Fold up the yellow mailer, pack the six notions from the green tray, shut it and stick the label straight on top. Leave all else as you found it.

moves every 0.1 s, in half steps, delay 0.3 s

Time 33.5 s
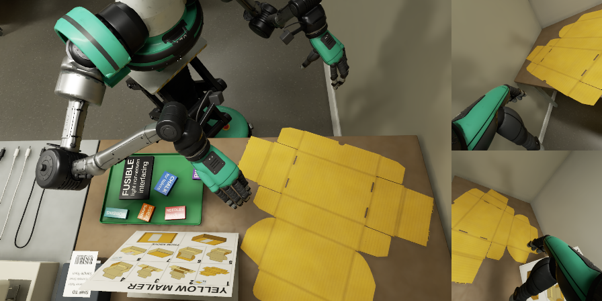C566 R485654296500600500576500435096t515488623i521606624m504606625r487607622l472604602e388638299 L554669381500600500424500565096t515512623i521394624m504394625r487393622l472396602e516679455

hold
B500503497
B501510488
L501500502 B503519475
B504528464
B505536453
B507544443
B508550435
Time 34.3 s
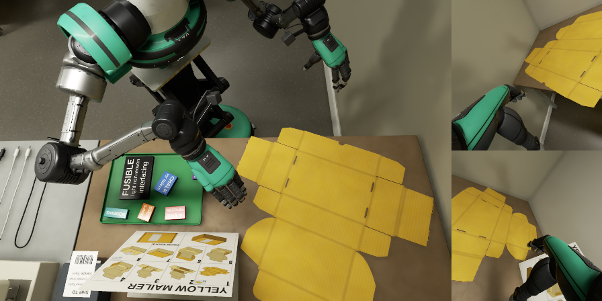C566 R482654297500600500571500430096t515488623i521606624m504606625r487607622l472604602e386638307 L557668378500600500429500570096t515512623i521394624m504394625r487393622l472396602e524679454

B509554430
B510557426
B511559423
B511560423
B510558425
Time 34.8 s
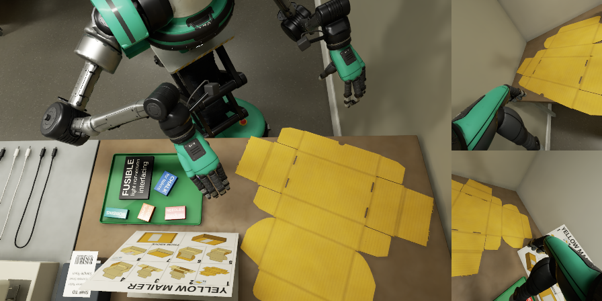C566 R472654305500600500549500413096t515488623i521606624m504606625r487607622l472604602e382639337 L566669362500600500451500587096t515512623i521394624m504394625r487393622l472396602e552679445

B509554430
B508549437
B507543444
B505535454
B503527465
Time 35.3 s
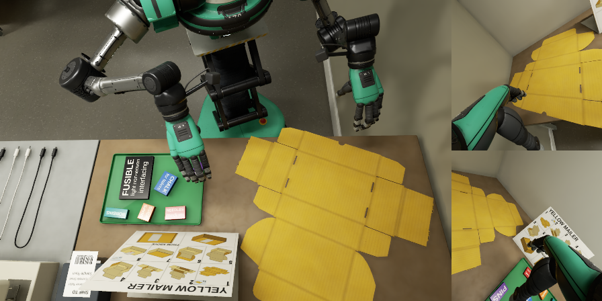C566 R465654315500600500525500403096t515488623i521606624m504606625r487607622l472604602e387639370 L571669345500600500475500597096t515512623i521394624m504394625r487393622l472396602e579679428

B502518477
B501509489
hold
hold
hold
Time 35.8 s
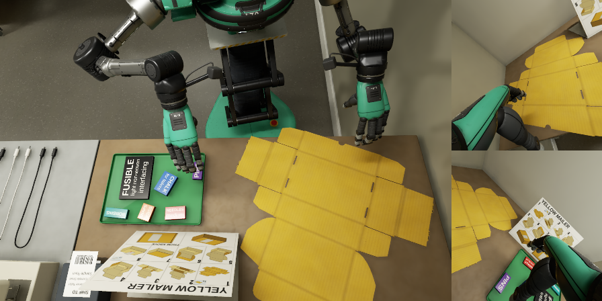C566 R463654318500600500515500401096t515488623i521606624m504606625r487607622l472604602e391639383 L571669339500600500485500599096t515512623i521394624m504394625r487393622l472396602e589679419

hold
hold
hold
hold
hold
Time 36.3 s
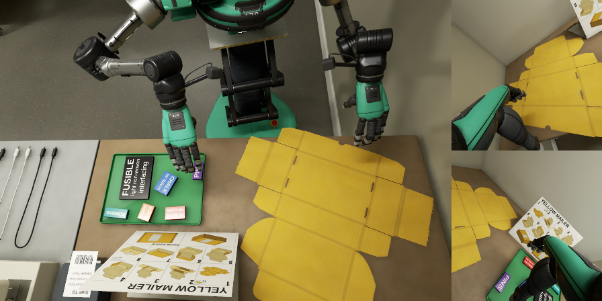C566 R463654318500600500515500401096t515488623i521606624m504606625r487607622l472604602e391639383 L571669339500600500485500599096t515512623i521394624m504394625r487393622l472396602e589679419

R499490502e498486501 L500490500e502492501
R499474502e496464505 L499474502e501474502
R499456502498500499500e497448510 L499456502498500499500e500456506
R501446502e500440508 L499448502e500448506
R499446502e500442506 L501448502e501446502
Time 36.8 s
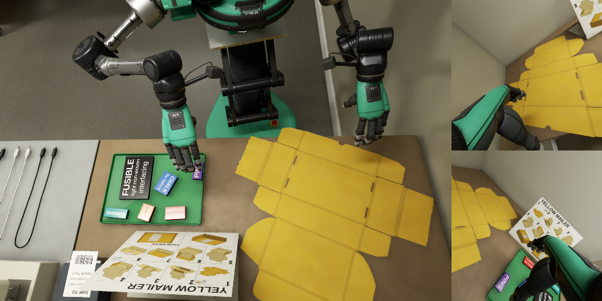C566 R463651318500600500515500401096t515488623i521606624m504606625r487607622l472604602e391635384 L571666339500600500485500599096t515512623i521394624m504394625r487393622l472396602e590677419

R500456500e500448506 L500454500e501452504
R501462498e500452506 L501460498e498454506
R501464498e500454506 L500464500e500456508
R500470500e500456506 L500470500e499458510
R500482500e500464508 L500484500502500501500e498466514
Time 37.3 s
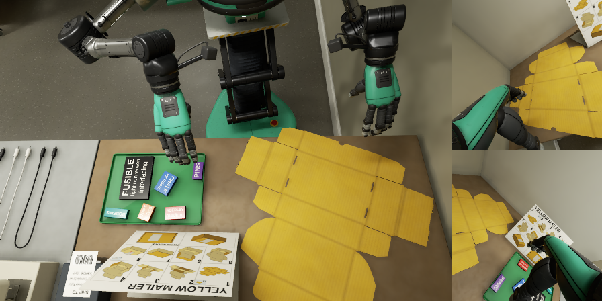C566 R463637318500600500515499401096t515488623i521606624m504606625r487607622l472604602e391620385 L571651339500600499485501599096t515512623i521394624m504394625r487393622l472396602e590663420

hold
R500502500502500501500
hold
hold
hold
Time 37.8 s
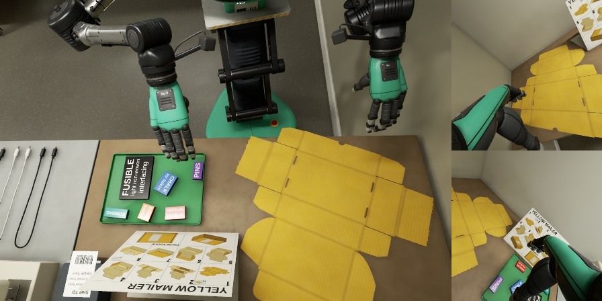C566 R463634319500600500515500401096t515488623i521606624m504606625r487607622l472604602e391613387 L571649339500600500485500599096t515512623i521394624m504394625r487393622l472396602e589656422

L501504496500502500500
L501512490500506500500
L503524478500510500500
L502536467500514500500
L504548459498518499500
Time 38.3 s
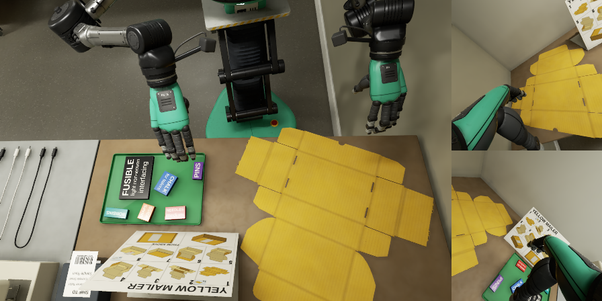C566 R463634318500600500515500401096t515488623i521606624m504606625r487607622l472604602e391613387 L571651337500600500488500599096t515512623i521394624m504394625r487393622l472396602e589656422

L505554456498520499500
L504556453500522500500
L502556451498522501500
L502556451498520501500
L502558452498520499500
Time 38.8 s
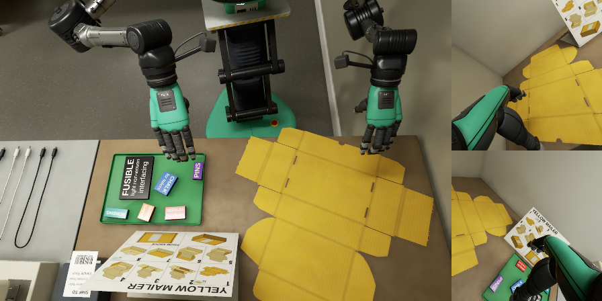C566 R463634318500600500515500401096t515488623i521606624m504606625r487607622l472604602e391613387 L572665325500600501506499600096t515512623i521394624m504394625r487393622l472396602e589656422

L504556453498522499500
L504554453498522499500
L504554453498522499500
L504554453498522501500
L503554457498520501500
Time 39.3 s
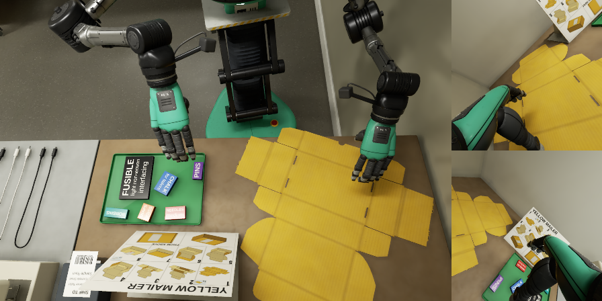C566 R463634318500600500515500401096t515488623i521606624m504606625r487607622l472604602e391613387 L572679313500600501524499597096t515512623i521394624m504394625r487393622l472396602e587654416

L501556463498516499500
L502556480498510499500
L500554494
L500542500
L500524500
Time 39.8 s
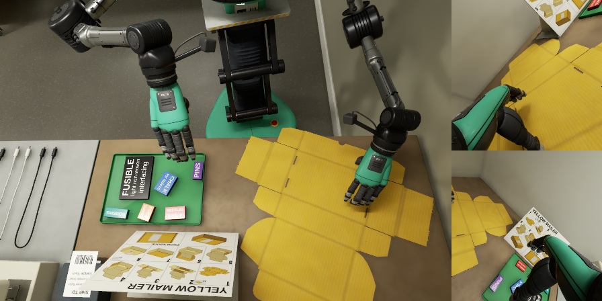C566 R463634318500600500515500401096t515488623i521606624m504606625r487607622l472604602e391613387 L573696303500600500539500592096t515512623i521394624m504394625r487393622l472396602e583651408

L500510500
hold
hold
hold
hold
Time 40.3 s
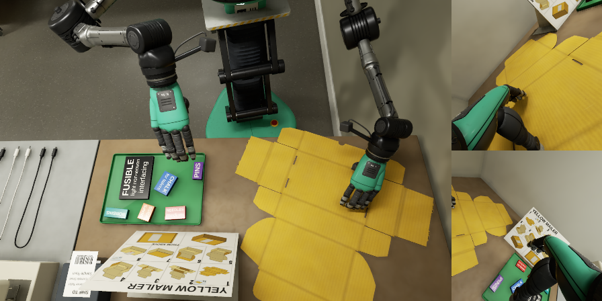C566 R463634318500600500515500401096t515488623i521606624m504606625r487607622l472604602e391613387 L573701303500600500539500592096t515512623i521394624m504394625r487393622l472396602e582651408

L500500500
L499504502
L498506501
L498508499
L498508499
L500508500
L500510500
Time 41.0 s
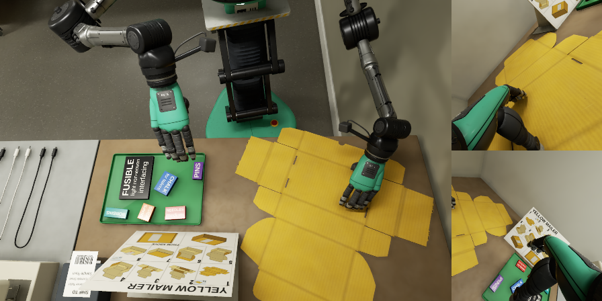C566 R463634318500600500515500401096t515488623i521606624m504606625r487607622l472604602e391613387 L573702303500600500539500592096t515512623i521394624m504394625r487393622l472396602e581652408

L500510500
L500500500
L502498501
Lm500499500
hold
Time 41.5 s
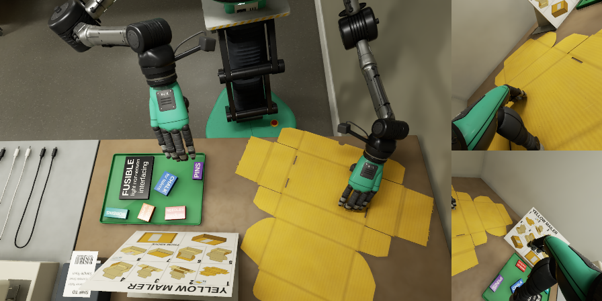C566 R463634319500600500515500401096t515488623i521606624m504606625r487607622l472604602e391613387 L573703303500600499539501592096t515512623i521394624m504394625r487393622l472396602e581652408

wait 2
L500500500
L500504500501500498500
L499506502499500496500
L499508502498500493500
L499508502496500493500m500500501
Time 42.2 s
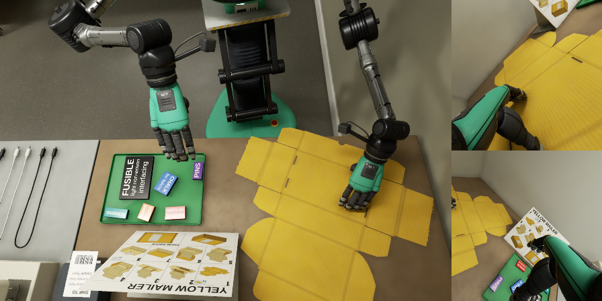C566 R463634318500600500515500401096t515488623i521606624m504606625r487607622l472604602e391613387 L573703303500600499539500592096t515512623i521394624m504393625r487393622l472396602e581652408

L498508506496500493500
L497508511498498493500
L496508522500494494500m499501500
L495510532501492496500
L493510536502490501500t502501500m500503501
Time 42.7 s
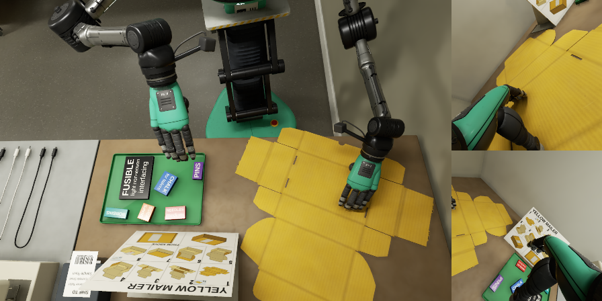C566 R463634318500600500515500401096t515488623i521606624m504606625r487607622l472604602e391613387 L573703303506600495539502592096t515512623i521394624m504392625r487393622l472396602e581654411

L492510535502490501500m501504501
L490510534502490501500t504502500
L490512534504490501500t505502500
L489512536504490501500m501503500
L487512536502492501500t506503500m501504501
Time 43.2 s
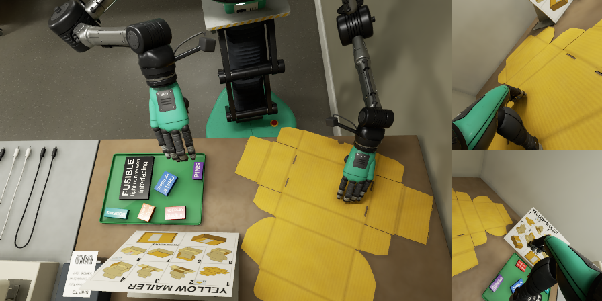C566 R463634318500600500515500401096t515488623i521606624m504606625r487607622l472604602e391613387 L571703311508600495531503595096t512511623i521394624m503392625r487393622l472396602e582659420

L488512534502492501500
L489512530502492501500t507502500m501504501
L491512522504494501500
L493512515t506501500
hold
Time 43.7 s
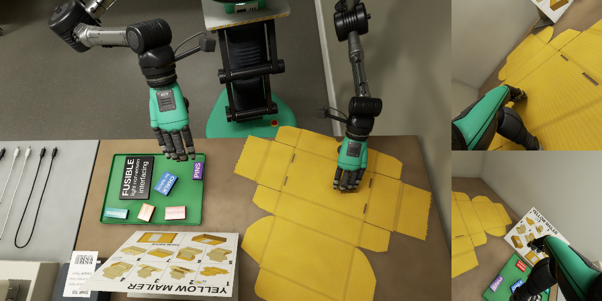C566 R463634318500600500515500401096t515488623i521606624m504606625r487607622l472604602e391613387 L568703318508600495524503597096t514513623i521394624m504392625r487393622l472396602e582663427

L498514508
Lm501504501
hold
L498510506m501505501
L499500504t504500500
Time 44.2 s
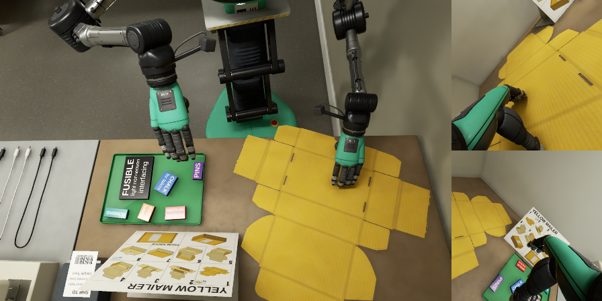C566 R463634318500600500515500401096t515488623i521606624m504606625r487607622l472604602e391613387 L567703320508600496522502597096t516513623i521394624m504392625r487393622l472396602e582663429

L500490500m501505501
L503486482503504503500m501504501
L507486462503510505500t498499500m500499500
L508492452504516507500t496499500m499497499
L508496452503516509500
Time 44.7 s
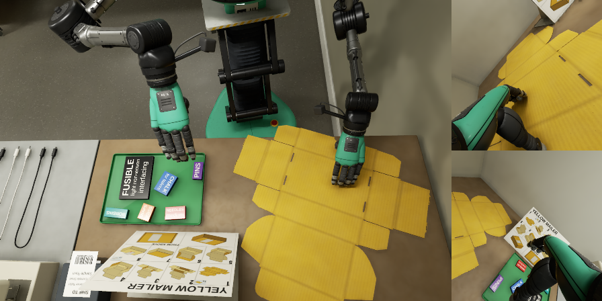C566 R463634318500600500515500401096t515488623i521606624m504606625r487607622l472604602e391613387 L568701318507600498524501597096t519513623i521394624m505398626r487393622l472396602e582662427

L508496459502512509500m499498500
L505496468500510506500m500499500
L503496482
hold
L502500501500500500500
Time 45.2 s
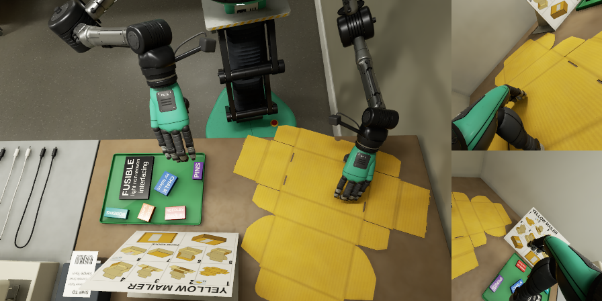C566 R463634318500600500515500401096t515488623i521606624m504606625r487607622l472604602e391613387 L569701308500600500536500593096t515512623i521394624m504394625r487393622l472396602e582655413

hold
hold
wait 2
L499498502i499500500m500507500r500502500
Li497500500m500533494r500520501l501508504
Li496500499m501555473r501552487l503537506
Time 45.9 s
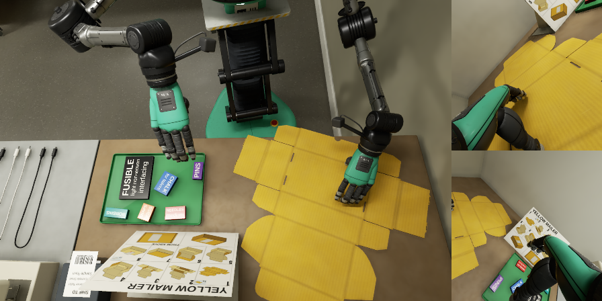C566 R463634318500600500515500401096t515488623i521606624m504606625r487607622l472604602e391613387 L569700307500600500536500593096t515512623i521394624m504394625r487393622l472396602e582655412

L500500500i496500499m502551457r502562457l507561486
Li497500499m502528461r502542447l506554460
Lm501509478r502514461l505527456
Lm501503492r501502487l501504474
Lm500500494r500500498l500500491
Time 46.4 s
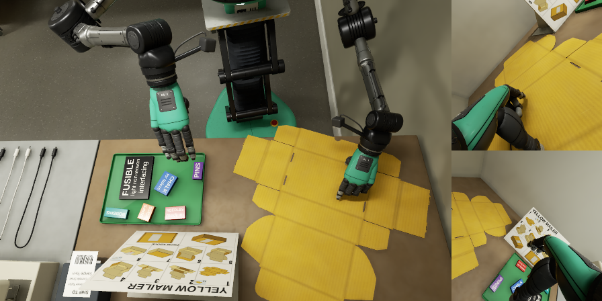C566 R463634318500600500515500401096t515488623i521606624m504606625r487607622l472604602e391613387 L569700307500600500536500593071t515512623i516398625m506455585r489459583l478457590e582655413

Lr500500498
L500500500r500499497l500500498
L500504500r500500498l500500498
L500506500r500500498
L500508500l500500498
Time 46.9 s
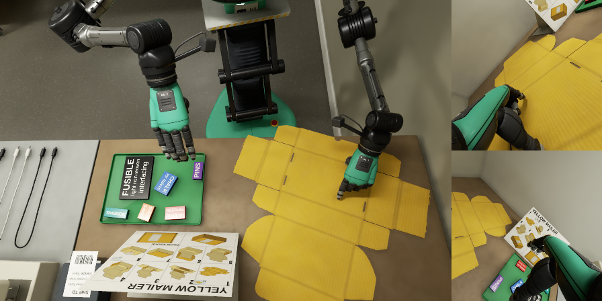C566 R463634318500600500515500401096t515488623i521606624m504606625r487607622l472604602e391613387 L569700307500600500536500593070t515512623i515399625m506456574r490460568l479462563e582655413

L500508500498500501500
L500506500
L500506500
L500508500
L500506500
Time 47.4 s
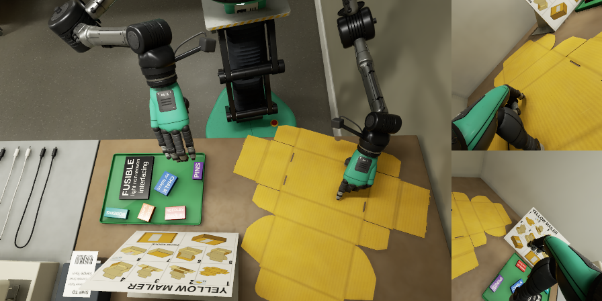C566 R463634318500600500515500401096t515488623i521606624m504606625r487607622l472604602e391613387 L569702307499600499536501593070t515512623i515399625m506456574r490460566l478461560e581655413

L500506500498502499500
L500508500i500495498
Li500494498
L500500500i500493497
Lt499499500i500493497
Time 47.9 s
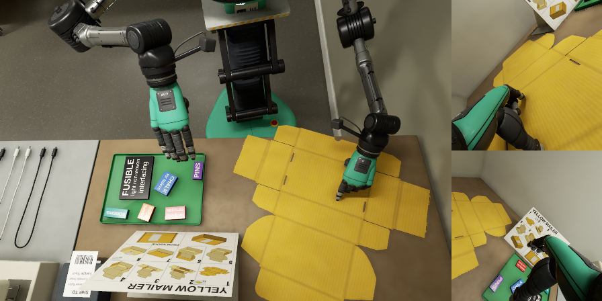C566 R463634319500600500515500401096t515488623i521606624m504606625r487607622l472604602e391613387 L569703307499600498537502593071t516513622i515399625m506456574r490460566l478461560e581655413

Li500497499
Li500498499
Lt499498500i500499500
Lt499498500
Lt499497501
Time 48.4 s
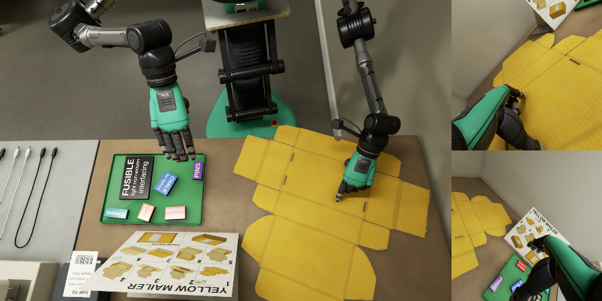C566 R463634318500600500515500401096t515488623i521606624m504606625r487607622l472604602e391613387 L569703307500600498537502593073t516513622i515394624m506456574r490460566l478461560e581655413

L500502500t499495501
L500504500499500502500
L500506500
L500508500
L500510500
L499510502
L498510506498498501500
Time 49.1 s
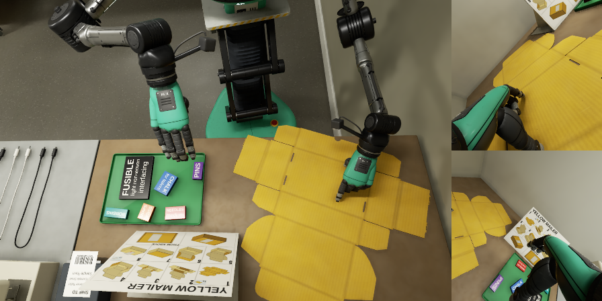C566 R463634319500600500515500401096t515488623i521606624m504606625r487607622l472604602e391613387 L569703307499600499537502593071t515511622i515394624m506456574r490460566l478461560e581655413

L498510514498494501500
L496510522498494501500t501496501
L494512525499494502500t504498501
L494514527499492502500t506500501
L494512527498492499500t507501501
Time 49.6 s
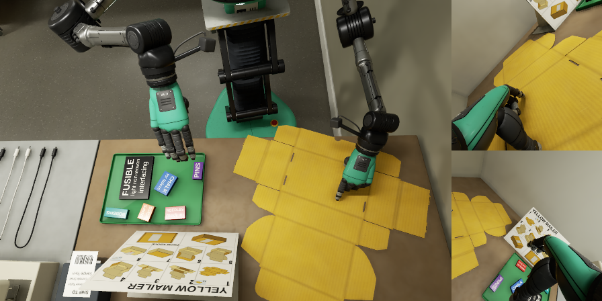C566 R463634318500600500515500401096t515488623i521606624m504606625r487607622l472604602e391613387 L569703310499600498534502594067t510507623i515394624m506456574r490460566l478461560e582657415

L494512527500494500500t508502500
L492512527499494502500t508503500
L490512526499492502500t508503500
L491512524499492502500t508502500
L491512522499494502500
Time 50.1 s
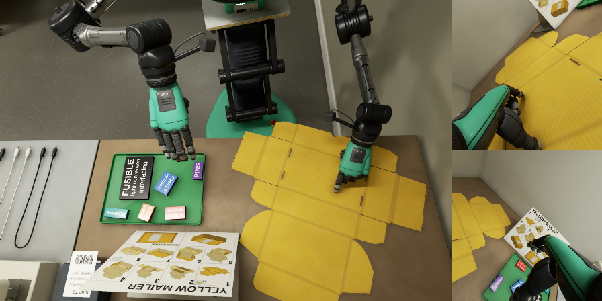C566 R463634318500600500515500401096t515488623i521606624m504606625r487607622l472604602e391613387 L568703315500600499528502596066t513506624i515394624m506456574r490460566l478461560e582660422

L495512517t508502499
L496512513498496501500
hold
Lt507501500
hold
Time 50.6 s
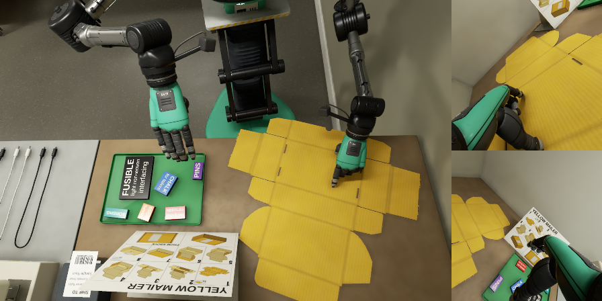C566 R463634318500600500515500401096t515488623i521606624m504606625r487607622l472604602e391613387 L566703319499600498523502597066t517506623i515394624m506456574r490460566l478461560e582662426

hold
Lt506501500
Lt505501500
hold
Lt504501500
hold
hold
hold
Lt504501500
hold
Lt503501500
hold
hold
Lt503501500
Lt502501500
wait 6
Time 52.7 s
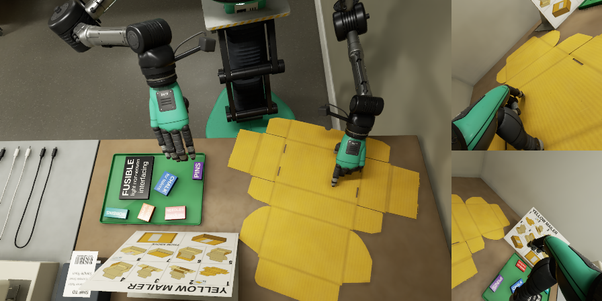C566 R463634318500600500515500401096t515488623i521606624m504606625r487607622l472604602e391613387 L566703319499600498523502597066t516507623i515394624m506456574r490460566l478461560e582662426

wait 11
L499512504500500500500
L499512504502500499500
L499512502502500499500
L499512502502500501500
L499512504
L499512504498500501500
L499514504
L498514506500498500500i500501500
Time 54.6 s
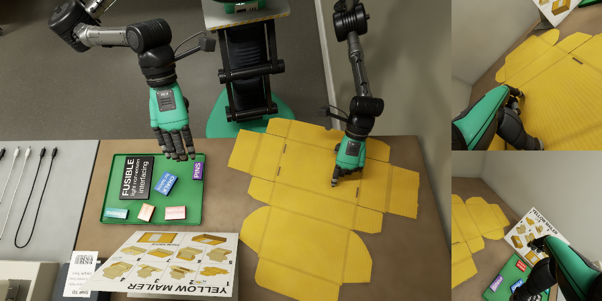C566 R463634319500600500515500401096t515488623i521606624m504606625r487607622l472604602e391613387 L566704319500600500523500597066t516506623i515394623m506456574r490460566l478461560e582662425

L499514510
L497514518502494501500t503501500
L496514526502490501500
L495514530500490500500
L495514532500490500500i500502501
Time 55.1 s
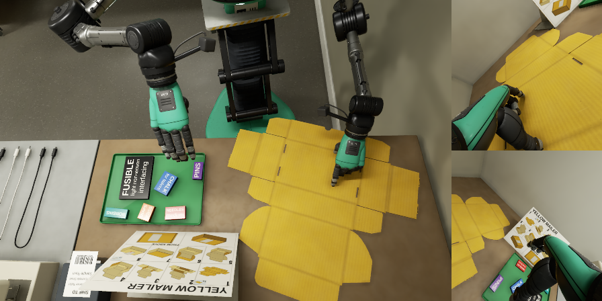C566 R463634318500600500515500401096t515488623i521606624m504606625r487607622l472604602e391613387 L566704320500600500521500598065t515505624i515394623m506456574r490460566l478461560e582662427

L493514531500488500500i500502501
L491514531500488500500i500503501
L489514530500488500500
L486514531500488500500i499504501
L484514531500490500500
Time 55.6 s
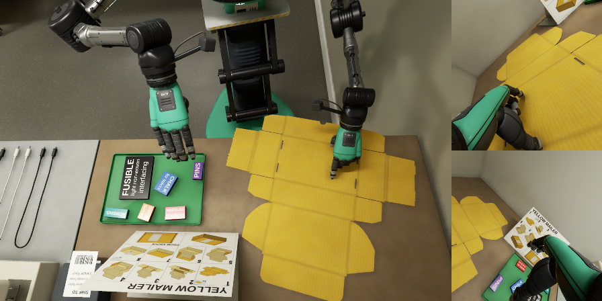C566 R463634318500600500515500401096t515488623i521606624m504606625r487607622l472604602e391613387 L564704327500600500511500599064t515504624i516394623m506456574r490460566l478461560e581665434

L483514528500490500500i500505501
L484514526502488501500i500506502
L482514526501488502500i500507502
L481514528500490500500i500508502
L481514528502492501500i501508502
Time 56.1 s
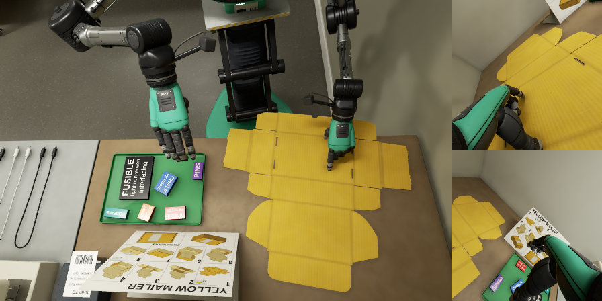C566 R463634318500600500515500401096t515488623i521606624m504606625r487607622l472604602e391613387 L561704334500600500502500600065t514505623i515395624m506456574r490460566l478461560e578668440

L480516525502494501500i501508502
L479514523502496501500i501509502
L479514521i501509502
L482514518502498501500i501510503
L488514513i501511503
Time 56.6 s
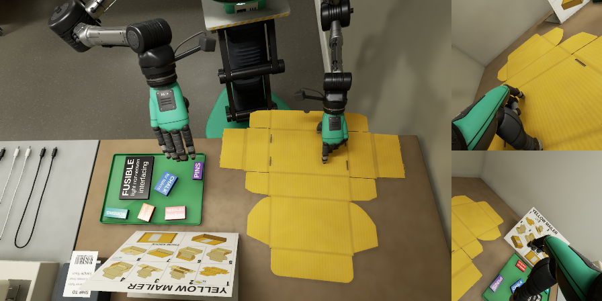C566 R463634319500600500515500401096t515488623i521606624m504606625r487607622l472604602e391613387 L556704340500600499495501600064t515506623i515398624m506456574r490460566l478461560e575669445

L493514510
hold
L496516507
Li502509502
hold
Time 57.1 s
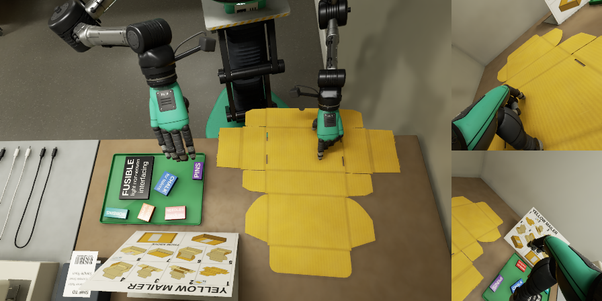C566 R463634318500600500515500401096t515488623i521606624m504606625r487607622l472604602e391613387 L555703341500600499494501600064t515506623i515400625m506456574r490460566l478461560e574670447

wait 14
Li502509502
hold
hold
hold
Li502509502
hold
hold
hold
hold
hold
hold
hold
Rt501500500i500501500
Rt520512503i501507497m500504500r500501500
Rt550542495i502517492m500514497r499509497l499502499
Rt559571477i504532479m500534488r498516493l495508495
Rt534588458i505530478m500534485r496530483l491514489
Rt494578456m501528482r496523485l490515486
Rr497519484l493509490
Rt481522486i500504495m500508492r499510490
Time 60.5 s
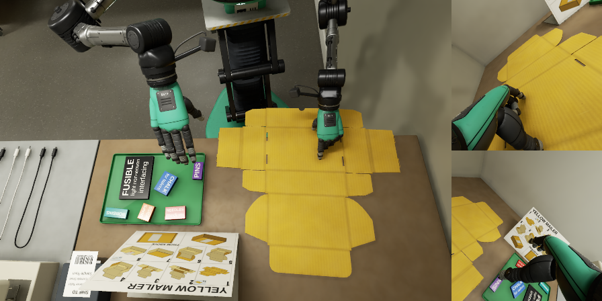C566 R463634318500600500515500401066t579554604i525633608m504638616r485625614l467611598e391613387 L555703341500600499494501600064t515506623i515400625m506456574r490460566l478461560e574670447

Rt491507496i500503496m500504496l498503496
Rt496503499i500500499r500502498
Ri501504495m500501499
Rt499500501
Rt499500500l500503497 Li502509502
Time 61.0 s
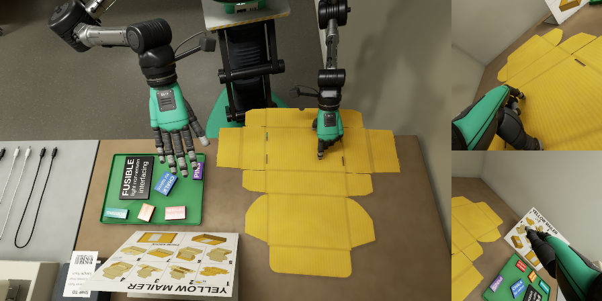C566 R463634318500600500515500401028t557603574i526639602m504653603r483645597l461619590e391613387 L555703341500600499494501600064t515506623i515400625m506456574r490460566l478461560e574670447

Rt501500500i500504495
Rt500500499
Rl500502497
Rl499502497
hold
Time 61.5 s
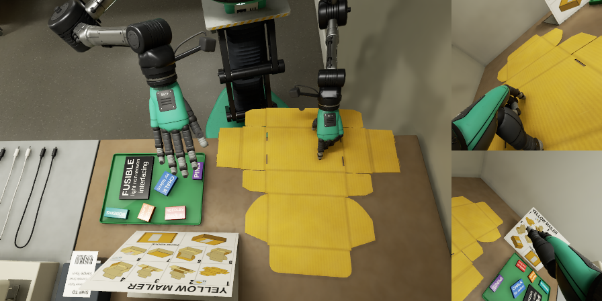C566 R463634318500600500515500401028t556604575i527641601m504653602r483645598l460622587e391613387 L555703341500600499494501600064t515506623i515400625m506456574r490460566l478461560e574670447

hold
hold
Rl500501498
Rl500502497
Rl500502498
Rl500503497
hold
Rl499502497
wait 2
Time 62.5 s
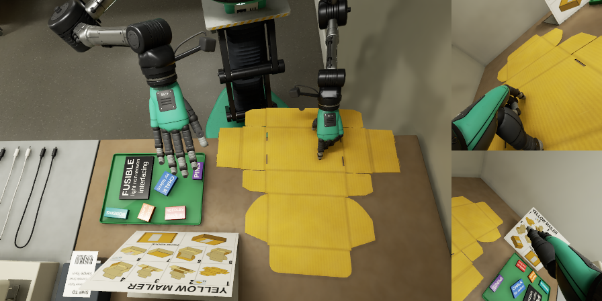C566 R463634318500600500515500401028t556604574i526641600m504653602r483645598l460624585e391613387 L555703341500600499494501600064t515506623i515400625m506456574r490460566l478461560e574670447

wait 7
Rl500501498
hold
R506502502501498496500
R515506505505496491500l500501498
R524512509508494486500l500501498
R535514515512492481500
R544514520514492475500e499506504
R553514524518490468500
R560510531522490461500
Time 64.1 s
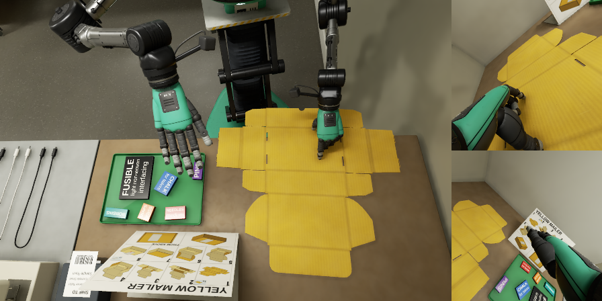C566 R468636321510599506520504402028t556604574i526641600m504653602r483645598l460622587e391615387 L555703341500600499494501600064t515506623i515400625m506456574r490460566l478461560e574670447

R565504534527492454500e496512507
R569494535528494448500
R569484535532498443500e497514510
R565470532536502438500
R560456524541506433500e497516511 Li501509502
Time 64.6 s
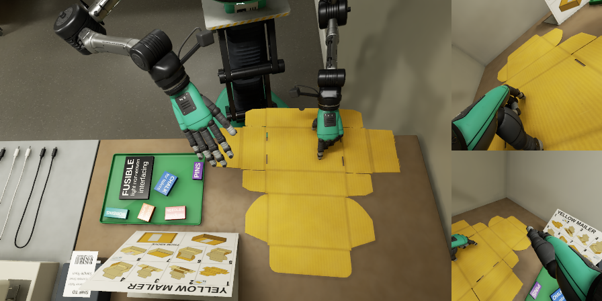C566 R487637330545585528532514406028t556604574i526641600m504653602r483645598l460622587e391618388 L555703341500600499494501600063t515506623i516400625m506456574r490460566l478461560e574670447

R550446513547512428500
R537436494549520427500e496520513
R520432475554526426500e495518515
R501434454560532426500e497520516 L496516505
R482440436564538425500i500500499e497522518
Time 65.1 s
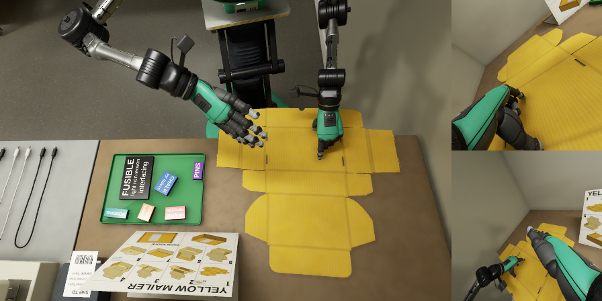C566 R502624336582535544537525411028t556604574i526641600m504653602r483645598l460622587e391623391 L555703341500600499495501600063t515506623i515400625m506456574r490460566l478461560e574670447

R465450423569542425500e499524518
R451460419573544426500i500500499
R443472424576542427500i501504495
R439490433580540428500
R436514443585538432500e502526521
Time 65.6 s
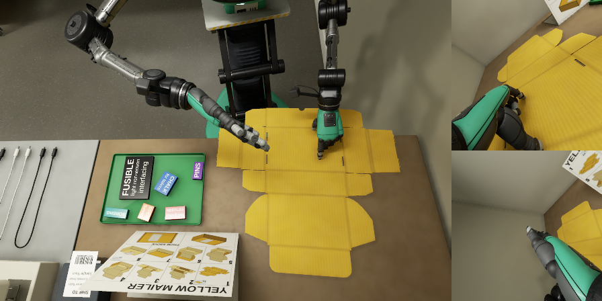C566 R497604317585448503535552422027t556604574i526639603m504653602r483645598l460622587e390629396 L555703341500600499495501600064t515507623i515400625m506456574r490460566l478461560e574670447

R438546456590536437500
R445580473595532443500e505534526
R454600492595530449500i500503496e506536527
R462616507598528452500e509532526
R463624518602528445500e511532524
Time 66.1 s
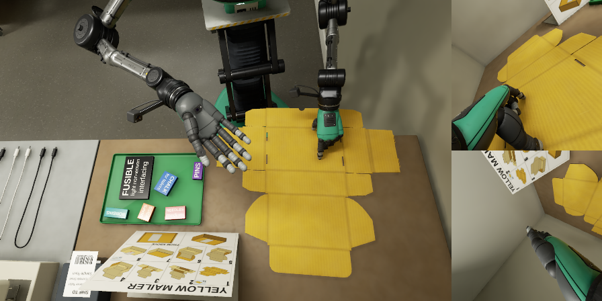C566 R480608302538434435551573455028t556604574i527640601m504653602r483645598l460622587e390636402 L555703341500600499495501600064t515507623i515400625m506456574r490460566l478461560e574670447

R461628524606534434500e516536524
R461624524605540427500
R466606521597544427500
R475586522588546430500e529538513
R482572526577546438500
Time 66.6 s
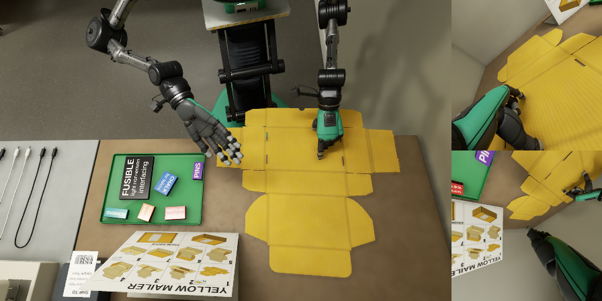C566 R466648305493520402588548503028t556604574i526640601m504653602r483645598l460622587e393644408 L555703341500600499495501600063t515507623i515400625m506456574r490460566l478461560e574670447

R489560528571542444500
R495548530565538451500
R499540531559534455500l500501498
R500530527553530462500l499502497
R501522525547524468500l500502498
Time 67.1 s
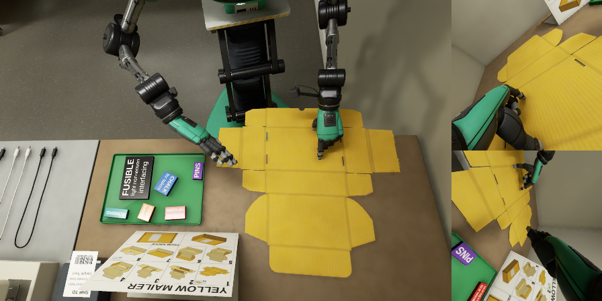C566 R462668313492580440598498483028t556604574i526640601m504653602r483645598l460622587e400653412 L555703341500600499495501600063t515507623i515400625m506456574r490460566l478461560e574670447

R504516522539520474500l499503497
R503512518532516478500 Li502508502
R502508513524512484500l499502497
R502506509516508490500
hold
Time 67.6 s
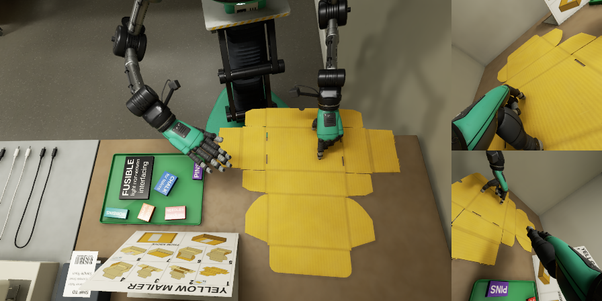C566 R463675322512597480587481455028t556604574i526640601m504653602r483645598l460623585e404656414 L555703341500600499495501600063t515507623i515400625m506456574r490460566l478461560e574670447

R502500501502500499500
hold
hold
hold
hold
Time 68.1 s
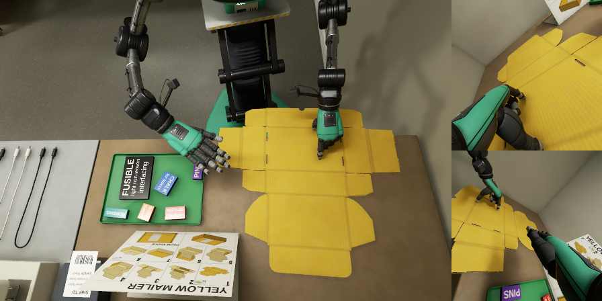C566 R464676325518598489583479449028t556604574i526640601m504653602r483645598l460623585e404657414 L555703341500600499494501600063t515507623i515400625m506456574r490460566l478461560e574670447

Li502507502
hold
Rl500501498
R499504496 Li501506501
R500510494
R503518490l500501498 L496514505502500501500i501505501
R505526485l500501498 L496514507500500500500i501505501
R506532479 L496514507498500501500
R507538477 L496512507496500501500
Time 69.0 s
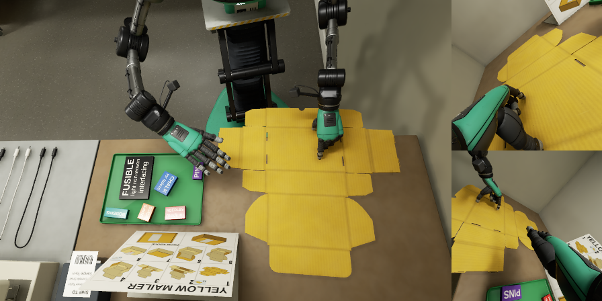C566 R464678324518598490583480449028t556604574i526641601m504653602r483645598l460622586e405657414 L555703341500600498494501600063t515506623i516400625m506456574r490460566l478461560e574670447

R507542477 L498512506494500500500
R508542475 L498514506494500500500
R508542475 L498512506494500500500
R508540473 L498512506494500500500i500504501
R508540473 L498512506492500500500
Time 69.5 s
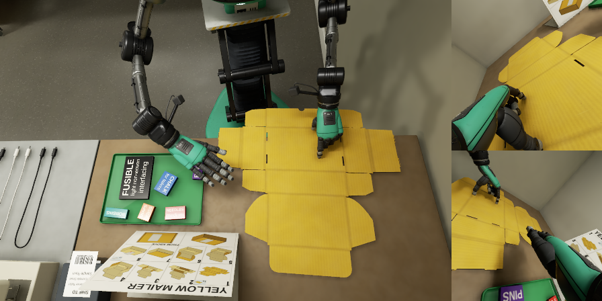C566 R465689317518598490583480449028t556604574i526641601m504653602r483645598l460622587e410659410 L554703341500600494495506600062t515506623i516402626m506456574r490460566l478461560e574670450

R506540473 L498512508492500500500
R506542475 L498512506494500500500
R506542473 L498514506494500500500
R509544476 L498514506494500500500
R511542478 L500514506494500500500
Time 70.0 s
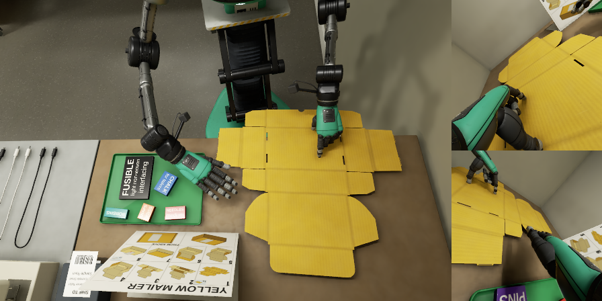C566 R467701309518598490583480449028t556604574i526641601m504653602r483645598l460622587e415660405 L554703342500599488495512599061t515506623i516403626m506456574r490460566l478461560e574670453

R512540481 L500514506494500500500
R512538487 L498514506494498500500
R511528491 L498514506494498500500i500502501
R506516493
R504506495 Li499502500
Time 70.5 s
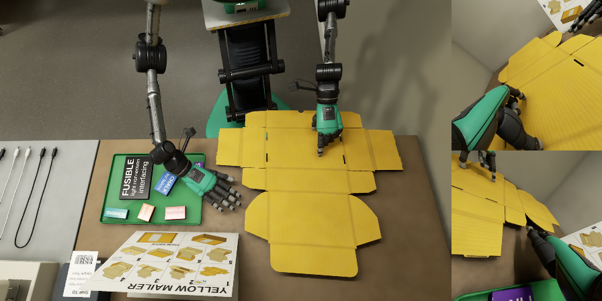C566 R470711305518598490583479449028t556604574i526641600m504653602r483645598l460622587e422660400 L554702342499598483495517598061t515505623i516403626m506456574r490460566l478461560e574669456

L499514504500500500500i499501500
Li499499499
Li500496499
Li500494498
Li500493498
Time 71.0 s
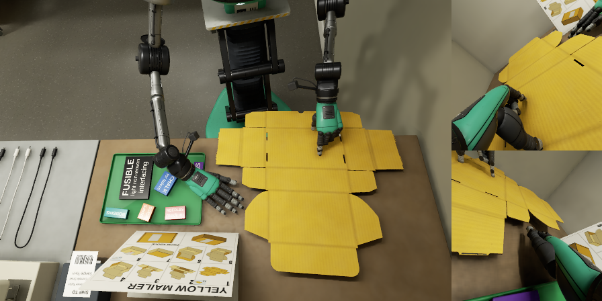C566 R471714304518598489583479449028t556604574i526641600m504653602r483645598l460622587e424660399 L554702342499598481495519598060t515505624i515404626m506456574r490460566l478461560e574669457

Li500492497
Li499491497
Li499491497
hold
Li500495498
hold
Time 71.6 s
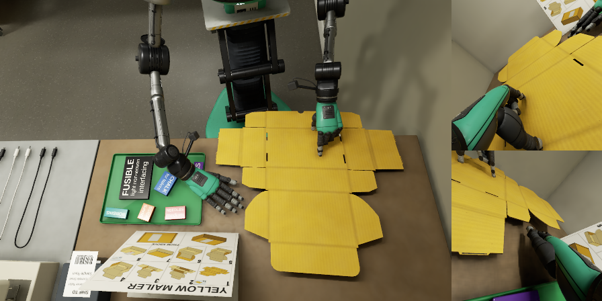C566 R471713304518598489583479449028t556604574i526641600m504653602r483645598l460622587e423660399 L554702343499598481495518598062t515504624i515397625m506456574r490460566l478461560e574669457

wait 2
Rl500501498 Li501499499
Rl499502497
Rl500502498
Rl499503497
Li500498499
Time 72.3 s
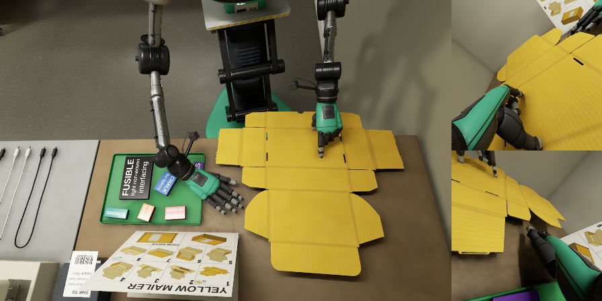C566 R471713304518598489583479449028t556604574i526641600m504653602r483645598l461622587e423660399 L554702343499598481495518598064t515504624i515394623m506456574r490460566l478461560e574669457

Ri500500499l500502497
hold
Ri500500499l500501498 Li501498499
Ri501504495
Rl499501498
hold
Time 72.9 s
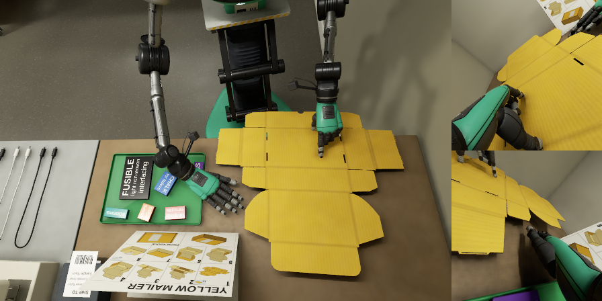C566 R471714304518598489583479449027t556604574i526639603m504653602r483645598l461623586e423660399 L554702342499598481495519598064t515504624i515395624m506456574r490460566l478461560e574669457

Ri500504495
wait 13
Li500497499
hold
hold
L498512501
Li501500500
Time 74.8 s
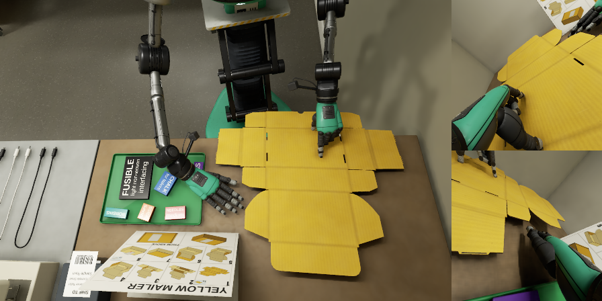C566 R471714304518598489583479449028t556604574i526641600m504653602r483645598l460622587e423660399 L555702342499598481495519598064t516504624i515394623m506456574r490460566l478461560e574669457

hold
hold
Li500501500
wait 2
Li500501501
Li500502501
hold
Rl500501498
Rl500502497 Li501502501
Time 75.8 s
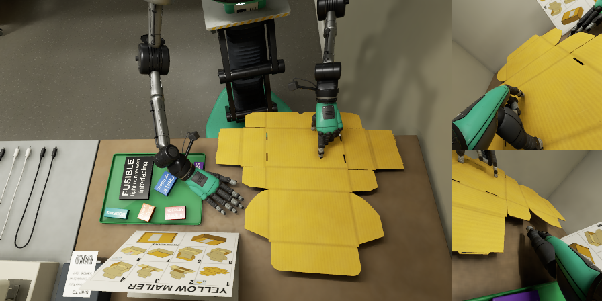C566 R471713304518598489583479449028t556604574i526641600m504653602r483645598l460622587e423660399 L554702342499598481495518598065t515504624i515393623m506456574r490460566l478461560e574669457

Ri500499500l500502498
hold
Rl499502497
Ri501505494l500502497
hold
Rl500501498
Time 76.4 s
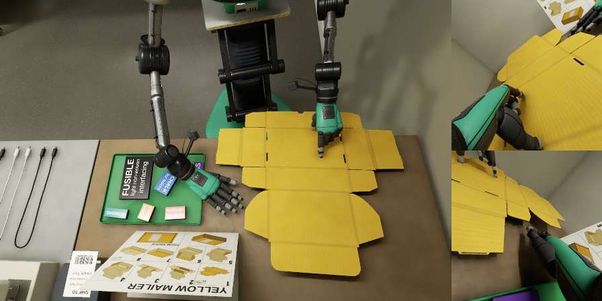C566 R471714304518598489583479449027t556604574i526638604m504653602r483645598l460623585e423660399 L554702342499598481495518598064t515505624i515394624m506456574r490460566l478461560e574669457

hold
R502500499i500503496 Li500502501
R503500497
R509500492498500499500
R515502486 Li501502501
R522502482499500498500
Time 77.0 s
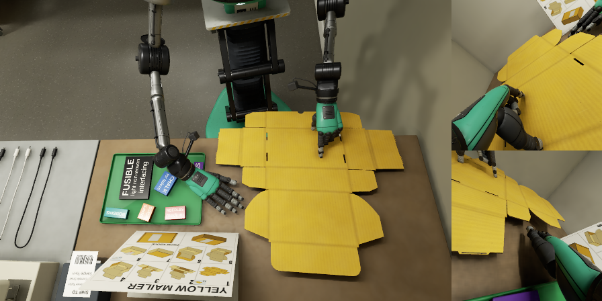C566 R471713304518598489583479449028t556604574i526641601m504653602r483645598l461622587e424660399 L554702342499598481495519598064t515505624i515394624m506456574r490460566l478461560e574669457

R527502479
R531502474499500498500
R533502466497502497500
R535504467495500496500
R534502471495498496500
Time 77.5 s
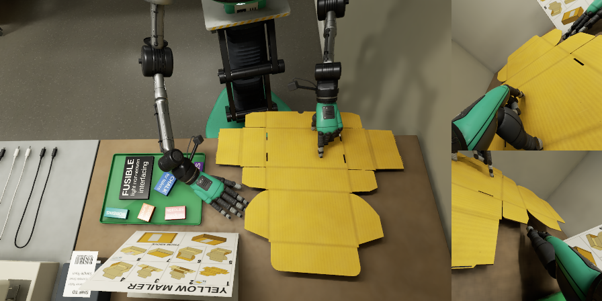C566 R476714299519597488583478449028t556604574i526641601m504653602r483645598l461622587e429658394 L554702342499598481495519598064t515505624i515394624m506456574r490460566l478461560e574669457

R526498475493496496500
R516492482489492497500
R510490486484490497500
R507490485482490499500
R507490485482488499500
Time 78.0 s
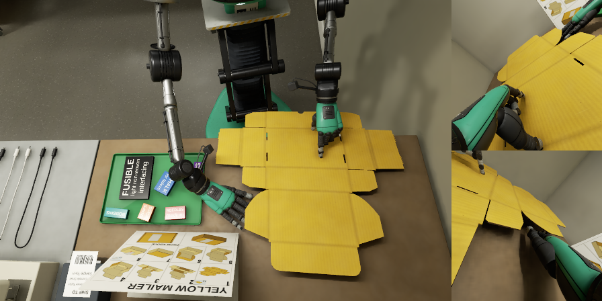C566 R485714291523596483584471453028t556604574i526641601m504653602r483645598l461622587e437654387 L554702342499598481495519598065t515505624i515394624m506456574r490460566l478461560e574669457

R508488488484488499500 L498514501502500501500
R507486490485488500500 L498514501506500502500
R507484492485486500500m500501499 L498516499508500500500
R507482492485486502500 L498516499510500501500i500502501
R506482493485486502500 L498516499510500501500
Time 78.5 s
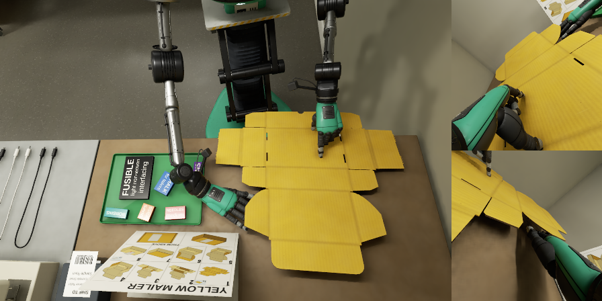C566 R486711287527592470588464468028t556604574i526641601m504653602r483645598l461622587e439653385 L554702342499598482495518598065t515505624i515394624m506456574r490460566l478461560e574669457

R506482493485486502500 L501516498513500500500
R504482495485488502500 L501516498513500500500
R506482495485488502500 L500516500513498500500
R506482495485486502500 L500516500513498500500
R507482498483486501500 L500518500512500502500
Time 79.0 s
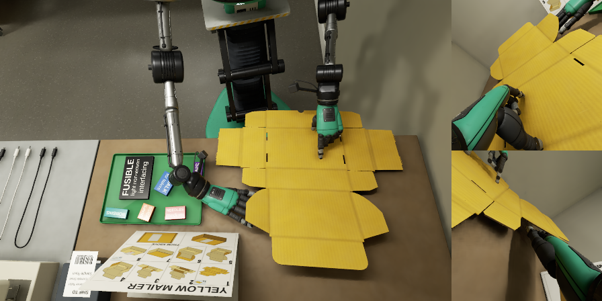C566 R488706285530588462591462484028t556604574i526641601m504653602r483645598l461622587e439652384 L555703342500599489495511599065t516506624i515395624m506456574r490460566l478461560e574670452

R508482500483488501500 L500518500512500502500
R508484500485488502500m501502498 L502518501511500499500
R509486498487488500500m502502498l499501498 L501518502508500500500
R509488498489490501500l499502497 L499518502
R507490498491492502500m502502497l500502498
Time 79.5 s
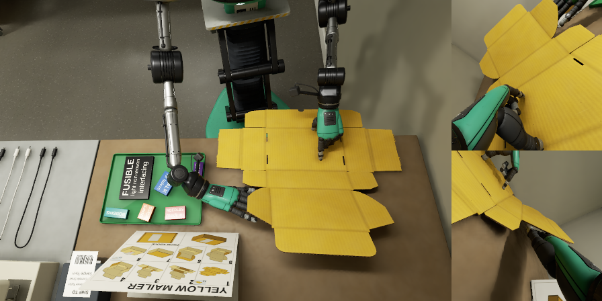C566 R489701284534582453592462500028t556604574i526641600m503653603r483645598l461622586e439651383 L555703341500600497494503600065t516506624i515395624m506456574r490460566l478461560e574670448

R504492499494494500500l500503497 L501516504504500499500i501501500
R504496499496496501500
Rm500502498l499502497
hold
Li501501501
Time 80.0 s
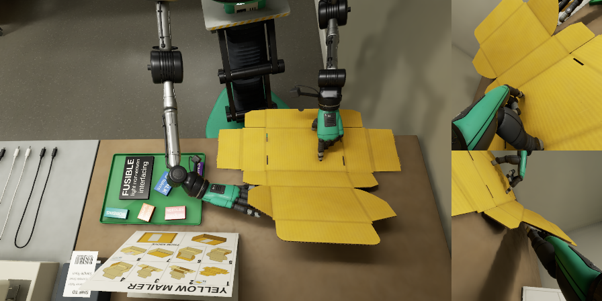C566 R491698284537577448592463511028t556604574i526641600m505653602r483645598l460623585e439651382 L555703341500600499495501600066t517506624i515394623m506456574r490460566l478461560e574670447

Li501503501
Rm500500499 Li501504501
Li501505501
Li501506502
Rm499502497 L499516504i501507503
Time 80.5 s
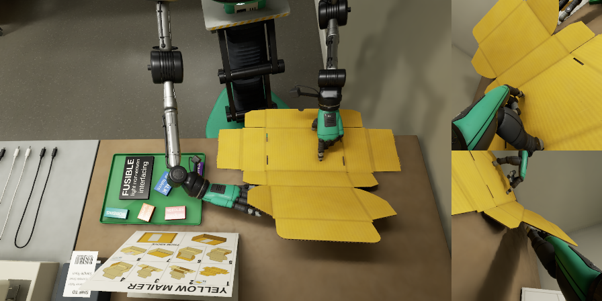C566 R491698283537577448592463511028t556604574i526641600m505654602r483645598l460623585e439651382 L555703341500600499495501600066t517506624i515394623m506456574r490460566l478461560e574670447

Li501509503
Li501510503
Rm500501499
hold
Li501510502
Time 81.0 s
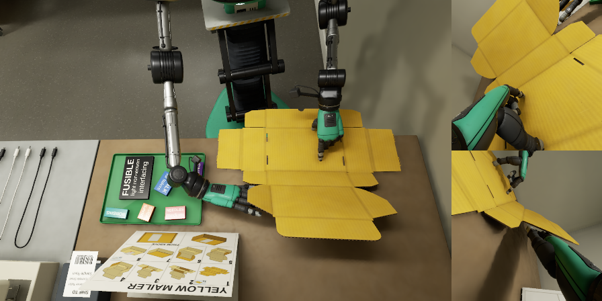C566 R491698284537577448592463511028t556604574i526641600m504653602r483645598l460624585e439651382 L555703341500600499494501600066t517507623i515396624m506456574r490460566l478461560e574670447

hold
Rm499502498
Li501511503
Li501512503
Ri500499500
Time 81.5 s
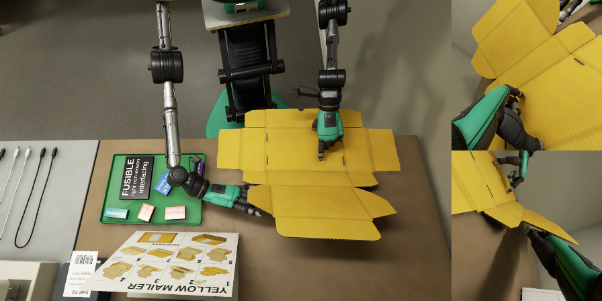C566 R491698283537577448592463511028t556604574i526641600m505653602r483645598l460624584e439651382 L555703341500600499494501600066t517507623i515396624m506456574r490460566l478461560e574670447

hold
hold
Ri501505494
R502496501
R501494502498498499500m500500499
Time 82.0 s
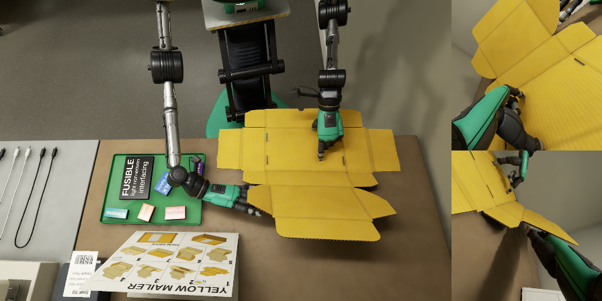C566 R491698283537577448592463511027t556604574i526638604m504654601r483645598l460624584e439651382 L555703341500600499494501600066t517507623i515397624m506456574r490460566l478461560e574670447

R502492507
R505486512496496501500i500503496
R506480516493492502500m500501499
R508474521491490503500
R510474522489488503500
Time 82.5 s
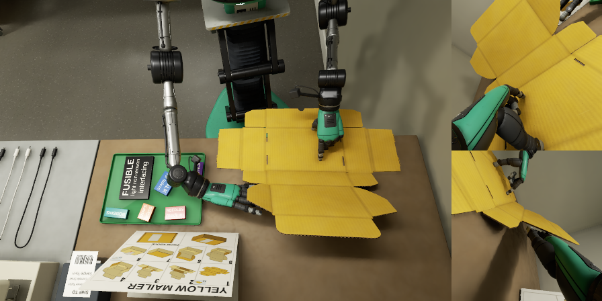C566 R491696285538576447592464513028t556604574i527641601m504652602r483645598l460624584e438652384 L555703341500600499495501600066t517508623i515397624m506456574r490460566l478461560e574670447

R511478514487488502500
R509482505487488502500m501502498
R511484503487486502500t502500500
R512484502484486504500
R514486502484488504500t499501500
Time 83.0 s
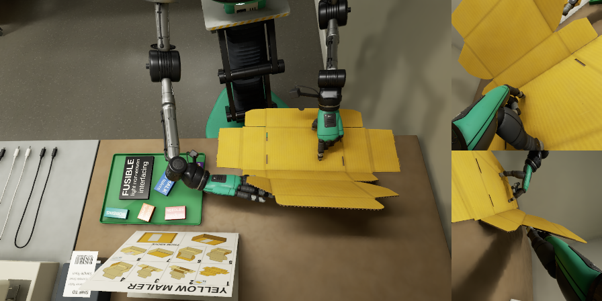C566 R493691289541572444591467525028t556603574i526641601m504653603r483645598l460624584e436654387 L555703341500600499495501600066t516508623i516398625m506456574r490460566l478461560e574670447

R513488504485488502500t497501500
R515488507485486502500t498501500m502502498
R515488507485486502500t498501500 Li500511502
R515488507485488502500t496501500
R514488508487488502500t496502500m502500499
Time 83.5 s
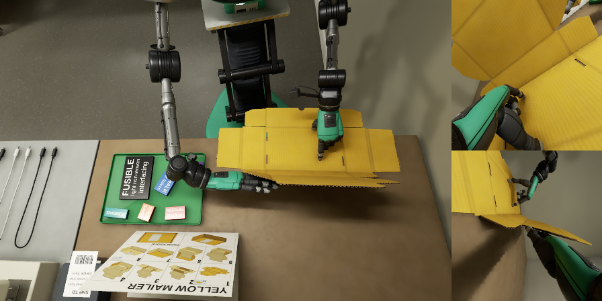C566 R496687289547565440588474540029t558603574i526641601m503653602r483645598l460624584e436654386 L555704341500600499495501600066t516508623i516398625m506456574r490460566l478461560e574670447

R514488515487486502500t497501500
R513486521487486502500t497501500m501501498
R513488527487486502500
R514488529488486505500m500501498
R514490529488486505500i501503495m500501499
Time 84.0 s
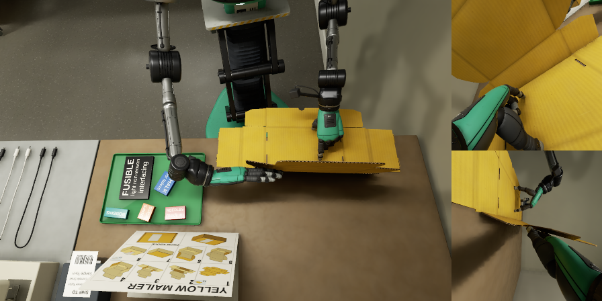C566 R500682293554557438581483555028t555604575i526641601m505653602r483645598l460624584e436654387 L555703341500600499495501600066t516508623i516398625m506456574r490460566l478461560e574670447

R513494527489486503500i501504494
R511496524489486503500i502504494m500501499
R510498524489486503500i502505493m500499501
R508500521491488503500t500501499i503505492m499499502
R507502519493492502500t502500500i504505492
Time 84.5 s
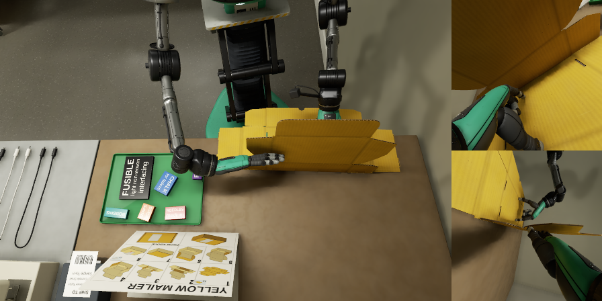C566 R503680299560552439575491566028t554604575i525640601m505655600r483645598l460624584e434656390 L555703341500600499495501600066t516508623i516398625m506456574r490460566l478461560e574670447

R505502512496494501500i504504492
R502502507498496501500 Li500510502
Ri503503493m500500499
Ri503505492m500500499
Ri503503496m500500499
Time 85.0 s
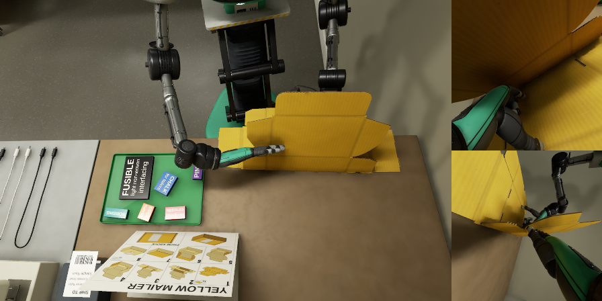C566 R505679304564549441569497572029t555604574i526643597m504654602r483645598l460624584e433657391 L555703341500600499495501600066t516508623i516399625m506456574r490460566l478461560e574670447

Ri502502498m500500501
Ri501501500m500500501
Ri501500501
R502500501
Li500510502
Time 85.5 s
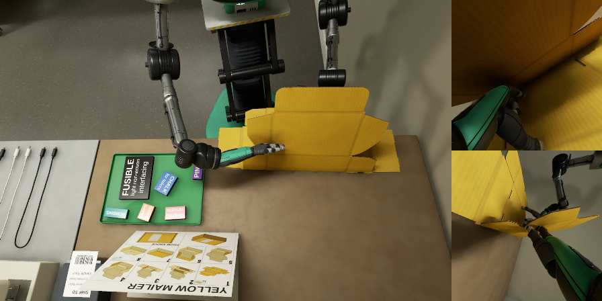C566 R505680304564550441569498572030t555604574i528645593m504654602r483645598l460624584e433657391 L555703341500600499495501600066t516508623i515399625m506456574r490460566l478461560e574670447

Ri501500501m500500499
hold
Rm500500499
Ri500501499m500499500
Ri500500501m500503496
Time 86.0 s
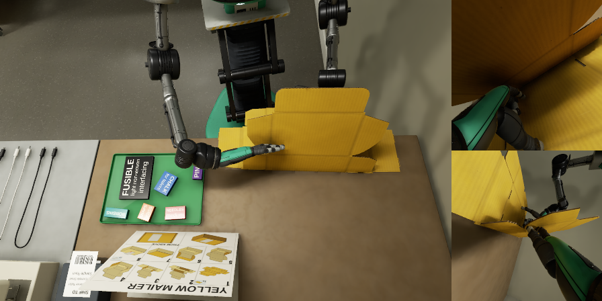C566 R505680305564550441569497572029t555604574i528644595m504652604r483645598l460624584e433657391 L555703341500600499495501600066t516508623i515399625m506456574r490460566l478461560e574670447

hold
hold
Ri501500500
Ri501500500
hold
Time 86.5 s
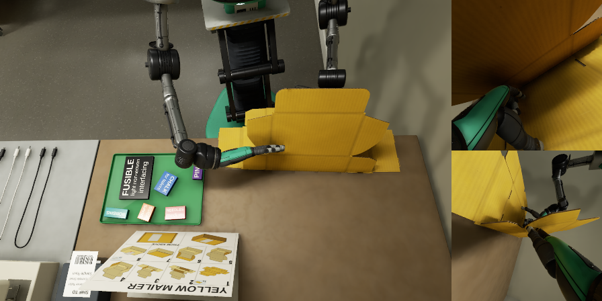C566 R505680305564550441569497572028t555604574i527644597m504650606r483645598l460624584e433657391 L555703341500600499495501600066t516508623i515399625m506456574r490460566l478461560e574670447

Rm500499500
Ri501500499m500503496
Rm500504495
R499500496i501501498
R498500493502502499500
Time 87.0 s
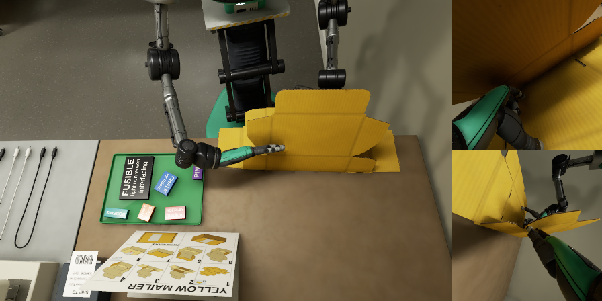C566 R505680305564550441569497572026t555604574i526643598m504648608r483645598l460624584e433657391 L555703341500600499495501600066t516508623i515399625m506456574r490460566l478461560e574670447

R496498486505506497500
R493496481507510498500
R490498478509510498500i501501499m500499500
R489502480509510498500m500503496
R491504481509510498500
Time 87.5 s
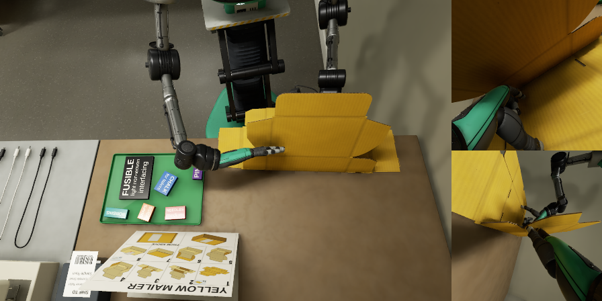C566 R504679302562550440571495570027t555604574i527642597m504650606r483645598l460624584e434657390 L555703341500600499495501600066t516508623i515399625m506456574r490460566l478461560e574670447

R493506481509510498500i501501498
R491506481509512498500i501501498
R492506479509512497500i501501499
R492508477507510496500i501502498
R494510477507510496500i500502498
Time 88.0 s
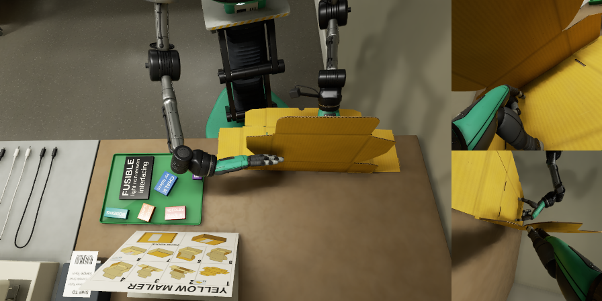C566 R501681297557555439578487561027t555604574i527643597m504650606r483645598l460624584e435656389 L555703341500600499495501600066t516508623i515399625m506456574r490460566l478461560e574670447

R496510484507508498500i500501500
R497506489504504499500
R498502493502502501500
Ri500501499
Ri499501499
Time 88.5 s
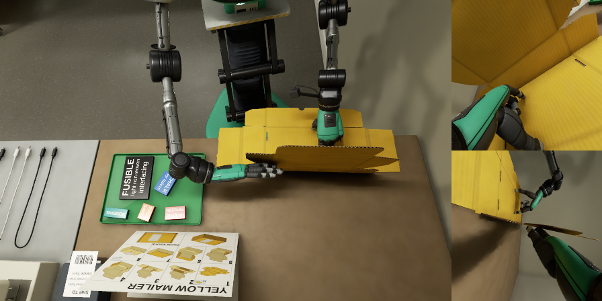C566 R499683292554557438582481553028t555604574i527644596m504650606r483645598l460624584e437654386 L555703341500600499495501600066t516508623i515399625m506456574r490460566l478461560e574670447

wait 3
Ri500501498
hold
Ri500500499
Ri501501497
Ri501503496
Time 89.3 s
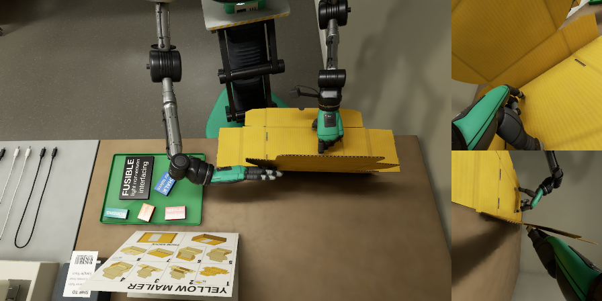C566 R499683292553558438583481553027t555604574i526643598m504650606r483645598l460624584e437654386 L555703341500600499495501600066t516508623i515399625m506456574r490460566l478461560e574670447

Ri501503496
Ri500501499
Ri500502497
hold
Ri501502496
Ri500500499
hold
Ri500500499
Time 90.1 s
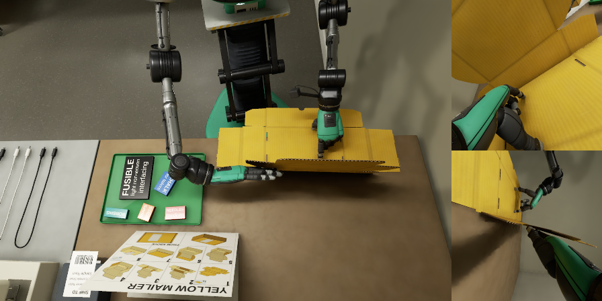C566 R499683292553558438583481553027t555604575i526642600m504650606r483645598l460624584e437654386 L555703341500600499495501600066t516508623i515399625m506456574r490460566l478461560e574670447

Ri500500499
Ri501504495
R501502498
R501502498502502501500
R499504496504504499500
R495508494504506499500
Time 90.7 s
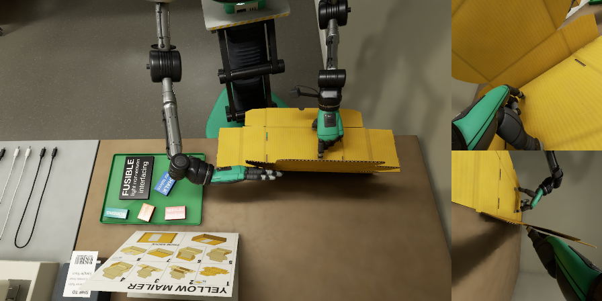C566 R499683291553558438583481553026t555604575i526640602m504650606r483645598l460624584e437654386 L555703341500600499495501600066t516508623i515399625m506456574r490460566l478461560e574670447

R494510492506508500500
R493514489510508501500t501500499
R492514485511510499500
R492514485511510499500
R491512487511510499500
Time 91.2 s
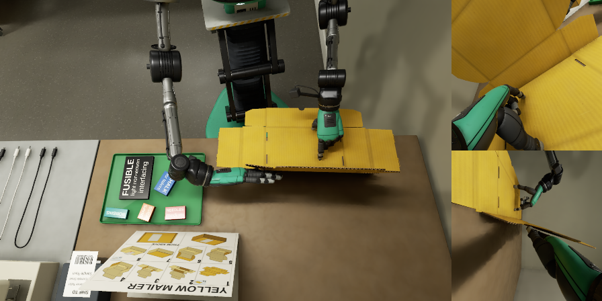C566 R498685290550560438585478548026t555604575i527640601m504650606r483645598l460624584e437653386 L555703341500600499495501600066t516508623i515399625m506456574r490460566l478461560e574670447

R491512487513512500500
R491516489513512500500
R492516491513512498500
R492518491513510498500t499500500
R494518492511510499500
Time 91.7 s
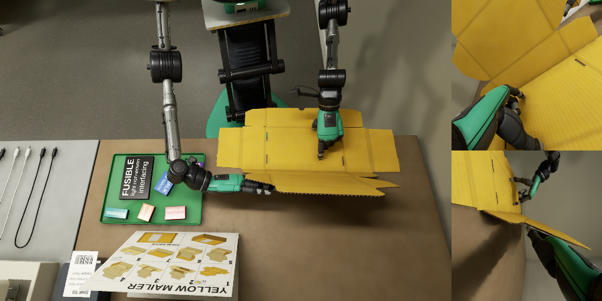C566 R495689287545567441589473536026t556604574i527640601m504650606r483645598l460624584e438652384 L555703341500600499495501600066t516508623i515399625m506456574r490460566l478461560e574670447

R493516494511510499500
R492516493511512497500t500500501
R492516493513512498500
R495516496513510500500
R495514496513510500500
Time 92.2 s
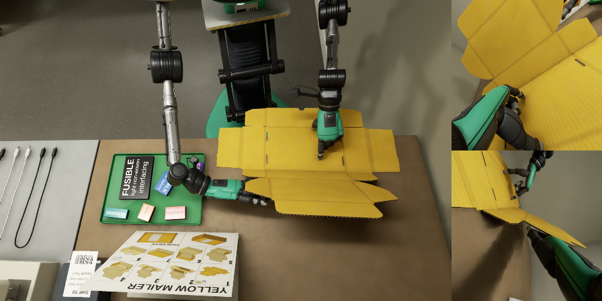C566 R492694285540573444592466522026t556604574i527640601m504650606r483645598l460624584e439651383 L555703341500600499495501600066t516508623i515399625m506456574r490460566l478461560e574670447

R495516496513510500500t501500500i500503496
R494516498511510499500
R496516499511510499500
R494514498511510499500
R496510499509508498500t498501500
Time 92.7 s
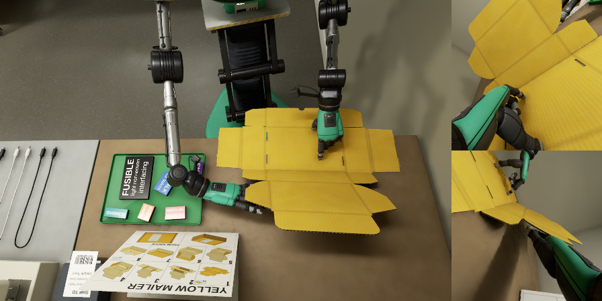C566 R491698284536578449593464511026t557604575i527640601m504650606r483645598l460624584e439651383 L555703341500600499495501600066t516508623i515399625m506456574r490460566l478461560e574670447

R496508499506506500500
R499506498504504499500
Rt501500500
hold
hold
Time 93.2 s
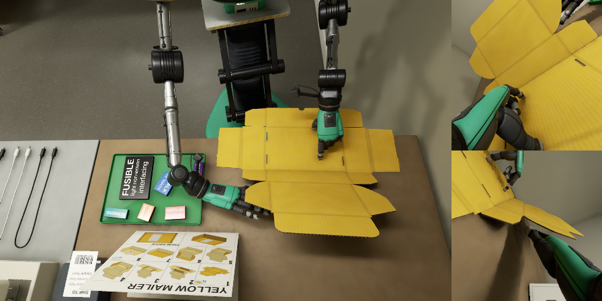C566 R489702284534582453593462500026t556604575i526640601m504650606r483645598l460624584e439651383 L555703341500600499495501600066t516508623i515399625m506456574r490460566l478461560e574670447

Rt499500500
Rt498501500
hold
Rt500501500
Rt500500499
Rt501500500
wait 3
Rt498501500m500499500
Rm500503496 L501514504
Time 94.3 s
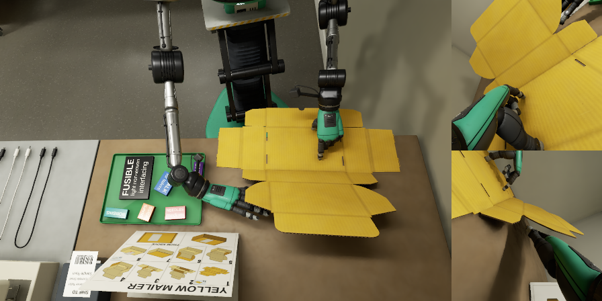C566 R490702284534582453592462500027t557603574i526640601m504650606r483645598l460624584e439651383 L555703341500600499495501600066t516508623i515399625m506456574r490460566l478461560e574670447

Rm500504495 L501506504
Rt500499500 L505494504
Rt501499500 L516480503
Rt501500500 L532472497501500502500t499503500i501505502
L555482491502504507500t497504500i500491499
Rm500499500 L572494488502504507500t497504499i500487497
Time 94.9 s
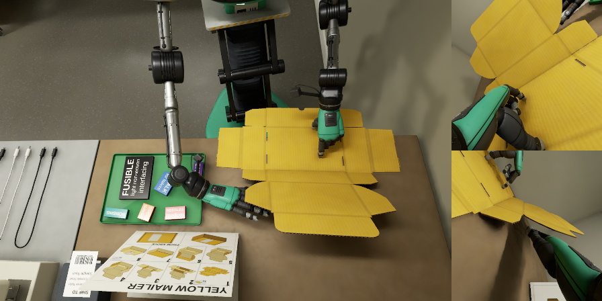C566 R490702284534582453592462500026t555604574i526640601m504650606r483645598l460624584e439651383 L556702341500600500495500600061t519507623i515408626m506456574r490460566l478461560e575669447

Rt499500500m500503496 L577500486500504506500t498502500
Rm500504495 L576500483500506508500i500494498
L576500483500506508500
L577500486500504506500
L579500488500504506500
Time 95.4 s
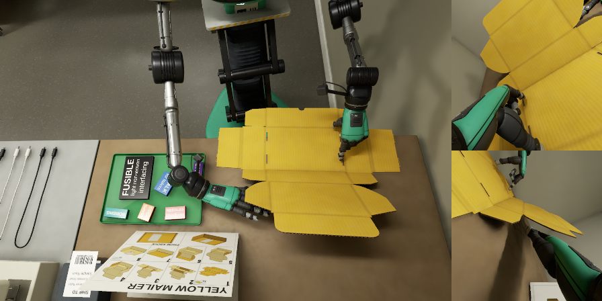C566 R490702284534582453592462500026t555604574i526641601m504650607r483645598l460624584e439651383 L576699337493600501499499600071t515512623i516397625m506456574r490460566l478461560e584666444

Rm500499500 L579498486500504506500
Rm500503496 L577500486500504506500
L570504490500504506500
L556514494500504506500
L539520497
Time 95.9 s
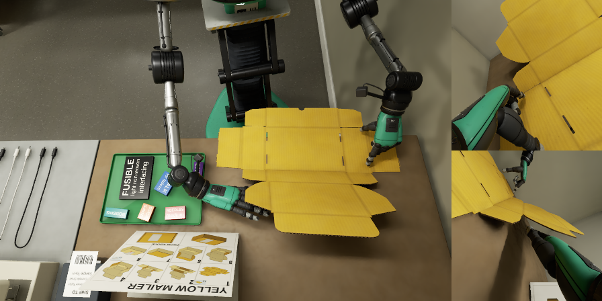C566 R490702284534582453592462500026t555604574i526641601m504649608r483645598l460624584e439651383 L597700333486599503504498600071t515512623i516396624m506456574r490460566l478461560e593660439

L517524499
R500500500 L502518499
L498510499
Li499498499
hold
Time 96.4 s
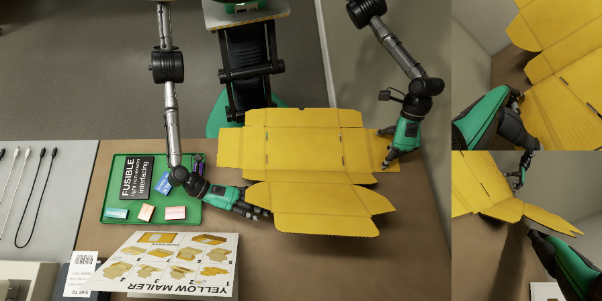C566 R490702284534582453592462500026t555604574i526641601m504650606r483645598l460624584e439651383 L604703332484599502505499600071t515512623i516396624m506456574r490460566l478461560e594658436

L498508501
Li499497499
hold
L497510497502502501500i499496499
L495512494502504501500
L495514496i500497499
L496516499
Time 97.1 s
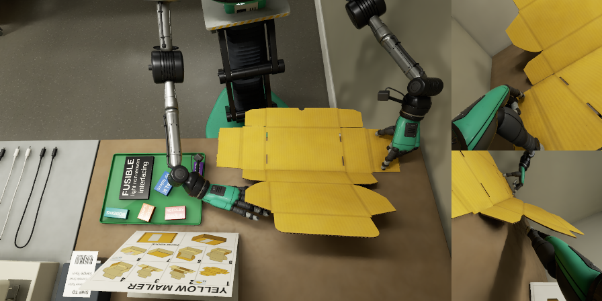C566 R490702284534582453592462500026t555604574i526641600m504650606r483645598l460624584e440651383 L603704332484599501506499600072t515512623i515395624m506456574r490460566l478461560e594658436

L496518501504500499500
L496518501
L496520501
Li501497499
Lt500498501
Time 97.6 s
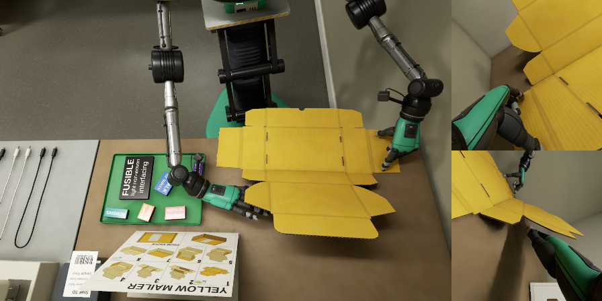C566 R490701284534582453592462500026t555604574i526641600m504650606r483645598l460624584e440651383 L603704331485599501507500600073t515513623i514395624m506456574r490460566l478461560e594658435

Li501496499
Lt500497501
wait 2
R501500498 Li501496499
R502498499499498502500 Li502496499
R504494501498496501500 Lt500497501
R506486502493494502500
R508484507493492502500 Lt500496501
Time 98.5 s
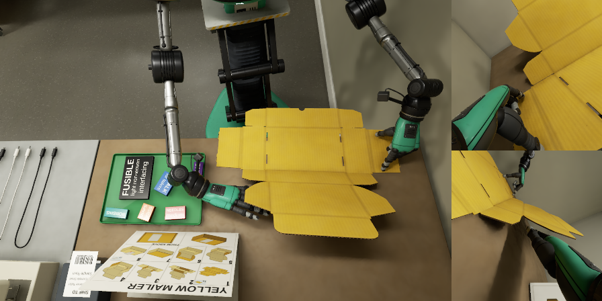C566 R490701285534582453592462500027t555604574i526641600m504650606r483645598l460624584e439651383 L603704331485599501507500600073t515513623i515395624m506456574r490460566l478461560e594658435

R510480509491492502500
R511476512491490503500
R511472512488486505500i500503496
R512476508486486504500t502500500
R513482506484486504500
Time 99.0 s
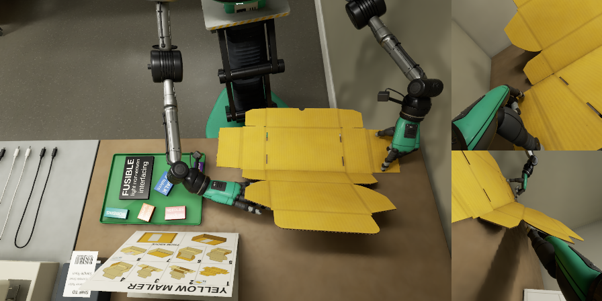C566 R491695287535579449593465510027t555604574i526641600m504650606r483645598l460624584e437654386 L603704331485599501506499600073t515513623i515394624m506456574r490460566l478461560e594658435

R515484505484484504500t499501500m500499500 Lt500495501
R515484505484484504500t499501500m500503496
R515484505486484504500m500504495
R514486508486482504500
R517486513488480505500 Lt500495501
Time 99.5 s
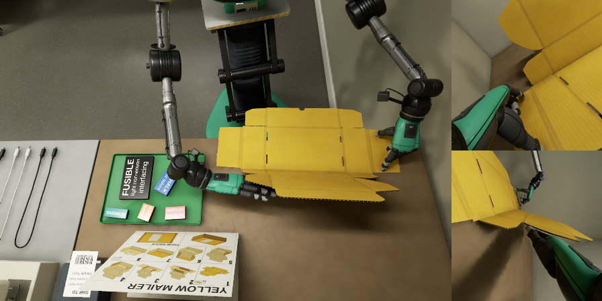C566 R495690289540573444592471527026t556604574i526641600m504648608r483645598l460624584e436654387 L603704331485599502506499600073t515513622i515394624m506456574r490460566l478461560e594658435

R518488516492480506500
R520488518494480507500m500499500 Li501497499
R521490521496480507500m500503496
R523494521497480510500m500504495 Li500498499
R522498523501480511500
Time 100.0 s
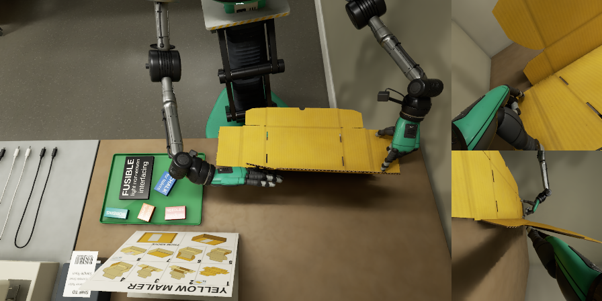C566 R499685293546569444586479546027t556604575i526641600m504650606r483645598l460624584e436653386 L603704331485599502507499600073t515512623i516393623m506456574r490460566l478461560e594658435

R520502525505484510500
R514504523510490509500
R508506523516496511500i501503496m500499500 Li499499500
R504510522519502512500t499501500i502503495m500503496 Lt501496501i499500500
R504514522522502511500i502503495
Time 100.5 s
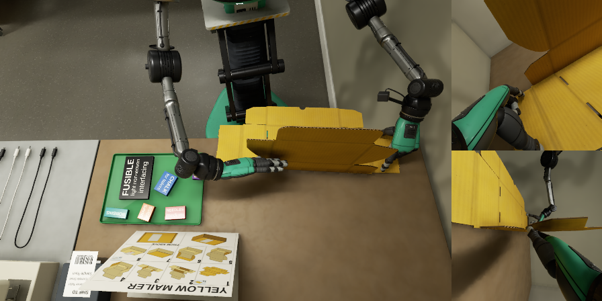C566 R504684301549574454579486560027t556604574i525641600m504650606r483645598l460624584e437652384 L603704331485599502507499600073t514512623i516393623m506456574r490460566l478461560e594658435

R502514521522504511500i502504494 Lt502496501i499501500
R501512523519504512500t497501499i502503494
R501512523519506512500t498501499i503503494 Lt503496500
R501512523520508510500t497501499i503503494 Lt503496501
R499514523519510512500i503502494 Lt504496501i498502501
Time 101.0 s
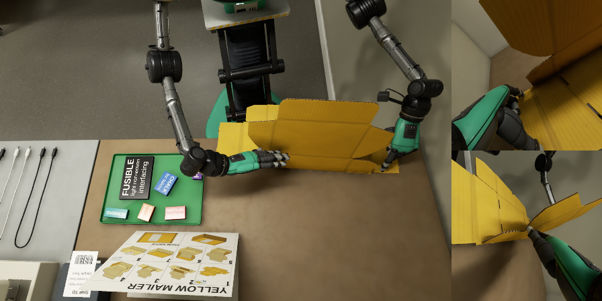C566 R504688308540586467581483555028t557603575i526642599m504650606r483645598l460624584e437652384 L603704331485599502507499600073t514512623i516393623m506456574r490460566l478461560e594658435

R499514523517510512500i503503493
R501514523517510512500t500501499i502501496 Li498503500
R501516523519510512500i502503493 Lt505495501i498504500
R499514523519510512500t499501499i502501497
R499514525517512512500t495502499i501500499 Lt506495501i498506501
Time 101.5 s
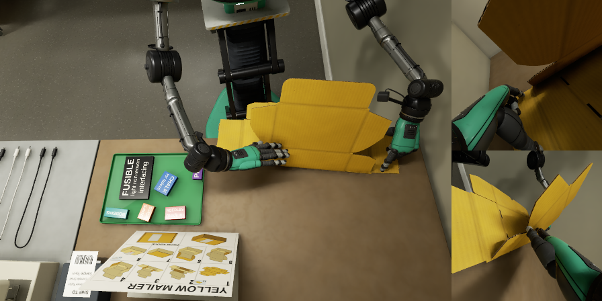C566 R503691315531593479587482547030t557603574i527645593m504650606r483645598l460624584e436653386 L603704331485599502508499600073t513513622i516394623m506456574r490460566l478461560e594658435

R499514525516514511500i501499502 Li498508503
R499512523514512508500i501499503 Lt506496501i498511503
R501510519512512508500t495502500i501498504 Li498513503
R501510517510510507500t493503500i501497505 Li498514503
R502512515510508507500i500497505e491502503 Li499514503
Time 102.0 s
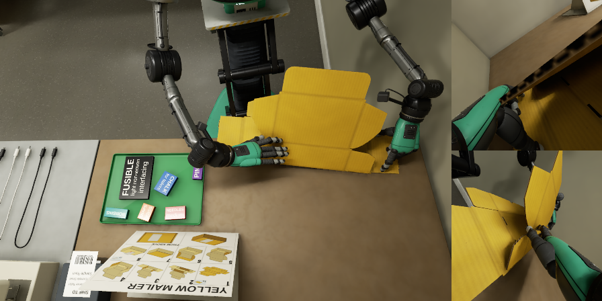C566 R501694322521598493592483534030t557603574i528648588m504650606r483645598l460624584e434655388 L603704331485599502508499600072t515512622i516394623m506456574r490460566l478461560e594658435

R503510511508506507500t494503499i500497506
R503506505505506506500i500496506 Lt503497501
R505504504503504505500i501496506 Li499512503
R505504504503504505500t495503498 Lt502497501
R506504502501502504500i502496506
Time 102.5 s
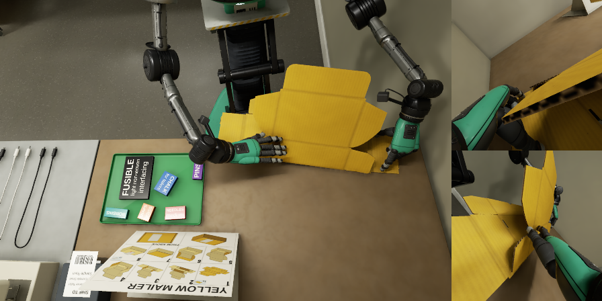C566 R500696327517599501595484526030t556603575i527648590m504650606r483645598l460624584e433656390 L603704331485599501508500600070t517512622i515397624m506456574r490460566l478461560e594658435

Ri502495507 Lt502496501
Rt495503498i501493509
Rt496503498i501491511 Lt502497501
Rt494503498i501491510
Rt493504498i502492509 Lt502497501
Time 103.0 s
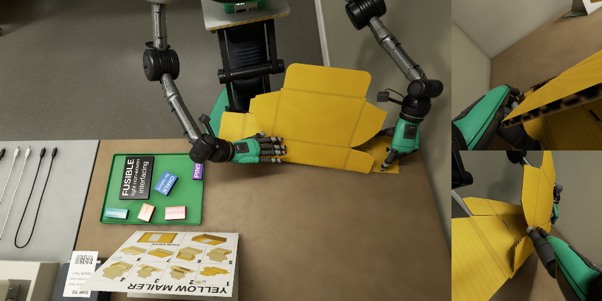C566 R500697327516599502595484525030t556603575i527647593m504650606r483645598l460624584e432656390 L603704331485599501508500600070t516511622i515397624m506456574r490460566l478461560e594658435

Rt491504498i502492508
Rt489505498i503495505 Lt502496501
Rt493503499
Rt493503499i504495505
Ri505495505
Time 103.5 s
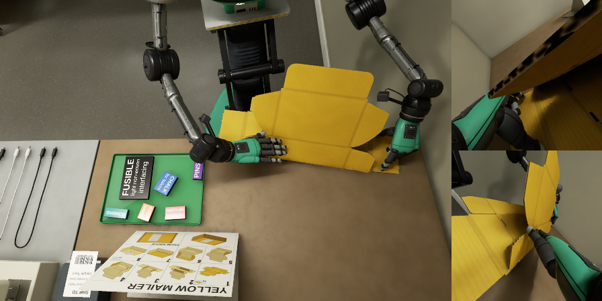C566 R500697327516599502596484525027t557604574i525642599m504650606r483645598l460624584e432656390 L603704331485599501508500600070t515511623i515398625m506456574r490460566l478461560e594658435

Ri505495504 Lt502497500
hold
Ri505496503
Rt492503499i506497503 Lt504496501
Ri506496504m500499500 Lt503496501
Rm500503496 Lt502496501
Ri506497503m500504495
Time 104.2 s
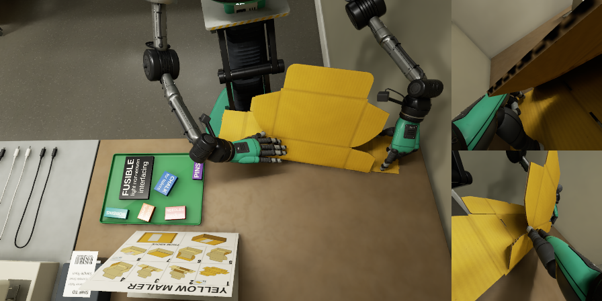C566 R500697327516599502596484525027t556604574i525642598m504650606r483645598l460624584e432656390 L603703331485599501507500600069t515511622i515398625m506456574r490460566l478461560e594658435

hold
Ri506498502
hold
R504502499i506499501
Rm500499500
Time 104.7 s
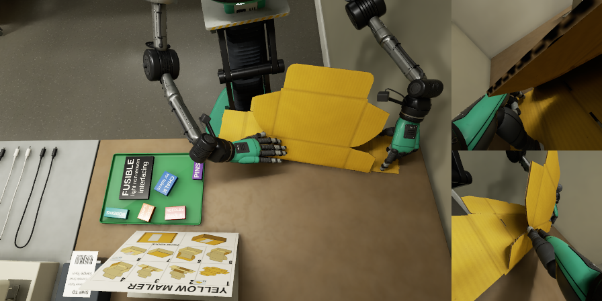C566 R500697327516599502596484524027t555604574i526642599m504650606r483645598l460624584e432656390 L603703331485599501507500600069t515511622i515398625m506456574r490460566l478461560e594658435

Rm500503496
Ri506499501m500504495
Ri506499500
Ri506500500
hold
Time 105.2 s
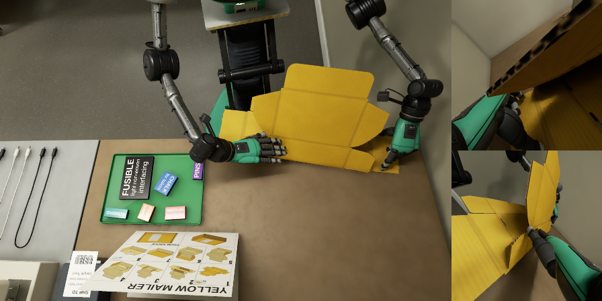C566 R500697327515599502596485524026t555604574i527642598m504649608r483645598l460624584e432656390 L603703331485599501507500600069t515511622i515398625m506456574r490460566l478461560e594658435

Ri506500500m500499500
Rt502499500i502499501m500503496
Rt504498501
Rt506498501i501499501
Ri500499500
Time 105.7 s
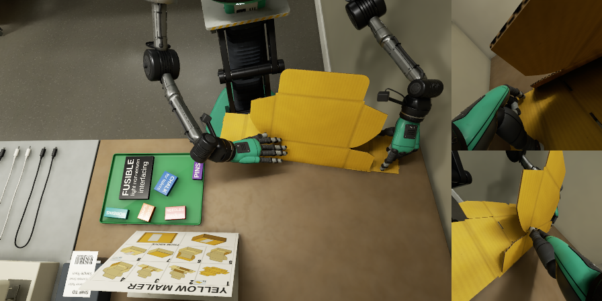C566 R501697327515599502596485524024t550606573i531643598m504648608r483645598l460624584e433656390 L603703331485599501508500600069t515511623i515398625m506456574r490460566l478461560e594658435

hold
Ri499501499
Ri498500500
Rt501500500i498500500
Ri497500499
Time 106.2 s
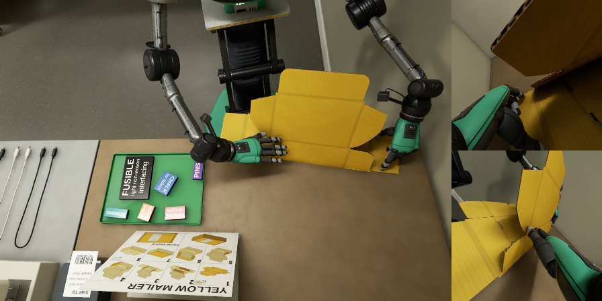C566 R501697327515599502596485524027t556604574i530643597m504650606r483645598l460624584e433656390 L603703331485599501508500600069t515511623i515398625m506456574r490460566l478461560e594658435

Ri498501499
hold
Rt501499501
Rt500499501
R503500497498500499500
R503498497496500499500
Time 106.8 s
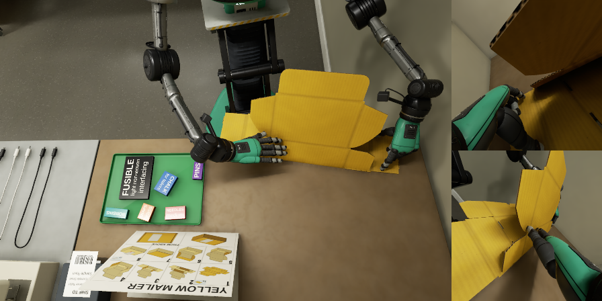C566 R501697327515599502596485525028t556604574i527644596m504650606r483645598l460624584e433656390 L603703331485599501508500600069t515511623i515398625m506456574r490460566l478461560e594658435

R504498495494498498500
R504496493490496497500t501500500
R505492491487496496500t502500500
R505490491483496493500t500501500
R503488490481494492500t501500499
R503486489480494492500t502499499 Lt503497500
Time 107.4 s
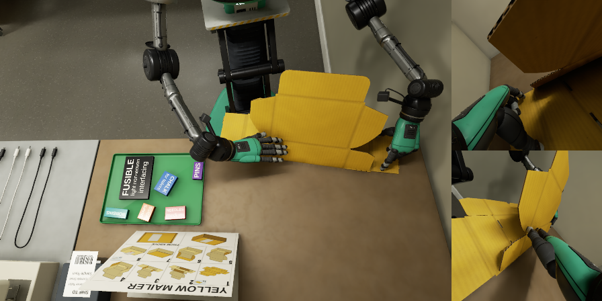C566 R501695326517598495595485528028t555604575i527644596m504650606r483645598l460624584e432656390 L603703331485599501508500600069t515511623i515398625m506456574r490460566l478461560e594658435

R503486489478494491500t502499499
R506488487478492491500
R506488487478492491500t504499500 Lt503497501i498511502
R506488487478494491500t505499500
R504488487478494491500t504499500
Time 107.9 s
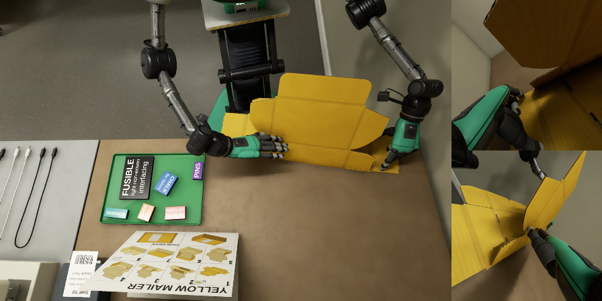C566 R502691322527593475591484538028t555604574i527644596m504650606r483645598l460624584e429658393 L603703331485599501508500600069t516511622i515398625m506456574r490460566l478461560e594658435

R504488487478492491500t500501500
R504488487478492489500t501500500
R501490484478496489500
R497490476476500491500t499500500
R492490470478504491500
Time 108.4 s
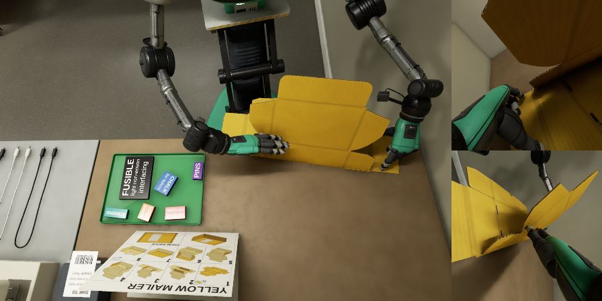C566 R503687318537583459587484546028t557604574i527644596m504650606r483645598l460624584e427659396 L603703331485599501508500600069t516511623i515399625m506456574r490460566l478461560e594658435

R489492467480506490500t497501500
R486496469484510489500t495502500
R482502470491516489500t498501500
R480508471497522491500t501499500
R479510473502522492500t503499500m500499500
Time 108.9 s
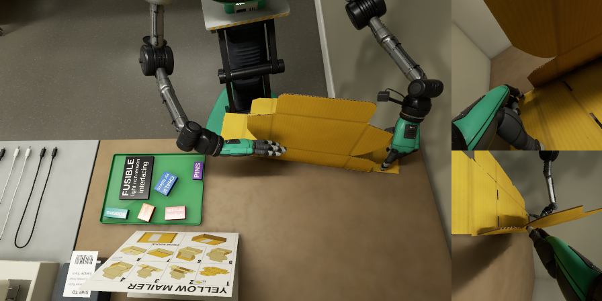C566 R500684311541571443588485545027t554604574i527644596m504650606r483645598l460624584e426661399 L603703331485599501508500600068t516510623i515398625m506456574r490460566l478461560e594658435

R480512477506522493500t503499500m500503496
R483514480511522493500m500504495
R484518485514520494500 Li499510502
R482522484514518494500
R482526482514520494500
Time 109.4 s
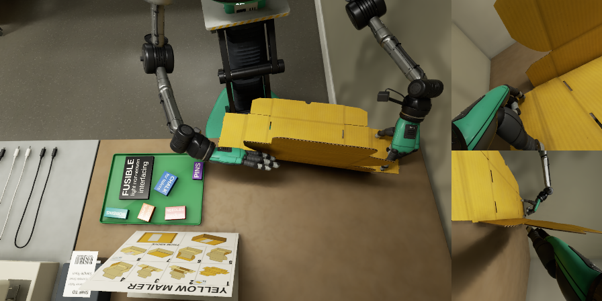C566 R494687304535570438594477526027t556604574i527644596m504649607r483645598l460624584e426663402 L603703331485599501508500600068t516510623i515398625m506456574r490460566l478461560e594658435

R485530481515518492500
R487534481514516494500t499500500m500499500
R486530483514514496500m500503496
R489526486512512495500m500504495
R493520488508510494500
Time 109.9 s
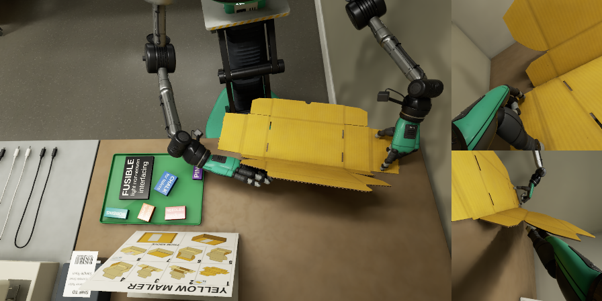C566 R489694300530576443595468506028t556604574i527644596m504649607r483645598l460624584e428663403 L603703331485599501508500600068t516510623i515398625m506456574r490460566l478461560e594658435

R495516490505508497500
R495510494504504499500
R499504496
Rm500499500
Rm500503496
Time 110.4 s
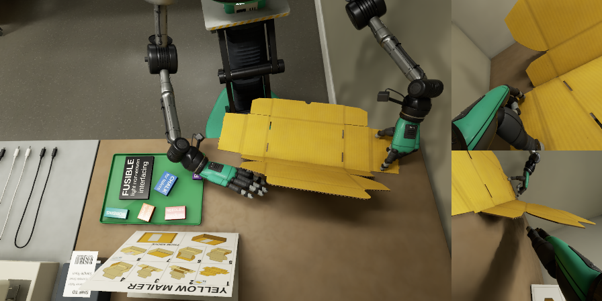C566 R486699298528580446593464495028t555604574i527644596m504650606r483645598l460624584e430663402 L603703331485599501508500600068t516510623i515398625m506456574r490460566l478461560e594658435

R502502499
hold
hold
hold
R503502497
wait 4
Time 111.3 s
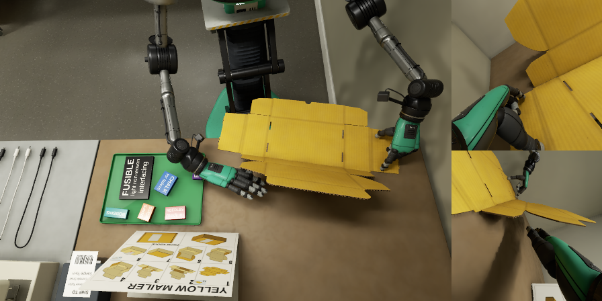C566 R486700298528580446593464495028t555604574i527644596m504650606r483645598l460624584e430663402 L603703331485599501508500600068t516510623i515398625m506456574r490460566l478461560e594658435

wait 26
Rm500499500
Rm500503496
Rm500504495
hold
hold
hold
hold
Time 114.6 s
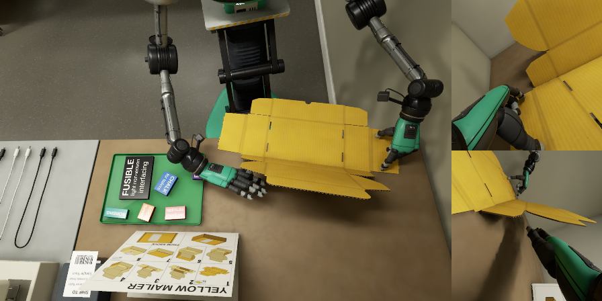C566 R486700298528580446593464495028t555604574i527644596m504650606r483645598l460624584e430663402 L603703331485599501508500600068t516510623i515398625m506456574r490460566l478461560e594658435

Rm500499500
Rm500503496
hold
hold
hold
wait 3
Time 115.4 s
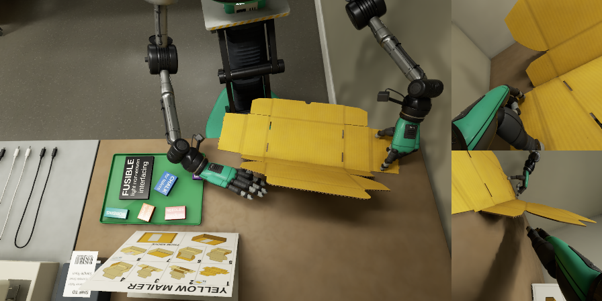C566 R486700298528580446593464495028t555604574i527644596m504650606r483645598l460624584e430663402 L603703331485599501507500600068t516511623i515399625m506456574r490460566l478461560e594658435

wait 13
L498524506
L498528506504498501500
hold
L498530506i499510502
hold
L498532508
hold
hold
hold
hold
R505500497
R506498500
R508494500496498501500
R508492502493494502500
R511488503491492502500
R513484504489492501500
R517482507487490502500
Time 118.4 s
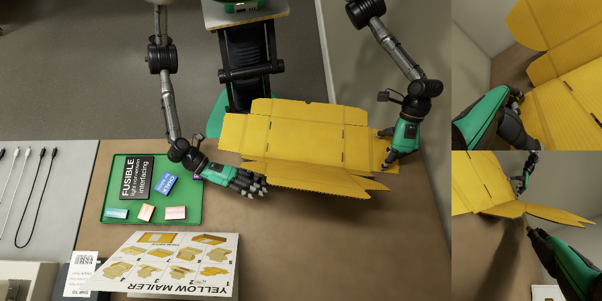C566 R487698298528578445593464497028t555604574i527644596m504650606r483645598l460624584e430663402 L603703331485599501507500600068t516510623i515399625m506456574r490460566l478461560e594658435

R518478510484488504500
R518474510484486504500
R519474508484486504500
R518476503484486504500
R516480503486486504500
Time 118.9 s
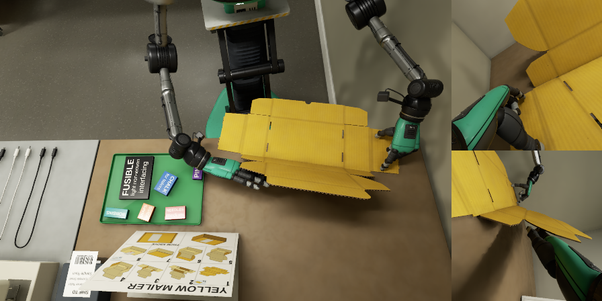C566 R491693300532572438594467511028t555604574i527644597m504650606r483645598l460624584e429664404 L603703331485599501507500600068t516510623i515399625m506456574r490460566l478461560e594658435

R515482500486484504500
R513484498486484506500
R511484497486484506500
R511486499488484507500
R512486502489484507500m500499500
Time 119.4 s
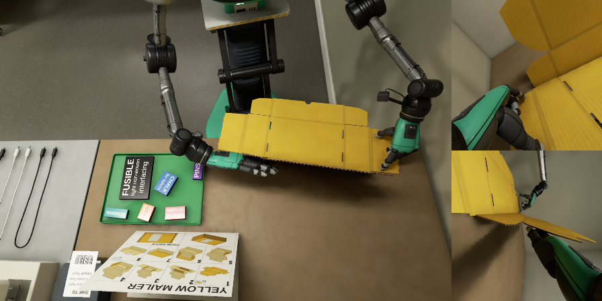C566 R495686302539564433592473528028t555604574i527643597m504650606r483645598l460624584e428663402 L603703331485599501507500600068t516510623i515399625m506456574r490460566l478461560e594658435

R513484506491482508500m500503496
R516484511495482509500m500504495
R519484514497482510500
R518488516498482512500
R518490516498482512500
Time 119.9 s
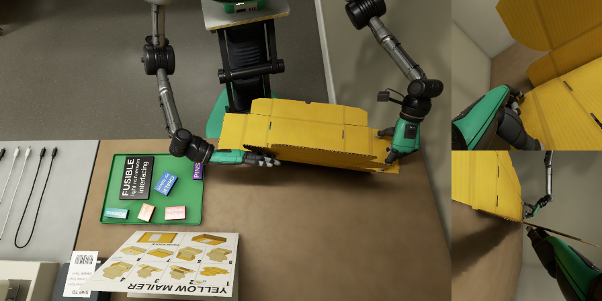C566 R498681304545560434587485546027t555604574i527643597m504649607r483645598l460624584e427661398 L603703331485599501507500600068t516510623i515399625m506456574r490460566l478461560e594658435

R520492517501482511500m500499500
R520494517505484512500m500503496
R517498520511490514500m500504495
R512502522514494515500
R510504524516498515500i501501499
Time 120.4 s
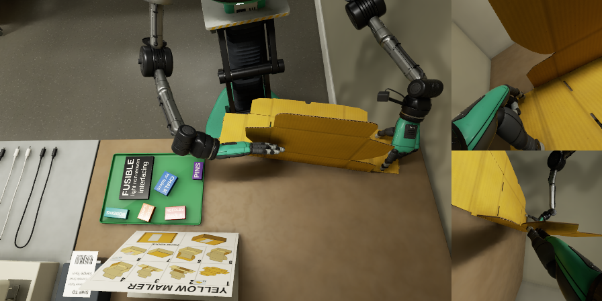C566 R502678309549565442580494560027t555604574i526643597m504648608r483645598l460624584e427658394 L603703331485599501507500600068t516511623i515399625m506456574r490460566l478461560e594658435

R510506524516500515500
R508506523517502513500m500499500
R506508521517502513500m500503496
R505508518515504513500i501502498
R506508516511504512500
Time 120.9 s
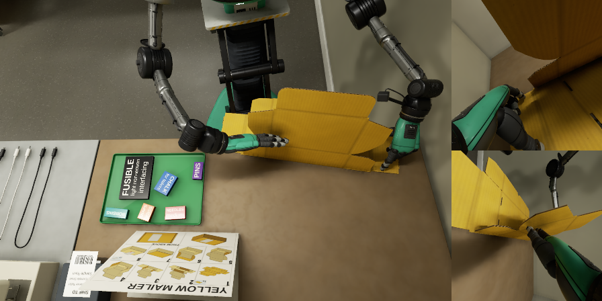C566 R504679316541577451579496561028t555604574i527643597m504650606r483645598l460624584e427656391 L603703331485599501507500600068t516510623i515399625m506456574r490460566l478461560e594658435

R504506514510502509500
R503504509507502506500
R503504505505502504500
R503504503i500501499
hold
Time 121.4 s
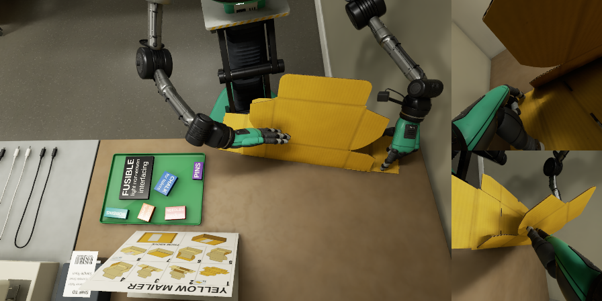C566 R504681321532586460582497558028t555604574i527644597m504650606r483645598l460624584e427655391 L603703331485599501507500600068t516511623i515399625m506456574r490460566l478461560e594658435

R502502499
Ri501499501
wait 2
R503502497501500502500i501501499
Ri501501498
hold
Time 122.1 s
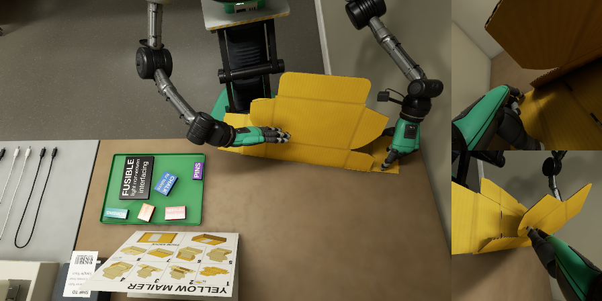C566 R504681322531587461582497557028t555604574i526643597m504650606r483645598l460624584e427655391 L603703331485599501507500600068t517510623i515399625m506456574r490460566l478461560e594658435

Ri501498501
Ri502502496
hold
Ri502504493
Ri502504493
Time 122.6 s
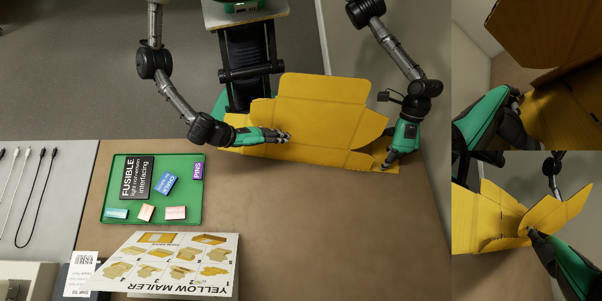C566 R504681322530587461582497557027t555604574i526641600m504650606r483645598l460624584e427655391 L603703331485599501507500600068t517510623i515399625m506456574r490460566l478461560e594658435

Ri502504493
Ri502503493
Ri501503493
hold
Ri501505492
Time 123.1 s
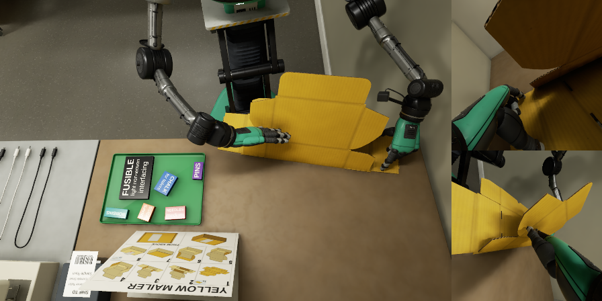C566 R504681322530587461582497557028t555604574i528644596m504650606r483645598l460624584e427655391 L603703331485599501507500600068t517511623i515399625m506456574r490460566l478461560e594658435

Ri501502497
Ri501501499
Ri500499502
Ri500499503
hold
Ri500499503
hold
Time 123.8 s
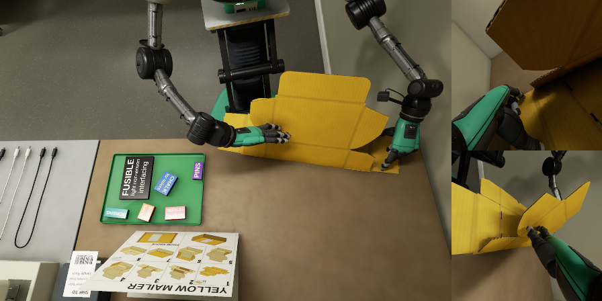C566 R504681322530587461582497557029t555604574i527646591m504650606r483645598l460624584e427655391 L603703331485599501507500600068t517510623i515399625m506456574r490460566l478461560e594658435

Ri501498502
Ri501499501
Ri501499501
Ri501499502m500499500
Ri501500500m500503496
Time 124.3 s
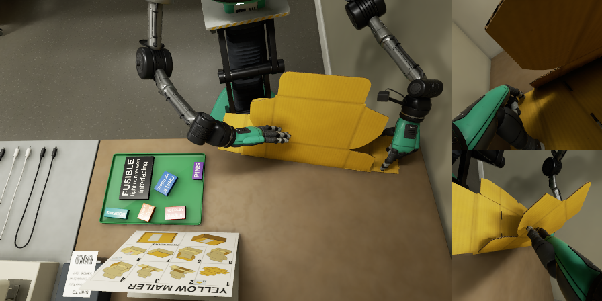C566 R504681322530587461582497557028t555604574i527644595m504650606r483645598l460624584e427655391 L603703331485599501507500600068t517510623i515399625m506456574r490460566l478461560e594658435

Ri501499502m500504495
R502502499
R502504501i501499502
R501504504503502503500
R500506508505504506500i501500500m500499500
R500508513508506507500m500503496
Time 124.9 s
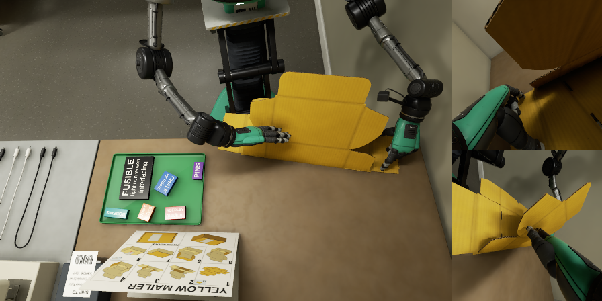C566 R504682322530587461582497557028t555604574i526644597m504650606r483645598l460624584e427655391 L603703331485599501507500600068t517510623i515399625m506456574r490460566l478461560e594658435

R499510516510508509500m500504495
R497510518512508510500i502500499
R498512520512508510500i502500499
R499512523512510510500i502500500
R500512521512512510500i502500500m500499500
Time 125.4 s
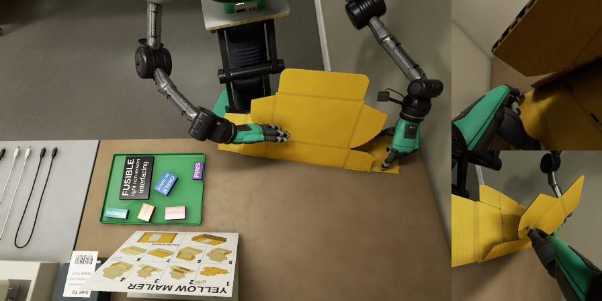C566 R503683327523591467586498551028t555604574i526643597m504650606r483645598l460624584e426656392 L603703331485599501507500600068t517510623i515399625m506456574r490460566l478461560e594658435

R501512519512510508500m500503496
R501514519512510508500
R501514519512512508500
R501514519510512507500
R500514521510512507500
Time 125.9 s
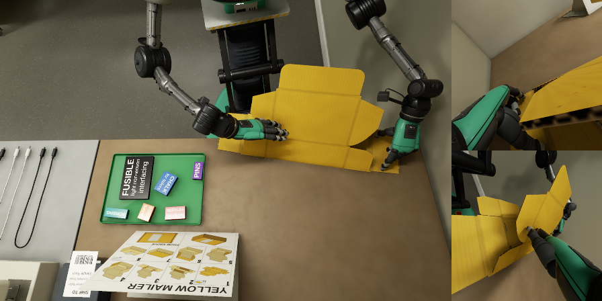C566 R502687334512596476591499541027t555604574i527643597m504650607r483645598l460624584e425657394 L603703331485599501507500600068t517511623i515399625m506456574r490460566l478461560e594658435

R500516521511514505500e501510517
R500516521511514503500
R501518519511512505500
R502518520511512505500
R503518518511512505500i502500500
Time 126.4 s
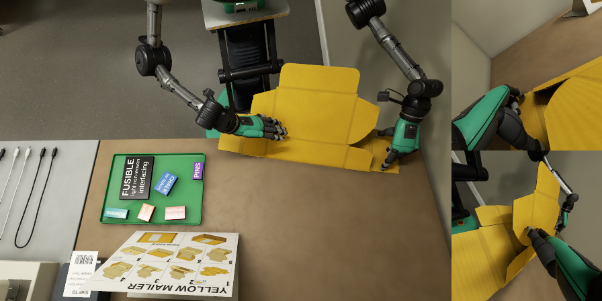C566 R500690340506599485595499530028t555604574i526643597m504650606r483645598l460624584e424659398 L603703331485599501507500600068t517511623i515399625m506456574r490460566l478461560e594658435

R503516511507508504500i503500500
R504512507505504506500
R505510506503502505500i503499501m500503495
Rm500503495
Ri504499502m501503495
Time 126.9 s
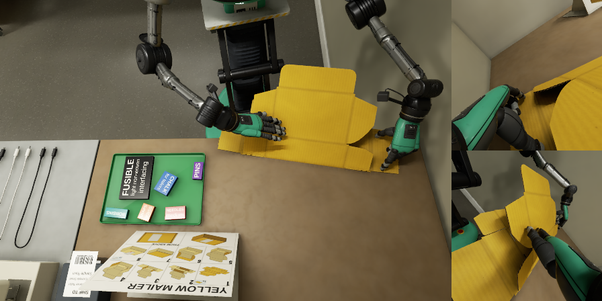C566 R500693344503600493598499521029t555604574i526644595m504651606r483645598l460624584e424661401 L603703331485599501507500600068t516510623i515399625m506456574r490460566l478461560e594658435

R504506499m501504494
Ri504498502m501504494
Ri504499501m501503494
Rm500500499
Ri503498502m500499500
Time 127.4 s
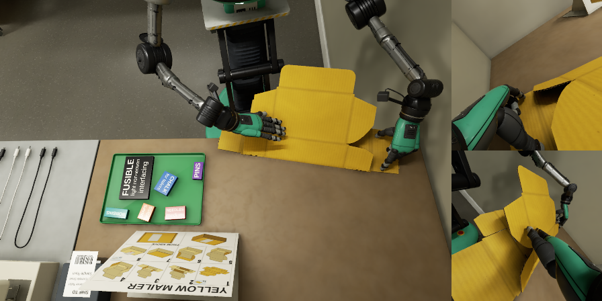C566 R500693345503600494598499520029t555604574i527645596m504652604r483645598l460624584e424661401 L603703331485599501507500600068t516510623i515399625m506456574r490460566l478461560e594658435

Ri503497503m500499501
Rm500503497
Rm500503496
Rm500503495
Rm500504494
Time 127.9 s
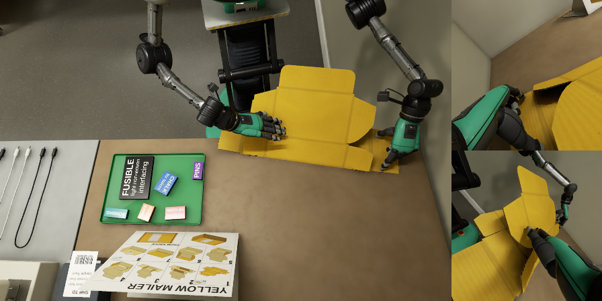C566 R500693345503600493598499520029t555604574i527644596m504651605r483645598l460624584e424661401 L603703331485599501507500600068t516510623i515399625m506456574r490460566l478461560e594658435

Ri503497503m500502496
Rm500500499
hold
Ri503497504m500502498
Rm500503496
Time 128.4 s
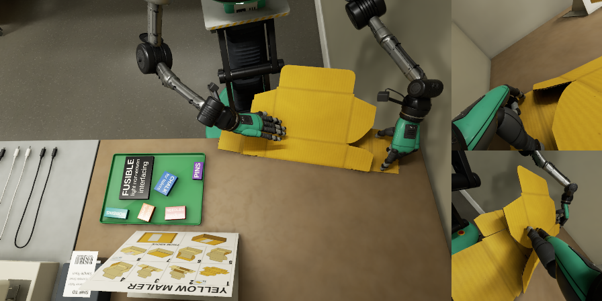C566 R500694345502600493598499520028t555604574i527644596m504650606r483645598l460624584e424661401 L603703331485599501507500600068t516510623i515399625m506456574r490460566l478461560e594658435

Ri502497504m500503496
Ri502498502m500504494
Rm500504495
hold
Ri502497503
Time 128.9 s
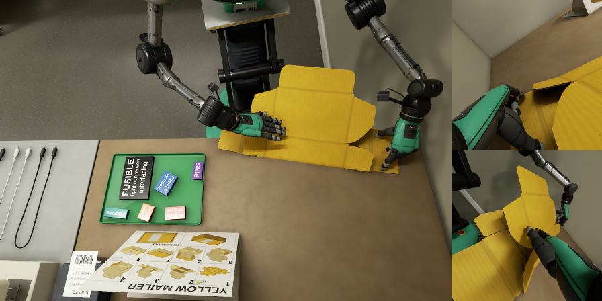C566 R500694345502600493598499520029t555604574i527644596m504651605r483645598l460624584e424661401 L603703331485599501507500600068t516510623i515399625m506456574r490460566l478461560e594658435

Rm500502498
Ri502496504
Rm500502497
Rm500502497
Rm500501499
Rm500499501
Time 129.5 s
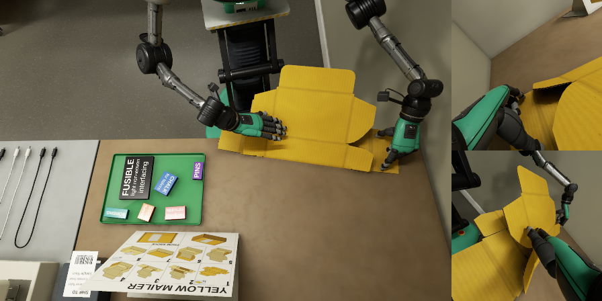C566 R500694345502600493598499520030t555604574i527644596m504654602r483645598l460624584e424661401 L603703331485599501507500600068t516510623i515399625m506456574r490460566l478461560e594658435

Ri501497504
Rm500499501
hold
hold
Ri502497503
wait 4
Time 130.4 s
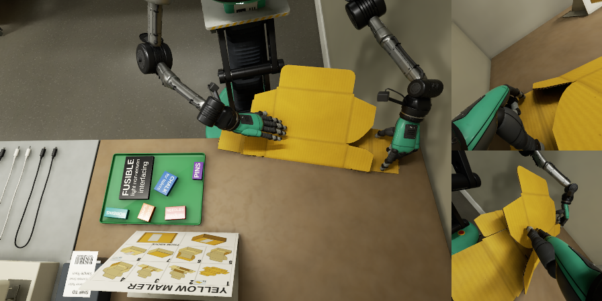C566 R500694345502600493598499520030t555604574i527644597m504654602r483645598l460624584e424661401 L603703331485599501507500600068t516510623i515399625m506456574r490460566l478461560e594658435

hold
hold
hold
Ri501496504
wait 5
R502504494i502497504
R502502492497498503500
R503500490495494503500
R504498487494492500500i501497503
R503494482492490500500i501497503
R504490478487486500500
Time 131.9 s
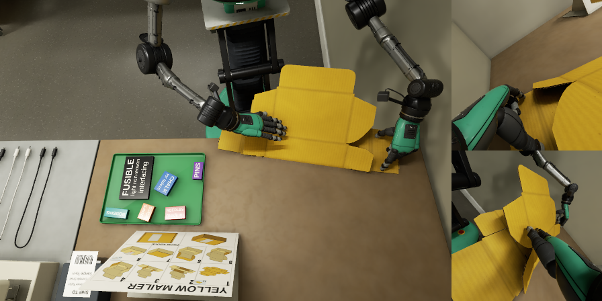C566 R500693344503600491597499522030t555604574i527644597m504654602r483645598l460624584e424661401 L603703331485599501507500600068t516510623i515399625m506456574r490460566l478461560e594658435

R504488474485484500500
R505488470486482498500
R507486469484482497500i500498502
R510484467483482495500
R508484467484482491500i500499501
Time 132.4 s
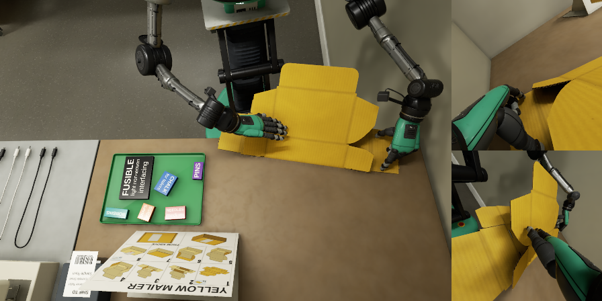C566 R501690338506598482594500534029t555604574i528642598m504654602r483645598l460624584e425659397 L603703331485599501507500600068t516510623i515399625m506456574r490460566l478461560e594658435

R508486467484484491500i500500499
R508486467484484491500i500501499
R508484467484484489500
R506486466484486489500i500499500
R506490466483488487500i500501499
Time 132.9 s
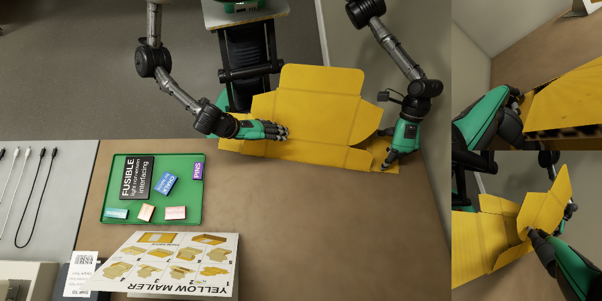C566 R503685329519593468587500550029t555604574i527642599m504654602r483645598l460624584e425656393 L603703331485599501507500600068t516511623i515399625m506456574r490460566l478461560e594658435

R506492466483488487500
R505492468483490487500i501502498
R503490468481492486500
R503492468482492484500i500501499
R499494468482494484500
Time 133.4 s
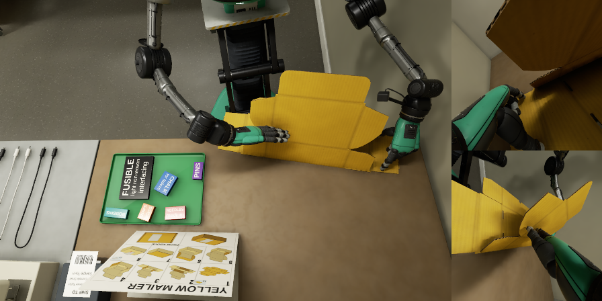C566 R504681320534583456581498559029t555604574i527643597m504654602r483645598l460624584e426655391 L603703331485599501507500600068t516511623i515399625m506456574r490460566l478461560e594658435

R497496470482498484500
R495498469482500484500
R495498467484502485500
R492504470488508486500
R489508476493512488500
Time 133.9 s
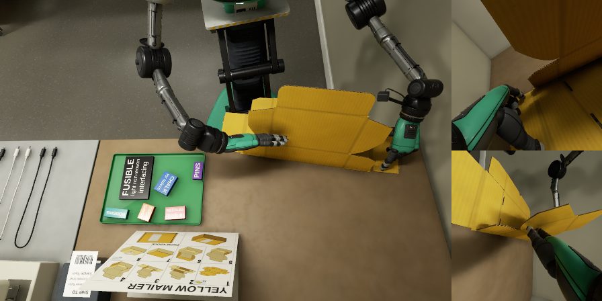C566 R503679313546570445578497562030t555604574i527643597m504654602r483645598l460624584e426657393 L603703331485599501507500600068t516510623i515399625m506456574r490460566l478461560e594658435

R486512477499516489500
R486514477503520489500
R485516479505522489500
R486518483505520489500
R488518484507518492500
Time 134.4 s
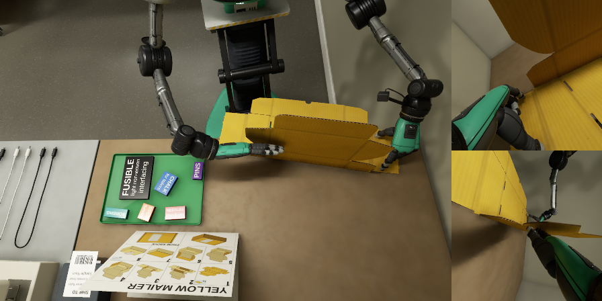C566 R499680305546561436586489551030t555604574i527643597m504654602r483645598l460624584e426659397 L603703331485599501507500600068t516510623i515399625m506456574r490460566l478461560e594658435

R491518487506516493500
R493514488504512495500
R497512491503510497500
R500508494502506499500
R501506496502504499500
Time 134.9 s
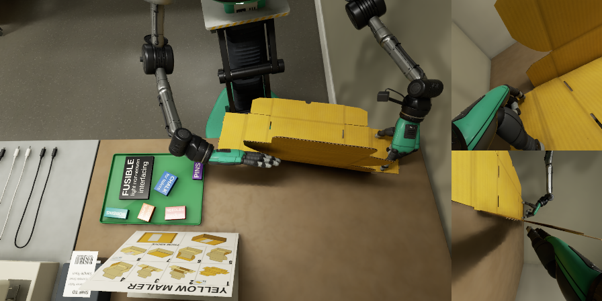C566 R495684302541561432591480537030t555604574i527643597m504654602r483645598l460624584e427662401 L603703331485599501507500600068t516510623i515399625m506456574r490460566l478461560e594658435

hold
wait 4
R504502495
hold
hold
hold
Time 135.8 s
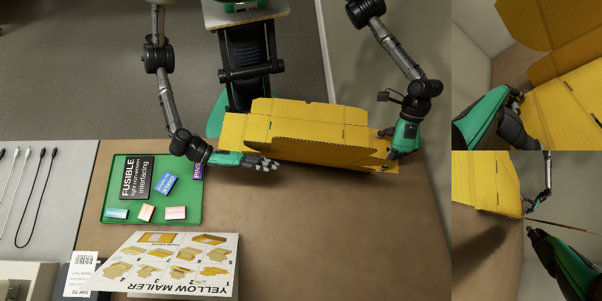C566 R495685302540561432592479534030t555604574i527643597m504654602r483645598l460624584e427662401 L603703331485599501507500600068t516510623i515399625m506456574r490460566l478461560e594658435

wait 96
R498502499 L498520506t499487503i499512502
R493502502502502501500 L500506506t499482502i500514501
R484500506504504499500 L501490504502500501500t499482502i500515501
R472498510506506500500 L497476503t499487500i500513500
R458496514509508498500 L489472503501508498500t500490500i501510500m500500499r500500499l501499499
R449494518509510498500 L480476504501516498500t501477498i502523498m500500497r500500497l501500497
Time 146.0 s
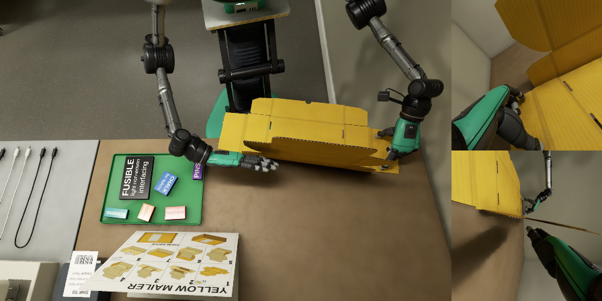C566 R494686302539562432592479533030t555604574i527643597m504654602r483645598l460624584e426662403 L603703331485599502507499600054t516500625i515406626m506456574r490460566l478461560e595658436

R446498519511510499500 L473488506499524498500t500501500i500499500m500500501r500500501l501500500
R446500519511510497500 L469494505499528496500m500500501r500500501l500500501
R442500518511512497500 L469498505499528496500r500500502
R442500518511512499500 L467496505499528498500
R444498519511512499500 L467496507499528498500
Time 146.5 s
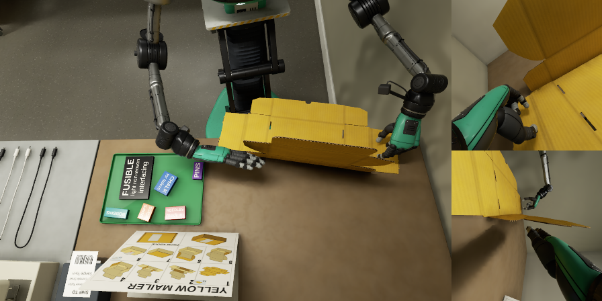C566 R480685307534568435594474522030t555604574i527643597m504654602r483645598l460624584e418662410 L598698333488599504524499597034t516487625i516419626m506456574r490460566l479461559e596657435

R450498520513512498500e479498527 L469498507499528496500
R463498524516512496500 L469498505497528495500
R476496530516512496500 L469498505497528497500
R485496535518514497500 L467498505499528498500
R491496537520514496500 L465498504499528498500
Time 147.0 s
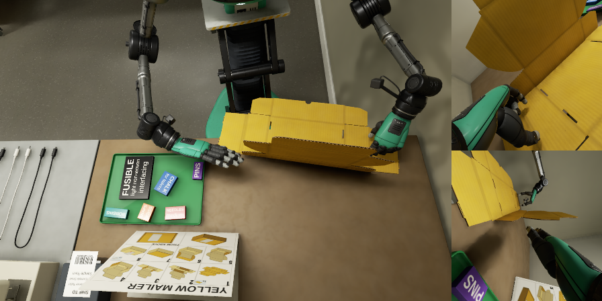C566 R466685312529574439595470509030t555604574i527643597m504654602r483645598l460624584e411662418 L590697334492600505546499589042t515492625i515415626m506456574r490460566l479461560e597656434

R491498537520514496500 L457502504499530498500
R491498537518514495500 L448506501499530498500
R492498535518514495500 L446506500499528498500
R492498535520514496500 L448506499496528499500
R492498535520514496500 L450508500496528499500
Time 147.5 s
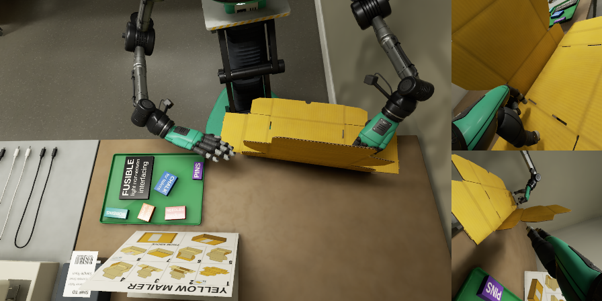C566 R463684324525583450593466490030t555604574i527643597m504654602r483645598l460624584e407661427 L578697335497600504570499571042t515492625i515415625m506456574r490460566l479461560e595656431

R492498533518514495500 L450508500498526499500
R492498527514512496500 L456506499498522499500
R494498521511508497500 L467504498498516499500
R495498517509506498500 L479502500498512499500
R495498511 L487502500500508500500
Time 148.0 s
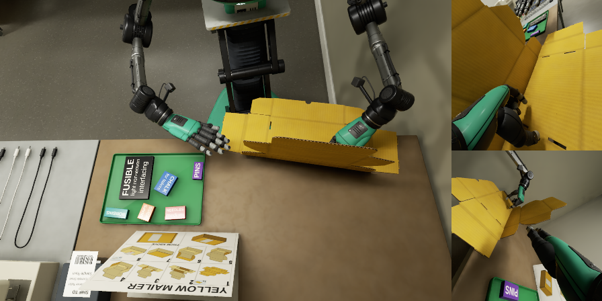C566 R460683333523589461589465472030t555604574i527643597m504654602r483645598l460624584e404660435 L565699335499600502586499552042t515492625i515415626m506456574r490460566l479461560e592657427

R498500506502500499500
hold
L500500500
hold
hold
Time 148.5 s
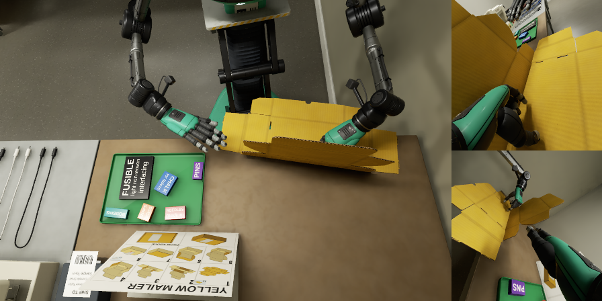C566 R460683336523591464588465468030t555604574i527643597m504654602r483645598l460624584e404660437 L562700335500600502589499546042t515492625i515415625m506456574r490460566l479461560e591657425

hold
R498498501
hold
R498498501
hold
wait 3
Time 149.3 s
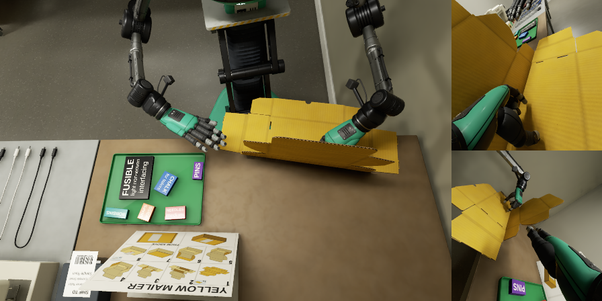C566 R459683336523591464588465468030t555604574i527643597m504654602r483645598l460624584e404659437 L562700335500600502589500546042t515492625i515415625m506456574r490460566l479461560e591657425

L501500496 B498501499
L502500494 B496501498
L504498493 B495501497
L505498491500498500500 B494502497
L503498489 B492503496
L504500487500498500500 B491503495
L505500485498498499500 B490504494
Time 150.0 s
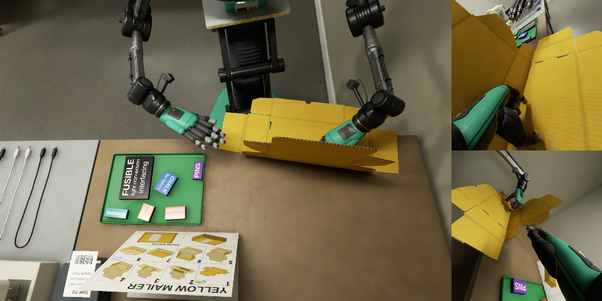C566 R458683338523591464588465468030t555604574i527643597m504654602r483645598l460624584e404659440 L562700335500600502589499546042t515492625i515415625m506456574r490460566l479461560e591656425

L506498481498496499500 B489504494
L508500481500496500500 B487504493
L508498480 B486504493
L508498480500498500500 B486505492
L509498478500496500500 B486505492
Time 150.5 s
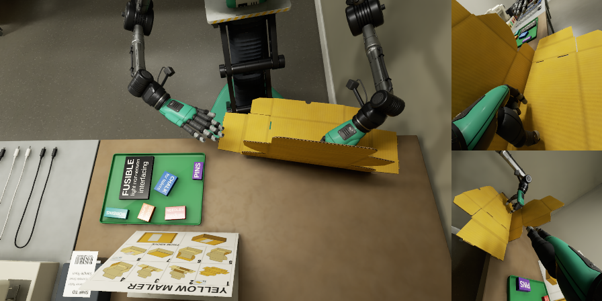C566 R457683345522591464587465466030t555604574i527643597m504654602r483645598l460624584e405659448 L562700335500600502589500547042t515492625i515415625m506456574r490460566l479461560e590655425

L508500475500496500500 B485505492
L508500473498496499500 B484505491
L509498476498496499500 B484506491
L509498476 B484505492
L509500476500498500500 B485505492
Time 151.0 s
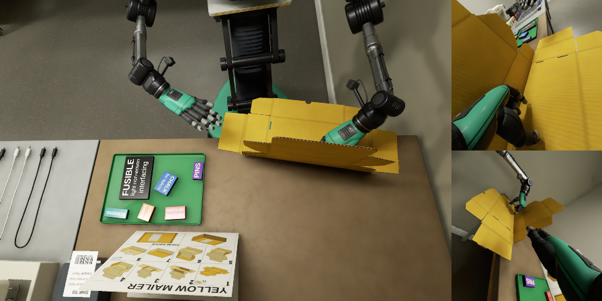C566 R455683355521591463586465463030t555604574i527643597m504654602r483645598l460624584e406659460 L562700335500600502589500546042t515492625i515415626m506456574r490460566l479461560e589652425

R500500500 L508500475500496500500 B485505491
L509498476500496500500 B485505492
L508500480500496500500 B486505493
L506498479 B487505493
L508500480498498499500 B488504493
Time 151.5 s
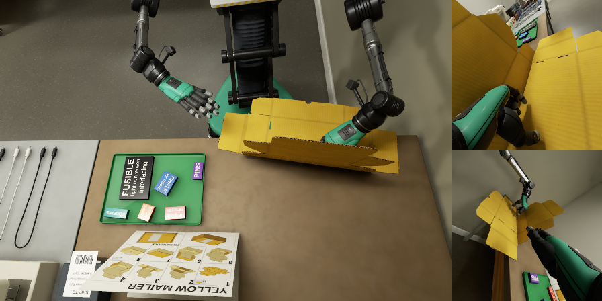C566 R454683366520591462585465460030t555604574i527643597m504654602r483645598l460624584e408659471 L562700335499600502589500546042t515492625i515415625m506456574r490460566l479461560e587649425

L508500481 B489504493
L505500483501496498500 B490503494
L504500487 B491503495
L503498489 B492503496
L503498490 B493502497
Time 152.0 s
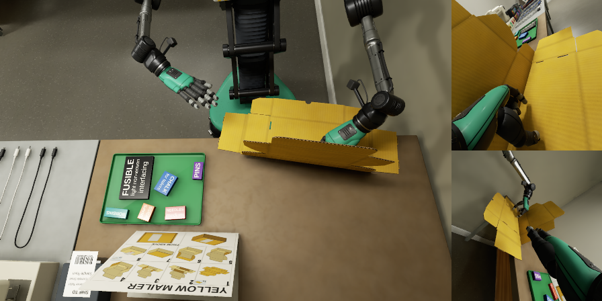C566 R453683374519591462584465458030t555604574i527643597m504654602r483645598l460624584e410659480 L562700335500600502589499546042t515492625i515415626m506456574r490460566l479461560e585645425

L504500493 B495501498
L502500494500498500500 B497501498
hold
hold
hold
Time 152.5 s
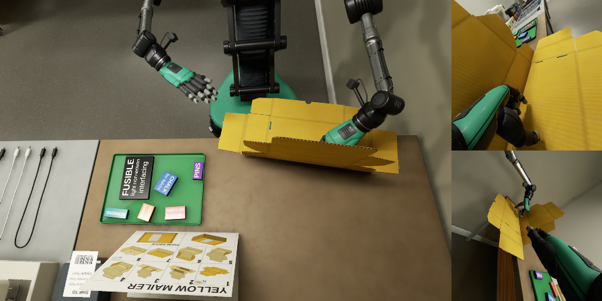C566 R453683377518590462583465457030t555604574i527643597m504654602r483645598l460624584e411659485 L562700335500600502589499546042t515492625i515415626m506456574r490460566l479461560e584643425

R500502500 L500498500
R500508500e485500500 Le504510501
R500518500e477502499 L500496500e510524503
R499528502e477512499 Le511534503
R500532500e480518498 Le514538502
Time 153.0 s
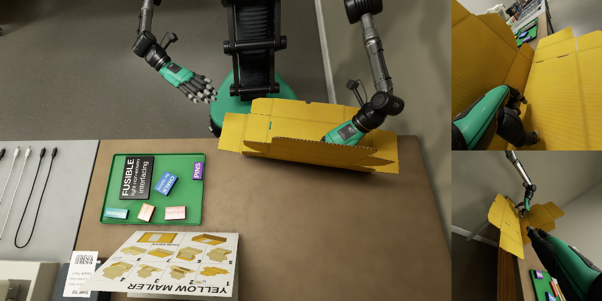C566 R453685377518591462583465457030t555604574i527643597m504654602r483645598l460624584e410659485 L562699335500600502589499546042t515492625i515415625m506456574r490460566l479461560e584643425

R500534500e482522497 Le515542500
R500534500e482524497 Le515542500
R500530500500500500500e484522497 L500498500e513538498
R500528500e486518498 Le509532497
R500522500e488512498 L500500500e507526498
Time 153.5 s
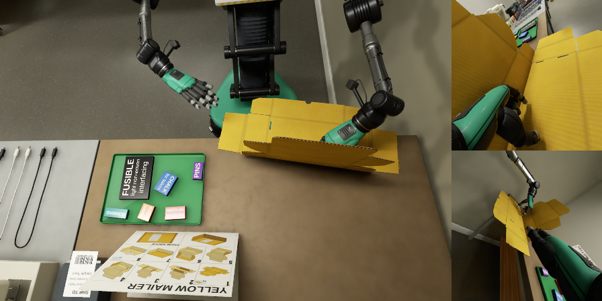C566 R453694377518591462583465457030t555604574i527643597m504654602r483645598l460624584e404664484 L562699335500600502589499546042t515492625i515415625m506456574r490460566l479461560e588654425

R500512500
Re490498499
hold
hold
hold
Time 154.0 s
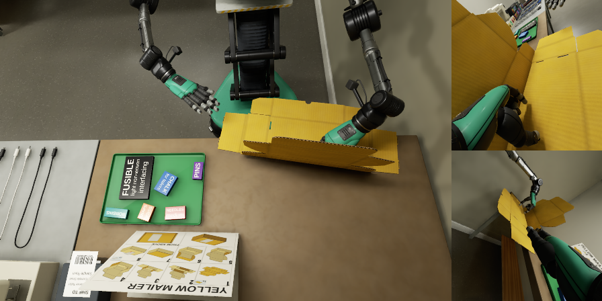C566 R453698377518591462583465457030t555604574i527643597m504654602r483645598l460624584e401667483 L562699335500600502589499546042t515492625i515415625m506456574r490460566l479461560e590660424

hold
hold
L499510502
L501518502498500501500
L501524502
L501526502498502501500
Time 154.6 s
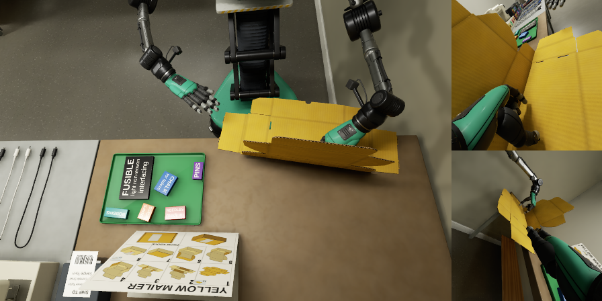C566 R453698377518591462583465457030t555604574i527643597m504654602r483645598l460624584e401666483 L562701335500600502589499546042t515492625i515415625m506456574r490460566l479461560e590660425

L501528502
L501532502499500502500t499499500
R503502497500500500500 L503532503499500502500
hold
Lt500497501
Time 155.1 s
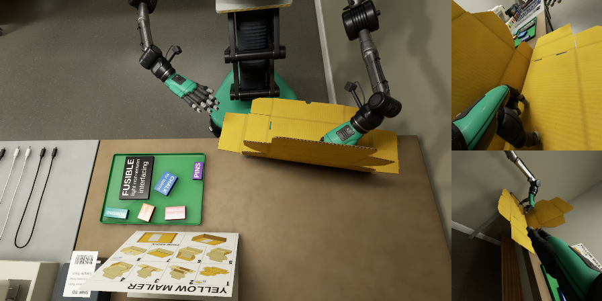C566 R452698377518591462583465457030t555604574i527643597m504654602r483645598l460624584e401666483 L561703335499600499589501546043t515494624i515415625m506456574r490460566l479461560e589661425

R501500496 L503530503
Lt500496501
L504528501i500499500
hold
Lt499496500
hold
Lt499495500i499499500
hold
R504502499
R510504503502500499500
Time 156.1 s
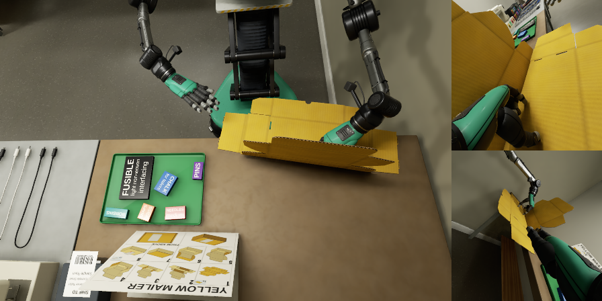C566 R453698377519590462583465457030t555604574i527643597m504654602r483645598l460624584e401667484 L562703335500600499589501546043t515493624i515414625m506456574r490460566l479461560e590661425

R520506510503502497500 Lt499495500
R528506517504502495500 Lt499494500
R540508527506502493500
R550512534506502493500
R559514539507502492500
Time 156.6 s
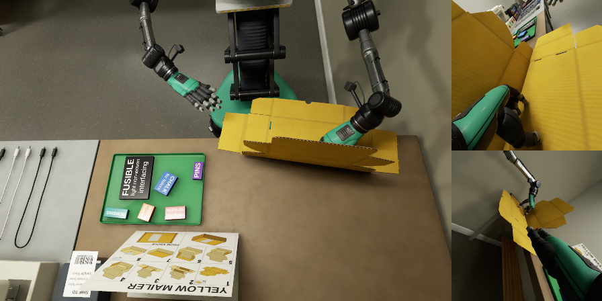C566 R457699381521591463582463456030t555604574i527643597m504654602r483645598l460624584e402667486 L562703335500600499589501546043t515493624i515414625m506456574r490460566l479461560e590661425

R562516544509502490500 Li500501500
R563516546509502490500 Lt499494501
R563516546509502490500 Lt499493501
R564514544509504490500
R564514544507504490500
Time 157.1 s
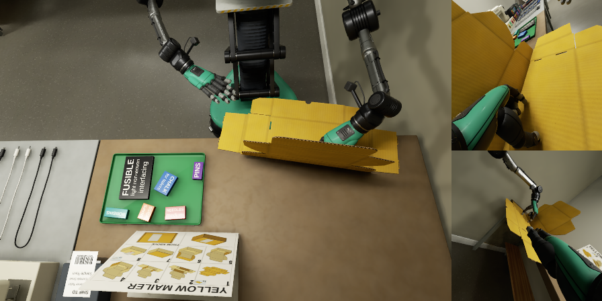C566 R472702392527591468578460451030t555604574i527643597m504654602r483645598l460624584e407669493 L562703335500600499589501546043t515493624i515414625m506456574r490460566l479461560e590661425

R563514542507502490500e539510537
R563514542509502490500 Lt500493500
R563518542509502490500
R563520542509502490500 Lt501493500
R562522537509504490500
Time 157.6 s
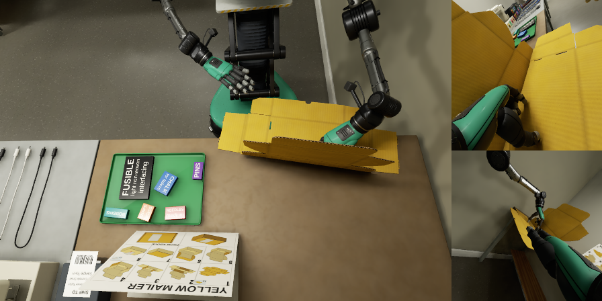C566 R491706406535590475572456446030t555604574i527643597m504654602r483645598l460624584e417672503 L562703335500600499589500546043t515493624i515414625m506456574r490460566l479461560e590661425

R562528529507504490500
R562540515507504490500 Lt502493500
R560552501507504492500e547520497 Li499502501
R558556495505506491500
R556556494505506489500 Lt503493501
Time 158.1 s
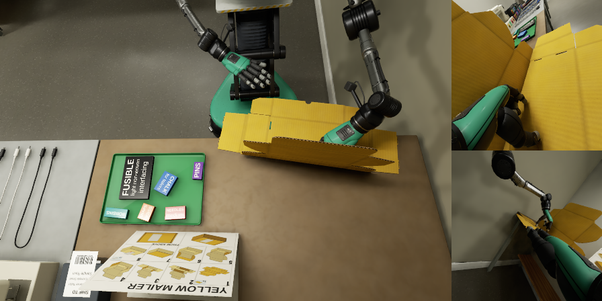C566 R507713414542588479566454441030t555604574i527643597m504654602r483645598l460624584e428674509 L562703335500600499589500546043t515492624i515414625m506456574r490460566l479461560e590661425

R558548486505504491500 Lt503492501
R559538476504504493500e531528461
R558524465e523528451
R554512460e521526446 Li500502499
R545506461e517520451
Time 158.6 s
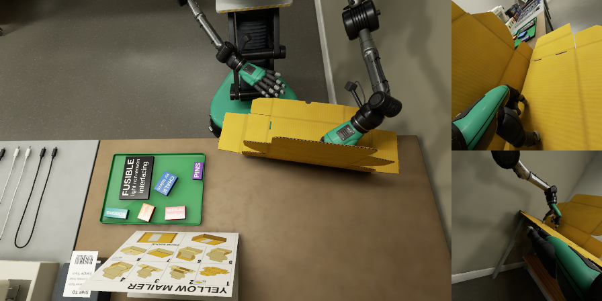C566 R523726412549585481559452436030t555604574i527643597m504654602r483645598l460624584e438680502 L562703335499600499589501545042t516493625i515415626m506456574r490460566l479461560e590661425

R535506469e513516458
R525504478
R515502486e504504480 Li499500500
R509496492
R501490496 Lt502492500i499500500
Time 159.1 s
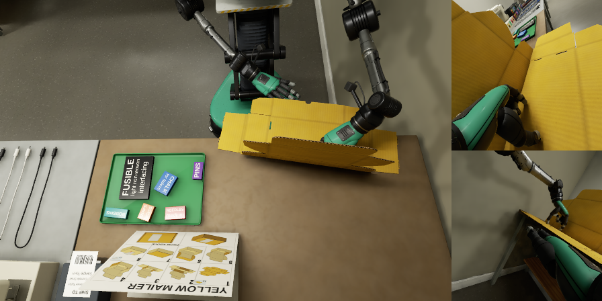C566 R534729403549585481559452435030t555604574i527643597m504654602r483645598l460624584e443685491 L562703335500600499589500546042t517492625i515415625m506456574r490460566l479461560e590661425

R500478500504502499500e504500507 Li501500500
R504468501509504498500e505500510 Li501500500
R508462502511506499500e512498514
R508458502513506500500e517498513
R506454500513506500500r500501498e516498509 Lt502493500
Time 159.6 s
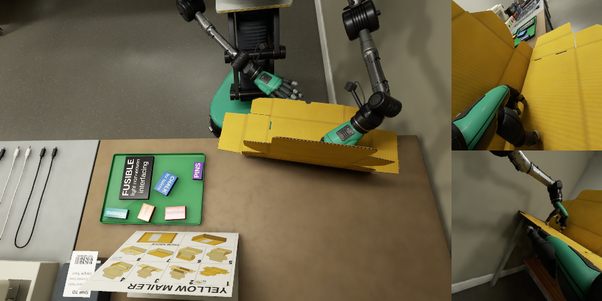C566 R535723403549585483557454432030t555604574i527643597m504654602r482644598l460624584e444685491 L562703335500600499589500546041t517492625i515415625m506456574r490460566l479461560e590661425

R506452495513508498500r500502497e514500502
R505450489513508498500r500504496e512502493
R505452483513508500500r501504496e513506485
R504458480509508505500r501505495e511506476 Li501500501
R501464477505506510500e509508469
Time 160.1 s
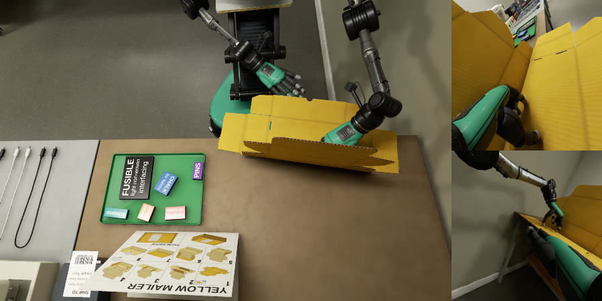C566 R536711403549587491552463423029t555604574i527643597m504653603r481643600l460624584e448685492 L562703335500600499589500546041t517492624i515415625m506456574r490460566l479461560e590661425

R497470476506504516500m500502497l501500500e506510458
R497472474505504518500r502502497e505510449
R498476472504502516500m500500499e507508448
R500480473502502515500l500501498e508504452
R500486479501500511500r500506493e504502459 Li501501500
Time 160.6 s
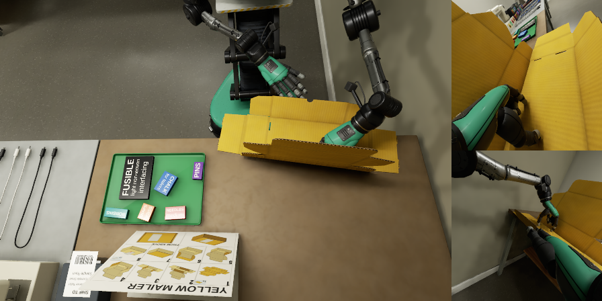C566 R535703399540592495550474418030t555604574i527643597m505653602r483643601l460622587e450687483 L562703335500600499589501546041t517491624i515414626m506456574r490460566l479461560e590661425

R498492485502500509500m500500501r499507491e497502470 Lt501495500
R498498491
Rr497507490
Rr497506492 Li501502500
Rr497505493 Lt501496500
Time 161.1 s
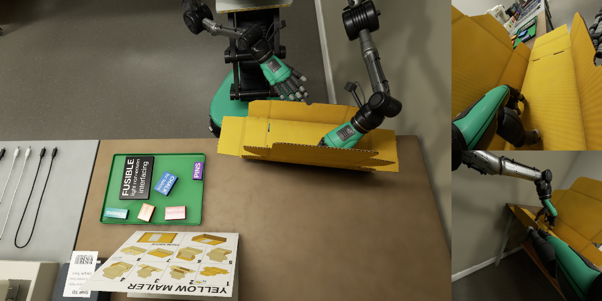C566 R535700396532595498551481416030t555604574i527643597m505654602r484643599l461621588e451688474 L562703335500600499589501546040t517490624i515414626m506456574r490460566l479461560e590661425

Rr497506493
Lt501497501
Re487500494 L501528504i501503500
R500502494497500497500r498505494
R499506496497498495500e473500492
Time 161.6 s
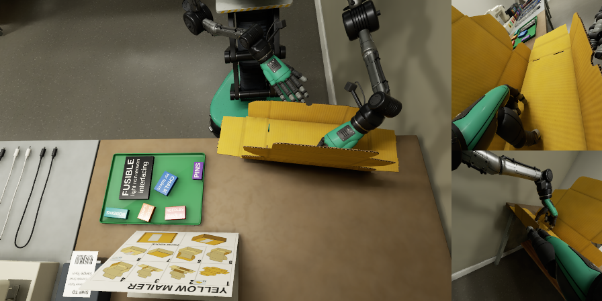C566 R535700396532595498551481416029t555604574i527643597m505653602r483644597l461621588e451688474 L562703335500600499589501546040t517490624i515414625m506456574r490460566l479461560e590661425

R499508498497498495500e467500490
R498512499496496493500r498505494e464498493 Lt502498500
R498514499495496490500e463496499 Li500501500
R498518501495494490500
R499520504493494488500
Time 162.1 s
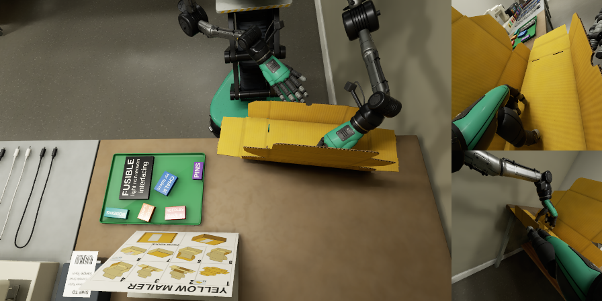C566 R535701397536593496552477418029t555604574i527643597m505653602r482645596l461621588e445688472 L562703335500600499589500546039t517490624i516415625m506456574r490460566l479461560e590661425

R498522506494494486500 Lt501499501
R498524506494494486500r499503496
R507530504493494489500r499502497
R517534505492494493500r499502498 Li499500501
R528528504493494496500r499501499
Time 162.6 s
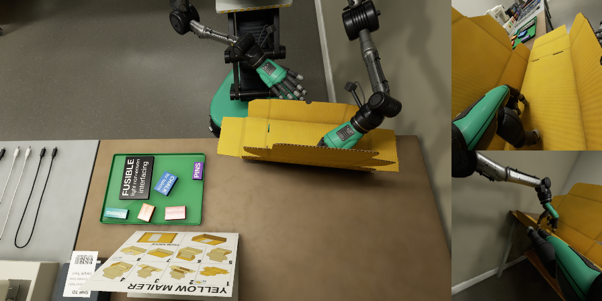C566 R535706399547588493553466422029t555604574i527643597m505653602r482647595l461621588e436686474 L562703335500600499589501546040t517490624i515415625m506456574r490460566l479461560e590661425

R535520500494496498500
R541510496r500499501 Lt502499501i500499500
R544504492e532506485 Lt502500501
R544504492r501499501 Li500498499
R544504492
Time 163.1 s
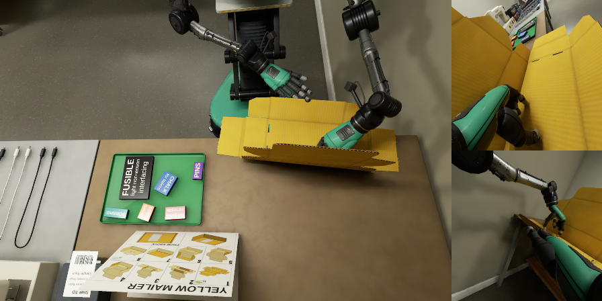C566 R542712400550586490555460427029t555604574i527643597m505653602r481648594l461621587e439687474 L562703335499600499589501546039t517490624i515416626m506456574r490460566l479461560e590661425

R541498489r501499501 Lt501501500
R537492488502500501500r501499501
R531480486506504502500r501499501
R524470484509506505500e532500483 Lt501502500i500501500
R512466481508506509500e517498463
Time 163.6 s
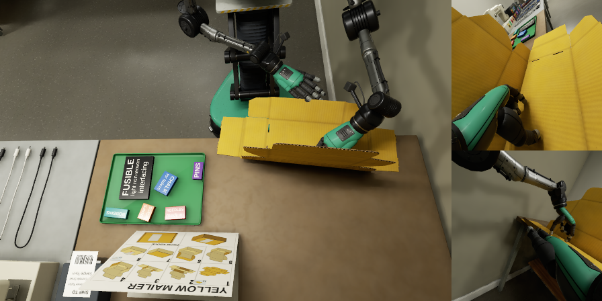C566 R553711398550586491555460426029t555604574i527643597m505653602r482645597l461621587e449688470 L562703335500600499589500546040t517490624i515414625m506456574r490460566l479461560e589661425

R504470478505504512500e506496452
R499474475504502514500e503492442 Li500501501
R498476472506500516500e500488437
R494478471503500518500r500504496l499502498e499484433
R492482470503500518500r499504495e497482432
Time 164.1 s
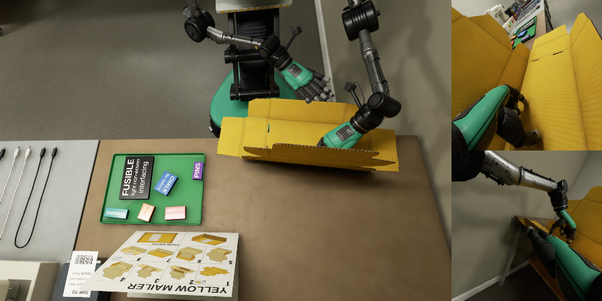C566 R556703393541591495555471421029t555604574i527643597m505653602r483642601l461621588e453687461 L561703335500600499589501546041t517491624i515415625m506456574r490460566l479461560e589661425

R489486467503498518500r499505494e493478433
R486488464501496517500r498505494 Li501500500
R484492464498494514500l498503496
R483498466498492514500r497504496l498503496
R485502468498494512500l498502496
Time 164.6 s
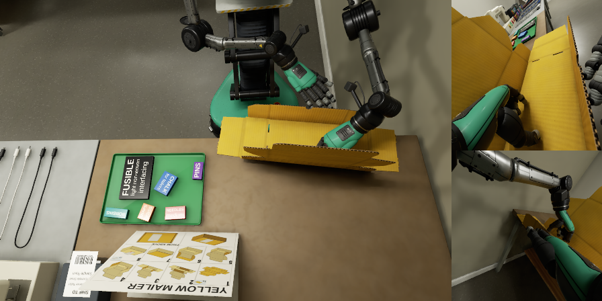C566 R553699387527596498560482422029t555604574i527643597m505653602r484644598l461621588e453682444 L562703335499600499589501546041t517491624i515415626m506456574r490460566l479461560e590661425

R486504471499494510500r497502497l498502495 Lt501502501
R486506477500496508500r497501499l498502495
R487506481500496506500r496500499l498503495
R492506485501498504500r496501499l498502498 Li500500499
R496504486501500502500
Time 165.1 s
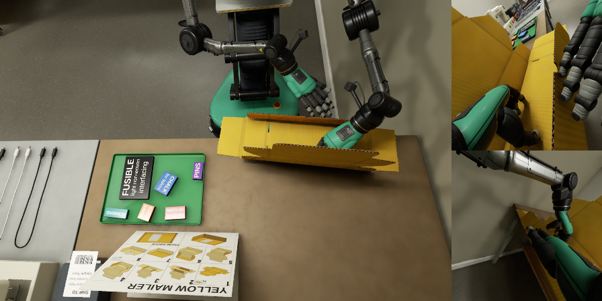C566 R548699381517599498567487427029t555604574i527643597m505653602r483648594l461623583e452679437 L562703335500600499589501546041t517491624i515414626m506456574r490460566l479461560e590661425

Rr496499500l498500501
Rr496500499 Lt501503500
Rl499499501
Rr497499501l499499502
Rl499498502 Li500500501
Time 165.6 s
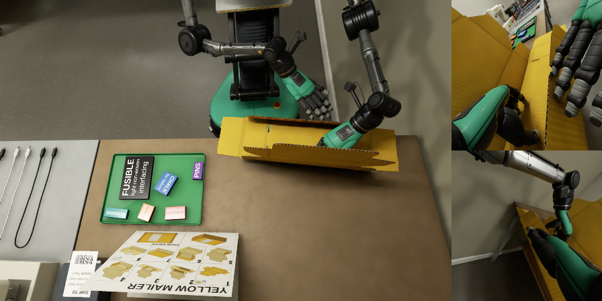C566 R548699379515599498568488428029t555604574i527643597m505653602r482647594l459624582e452678436 L561703335500600499589500546041t517491624i515415625m506456574r490460566l479461560e589661425

R496508493503500503500r497498502
R495510490505500506500
R491514483505498506500l500499501 L503530503
R487516479506498508500
R485516479505496510500
R487514479503496509500r497498503l501501500
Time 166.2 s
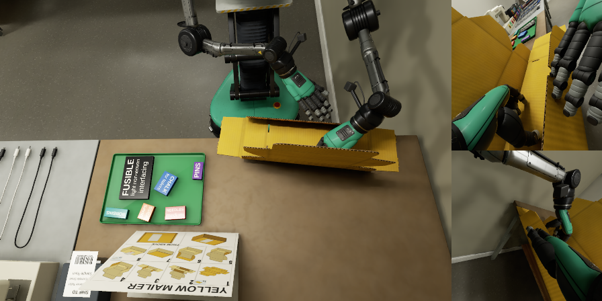C566 R546700378512599499570491429029t555604574i527643597m505653602r482647594l459622585e452678435 L561703335500600499589501546041t516491624i515415626m506456574r490460566l479461560e589661425

R485516479503496509500
R483516480503496509500r497496505
R483516480503494509500r497495506 Li499499500
R485516481503496509500r496493508 Lt501502501
R488516484504498507500r495494507
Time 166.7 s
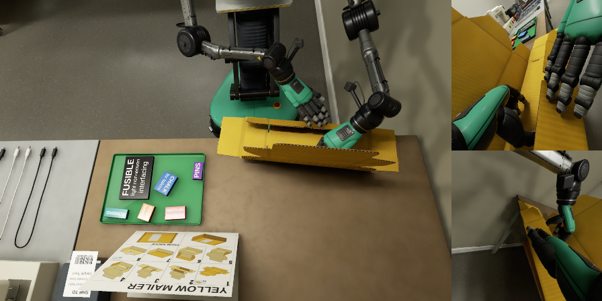C566 R542702374505600500574497433029t555604574i527643597m505653602r484648593l460623585e451675431 L561703335499600499589501546041t517491624i515415626m506456574r490460566l479461560e589661425

R489516486504500507500r494493508 Li500498500
R491516489r493493508
Rr492492509
hold
R495516490507504504500r491491510
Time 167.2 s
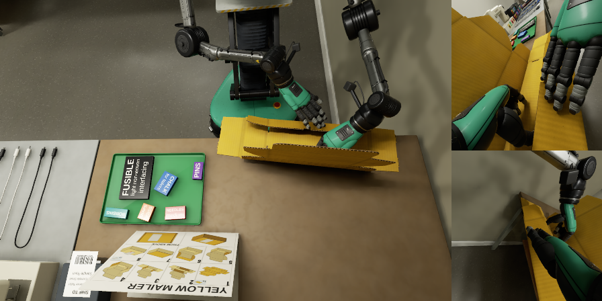C566 R541702372501600498577498436029t555604574i527643597m505653602r486648593l460623585e451674429 L561703335500600499589501546040t516491624i515415626m506456574r490460566l479461560e589661425

Rr491490510 Lt502503500
Rr490490510 Li501498499
R494516492r490489511
R493516494r489488512 Lt502503500
R495516496510508503500r489487512 Li500501500
R498514501511512499500r489487512
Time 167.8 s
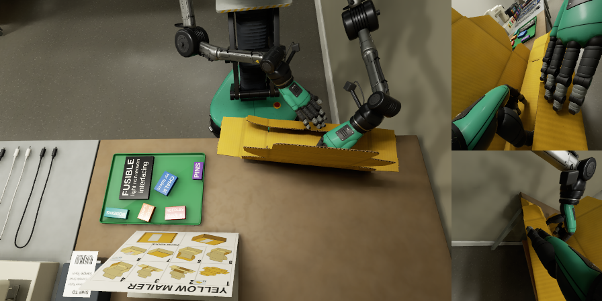C566 R541702372502600498577497437029t555604574i527643597m505653602r485647595l460623585e451674429 L561703335500600499589501546041t516491624i515413625m506456574r490460566l479461560e589661425

R501512504509514497500r489486513 Li499502501
R505510510510516495500e502508509
R509508517511518493500
R515506526510520488500 Lt502502501i500502500
R521506534509520484500r494492506
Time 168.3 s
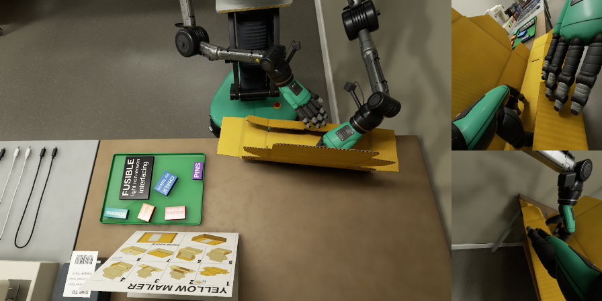C566 R542701374506600499574495433029t555604574i527643597m505653602r481643599l460623585e450676431 L561703335500600499589501546042t516492624i515414625m506456574r490460566l479461560e589661425

R526506539508518480500r499494505
R525508541504516478500r501495504 Lt502501501
R520514544503512478500r502503498
R516520544501508475500r502506495 Lt501500501
R498526541497504474500r505509493l500500499
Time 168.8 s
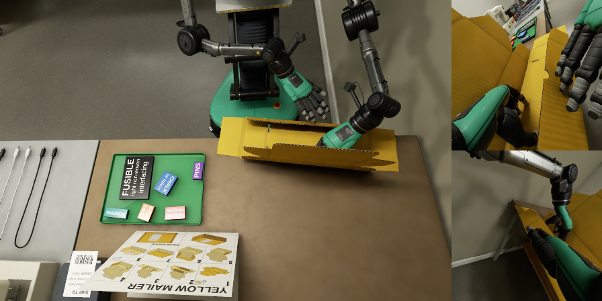C566 R549701384524597500560485421029t555604574i527643597m505653602r475632609l460623585e451681442 L561703335500600499589501546042t516492624i515415625m506456574r490460566l479461560e589661425

R480528540496500478500r506508492l500499500
R460514528498500493500r505506494 Lt501501500i499501500
R448496512500502508500
R443488504499504516500
R439486500501504519500
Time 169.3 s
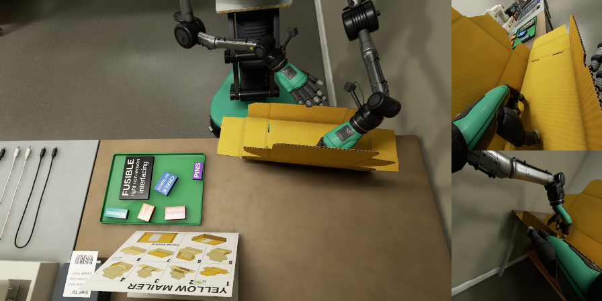C566 R546705395541591496554473420029t555604574i527643597m505653602r482643599l460622585e441686457 L561703335500600499589500546041t516492625i515415625m506456574r490460566l479461560e589661425

R439486500502502521500
R439486502502502521500
R437486502500504521500
R437486502500504521500e463486491 Lt502500500i501501500
R437484500500502521500
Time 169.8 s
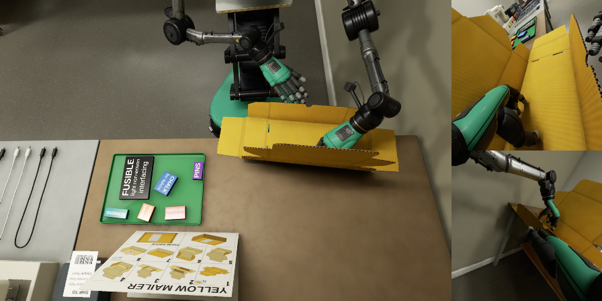C566 R529701397525597495555481418029t555604574i527643597m505653602r482645598l460622585e431684457 L561703335500600499589501546042t516492624i515415625m506456574r490460566l479461560e589661425

R439484500501502523500
R439484502501504523500 Li500501501
R439482502500504521500
R439484500500502521500 Lt501499501
R439486500502502521500
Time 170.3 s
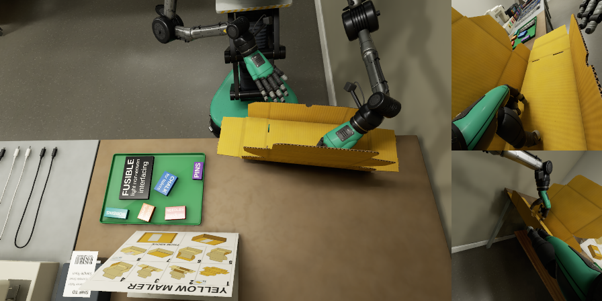C566 R511697399507600494554491416029t555604574i527643597m505653602r482645598l460622585e422680456 L561703335500600499589501546042t517492624i515414625m506456574r490460566l479461560e589661425

R446486500502504520500
R452488500501504517500
R463492499500502515500
R471494498501502511500
R482496497500500506500 Li500501499
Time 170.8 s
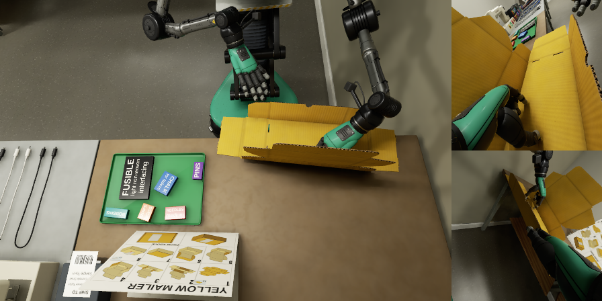C566 R495693400490599494552500415029t555604574i527643597m505653602r483644598l460622585e415676455 L561703335499600499589501546041t517492624i515415626m506456574r490460566l479461560e590661425

R490498497501500504500
hold
hold
hold
R501502496 Lt501499501
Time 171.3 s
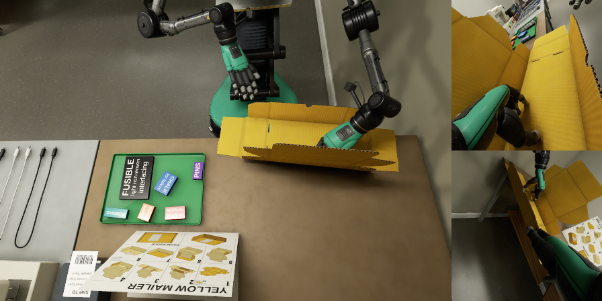C566 R489691401484599494552503414029t555604574i527643597m505653602r483644598l460622585e412674455 L561703335500600499589501546041t517491624i515415625m506456574r490460566l479461560e589661425

hold
Rt501499502i501496504m500493506r500499501
Rt499492509i501487513m500458524r501477517l500495506
Rt493485515i502480517m500406510r504424519l505459520
Rt484480516i502477517m501397463r507397481l514422501
Rt480484511i501478513m501433442r506422445l517424466 Li500500501
Rt486490505i500486507m501479455r503467447l506457452
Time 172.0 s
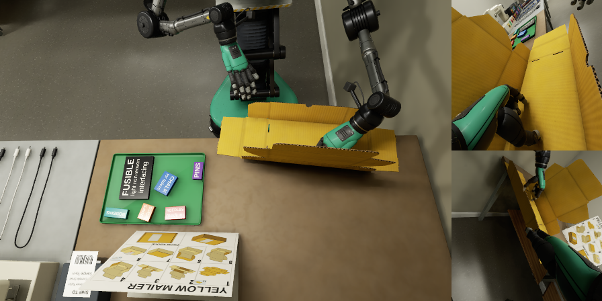C566 R489691401484599494552503414000t551593587i528628611m504582624r485593621l464598602e412674455 L561703335500600499589500546041t517491625i515415625m506456574r490460566l479461560e589661425

Rt492497500l505490469
Rt497497501i500498501m500500493r500500493l504501492
Rt499497501m500501495r500501495l501501496
R502502494
Rt500498500 Lt502500500
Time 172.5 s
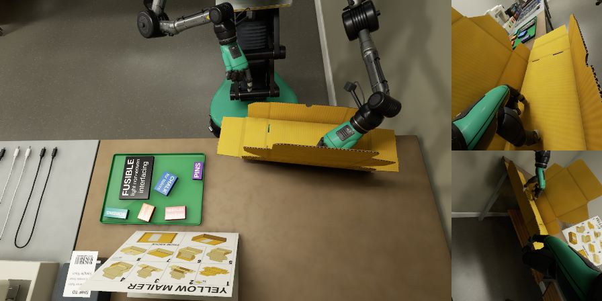C566 R489691401484599494552503414000t533581593i529610621m506539568r490536563l478536558e412674455 L561703335500600499589501546041t517491625i515415626m506456574r490460566l479461560e589661425

R502504492501498498500
R501508490499496496500
R500512487500496492500 Lt501501500i500499499
R500512485501494490500
R501514484499492489500
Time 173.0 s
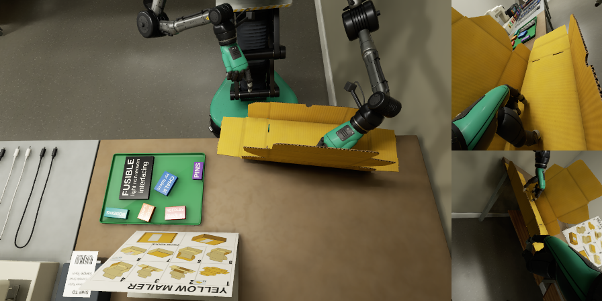C566 R489693399486599493553502415000t532578594i529610621m506540564r490537559l478538555e411674456 L561703335499600499589501546041t517491624i515415626m506456574r490460566l479461560e590661425

R501516482500492487500
R498520479500492485500
R499520477498492485500
R499522477499490483500
R501522475499490483500 Lt501500501
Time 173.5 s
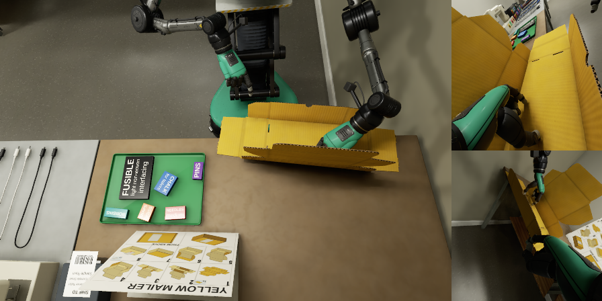C566 R489696396497600493559496419000t532578594i529610621m506540564r490537559l478538555e405670460 L561703335500600499589500546041t517491624i515414625m506456574r490460566l479461560e589661425

R499520475501490484500
R499520475501490484500
R499520477499490483500 Li500500501
R499522477499490483500
R497518474498490485500
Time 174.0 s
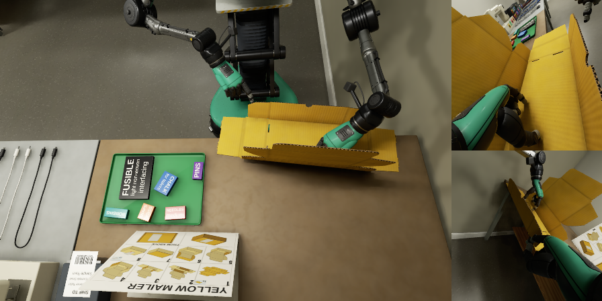C566 R489701390513599492565486425000t532578594i529610621m506540564r490537559l478538555e400666462 L561703335500600499589500546041t517491624i515414625m506456574r490460566l479461560e589661425

R497514470499492489500
R493502462499494496500 Li501499500
R490492455499494502500
R494488452500492508500
R500486450499492510500
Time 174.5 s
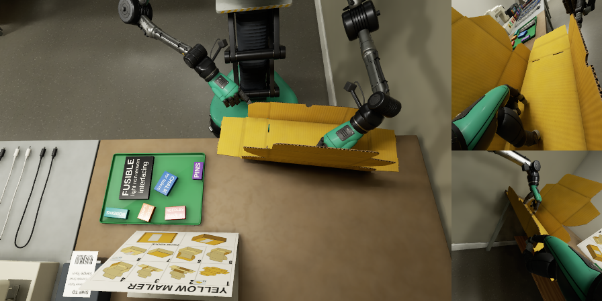C566 R488705383525597492568477431000t532578594i529610621m506540564r490537559l478538555e398663460 L561703335500600499589501546041t517491624i515415626m506456574r490460566l479461560e590661425

R507486450499492510500 Li500499500
R513486452499490510500
R518486455498488512500
R521488458498488512500
R526488462498486512500i499502499
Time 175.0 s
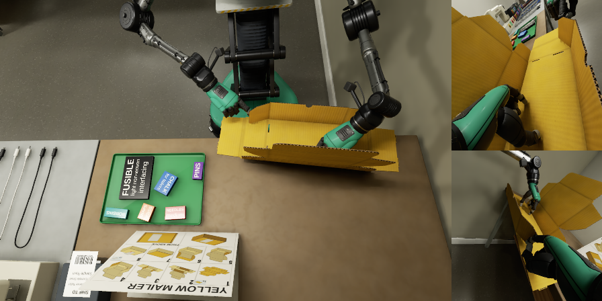C566 R488701369516598493577483438000t532578594i529609622m506540564r490537559l478537555e402663448 L561703335500600499589501546041t517491624i515415626m506456574r490460566l479461560e590661425

R529490467498486512500 Lt501501500
R531490474497486511500
R531490480497484511500i500502499
R532492483497484510500
R532494485497484510500
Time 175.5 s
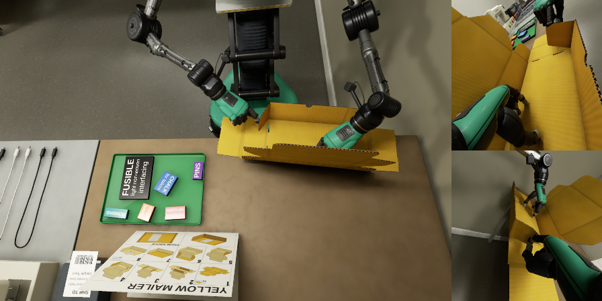C566 R494698362507600493585491448000t532578594i528609622m506540564r490537559l478538555e411663435 L561703335500600499589501546041t517491624i515415626m506456574r490460566l479461560e590661425

R531494488495484509500
R531494493495484509500
R531496495495484509500 Li500499499
R532498499496484507500i501502500
R529502502496484505500 Lt501500501
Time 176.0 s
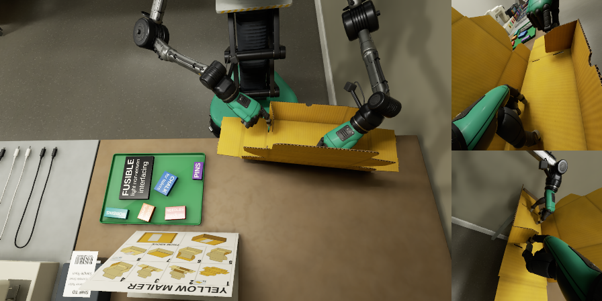C566 R502695359498599489593498463000t532578594i528610621m506540564r490537559l478538555e419662426 L561703335500600499589501546041t517491624i515415626m506456574r490460566l479461560e590661425

R526504504495484503500 Li500499500
R524506505495486503500
R521506506498490501500i501502499
R517508505500492500500
R513508504500492500500i501502499 Li499500501
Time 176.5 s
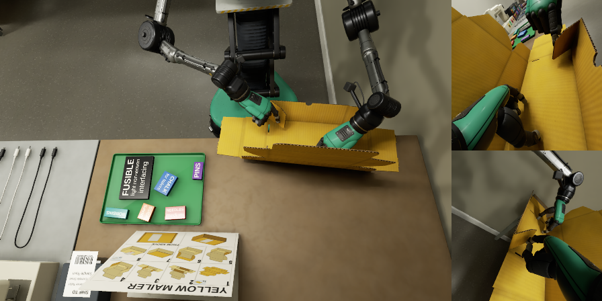C566 R509696360496599484597501477000t532578594i528610622m506540564r490537559l478538555e424661423 L561703335500600499589500546041t517491624i515414625m506456574r490460566l479461560e589661425

R508506502
R506504500500498500500
R504502499500498500500
R503502497i501500499 Li500499500
R501502496
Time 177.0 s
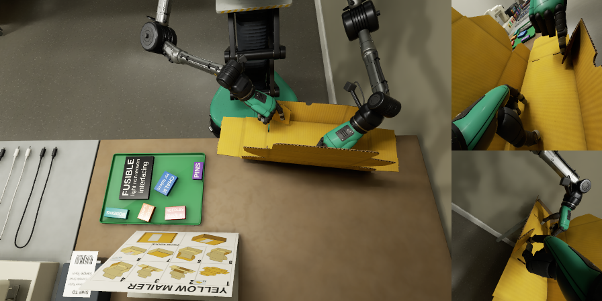C566 R511697361496599483598500481000t532578594i529611621m506540564r490537559l478538555e425662423 L561703335500600499589501546041t517491624i515415626m506456574r490460566l479461560e589661425

Ri501499500
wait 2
R502504494i501499501
Ri500499501
R504504495i500499501
hold
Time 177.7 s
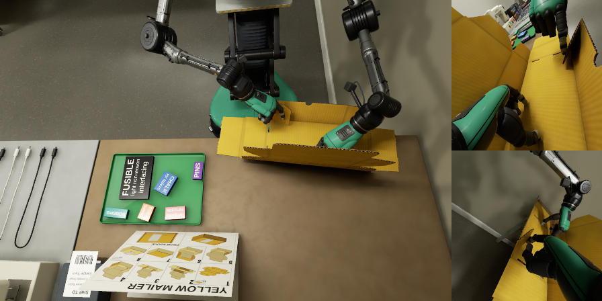C566 R511697361497599483598500482000t532578594i529611621m506540564r490537559l478538555e425662423 L561703335500600499589501546041t517491624i515415626m506456574r490460566l479461560e589661425

Lt502500500
Li501499500
R501502496i500501499
R497500495502502501500
R492498493502506501500
R488496490502508501500i501500500
R482496490502512499500i500499500
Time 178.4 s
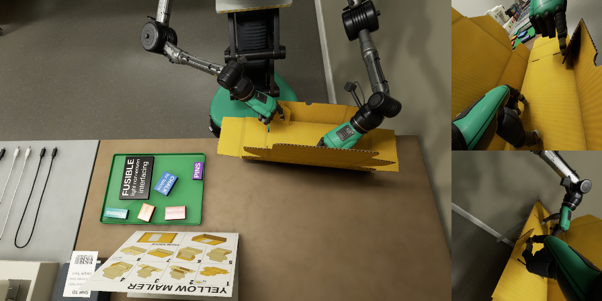C566 R511697361497599483598500482000t532578594i529610621m506540564r490537559l478538555e425662422 L562703335500600499589501546041t517491624i515414626m506456574r490460566l479461560e590661425

R474498490505516497500 Li500500499
R467500490508520494500
R465502492507520492500
R464506495507520492500 Lt501500501
R464510502507522490500 Li499500501
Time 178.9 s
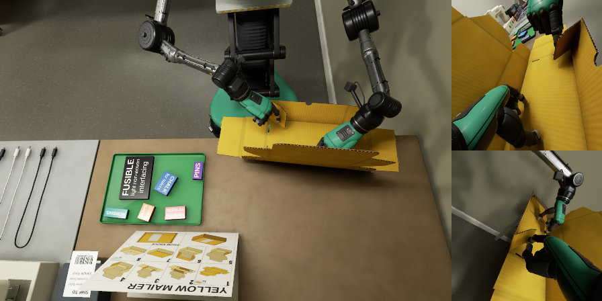C566 R506696359497599487595499470000t532578594i529609621m506540564r490537559l478538555e421662425 L562703335500600499589501546041t517491624i515414625m506456574r490460566l479461560e589661425

R463510504506520487500
R459512498504514487500
R455510489504508487500
R451508477505504485500
R450508466503500482500
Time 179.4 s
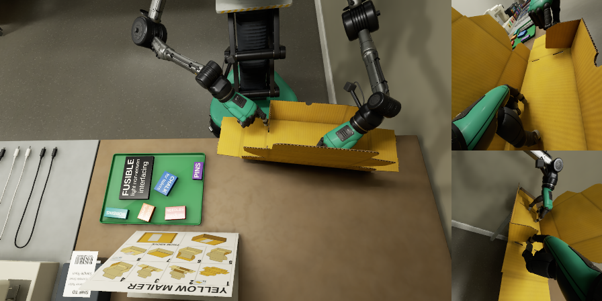C566 R496697360505600492588491453000t532578594i529609621m506540564r490537559l478538555e412663433 L561703335500600499589501546041t517491624i515414625m506456574r490460566l479461560e589661425

R451508460503498482500
R456510453504498487500
R462510447503498489500
R465510443503498490500 Lt502499500
R467512444504498493500
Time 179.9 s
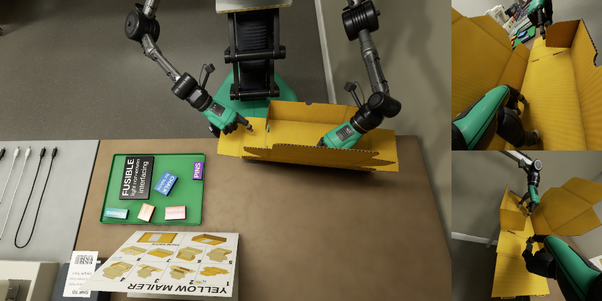C566 R482699353521598494585479451000t532578594i529609621m506540564r490537559l478538555e409662436 L561703335500600499589501546041t517491624i515415626m506456574r490460566l479461560e589661425

R471512443504498493500 Li501500500
R477512443502498492500
R486514442
R498516439
R512516445 Lt501499501
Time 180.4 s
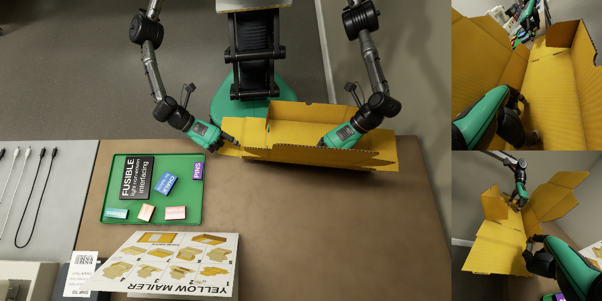C566 R473701339530596498584473452000t532578594i529609621m506540564r490537559l478538555e416661427 L561703335500600499589501546041t517491624i515414625m506456574r490460566l479461560e590661425

R527516460
R535514475
R534512483 Li500501500
R527510487
R517506491
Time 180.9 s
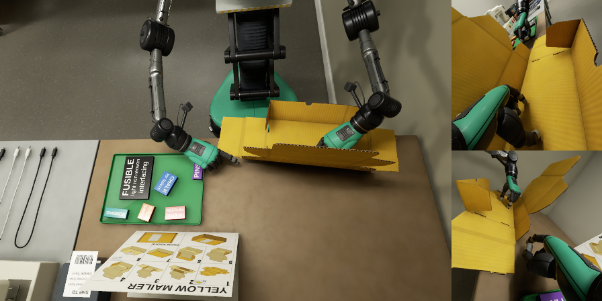C566 R476705326531595498583472452000t532578594i529609621m506540564r490537559l478538555e428657417 L562703335500600499589501546041t517491624i515414625m506456574r490460566l479461560e590661425

R512504495
R506504502
R502502507502502501500
R498500514501502502500 Li499501500
R499496523501502502500e466510523
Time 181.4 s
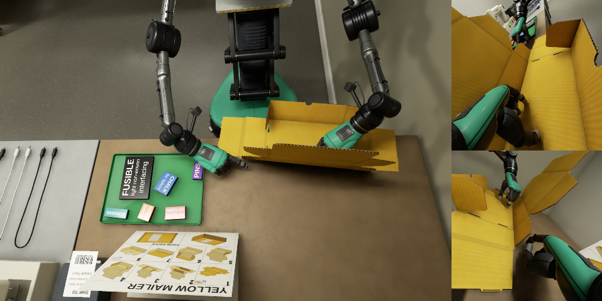C566 R481706325530595498584473452000t532578594i529609621m506540564r490537559l478538555e431657416 L561703335500600499589501546041t517491624i515414625m506456574r490460566l479461560e589661425

R499494531501502504500
R502492536501502504500 Li500501500
R509492540503502505500i500499501
R517492541502504507500
R526490539502506507500i501500501
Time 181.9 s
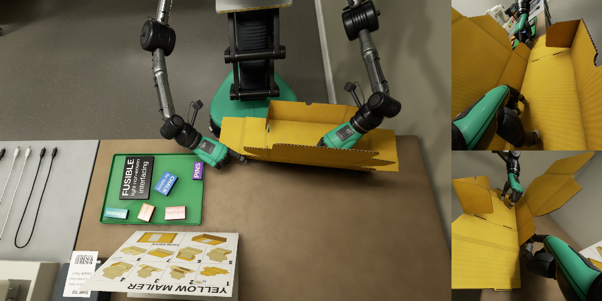C566 R480705331528596498583475450000t532578594i529609621m506540564r490537559l478538555e422660422 L561703335500600499589501546041t517491624i515415625m506456574r490460566l479461560e589661425

R531490535502508507500i501501500
R536490532502510507500
R538490526503512509500
R542490521503514509500i501502499 Lt501498501
R545490516503516509500
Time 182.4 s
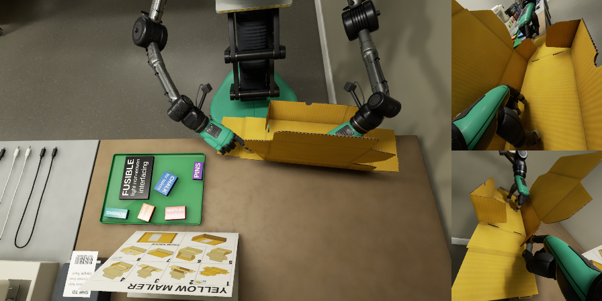C566 R486701343521598497581481444000t532578594i528609622m506540564r490537559l478537555e416662429 L561703335500600499589500546041t517492624i515415625m506456574r490460566l479461560e589661425

R545490511503516509500
R543490504505516510500i501502499
R538492499505516510500
R535494494505516510500i501502499 Li500501501
R534496491503516509500i501502499
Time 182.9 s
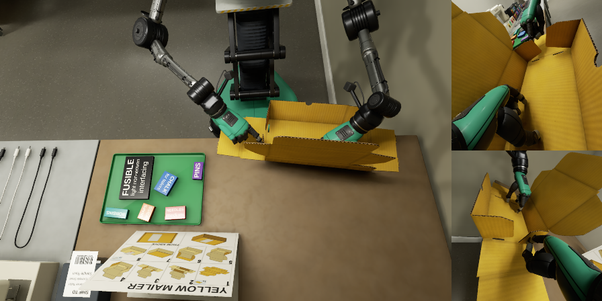C566 R496698348512599498574489433000t532578594i528609622m506540564r490537559l478538555e419662427 L561703335500600499589500546041t517491625i515415625m506456574r490460566l479461560e589661425

R534496490504516507500 Lt502499500
R533498487506516508500
R532500483506516508500
R531502480505516506500i500501499
R527504479505514504500
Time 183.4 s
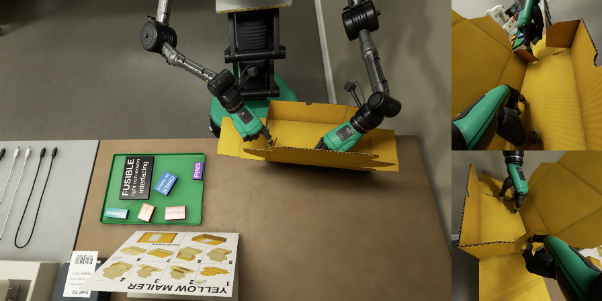C566 R505696346504600502562499421000t532578594i530610621m506540564r490537559l478538555e428662421 L561703335500600499589501546041t517491624i515415626m506456574r490460566l479461560e589661425

R521506479505512504500 Li501500499
R515506484503508503500i499501500
R512506489502506501500i499500500
hold
hold
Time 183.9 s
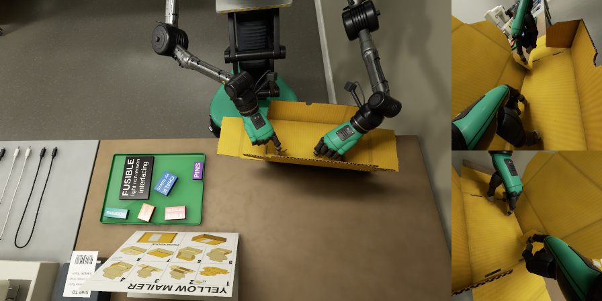C566 R511697342500600506552505415000t532578594i529610621m506540564r490537559l478538555e437660417 L562703335500600499589501546041t517491624i515414625m506456574r490460566l479461560e589661425

Ri500501500 Li500501500
hold
hold
R501502498500498500500i500501500
R495500503498496499500
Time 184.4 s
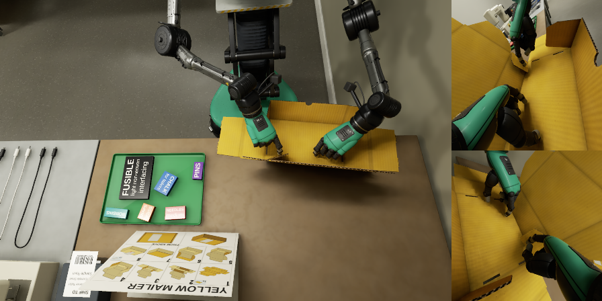C566 R512697342501600506551505414000t532578594i529609621m506540564r490537559l478538555e438660417 L562703335500600499589500546041t517491624i515414625m506456574r490460566l479461560e589661425

R489498509498492499500 Li499501501
R479498513496488499500
R473500513495482494500i500501500
R465504512494480492500
R459506511495478490500e442500524
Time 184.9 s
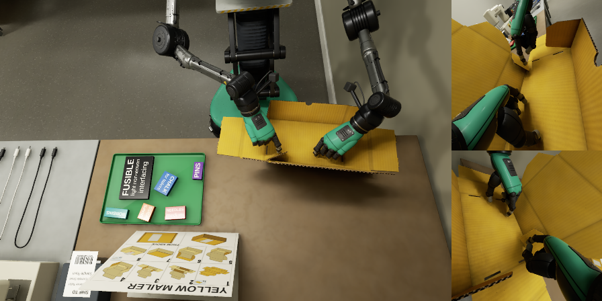C566 R510696344501600504555503416000t532578594i529610621m506540564r490537559l478538555e434661419 L561703335500600499589501546041t517491624i515414625m506456574r490460566l479461560e589661425

R455508510495476490500
R455514503495476488500i500499500
R452516498495478488500
R449508501493484488500
R445500509491490487500
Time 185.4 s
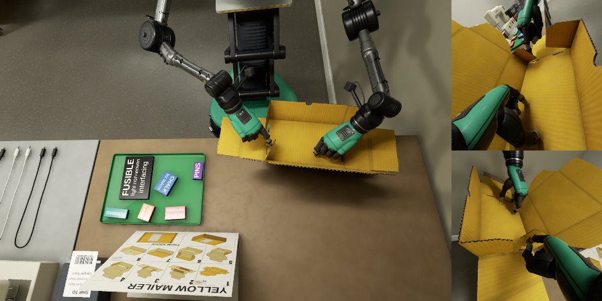C566 R498698348510599498572492431000t532578594i529610621m506540564r490537559l478538555e420662426 L561703335499600499589501545041t517491624i515415626m506456574r490460566l479461560e590661425

R442494518489494488500
R441492522489496488500
R445500523488500486500 Li500500499
R451510523484502485500
R455518524482504482500 Li501500499
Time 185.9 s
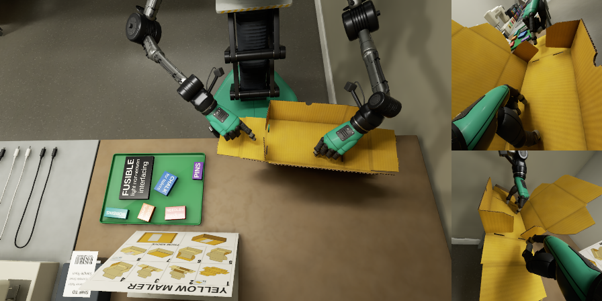C566 R483697352522597490576477440000t532578594i529610621m506540564r490537559l478538555e406660437 L561703335499600499589501546041t517491624i515415626m506456574r490460566l479461560e590661425

R458520523482504482500
R457522525484504483500 Lt501499501
R457524525484506483500
R458522523484506483500 Li500500501
R461520519484506483500
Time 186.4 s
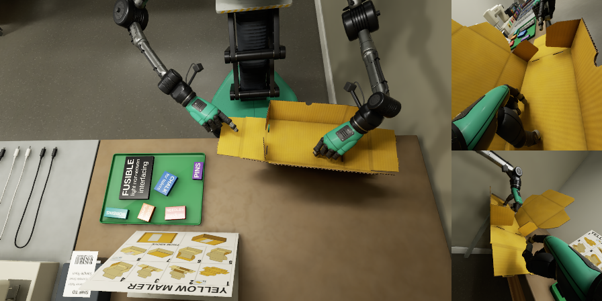C566 R472699358534590474570457443000t532578594i529610621m506540564r490537559l478538555e395658455 L561703335500600499589500546041t517491624i515414625m506456574r490460566l479461560e589661425

R468518517486504485500
R475516513489504488500
R483512507494502492500
R491508503497500495500 Li499500500
R496504499499500498500
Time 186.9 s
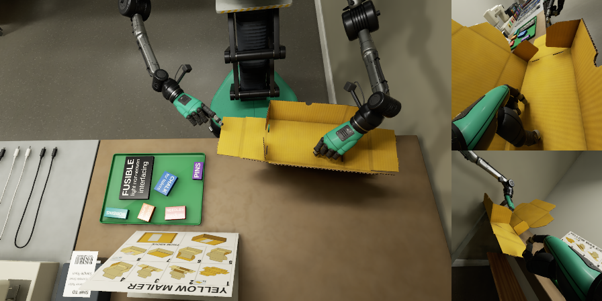C566 R461703364546578459558438448000t532578594i529610621m506540564r490537559l478538555e399666472 L561703335500600499589500546041t517491624i515415626m506456574r490460566l479461560e590661425

hold
hold
Lt502500500i500499500
hold
hold
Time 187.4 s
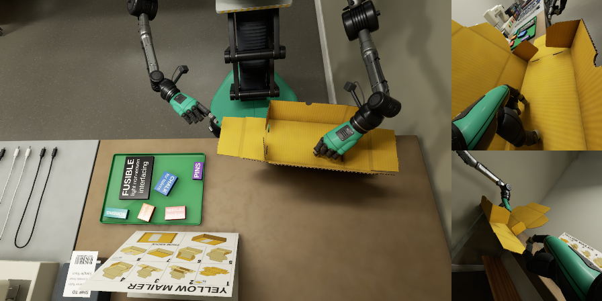C566 R460704365548576457557436449000t532578594i529610621m506540564r490537559l478538555e401668475 L561703335500600499589501546041t517491624i515415625m506456574r490460566l479461560e589661425

R503502497
R505502497
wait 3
R501504496 L503512503t501505501i499493500
R499506498500502500500 L503496503t501512500i499486499
R498508501498502499500 L504480501t501518499i500481498
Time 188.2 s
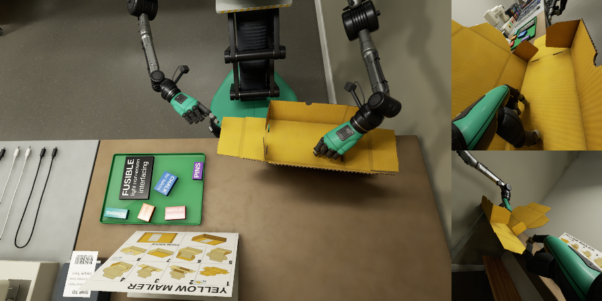C566 R460704365548577457557436449000t532578594i529610621m506540564r490537559l478538555e401668475 L561703335500600499589501546041t516491624i515415625m506456574r490460566l479461560e590661425

R495510509497502497500 L501468502t500520497
R494516513495502494500 L494470505499506502500t498512498i501493499
R492520512493502494500 L488480507500516500500t498505500
R490524512493504494500e527518521 L483490507500522500500
R490524512494504492500 L479498508500524500500
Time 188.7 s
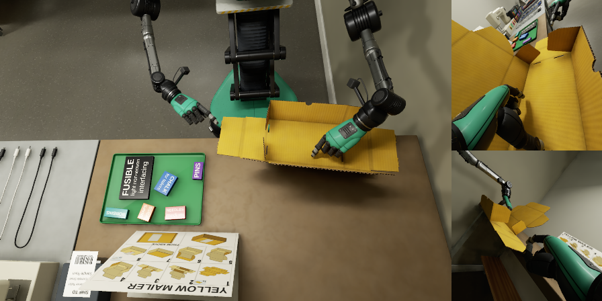C566 R459707366549574454554433450000t532578594i529610621m506540564r490537559l478538555e404671478 L561697336499600499590502543073t516513622i515394624m506456574r490460566l479461560e591661425

R490522512494504492500 L477500508500526500500
R490524512494504492500 L476498510500526500500
R490526512493504494500 L478496510500524500500
R495524511493504494500 L478496510502526501500
R499522504495502494500 L478498510502526501500
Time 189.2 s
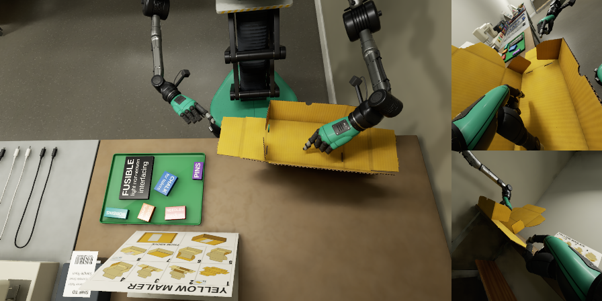C566 R456713369552567448547426452000t532578594i529610621m506540564r490537559l478538555e413676483 L555696338499600499598501521072t515512623i515394624m506456574r490460566l479461560e588658422

R507524498497500497500 L480498511500526500500
R510524495 L480500511500526500500
R510524495499500498500 L479498508500524500500
R511522493 L472496508500522500500
R513522491499500498500 L466498510501520498500
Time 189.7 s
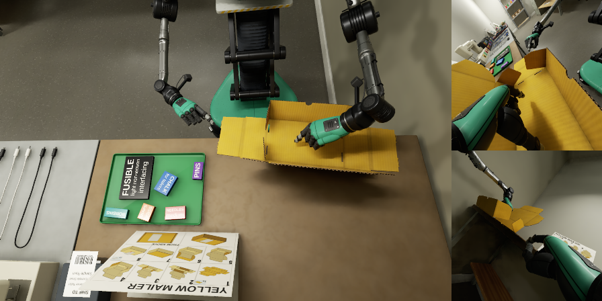C566 R457719370554564445544423454000t532578594i529610621m506540564r490537559l478538555e420680483 L550696341499600500600501498072t515512623i515394624m506456574r490460566l479461560e584655418

R516518490498500499500 L454498507501514498500
R518512489 L442500505500510500500
R519508487 L436500506500510500500
R519506487 L438498506500508500500e478496491
R519504487 L441500507500508500500
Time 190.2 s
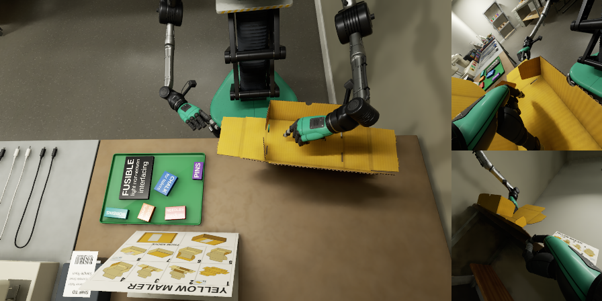C566 R461724367555562444543422456000t532578594i529610621m506540564r490537559l478538555e425683479 L539695343499600500598501482072t515512623i515394624m506456574r490460566l479461560e578654415

R519502487e504502487 L446502507500506500500e480494492
R516502488 L457512504
R512504493 L470518501500502500500
R508502494 L483516501
R505500497 L490508499
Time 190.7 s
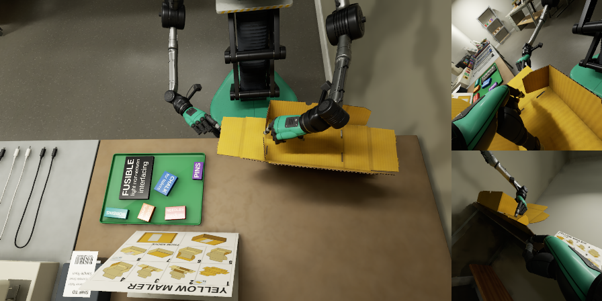C566 R466726363555562444543422455000t532578594i529610621m506540564r490537559l478538555e427683475 L523697345500600500597500476072t515512623i515394624m506456574r490460566l479461560e572653413

R502500499 L496504501
hold
hold
hold
hold
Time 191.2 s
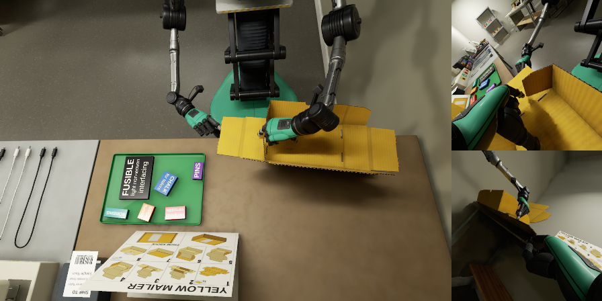C566 R467726362554562444543422455000t532578594i529610621m506540564r490537559l478538555e427684474 L522699345500600500597500475072t515512623i515394624m506456574r490460566l479461560e570653413

hold
R499498504
R496498505
hold
R500498500
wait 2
L500506500
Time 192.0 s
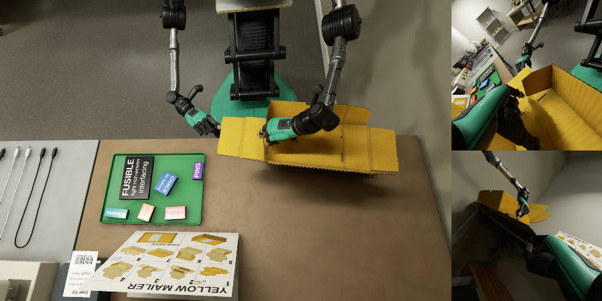C566 R467726363554562444543422455000t532578594i529610621m506540564r490537559l478538555e427684475 L522699345500600500597500476072t515512623i515394624m506456574r490460566l479461560e570653413

L498516499
L496524499499500498500
L498526499
L498526499
L498526499
L498528501499500498500
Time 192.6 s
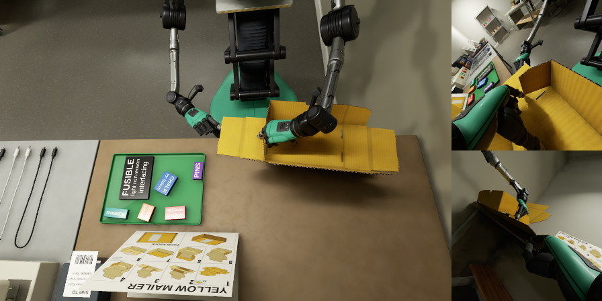C566 R467726363554562444543422455000t532578594i529610621m506540564r490537559l478538555e427684475 L521704344501600500597499476073t515513623i515394624m506456574r490460566l479461560e569654413

hold
hold
L500528500t499498501
Lt499497501i500501500
hold
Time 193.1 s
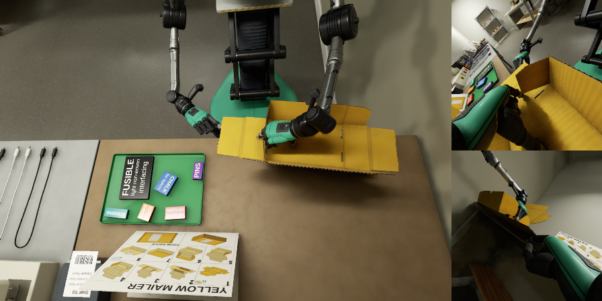C566 R467725363554562444543422456000t532578594i529610621m506540564r490537559l478538555e427684475 L521704344500600498597500475074t516514622i515394624m506456574r490460566l479461560e568653413

Lt498496501
hold
hold
Lt498495501
hold
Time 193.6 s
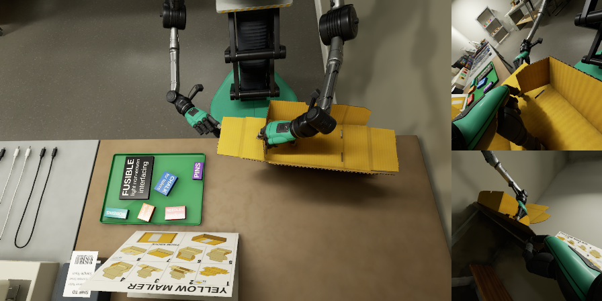C566 R467725363554562444543422456000t532578594i529610621m506540564r490537559l478538555e427684475 L521704344500600499597500475074t516514622i515393623m506456574r490460566l479461560e568653413

R499500496 Lt498495502i500502501
R499496496 Lt498494502i500503501
R498488493
R496480493502498501500
R496472493505494504500 Lt497493502i499504501
R495464494507490506500 Li499505502
R497462495508490507500e448476491 Li499507502
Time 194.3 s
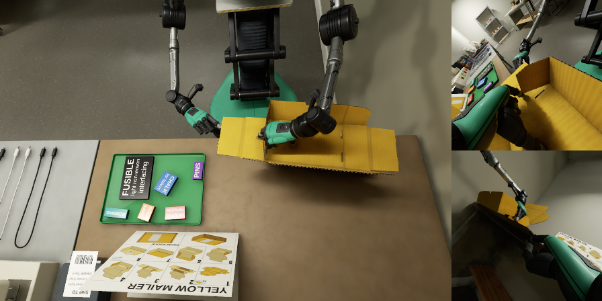C566 R466722363555562444544422456000t532578594i529610621m506540564r490537559l478538555e426683475 L521704344500600499597500475074t516514623i516393623m506456574r490460566l479461560e568654413

R499464496508490507500 Li499508502
R502466494508490509500 Li500509502
R504466493506488508500i500502499 Lt497492502
R507468492506488508500 Li500511503
R507472490508490509500i500503499 Li500512503
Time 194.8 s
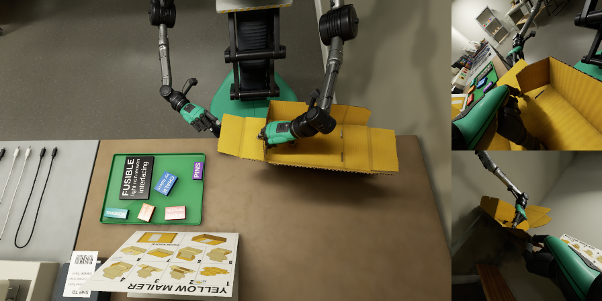C566 R466713363554570454553428455000t532578594i529608622m506540564r490537559l478538555e413677473 L521704344500600499597500475074t515514623i515394623m506456574r490460566l479461560e568654413

R507476490508490509500i500504499 Li500514504
R507478492508490509500 Lt497490503
R509478492508490509500e469472470
R509480490507490511500 Li500514503
R510482488507490511500i501504498 Lt497489503
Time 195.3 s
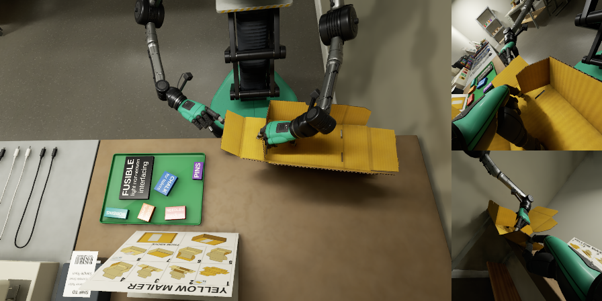C566 R468706362553576463562435456000t532578594i529609622m506540564r490537559l478538555e405671466 L521704344499600499597500475074t515514622i515395624m506456574r490460566l479461560e568654413

R510484488506490508500
R511486491506492508500
R511490493506494508500 Lt498488503
R507494492505496506500
R504496493501496502500 Lt498487503
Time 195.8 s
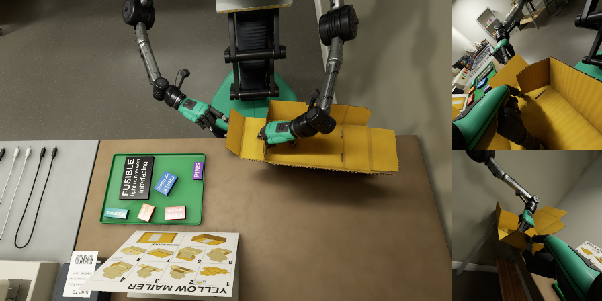C566 R470701360548583472572444459000t532578594i529609622m506540564r490537559l478538555e400665458 L520704344499600499597501475074t515514622i515395624m506456574r490460566l479461560e569654413

hold
hold
Ri501504498
Lt498486504
R501502496502500501500
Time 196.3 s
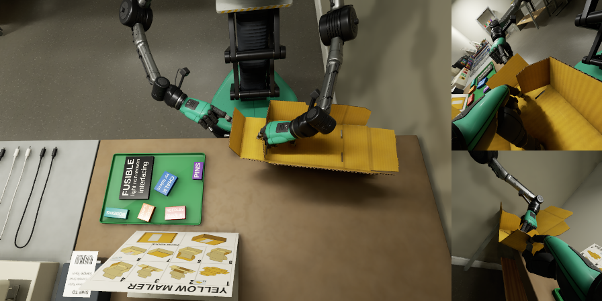C566 R471699360546585475575448460000t532578594i529610621m506540564r490537559l478538555e399663455 L521704344499600499597500475073t515514622i515395624m506456574r490460566l479461560e569654413

hold
hold
Ri500503499 Lt497486503
Ri500502499
Lt498485504
Ri501502500
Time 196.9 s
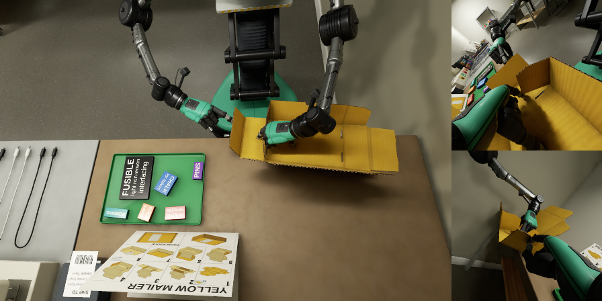C566 R472699360546586476575448460000t532578594i529610621m506540564r490537559l478538555e399663455 L521704344499600499597500475073t515513623i515395624m506456574r490460566l479461560e569654413

Ri501502500
hold
hold
hold
Lt498485504
hold
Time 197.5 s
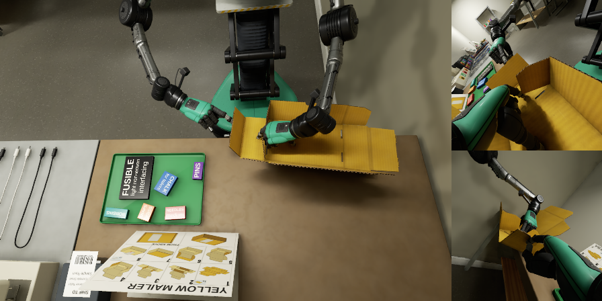C566 R471699360546585476575448460000t532578594i529610622m506540564r490537559l478538555e399663455 L521704344500600499597500475072t515512623i515395624m506456574r490460566l479461560e569654413

hold
hold
hold
Ri501502499
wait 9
R502500494
R504498493501498502500 Lt499485503
R509496492503494505500i501503498
R513494491504492507500
R516490490505490510500
R516488490507490512500i501502499
R517488491507492512500i501503499
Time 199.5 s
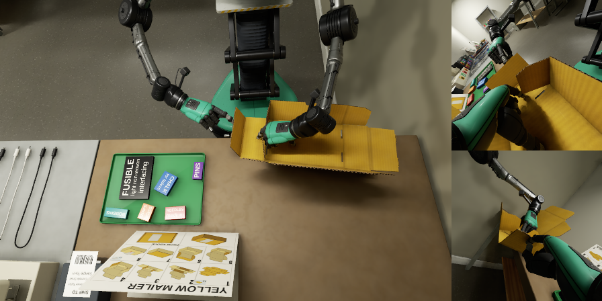C566 R473698359544587479578451462000t532578594i529610621m506540564r490537559l478538555e399662452 L521704344500600499597500475072t515512623i515395623m506456574r490460566l479461560e569654413

R517490491505492512500
R520492489505492512500
R522492490507494512500i501502500
R522494490507496512500i500501500
R522496490504496514500
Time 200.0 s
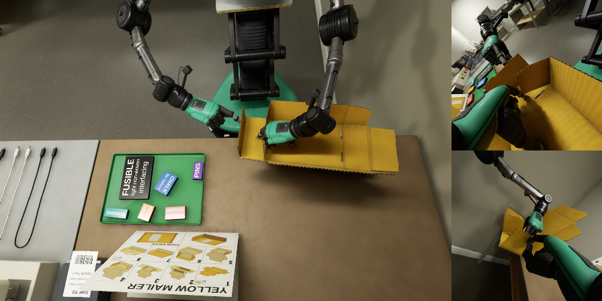C566 R477695358535593486586462466000t532578594i529610621m506540564r490537559l478538555e401660443 L521704344500600499597500475072t515512623i515395623m506456574r490460566l479461560e569654413

R522500490504496514500i500502499
R522502490506496514500
R519504491506496514500
R517504491505496512500e514490475
R515504492502498507500i500501500
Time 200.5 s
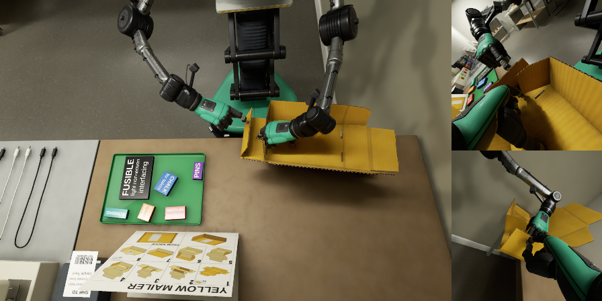C566 R483694356523597493592476468000t532578594i529610621m506540564r490537559l478538555e405658435 L521704344500600498597500475072t515512623i515395623m506456574r490460566l479461560e568654413

R510504495501498504500 Lt499487503
Lt498488503
R501504496501500502500 Lt498490503
hold
hold
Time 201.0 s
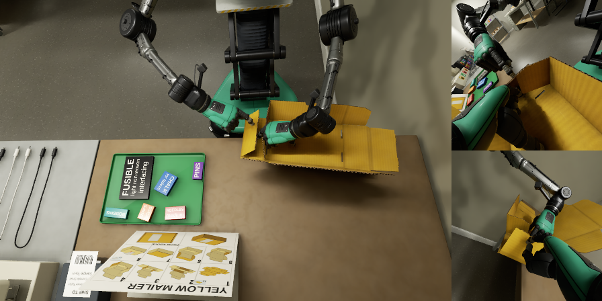C566 R486694356517598495594482470000t532578594i529610621m506540564r490537559l478538555e407657431 L521704344500600499597500475072t515512623i515395624m506456574r490460566l479461560e568654413

hold
hold
Ri501500500 Lt499490502
hold
hold
R497504497501500498500 Lt499489503
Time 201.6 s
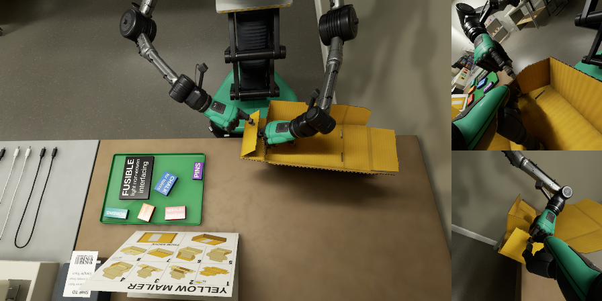C566 R486694356516599495594483470000t532578594i529610621m506540564r490537559l478538555e408656431 L520704344499600499597500475072t515513623i515395624m506456574r490460566l479461560e568654413

R490504499500502494500 Lt499489503
R479504500497504489500
R471506500494504486500i500499500 Li501514503
R468508503493506481500 Lt499490502
R468510503494506479500i499500500
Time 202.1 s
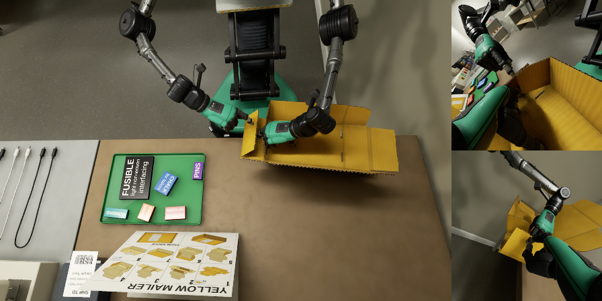C566 R484694356521598493592478468000t532578594i530610621m506540564r490537559l478538555e405657434 L520704344499600499597500475072t515513623i515395624m506456574r490460566l479461560e568654413

R468514503494508479500
R471516506493510481500
R473518506493512481500
R475520507493512481500 Lt499490502
R477524508493514483500 Lt499491502i500514503
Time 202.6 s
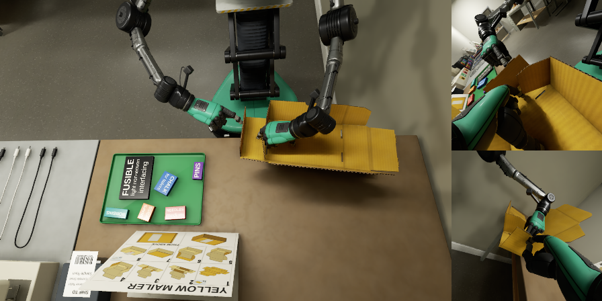C566 R476696358538591484584459465000t532578594i529609621m506540564r490537559l478538555e400659446 L520704344499600499597500475072t515513622i516395624m506456574r490460566l479461560e568654413

R479526506492514485500
R482528505493514483500
R482530505493514483500 Lt499492502
R486530504492514485500
R489528503493512488500
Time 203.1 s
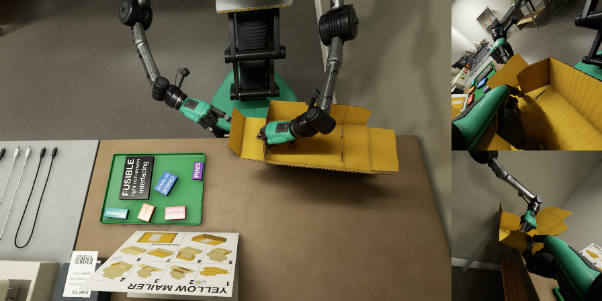C566 R470701361549582472571443459000t532578594i529610621m506540564r490537559l478538555e400665459 L520704344499600499597500475072t515513622i516395624m506456574r490460566l479461560e568654413

R492522500494510492500
R496516499497506495500 Lt499492502
R499508498
Lt499493501i500513503
hold
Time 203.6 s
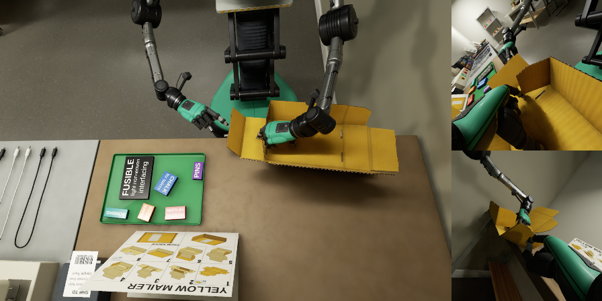C566 R467707362554575462561434456000t532578594i529610621m506540564r490537559l478538555e405671467 L520704344499600499597501475073t515513622i515396624m506456574r490460566l479461560e568654413

hold
Lt499494501
Lt499495501
R500504494500500500500
R500504492
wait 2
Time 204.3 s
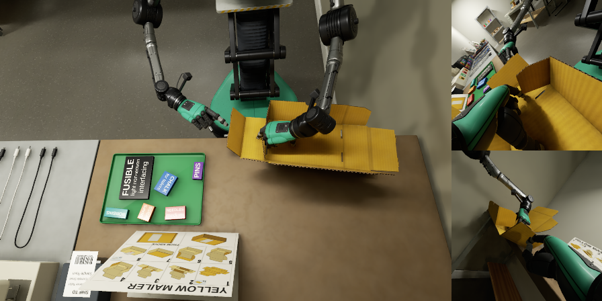C566 R467707362554575461561434456000t532578594i529610621m506540564r490537559l478538555e405672467 L520704344499600499597500475072t515513622i515395623m506456574r490460566l479461560e568654413

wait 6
Lt498495501
hold
hold
Li499514503
hold
hold
hold
hold
Lt499495501
hold
Li500514504
hold
hold
hold
Lt499495501
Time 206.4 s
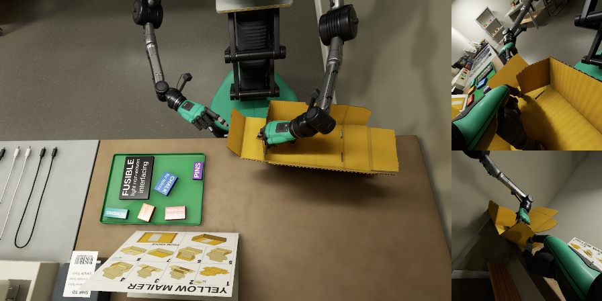C566 R467707361554575461561434456000t532578594i529610621m506540564r490537559l478538555e406672467 L520704344499600499597500475072t515513622i515396624m506456574r490460566l479461560e568654413

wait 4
Li501513503
hold
hold
Lt499495501
hold
hold
Li500513503
hold
R501504496 L504528501
R502508499500502500500 L504512501
R504512499 L506492500
R507518504499504498500e510508509 L509472498
R510526509495506494500 L511456499t501501500
R513532512495508494500 L525460499t501503500i500492499
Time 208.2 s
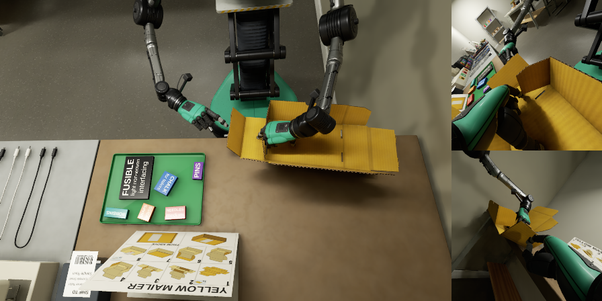C566 R468708361553575461560434455000t532578594i529610621m506540564r490537559l478538555e406672467 L520703344500600499597500475068t514510623i515398625m506456574r490460566l479461560e569654413

R515534513495510494500 L547476495t501503500i500488497
R515536513495510494500 L559490493t500502500i500488497
R515538513495510494500 L562496489502498501500
R517534512495510494500 L562498487502496501500
R520528510495508494500 L562500487
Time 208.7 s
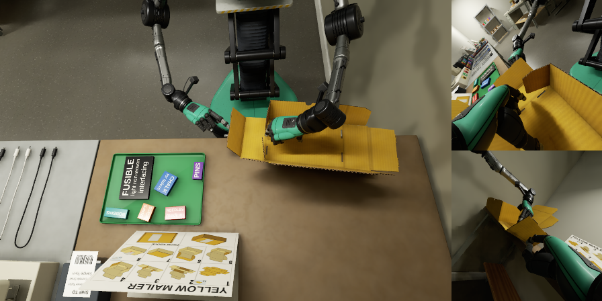C566 R471716364554571455554429454000t532578594i529610621m506540564r490537559l478538555e415678473 L528695343502600499597498476069t515512623i515399625m506456574r490460566l479461560e574652413

R526520504497506497500 L562500487501496498500
R535514500499504498500e525510499 L562500487501496498500
R539510497498502499500 L562500487500496500500
R537508496498502499500 L560502489500496500500
R536506498499502498500 L551508490
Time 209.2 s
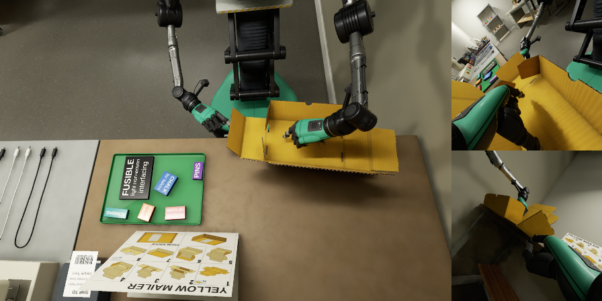C566 R477723365554567448547425453000t532578594i529610621m506540564r490537559l478538555e425683477 L545695339502600500598498479072t515512623i515394624m506456574r490460566l479461560e580648412

R531506501499504498500 L540514493501498498500
R523506501 L523516494
R515504500 L507518498
R508500500498500499500 L500512500
hold
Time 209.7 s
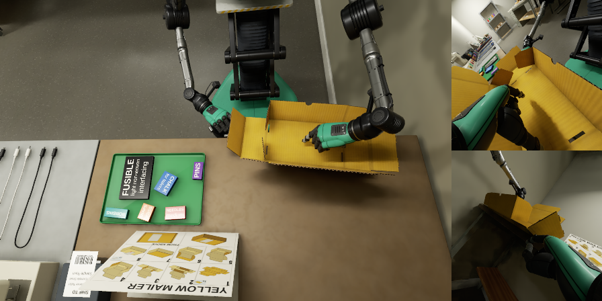C566 R486725364553565446545424453000t532578594i529610621m506540564r490537559l478538555e431685476 L559697337502600500598498481072t515512623i515394624m506456574r490460566l479461560e581643410

L500500500
hold
hold
hold
hold
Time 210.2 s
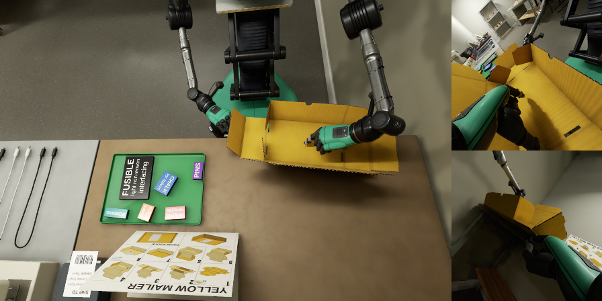C566 R488725364553564445545423454000t532578594i529610621m506540564r490537559l478538555e433685476 L559699336502600500598498481072t515512623i515394624m506456574r490460566l479461560e580643410

R499498504
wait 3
L500506500
L500518500501500502500
L498524499
L498528499499500502500
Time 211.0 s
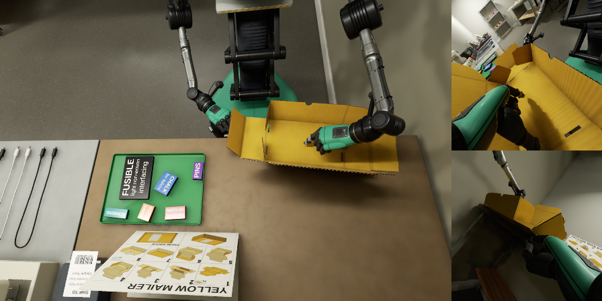C566 R488725365553564445545423454000t532578594i529610621m506540564r490537559l478538555e432685477 L559700336502600500598498481072t515512623i515394624m506456574r490460566l479461560e580643410

L498528499
L501526498499500502500
L502528501
hold
Lt499497501i499500500
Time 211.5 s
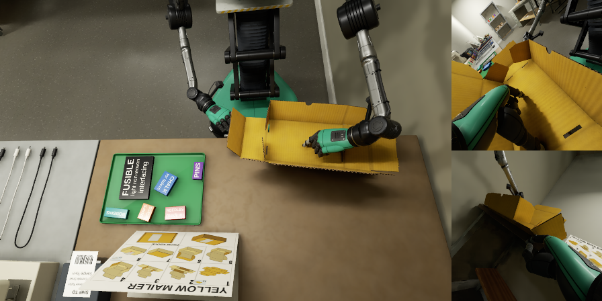C566 R488725365553564445545423454000t532578594i529610621m506540564r490537559l478538555e432685477 L559704336499600500598501481074t516514622i516394624m506456574r490460566l479461560e575638407

Lt499496501
L501526502i498500500
L501524502t498496501
Lt498495501
Lt498495502i498501500
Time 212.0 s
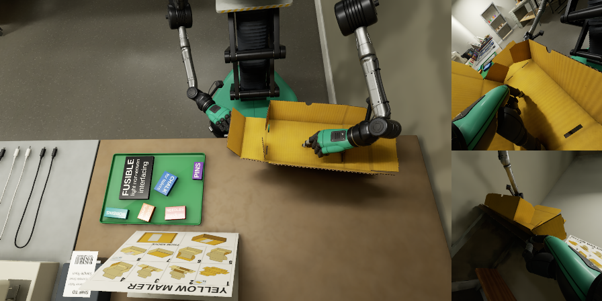C566 R487725365553564445545423454000t532578594i529610621m506540564r490537559l478538555e432685477 L559704336500600500598500481074t516514622i516394624m506456574r490460566l479461560e574637406

Li497501500
Lt497494502
hold
R501500496 Lt497493502
R500498494
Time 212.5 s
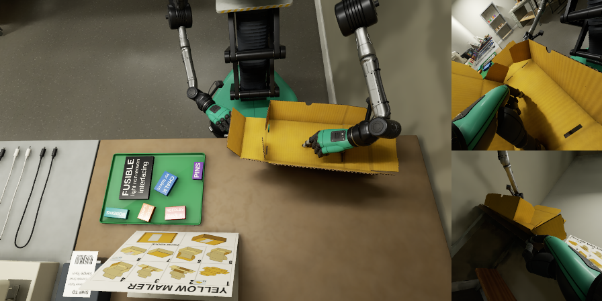C566 R487725365553564445545423454000t532578594i529610621m506540564r490537559l478538555e432685477 L559704336500600500598500481074t516514622i515394624m506456574r490460566l479461560e575637406

R500492492502500501500
R501486490
R498480491503496503500 Lt497493502i498502500
R496472493507492506500e449484482
R496466493507490506500 Lt497492502
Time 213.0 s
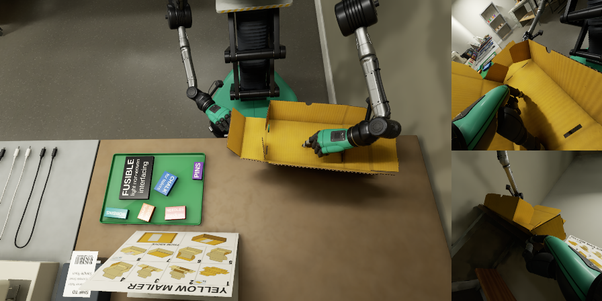C566 R488723365553564445545424454000t532578594i529610621m506540564r490537559l478538555e431685476 L559704336500600500598500481074t516513623i515394624m506456574r490460566l479461560e575637406

R498464493507490506500
R500464492508490509500e436468464
R503464490508490509500 Li498503501
R507466492508488509500i501503499
R509470492508488509500 Lt497492502i498504501
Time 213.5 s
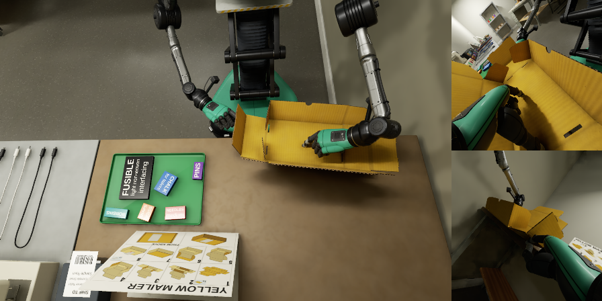C566 R487715364553570453552429453000t532578594i528608622m506540564r490537559l478538555e416679470 L559704336500600500598500481074t515513623i515393623m506456574r490460566l479461560e575638407

R509472490508490509500i501504498 Lt497491502
R511474493508490509500
R511476491507490511500e468456453 Li498505501
R511480491509492511500 Li498507501e494498498
R514480489509492511500 Li498508502
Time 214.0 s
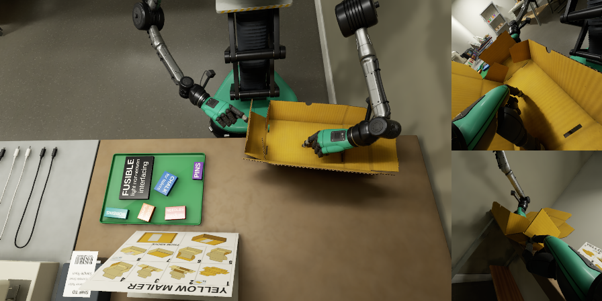C566 R488706363551577463563437455000t532578594i529609622m506540564r490537559l478538555e404669459 L559704336500600500598500481074t515513623i515393623m506456574r490460566l479461560e575639407

R514482489507490511500 Lt497490503i498510503
R514484488507490511500 Li498512504
R514486489507492511500 Li499514504
R516486490507492512500 Li499515503
R518486489507490512500i500504499 Lt497489502i499514503
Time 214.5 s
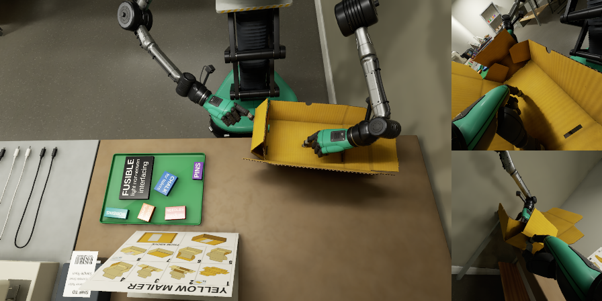C566 R491701362546585473573447456000t532578594i529609621m506540564r490537559l478538555e400661447 L559704336500600500598500481074t515514623i515394623m506456574r490460566l479461560e575638407

R518488489507490511500 L504526501
R518490489505492510500
R518490489505492512500 Lt496488503
R518492489505492510500 Lt496490502
R516494490506494508500i501504498 Lt496491502
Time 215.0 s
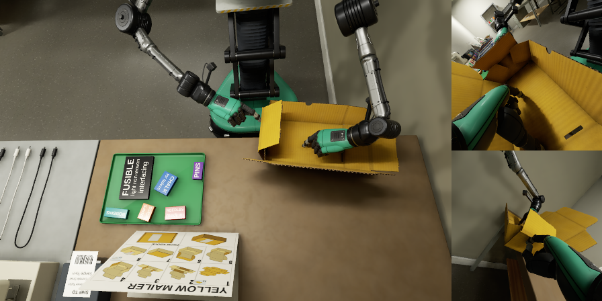C566 R494697361538591482581458460000t532578594i529609622m506540564r490537559l478538555e402658439 L558704336499600500598501481074t515514622i515395624m506456574r490460566l479461560e575637406

R513496491504496507500i501505498 Lt496492501
R509498492503496505500
R508500494501498502500 Lt496493501i500514503
hold
Ri502506498
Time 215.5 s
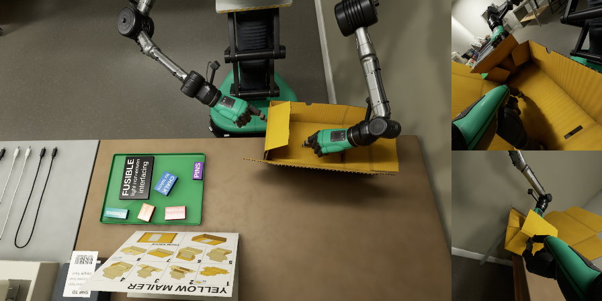C566 R498695359531594487587466464000t532578594i528609622m506540564r490537559l478538555e406657434 L558704336499600500598501481073t515514622i515395624m506456574r490460566l479461560e575637406

R504502495500498500500
Ri502506497
hold
hold
hold
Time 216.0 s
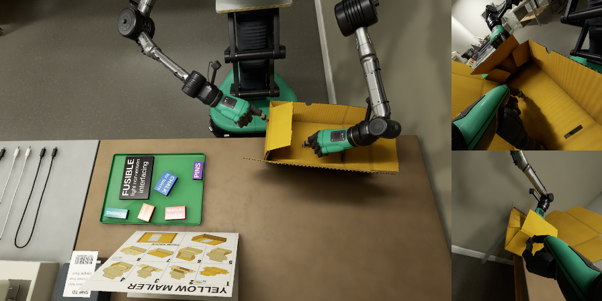C566 R498695359531594488587467464000t532578594i529610622m506540564r490537559l478538555e406657433 L558704336499600500598501481073t515514622i515395624m506456574r490460566l479461560e575637406

hold
hold
Lt495493501
Ri501505498
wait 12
Ri500505499
hold
hold
Ri500502499 Li500514503
Ri500501499
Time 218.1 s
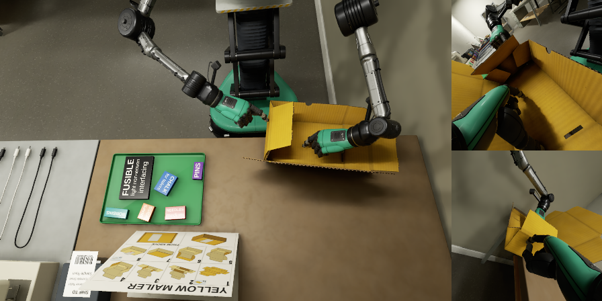C566 R498695359531594488587467464000t532578594i529610622m506540564r490537559l478538555e406657433 L558704336499600500598501481073t515514622i515395624m506456574r490460566l479461560e575637406

Lt496493500
Ri501504498
Ri501506497
Ri502507497 Lt499493502
Ri501506497 Lt499493502
Lt495492501
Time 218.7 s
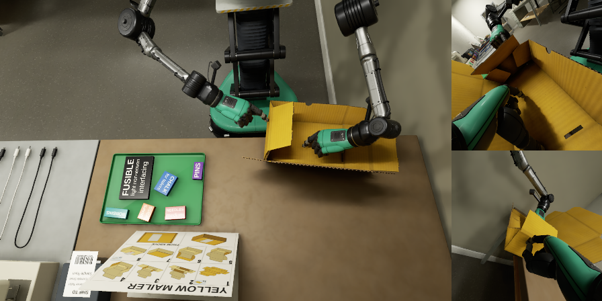C566 R498695359531594487587467465000t532578594i528610622m506540564r490537559l478538555e406657433 L558704336499600500598501481074t515514621i515395623m506456574r490460566l479461560e575637406

Ri501505497 Lt497492501
Ri501504498
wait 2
Ri501503499
hold
R501504496
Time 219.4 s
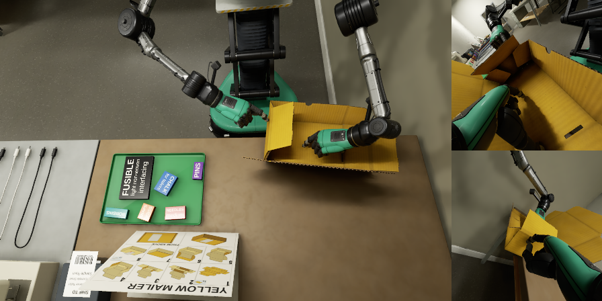C566 R498695359531594488587467464000t532578594i529611621m506540564r490537559l478538555e406657433 L558704336499600500598501481074t515514621i515395623m506456574r490460566l479461560e575637406

R499504498501502498500
R496506501499504496500
R491508503497506491500i500502499
R486512506495510488500
R481516509494512486500i500501500
R481520509493512483500
R479526508491514483500i500500501
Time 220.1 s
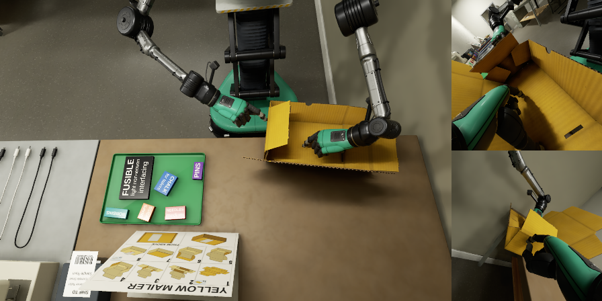C566 R495697361537591482582459460000t532578594i529612620m506540564r490537559l478538555e403658438 L558704336499600500598501481074t515514621i515395623m506456574r490460566l479461560e575637406

R479528506491514483500i500499500
R481532507491514483500
R482532503491512483500i500499500 Lt498492502
R479526500491508487500i500499500e514532544
R473512492496498493500
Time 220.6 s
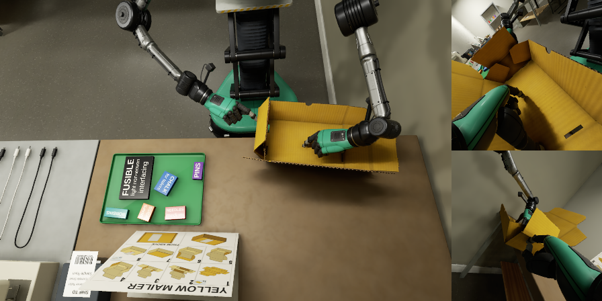C566 R491702363547583470570444456000t532578594i529611621m506540564r490537559l478538555e400662451 L558704336499600500598501481074t515514621i515395623m506456574r490460566l479461560e575637406

R465494483500486500500
R463482478503478505500
R463476476503476505500
R471472477503476505500
R488464478503474505500
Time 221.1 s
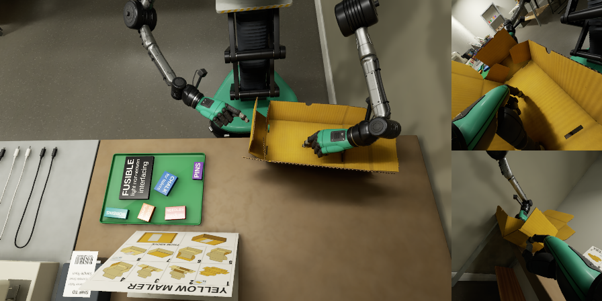C566 R482703362553579470569439462000t532578594i529610621m506540564r490537559l478538555e401665455 L558704336499600500598501481074t515514621i515395624m506456574r490460566l479461560e575638407

R505456476503474505500 Lt497493501
R514452475503476503500
R516454476503476503500
R515460479503480505500
R512468483501486502500
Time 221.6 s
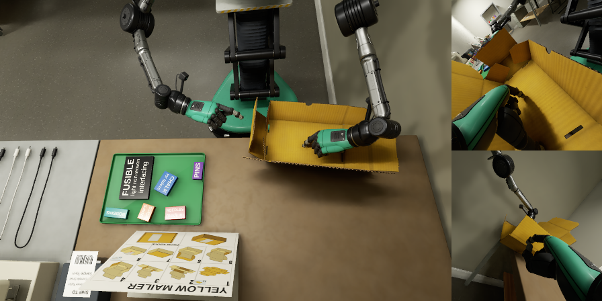C566 R480692357556582484579442478000t532578594i529610621m506540564r490537559l478538555e403662443 L558704336499600500598501481074t515514622i515395623m506456574r490460566l479461560e575638407

R508480488500490500500
R505490491500494500500
hold
hold
R501502496502500501500
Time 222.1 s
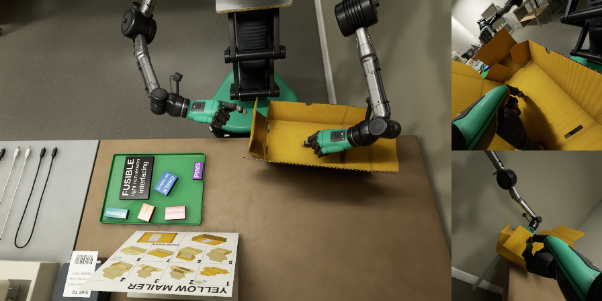C566 R482684354556583492582444488000t532578594i529610621m506540564r490537559l478538555e407659435 L558704336499600500598501481074t515514621i515395624m506456574r490460566l479461560e575638407

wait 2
Rt500499501
Rt500489512i498499501m500499508r500499502
Rt496465527i495498502m500505533r500498522l502495508
Rt489429530i493493504m499531555r498517552l501501534
Rt487431519i494496502m498565550r497551559l497531552
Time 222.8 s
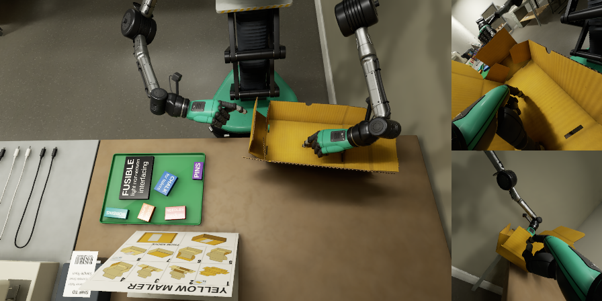C566 R482683354556583492582444488000t532577595i529610621m506540564r490537559l478538555e407659435 L558704336499600500598501481074t515514621i515395623m506456574r490460566l479461560e575638407

Rt486444503i497498501m499560528r497572538l491563540
Rt491471496m500537506r499555511l493560516
Rm500513499l499537497
Rl500516494
Rt500498499
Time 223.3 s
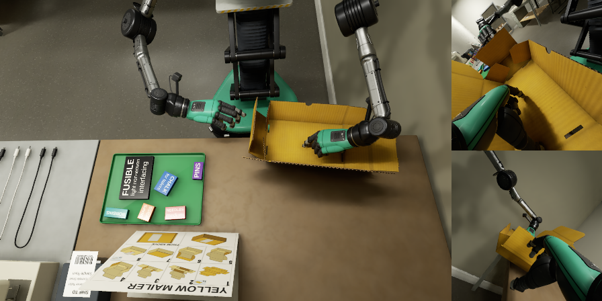C566 R482683354556583492582444488091t518496626i521606624m504599626r487592624l473578610e407659435 L558704336499600500598501481074t515514621i515395623m506456574r490460566l479461560e575638407

Rr500501500l500505497
hold
hold
hold
hold
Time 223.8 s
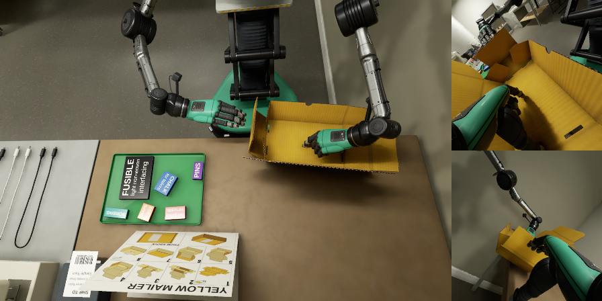C566 R482683354556583492582444488096t515488623i521606624m504606625r487607622l473602604e407659435 L558704336499600500598501481074t515514621i515395624m506456574r490460566l479461560e575638407

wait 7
R504504495t500510502i500491502m500496500r500495500l500495502
R508502494t500516502i500485502m500490500r500490500l500491504
R514502494t500517501i500485501m500488500r500488500l500489505e502496494
R519502493t500512500i500490500m500488500r500489500
R524500490499500498500t500504500i500492500m500488500r500488500l499495501
R530500490t499504500i500497500m500490500r500490500
R536500492499500496500i500497500m500495500r500495500
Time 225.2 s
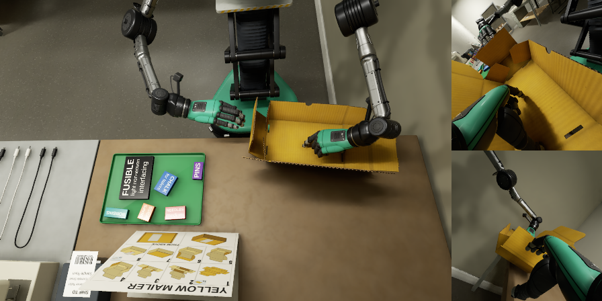C566 R484683354556583492582444488070t516506624i521589626m504594625r487594622l473589609e407659434 L558704336499600500598501481074t515514621i515395624m506456574r490460566l479461560e575637406

R536498490500500494500t500503500i500501500m500501500r500497500
R536498490500500492500t501510500i500496500m500499500
R538496491498500491500t501500500i500501500m500499500
R538498491498500491500t500506500i500497500m500496500
R538500491500500492500t499496500i500500499m500499500
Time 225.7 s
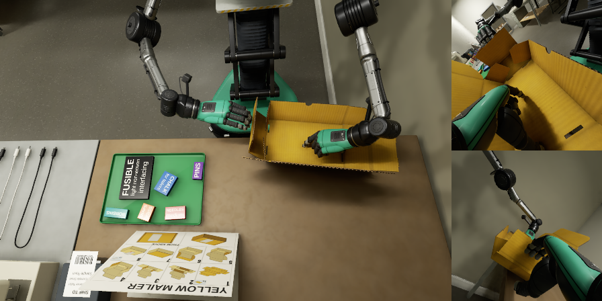C566 R493682352560580492579440489059t515511625i521585626m504586625r487584622l472586610e412661431 L558704336499600500598501481074t515514621i515395624m506456574r490460566l479461560e575637406

R538502491500500492500
R540504491498500491500t500496500
R538506491498500491500i500501500e521508492
R538508493500500494500
R538510493
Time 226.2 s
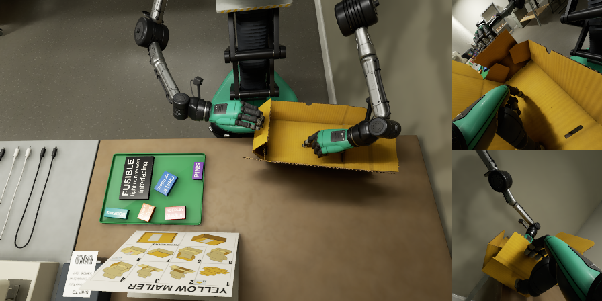C566 R503681351566575491574434490057t515511625i521583625m504583625r487584622l472586610e419664429 L558704336499600500598501481073t515514621i515395624m506456574r490460566l479461560e575637406

R536512490
R532512491501500504500
R527512494502500509500
R517512493502502513500
R510512495502500515500
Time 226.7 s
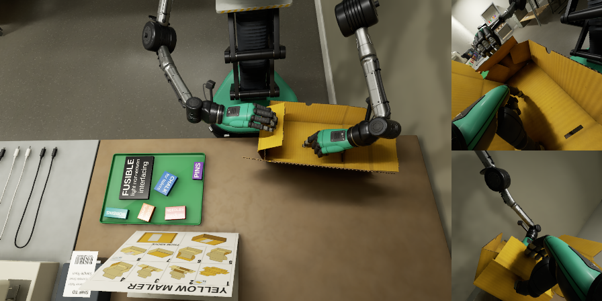C566 R513683350568573491572432490058t515510625i521583625m504583625r487584622l472586610e425665426 L558704336499600500598501481073t515514621i515395624m506456574r490460566l479461560e575638407

R506512495502500515500
R506512495504500516500m500497500
R506512495504500516500m500495500
R506514493502500515500m500493500
R504514495502500513500m500492500
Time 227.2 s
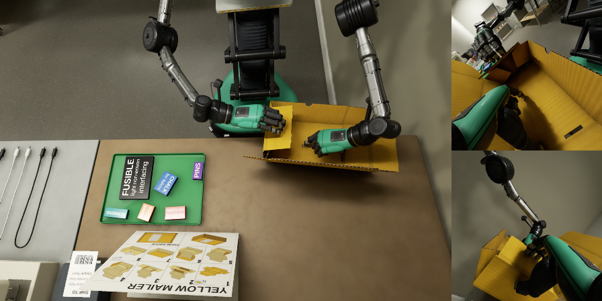C566 R516685349560580491579440489060t515510625i521584625m504588625r487584622l472586610e425662423 L558704336499600500598501481073t515514621i515395623m506456574r490460566l479461560e575638407

R502514494503500511500
Rm500490500
R501514496503500505500i500498501m500489499
Rm500488499
R499512496i500499500m500488498
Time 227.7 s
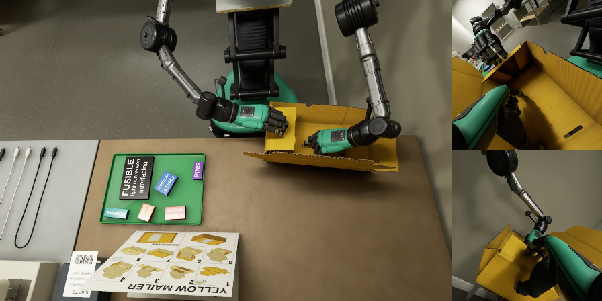C566 R517686349551586493585448489061t515510625i521584625m504588626r487584622l472586610e425660421 L558704336499600500598501481073t515514621i515395623m506456574r490460566l479461560e575638407

Rm501489499
Rm501489499
hold
Rm500490499
Rm500490499
hold
hold
Rm501490499
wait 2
Rm500490499
hold
Li501514503
hold
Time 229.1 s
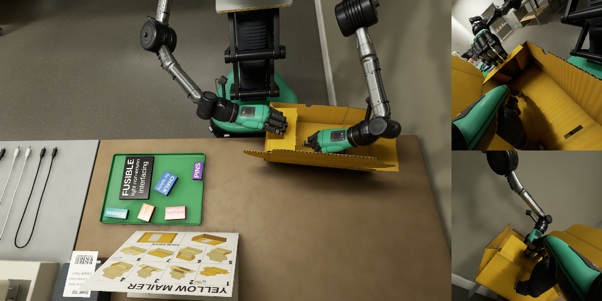C566 R517686349551586493585449489058t515510625i521583625m504583625r487584622l472586610e425660421 L558704336499600500598501481073t515514621i515395623m506456574r490460566l479461560e575638407

hold
R497512497
R495510496502502499500
R492508498502502494500 Li501514504
R490504497500500492500
R489500497501500490500m500495499
R489498497502500488500m500497500
R487496496500500485500m500500501 Li500513503
R482492497500500487500m500503501
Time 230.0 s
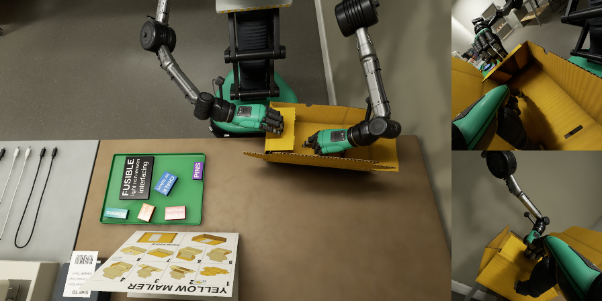C566 R515685349556582492581443488055t515510625i521583625m504577624r487584622l472586610e424662423 L558704336499600500598501481073t515514621i516395624m506456574r490460566l479461560e575638407

R480492498499500489500m500504501
R478492497499500489500m500505500e486502512
R475496499m500505500
R475496499501500498500m500504500
R482498499
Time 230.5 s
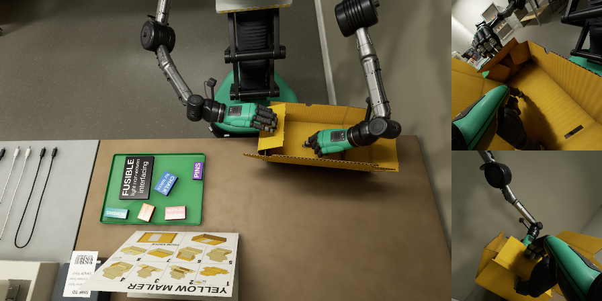C566 R510682350566575491574434489056t515510625i521583625m504579625r487584622l472586610e422664427 L558704336499600500598501481073t515514621i516395624m506456574r490460566l479461560e575638407

R486500498
hold
hold
hold
Li499513503
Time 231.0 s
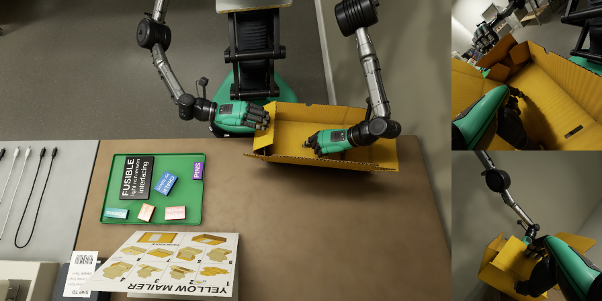C566 R505681351566574491573433489058t515510625i521583625m504583625r487584622l472586610e419664429 L558704336499600500598501481073t515514621i516395624m506456574r490460566l479461560e575638407

R502504494i500501500
R502506492
R503506490
hold
hold
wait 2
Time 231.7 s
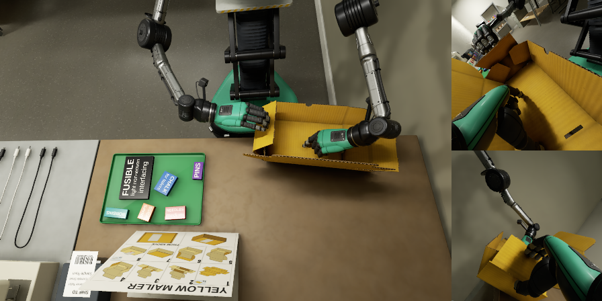C566 R505681350566574491573433489058t515510625i521584625m504583625r487584622l472586610e420664428 L558704336499600500598501481073t515514621i515396624m506456574r490460566l479461560e575638406

hold
hold
Li500513503
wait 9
R504506495
R507508496
R514510496
R520512498
R522514496501500504500
R523516494502500509500
R523514494501500511500
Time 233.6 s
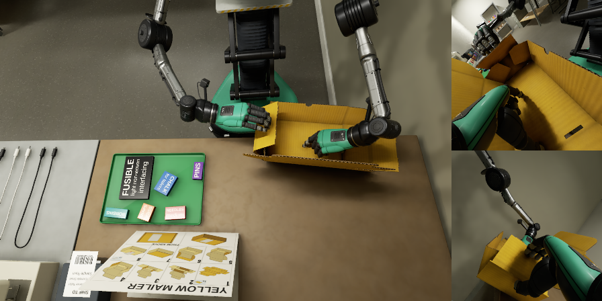C566 R508683350566574491573433489058t515510625i521584625m504583625r487584622l472586610e421664428 L558704336499600500598501481073t515514621i515396624m506456574r490460566l479461560e575637406

R519514493501500511500
R514514494502500513500
R512516493502500513500
R510518495502500513500i500499500m500495500
R508520494504500514500m500493500
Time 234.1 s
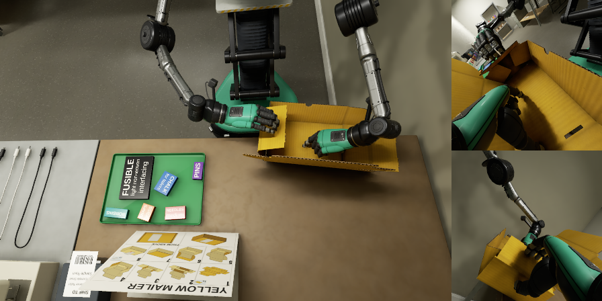C566 R512685350560580491579440489060t515510625i521584625m504587625r487584622l472586610e423663425 L558704336499600500598501481073t515514621i515396624m506456574r490460566l479461560e575637406

R508520494504500514500
R506520493504500516500i500497500m500490499
R504522495502500515500m500489499
R502522494502500513500i500495500m500487499
R501522496503500511500m500486499 Li501513503
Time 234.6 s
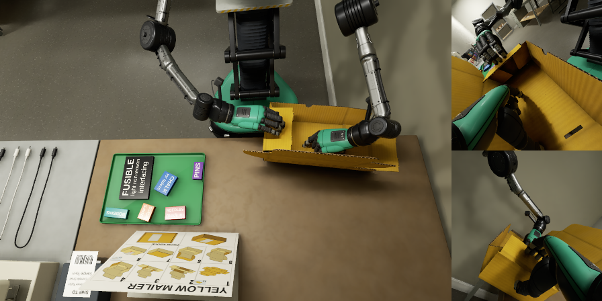C566 R515687349552585493584447488063t515510625i521586625m504590626r487584622l472586610e425660422 L558704336499600500598501481073t515514621i515396624m506456574r490460566l479461560e575638407

R499520496503500509500i500494500m501485499
Rm501484499
hold
Ri500495500m500485498
Rm500484498
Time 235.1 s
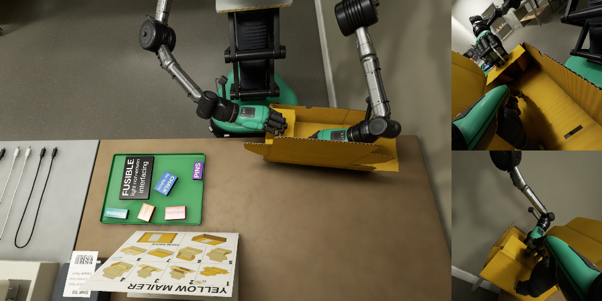C566 R516688349547588493587453488061t515510625i521584625m504587625r487584622l472586610e425659420 L558704336499600499598501481073t515514621i515396624m506456574r490460566l479461560e575638406

hold
Rm501483498
hold
Rm501483497
Rm501483497
Rm500483497
Rm500483497
Rm500483497
hold
Ri500498501m501483498
hold
Ri500498500
hold
Ri500499499m500483497
hold
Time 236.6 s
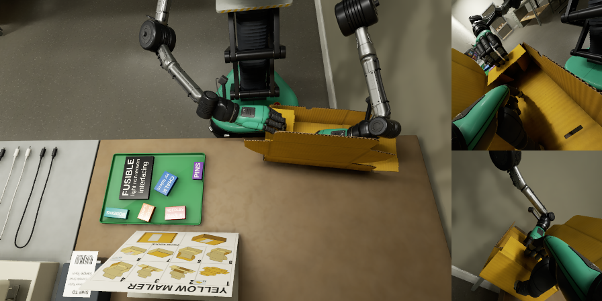C566 R516688349547588493587453488058t515510625i521583625m504584625r487584622l472586610e425659420 L558704336499600499598501481073t515514621i515395624m506456574r490460566l479461560e575638406

hold
Ri499500500
hold
Ri500501500
hold
hold
Ri500501500m501483497 Lt498494501
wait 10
R495514496503500503500
R494510498
R492508498502500499500
R492508498502500494500
R495506496502500492500m500491499e494504507
R497504497502500492500m500495500
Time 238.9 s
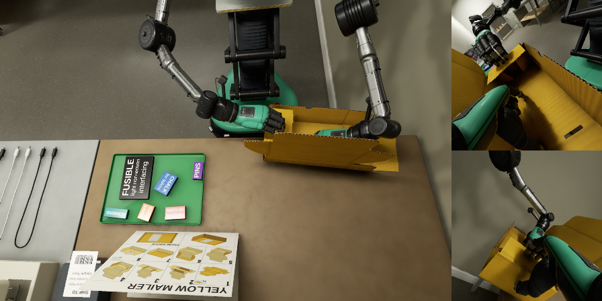C566 R515687349547588493587452488055t515510625i521583625m504578624r487584622l472586610e424659421 L558704336499600500598501481073t515514621i515396624m506456574r490460566l479461560e575638406

R496502499501500490500m500499501
R494500498500500487500m500502501
R494496498500500487500m500505501
R495496496500500487500m500507501
R495496496500500487500m500508501
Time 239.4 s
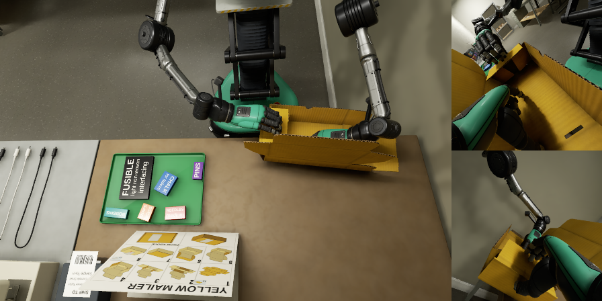C566 R514685350557582492581443489053t515510625i521583625m504572624r487584622l472586610e423662423 L558704336499600500598501481073t515514621i516396624m506456574r490460566l479461560e575638407

R493496496500500485500m500507501
R493496496500500487500m500506501 Li500513503
R495496496500500487500m500504500
R495496496500500487500
R492500498500500487500
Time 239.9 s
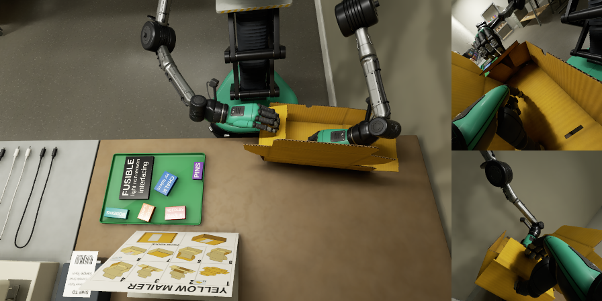C566 R512683350567574491573433489058t515510625i521583625m504582626r487584622l472586610e424665427 L558704336499600500598501481073t515514621i516396624m506456574r490460566l479461560e575638407

R490502497498500487500m500499500
R489506497498500487500m500499500
R489506497500500487500
R492506498501500490500
R497504497500500494500
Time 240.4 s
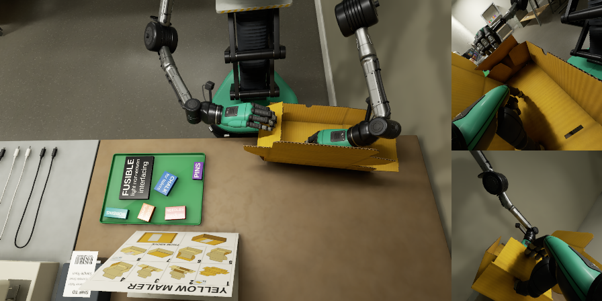C566 R510682350575565489564424491059t515510625i521583625m504584625r487584622l472586610e425668430 L558704336499600500598501481073t515514621i515396624m506456574r490460566l479461560e575638407

R499504496
hold
Li499513503
hold
hold
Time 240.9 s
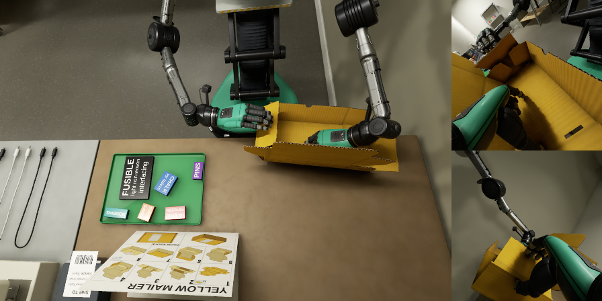C566 R508682351579561489560421491058t515510625i521583625m504583625r487584622l472586610e426670431 L558704336499600500598501481073t515514621i515396624m506456574r490460566l479461560e575638407

hold
Li500513503
hold
R506504493
R511504493
R517502493m500501500
R521502492
R523504492501500502500m500501500
R521504492501500504500m500499500
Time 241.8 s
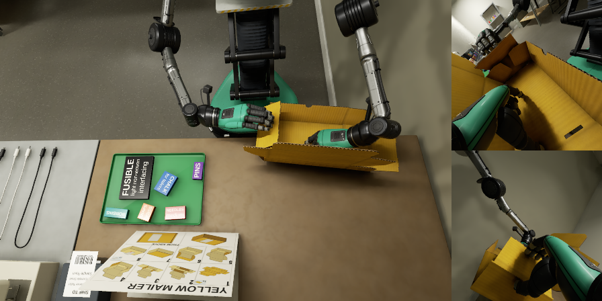C566 R510682350579561489560421491058t515510625i521583625m504583625r487584622l472586610e427670430 L558704336499600500598501481073t515514621i515396624m506456574r490460566l479461560e575638407

R519504493502500507500m500499500
R516504494
Re498494493
Rt500501499
hold
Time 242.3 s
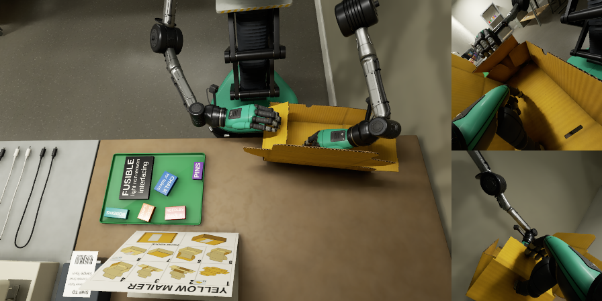C566 R515682349576564490563423491058t515510625i521583625m504583625r487584622l472586610e429669428 L558704336499600500598501481073t515514621i515396624m506456574r490460566l479461560e575638407

R503504497500500500500
hold
hold
Rt500502501
hold
hold
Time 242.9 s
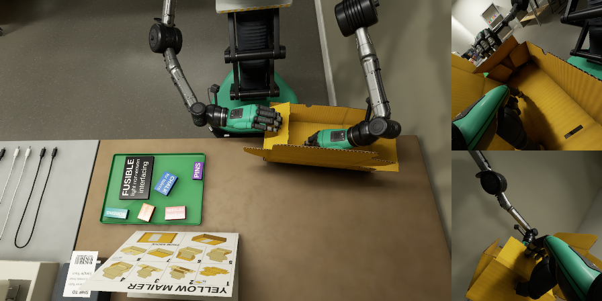C566 R515682349576564490563423491058t515510624i521583625m504583625r487584622l472586610e428668428 L558704336499600500598501481073t515514621i515396624m506456574r490460566l479461560e575638407

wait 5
Li501513503
hold
hold
hold
R504502495499500502500 Li500513503
R504502495497500503500
R504502495496500505500
R504504493496500507500
R502504492494500507500
R502504492494500507500t499501500
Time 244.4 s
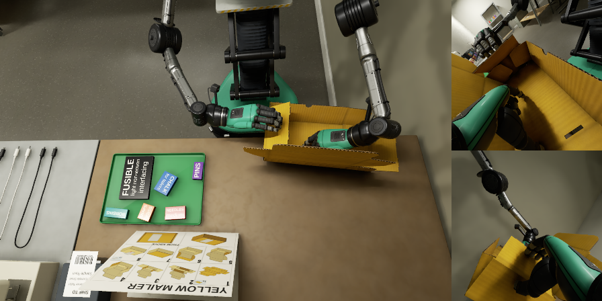C566 R515682349574566488566425493058t516510625i521583625m504583625r487584622l472586610e428668427 L558704336499600500598501481073t515514621i515396624m506456574r490460566l479461560e575638407

R502504492494500507500
R504504493493502508500m500501500
R504504493493502508500
R504504495495500509500
R504506495497500510500
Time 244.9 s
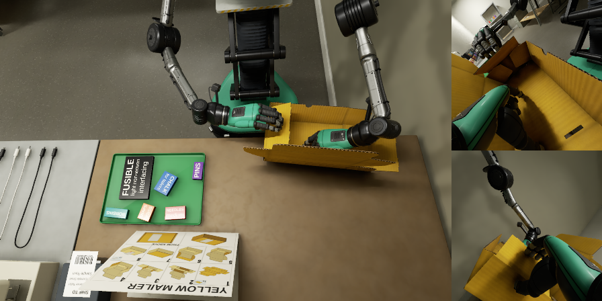C566 R516683348570570484570429497058t515511625i521584625m504583625r487584622l472586610e427667427 L558704336499600500598501481073t515514621i515396624m506456574r490460566l479461560e575638407

R504510495497502510500t500499500
R505512497498502508500m500499500
R505512497499500510500i500498500
R506514495501500511500
R506518495502502509500
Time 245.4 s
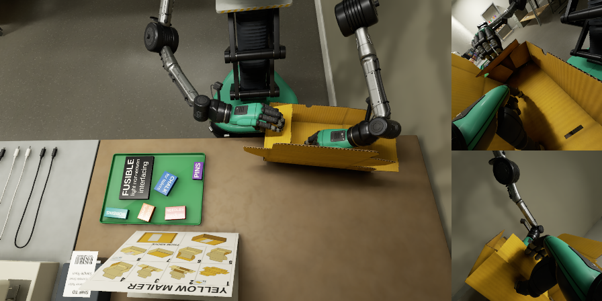C566 R516684348564575480576435499059t515510625i520586625m504584625r487584622l472586610e425665426 L558704336499600500598501481073t515514621i515396624m506456574r490460566l479461560e575638407

R504526495502502509500i501496501
R503526497i501495501m500499500
R501524496
R501522496502500501500i500494500
Ri500492500m500497500
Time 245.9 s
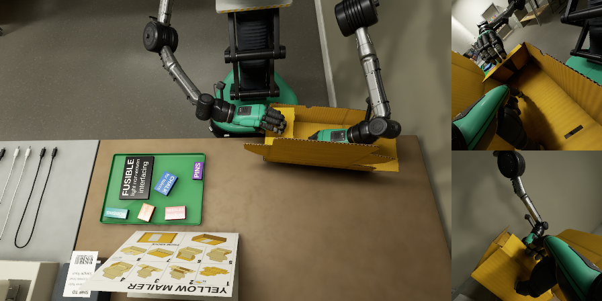C566 R517688348559578480580439498061t515510625i521587626m504585625r487584622l472586610e425665425 L558704336499600500598501481073t515514621i515396624m506456574r490460566l479461560e575638407

R499516496m500495500
Ri500490500m500494500
Ri500489499
Ri500488499m500493500
Ri501488499m501492499
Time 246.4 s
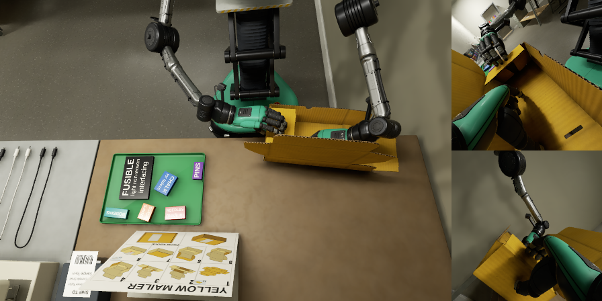C566 R517688348560578480579439498062t515510625i521587625m504587626r487584622l472586610e426665426 L558704336499600499598501481073t515514621i515396624m506456574r490460566l479461560e575638407

Ri501488499m501492499
Ri501487499m501491499
Ri500487499
hold
Ri500487500m500492499
Rm500492499
Ri500487500m500491499
Ri500486499
Li501513503
hold
Ri499486499
hold
hold
hold
hold
Rm501494499
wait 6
Rm501495499
hold
hold
hold
Ri500486498
hold
Rm500496499
hold
hold
Rm500497500
Ri501486499
hold
hold
Rm500497500
Rm500498500
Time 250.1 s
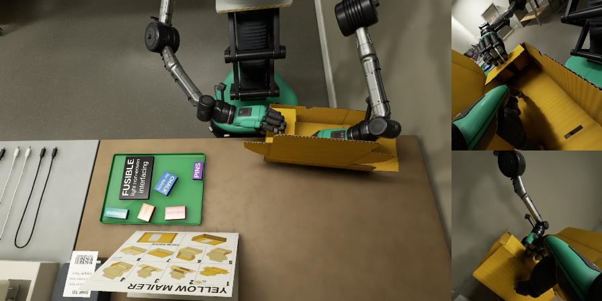C566 R517688348560577480579438498058t515510625i521583625m504583625r487584622l472586610e426665426 L558704336499600499598501481073t515514621i515396624m506456574r490460566l479461560e575638407

hold
Ri500486500
hold
hold
Li501513503
Rm500498501
Ri500485499m500499501
Ri500485498
hold
Ri500486498
hold
Rm499500500
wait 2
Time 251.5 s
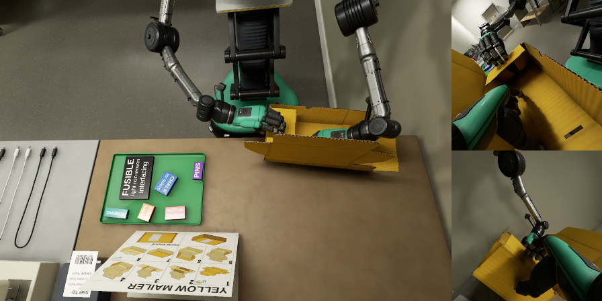C566 R517688348560577480579438498058t515510625i521583625m504583625r487584622l472586610e426665426 L558704336499600499598501481073t515514621i515396624m506456574r490460566l479461560e575638407

hold
hold
Lt499494501
Rm501500499
hold
hold
hold
Rm500501501
hold
hold
hold
Ri499487499
hold
hold
R499516496
hold
hold
hold
Ri501487499
hold
hold
hold
Ri500486499
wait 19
Ri501486499
hold
Li500513503
hold
hold
hold
hold
hold
Ri500485499
hold
Li501513503
hold
hold
hold
hold
hold
Ri499485498
hold
hold
hold
hold
hold
hold
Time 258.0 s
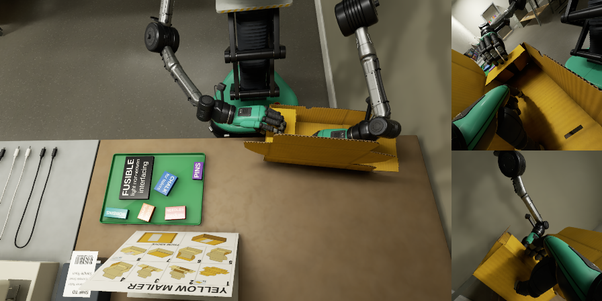C566 R517688348560577480579438498059t515510625i521583625m504584626r487584622l472586610e426665426 L558704336499600499598501481073t515514621i515396624m506456574r490460566l479461560e575638407

hold
Ri501486499
hold
hold
hold
hold
hold
hold
hold
hold
Ri500485499
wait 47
L505512506504498501500
L503498509505496506500
L505492510506492508500
Ri499484499 L505488512507490511500
L503486511507490512500t501501501i499491498
L501488511507490512500t501503501i499487497
L503490509507490511500t501503500i499488497
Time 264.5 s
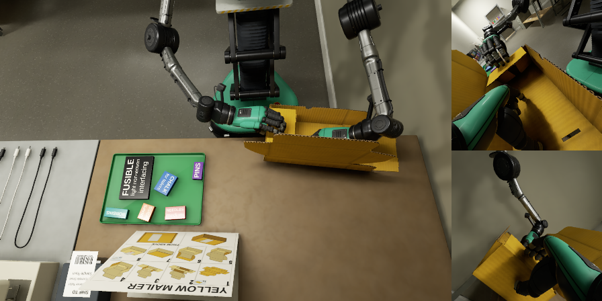C566 R517688348560577481579438498059t515510625i522583625m504584626r487584622l472586610e426665426 L559702338495600503599505485061t514508622i516408627m506456574r490460566l479461560e581644410

L503490509507490511500t501502500
L502492507505492510500
L503496505504494507500
Ri499486499 L501500502
Ri499486499
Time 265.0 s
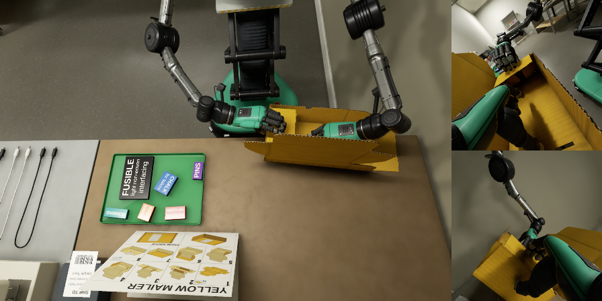C566 R517688348560577481579438498058t515510625i521583626m504584626r487584622l472586610e426665426 L559698341484598508599516495071t515512623i515395624m506456574r490460566l479461560e585648414

Ri499486498
hold
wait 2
L499502498
L499504498
hold
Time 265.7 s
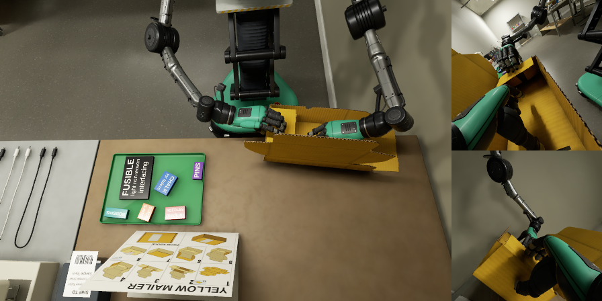C566 R517688348560577481579438498058t515510625i521583625m504584626r487584622l472586610e426665426 L559698342482598508598518497072t515512623i515395624m506456574r490460566l479461560e586649415

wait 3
Lt514511496i508488496m500503502r500502504l501501503
Lt513518492i508491497m500499506r499499507l501499506
Ri500486499 Lt513518490i507494497m499498507r498499507l499499506
Lt514512492i503495497m499497508r498498507l499499506
Lt513505495m499497508r499498507l499498506
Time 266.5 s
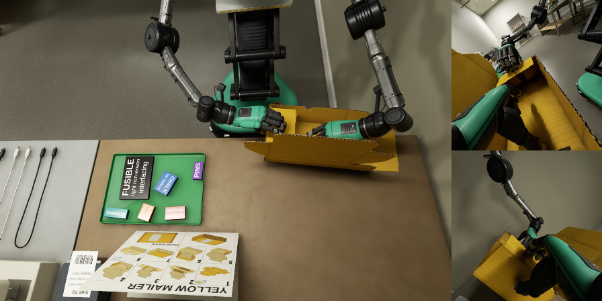C566 R517688348560577481579438498058t515510625i521583625m504584626r487584622l472586610e426665426 L559698342482598508598518497088t527524618i522387621m506457578r490460571l479461564e586649415

Lt510502497i501494497m500496508r500497507l499498506
Lt512503495i501494497m500495508r500496507l499497506
Lt514501495m500495507r500496507l499497506
Lt514500495i501495497m500494507r500495507l499496506
Lt514500494i500495497m500494507r500495507l500496506
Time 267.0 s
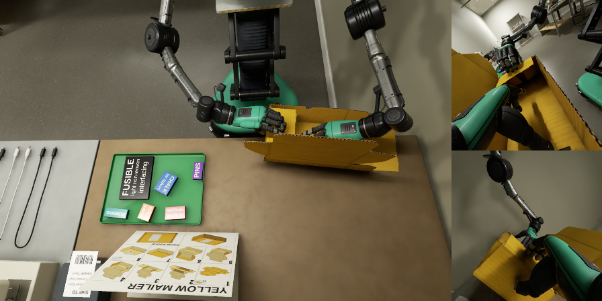C566 R517688348560577481579438498059t515510625i521583625m504584626r487584622l472586610e426665426 L559698342482598508598518497096t543532611i524384620m505452589r488457581l477459573e586649415

Lt513499494i500495497m500493507r500494507l500495506
Ri499486500 Lt512499495i500495497m500493507r500494507l500495506
L499500496t511499494i500495496m500492506r500493506l499494505
L498500491t510500493i501495496m500492506r500493506l500494505
L499502489t511502490i501495496m500491505r500492506l500493505
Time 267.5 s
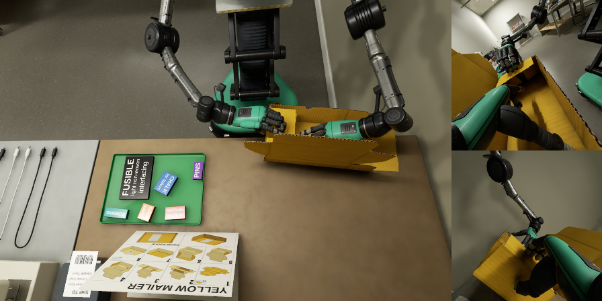C566 R517688348560577481579438498059t515510625i521583625m504584626r487584622l472586610e426665426 L559698342482598508598518497096t566529604i524377615m505442601r488449593l476452583e586649415

Ri499487499 L498502485t511499492m500491505r499492505l500493504
L497500482t509498493i500495496m500490505r499491505l499493504
L497498482499500502500t509498493i500495496m500490504r499491505l499492504
Ri499487498 L498500485t509498492m500489503r500491504l499492503
Lt508498493i501495496m499489503r500490504l499492503
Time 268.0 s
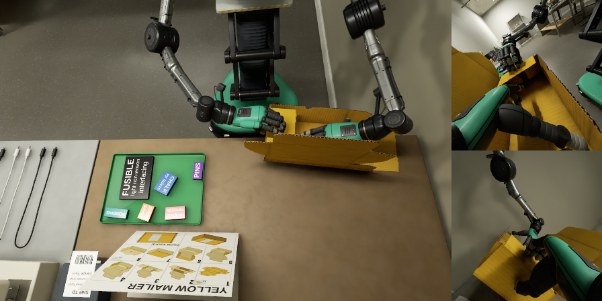C566 R517688348560577481579438498059t515510625i521583626m504584626r487584622l472586610e426665426 L558698339482598509598519497096t584526592i525374614m505426611r488435602l476440591e582644411

Lt509497491m499489502r500490503l498492502
Lt509497490i500495496m500488502r499490503l498491502
Lt509497489i500495496m500488501r499489502l498491502
Ri500487499 Lt505498494i500496497m500491501r499491501l499492501
Lt506484501i501494495m500492501r500493501
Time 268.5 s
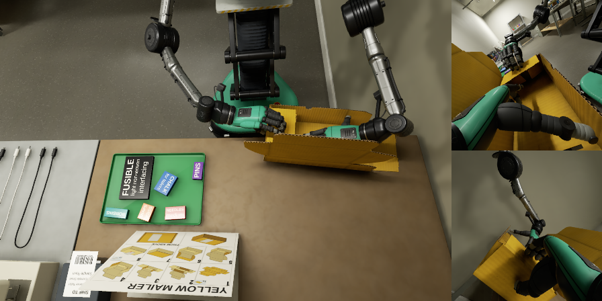C566 R517688348560577481579438498059t515510625i521583625m504584626r487584622l472586610e426665426 L558698337481598508598519497096t597522580i525372612m504411614r487421608l473429595e580639408

Lt507449503i501496496m500481503r499488503l499495501
Lt492412502i501493493m500462498r498470503l496484503
Lt459399497i501491490m500458491r497456496l492470499
Lt452425497i501491491m500467486r497460488l490466493
Lt461461497r498473485l492474488
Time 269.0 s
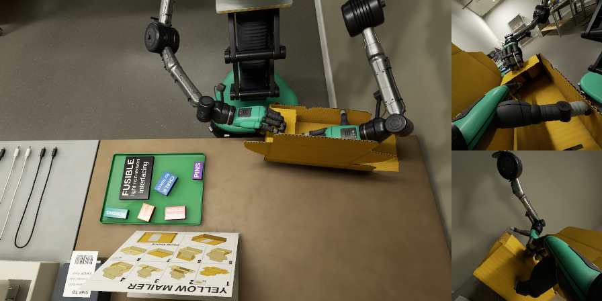C566 R517688348560577481579438498059t515510625i521583625m504584626r487584622l472586610e426665426 L558698337481598508598519497084t610473577i525367608m504382618r486400613l471416598e580639408

Lt478485497i501496495l496487489
Lt490495500m500496497
Lt494497500i500497496m500508507r500499499l499498497
Lm500511510
Lm500509508
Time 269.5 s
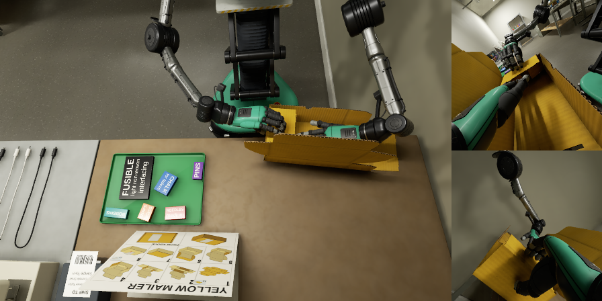C566 R517688348560577481579438498059t515510625i521583625m504584626r487584622l472586610e426665426 L558698337481598508598519497028t559397574i527360601m504348604r482355598l461379586e580639408

Lm500508505
hold
Lm500505503
Lm500502502
hold
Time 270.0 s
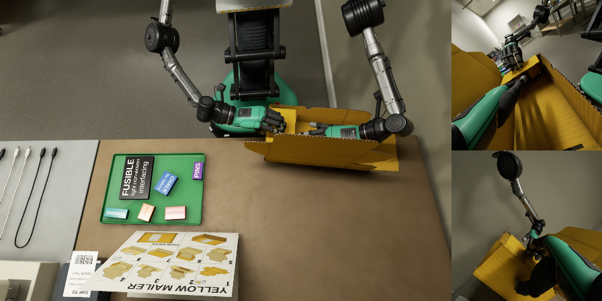C566 R517688348560577481579438498059t515510625i521583625m504584626r487584622l472586610e426665426 L558698337481598508598519497020t556396575i526359601m504363615r482355598l460377585e580639408

hold
Lm500501500
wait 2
Ri499487500 L499506504501500502500
L497514510503498505500
L496524520506496508500
L496528528507496511500
R499512496 L495530532507498511500
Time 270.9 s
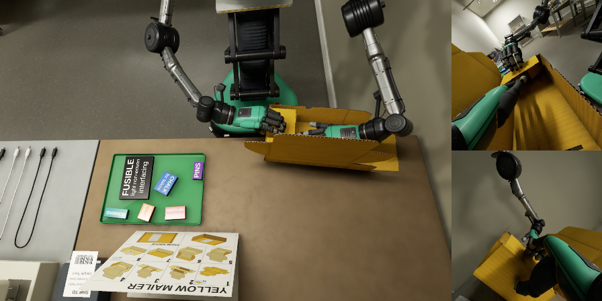C566 R517688348560577481579438498059t515510625i521584626m504584626r487584622l472586610e426665426 L558699339479597509598522498019t556396575i526359601m504365617r482355598l460377585e581642409

Ri500487499 L491530531507498512500
R499512498 L478526525505498510500
L468522517503498509500
R499512498 L461520511502498507500
R497510497 L460520509500500506500
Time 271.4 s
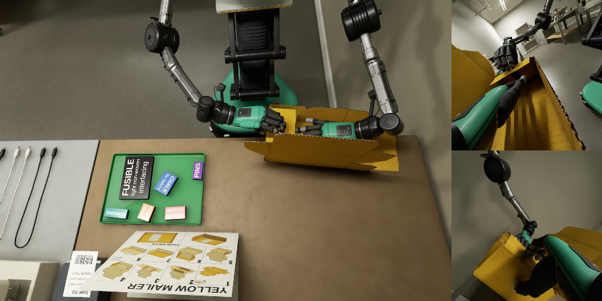C566 R517688348560577481579438498058t515510625i521583626m504584626r487584622l472586610e426665426 L554707347469594514595531502019t556396575i526359601m504365617r482355598l460377585e584654417

Ri499487498 L467514507
L478510504501500504500
Ri499488498 L489504501
hold
hold
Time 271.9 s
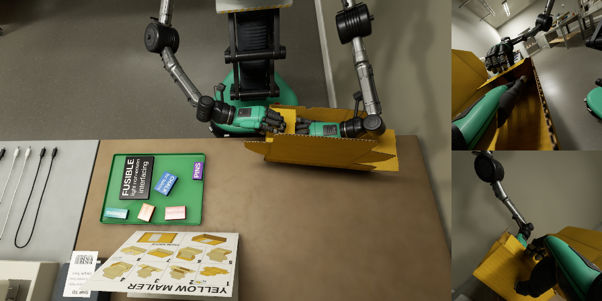C566 R517688348560578481579439498058t515510625i521583625m504584626r487584622l472586610e426665426 L546710349465593514594535502019t556396575i526359601m504365617r482355598l460377585e582659420

hold
L498502499
Ri499488499 L494502498
L490500499
L487500500
L487500500i501497496
Ri500489500 L488502498
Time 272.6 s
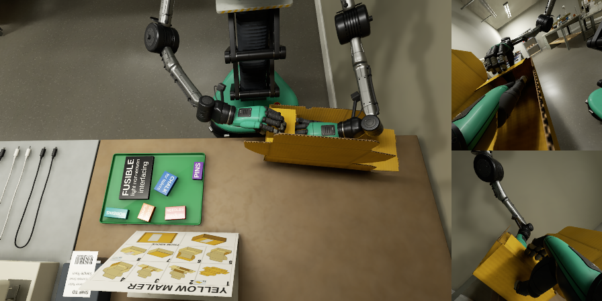C566 R517688348560578481579439498058t515510625i521583625m504584626r487584622l472586610e426665426 L544710350464592515593536503019t556396575i526360601m504365617r482355598l460377585e581659420

R501514498i500490500 L486502498
L484502499
Ri500492500 L484502499
R501502498500500500500i500494501 L503502497
hold
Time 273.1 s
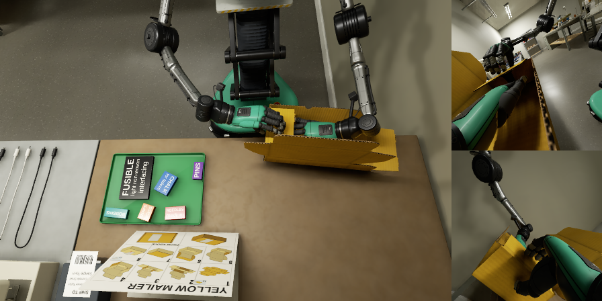C566 R516687348560577480579438498057t515510625i521580625m504584626r487584622l472586610e425665426 L542710350463592514593536503018t556396575i526361602m504365617r482355598l460377585e581660421

Ri500496500
Ri500498500
Ri500499500
Ri500500499
Ri500501499 L498500499
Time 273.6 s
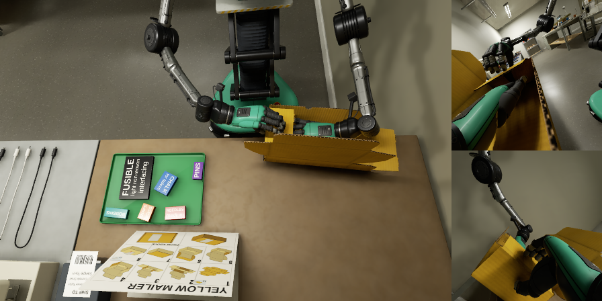C566 R516687348561577481578438498056t515510625i521578626m504584626r487584622l472586610e426665426 L542710350464592515593536503019t556396575i526360601m504365617r482355598l460377585e581660420

Ri500501499 L494500500501500498500
Ri499502500 L489500501
L489500503
Ri500502500 L489502503
Ri500502500 L489502501
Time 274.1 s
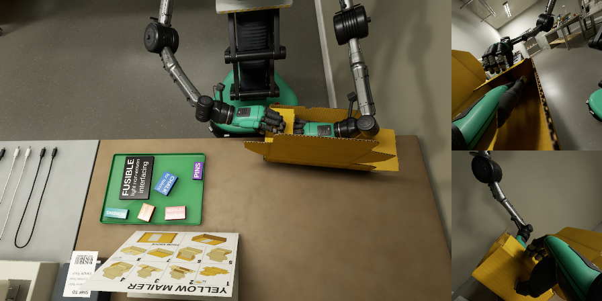C566 R516687348561577480578438498057t515510625i521580625m504584626r487584622l472586610e425665426 L541710350465593515594535503019t556396575i526360601m504365617r482355598l460377585e581660421

Rt500501500 L489502501
L487502500
Rt500502500i501500501 L487504502
Rt500503500 L485504502
Rt500504500i501498500m500499500r500496500l500497500 L485504502
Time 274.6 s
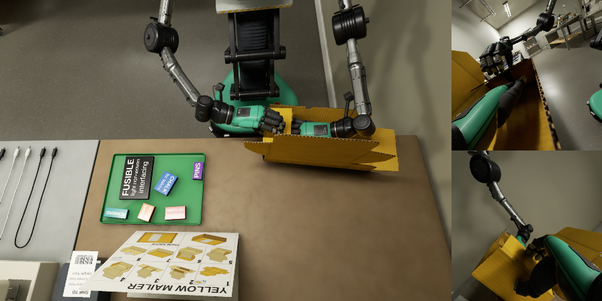C566 R516687348561577480578438498060t515508625i520584625m504584626r487584622l472586610e425665426 L539710350465592515594535503019t556396575i526360601m504365617r482355598l460377585e580661421

Rt500509500i500495500m500498500r500494500l500494500 L485502502499502498500
L487502502
R500500500500500500500 L500500500500500500500
L504500499501500498500
hold
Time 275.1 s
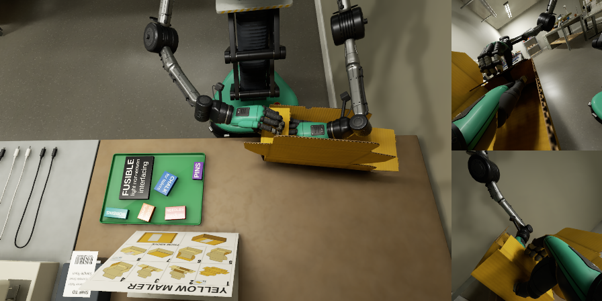C566 R516687348561577480578438498061t515507624i521583625m504583625r487579622l472580610e425665426 L536711350464592515593536503019t556396575i524360601m504365617r482355598l460377585e579662422

L500500500499502498500
hold
hold
Rm500498500
R504500499 L498502501
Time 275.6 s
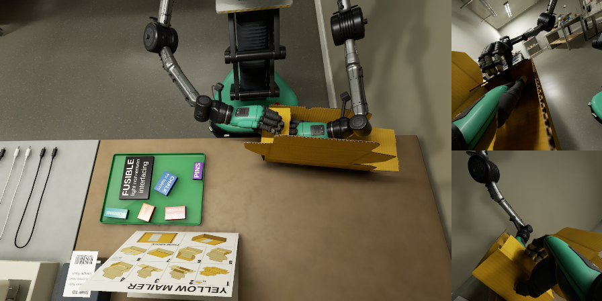C566 R515687348561577480578438498059t515509625i521583626m504583626r487578622l472580610e425665426 L537711350464592515593536503019t556396575i526360601m504365617r482355598l460377585e579662421

R506500500 L498502501501502498500
R509498498t500507500 L496502501
R511498499t500506500m500500499 L496500501
R511500499t500505500i500498500 L495500503499500498500
R511500499t500504500m500501500
R513500500i500499500 L493502502
R513500500t500507500i500499500
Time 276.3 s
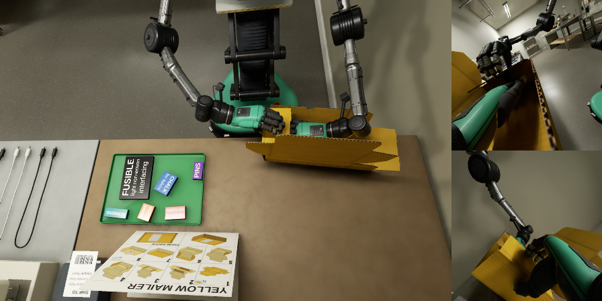C566 R516687347561577480578438498059t515508625i521582626m504581625r487578622l472580610e426665426 L537711350465592515594535502019t556396575i525360601m504365617r482355598l460377585e579662421

R513500500t500510500i500498500m500499500
Rt500512500
Lr500499499
hold
hold
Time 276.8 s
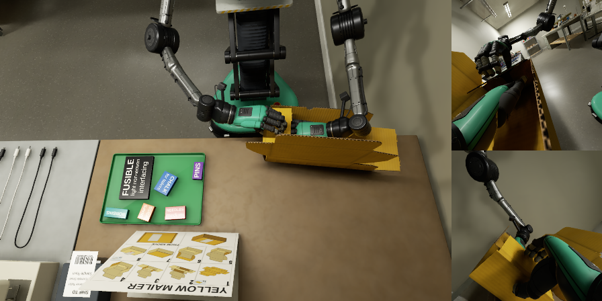C566 R518686347560577480579438498062t516505624i521581626m504582625r487578622l472580610e426665425 L537711350464592515593536503019t556396575i525360601m504365617r482356598l460377585e579662422

hold
R508498502t500511500
R510496501 Li503496495
R513496500 L493500502
R515498500 L493500502
R516498501
R515498500
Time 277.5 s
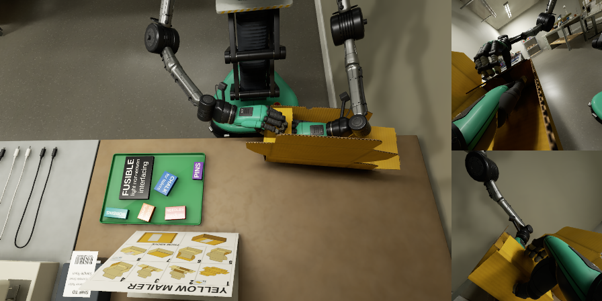C566 R518686347560578480579438497063t516503624i521581626m504581625r487578622l472580610e427665425 L537711350464592515593536503019t556396575i524360601m504365617r482355598l460377585e579662422

hold
R510498501
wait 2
R510498501500500500500
R510498503500500506500
R511498503501498511500
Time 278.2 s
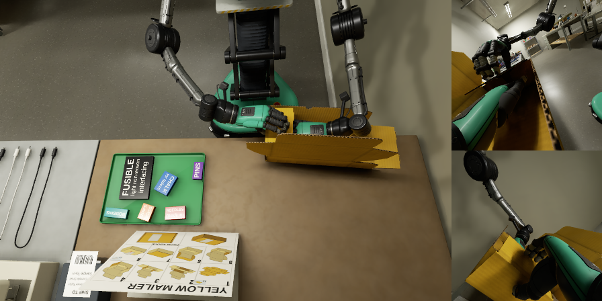C566 R519686347560578480579439497063t515502624i521580626m504581625r487578622l472580610e427665424 L537711350464592515593536503018t556396575i525360602m504365617r482356598l460377585e579662422

R516500501502498513500 Lr499499499
R517502499502500513500
R517504499500500513500
R515504500499498510500t500515500 Lr499499498
Li504496495
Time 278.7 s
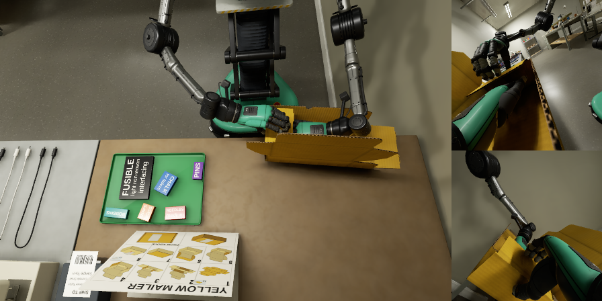C566 R520687347550584482585448496064t516502624i521580625m504581625r487578622l472580610e427661421 L537711350464592515593536503019t556396575i525360602m504365617r482356599l460377585e579662422

hold
R510502501501500498500 Li503496495r501498498
hold
hold
R510500501 L494502500r500499498
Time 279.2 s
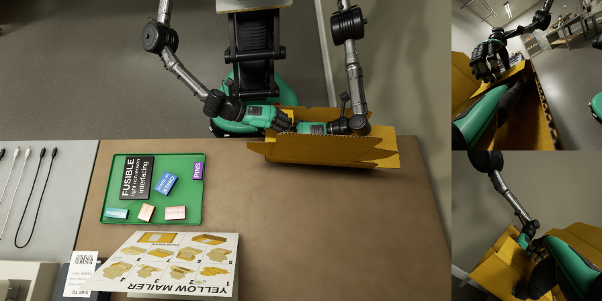C566 R520687347546587482588453496063t516502624i521580625m504581625r487578622l472580610e427660420 L537711350464592515593536503018t556396575i524361602m504365617r482357600l460377585e579662422

R506500502 L498502501
R503498503 L502502501i502496495
R503496503 L509502498r500500499
R501496502t499511500 L520500498r500501501
R501496502499500502500i500498500 L535500496
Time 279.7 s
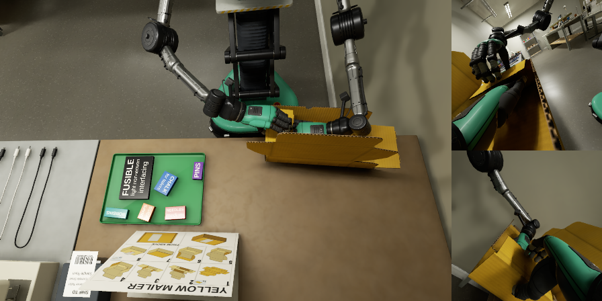C566 R520687347546587482588453496063t516503624i521581626m504581625r487578622l472580610e427660420 L537711350464592515593536503018t556396575i525360602m504365617r482356598l460377585e579662422

R502500501500500506500i500497500m500499500r500498500l500498500 L544498492i501497496r500499499
R504502499501500511500t500503500m500498500r500497500 L552496488r500499499
R506506500502500515500t500502500 L556496488
R506506500503500518500t500501500 L557496486
R504508499503500518500i500498500 L548498485
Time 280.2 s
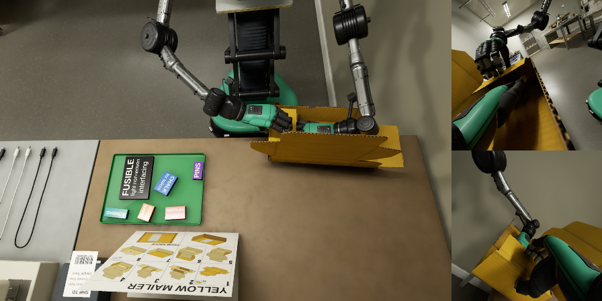C566 R521687347543589482590456496054t515512624i521582626m504581625r487577622l472578610e427658419 L547711349465593515594535502019t556396575i526359601m504365617r482356598l460377585e581657418

R504510499501498517500i500497500r500499500l500499500e507480483 L530498492e474412448
R504510499502500515500t500499500i500501500m500503500r500503500l500501500 L511498499
R502508499502500509500t500501500i500497500m500499500r500499500l500499500
R500502500m500499500 L502500501
Rt500498500i500502500m500502500r500508500l500508500
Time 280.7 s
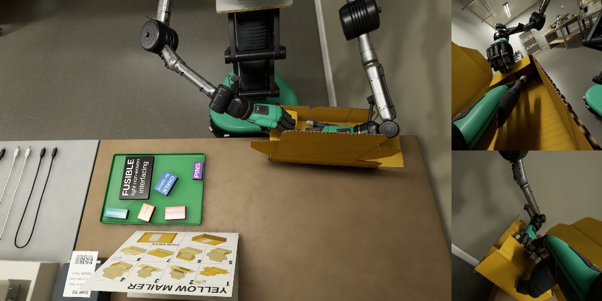C566 R522689347529594484595470496053t515512624i521581626m504580625r487575622l472577610e429654414 L557710346465593515594535502019t556396575i526359601m504365617r482355597l460377585e578641408

R500500500
hold
Ri501502499
hold
hold
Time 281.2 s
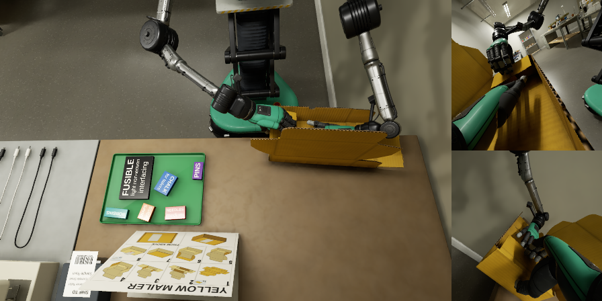C566 R522689347528595485596471496057t515511624i521583626m504583625r487583622l472585610e429653414 L557710346466593515594534502019t556396575i526359601m504365617r482355597l460377585e578641408

hold
L503498497499498498500e519536520
Ri500500501 L509496498497498495500e535566542
L516490501497496491500
Ri499499501 L521488498498492487500
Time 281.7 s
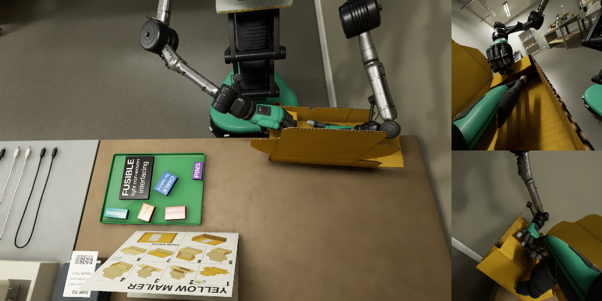C566 R522689347528595484596471496058t515510624i522585625m504583625r487584622l472586610e429653414 L557710346466593515594534502019t556396575i526359601m504365617r482355597l460377585e579644410

R500500500501500502500 L522486496496492484500
R500504500502500507500 L521486498497494482500
R502506501502502509500i500498500 L515488498497494482500
R502508501503502511500 L509488497497496482500
R501510502502502513500 L507488496498496480500
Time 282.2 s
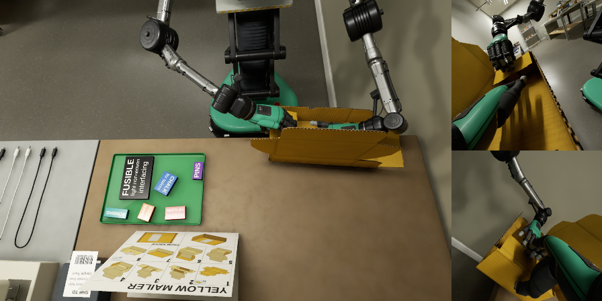C566 R522689347526595485596473496059t515510624i521584626m504584625r487584622l472586610e429653414 L563707345478597510598521507019t556396575i526359601m504365617r482355597l460377585e588654419

R501512502502502513500 L503490497498498480500
R502508501502502513500 L502496499499498483500
R502508501502502513500 L503498497500498487500
R502508501503502511500 L502502499498498491500
R502506501 L502506499
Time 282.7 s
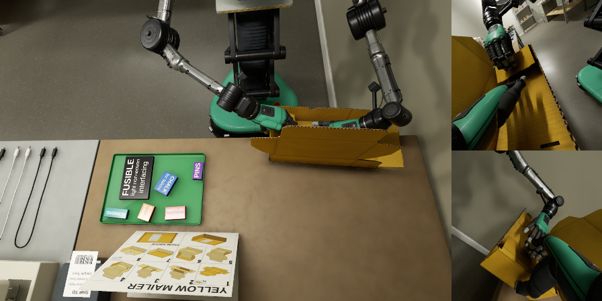C566 R522692347515598487598484493058t515510624i521583626m504583625r487584622l472586610e432650411 L565705344495600507599504510019t556396575i526359601m504365617r482355597l460377585e591656422

R502504501501500504500
Ri501500500
Lm499502502
Ri501501500 Lm499503502
Rt500503500i501500500m500497500r500497500l500499500 Lm498504503
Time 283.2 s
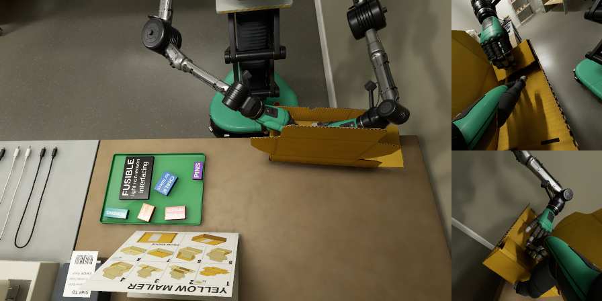C566 R522692347510599489599489492058t515510624i521583626m504583625r487584622l472586610e433649410 L566705344499600506599500510020t556396575i526359601m505364616r482355597l460377585e591656422

R496506501503500503500t500509500i500499500m500492500r500492500l500493500 Lm498505502
R489510501506500508500t500512500i500499500m500492500r500488500l500490499 L500502500m498505502
R487510500505502510500t500506500i499496500m500499500r500497500l500496499
R487510500505502510500r500501500 Lm499504502
Rt500503499i500493499m500496499r500498500l500501500 Lm500503503
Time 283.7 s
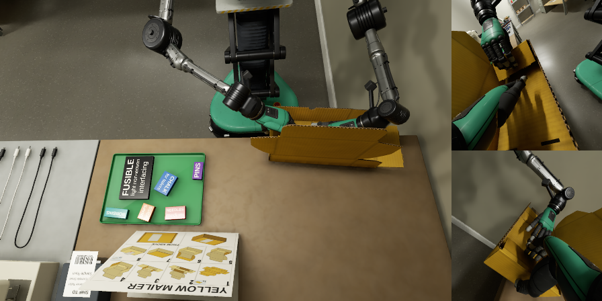C566 R521694348506599491599493492047t515519624i521582625m504580626r487575622l472577609e434649410 L566705344498600506599501510019t556396575i526359601m504366616r482355597l460377585e591656422

Rr500499500l500497500
Ri500494500 Lm501503503
Rt500503500i500495500m500496500r500498499l501496500
Ri500495500r500498500 Lm500505503
Rt500502500i500495500r500499500l500498500 Lm500506503
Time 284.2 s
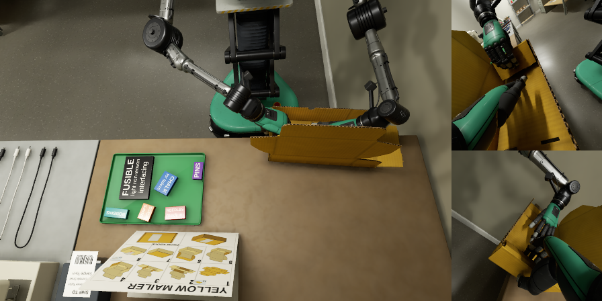C566 R519695348503600493600497491040t515523623i521578625m504578625r487576622l472576609e434648409 L566705344498600506599501510020t556396575i526359600m504364617r482355597l460377585e591656422

Rt500502500i500494500m500497500r500499500l500498500 Lm499506503
Rt500503500m500496500l500498500
Rm500496499l500498500 Lm498506503
Rt500504499i500494499m500496499l500498500
Rl500498500 Lm498505502
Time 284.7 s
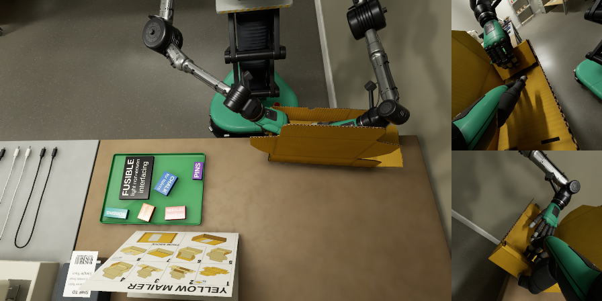C566 R519695348503600493600497491036t515525624i521576626m504576626r487574621l472573609e434648409 L566705344498600506599501510019t556396575i526359600m504365617r482355597l460377585e591656422

R498500499t500504499
R496502501t500505499i500494499r500499500 Lm499504502
R494502500501500502500t500506499m500497499 Lm500503503
R492502500t501507499i499493499m500496499 Lm500502503
R492502500501500502500t501506499i499492499m500495499r500499500l500499500 Lm501503504
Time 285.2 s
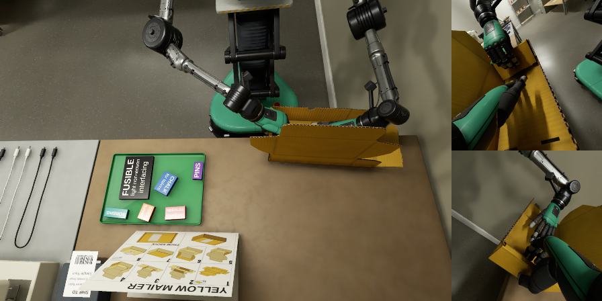C566 R519695348503600493600497491032t515526623i521574625m504574625r487573621l472570609e434648409 L566705344498600506599501510019t556396575i526359600m503366616r482355597l460377585e591656422

R492504498501500502500t501506499i499492499
R494504498501500504500t501507499i500492499m500495500r500499500l500498500
R496502499501500502500t500508498i500492498m500495499r500498500l500498500 Lm500503501
Rt500508498i500491498m500495499l500497500 Lm500498498
Rt500509498i500490498m500495499r500498500l500497500 Lm500495495
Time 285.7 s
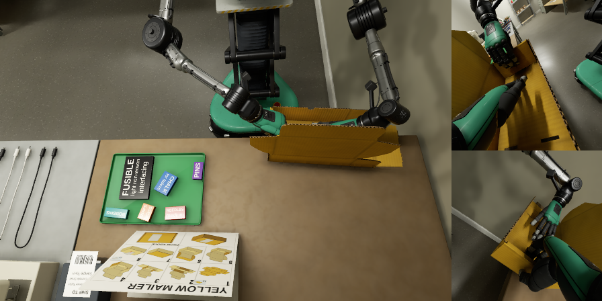C566 R517696348500600494600500491021t516533622i521569625m504570625r487572621l472569609e434648409 L566705344498600506599501510020t556396575i526359600m504364618r482355597l460377585e591656422

Rt501510497r500498500 Lm500496495
Rt501512496i500490498m500495499l500498500
Rt501514495i499489497m501494498r500498500 Lm500502501
Rt501515495i499488497r500498500 Lm500504504
Rm500493498r500498500l500499500 Lm500505504
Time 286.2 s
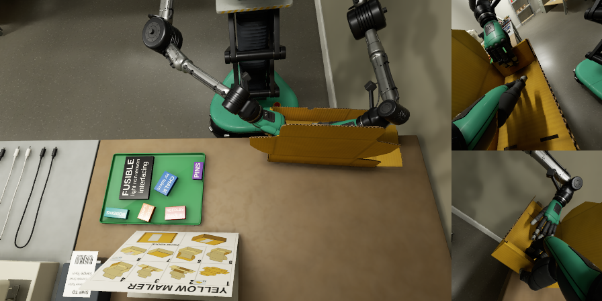C566 R517696348500600495600500491018t516534623i521567625m504568625r487569621l472565609e434647409 L566706344499600506599500510022t556396575i526359600m504360612r482355597l460377585e591656422

Rt501517494i500487496m500493498r500497499 Lm500504504
Rt502518493i500486496m500492498 Lm499506505
R500500500501500498500t502520493i500485496 Lm499508506
R498500501498500491500 Lm499510506
R498498501498500485500t502522491i499484495m500491497l501499500 Lm499509505
R498498501499500483500t502524491i499483495m500490497l501498500 Lm499506503
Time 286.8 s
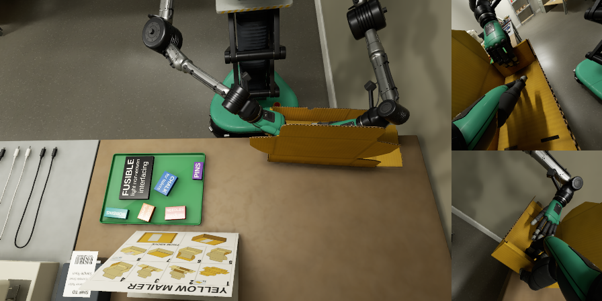C566 R517696348500600495600499491017t516534623i521566625m504567625r487566621l472564609e434648409 L566705344499600506599501510020t556396575i526359600m504364617r482355597l460377585e591656422

R498498499499500481500t502524490i499482494 Lm499504502
R496496499499500481500 Lm500502500
R494496500499500483500t503524489i499481493m501489495r500497500 Lm500501499
Lm500501499
R498498499499500496500 Lm501502501
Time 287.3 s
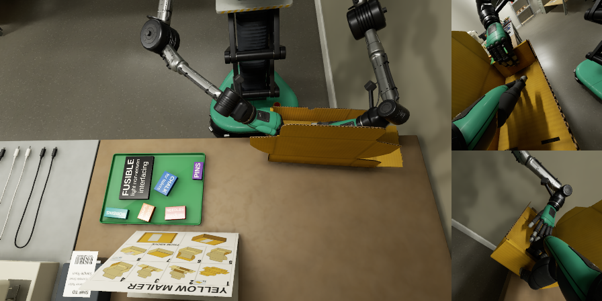C566 R517696348516599494598484491015t515536623i521566626m503567626r487566621l473564609e430652413 L565705344498600506599501510019t556396575i526359600m504366617r482355597l460377585e591656422

R500498500t502522491r501496499l500497499 Lm501503503
Lm501505505
Lm501505505
Lm501505505
Ri499485495m500493498r500498500 Lm501505504
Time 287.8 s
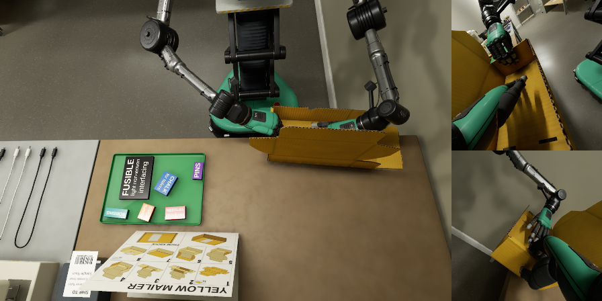C566 R516696348520598493598479492010t516538622i521563625m504563624r488564621l472563609e429653414 L566705344498600506599501511020t556396575i526359600m504364616r482355597l460377585e591656422

Lm501506503
Lm501502501
R500498500499500502500t501523490i499484494m500492497r500498500 Lm501499498
R502498499501502511500 Lm500498497
R506498500502502520500 Lm500497496
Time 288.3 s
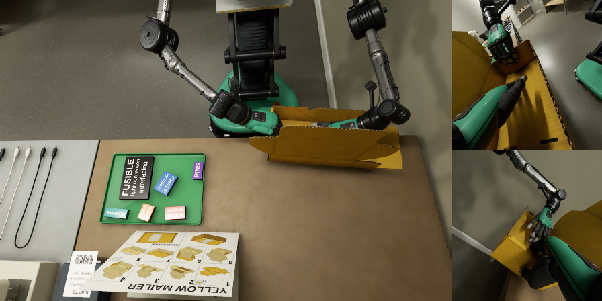C566 R516696348520598493597479492009t516538622i521562625m504562625r488563621l472563609e429653414 L566705343498600506599501511019t556396575i526359600m504365618r482355597l460377585e591656422

R506500500503500526500 Lm500499498
R506502502502500528500r500497499 Lm501501501
R504502499502500528500 Lm501503503
R502504499503500526500 Lm500505505
R502506499501500525500t502525489r500499500e529474481 Lm500505505
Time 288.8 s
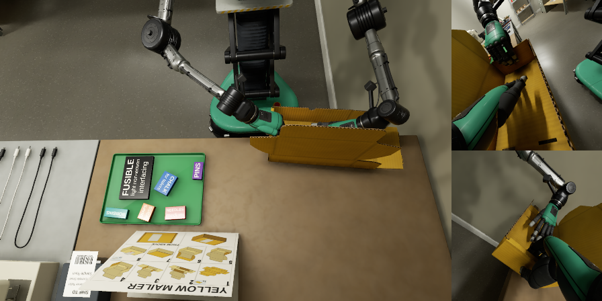C566 R517696348500600495600500491008t516537623i521561625m503561624r488561621l473561608e434648410 L566706344499600506599500511020t556396575i526359600m504363614r482355597l460377585e591656422

R500508500501500523500 Lm500506505
Lm500507505
Lm500508504
Rt502527488m501495499 Lm500506503
Lm500503501
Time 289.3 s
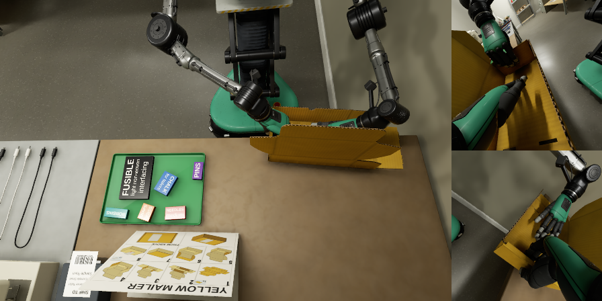C566 R517696348483599496598516491009t516536623i521560624m504560624r488560621l473561608e440643405 L566705344498600506599501510020t556396575i526359600m504364617r482355597l460377585e591656422

R496506499501500498500 Lm500502500
R494506500499500489500 Lm500501499
R491506502500500479500
R491504502500500473500 Lm500502501
R492504500498500472500 Lm500503503
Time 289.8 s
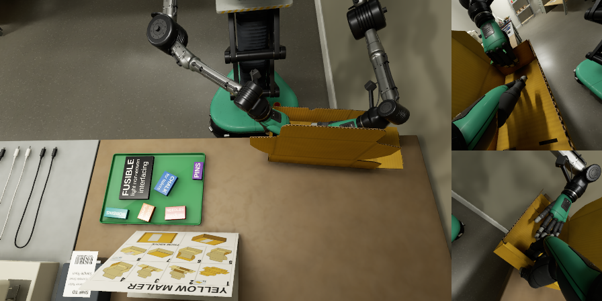C566 R517696348487599496599512491009t516537623i521560624m504561624r488561621l473561608e438644406 L566705344498600506599501510020t556396575i526359600m504365616r482355597l460377585e591656422

R494504500498500472500 Lm500504504
R496502501500500473500t502523489m500494498r500497499 Lm500505505
R498500499499500477500t502523489i499484494m500492497
R498498499498500480500
R501498498 Lm500503502
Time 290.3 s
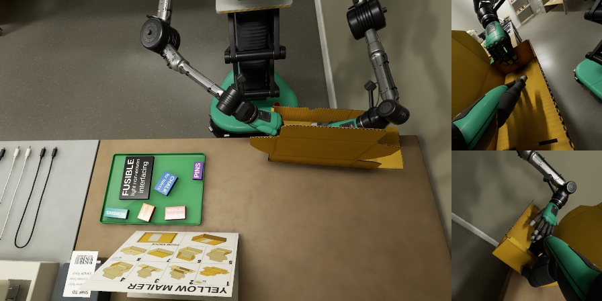C566 R516696348512599494599488491003t515541622i521559624m504560624r488561621l472562609e431651412 L566705344499600506599501510019t556396575i526359600m504366617r482355597l460377585e591656422

Lm500502500
Lm500499498
Lm501497496
R500498500
hold
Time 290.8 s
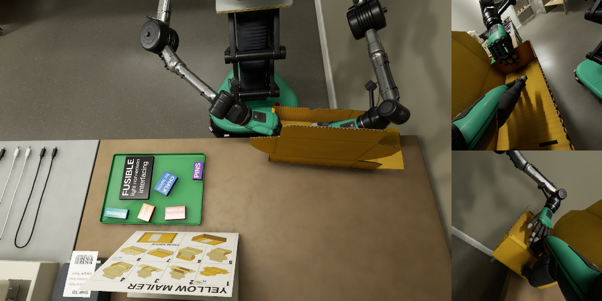C566 R516696348520598493598479492003t515541622i521560624m504560625r488561621l472563609e429653414 L566705344498600506599501511019t556396575i526359600m504365616r482355597l460377585e591656422

Lm501500501
Lm501503504
R499498502 Lm501505505
R498496506t502521490r500497499l501498500 Lm501505505
Lm500507505
R498496501 Lm498507505
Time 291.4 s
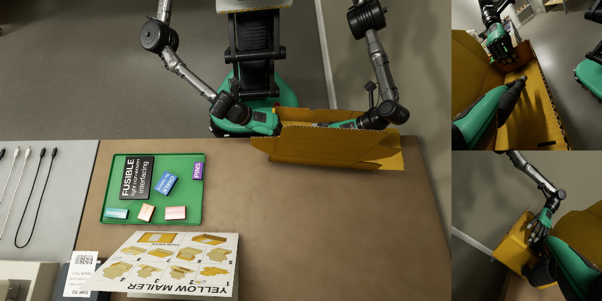C566 R516696348520598493598479492003t515541622i521560625m504560625r488561621l472563609e429653414 L566705344499600506599501511020t556396575i526359600m505364616r482355597l460377585e591656422

Lm497506503
Lm496502500
R500496500500502500500 Lm495499498
R500498500502502509500 Lm495498497
R502500499501500519500 Lm497500499
R506500500501500523500 Lm500503501
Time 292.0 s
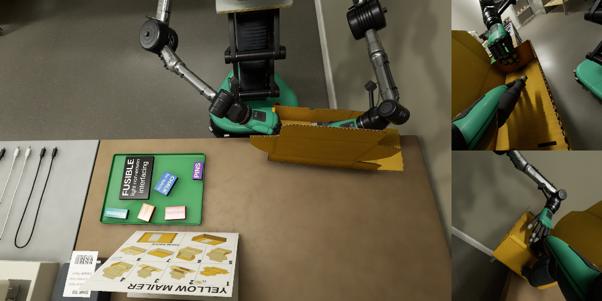C566 R516696348520598493597480491003t515541622i521560625m504560625r487561621l473562609e429653414 L566705344498600506599501510020t556396575i526359600m503363616r482355597l460377585e591656422

R508502502503500526500 Lm504506504
R506502502502500528500 Lm506509506
R504502501502500528500 Lm508508506
R502504501502500528500e532470478 Lm507506505
R502506499502500528500
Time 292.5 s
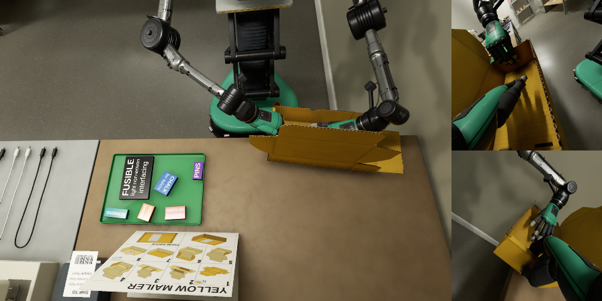C566 R516696348499600495600501491004t516541622i521560625m504560624r487559621l473561609e434648409 L566705344499600506599501510020t556396575i526358600m503365616r482355597l460377585e591656422

R500506500501500517500 Lm501504503
R498504499500500506500 Lm497503502
Lm493502500
Lm491501499
R498506499 Lm490499498
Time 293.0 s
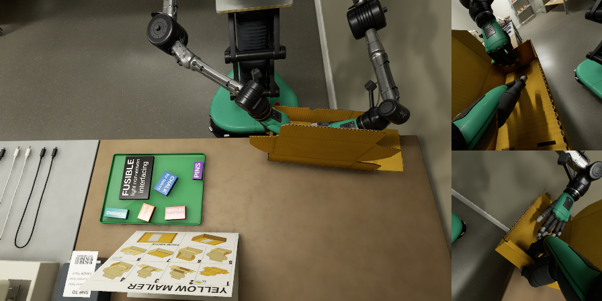C566 R517696348481598497598518491004t515540623i521559624m504559624r487559620l473561609e440642405 L566705343498600506599501511019t556396575i526358600m508366618r482355597l460377585e591656422

R498510499 Lm492500498
R498514499501500498500t502523489i499485495m500495499 Lm497500499
R496518499501500496500 Lm504501501
R495522496501500496500 Lm510501503
R495526496501500496500 Lm510505505
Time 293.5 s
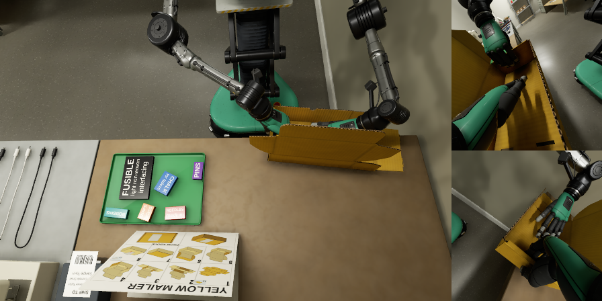C566 R517696348482598497598518491004t515539623i521559624m504559624r487558620l473561609e440643405 L566705344499600506599501510020t556396575i526358599m497365615r482355597l460377585e591656422

R495530496501500496500t503526488m501494498r500499500 Lm510505505
R495536496 Lm508506504
R495540496 Lm504504503
R494544498 Lm498502500
R494548498 Lm492497496
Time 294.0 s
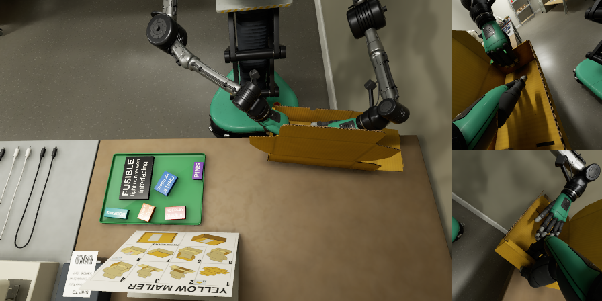C566 R517696348487599496599513491003t516539623i521558624m504558624r487558620l473561609e439644406 L566705344499600506599501511019t556396575i526358599m508366618r482355597l460377585e591656422

Lm490495495
R494534498 Lm490495495
Lm491498497
Lm500501501
Lm505503503
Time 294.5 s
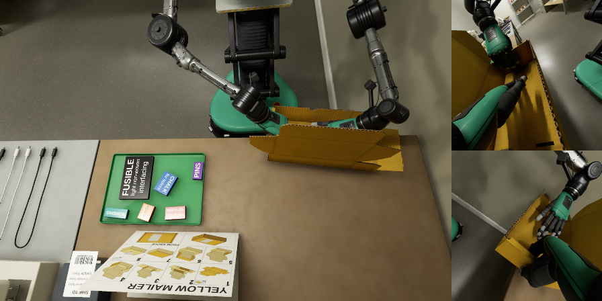C566 R517699348487599496599513491003t516539623i521557624m505557623r487558620l473561609e440645406 L566705344499600506599501510021t556396575i526358599m502363615r482355597l460377585e591656422

R496526499 L499496498
R496518501 L500486500m504502502
R498512501 L501472502
R498504501 L501456504
R492504500500498500500 L500446506
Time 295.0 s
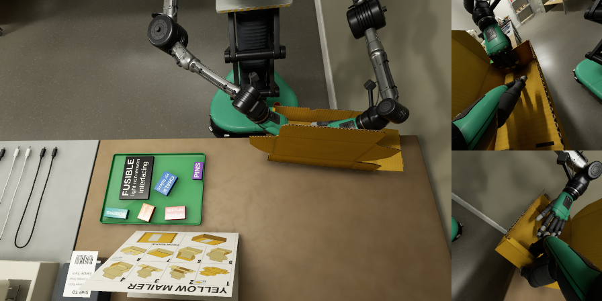C566 R517699348486599496599513491003t516539623i521557624m505557624r487558620l473561609e440645406 L565704344499600506599500510020t556396575i526358599m503364616r482355597l460377585e592656423

R484504499 L500444508
R470504495500496500500 L502452509500496500500
R459504492500494500500 L506460508499494502500
R450504491500492500500 L510472509496488505500
R444504491502490501500 L512482508495482509500
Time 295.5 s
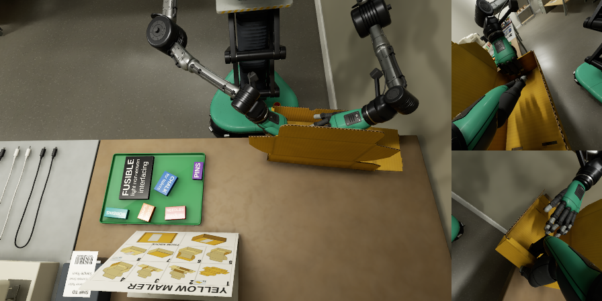C566 R514698348486599496599514493004t516539623i521558625m505558624r487558620l473561609e437645407 L566691346499600505599500512020t556396575i526358599m504365616r482355597l460377585e596655424

R442504491502490501500 L514490508493480508500
R443504489500492500500 L515492507493480508500
R442504491500492500500 L513492506493482508500
R444504491500490500500e474492505 L511490505493484508500
R445502490500490500500 L509492505496486505500
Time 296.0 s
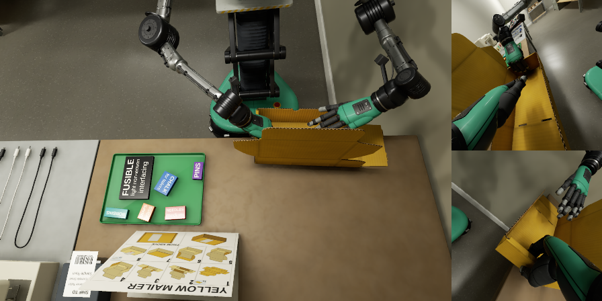C566 R502698345487599495599513500004t516539623i521558625m505558624r487558620l473561609e430645409 L569686348493600500597507525020t556396575i526358599m504365616r482355597l460377585e601659431

R443502489501492502500 L505496504499490504500
R441502488501492502500 L502500501499496502500
R441500488500490500500
R445500490500490500500t502525488i499485494m500493497r500498500 L500500500
R452500492500492500500
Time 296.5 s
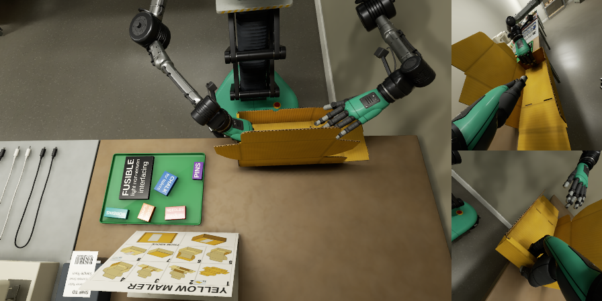C566 R485698343487599495599514509004t516539623i521559625m505558624r487558620l473561609e424643410 L571684349487599495592513536020t556396575i526358599m504365616r482355597l460377585e603662436

R464500493
R478500497500496500500
R490500499
hold
hold
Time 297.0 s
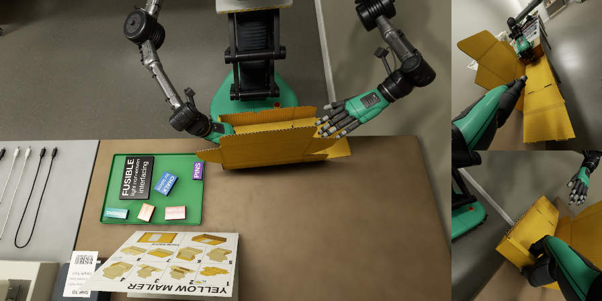C566 R474698341488599494598513515004t516539623i520559625m504558624r487557621l473561609e421642411 L571684349487599495592513536020t556396575i526358599m504365616r482355597l460377585e603662436

hold
hold
L499498502
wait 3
Li501498497m500501501
Lt500504506i501506506m500518507r500507507l500501501
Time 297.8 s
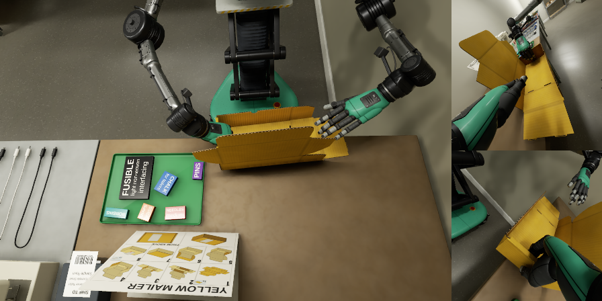C566 R474698341488599494598513516004t516539623i520559625m504558624r487557621l473561609e421642411 L571684349487599495592513536020t556396575i526358599m504365616r482355597l460377585e603662437

Lt496511512i502513512m501570501r502545524l502515512
Lt489518517i503520516m501591465r506593506l510560517
Lt480519513i502520512m501569443r507597459l517582486
Lt482514508i501516508r505559439l514564459
Lt488507502i500508503l510526454
Lt496504501i500505501m500500493l503502477
Lt499500498i500499498m500499495r500499496
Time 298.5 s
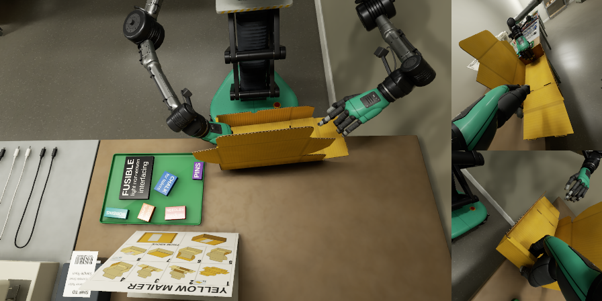C566 R474698341488599494598513516004t516539623i520559625m504558624r487557621l473561609e421642411 L571684349487599495592513536000t540415593i529385620m505460579r489460588l471453591e603662437

Rt501514494i500491497m500496498 Lt500500498i500497498l501500498
Rt500501500i500499500m500499500r500499500 Lt500501500i501495497
Rt500499500i500501500m500501500r500501500l500501500 Li501496497
Rt500499500i500502500m500502500r500502500l500502500 Lt500501500i501496497
Rt500499500i500502500m500503500r500503500l500503500 L500498500i500496497
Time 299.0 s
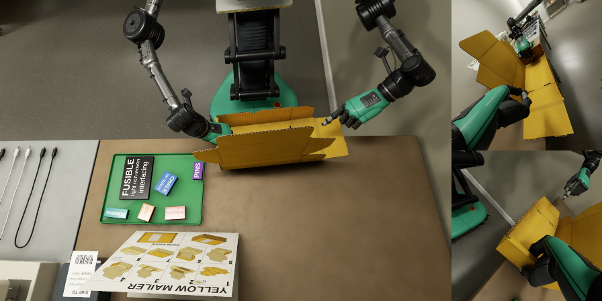C566 R474698341488599494598513516004t516539623i520559625m504558624r487557621l473561609e421642411 L571684349487599495592513536000t533420594i528394624m505459564r490462559l478463555e603662437

Rt500498500i500503500m500503500r500504500l500503500 Li500496497
Rt500490500i500509500m500508500r500509500l500508500 Li500496497
R499500502t499484500i500515500m500513500r500513501l500512501 Li501496497
Rt499481501i500518501m500514501r500517501l500515501 Li501496497
Rt499481501i500518500m500516501r500519500l500518500 Li501496497
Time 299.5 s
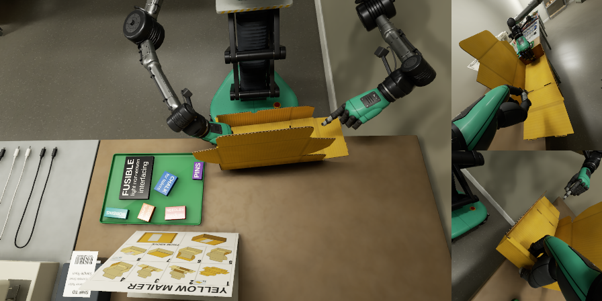C566 R474698341488599493598513516011t516535624i520562625m504562624r487561621l473564609e421642411 L571683349487599495592513536000t533422594i528394624m505459564r490462559l478463555e603662436

Rt500481501i500517500m500517501r500514501l499518498
Rt500481500i500516500m500519500r500517500l499517496
Rt500482500i500517500m500520500r500519500l500514495
Rt500483498i500513499m500518500r500518499l500509496
Rr500512499l500507496
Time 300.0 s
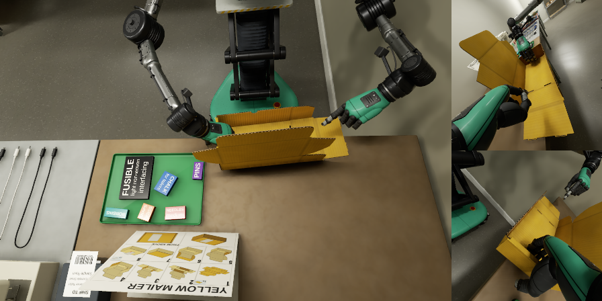C566 R474698341488599493598513516065t515507625i521589625m504586626r487585622l472591609e421642411 L571683349487599495592513536000t533422594i529394624m505459564r490462559l478463555e603662436

Ri500503499
hold
hold
R500494500
R502486499501502498500
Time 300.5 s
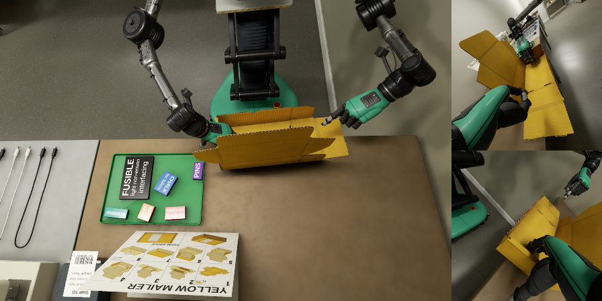C566 R474698341488599493598513516096t515488623i521604625m504607626r487606621l472604602e421642411 L571683349487599495592513536000t533422594i529394624m505459564r490462559l478463555e603662436

R505472497502504494500
R506456495501506490500
R506444493500506487500
R507442496502506488500
R516450496501504490500e495484496
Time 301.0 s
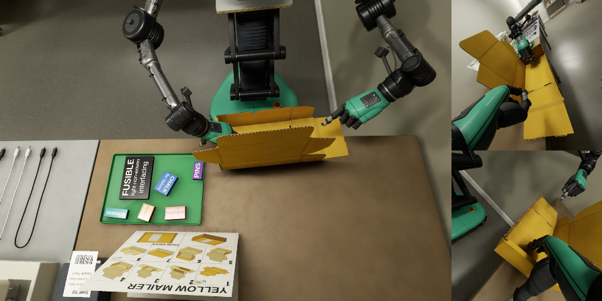C566 R475694341490599494599510514096t515488623i521604625m504607626r487607621l472604602e420641411 L571683349487599495592513536000t533422594i529394624m505459564r490462559l478463555e603662436

R528466498500504492500
R542480500
R551492503
R549498504
R537500503
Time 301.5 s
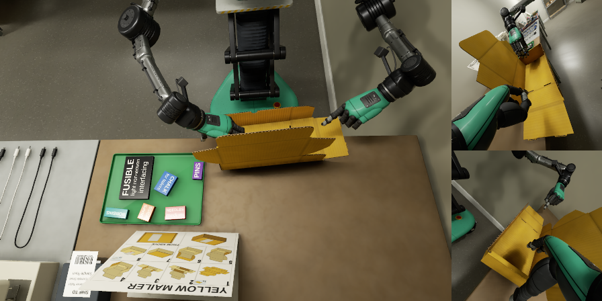C566 R480682339500600495600501509096t515488623i521604625m504607626r487607621l472604602e420638410 L571683349487599495592513536000t533422594i529394624m505459564r490462559l478463555e603662436

R522498503
R510498501
hold
hold
R499500502
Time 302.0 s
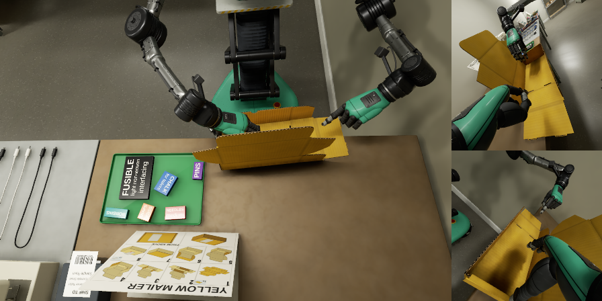C566 R490681340500600495600501509096t515488623i521604625m504607626r487607621l472604602e425639408 L571683349487599495592513536000t533422594i529394624m505459564r490462559l478463555e603662436

R498504501
R498508501
R498512501
R499512502
R499512502501500498500
R499510502
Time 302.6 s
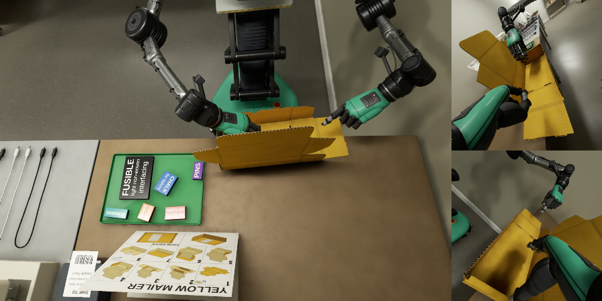C566 R489682340500600495600501509096t515488623i521604625m504607626r487607621l472604602e424639409 L571683349487599495592513536000t533422594i529394624m505459564r490462559l478463555e603662436

R498512501
R498514499
R498514499t501502501
Rt502503501
Rt502505501
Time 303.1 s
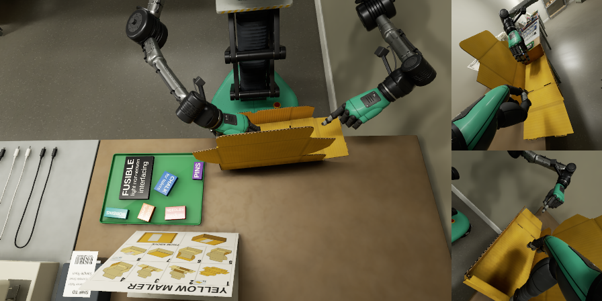C566 R489684340500600494600500509096t514486622i521604625m504607626r487607621l472604602e425640409 L571683349487599495592513536000t533422594i529394624m505459564r490462559l478463555e603662436

Rt502506502
R496510499t502506502
R498498499
R504486499504500495500t503506502
R517488499
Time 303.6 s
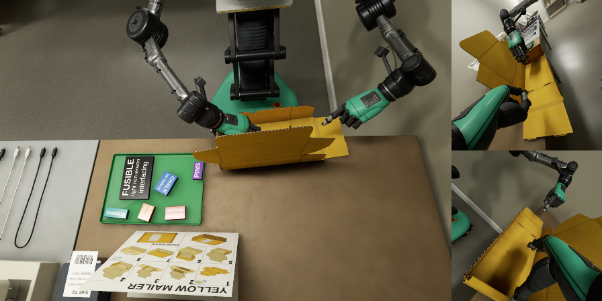C566 R489685340499600494600501509096t514486622i521604625m504607626r487607621l472604602e425640409 L571683349487599495592513536000t533422594i529394624m505459564r490462559l478463555e603662436

R527498500501500496500t501502501
R523518501t499498500
R512538502t498496499
R502548501e505512504
R500550500
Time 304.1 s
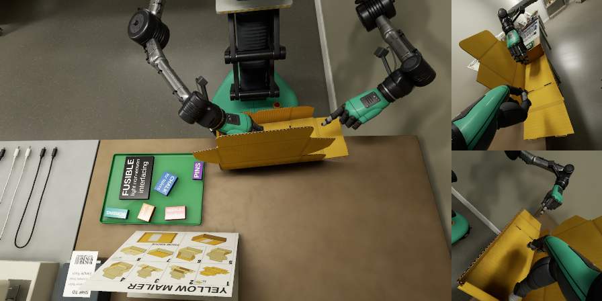C566 R493684340501600496600499509096t517492624i521604625m504607626r487607621l472604602e428641408 L571683349487599495592513536000t533422594i529394624m505459564r490462559l478463555e603662436

R498550499
R500550500
R501538498
R500526500
R498512499
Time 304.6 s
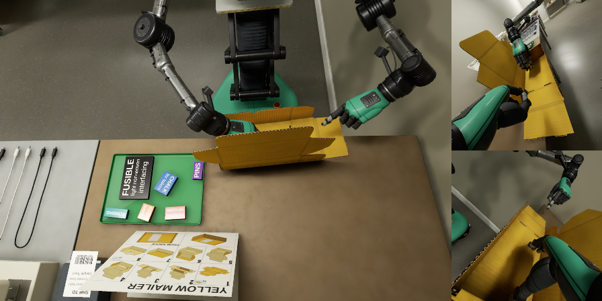C566 R494698340502600496600499509096t515487623i521604625m504607626r487607621l472604602e430645409 L571683349487599495592513536000t533422594i529394624m505459564r490462559l478463555e603662436

R498504501
hold
hold
R500500500
R500504500
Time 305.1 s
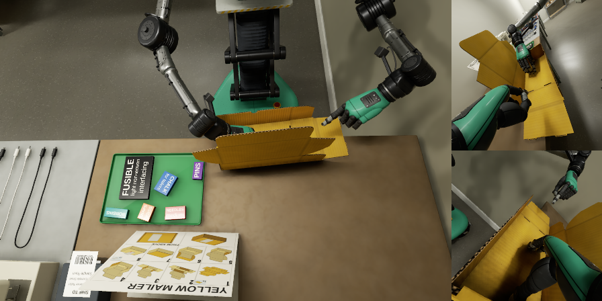C566 R494702340502600496600499509096t515487623i521604625m504607626r487607621l472604602e431646409 L571683349487599495592513536000t533422594i529394624m505459564r490462559l478463555e603662436

R500510500
R500514500
R500514500
R500518500
R500520500m499500500
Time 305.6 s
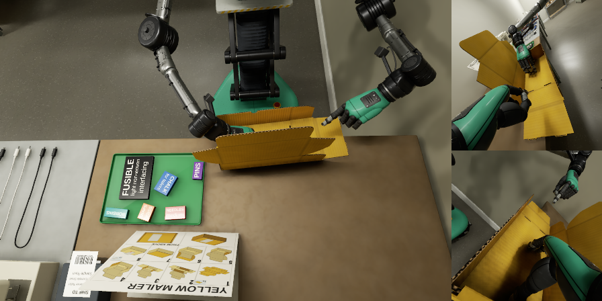C566 R494703340503600496600498509096t515487623i521604625m505606625r487607621l472604602e431647409 L571683349487599495592513536000t533422594i529394624m505459564r490462559l478463555e603662436

R500520500501500502500 L501502498
hold
Rt500502501
Rt500503501
Rm498501501
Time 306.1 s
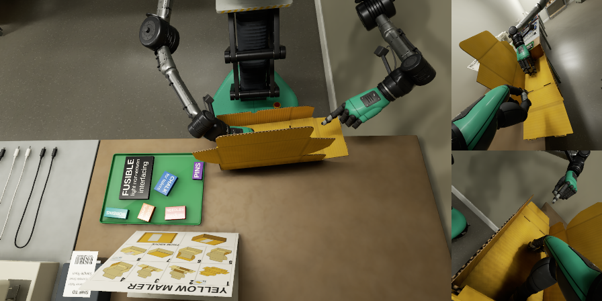C566 R494703340504600495600497509096t515486622i521604625m505606625r487607621l472604602e432647410 L571683350487599495592513536000t533422594i529394624m505459564r490462559l478463555e603662437

R498522499t500504501 L502502494
Rm498501501 L502504492500498500500
R500524500t500505501 L504510487501494502500
Rt501505502 L508514481501492502500
Rt501506502m498502501 L511518476503490505500
L513522471503486505500
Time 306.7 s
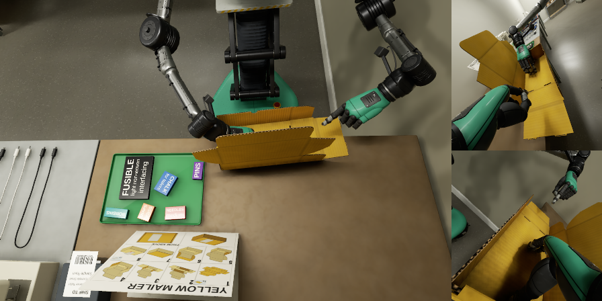C566 R494703340504600495600497509096t515485622i521604625m505606625r487607621l472604602e432647409 L571684348487599495591514538000t533422594i529394624m505459564r490462559l478463555e603662436

Rt501507502 L515526465503482505500
Rm497502501 L517528459502482507500
Rm497502502 L515532457504480507500
Rt500508503 L513534456504480507500
L502534459502480509500
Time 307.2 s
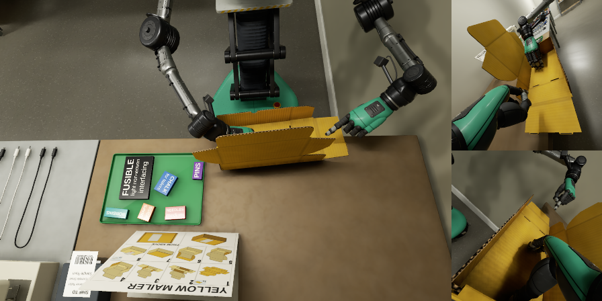C566 R494703340504600495600497509096t515486622i521604625m505606625r487607621l472604602e432647409 L574689342483598496586517549000t533422594i529394624m505459564r490462559l478463555e600661433

L491532460498480512500
L484530462498482512500
Rt501507502 L479526465498486508500
Rm497502500 L471518472
Rm496502500 L465510485
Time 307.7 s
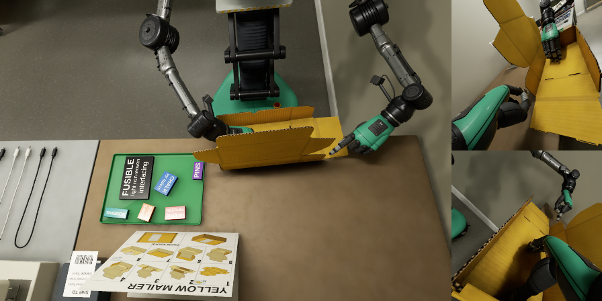C566 R494703340504600495599496509096t515487623i521604625m504606626r487607621l472604602e432647409 L574697331474596494573524564000t533422594i529394624m505459564r490462559l478463555e595661428

Rt501508502 L476502510501504496500
L492498533504508493500
L497494545505508491500
L489492549505508491500i500496497
L477492543505506491500i501496497
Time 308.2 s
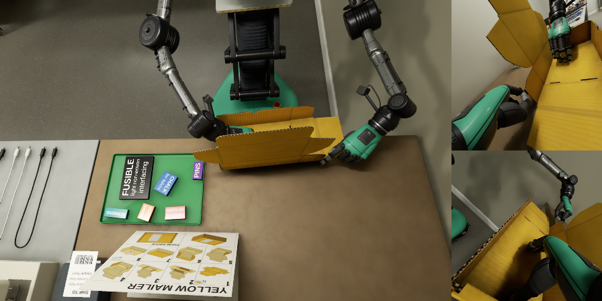C566 R494703340504600495599497510096t515487623i521604625m504607625r487607621l472604602e432647409 L567700330474596493572524566000t533422594i529394624m505459564r490462559l478463555e593664430

Rt501509503m498501501 L464494537505504491500i501496496
L455494530505500491500i501495495
Rm498500501 L451494525505498491500i501496495
L449496516505494491500
L448496507505490489500i502497497
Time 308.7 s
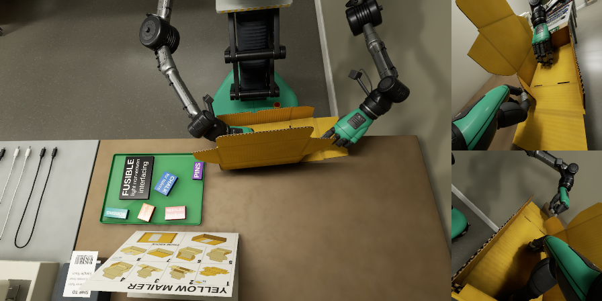C566 R494703340504600495599497510096t515487623i521604625m503607625r487607621l472604602e432647409 L560697343484599498576514563000t533422594i528392622m505459564r490462559l478463555e596668438

Rm499500501 L450496500505488489500i502499499
Rt501509503 L454494494505484489500
L457496489505482491500
L461496484507482492500i500500501
Rm499499501 L464498481506484493500
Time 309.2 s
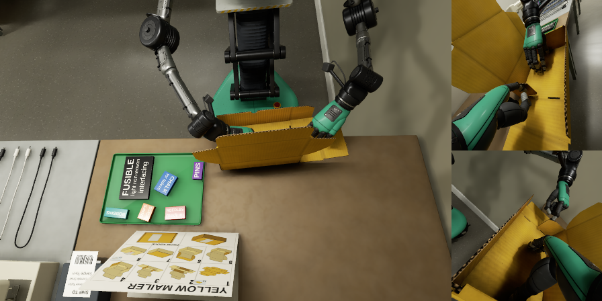C566 R494703340504600495600497509096t515487623i521604625m504607625r487607621l472604602e432647409 L547695346494600501570503571000t533422594i529389618m505459564r490462559l478463555e593670438

L471500479506484495500i500500501
L479502481503488497500i500500501
L486500483502490499500
L491502487i500501501
Rt500509503m499498501 L497504491501496498500
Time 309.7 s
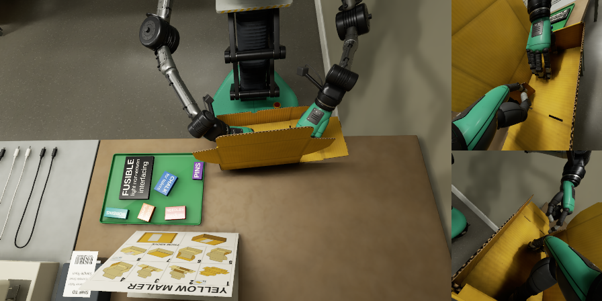C566 R494703339504600495600497509096t515488623i521604625m504607625r487607621l472604602e432647409 L538694343500600505558496581000t533422594i529391620m505459564r490462559l478463555e586669432

L503502497500502500500i499500501
L511502505498508501500
L525504514497514503500i499498500
L536506519494518507500i500497499
Rm499497501 L543506517493520508500
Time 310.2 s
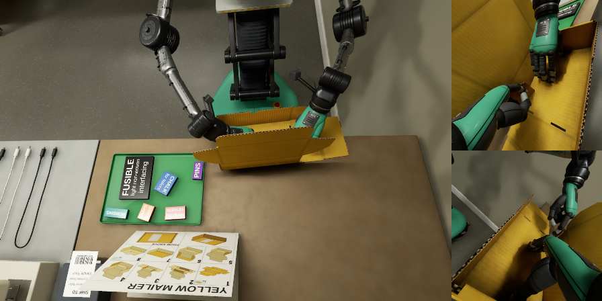C566 R494703339504600495600497509096t515487623i521604625m504607625r487607621l472604602e432647409 L538694342500600505558496581000t533422594i529392622m505459564r490462559l478463555e586669432

L548506513495522509500i500497499
L551508505497520511500i500499500
Rt500510503 L554510500496518513500i500501500
L555510506495516511500
Rm499497502 L552506516494514507500
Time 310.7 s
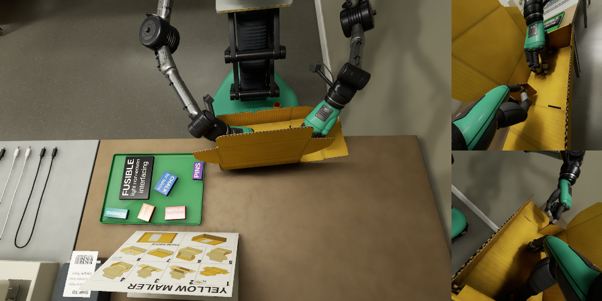C566 R494703339504600495600497509096t515487623i521604625m504607625r487607621l472604602e432647409 L548695346494600500571504570000t533422594i529389621m505459564r490462559l478463555e595670439

L538504518494512505500
L524504516497508503500
Rm499497502 L512504508
L502502501500502500500
hold
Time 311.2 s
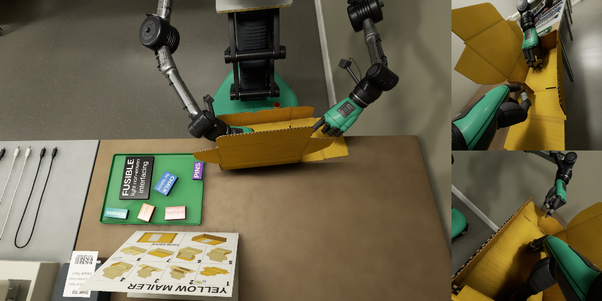C566 R494703339504600495600497509096t515487623i521604625m504607625r487607621l472604602e432647409 L560696350486599496579514560000t533422594i529390621m505459564r490462559l478463555e600669444

Rt500510503
L501502496
Rm499496501
L502504494
L502506492
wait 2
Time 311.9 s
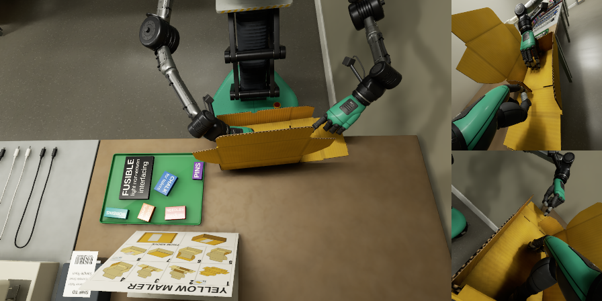C566 R494703339504600495600497509096t515488623i521604625m504607625r487607621l472604602e432647409 L561696351485599495580514559000t533422594i529390621m505459564r490462559l478463555e601669445

L501502496
L498502491502498499500
Rt500511503 L492500485
L480500477502496499500
Rm500495502 L471498472505492497500
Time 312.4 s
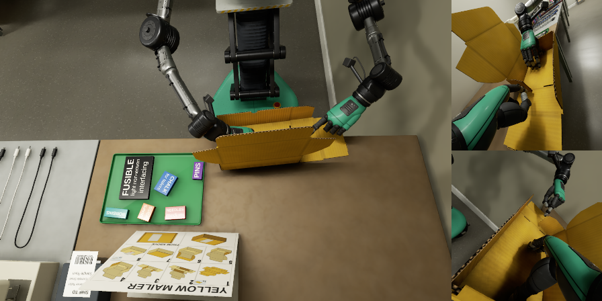C566 R494703339504600495600497509096t515488623i521604625m504607625r487607621l472604602e432647409 L561696350486599496579514559000t533422594i528390621m505459564r490462559l478463555e600669444

L460496482506488493500
L452496494507486492500
L452496500507484492500
Rt499511502 L454496499505482491500
L458496494505482491500
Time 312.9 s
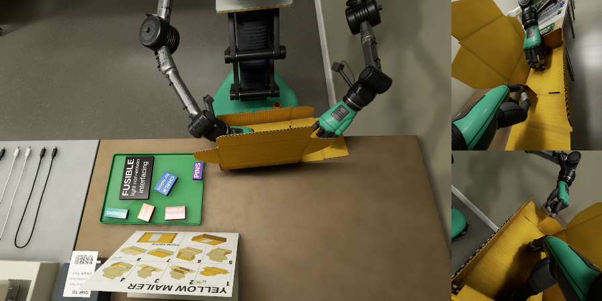C566 R494703339504600495600497509096t515488623i521604625m504607625r487607621l472604602e432647409 L551695346491600500574507567000t533422594i528391621m505459564r490462559l478463555e596669439

L460496488505480491500
L461496484505480491500i501499500
Rm499494502 L464498481505480491500
Rt500511503 L469500478506480493500
L474500475506480495500
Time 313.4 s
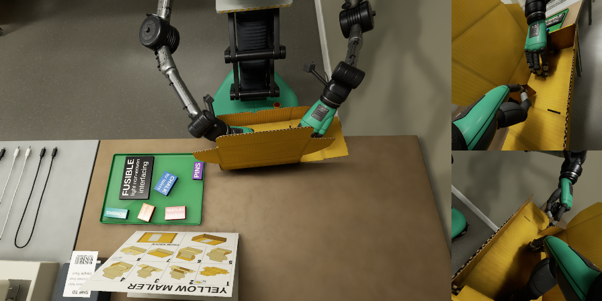C566 R494703339504600495600497509096t515487622i521604625m504607625r487607621l472604602e432647409 L540694345499600503560498580000t533422594i529391622m505459564r490462559l478463555e590669435

L480500477504482495500
L483502480502484494500
Rt500512503 L488504484501488496500
L495502490501492498500
Rm499494501 L498502493i499498499
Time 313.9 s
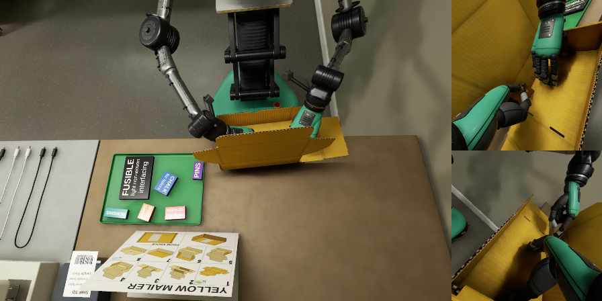C566 R494703339504600495600497509096t515487623i521604625m504607625r487607621l472604602e432647409 L534693341503600507547492588000t533422594i529391622m505459564r490462559l478463555e582668429

L501504496
L502504499
L504502501501504502500
L509502505499508502500
Rt500513503 L515502507498512501500
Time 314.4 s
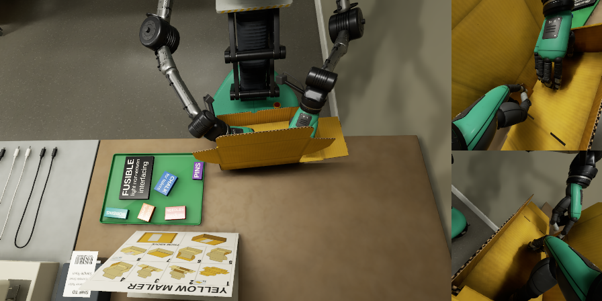C566 R494703339503600495600497509096t515487623i521604625m504607625r487607621l472604602e432647409 L533693340504600507544492590000t533422594i529390621m505459564r490462559l478463555e581668428

L518502510499516504500
L523504513498520506500
Rt500512503 L528506517496522507500
Rt500511502m500493502 L535506517495522509500
Rt499510502 L540508514495522511500i500500501
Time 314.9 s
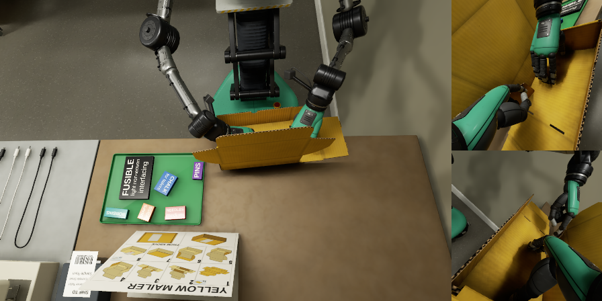C566 R494703339503600495600497509096t515487623i521604625m504607625r487607621l472604602e432647409 L538694344501600505557495582000t533422594i528389621m505459564r490462559l478463555e586669431

Rt499509502m500493503 L545508509495522511500i500501501
Rt499508502 L548508502497520511500
Rt499507501 L551508499497520511500
Rt499505501 L548506508495518509500
L547504523496512505500
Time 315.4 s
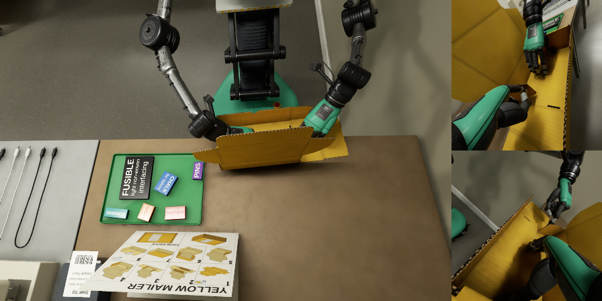C566 R494703339504600495600496509096t515487622i521604625m504606626r487607621l472604602e432647409 L549695347492600500572506569000t533422594i528390622m505459564r490462559l478463555e595669438

Rt499505501 L544502534497508503500
L543502538497508503500
Rm499494501 L540504541496506505500
L539506545498502506500
L536508548500498506500
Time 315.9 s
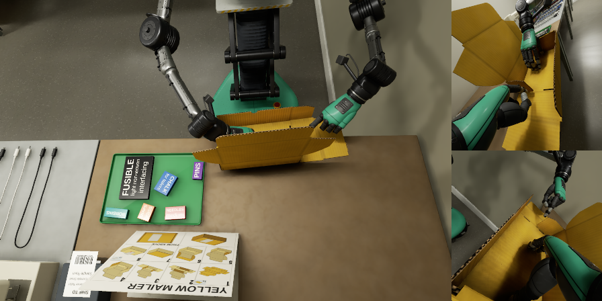C566 R494703339504600495600496509096t515487622i521604625m504606626r487607621l472604602e432647409 L560695354487599497578512561000t533422594i528390622m505459564r490462559l478463555e603669447

L531508551502496509500
L527510550501494511500
L525512549502494509500
L510514549502496509500
L495512544502496509500
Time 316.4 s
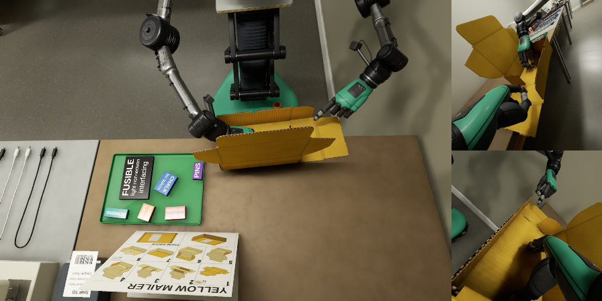C566 R494703339504600495600497509096t515487622i521604625m504606625r487607621l472604602e432647409 L569696367480598494576519562000t533422594i528390622m505459564r490462559l478463555e609670463

L487512536502496507500
L488510528
L490510518501498502500
L495508511
L497504503
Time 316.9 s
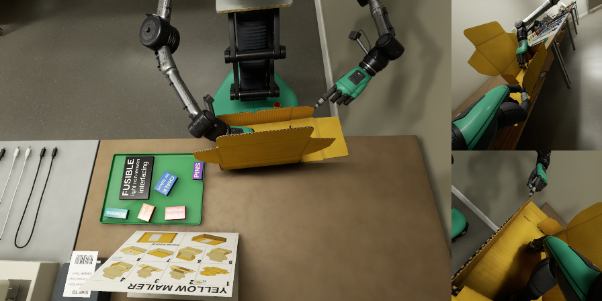C566 R494703339504600495600497509096t515487622i521604625m504606625r487607621l472604602e432647409 L569699379474596494572523565000t533422594i528390622m505459564r490462559l478463555e609671477

hold
hold
hold
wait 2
L499502498
hold
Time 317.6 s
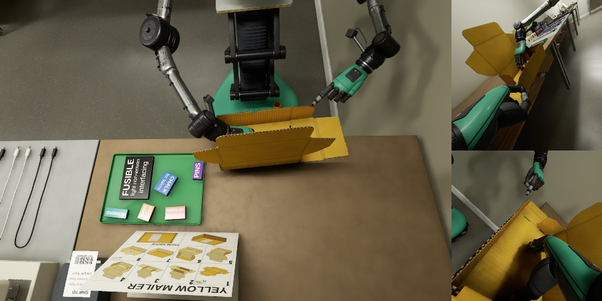C566 R494703339504600495600497509096t515487622i521604625m504606625r487607621l472604602e432647409 L568699381474596494572524566000t533422594i528390622m505459564r490462559l478463555e609671479

hold
hold
hold
hold
hold
hold
hold
Rm500494502
hold
hold
hold
hold
hold
hold
hold
hold
hold
hold
hold
hold
hold
hold
Rm499493502
hold
hold
hold
hold
Rt500505501
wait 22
Rm500493502
L499502496
L495502494
L490502493
L483502488501502502500
L480500482500502500500
Rt499505501 L489498467499504496500
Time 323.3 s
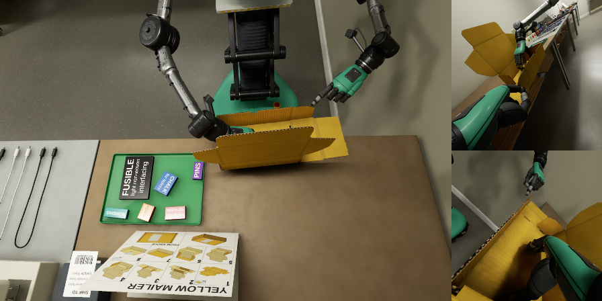C566 R494703339504600495600497509096t515487622i521604625m504606625r487607621l472604602e432647409 L567700381474596494572524566000t533422594i528390622m505459564r490462559l478463555e609671479

L497494455500506494500
L500492446499508489500
L495492440498510487500i501499499
Rm499493502 L487490438498512487500
L478490441498516487500i500498499
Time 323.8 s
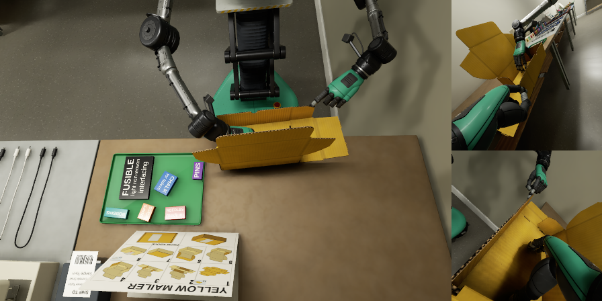C566 R494703339504600495600497509096t515487622i521604625m504606625r487607621l472604602e432647409 L564698372478597495576521562000t533422594i529391622m505459564r490462559l478463555e608671468

L472490448496518486500
L468492455496518486500i499498499
L463492462496518486500
L462494468496518486500i499498499
L461494476493518488500
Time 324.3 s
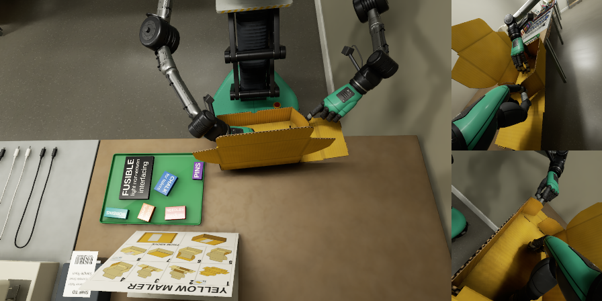C566 R494703339504600495600497509096t515487622i521604625m504606625r487607621l472604602e432647409 L558696358490599494587512549000t533422594i529391622m505459564r490462559l478463555e604668448

L462496482493520489500
L464496487493520489500
L467498492495520490500i500498499
L467498498494522492500
L466498500493522496500i501498500
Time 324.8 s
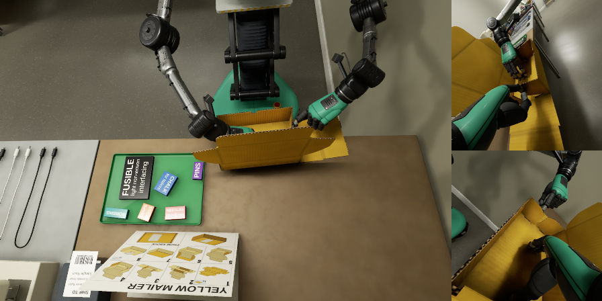C566 R494703339504600495600497509096t515487622i521604625m504606625r487607621l472604602e432647409 L549694353499599490594504533000t533422594i528390621m505459564r490462559l478463555e599666438

L470500503494522498500i501499500
L475504507494522498500i501499500
L481504507496522501500
L483504507496522501500
L488504505498518499500i501500500
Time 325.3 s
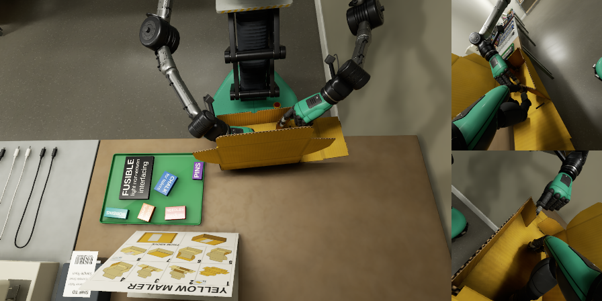C566 R494703339504600495600497509096t515487622i521604625m504606625r487607621l472604602e432647409 L540693354502598482599500511000t533422594i528389621m505459564r490462559l478463555e596666435

L491504503498512499500
L496504501498508499500
L498504499i501500500
L499502498500502500500
Rt500505501 Li501501500
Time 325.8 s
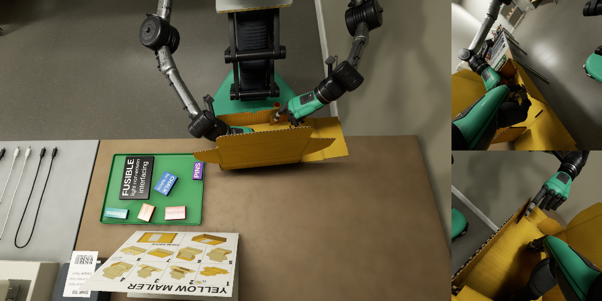C566 R494703339504600495600497509096t515487622i521604625m504606625r487607621l472604602e432647409 L537694356499598479600500497000t533422594i529389621m505459564r490462559l478463555e595666434

L504502495502498501500
L506502493502494501500
Rm500493501 L511502491504486501500
L516502490504480499500
L521500487506478500500
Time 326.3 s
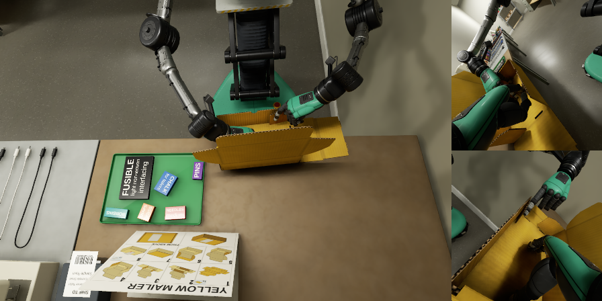C566 R494703339504600495600497509096t515487622i521604625m504606625r487607621l472604602e432647409 L537694355499598480600501500000t533422594i529390621m505459564r490462559l478463555e595666434

L525500487506476502500
L531502486508474502500
Rm500493502 L536502490507474504500
L537502494508476507500i499500500
L537504501508478509500
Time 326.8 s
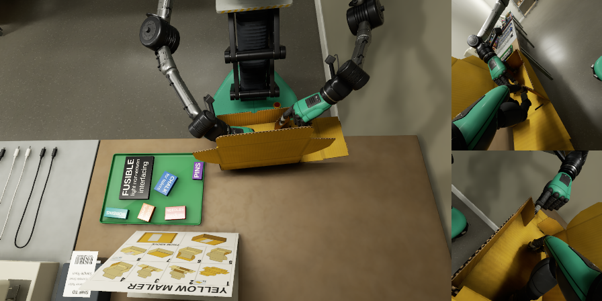C566 R494703339503600495600497509096t515487622i521604625m504606625r487607621l472604602e432647409 L543693353502599486598501520000t533422594i529390621m505459564r490462559l478463555e597666436

L540508506507478511500
Rm499493503 L540510512504478514500
L538508520502476515500
L538508528500476513500
L536508532498478512500
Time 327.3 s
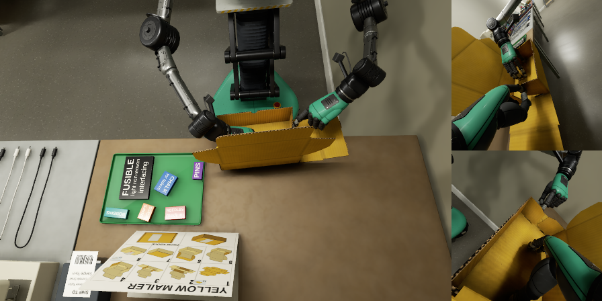C566 R494703339503600495600497509096t515487622i521604625m504606625r487607621l472604602e432647409 L553694355495600491591508541000t533422594i529390621m505459564r490462559l478463555e602667443

L534508531496480513500
L530510526497480511500
R498526501 L525510522499484510500e504510549
Rm500494501 L517506513500488506500
L510506507
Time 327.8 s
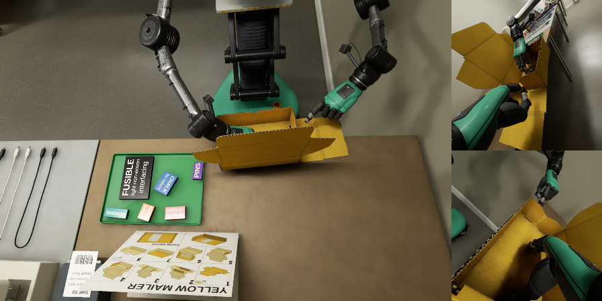C566 R494703339504600495600496509096t515487622i521604625m504606626r487607621l472604602e432647409 L563696364484598486578521560000t533422594i529390621m505459564r490462559l478463555e608670460

L506504500500498500500
hold
hold
hold
hold
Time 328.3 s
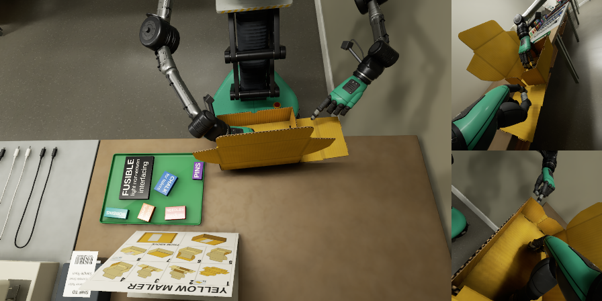C566 R494703339504600495600497509096t515487622i521604625m504607625r487607621l472604602e432647409 L565696365483597485575522563000t533422594i529390621m505459564r490462559l478463555e609671465

hold
hold
hold
hold
hold
hold
Rm499493502
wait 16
Rm500493501
hold
hold
Rm500493502
hold
hold
hold
hold
hold
hold
L501502498499498502500
L502504501
L505506506499496502500
Rm500492503 L506508508497494503500
L507510512494492505500
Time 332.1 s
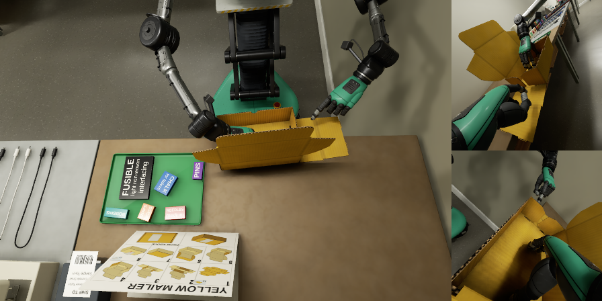C566 R494703339503600495600497509096t515487622i521604625m504607625r487607621l472604602e432647409 L565697366482597485574523563000t533422594i529390621m505459564r490462559l478463555e609671466

L508512515494488505500
L509514519492486506500
L512514522491484508500
L513516527489482509500
Rm499493501 L514516531489480509500
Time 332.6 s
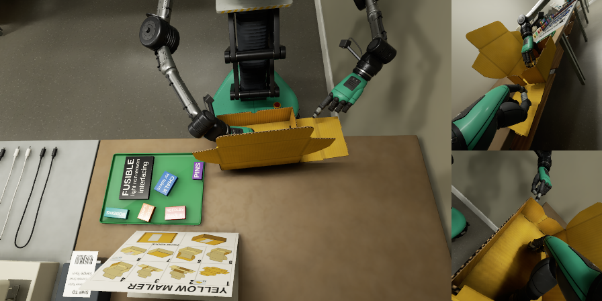C566 R494703339504600495600497509096t515488623i521604625m504606626r487607621l472604602e432647409 L567698369480596479568529568000t533422594i529390621m505459564r490462559l478463555e608672476

L515518534489480509500
L517518534486480511500
L517520534486478511500
L514522531487478509500
L509530519485480508500
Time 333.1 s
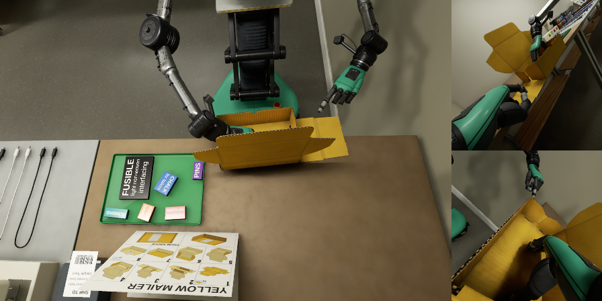C566 R494703339504600495600497509096t515488622i521604625m504606625r487607621l472604602e432647409 L571702379476590463550544575000t533422594i529390621m505459564r490462559l478463555e600674496

L505536506483482507500
L502540499481482507500
L500542500481482507500
L498544499481480507500
L501544498481482507500e421520499
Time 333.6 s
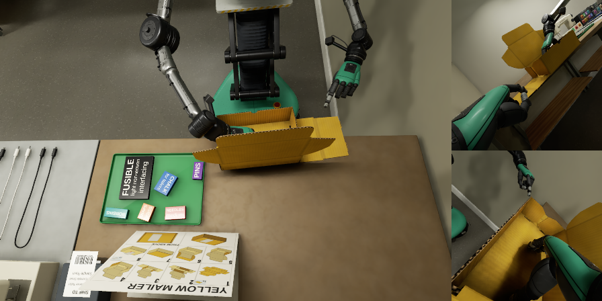C566 R494703339504600495600497509096t515488622i521604625m504606625r487607621l472604602e432647409 L574709383477582447533557575000t533422594i529390621m505459564r490462559l478463555e587675508

L501546490481484507500e430520483
L500548479482486505500e436522468
Rm500492502 L500544465487490502500e458524454
L502536452491494502500
L505512447496498501500
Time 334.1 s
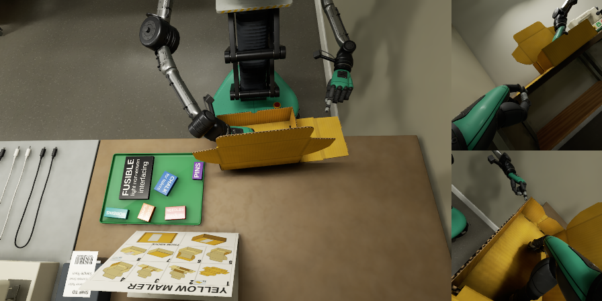C566 R494703339503600495600497509096t515488622i521604625m504606625r487607621l472604602e432647409 L574721381482568429515573566000t533422594i529390621m505459564r490462559l478463555e567681506

Rt501504500 L508486452500502500500e530510471
L511458470503508497500
L510440486505512497500
Rt500506502 L504432493507516498500
Rt500506502 L499430489507518498500e609466506
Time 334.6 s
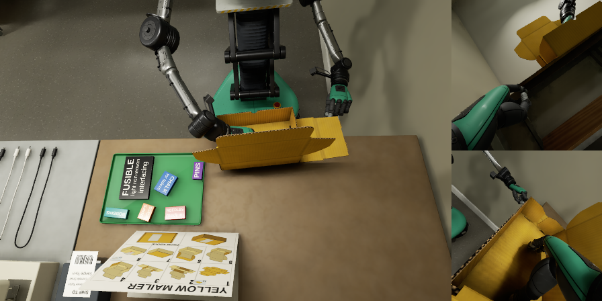C566 R494703339503600495600497509096t515487622i521604625m504606625r487607621l472604602e432647409 L576721370482565426515576563000t533422594i529390621m505459564r490462559l478463555e570685497

L491432487509520498500
Rm500493502 L486434483509522498500
L481438480509524497500i501499500
R496526501t500506501m500494502 L476442474509524497500i501498500
L475450474509524497500
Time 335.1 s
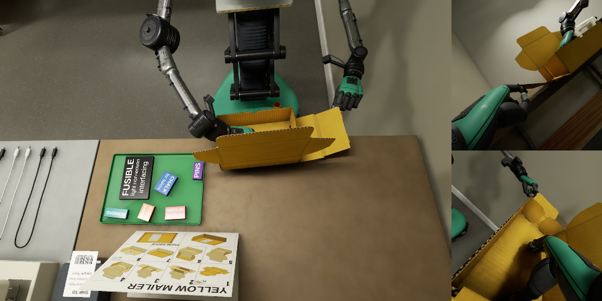C566 R494703339504600495600497509096t515486622i521604625m504606625r487607621l472604602e432647409 L575704368473570434526571565000t533422594i528391622m505459564r490462559l478463555e598675496

L473454473510526495500i500498499
R498528501 L472458475511526493500i500497499
L472464475511526493500
R498526501t500506502 L470470474511524493500i501498499e527472439
L470474474511522493500i500500499
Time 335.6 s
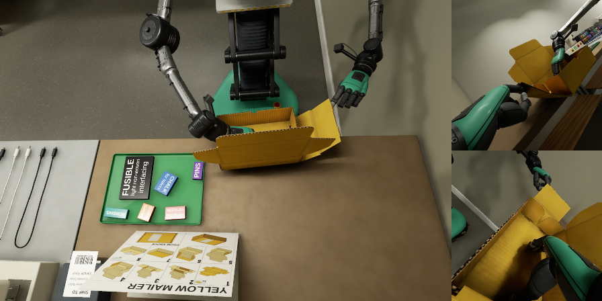C566 R494703339504600495600497509096t515487622i521604625m504606625r487607621l472604602e432647409 L567690363463577448545564562000t533422594i529391622m505459564r490462559l478463555e617663481

L471478477509520492500
Rt500506501 L473482479509518492500i500498499
Rm500495502 L476486482506516493500i501498499
L479490485506514495500i501498499
L485492487506510495500
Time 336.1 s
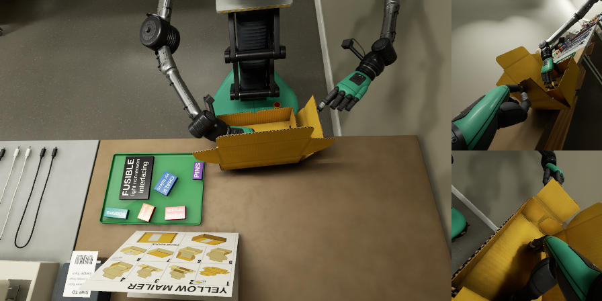C566 R494703339504600495600497509096t515486622i521604625m504605625r487607621l472604602e432647409 L559682358460584464563554556000t533422594i528391621m505459564r490462559l478463555e621658465

Rt500506501 L488494490504508495500
Rm499494501 L492496493
hold
L499500496500502500500i500499500
hold
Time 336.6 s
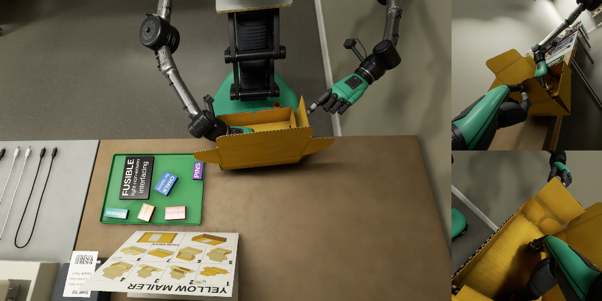C566 R494703339504600495600497509096t515487622i521604625m504607625r487607621l472604602e432647409 L555680356461587471570549552000t533422594i529390621m505459564r490462559l478463555e619657458

L499502496
hold
hold
Rm499493502
hold
hold
hold
hold
Li501500500
hold
Rm500493502
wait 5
Li500499500
L499502496
L497502495502502499500
L496500493503504497500
L493498488504508495500
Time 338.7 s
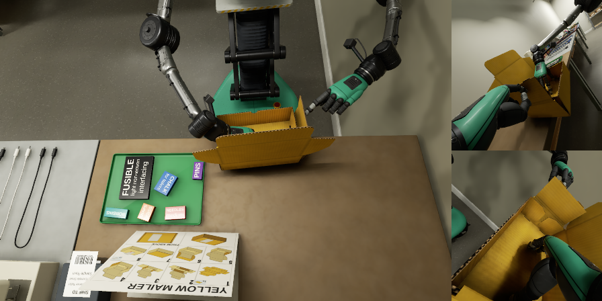C566 R494703339503600495600497509096t515487622i521604625m504607625r487607621l472604602e432647409 L555680356460587471570549551000t533422594i529390621m505459564r490462559l478463555e619658458

L489496486505512491500
L486496485505514489500
L486496485505514489500
Rm499492503 L486496485505514489500
L486498485505514489500
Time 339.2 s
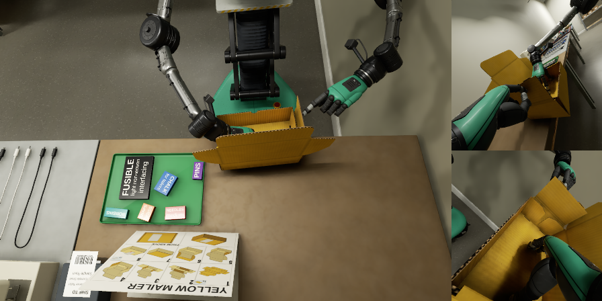C566 R494703339503600495600497509096t515487622i521604625m504607625r487607621l472604602e432647409 L553679354463590476576544547000t533422594i529390622m505459564r490462559l478463555e617657451

L484498485505514489500
Rm499493502 L484498485506516487500
L484500485504516487500i500499499
L484502485502514488500
Rm499493501 L483504487503514489500
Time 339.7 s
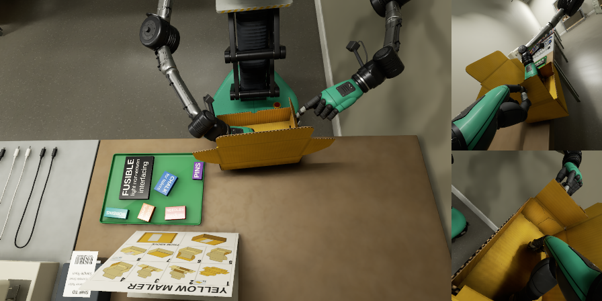C566 R494703339504600495600497509096t515487622i521604625m504606626r487607621l472604602e432647409 L549678352470594485586534538000t533422594i529390622m505459564r490462559l478463555e613655441

L481506486504514487500
L477510485503514484500
L477512487503512484500
L478514489503512484500
Rm500494502 L480516490502512486500
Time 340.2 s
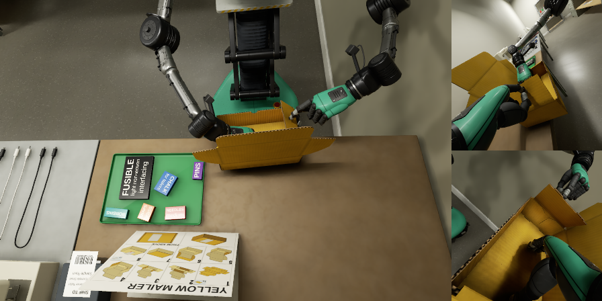C566 R494703339504600495600497509096t515487622i521604625m504606625r487607621l472604602e432647409 L544678349481598492595521524000t533422594i528391621m505459564r490462559l478463555e607653431

L484518489502510486500
L490516491502508488500
L493510494
L495508494501502496500
Li501499500
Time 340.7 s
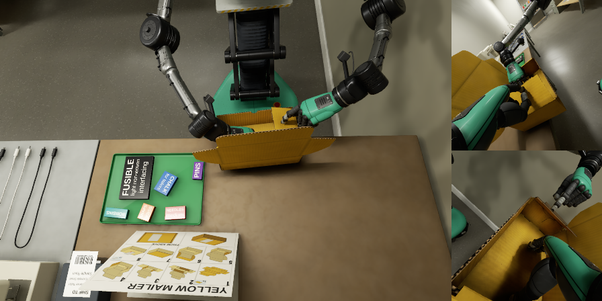C566 R494703339504600495600497509096t515487622i521604625m504606625r487607621l472604602e432647409 L540682347492600494598508515000t533422594i529390621m505459564r490462559l478463555e601651424

hold
hold
Rm499494501
hold
hold
hold
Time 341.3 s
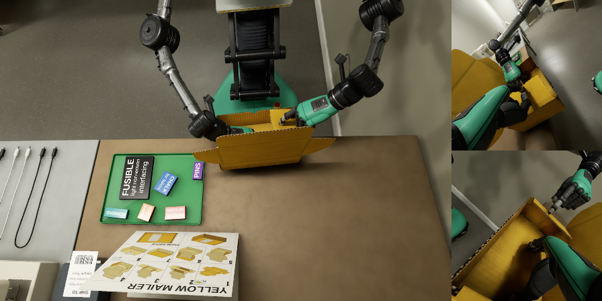C566 R494703339503600495600497509096t515487622i521604625m504606625r487607621l472604602e432647409 L540682347494600495599507514000t533422594i529390621m505459564r490462559l478463555e600651424

hold
hold
R498526501
Rm500494502
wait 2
Li499500500
hold
L499500498500500492500
L497496497500500485500
L495494494501500482500i500501500
L495494494501500482500
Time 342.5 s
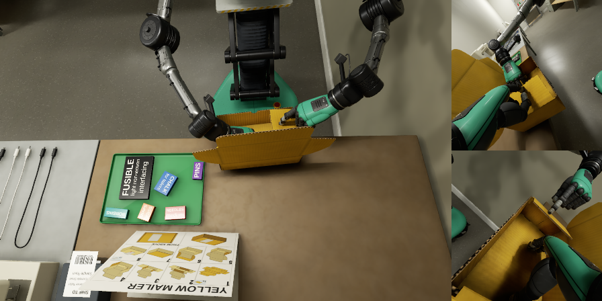C566 R494703339503600495600497509096t515487622i521604625m504606625r487607621l472604602e432647409 L540682347496600495599505514000t533422594i529389621m505459564r490462559l478463555e600650423

L497496495502500488500
Rm499494503 L499500496502500494500i500501501
hold
hold
hold
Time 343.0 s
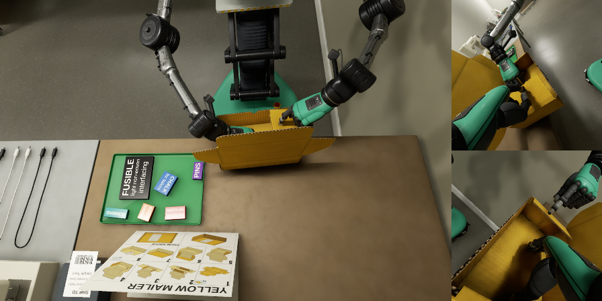C566 R494703339503600495600497509096t515488622i521604625m504606625r487607621l472604602e432647409 L539680347508600495599493514000t533422594i529390621m505459564r490462559l478463555e598647420

Rm500494501 L501504496i500500499
Lt500504505i499500500m500501502
Lt498522520i497501501m500503516r500503508l500501503
Lt492554532i494503503m500481548r499496539l501503522
Lt487580524i496505503m499451557r498465560l498485547
Lt487560512i496505503m499439542r498430551l494447548
Lt489541497i497504501m499457514r498435524l492436527
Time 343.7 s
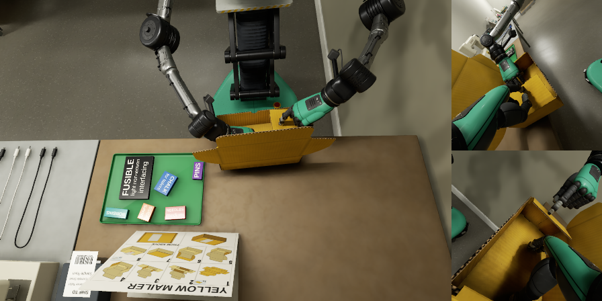C566 R494703339504600495600497509096t515488622i521604625m504606625r487607621l472604602e432647409 L539680347508600495599493514000t532433607i528390622m505463574r490465564l478464557e598647420

Lt494518496i496503501m500478501r499462502l496449501
Li497501500m500487499r500488498l500481494
Lm500487499l501490495
Lm500489499l500495497
Li500496499m500491499
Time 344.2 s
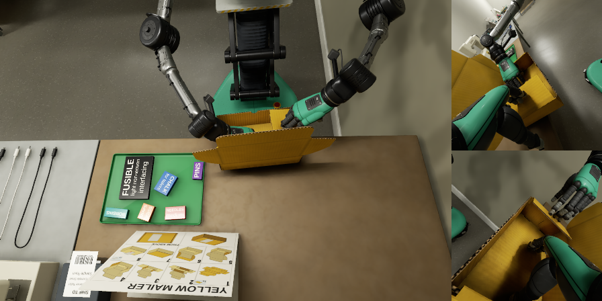C566 R494703339503600495600497509096t515488622i521604625m504606625r487607621l472604602e432647409 L540680347508600495599493514096t516510624i521396625m504402626r487395622l471402606e599647420

Li501496499
hold
Rt501505501 Lm500499500
hold
Rt501505502 Lm500501500
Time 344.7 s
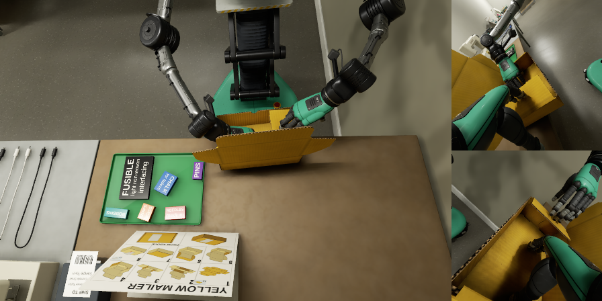C566 R494703339503600495600497509096t515488622i521604625m504606625r487607621l472604602e432647409 L540680347508600495599493514096t516512623i521395624m504390625r488394622l472396602e599647420

Rm499494501 Lt499497501i500501500m500502500
L495510494499502504500t499490501i500506501m500509500r500506499l500504503
L492518493497506510500t500485501i500511501m500515501r500511499l500508505
Rt501505501m500496502 L488524492496508513500t500487501i500509500m500514501r500511500
L486526492495510515500t500489500m500513501r500511500l501507503
L484528491496508513500t500496500i500508499m500512500r500512500l501508503
Rm500496501 L484528491496504513500t500496500i500510500m500511500r500510500l500506502
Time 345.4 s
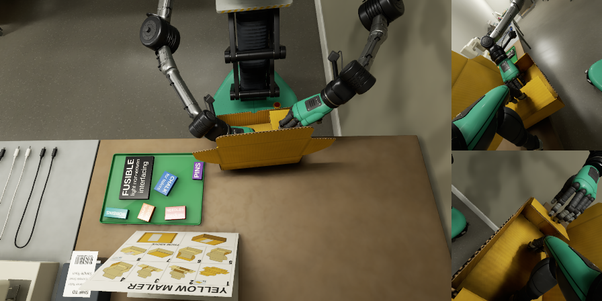C566 R495703339504600495600497509096t515487622i521604625m504605625r487607621l472604602e432647409 L538682346502600493599498511083t515500625i521404627m504400625r488402621l472401605e598649421

L484530491498502512500t500496500i500504500m500505500r500505500l499505501
L484530489499500510500i500504500m500503500r500502500l499502500
L488528492500500506500l499500499
L491522495t500496500i500503500m500503500l500498498
L493518496501500498500t500494500i500504500m500503500r500506500l499502498
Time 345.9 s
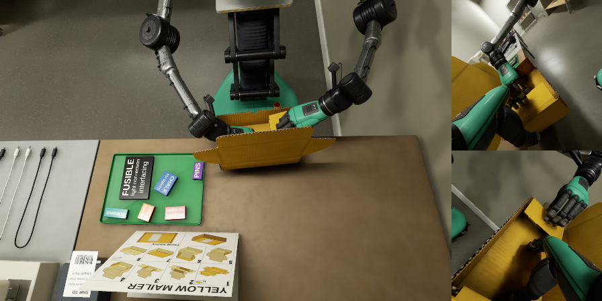C566 R494703339503600495600497509096t515488622i521604625m504606625r487607621l472604602e432647409 L533688345489599490599512506061t515491625i521415626m504416625r488416622l473416611e595654423

L497516497502500492500t500495500i500503500
L499512498t500502500i500499500m500499500r500499500l499496499
Rm499496502 Ll500495499
Lt500504500i501497500
Lt500502500
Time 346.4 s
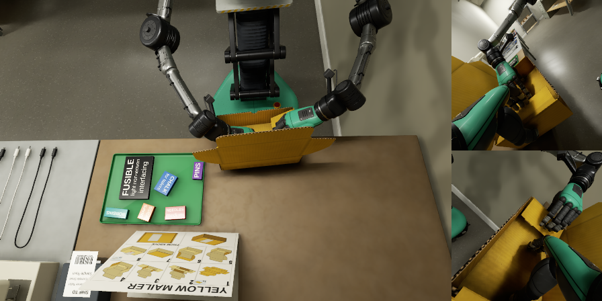C566 R494703339503600495600497509096t515488622i521604625m504606625r487607621l472604602e432647409 L531692345490599491599511506052t515486625i521420625m504419625r488421622l472420610e594655422

Rt501505501 Ll500499500
Li500499500
hold
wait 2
Li500501500
hold
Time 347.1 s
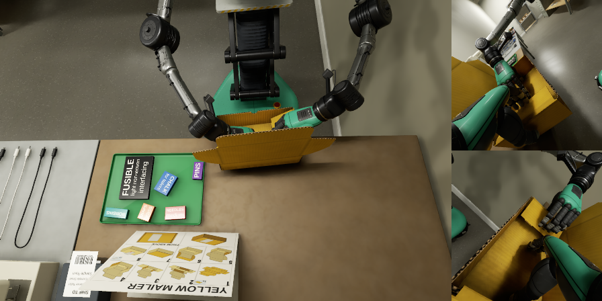C566 R494703339503600495600497509096t515488622i521604625m504607625r487607621l472604602e432647409 L531692345490599491599511506058t515490625i521416625m504417625r488416622l472414609e594655422

Rm500495502 Lm499501500
Lt500499500m499501501
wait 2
L504508493504498495500t500499500r500502500l500501500
L509514492507498490500t500496499m501500499r500505500l500504500
L512518493506500487500
L514520496502500486500t500496500r500505500l500504500
L511518497502498486500t500496500r500505500l500504500
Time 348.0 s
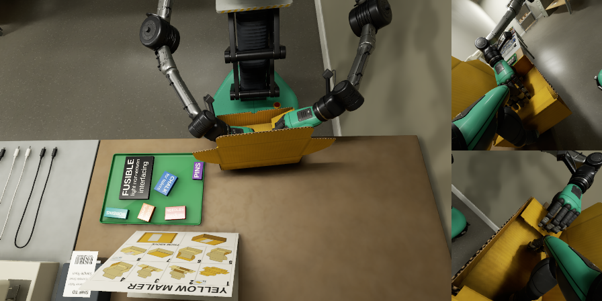C566 R494703339503600495600497509096t515488622i521604625m504606626r487607621l472604602e432647409 L532693344493600493599507507057t515488625i521417625m504416626r488418622l472416609e593654421

L509518497502498486500r499500500l500504500
L507518498502500488500t500496500r500499500l500504500
L507516498501500490500t500497500l500504500
L505514497t500497500l500504500
Rm500495501 L503510497t500497500l500504500
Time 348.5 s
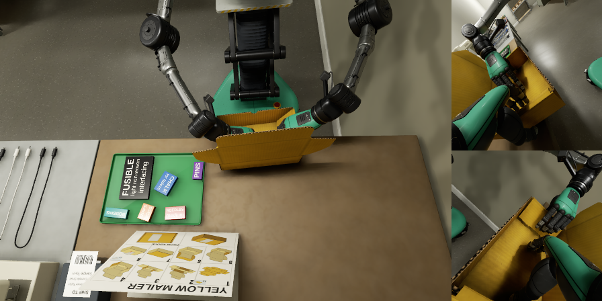C566 R494703339503600495600497509096t515488622i521604625m504606626r487607621l472604602e432647409 L535697345506600494600495508051t515482624i521417625m504417625r487421621l472423609e592653420

L501508496t500497500l500504500
Lt500497500l500505500
L501504496501500502500t500497500l500505500
L503502497500500506500l501500500
L505502497499500510500t500497500l500499500e511500505
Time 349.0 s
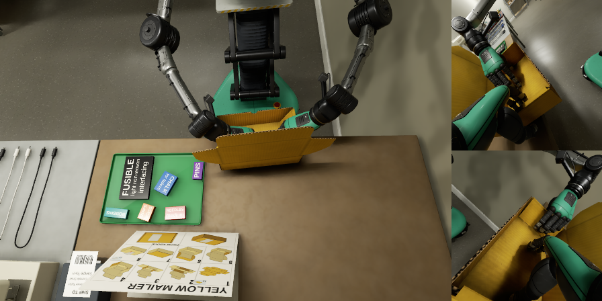C566 R494703339503600495600497509096t515488622i521604625m504606625r487607621l472604602e432647409 L536699345508600495599493508046t515478624i521417625m504417625r488421622l472429610e592653420

L505502497500500513500
Rm499496501 L506502495500500515500t500497500
L505502497498500514500
L503500497498500514500t499498500
Rm499495502 L503500497500500515500t499498500l501500500
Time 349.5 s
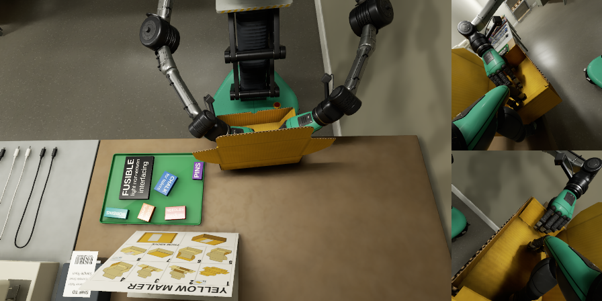C566 R494703339503600495600497509096t515488622i521604625m504606625r487607621l472604602e432647409 L536699345498600494600502507042t516474624i521417625m504417625r488420622l472427610e594654421

L503502497500500515500t500498500
L503502497500500515500t500498500
L503502497498500512500t500498500l500499500
L503502497499500510500t500498500
L503500497500500508500t500498500l500499500
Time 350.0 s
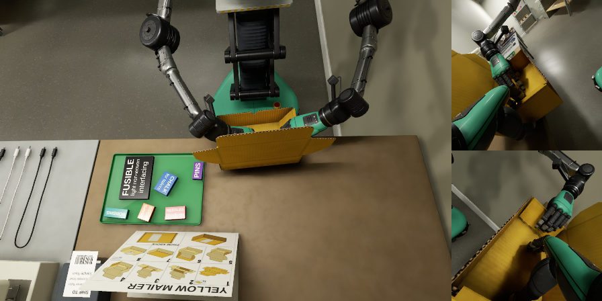C566 R494703339503600495600497509096t515488622i521604625m504606625r487607621l472604602e432647409 L536699345485599493599515507039t515471624i521417625m504417625r488420622l473426610e595656424

L501502496500500506500t500498500r500501500
Ll500499500
Ll500499500
Lt500498500
Lt501492497i500506500m500503500l500496500
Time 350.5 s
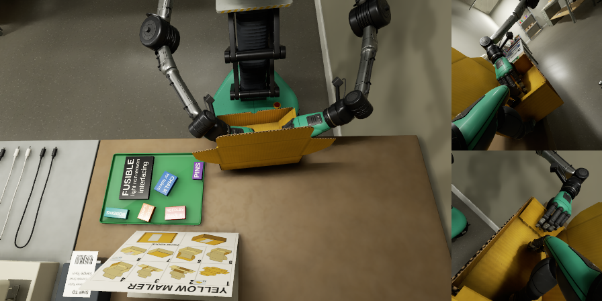C566 R494703339503600495600497509096t515488622i521604625m504606625r487607621l472604602e432647409 L536699345479597493597522506037t515469624i521417625m504417625r488420622l472424610e595657425

Lt502481492i499513499m500506499r500503499
Lt503472488i499518498m500509499r500505499l500499500
Ll500499500
Rm500496502 Lt503475489i500513497m500506499r500504500
Li500512497m500505499r500503500
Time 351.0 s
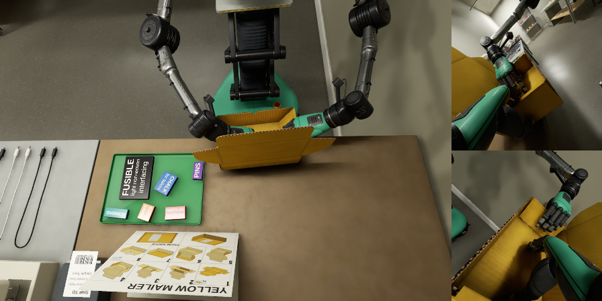C566 R494703339503600495600497509096t515487622i521604625m504606625r487607621l472604602e432647409 L537699345479598493598521506021t515461622i521426625m504424624r488423621l472421610e595657425

Lt503476489r500503500
Lr500503500
Lr500503500
L492496498501502496500
Rm499497502 L492496500502502492500r500503500
L492496500502500488500
L492496498503500484500
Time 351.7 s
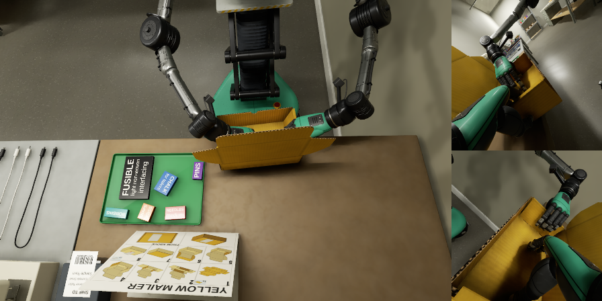C566 R494703339504600495600497509096t515487622i521604625m504606625r487607621l472604602e432647409 L537699345480598493598521506019t515460622i521427625m504426624r488427621l472420610e595657425

L492496498503500482500t503475489i500512498r500503499
L492498498503500482500m500504500
L492500498501500482500t503474488i500513498
Rm499497501 L494502498501500482500t503473487i500513497m500505499
L494502498503498482500i500513497m500505499
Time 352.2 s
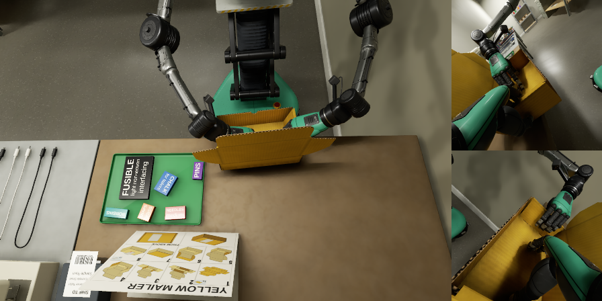C566 R494703339504600495600497509096t515488622i521604625m504606626r487607621l472604602e432647409 L537699345495600495600506507019t515461623i521427625m504427624r487428621l472420610e594654422

L497502497503498484500t503472486
L497504497502500488500
L499504498
hold
hold
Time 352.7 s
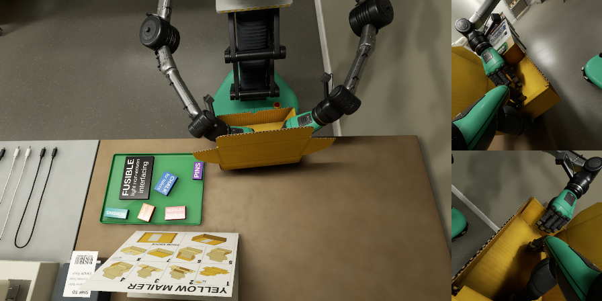C566 R494703339503600495600497509096t515488622i521604625m504606625r487607621l472604602e432647409 L536699345507600495599493508019t515462624i521428624m504428623r487429620l472420610e593652420

hold
Rm499497501
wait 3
L501502498501500504500
L503502497500500513500
L503502497499500516500
L502502499499500516500
L502500499499500516500
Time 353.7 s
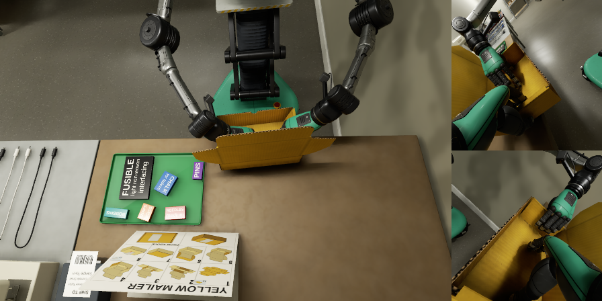C566 R494703339503600495600497509096t515488622i521604625m504606625r487607621l472604602e432647409 L536699345505600495600496508019t515462624i521428624m504428623r487429621l472420610e593653421

L502498499499500518500
L501496498499500516500
L499496498500500515500
L497494497498500514500t503475488i500513497r501503500
L497494497498500514500m500505499
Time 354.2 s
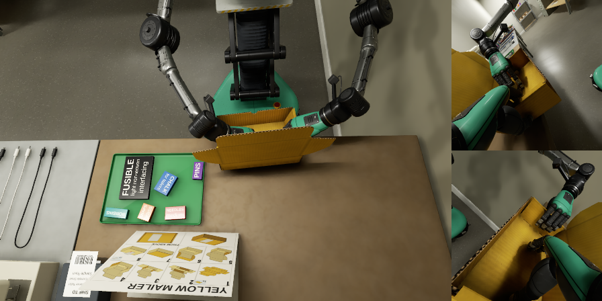C566 R494703339503600495600497509096t515488622i521604625m504606625r487607621l472604602e432647409 L537699345488599494599512508016t515459623i521428624m504428624r487428621l472420610e595656424

L497494497498500512500r500503499
L495492496500502508500t503477489r500504499
Lt503477489m500505499
Rt500506501 Lt503477489
L492492498499500502500i499510498
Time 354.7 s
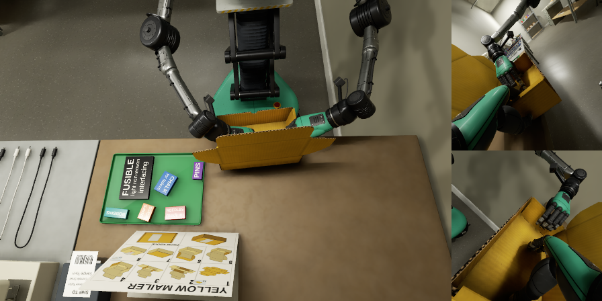C566 R494703339503600495600497509096t515488622i521604625m504606625r487607621l472604602e432647409 L538699345478597493597523508011t515457622i521431624m504430624r488429621l472420610e595658426

Lt503476489r500503500
Lt503476488
Lt503475488i500510497m500504498
Lr500504499
Rm498497502
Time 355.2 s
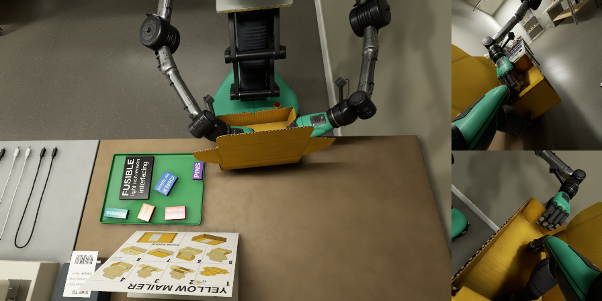C566 R494703339503600495600497509096t515488622i521604625m504607625r487607621l472604602e432647409 L538699345477597493597523508009t515456623i521433625m504432624r488431621l472420610e595658426

hold
Lr500503499
hold
hold
L495492496t504477488
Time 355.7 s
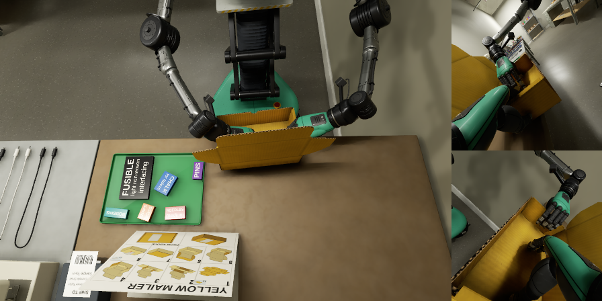C566 R494703339503600495600497509096t515488622i521604625m504606625r487607621l472604602e432647409 L538699345477597493597523508007t515455623i521435624m504433623r488433621l472420610e595658426

L499492498
L501492498t504477488i499508498m500503500r500502500
L503492497
Rm498497501 L505492497
R498526501t500505502 L507492498t504478489i500510497m500504499r501504499
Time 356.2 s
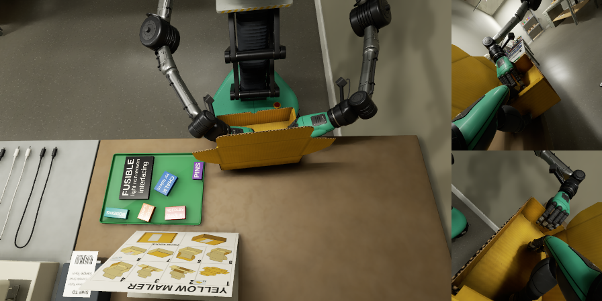C566 R494703339503600495600497509096t515488622i521604625m504607625r487607621l472604602e432647409 L539699345477597493597523507005t515454622i521434624m504433623r487433621l472420610e596658426

Li500511497m500505499
L507494498t503480490m501506498
Rt500505501 Lt503479490i500513497m501507498
Rt500504500 Li500513496
Rm499496501
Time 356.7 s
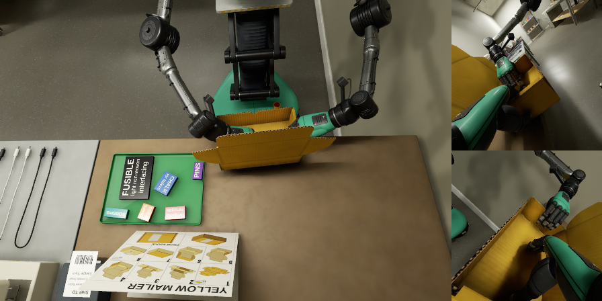C566 R494703339503600495600497509096t515488623i521604625m504607625r487607621l472604602e432647409 L539699345477597493597523507004t515452622i521433625m504433624r488432621l472420610e596658426

Lt503478489i499514496m500508497
Rt501503501
Rm499494502
hold
R495524503
hold
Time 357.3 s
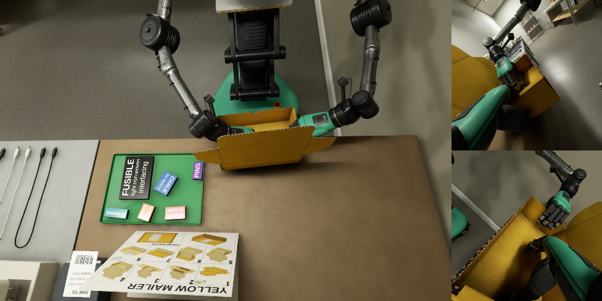C566 R495703339503600495600498510096t515488622i521604625m504607625r487607621l472604602e432647409 L539699345477597493597523507004t515452623i521433625m504433624r488432621l472420610e596658426

Lt504479490
hold
Rt502503501m499494502
L503494497501500498500
L501496496502498488500
Rt502504501m499494501 L499498496502498480500e507482490
Rm499494501 L499500496501500477500m500509497r500505498
Rt503503501 L499502496503500478500
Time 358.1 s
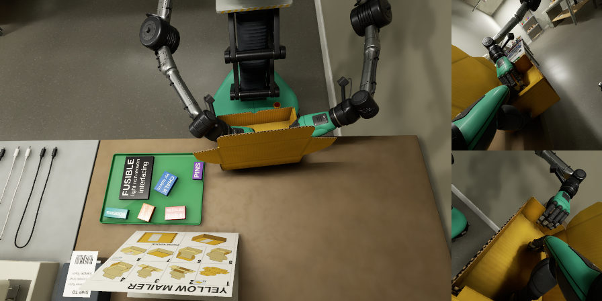C566 R495703339503600495600497510096t514488622i521604625m504607625r487607621l472604602e432647409 L539699345481598494598519507004t515452623i521433625m504433624r488432621l472420610e596657426

R496526501 L497504495503498478500
L497508497503498478500
Rm500493502 L499512498503500478500
L501514496501500482500
Rt504503501 L501520496502498488500
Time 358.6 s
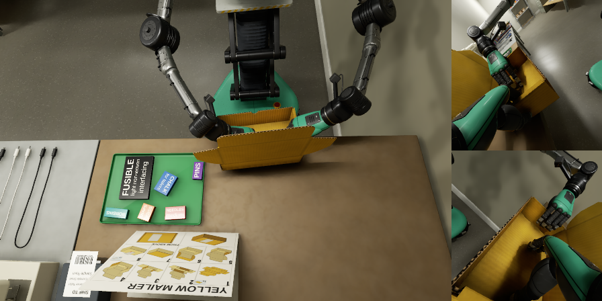C566 R495703340503600495600497510096t514488623i521604625m503607625r487607621l472604602e432647409 L539698345501600495600499508004t515453623i521434625m504434624r488434620l472420610e595653422

R496528501 L501524496
L503526497
Rt505503501 L503530497
Rm501493502 L503532497503500497500t504472484i500513496m500505499r500501501
L505536497
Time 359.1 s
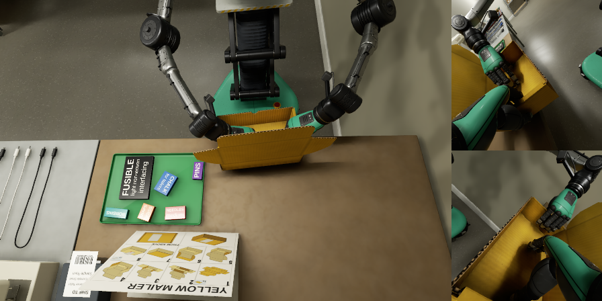C566 R495703340503600494600497510096t514488623i521604625m503607625r487607621l472604602e433647409 L539699345509599495599491508004t516454623i521435624m504435623r488435620l472420610e594652420

Rt506503501 L503538497
R494530498 L503538497r500503499
L503538497
Rm502494501
Rt507503500
hold
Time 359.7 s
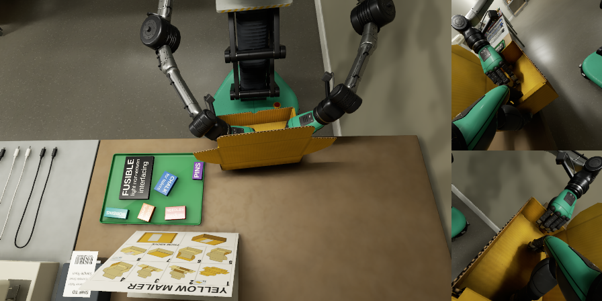C566 R495703340504600494599497510096t514488623i521604625m503606625r487607621l472604602e433647409 L539699345509599494599492508004t516453623i521435624m504435623r488435621l472420610e594652420

Rt507503501
R496530501t505504501
Rt506504501m501493502
Rt508504501
Rt508504501
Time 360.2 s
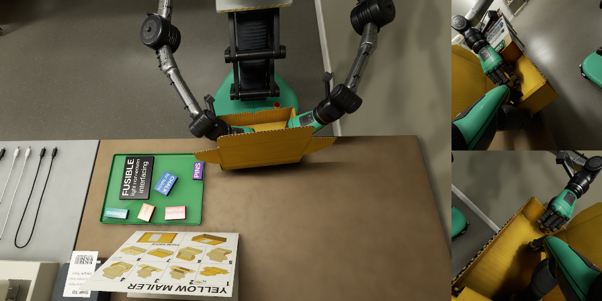C566 R495703339503600494600497509096t515488622i521604625m504606625r487607621l472604602e433647409 L539699345509599494599492507004t516453623i522435624m504435623r488435621l472420610e594652420

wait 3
Rt507504501
hold
Rt506504501
hold
hold
Rm502492502
Rt505504501
Rm502492503
hold
hold
Rm501492502
Rt504504501
hold
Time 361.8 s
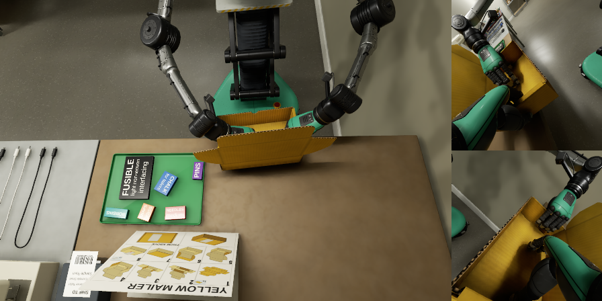C566 R495703339504600494600497509096t514488622i521604625m504606626r487607621l472604602e433647409 L539699345509599494599492508004t516453623i522435624m504435623r488435621l472420610e594652420

Rm501492501
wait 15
Rm502492501
hold
hold
Rm502492502
hold
hold
hold
hold
hold
hold
hold
hold
hold
hold
hold
Rm502491503
hold
hold
hold
hold
Rm501492501
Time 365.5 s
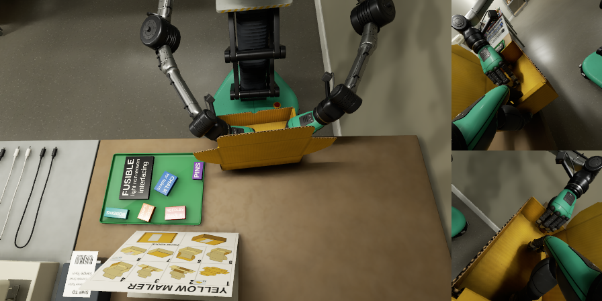C566 R495703339504600494600497509096t515488622i521604625m504606626r487607621l472604602e433647409 L539699345509599494599492508004t516453623i522435624m504435623r488435621l472420610e594652420

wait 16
Rm501491502
hold
hold
hold
hold
hold
hold
hold
L503528497t503478489i499511497m500504499r500502500
Rm502491502 L502520499t501491497i500504499m500502500r500501500
L501512498t500501500i501500500m500499500r500499500
L498506499t500501500i500499500l500498500
L496504499t500501500i500498500m500498500r500498500l500497500
R493530504m500491502 L494500498t500501499i500498500m500498500r500497500l500497500
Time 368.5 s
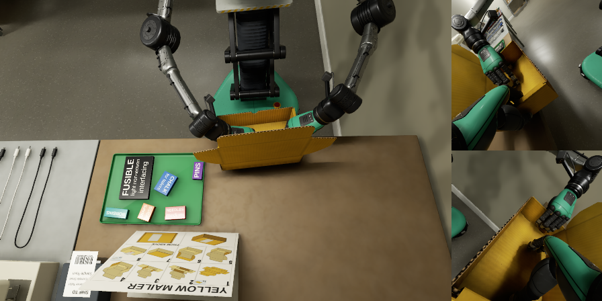C566 R495703339503600494600497509096t515488622i521604625m505606625r487607621l472604602e432647409 L539699345510599495599491508006t516455624i522434624m504434624r488434621l472420610e594652420

R493528504 L495496496t500506499i500495500m500495500r500495500l500495500
Rm499491502 L497490495499500502500t500520500i500488501m500488501r500489500l500491499
L499478496501500504500t501529500i499485501m500485502r500488501l500490497
L501468498500500506500t500521501i499490501m500490501l500493497
L499454496502500509500t500510500i500497500m500497500r500497500l500496499
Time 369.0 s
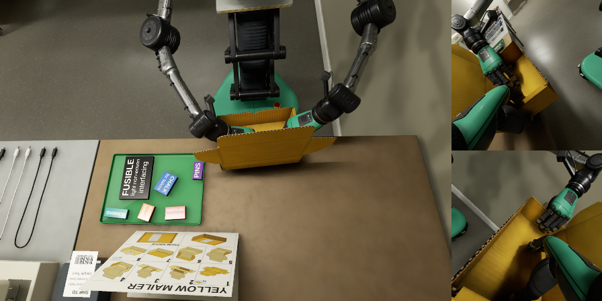C566 R495703339503600495600497509096t516488622i521604625m505606625r487607621l472604602e432647409 L538697345510599495599491508021t515463623i522427625m504427624r488428621l472412609e594651420

L500446494501500511500i500502500m500502500r500501500l500498499
L504446493500498513500i500504500m500503500r500503500l499500500
L512452493500494513500i500504500m500504500r500503500l500502501
Rm499491501 L525468493503488511500i500504500m500504500l500503501
L536484490503482511500i500502500l500504501
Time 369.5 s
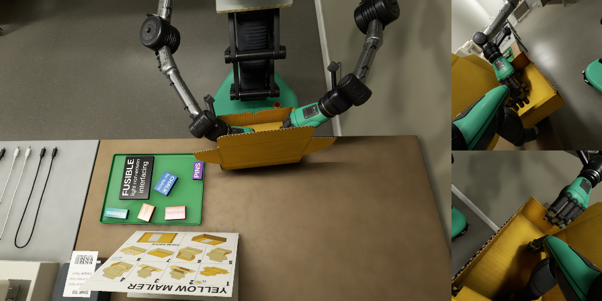C566 R495703339503600495600497510096t516488622i521604625m504607625r487607621l472604602e432647409 L538683345500600495600501509049t515484624i521420626m504420625r488421622l472407608e596649419

L546492487501478511500m500501500l500504501
L548494487500478513500l500504500
L548496487502478513500l500504500e530498524
L548494487501478511500l500504500
Rm500491502 L547494489501478511500l500504500
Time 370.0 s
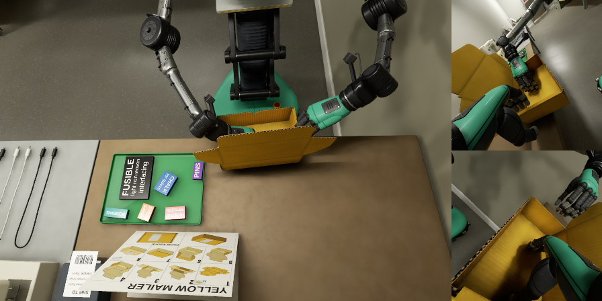C566 R495703339503600495599498510096t515488622i521604625m504607625r487607621l472604602e432647409 L549678342489599495596512526046t515484624i521423626m504423625r488423622l473414609e602649424

L547492491501478511500l500504500
L547494489501478511500l500504500
Rm499491503 L545496489503478511500
L545496489503476511500
L543496490501478511500
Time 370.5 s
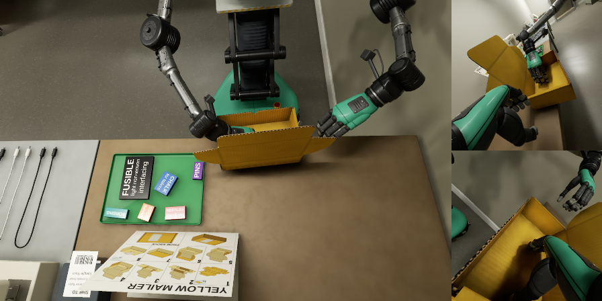C566 R495703339503600495600498510096t515488622i521604625m504607625r487607621l472604602e432647409 L562675340480598493586521546046t515484624i521423626m504423625r488423622l472420609e610649430

L538498491501482511500
L532498491502486509500
L523500492501490504500
L512500495499494502500
L503502497
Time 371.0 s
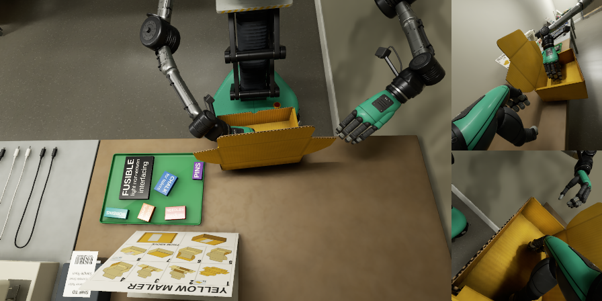C566 R495703339504600495599497510096t515488622i521604625m504606626r487607621l472604602e432647409 L571674338472596491576528559046t515484624i521423626m504423625r488423622l472420609e614649436

L501504496502498501500
Rm500491501
hold
hold
hold
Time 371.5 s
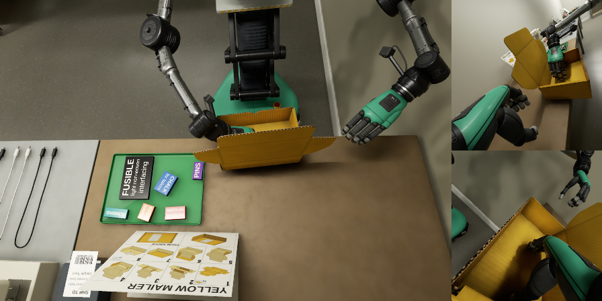C566 R495703339504600495599497510096t515488622i521604625m504606626r487607621l472604602e432647409 L573674338472595490573529562046t515484624i521423626m504423625r488423622l472420609e614649437

hold
L497502497
hold
hold
hold
hold
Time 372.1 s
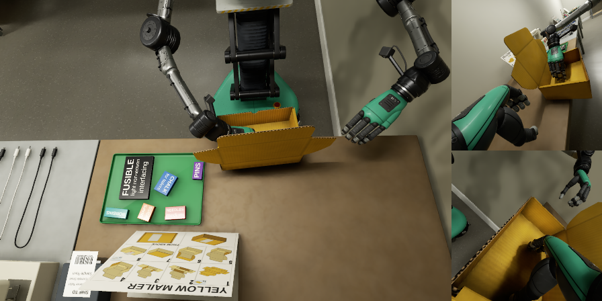C566 R495703339503600495599497510096t515488622i521604625m504606625r487607621l472604602e432647409 L573674338472595490573528562046t515484624i521423626m504423625r488423622l472420609e614649437

Lt504498501i500496500m500499500
Lt529483499i501481499m500487503r500495501l500499500
Rm500491502 Lt549461486i503460492m500461500r499483500l497491499
Lt548441468i505443475m500440488r497452491l492476492
Lt520434456i504458477m501442476r496448483l490468485
Lt489446462m501463478r496455477l492470481
Lt486471479i501492492m501484487l495480484
Lt493492495i501498498m500497497r499491492
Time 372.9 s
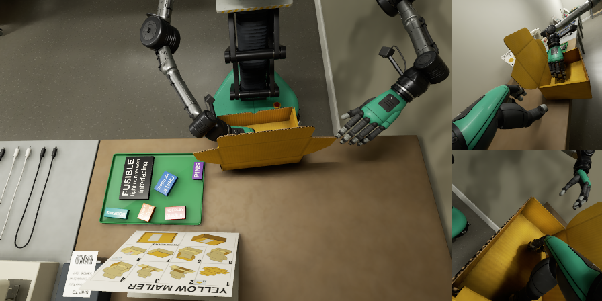C566 R495703339503600495600497510096t515488622i521604625m504606625r487607621l472604602e432647409 L573674338472595490573528562050t571438604i525373612m504373622r486389620l467404605e614649437

Rm499491503 Lt498504505i501506506m500526517r500508507l499499498
Lt493511514i502517514m500581517r503555522l502519513
Lt484517516i502521516m501606478r506597497l510563513
Lt476519515i502522514m501579442r507590455l517581480
Lt481512507m501532445r500550441l514560457
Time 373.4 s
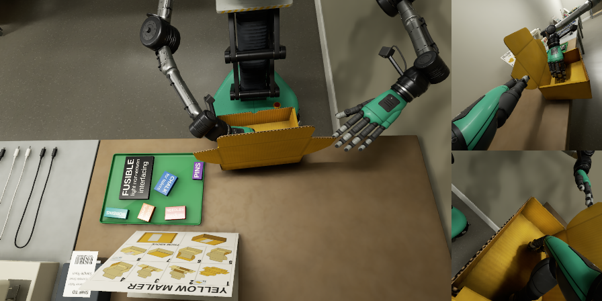C566 R495703339504600495599497510096t515488622i521604625m504606626r487607621l472604602e432647409 L572674338472595490573528562014t557403582i527367607m504381623r483374612l461384591e614649437

Lt489507502i500509504r501511460l509522457
Rm499491501 Lt497502498m500500493r501498488l503501480
Lt499502499r500499495l501499493
Ll500499497
Lt500501500
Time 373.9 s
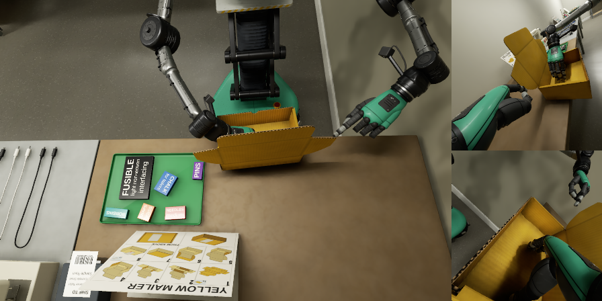C566 R495703339504600495599497510096t515488622i521604625m504606626r487607621l472604602e432647409 L573674338472595490573528562000t533421595i529390621m505460565r490463561l478463558e614649437

hold
Rm500491502
hold
hold
hold
hold
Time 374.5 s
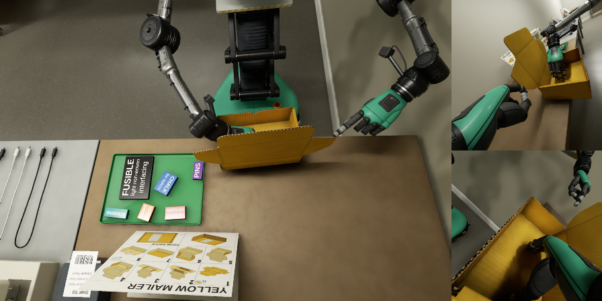C566 R495703339503600495599497510096t515488622i521604625m504606625r487607621l472604602e432647409 L573674338472595490573528562000t533422594i529390621m505460564r490462559l478462555e614649437

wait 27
L500502494
L498502491500500500500
L500504487
L501504482498498501500
L503502476
L505502470498498501500
L503504463498496501500
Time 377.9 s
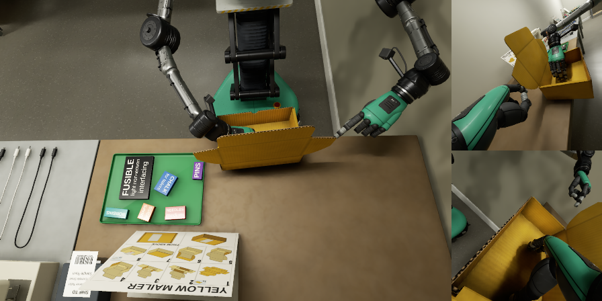C566 R495703339503600495599497510096t515488622i521604625m504606625r487607621l472604602e432647409 L573674336471595489573529562000t533422594i529390621m505460564r490462559l478462555e613649435

L499506462497496503500
L486504464
L472504467498498501500
L462504474498498501500
L461502484
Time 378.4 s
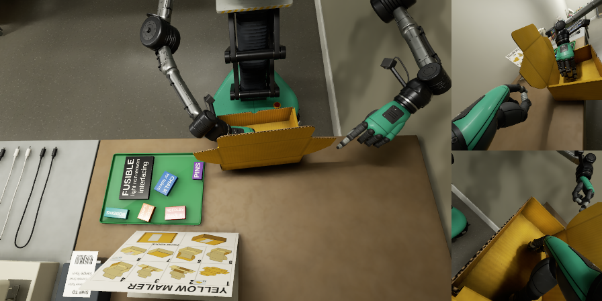C566 R495703339503600495599497510096t515488622i521604625m504606625r487607621l472604602e432647409 L572674327469594486570532563000t533422594i529390621m505460564r490462559l478462555e608649429

L474500511498502499500
L489500536
L498500549498504499500
L493500550498508499500e533504543
Rm499492502 L482502545496506499500
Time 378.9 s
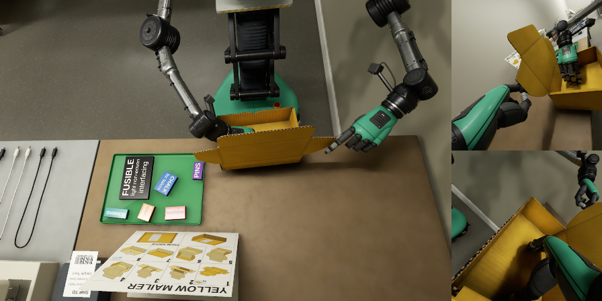C566 R495703339503600495599497510096t516488622i521604625m504606625r487607621l472604602e432647409 L565674328469594484570534562000t533422594i529390621m505460564r490462559l478462555e608651430

L473504542494504498500
L463504533492500500500
L458502523491494502500i502499500
L459502513491488503500i503498500
L462504507493484504500i504497499
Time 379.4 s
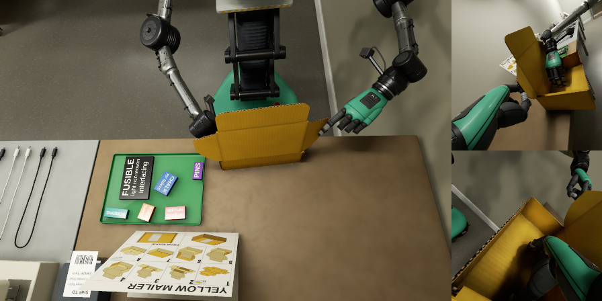C566 R495703339503600495599497510096t516488622i521604625m504606625r487607621l472604602e432647409 L560674341470593480572536559000t533422594i527392622m505460564r490462559l478462555e615653441

L463504504493482504500
L464504502493482504500
L466504500493482504500i503495498
L470504497493480504500i503495498
L470504495492480506500i503494498
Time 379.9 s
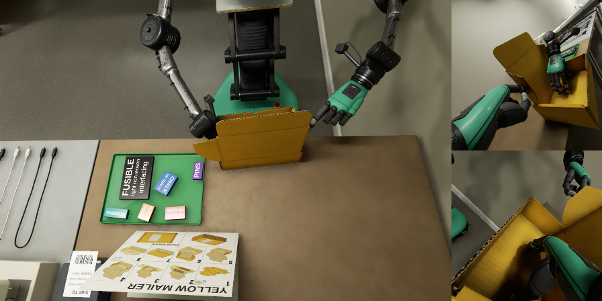C566 R495703339503600495599497510096t515488622i521604625m504606625r487607621l472604602e432647409 L551674344470590468562544566000t533422594i528393622m505460564r490462559l478462555e617655447

L468504495494480507500
L469502491493480504500i502494498
L472504489493480504500i502495497
L472506488493480504500i501494497
L471506485493480502500i501495497
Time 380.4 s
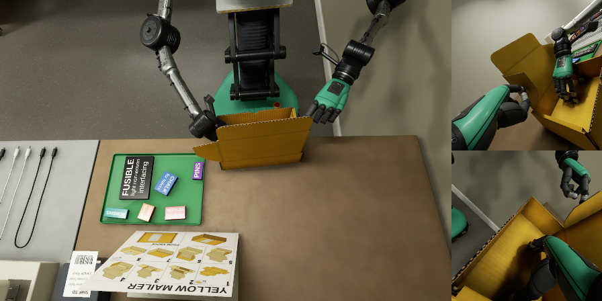C566 R495703339503600495599497510096t515488622i521604625m504606625r487607621l472604602e432647409 L542675343474586456545552573000t533422594i530389622m505460564r490462559l478462555e612662450

L474508484493480502500i500497499
L476508482491480503500i500499499
L476508482491480503500
L479508481491480502500i500501500
L481512480489480501500i501499500
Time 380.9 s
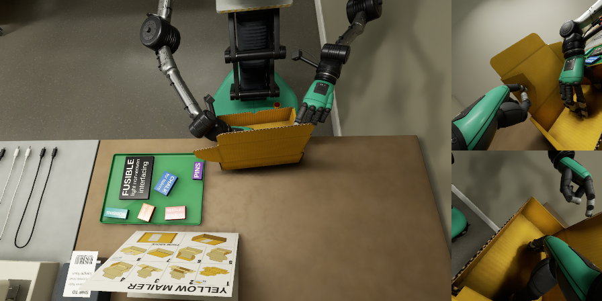C566 R495703339503600495599497510096t515488622i521604625m504606625r487607621l472604602e432647409 L536676340479581445529559576000t533422594i529388620m505460564r490462559l478462555e598675453

L482514478489480501500i501500500
L482514478491480502500
L482514478492482500500i500501501
L486516477492484500500e444514506
L490514478492486500500i500501501
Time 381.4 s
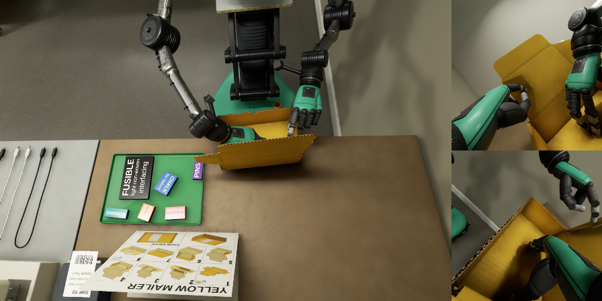C566 R495703339503600495599497510096t515488622i521604625m504606625r487607621l472604602e432647409 L531677337486575435515566574000t533422594i530389620m505460564r490462559l478462555e580684456

Rm500492501 L491512481494488500500e462504501
L493512483496490501500e473502498
L494510484496492499500e485500493
L496510484i500501500
Rm500492502 L498506485e506496487
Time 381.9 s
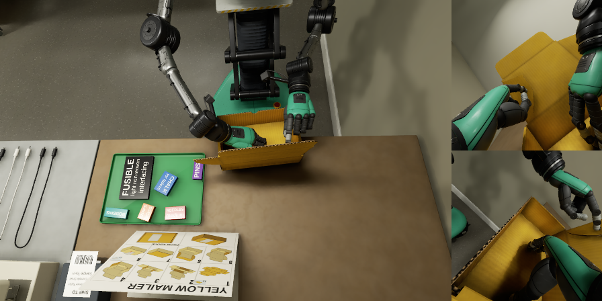C566 R495703339503600495599497510096t515488622i521604625m504606625r487607621l472604602e433647409 L529679332494570429506572570000t533422594i529389621m505460564r490462559l478462555e568686458

L500506487i500502501e514496488
L501506490502500501500i500503501
hold
hold
Rm501492502 Li500503501
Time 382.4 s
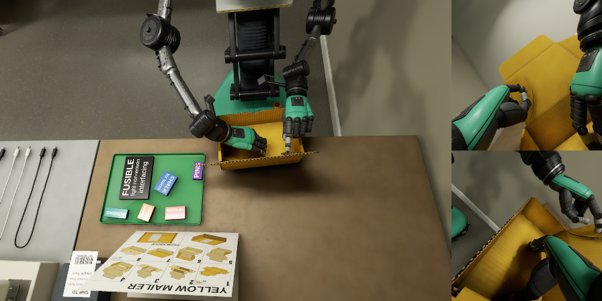C566 R495703339503600495600497510096t515488622i521604625m504606625r487607621l472604602e432647409 L529679330495568427505573568000t533422594i529389621m505460564r490462559l478462555e568685456

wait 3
Rm500492503
hold
Li500503501
hold
hold
Li500503502
Rm500492501
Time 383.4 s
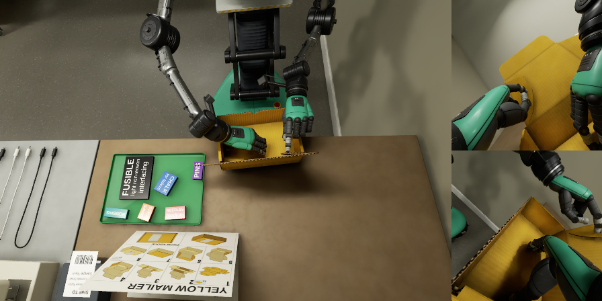C566 R495703339504600495600497509096t515488622i521604625m504606626r487607621l472604602e432647409 L529679330495568427505573568000t533422594i529390621m505460564r490462559l478462555e568685456

hold
Li500502500
hold
hold
Li499503501
hold
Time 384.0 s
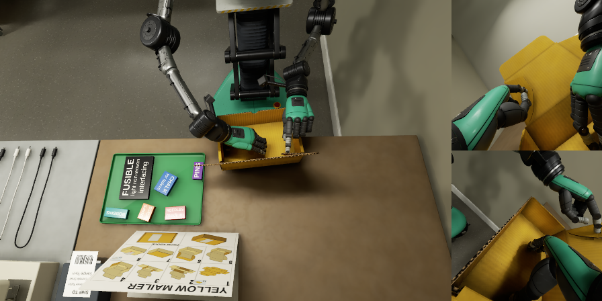C566 R495703339503600495600497509096t515488622i521604625m504606625r487607621l472604602e432647409 L529679330495568427505573568000t533422594i529390621m505460564r490462559l478462555e568685456

L501516496e511498497
L501528496e521496498
L502532494e520496496
L502526492i500504501
L501522490e513496491
Rm501492502 L502522488i500505502
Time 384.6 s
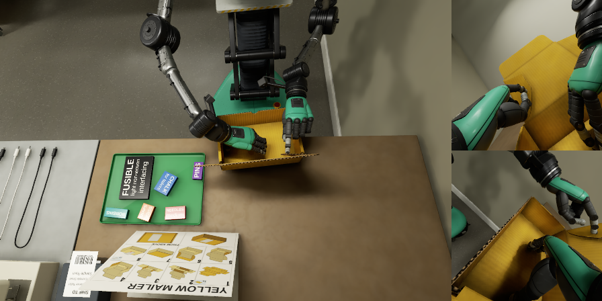C566 R495703339503600494600497510096t515488622i521604625m504606625r487607621l472604602e432647409 L529683331495568427505573568000t533422594i528389621m505460564r490462559l478462555e571685456

L503518489e511496491
L502514492
Li499507503
Li499508503
hold
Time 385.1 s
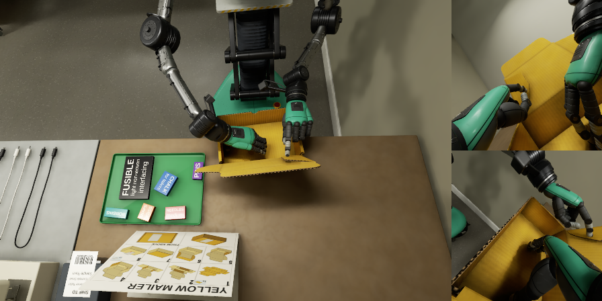C566 R495703339503600495600497509096t515488622i521604625m504606625r487607621l472604602e432647409 L529685330495568427505573568000t533422594i529388620m505460564r490462559l478462555e573685455

hold
Li499508503
Li499509503
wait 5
Rm501492501 Li499507502
hold
hold
hold
Li499505501
hold
Rm501492502
hold
Li500504502
hold
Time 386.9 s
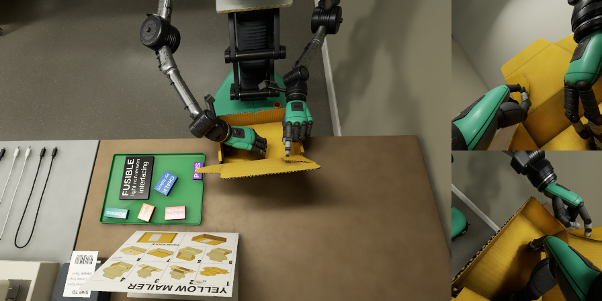C566 R495703339503600495600498509096t515488622i521604625m504607625r487607621l472604602e432647409 L529685330495568427505573568000t533422594i528392621m505460564r490462559l478462555e573685455

hold
Rm500492503 Li500503501
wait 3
Li500502501
hold
Rm501492501
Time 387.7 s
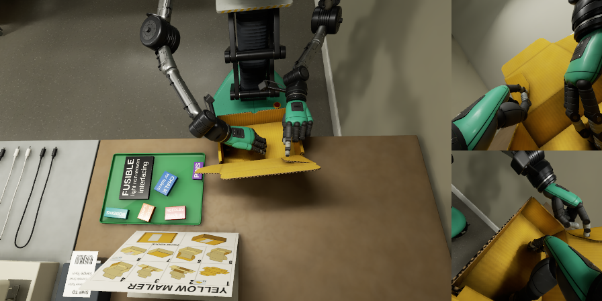C566 R495703339504600495600497509096t515488622i521604625m504606626r487607621l472604602e432647409 L529685330495568427505573568000t533422594i529391622m505460564r490462559l478462555e573685455

hold
Li500502500
hold
hold
Li500502501
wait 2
L500504494504500499500
L502500494507502498500i500501500
L501496496509504498500
Rm500492502 L502492499509506498500
L504488501511508499500
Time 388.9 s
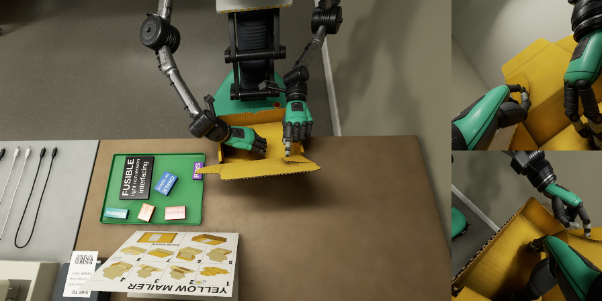C566 R495703339503600495600497509096t515488622i521604625m504606625r487607621l472604602e432647409 L529685330495569427505573569000t533422594i529391622m505460564r490462559l478462555e574684454

L507484504511510499500i500499500
L510484507513512500500
L514482510513516498500i500498500
L515480513513520498500i500497499
L517482513513520498500i500497499
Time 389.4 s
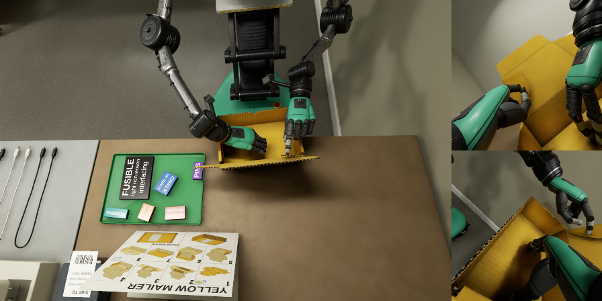C566 R495703339503600495600497509096t515488622i521604625m504607625r487607621l472604602e432647409 L531681332490575434511567574000t533422594i529393622m505460564r490462559l478462555e585680451

L519486514513522498500i500497499
L523488513513522498500
L526488510513522498500
L526490510514524496500
L527492508512524495500
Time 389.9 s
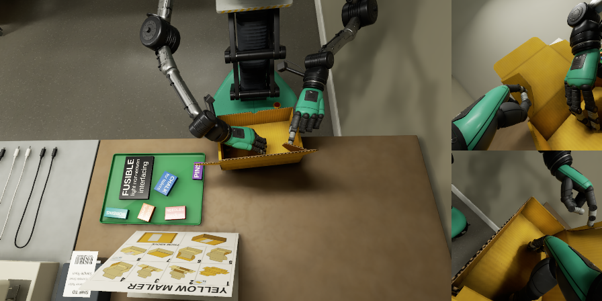C566 R495703339503600495600497509096t516488622i521604625m504606625r487607621l472604602e432647409 L535677337482581444526559577000t533422594i529390621m505460564r490462559l478462555e603669447

L529496507509522497500
L530496505509522497500i500501500
L531496501509524497500
L532498497509524497500
L532498497509522497500
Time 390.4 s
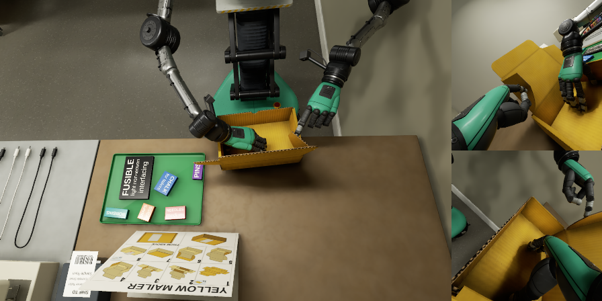C566 R495703339503600495600497509096t516488622i521604625m504606625r487607621l472604602e432647409 L543675341474587457545550574000t533422594i529389621m505460564r490462559l478462555e617653445

L530498497510522495500
L530500497510522495500
L527500500510520495500
L521498513511518493500
L510498530514516488500
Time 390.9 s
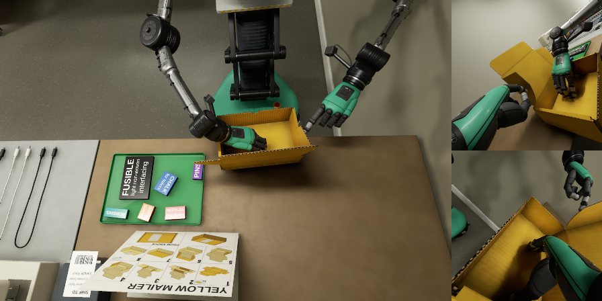C566 R495703339503600495600497509096t516488622i521604625m504606625r487607621l472604602e432647409 L551674341471591470562541566000t533422594i529390621m505460564r490462559l478462555e622643443

L502500536513514485500
L495502532511514484500
Rm499491502 L487506521508516486500
L480508511504520487500
L476508503503522489500e487498475
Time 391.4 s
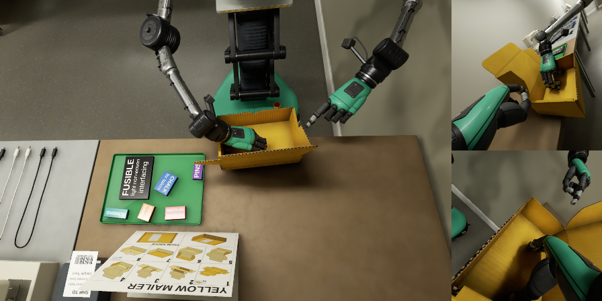C566 R495703339503600495600497509096t516488622i521604625m504606625r487607621l472604602e432647409 L554674349478596483575528560000t533422594i529390621m505460564r490462559l478462555e623640443

L475508501503522490500
L475508501501522490500
Rm500492501 L474510503501520490500
L474510503501520490500
L474510503501522490500
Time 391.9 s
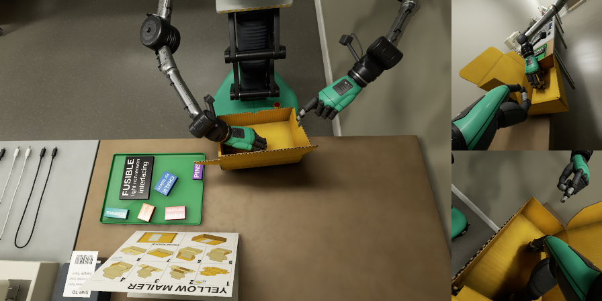C566 R495703339503600495599497510096t516488622i521604625m504606625r487607621l472604602e432647409 L548676352486598489588517544000t533422594i529390621m505460564r490462559l478462555e619640437

L474510503503522489500
Rm500492502 L474510503503520489500
L476508503501520490500
L479508502500518492500
L483506501502516492500
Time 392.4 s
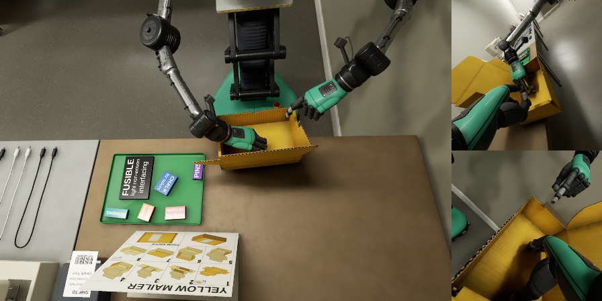C566 R495703339503600495600498510096t516488622i521604625m504606625r487607621l472604602e433647409 L543678354493599492596509527000t533422594i529390621m505460564r490462559l478462555e614641430

L485506502502514494500
L487504500502510494500
Rm500492503 L490506499501508496500
L493506496501506496500
L495506496501504498500
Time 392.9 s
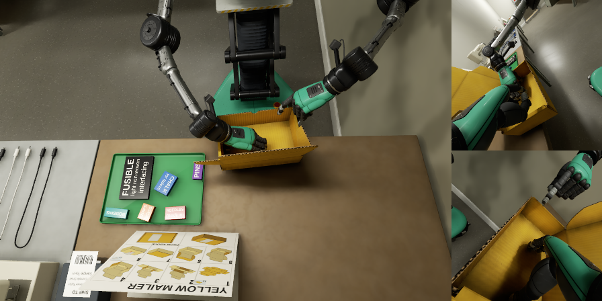C566 R495703339503600495600498510096t516488622i521604625m504606625r487607621l472604602e432647409 L538679356499600493599502512000t533422594i529390621m505460564r490462559l478462555e609641426

L497502497
L499502498
hold
hold
Rm499492501
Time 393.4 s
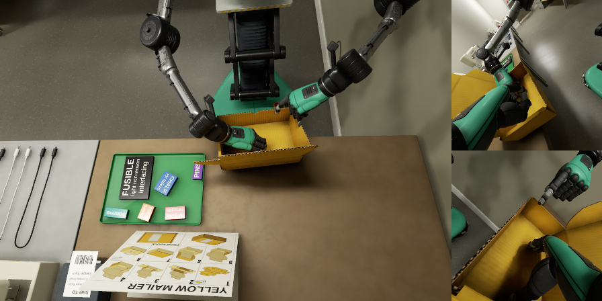C566 R495703339504600495600497509096t516488622i521604625m504606626r487607621l472604602e432647409 L537680356501600493600500508000t533422594i529390621m505460564r490462559l478462555e608641425

hold
hold
hold
hold
Rm500492502
hold
hold
hold
hold
hold
hold
hold
hold
hold
Rm500493502
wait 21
Lt499507508i499501501m500501504
Lt497528524i496502502m500500522r500504511l501502503
Lt491556531i494503502m499474552r499493542l501503526
Lt487578521i494504502m499441555r497459561l498480550
Lt487556508m499442536r496432549l493440546
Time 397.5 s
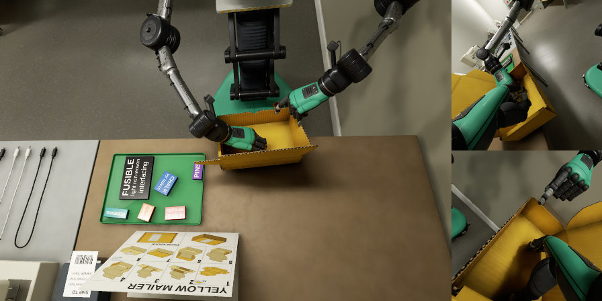C566 R495703339503600495600497509096t516488622i521604625m504606625r487607621l472604602e432647409 L537680356501600493600500508000t533425599i528390622m505461566r490463559l478462555e608641425

Lt490539497r496440521l492436523
Lm500481500r501466501l497457499
Lr501487498l500485495
Lt499503499l501492496
Ll500493496
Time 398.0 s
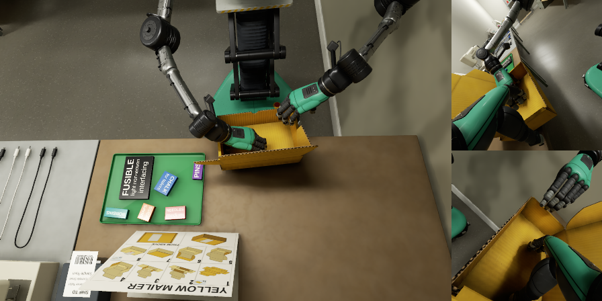C566 R495703339503600495600497509096t516488622i521604625m504606625r487607621l472604602e432647409 L537680356501600493600500508096t516509624i521394624m504401626r486399623l471405607e608641425

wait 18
Rm499493501
Lt500498501i500507501m500502500r500503499l500503502
R495522503 L499510496t500496501i500509501m500505500r500505499l500505503
R495514503 L499518496t500496501i500508501
R495496503m500493502 L499526498t500494501i500506500m500505500r500505500l500504502
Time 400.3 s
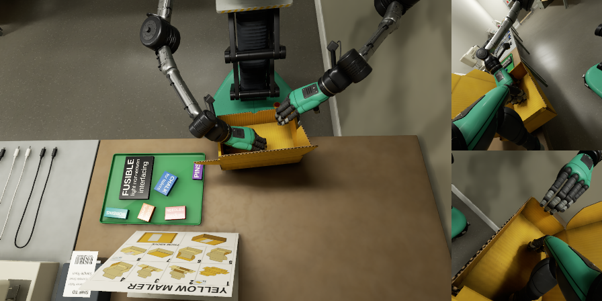C566 R495703339503600495600497510096t516488622i521604625m504606625r487607621l472604602e432647409 L537680356501600493600500508096t515512623i521396624m504394625r487394622l473398604e608641425

R497474503 L499532498t500495501i500506500m500505500r500506500l500504502
R499448504t500501501m501497501 L498534499502500501500i500506500m500505500r500506500l500504502
R501432504t498498500m501504499 L497534503i500506500m500505500r500506500l500504502
R501426502t497497500m500506499 L497536503i500506500m500505500r500506500l500504502
R499426502t498497500m500505499 L498536501i500506500m500505500r500506500l500504501
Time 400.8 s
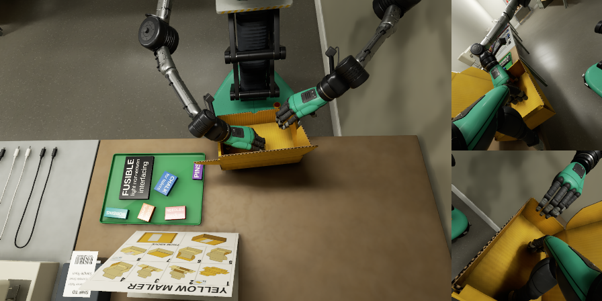C566 R494699340502600496600498509095t518492623i521604625m503600627r487607621l472604602e430645409 L536686355501600494600500508086t515505625i521408625m504402625r487403621l473405607e607644425

R489436503e480472496 L498530499t499499499i500506500m500505500r500506500l500505501
R474448509 L500522500t499498499i500506500m500505500r500506500l500505500
R452466515m500501500 L500510500t500497499i500505500m500505500r500506500l500505500
R437482523 Lt500496500i500505500m500505500r500505500l500504500
R428490524 Lt500495500i500505500m500505500r500505500l500505500
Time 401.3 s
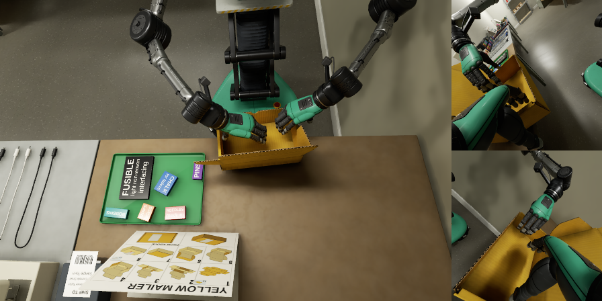C566 R492680341502600495600498509096t515488623i521604625m504606626r487607621l472604602e424639409 L536695355501600494600500508073t515502625i521418625m504410625r487413621l473414609e606647426

R428490524 Lt500494500i500505500m500505500r500505500l500505500
R430488523 Lt500495500i500505500m500505500r500505500l500504500
R430488523 Lt500495500i500505500m500505500r500505500l500505500
R430488525502500501500 Lt500494500i500505500m500505500r500505500l500505500
R427492528504502501500e452486536 Lt500494500i500504500m500505500r500505500l500505500
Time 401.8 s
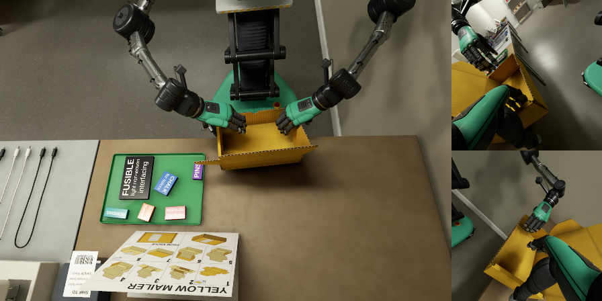C566 R475676347502600495600498509096t516488623i521604625m504606626r487607621l472604602e410639417 L536696355501600494600500508060t515496624i521425625m504417625r487420621l473421609e606647426

R428492531503502503500 Lt500494500i500504500m500505500r500505500l500505500
R430494531505504504500 Lt500494500i500504500m500505500r500505500l500505500
R434496532505504504500 Lt500494500i500504500m500505500r500504500l500505500
R438498532506504502500 Lt500494500i500504500m499505500r500504500l500505500
R448498526506504502500 Lt500494500i500505500m499505500r500504500l500505500
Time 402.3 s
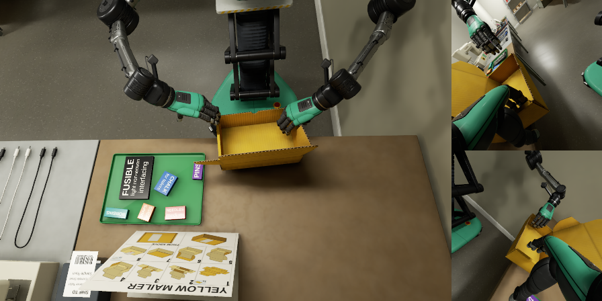C566 R454673356501600497600500507096t516488623i521604625m504606626r487607621l472604602e398636427 L536696355501600494600500508043t515487624i521433625m505426625r487429621l472429609e606647426

R458496521 Lt500494500i500505500m500505500r500504500l500505500
R473498515503500503500 Lt500494500i500505500m500505500r500504500l500505500
R483498507 Lt500494500i500505500m500505500r500504500l500505500
R493498502 Lt500495500i500505500m500505500r500504500l500505500
R498500501500502500500 Lt500495500i500501500m500505500r500504500l500506500
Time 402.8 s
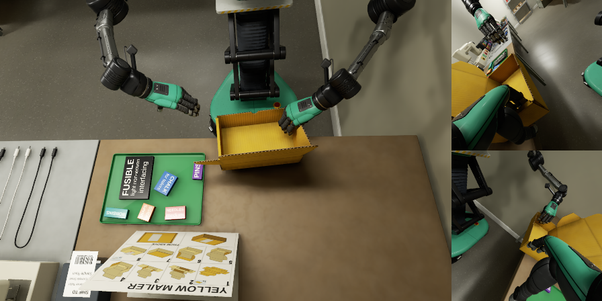C566 R441672362499600501600501505096t516488623i521604625m504606626r487607621l472604602e391633435 L536696355501600494600500508026t515478624i521440625m504434625r487435621l472437609e606647426

Lt500494500i500499500m500505500r500504500l500506500
Lt500494500m500505500r500504500l501505500
Lt500494500m500506500r500504500l501502500
Lt500494500m500506500r500504500l501500500
L501500502t500499500m500506500r500504500
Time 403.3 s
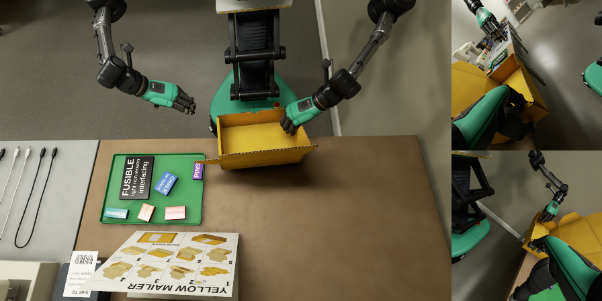C566 R440672363499600501600501504096t516488623i521604625m504606626r487607621l472604602e391633436 L536696355501600494600500508014t515470624i521442626m504441626r487440621l472445610e606647426

L501498504t500491498i500505499m500502499r500506500l500501499
Lt502479492i499511496m501505496
Lt503468486i499516494m501508495r501504498l500502499
Lt503469486i499514494m501509495r501506497l500501500
Lt503470486i499516493m500510495r501505498
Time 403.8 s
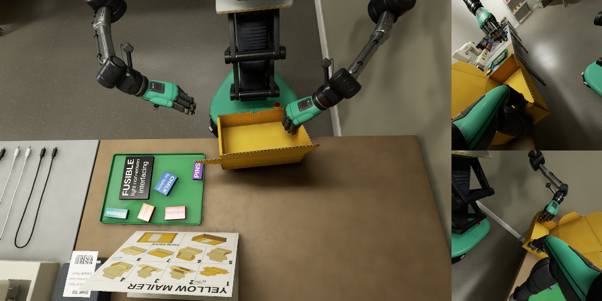C566 R440672363499600501600501504096t516488623i521604625m504606626r487607621l472604602e391633436 L536696356501600494600500508007t515467625i521444625m504445626r487446622l473446609e606647426

Lr501504498
L501498502l500501500
L503498505 B501499500
L505500506e506492502 B503498500
L505500506 B504498499
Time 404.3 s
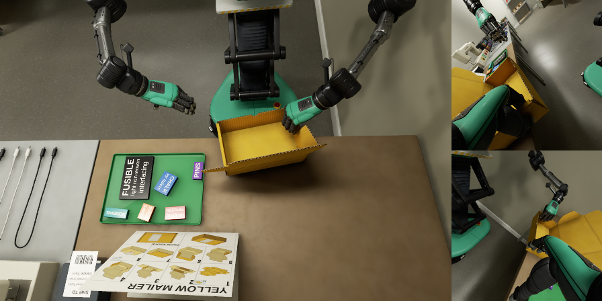C566 R440672363499600501600501504096t516488623i521604625m504606626r487607621l472604602e391633436 L536696356501600494600500508003t516463624i520444625m503446625r488447621l472447609e607647426

L504498507 B504498499
R500500500 L507500512 B505497499
L511498514 B506496499
L511500514t501471486r500502499 B507496499
L510500516 B508495499
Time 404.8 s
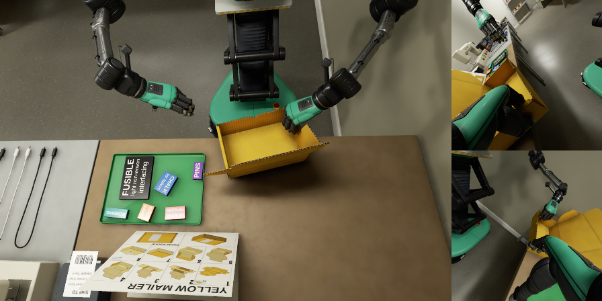C566 R439673361499600501600501504096t516488623i521604625m504606626r487607621l472604602e389633434 L536696356501600494600500508003t516463624i520444625m503446625r488448621l472448609e608646426

L511500518 B508495499
L511500518 B509495499
L515498521 B510494498
L516498522 B511493498
L514500523 B511493498
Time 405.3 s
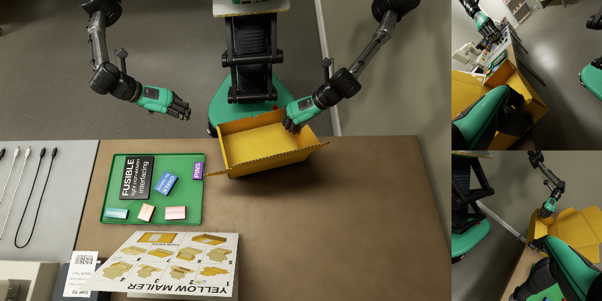C566 R436672357499600501600501503096t516488623i521604625m504606626r487607621l472604602e387633430 L536696356501600494600500508003t516463624i520444625m503446625r488448621l472448609e609645425

L515500526502498501500 B512493498
L517500526 B512493498
L519500527 B513492498
L519500527 B513492498
L519500529t500472487i499518492 B513492498
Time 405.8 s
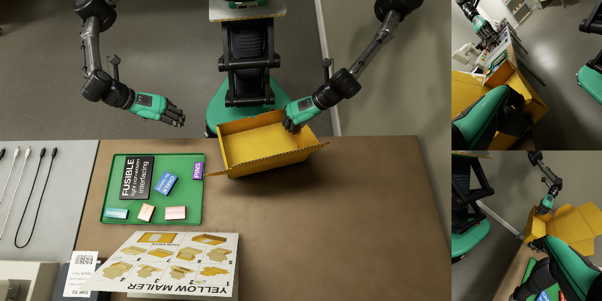C566 R431672352499600501600501502096t516488623i521604625m504606626r487607621l472604602e383633425 L536695356500600495600500508003t516463624i520444625m503446625r488448621l472448609e610644424

L519498529 B514492498
L520498531500498500500 B515491498
L520500529 B514491498
L520500529 B514491498
L520498531 B515491498
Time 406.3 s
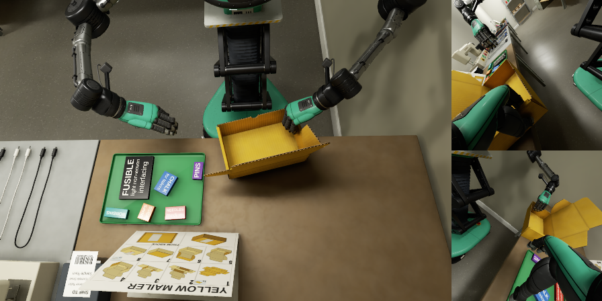C566 R426672345499600501600501502096t516488623i521604625m504606626r487607621l472604602e378633418 L536695356500600495600500507003t515463624i516444625m503446625r488448621l472448609e611641422

L520498531i503519492m502510495 B515491498
L520500531501498498500 B514491497
L520500531t500472487i500518492 B514491497
L520500531t497470486i493512494m501508496 B515492498
L520500529t498468486r500502499l502502499 B515492498
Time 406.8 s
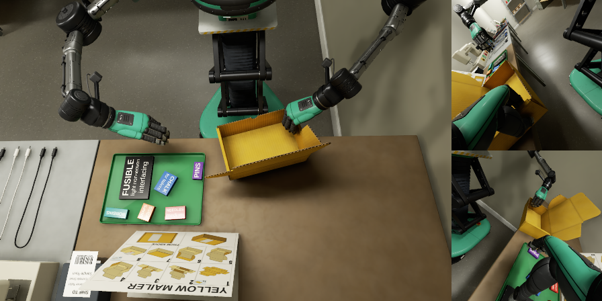C566 R420672337499600501600501501096t516488623i521604625m504606626r487607621l472604602e373633411 L536695355501600494600500507003t517464624i524444625m504446625r488448621l472448609e611636422

L520500529t500470486i500515493l501501500 B514491498
L520500529 B513491498
L517500528500498500500 B513492498
L517498528 B513492498
L519500527 B513493498
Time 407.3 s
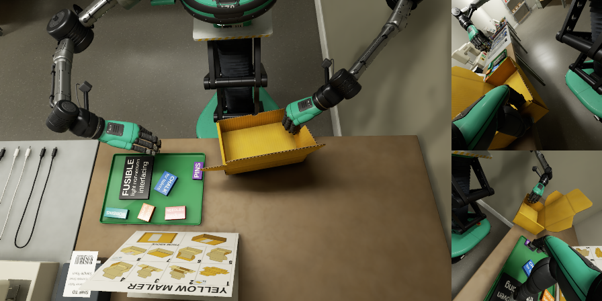C566 R415672330499600501600501500096t516488623i521604625m504606626r487607621l472604602e367633404 L536696355501600494600499507004t516464624i522445625m505446625r487447621l473448609e610629421

L518500524502500501500 B512493498
L516500524 B511493498
L514500523 B511493498
L512498522 B510494498
L513500519500498500500 B509495499
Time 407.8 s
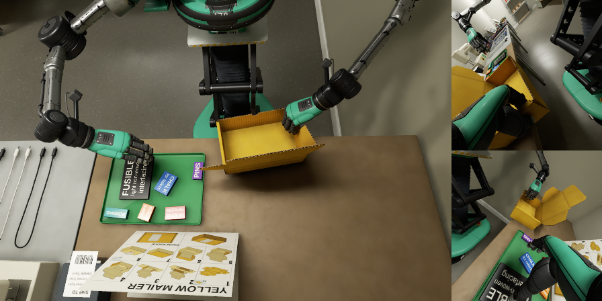C566 R409672323499600501600501499096t516488623i521604625m504606626r487607621l472604602e363633399 L536696355501600495600499507004t516464624i524445625m505446625r487447621l473448609e608621419

L513500519 B509495499
L513500519 B508495499
L510500516 B507496499
L507498512 B506496499
L507498511t500471487r501503499l500502499 B505496499
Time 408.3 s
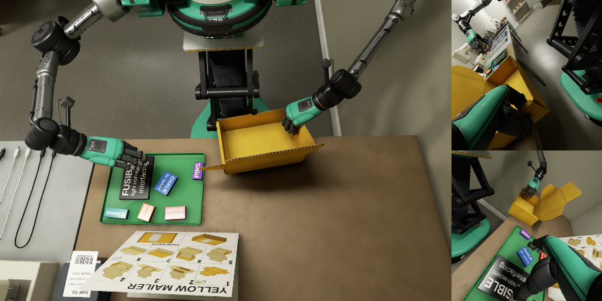C566 R405672319499600501600501499096t516488623i521604625m504606626r487607621l472604602e360633394 L536696355501600494600500508004t516464624i524445625m505446625r487447621l473448609e606615418

L507500511 B505497499
L506500508 B504498499
L505500506 B503499500
hold
B501499500
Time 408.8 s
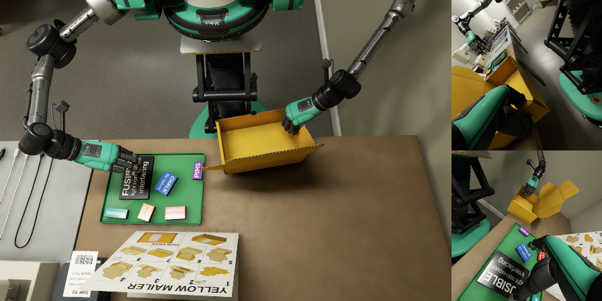C566 R403672316499600501600501498096t516488623i521604625m504606626r487607621l472604602e358633392 L536696355501600494600499507004t516464624i524445625m505446625r488447621l473448609e604611417

hold
hold
Li496517492l502501500
hold
hold
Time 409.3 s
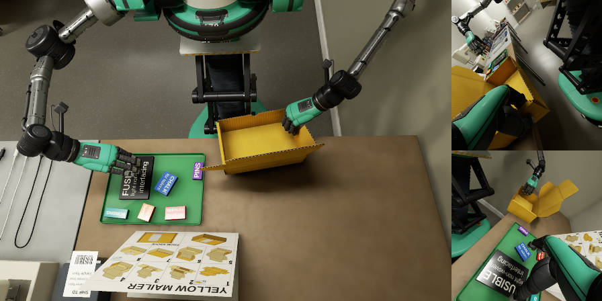C566 R402672316499600501600501498096t516488623i521604625m504606626r487607621l472604602e357633391 L536695355501600495600499507004t516464624i524445625m505446625r488447621l473449609e604611417

hold
hold
Rt500498499i500504498m500501499
Rt500491497i500511495m500506497r500503499l500501499
Rt500483491i500519489m500510493r500509495l499506497
Rt498480487i501523484m500518487r500518488l499510493
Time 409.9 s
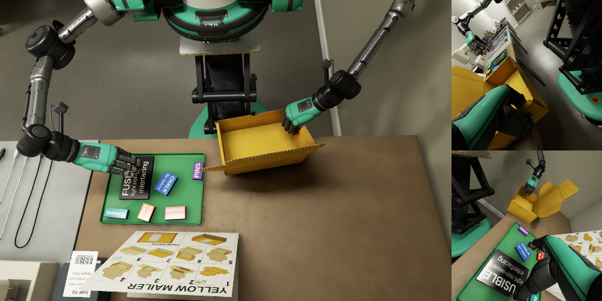C566 R402672316499600501600501498096t516488623i521604625m504607625r487607621l472604602e357633391 L536696355501600495600499507004t516464624i522445625m505446625r488447621l474448609e604611417

Rt501484487m500518486r500519486l498516487
Rt502491491i500510491l499513488
Rt501496496i500504495m500506495r500508493 Ll500501499
Rt498499498l499505494
Rt498501500i500496502m500499501r500499501l501499501
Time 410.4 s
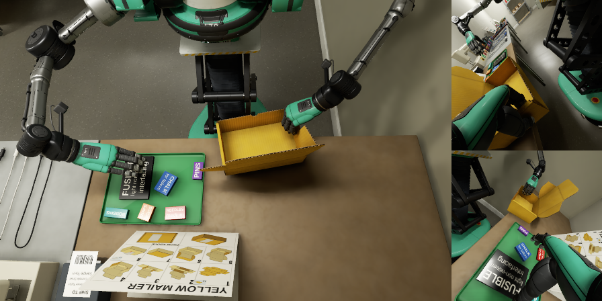C566 R402672316499600501600501498096t516465608i521628609m504628610r487627607l470620590e357633391 L536696355501600495600499507004t516464624i522445625m505446625r488447621l474448609e604611417

R500502500t499506505i500490508m500493506r500492507l502493507 L501500498t500475489i498515493m500507496r500502499
R499506502t500512509i500489509m500489509r500489510l502489511 L500500492t500477491i498514494m500507497
R501516502t500511509i500489509m500488510r500488509l501489510 L499500481t499479492i498513494m500506497
R501524502t500509507i500489508m500488509r500488508l500495504 L500500471500502500500t499480493m500506498r500501500l501500500
R499532502i500494504m500495504r500494504l500496503 L501500463i498512495l501500500
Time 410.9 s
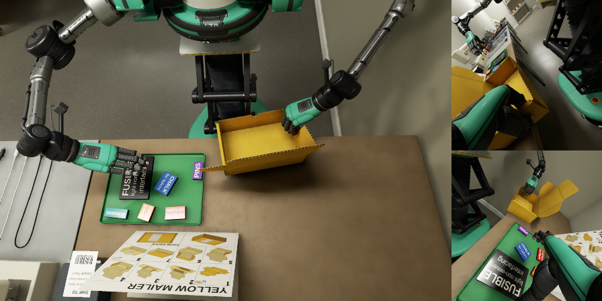C566 R402673316499600501600501498096t515467609i521623613m504626612r487626609l472617592e357633392 L536696354501600495600499507004t516464624i522445625m505446625r488447621l473448609e604612416

R499536502498498499500t501504502i500494503m500494503r500495503 L500500458500502500500t499480493m500505498l500499500
R502538501t501504502 L500500458t500481493i499511496
R502538501499500498500t500504502m500499500 L502500459500502500500r500502499
R501538502t500501500i500496502m500497501 L502500459
R499538502t500497498i501500500m500499501 L500500458498502499500
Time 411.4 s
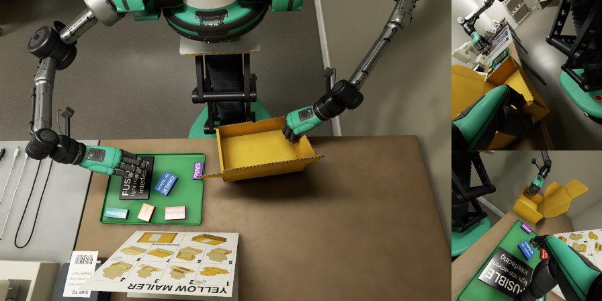C566 R403681317499600501600501499096t515480619i521611621m504613622r487613618l472608600e358636393 L536696345501600495600499506004t515465624i520445625m504446626r487446621l473447609e603620410

R499538502t500503501i500499500m501500500 L500500458l499500500
R500538500t500510504i500497501m500499500 L501500456500502500500t500482493
R500538500t500502502i500501500m500501500 L501500456i499510495
R500538500t500498499i500503499l500501499 L498500458500502500500
R498534499t500496499i500503499m500501500 L499500460
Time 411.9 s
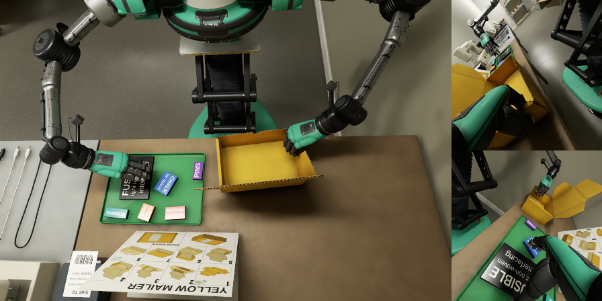C566 R403691317500600500600500499096t515483620i521608622m504611623r487611619l472608600e358639393 L536696334501600494600499504004t515465624i521446625m504446626r487446621l472447609e600629403

R498532499m500499500 L500500465
R499524502m500499500 L500500473
R500514500 L499500483
R500506500l500499500 L500500492500502500500
hold
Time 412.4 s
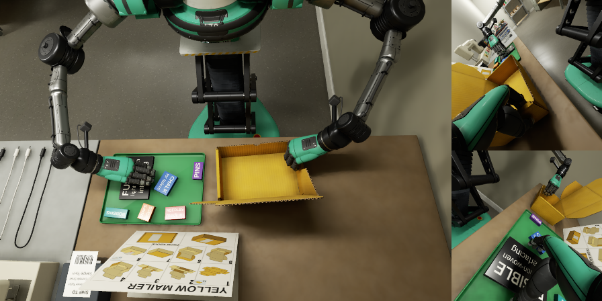C566 R403701317500600501600500499096t515483621i521610622m504611623r487611619l472609599e360642393 L535696324500600495600500502004t515465624i521446624m504446625r487446621l472447609e596636396

hold
Rt500502500i500497501l500499502
Rt500509503i500492503m500494502r500494503l500494504
R500500500t500513503i500487503m500488502r500488503l500490506
Rt500510503i500490502m500489502r500489502
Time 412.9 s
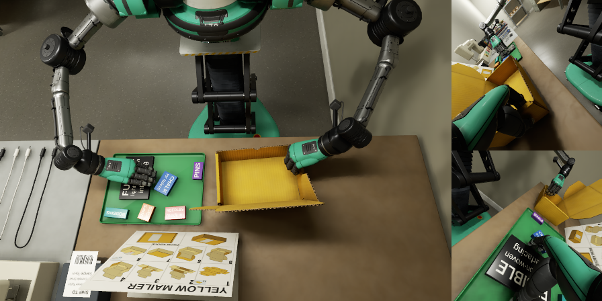C566 R403702317500600500600500499096t515484621i521609622m504610623r487611619l472608599e360642393 L535696322500600495600500501004t515465624i521446624m504446625r487446621l472447609e596636395

Rt500497499i500497501r500494500
Rt500501500i500496501m500500501r501500500l500497502
Rt500511502i500493502m500499500r500499500
Rt500521503i500490502m500498500r500497501
Rm500495500
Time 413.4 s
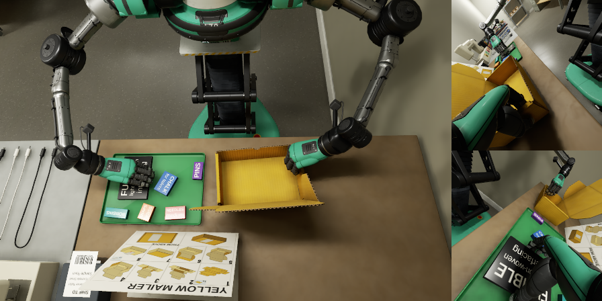C566 R403702317500600500600500499096t515487622i521600625m504601625r487601621l472598605e360642393 L535696322500600495600500501004t515465624i521446624m504446625r487446621l472447609e596636395

Rt500523505i499483501m500489500l500498501 Lt502482494i499509497l501500500
Rm500488500l500495502
Rt500523504m500490500
Ri500487501m500493500r500499500
hold
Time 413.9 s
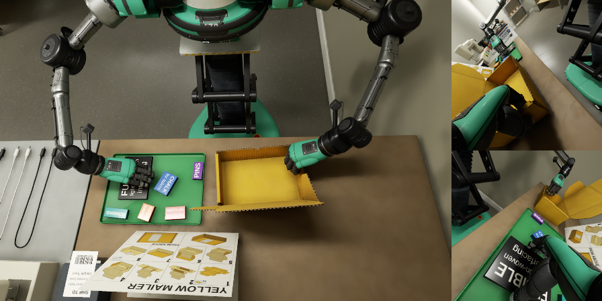C566 R403702317500600500600500499094t515489624i521598625m504598625r487599622l472594607e360642393 L535696322500600495600500501004t515465624i520445625m504446625r487446621l473447609e596636395

hold
R500498500
R500492500
R500486500499498498500
R498480499
R500478500
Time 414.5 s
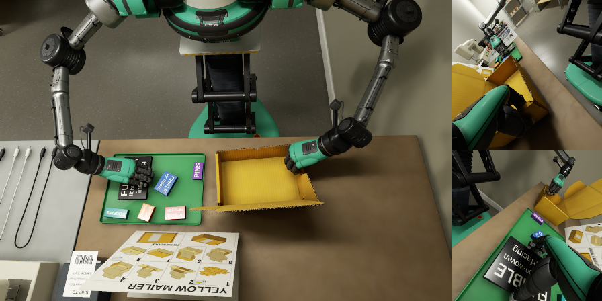C566 R403701317500600500600500499093t515490624i521598625m504599625r487600622l472591608e360642393 L535696322500600495600500501005t515465624i520446625m504446625r487446621l473447609e596636395

R500478500
R502482501
R502486501e496490499
Rt499523504m500492501r501498500
hold
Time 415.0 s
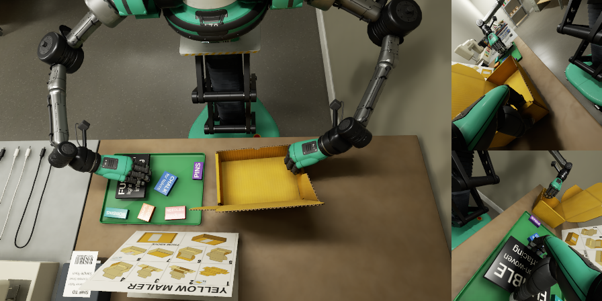C566 R403696317500600500600500500093t515490624i521598625m504599625r487600622l472591608e359641394 L535696322500600495600500501005t515465624i520446625m504446625r487446621l473447609e596636395

R500500500
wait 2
R502496501500502500500
R506492500
R510484501500504500500
R515478500500506500500
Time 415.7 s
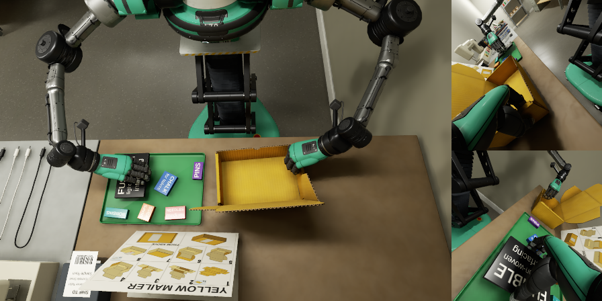C566 R403695317500600500600500500093t515490624i521598625m504599625r488599622l472591608e359640393 L535696322500600495600500501005t515465624i520446625m504446625r487446621l473447609e596636395

R519472499500510500500
R525468499500514500500
R529468500500516500500
R534470500500520500500
R535478500501526498500
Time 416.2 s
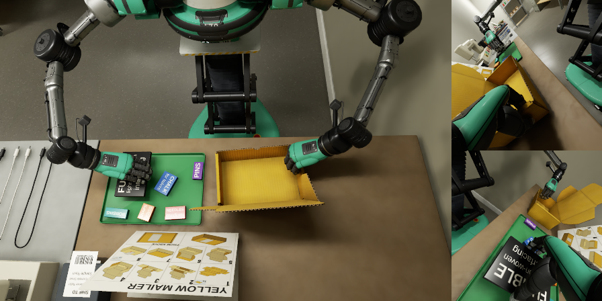C566 R407690317500600500600500493093t515490624i521598625m504599625r488599622l472591608e358638394 L535696322500600495600500501005t515465624i520446625m504446625r487446621l473447609e596636395

R537486501501530498500
R538490499500532500500
R538490499500534500500
R539488497500534500500
R539490497500534500500
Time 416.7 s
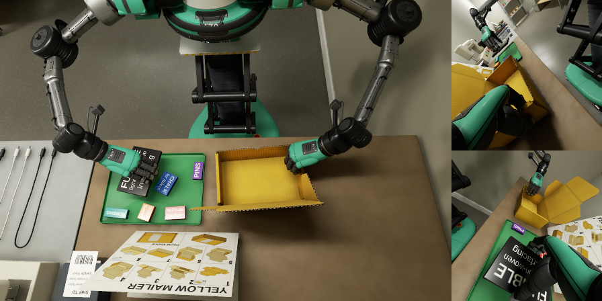C566 R417684316500600500594500467093t515490624i521598625m504599625r488599622l472591608e356637396 L535696322500600495600500501005t515465624i520446625m504446625r487446621l473447609e596636395

R540488498500534500500
R540488499500534500500
R540488499500534500500e505496489
R539488501500534500500
R541488502500534500500
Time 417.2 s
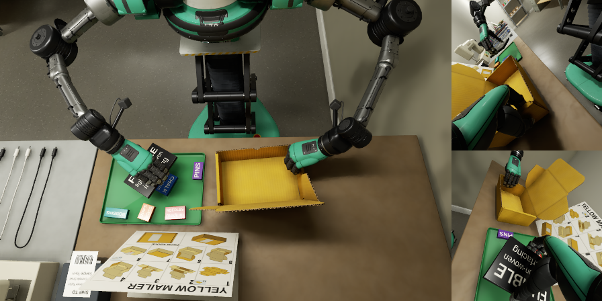C566 R427681316500600501581500441093t515490624i521598625m504599625r488599622l472591608e357637395 L535696322500600495600500501005t515465624i520446625m504446625r487446621l473447609e596636395

R541490502500534500500
R540488499500534500500
R538488499500532500500
R544490499500530500500
R551492497500530500500
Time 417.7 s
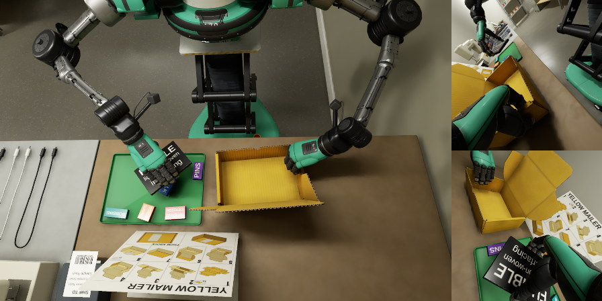C566 R438678316500600501558500419093t515490624i521598625m504599625r488599622l472591608e360638390 L535696322500600495600500501005t515465624i520446625m504446625r487446621l473447609e596636395

R566492495498524499500t501524504m501492500r499498500
R577494494498520499500
R584498492500518500500
R584498490500516500500t500523504m500492500e576512441
R584496490500516500500
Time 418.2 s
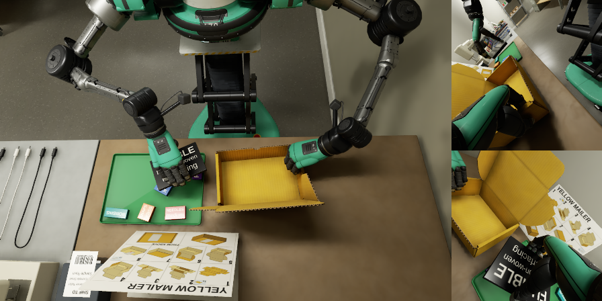C566 R455676314501600500533500406093t515490624i521598625m504599625r487599622l472591608e372645378 L535696322501600495600500501005t515465624i520446625m504446625r487446621l473447609e596636395

R584494492499516502500
R586494492499516502500
R586498492500516500500
R583500494498516499500
R583506494498516499500
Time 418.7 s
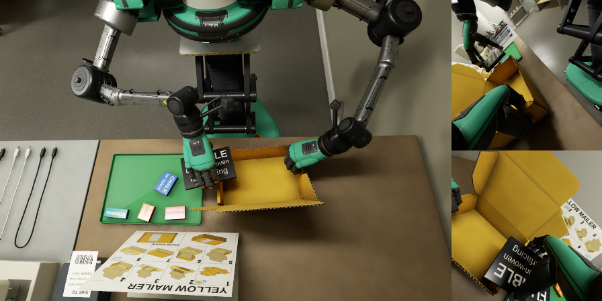C566 R478675311500600501518501402093t515490624i521598625m504598625r487599622l472591608e395648364 L535696322500600495600500501005t515465624i520446625m504446625r487446621l473447609e596636395

R579516495500512500500e579496486
R570528498500506500500
R552544499
R535560500
R516564501
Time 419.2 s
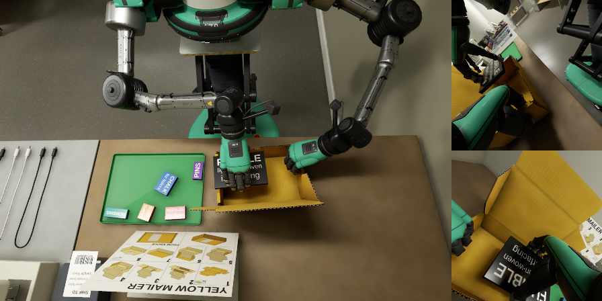C566 R498678309500600501506501400093t515490624i521598625m504598625r487599622l472591608e417647359 L535696322500600495600500501004t515465624i520446625m504446625r487446621l473447609e596636395

R506562502
R500556500e497516510
R498548499t498523504r501497500
R498538499
R498530501
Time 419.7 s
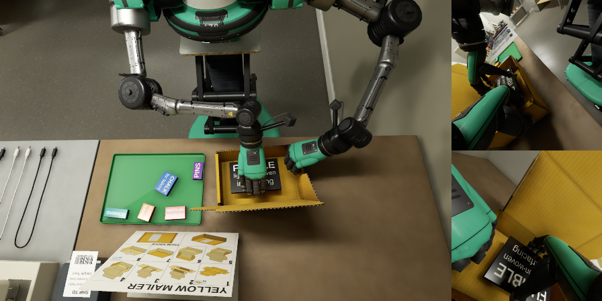C566 R504693309500600501506501400093t515490624i521598625m504598625r487599622l472591608e422653362 L535696322500600495600500501004t515465624i520446625m504446625r487446621l473447609e596636395

R499520502
R500512500
Rt501522504
hold
hold
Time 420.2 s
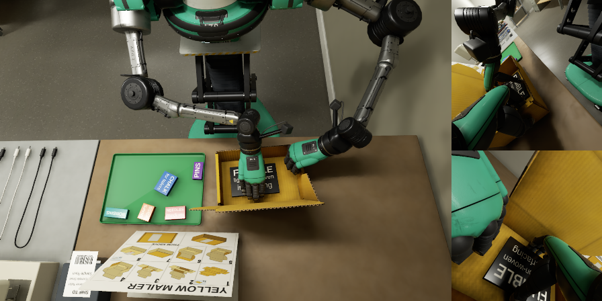C566 R504702309500600500506500400093t514489623i521597625m504598625r488599621l472591608e422655363 L535696322500600495600500501004t515465624i520446625m504446626r487446621l473447609e596636395

R499502502t500511503i500494501m500496500r500499500
R499502504t499500500i500501500m500500501r500501500
R499502504t500499500m500501500l500501500
R499500504t500499500i500502500m500502500r500502500l500502499
R498494501t500499500i500502500m500502500r500502500l500503499
R498484499t500498499i500502500m500503500r500503500l500503499
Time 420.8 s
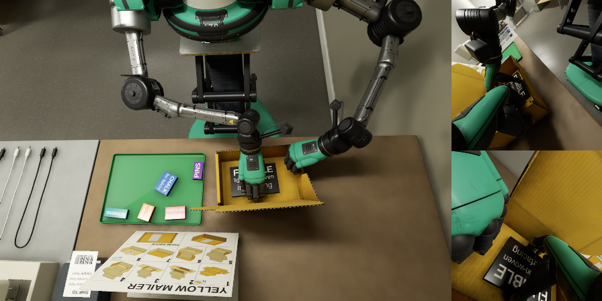C566 R504702310500600501506501400096t514487623i521599625m504599626r488600621l472592608e421655363 L535696322500600495600500501004t515465624i520446625m504446625r487446621l473447609e596636395

R501468498t500495498i500508499m500507500r500507500l500507497
R502454499t501498499i500506499m500506499l500508496
R502438501t501500500i500504499l500511494e500474485
R498426501t501503501
R482424503
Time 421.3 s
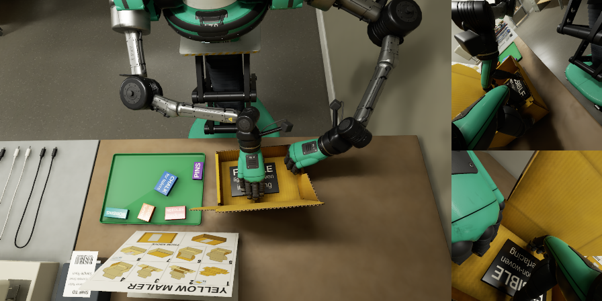C566 R504694309500600500506500400096t514484621i521607624m504607625r488607621l473598606e421654362 L535696322500600495600500501004t515465624i520445625m504446626r487446621l473447609e596636395

R464434508500502500500
R441452509
R424470509502504501500
R413484505502508501500e426498509
R408496501502510501500
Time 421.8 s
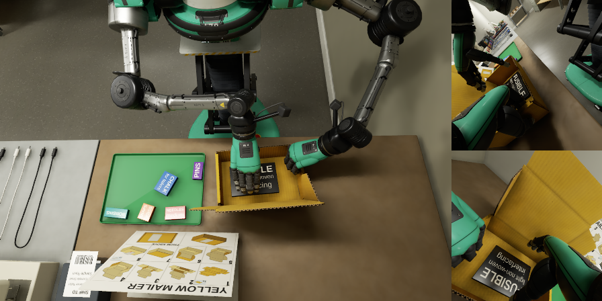C566 R494678311501600500504500400096t515487622i521607624m504607625r488608621l472604602e414649360 L535696322500600495600500501004t515465624i520445625m504446626r487446621l473447609e596636395

R406500499500510500500
R408502501499512502500
R410506500501514502500
R413514497502516501500e439496530
R416522494500520500500
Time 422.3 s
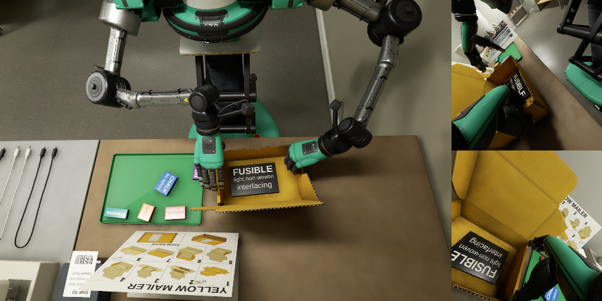C566 R470676312501600499494499400096t515487622i521607624m504607625r488608621l472604602e394649365 L535696322500600495600500501004t515465624i520445625m504446626r487446621l473447609e596636395

R419530492500524500500
R419534490502526501500
R418534488499528502500
R418534488499528502500
R422536489499526502500e467496528
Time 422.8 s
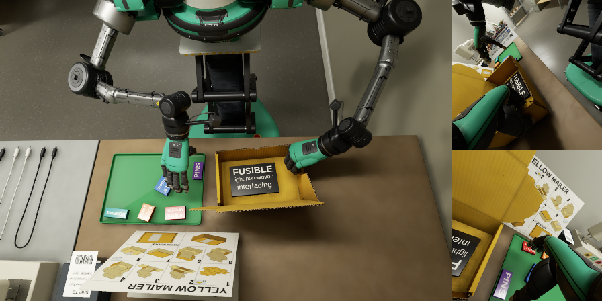C566 R449683311501600500476500403096t515486622i521607624m504607625r488608621l472604602e380650375 L535696322500600495600500501004t515465624i520445625m504446626r487446621l473447609e596636395

R436542489500520500500
R454550492500514500500
R476550497500508500500
R492546500
R499534502
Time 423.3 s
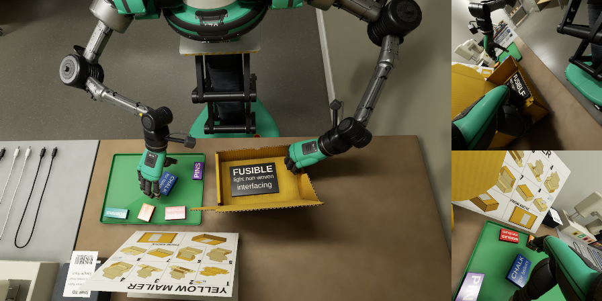C566 R431694308501600500456500410096t515487622i521607624m504607625r488608621l472605602e372651382 L535696322500600495600500501004t515465624i520446625m504446626r487446621l473447609e596636395

R499520502499500502500
R500508500
hold
hold
hold
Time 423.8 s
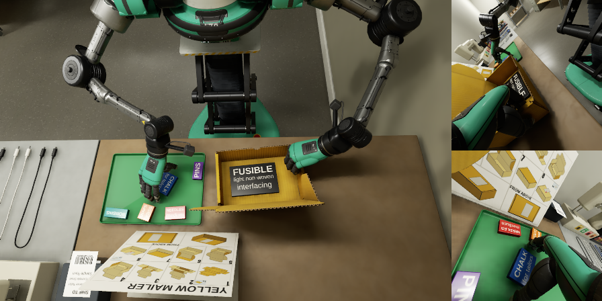C566 R429702308500600499455499411096t515487622i521607624m504607625r488608621l472605602e373653384 L535696322500600495600500501004t515465624i520445625m504446626r487446621l473447609e596636395

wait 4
Rt500508502m500499501r500498500l500498501
Rt500515502i500494502m500493501r500492500l500494503
Rt500518502i500490502m500488501r500488500l500491505
Rt500514501m500488500r500487500l500489505
Rt500512500i500491500m500489500r500487500l500488503
Rt500511500i500489500m500489500r500487500l500489502
Rt500510500i500489500m500488500r500487500l500490500
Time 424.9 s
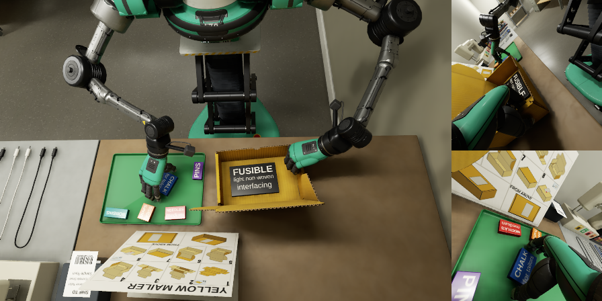C566 R429702308500600499455499411078t515504625i521598626m504596626r488596621l473594607e373653384 L535696322500600495600500501004t515465624i520445625m504446626r487446621l473447609e596636395

Rt499499500i500488500m500501500r500501500l500496500
Rt499506499i499500500m500501499r500499500l500505500
Rt499515499i500499500m500500499
Rt501523498i500496500m500496499r500497500
Rt501519499i500493501m500495500r500497500
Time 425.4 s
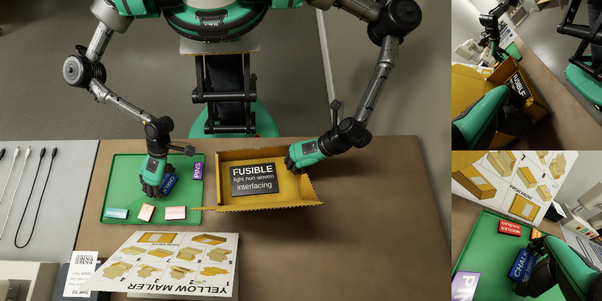C566 R429702308500600499455499411067t516506625i521587625m504589626r487587621l473581609e373653384 L535696322500600495600500501004t515465624i520445625m504446626r487446621l473447609e596636395

Rt500519498i500490500m500493500l500499500
Rt500518498
hold
hold
R500494500
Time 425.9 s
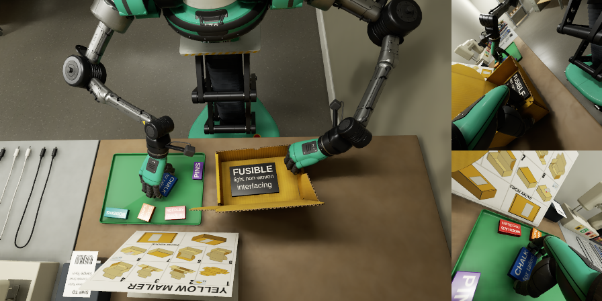C566 R429702308500600499455499411065t516510624i521590625m504590625r487589621l473587609e373653384 L535696322500600495600500501004t515465624i520445625m504446626r487446621l473447609e596636395

R499484502
R500470500
R502460501
R514452502500494500500
R530448503500486500500e503482482
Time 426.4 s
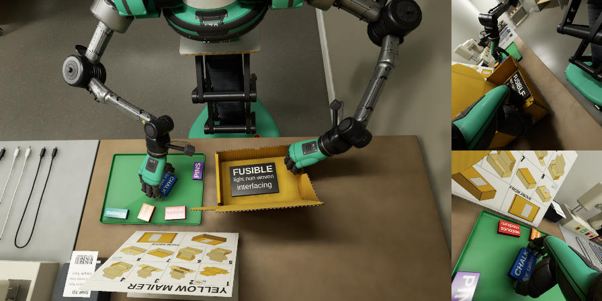C566 R429700308500600499455499411065t516510624i521590625m504589625r487589621l473586609e372652384 L535696322500600495600500501004t515465624i520446625m504446626r487446621l473447609e596636395

R553450505502476499500
R569452508502470499500
R574454512500466500500
R574454512500466500500
R576458510501470498500
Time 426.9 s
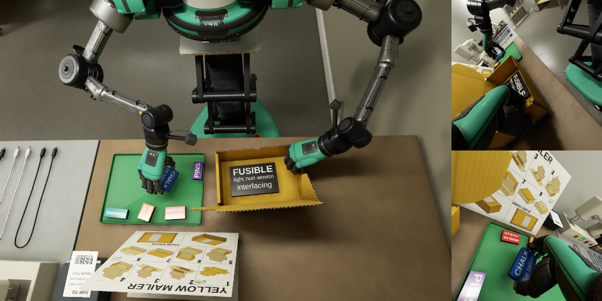C566 R438687309500600500467500405065t516510624i521590625m504589625r487589621l473586609e375649378 L535696322500600495600500501004t515465624i520446625m504446626r487446621l473447609e596636395

R579464509501474498500e540492464
R584478506500480500500t499518498r501497500
R587490503500488500500
R587496501501492498500
R588498499500494500500
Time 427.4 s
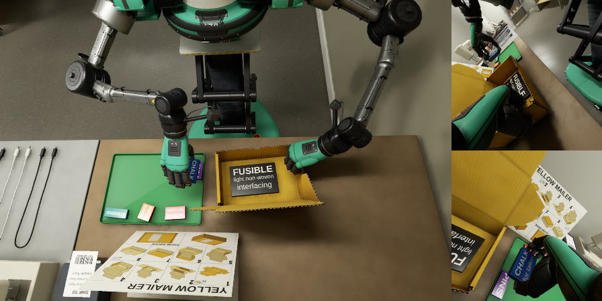C566 R459676312500600500495500400065t516510624i521590625m504589625r487589621l473586609e385648369 L535696322500600495600500501004t515465624i520446625m504446625r487446621l473447609e596636395

R588498499498494499500e571496471
R589498497498492499500
R587502497499494498500
R589510497501496498500
R587518497
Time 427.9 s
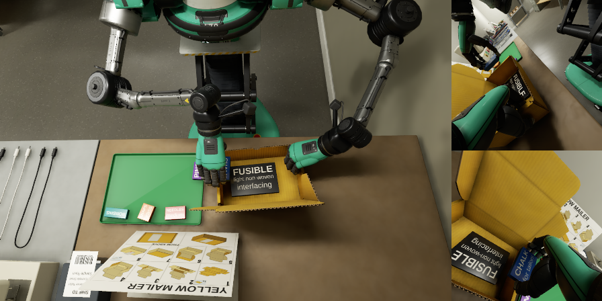C566 R485675311500600500503500400065t516510624i521590625m504589625r488589621l473586609e405648361 L535696322500600495600500501004t515465624i520446625m504446626r487446621l473447609e596636395

R580524497498498499500
R571536499e560496501
R559546499e548490500
R536558498e524488497
R513566498e506488495
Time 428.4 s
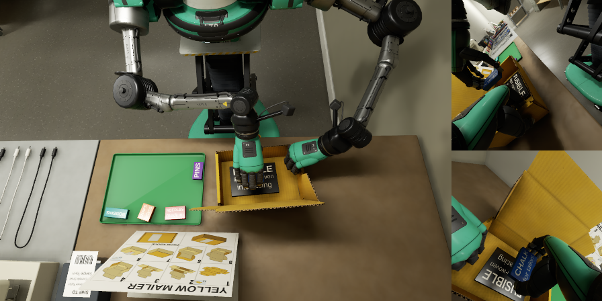C566 R506680310500600501506501400065t516510624i521590625m504589625r488589621l473586609e425647359 L535696322500600495600500501004t515465624i520445625m504446626r487446621l473447609e596636395

R501560498e497490495
R498548499e497490495
R498532501
R499518502
R499508502
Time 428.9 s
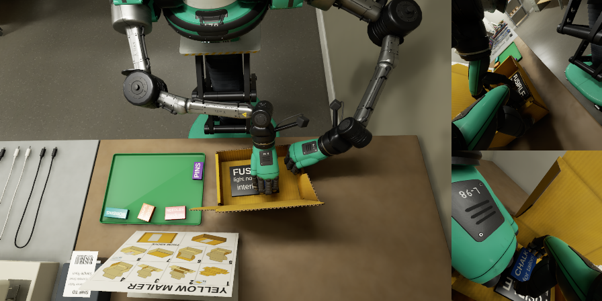C566 R513697309500600500506500400065t516510624i521590625m504589625r488589621l473586609e428644358 L535696322500600495600500501004t515465624i520445625m504446626r487446621l473447609e596636395

R500502500
hold
hold
Rt499514499i500493501m500496500
R501498498t500505500i500498500m500498500r500499500
R501490498t500499500i500501500m500501500r500501500
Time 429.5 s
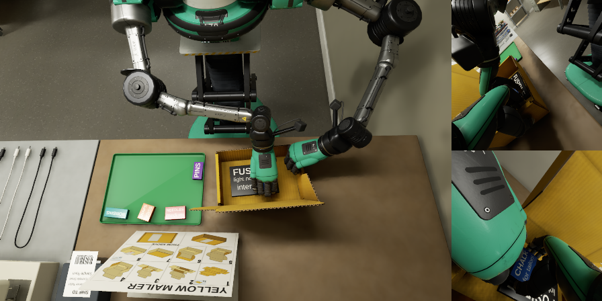C566 R513699310501600500506500400065t516509624i521590625m504589625r488589621l473586609e428645358 L535696322500600495600500501004t515465624i520445625m504446626r487446621l473447609e596636395

R501480498t500499500i500501500r500502500l500502500
R500464500t500499500i500502500m500502500r500502500
R500448500t500498500i500502500m500503500r500503500l500503500
R496432501t500493500i500505500m500506500r500506500l500506498e493470488
R485428500t500491500i500505500m500506500l500507497
R461440505i500502500m500502500r500503500
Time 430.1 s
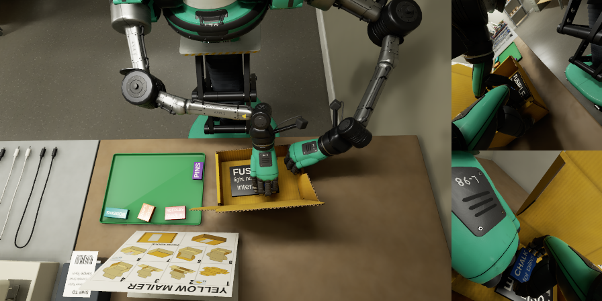C566 R513692309501600500506500400070t516507624i521592625m504592625r488591621l472589609e428642357 L535696322500600495600500501004t515465624i520445625m504446626r487446621l473447609e596636395

R434458509
R416470508t499499500e420490497
R408478508
R407488505502502501500
R405496503
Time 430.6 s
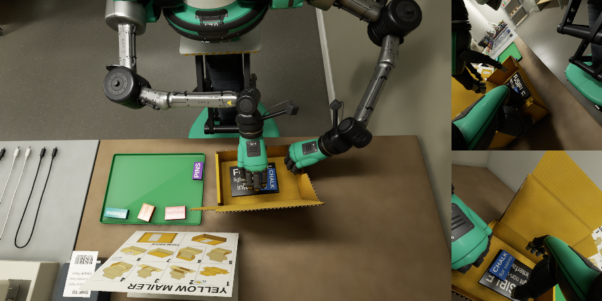C566 R500678311501600500506500400083t515498624i521596625m504596625r488596621l473593608e414637355 L535696322500600495600500501004t515465624i520445625m504446626r487446621l473447609e596636395

R404500500501502502500
R406502501e419492528
R410508502502504501500
R417516506502504501500
R431536513500508500500
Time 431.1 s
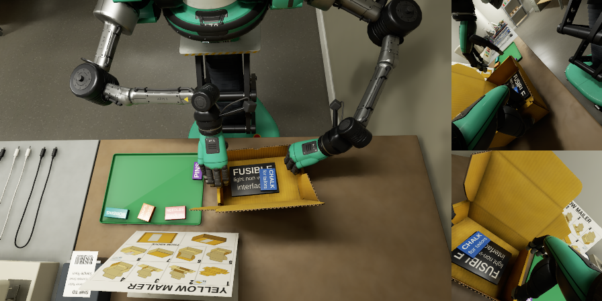C566 R474676312500600500504500400082t515498624i521595625m504596625r488596621l473593608e391637361 L535696322500600495600500501004t515465624i520445625m504446626r487446621l473447609e596636395

R446558519500510500500
R460572523501510502500
R471574520499508502500e480520523
R484568512
R493558504500502500500
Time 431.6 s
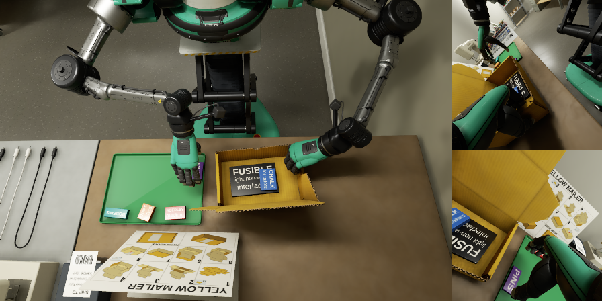C566 R456690317500600500496500400082t515498624i521595625m504596625r488596621l473593608e377641371 L535696322500600495600500501004t515465624i520445625m504446626r487446621l473447609e596636395

R498542501
R499526502
R502512501
hold
hold
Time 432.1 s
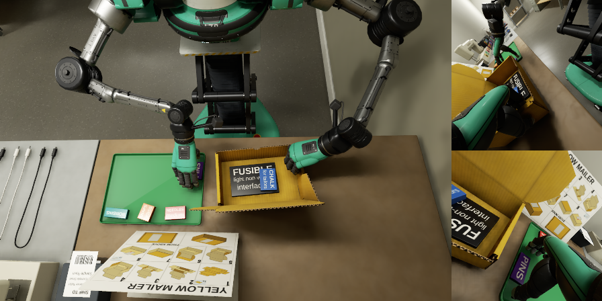C566 R455702318500600500495500400082t515498624i521595625m504596625r488596621l473593608e376645374 L535696322500600495600500501004t515465624i520445625m504446626r487446621l473447609e596636395

hold
R501498502t500505500i500494500m500495500r500494500l499493501
R503498503t500511500i500489500m500489500r500488500l499488501
R503498503t500511500i500488500m500488500r500488500l499488501
Rt500511500i500488500m500488500r500488500l500493499
Rt500510500i500488500m500488500r500488500l500499499
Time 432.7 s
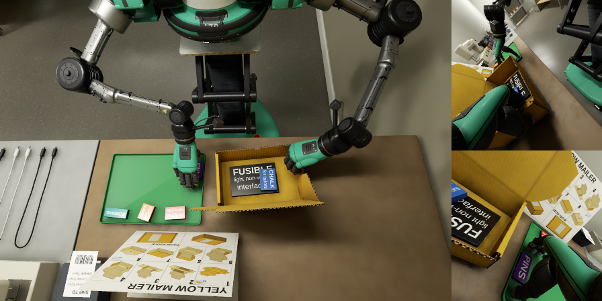C566 R455702318500600500495500400068t515505625i521587625m504588625r488587621l473582611e376645374 L535696322500600495600500501004t515465624i520445625m504446626r487446621l473447609e596636395

R500500500t500499500i500496500m500492500r500493500
Rt501506500i500499500m500501500r500499500
Rt501515499i500497499m500501499
Rt501521498i500495499m500500499
Rt501517498i499492499m500496499
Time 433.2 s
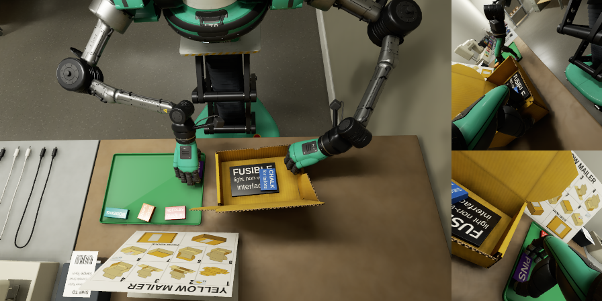C566 R455702319500600500495500400057t515508625i521580626m504580626r488576622l473579609e376645374 L535696322500600495600500501004t515465624i520445625m504446626r487446621l473447609e596636395

Rt501517498i499487499m500491499r500497500l500497500
hold
hold
R500492500
R499482502
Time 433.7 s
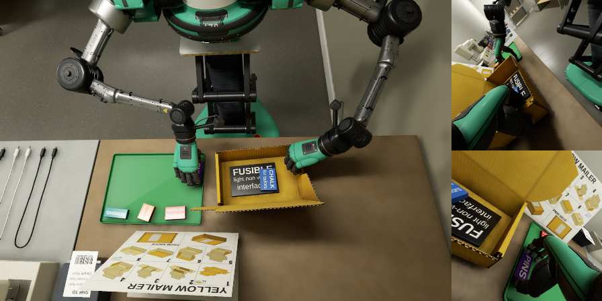C566 R455702319500600500495500400055t515512624i521582625m503582626r488575622l472577609e376646374 L535696322500600495600500501004t515465624i520445625m504446626r487446621l473447609e596636395

R501464502
R501448502
R502434499e497470489
R506424495502498501500
R517428486502494501500
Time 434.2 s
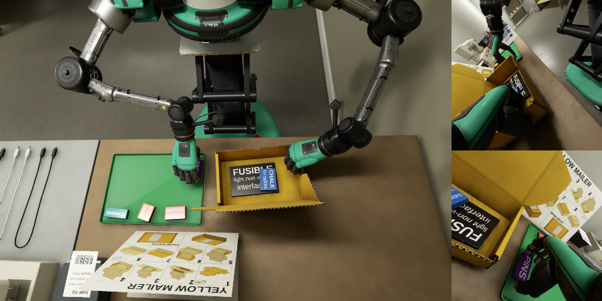C566 R455693319500600500495500400055t515511625i521581625m503581626r488574622l472576609e376643374 L535696322500600495600500501004t515465624i520445625m504446626r487446621l473447609e596636395

R535440479500490500500
R552452472500488500500t500518498m501493499
R566464474500490500500
R576480483500492500500e564492461
R583490489
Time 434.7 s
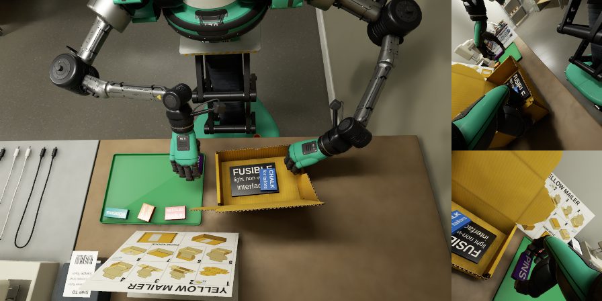C566 R464677314500600501502501400055t515511625i521581625m504581626r488574622l472576609e381637367 L535696322500600495600500501004t515465624i520445625m504446626r487446621l473447609e596636395

R583498494501498498500
R583502496
R581510493498498499500e573500480
R580518493
R571532492
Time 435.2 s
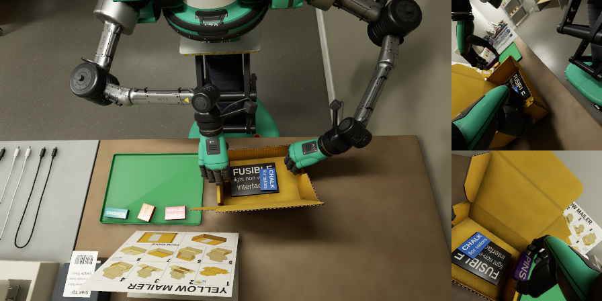C566 R484675311500600501505501400055t515511625i521581625m504581626r488574622l472576609e400637358 L535696322501600495600500501004t515465624i520445625m504446626r487446621l473447609e596636395

R561546493
R535562496
R513572500
R501568502e502524509 Li501509497m500506497r501501500
R499556502
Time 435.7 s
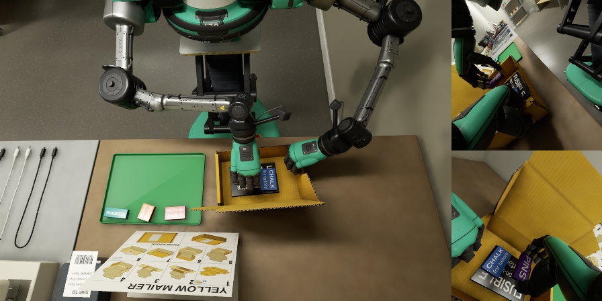C566 R501685309500600501506501400055t515511625i521581625m504581626r488574622l472576609e417640356 L535696322500600495600500501004t515465624i520445625m504446626r487446621l473447609e596636395

R499538502
R499524502 Li499507497
R500512500
hold
hold
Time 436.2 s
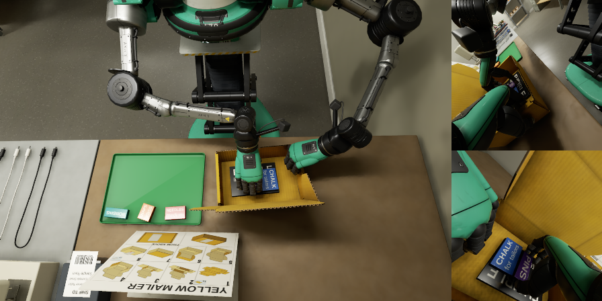C566 R502699309500600500506500400054t514511624i521581625m504581626r488574622l472576609e417645358 L535696322500600495600500501004t516465624i522445625m504446625r488446622l473447609e596636395

R499502502t501514499i500492500m500495499
R499504502t500505500i500497500m500498500
R500498500t500499500i500501500m500501500r500501500l500501500
R500490500t500499500m500501500r500502500l500502500
R499478502t500498500i500502500m500502500r500503500l500503500
R499464502t500498500i500502500m500502500r500503500l500503500
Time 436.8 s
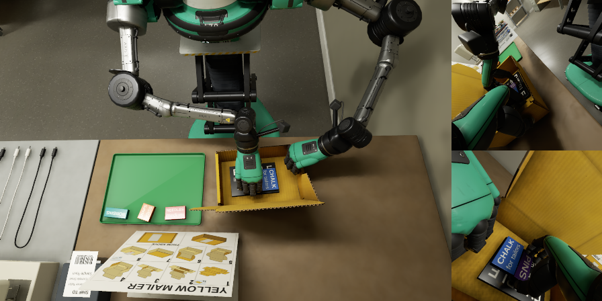C566 R502699309500600500506500400056t514510625i521582626m504582626r488574622l472576609e418645358 L535696322500600495600500501004t516465624i521445625m504446625r488446622l473447609e596636395

R498450499t500495500i500505500m500505500r500507500l500507500
R496442499t500491500i500510500m500510500r500516500l500516498e495472490
R489438503t500491500i500510500m500510500r500516500
R475436507l500509498
R451448510500496500500t501498500
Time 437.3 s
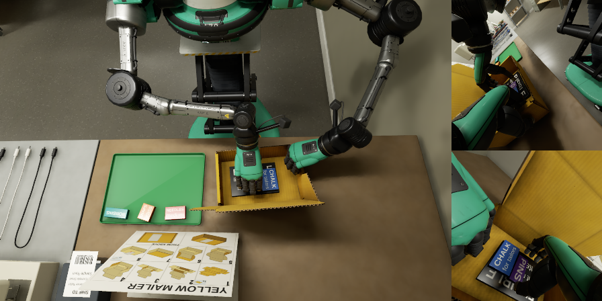C566 R502690309501600500506500400065t514506625i521586626m504586626r488581622l472583609e416641357 L535696322500600495600500501004t516465624i521445625m504446625r488446622l473447609e596636395

R429462512500492500500
R416478508502480501500e406488515
R409490504502470501500
R408498501500464500500
R411502498500464500500
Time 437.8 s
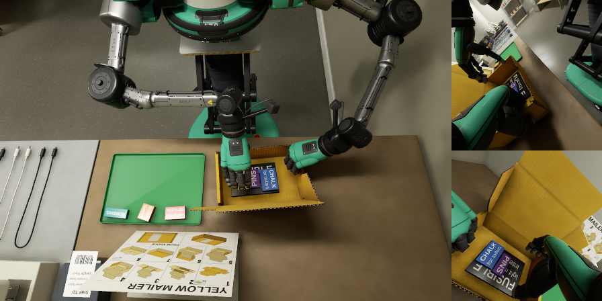C566 R487677312501600500513500401080t515499625i521595626m504595626r488595622l472594607e400637358 L535696322500600495600500501004t516465624i521445625m504446625r488446622l473447609e596636395

R418502494502464501500
R427502493502462501500e428480543
R443506487500462500500
R455510482500464500500
R463512478500464500500
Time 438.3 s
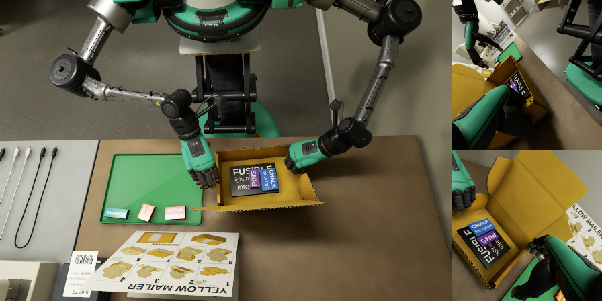C566 R466677312500600500543500410080t515499625i521595626m504595626r488595622l472594607e375634370 L535696322500600495600500501004t516465624i521445625m504446625r488446622l473447609e596636395

R465514477500462500500
R465514477500462500500
R465514477500464500500
R463512476500464500500
R463512476500462500500
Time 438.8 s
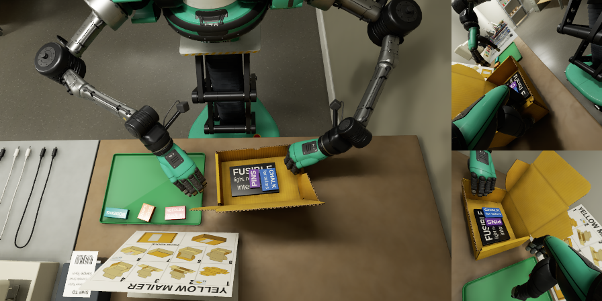C566 R454680307500600500572500430080t515499625i521595626m504595626r488595622l472594607e369633375 L535696322500600495600500501004t516465624i521445625m504446625r488446622l473447609e596636395

R463512476500462500500
R465512477500462500500
R465512477500462500500
R468514474500462500500
R479518465500464500500
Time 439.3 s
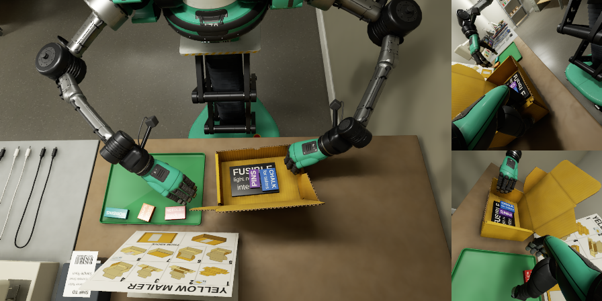C566 R444683301500600501591500459080t515499625i521595626m504595626r488595622l472594607e371634374 L535696322500600495600500501004t516465624i521445625m504446625r488446622l473447609e596636395

R490524455499464502500
R499528454498466501500
R503530457498470499500
R503538470500480500500
R503546484499488502500
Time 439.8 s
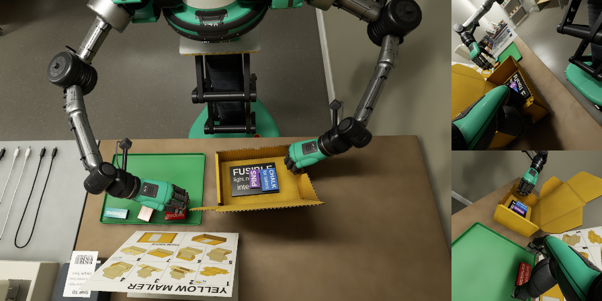C566 R439688291500600501600500493080t515499625i521595626m504595626r488595622l472594607e384636365 L535696322501600495600500501004t516465624i521445625m504446625r488446622l473447609e596636395

R500546494
R501538498
R500526500
R498514499 Lt502483494i499508496m500505497r500502499
R498506499
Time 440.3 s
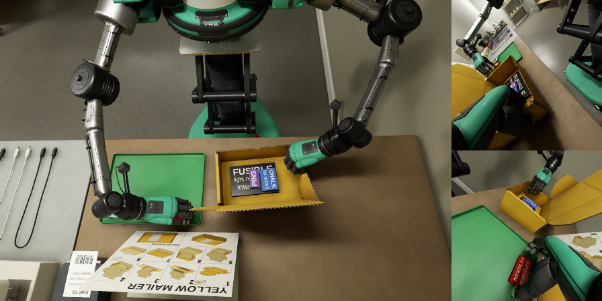C566 R439699286500600501600500507080t515499625i521595626m504595626r488595622l472594607e397639360 L535696322500600495600500501004t516465624i521445625m504446625r488446622l473447609e596636395

hold
hold
R498498501t500502500i500499500m500498500r500497500l500497501
R498498501499502502500t500507500i500493500m500492500r500492500l500492502
R498498501t500511500i500489500m500489500r500488500l500488502
Rt500511500i500490500m500489500r500488500l500490500
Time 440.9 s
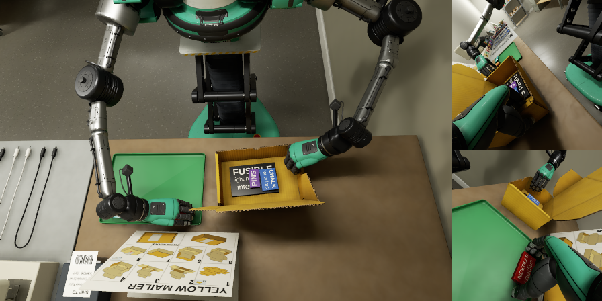C566 R439702286500600500600500506080t515499625i521594626m504594626r488594622l472593608e397640360 L535696322500600495600500501005t516465624i521445624m504446625r488446621l473447609e596636395

Rt500510500i500490500m500488500r500488500
Rt499499500i500501500m500500499r500500499l500501499
Rt499507500i500499500m500501499r500500499
Rt499516499i500497500m500500499r500499500
Rt500519498i500493499m500497499r500499500
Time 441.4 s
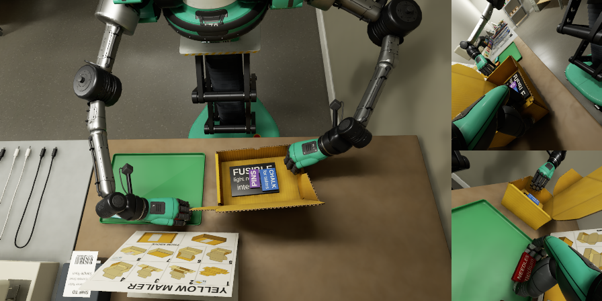C566 R439702286499600500600501506061t516506625i521583626m504582626r487581622l473579609e396640360 L535696322500600495600500501005t516465624i521445624m504446625r488446621l473447609e596636395

Ri500492499m500495499r500498500
Rt500517498i500489499m500492499l500498500
hold
hold
R500494500m500494499
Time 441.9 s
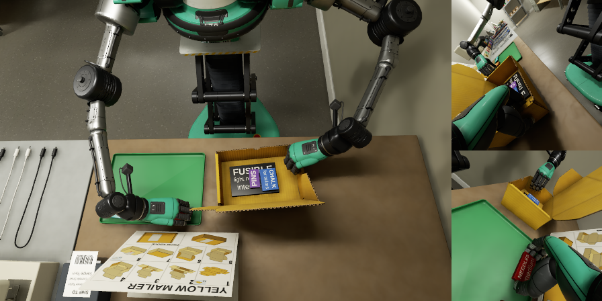C566 R439702286499600500600501506059t516509624i521584625m504584625r487584621l473581609e396640360 L535696322500600495600500501005t516465624i521445624m504446625r488446621l473447609e596636395

R500488500
R498478499e488486498
R500468500
R501458504501504498500
R500454513501510498500
R498456529500518500500
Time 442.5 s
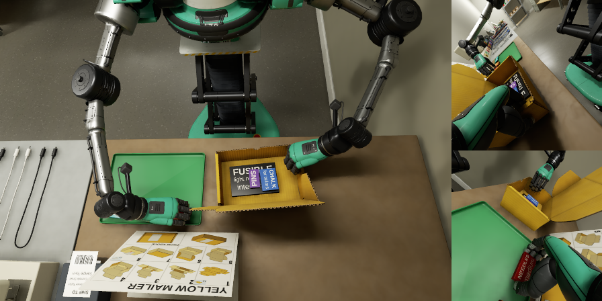C566 R439698286499600500600501506059t515509624i521584625m504583625r487583621l473580609e394637360 L535696322500600495600500501005t516465624i521445624m504446625r488446621l473447609e596636395

R496458543500528500500
R498464548501534498500
R505470545501536498500
R514476538501536498500e452486536
R522482530501538498500
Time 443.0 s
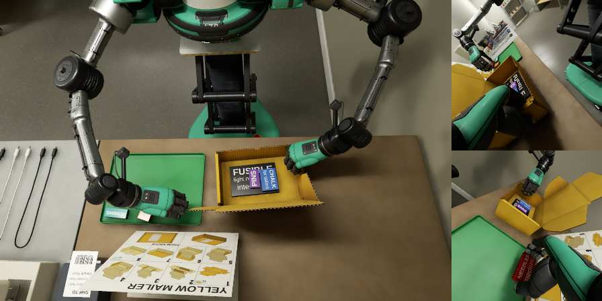C566 R438687293499600500599500488059t515509624i521584625m504583625r487583621l473580609e377635369 L535696322500600495600500501005t516465624i521445624m504446625r488446621l473447609e596636395

R527484523502538499500
R527486521502536499500
R528486519500538500500
R527488521500538500500
R527488521500538500500
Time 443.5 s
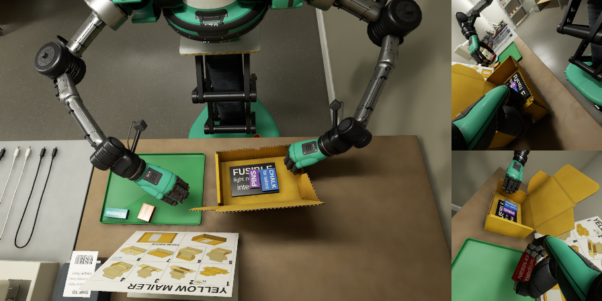C566 R444681302500600500588500452059t515509624i521584625m504583625r487583621l473580609e369632376 L535696322500600495600500501005t516465624i521445624m504446625r488446621l473447609e596636395

R527488521500538500500
R527488521500538500500
R527488521500538500500
R527486521501538498500e512496487
R529486521502538501500
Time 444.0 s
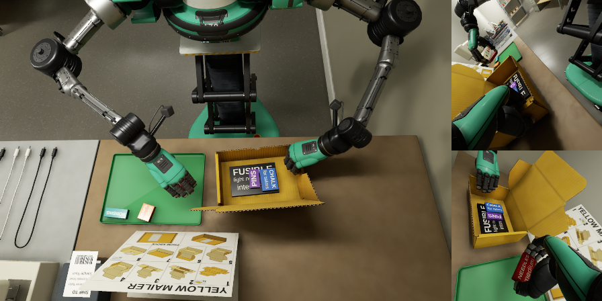C566 R451678306500600500568500427059t515509624i521584625m504583625r487583621l473580609e368631376 L535696322500600495600500501005t516465624i521445624m504446625r488446621l473447609e596636395

R537488517502536501500
R548492513500536500500
R567494506500534500500
R585496496500532500500
R593500495500532500500e600506445
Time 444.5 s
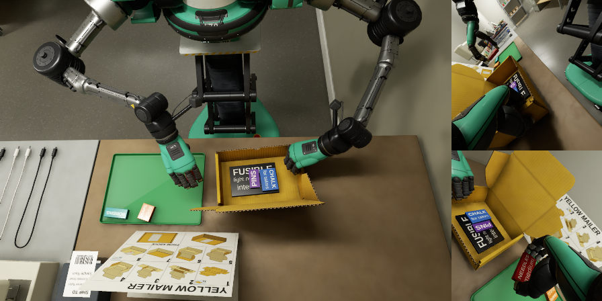C566 R461675312501600500535500406059t515509624i521584625m504583625r487583621l473580609e374632370 L535696322501600495600500501005t516465624i521445624m504446625r488446621l473447609e596636395

R593504495500530500500
R586518492500522500500
R576534491500512500500
R556550494
R537562496 Lt501483494i500508497m500505498r500503499
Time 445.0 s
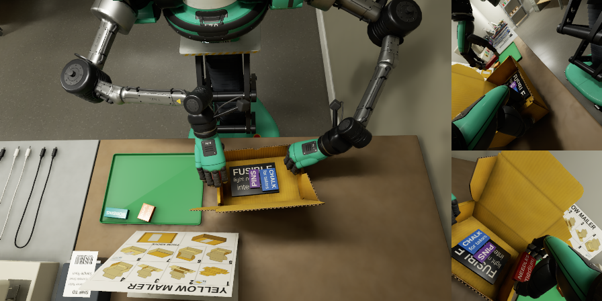C566 R483675310501600500510500400059t515509624i521584625m504583625r487583621l473580609e400635357 L535696322500600495600500501005t516465624i521445624m504446625r488446621l473447609e596636395

R515568498498500499500e517522505
R504564501
R499552502
R499540502
R498528501
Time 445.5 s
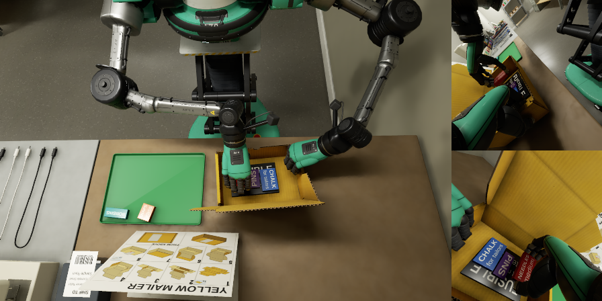C566 R494691309500600500506500400059t515509624i521584625m504583625r487583621l473580609e409641357 L535696322500600495600500501005t516465624i521445624m503446625r487446621l473447609e596636395

R498516499
R498506499t499518499m501494500r501497500
hold
hold
R500502500t500509500i499495500m500497500r500499500
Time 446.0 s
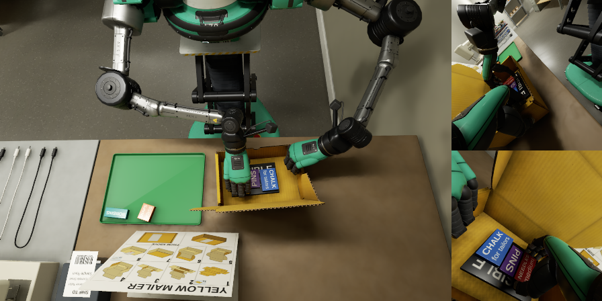C566 R494699309501600500506500400059t515509624i521584625m504583625r487583621l473580609e409644358 L535696322500600495600500501005t516465624i521445624m503446625r487446621l473447609e596636395

R500504500t501500500i499500500m499500500r499500500
R500500500t500499500i500501500m499501500r500501500l500501500
R500492500t500499500i500502500m500502500r500502500l500502500
R502476501t500499500i500502500m500503500r500503500l500503500
R501460502t500498500i500503500m500503500r500503500l500504500
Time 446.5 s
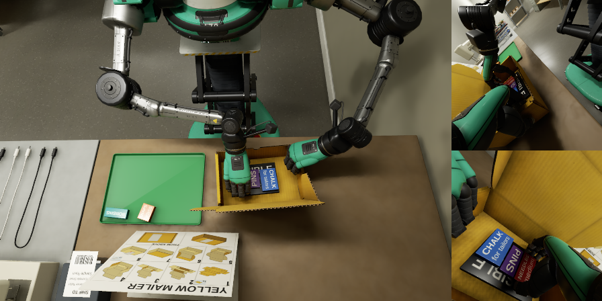C566 R494699309501600500506500400062t515507625i520585625m504584626r487584621l473580609e409644358 L535696322500600495600500501005t516465624i521445624m503446625r487446621l473447609e596636395

R499444502t500494500i500507500m500507500r500508500l500509499e497474489
R496434501i500506500l500509499
R480432502
R462438507t500499500
R440450511499494502500l500502499
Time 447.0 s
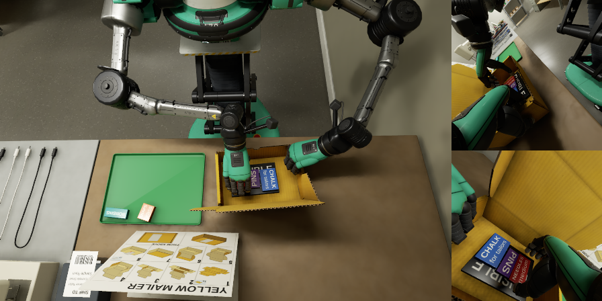C566 R494688309501600500506499400074t515502625i521592625m504591626r487592621l473590609e408640357 L535696322500600495600500501005t516465624i521445624m503446625r487446621l473447609e596636395

R425466513499486504500e421478518
R416482510499476504500
R414494508498468506500
R417502504498466506500
R422504495496464505500
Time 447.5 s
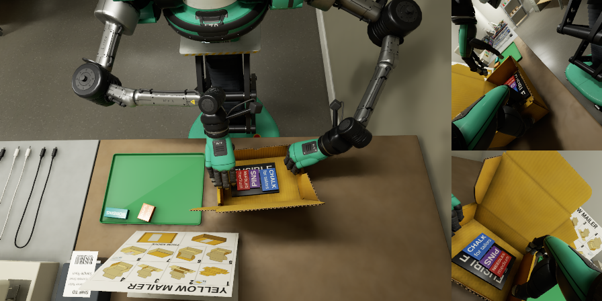C566 R477676312499600498516498401076t515501625i521592625m504593626r487593621l473591608e391634361 L535696322500600495600500501005t516465624i521445624m503446625r487446621l473447609e596636395

R425510486496464505500e430482546 Lt500483494i499507498m501505498r500504498
R428514476498464506500
R429514472499464504500
R429514472499464504500
R428518474499464504500
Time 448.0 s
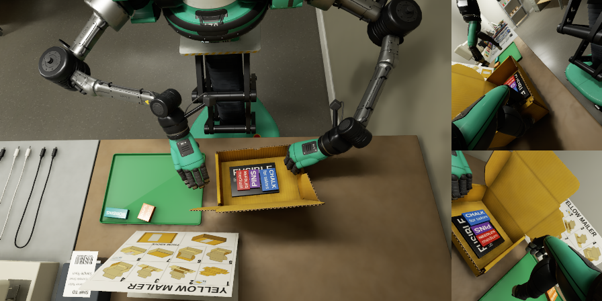C566 R458678311495600494545497411076t515501625i521592625m504593626r487593621l473591609e370631373 L535696322500600495600500501005t515465624i521445625m503446625r487447621l473447609e596636395

R426518474498464506500
R425518471496462505500
R426518469496462505500
R428518468496464505500
R434518463496464505500
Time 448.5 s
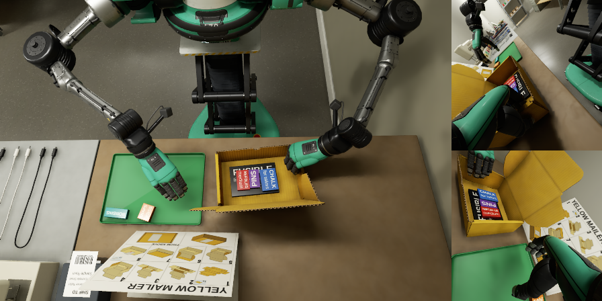C566 R438682303493599491573499431076t515501625i521592625m504593626r487593621l473591609e362628382 L535696322500600495600500501005t515465624i521445625m503446625r487447621l473447609e596636395

R438524456494464505500
R445530454491466503500e516510482
R456540466493474504500 Li500508497
R471546479494484505500
R484548489497492503500
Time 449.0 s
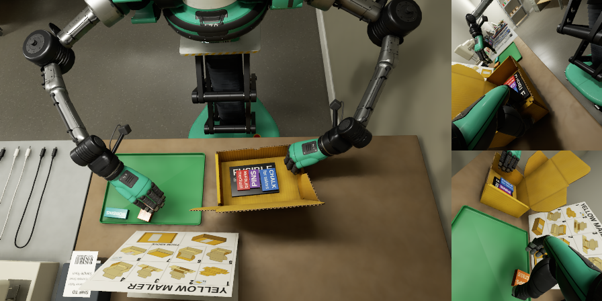C566 R419688293493599485591500459076t515501625i521592625m504593626r487593621l473591609e363630381 L535696322500600495600500501005t515465624i521445625m503446625r487447621l473447609e596636395

R495542496
R500530500
R500518500
hold
hold
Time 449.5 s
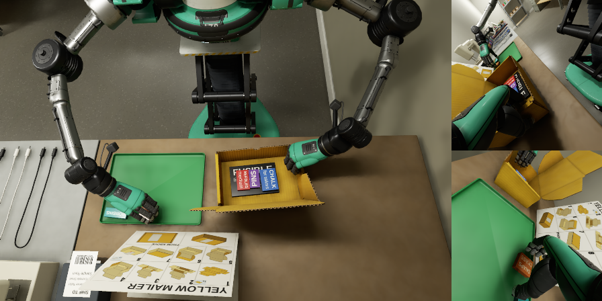C566 R414700289493598481595501470076t515501625i521592625m504593626r487593621l473591609e366635379 L535696322500600495600500501005t515465624i522445625m503446625r487447621l473447609e596636395

hold
R510502495499500498500t500504500i500495500m500495500r500494500l499494501
R517504491t500510500i500489500m500489500r500488500l499489501
R512502493t500511500i500488500m500488500r500487500l499490500
R505500497t500510500i500488500m500488500r500488500
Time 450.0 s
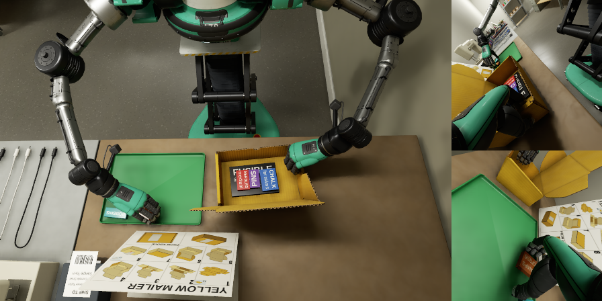C566 R414701288494598480595500469075t515502625i521592625m504592626r487592621l473589609e367636379 L535696322500600495600500501005t515465624i522445625m503446625r487447621l473447609e596636395

Rt500510500i500488500m500488500r500488500l500494499
Rt500510500i501488500m500487500r500488500l500489500
Rt500510500i501487500m500487500r500488500l500488500
Rt500511500i500489500m500494500r500493500l500490500
Rt500506499i500498499m500499499r500499500l500498500
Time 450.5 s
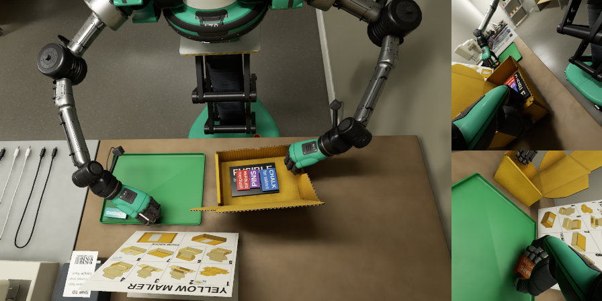C566 R416702287494598480595499469039t515518625i521572626m504572626r487571621l472574609e368636378 L535696322500600495600500501005t515465624i522445625m503446625r487447621l473447609e596636395

Rt500514497i499497498m501499498r500499500
Rt501519495i500494497m501497497r500498499
hold
R500500500t500519496i500488498m500492498l500497500
Rr501498499
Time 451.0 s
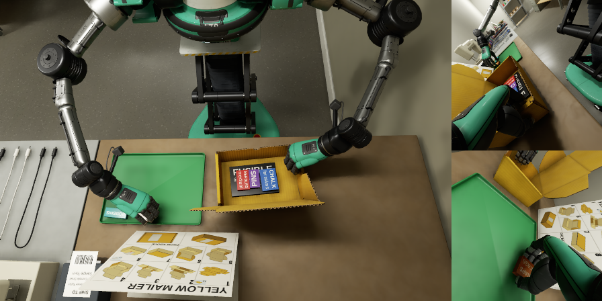C566 R416702287494598480595499469035t516520625i521570625m504570626r487568622l472567609e368636378 L535696322500600495600500501005t515465624i522445625m503446625r487447621l473447609e596636395

hold
hold
R500494500
R500488500
R502472499r500499500
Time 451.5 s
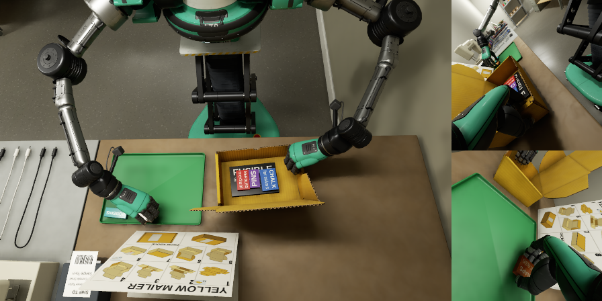C566 R416702287494598480595499469035t516520625i521569626m504569626r488567621l472564609e368636378 L535696322500600495600500501005t515465624i522445625m503446625r487447621l473447609e596636395

R506460502
R512450514500506500500
R519446527500516500500
R533448541500526500500e469464526
R547456552502532501500
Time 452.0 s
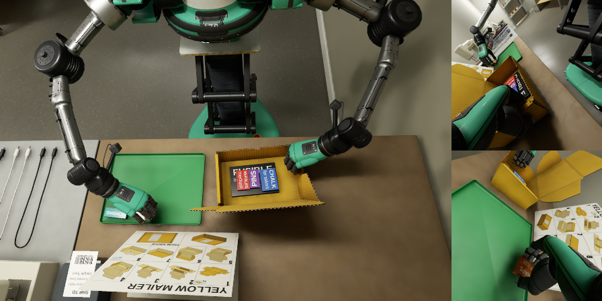C566 R418692289493598480594500466035t516519625i521569626m504569626r488567621l472564609e366633379 L535696322500600495600500501005t515465624i522445625m504446625r487447621l473447609e596636395

R556466548502536501500
R560476537502538501500
R560482529500538500500
R561486525501538498500
R561484525501538498500
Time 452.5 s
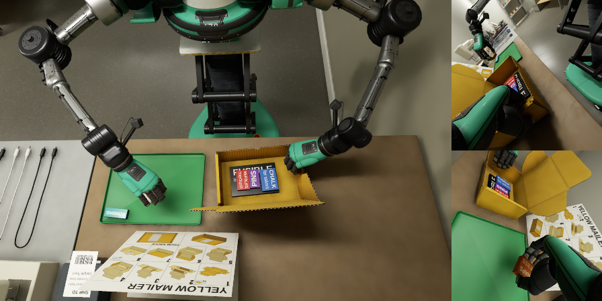C566 R432683300487598484579501438035t516519625i521569626m504569626r488567621l472564609e361627383 L535696322500600495600500501005t515465624i522445625m504446625r487447621l473447609e596636395

R561482527500540500500
R560480529500540500500
R561482527500538500500
R563482527500538500500 Li499509496r501504498
R565482526500538500500e564502448
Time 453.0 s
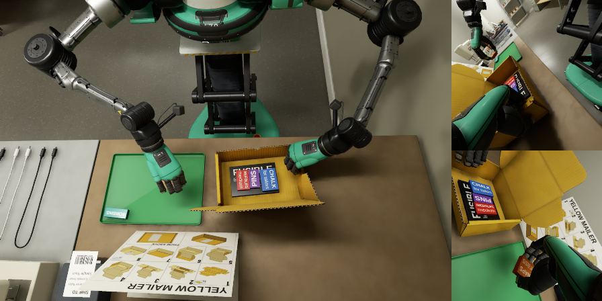C566 R446679307483598489555500416035t516519625i521569626m504569626r488567621l472564609e367628375 L535696322500600495600500501005t515465624i522445625m503446625r487447621l473447609e596636395

R573488516500534500500
R582494506500528500500
R588498499501526502500
R591498496501524502500
R592504494500522500500e607502470
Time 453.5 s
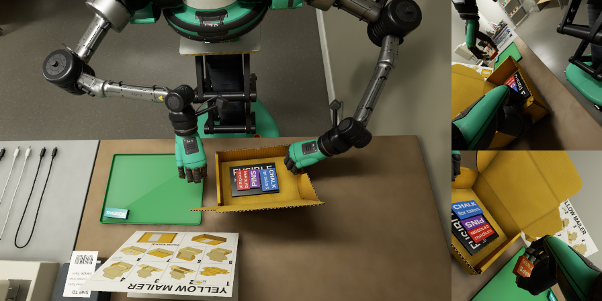C566 R465675311481598495525500403035t516519625i521569626m504569626r488567621l472564609e386631362 L535696322501600495600500501004t515465624i522445625m504446625r487447621l473447609e596636395

R590512492498518499500
R582530491498510499500
R569550494500504500500
R543564496
R518568501e519524506
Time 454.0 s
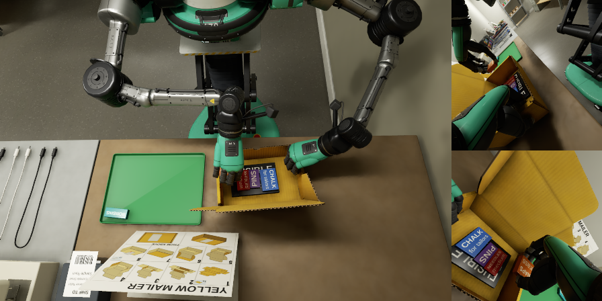C566 R491680309479598499506501400035t516520625i521569626m504569626r488567621l472564609e414633354 L535696322500600495600500501004t515465624i522445625m504446625r487447621l473447609e596636395

R503562503
R499548502
R500532500
R500520500
R499510502
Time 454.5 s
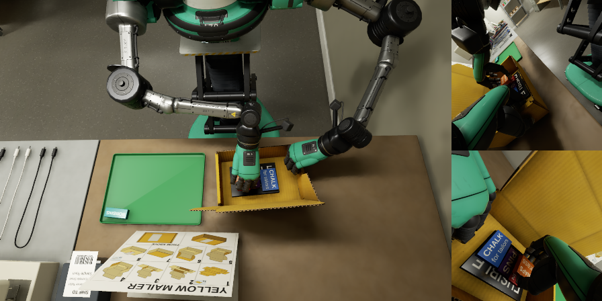C566 R495694309479598499506500400035t516520625i521569626m504569626r488567621l472564609e421639355 L535696322501600495600500501004t515465624i522445625m504446625r487447621l473447609e596636395

R499510502
hold
hold
R501500498500500500500
hold
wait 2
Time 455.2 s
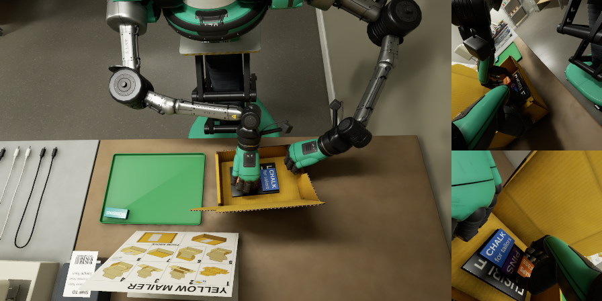C566 R496696309479598498506499400035t515519625i521569626m504569626r488567621l472564609e421640356 L535696322500600495600500501004t515465624i522445625m504446625r487447621l473447609e596636395

hold
R500500500
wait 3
Rt500515497i499491498m500495499
R498506501t500506499i500497499m500498499r500499500
R498510501t500499500i500501500m500501500r500501500
R498510501502500501500t500499500r500502500l500502500
R498510501t500499500i500502500m500502500r500503500l500503500
Rt500498500i500503500m500503500r500503500l500504500
Rt500496500i500507500m500506500r500506500l500506500
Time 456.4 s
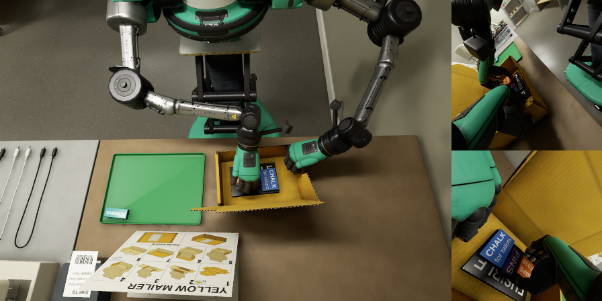C566 R496696309479598498506499400037t515517625i521569626m504570626r488567621l472564609e421640356 L535696322500600495600500501004t515465624i522445625m504446625r487447621l473447609e596636395

Rt500492500i500514500m500510500r500511500l500513500
Rt500496500i501515501m500508500l500515500
Rt500500499i501516501l501510500
Rt500502499i501513500m500501499l500505499
Rt500502500i501511500
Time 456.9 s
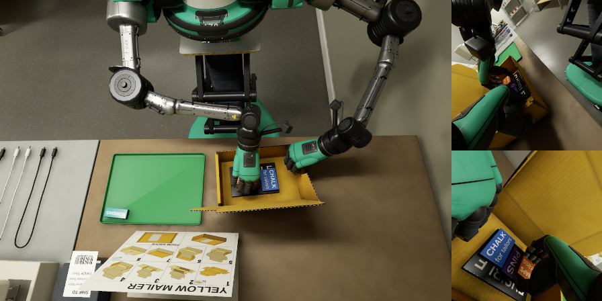C566 R496696309479598498506499400052t515511625i520575625m504580626r488579621l472578610e421640356 L535696322500600495600500501004t515465624i522445625m504446625r487447621l473447609e596636395

Ri500499500
R499496502t500502500i500499500
R499488502t500506500i500496500m500499500
R500474500t500510499i500495500m500498500
R498460499t501511499i500494500m500497500
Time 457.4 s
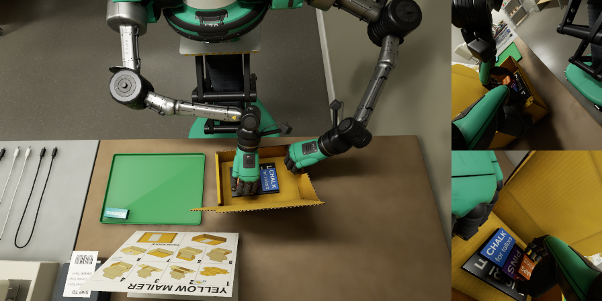C566 R495697309479598499506500400055t515513624i521586625m504581625r488581621l472583609e421640356 L535696322500600495600500501004t515465624i522445625m504446625r487447621l473447609e596636395

R494446500t500495500i500496500m500501500
R487436500501502498500
R463440506501504496500e458476494
R436450510500506494500
R417468511500506492500
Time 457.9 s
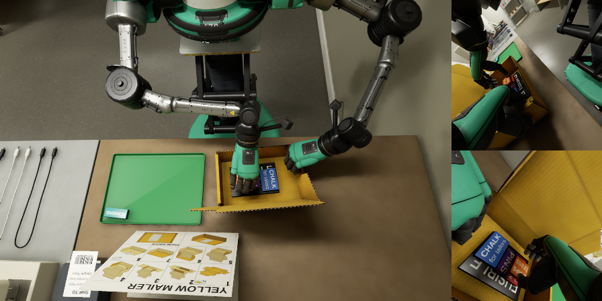C566 R495687309479598499506500400045t515519624i521580625m504579625r488581621l472583609e419636355 L535696322500600495600500501004t515465624i522445625m504446625r487447621l473447609e596636395

R408486508500506492500
R405498505502508492500e405500526
R403502502502508492500
R404504494502506494500
R405510484501504496500
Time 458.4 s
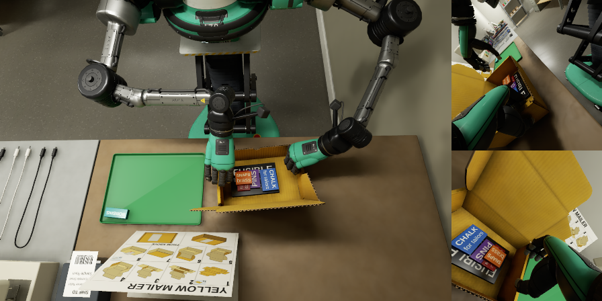C566 R475677311486599499501499400052t515513624i521580625m504581625r488581621l472583609e396635358 L535696322500600495600500501004t515465624i522445625m504446625r487447621l473447609e596636395

R408512472501504496500e431492542
R412514467501504496500
R412516467499504496500
R410516467
R410514465499502498500
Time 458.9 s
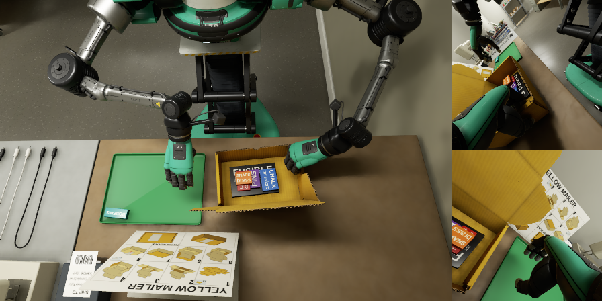C566 R448680307492600501495500400052t515513624i521580625m504581625r488581621l472583609e375634370 L535696322500600495600500501004t515465624i522445625m504446625r487447621l473447609e596636395

R412514465501504496500e462486535
R412516465501504496500
R413518461499504496500
R412518461
R411518463499504498500
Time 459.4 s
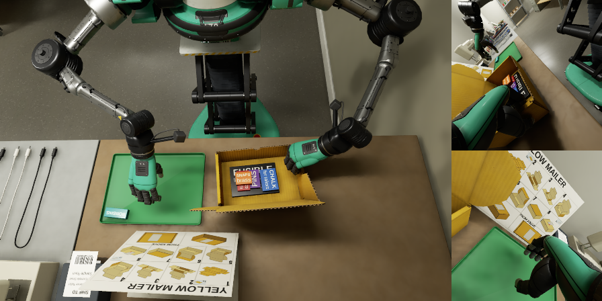C566 R423684298495600501493501400052t515513624i521580625m504581625r488581621l472583609e364632380 L535696322500600495600500501004t515465624i522445625m504446625r487447621l473447609e596636395

R410516465499504496500
R410514467499504496500
R425520473
R445528481499502498500e497498503
R469534491
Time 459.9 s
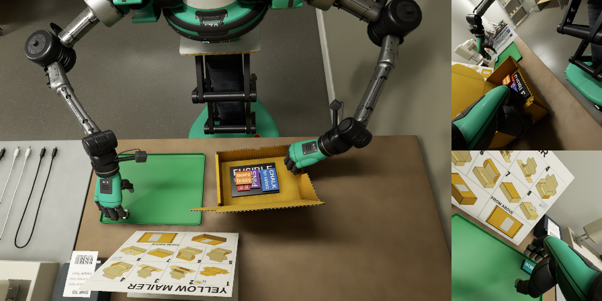C566 R399689288499600501489501401052t515513624i521580625m504581625r488581621l472583609e360631386 L535696322500600495600500501004t515465624i522445625m504446625r487447621l473447609e596636395

R488536498 Lt502482494i499510496m501505498r501503499
R499532502
R501520502
R501510502
hold
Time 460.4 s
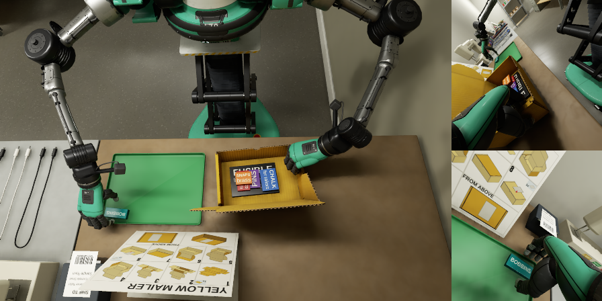C566 R391698286500600501489501401052t515513624i521580625m504581625r488581621l472583609e360632387 L535696322500600495600500501005t516465624i522445625m504446625r487447621l473447609e596636395

R500500500
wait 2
R502500507
R506500514
R506504516
R500508513
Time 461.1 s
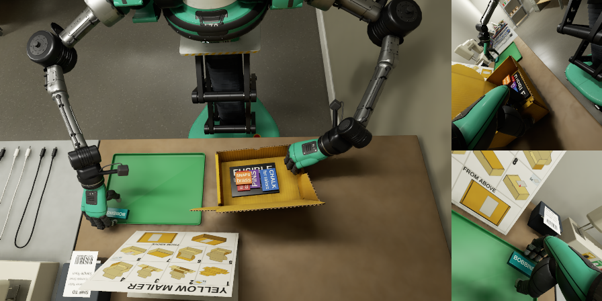C566 R391700286500600500489500401052t515513624i521580625m504581625r488581621l472583609e360633387 L535696322500600495600500501005t516465624i522445625m504446625r487447621l473447609e596636395

R501510511
R501508511
hold
hold
R502500501
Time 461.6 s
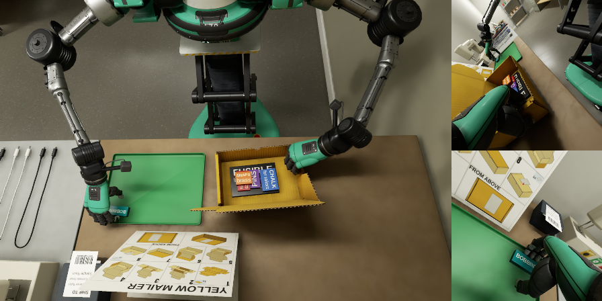C566 R392701289500600500489500401052t515513624i521580625m504581625r488581621l472583609e359633389 L535696322500600495600500501005t516465624i522445625m504446625r487447621l473447609e596636395

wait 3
R500500494498498501500t500505500i500495500m500496500r500495500l501493500
R501502490t500511500i500489500m500490500r500490500l501487500
R500502492t500512500i500488500m500489500r500488500l500486500
Rt500510500i500488500m500489500r500488500l500487500
Rt500509500i500488500m500489500r500489500l500488500
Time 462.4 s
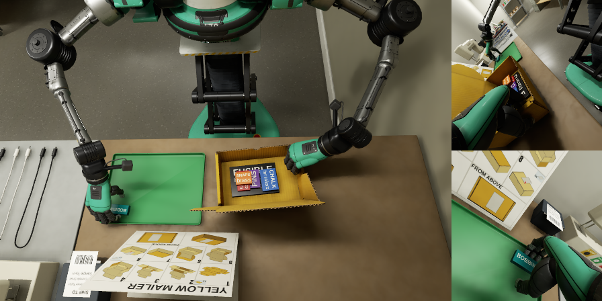C566 R393702289500600499489499401043t515517624i521575625m504577625r488576621l473577609e359634389 L535696322500600495600500501004t516465624i522445625m504446626r487447621l473447609e596636395

Rt500503500i500492500m500489500r500489500l500495500
Rt500503499i500499499m500502500r500499500l500500501
Rt500511497i499497498m501503499r500499499l500503500
Rt500519495i499495498m501502499r500501500
Ri499492498m500498499r500498499
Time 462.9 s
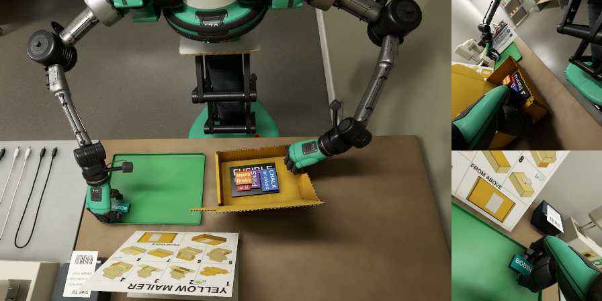C566 R392702288500600499489499401026t516522625i521564626m503563626r487562622l472562609e359634388 L535696322500600495600500501004t516465624i522445625m504446626r487447621l473447609e596636395

Rt500517496i500489497m500495499l500498500
Rr501496499
Rr501497499
hold
R499498502m500497499
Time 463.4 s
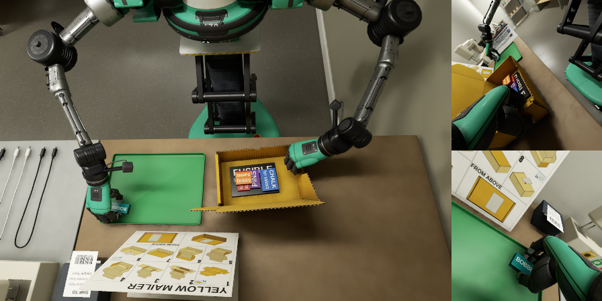C566 R392702288500600499489499401025t516526624i521566626m504566625r487565622l472563609e359634388 L535696322500600495600500501004t516465624i522445625m504446625r487447621l473447609e596636395

R499492502
R499486502
R501474502
R505464506
R514458510
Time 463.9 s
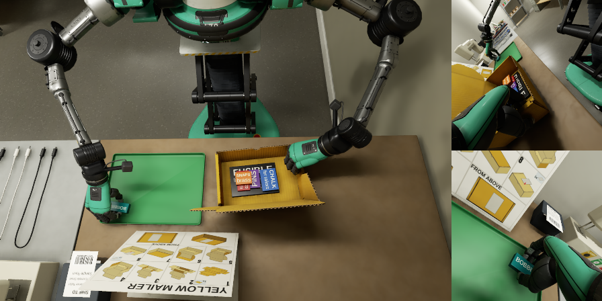C566 R392701289500600499489499401025t516525624i521566626m504566625r488565622l472562609e359633389 L535696322500600495600500501004t516465624i522445625m504446626r487447621l473447609e596636395

R527458514500498500500
R552464522500496500500t499517495r500498499
R575470529502494499500
R586474532502494499500e507496485
R588476535500494500500
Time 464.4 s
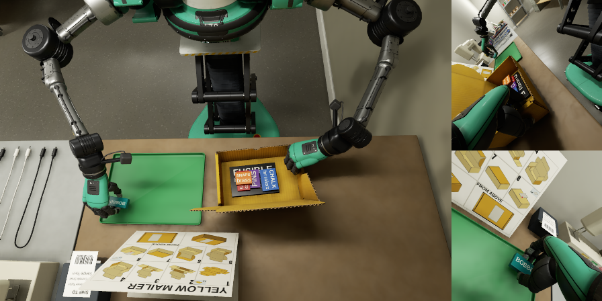C566 R401690293500600499491499400025t516526624i521566626m504566625r488565622l472562609e358631390 L535696322500600495600500501005t516465624i522445625m504446626r487447621l473447609e596636395

R588476533500494500500
R589474531500494500500
R588474533502494501500
R588476533502492499500e527502466
R586478532501492498500
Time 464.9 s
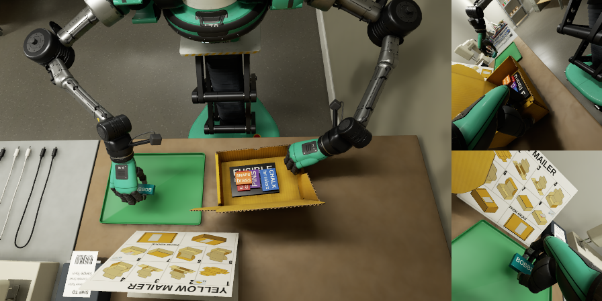C566 R425683301500600499497499400025t515526624i521566626m504566625r487565622l472562609e361631384 L535696322500600495600500501005t516465624i522445625m504446626r487447621l473447609e596636395

R586478532500494500500
R586474532502494501500
R587472530502494501500e546500458
R589480525500494500500
R589488516
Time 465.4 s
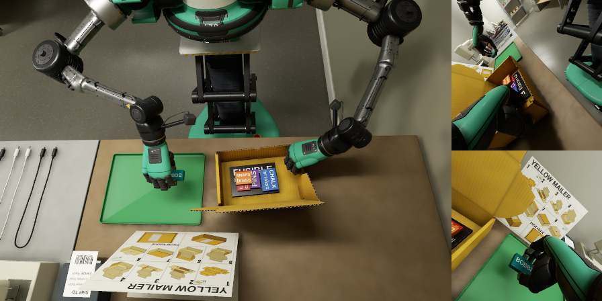C566 R447677309500600500502500400025t515526624i521566626m504566625r487565622l472562609e370633374 L535696322501600495600500501004t516465624i522445625m504446626r487447621l473447609e596636395

R591494509501498498500e571506452
R595494504
R598498500
R597498498
R597500498e590498471
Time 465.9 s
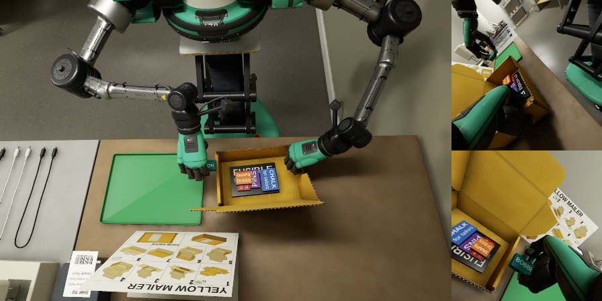C566 R474674313501600500506500400025t515526624i521566626m504566625r487565622l472562609e388634362 L535696322501600495600500501004t516465625i522445625m504446626r487447621l473447609e596636395

R597502496
R595512495
R591522496
R581536495
R569548494e567510506
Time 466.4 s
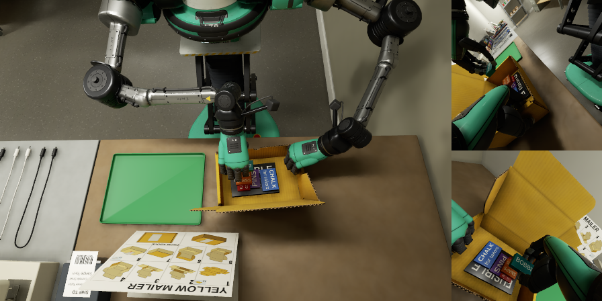C566 R501676311501600501506501400025t515526624i521566626m504566625r487565622l472562609e413635354 L535696322500600495600500501004t516465624i522445625m504446626r487447621l473447609e596637395

R541556496
R515560498
R501554498
R498542499
R498528499
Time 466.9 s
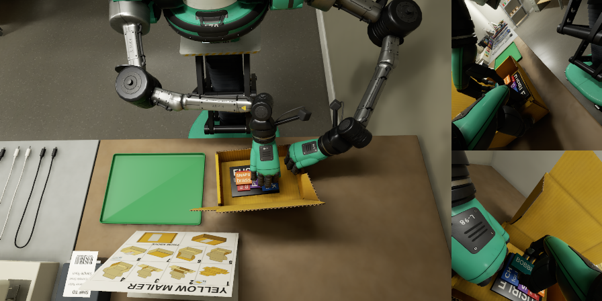C566 R513688310500600500506500400025t515526624i521566626m504566625r487565622l472562609e428639356 L535696322500600495600500501004t516465624i522445625m504446626r487447621l473447609e596637395

R498516501
R498506499
hold
hold
R498502499t499512497i500492498r500498500
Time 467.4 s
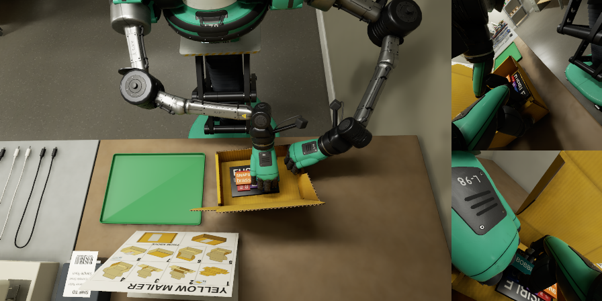C566 R513695310501600500506500400025t515526624i521566626m504566625r487565622l472562609e428642357 L535696322500600495600500501004t516465625i522445625m504446626r487447621l473447609e596636395

Rt500504499i500497499m500499499r500499500
R500496500t500499500i500501500m500501500r500501500l500501500
R500488500t500499500i500502500m500502500r500502500l500502500
R501472498t500499500i500502500m500502500r500502500l500503500
R499458498t500498500i500502500m500503500r500503500l500503500e500476494
R496446499t500495500i500507500m500506500r500507500l500507500
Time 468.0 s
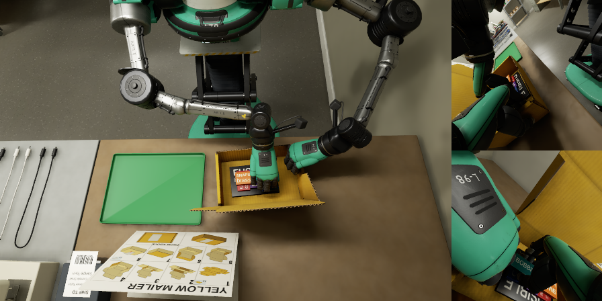C566 R513695310501600500505500400028t515524624i521567626m504567625r487566622l472563609e427642357 L535696322500600495600500501004t516465625i522445625m504446626r487447621l473447609e596637395

R487438502t500491500i500510500m500510500r500511500l500513500
R463446506t500493500l500513500
R439460509t500496500l500509500 Li498509497m500506497
R424470509500498500500l500504500e424490496
R418476509500494500500l500502500
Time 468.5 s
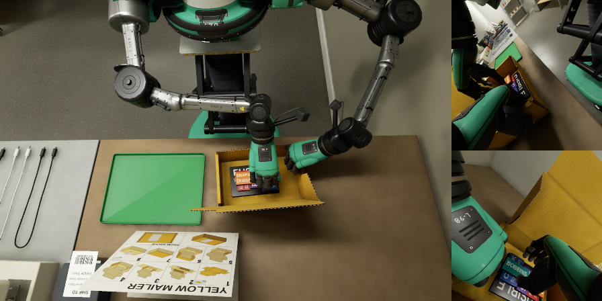C566 R510682310501600500506500400043t515517624i521576626m504575625r487576622l472574609e423636355 L535696322500600495600500501004t516465624i522445625m504446626r487447621l473447609e596636395

R417484504497486497500
R416490500493476494500
R415494497494470492500
R413496497494470492500e386492547
R413496497492470491500
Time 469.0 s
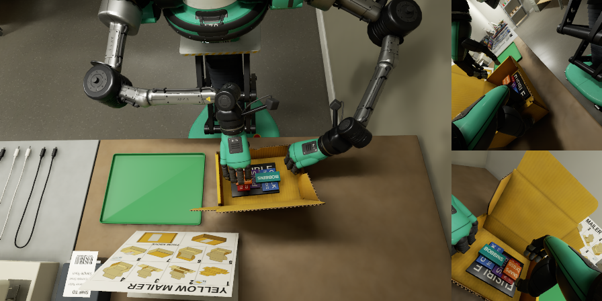C566 R490675312503600497513497401048t515515624i521578626m504578625r487579622l472581609e398636358 L535696322500600495600500501004t515465625i520445625m504446625r487447621l473447609e596636395

R416496495492468491500
R422496487492468491500
R428496476493468489500
R433500467493468489500
R437500460491468489500
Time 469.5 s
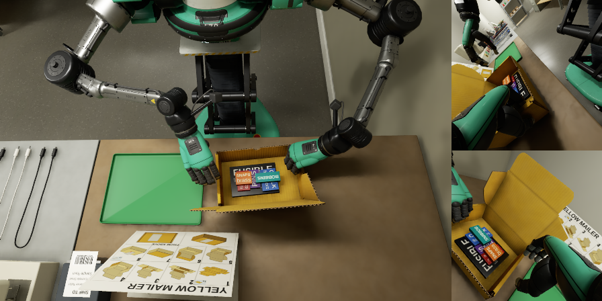C566 R465674310513599491543486411048t515515624i521578626m504578625r487579622l472581609e371633373 L535696322500600495600500501004t515465625i520446625m504446625r487447621l473447609e596636395

R442500457490468491500
R442498455490470491500
R444498456492470491500
R447498461492472491500
R457498468494476492500
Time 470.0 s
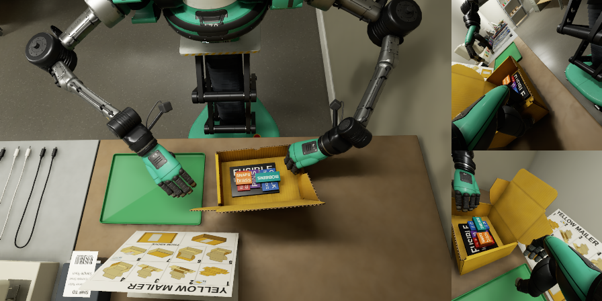C566 R450674301524597489564476427048t515515624i521578626m504578625r487579622l472581609e362630383 L535696322500600495600500501004t515465625i520446625m504446625r487447621l473447609e596636395

R468498476495482494500
R482500484495486496500e506504493
R490500493496492499500
R495500496
hold
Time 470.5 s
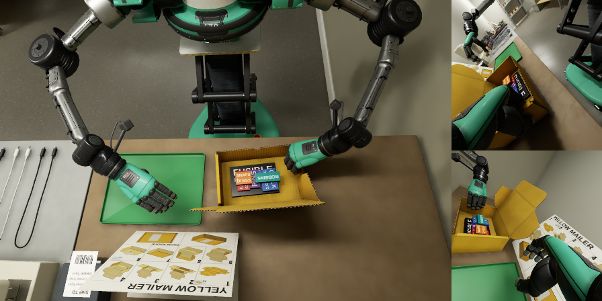C566 R438673292533594489576467444048t515515624i521578626m504578625r487579622l472581609e363633382 L535696322500600495600500501004t515465625i520446625m504446625r487447621l473447609e596636395

hold
hold
Rt505502501i500504500m500501501
Rt528516499i501519499m500510502r500505500l500501500
Rt549538487i502539491m500533502r499517500l497508498
Rt548559469i504550481m500561487r497541495l493522492
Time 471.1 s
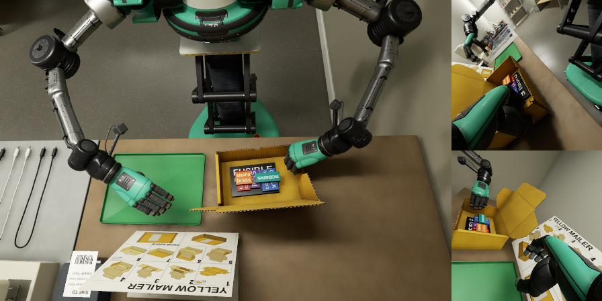C566 R437673292533594489577466446049t518516625i522580626m504579625r487579622l472581609e363633382 L535696322500600495600500501004t515465625i520446625m504446625r487447621l473447609e596636395

Rt521567456i504544475m501561476r496551484l490531485
Rt493555461i503524482r496546475l491531480
Rt485531477i501511490
Rt490511492i501502498m500502497r499511490l498508493
Rt498496507i501493507m500475517r500494506l500501499
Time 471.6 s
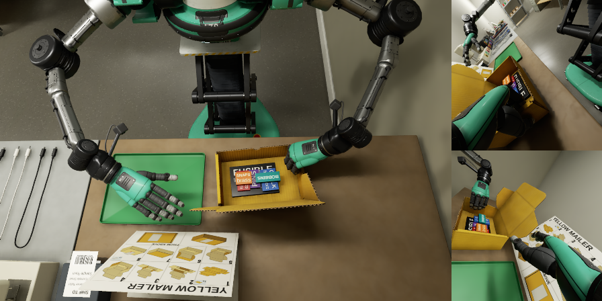C566 R437673292533594489577466446033t565597578i526639601m505650606r483638604l461616592e363633382 L535696322500600495600500501004t515465625i520446625m504446625r487447621l473447609e596636395

Rt493488514i503487512m500419517r503449523l502481513
Rt484483517i502475518m501394478r506404502l511436511
Rt476482512m501420442r507407454l517419478
Ri501488507r506446442l513442455
Ri500491504l508480457
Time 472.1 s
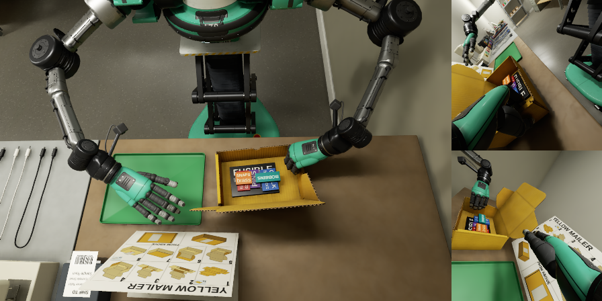C566 R437673292533594489577466446000t547588592i529622615m505553607r485567615l468577604e363633382 L535696322500600495600500501004t515465625i520446625m504446625r487447621l473447609e596636395

Rt497497500m500501493l503500481
Rt499498501r500501494l501500494 Lt500482493
R502500494t499499500 Lt502473489i500513494m501507496
R503502482t500499500l500500499 L498500499t502471487i500514493m501508496r501504498
R508504467501498498500 L498502499t503469487i500516493m501509496
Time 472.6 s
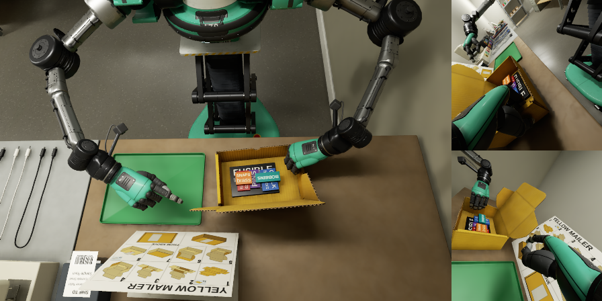C566 R437673291533594489577466446000t533579595i529610621m506541564r490537561l478537555e363633382 L535696322500600495600500501004t515465624i520446625m504446625r487447621l473447609e596636395

R512508453 Lt503469486
R517510451
R522508454 L499504502
R531506466
R540506479 L499506502
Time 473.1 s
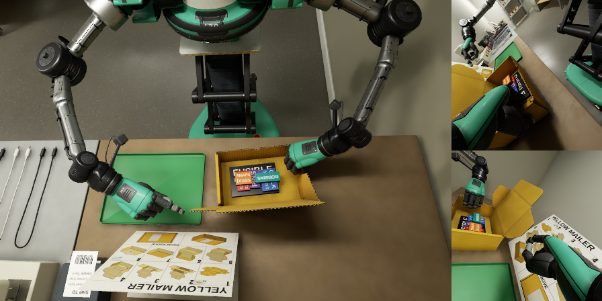C566 R440675281534593490578466447000t533578594i529610622m506541564r490537559l478537555e371636374 L535696322500600495600500501004t516465624i523446625m505446625r488447621l473447609e596636395

R542506492
R535504502 L499508502
R523502507
hold
hold
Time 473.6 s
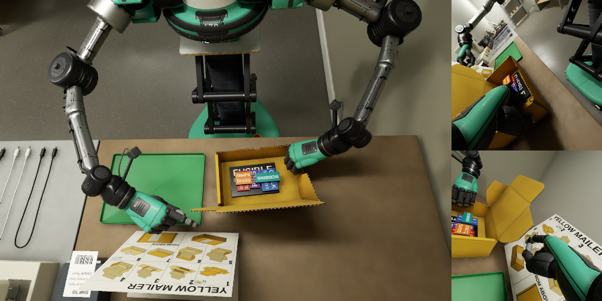C566 R450676277534594490578466447000t533578594i529610622m506541564r490537559l478537555e378637368 L535696322500600494600500501004t516465624i523446625m505446625r488447621l473447609e596637395

hold
hold
R499498502
R498498506
R495498511
R492496514
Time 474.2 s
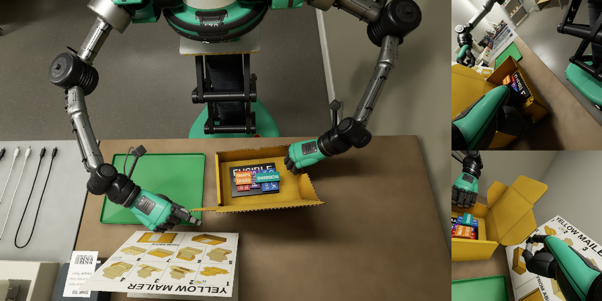C566 R451676278534593490578466447000t533578594i529610622m506541564r490537559l478537555e378637369 L535696322500600494600500501003t516465624i523446625m505446625r488447621l473447609e596637395

R493494523e476490516
R493492529498500499500
R493490536498496499500
R496490541498494501500
R499490544498494501500
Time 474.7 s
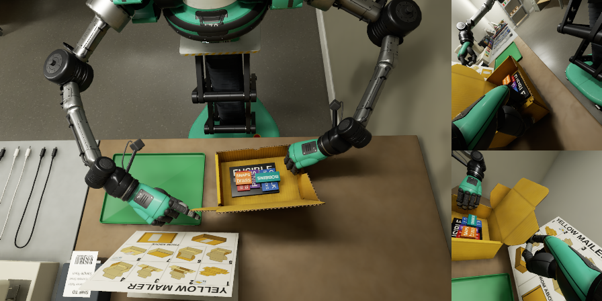C566 R449675284534593489578465447000t533578594i529610622m506541564r490537559l478537555e373635373 L535696322500600494600500501003t516465624i523446625m505446625r488447621l473447609e596636395

R508492544498494501500
R517494541496496499500i501501499
R527496535494498498500
R531496528492504498500i502502499
R531498522492508498500
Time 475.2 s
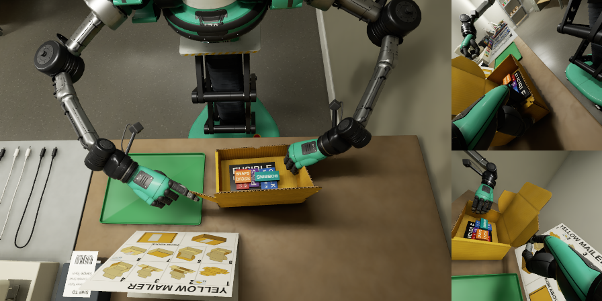C566 R450673295534593487580464451000t533578594i528608622m506541564r490537559l478537555e366634379 L535696322500600494600500501004t516465625i523446625m505446625r488447621l473447609e596636395

R530500517492512498500e491484503
R529500513492516498500i502503499
R530500511493516496500i503504499
R531500509493514496500
R529502509495514496500i503504498
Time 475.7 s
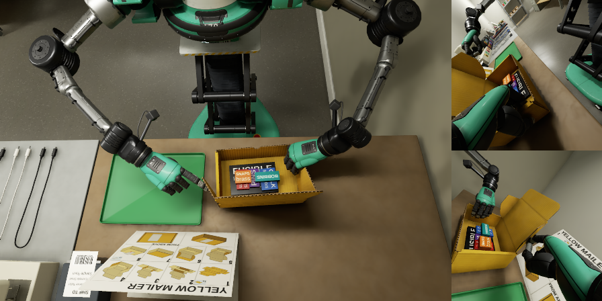C566 R458672300534591476573458446000t533578594i528608622m506541564r490537559l478537555e363632381 L535696322500600494600500501004t516465625i523446625m505446625r488447621l473447609e596637395

R525502508495516494500e506520502
R525504506495516494500
R526502504495516494500 Lt503469486i497516493m500509496r500503499
R527502502495516496500
R525502499493518496500
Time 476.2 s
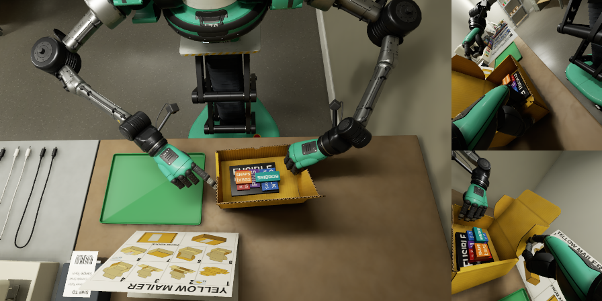C566 R464673302534588468564453439000t533578594i529610621m506541564r490537559l478537555e364636382 L535696322501600494600500501004t516465625i523446625m505447625r488447621l473447609e596637395

R525502495493518496500
R523502494495518496500
R523504494495516496500i501502500
R520506496495514496500
R514504494495512496500
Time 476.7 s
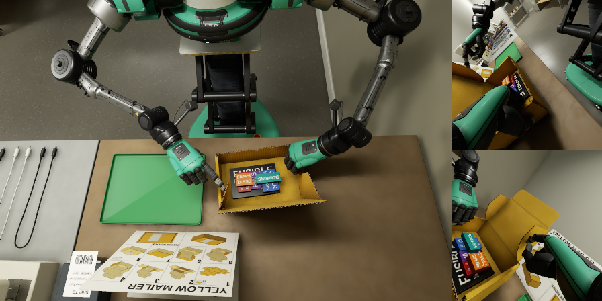C566 R471673301532585458550447431000t533578594i530611621m506541564r490537559l478537555e370649383 L535696322501600495600500501003t516465624i520446625m504447625r488448621l473447609e596637395

R511502493496510499500
R507504496498506499500i500502499
R505504497498504499500i500502499
Re503498497
Ri500501500
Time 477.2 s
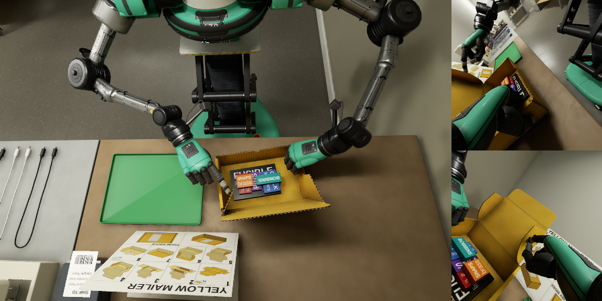C566 R474674300530583453543444429000t533578594i530612621m506541564r490537559l478537555e376656383 L535696322500600495600500501003t516465624i520446625m504447625r488448621l473447609e596637395

hold
Ri500499500
hold
L500510500
L500514500
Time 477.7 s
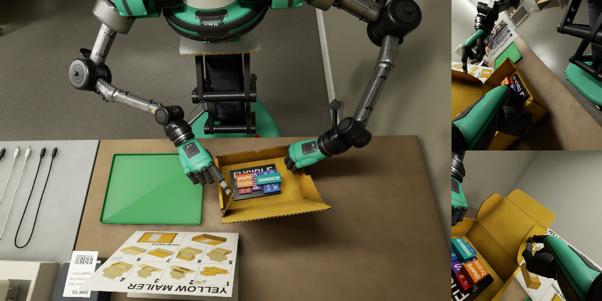C566 R474674300530582452542443429000t533578594i529611621m506541564r490537559l478537555e376656383 L535696322500600495600500501003t516465624i520446625m504447625r488448621l473447609e596636395

R501502496i501499500 L500516500
R502502492502498501500 L500518500
R504502487501494502500
R505504483501492502500 Lt503468485i500516493
R506504479502494501500
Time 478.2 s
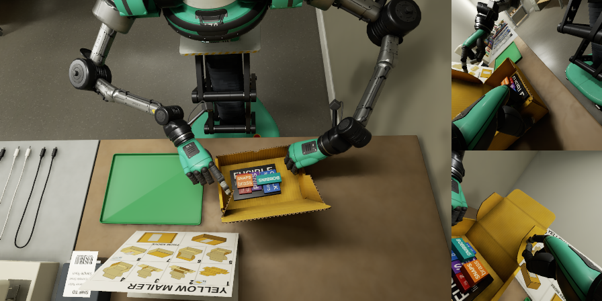C566 R474674300530583452543444429000t533578594i529610621m506541564r490537559l478537555e376656383 L535696322500600494600500501003t516465624i520446625m504447625r488448621l473447609e596637395

R506502479500494500500
R507504483498500499500i499500500
R509504490498504499500
R512506493498508499500
R514506494497510497500
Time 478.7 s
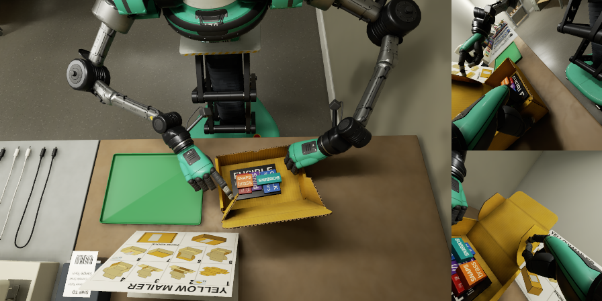C566 R476675296532582453546443432000t533578594i529609621m506541564r490537559l478537555e377654380 L535696322500600494600500501003t516464624i520446625m504447625r488448621l473447609e596637395

R512508493497510497500
R512508493496508499500
R511506493494508498500i500501500 L500518500
R511506493495510496500
R511506493496510499500i500502500
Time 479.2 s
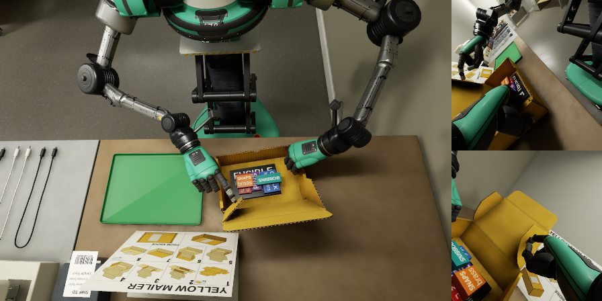C566 R479676295530580448539440431000t533578594i528608621m506541564r490537559l478537555e382660381 L535696322500600494600500501003t516464624i520446625m504447625r488448621l473447609e596637395

R511506493496510499500i500503499
R511506493496508499500
R511506493496508499500i500503499
R508506494
R504504495500502500500
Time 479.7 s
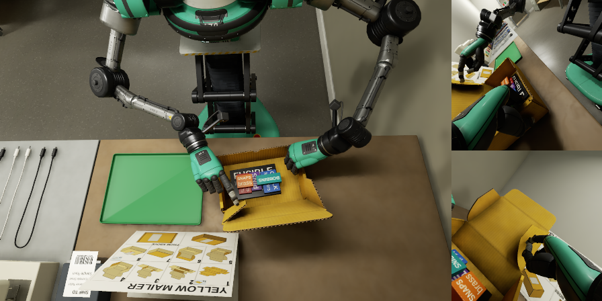C566 R481677293527577442532436430000t533578594i528609622m506541564r490537559l478537555e388666383 L535696322500600494600500501003t516464624i520446625m504447625r488448621l473447609e596637395

hold
Ri501502499
hold
R494496498504492501500
R485492500508486502500
R481490501509482505500
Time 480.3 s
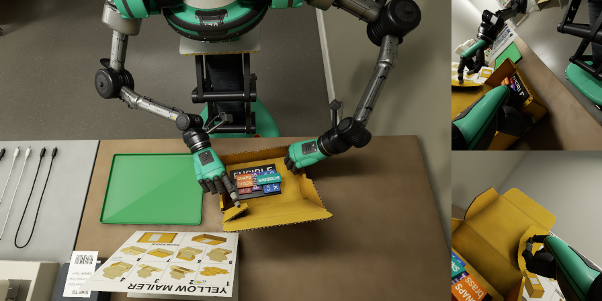C566 R482677293526576441531436430000t533578594i529611621m506541564r490537559l478537555e390667383 L535696322500600494600500501003t516464624i520446625m504447625r488448621l473447609e596637395

R481492501509482505500i500500499
R479492502509482505500i500499500
R477494501508480507500
R477494501508480507500
R477496499509482505500i499499501
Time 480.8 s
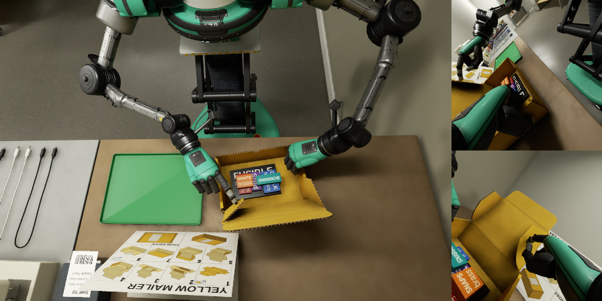C566 R477675295532581452545442432000t533578594i529611620m506541564r490537559l478537555e380657380 L535696322500600494600500501003t516464624i520446625m504447625r488448621l473447609e596637395

R477496499509482505500
R475496499508480507500
R474496496507480506500
R475494494507482506500
R475494499507484506500e483428488
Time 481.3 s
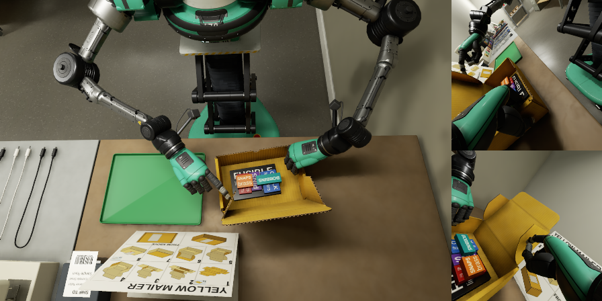C566 R471674296535586462558448437000t533578594i528610622m506541564r490537559l478537555e371642378 L535696322500600494600500501003t516464624i520446625m504447625r488448621l473447609e596637395

R475490505505488504500
R476482516505496504500
R481476528505504504500
R482474532503506503500
R486472531503508503500
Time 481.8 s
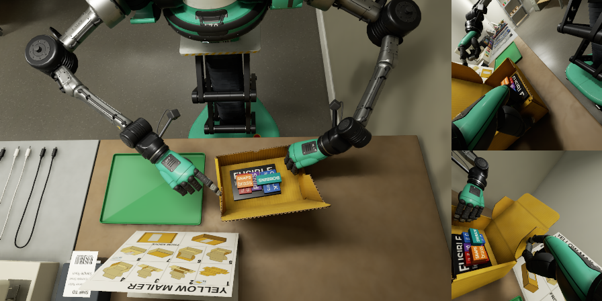C566 R463670299535589470567454442000t533578594i528610622m506541564r490537559l478537555e365627377 L535696322500600494600500501003t516464624i520446625m504447625r488448621l473447609e596637395

R504456514505514504500
R523440494509520505500
R534428483508522507500e531478459
R535424479508524507500
R534424479508524507500
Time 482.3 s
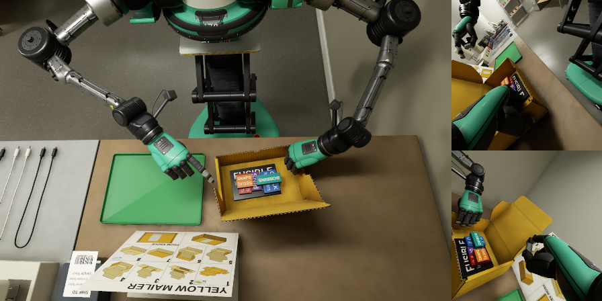C566 R463660304529591470562459433000t533578594i528610622m506541564r490537559l478537555e363626380 L535696322500600494600500501003t516464624i520446625m504447625r488448621l473447609e596637395

R534428479508524507500
R537430476507524506500
R540436472507522506500e560456453
R548450464505520504500
R554464458503518503500
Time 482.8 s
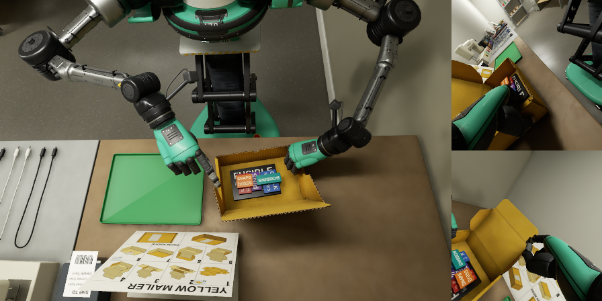C566 R473638298516595472545468417000t533578594i528610622m506541564r490537559l478537555e375617367 L535696322500600494600500501003t516464624i520446625m504447625r488448621l473447609e595637395

R561470451503516503500
R562472448504516501500
R564474448504518501500
R562472448504518501500
R562472448502516501500e597468490
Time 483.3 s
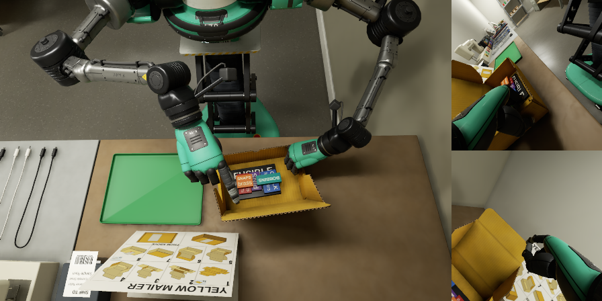C566 R487628286510596475532473409000t533578594i528610622m506541564r490537559l478537555e397609355 L535696322500600494600500501003t516464624i520446625m504447625r488448621l473447609e596637395

R559474451501514502500
R536484469499510502500
R512498487
hold
hold
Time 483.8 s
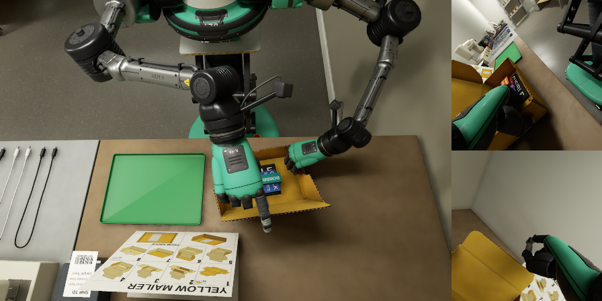C566 R500621276505597477520476405000t533578594i528610622m506541564r490537559l478537555e421602352 L535696322500600494600500501003t516464624i520446625m504447625r488448621l473447609e595637395

hold
hold
R502502494
R502504492
hold
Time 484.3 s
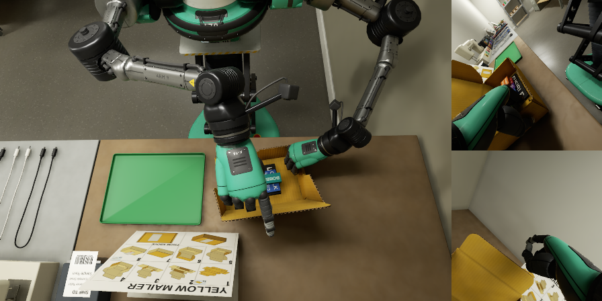C566 R500622275505597476520476405000t533578594i528610622m506541564r490537559l478537555e421602352 L535696322500600494600500501003t516464624i520446625m504447625r488448621l473447609e596637395

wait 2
Rt500498503m500499501
Rt498483517i498499501m500498514r500499503l501499501
Rt493457530i495498502m499513543r500498527l502495514
Rt489432528i494495503m499547557r497530559l499509543
Rt486427513i495496502m499558544r495559558l493544552
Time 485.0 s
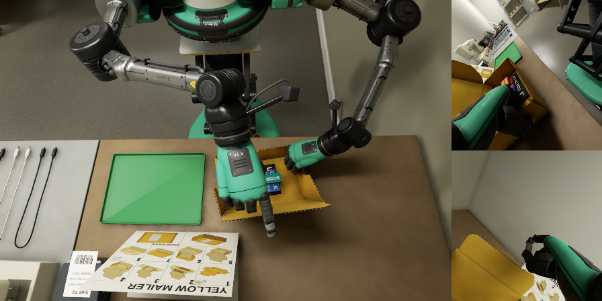C566 R500622275505597476520476405000t533574599i528610622m506539568r490537559l478537555e421602352 L535696322500600494600500501003t516464624i520446625m504447625r488448621l473447609e596637395

Rt488450500m499547518r498570533l492567533
Rt492474495i499500500m500523502r500545505l495557505
Rm500514499r501519498l499529493
Rr500506498l501510495
Rl500506497
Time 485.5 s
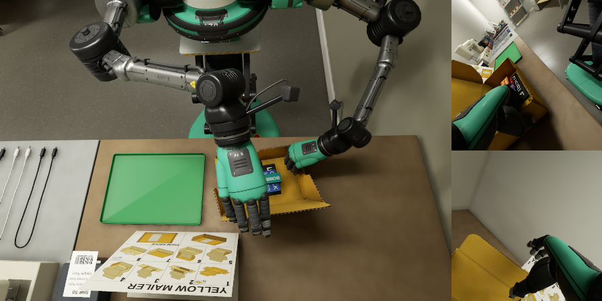C566 R500622275505597476520476405096t516490624i521606624m504599626r487603623l472598606e421602352 L535696322500600494600500501003t516464624i520446625m504447625r488448621l473447609e596637395

Rt500499500m500502500
hold
hold
R505510491502502501500t500508502i500498501m500496501r500496500l500498501
R508520486502506501500t500512501i500492501m500491500r500491500l500494503
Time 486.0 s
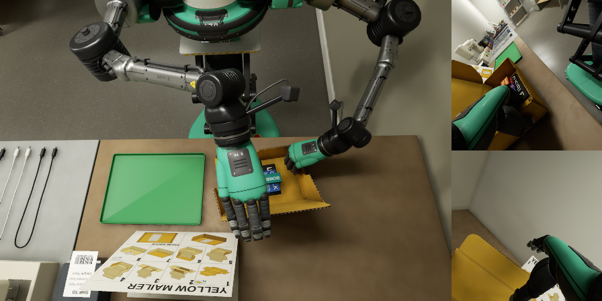C566 R500622275505597476520475405096t515488623i521606624m504606625r487607621l472604602e421602352 L535696322500600494600500501003t516464624i520446625m504447625r488448621l473447609e596637395

R515532477500510500500t500508501i500489501m500488500r500487500l500491505
R518540474500512500500t500504500i500494500m500490500r500494500l500495502e537504503
R514548481500510500500t500503500i500496500m500495500r500495500l500498501
R507550492498504499500t500504500i500499500m499500500
R501552496492502498500t500512501i500494501m500499500
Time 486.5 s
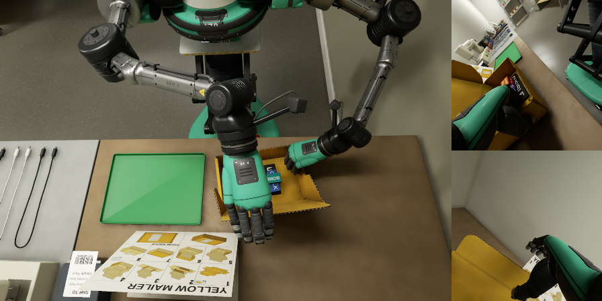C566 R503628271503597477514476404082t515498624i521595625m504595625r487595621l472595607e427603352 L535696322500600494600500501003t516464624i520446625m504447625r488448621l473447609e595637395

R501546496484500497500t500501500i500499500
R503544497480500498500t500506500i500496500m500496500e478518496
R502542494480500498500t500495499i500501499m500499500
R502534494484500497500
R501524496490500497500
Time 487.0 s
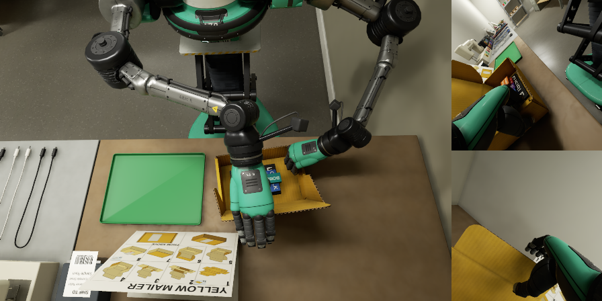C566 R504640270504594467512466407072t515505625i521592626m504592625r487593621l473594607e425609352 L535696322500600494600500501003t516464624i520446625m504447625r488448621l473447609e595637395

R501512498t500498500m500501500
hold
R501502496500500500500
hold
R501502498
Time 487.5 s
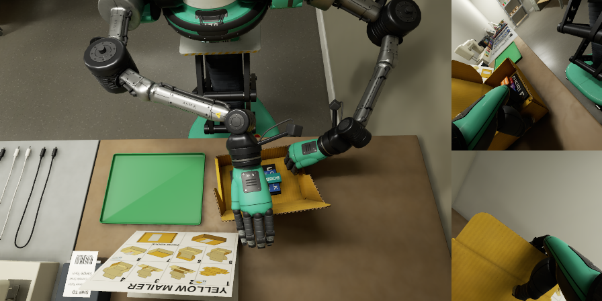C566 R504645269505591459511458410076t515501624i521593625m504592625r487593621l473594607e422612351 L535696322500600494600500501003t516464624i520446625m504447625r488448621l473447609e595637395

R501502498498500499500
R499502498496500499500
R498504499492500500500
R498506501488500498500
R497506503484500497500
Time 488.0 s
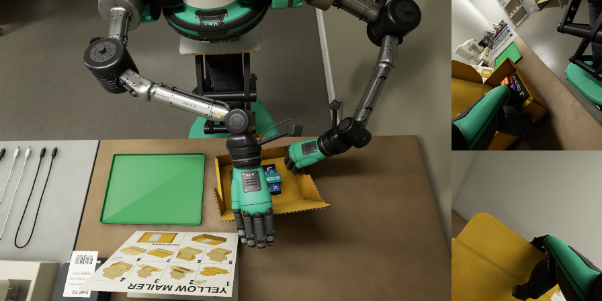C566 R504645269506590456511456411076t515501624i521593625m504592625r487593621l473594607e422612351 L535696322500600494600500501003t516464624i520446625m504447625r488448621l473447609e595637395

R497504503480500498500
R499502504480500498500
R500502506480500496500e490504499
R500502506480500496500t500501500
R498502506480500498500
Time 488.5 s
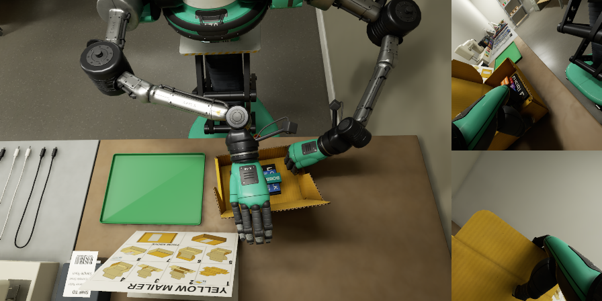C566 R503645270507582443510443419077t515501624i521593625m504592625r487593621l473595607e418615351 L535696322500600494600500501003t516464624i520446625m504447625r488448621l473447609e595637395

R500504508480500498500l500499501
R500504508478502496500
R500504508478502496500
R500506508478500497500t501502501l499498501
R498508506478500497500
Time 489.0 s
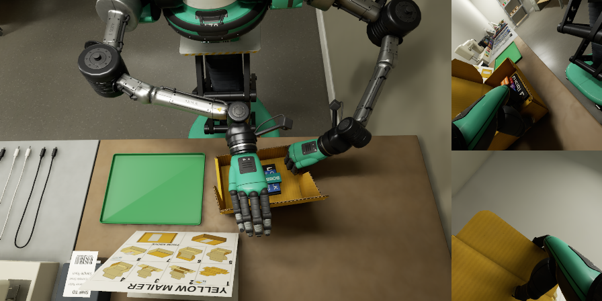C566 R503644273509569429509428431077t515500624i521593625m504592625r487593621l473595607e416617351 L535696322500600494600500501003t516464624i520446625m504447625r488448621l473447609e596637395

R498508506478502496500e502512501
R498512506478502496500t501503500
R500516506478500496500l501495502
R498518506482500497500
R499518504484502497500l501494502
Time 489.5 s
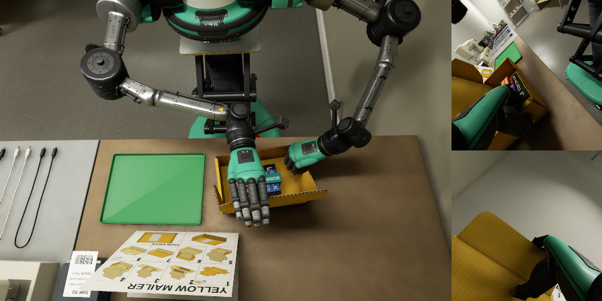C566 R503643276511554416507416447077t515501625i521593625m504592625r487593621l472596607e415620351 L535696322500600494600500501003t516464624i520446625m504447625r488448621l473447609e596637395

R499518502489502497500
R501516498493502496500l500493503
Rt500499500
Rl500493503
hold
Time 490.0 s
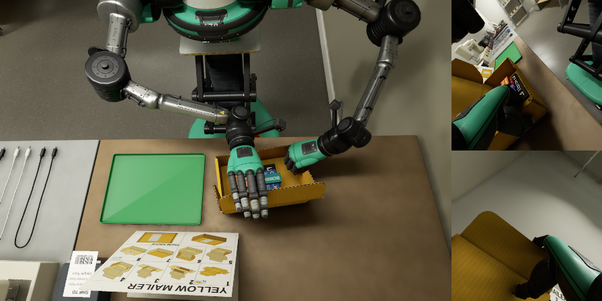C566 R503644278512543410506410458074t515504624i521593625m504592625r487593621l473596606e416623352 L535696322500600494600500501003t516464624i520446625m504447625r488448621l473447609e596637395

Rt500498500l500491503
R501516496501500498500
Rl500492503
R499516498499500498500
R500518500495500496500t500499500
R499524504493500496500l500491503
R498526506495502496500l500491503
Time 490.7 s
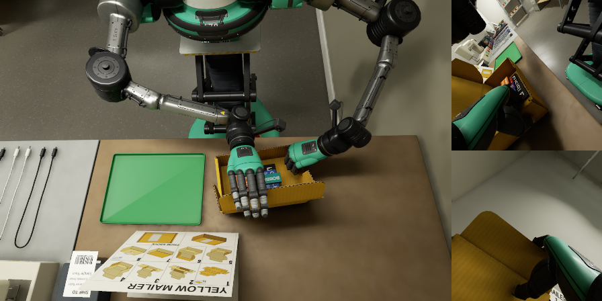C566 R503643278511542410507409459076t515502624i521593625m504592625r487593621l472595607e416623352 L535696322500600494600500501003t516464624i520446625m504447625r488448621l473447609e596637395

R499522504495502496500l500491503
R499518504493500496500e506508502
R499518504l500495501
R501516504497500497500l500495501
R499516504
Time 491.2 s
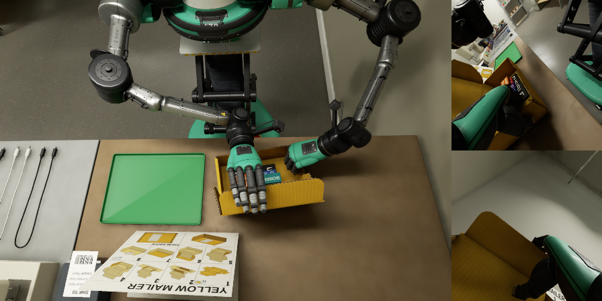C566 R502646280511536407506407464076t515501624i521593625m504592625r487593621l473591609e416625352 L535696322500600494600500501003t516464624i520446625m504447625r488448621l473447609e596637395

R499516504
R499516504
R498516506499500498500
R498516506
R499516504l500496501
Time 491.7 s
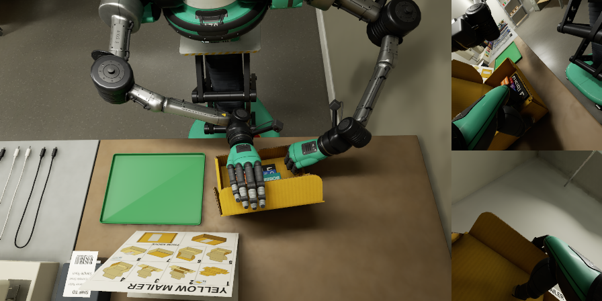C566 R502648282512534407505406467076t515501624i521593625m504592625r487593621l473589609e416626352 L535696322500600494600500501003t516464624i520446625m504447625r488448621l473447609e596637395

R499516502
R499514504l500495501
R499514504
R499514504l500495501
R499514504
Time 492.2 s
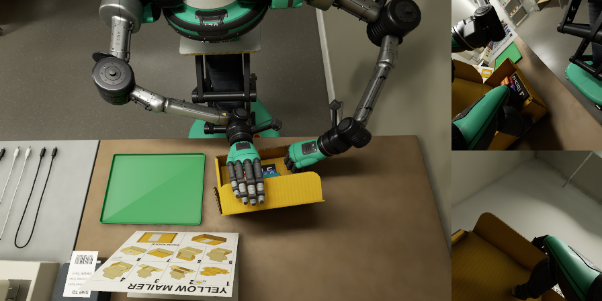C566 R502650285512533406505405468076t515501624i521593625m504592625r487593621l473588609e416628352 L535696322500600494600500501003t516464624i520446625m504447625r488448621l473447609e596637395

R499514504l501496501
R499514504l501496501
R499514504502502499500
R499514502e504498501
R499512502502500501500
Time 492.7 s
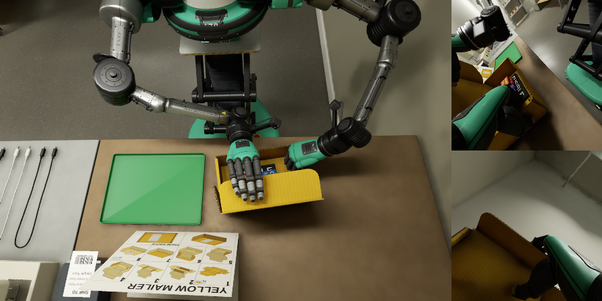C566 R501652287512533406504405468076t515501624i521593625m504592625r487593621l474585610e416629353 L535696322500600494600500501003t516464624i520446625m504447625r488448621l473447609e596637395

R499510502
R498510499
hold
Rl500499500
hold
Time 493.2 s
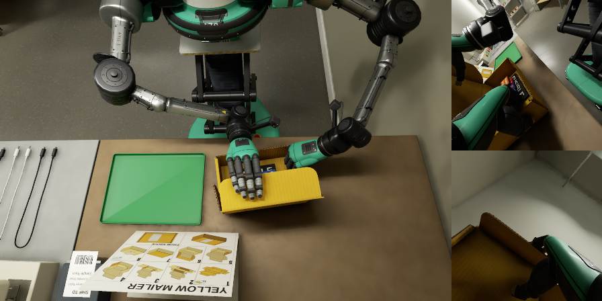C566 R501654289512534407505406467076t515501624i521593625m504592625r487593621l474584610e416629353 L535696322500600494600500501003t516464624i520446625m504447625r488448621l473447609e595637395

hold
R501506496502500499500
R501508498
R499512502504500499500
R499514502
R499514502504502501500l500497501
R499514502l500496501
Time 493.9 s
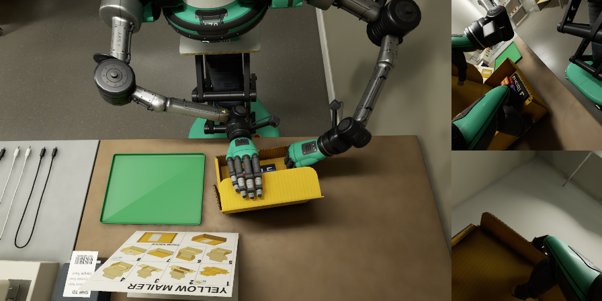C566 R501655290512535407505406466076t515501624i521593625m504592625r487593621l474585609e416629353 L535696322500600494600500501003t516464624i520446625m504447625r488448621l473447609e595637395

R499514502504500499500l500495501
R500514500l500494501
Ri500499501
Ri500498501m500498500
Rl500494501
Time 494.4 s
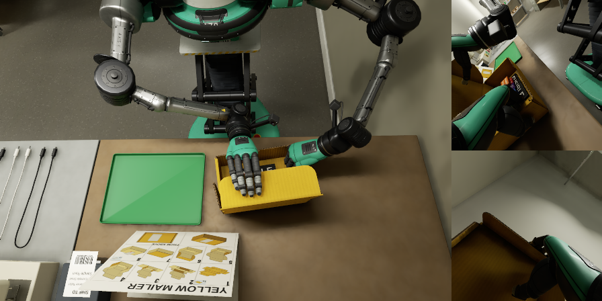C566 R501657291512536408505407464078t515501624i521594625m504594625r487593621l474587609e415630353 L535696322500600494600500501003t516464624i520446625m504447625r488448621l473447609e595637395

hold
Ri499497500m500497500
R501512496l500494502
R501516498
R501518498l500494501
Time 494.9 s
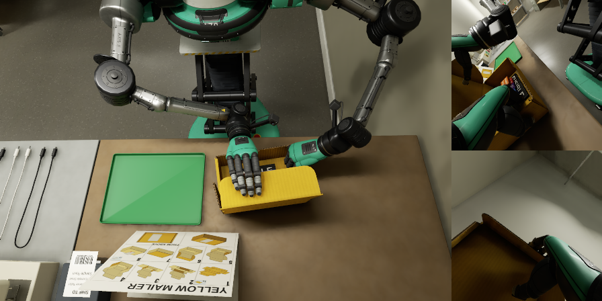C566 R501657291512536408505407464077t515501624i521593625m504593625r487593621l474586609e415630353 L535696322500600494600500501003t516464624i520446625m504447625r488448621l473447609e595637395

R501516496m500497500l500494501
R501514496i500496501
Rm500496500l500498500
hold
Rl500499500
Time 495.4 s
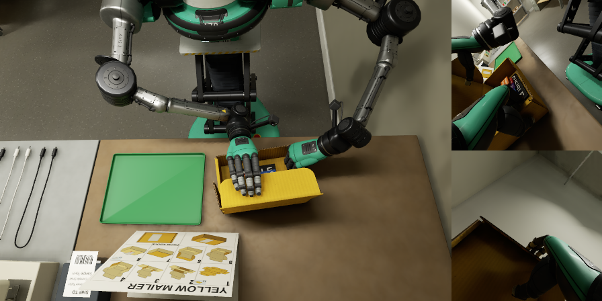C566 R501659292512536408505407464078t515501624i521594625m504594625r487593621l474583610e416631353 L535696322500600494600500501003t516464624i520446625m504447625r488448621l473447609e595637395

R502508494t500496500i501499500m500499500r500504500l501502499
R499500496t500491499i501506500m501506500r500509500l502506498
R499492496t500488498i501507500m501511500r500513500l502509497
R499478496i500506500m501511500l503508497
R499464498i500506499m500508500l502506497e491476495
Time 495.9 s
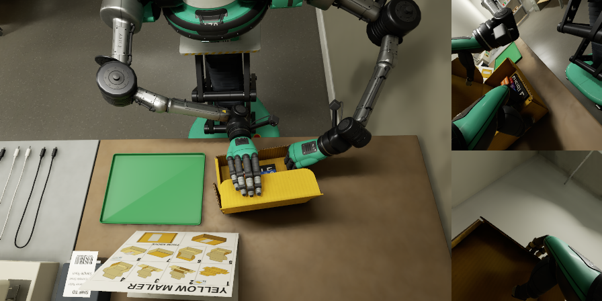C566 R501658292512537408505407464088t515495624i521598626m504598625r487600622l475589608e415631353 L535696322500600494600500501003t516464624i520446625m504447625r488448621l473447609e595637395

R493460502t500498500m499502500l501505498
R490462505l499506498
R484466512502498501500i499502499l497505498
R476470516504494501500l496506497
R471476519506492502500i500501500e455472503
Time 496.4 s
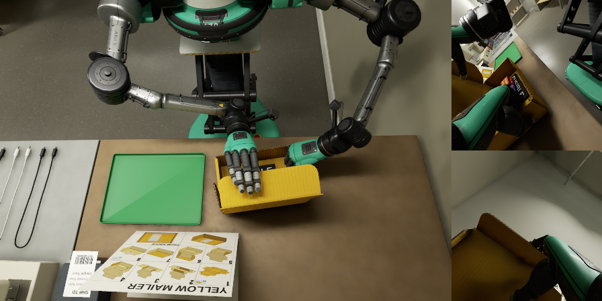C566 R499650293512537408505407463096t515488623i522605625m504607625r487607621l476599605e412626353 L535696322500600494600500501003t516464624i520446625m504447625r488448621l473447609e595637395

R471482519506490500500
R477488514506492500500
R486492506504494501500
R493496502
hold
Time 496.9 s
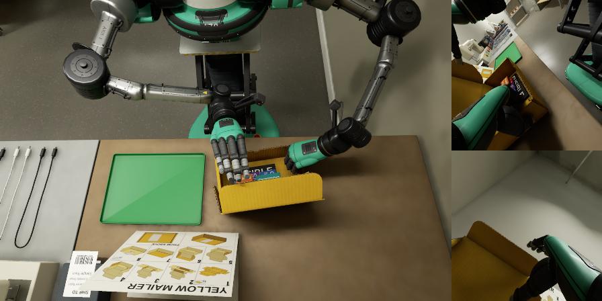C566 R492643298519542411508409459096t515488623i521605624m504606625r487607621l473602603e400621354 L535696322500600494600500501003t516464624i520446625m504447625r488448621l473447609e596637395

hold
hold
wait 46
R480502492502492501500
R456502487504486501500e439478521
R446502486504482501500
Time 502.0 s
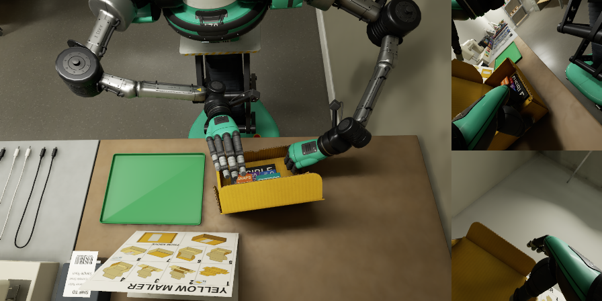C566 R492643299520542412509409459096t515488623i521605624m504606625r487607621l473602603e399620355 L535696322500600494600500501003t516464624i520446625m504447625r488448621l473447609e596637395

R448502486504482501500
R450504485504482501500
R454502478504482501500e444484533
R462504466504484501500
R470506455504484501500
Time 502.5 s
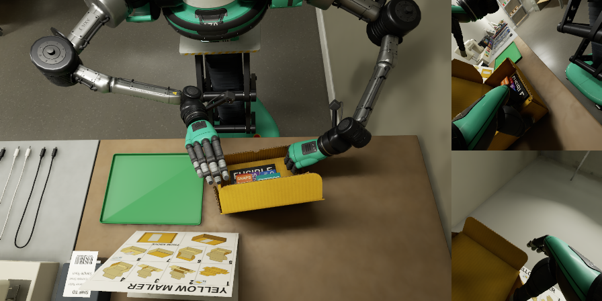C566 R479643296532545416516411458096t515488623i521605624m504606625r487607621l473602603e381615363 L535696322500600494600500501003t516464624i520446625m504447625r488448621l473447609e595636395

R483504453502486501500e489494509
R496506457502490501500
R518506462
R533506468
R534504485500502500500
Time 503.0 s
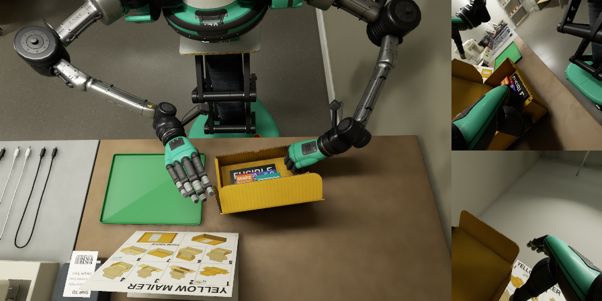C566 R473644285542547423523412459096t515488623i521605624m504606625r487607621l473602603e375613367 L535696322500600494600500501003t516464624i520446625m504447625r488448621l473447609e595637395

R529502502500504500500
R523504507500508500500e523498486
R524504505500508500500
R523504501500510500500
R521506498500512500500t502499500
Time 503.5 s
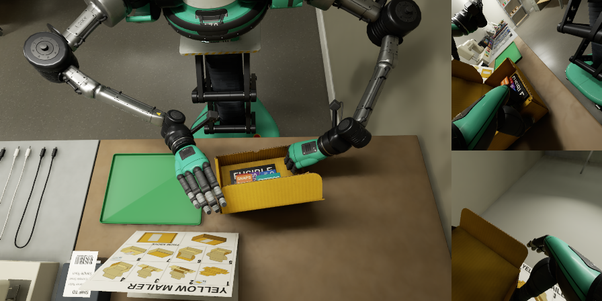C566 R480645284540547422522412458096t514488623i521605624m504606625r487607621l473602603e382614362 L535696322500600494600500501003t516464624i520446625m504447625r488448621l473447609e595637395

R522506496500512500500
R520506496500510500500
R521506494500510500500
R520508489500512500500t502500500e534504485
R519508487500512500500
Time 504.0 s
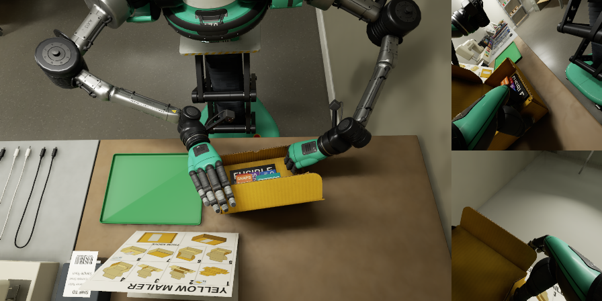C566 R486646283533547418518412457096t514488623i521605624m504606625r487607621l473602603e389616358 L535696322500600494600500501003t516464624i520446625m504447625r488448621l473447609e595637395

R519508485502510501500
R517508484500510500500t502499500
R517508484500512500500t503499500
R518508482501512498500
R517508480500510500500t503500500
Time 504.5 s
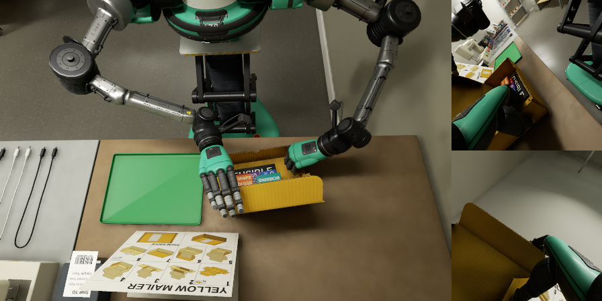C566 R490648280523547415513412455096t514488623i521606624m504606625r487607621l473602603e398618355 L535696322500600494600500501003t516464624i520446625m504447625r488448621l473447609e596637395

R515510479500510500500
R515508479500508500500l499502499
R510506486t503501500
R504504493500502500500e511496499
hold
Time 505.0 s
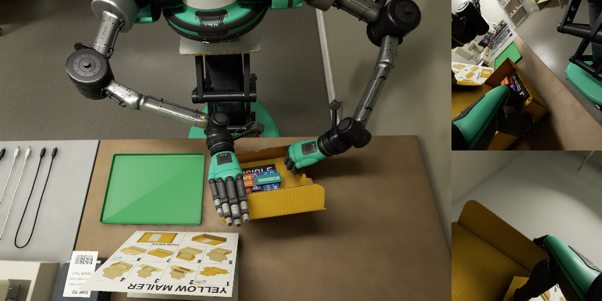C566 R493649276516547413509412453096t515487623i521606624m504606625r487607621l473602603e406621353 L535696322500600494600500501003t516464624i520446625m504447625r488448621l473447609e596637395

hold
Rt502502500
hold
Rt502502500
Rt502503501
Rt503503501
Rt501504501
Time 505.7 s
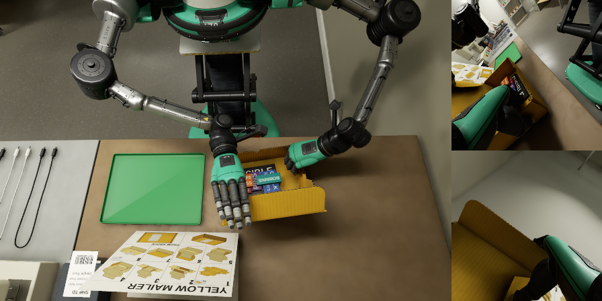C566 R494649275515547413508412453096t516488622i521606624m504606625r487607621l472604602e407620353 L535696322500600494600500501003t516464624i520446625m504447625r488448621l473447609e595637395

hold
hold
Ri499500500
Rt500502501
Rt499502500
Ri500499500
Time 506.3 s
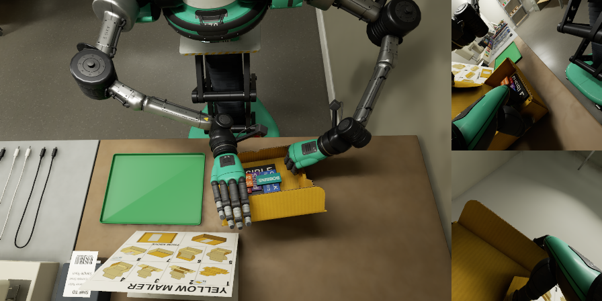C566 R494649275515547413508412453096t517490623i520607624m504606625r487607621l472604602e407620353 L535696322500600494600500501003t516464624i520446625m504447625r488448621l473447609e595637395

hold
Ri501499500
Ri501500500
hold
hold
hold
hold
hold
Rt499501500
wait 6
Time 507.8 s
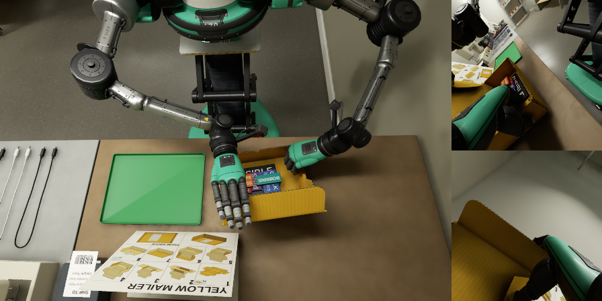C566 R494649275515547413508412453096t515492623i521605624m504606625r487607621l472604602e407620353 L535696322500600494600500501003t516464624i520446625m504447625r488448621l473447609e595637395

hold
hold
hold
hold
hold
Rt500501501
hold
hold
hold
hold
hold
hold
Rt501500500
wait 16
R502504494498500499500
R502504492494500498500
R503506490492500500500t500501500
R501506490492500500500t500501500
R502504492494500498500
R502504492494500498500
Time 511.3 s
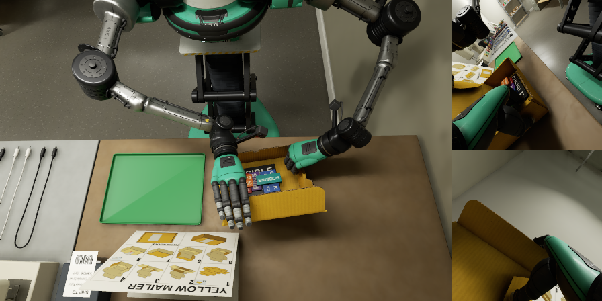C566 R494650274516544412508410456096t516491623i521606624m504606625r487607621l472604602e408622353 L535696322500600494600500501003t516464624i520446625m504447625r488448621l473447609e595637395

Rt499501500
hold
hold
hold
Ri500499500
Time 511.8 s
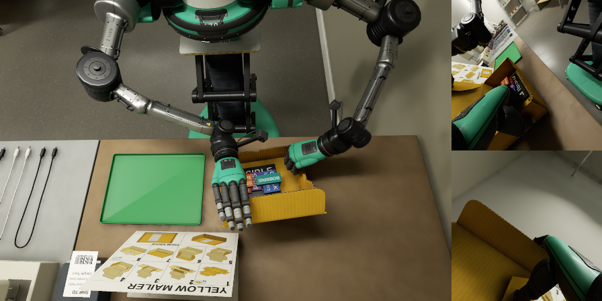C566 R494650274516541410507409460096t516491623i521604624m504606625r487607621l472604602e409623353 L535696322500600494600500501003t516464624i520446625m504447625r488448621l473447609e595637395

Ri499497501
Ri499496501
Ri499496501
Ri500495501
Ri500494502
Ri500493502
Ri500494502
Ri501497501
hold
Ri501501499
Ri500502499
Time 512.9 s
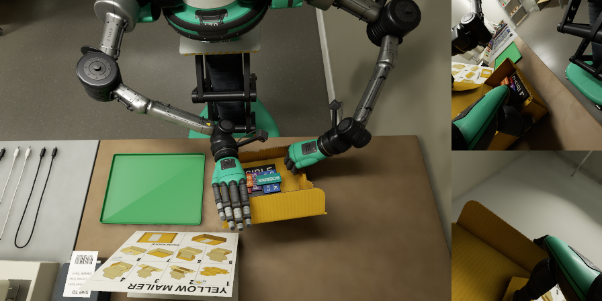C566 R494650274516541410507409460095t515491623i520596627m504606625r487607621l472604602e409623353 L535696322500600494600500501003t516464624i520446625m504447625r488448621l473447609e595637395

hold
Ri500500501
hold
Ri500499500
Ri500500499
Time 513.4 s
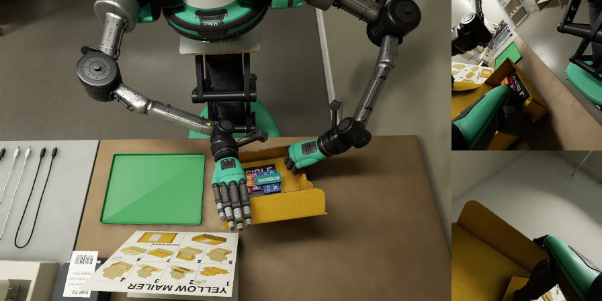C566 R494650274516541410507409460095t516492623i521598626m504606625r487607621l472604602e409623353 L535696322500600494600500501003t516464624i520446625m504447625r488448621l473447609e595637395

Ri500503499
Ri500506498
Ri500508497
Ri500509497
Ri500510497
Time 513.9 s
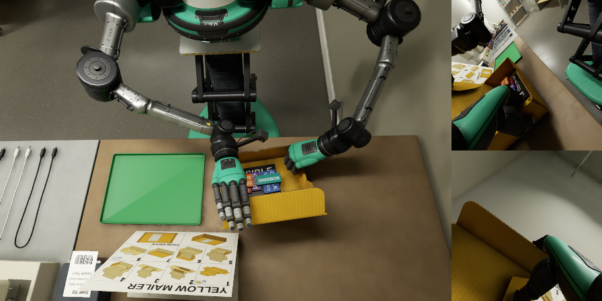C566 R494650274516541410507409460095t515492623i521596627m504606625r487607621l472604602e409623353 L535696322500600494600500501003t516464624i520446625m504447625r488448621l473447609e595637395

Ri500509496
Ri500507497
Ri500504498
hold
hold
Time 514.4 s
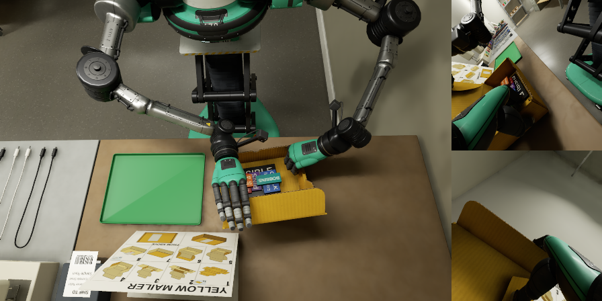C566 R494650274516541410507409460096t515492623i521606624m504606625r487607621l472604602e409623353 L535696322500600494600500501003t516464624i520446625m504447625r488448621l473447609e595637395

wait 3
R498502499502500501500
R496500505504498501500t500501500
R494496513506496502500
R488492517508492502500
R480490523508488502500
R474490525504484501500t501500500i501502499e447474511
R471490520502482501500i500501500
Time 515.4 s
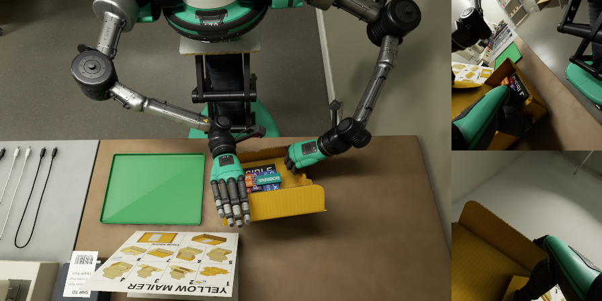C566 R492649278519545413510411456096t515492623i521606624m504606625r487607621l472604602e405621353 L535696322500600494600500501003t516464624i520446625m504447625r488448621l473447609e595637395

R468488517502482501500i500501500
R471488520504486501500
R477488527508492502500t499497501
R487484529511498503500t499496501
R493482529513502504500e485468508
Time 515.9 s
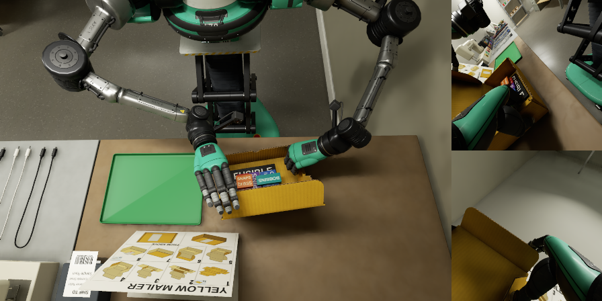C566 R485646284530548418517412455096t516492623i521606624m504606625r487607621l472604602e390615358 L535696322500600494600500501003t516464624i520446625m504447625r488448621l473447609e596637395

R503478524515506505500
R510476516517508507500
R515472513519508508500
R516474515517508505500
R515476513515508505500
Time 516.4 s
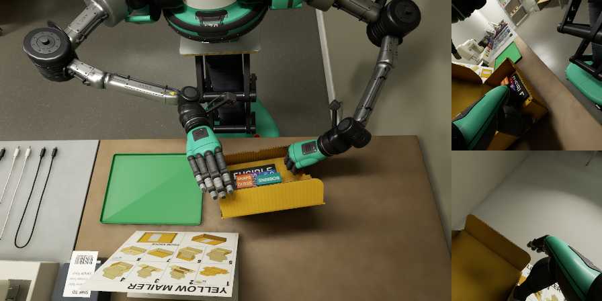C566 R484641292526559424519419444096t515488623i521605624m504606625r487607621l472604602e387608360 L535696322500600494600500501003t516464624i520446625m504447625r488448621l473447609e596637395

R512478510513506506500
R508486507509504505500
R505494504506502502500
R502496499504502501500
hold
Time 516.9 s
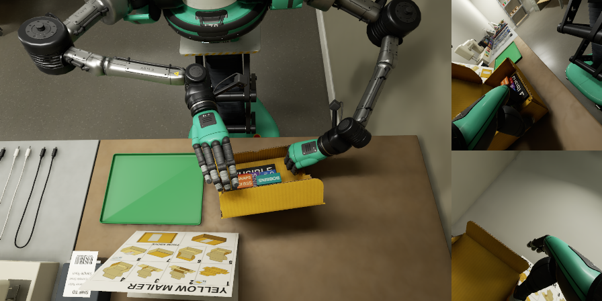C566 R487635296519570431519428433096t515488623i521605624m504606625r487607621l472604602e390601359 L535696322500600494600500501003t516464624i520446625m504447625r488448621l473447609e596637395

hold
hold
R501500496502500501500t500509502i500494501m500494500r500494500l500496502 L506506502t501483494i500508497m500505498r500501500
R504498495504502501500t500514502i500489501m500489500r500488500l500492504 L509498505t500499500i500501500m500501500r500501500
R506494493508502502500t500514501i500489500m500488500r500488500l500492504e513484500 L507498504t500501500i500499500m500499500r500499500l500499500
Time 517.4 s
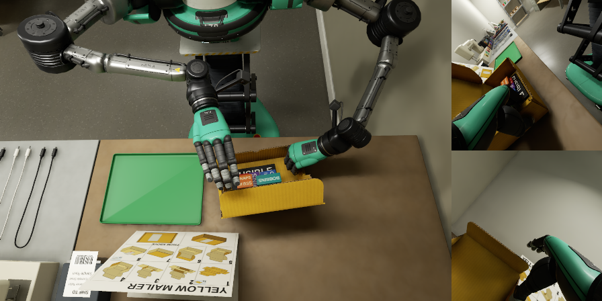C566 R487634296518571432518429432096t515488623i521605624m504606625r487607621l472604602e391600359 L535696322500600494600500501003t516464624i520446625m504447625r488448621l473447609e596637395

R510488495512504502500i500493499m500488500r500488500 L504498501t500502500r500498500l500498500
R510482495516504503500i500492499m500488500r500488500l501494503 L504492501t500501499i500498499m500498499r500497500l500497500
R509484492519504506500i500490500m500489500r500490500l501493503 L501484502t500502499i500498499m500498499r500497500l500496500
R510478488519506506500t500501498i500495500m500495500r500495500l500491502 L502468501t500507500i500491500m500492499r500490500l499490500
R510478488520506504500i500496500m500497500r500497500l500495501 L504456499t499512500i500485500m500488499r500490500l499486501
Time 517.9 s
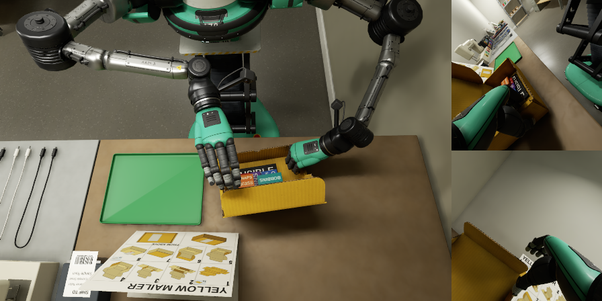C566 R489632294515578439518437424068t515505626i521588625m504587625r488587621l472594608e394597358 L537695322500600495600500501009t516467624i520442625m504444626r488445621l473444609e596636396

R511478491522506504500t500504500l500496500 L506444500t499513500i501485500m500484500r500486500l499484501
R512478489522506504500t500505500r500499500 L506440500500498500500t499508500i501491500r500490500l500489500
R513484485522506504500l500499500 L513456498499492504500r500491500l500493499
R511488478520506504500i500498500m500499500e532486497 L523476494499486510500
R511494470520504504500t500506500i500496500m500498500 L528492492498480514500l500498500
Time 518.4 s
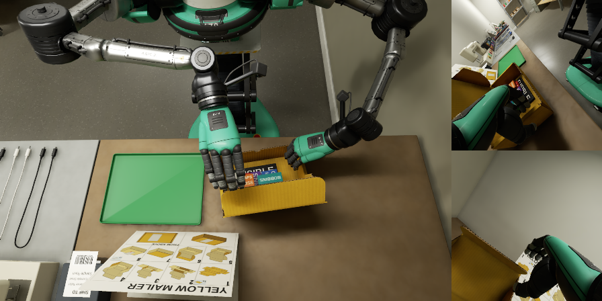C566 R492627292508589455515455412059t515509624i521583625m504583625r488583621l473585609e400592358 L538682322500600494600500503039t515480624i521426625m504427625r487429621l472426609e597632397

R513498464522502504500t500501500i501500500m501500500 L530500490497478516500
R513500462522502504500m500501500 L532500491499478516500
R512502462520504504500i500502500m500501500 L532502491500478515500
R512502462520504502500 L530504490498478514500
R510506459520502502500 L530504492497478516500
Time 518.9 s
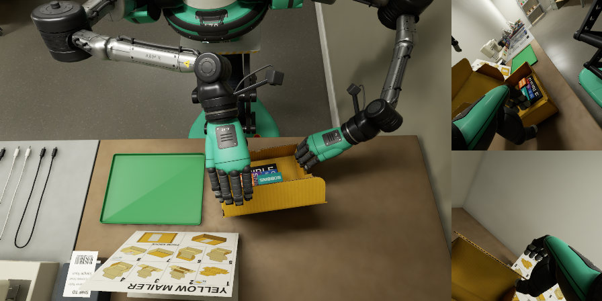C566 R495626283503597475514474404055t515512624i521582625m504582625r488583621l473585609e411591356 L545680320488599492597513521040t515481624i521426625m504426625r487425621l472423609e601627403

R510518459518500503500 L526508495497478516500
R510526461514500502500 L521512500498478514500
R507530469512502502500 L515514500498480514500
R503524476508502500500 L510512501498484512500
R503518484506500500500 L506508502500488508500
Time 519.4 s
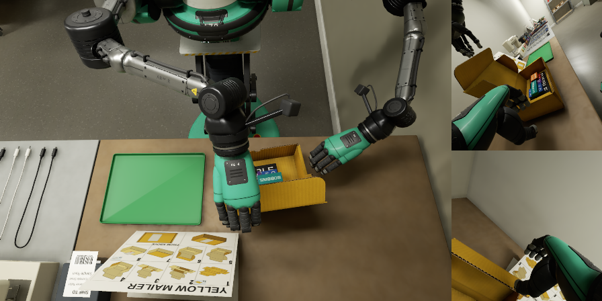C566 R498630274501600491513491401056t515511624i521582625m504582625r488583621l473585609e426595354 L551682318478597487589526539040t515481624i521426625m504426625r487425621l472423609e603621409

R501510490 L501504502499492504500
R502504494 L499502502499496502500
R501500498
hold
hold
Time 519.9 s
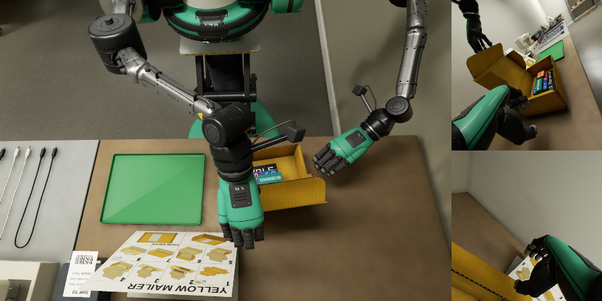C566 R498634270501600497513497401056t515511624i521582625m504582625r488583621l473585609e433599354 L553684318472595484582532547040t515481624i521426625m504426625r487425621l472423609e603619411

hold
hold
R497496503
hold
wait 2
Lt501499500i500498500
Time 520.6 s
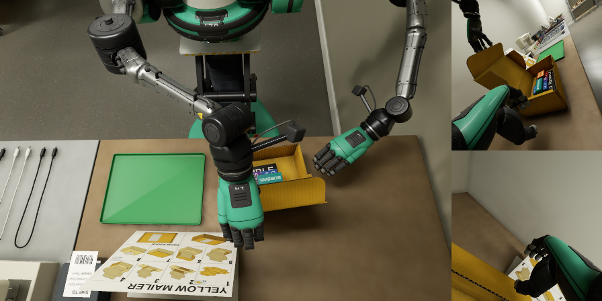C566 R498634270501600496513496401056t515511624i521582625m504582625r488583621l473585609e432598354 L553684318472595484582532547040t515481624i521426625m504426625r487425621l472423609e603619411

Lt521489500i501484500m500492502r500498501
Lt545469490i502464495m499475504r499486502l498494499
Lt551449474i504448483m500443493r498462498l495484497
Lt530437459i504453477m500439482r496447487l490466486
Lt495441457i503467478m501456480r496448476l490463479
Lt485463472r497468479l494473482
Lt490486490i501497497m500491492r499490492l498492493
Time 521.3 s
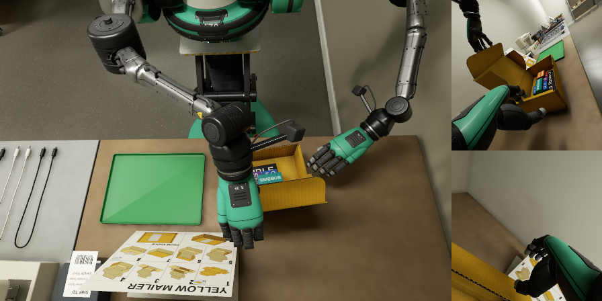C566 R498634270501600496513496401056t515511624i521582625m504582625r488583621l473585609e432598354 L553684318472595484582532547046t567444609i524381616m504384626r486399623l469412607e603619411

Lt497501503i501505505m500508506r500504504l500501500
Lt495510512i502517514m500561518r502537520l501515510
Lt487516516i503520515m501602490r506586506l507550514
Lt476517514i502522514m501590448r507596461l515577487
Lt476512509i501515508r505564441l514564457
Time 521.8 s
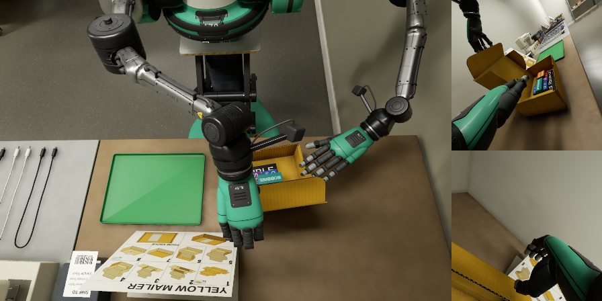C566 R498634270501600496513496401056t515511624i521582625m504582625r488583621l473585609e432598354 L553684318472595484582532547025t559400578i527362603m504358613r483363605l461383591e603619411

Lr502518454l512529452
Lt489505500i500505503
Lt492504498i500502501m500499495r500499494
L502500501i500502501r500499496
L502504501t499510499
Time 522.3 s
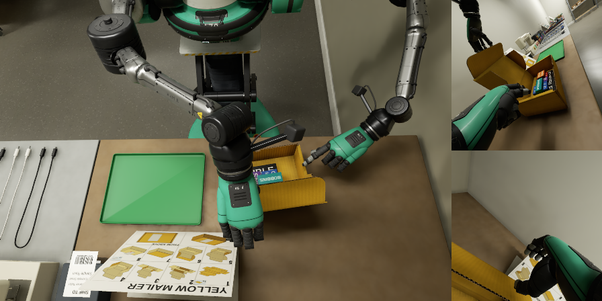C566 R498634270501600496513496401056t515511624i521582625m504582625r488583621l473585609e432598354 L553684318472595484582532547000t536414600i529388620m505461568r490463563l478463556e603619411

L503508503t499506501m500500499
L503512503t500504500
L502512501
L500510500
L500510500
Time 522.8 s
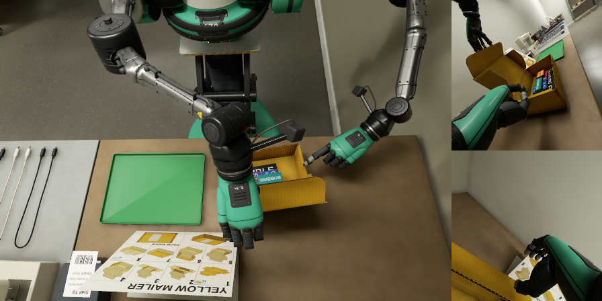C566 R498634270501600496513496401056t515511624i521582625m504582625r488583621l473585609e432598354 L554685318472595484582532547000t532421595i529390621m505460564r490462559l478463555e603619411

L500510500
L500510500
L500508500
L500506500
L500506500
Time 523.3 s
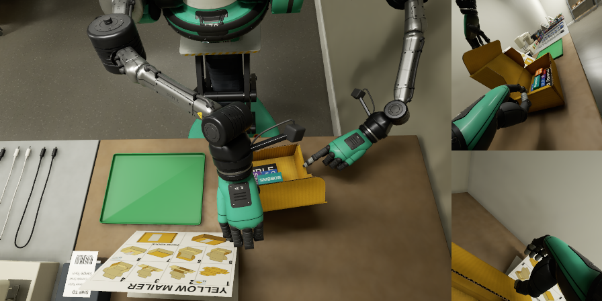C566 R498634270501600496513496401056t515511624i521582625m504582625r488583621l473585609e432598354 L553688318472595484582532547000t533422594i529390621m505460564r490462559l478463555e603621411

L500506500
L499506502
L499508502i499501500
L500508500
L500510500
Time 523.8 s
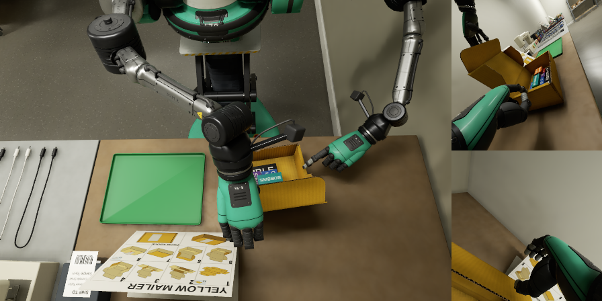C566 R498634270501600496513496401056t515511624i521582625m504582625r488583621l473585609e432598354 L554690318472595484582532547000t533422594i529389621m505460564r490462559l478463555e603622410

L500512500
L500512500
L498514499i500503502
L498516499
L498518499i499505503
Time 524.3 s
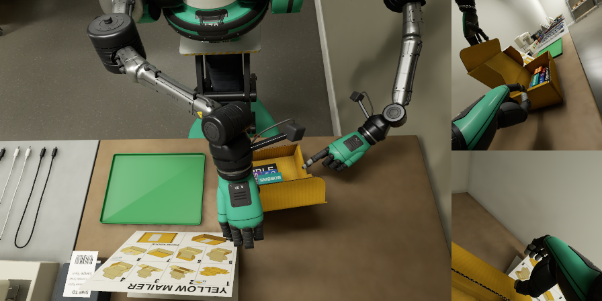C566 R498634271501600496513496401056t515511624i521582625m504582625r488583621l473585609e432598354 L554691318471594483582533547000t533422594i529386619m505460564r490462559l478463555e603623410

L498518501i499508504
L498500499501500498500
L498498499503500497500
Li498510504
hold
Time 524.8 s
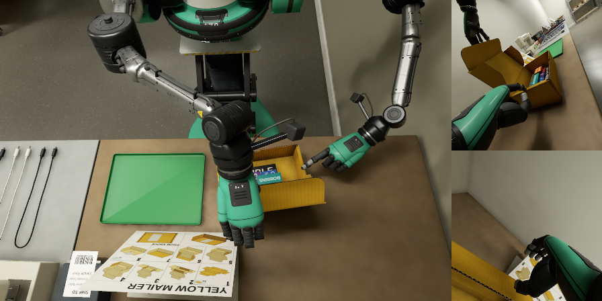C566 R498634271501600496513496401056t515511624i521582625m504582625r488583621l473585609e432598354 L554692318469594483581535547000t533422594i530383618m505460564r490462559l478463555e603623410

Li498509504
Li498510503
Li498510503
R500502500502500501500 L499508502502500494500
R502506507506500502500 L501510502i498512503
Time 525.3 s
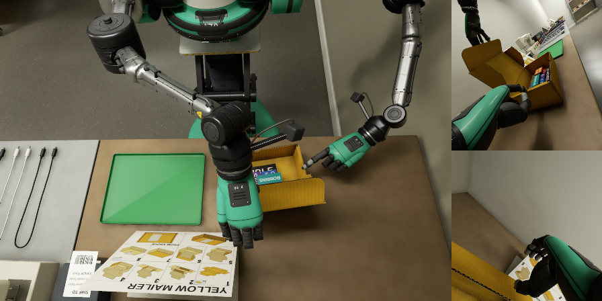C566 R498634271501600496513496401056t515511624i521582625m504582625r488583621l473585609e432598354 L553691318469594483581535547000t533422594i529387621m505460564r490462559l478463555e603623410

R504512514512498502500 L503514503
R504514516514498502500 Li499512504
R502516513514500502500 L504516501
R501516511514500502500 L504518501
R500518513514500502500 L503518503i499514505
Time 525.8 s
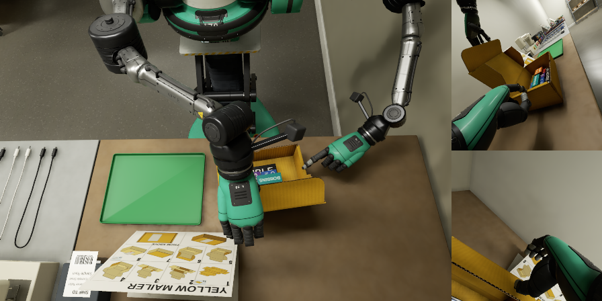C566 R498636273500600502513502401056t515511624i521582625m504582625r488583621l473585609e434599354 L553691318470594483581535547000t533422594i528388620m505460564r490462559l478463555e603623410

R500518513514500502500t499500500
R499520510514500502500 L501516502504500493500i498516505
R499522510512500502500 Li498518505
R499524510512500502500 Li498518506
R497528510510500503500 Li498518506
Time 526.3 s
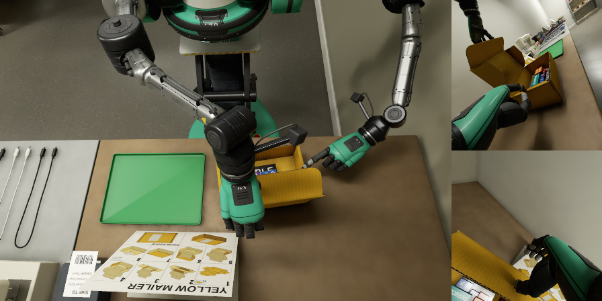C566 R498640277498599515513515402056t515511624i521582625m504582625r488583621l473585609e437601355 L554691318469593483581535547000t533422594i529386620m505460564r490462559l478463555e603623410

R498530512508500502500
R497524518502500501500 Li498520506
R496516528498500499500
R494512534496500499500t500501500 Li498521506
R494510534496500499500e450494493
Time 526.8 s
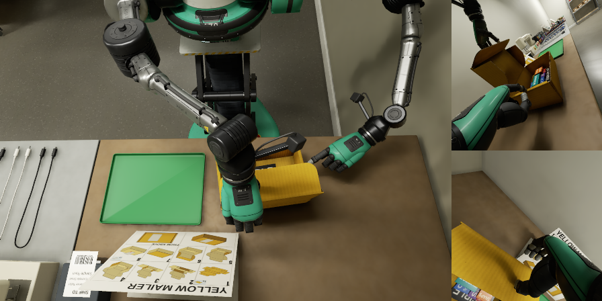C566 R498646282497597524513524404056t515511624i521582625m504582625r488583621l473585609e435604354 L554691318469593483581536547000t533422594i529387620m505460564r490462559l478463555e603623410

R497512532496500501500 Li498521505
R497514532496500501500
R497516532494500498500 Li498521505
R495520532492500498500t500501500
R495522532492500500500
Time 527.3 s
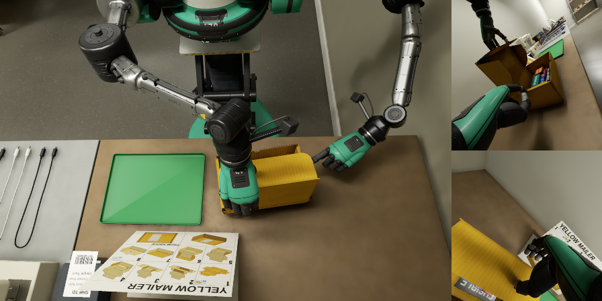C566 R496649291497598520513520403056t515511624i521582625m504582625r488583621l473585609e422603352 L553691318469593482581536547000t533422594i529389621m505460564r490462559l478463555e603623410

R495522530492500500500 Li498521505
R495524530490500499500
R496526528488500498500e472498502
R496530528488500498500
R497526524490500499500
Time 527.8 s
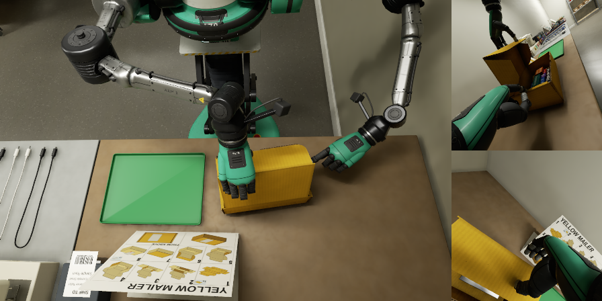C566 R495653300499599512513512402056t515511624i521582625m504582625r488583621l473585609e413604352 L553691318469593482581536547000t533422594i529389621m505460564r490462559l478463555e603623410

R498518512494500498500t500502500 Li498522505
R502510501
hold
hold
R501506498498500501500t500503500
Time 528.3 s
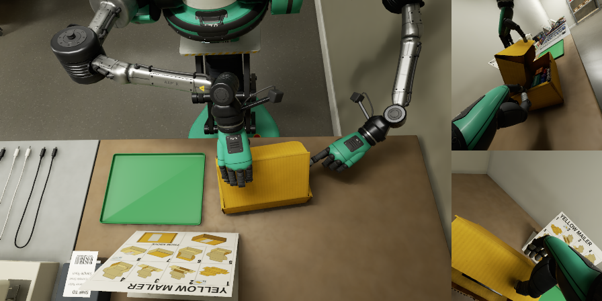C566 R494658306500600504513504401057t515510624i521582625m504582625r488583621l473585609e409604353 L553691318469593482581536547000t533422594i529390621m505460564r490462559l478463555e603623410

R500508500496500501500
R498514506492500500500t499504500
R499520510488498498500 Li498522506
R498524514485498500500
R498524514485500500500
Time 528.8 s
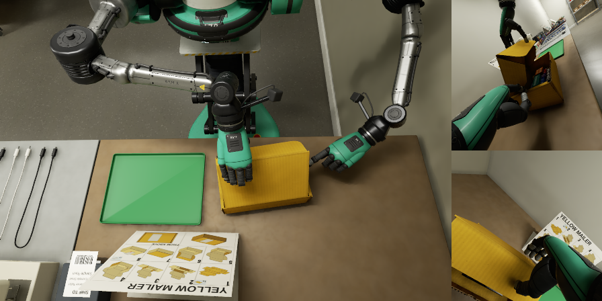C566 R494660308500600500513500401057t515510624i521582625m504582625r488583621l473585609e408604353 L553691318469593482581536547000t533422594i529390621m505460564r490462559l478463555e603623410

R497524510486500498500 Li498522505
R498522508486500498500 Li498521505
R498524508486500498500t499504501
R498524506486500498500e500504500
R499526504485500500500
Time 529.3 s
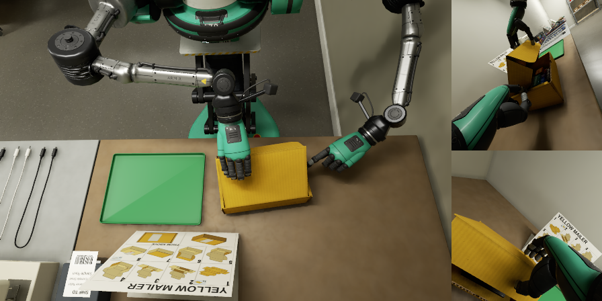C566 R493664312501599488514488402056t515511624i521582625m504582625r488583621l473585609e405606353 L553691318469593482581536547000t533422594i529390622m505460564r490462559l478463555e603623410

R499524504485500500500t499505500
R499524504486500498500
R499522502486500498500 Li499520504
R501518498490500499500t499505499
R501512496494500498500t499506499
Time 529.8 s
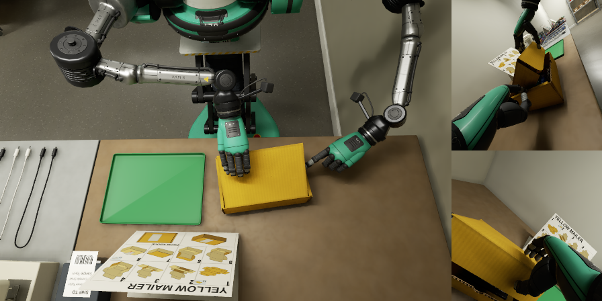C566 R493670315503597476513476404057t515510625i521582625m504582625r488583621l473585609e405608353 L553691318469593482581536547000t533422594i529390622m505460564r490462559l478463555e603623410

Li498521504
hold
Li498521505
hold
Li498522505
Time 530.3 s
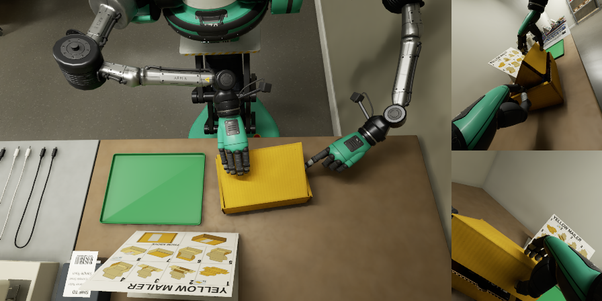C566 R493672315504596472513471405056t515511624i521582625m504582625r488583621l473585609e405610353 L553691318469593482581536547000t533422594i529390621m505460564r490462559l478463555e603623410

R500506494498502501500 Li499521505
R499510496
R501514496 Li499522505
R501514496496500499500
R499514498
R499514498496500501500t500504500 Li498522506
R501514498
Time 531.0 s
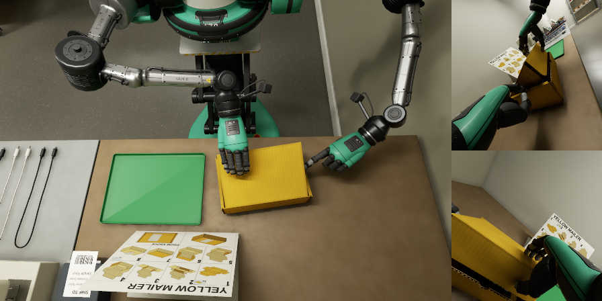C566 R493674316504595470513470406055t515512624i521582625m504582625r488583621l473585609e406611353 L553691318469593482581536547000t533422594i529390621m505460564r490462559l478463555e603623410

R501514498
R499514496496502499500t500503501
R499514496e506502500
R501514498
R501512496498500501500 Li498521505
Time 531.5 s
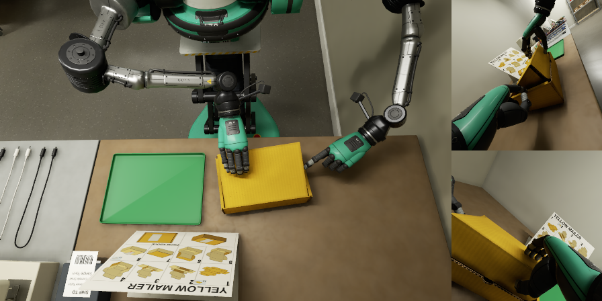C566 R493677317504595468512468406056t515511624i521582625m504583625r488583621l473585609e406613353 L553691318469593482581536547000t533422594i529390622m505460564r490462559l478463555e603623410

R501512496t500502500r500498500l500499500
R501508496t500505499i500497500m500498500r500494500l500494500
R500506494500500500500t500507499i500496500m500497500
Li498520504
hold
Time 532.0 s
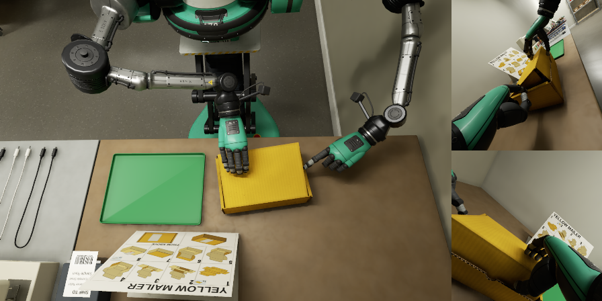C566 R493679318504594466512466407058t515510625i521582625m504584625r488579621l473581609e407614352 L553691318469593482581536547000t533422594i529390622m505460564r490462559l478463555e603623410

hold
R502504494504500501500 Li498521504
R502504494506500502500t500505500i500498500m500498500
R500502494510500501500t500504500 L505514504
R500502494514500502500t500503500i500499500 L505508506
R500502494516500503500t500502500m500499500 L507504504i498522505
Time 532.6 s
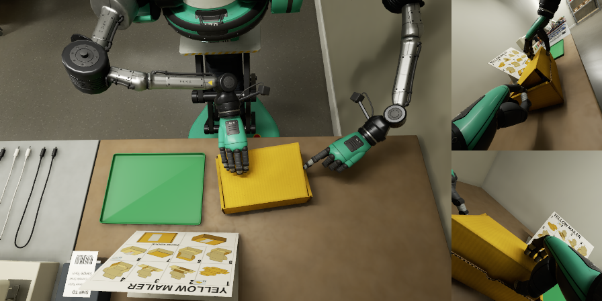C566 R493679318504595468513468406057t515510624i521581625m504583625r488577621l473579609e407614352 L553691318469593483581536547000t533422594i529390621m505460564r490462559l478463555e603623410

R501502496516500501500t500501500 L508502502
R501502496516500501500 L510496503
R501504498518500503500t500501500i500501500r500506500l500504500 L508482500i501493499
R500506500518500503500l500506500 L510476501i501486498
R500506500518500503500e504494499 L510478503i501486497
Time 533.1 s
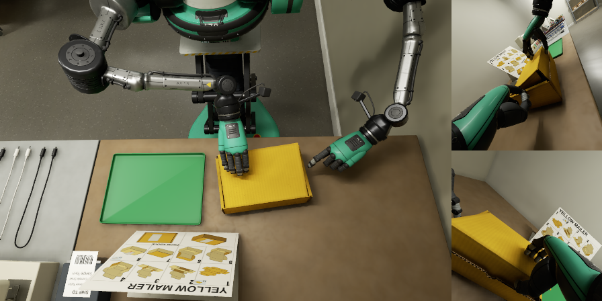C566 R493679318503598481513481403055t515511625i521580625m504582625r488577621l473579609e405613353 L555690318471594484582533547000t533422594i527411626m505460564r490462559l478463555e603622411

R501508498516500503500i500501500 L510478503i501489497
R500500500500500500500 L500500500i501492497
hold
Rt500499500
hold
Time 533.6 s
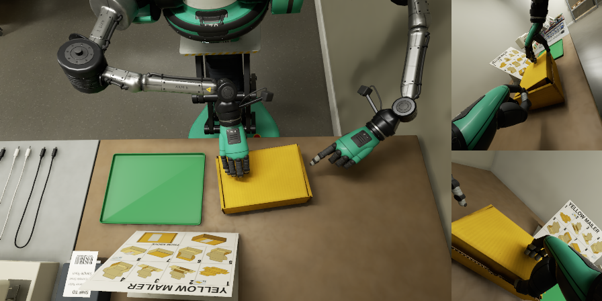C566 R493680319501599489513489401055t515512625i521582625m504582625r488583621l473585609e406612353 L557686318472595484582532547000t533422594i529391622m505460564r490462559l478463555e603619412

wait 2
R499500502504500499500
R499500504510500501500
R499502504512500502500
R499502504515500500500
R498506506515500500500
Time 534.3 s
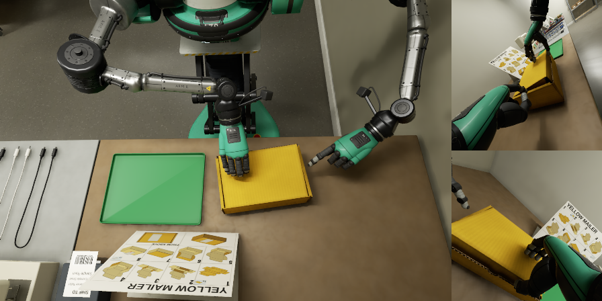C566 R492680319501600492513491401056t515511625i521582625m504582625r488583621l473585609e405612353 L557686318472595484582532547000t533422594i529390621m505460564r490462559l478463555e603619411

R500510506512500502500
R501510504508500502500
R501508504506500502500
R499508504506500502500
R499506502504500499500
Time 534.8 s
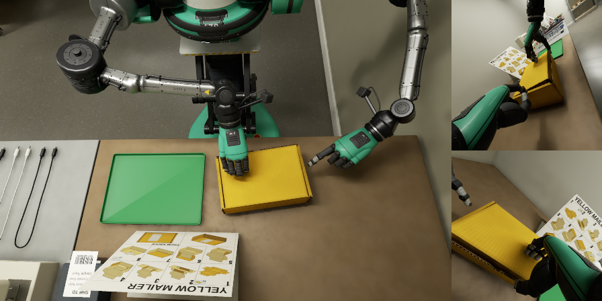C566 R492681320500600503513503401057t515511625i521582625m504583625r488583621l473585609e406613353 L557686318472595484582532547000t533422594i529390621m505460564r490462559l478463555e603619411

R500506500
R500506500502500501500
R500506500i500499500
R500506500i500498500 L500500500
R500508500
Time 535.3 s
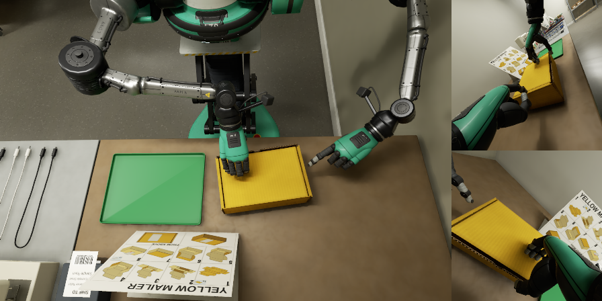C566 R492683321500600506513506401056t515511625i521583625m504582625r488583621l473585609e406614353 L557686318472595484582532547000t533422594i529390621m505460564r490462559l478463555e603619411

R500510500
Rm500501500
hold
R500500500502500501500
hold
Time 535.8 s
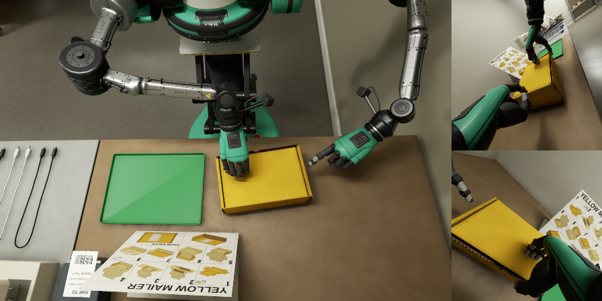C566 R492683320500600505513505401055t515511625i521582625m504581625r488583621l473585609e406614353 L556686319472595484582532547000t533422594i529390621m505460564r490462559l478463555e603619411

hold
Ri501500500
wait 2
R499496502
R499490502
R498478499
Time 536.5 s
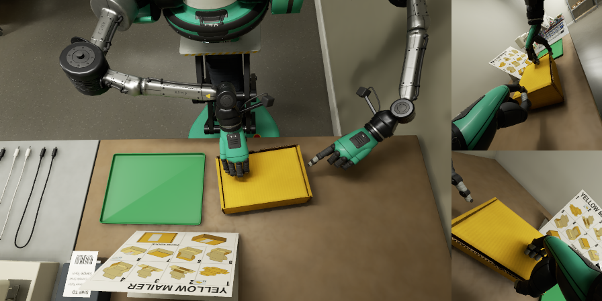C566 R492683320500600506513506401056t515511625i521582625m504583625r488583621l473585609e406614353 L556686318472595484582532547000t533422594i529390621m505460564r490462559l478463555e603619411

R494470498
R484466497496500501500i499501500
R472466496490500499500
R450472491482500497500
R430480489474500496500e429484522
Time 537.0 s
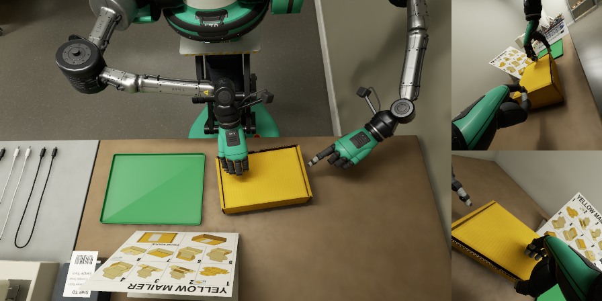C566 R491677320500600505513505401056t515511625i521582625m504583625r488583621l473585609e404612353 L557687318472595484582532547000t533422594i529390621m505460564r490462559l478463555e603619411

R420482488472500496500
R416482487471500498500
R417480485470500497500
R417484485470500495500e422500552
R418490481474500496500
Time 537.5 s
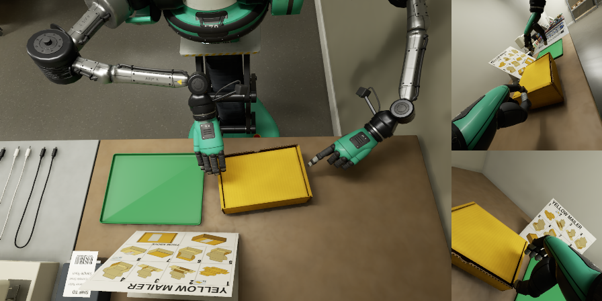C566 R473671316502598482513482402056t515511625i521583625m504583625r488583621l473585609e385609360 L556686318472595484582532547000t533422594i529390621m505460564r490462559l478463555e603619411

R420496474475500499500
R421506470477502499500
R422506468480504498500e451516552
R425506465482504497500
R426506463482504497500
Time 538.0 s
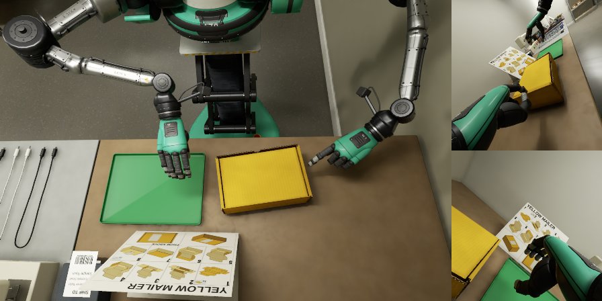C566 R448669309505590456511456411056t515511625i521583625m504583625r488583621l473585609e366612375 L556687318472595484582532547000t533422594i529390621m505460564r490462559l478463555e603619411

R424508462482506499500
R421508464482506499500e475512542
R422508466480504498500
R422508466480504498500
R423510464482504499500
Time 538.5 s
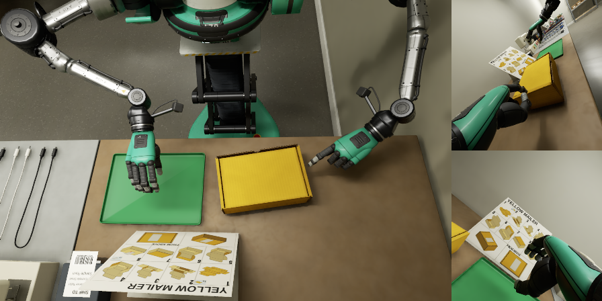C566 R427670299504581441507441420056t515511625i521583625m504583625r488583621l473585609e356616389 L556686318472595484582532547000t533422594i529390621m505460564r490462559l478463555e603619411

R424506462482504499500
R424508462480504498500
R424510460480504498500e498508508
R429514458482504499500
R435518453484504499500
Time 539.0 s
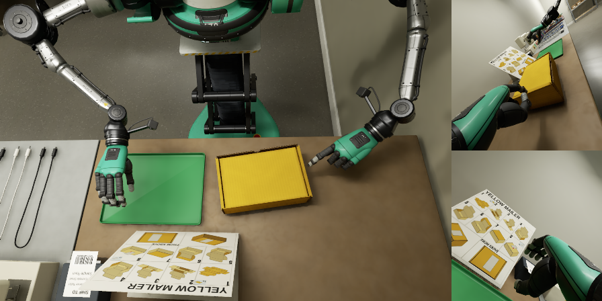C566 R406672288502569427504427431056t515511625i521583625m504583625r488583621l473585609e352620397 L556687318472595484582532547000t533422594i529390621m505460564r490462559l478463555e603619411

R442526451484502497500
R448526451484502497500
R454526457485502500500e519518464
R460520461487502500500
R466514467492502500500
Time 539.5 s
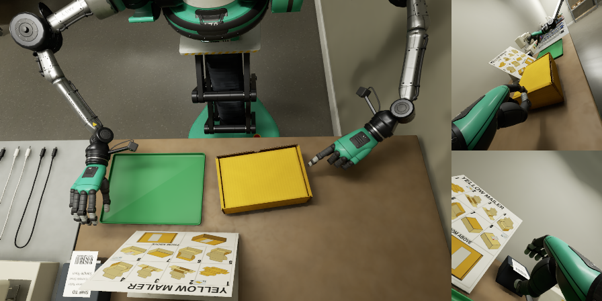C566 R391677277502558419501419442056t515511625i521583625m504583625r488583621l473585609e355624393 L556687318472595484582532547000t533422594i529390621m505460564r490462559l478463555e603619411

R473510477494502500500
R481510486496502501500
R490506491496502499500
hold
hold
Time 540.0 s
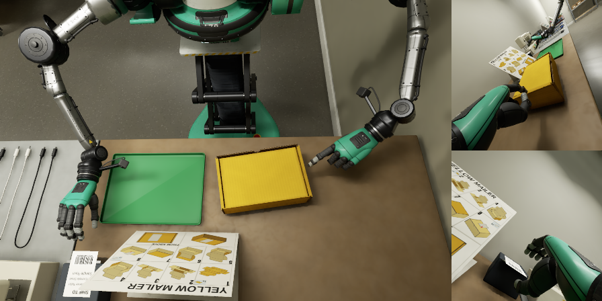C566 R382681269501551414501414449056t515511625i521583625m504583625r488583621l473585609e359628386 L556686318472595484582532547000t533422594i529390621m505460564r490462559l478463555e603619411

R500498500
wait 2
R500500500t500498500i501503501m500501500r500499500
Rt500491501i501509501m500507501r500485495l500495500
Rt500483500i502517500m501516501r501463477l503473494
Rt500480498i502516499m502520500r502461458l507454472
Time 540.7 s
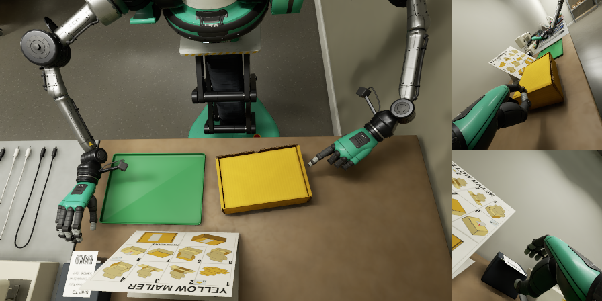C566 R381682268500551414500414449059t515510625i521585626m504583625r488582621l473585609e360629385 L556687318472595484582532547000t533422594i529390621m505460564r490462559l478463555e603619411

Rm502516499r504475455l505463457
Rt500492498i501507498l503484460
Rr500499489l501498480
Rr500500494l501500494
Ri500501500m500501500l501500496
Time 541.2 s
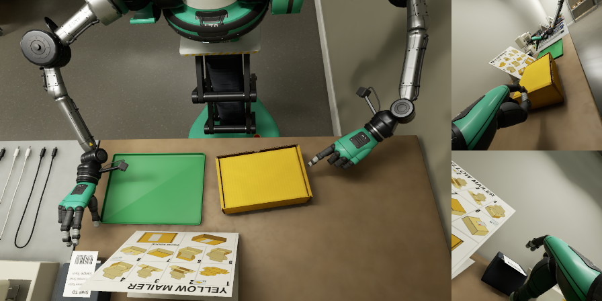C566 R382682268500551414500414449096t515488623i523604625m506605625r490540571l478539565e360629385 L556687318472595484582532547000t533422594i529390621m505460564r490462559l478463555e603619411

Rl500501497
hold
Rl500500499
hold
hold
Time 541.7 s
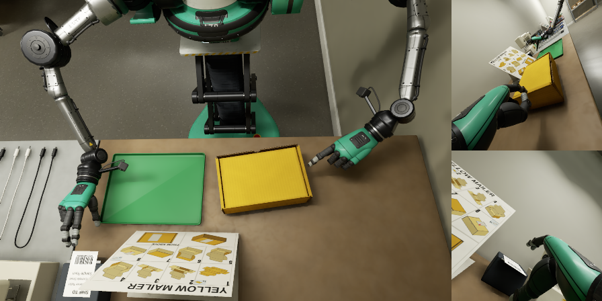C566 R382682268500551414500414449096t515488623i524606624m506606625r490540566l479539560e360629385 L556687318472595484582532547000t533422594i529390621m505460564r490462559l478463555e603619411

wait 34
R499502498t500511502i500491501m500494500
R498506493t500517502i500486501m500488500
R500512487t500516501i500486500m500488500
R497518482t500512500i500488500m500488500
R495520482499502502500t500511500i500488500m500488500
R495518482t500513500i500487500m500488500
R496512478t500514500i500488500m500488500
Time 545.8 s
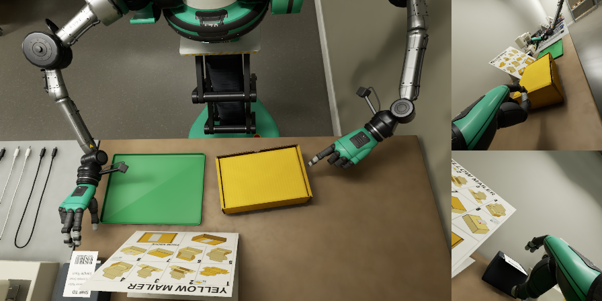C566 R381684266501551414500414449073t515504625i523591625m506595625r490540566l479539560e362630383 L556686318472595484582532547000t533422594i529390621m505460564r490462559l478463555e603619411

R497508474i500494500m500488500
R498504472t500502500i500495500m500490500
R500502473t500502500i500497500m500495500
R502502473i500499500m501500500
R499502475t500507498i500497499m500498499r500501498l500500499
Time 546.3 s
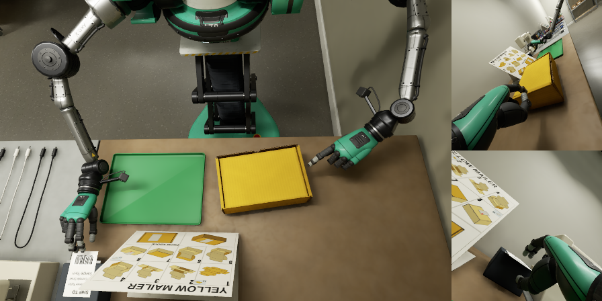C566 R380688259500550414501414450038t515521625i523574625m506574625r490540566l479539560e367634378 L556687318472595484582532547000t533422594i529390621m505460564r490462559l478463555e603619411

R499502481t500501500i500499500m500499500r500501500l501500500
R502500488t500504499i500497500m500497499r500500499l500500499
Rt500497501i500500501m500500501r500500501l500500501
hold
hold
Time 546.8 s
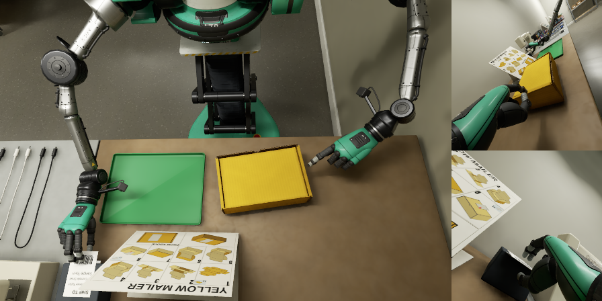C566 R380688253499550414501414450032t515524624i523571625m506571625r490541565l479539559e372636374 L557687318472595484582532547000t533422594i529390621m505460564r490462559l478463555e603619411

hold
R498496499499500498500t500503500i500496500m500497500
Rt500506500i500494500m500494500
R499496502i500494500
Rt500505500i500494500m500494500
R500498500t500505500i500494500m500494500
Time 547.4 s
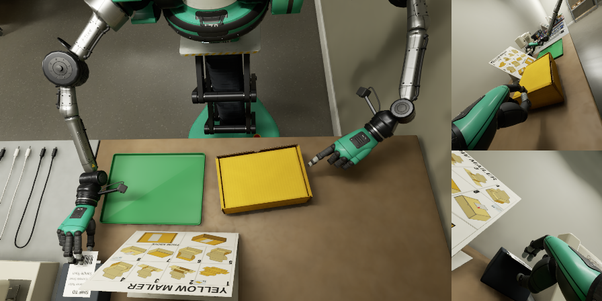C566 R380688253500550413500413450028t515525625i523568626m506569626r490540566l479539560e372636374 L557687318472595484582532547000t533422594i529390621m505460564r490462559l478463555e603619411

Ri500494500m500494500
Rt500505500i500494500m500494500
Rt500505500i500493500m500494500
Rt500505500i500493500m500494500
Rt499505500m500494500
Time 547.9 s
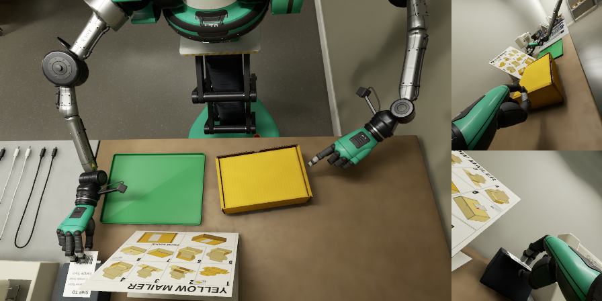C566 R380688253500550413500413450012t515532625i523559626m506560626r490540566l479539560e372636374 L556687318472595484582532547000t533422594i529390621m505460564r490462559l478463555e603619411

Rt499505500i500499499m500496499
Rt500506500m500499499
Rt500505498i499494498m500496498l500500499
Rt501509497i498491498m499492497r500500498l500500498
Rt501512495i497488496m499489495r500500497l501500497
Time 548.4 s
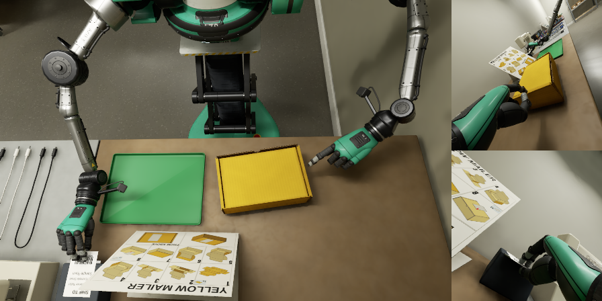C566 R380687253500550413500413450003t515537625i524555626m507556627r490540566l479539560e372636374 L557686319472595484582532547000t533422594i529390621m505460564r490462559l478463555e603619411

Rt501514495i497489496
Rr500500497l501501497
R500504500r500500497e501494496
R499500502l500500498
R499498502r500500497l500500498
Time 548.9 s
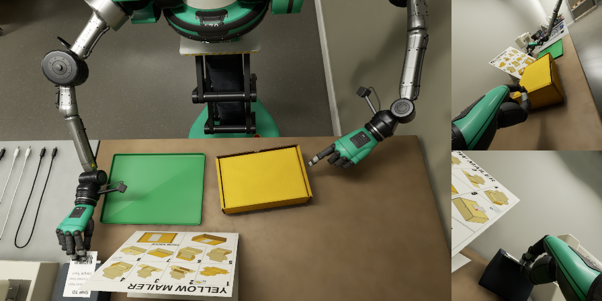C566 R380687253500549413499413451000t515540624i523553626m507554626r490540563l479539557e372636374 L557687319472595484582532547000t533422594i529390621m505460564r490462559l478463555e603619411

R499496502l500500498
R499492502
R499488502r499501497l500501498
R499486502
R497486503
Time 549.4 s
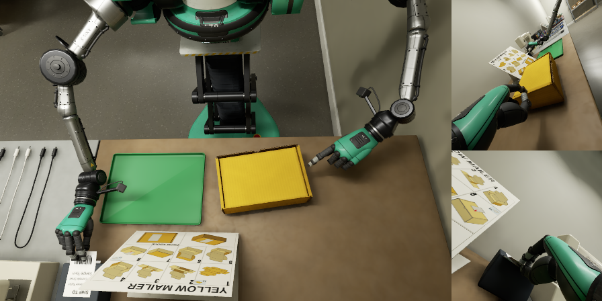C566 R380686253500550413499413450000t515540624i523552626m506552625r491540559l479540553e371634374 L556687318472595484582532547000t533422594i529390621m505460564r490462559l478463555e603619411

R498486501r500501499l500501499
R500484500
R501486498
R498488499t503511496i499492497r500502499
R498492499
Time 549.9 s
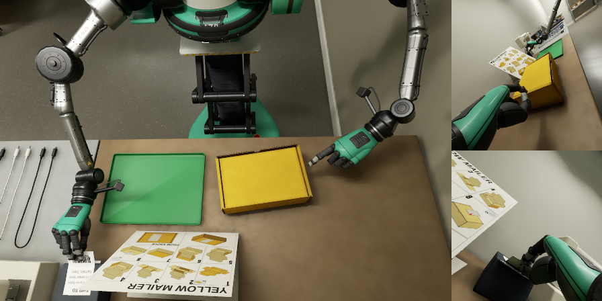C566 R380682253500550413499413450000t514541624i523551626m506552625r490542556l478542551e369633375 L556686318472595484582532547000t533422594i529390621m505460564r490462559l478463555e603619411

hold
hold
R500498500
R501494498498500499500
R501490498496500499500
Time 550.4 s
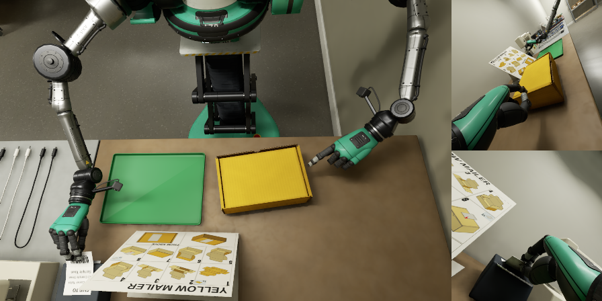C566 R380681253500550413500413450000t515541624i524551626m506552625r490543556l478542551e369632375 L556686318472595484582532547000t533422594i529390621m505460564r490462559l478463555e603619411

R502488499496500499500
R500488500496500501500
R500488500496500501500
R500488500496500501500
R501488498494500500500
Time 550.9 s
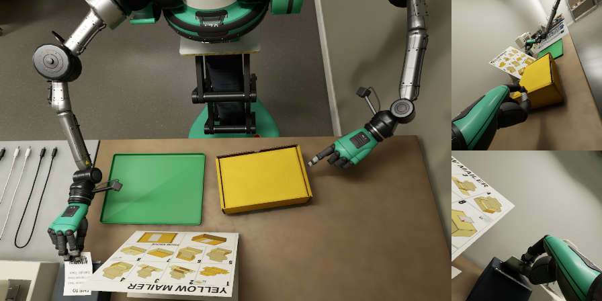C566 R380678252500547412499412453000t515541624i524551626m506552625r490543556l478542551e369632375 L556687318472595484582532547000t533422594i529390621m505460564r490462559l478463555e603619411

R501488498
R500490500496500499500
R500488500496502499500
R500490500494500500500
R500488500494500500500
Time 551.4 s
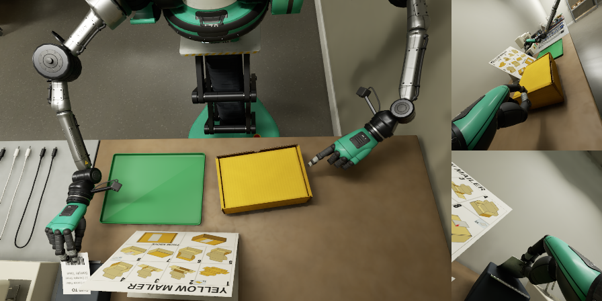C566 R380675252500543410499410457000t515541624i524551626m506552625r490543556l478542551e369631375 L557687318472595484582532547000t533422594i529390621m505460564r490462559l478463555e603619411

R502490501496500501500
R500490500496500501500
R499490502494500500500
R499488502494500498500
R501488502494500498500
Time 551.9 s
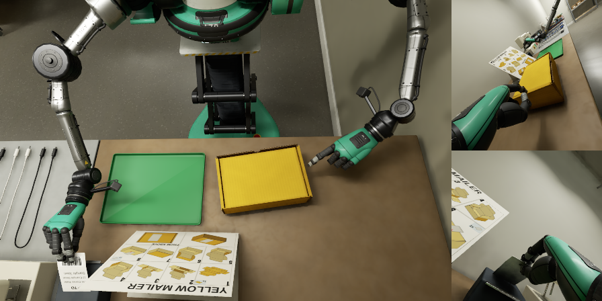C566 R380672252499539408500408461000t515541624i524551626m506552625r490543556l478542551e369632375 L556687318472595484582532547000t533422594i529390621m505460564r490462559l478463555e603619411

R501490502496500501500
R499490502496500501500
hold
R500496500498500499500
hold
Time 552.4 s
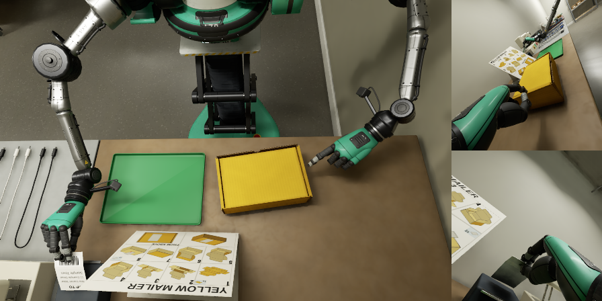C566 R380669252499534406499406466000t515541624i524551626m506552625r490543556l478542551e368632375 L556687318472595484582532547000t533422594i529390621m505460564r490462559l478463555e603619411

hold
hold
R501500504
R502498509e495492503
R501498517
R503496524
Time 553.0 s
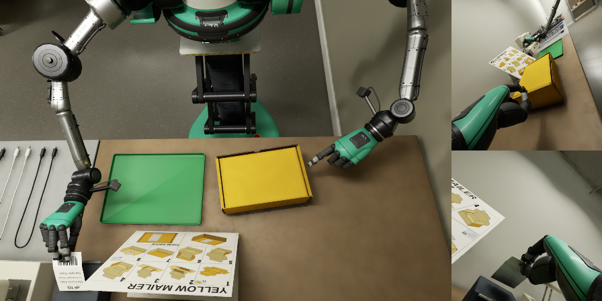C566 R380669252500534406499406466000t515541624i524551626m506552625r490543556l478542551e368632375 L556687318472595484582532547000t533422594i529390621m505460564r490462559l478463555e603619411

R506496535498500499500
R510494543498498501500
R509494553498498501500
R511492560
R515494569496498499500e469486541
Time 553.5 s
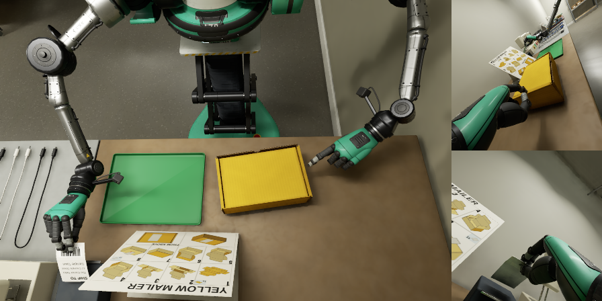C566 R382668260500533406499406467000t515541624i524551626m506552625r490543556l478542551e363629381 L557687318472595484582532547000t533422594i529390621m505460564r490462559l478463555e603619411

R515492574
R517492576496498501500t503512495m499494497
R517490574
R527492569496498499500
R542494561496496499500
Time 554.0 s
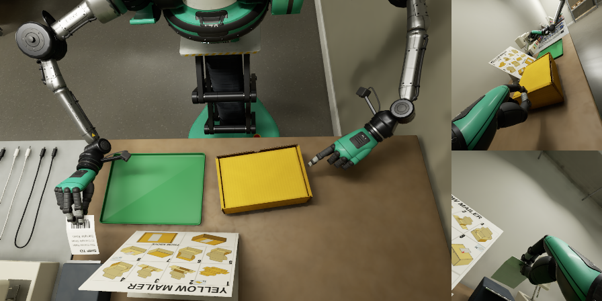C566 R386666279500531405500405469000t515541624i524551625m506552625r490543556l478542551e355626393 L556687318472595484582532547000t533422594i529390621m505460564r490462559l478463555e603619411

R559498547496496501500
R570502538496496501500e505504489
R578502534
R576500531498496499500
R574502531496496499500
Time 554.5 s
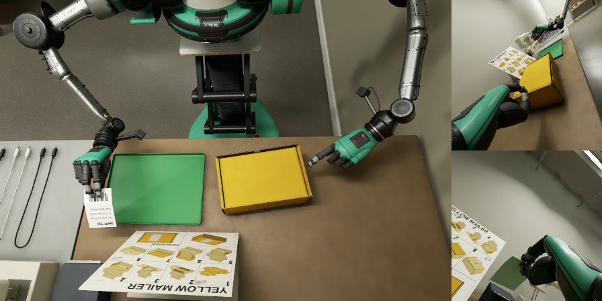C566 R399665294502528404501404472000t515540623i524550625m506552625r490543556l478542551e353626398 L556686318472595484582532547000t533422594i529390621m505460564r490462559l478463555e603619411

R572502530496496501500
R572502532496496501500e519514470
R571500534496496499500
R571498534498496499500
R574500533498496499500
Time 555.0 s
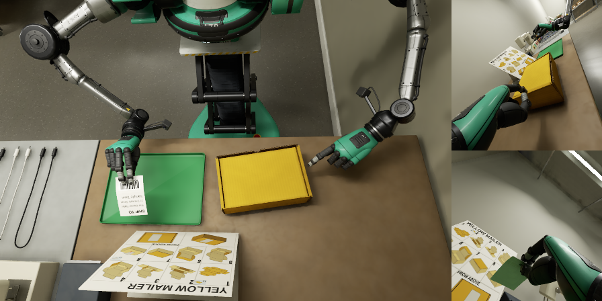C566 R419665302505525403502403475000t515540623i524550625m506552625r490543556l478542551e356630392 L556686318472595484582532547000t533422594i529390621m505460564r490462559l478463555e603619411

R576500525498496499500e532524462
R578498519498496499500
R578500517
R576504517498498499500e548528460
R577504515
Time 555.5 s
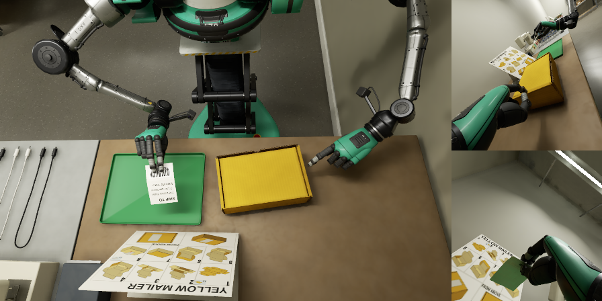C566 R440665309509523403502403477000t515540623i524550625m506552625r490543556l478542551e364637383 L556687318472595484582532547000t533422594i529390621m505460564r490462559l478463555e603619411

R579504514499496502500
R579504514e558528467
R579504515500498500500
R579502515498498499500
R579500515498496499500e564524475
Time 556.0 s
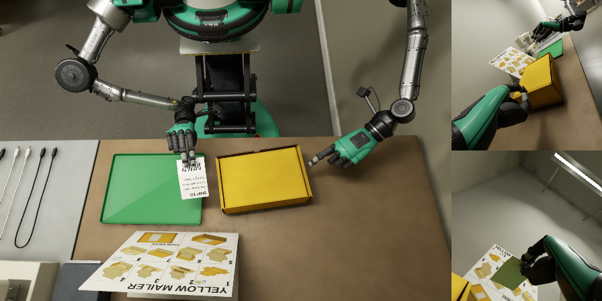C566 R464666313510522403503402478000t515540623i524550625m506552625r490543556l478542551e378645372 L556686318472595484582532547000t533422594i529390621m505460564r490462559l478463555e603619411

R579502515i497492497
R577504515
R571506515500498500500e562522489
R561508514
R553512510
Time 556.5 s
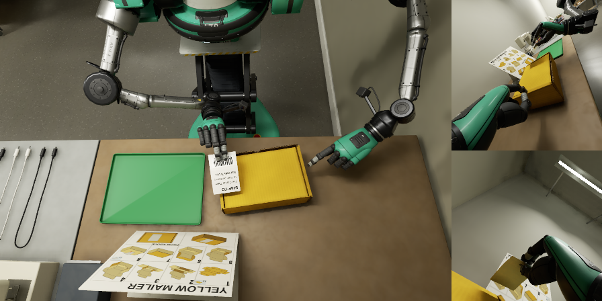C566 R485667317512521403503402479000t515540623i523550626m506552625r490543556l478542551e396653367 L557687318472595484582532547000t533422594i529390621m505460564r490462559l478463555e603619411

R546514508
R536510505
R526508504
R518506501e512514510
R510504501
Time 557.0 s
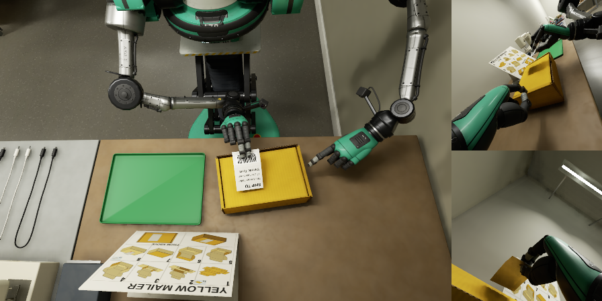C566 R498670319513521403503402479000t515540623i523550626m506552625r490543556l478542551e409658366 L557687318472595484582532547000t533422594i529390621m505460564r490462559l478463555e603619411

R504502501
hold
hold
R499498496
R500498494501500498500
R499500489501500496500
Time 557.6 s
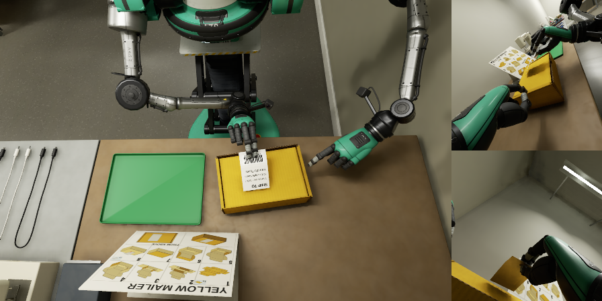C566 R500671319513521403503402479000t515540623i523550626m506552625r490543556l478542551e412660367 L557687318472595484582532547000t533422594i529390621m505460564r490462559l478463555e603619411

R500500487501498496500
R500500485499498496500
R500500487500500494500
R499500489
R498500491501500498500
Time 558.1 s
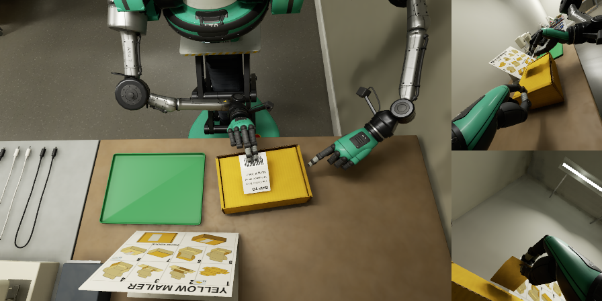C566 R500671315514520403499402479000t515540623i523550626m506552625r490543556l478542551e412660367 L557687318472595484582532547000t533422594i529390621m505460564r490462559l478463555e603619411

R497500495501500498500t502512496m500495498
hold
hold
hold
R501500502501502498500
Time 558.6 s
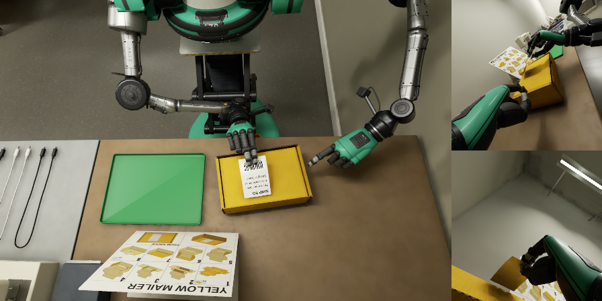C566 R500671314515521403497402479000t515540624i523550626m506552625r490543556l478542551e412660367 L557687318472595484582532547000t533422594i529390621m505460564r490462559l478463555e603619411

R501500504501504498500
R501502502
R499504502
R498506501 L496496499
R498504501502500501500 L491492495
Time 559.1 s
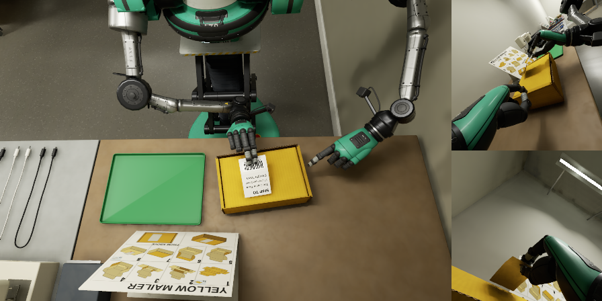C566 R500672314513521403496402478000t515540624i523550626m506552626r490543556l478542551e413661368 L557687318472595484582532547000t533422594i529390621m505460564r490462559l478463555e603619411

R499504502506500500500 L482484490
R499504504510500501500 L474478488
R499504504510500501500 L469478486
R498506506512500502500 L465480485501500498500
R498508506512500502500 L458488485501500496500
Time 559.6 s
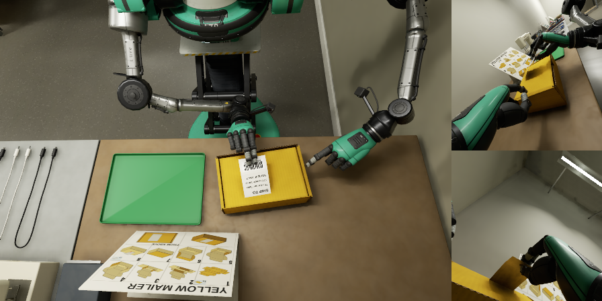C566 R500673315513525404496403474000t515540624i523550626m506552626r490543556l478542551e412661368 L553684317472595484582532547000t533422594i529390621m505460564r490462559l478463555e603620411

R499508504512500502500 L455494484501500496500
R499508502512500502500 L452500486501500496500
R499508502512500502500 L452502486503500497500
R499508504511500503500 L454502486503500497500
R499508502511500503500 L454500486501500496500
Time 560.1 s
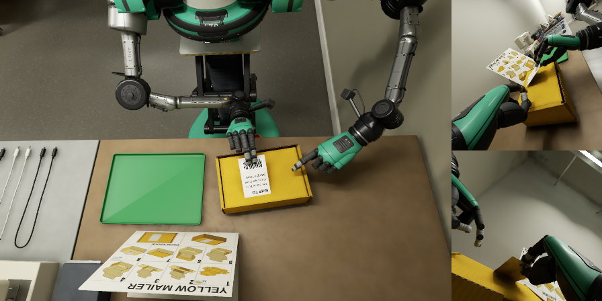C566 R499676316513537408498407463000t515540624i523550626m506552626r490543556l478542551e411662369 L540681312475596486583529547000t533422594i529390621m505460564r490462559l478463555e602626406

R502508501512500502500 L454498486501500496500
R502508501512500502500 L452500486502500494500
R500510500512500502500 L450500485502500494500
R498510499512500502500 L453498484501500496500
R500508500512500502500 L458500485501500496500
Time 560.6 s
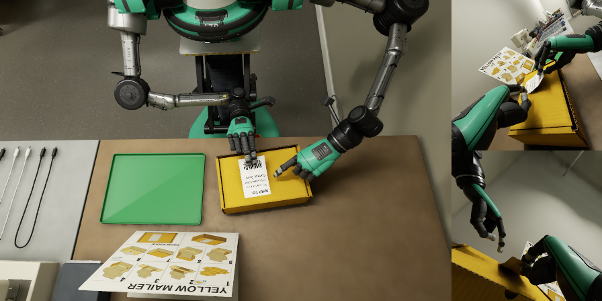C566 R500679317512547413499412452000t515540624i523550626m506552626r490543556l478542551e410663370 L528682309479597488584524548000t533422594i529390621m505460564r490462559l478463555e598633399

R500506500510500501500 L464500487
R500504500506500502500 L473500492501500498500
R500502500504500501500 L485498495
hold
R500500500
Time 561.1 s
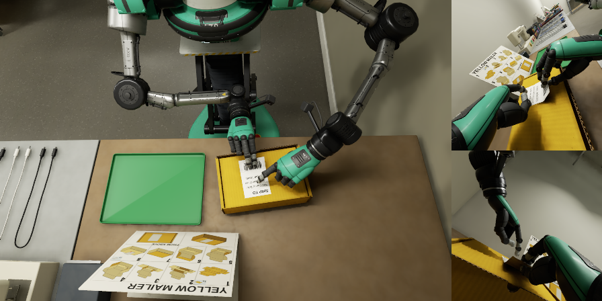C566 R500681317511555417501416445000t515540624i523550626m506552626r490543556l478542551e409663370 L518682306482598489585521548000t533422594i529390621m505460564r490462559l478463555e593638391

hold
hold
L498502499
L498508501500502500500
L498512501
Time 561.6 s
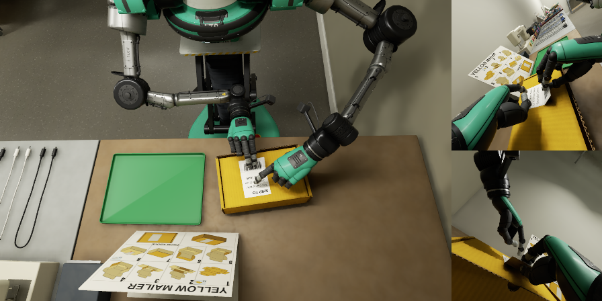C566 R500681317511555417500417444000t515540624i523550626m506552626r490543556l478542551e409663370 L518682305482598489585521548000t533422594i529390621m505460564r490462559l478463555e593639391

L498512499
L500512500
L500512500
L500510500
L500510500
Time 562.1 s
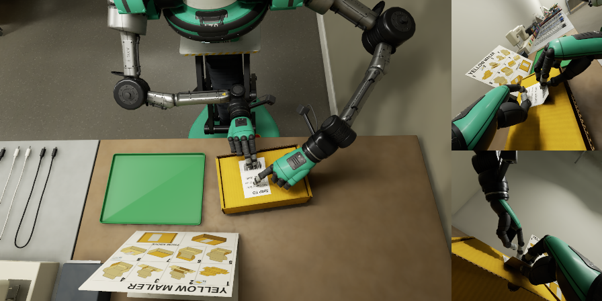C566 R500681317511555417500417444000t515540624i523550626m506552626r490543556l478542551e409663370 L517685306482598490586521547000t533422594i529390621m505460564r490462559l478463555e592640391

L499510502
L499510502
L500508500
Rm499494497 L500506500e501496496
Re501494496 L500506500
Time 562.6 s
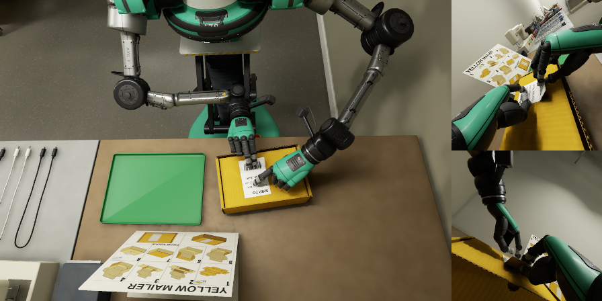C566 R500681317511555417500417444000t515540624i523550626m506552626r490543556l478542551e409663370 L517688306482598489586521547000t533422594i529390621m505460564r490462559l478463555e592641391

L500506500i500501501
L500508500
L499510502502500499500
L499512502
R500500500 L500500500500500500500i499503501
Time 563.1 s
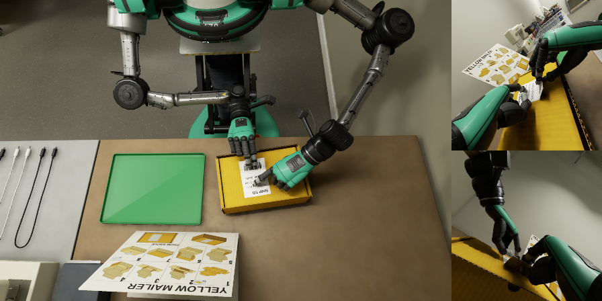C566 R500681317511555417500417444000t515540624i523550625m506552626r490543556l478542551e409662370 L517689305481598489585522547000t533422594i530389621m505460564r490462559l478463555e592640391

L500498500501500498500i499504502
hold
hold
hold
Li499502501
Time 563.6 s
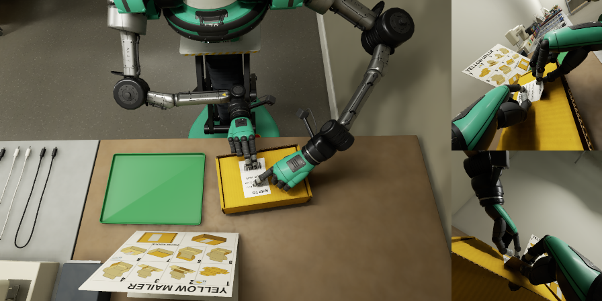C566 R500682317511555417500417444000t515540624i523550625m506552626r490543556l478542551e409662370 L517689305481598489585522547000t533422594i529389621m505460564r490462559l478463555e592640391

Rt501509497i499495498m500496498
R500498500t500503499i500498499m500498499 L500504500501500496500i499502500
R500496500t500499500i500501500m500501500 L498508499i499501500
Rt500499500i500501500 L498510501i499502500
R499494502t500498500i500502500m500502500 L499510502i499504501
R498494508t500498500i500503500m500503500
R496494513t501496499i500508500m500508500r500499501l500499501
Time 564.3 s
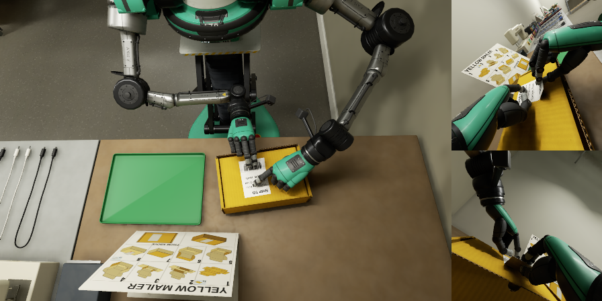C566 R500681317511555417500417444000t514538624i524551625m506552626r490543556l478542551e409662370 L517689305481598489586522547000t533422594i529389621m505460564r490462559l478463555e592640391

R496494528t501495499i500510500m500508500r500499502l500498504 Li499505502
R494490540t501496499i500507500r500498506l500499503
R492486546t500498499r500499504l501499505
R488484547i500501500r500498506l501499504e491502503
R483476543t500503499r500499505l501499504 Li495506503
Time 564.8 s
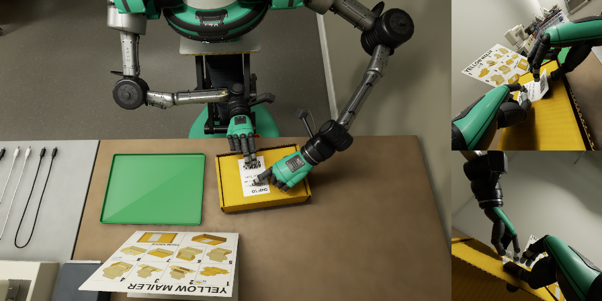C566 R499680321511555417500417445018t515528625i524560625m506561626r490542558l478540554e408663371 L517689306480597489586522547000t533422594i531388620m505460564r490462559l478463555e592641391

R476470537r500499503l500500502 Li495506503
R467470528504500501500t499503499r500500502l500500502 L502508499i495507503
R463474518507498504500t499502500l500500501 Li495509504
R463476512509498505500t499502500e461482499
R462478509509498505500 L503510497503498497500i496510504
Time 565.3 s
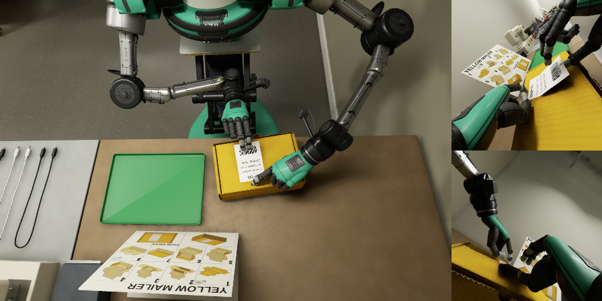C566 R493674331511556418501417444017t515529624i524561625m506562626r490540565l479539559e403663372 L517689306480597489586522547000t533422594i530387620m505460564r490462559l478463555e592641391

R460478507509498505500
R460476507509498505500 Li496509503
R462478507509498505500
R465482506509498505500t500500501e463478504 Li496509503
R474486503 Li496510503
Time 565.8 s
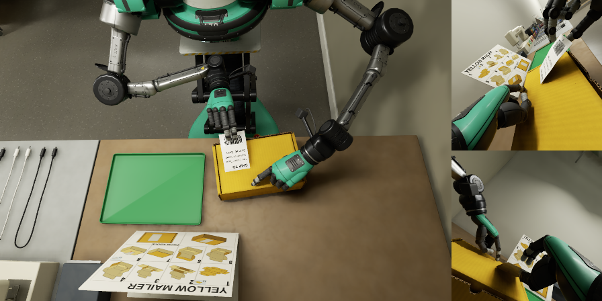C566 R484668335511562422505422438016t515531624i524561625m506562626r490540566l479539560e391658373 L517689306480597489585523547000t533422594i529388621m505460564r490462559l478463555e592641391

R485492502503500503500
Li496511503
Rt501500500
R501500498t501499500
Li496511504
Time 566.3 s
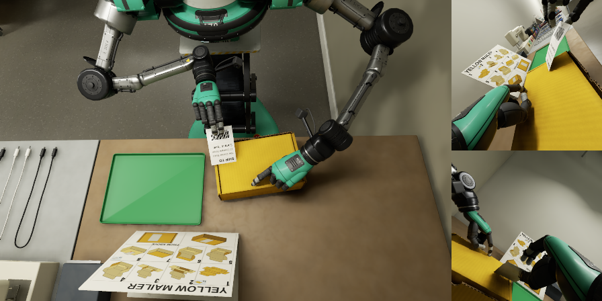C566 R476664337510567426508426434016t515531625i524561625m506562626r490540566l479539560e385655374 L516689306480597489585523547000t533422594i529389621m505460564r490462559l478463555e592641391

hold
hold
R503502497
Li496512504
Rt500500499
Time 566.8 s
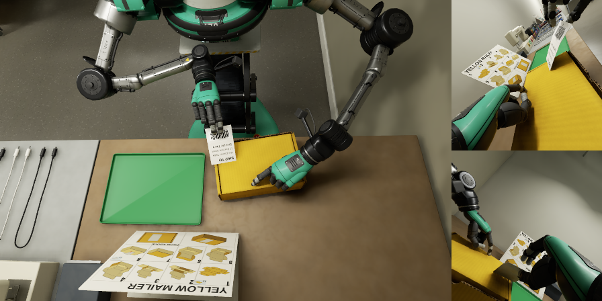C566 R476664337510567426508426434017t515530625i524561625m506562626r490540566l479539560e385655374 L516689306480597489585523547000t533422594i529389621m505460564r490462559l478463555e592641390

R501500496
hold
Rt499500500
hold
hold
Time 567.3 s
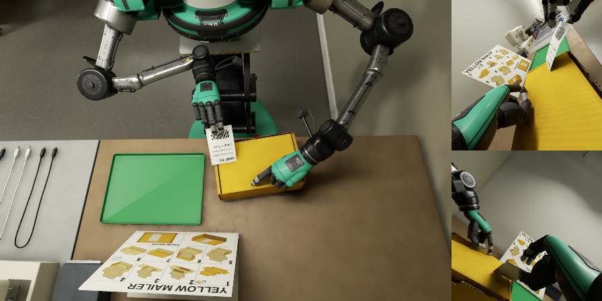C566 R476664336510567426508426434017t515530624i524561625m506562626r490540566l479539560e385655374 L516689306480597489585523547000t533422594i529390621m505460564r490462559l478463555e592641390

Li496512503
hold
hold
Rt500499500i500495500m500494499 L508504500i496512504
L510496503
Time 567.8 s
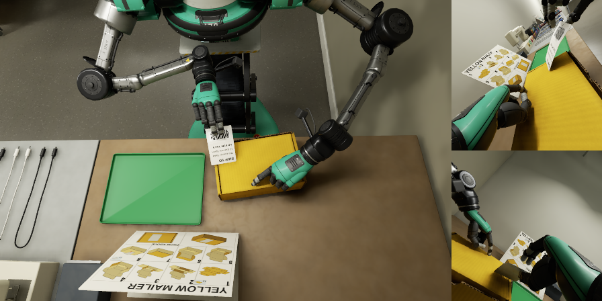C566 R476664336510567426508426434017t515530624i524561625m506562626r490540566l479539560e385655374 L516689306480597489585523547000t533422594i529390621m505460564r490462559l478463555e592641390

Ri500495500m500495500 L508490502502498494500
Ri500495500m500496500 L507486506502496494500i499510503
Ri500495500m500496500 L506482508502496494500i500508502
Ri500495500m500495500 L507480511i501501500
Rt501503499i500499499m500500499 L512482514502500499500i502494498
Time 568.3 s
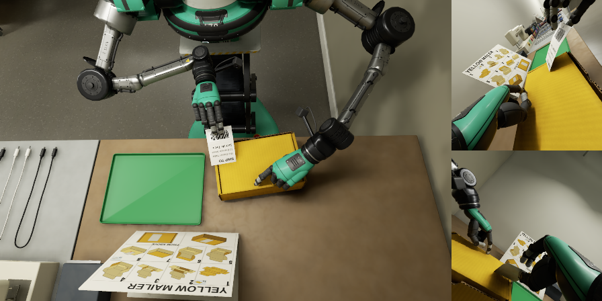C566 R477665336509567426508426434012t515529624i524556625m506556625r490540566l479539560e385655374 L517687306482598490585521548000t533422594i525397624m505460564r490462559l478463555e593639391

Rt501508499i499499499m500499499r500500498l500500498 L517486520502500499500i503491497
Rt501511498i499498498m500498498r500500497l501500497 L520492523i502491497
Rt501509498 L524496524
R502496501498500499500t500507498i499496499m500496499r500500497l501501497 L524496526
R504492501r500500497 L522496525i501498500
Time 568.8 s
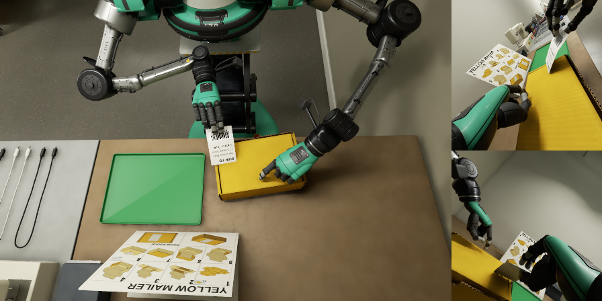C566 R477665336510567426509426434003t515534623i523552625m506552624r490540565l479539559e385655374 L521683310484598491585518549000t533422594i528395623m505460564r490462559l478463555e596635395

R506486500494498498500i499496499l500500498 L522498525500502500500
R511480497492498500500t501506499i500496499m500497499r500500497l500500498 L524498526
R518480497492498500500l500500498 L524498526
R522482496490500497500t501507498i499496499r500501497l500501498 L520498525
R525490493490500497500t500508498i499495499m499496499l500501498 L517500528
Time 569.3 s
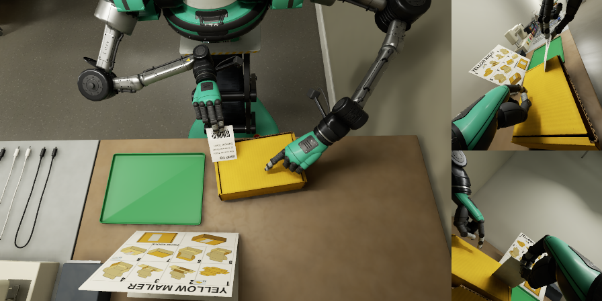C566 R478662336510564424509423437000t516537623i523550624m506550624r490540560l479540554e386655373 L528682318484598491585518549000t533422594i529390622m505460564r490462559l478463555e600628403

R526500489490500499500i499495498m499495498e527502487 L512502531500502500500
R528502490490500499500i499494498r499501499l500501499 L507504533
R530502490490500497500t501509497l500501499 L503504532
R532504491490498497500r499501499 L500506534
R533506489492498500500r500501499 L500506534502502501500
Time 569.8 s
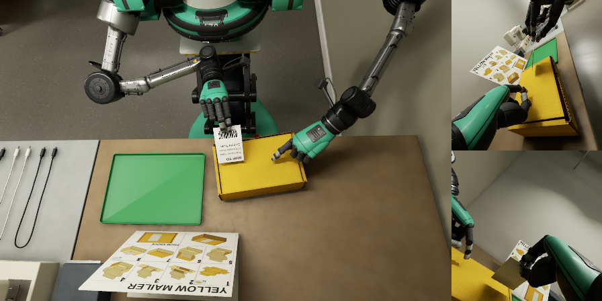C566 R484659334511557419508418443000t516537624i524549625m506549625r490541557l479541552e393656370 L532682325484598490586518548000t533422594i529390622m505460564r490462559l478463555e603620410

R531508488492500500500 L501506532
R529510488492500498500e530502492 L501506530500502500500
R524512489494500498500 L501506525
R522510490494500498500 L498504520
R514508494 L500502513
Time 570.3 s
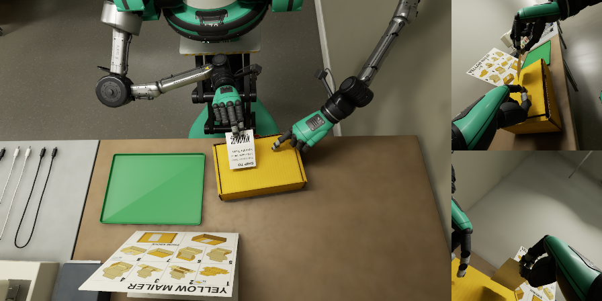C566 R494661330512550414507413451000t516537624i524548625m506549625r490542556l478542551e401658368 L533684334484598491586518547000t533422594i529390622m505460564r490462559l478463555e604613415

R509504497498500499500 L500500508
hold
hold
hold
L500500500
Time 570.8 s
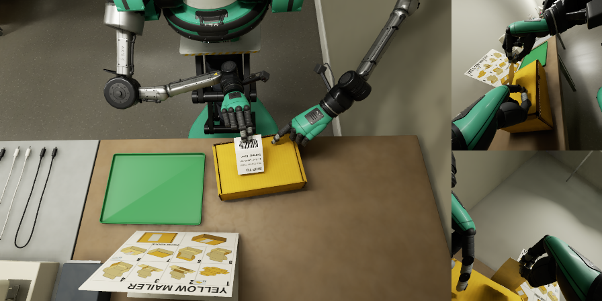C566 R497663328512547413506412453000t516537624i524548625m506549625r490542556l478542551e405658368 L532684337484598491587518547000t533422594i529390622m505460564r490462559l478463555e604610416

hold
R499498502
hold
hold
R498500501 L500500500
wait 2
L499504502
L499506502
L500508500
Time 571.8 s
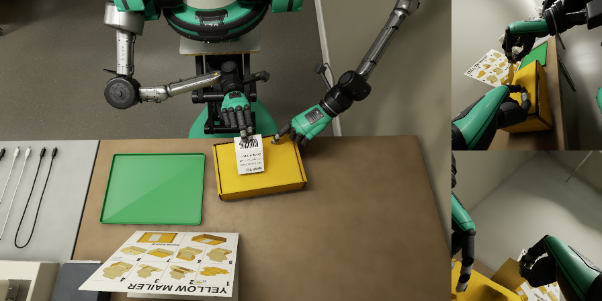C566 R497663328513547413506412453000t516537624i524548625m506549625r490542556l478542551e405658368 L533684337484598491587518547000t533422594i529390622m505460564r490462559l478463555e604610416

L500508500
Ri498494498r500501500 L500508500499500502500
L498508499
L498508499i500499499
L500508500
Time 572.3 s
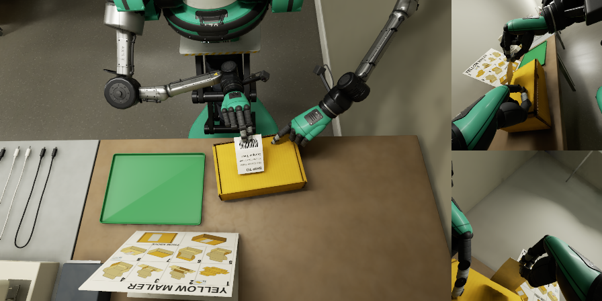C566 R497663328513547413506412453000t516537624i524548625m506549625r490542556l478542551e405658368 L533687338483598491586519547000t533422594i529389622m505460564r490462559l478463555e604611416

L500510500498502499500
L500510500i499502500
L499510502500500500500
L499510502i499502501
L499512502500500500500
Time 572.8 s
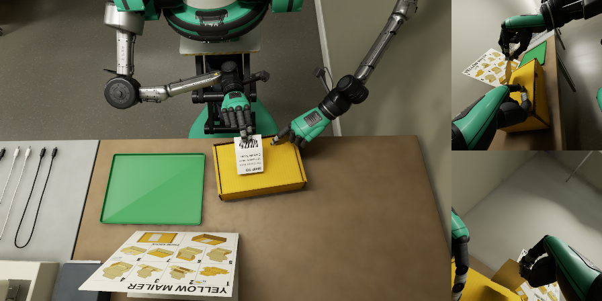C566 R497663328513547413506412453000t516537624i523548625m506549624r490543556l478542551e405658368 L532689337483598490587520546000t533422594i529389621m505460564r490462559l478463555e604613415

L500512500
R501500498 L500512500i500504502
hold
R499500498 L500500500502500499500i500505502
Li500506502
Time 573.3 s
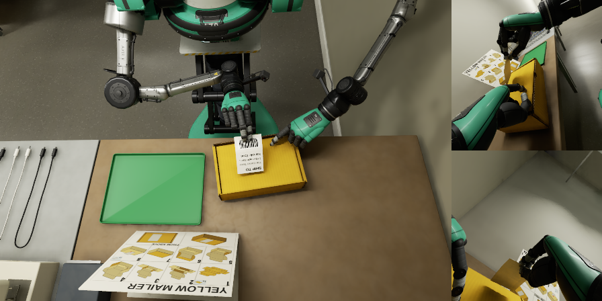C566 R497663329513547413506412453000t516537624i523548625m506549624r490543556l478542551e405658368 L532690337481598489586522546000t533422594i529387620m505460564r490462559l478463555e604613415

Li500505502
hold
hold
L502504501501500496500
Rt502510497 L501504502502500494500
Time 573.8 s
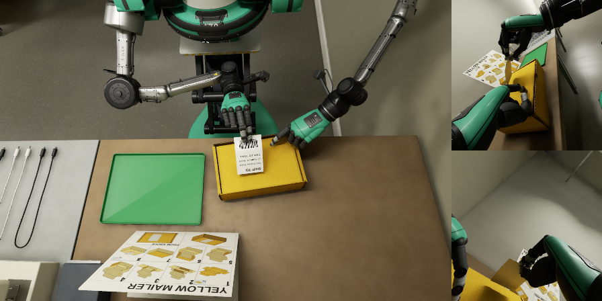C566 R497663328513547413506412453000t516537624i523548625m506549624r490543556l478542551e405658368 L532689337480597490586522546000t533422594i529390621m505460564r490462559l478463555e604613415

R499502496501500498500
R500504492501498498500 Li499505502
R502504488501498496500
R500502485501498496500
R500502485501498496500
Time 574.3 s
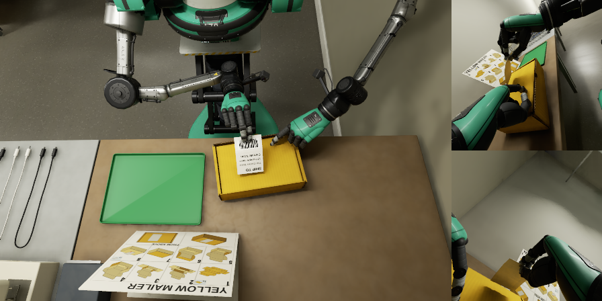C566 R497663328513547413505412453000t516537624i523548625m506549624r490543556l478542551e404658368 L532689337481598490586521546000t533422594i529389621m505460564r490462559l478463555e604613415

R500504485499498496500
R500504487499498496500
R499504489501498496500 Li500506502
R501502490
R500502494501498498500
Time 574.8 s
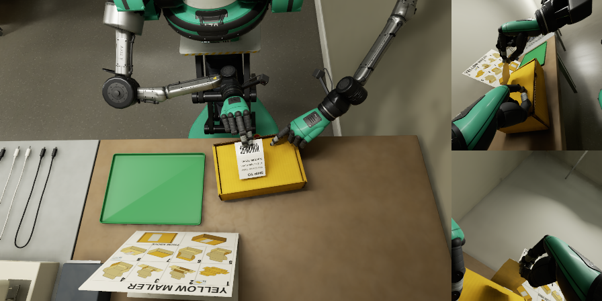C566 R497664324517547413503412453000t516537624i523548625m506549624r490543556l478542551e403658368 L532689337481598490586521546000t533422594i529389621m505460564r490462559l478463555e604613415

R501500498
hold
hold
hold
R501504498500502500500
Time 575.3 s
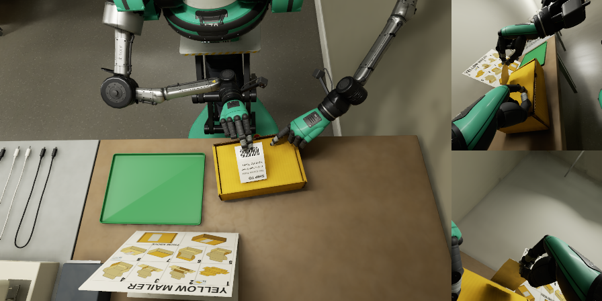C566 R497664323519547414502412453000t516537624i523548625m506549624r490543556l478542551e402658368 L532689337481598490586521546000t533422594i529390621m505460564r490462559l478463555e604613415

R503508497
R502508499500502500500
R502508501 Li500506502
R499508502
R499506504
R498506506502500501500
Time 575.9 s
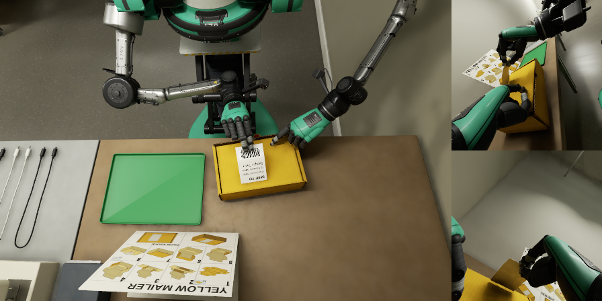C566 R498666323518547413501412453000t516537624i523548625m506549624r490543556l478542551e403659369 L532689337481598490586521546000t533422594i529390621m505460564r490462559l478463555e604613415

R500506506
R500508506502500501500e502498499
R500508506504500501500
R498508506
R498508506502500501500
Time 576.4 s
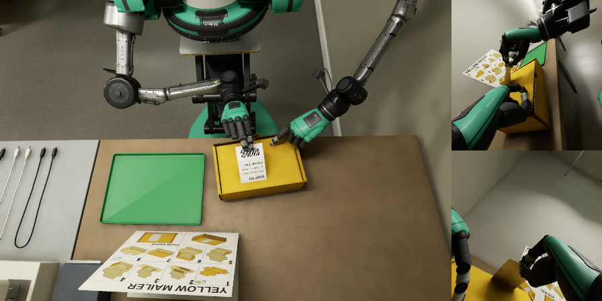C566 R497668324517548414502413451000t516537624i523548625m506549624r490543556l478542551e403660369 L532689337481598490586521546000t533422594i529390621m505460564r490462559l478463555e604613415

R498508506502500501500
R500510508504500501500
R500512508
R500514506504500499500
R499516504
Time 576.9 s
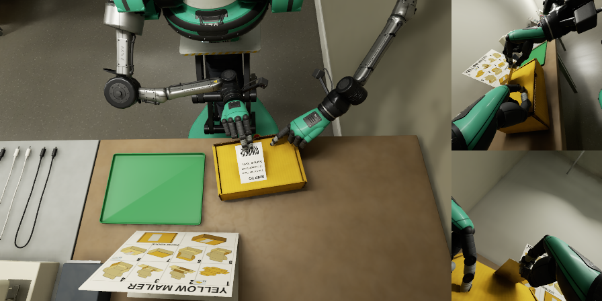C566 R497671326517550415502414449000t516537624i523548625m506549624r490543556l478542551e403660370 L532689337481598490586521546000t533422594i529390621m505460564r490462559l478463555e604613415

R499514504502500501500 Li499507502
R499514504504500501500
R499514504
R499512502502500501500
R501512502502500501500
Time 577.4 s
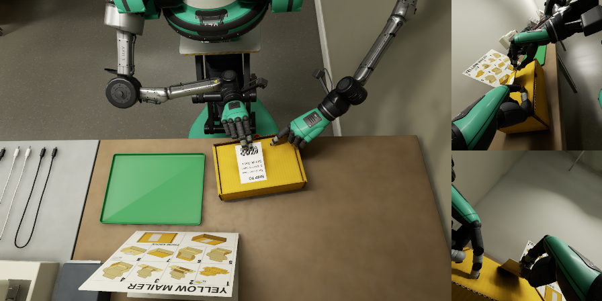C566 R497675328517553417502415447000t516537624i523548625m506549624r490543556l478542551e403662371 L532689337481598490586521546000t533422594i529390621m505460564r490462559l478463555e604613415

R502512501504500501500 Li500506502
R500512500e502498499
R500510500502500501500
R501508498502500501500
R501508498
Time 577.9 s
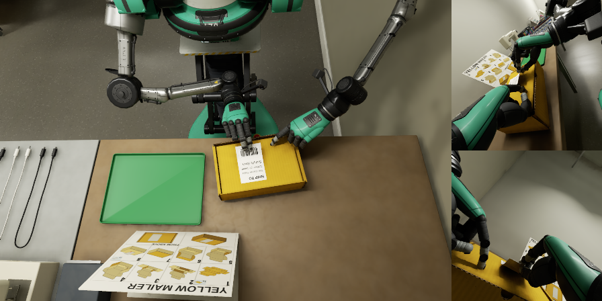C566 R497678328517555418503417445000t516537624i523548625m506549624r490543556l478542551e403663372 L532689337481598490586521546000t533422594i529390621m505460564r490462559l478463555e604613415

R500506500502500501500t502511497i498494498m500497499
R500504500
hold
Li500506503
hold
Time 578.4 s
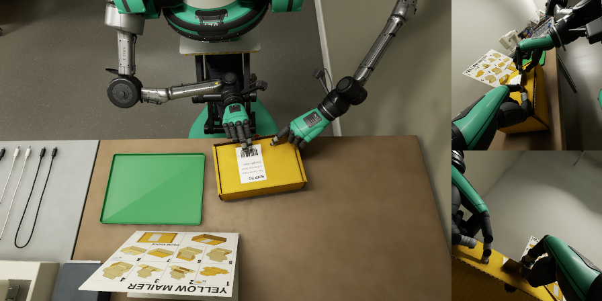C566 R497680328516556419503418444000t516538624i523548625m506549625r490543556l478542551e403663372 L532689337481598490586521546000t533422594i529390621m505460564r490462559l478463555e604613415

L504504501
L502498501i500506502
L502488501501502496500i499507502
L501478496501504496500
L499474489502504499500i500502500
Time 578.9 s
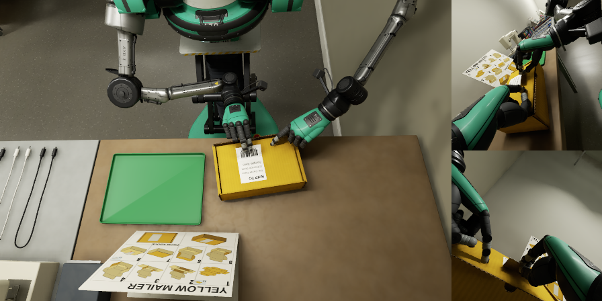C566 R497680328516556419503418444000t516538624i523548625m506549625r490543556l478542551e403663372 L532689337482598490586521546000t533422594i529392622m505460564r490462559l478463555e604613415

L495480475502506501500i500496498
L494490465500508500500i501494498
L494496457500508500500
L494496457499508502500
L492496458499510502500
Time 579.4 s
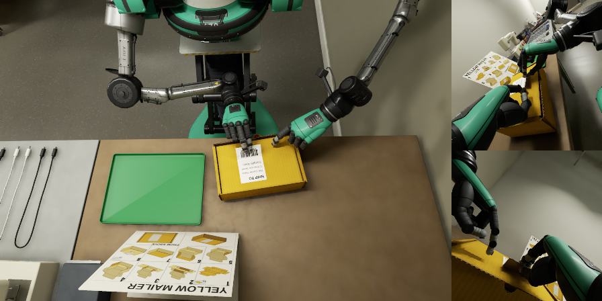C566 R497680328516556419503418444000t516538624i523548625m506549625r490543556l478542551e403663372 L531684332482598492589520541000t533422594i529392622m505460564r490462559l478463555e603617412

L489498459498510499500
L482498463498506499500
L473500471500506500500
L468502474500506500500
Rm499495497 L468506474500504500500
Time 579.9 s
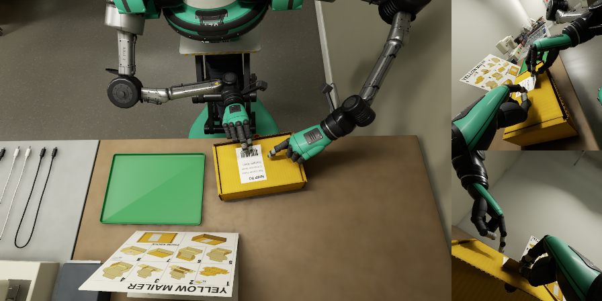C566 R497680328516556419503418443000t516538624i523548625m506549625r490543556l478542551e403663372 L528684322480598493592521534000t533422594i529390622m505460564r490462559l478463555e600629403

L473512477500504500500
L478516483
L486514492
L492510498
L498506501
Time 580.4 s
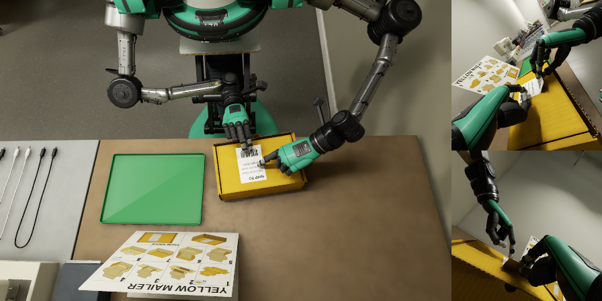C566 R497680328516556419503418443000t516538624i523548625m506549625r490543556l478542551e403663372 L520687315480598494593521530000t533422594i529390622m505460564r490462559l478463555e595637395

hold
hold
hold
L500502500
L500508500
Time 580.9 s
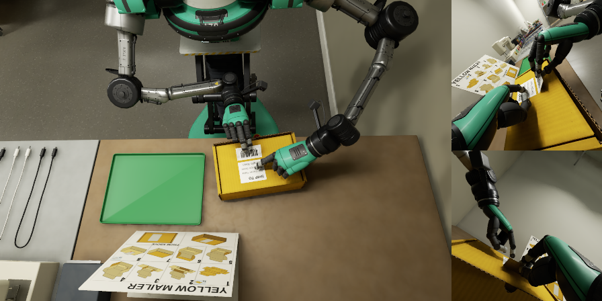C566 R497680328516556419503418444000t516537624i523548625m506549625r490543556l478542551e403663372 L519688315480598494593521530000t533422594i529390622m505460564r490462559l478463555e594638394

L500512500
L500514500
L500514500i499501500
hold
L498512501i499503501
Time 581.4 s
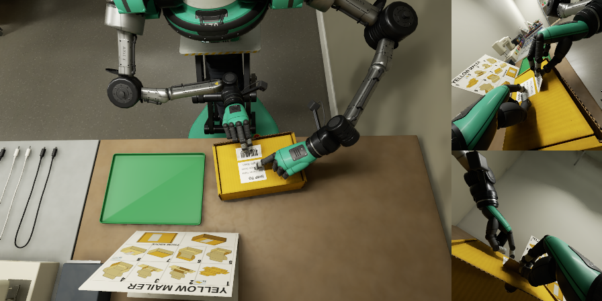C566 R497680328516556419503418444000t516537624i523548625m506549625r490543556l478542551e403663372 L520689315479598494593522530000t533422594i530388621m505460564r490462559l478463555e594639394

L498512499
hold
L499514502
Li499503502
hold
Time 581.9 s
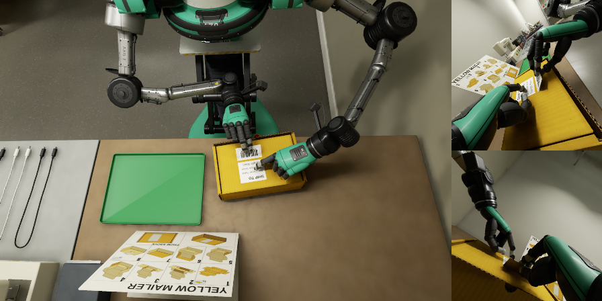C566 R497680328516556419503418444000t516537624i523548625m506549625r490543556l478542551e403663372 L520689315478597493593523530000t533422594i529388620m505460564r490462559l478463555e594639394

Li499504502
Li498506503
hold
R499498498504500499500t501505498i499497499m500498499 Li498507503
R499496496508500500500t499500500i500499500m500499500
R500494494512502502500t500499500i500501500m500501500 L498516499
R500494492516502503500t500499500i500504501m500502500
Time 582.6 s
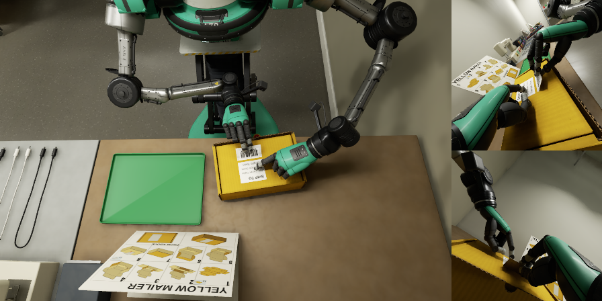C566 R497680328516557420503418443000t516537624i523548625m506549625r490543556l478542551e403663372 L519689315477597493592524530000t533422594i529388621m505460564r490462559l478463555e594639395

R498496491520500504500t500498500i500504501m500503500
R498498491522498503500t500498500i500503500m500504500 Li499506502
R500500492524500503500t500491500i501515501m500511500r500498503l500499503e500492492
R500502492526500504500t499488500i501513500m500512500r500497504
R500502492528500504500t499487500i501515500r500498506l501498506 Li499507502
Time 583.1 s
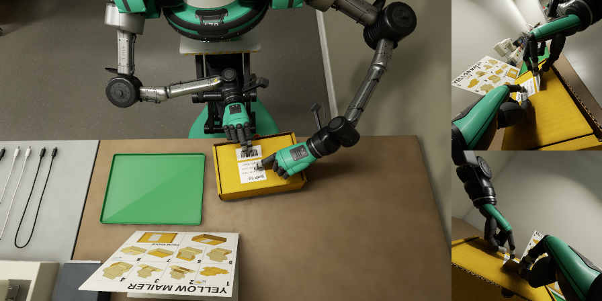C566 R497679327515569429504428431000t516535624i522548625m506552625r490543556l478542551e403662372 L519689315477597493592524530000t533422594i529389621m505460564r490462559l478463555e594640395

R500502492530500505500t500490500i501508500
R500502494530500505500m500502500l500500503
R499500496530500505500i500501500r500500502l500500502 Li499508503
R501500496530500505500t499499500r500500502l500500502e509492490 Li498508503
R501502496530500505500t499500500r500500502
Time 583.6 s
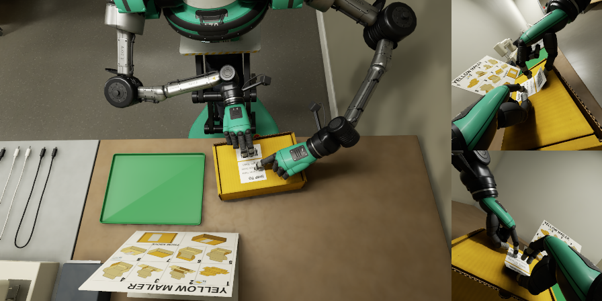C566 R497681326512587452507451413029t516521624i524565626m506564625r490540563l479540557e404661370 L519689315477597493592524530000t533422594i529389620m505460564r490462559l478463555e594640394

R499502498528498504500r500500502
R499502496528498504500t500505500
R499502496526500504500t500507500 Li498509503
R499502496524502503500t500507500 Li498509504
R501502498518500503500
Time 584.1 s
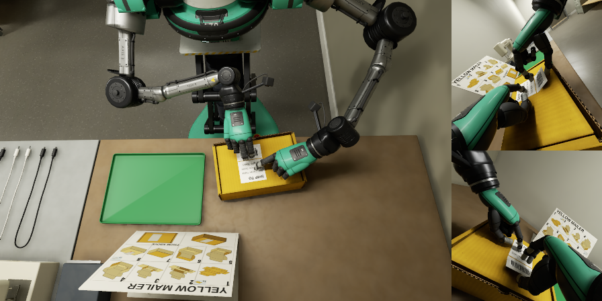C566 R497682326509597478509477403027t515523624i524565626m506565625r490540566l479540559e407660369 L519689315477597493592524530000t533422594i529389621m505460564r490462559l478463555e594640394

R500502500514500502500
R499502502
R499502504
R499500504 Li499508503
R498500506502500501500
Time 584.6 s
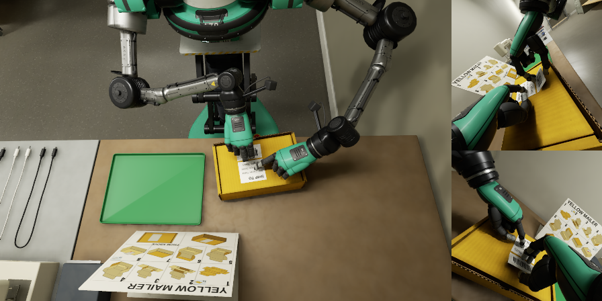C566 R497682327507599490509490401021t515529624i524565626m506565625r490540566l479540559e409660368 L519689315477597493592524530000t533422594i529390621m505460564r490462559l478463555e594640395

R499500504 Li499507502
Li498509502
hold
hold
Li498509503
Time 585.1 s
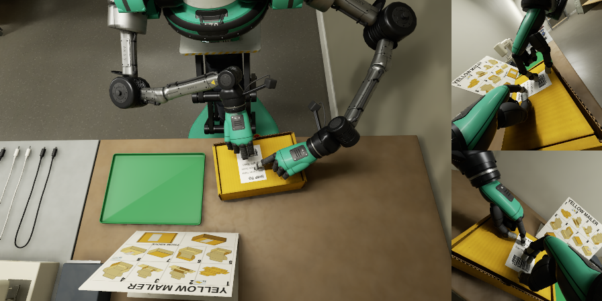C566 R497682329507599491509490401021t515529624i524565626m506565625r490540566l479540559e409660368 L519689315477597493592524530000t533422594i529390621m505460564r490462559l478463555e594640395

hold
Li498510504
R501502498
R501502496 Li498509504
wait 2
Li499508503
Rt500501501i500496500m500498501
R503502497t500503501i500495500m500496501 Li499508502
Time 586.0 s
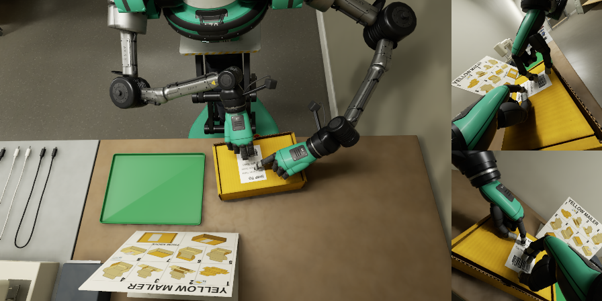C566 R497682329507599491509490401021t515529624i524565626m506565625r490540566l479540559e409660368 L519689315477597493592524530000t533422594i529390622m505460564r490462559l478463555e594640395

R507502496502500501500t500504500m500496500
R512502493504500501500t500504499i500497499e513492491
R513502491504500501500i500499500 Li498509503
R515504492506500502500t500501500
R514506494506500502500i500501500 Li498510503
R510506495504500501500
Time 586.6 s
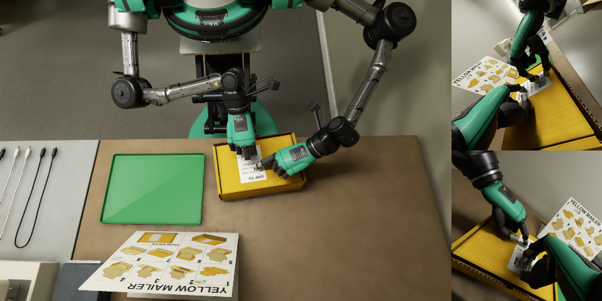C566 R500683328506600493509493401012t515533624i524560625m506561625r490540566l479540559e412659367 L519689315477597493592524530000t533422594i529390621m505460564r490462559l478463555e594640394

R507504496504500499500
R505504497
hold
hold
Rt501500500
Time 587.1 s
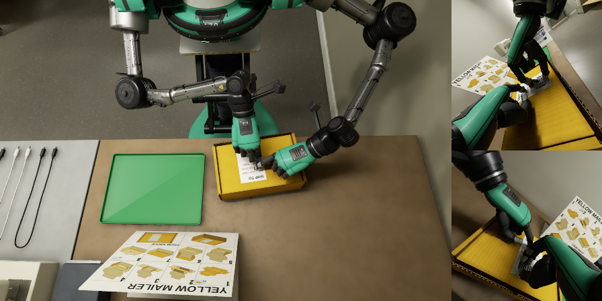C566 R502683327506600497509496400012t514533624i524560625m506561625r490540566l479540559e415659366 L519689315477597493592524530000t533422594i529390621m505460564r490462559l478463555e594640394

R499506498 Li499510504
R501508498
R501508498t501500500
hold
R497508497t502500500m501500500
R495510496
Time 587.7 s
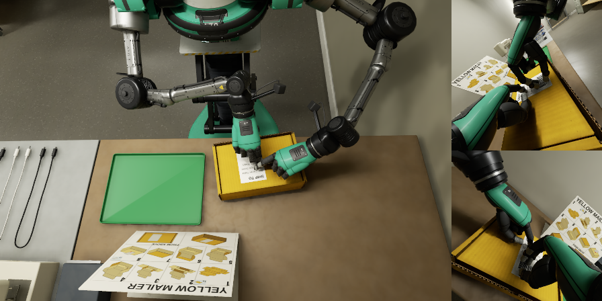C566 R502684327506600497509496400012t514533624i524560625m506561625r490540566l479540559e415659366 L519689315477597493592524530000t533422594i529390622m505460564r490462559l478463555e594640394

R489510495502500501500
R485510493t501500501m500500501
R483510493501500502500t498500500 Li499510503
R481510494503500503500t497504499i500498500m499499500r500500499l500500499
R479510494t497505498i500497499m499499499r500500497l500500497
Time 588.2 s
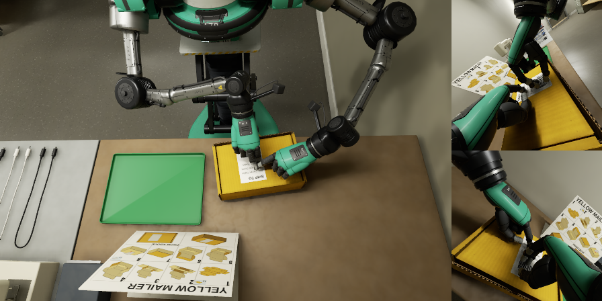C566 R501684327506600497509497400011t518533624i524560625m507560624r490540566l479540559e413659367 L519689315477597493592524530000t533422594i529390622m505460564r490462559l478463555e594640394

R479510494t498503499i500498500
R481508494502500501500t499500500m500501501r500500497
R481508494504500501500i500502501r500501498
R481510494t499498501
R483510495
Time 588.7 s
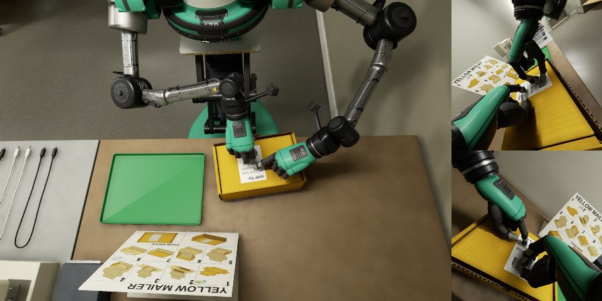C566 R496684326505600498509498400004t516538623i524556624m506558624r490540563l478540556e410659367 L519689315477597493592524530000t533422594i529390621m505460564r490462559l478463555e594640394

R485510495t499498501i500503501r500500501
R489510495m500502501l500500501
R493510496504500501500r500499502
Rt499498500
Rr500500502l501500501
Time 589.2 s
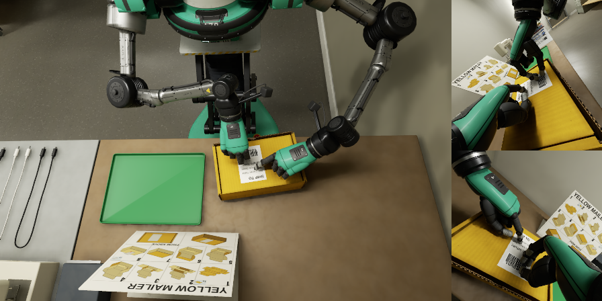C566 R493684326505600499510499400005t516537624i523557625m506557624r490541562l478540556e407659368 L519689315477597493592524530000t533422594i529390621m505460564r490462559l478463555e594640394

Rt499498500
R495510496
R495510494501502502500l500500501
R497510491
R498510485 Li498510503
R498510479
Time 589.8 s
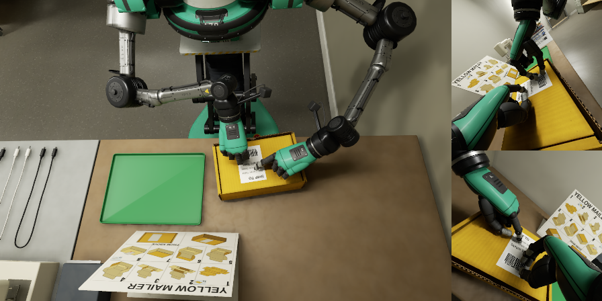C566 R493684325505600500510500400007t516535624i523557624m506558624r490541564l479540558e407659368 L519689315477597493592524530000t533422594i529390621m505460564r490462559l478463555e594640394

R499508475
R500508471 Li500510503
R502510471
R502510473
R502510473
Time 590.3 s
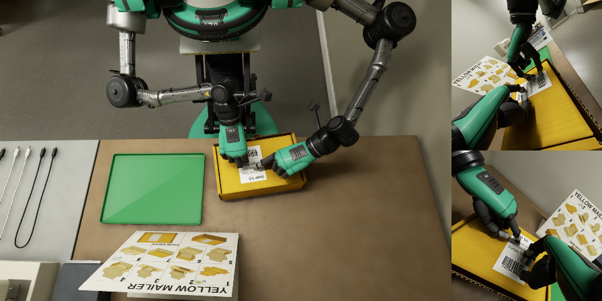C566 R493684321505600501509500400010t515532624i523557624m506558624r490541565l479540559e408658367 L519689315477597493592524530000t533422594i528390621m505460564r490462559l478463555e594640394

R502510471
R502510471 Li500510503
R502508471
R502510471
R502510473 Li500510503
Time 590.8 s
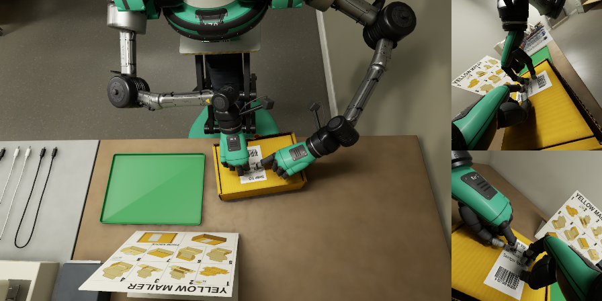C566 R494684315505600501509501400011t515532624i523557624m506558624r490541565l479540559e410657365 L519689315477597493592524530000t533422594i528390621m505460564r490462559l478463555e594640394

R501510475
R501510477
R501510482
R500510485
Li501510503
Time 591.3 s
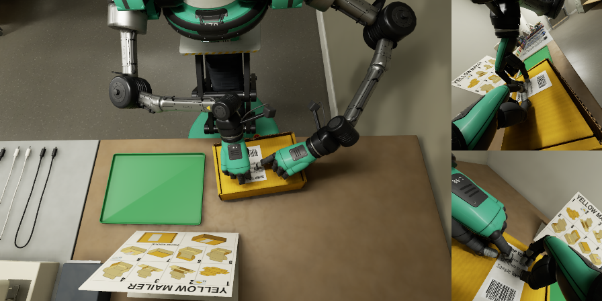C566 R494683310505600501509501400010t515532624i523557624m506558624r490541565l479540559e412655364 L519689315477597493592524531000t533422594i528390621m505460564r490462559l478463555e594640394

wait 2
L504516501i500510503
L506514500
L509514497
L514512494502502494500
L517512493i499511504
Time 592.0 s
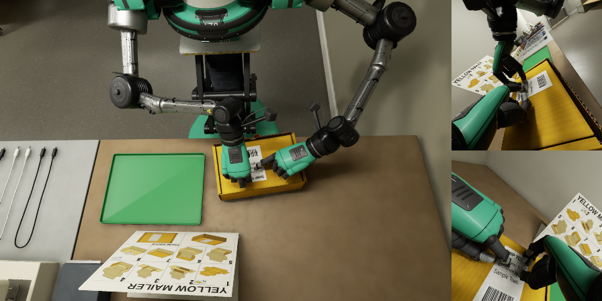C566 R495683309505600501509501400011t515531625i523557625m506558624r490541565l479540559e412655364 L519689315477597493592524531000t533422594i529390621m505460564r490462559l478463555e594640394

L516512488i498512504
L515510486i497513505
R499510496 L512510483i496515505
L510510480
Rm500501501 L510510480i495515505
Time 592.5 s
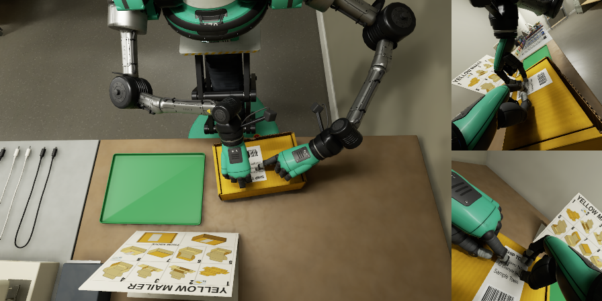C566 R494683308505600501509500400010t515532624i523557625m506558624r490541565l479540559e412655364 L521689313478597493593523530000t533422594i532387620m505460564r490462559l478463555e594640394

Rt500499500i501502500m501502501r500499501l500499501 L510512482i493515505
Ri501502500 L507512485i492515505
Ri500501500r500500501l500500501 L507512490i491515505
Rm500502501 L509512492i491515504
hold
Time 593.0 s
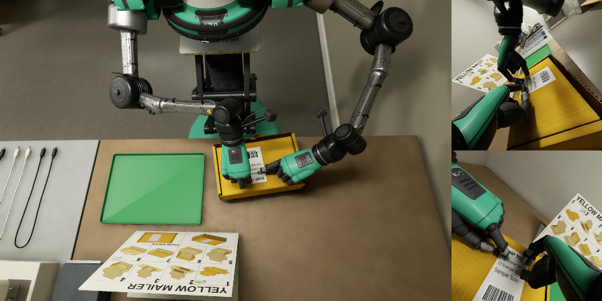C566 R494683308505600500509500400011t515534624i524560625m506560625r490540565l479539559e412655364 L522689310477597494593523529000t533422594i534389621m505460564r490462559l478463555e592642391

Ri500500501 Li492515504
R501512498m500501502 Li492514504
Li492514504
R500512500 L507514496i492514504
R499512502m500502501 L507514498i492513504
R499512504 L506514502
R498512506 L505514504
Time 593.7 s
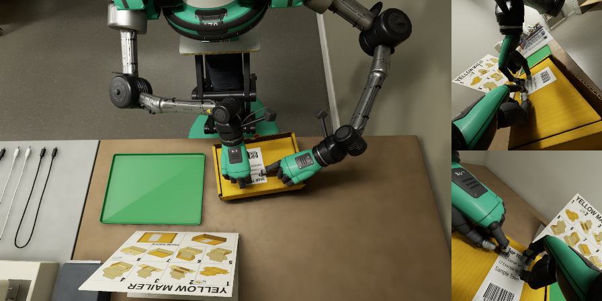C566 R494683308505600500509499400012t515533624i524561626m506560625r490540566l479539560e412655364 L522689309477597494593524528000t533422594i529391621m505460564r490462559l478463555e592642391

R498514506i500499499 L505514506
R498514506 L502514507
R498512508i499499499m500499501 L502514509
R500512508m500498501 L503514509i499514504
R500512508 L503514511i501514504
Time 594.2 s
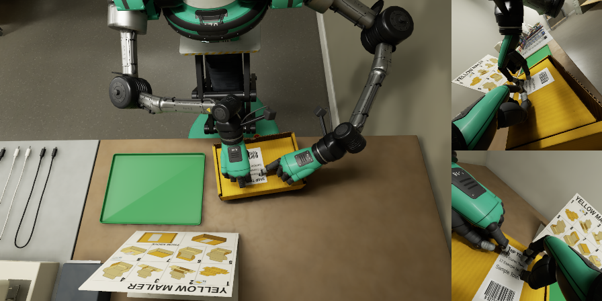C566 R494683309505600499509499400013t515533624i524560625m506562625r490540566l479539560e412656364 L522689311477597493593524529000t533422594i523390622m505460564r490462559l478463555e593641393

R500514508 L500514513i502514504
R500512508i501500500m500499501 L501514511i503514504
hold
Li503513503
Li501513503
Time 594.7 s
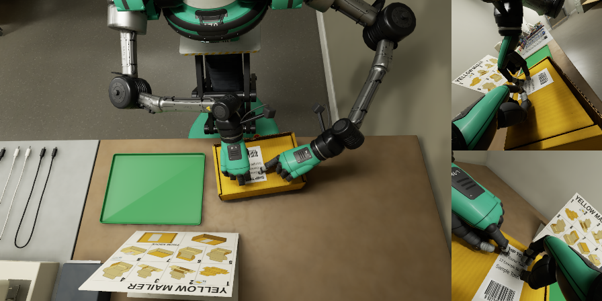C566 R494683311504600500509499400011t515533624i523560625m506559625r490540566l479539560e411656365 L522689314477597493592524530000t533422594i524390622m505460564r490462559l478463555e594640395

Ri500501501m500502502 Li501513503
Rm500503502 Li502513503
R499506502 L503508503
R499496502 L503498503
R498484499m500503501 L504488501i503512504
R500474500m500503501 L504480499i503509503
R500470500m500500499 L504474499
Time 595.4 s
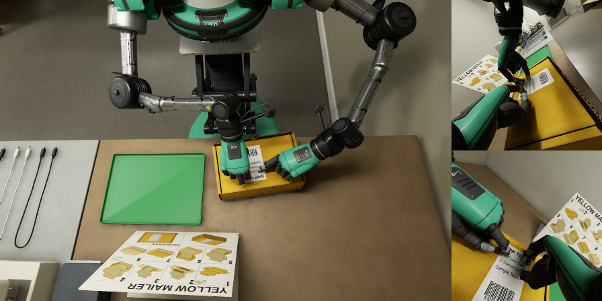C566 R494683311504600500509500400012t515533624i524560626m506559625r490540566l479539560e411656365 L522689313478597493592523530000t533422594i526392621m505460564r490462559l478463555e594639395

R498472499m500499499 L502470501i501496499
R498478499m500498499 L500478500i499490497
L500490500i499489497
hold
hold
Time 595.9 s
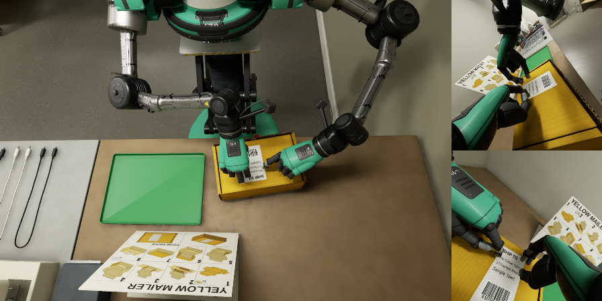C566 R493677311504600501509500400013t515533624i524560626m506561625r490540566l479539560e412654363 L522683314480598494593521530000t533422594i530400624m505460564r490462559l478463555e595637394

hold
hold
hold
R499500502
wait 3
R492492500t500494500i500506499m500506500 L506494502
R484482499t500489500i500511499m500512500 L513486504
R470466501t500484500i500516500m500516500 L525474506i500499500
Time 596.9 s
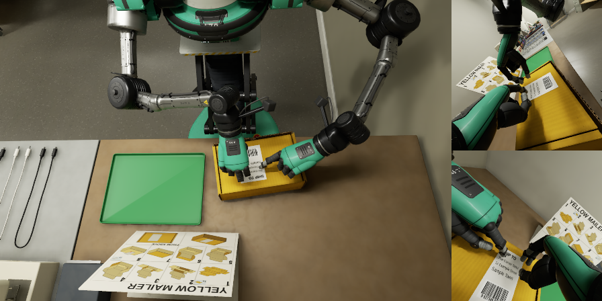C566 R493676311504600501509500400012t515533624i524560626m506560625r490540566l479539560e412654363 L523682313480598494593521530000t533422594i529391622m505460564r490462559l478463555e595637394

R458456502t500482500i500518500m500518500 L535464508
R451448504t500482500i500518500m500518500e461480497 L541458510
R446448505498500499500t500482500i500518500m500518500 L543458511
R440452511494500500500t500482500i500514500m500517500 L545460511500494500500
R436460518491502502500t500482499i500516499m500517500 L547462512500490500500
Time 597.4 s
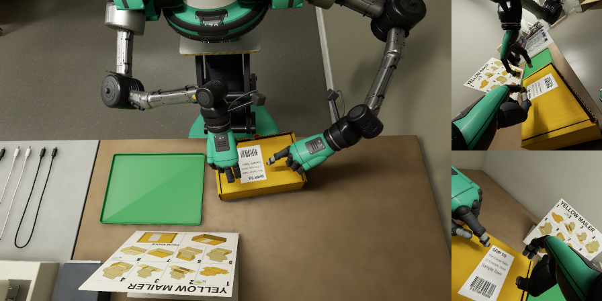C566 R484667311504600500509500400056t515512624i524583625m506583625r490540566l479539560e405651363 L530674315480598494593521530000t533422594i529390622m505460564r490462559l478463555e598632398

R434466524487502502500t500487499i500512499m500512500 L548464513499486502500
R434472526485502502500 L551464511499482502500
R431472527485502502500 L553466512499482502500
R433470528485502502500 L553466510499482502500
R438470527487502502500 L552468509499482502500
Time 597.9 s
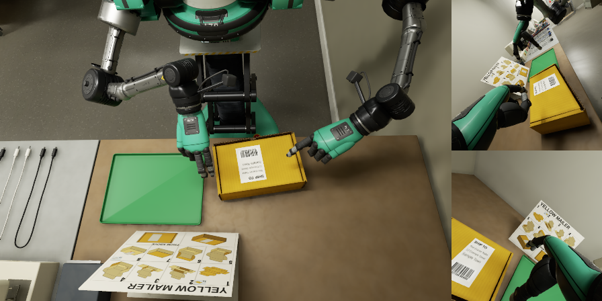C566 R467656316504599490508489401096t515488623i524606624m506605626r490540566l479539560e390649368 L543664318480597491589522540000t533422594i529390622m505460564r490462559l478463555e602620408

R445474523487502502500e445484529 L546472508500484500500
R459482517491502502500 L536480507500488500500
R474488509496502501500 L522488504500492500500
R489494503498500501500 L510494501
R496498501 L504498501500500500500
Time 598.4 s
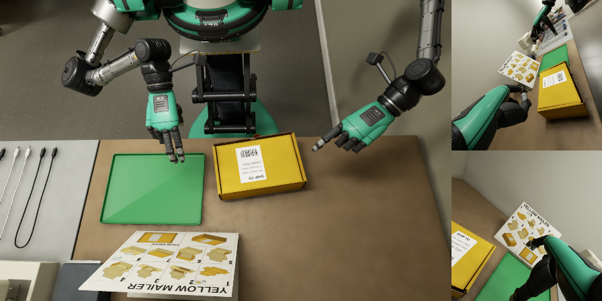C566 R452649323502597477506477403096t515488623i524605624m506606626r490540566l479539560e375647376 L556656320480597487582524552000t533422594i529390622m505460564r490462559l478463555e603607417

hold
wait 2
Lt500506508i499501500m500501504
Lt497527524i496502502m500500523r500504511l501502504
Lt490564532i494503502m499474552r499493542l501503525
Lt487574522i494504502m499441555r495454562l498480549
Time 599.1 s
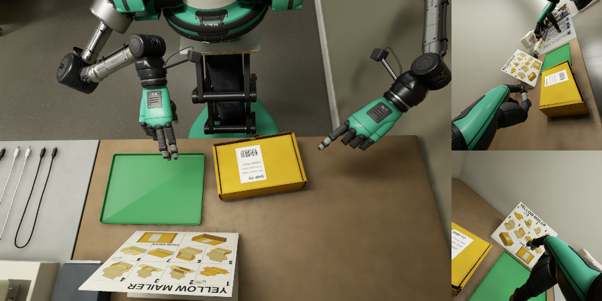C566 R450648323502597476506476403096t515488623i524605624m506606626r490540566l479539560e374646377 L557655320480597487581524553000t533422594i529390622m505460564r490462559l478463555e603606418

L500500500t486558507m499443535r499435549l493441545
Lt490535496i498500500m500463510r498439520l493433522
Lt494517496m500481500r499469500l497456500
Lr500487498l499482494
Ll500493496
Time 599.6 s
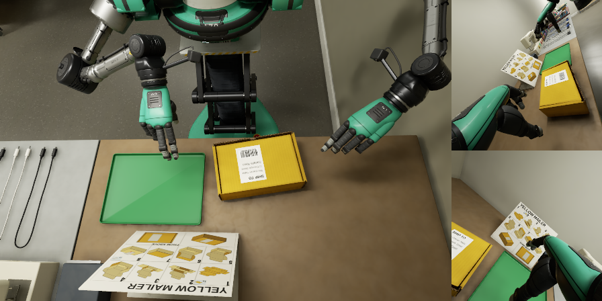C566 R450648323502597476506476403096t515488623i524605624m506606626r490540566l479539560e374646377 L557656320480597487581524553084t519500626i522396625m504407626r488415624l474428610e603606418

Lt500501500r500497499
hold
hold
hold
hold
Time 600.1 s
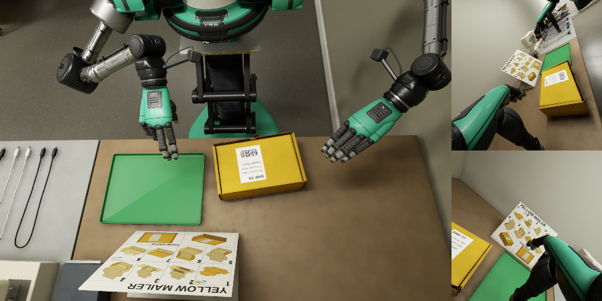C566 R450648323502597476506476403096t515488623i524605624m506606626r490540566l479539560e374646377 L557656320480597487581524553096t515513623i521394624m504394626r488393622l473399604e603606418

hold
hold
hold
hold
hold
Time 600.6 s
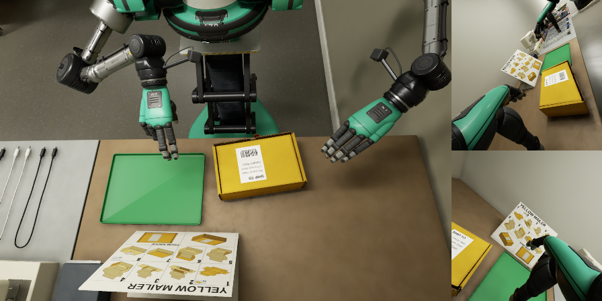C566 R450648323502597476506476403096t515488623i524605624m506606626r490540566l479539560e374646377 L557656320480597487581524553096t515512623i521394624m504394626r488393621l473399604e603606418

hold
hold
hold
hold
hold
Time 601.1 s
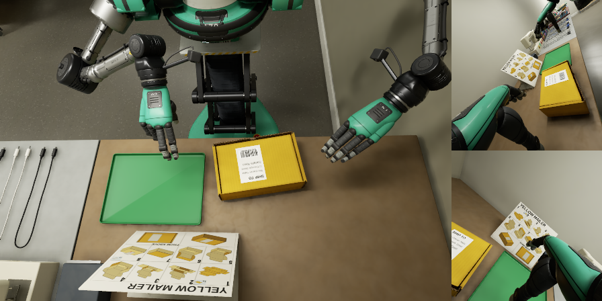C566 R450648323502597476506476403096t515488623i524605624m506606626r490540566l479539560e374646377 L557656320480597487581524553096t515512623i521394624m504394626r488393621l473399604e603606418

done
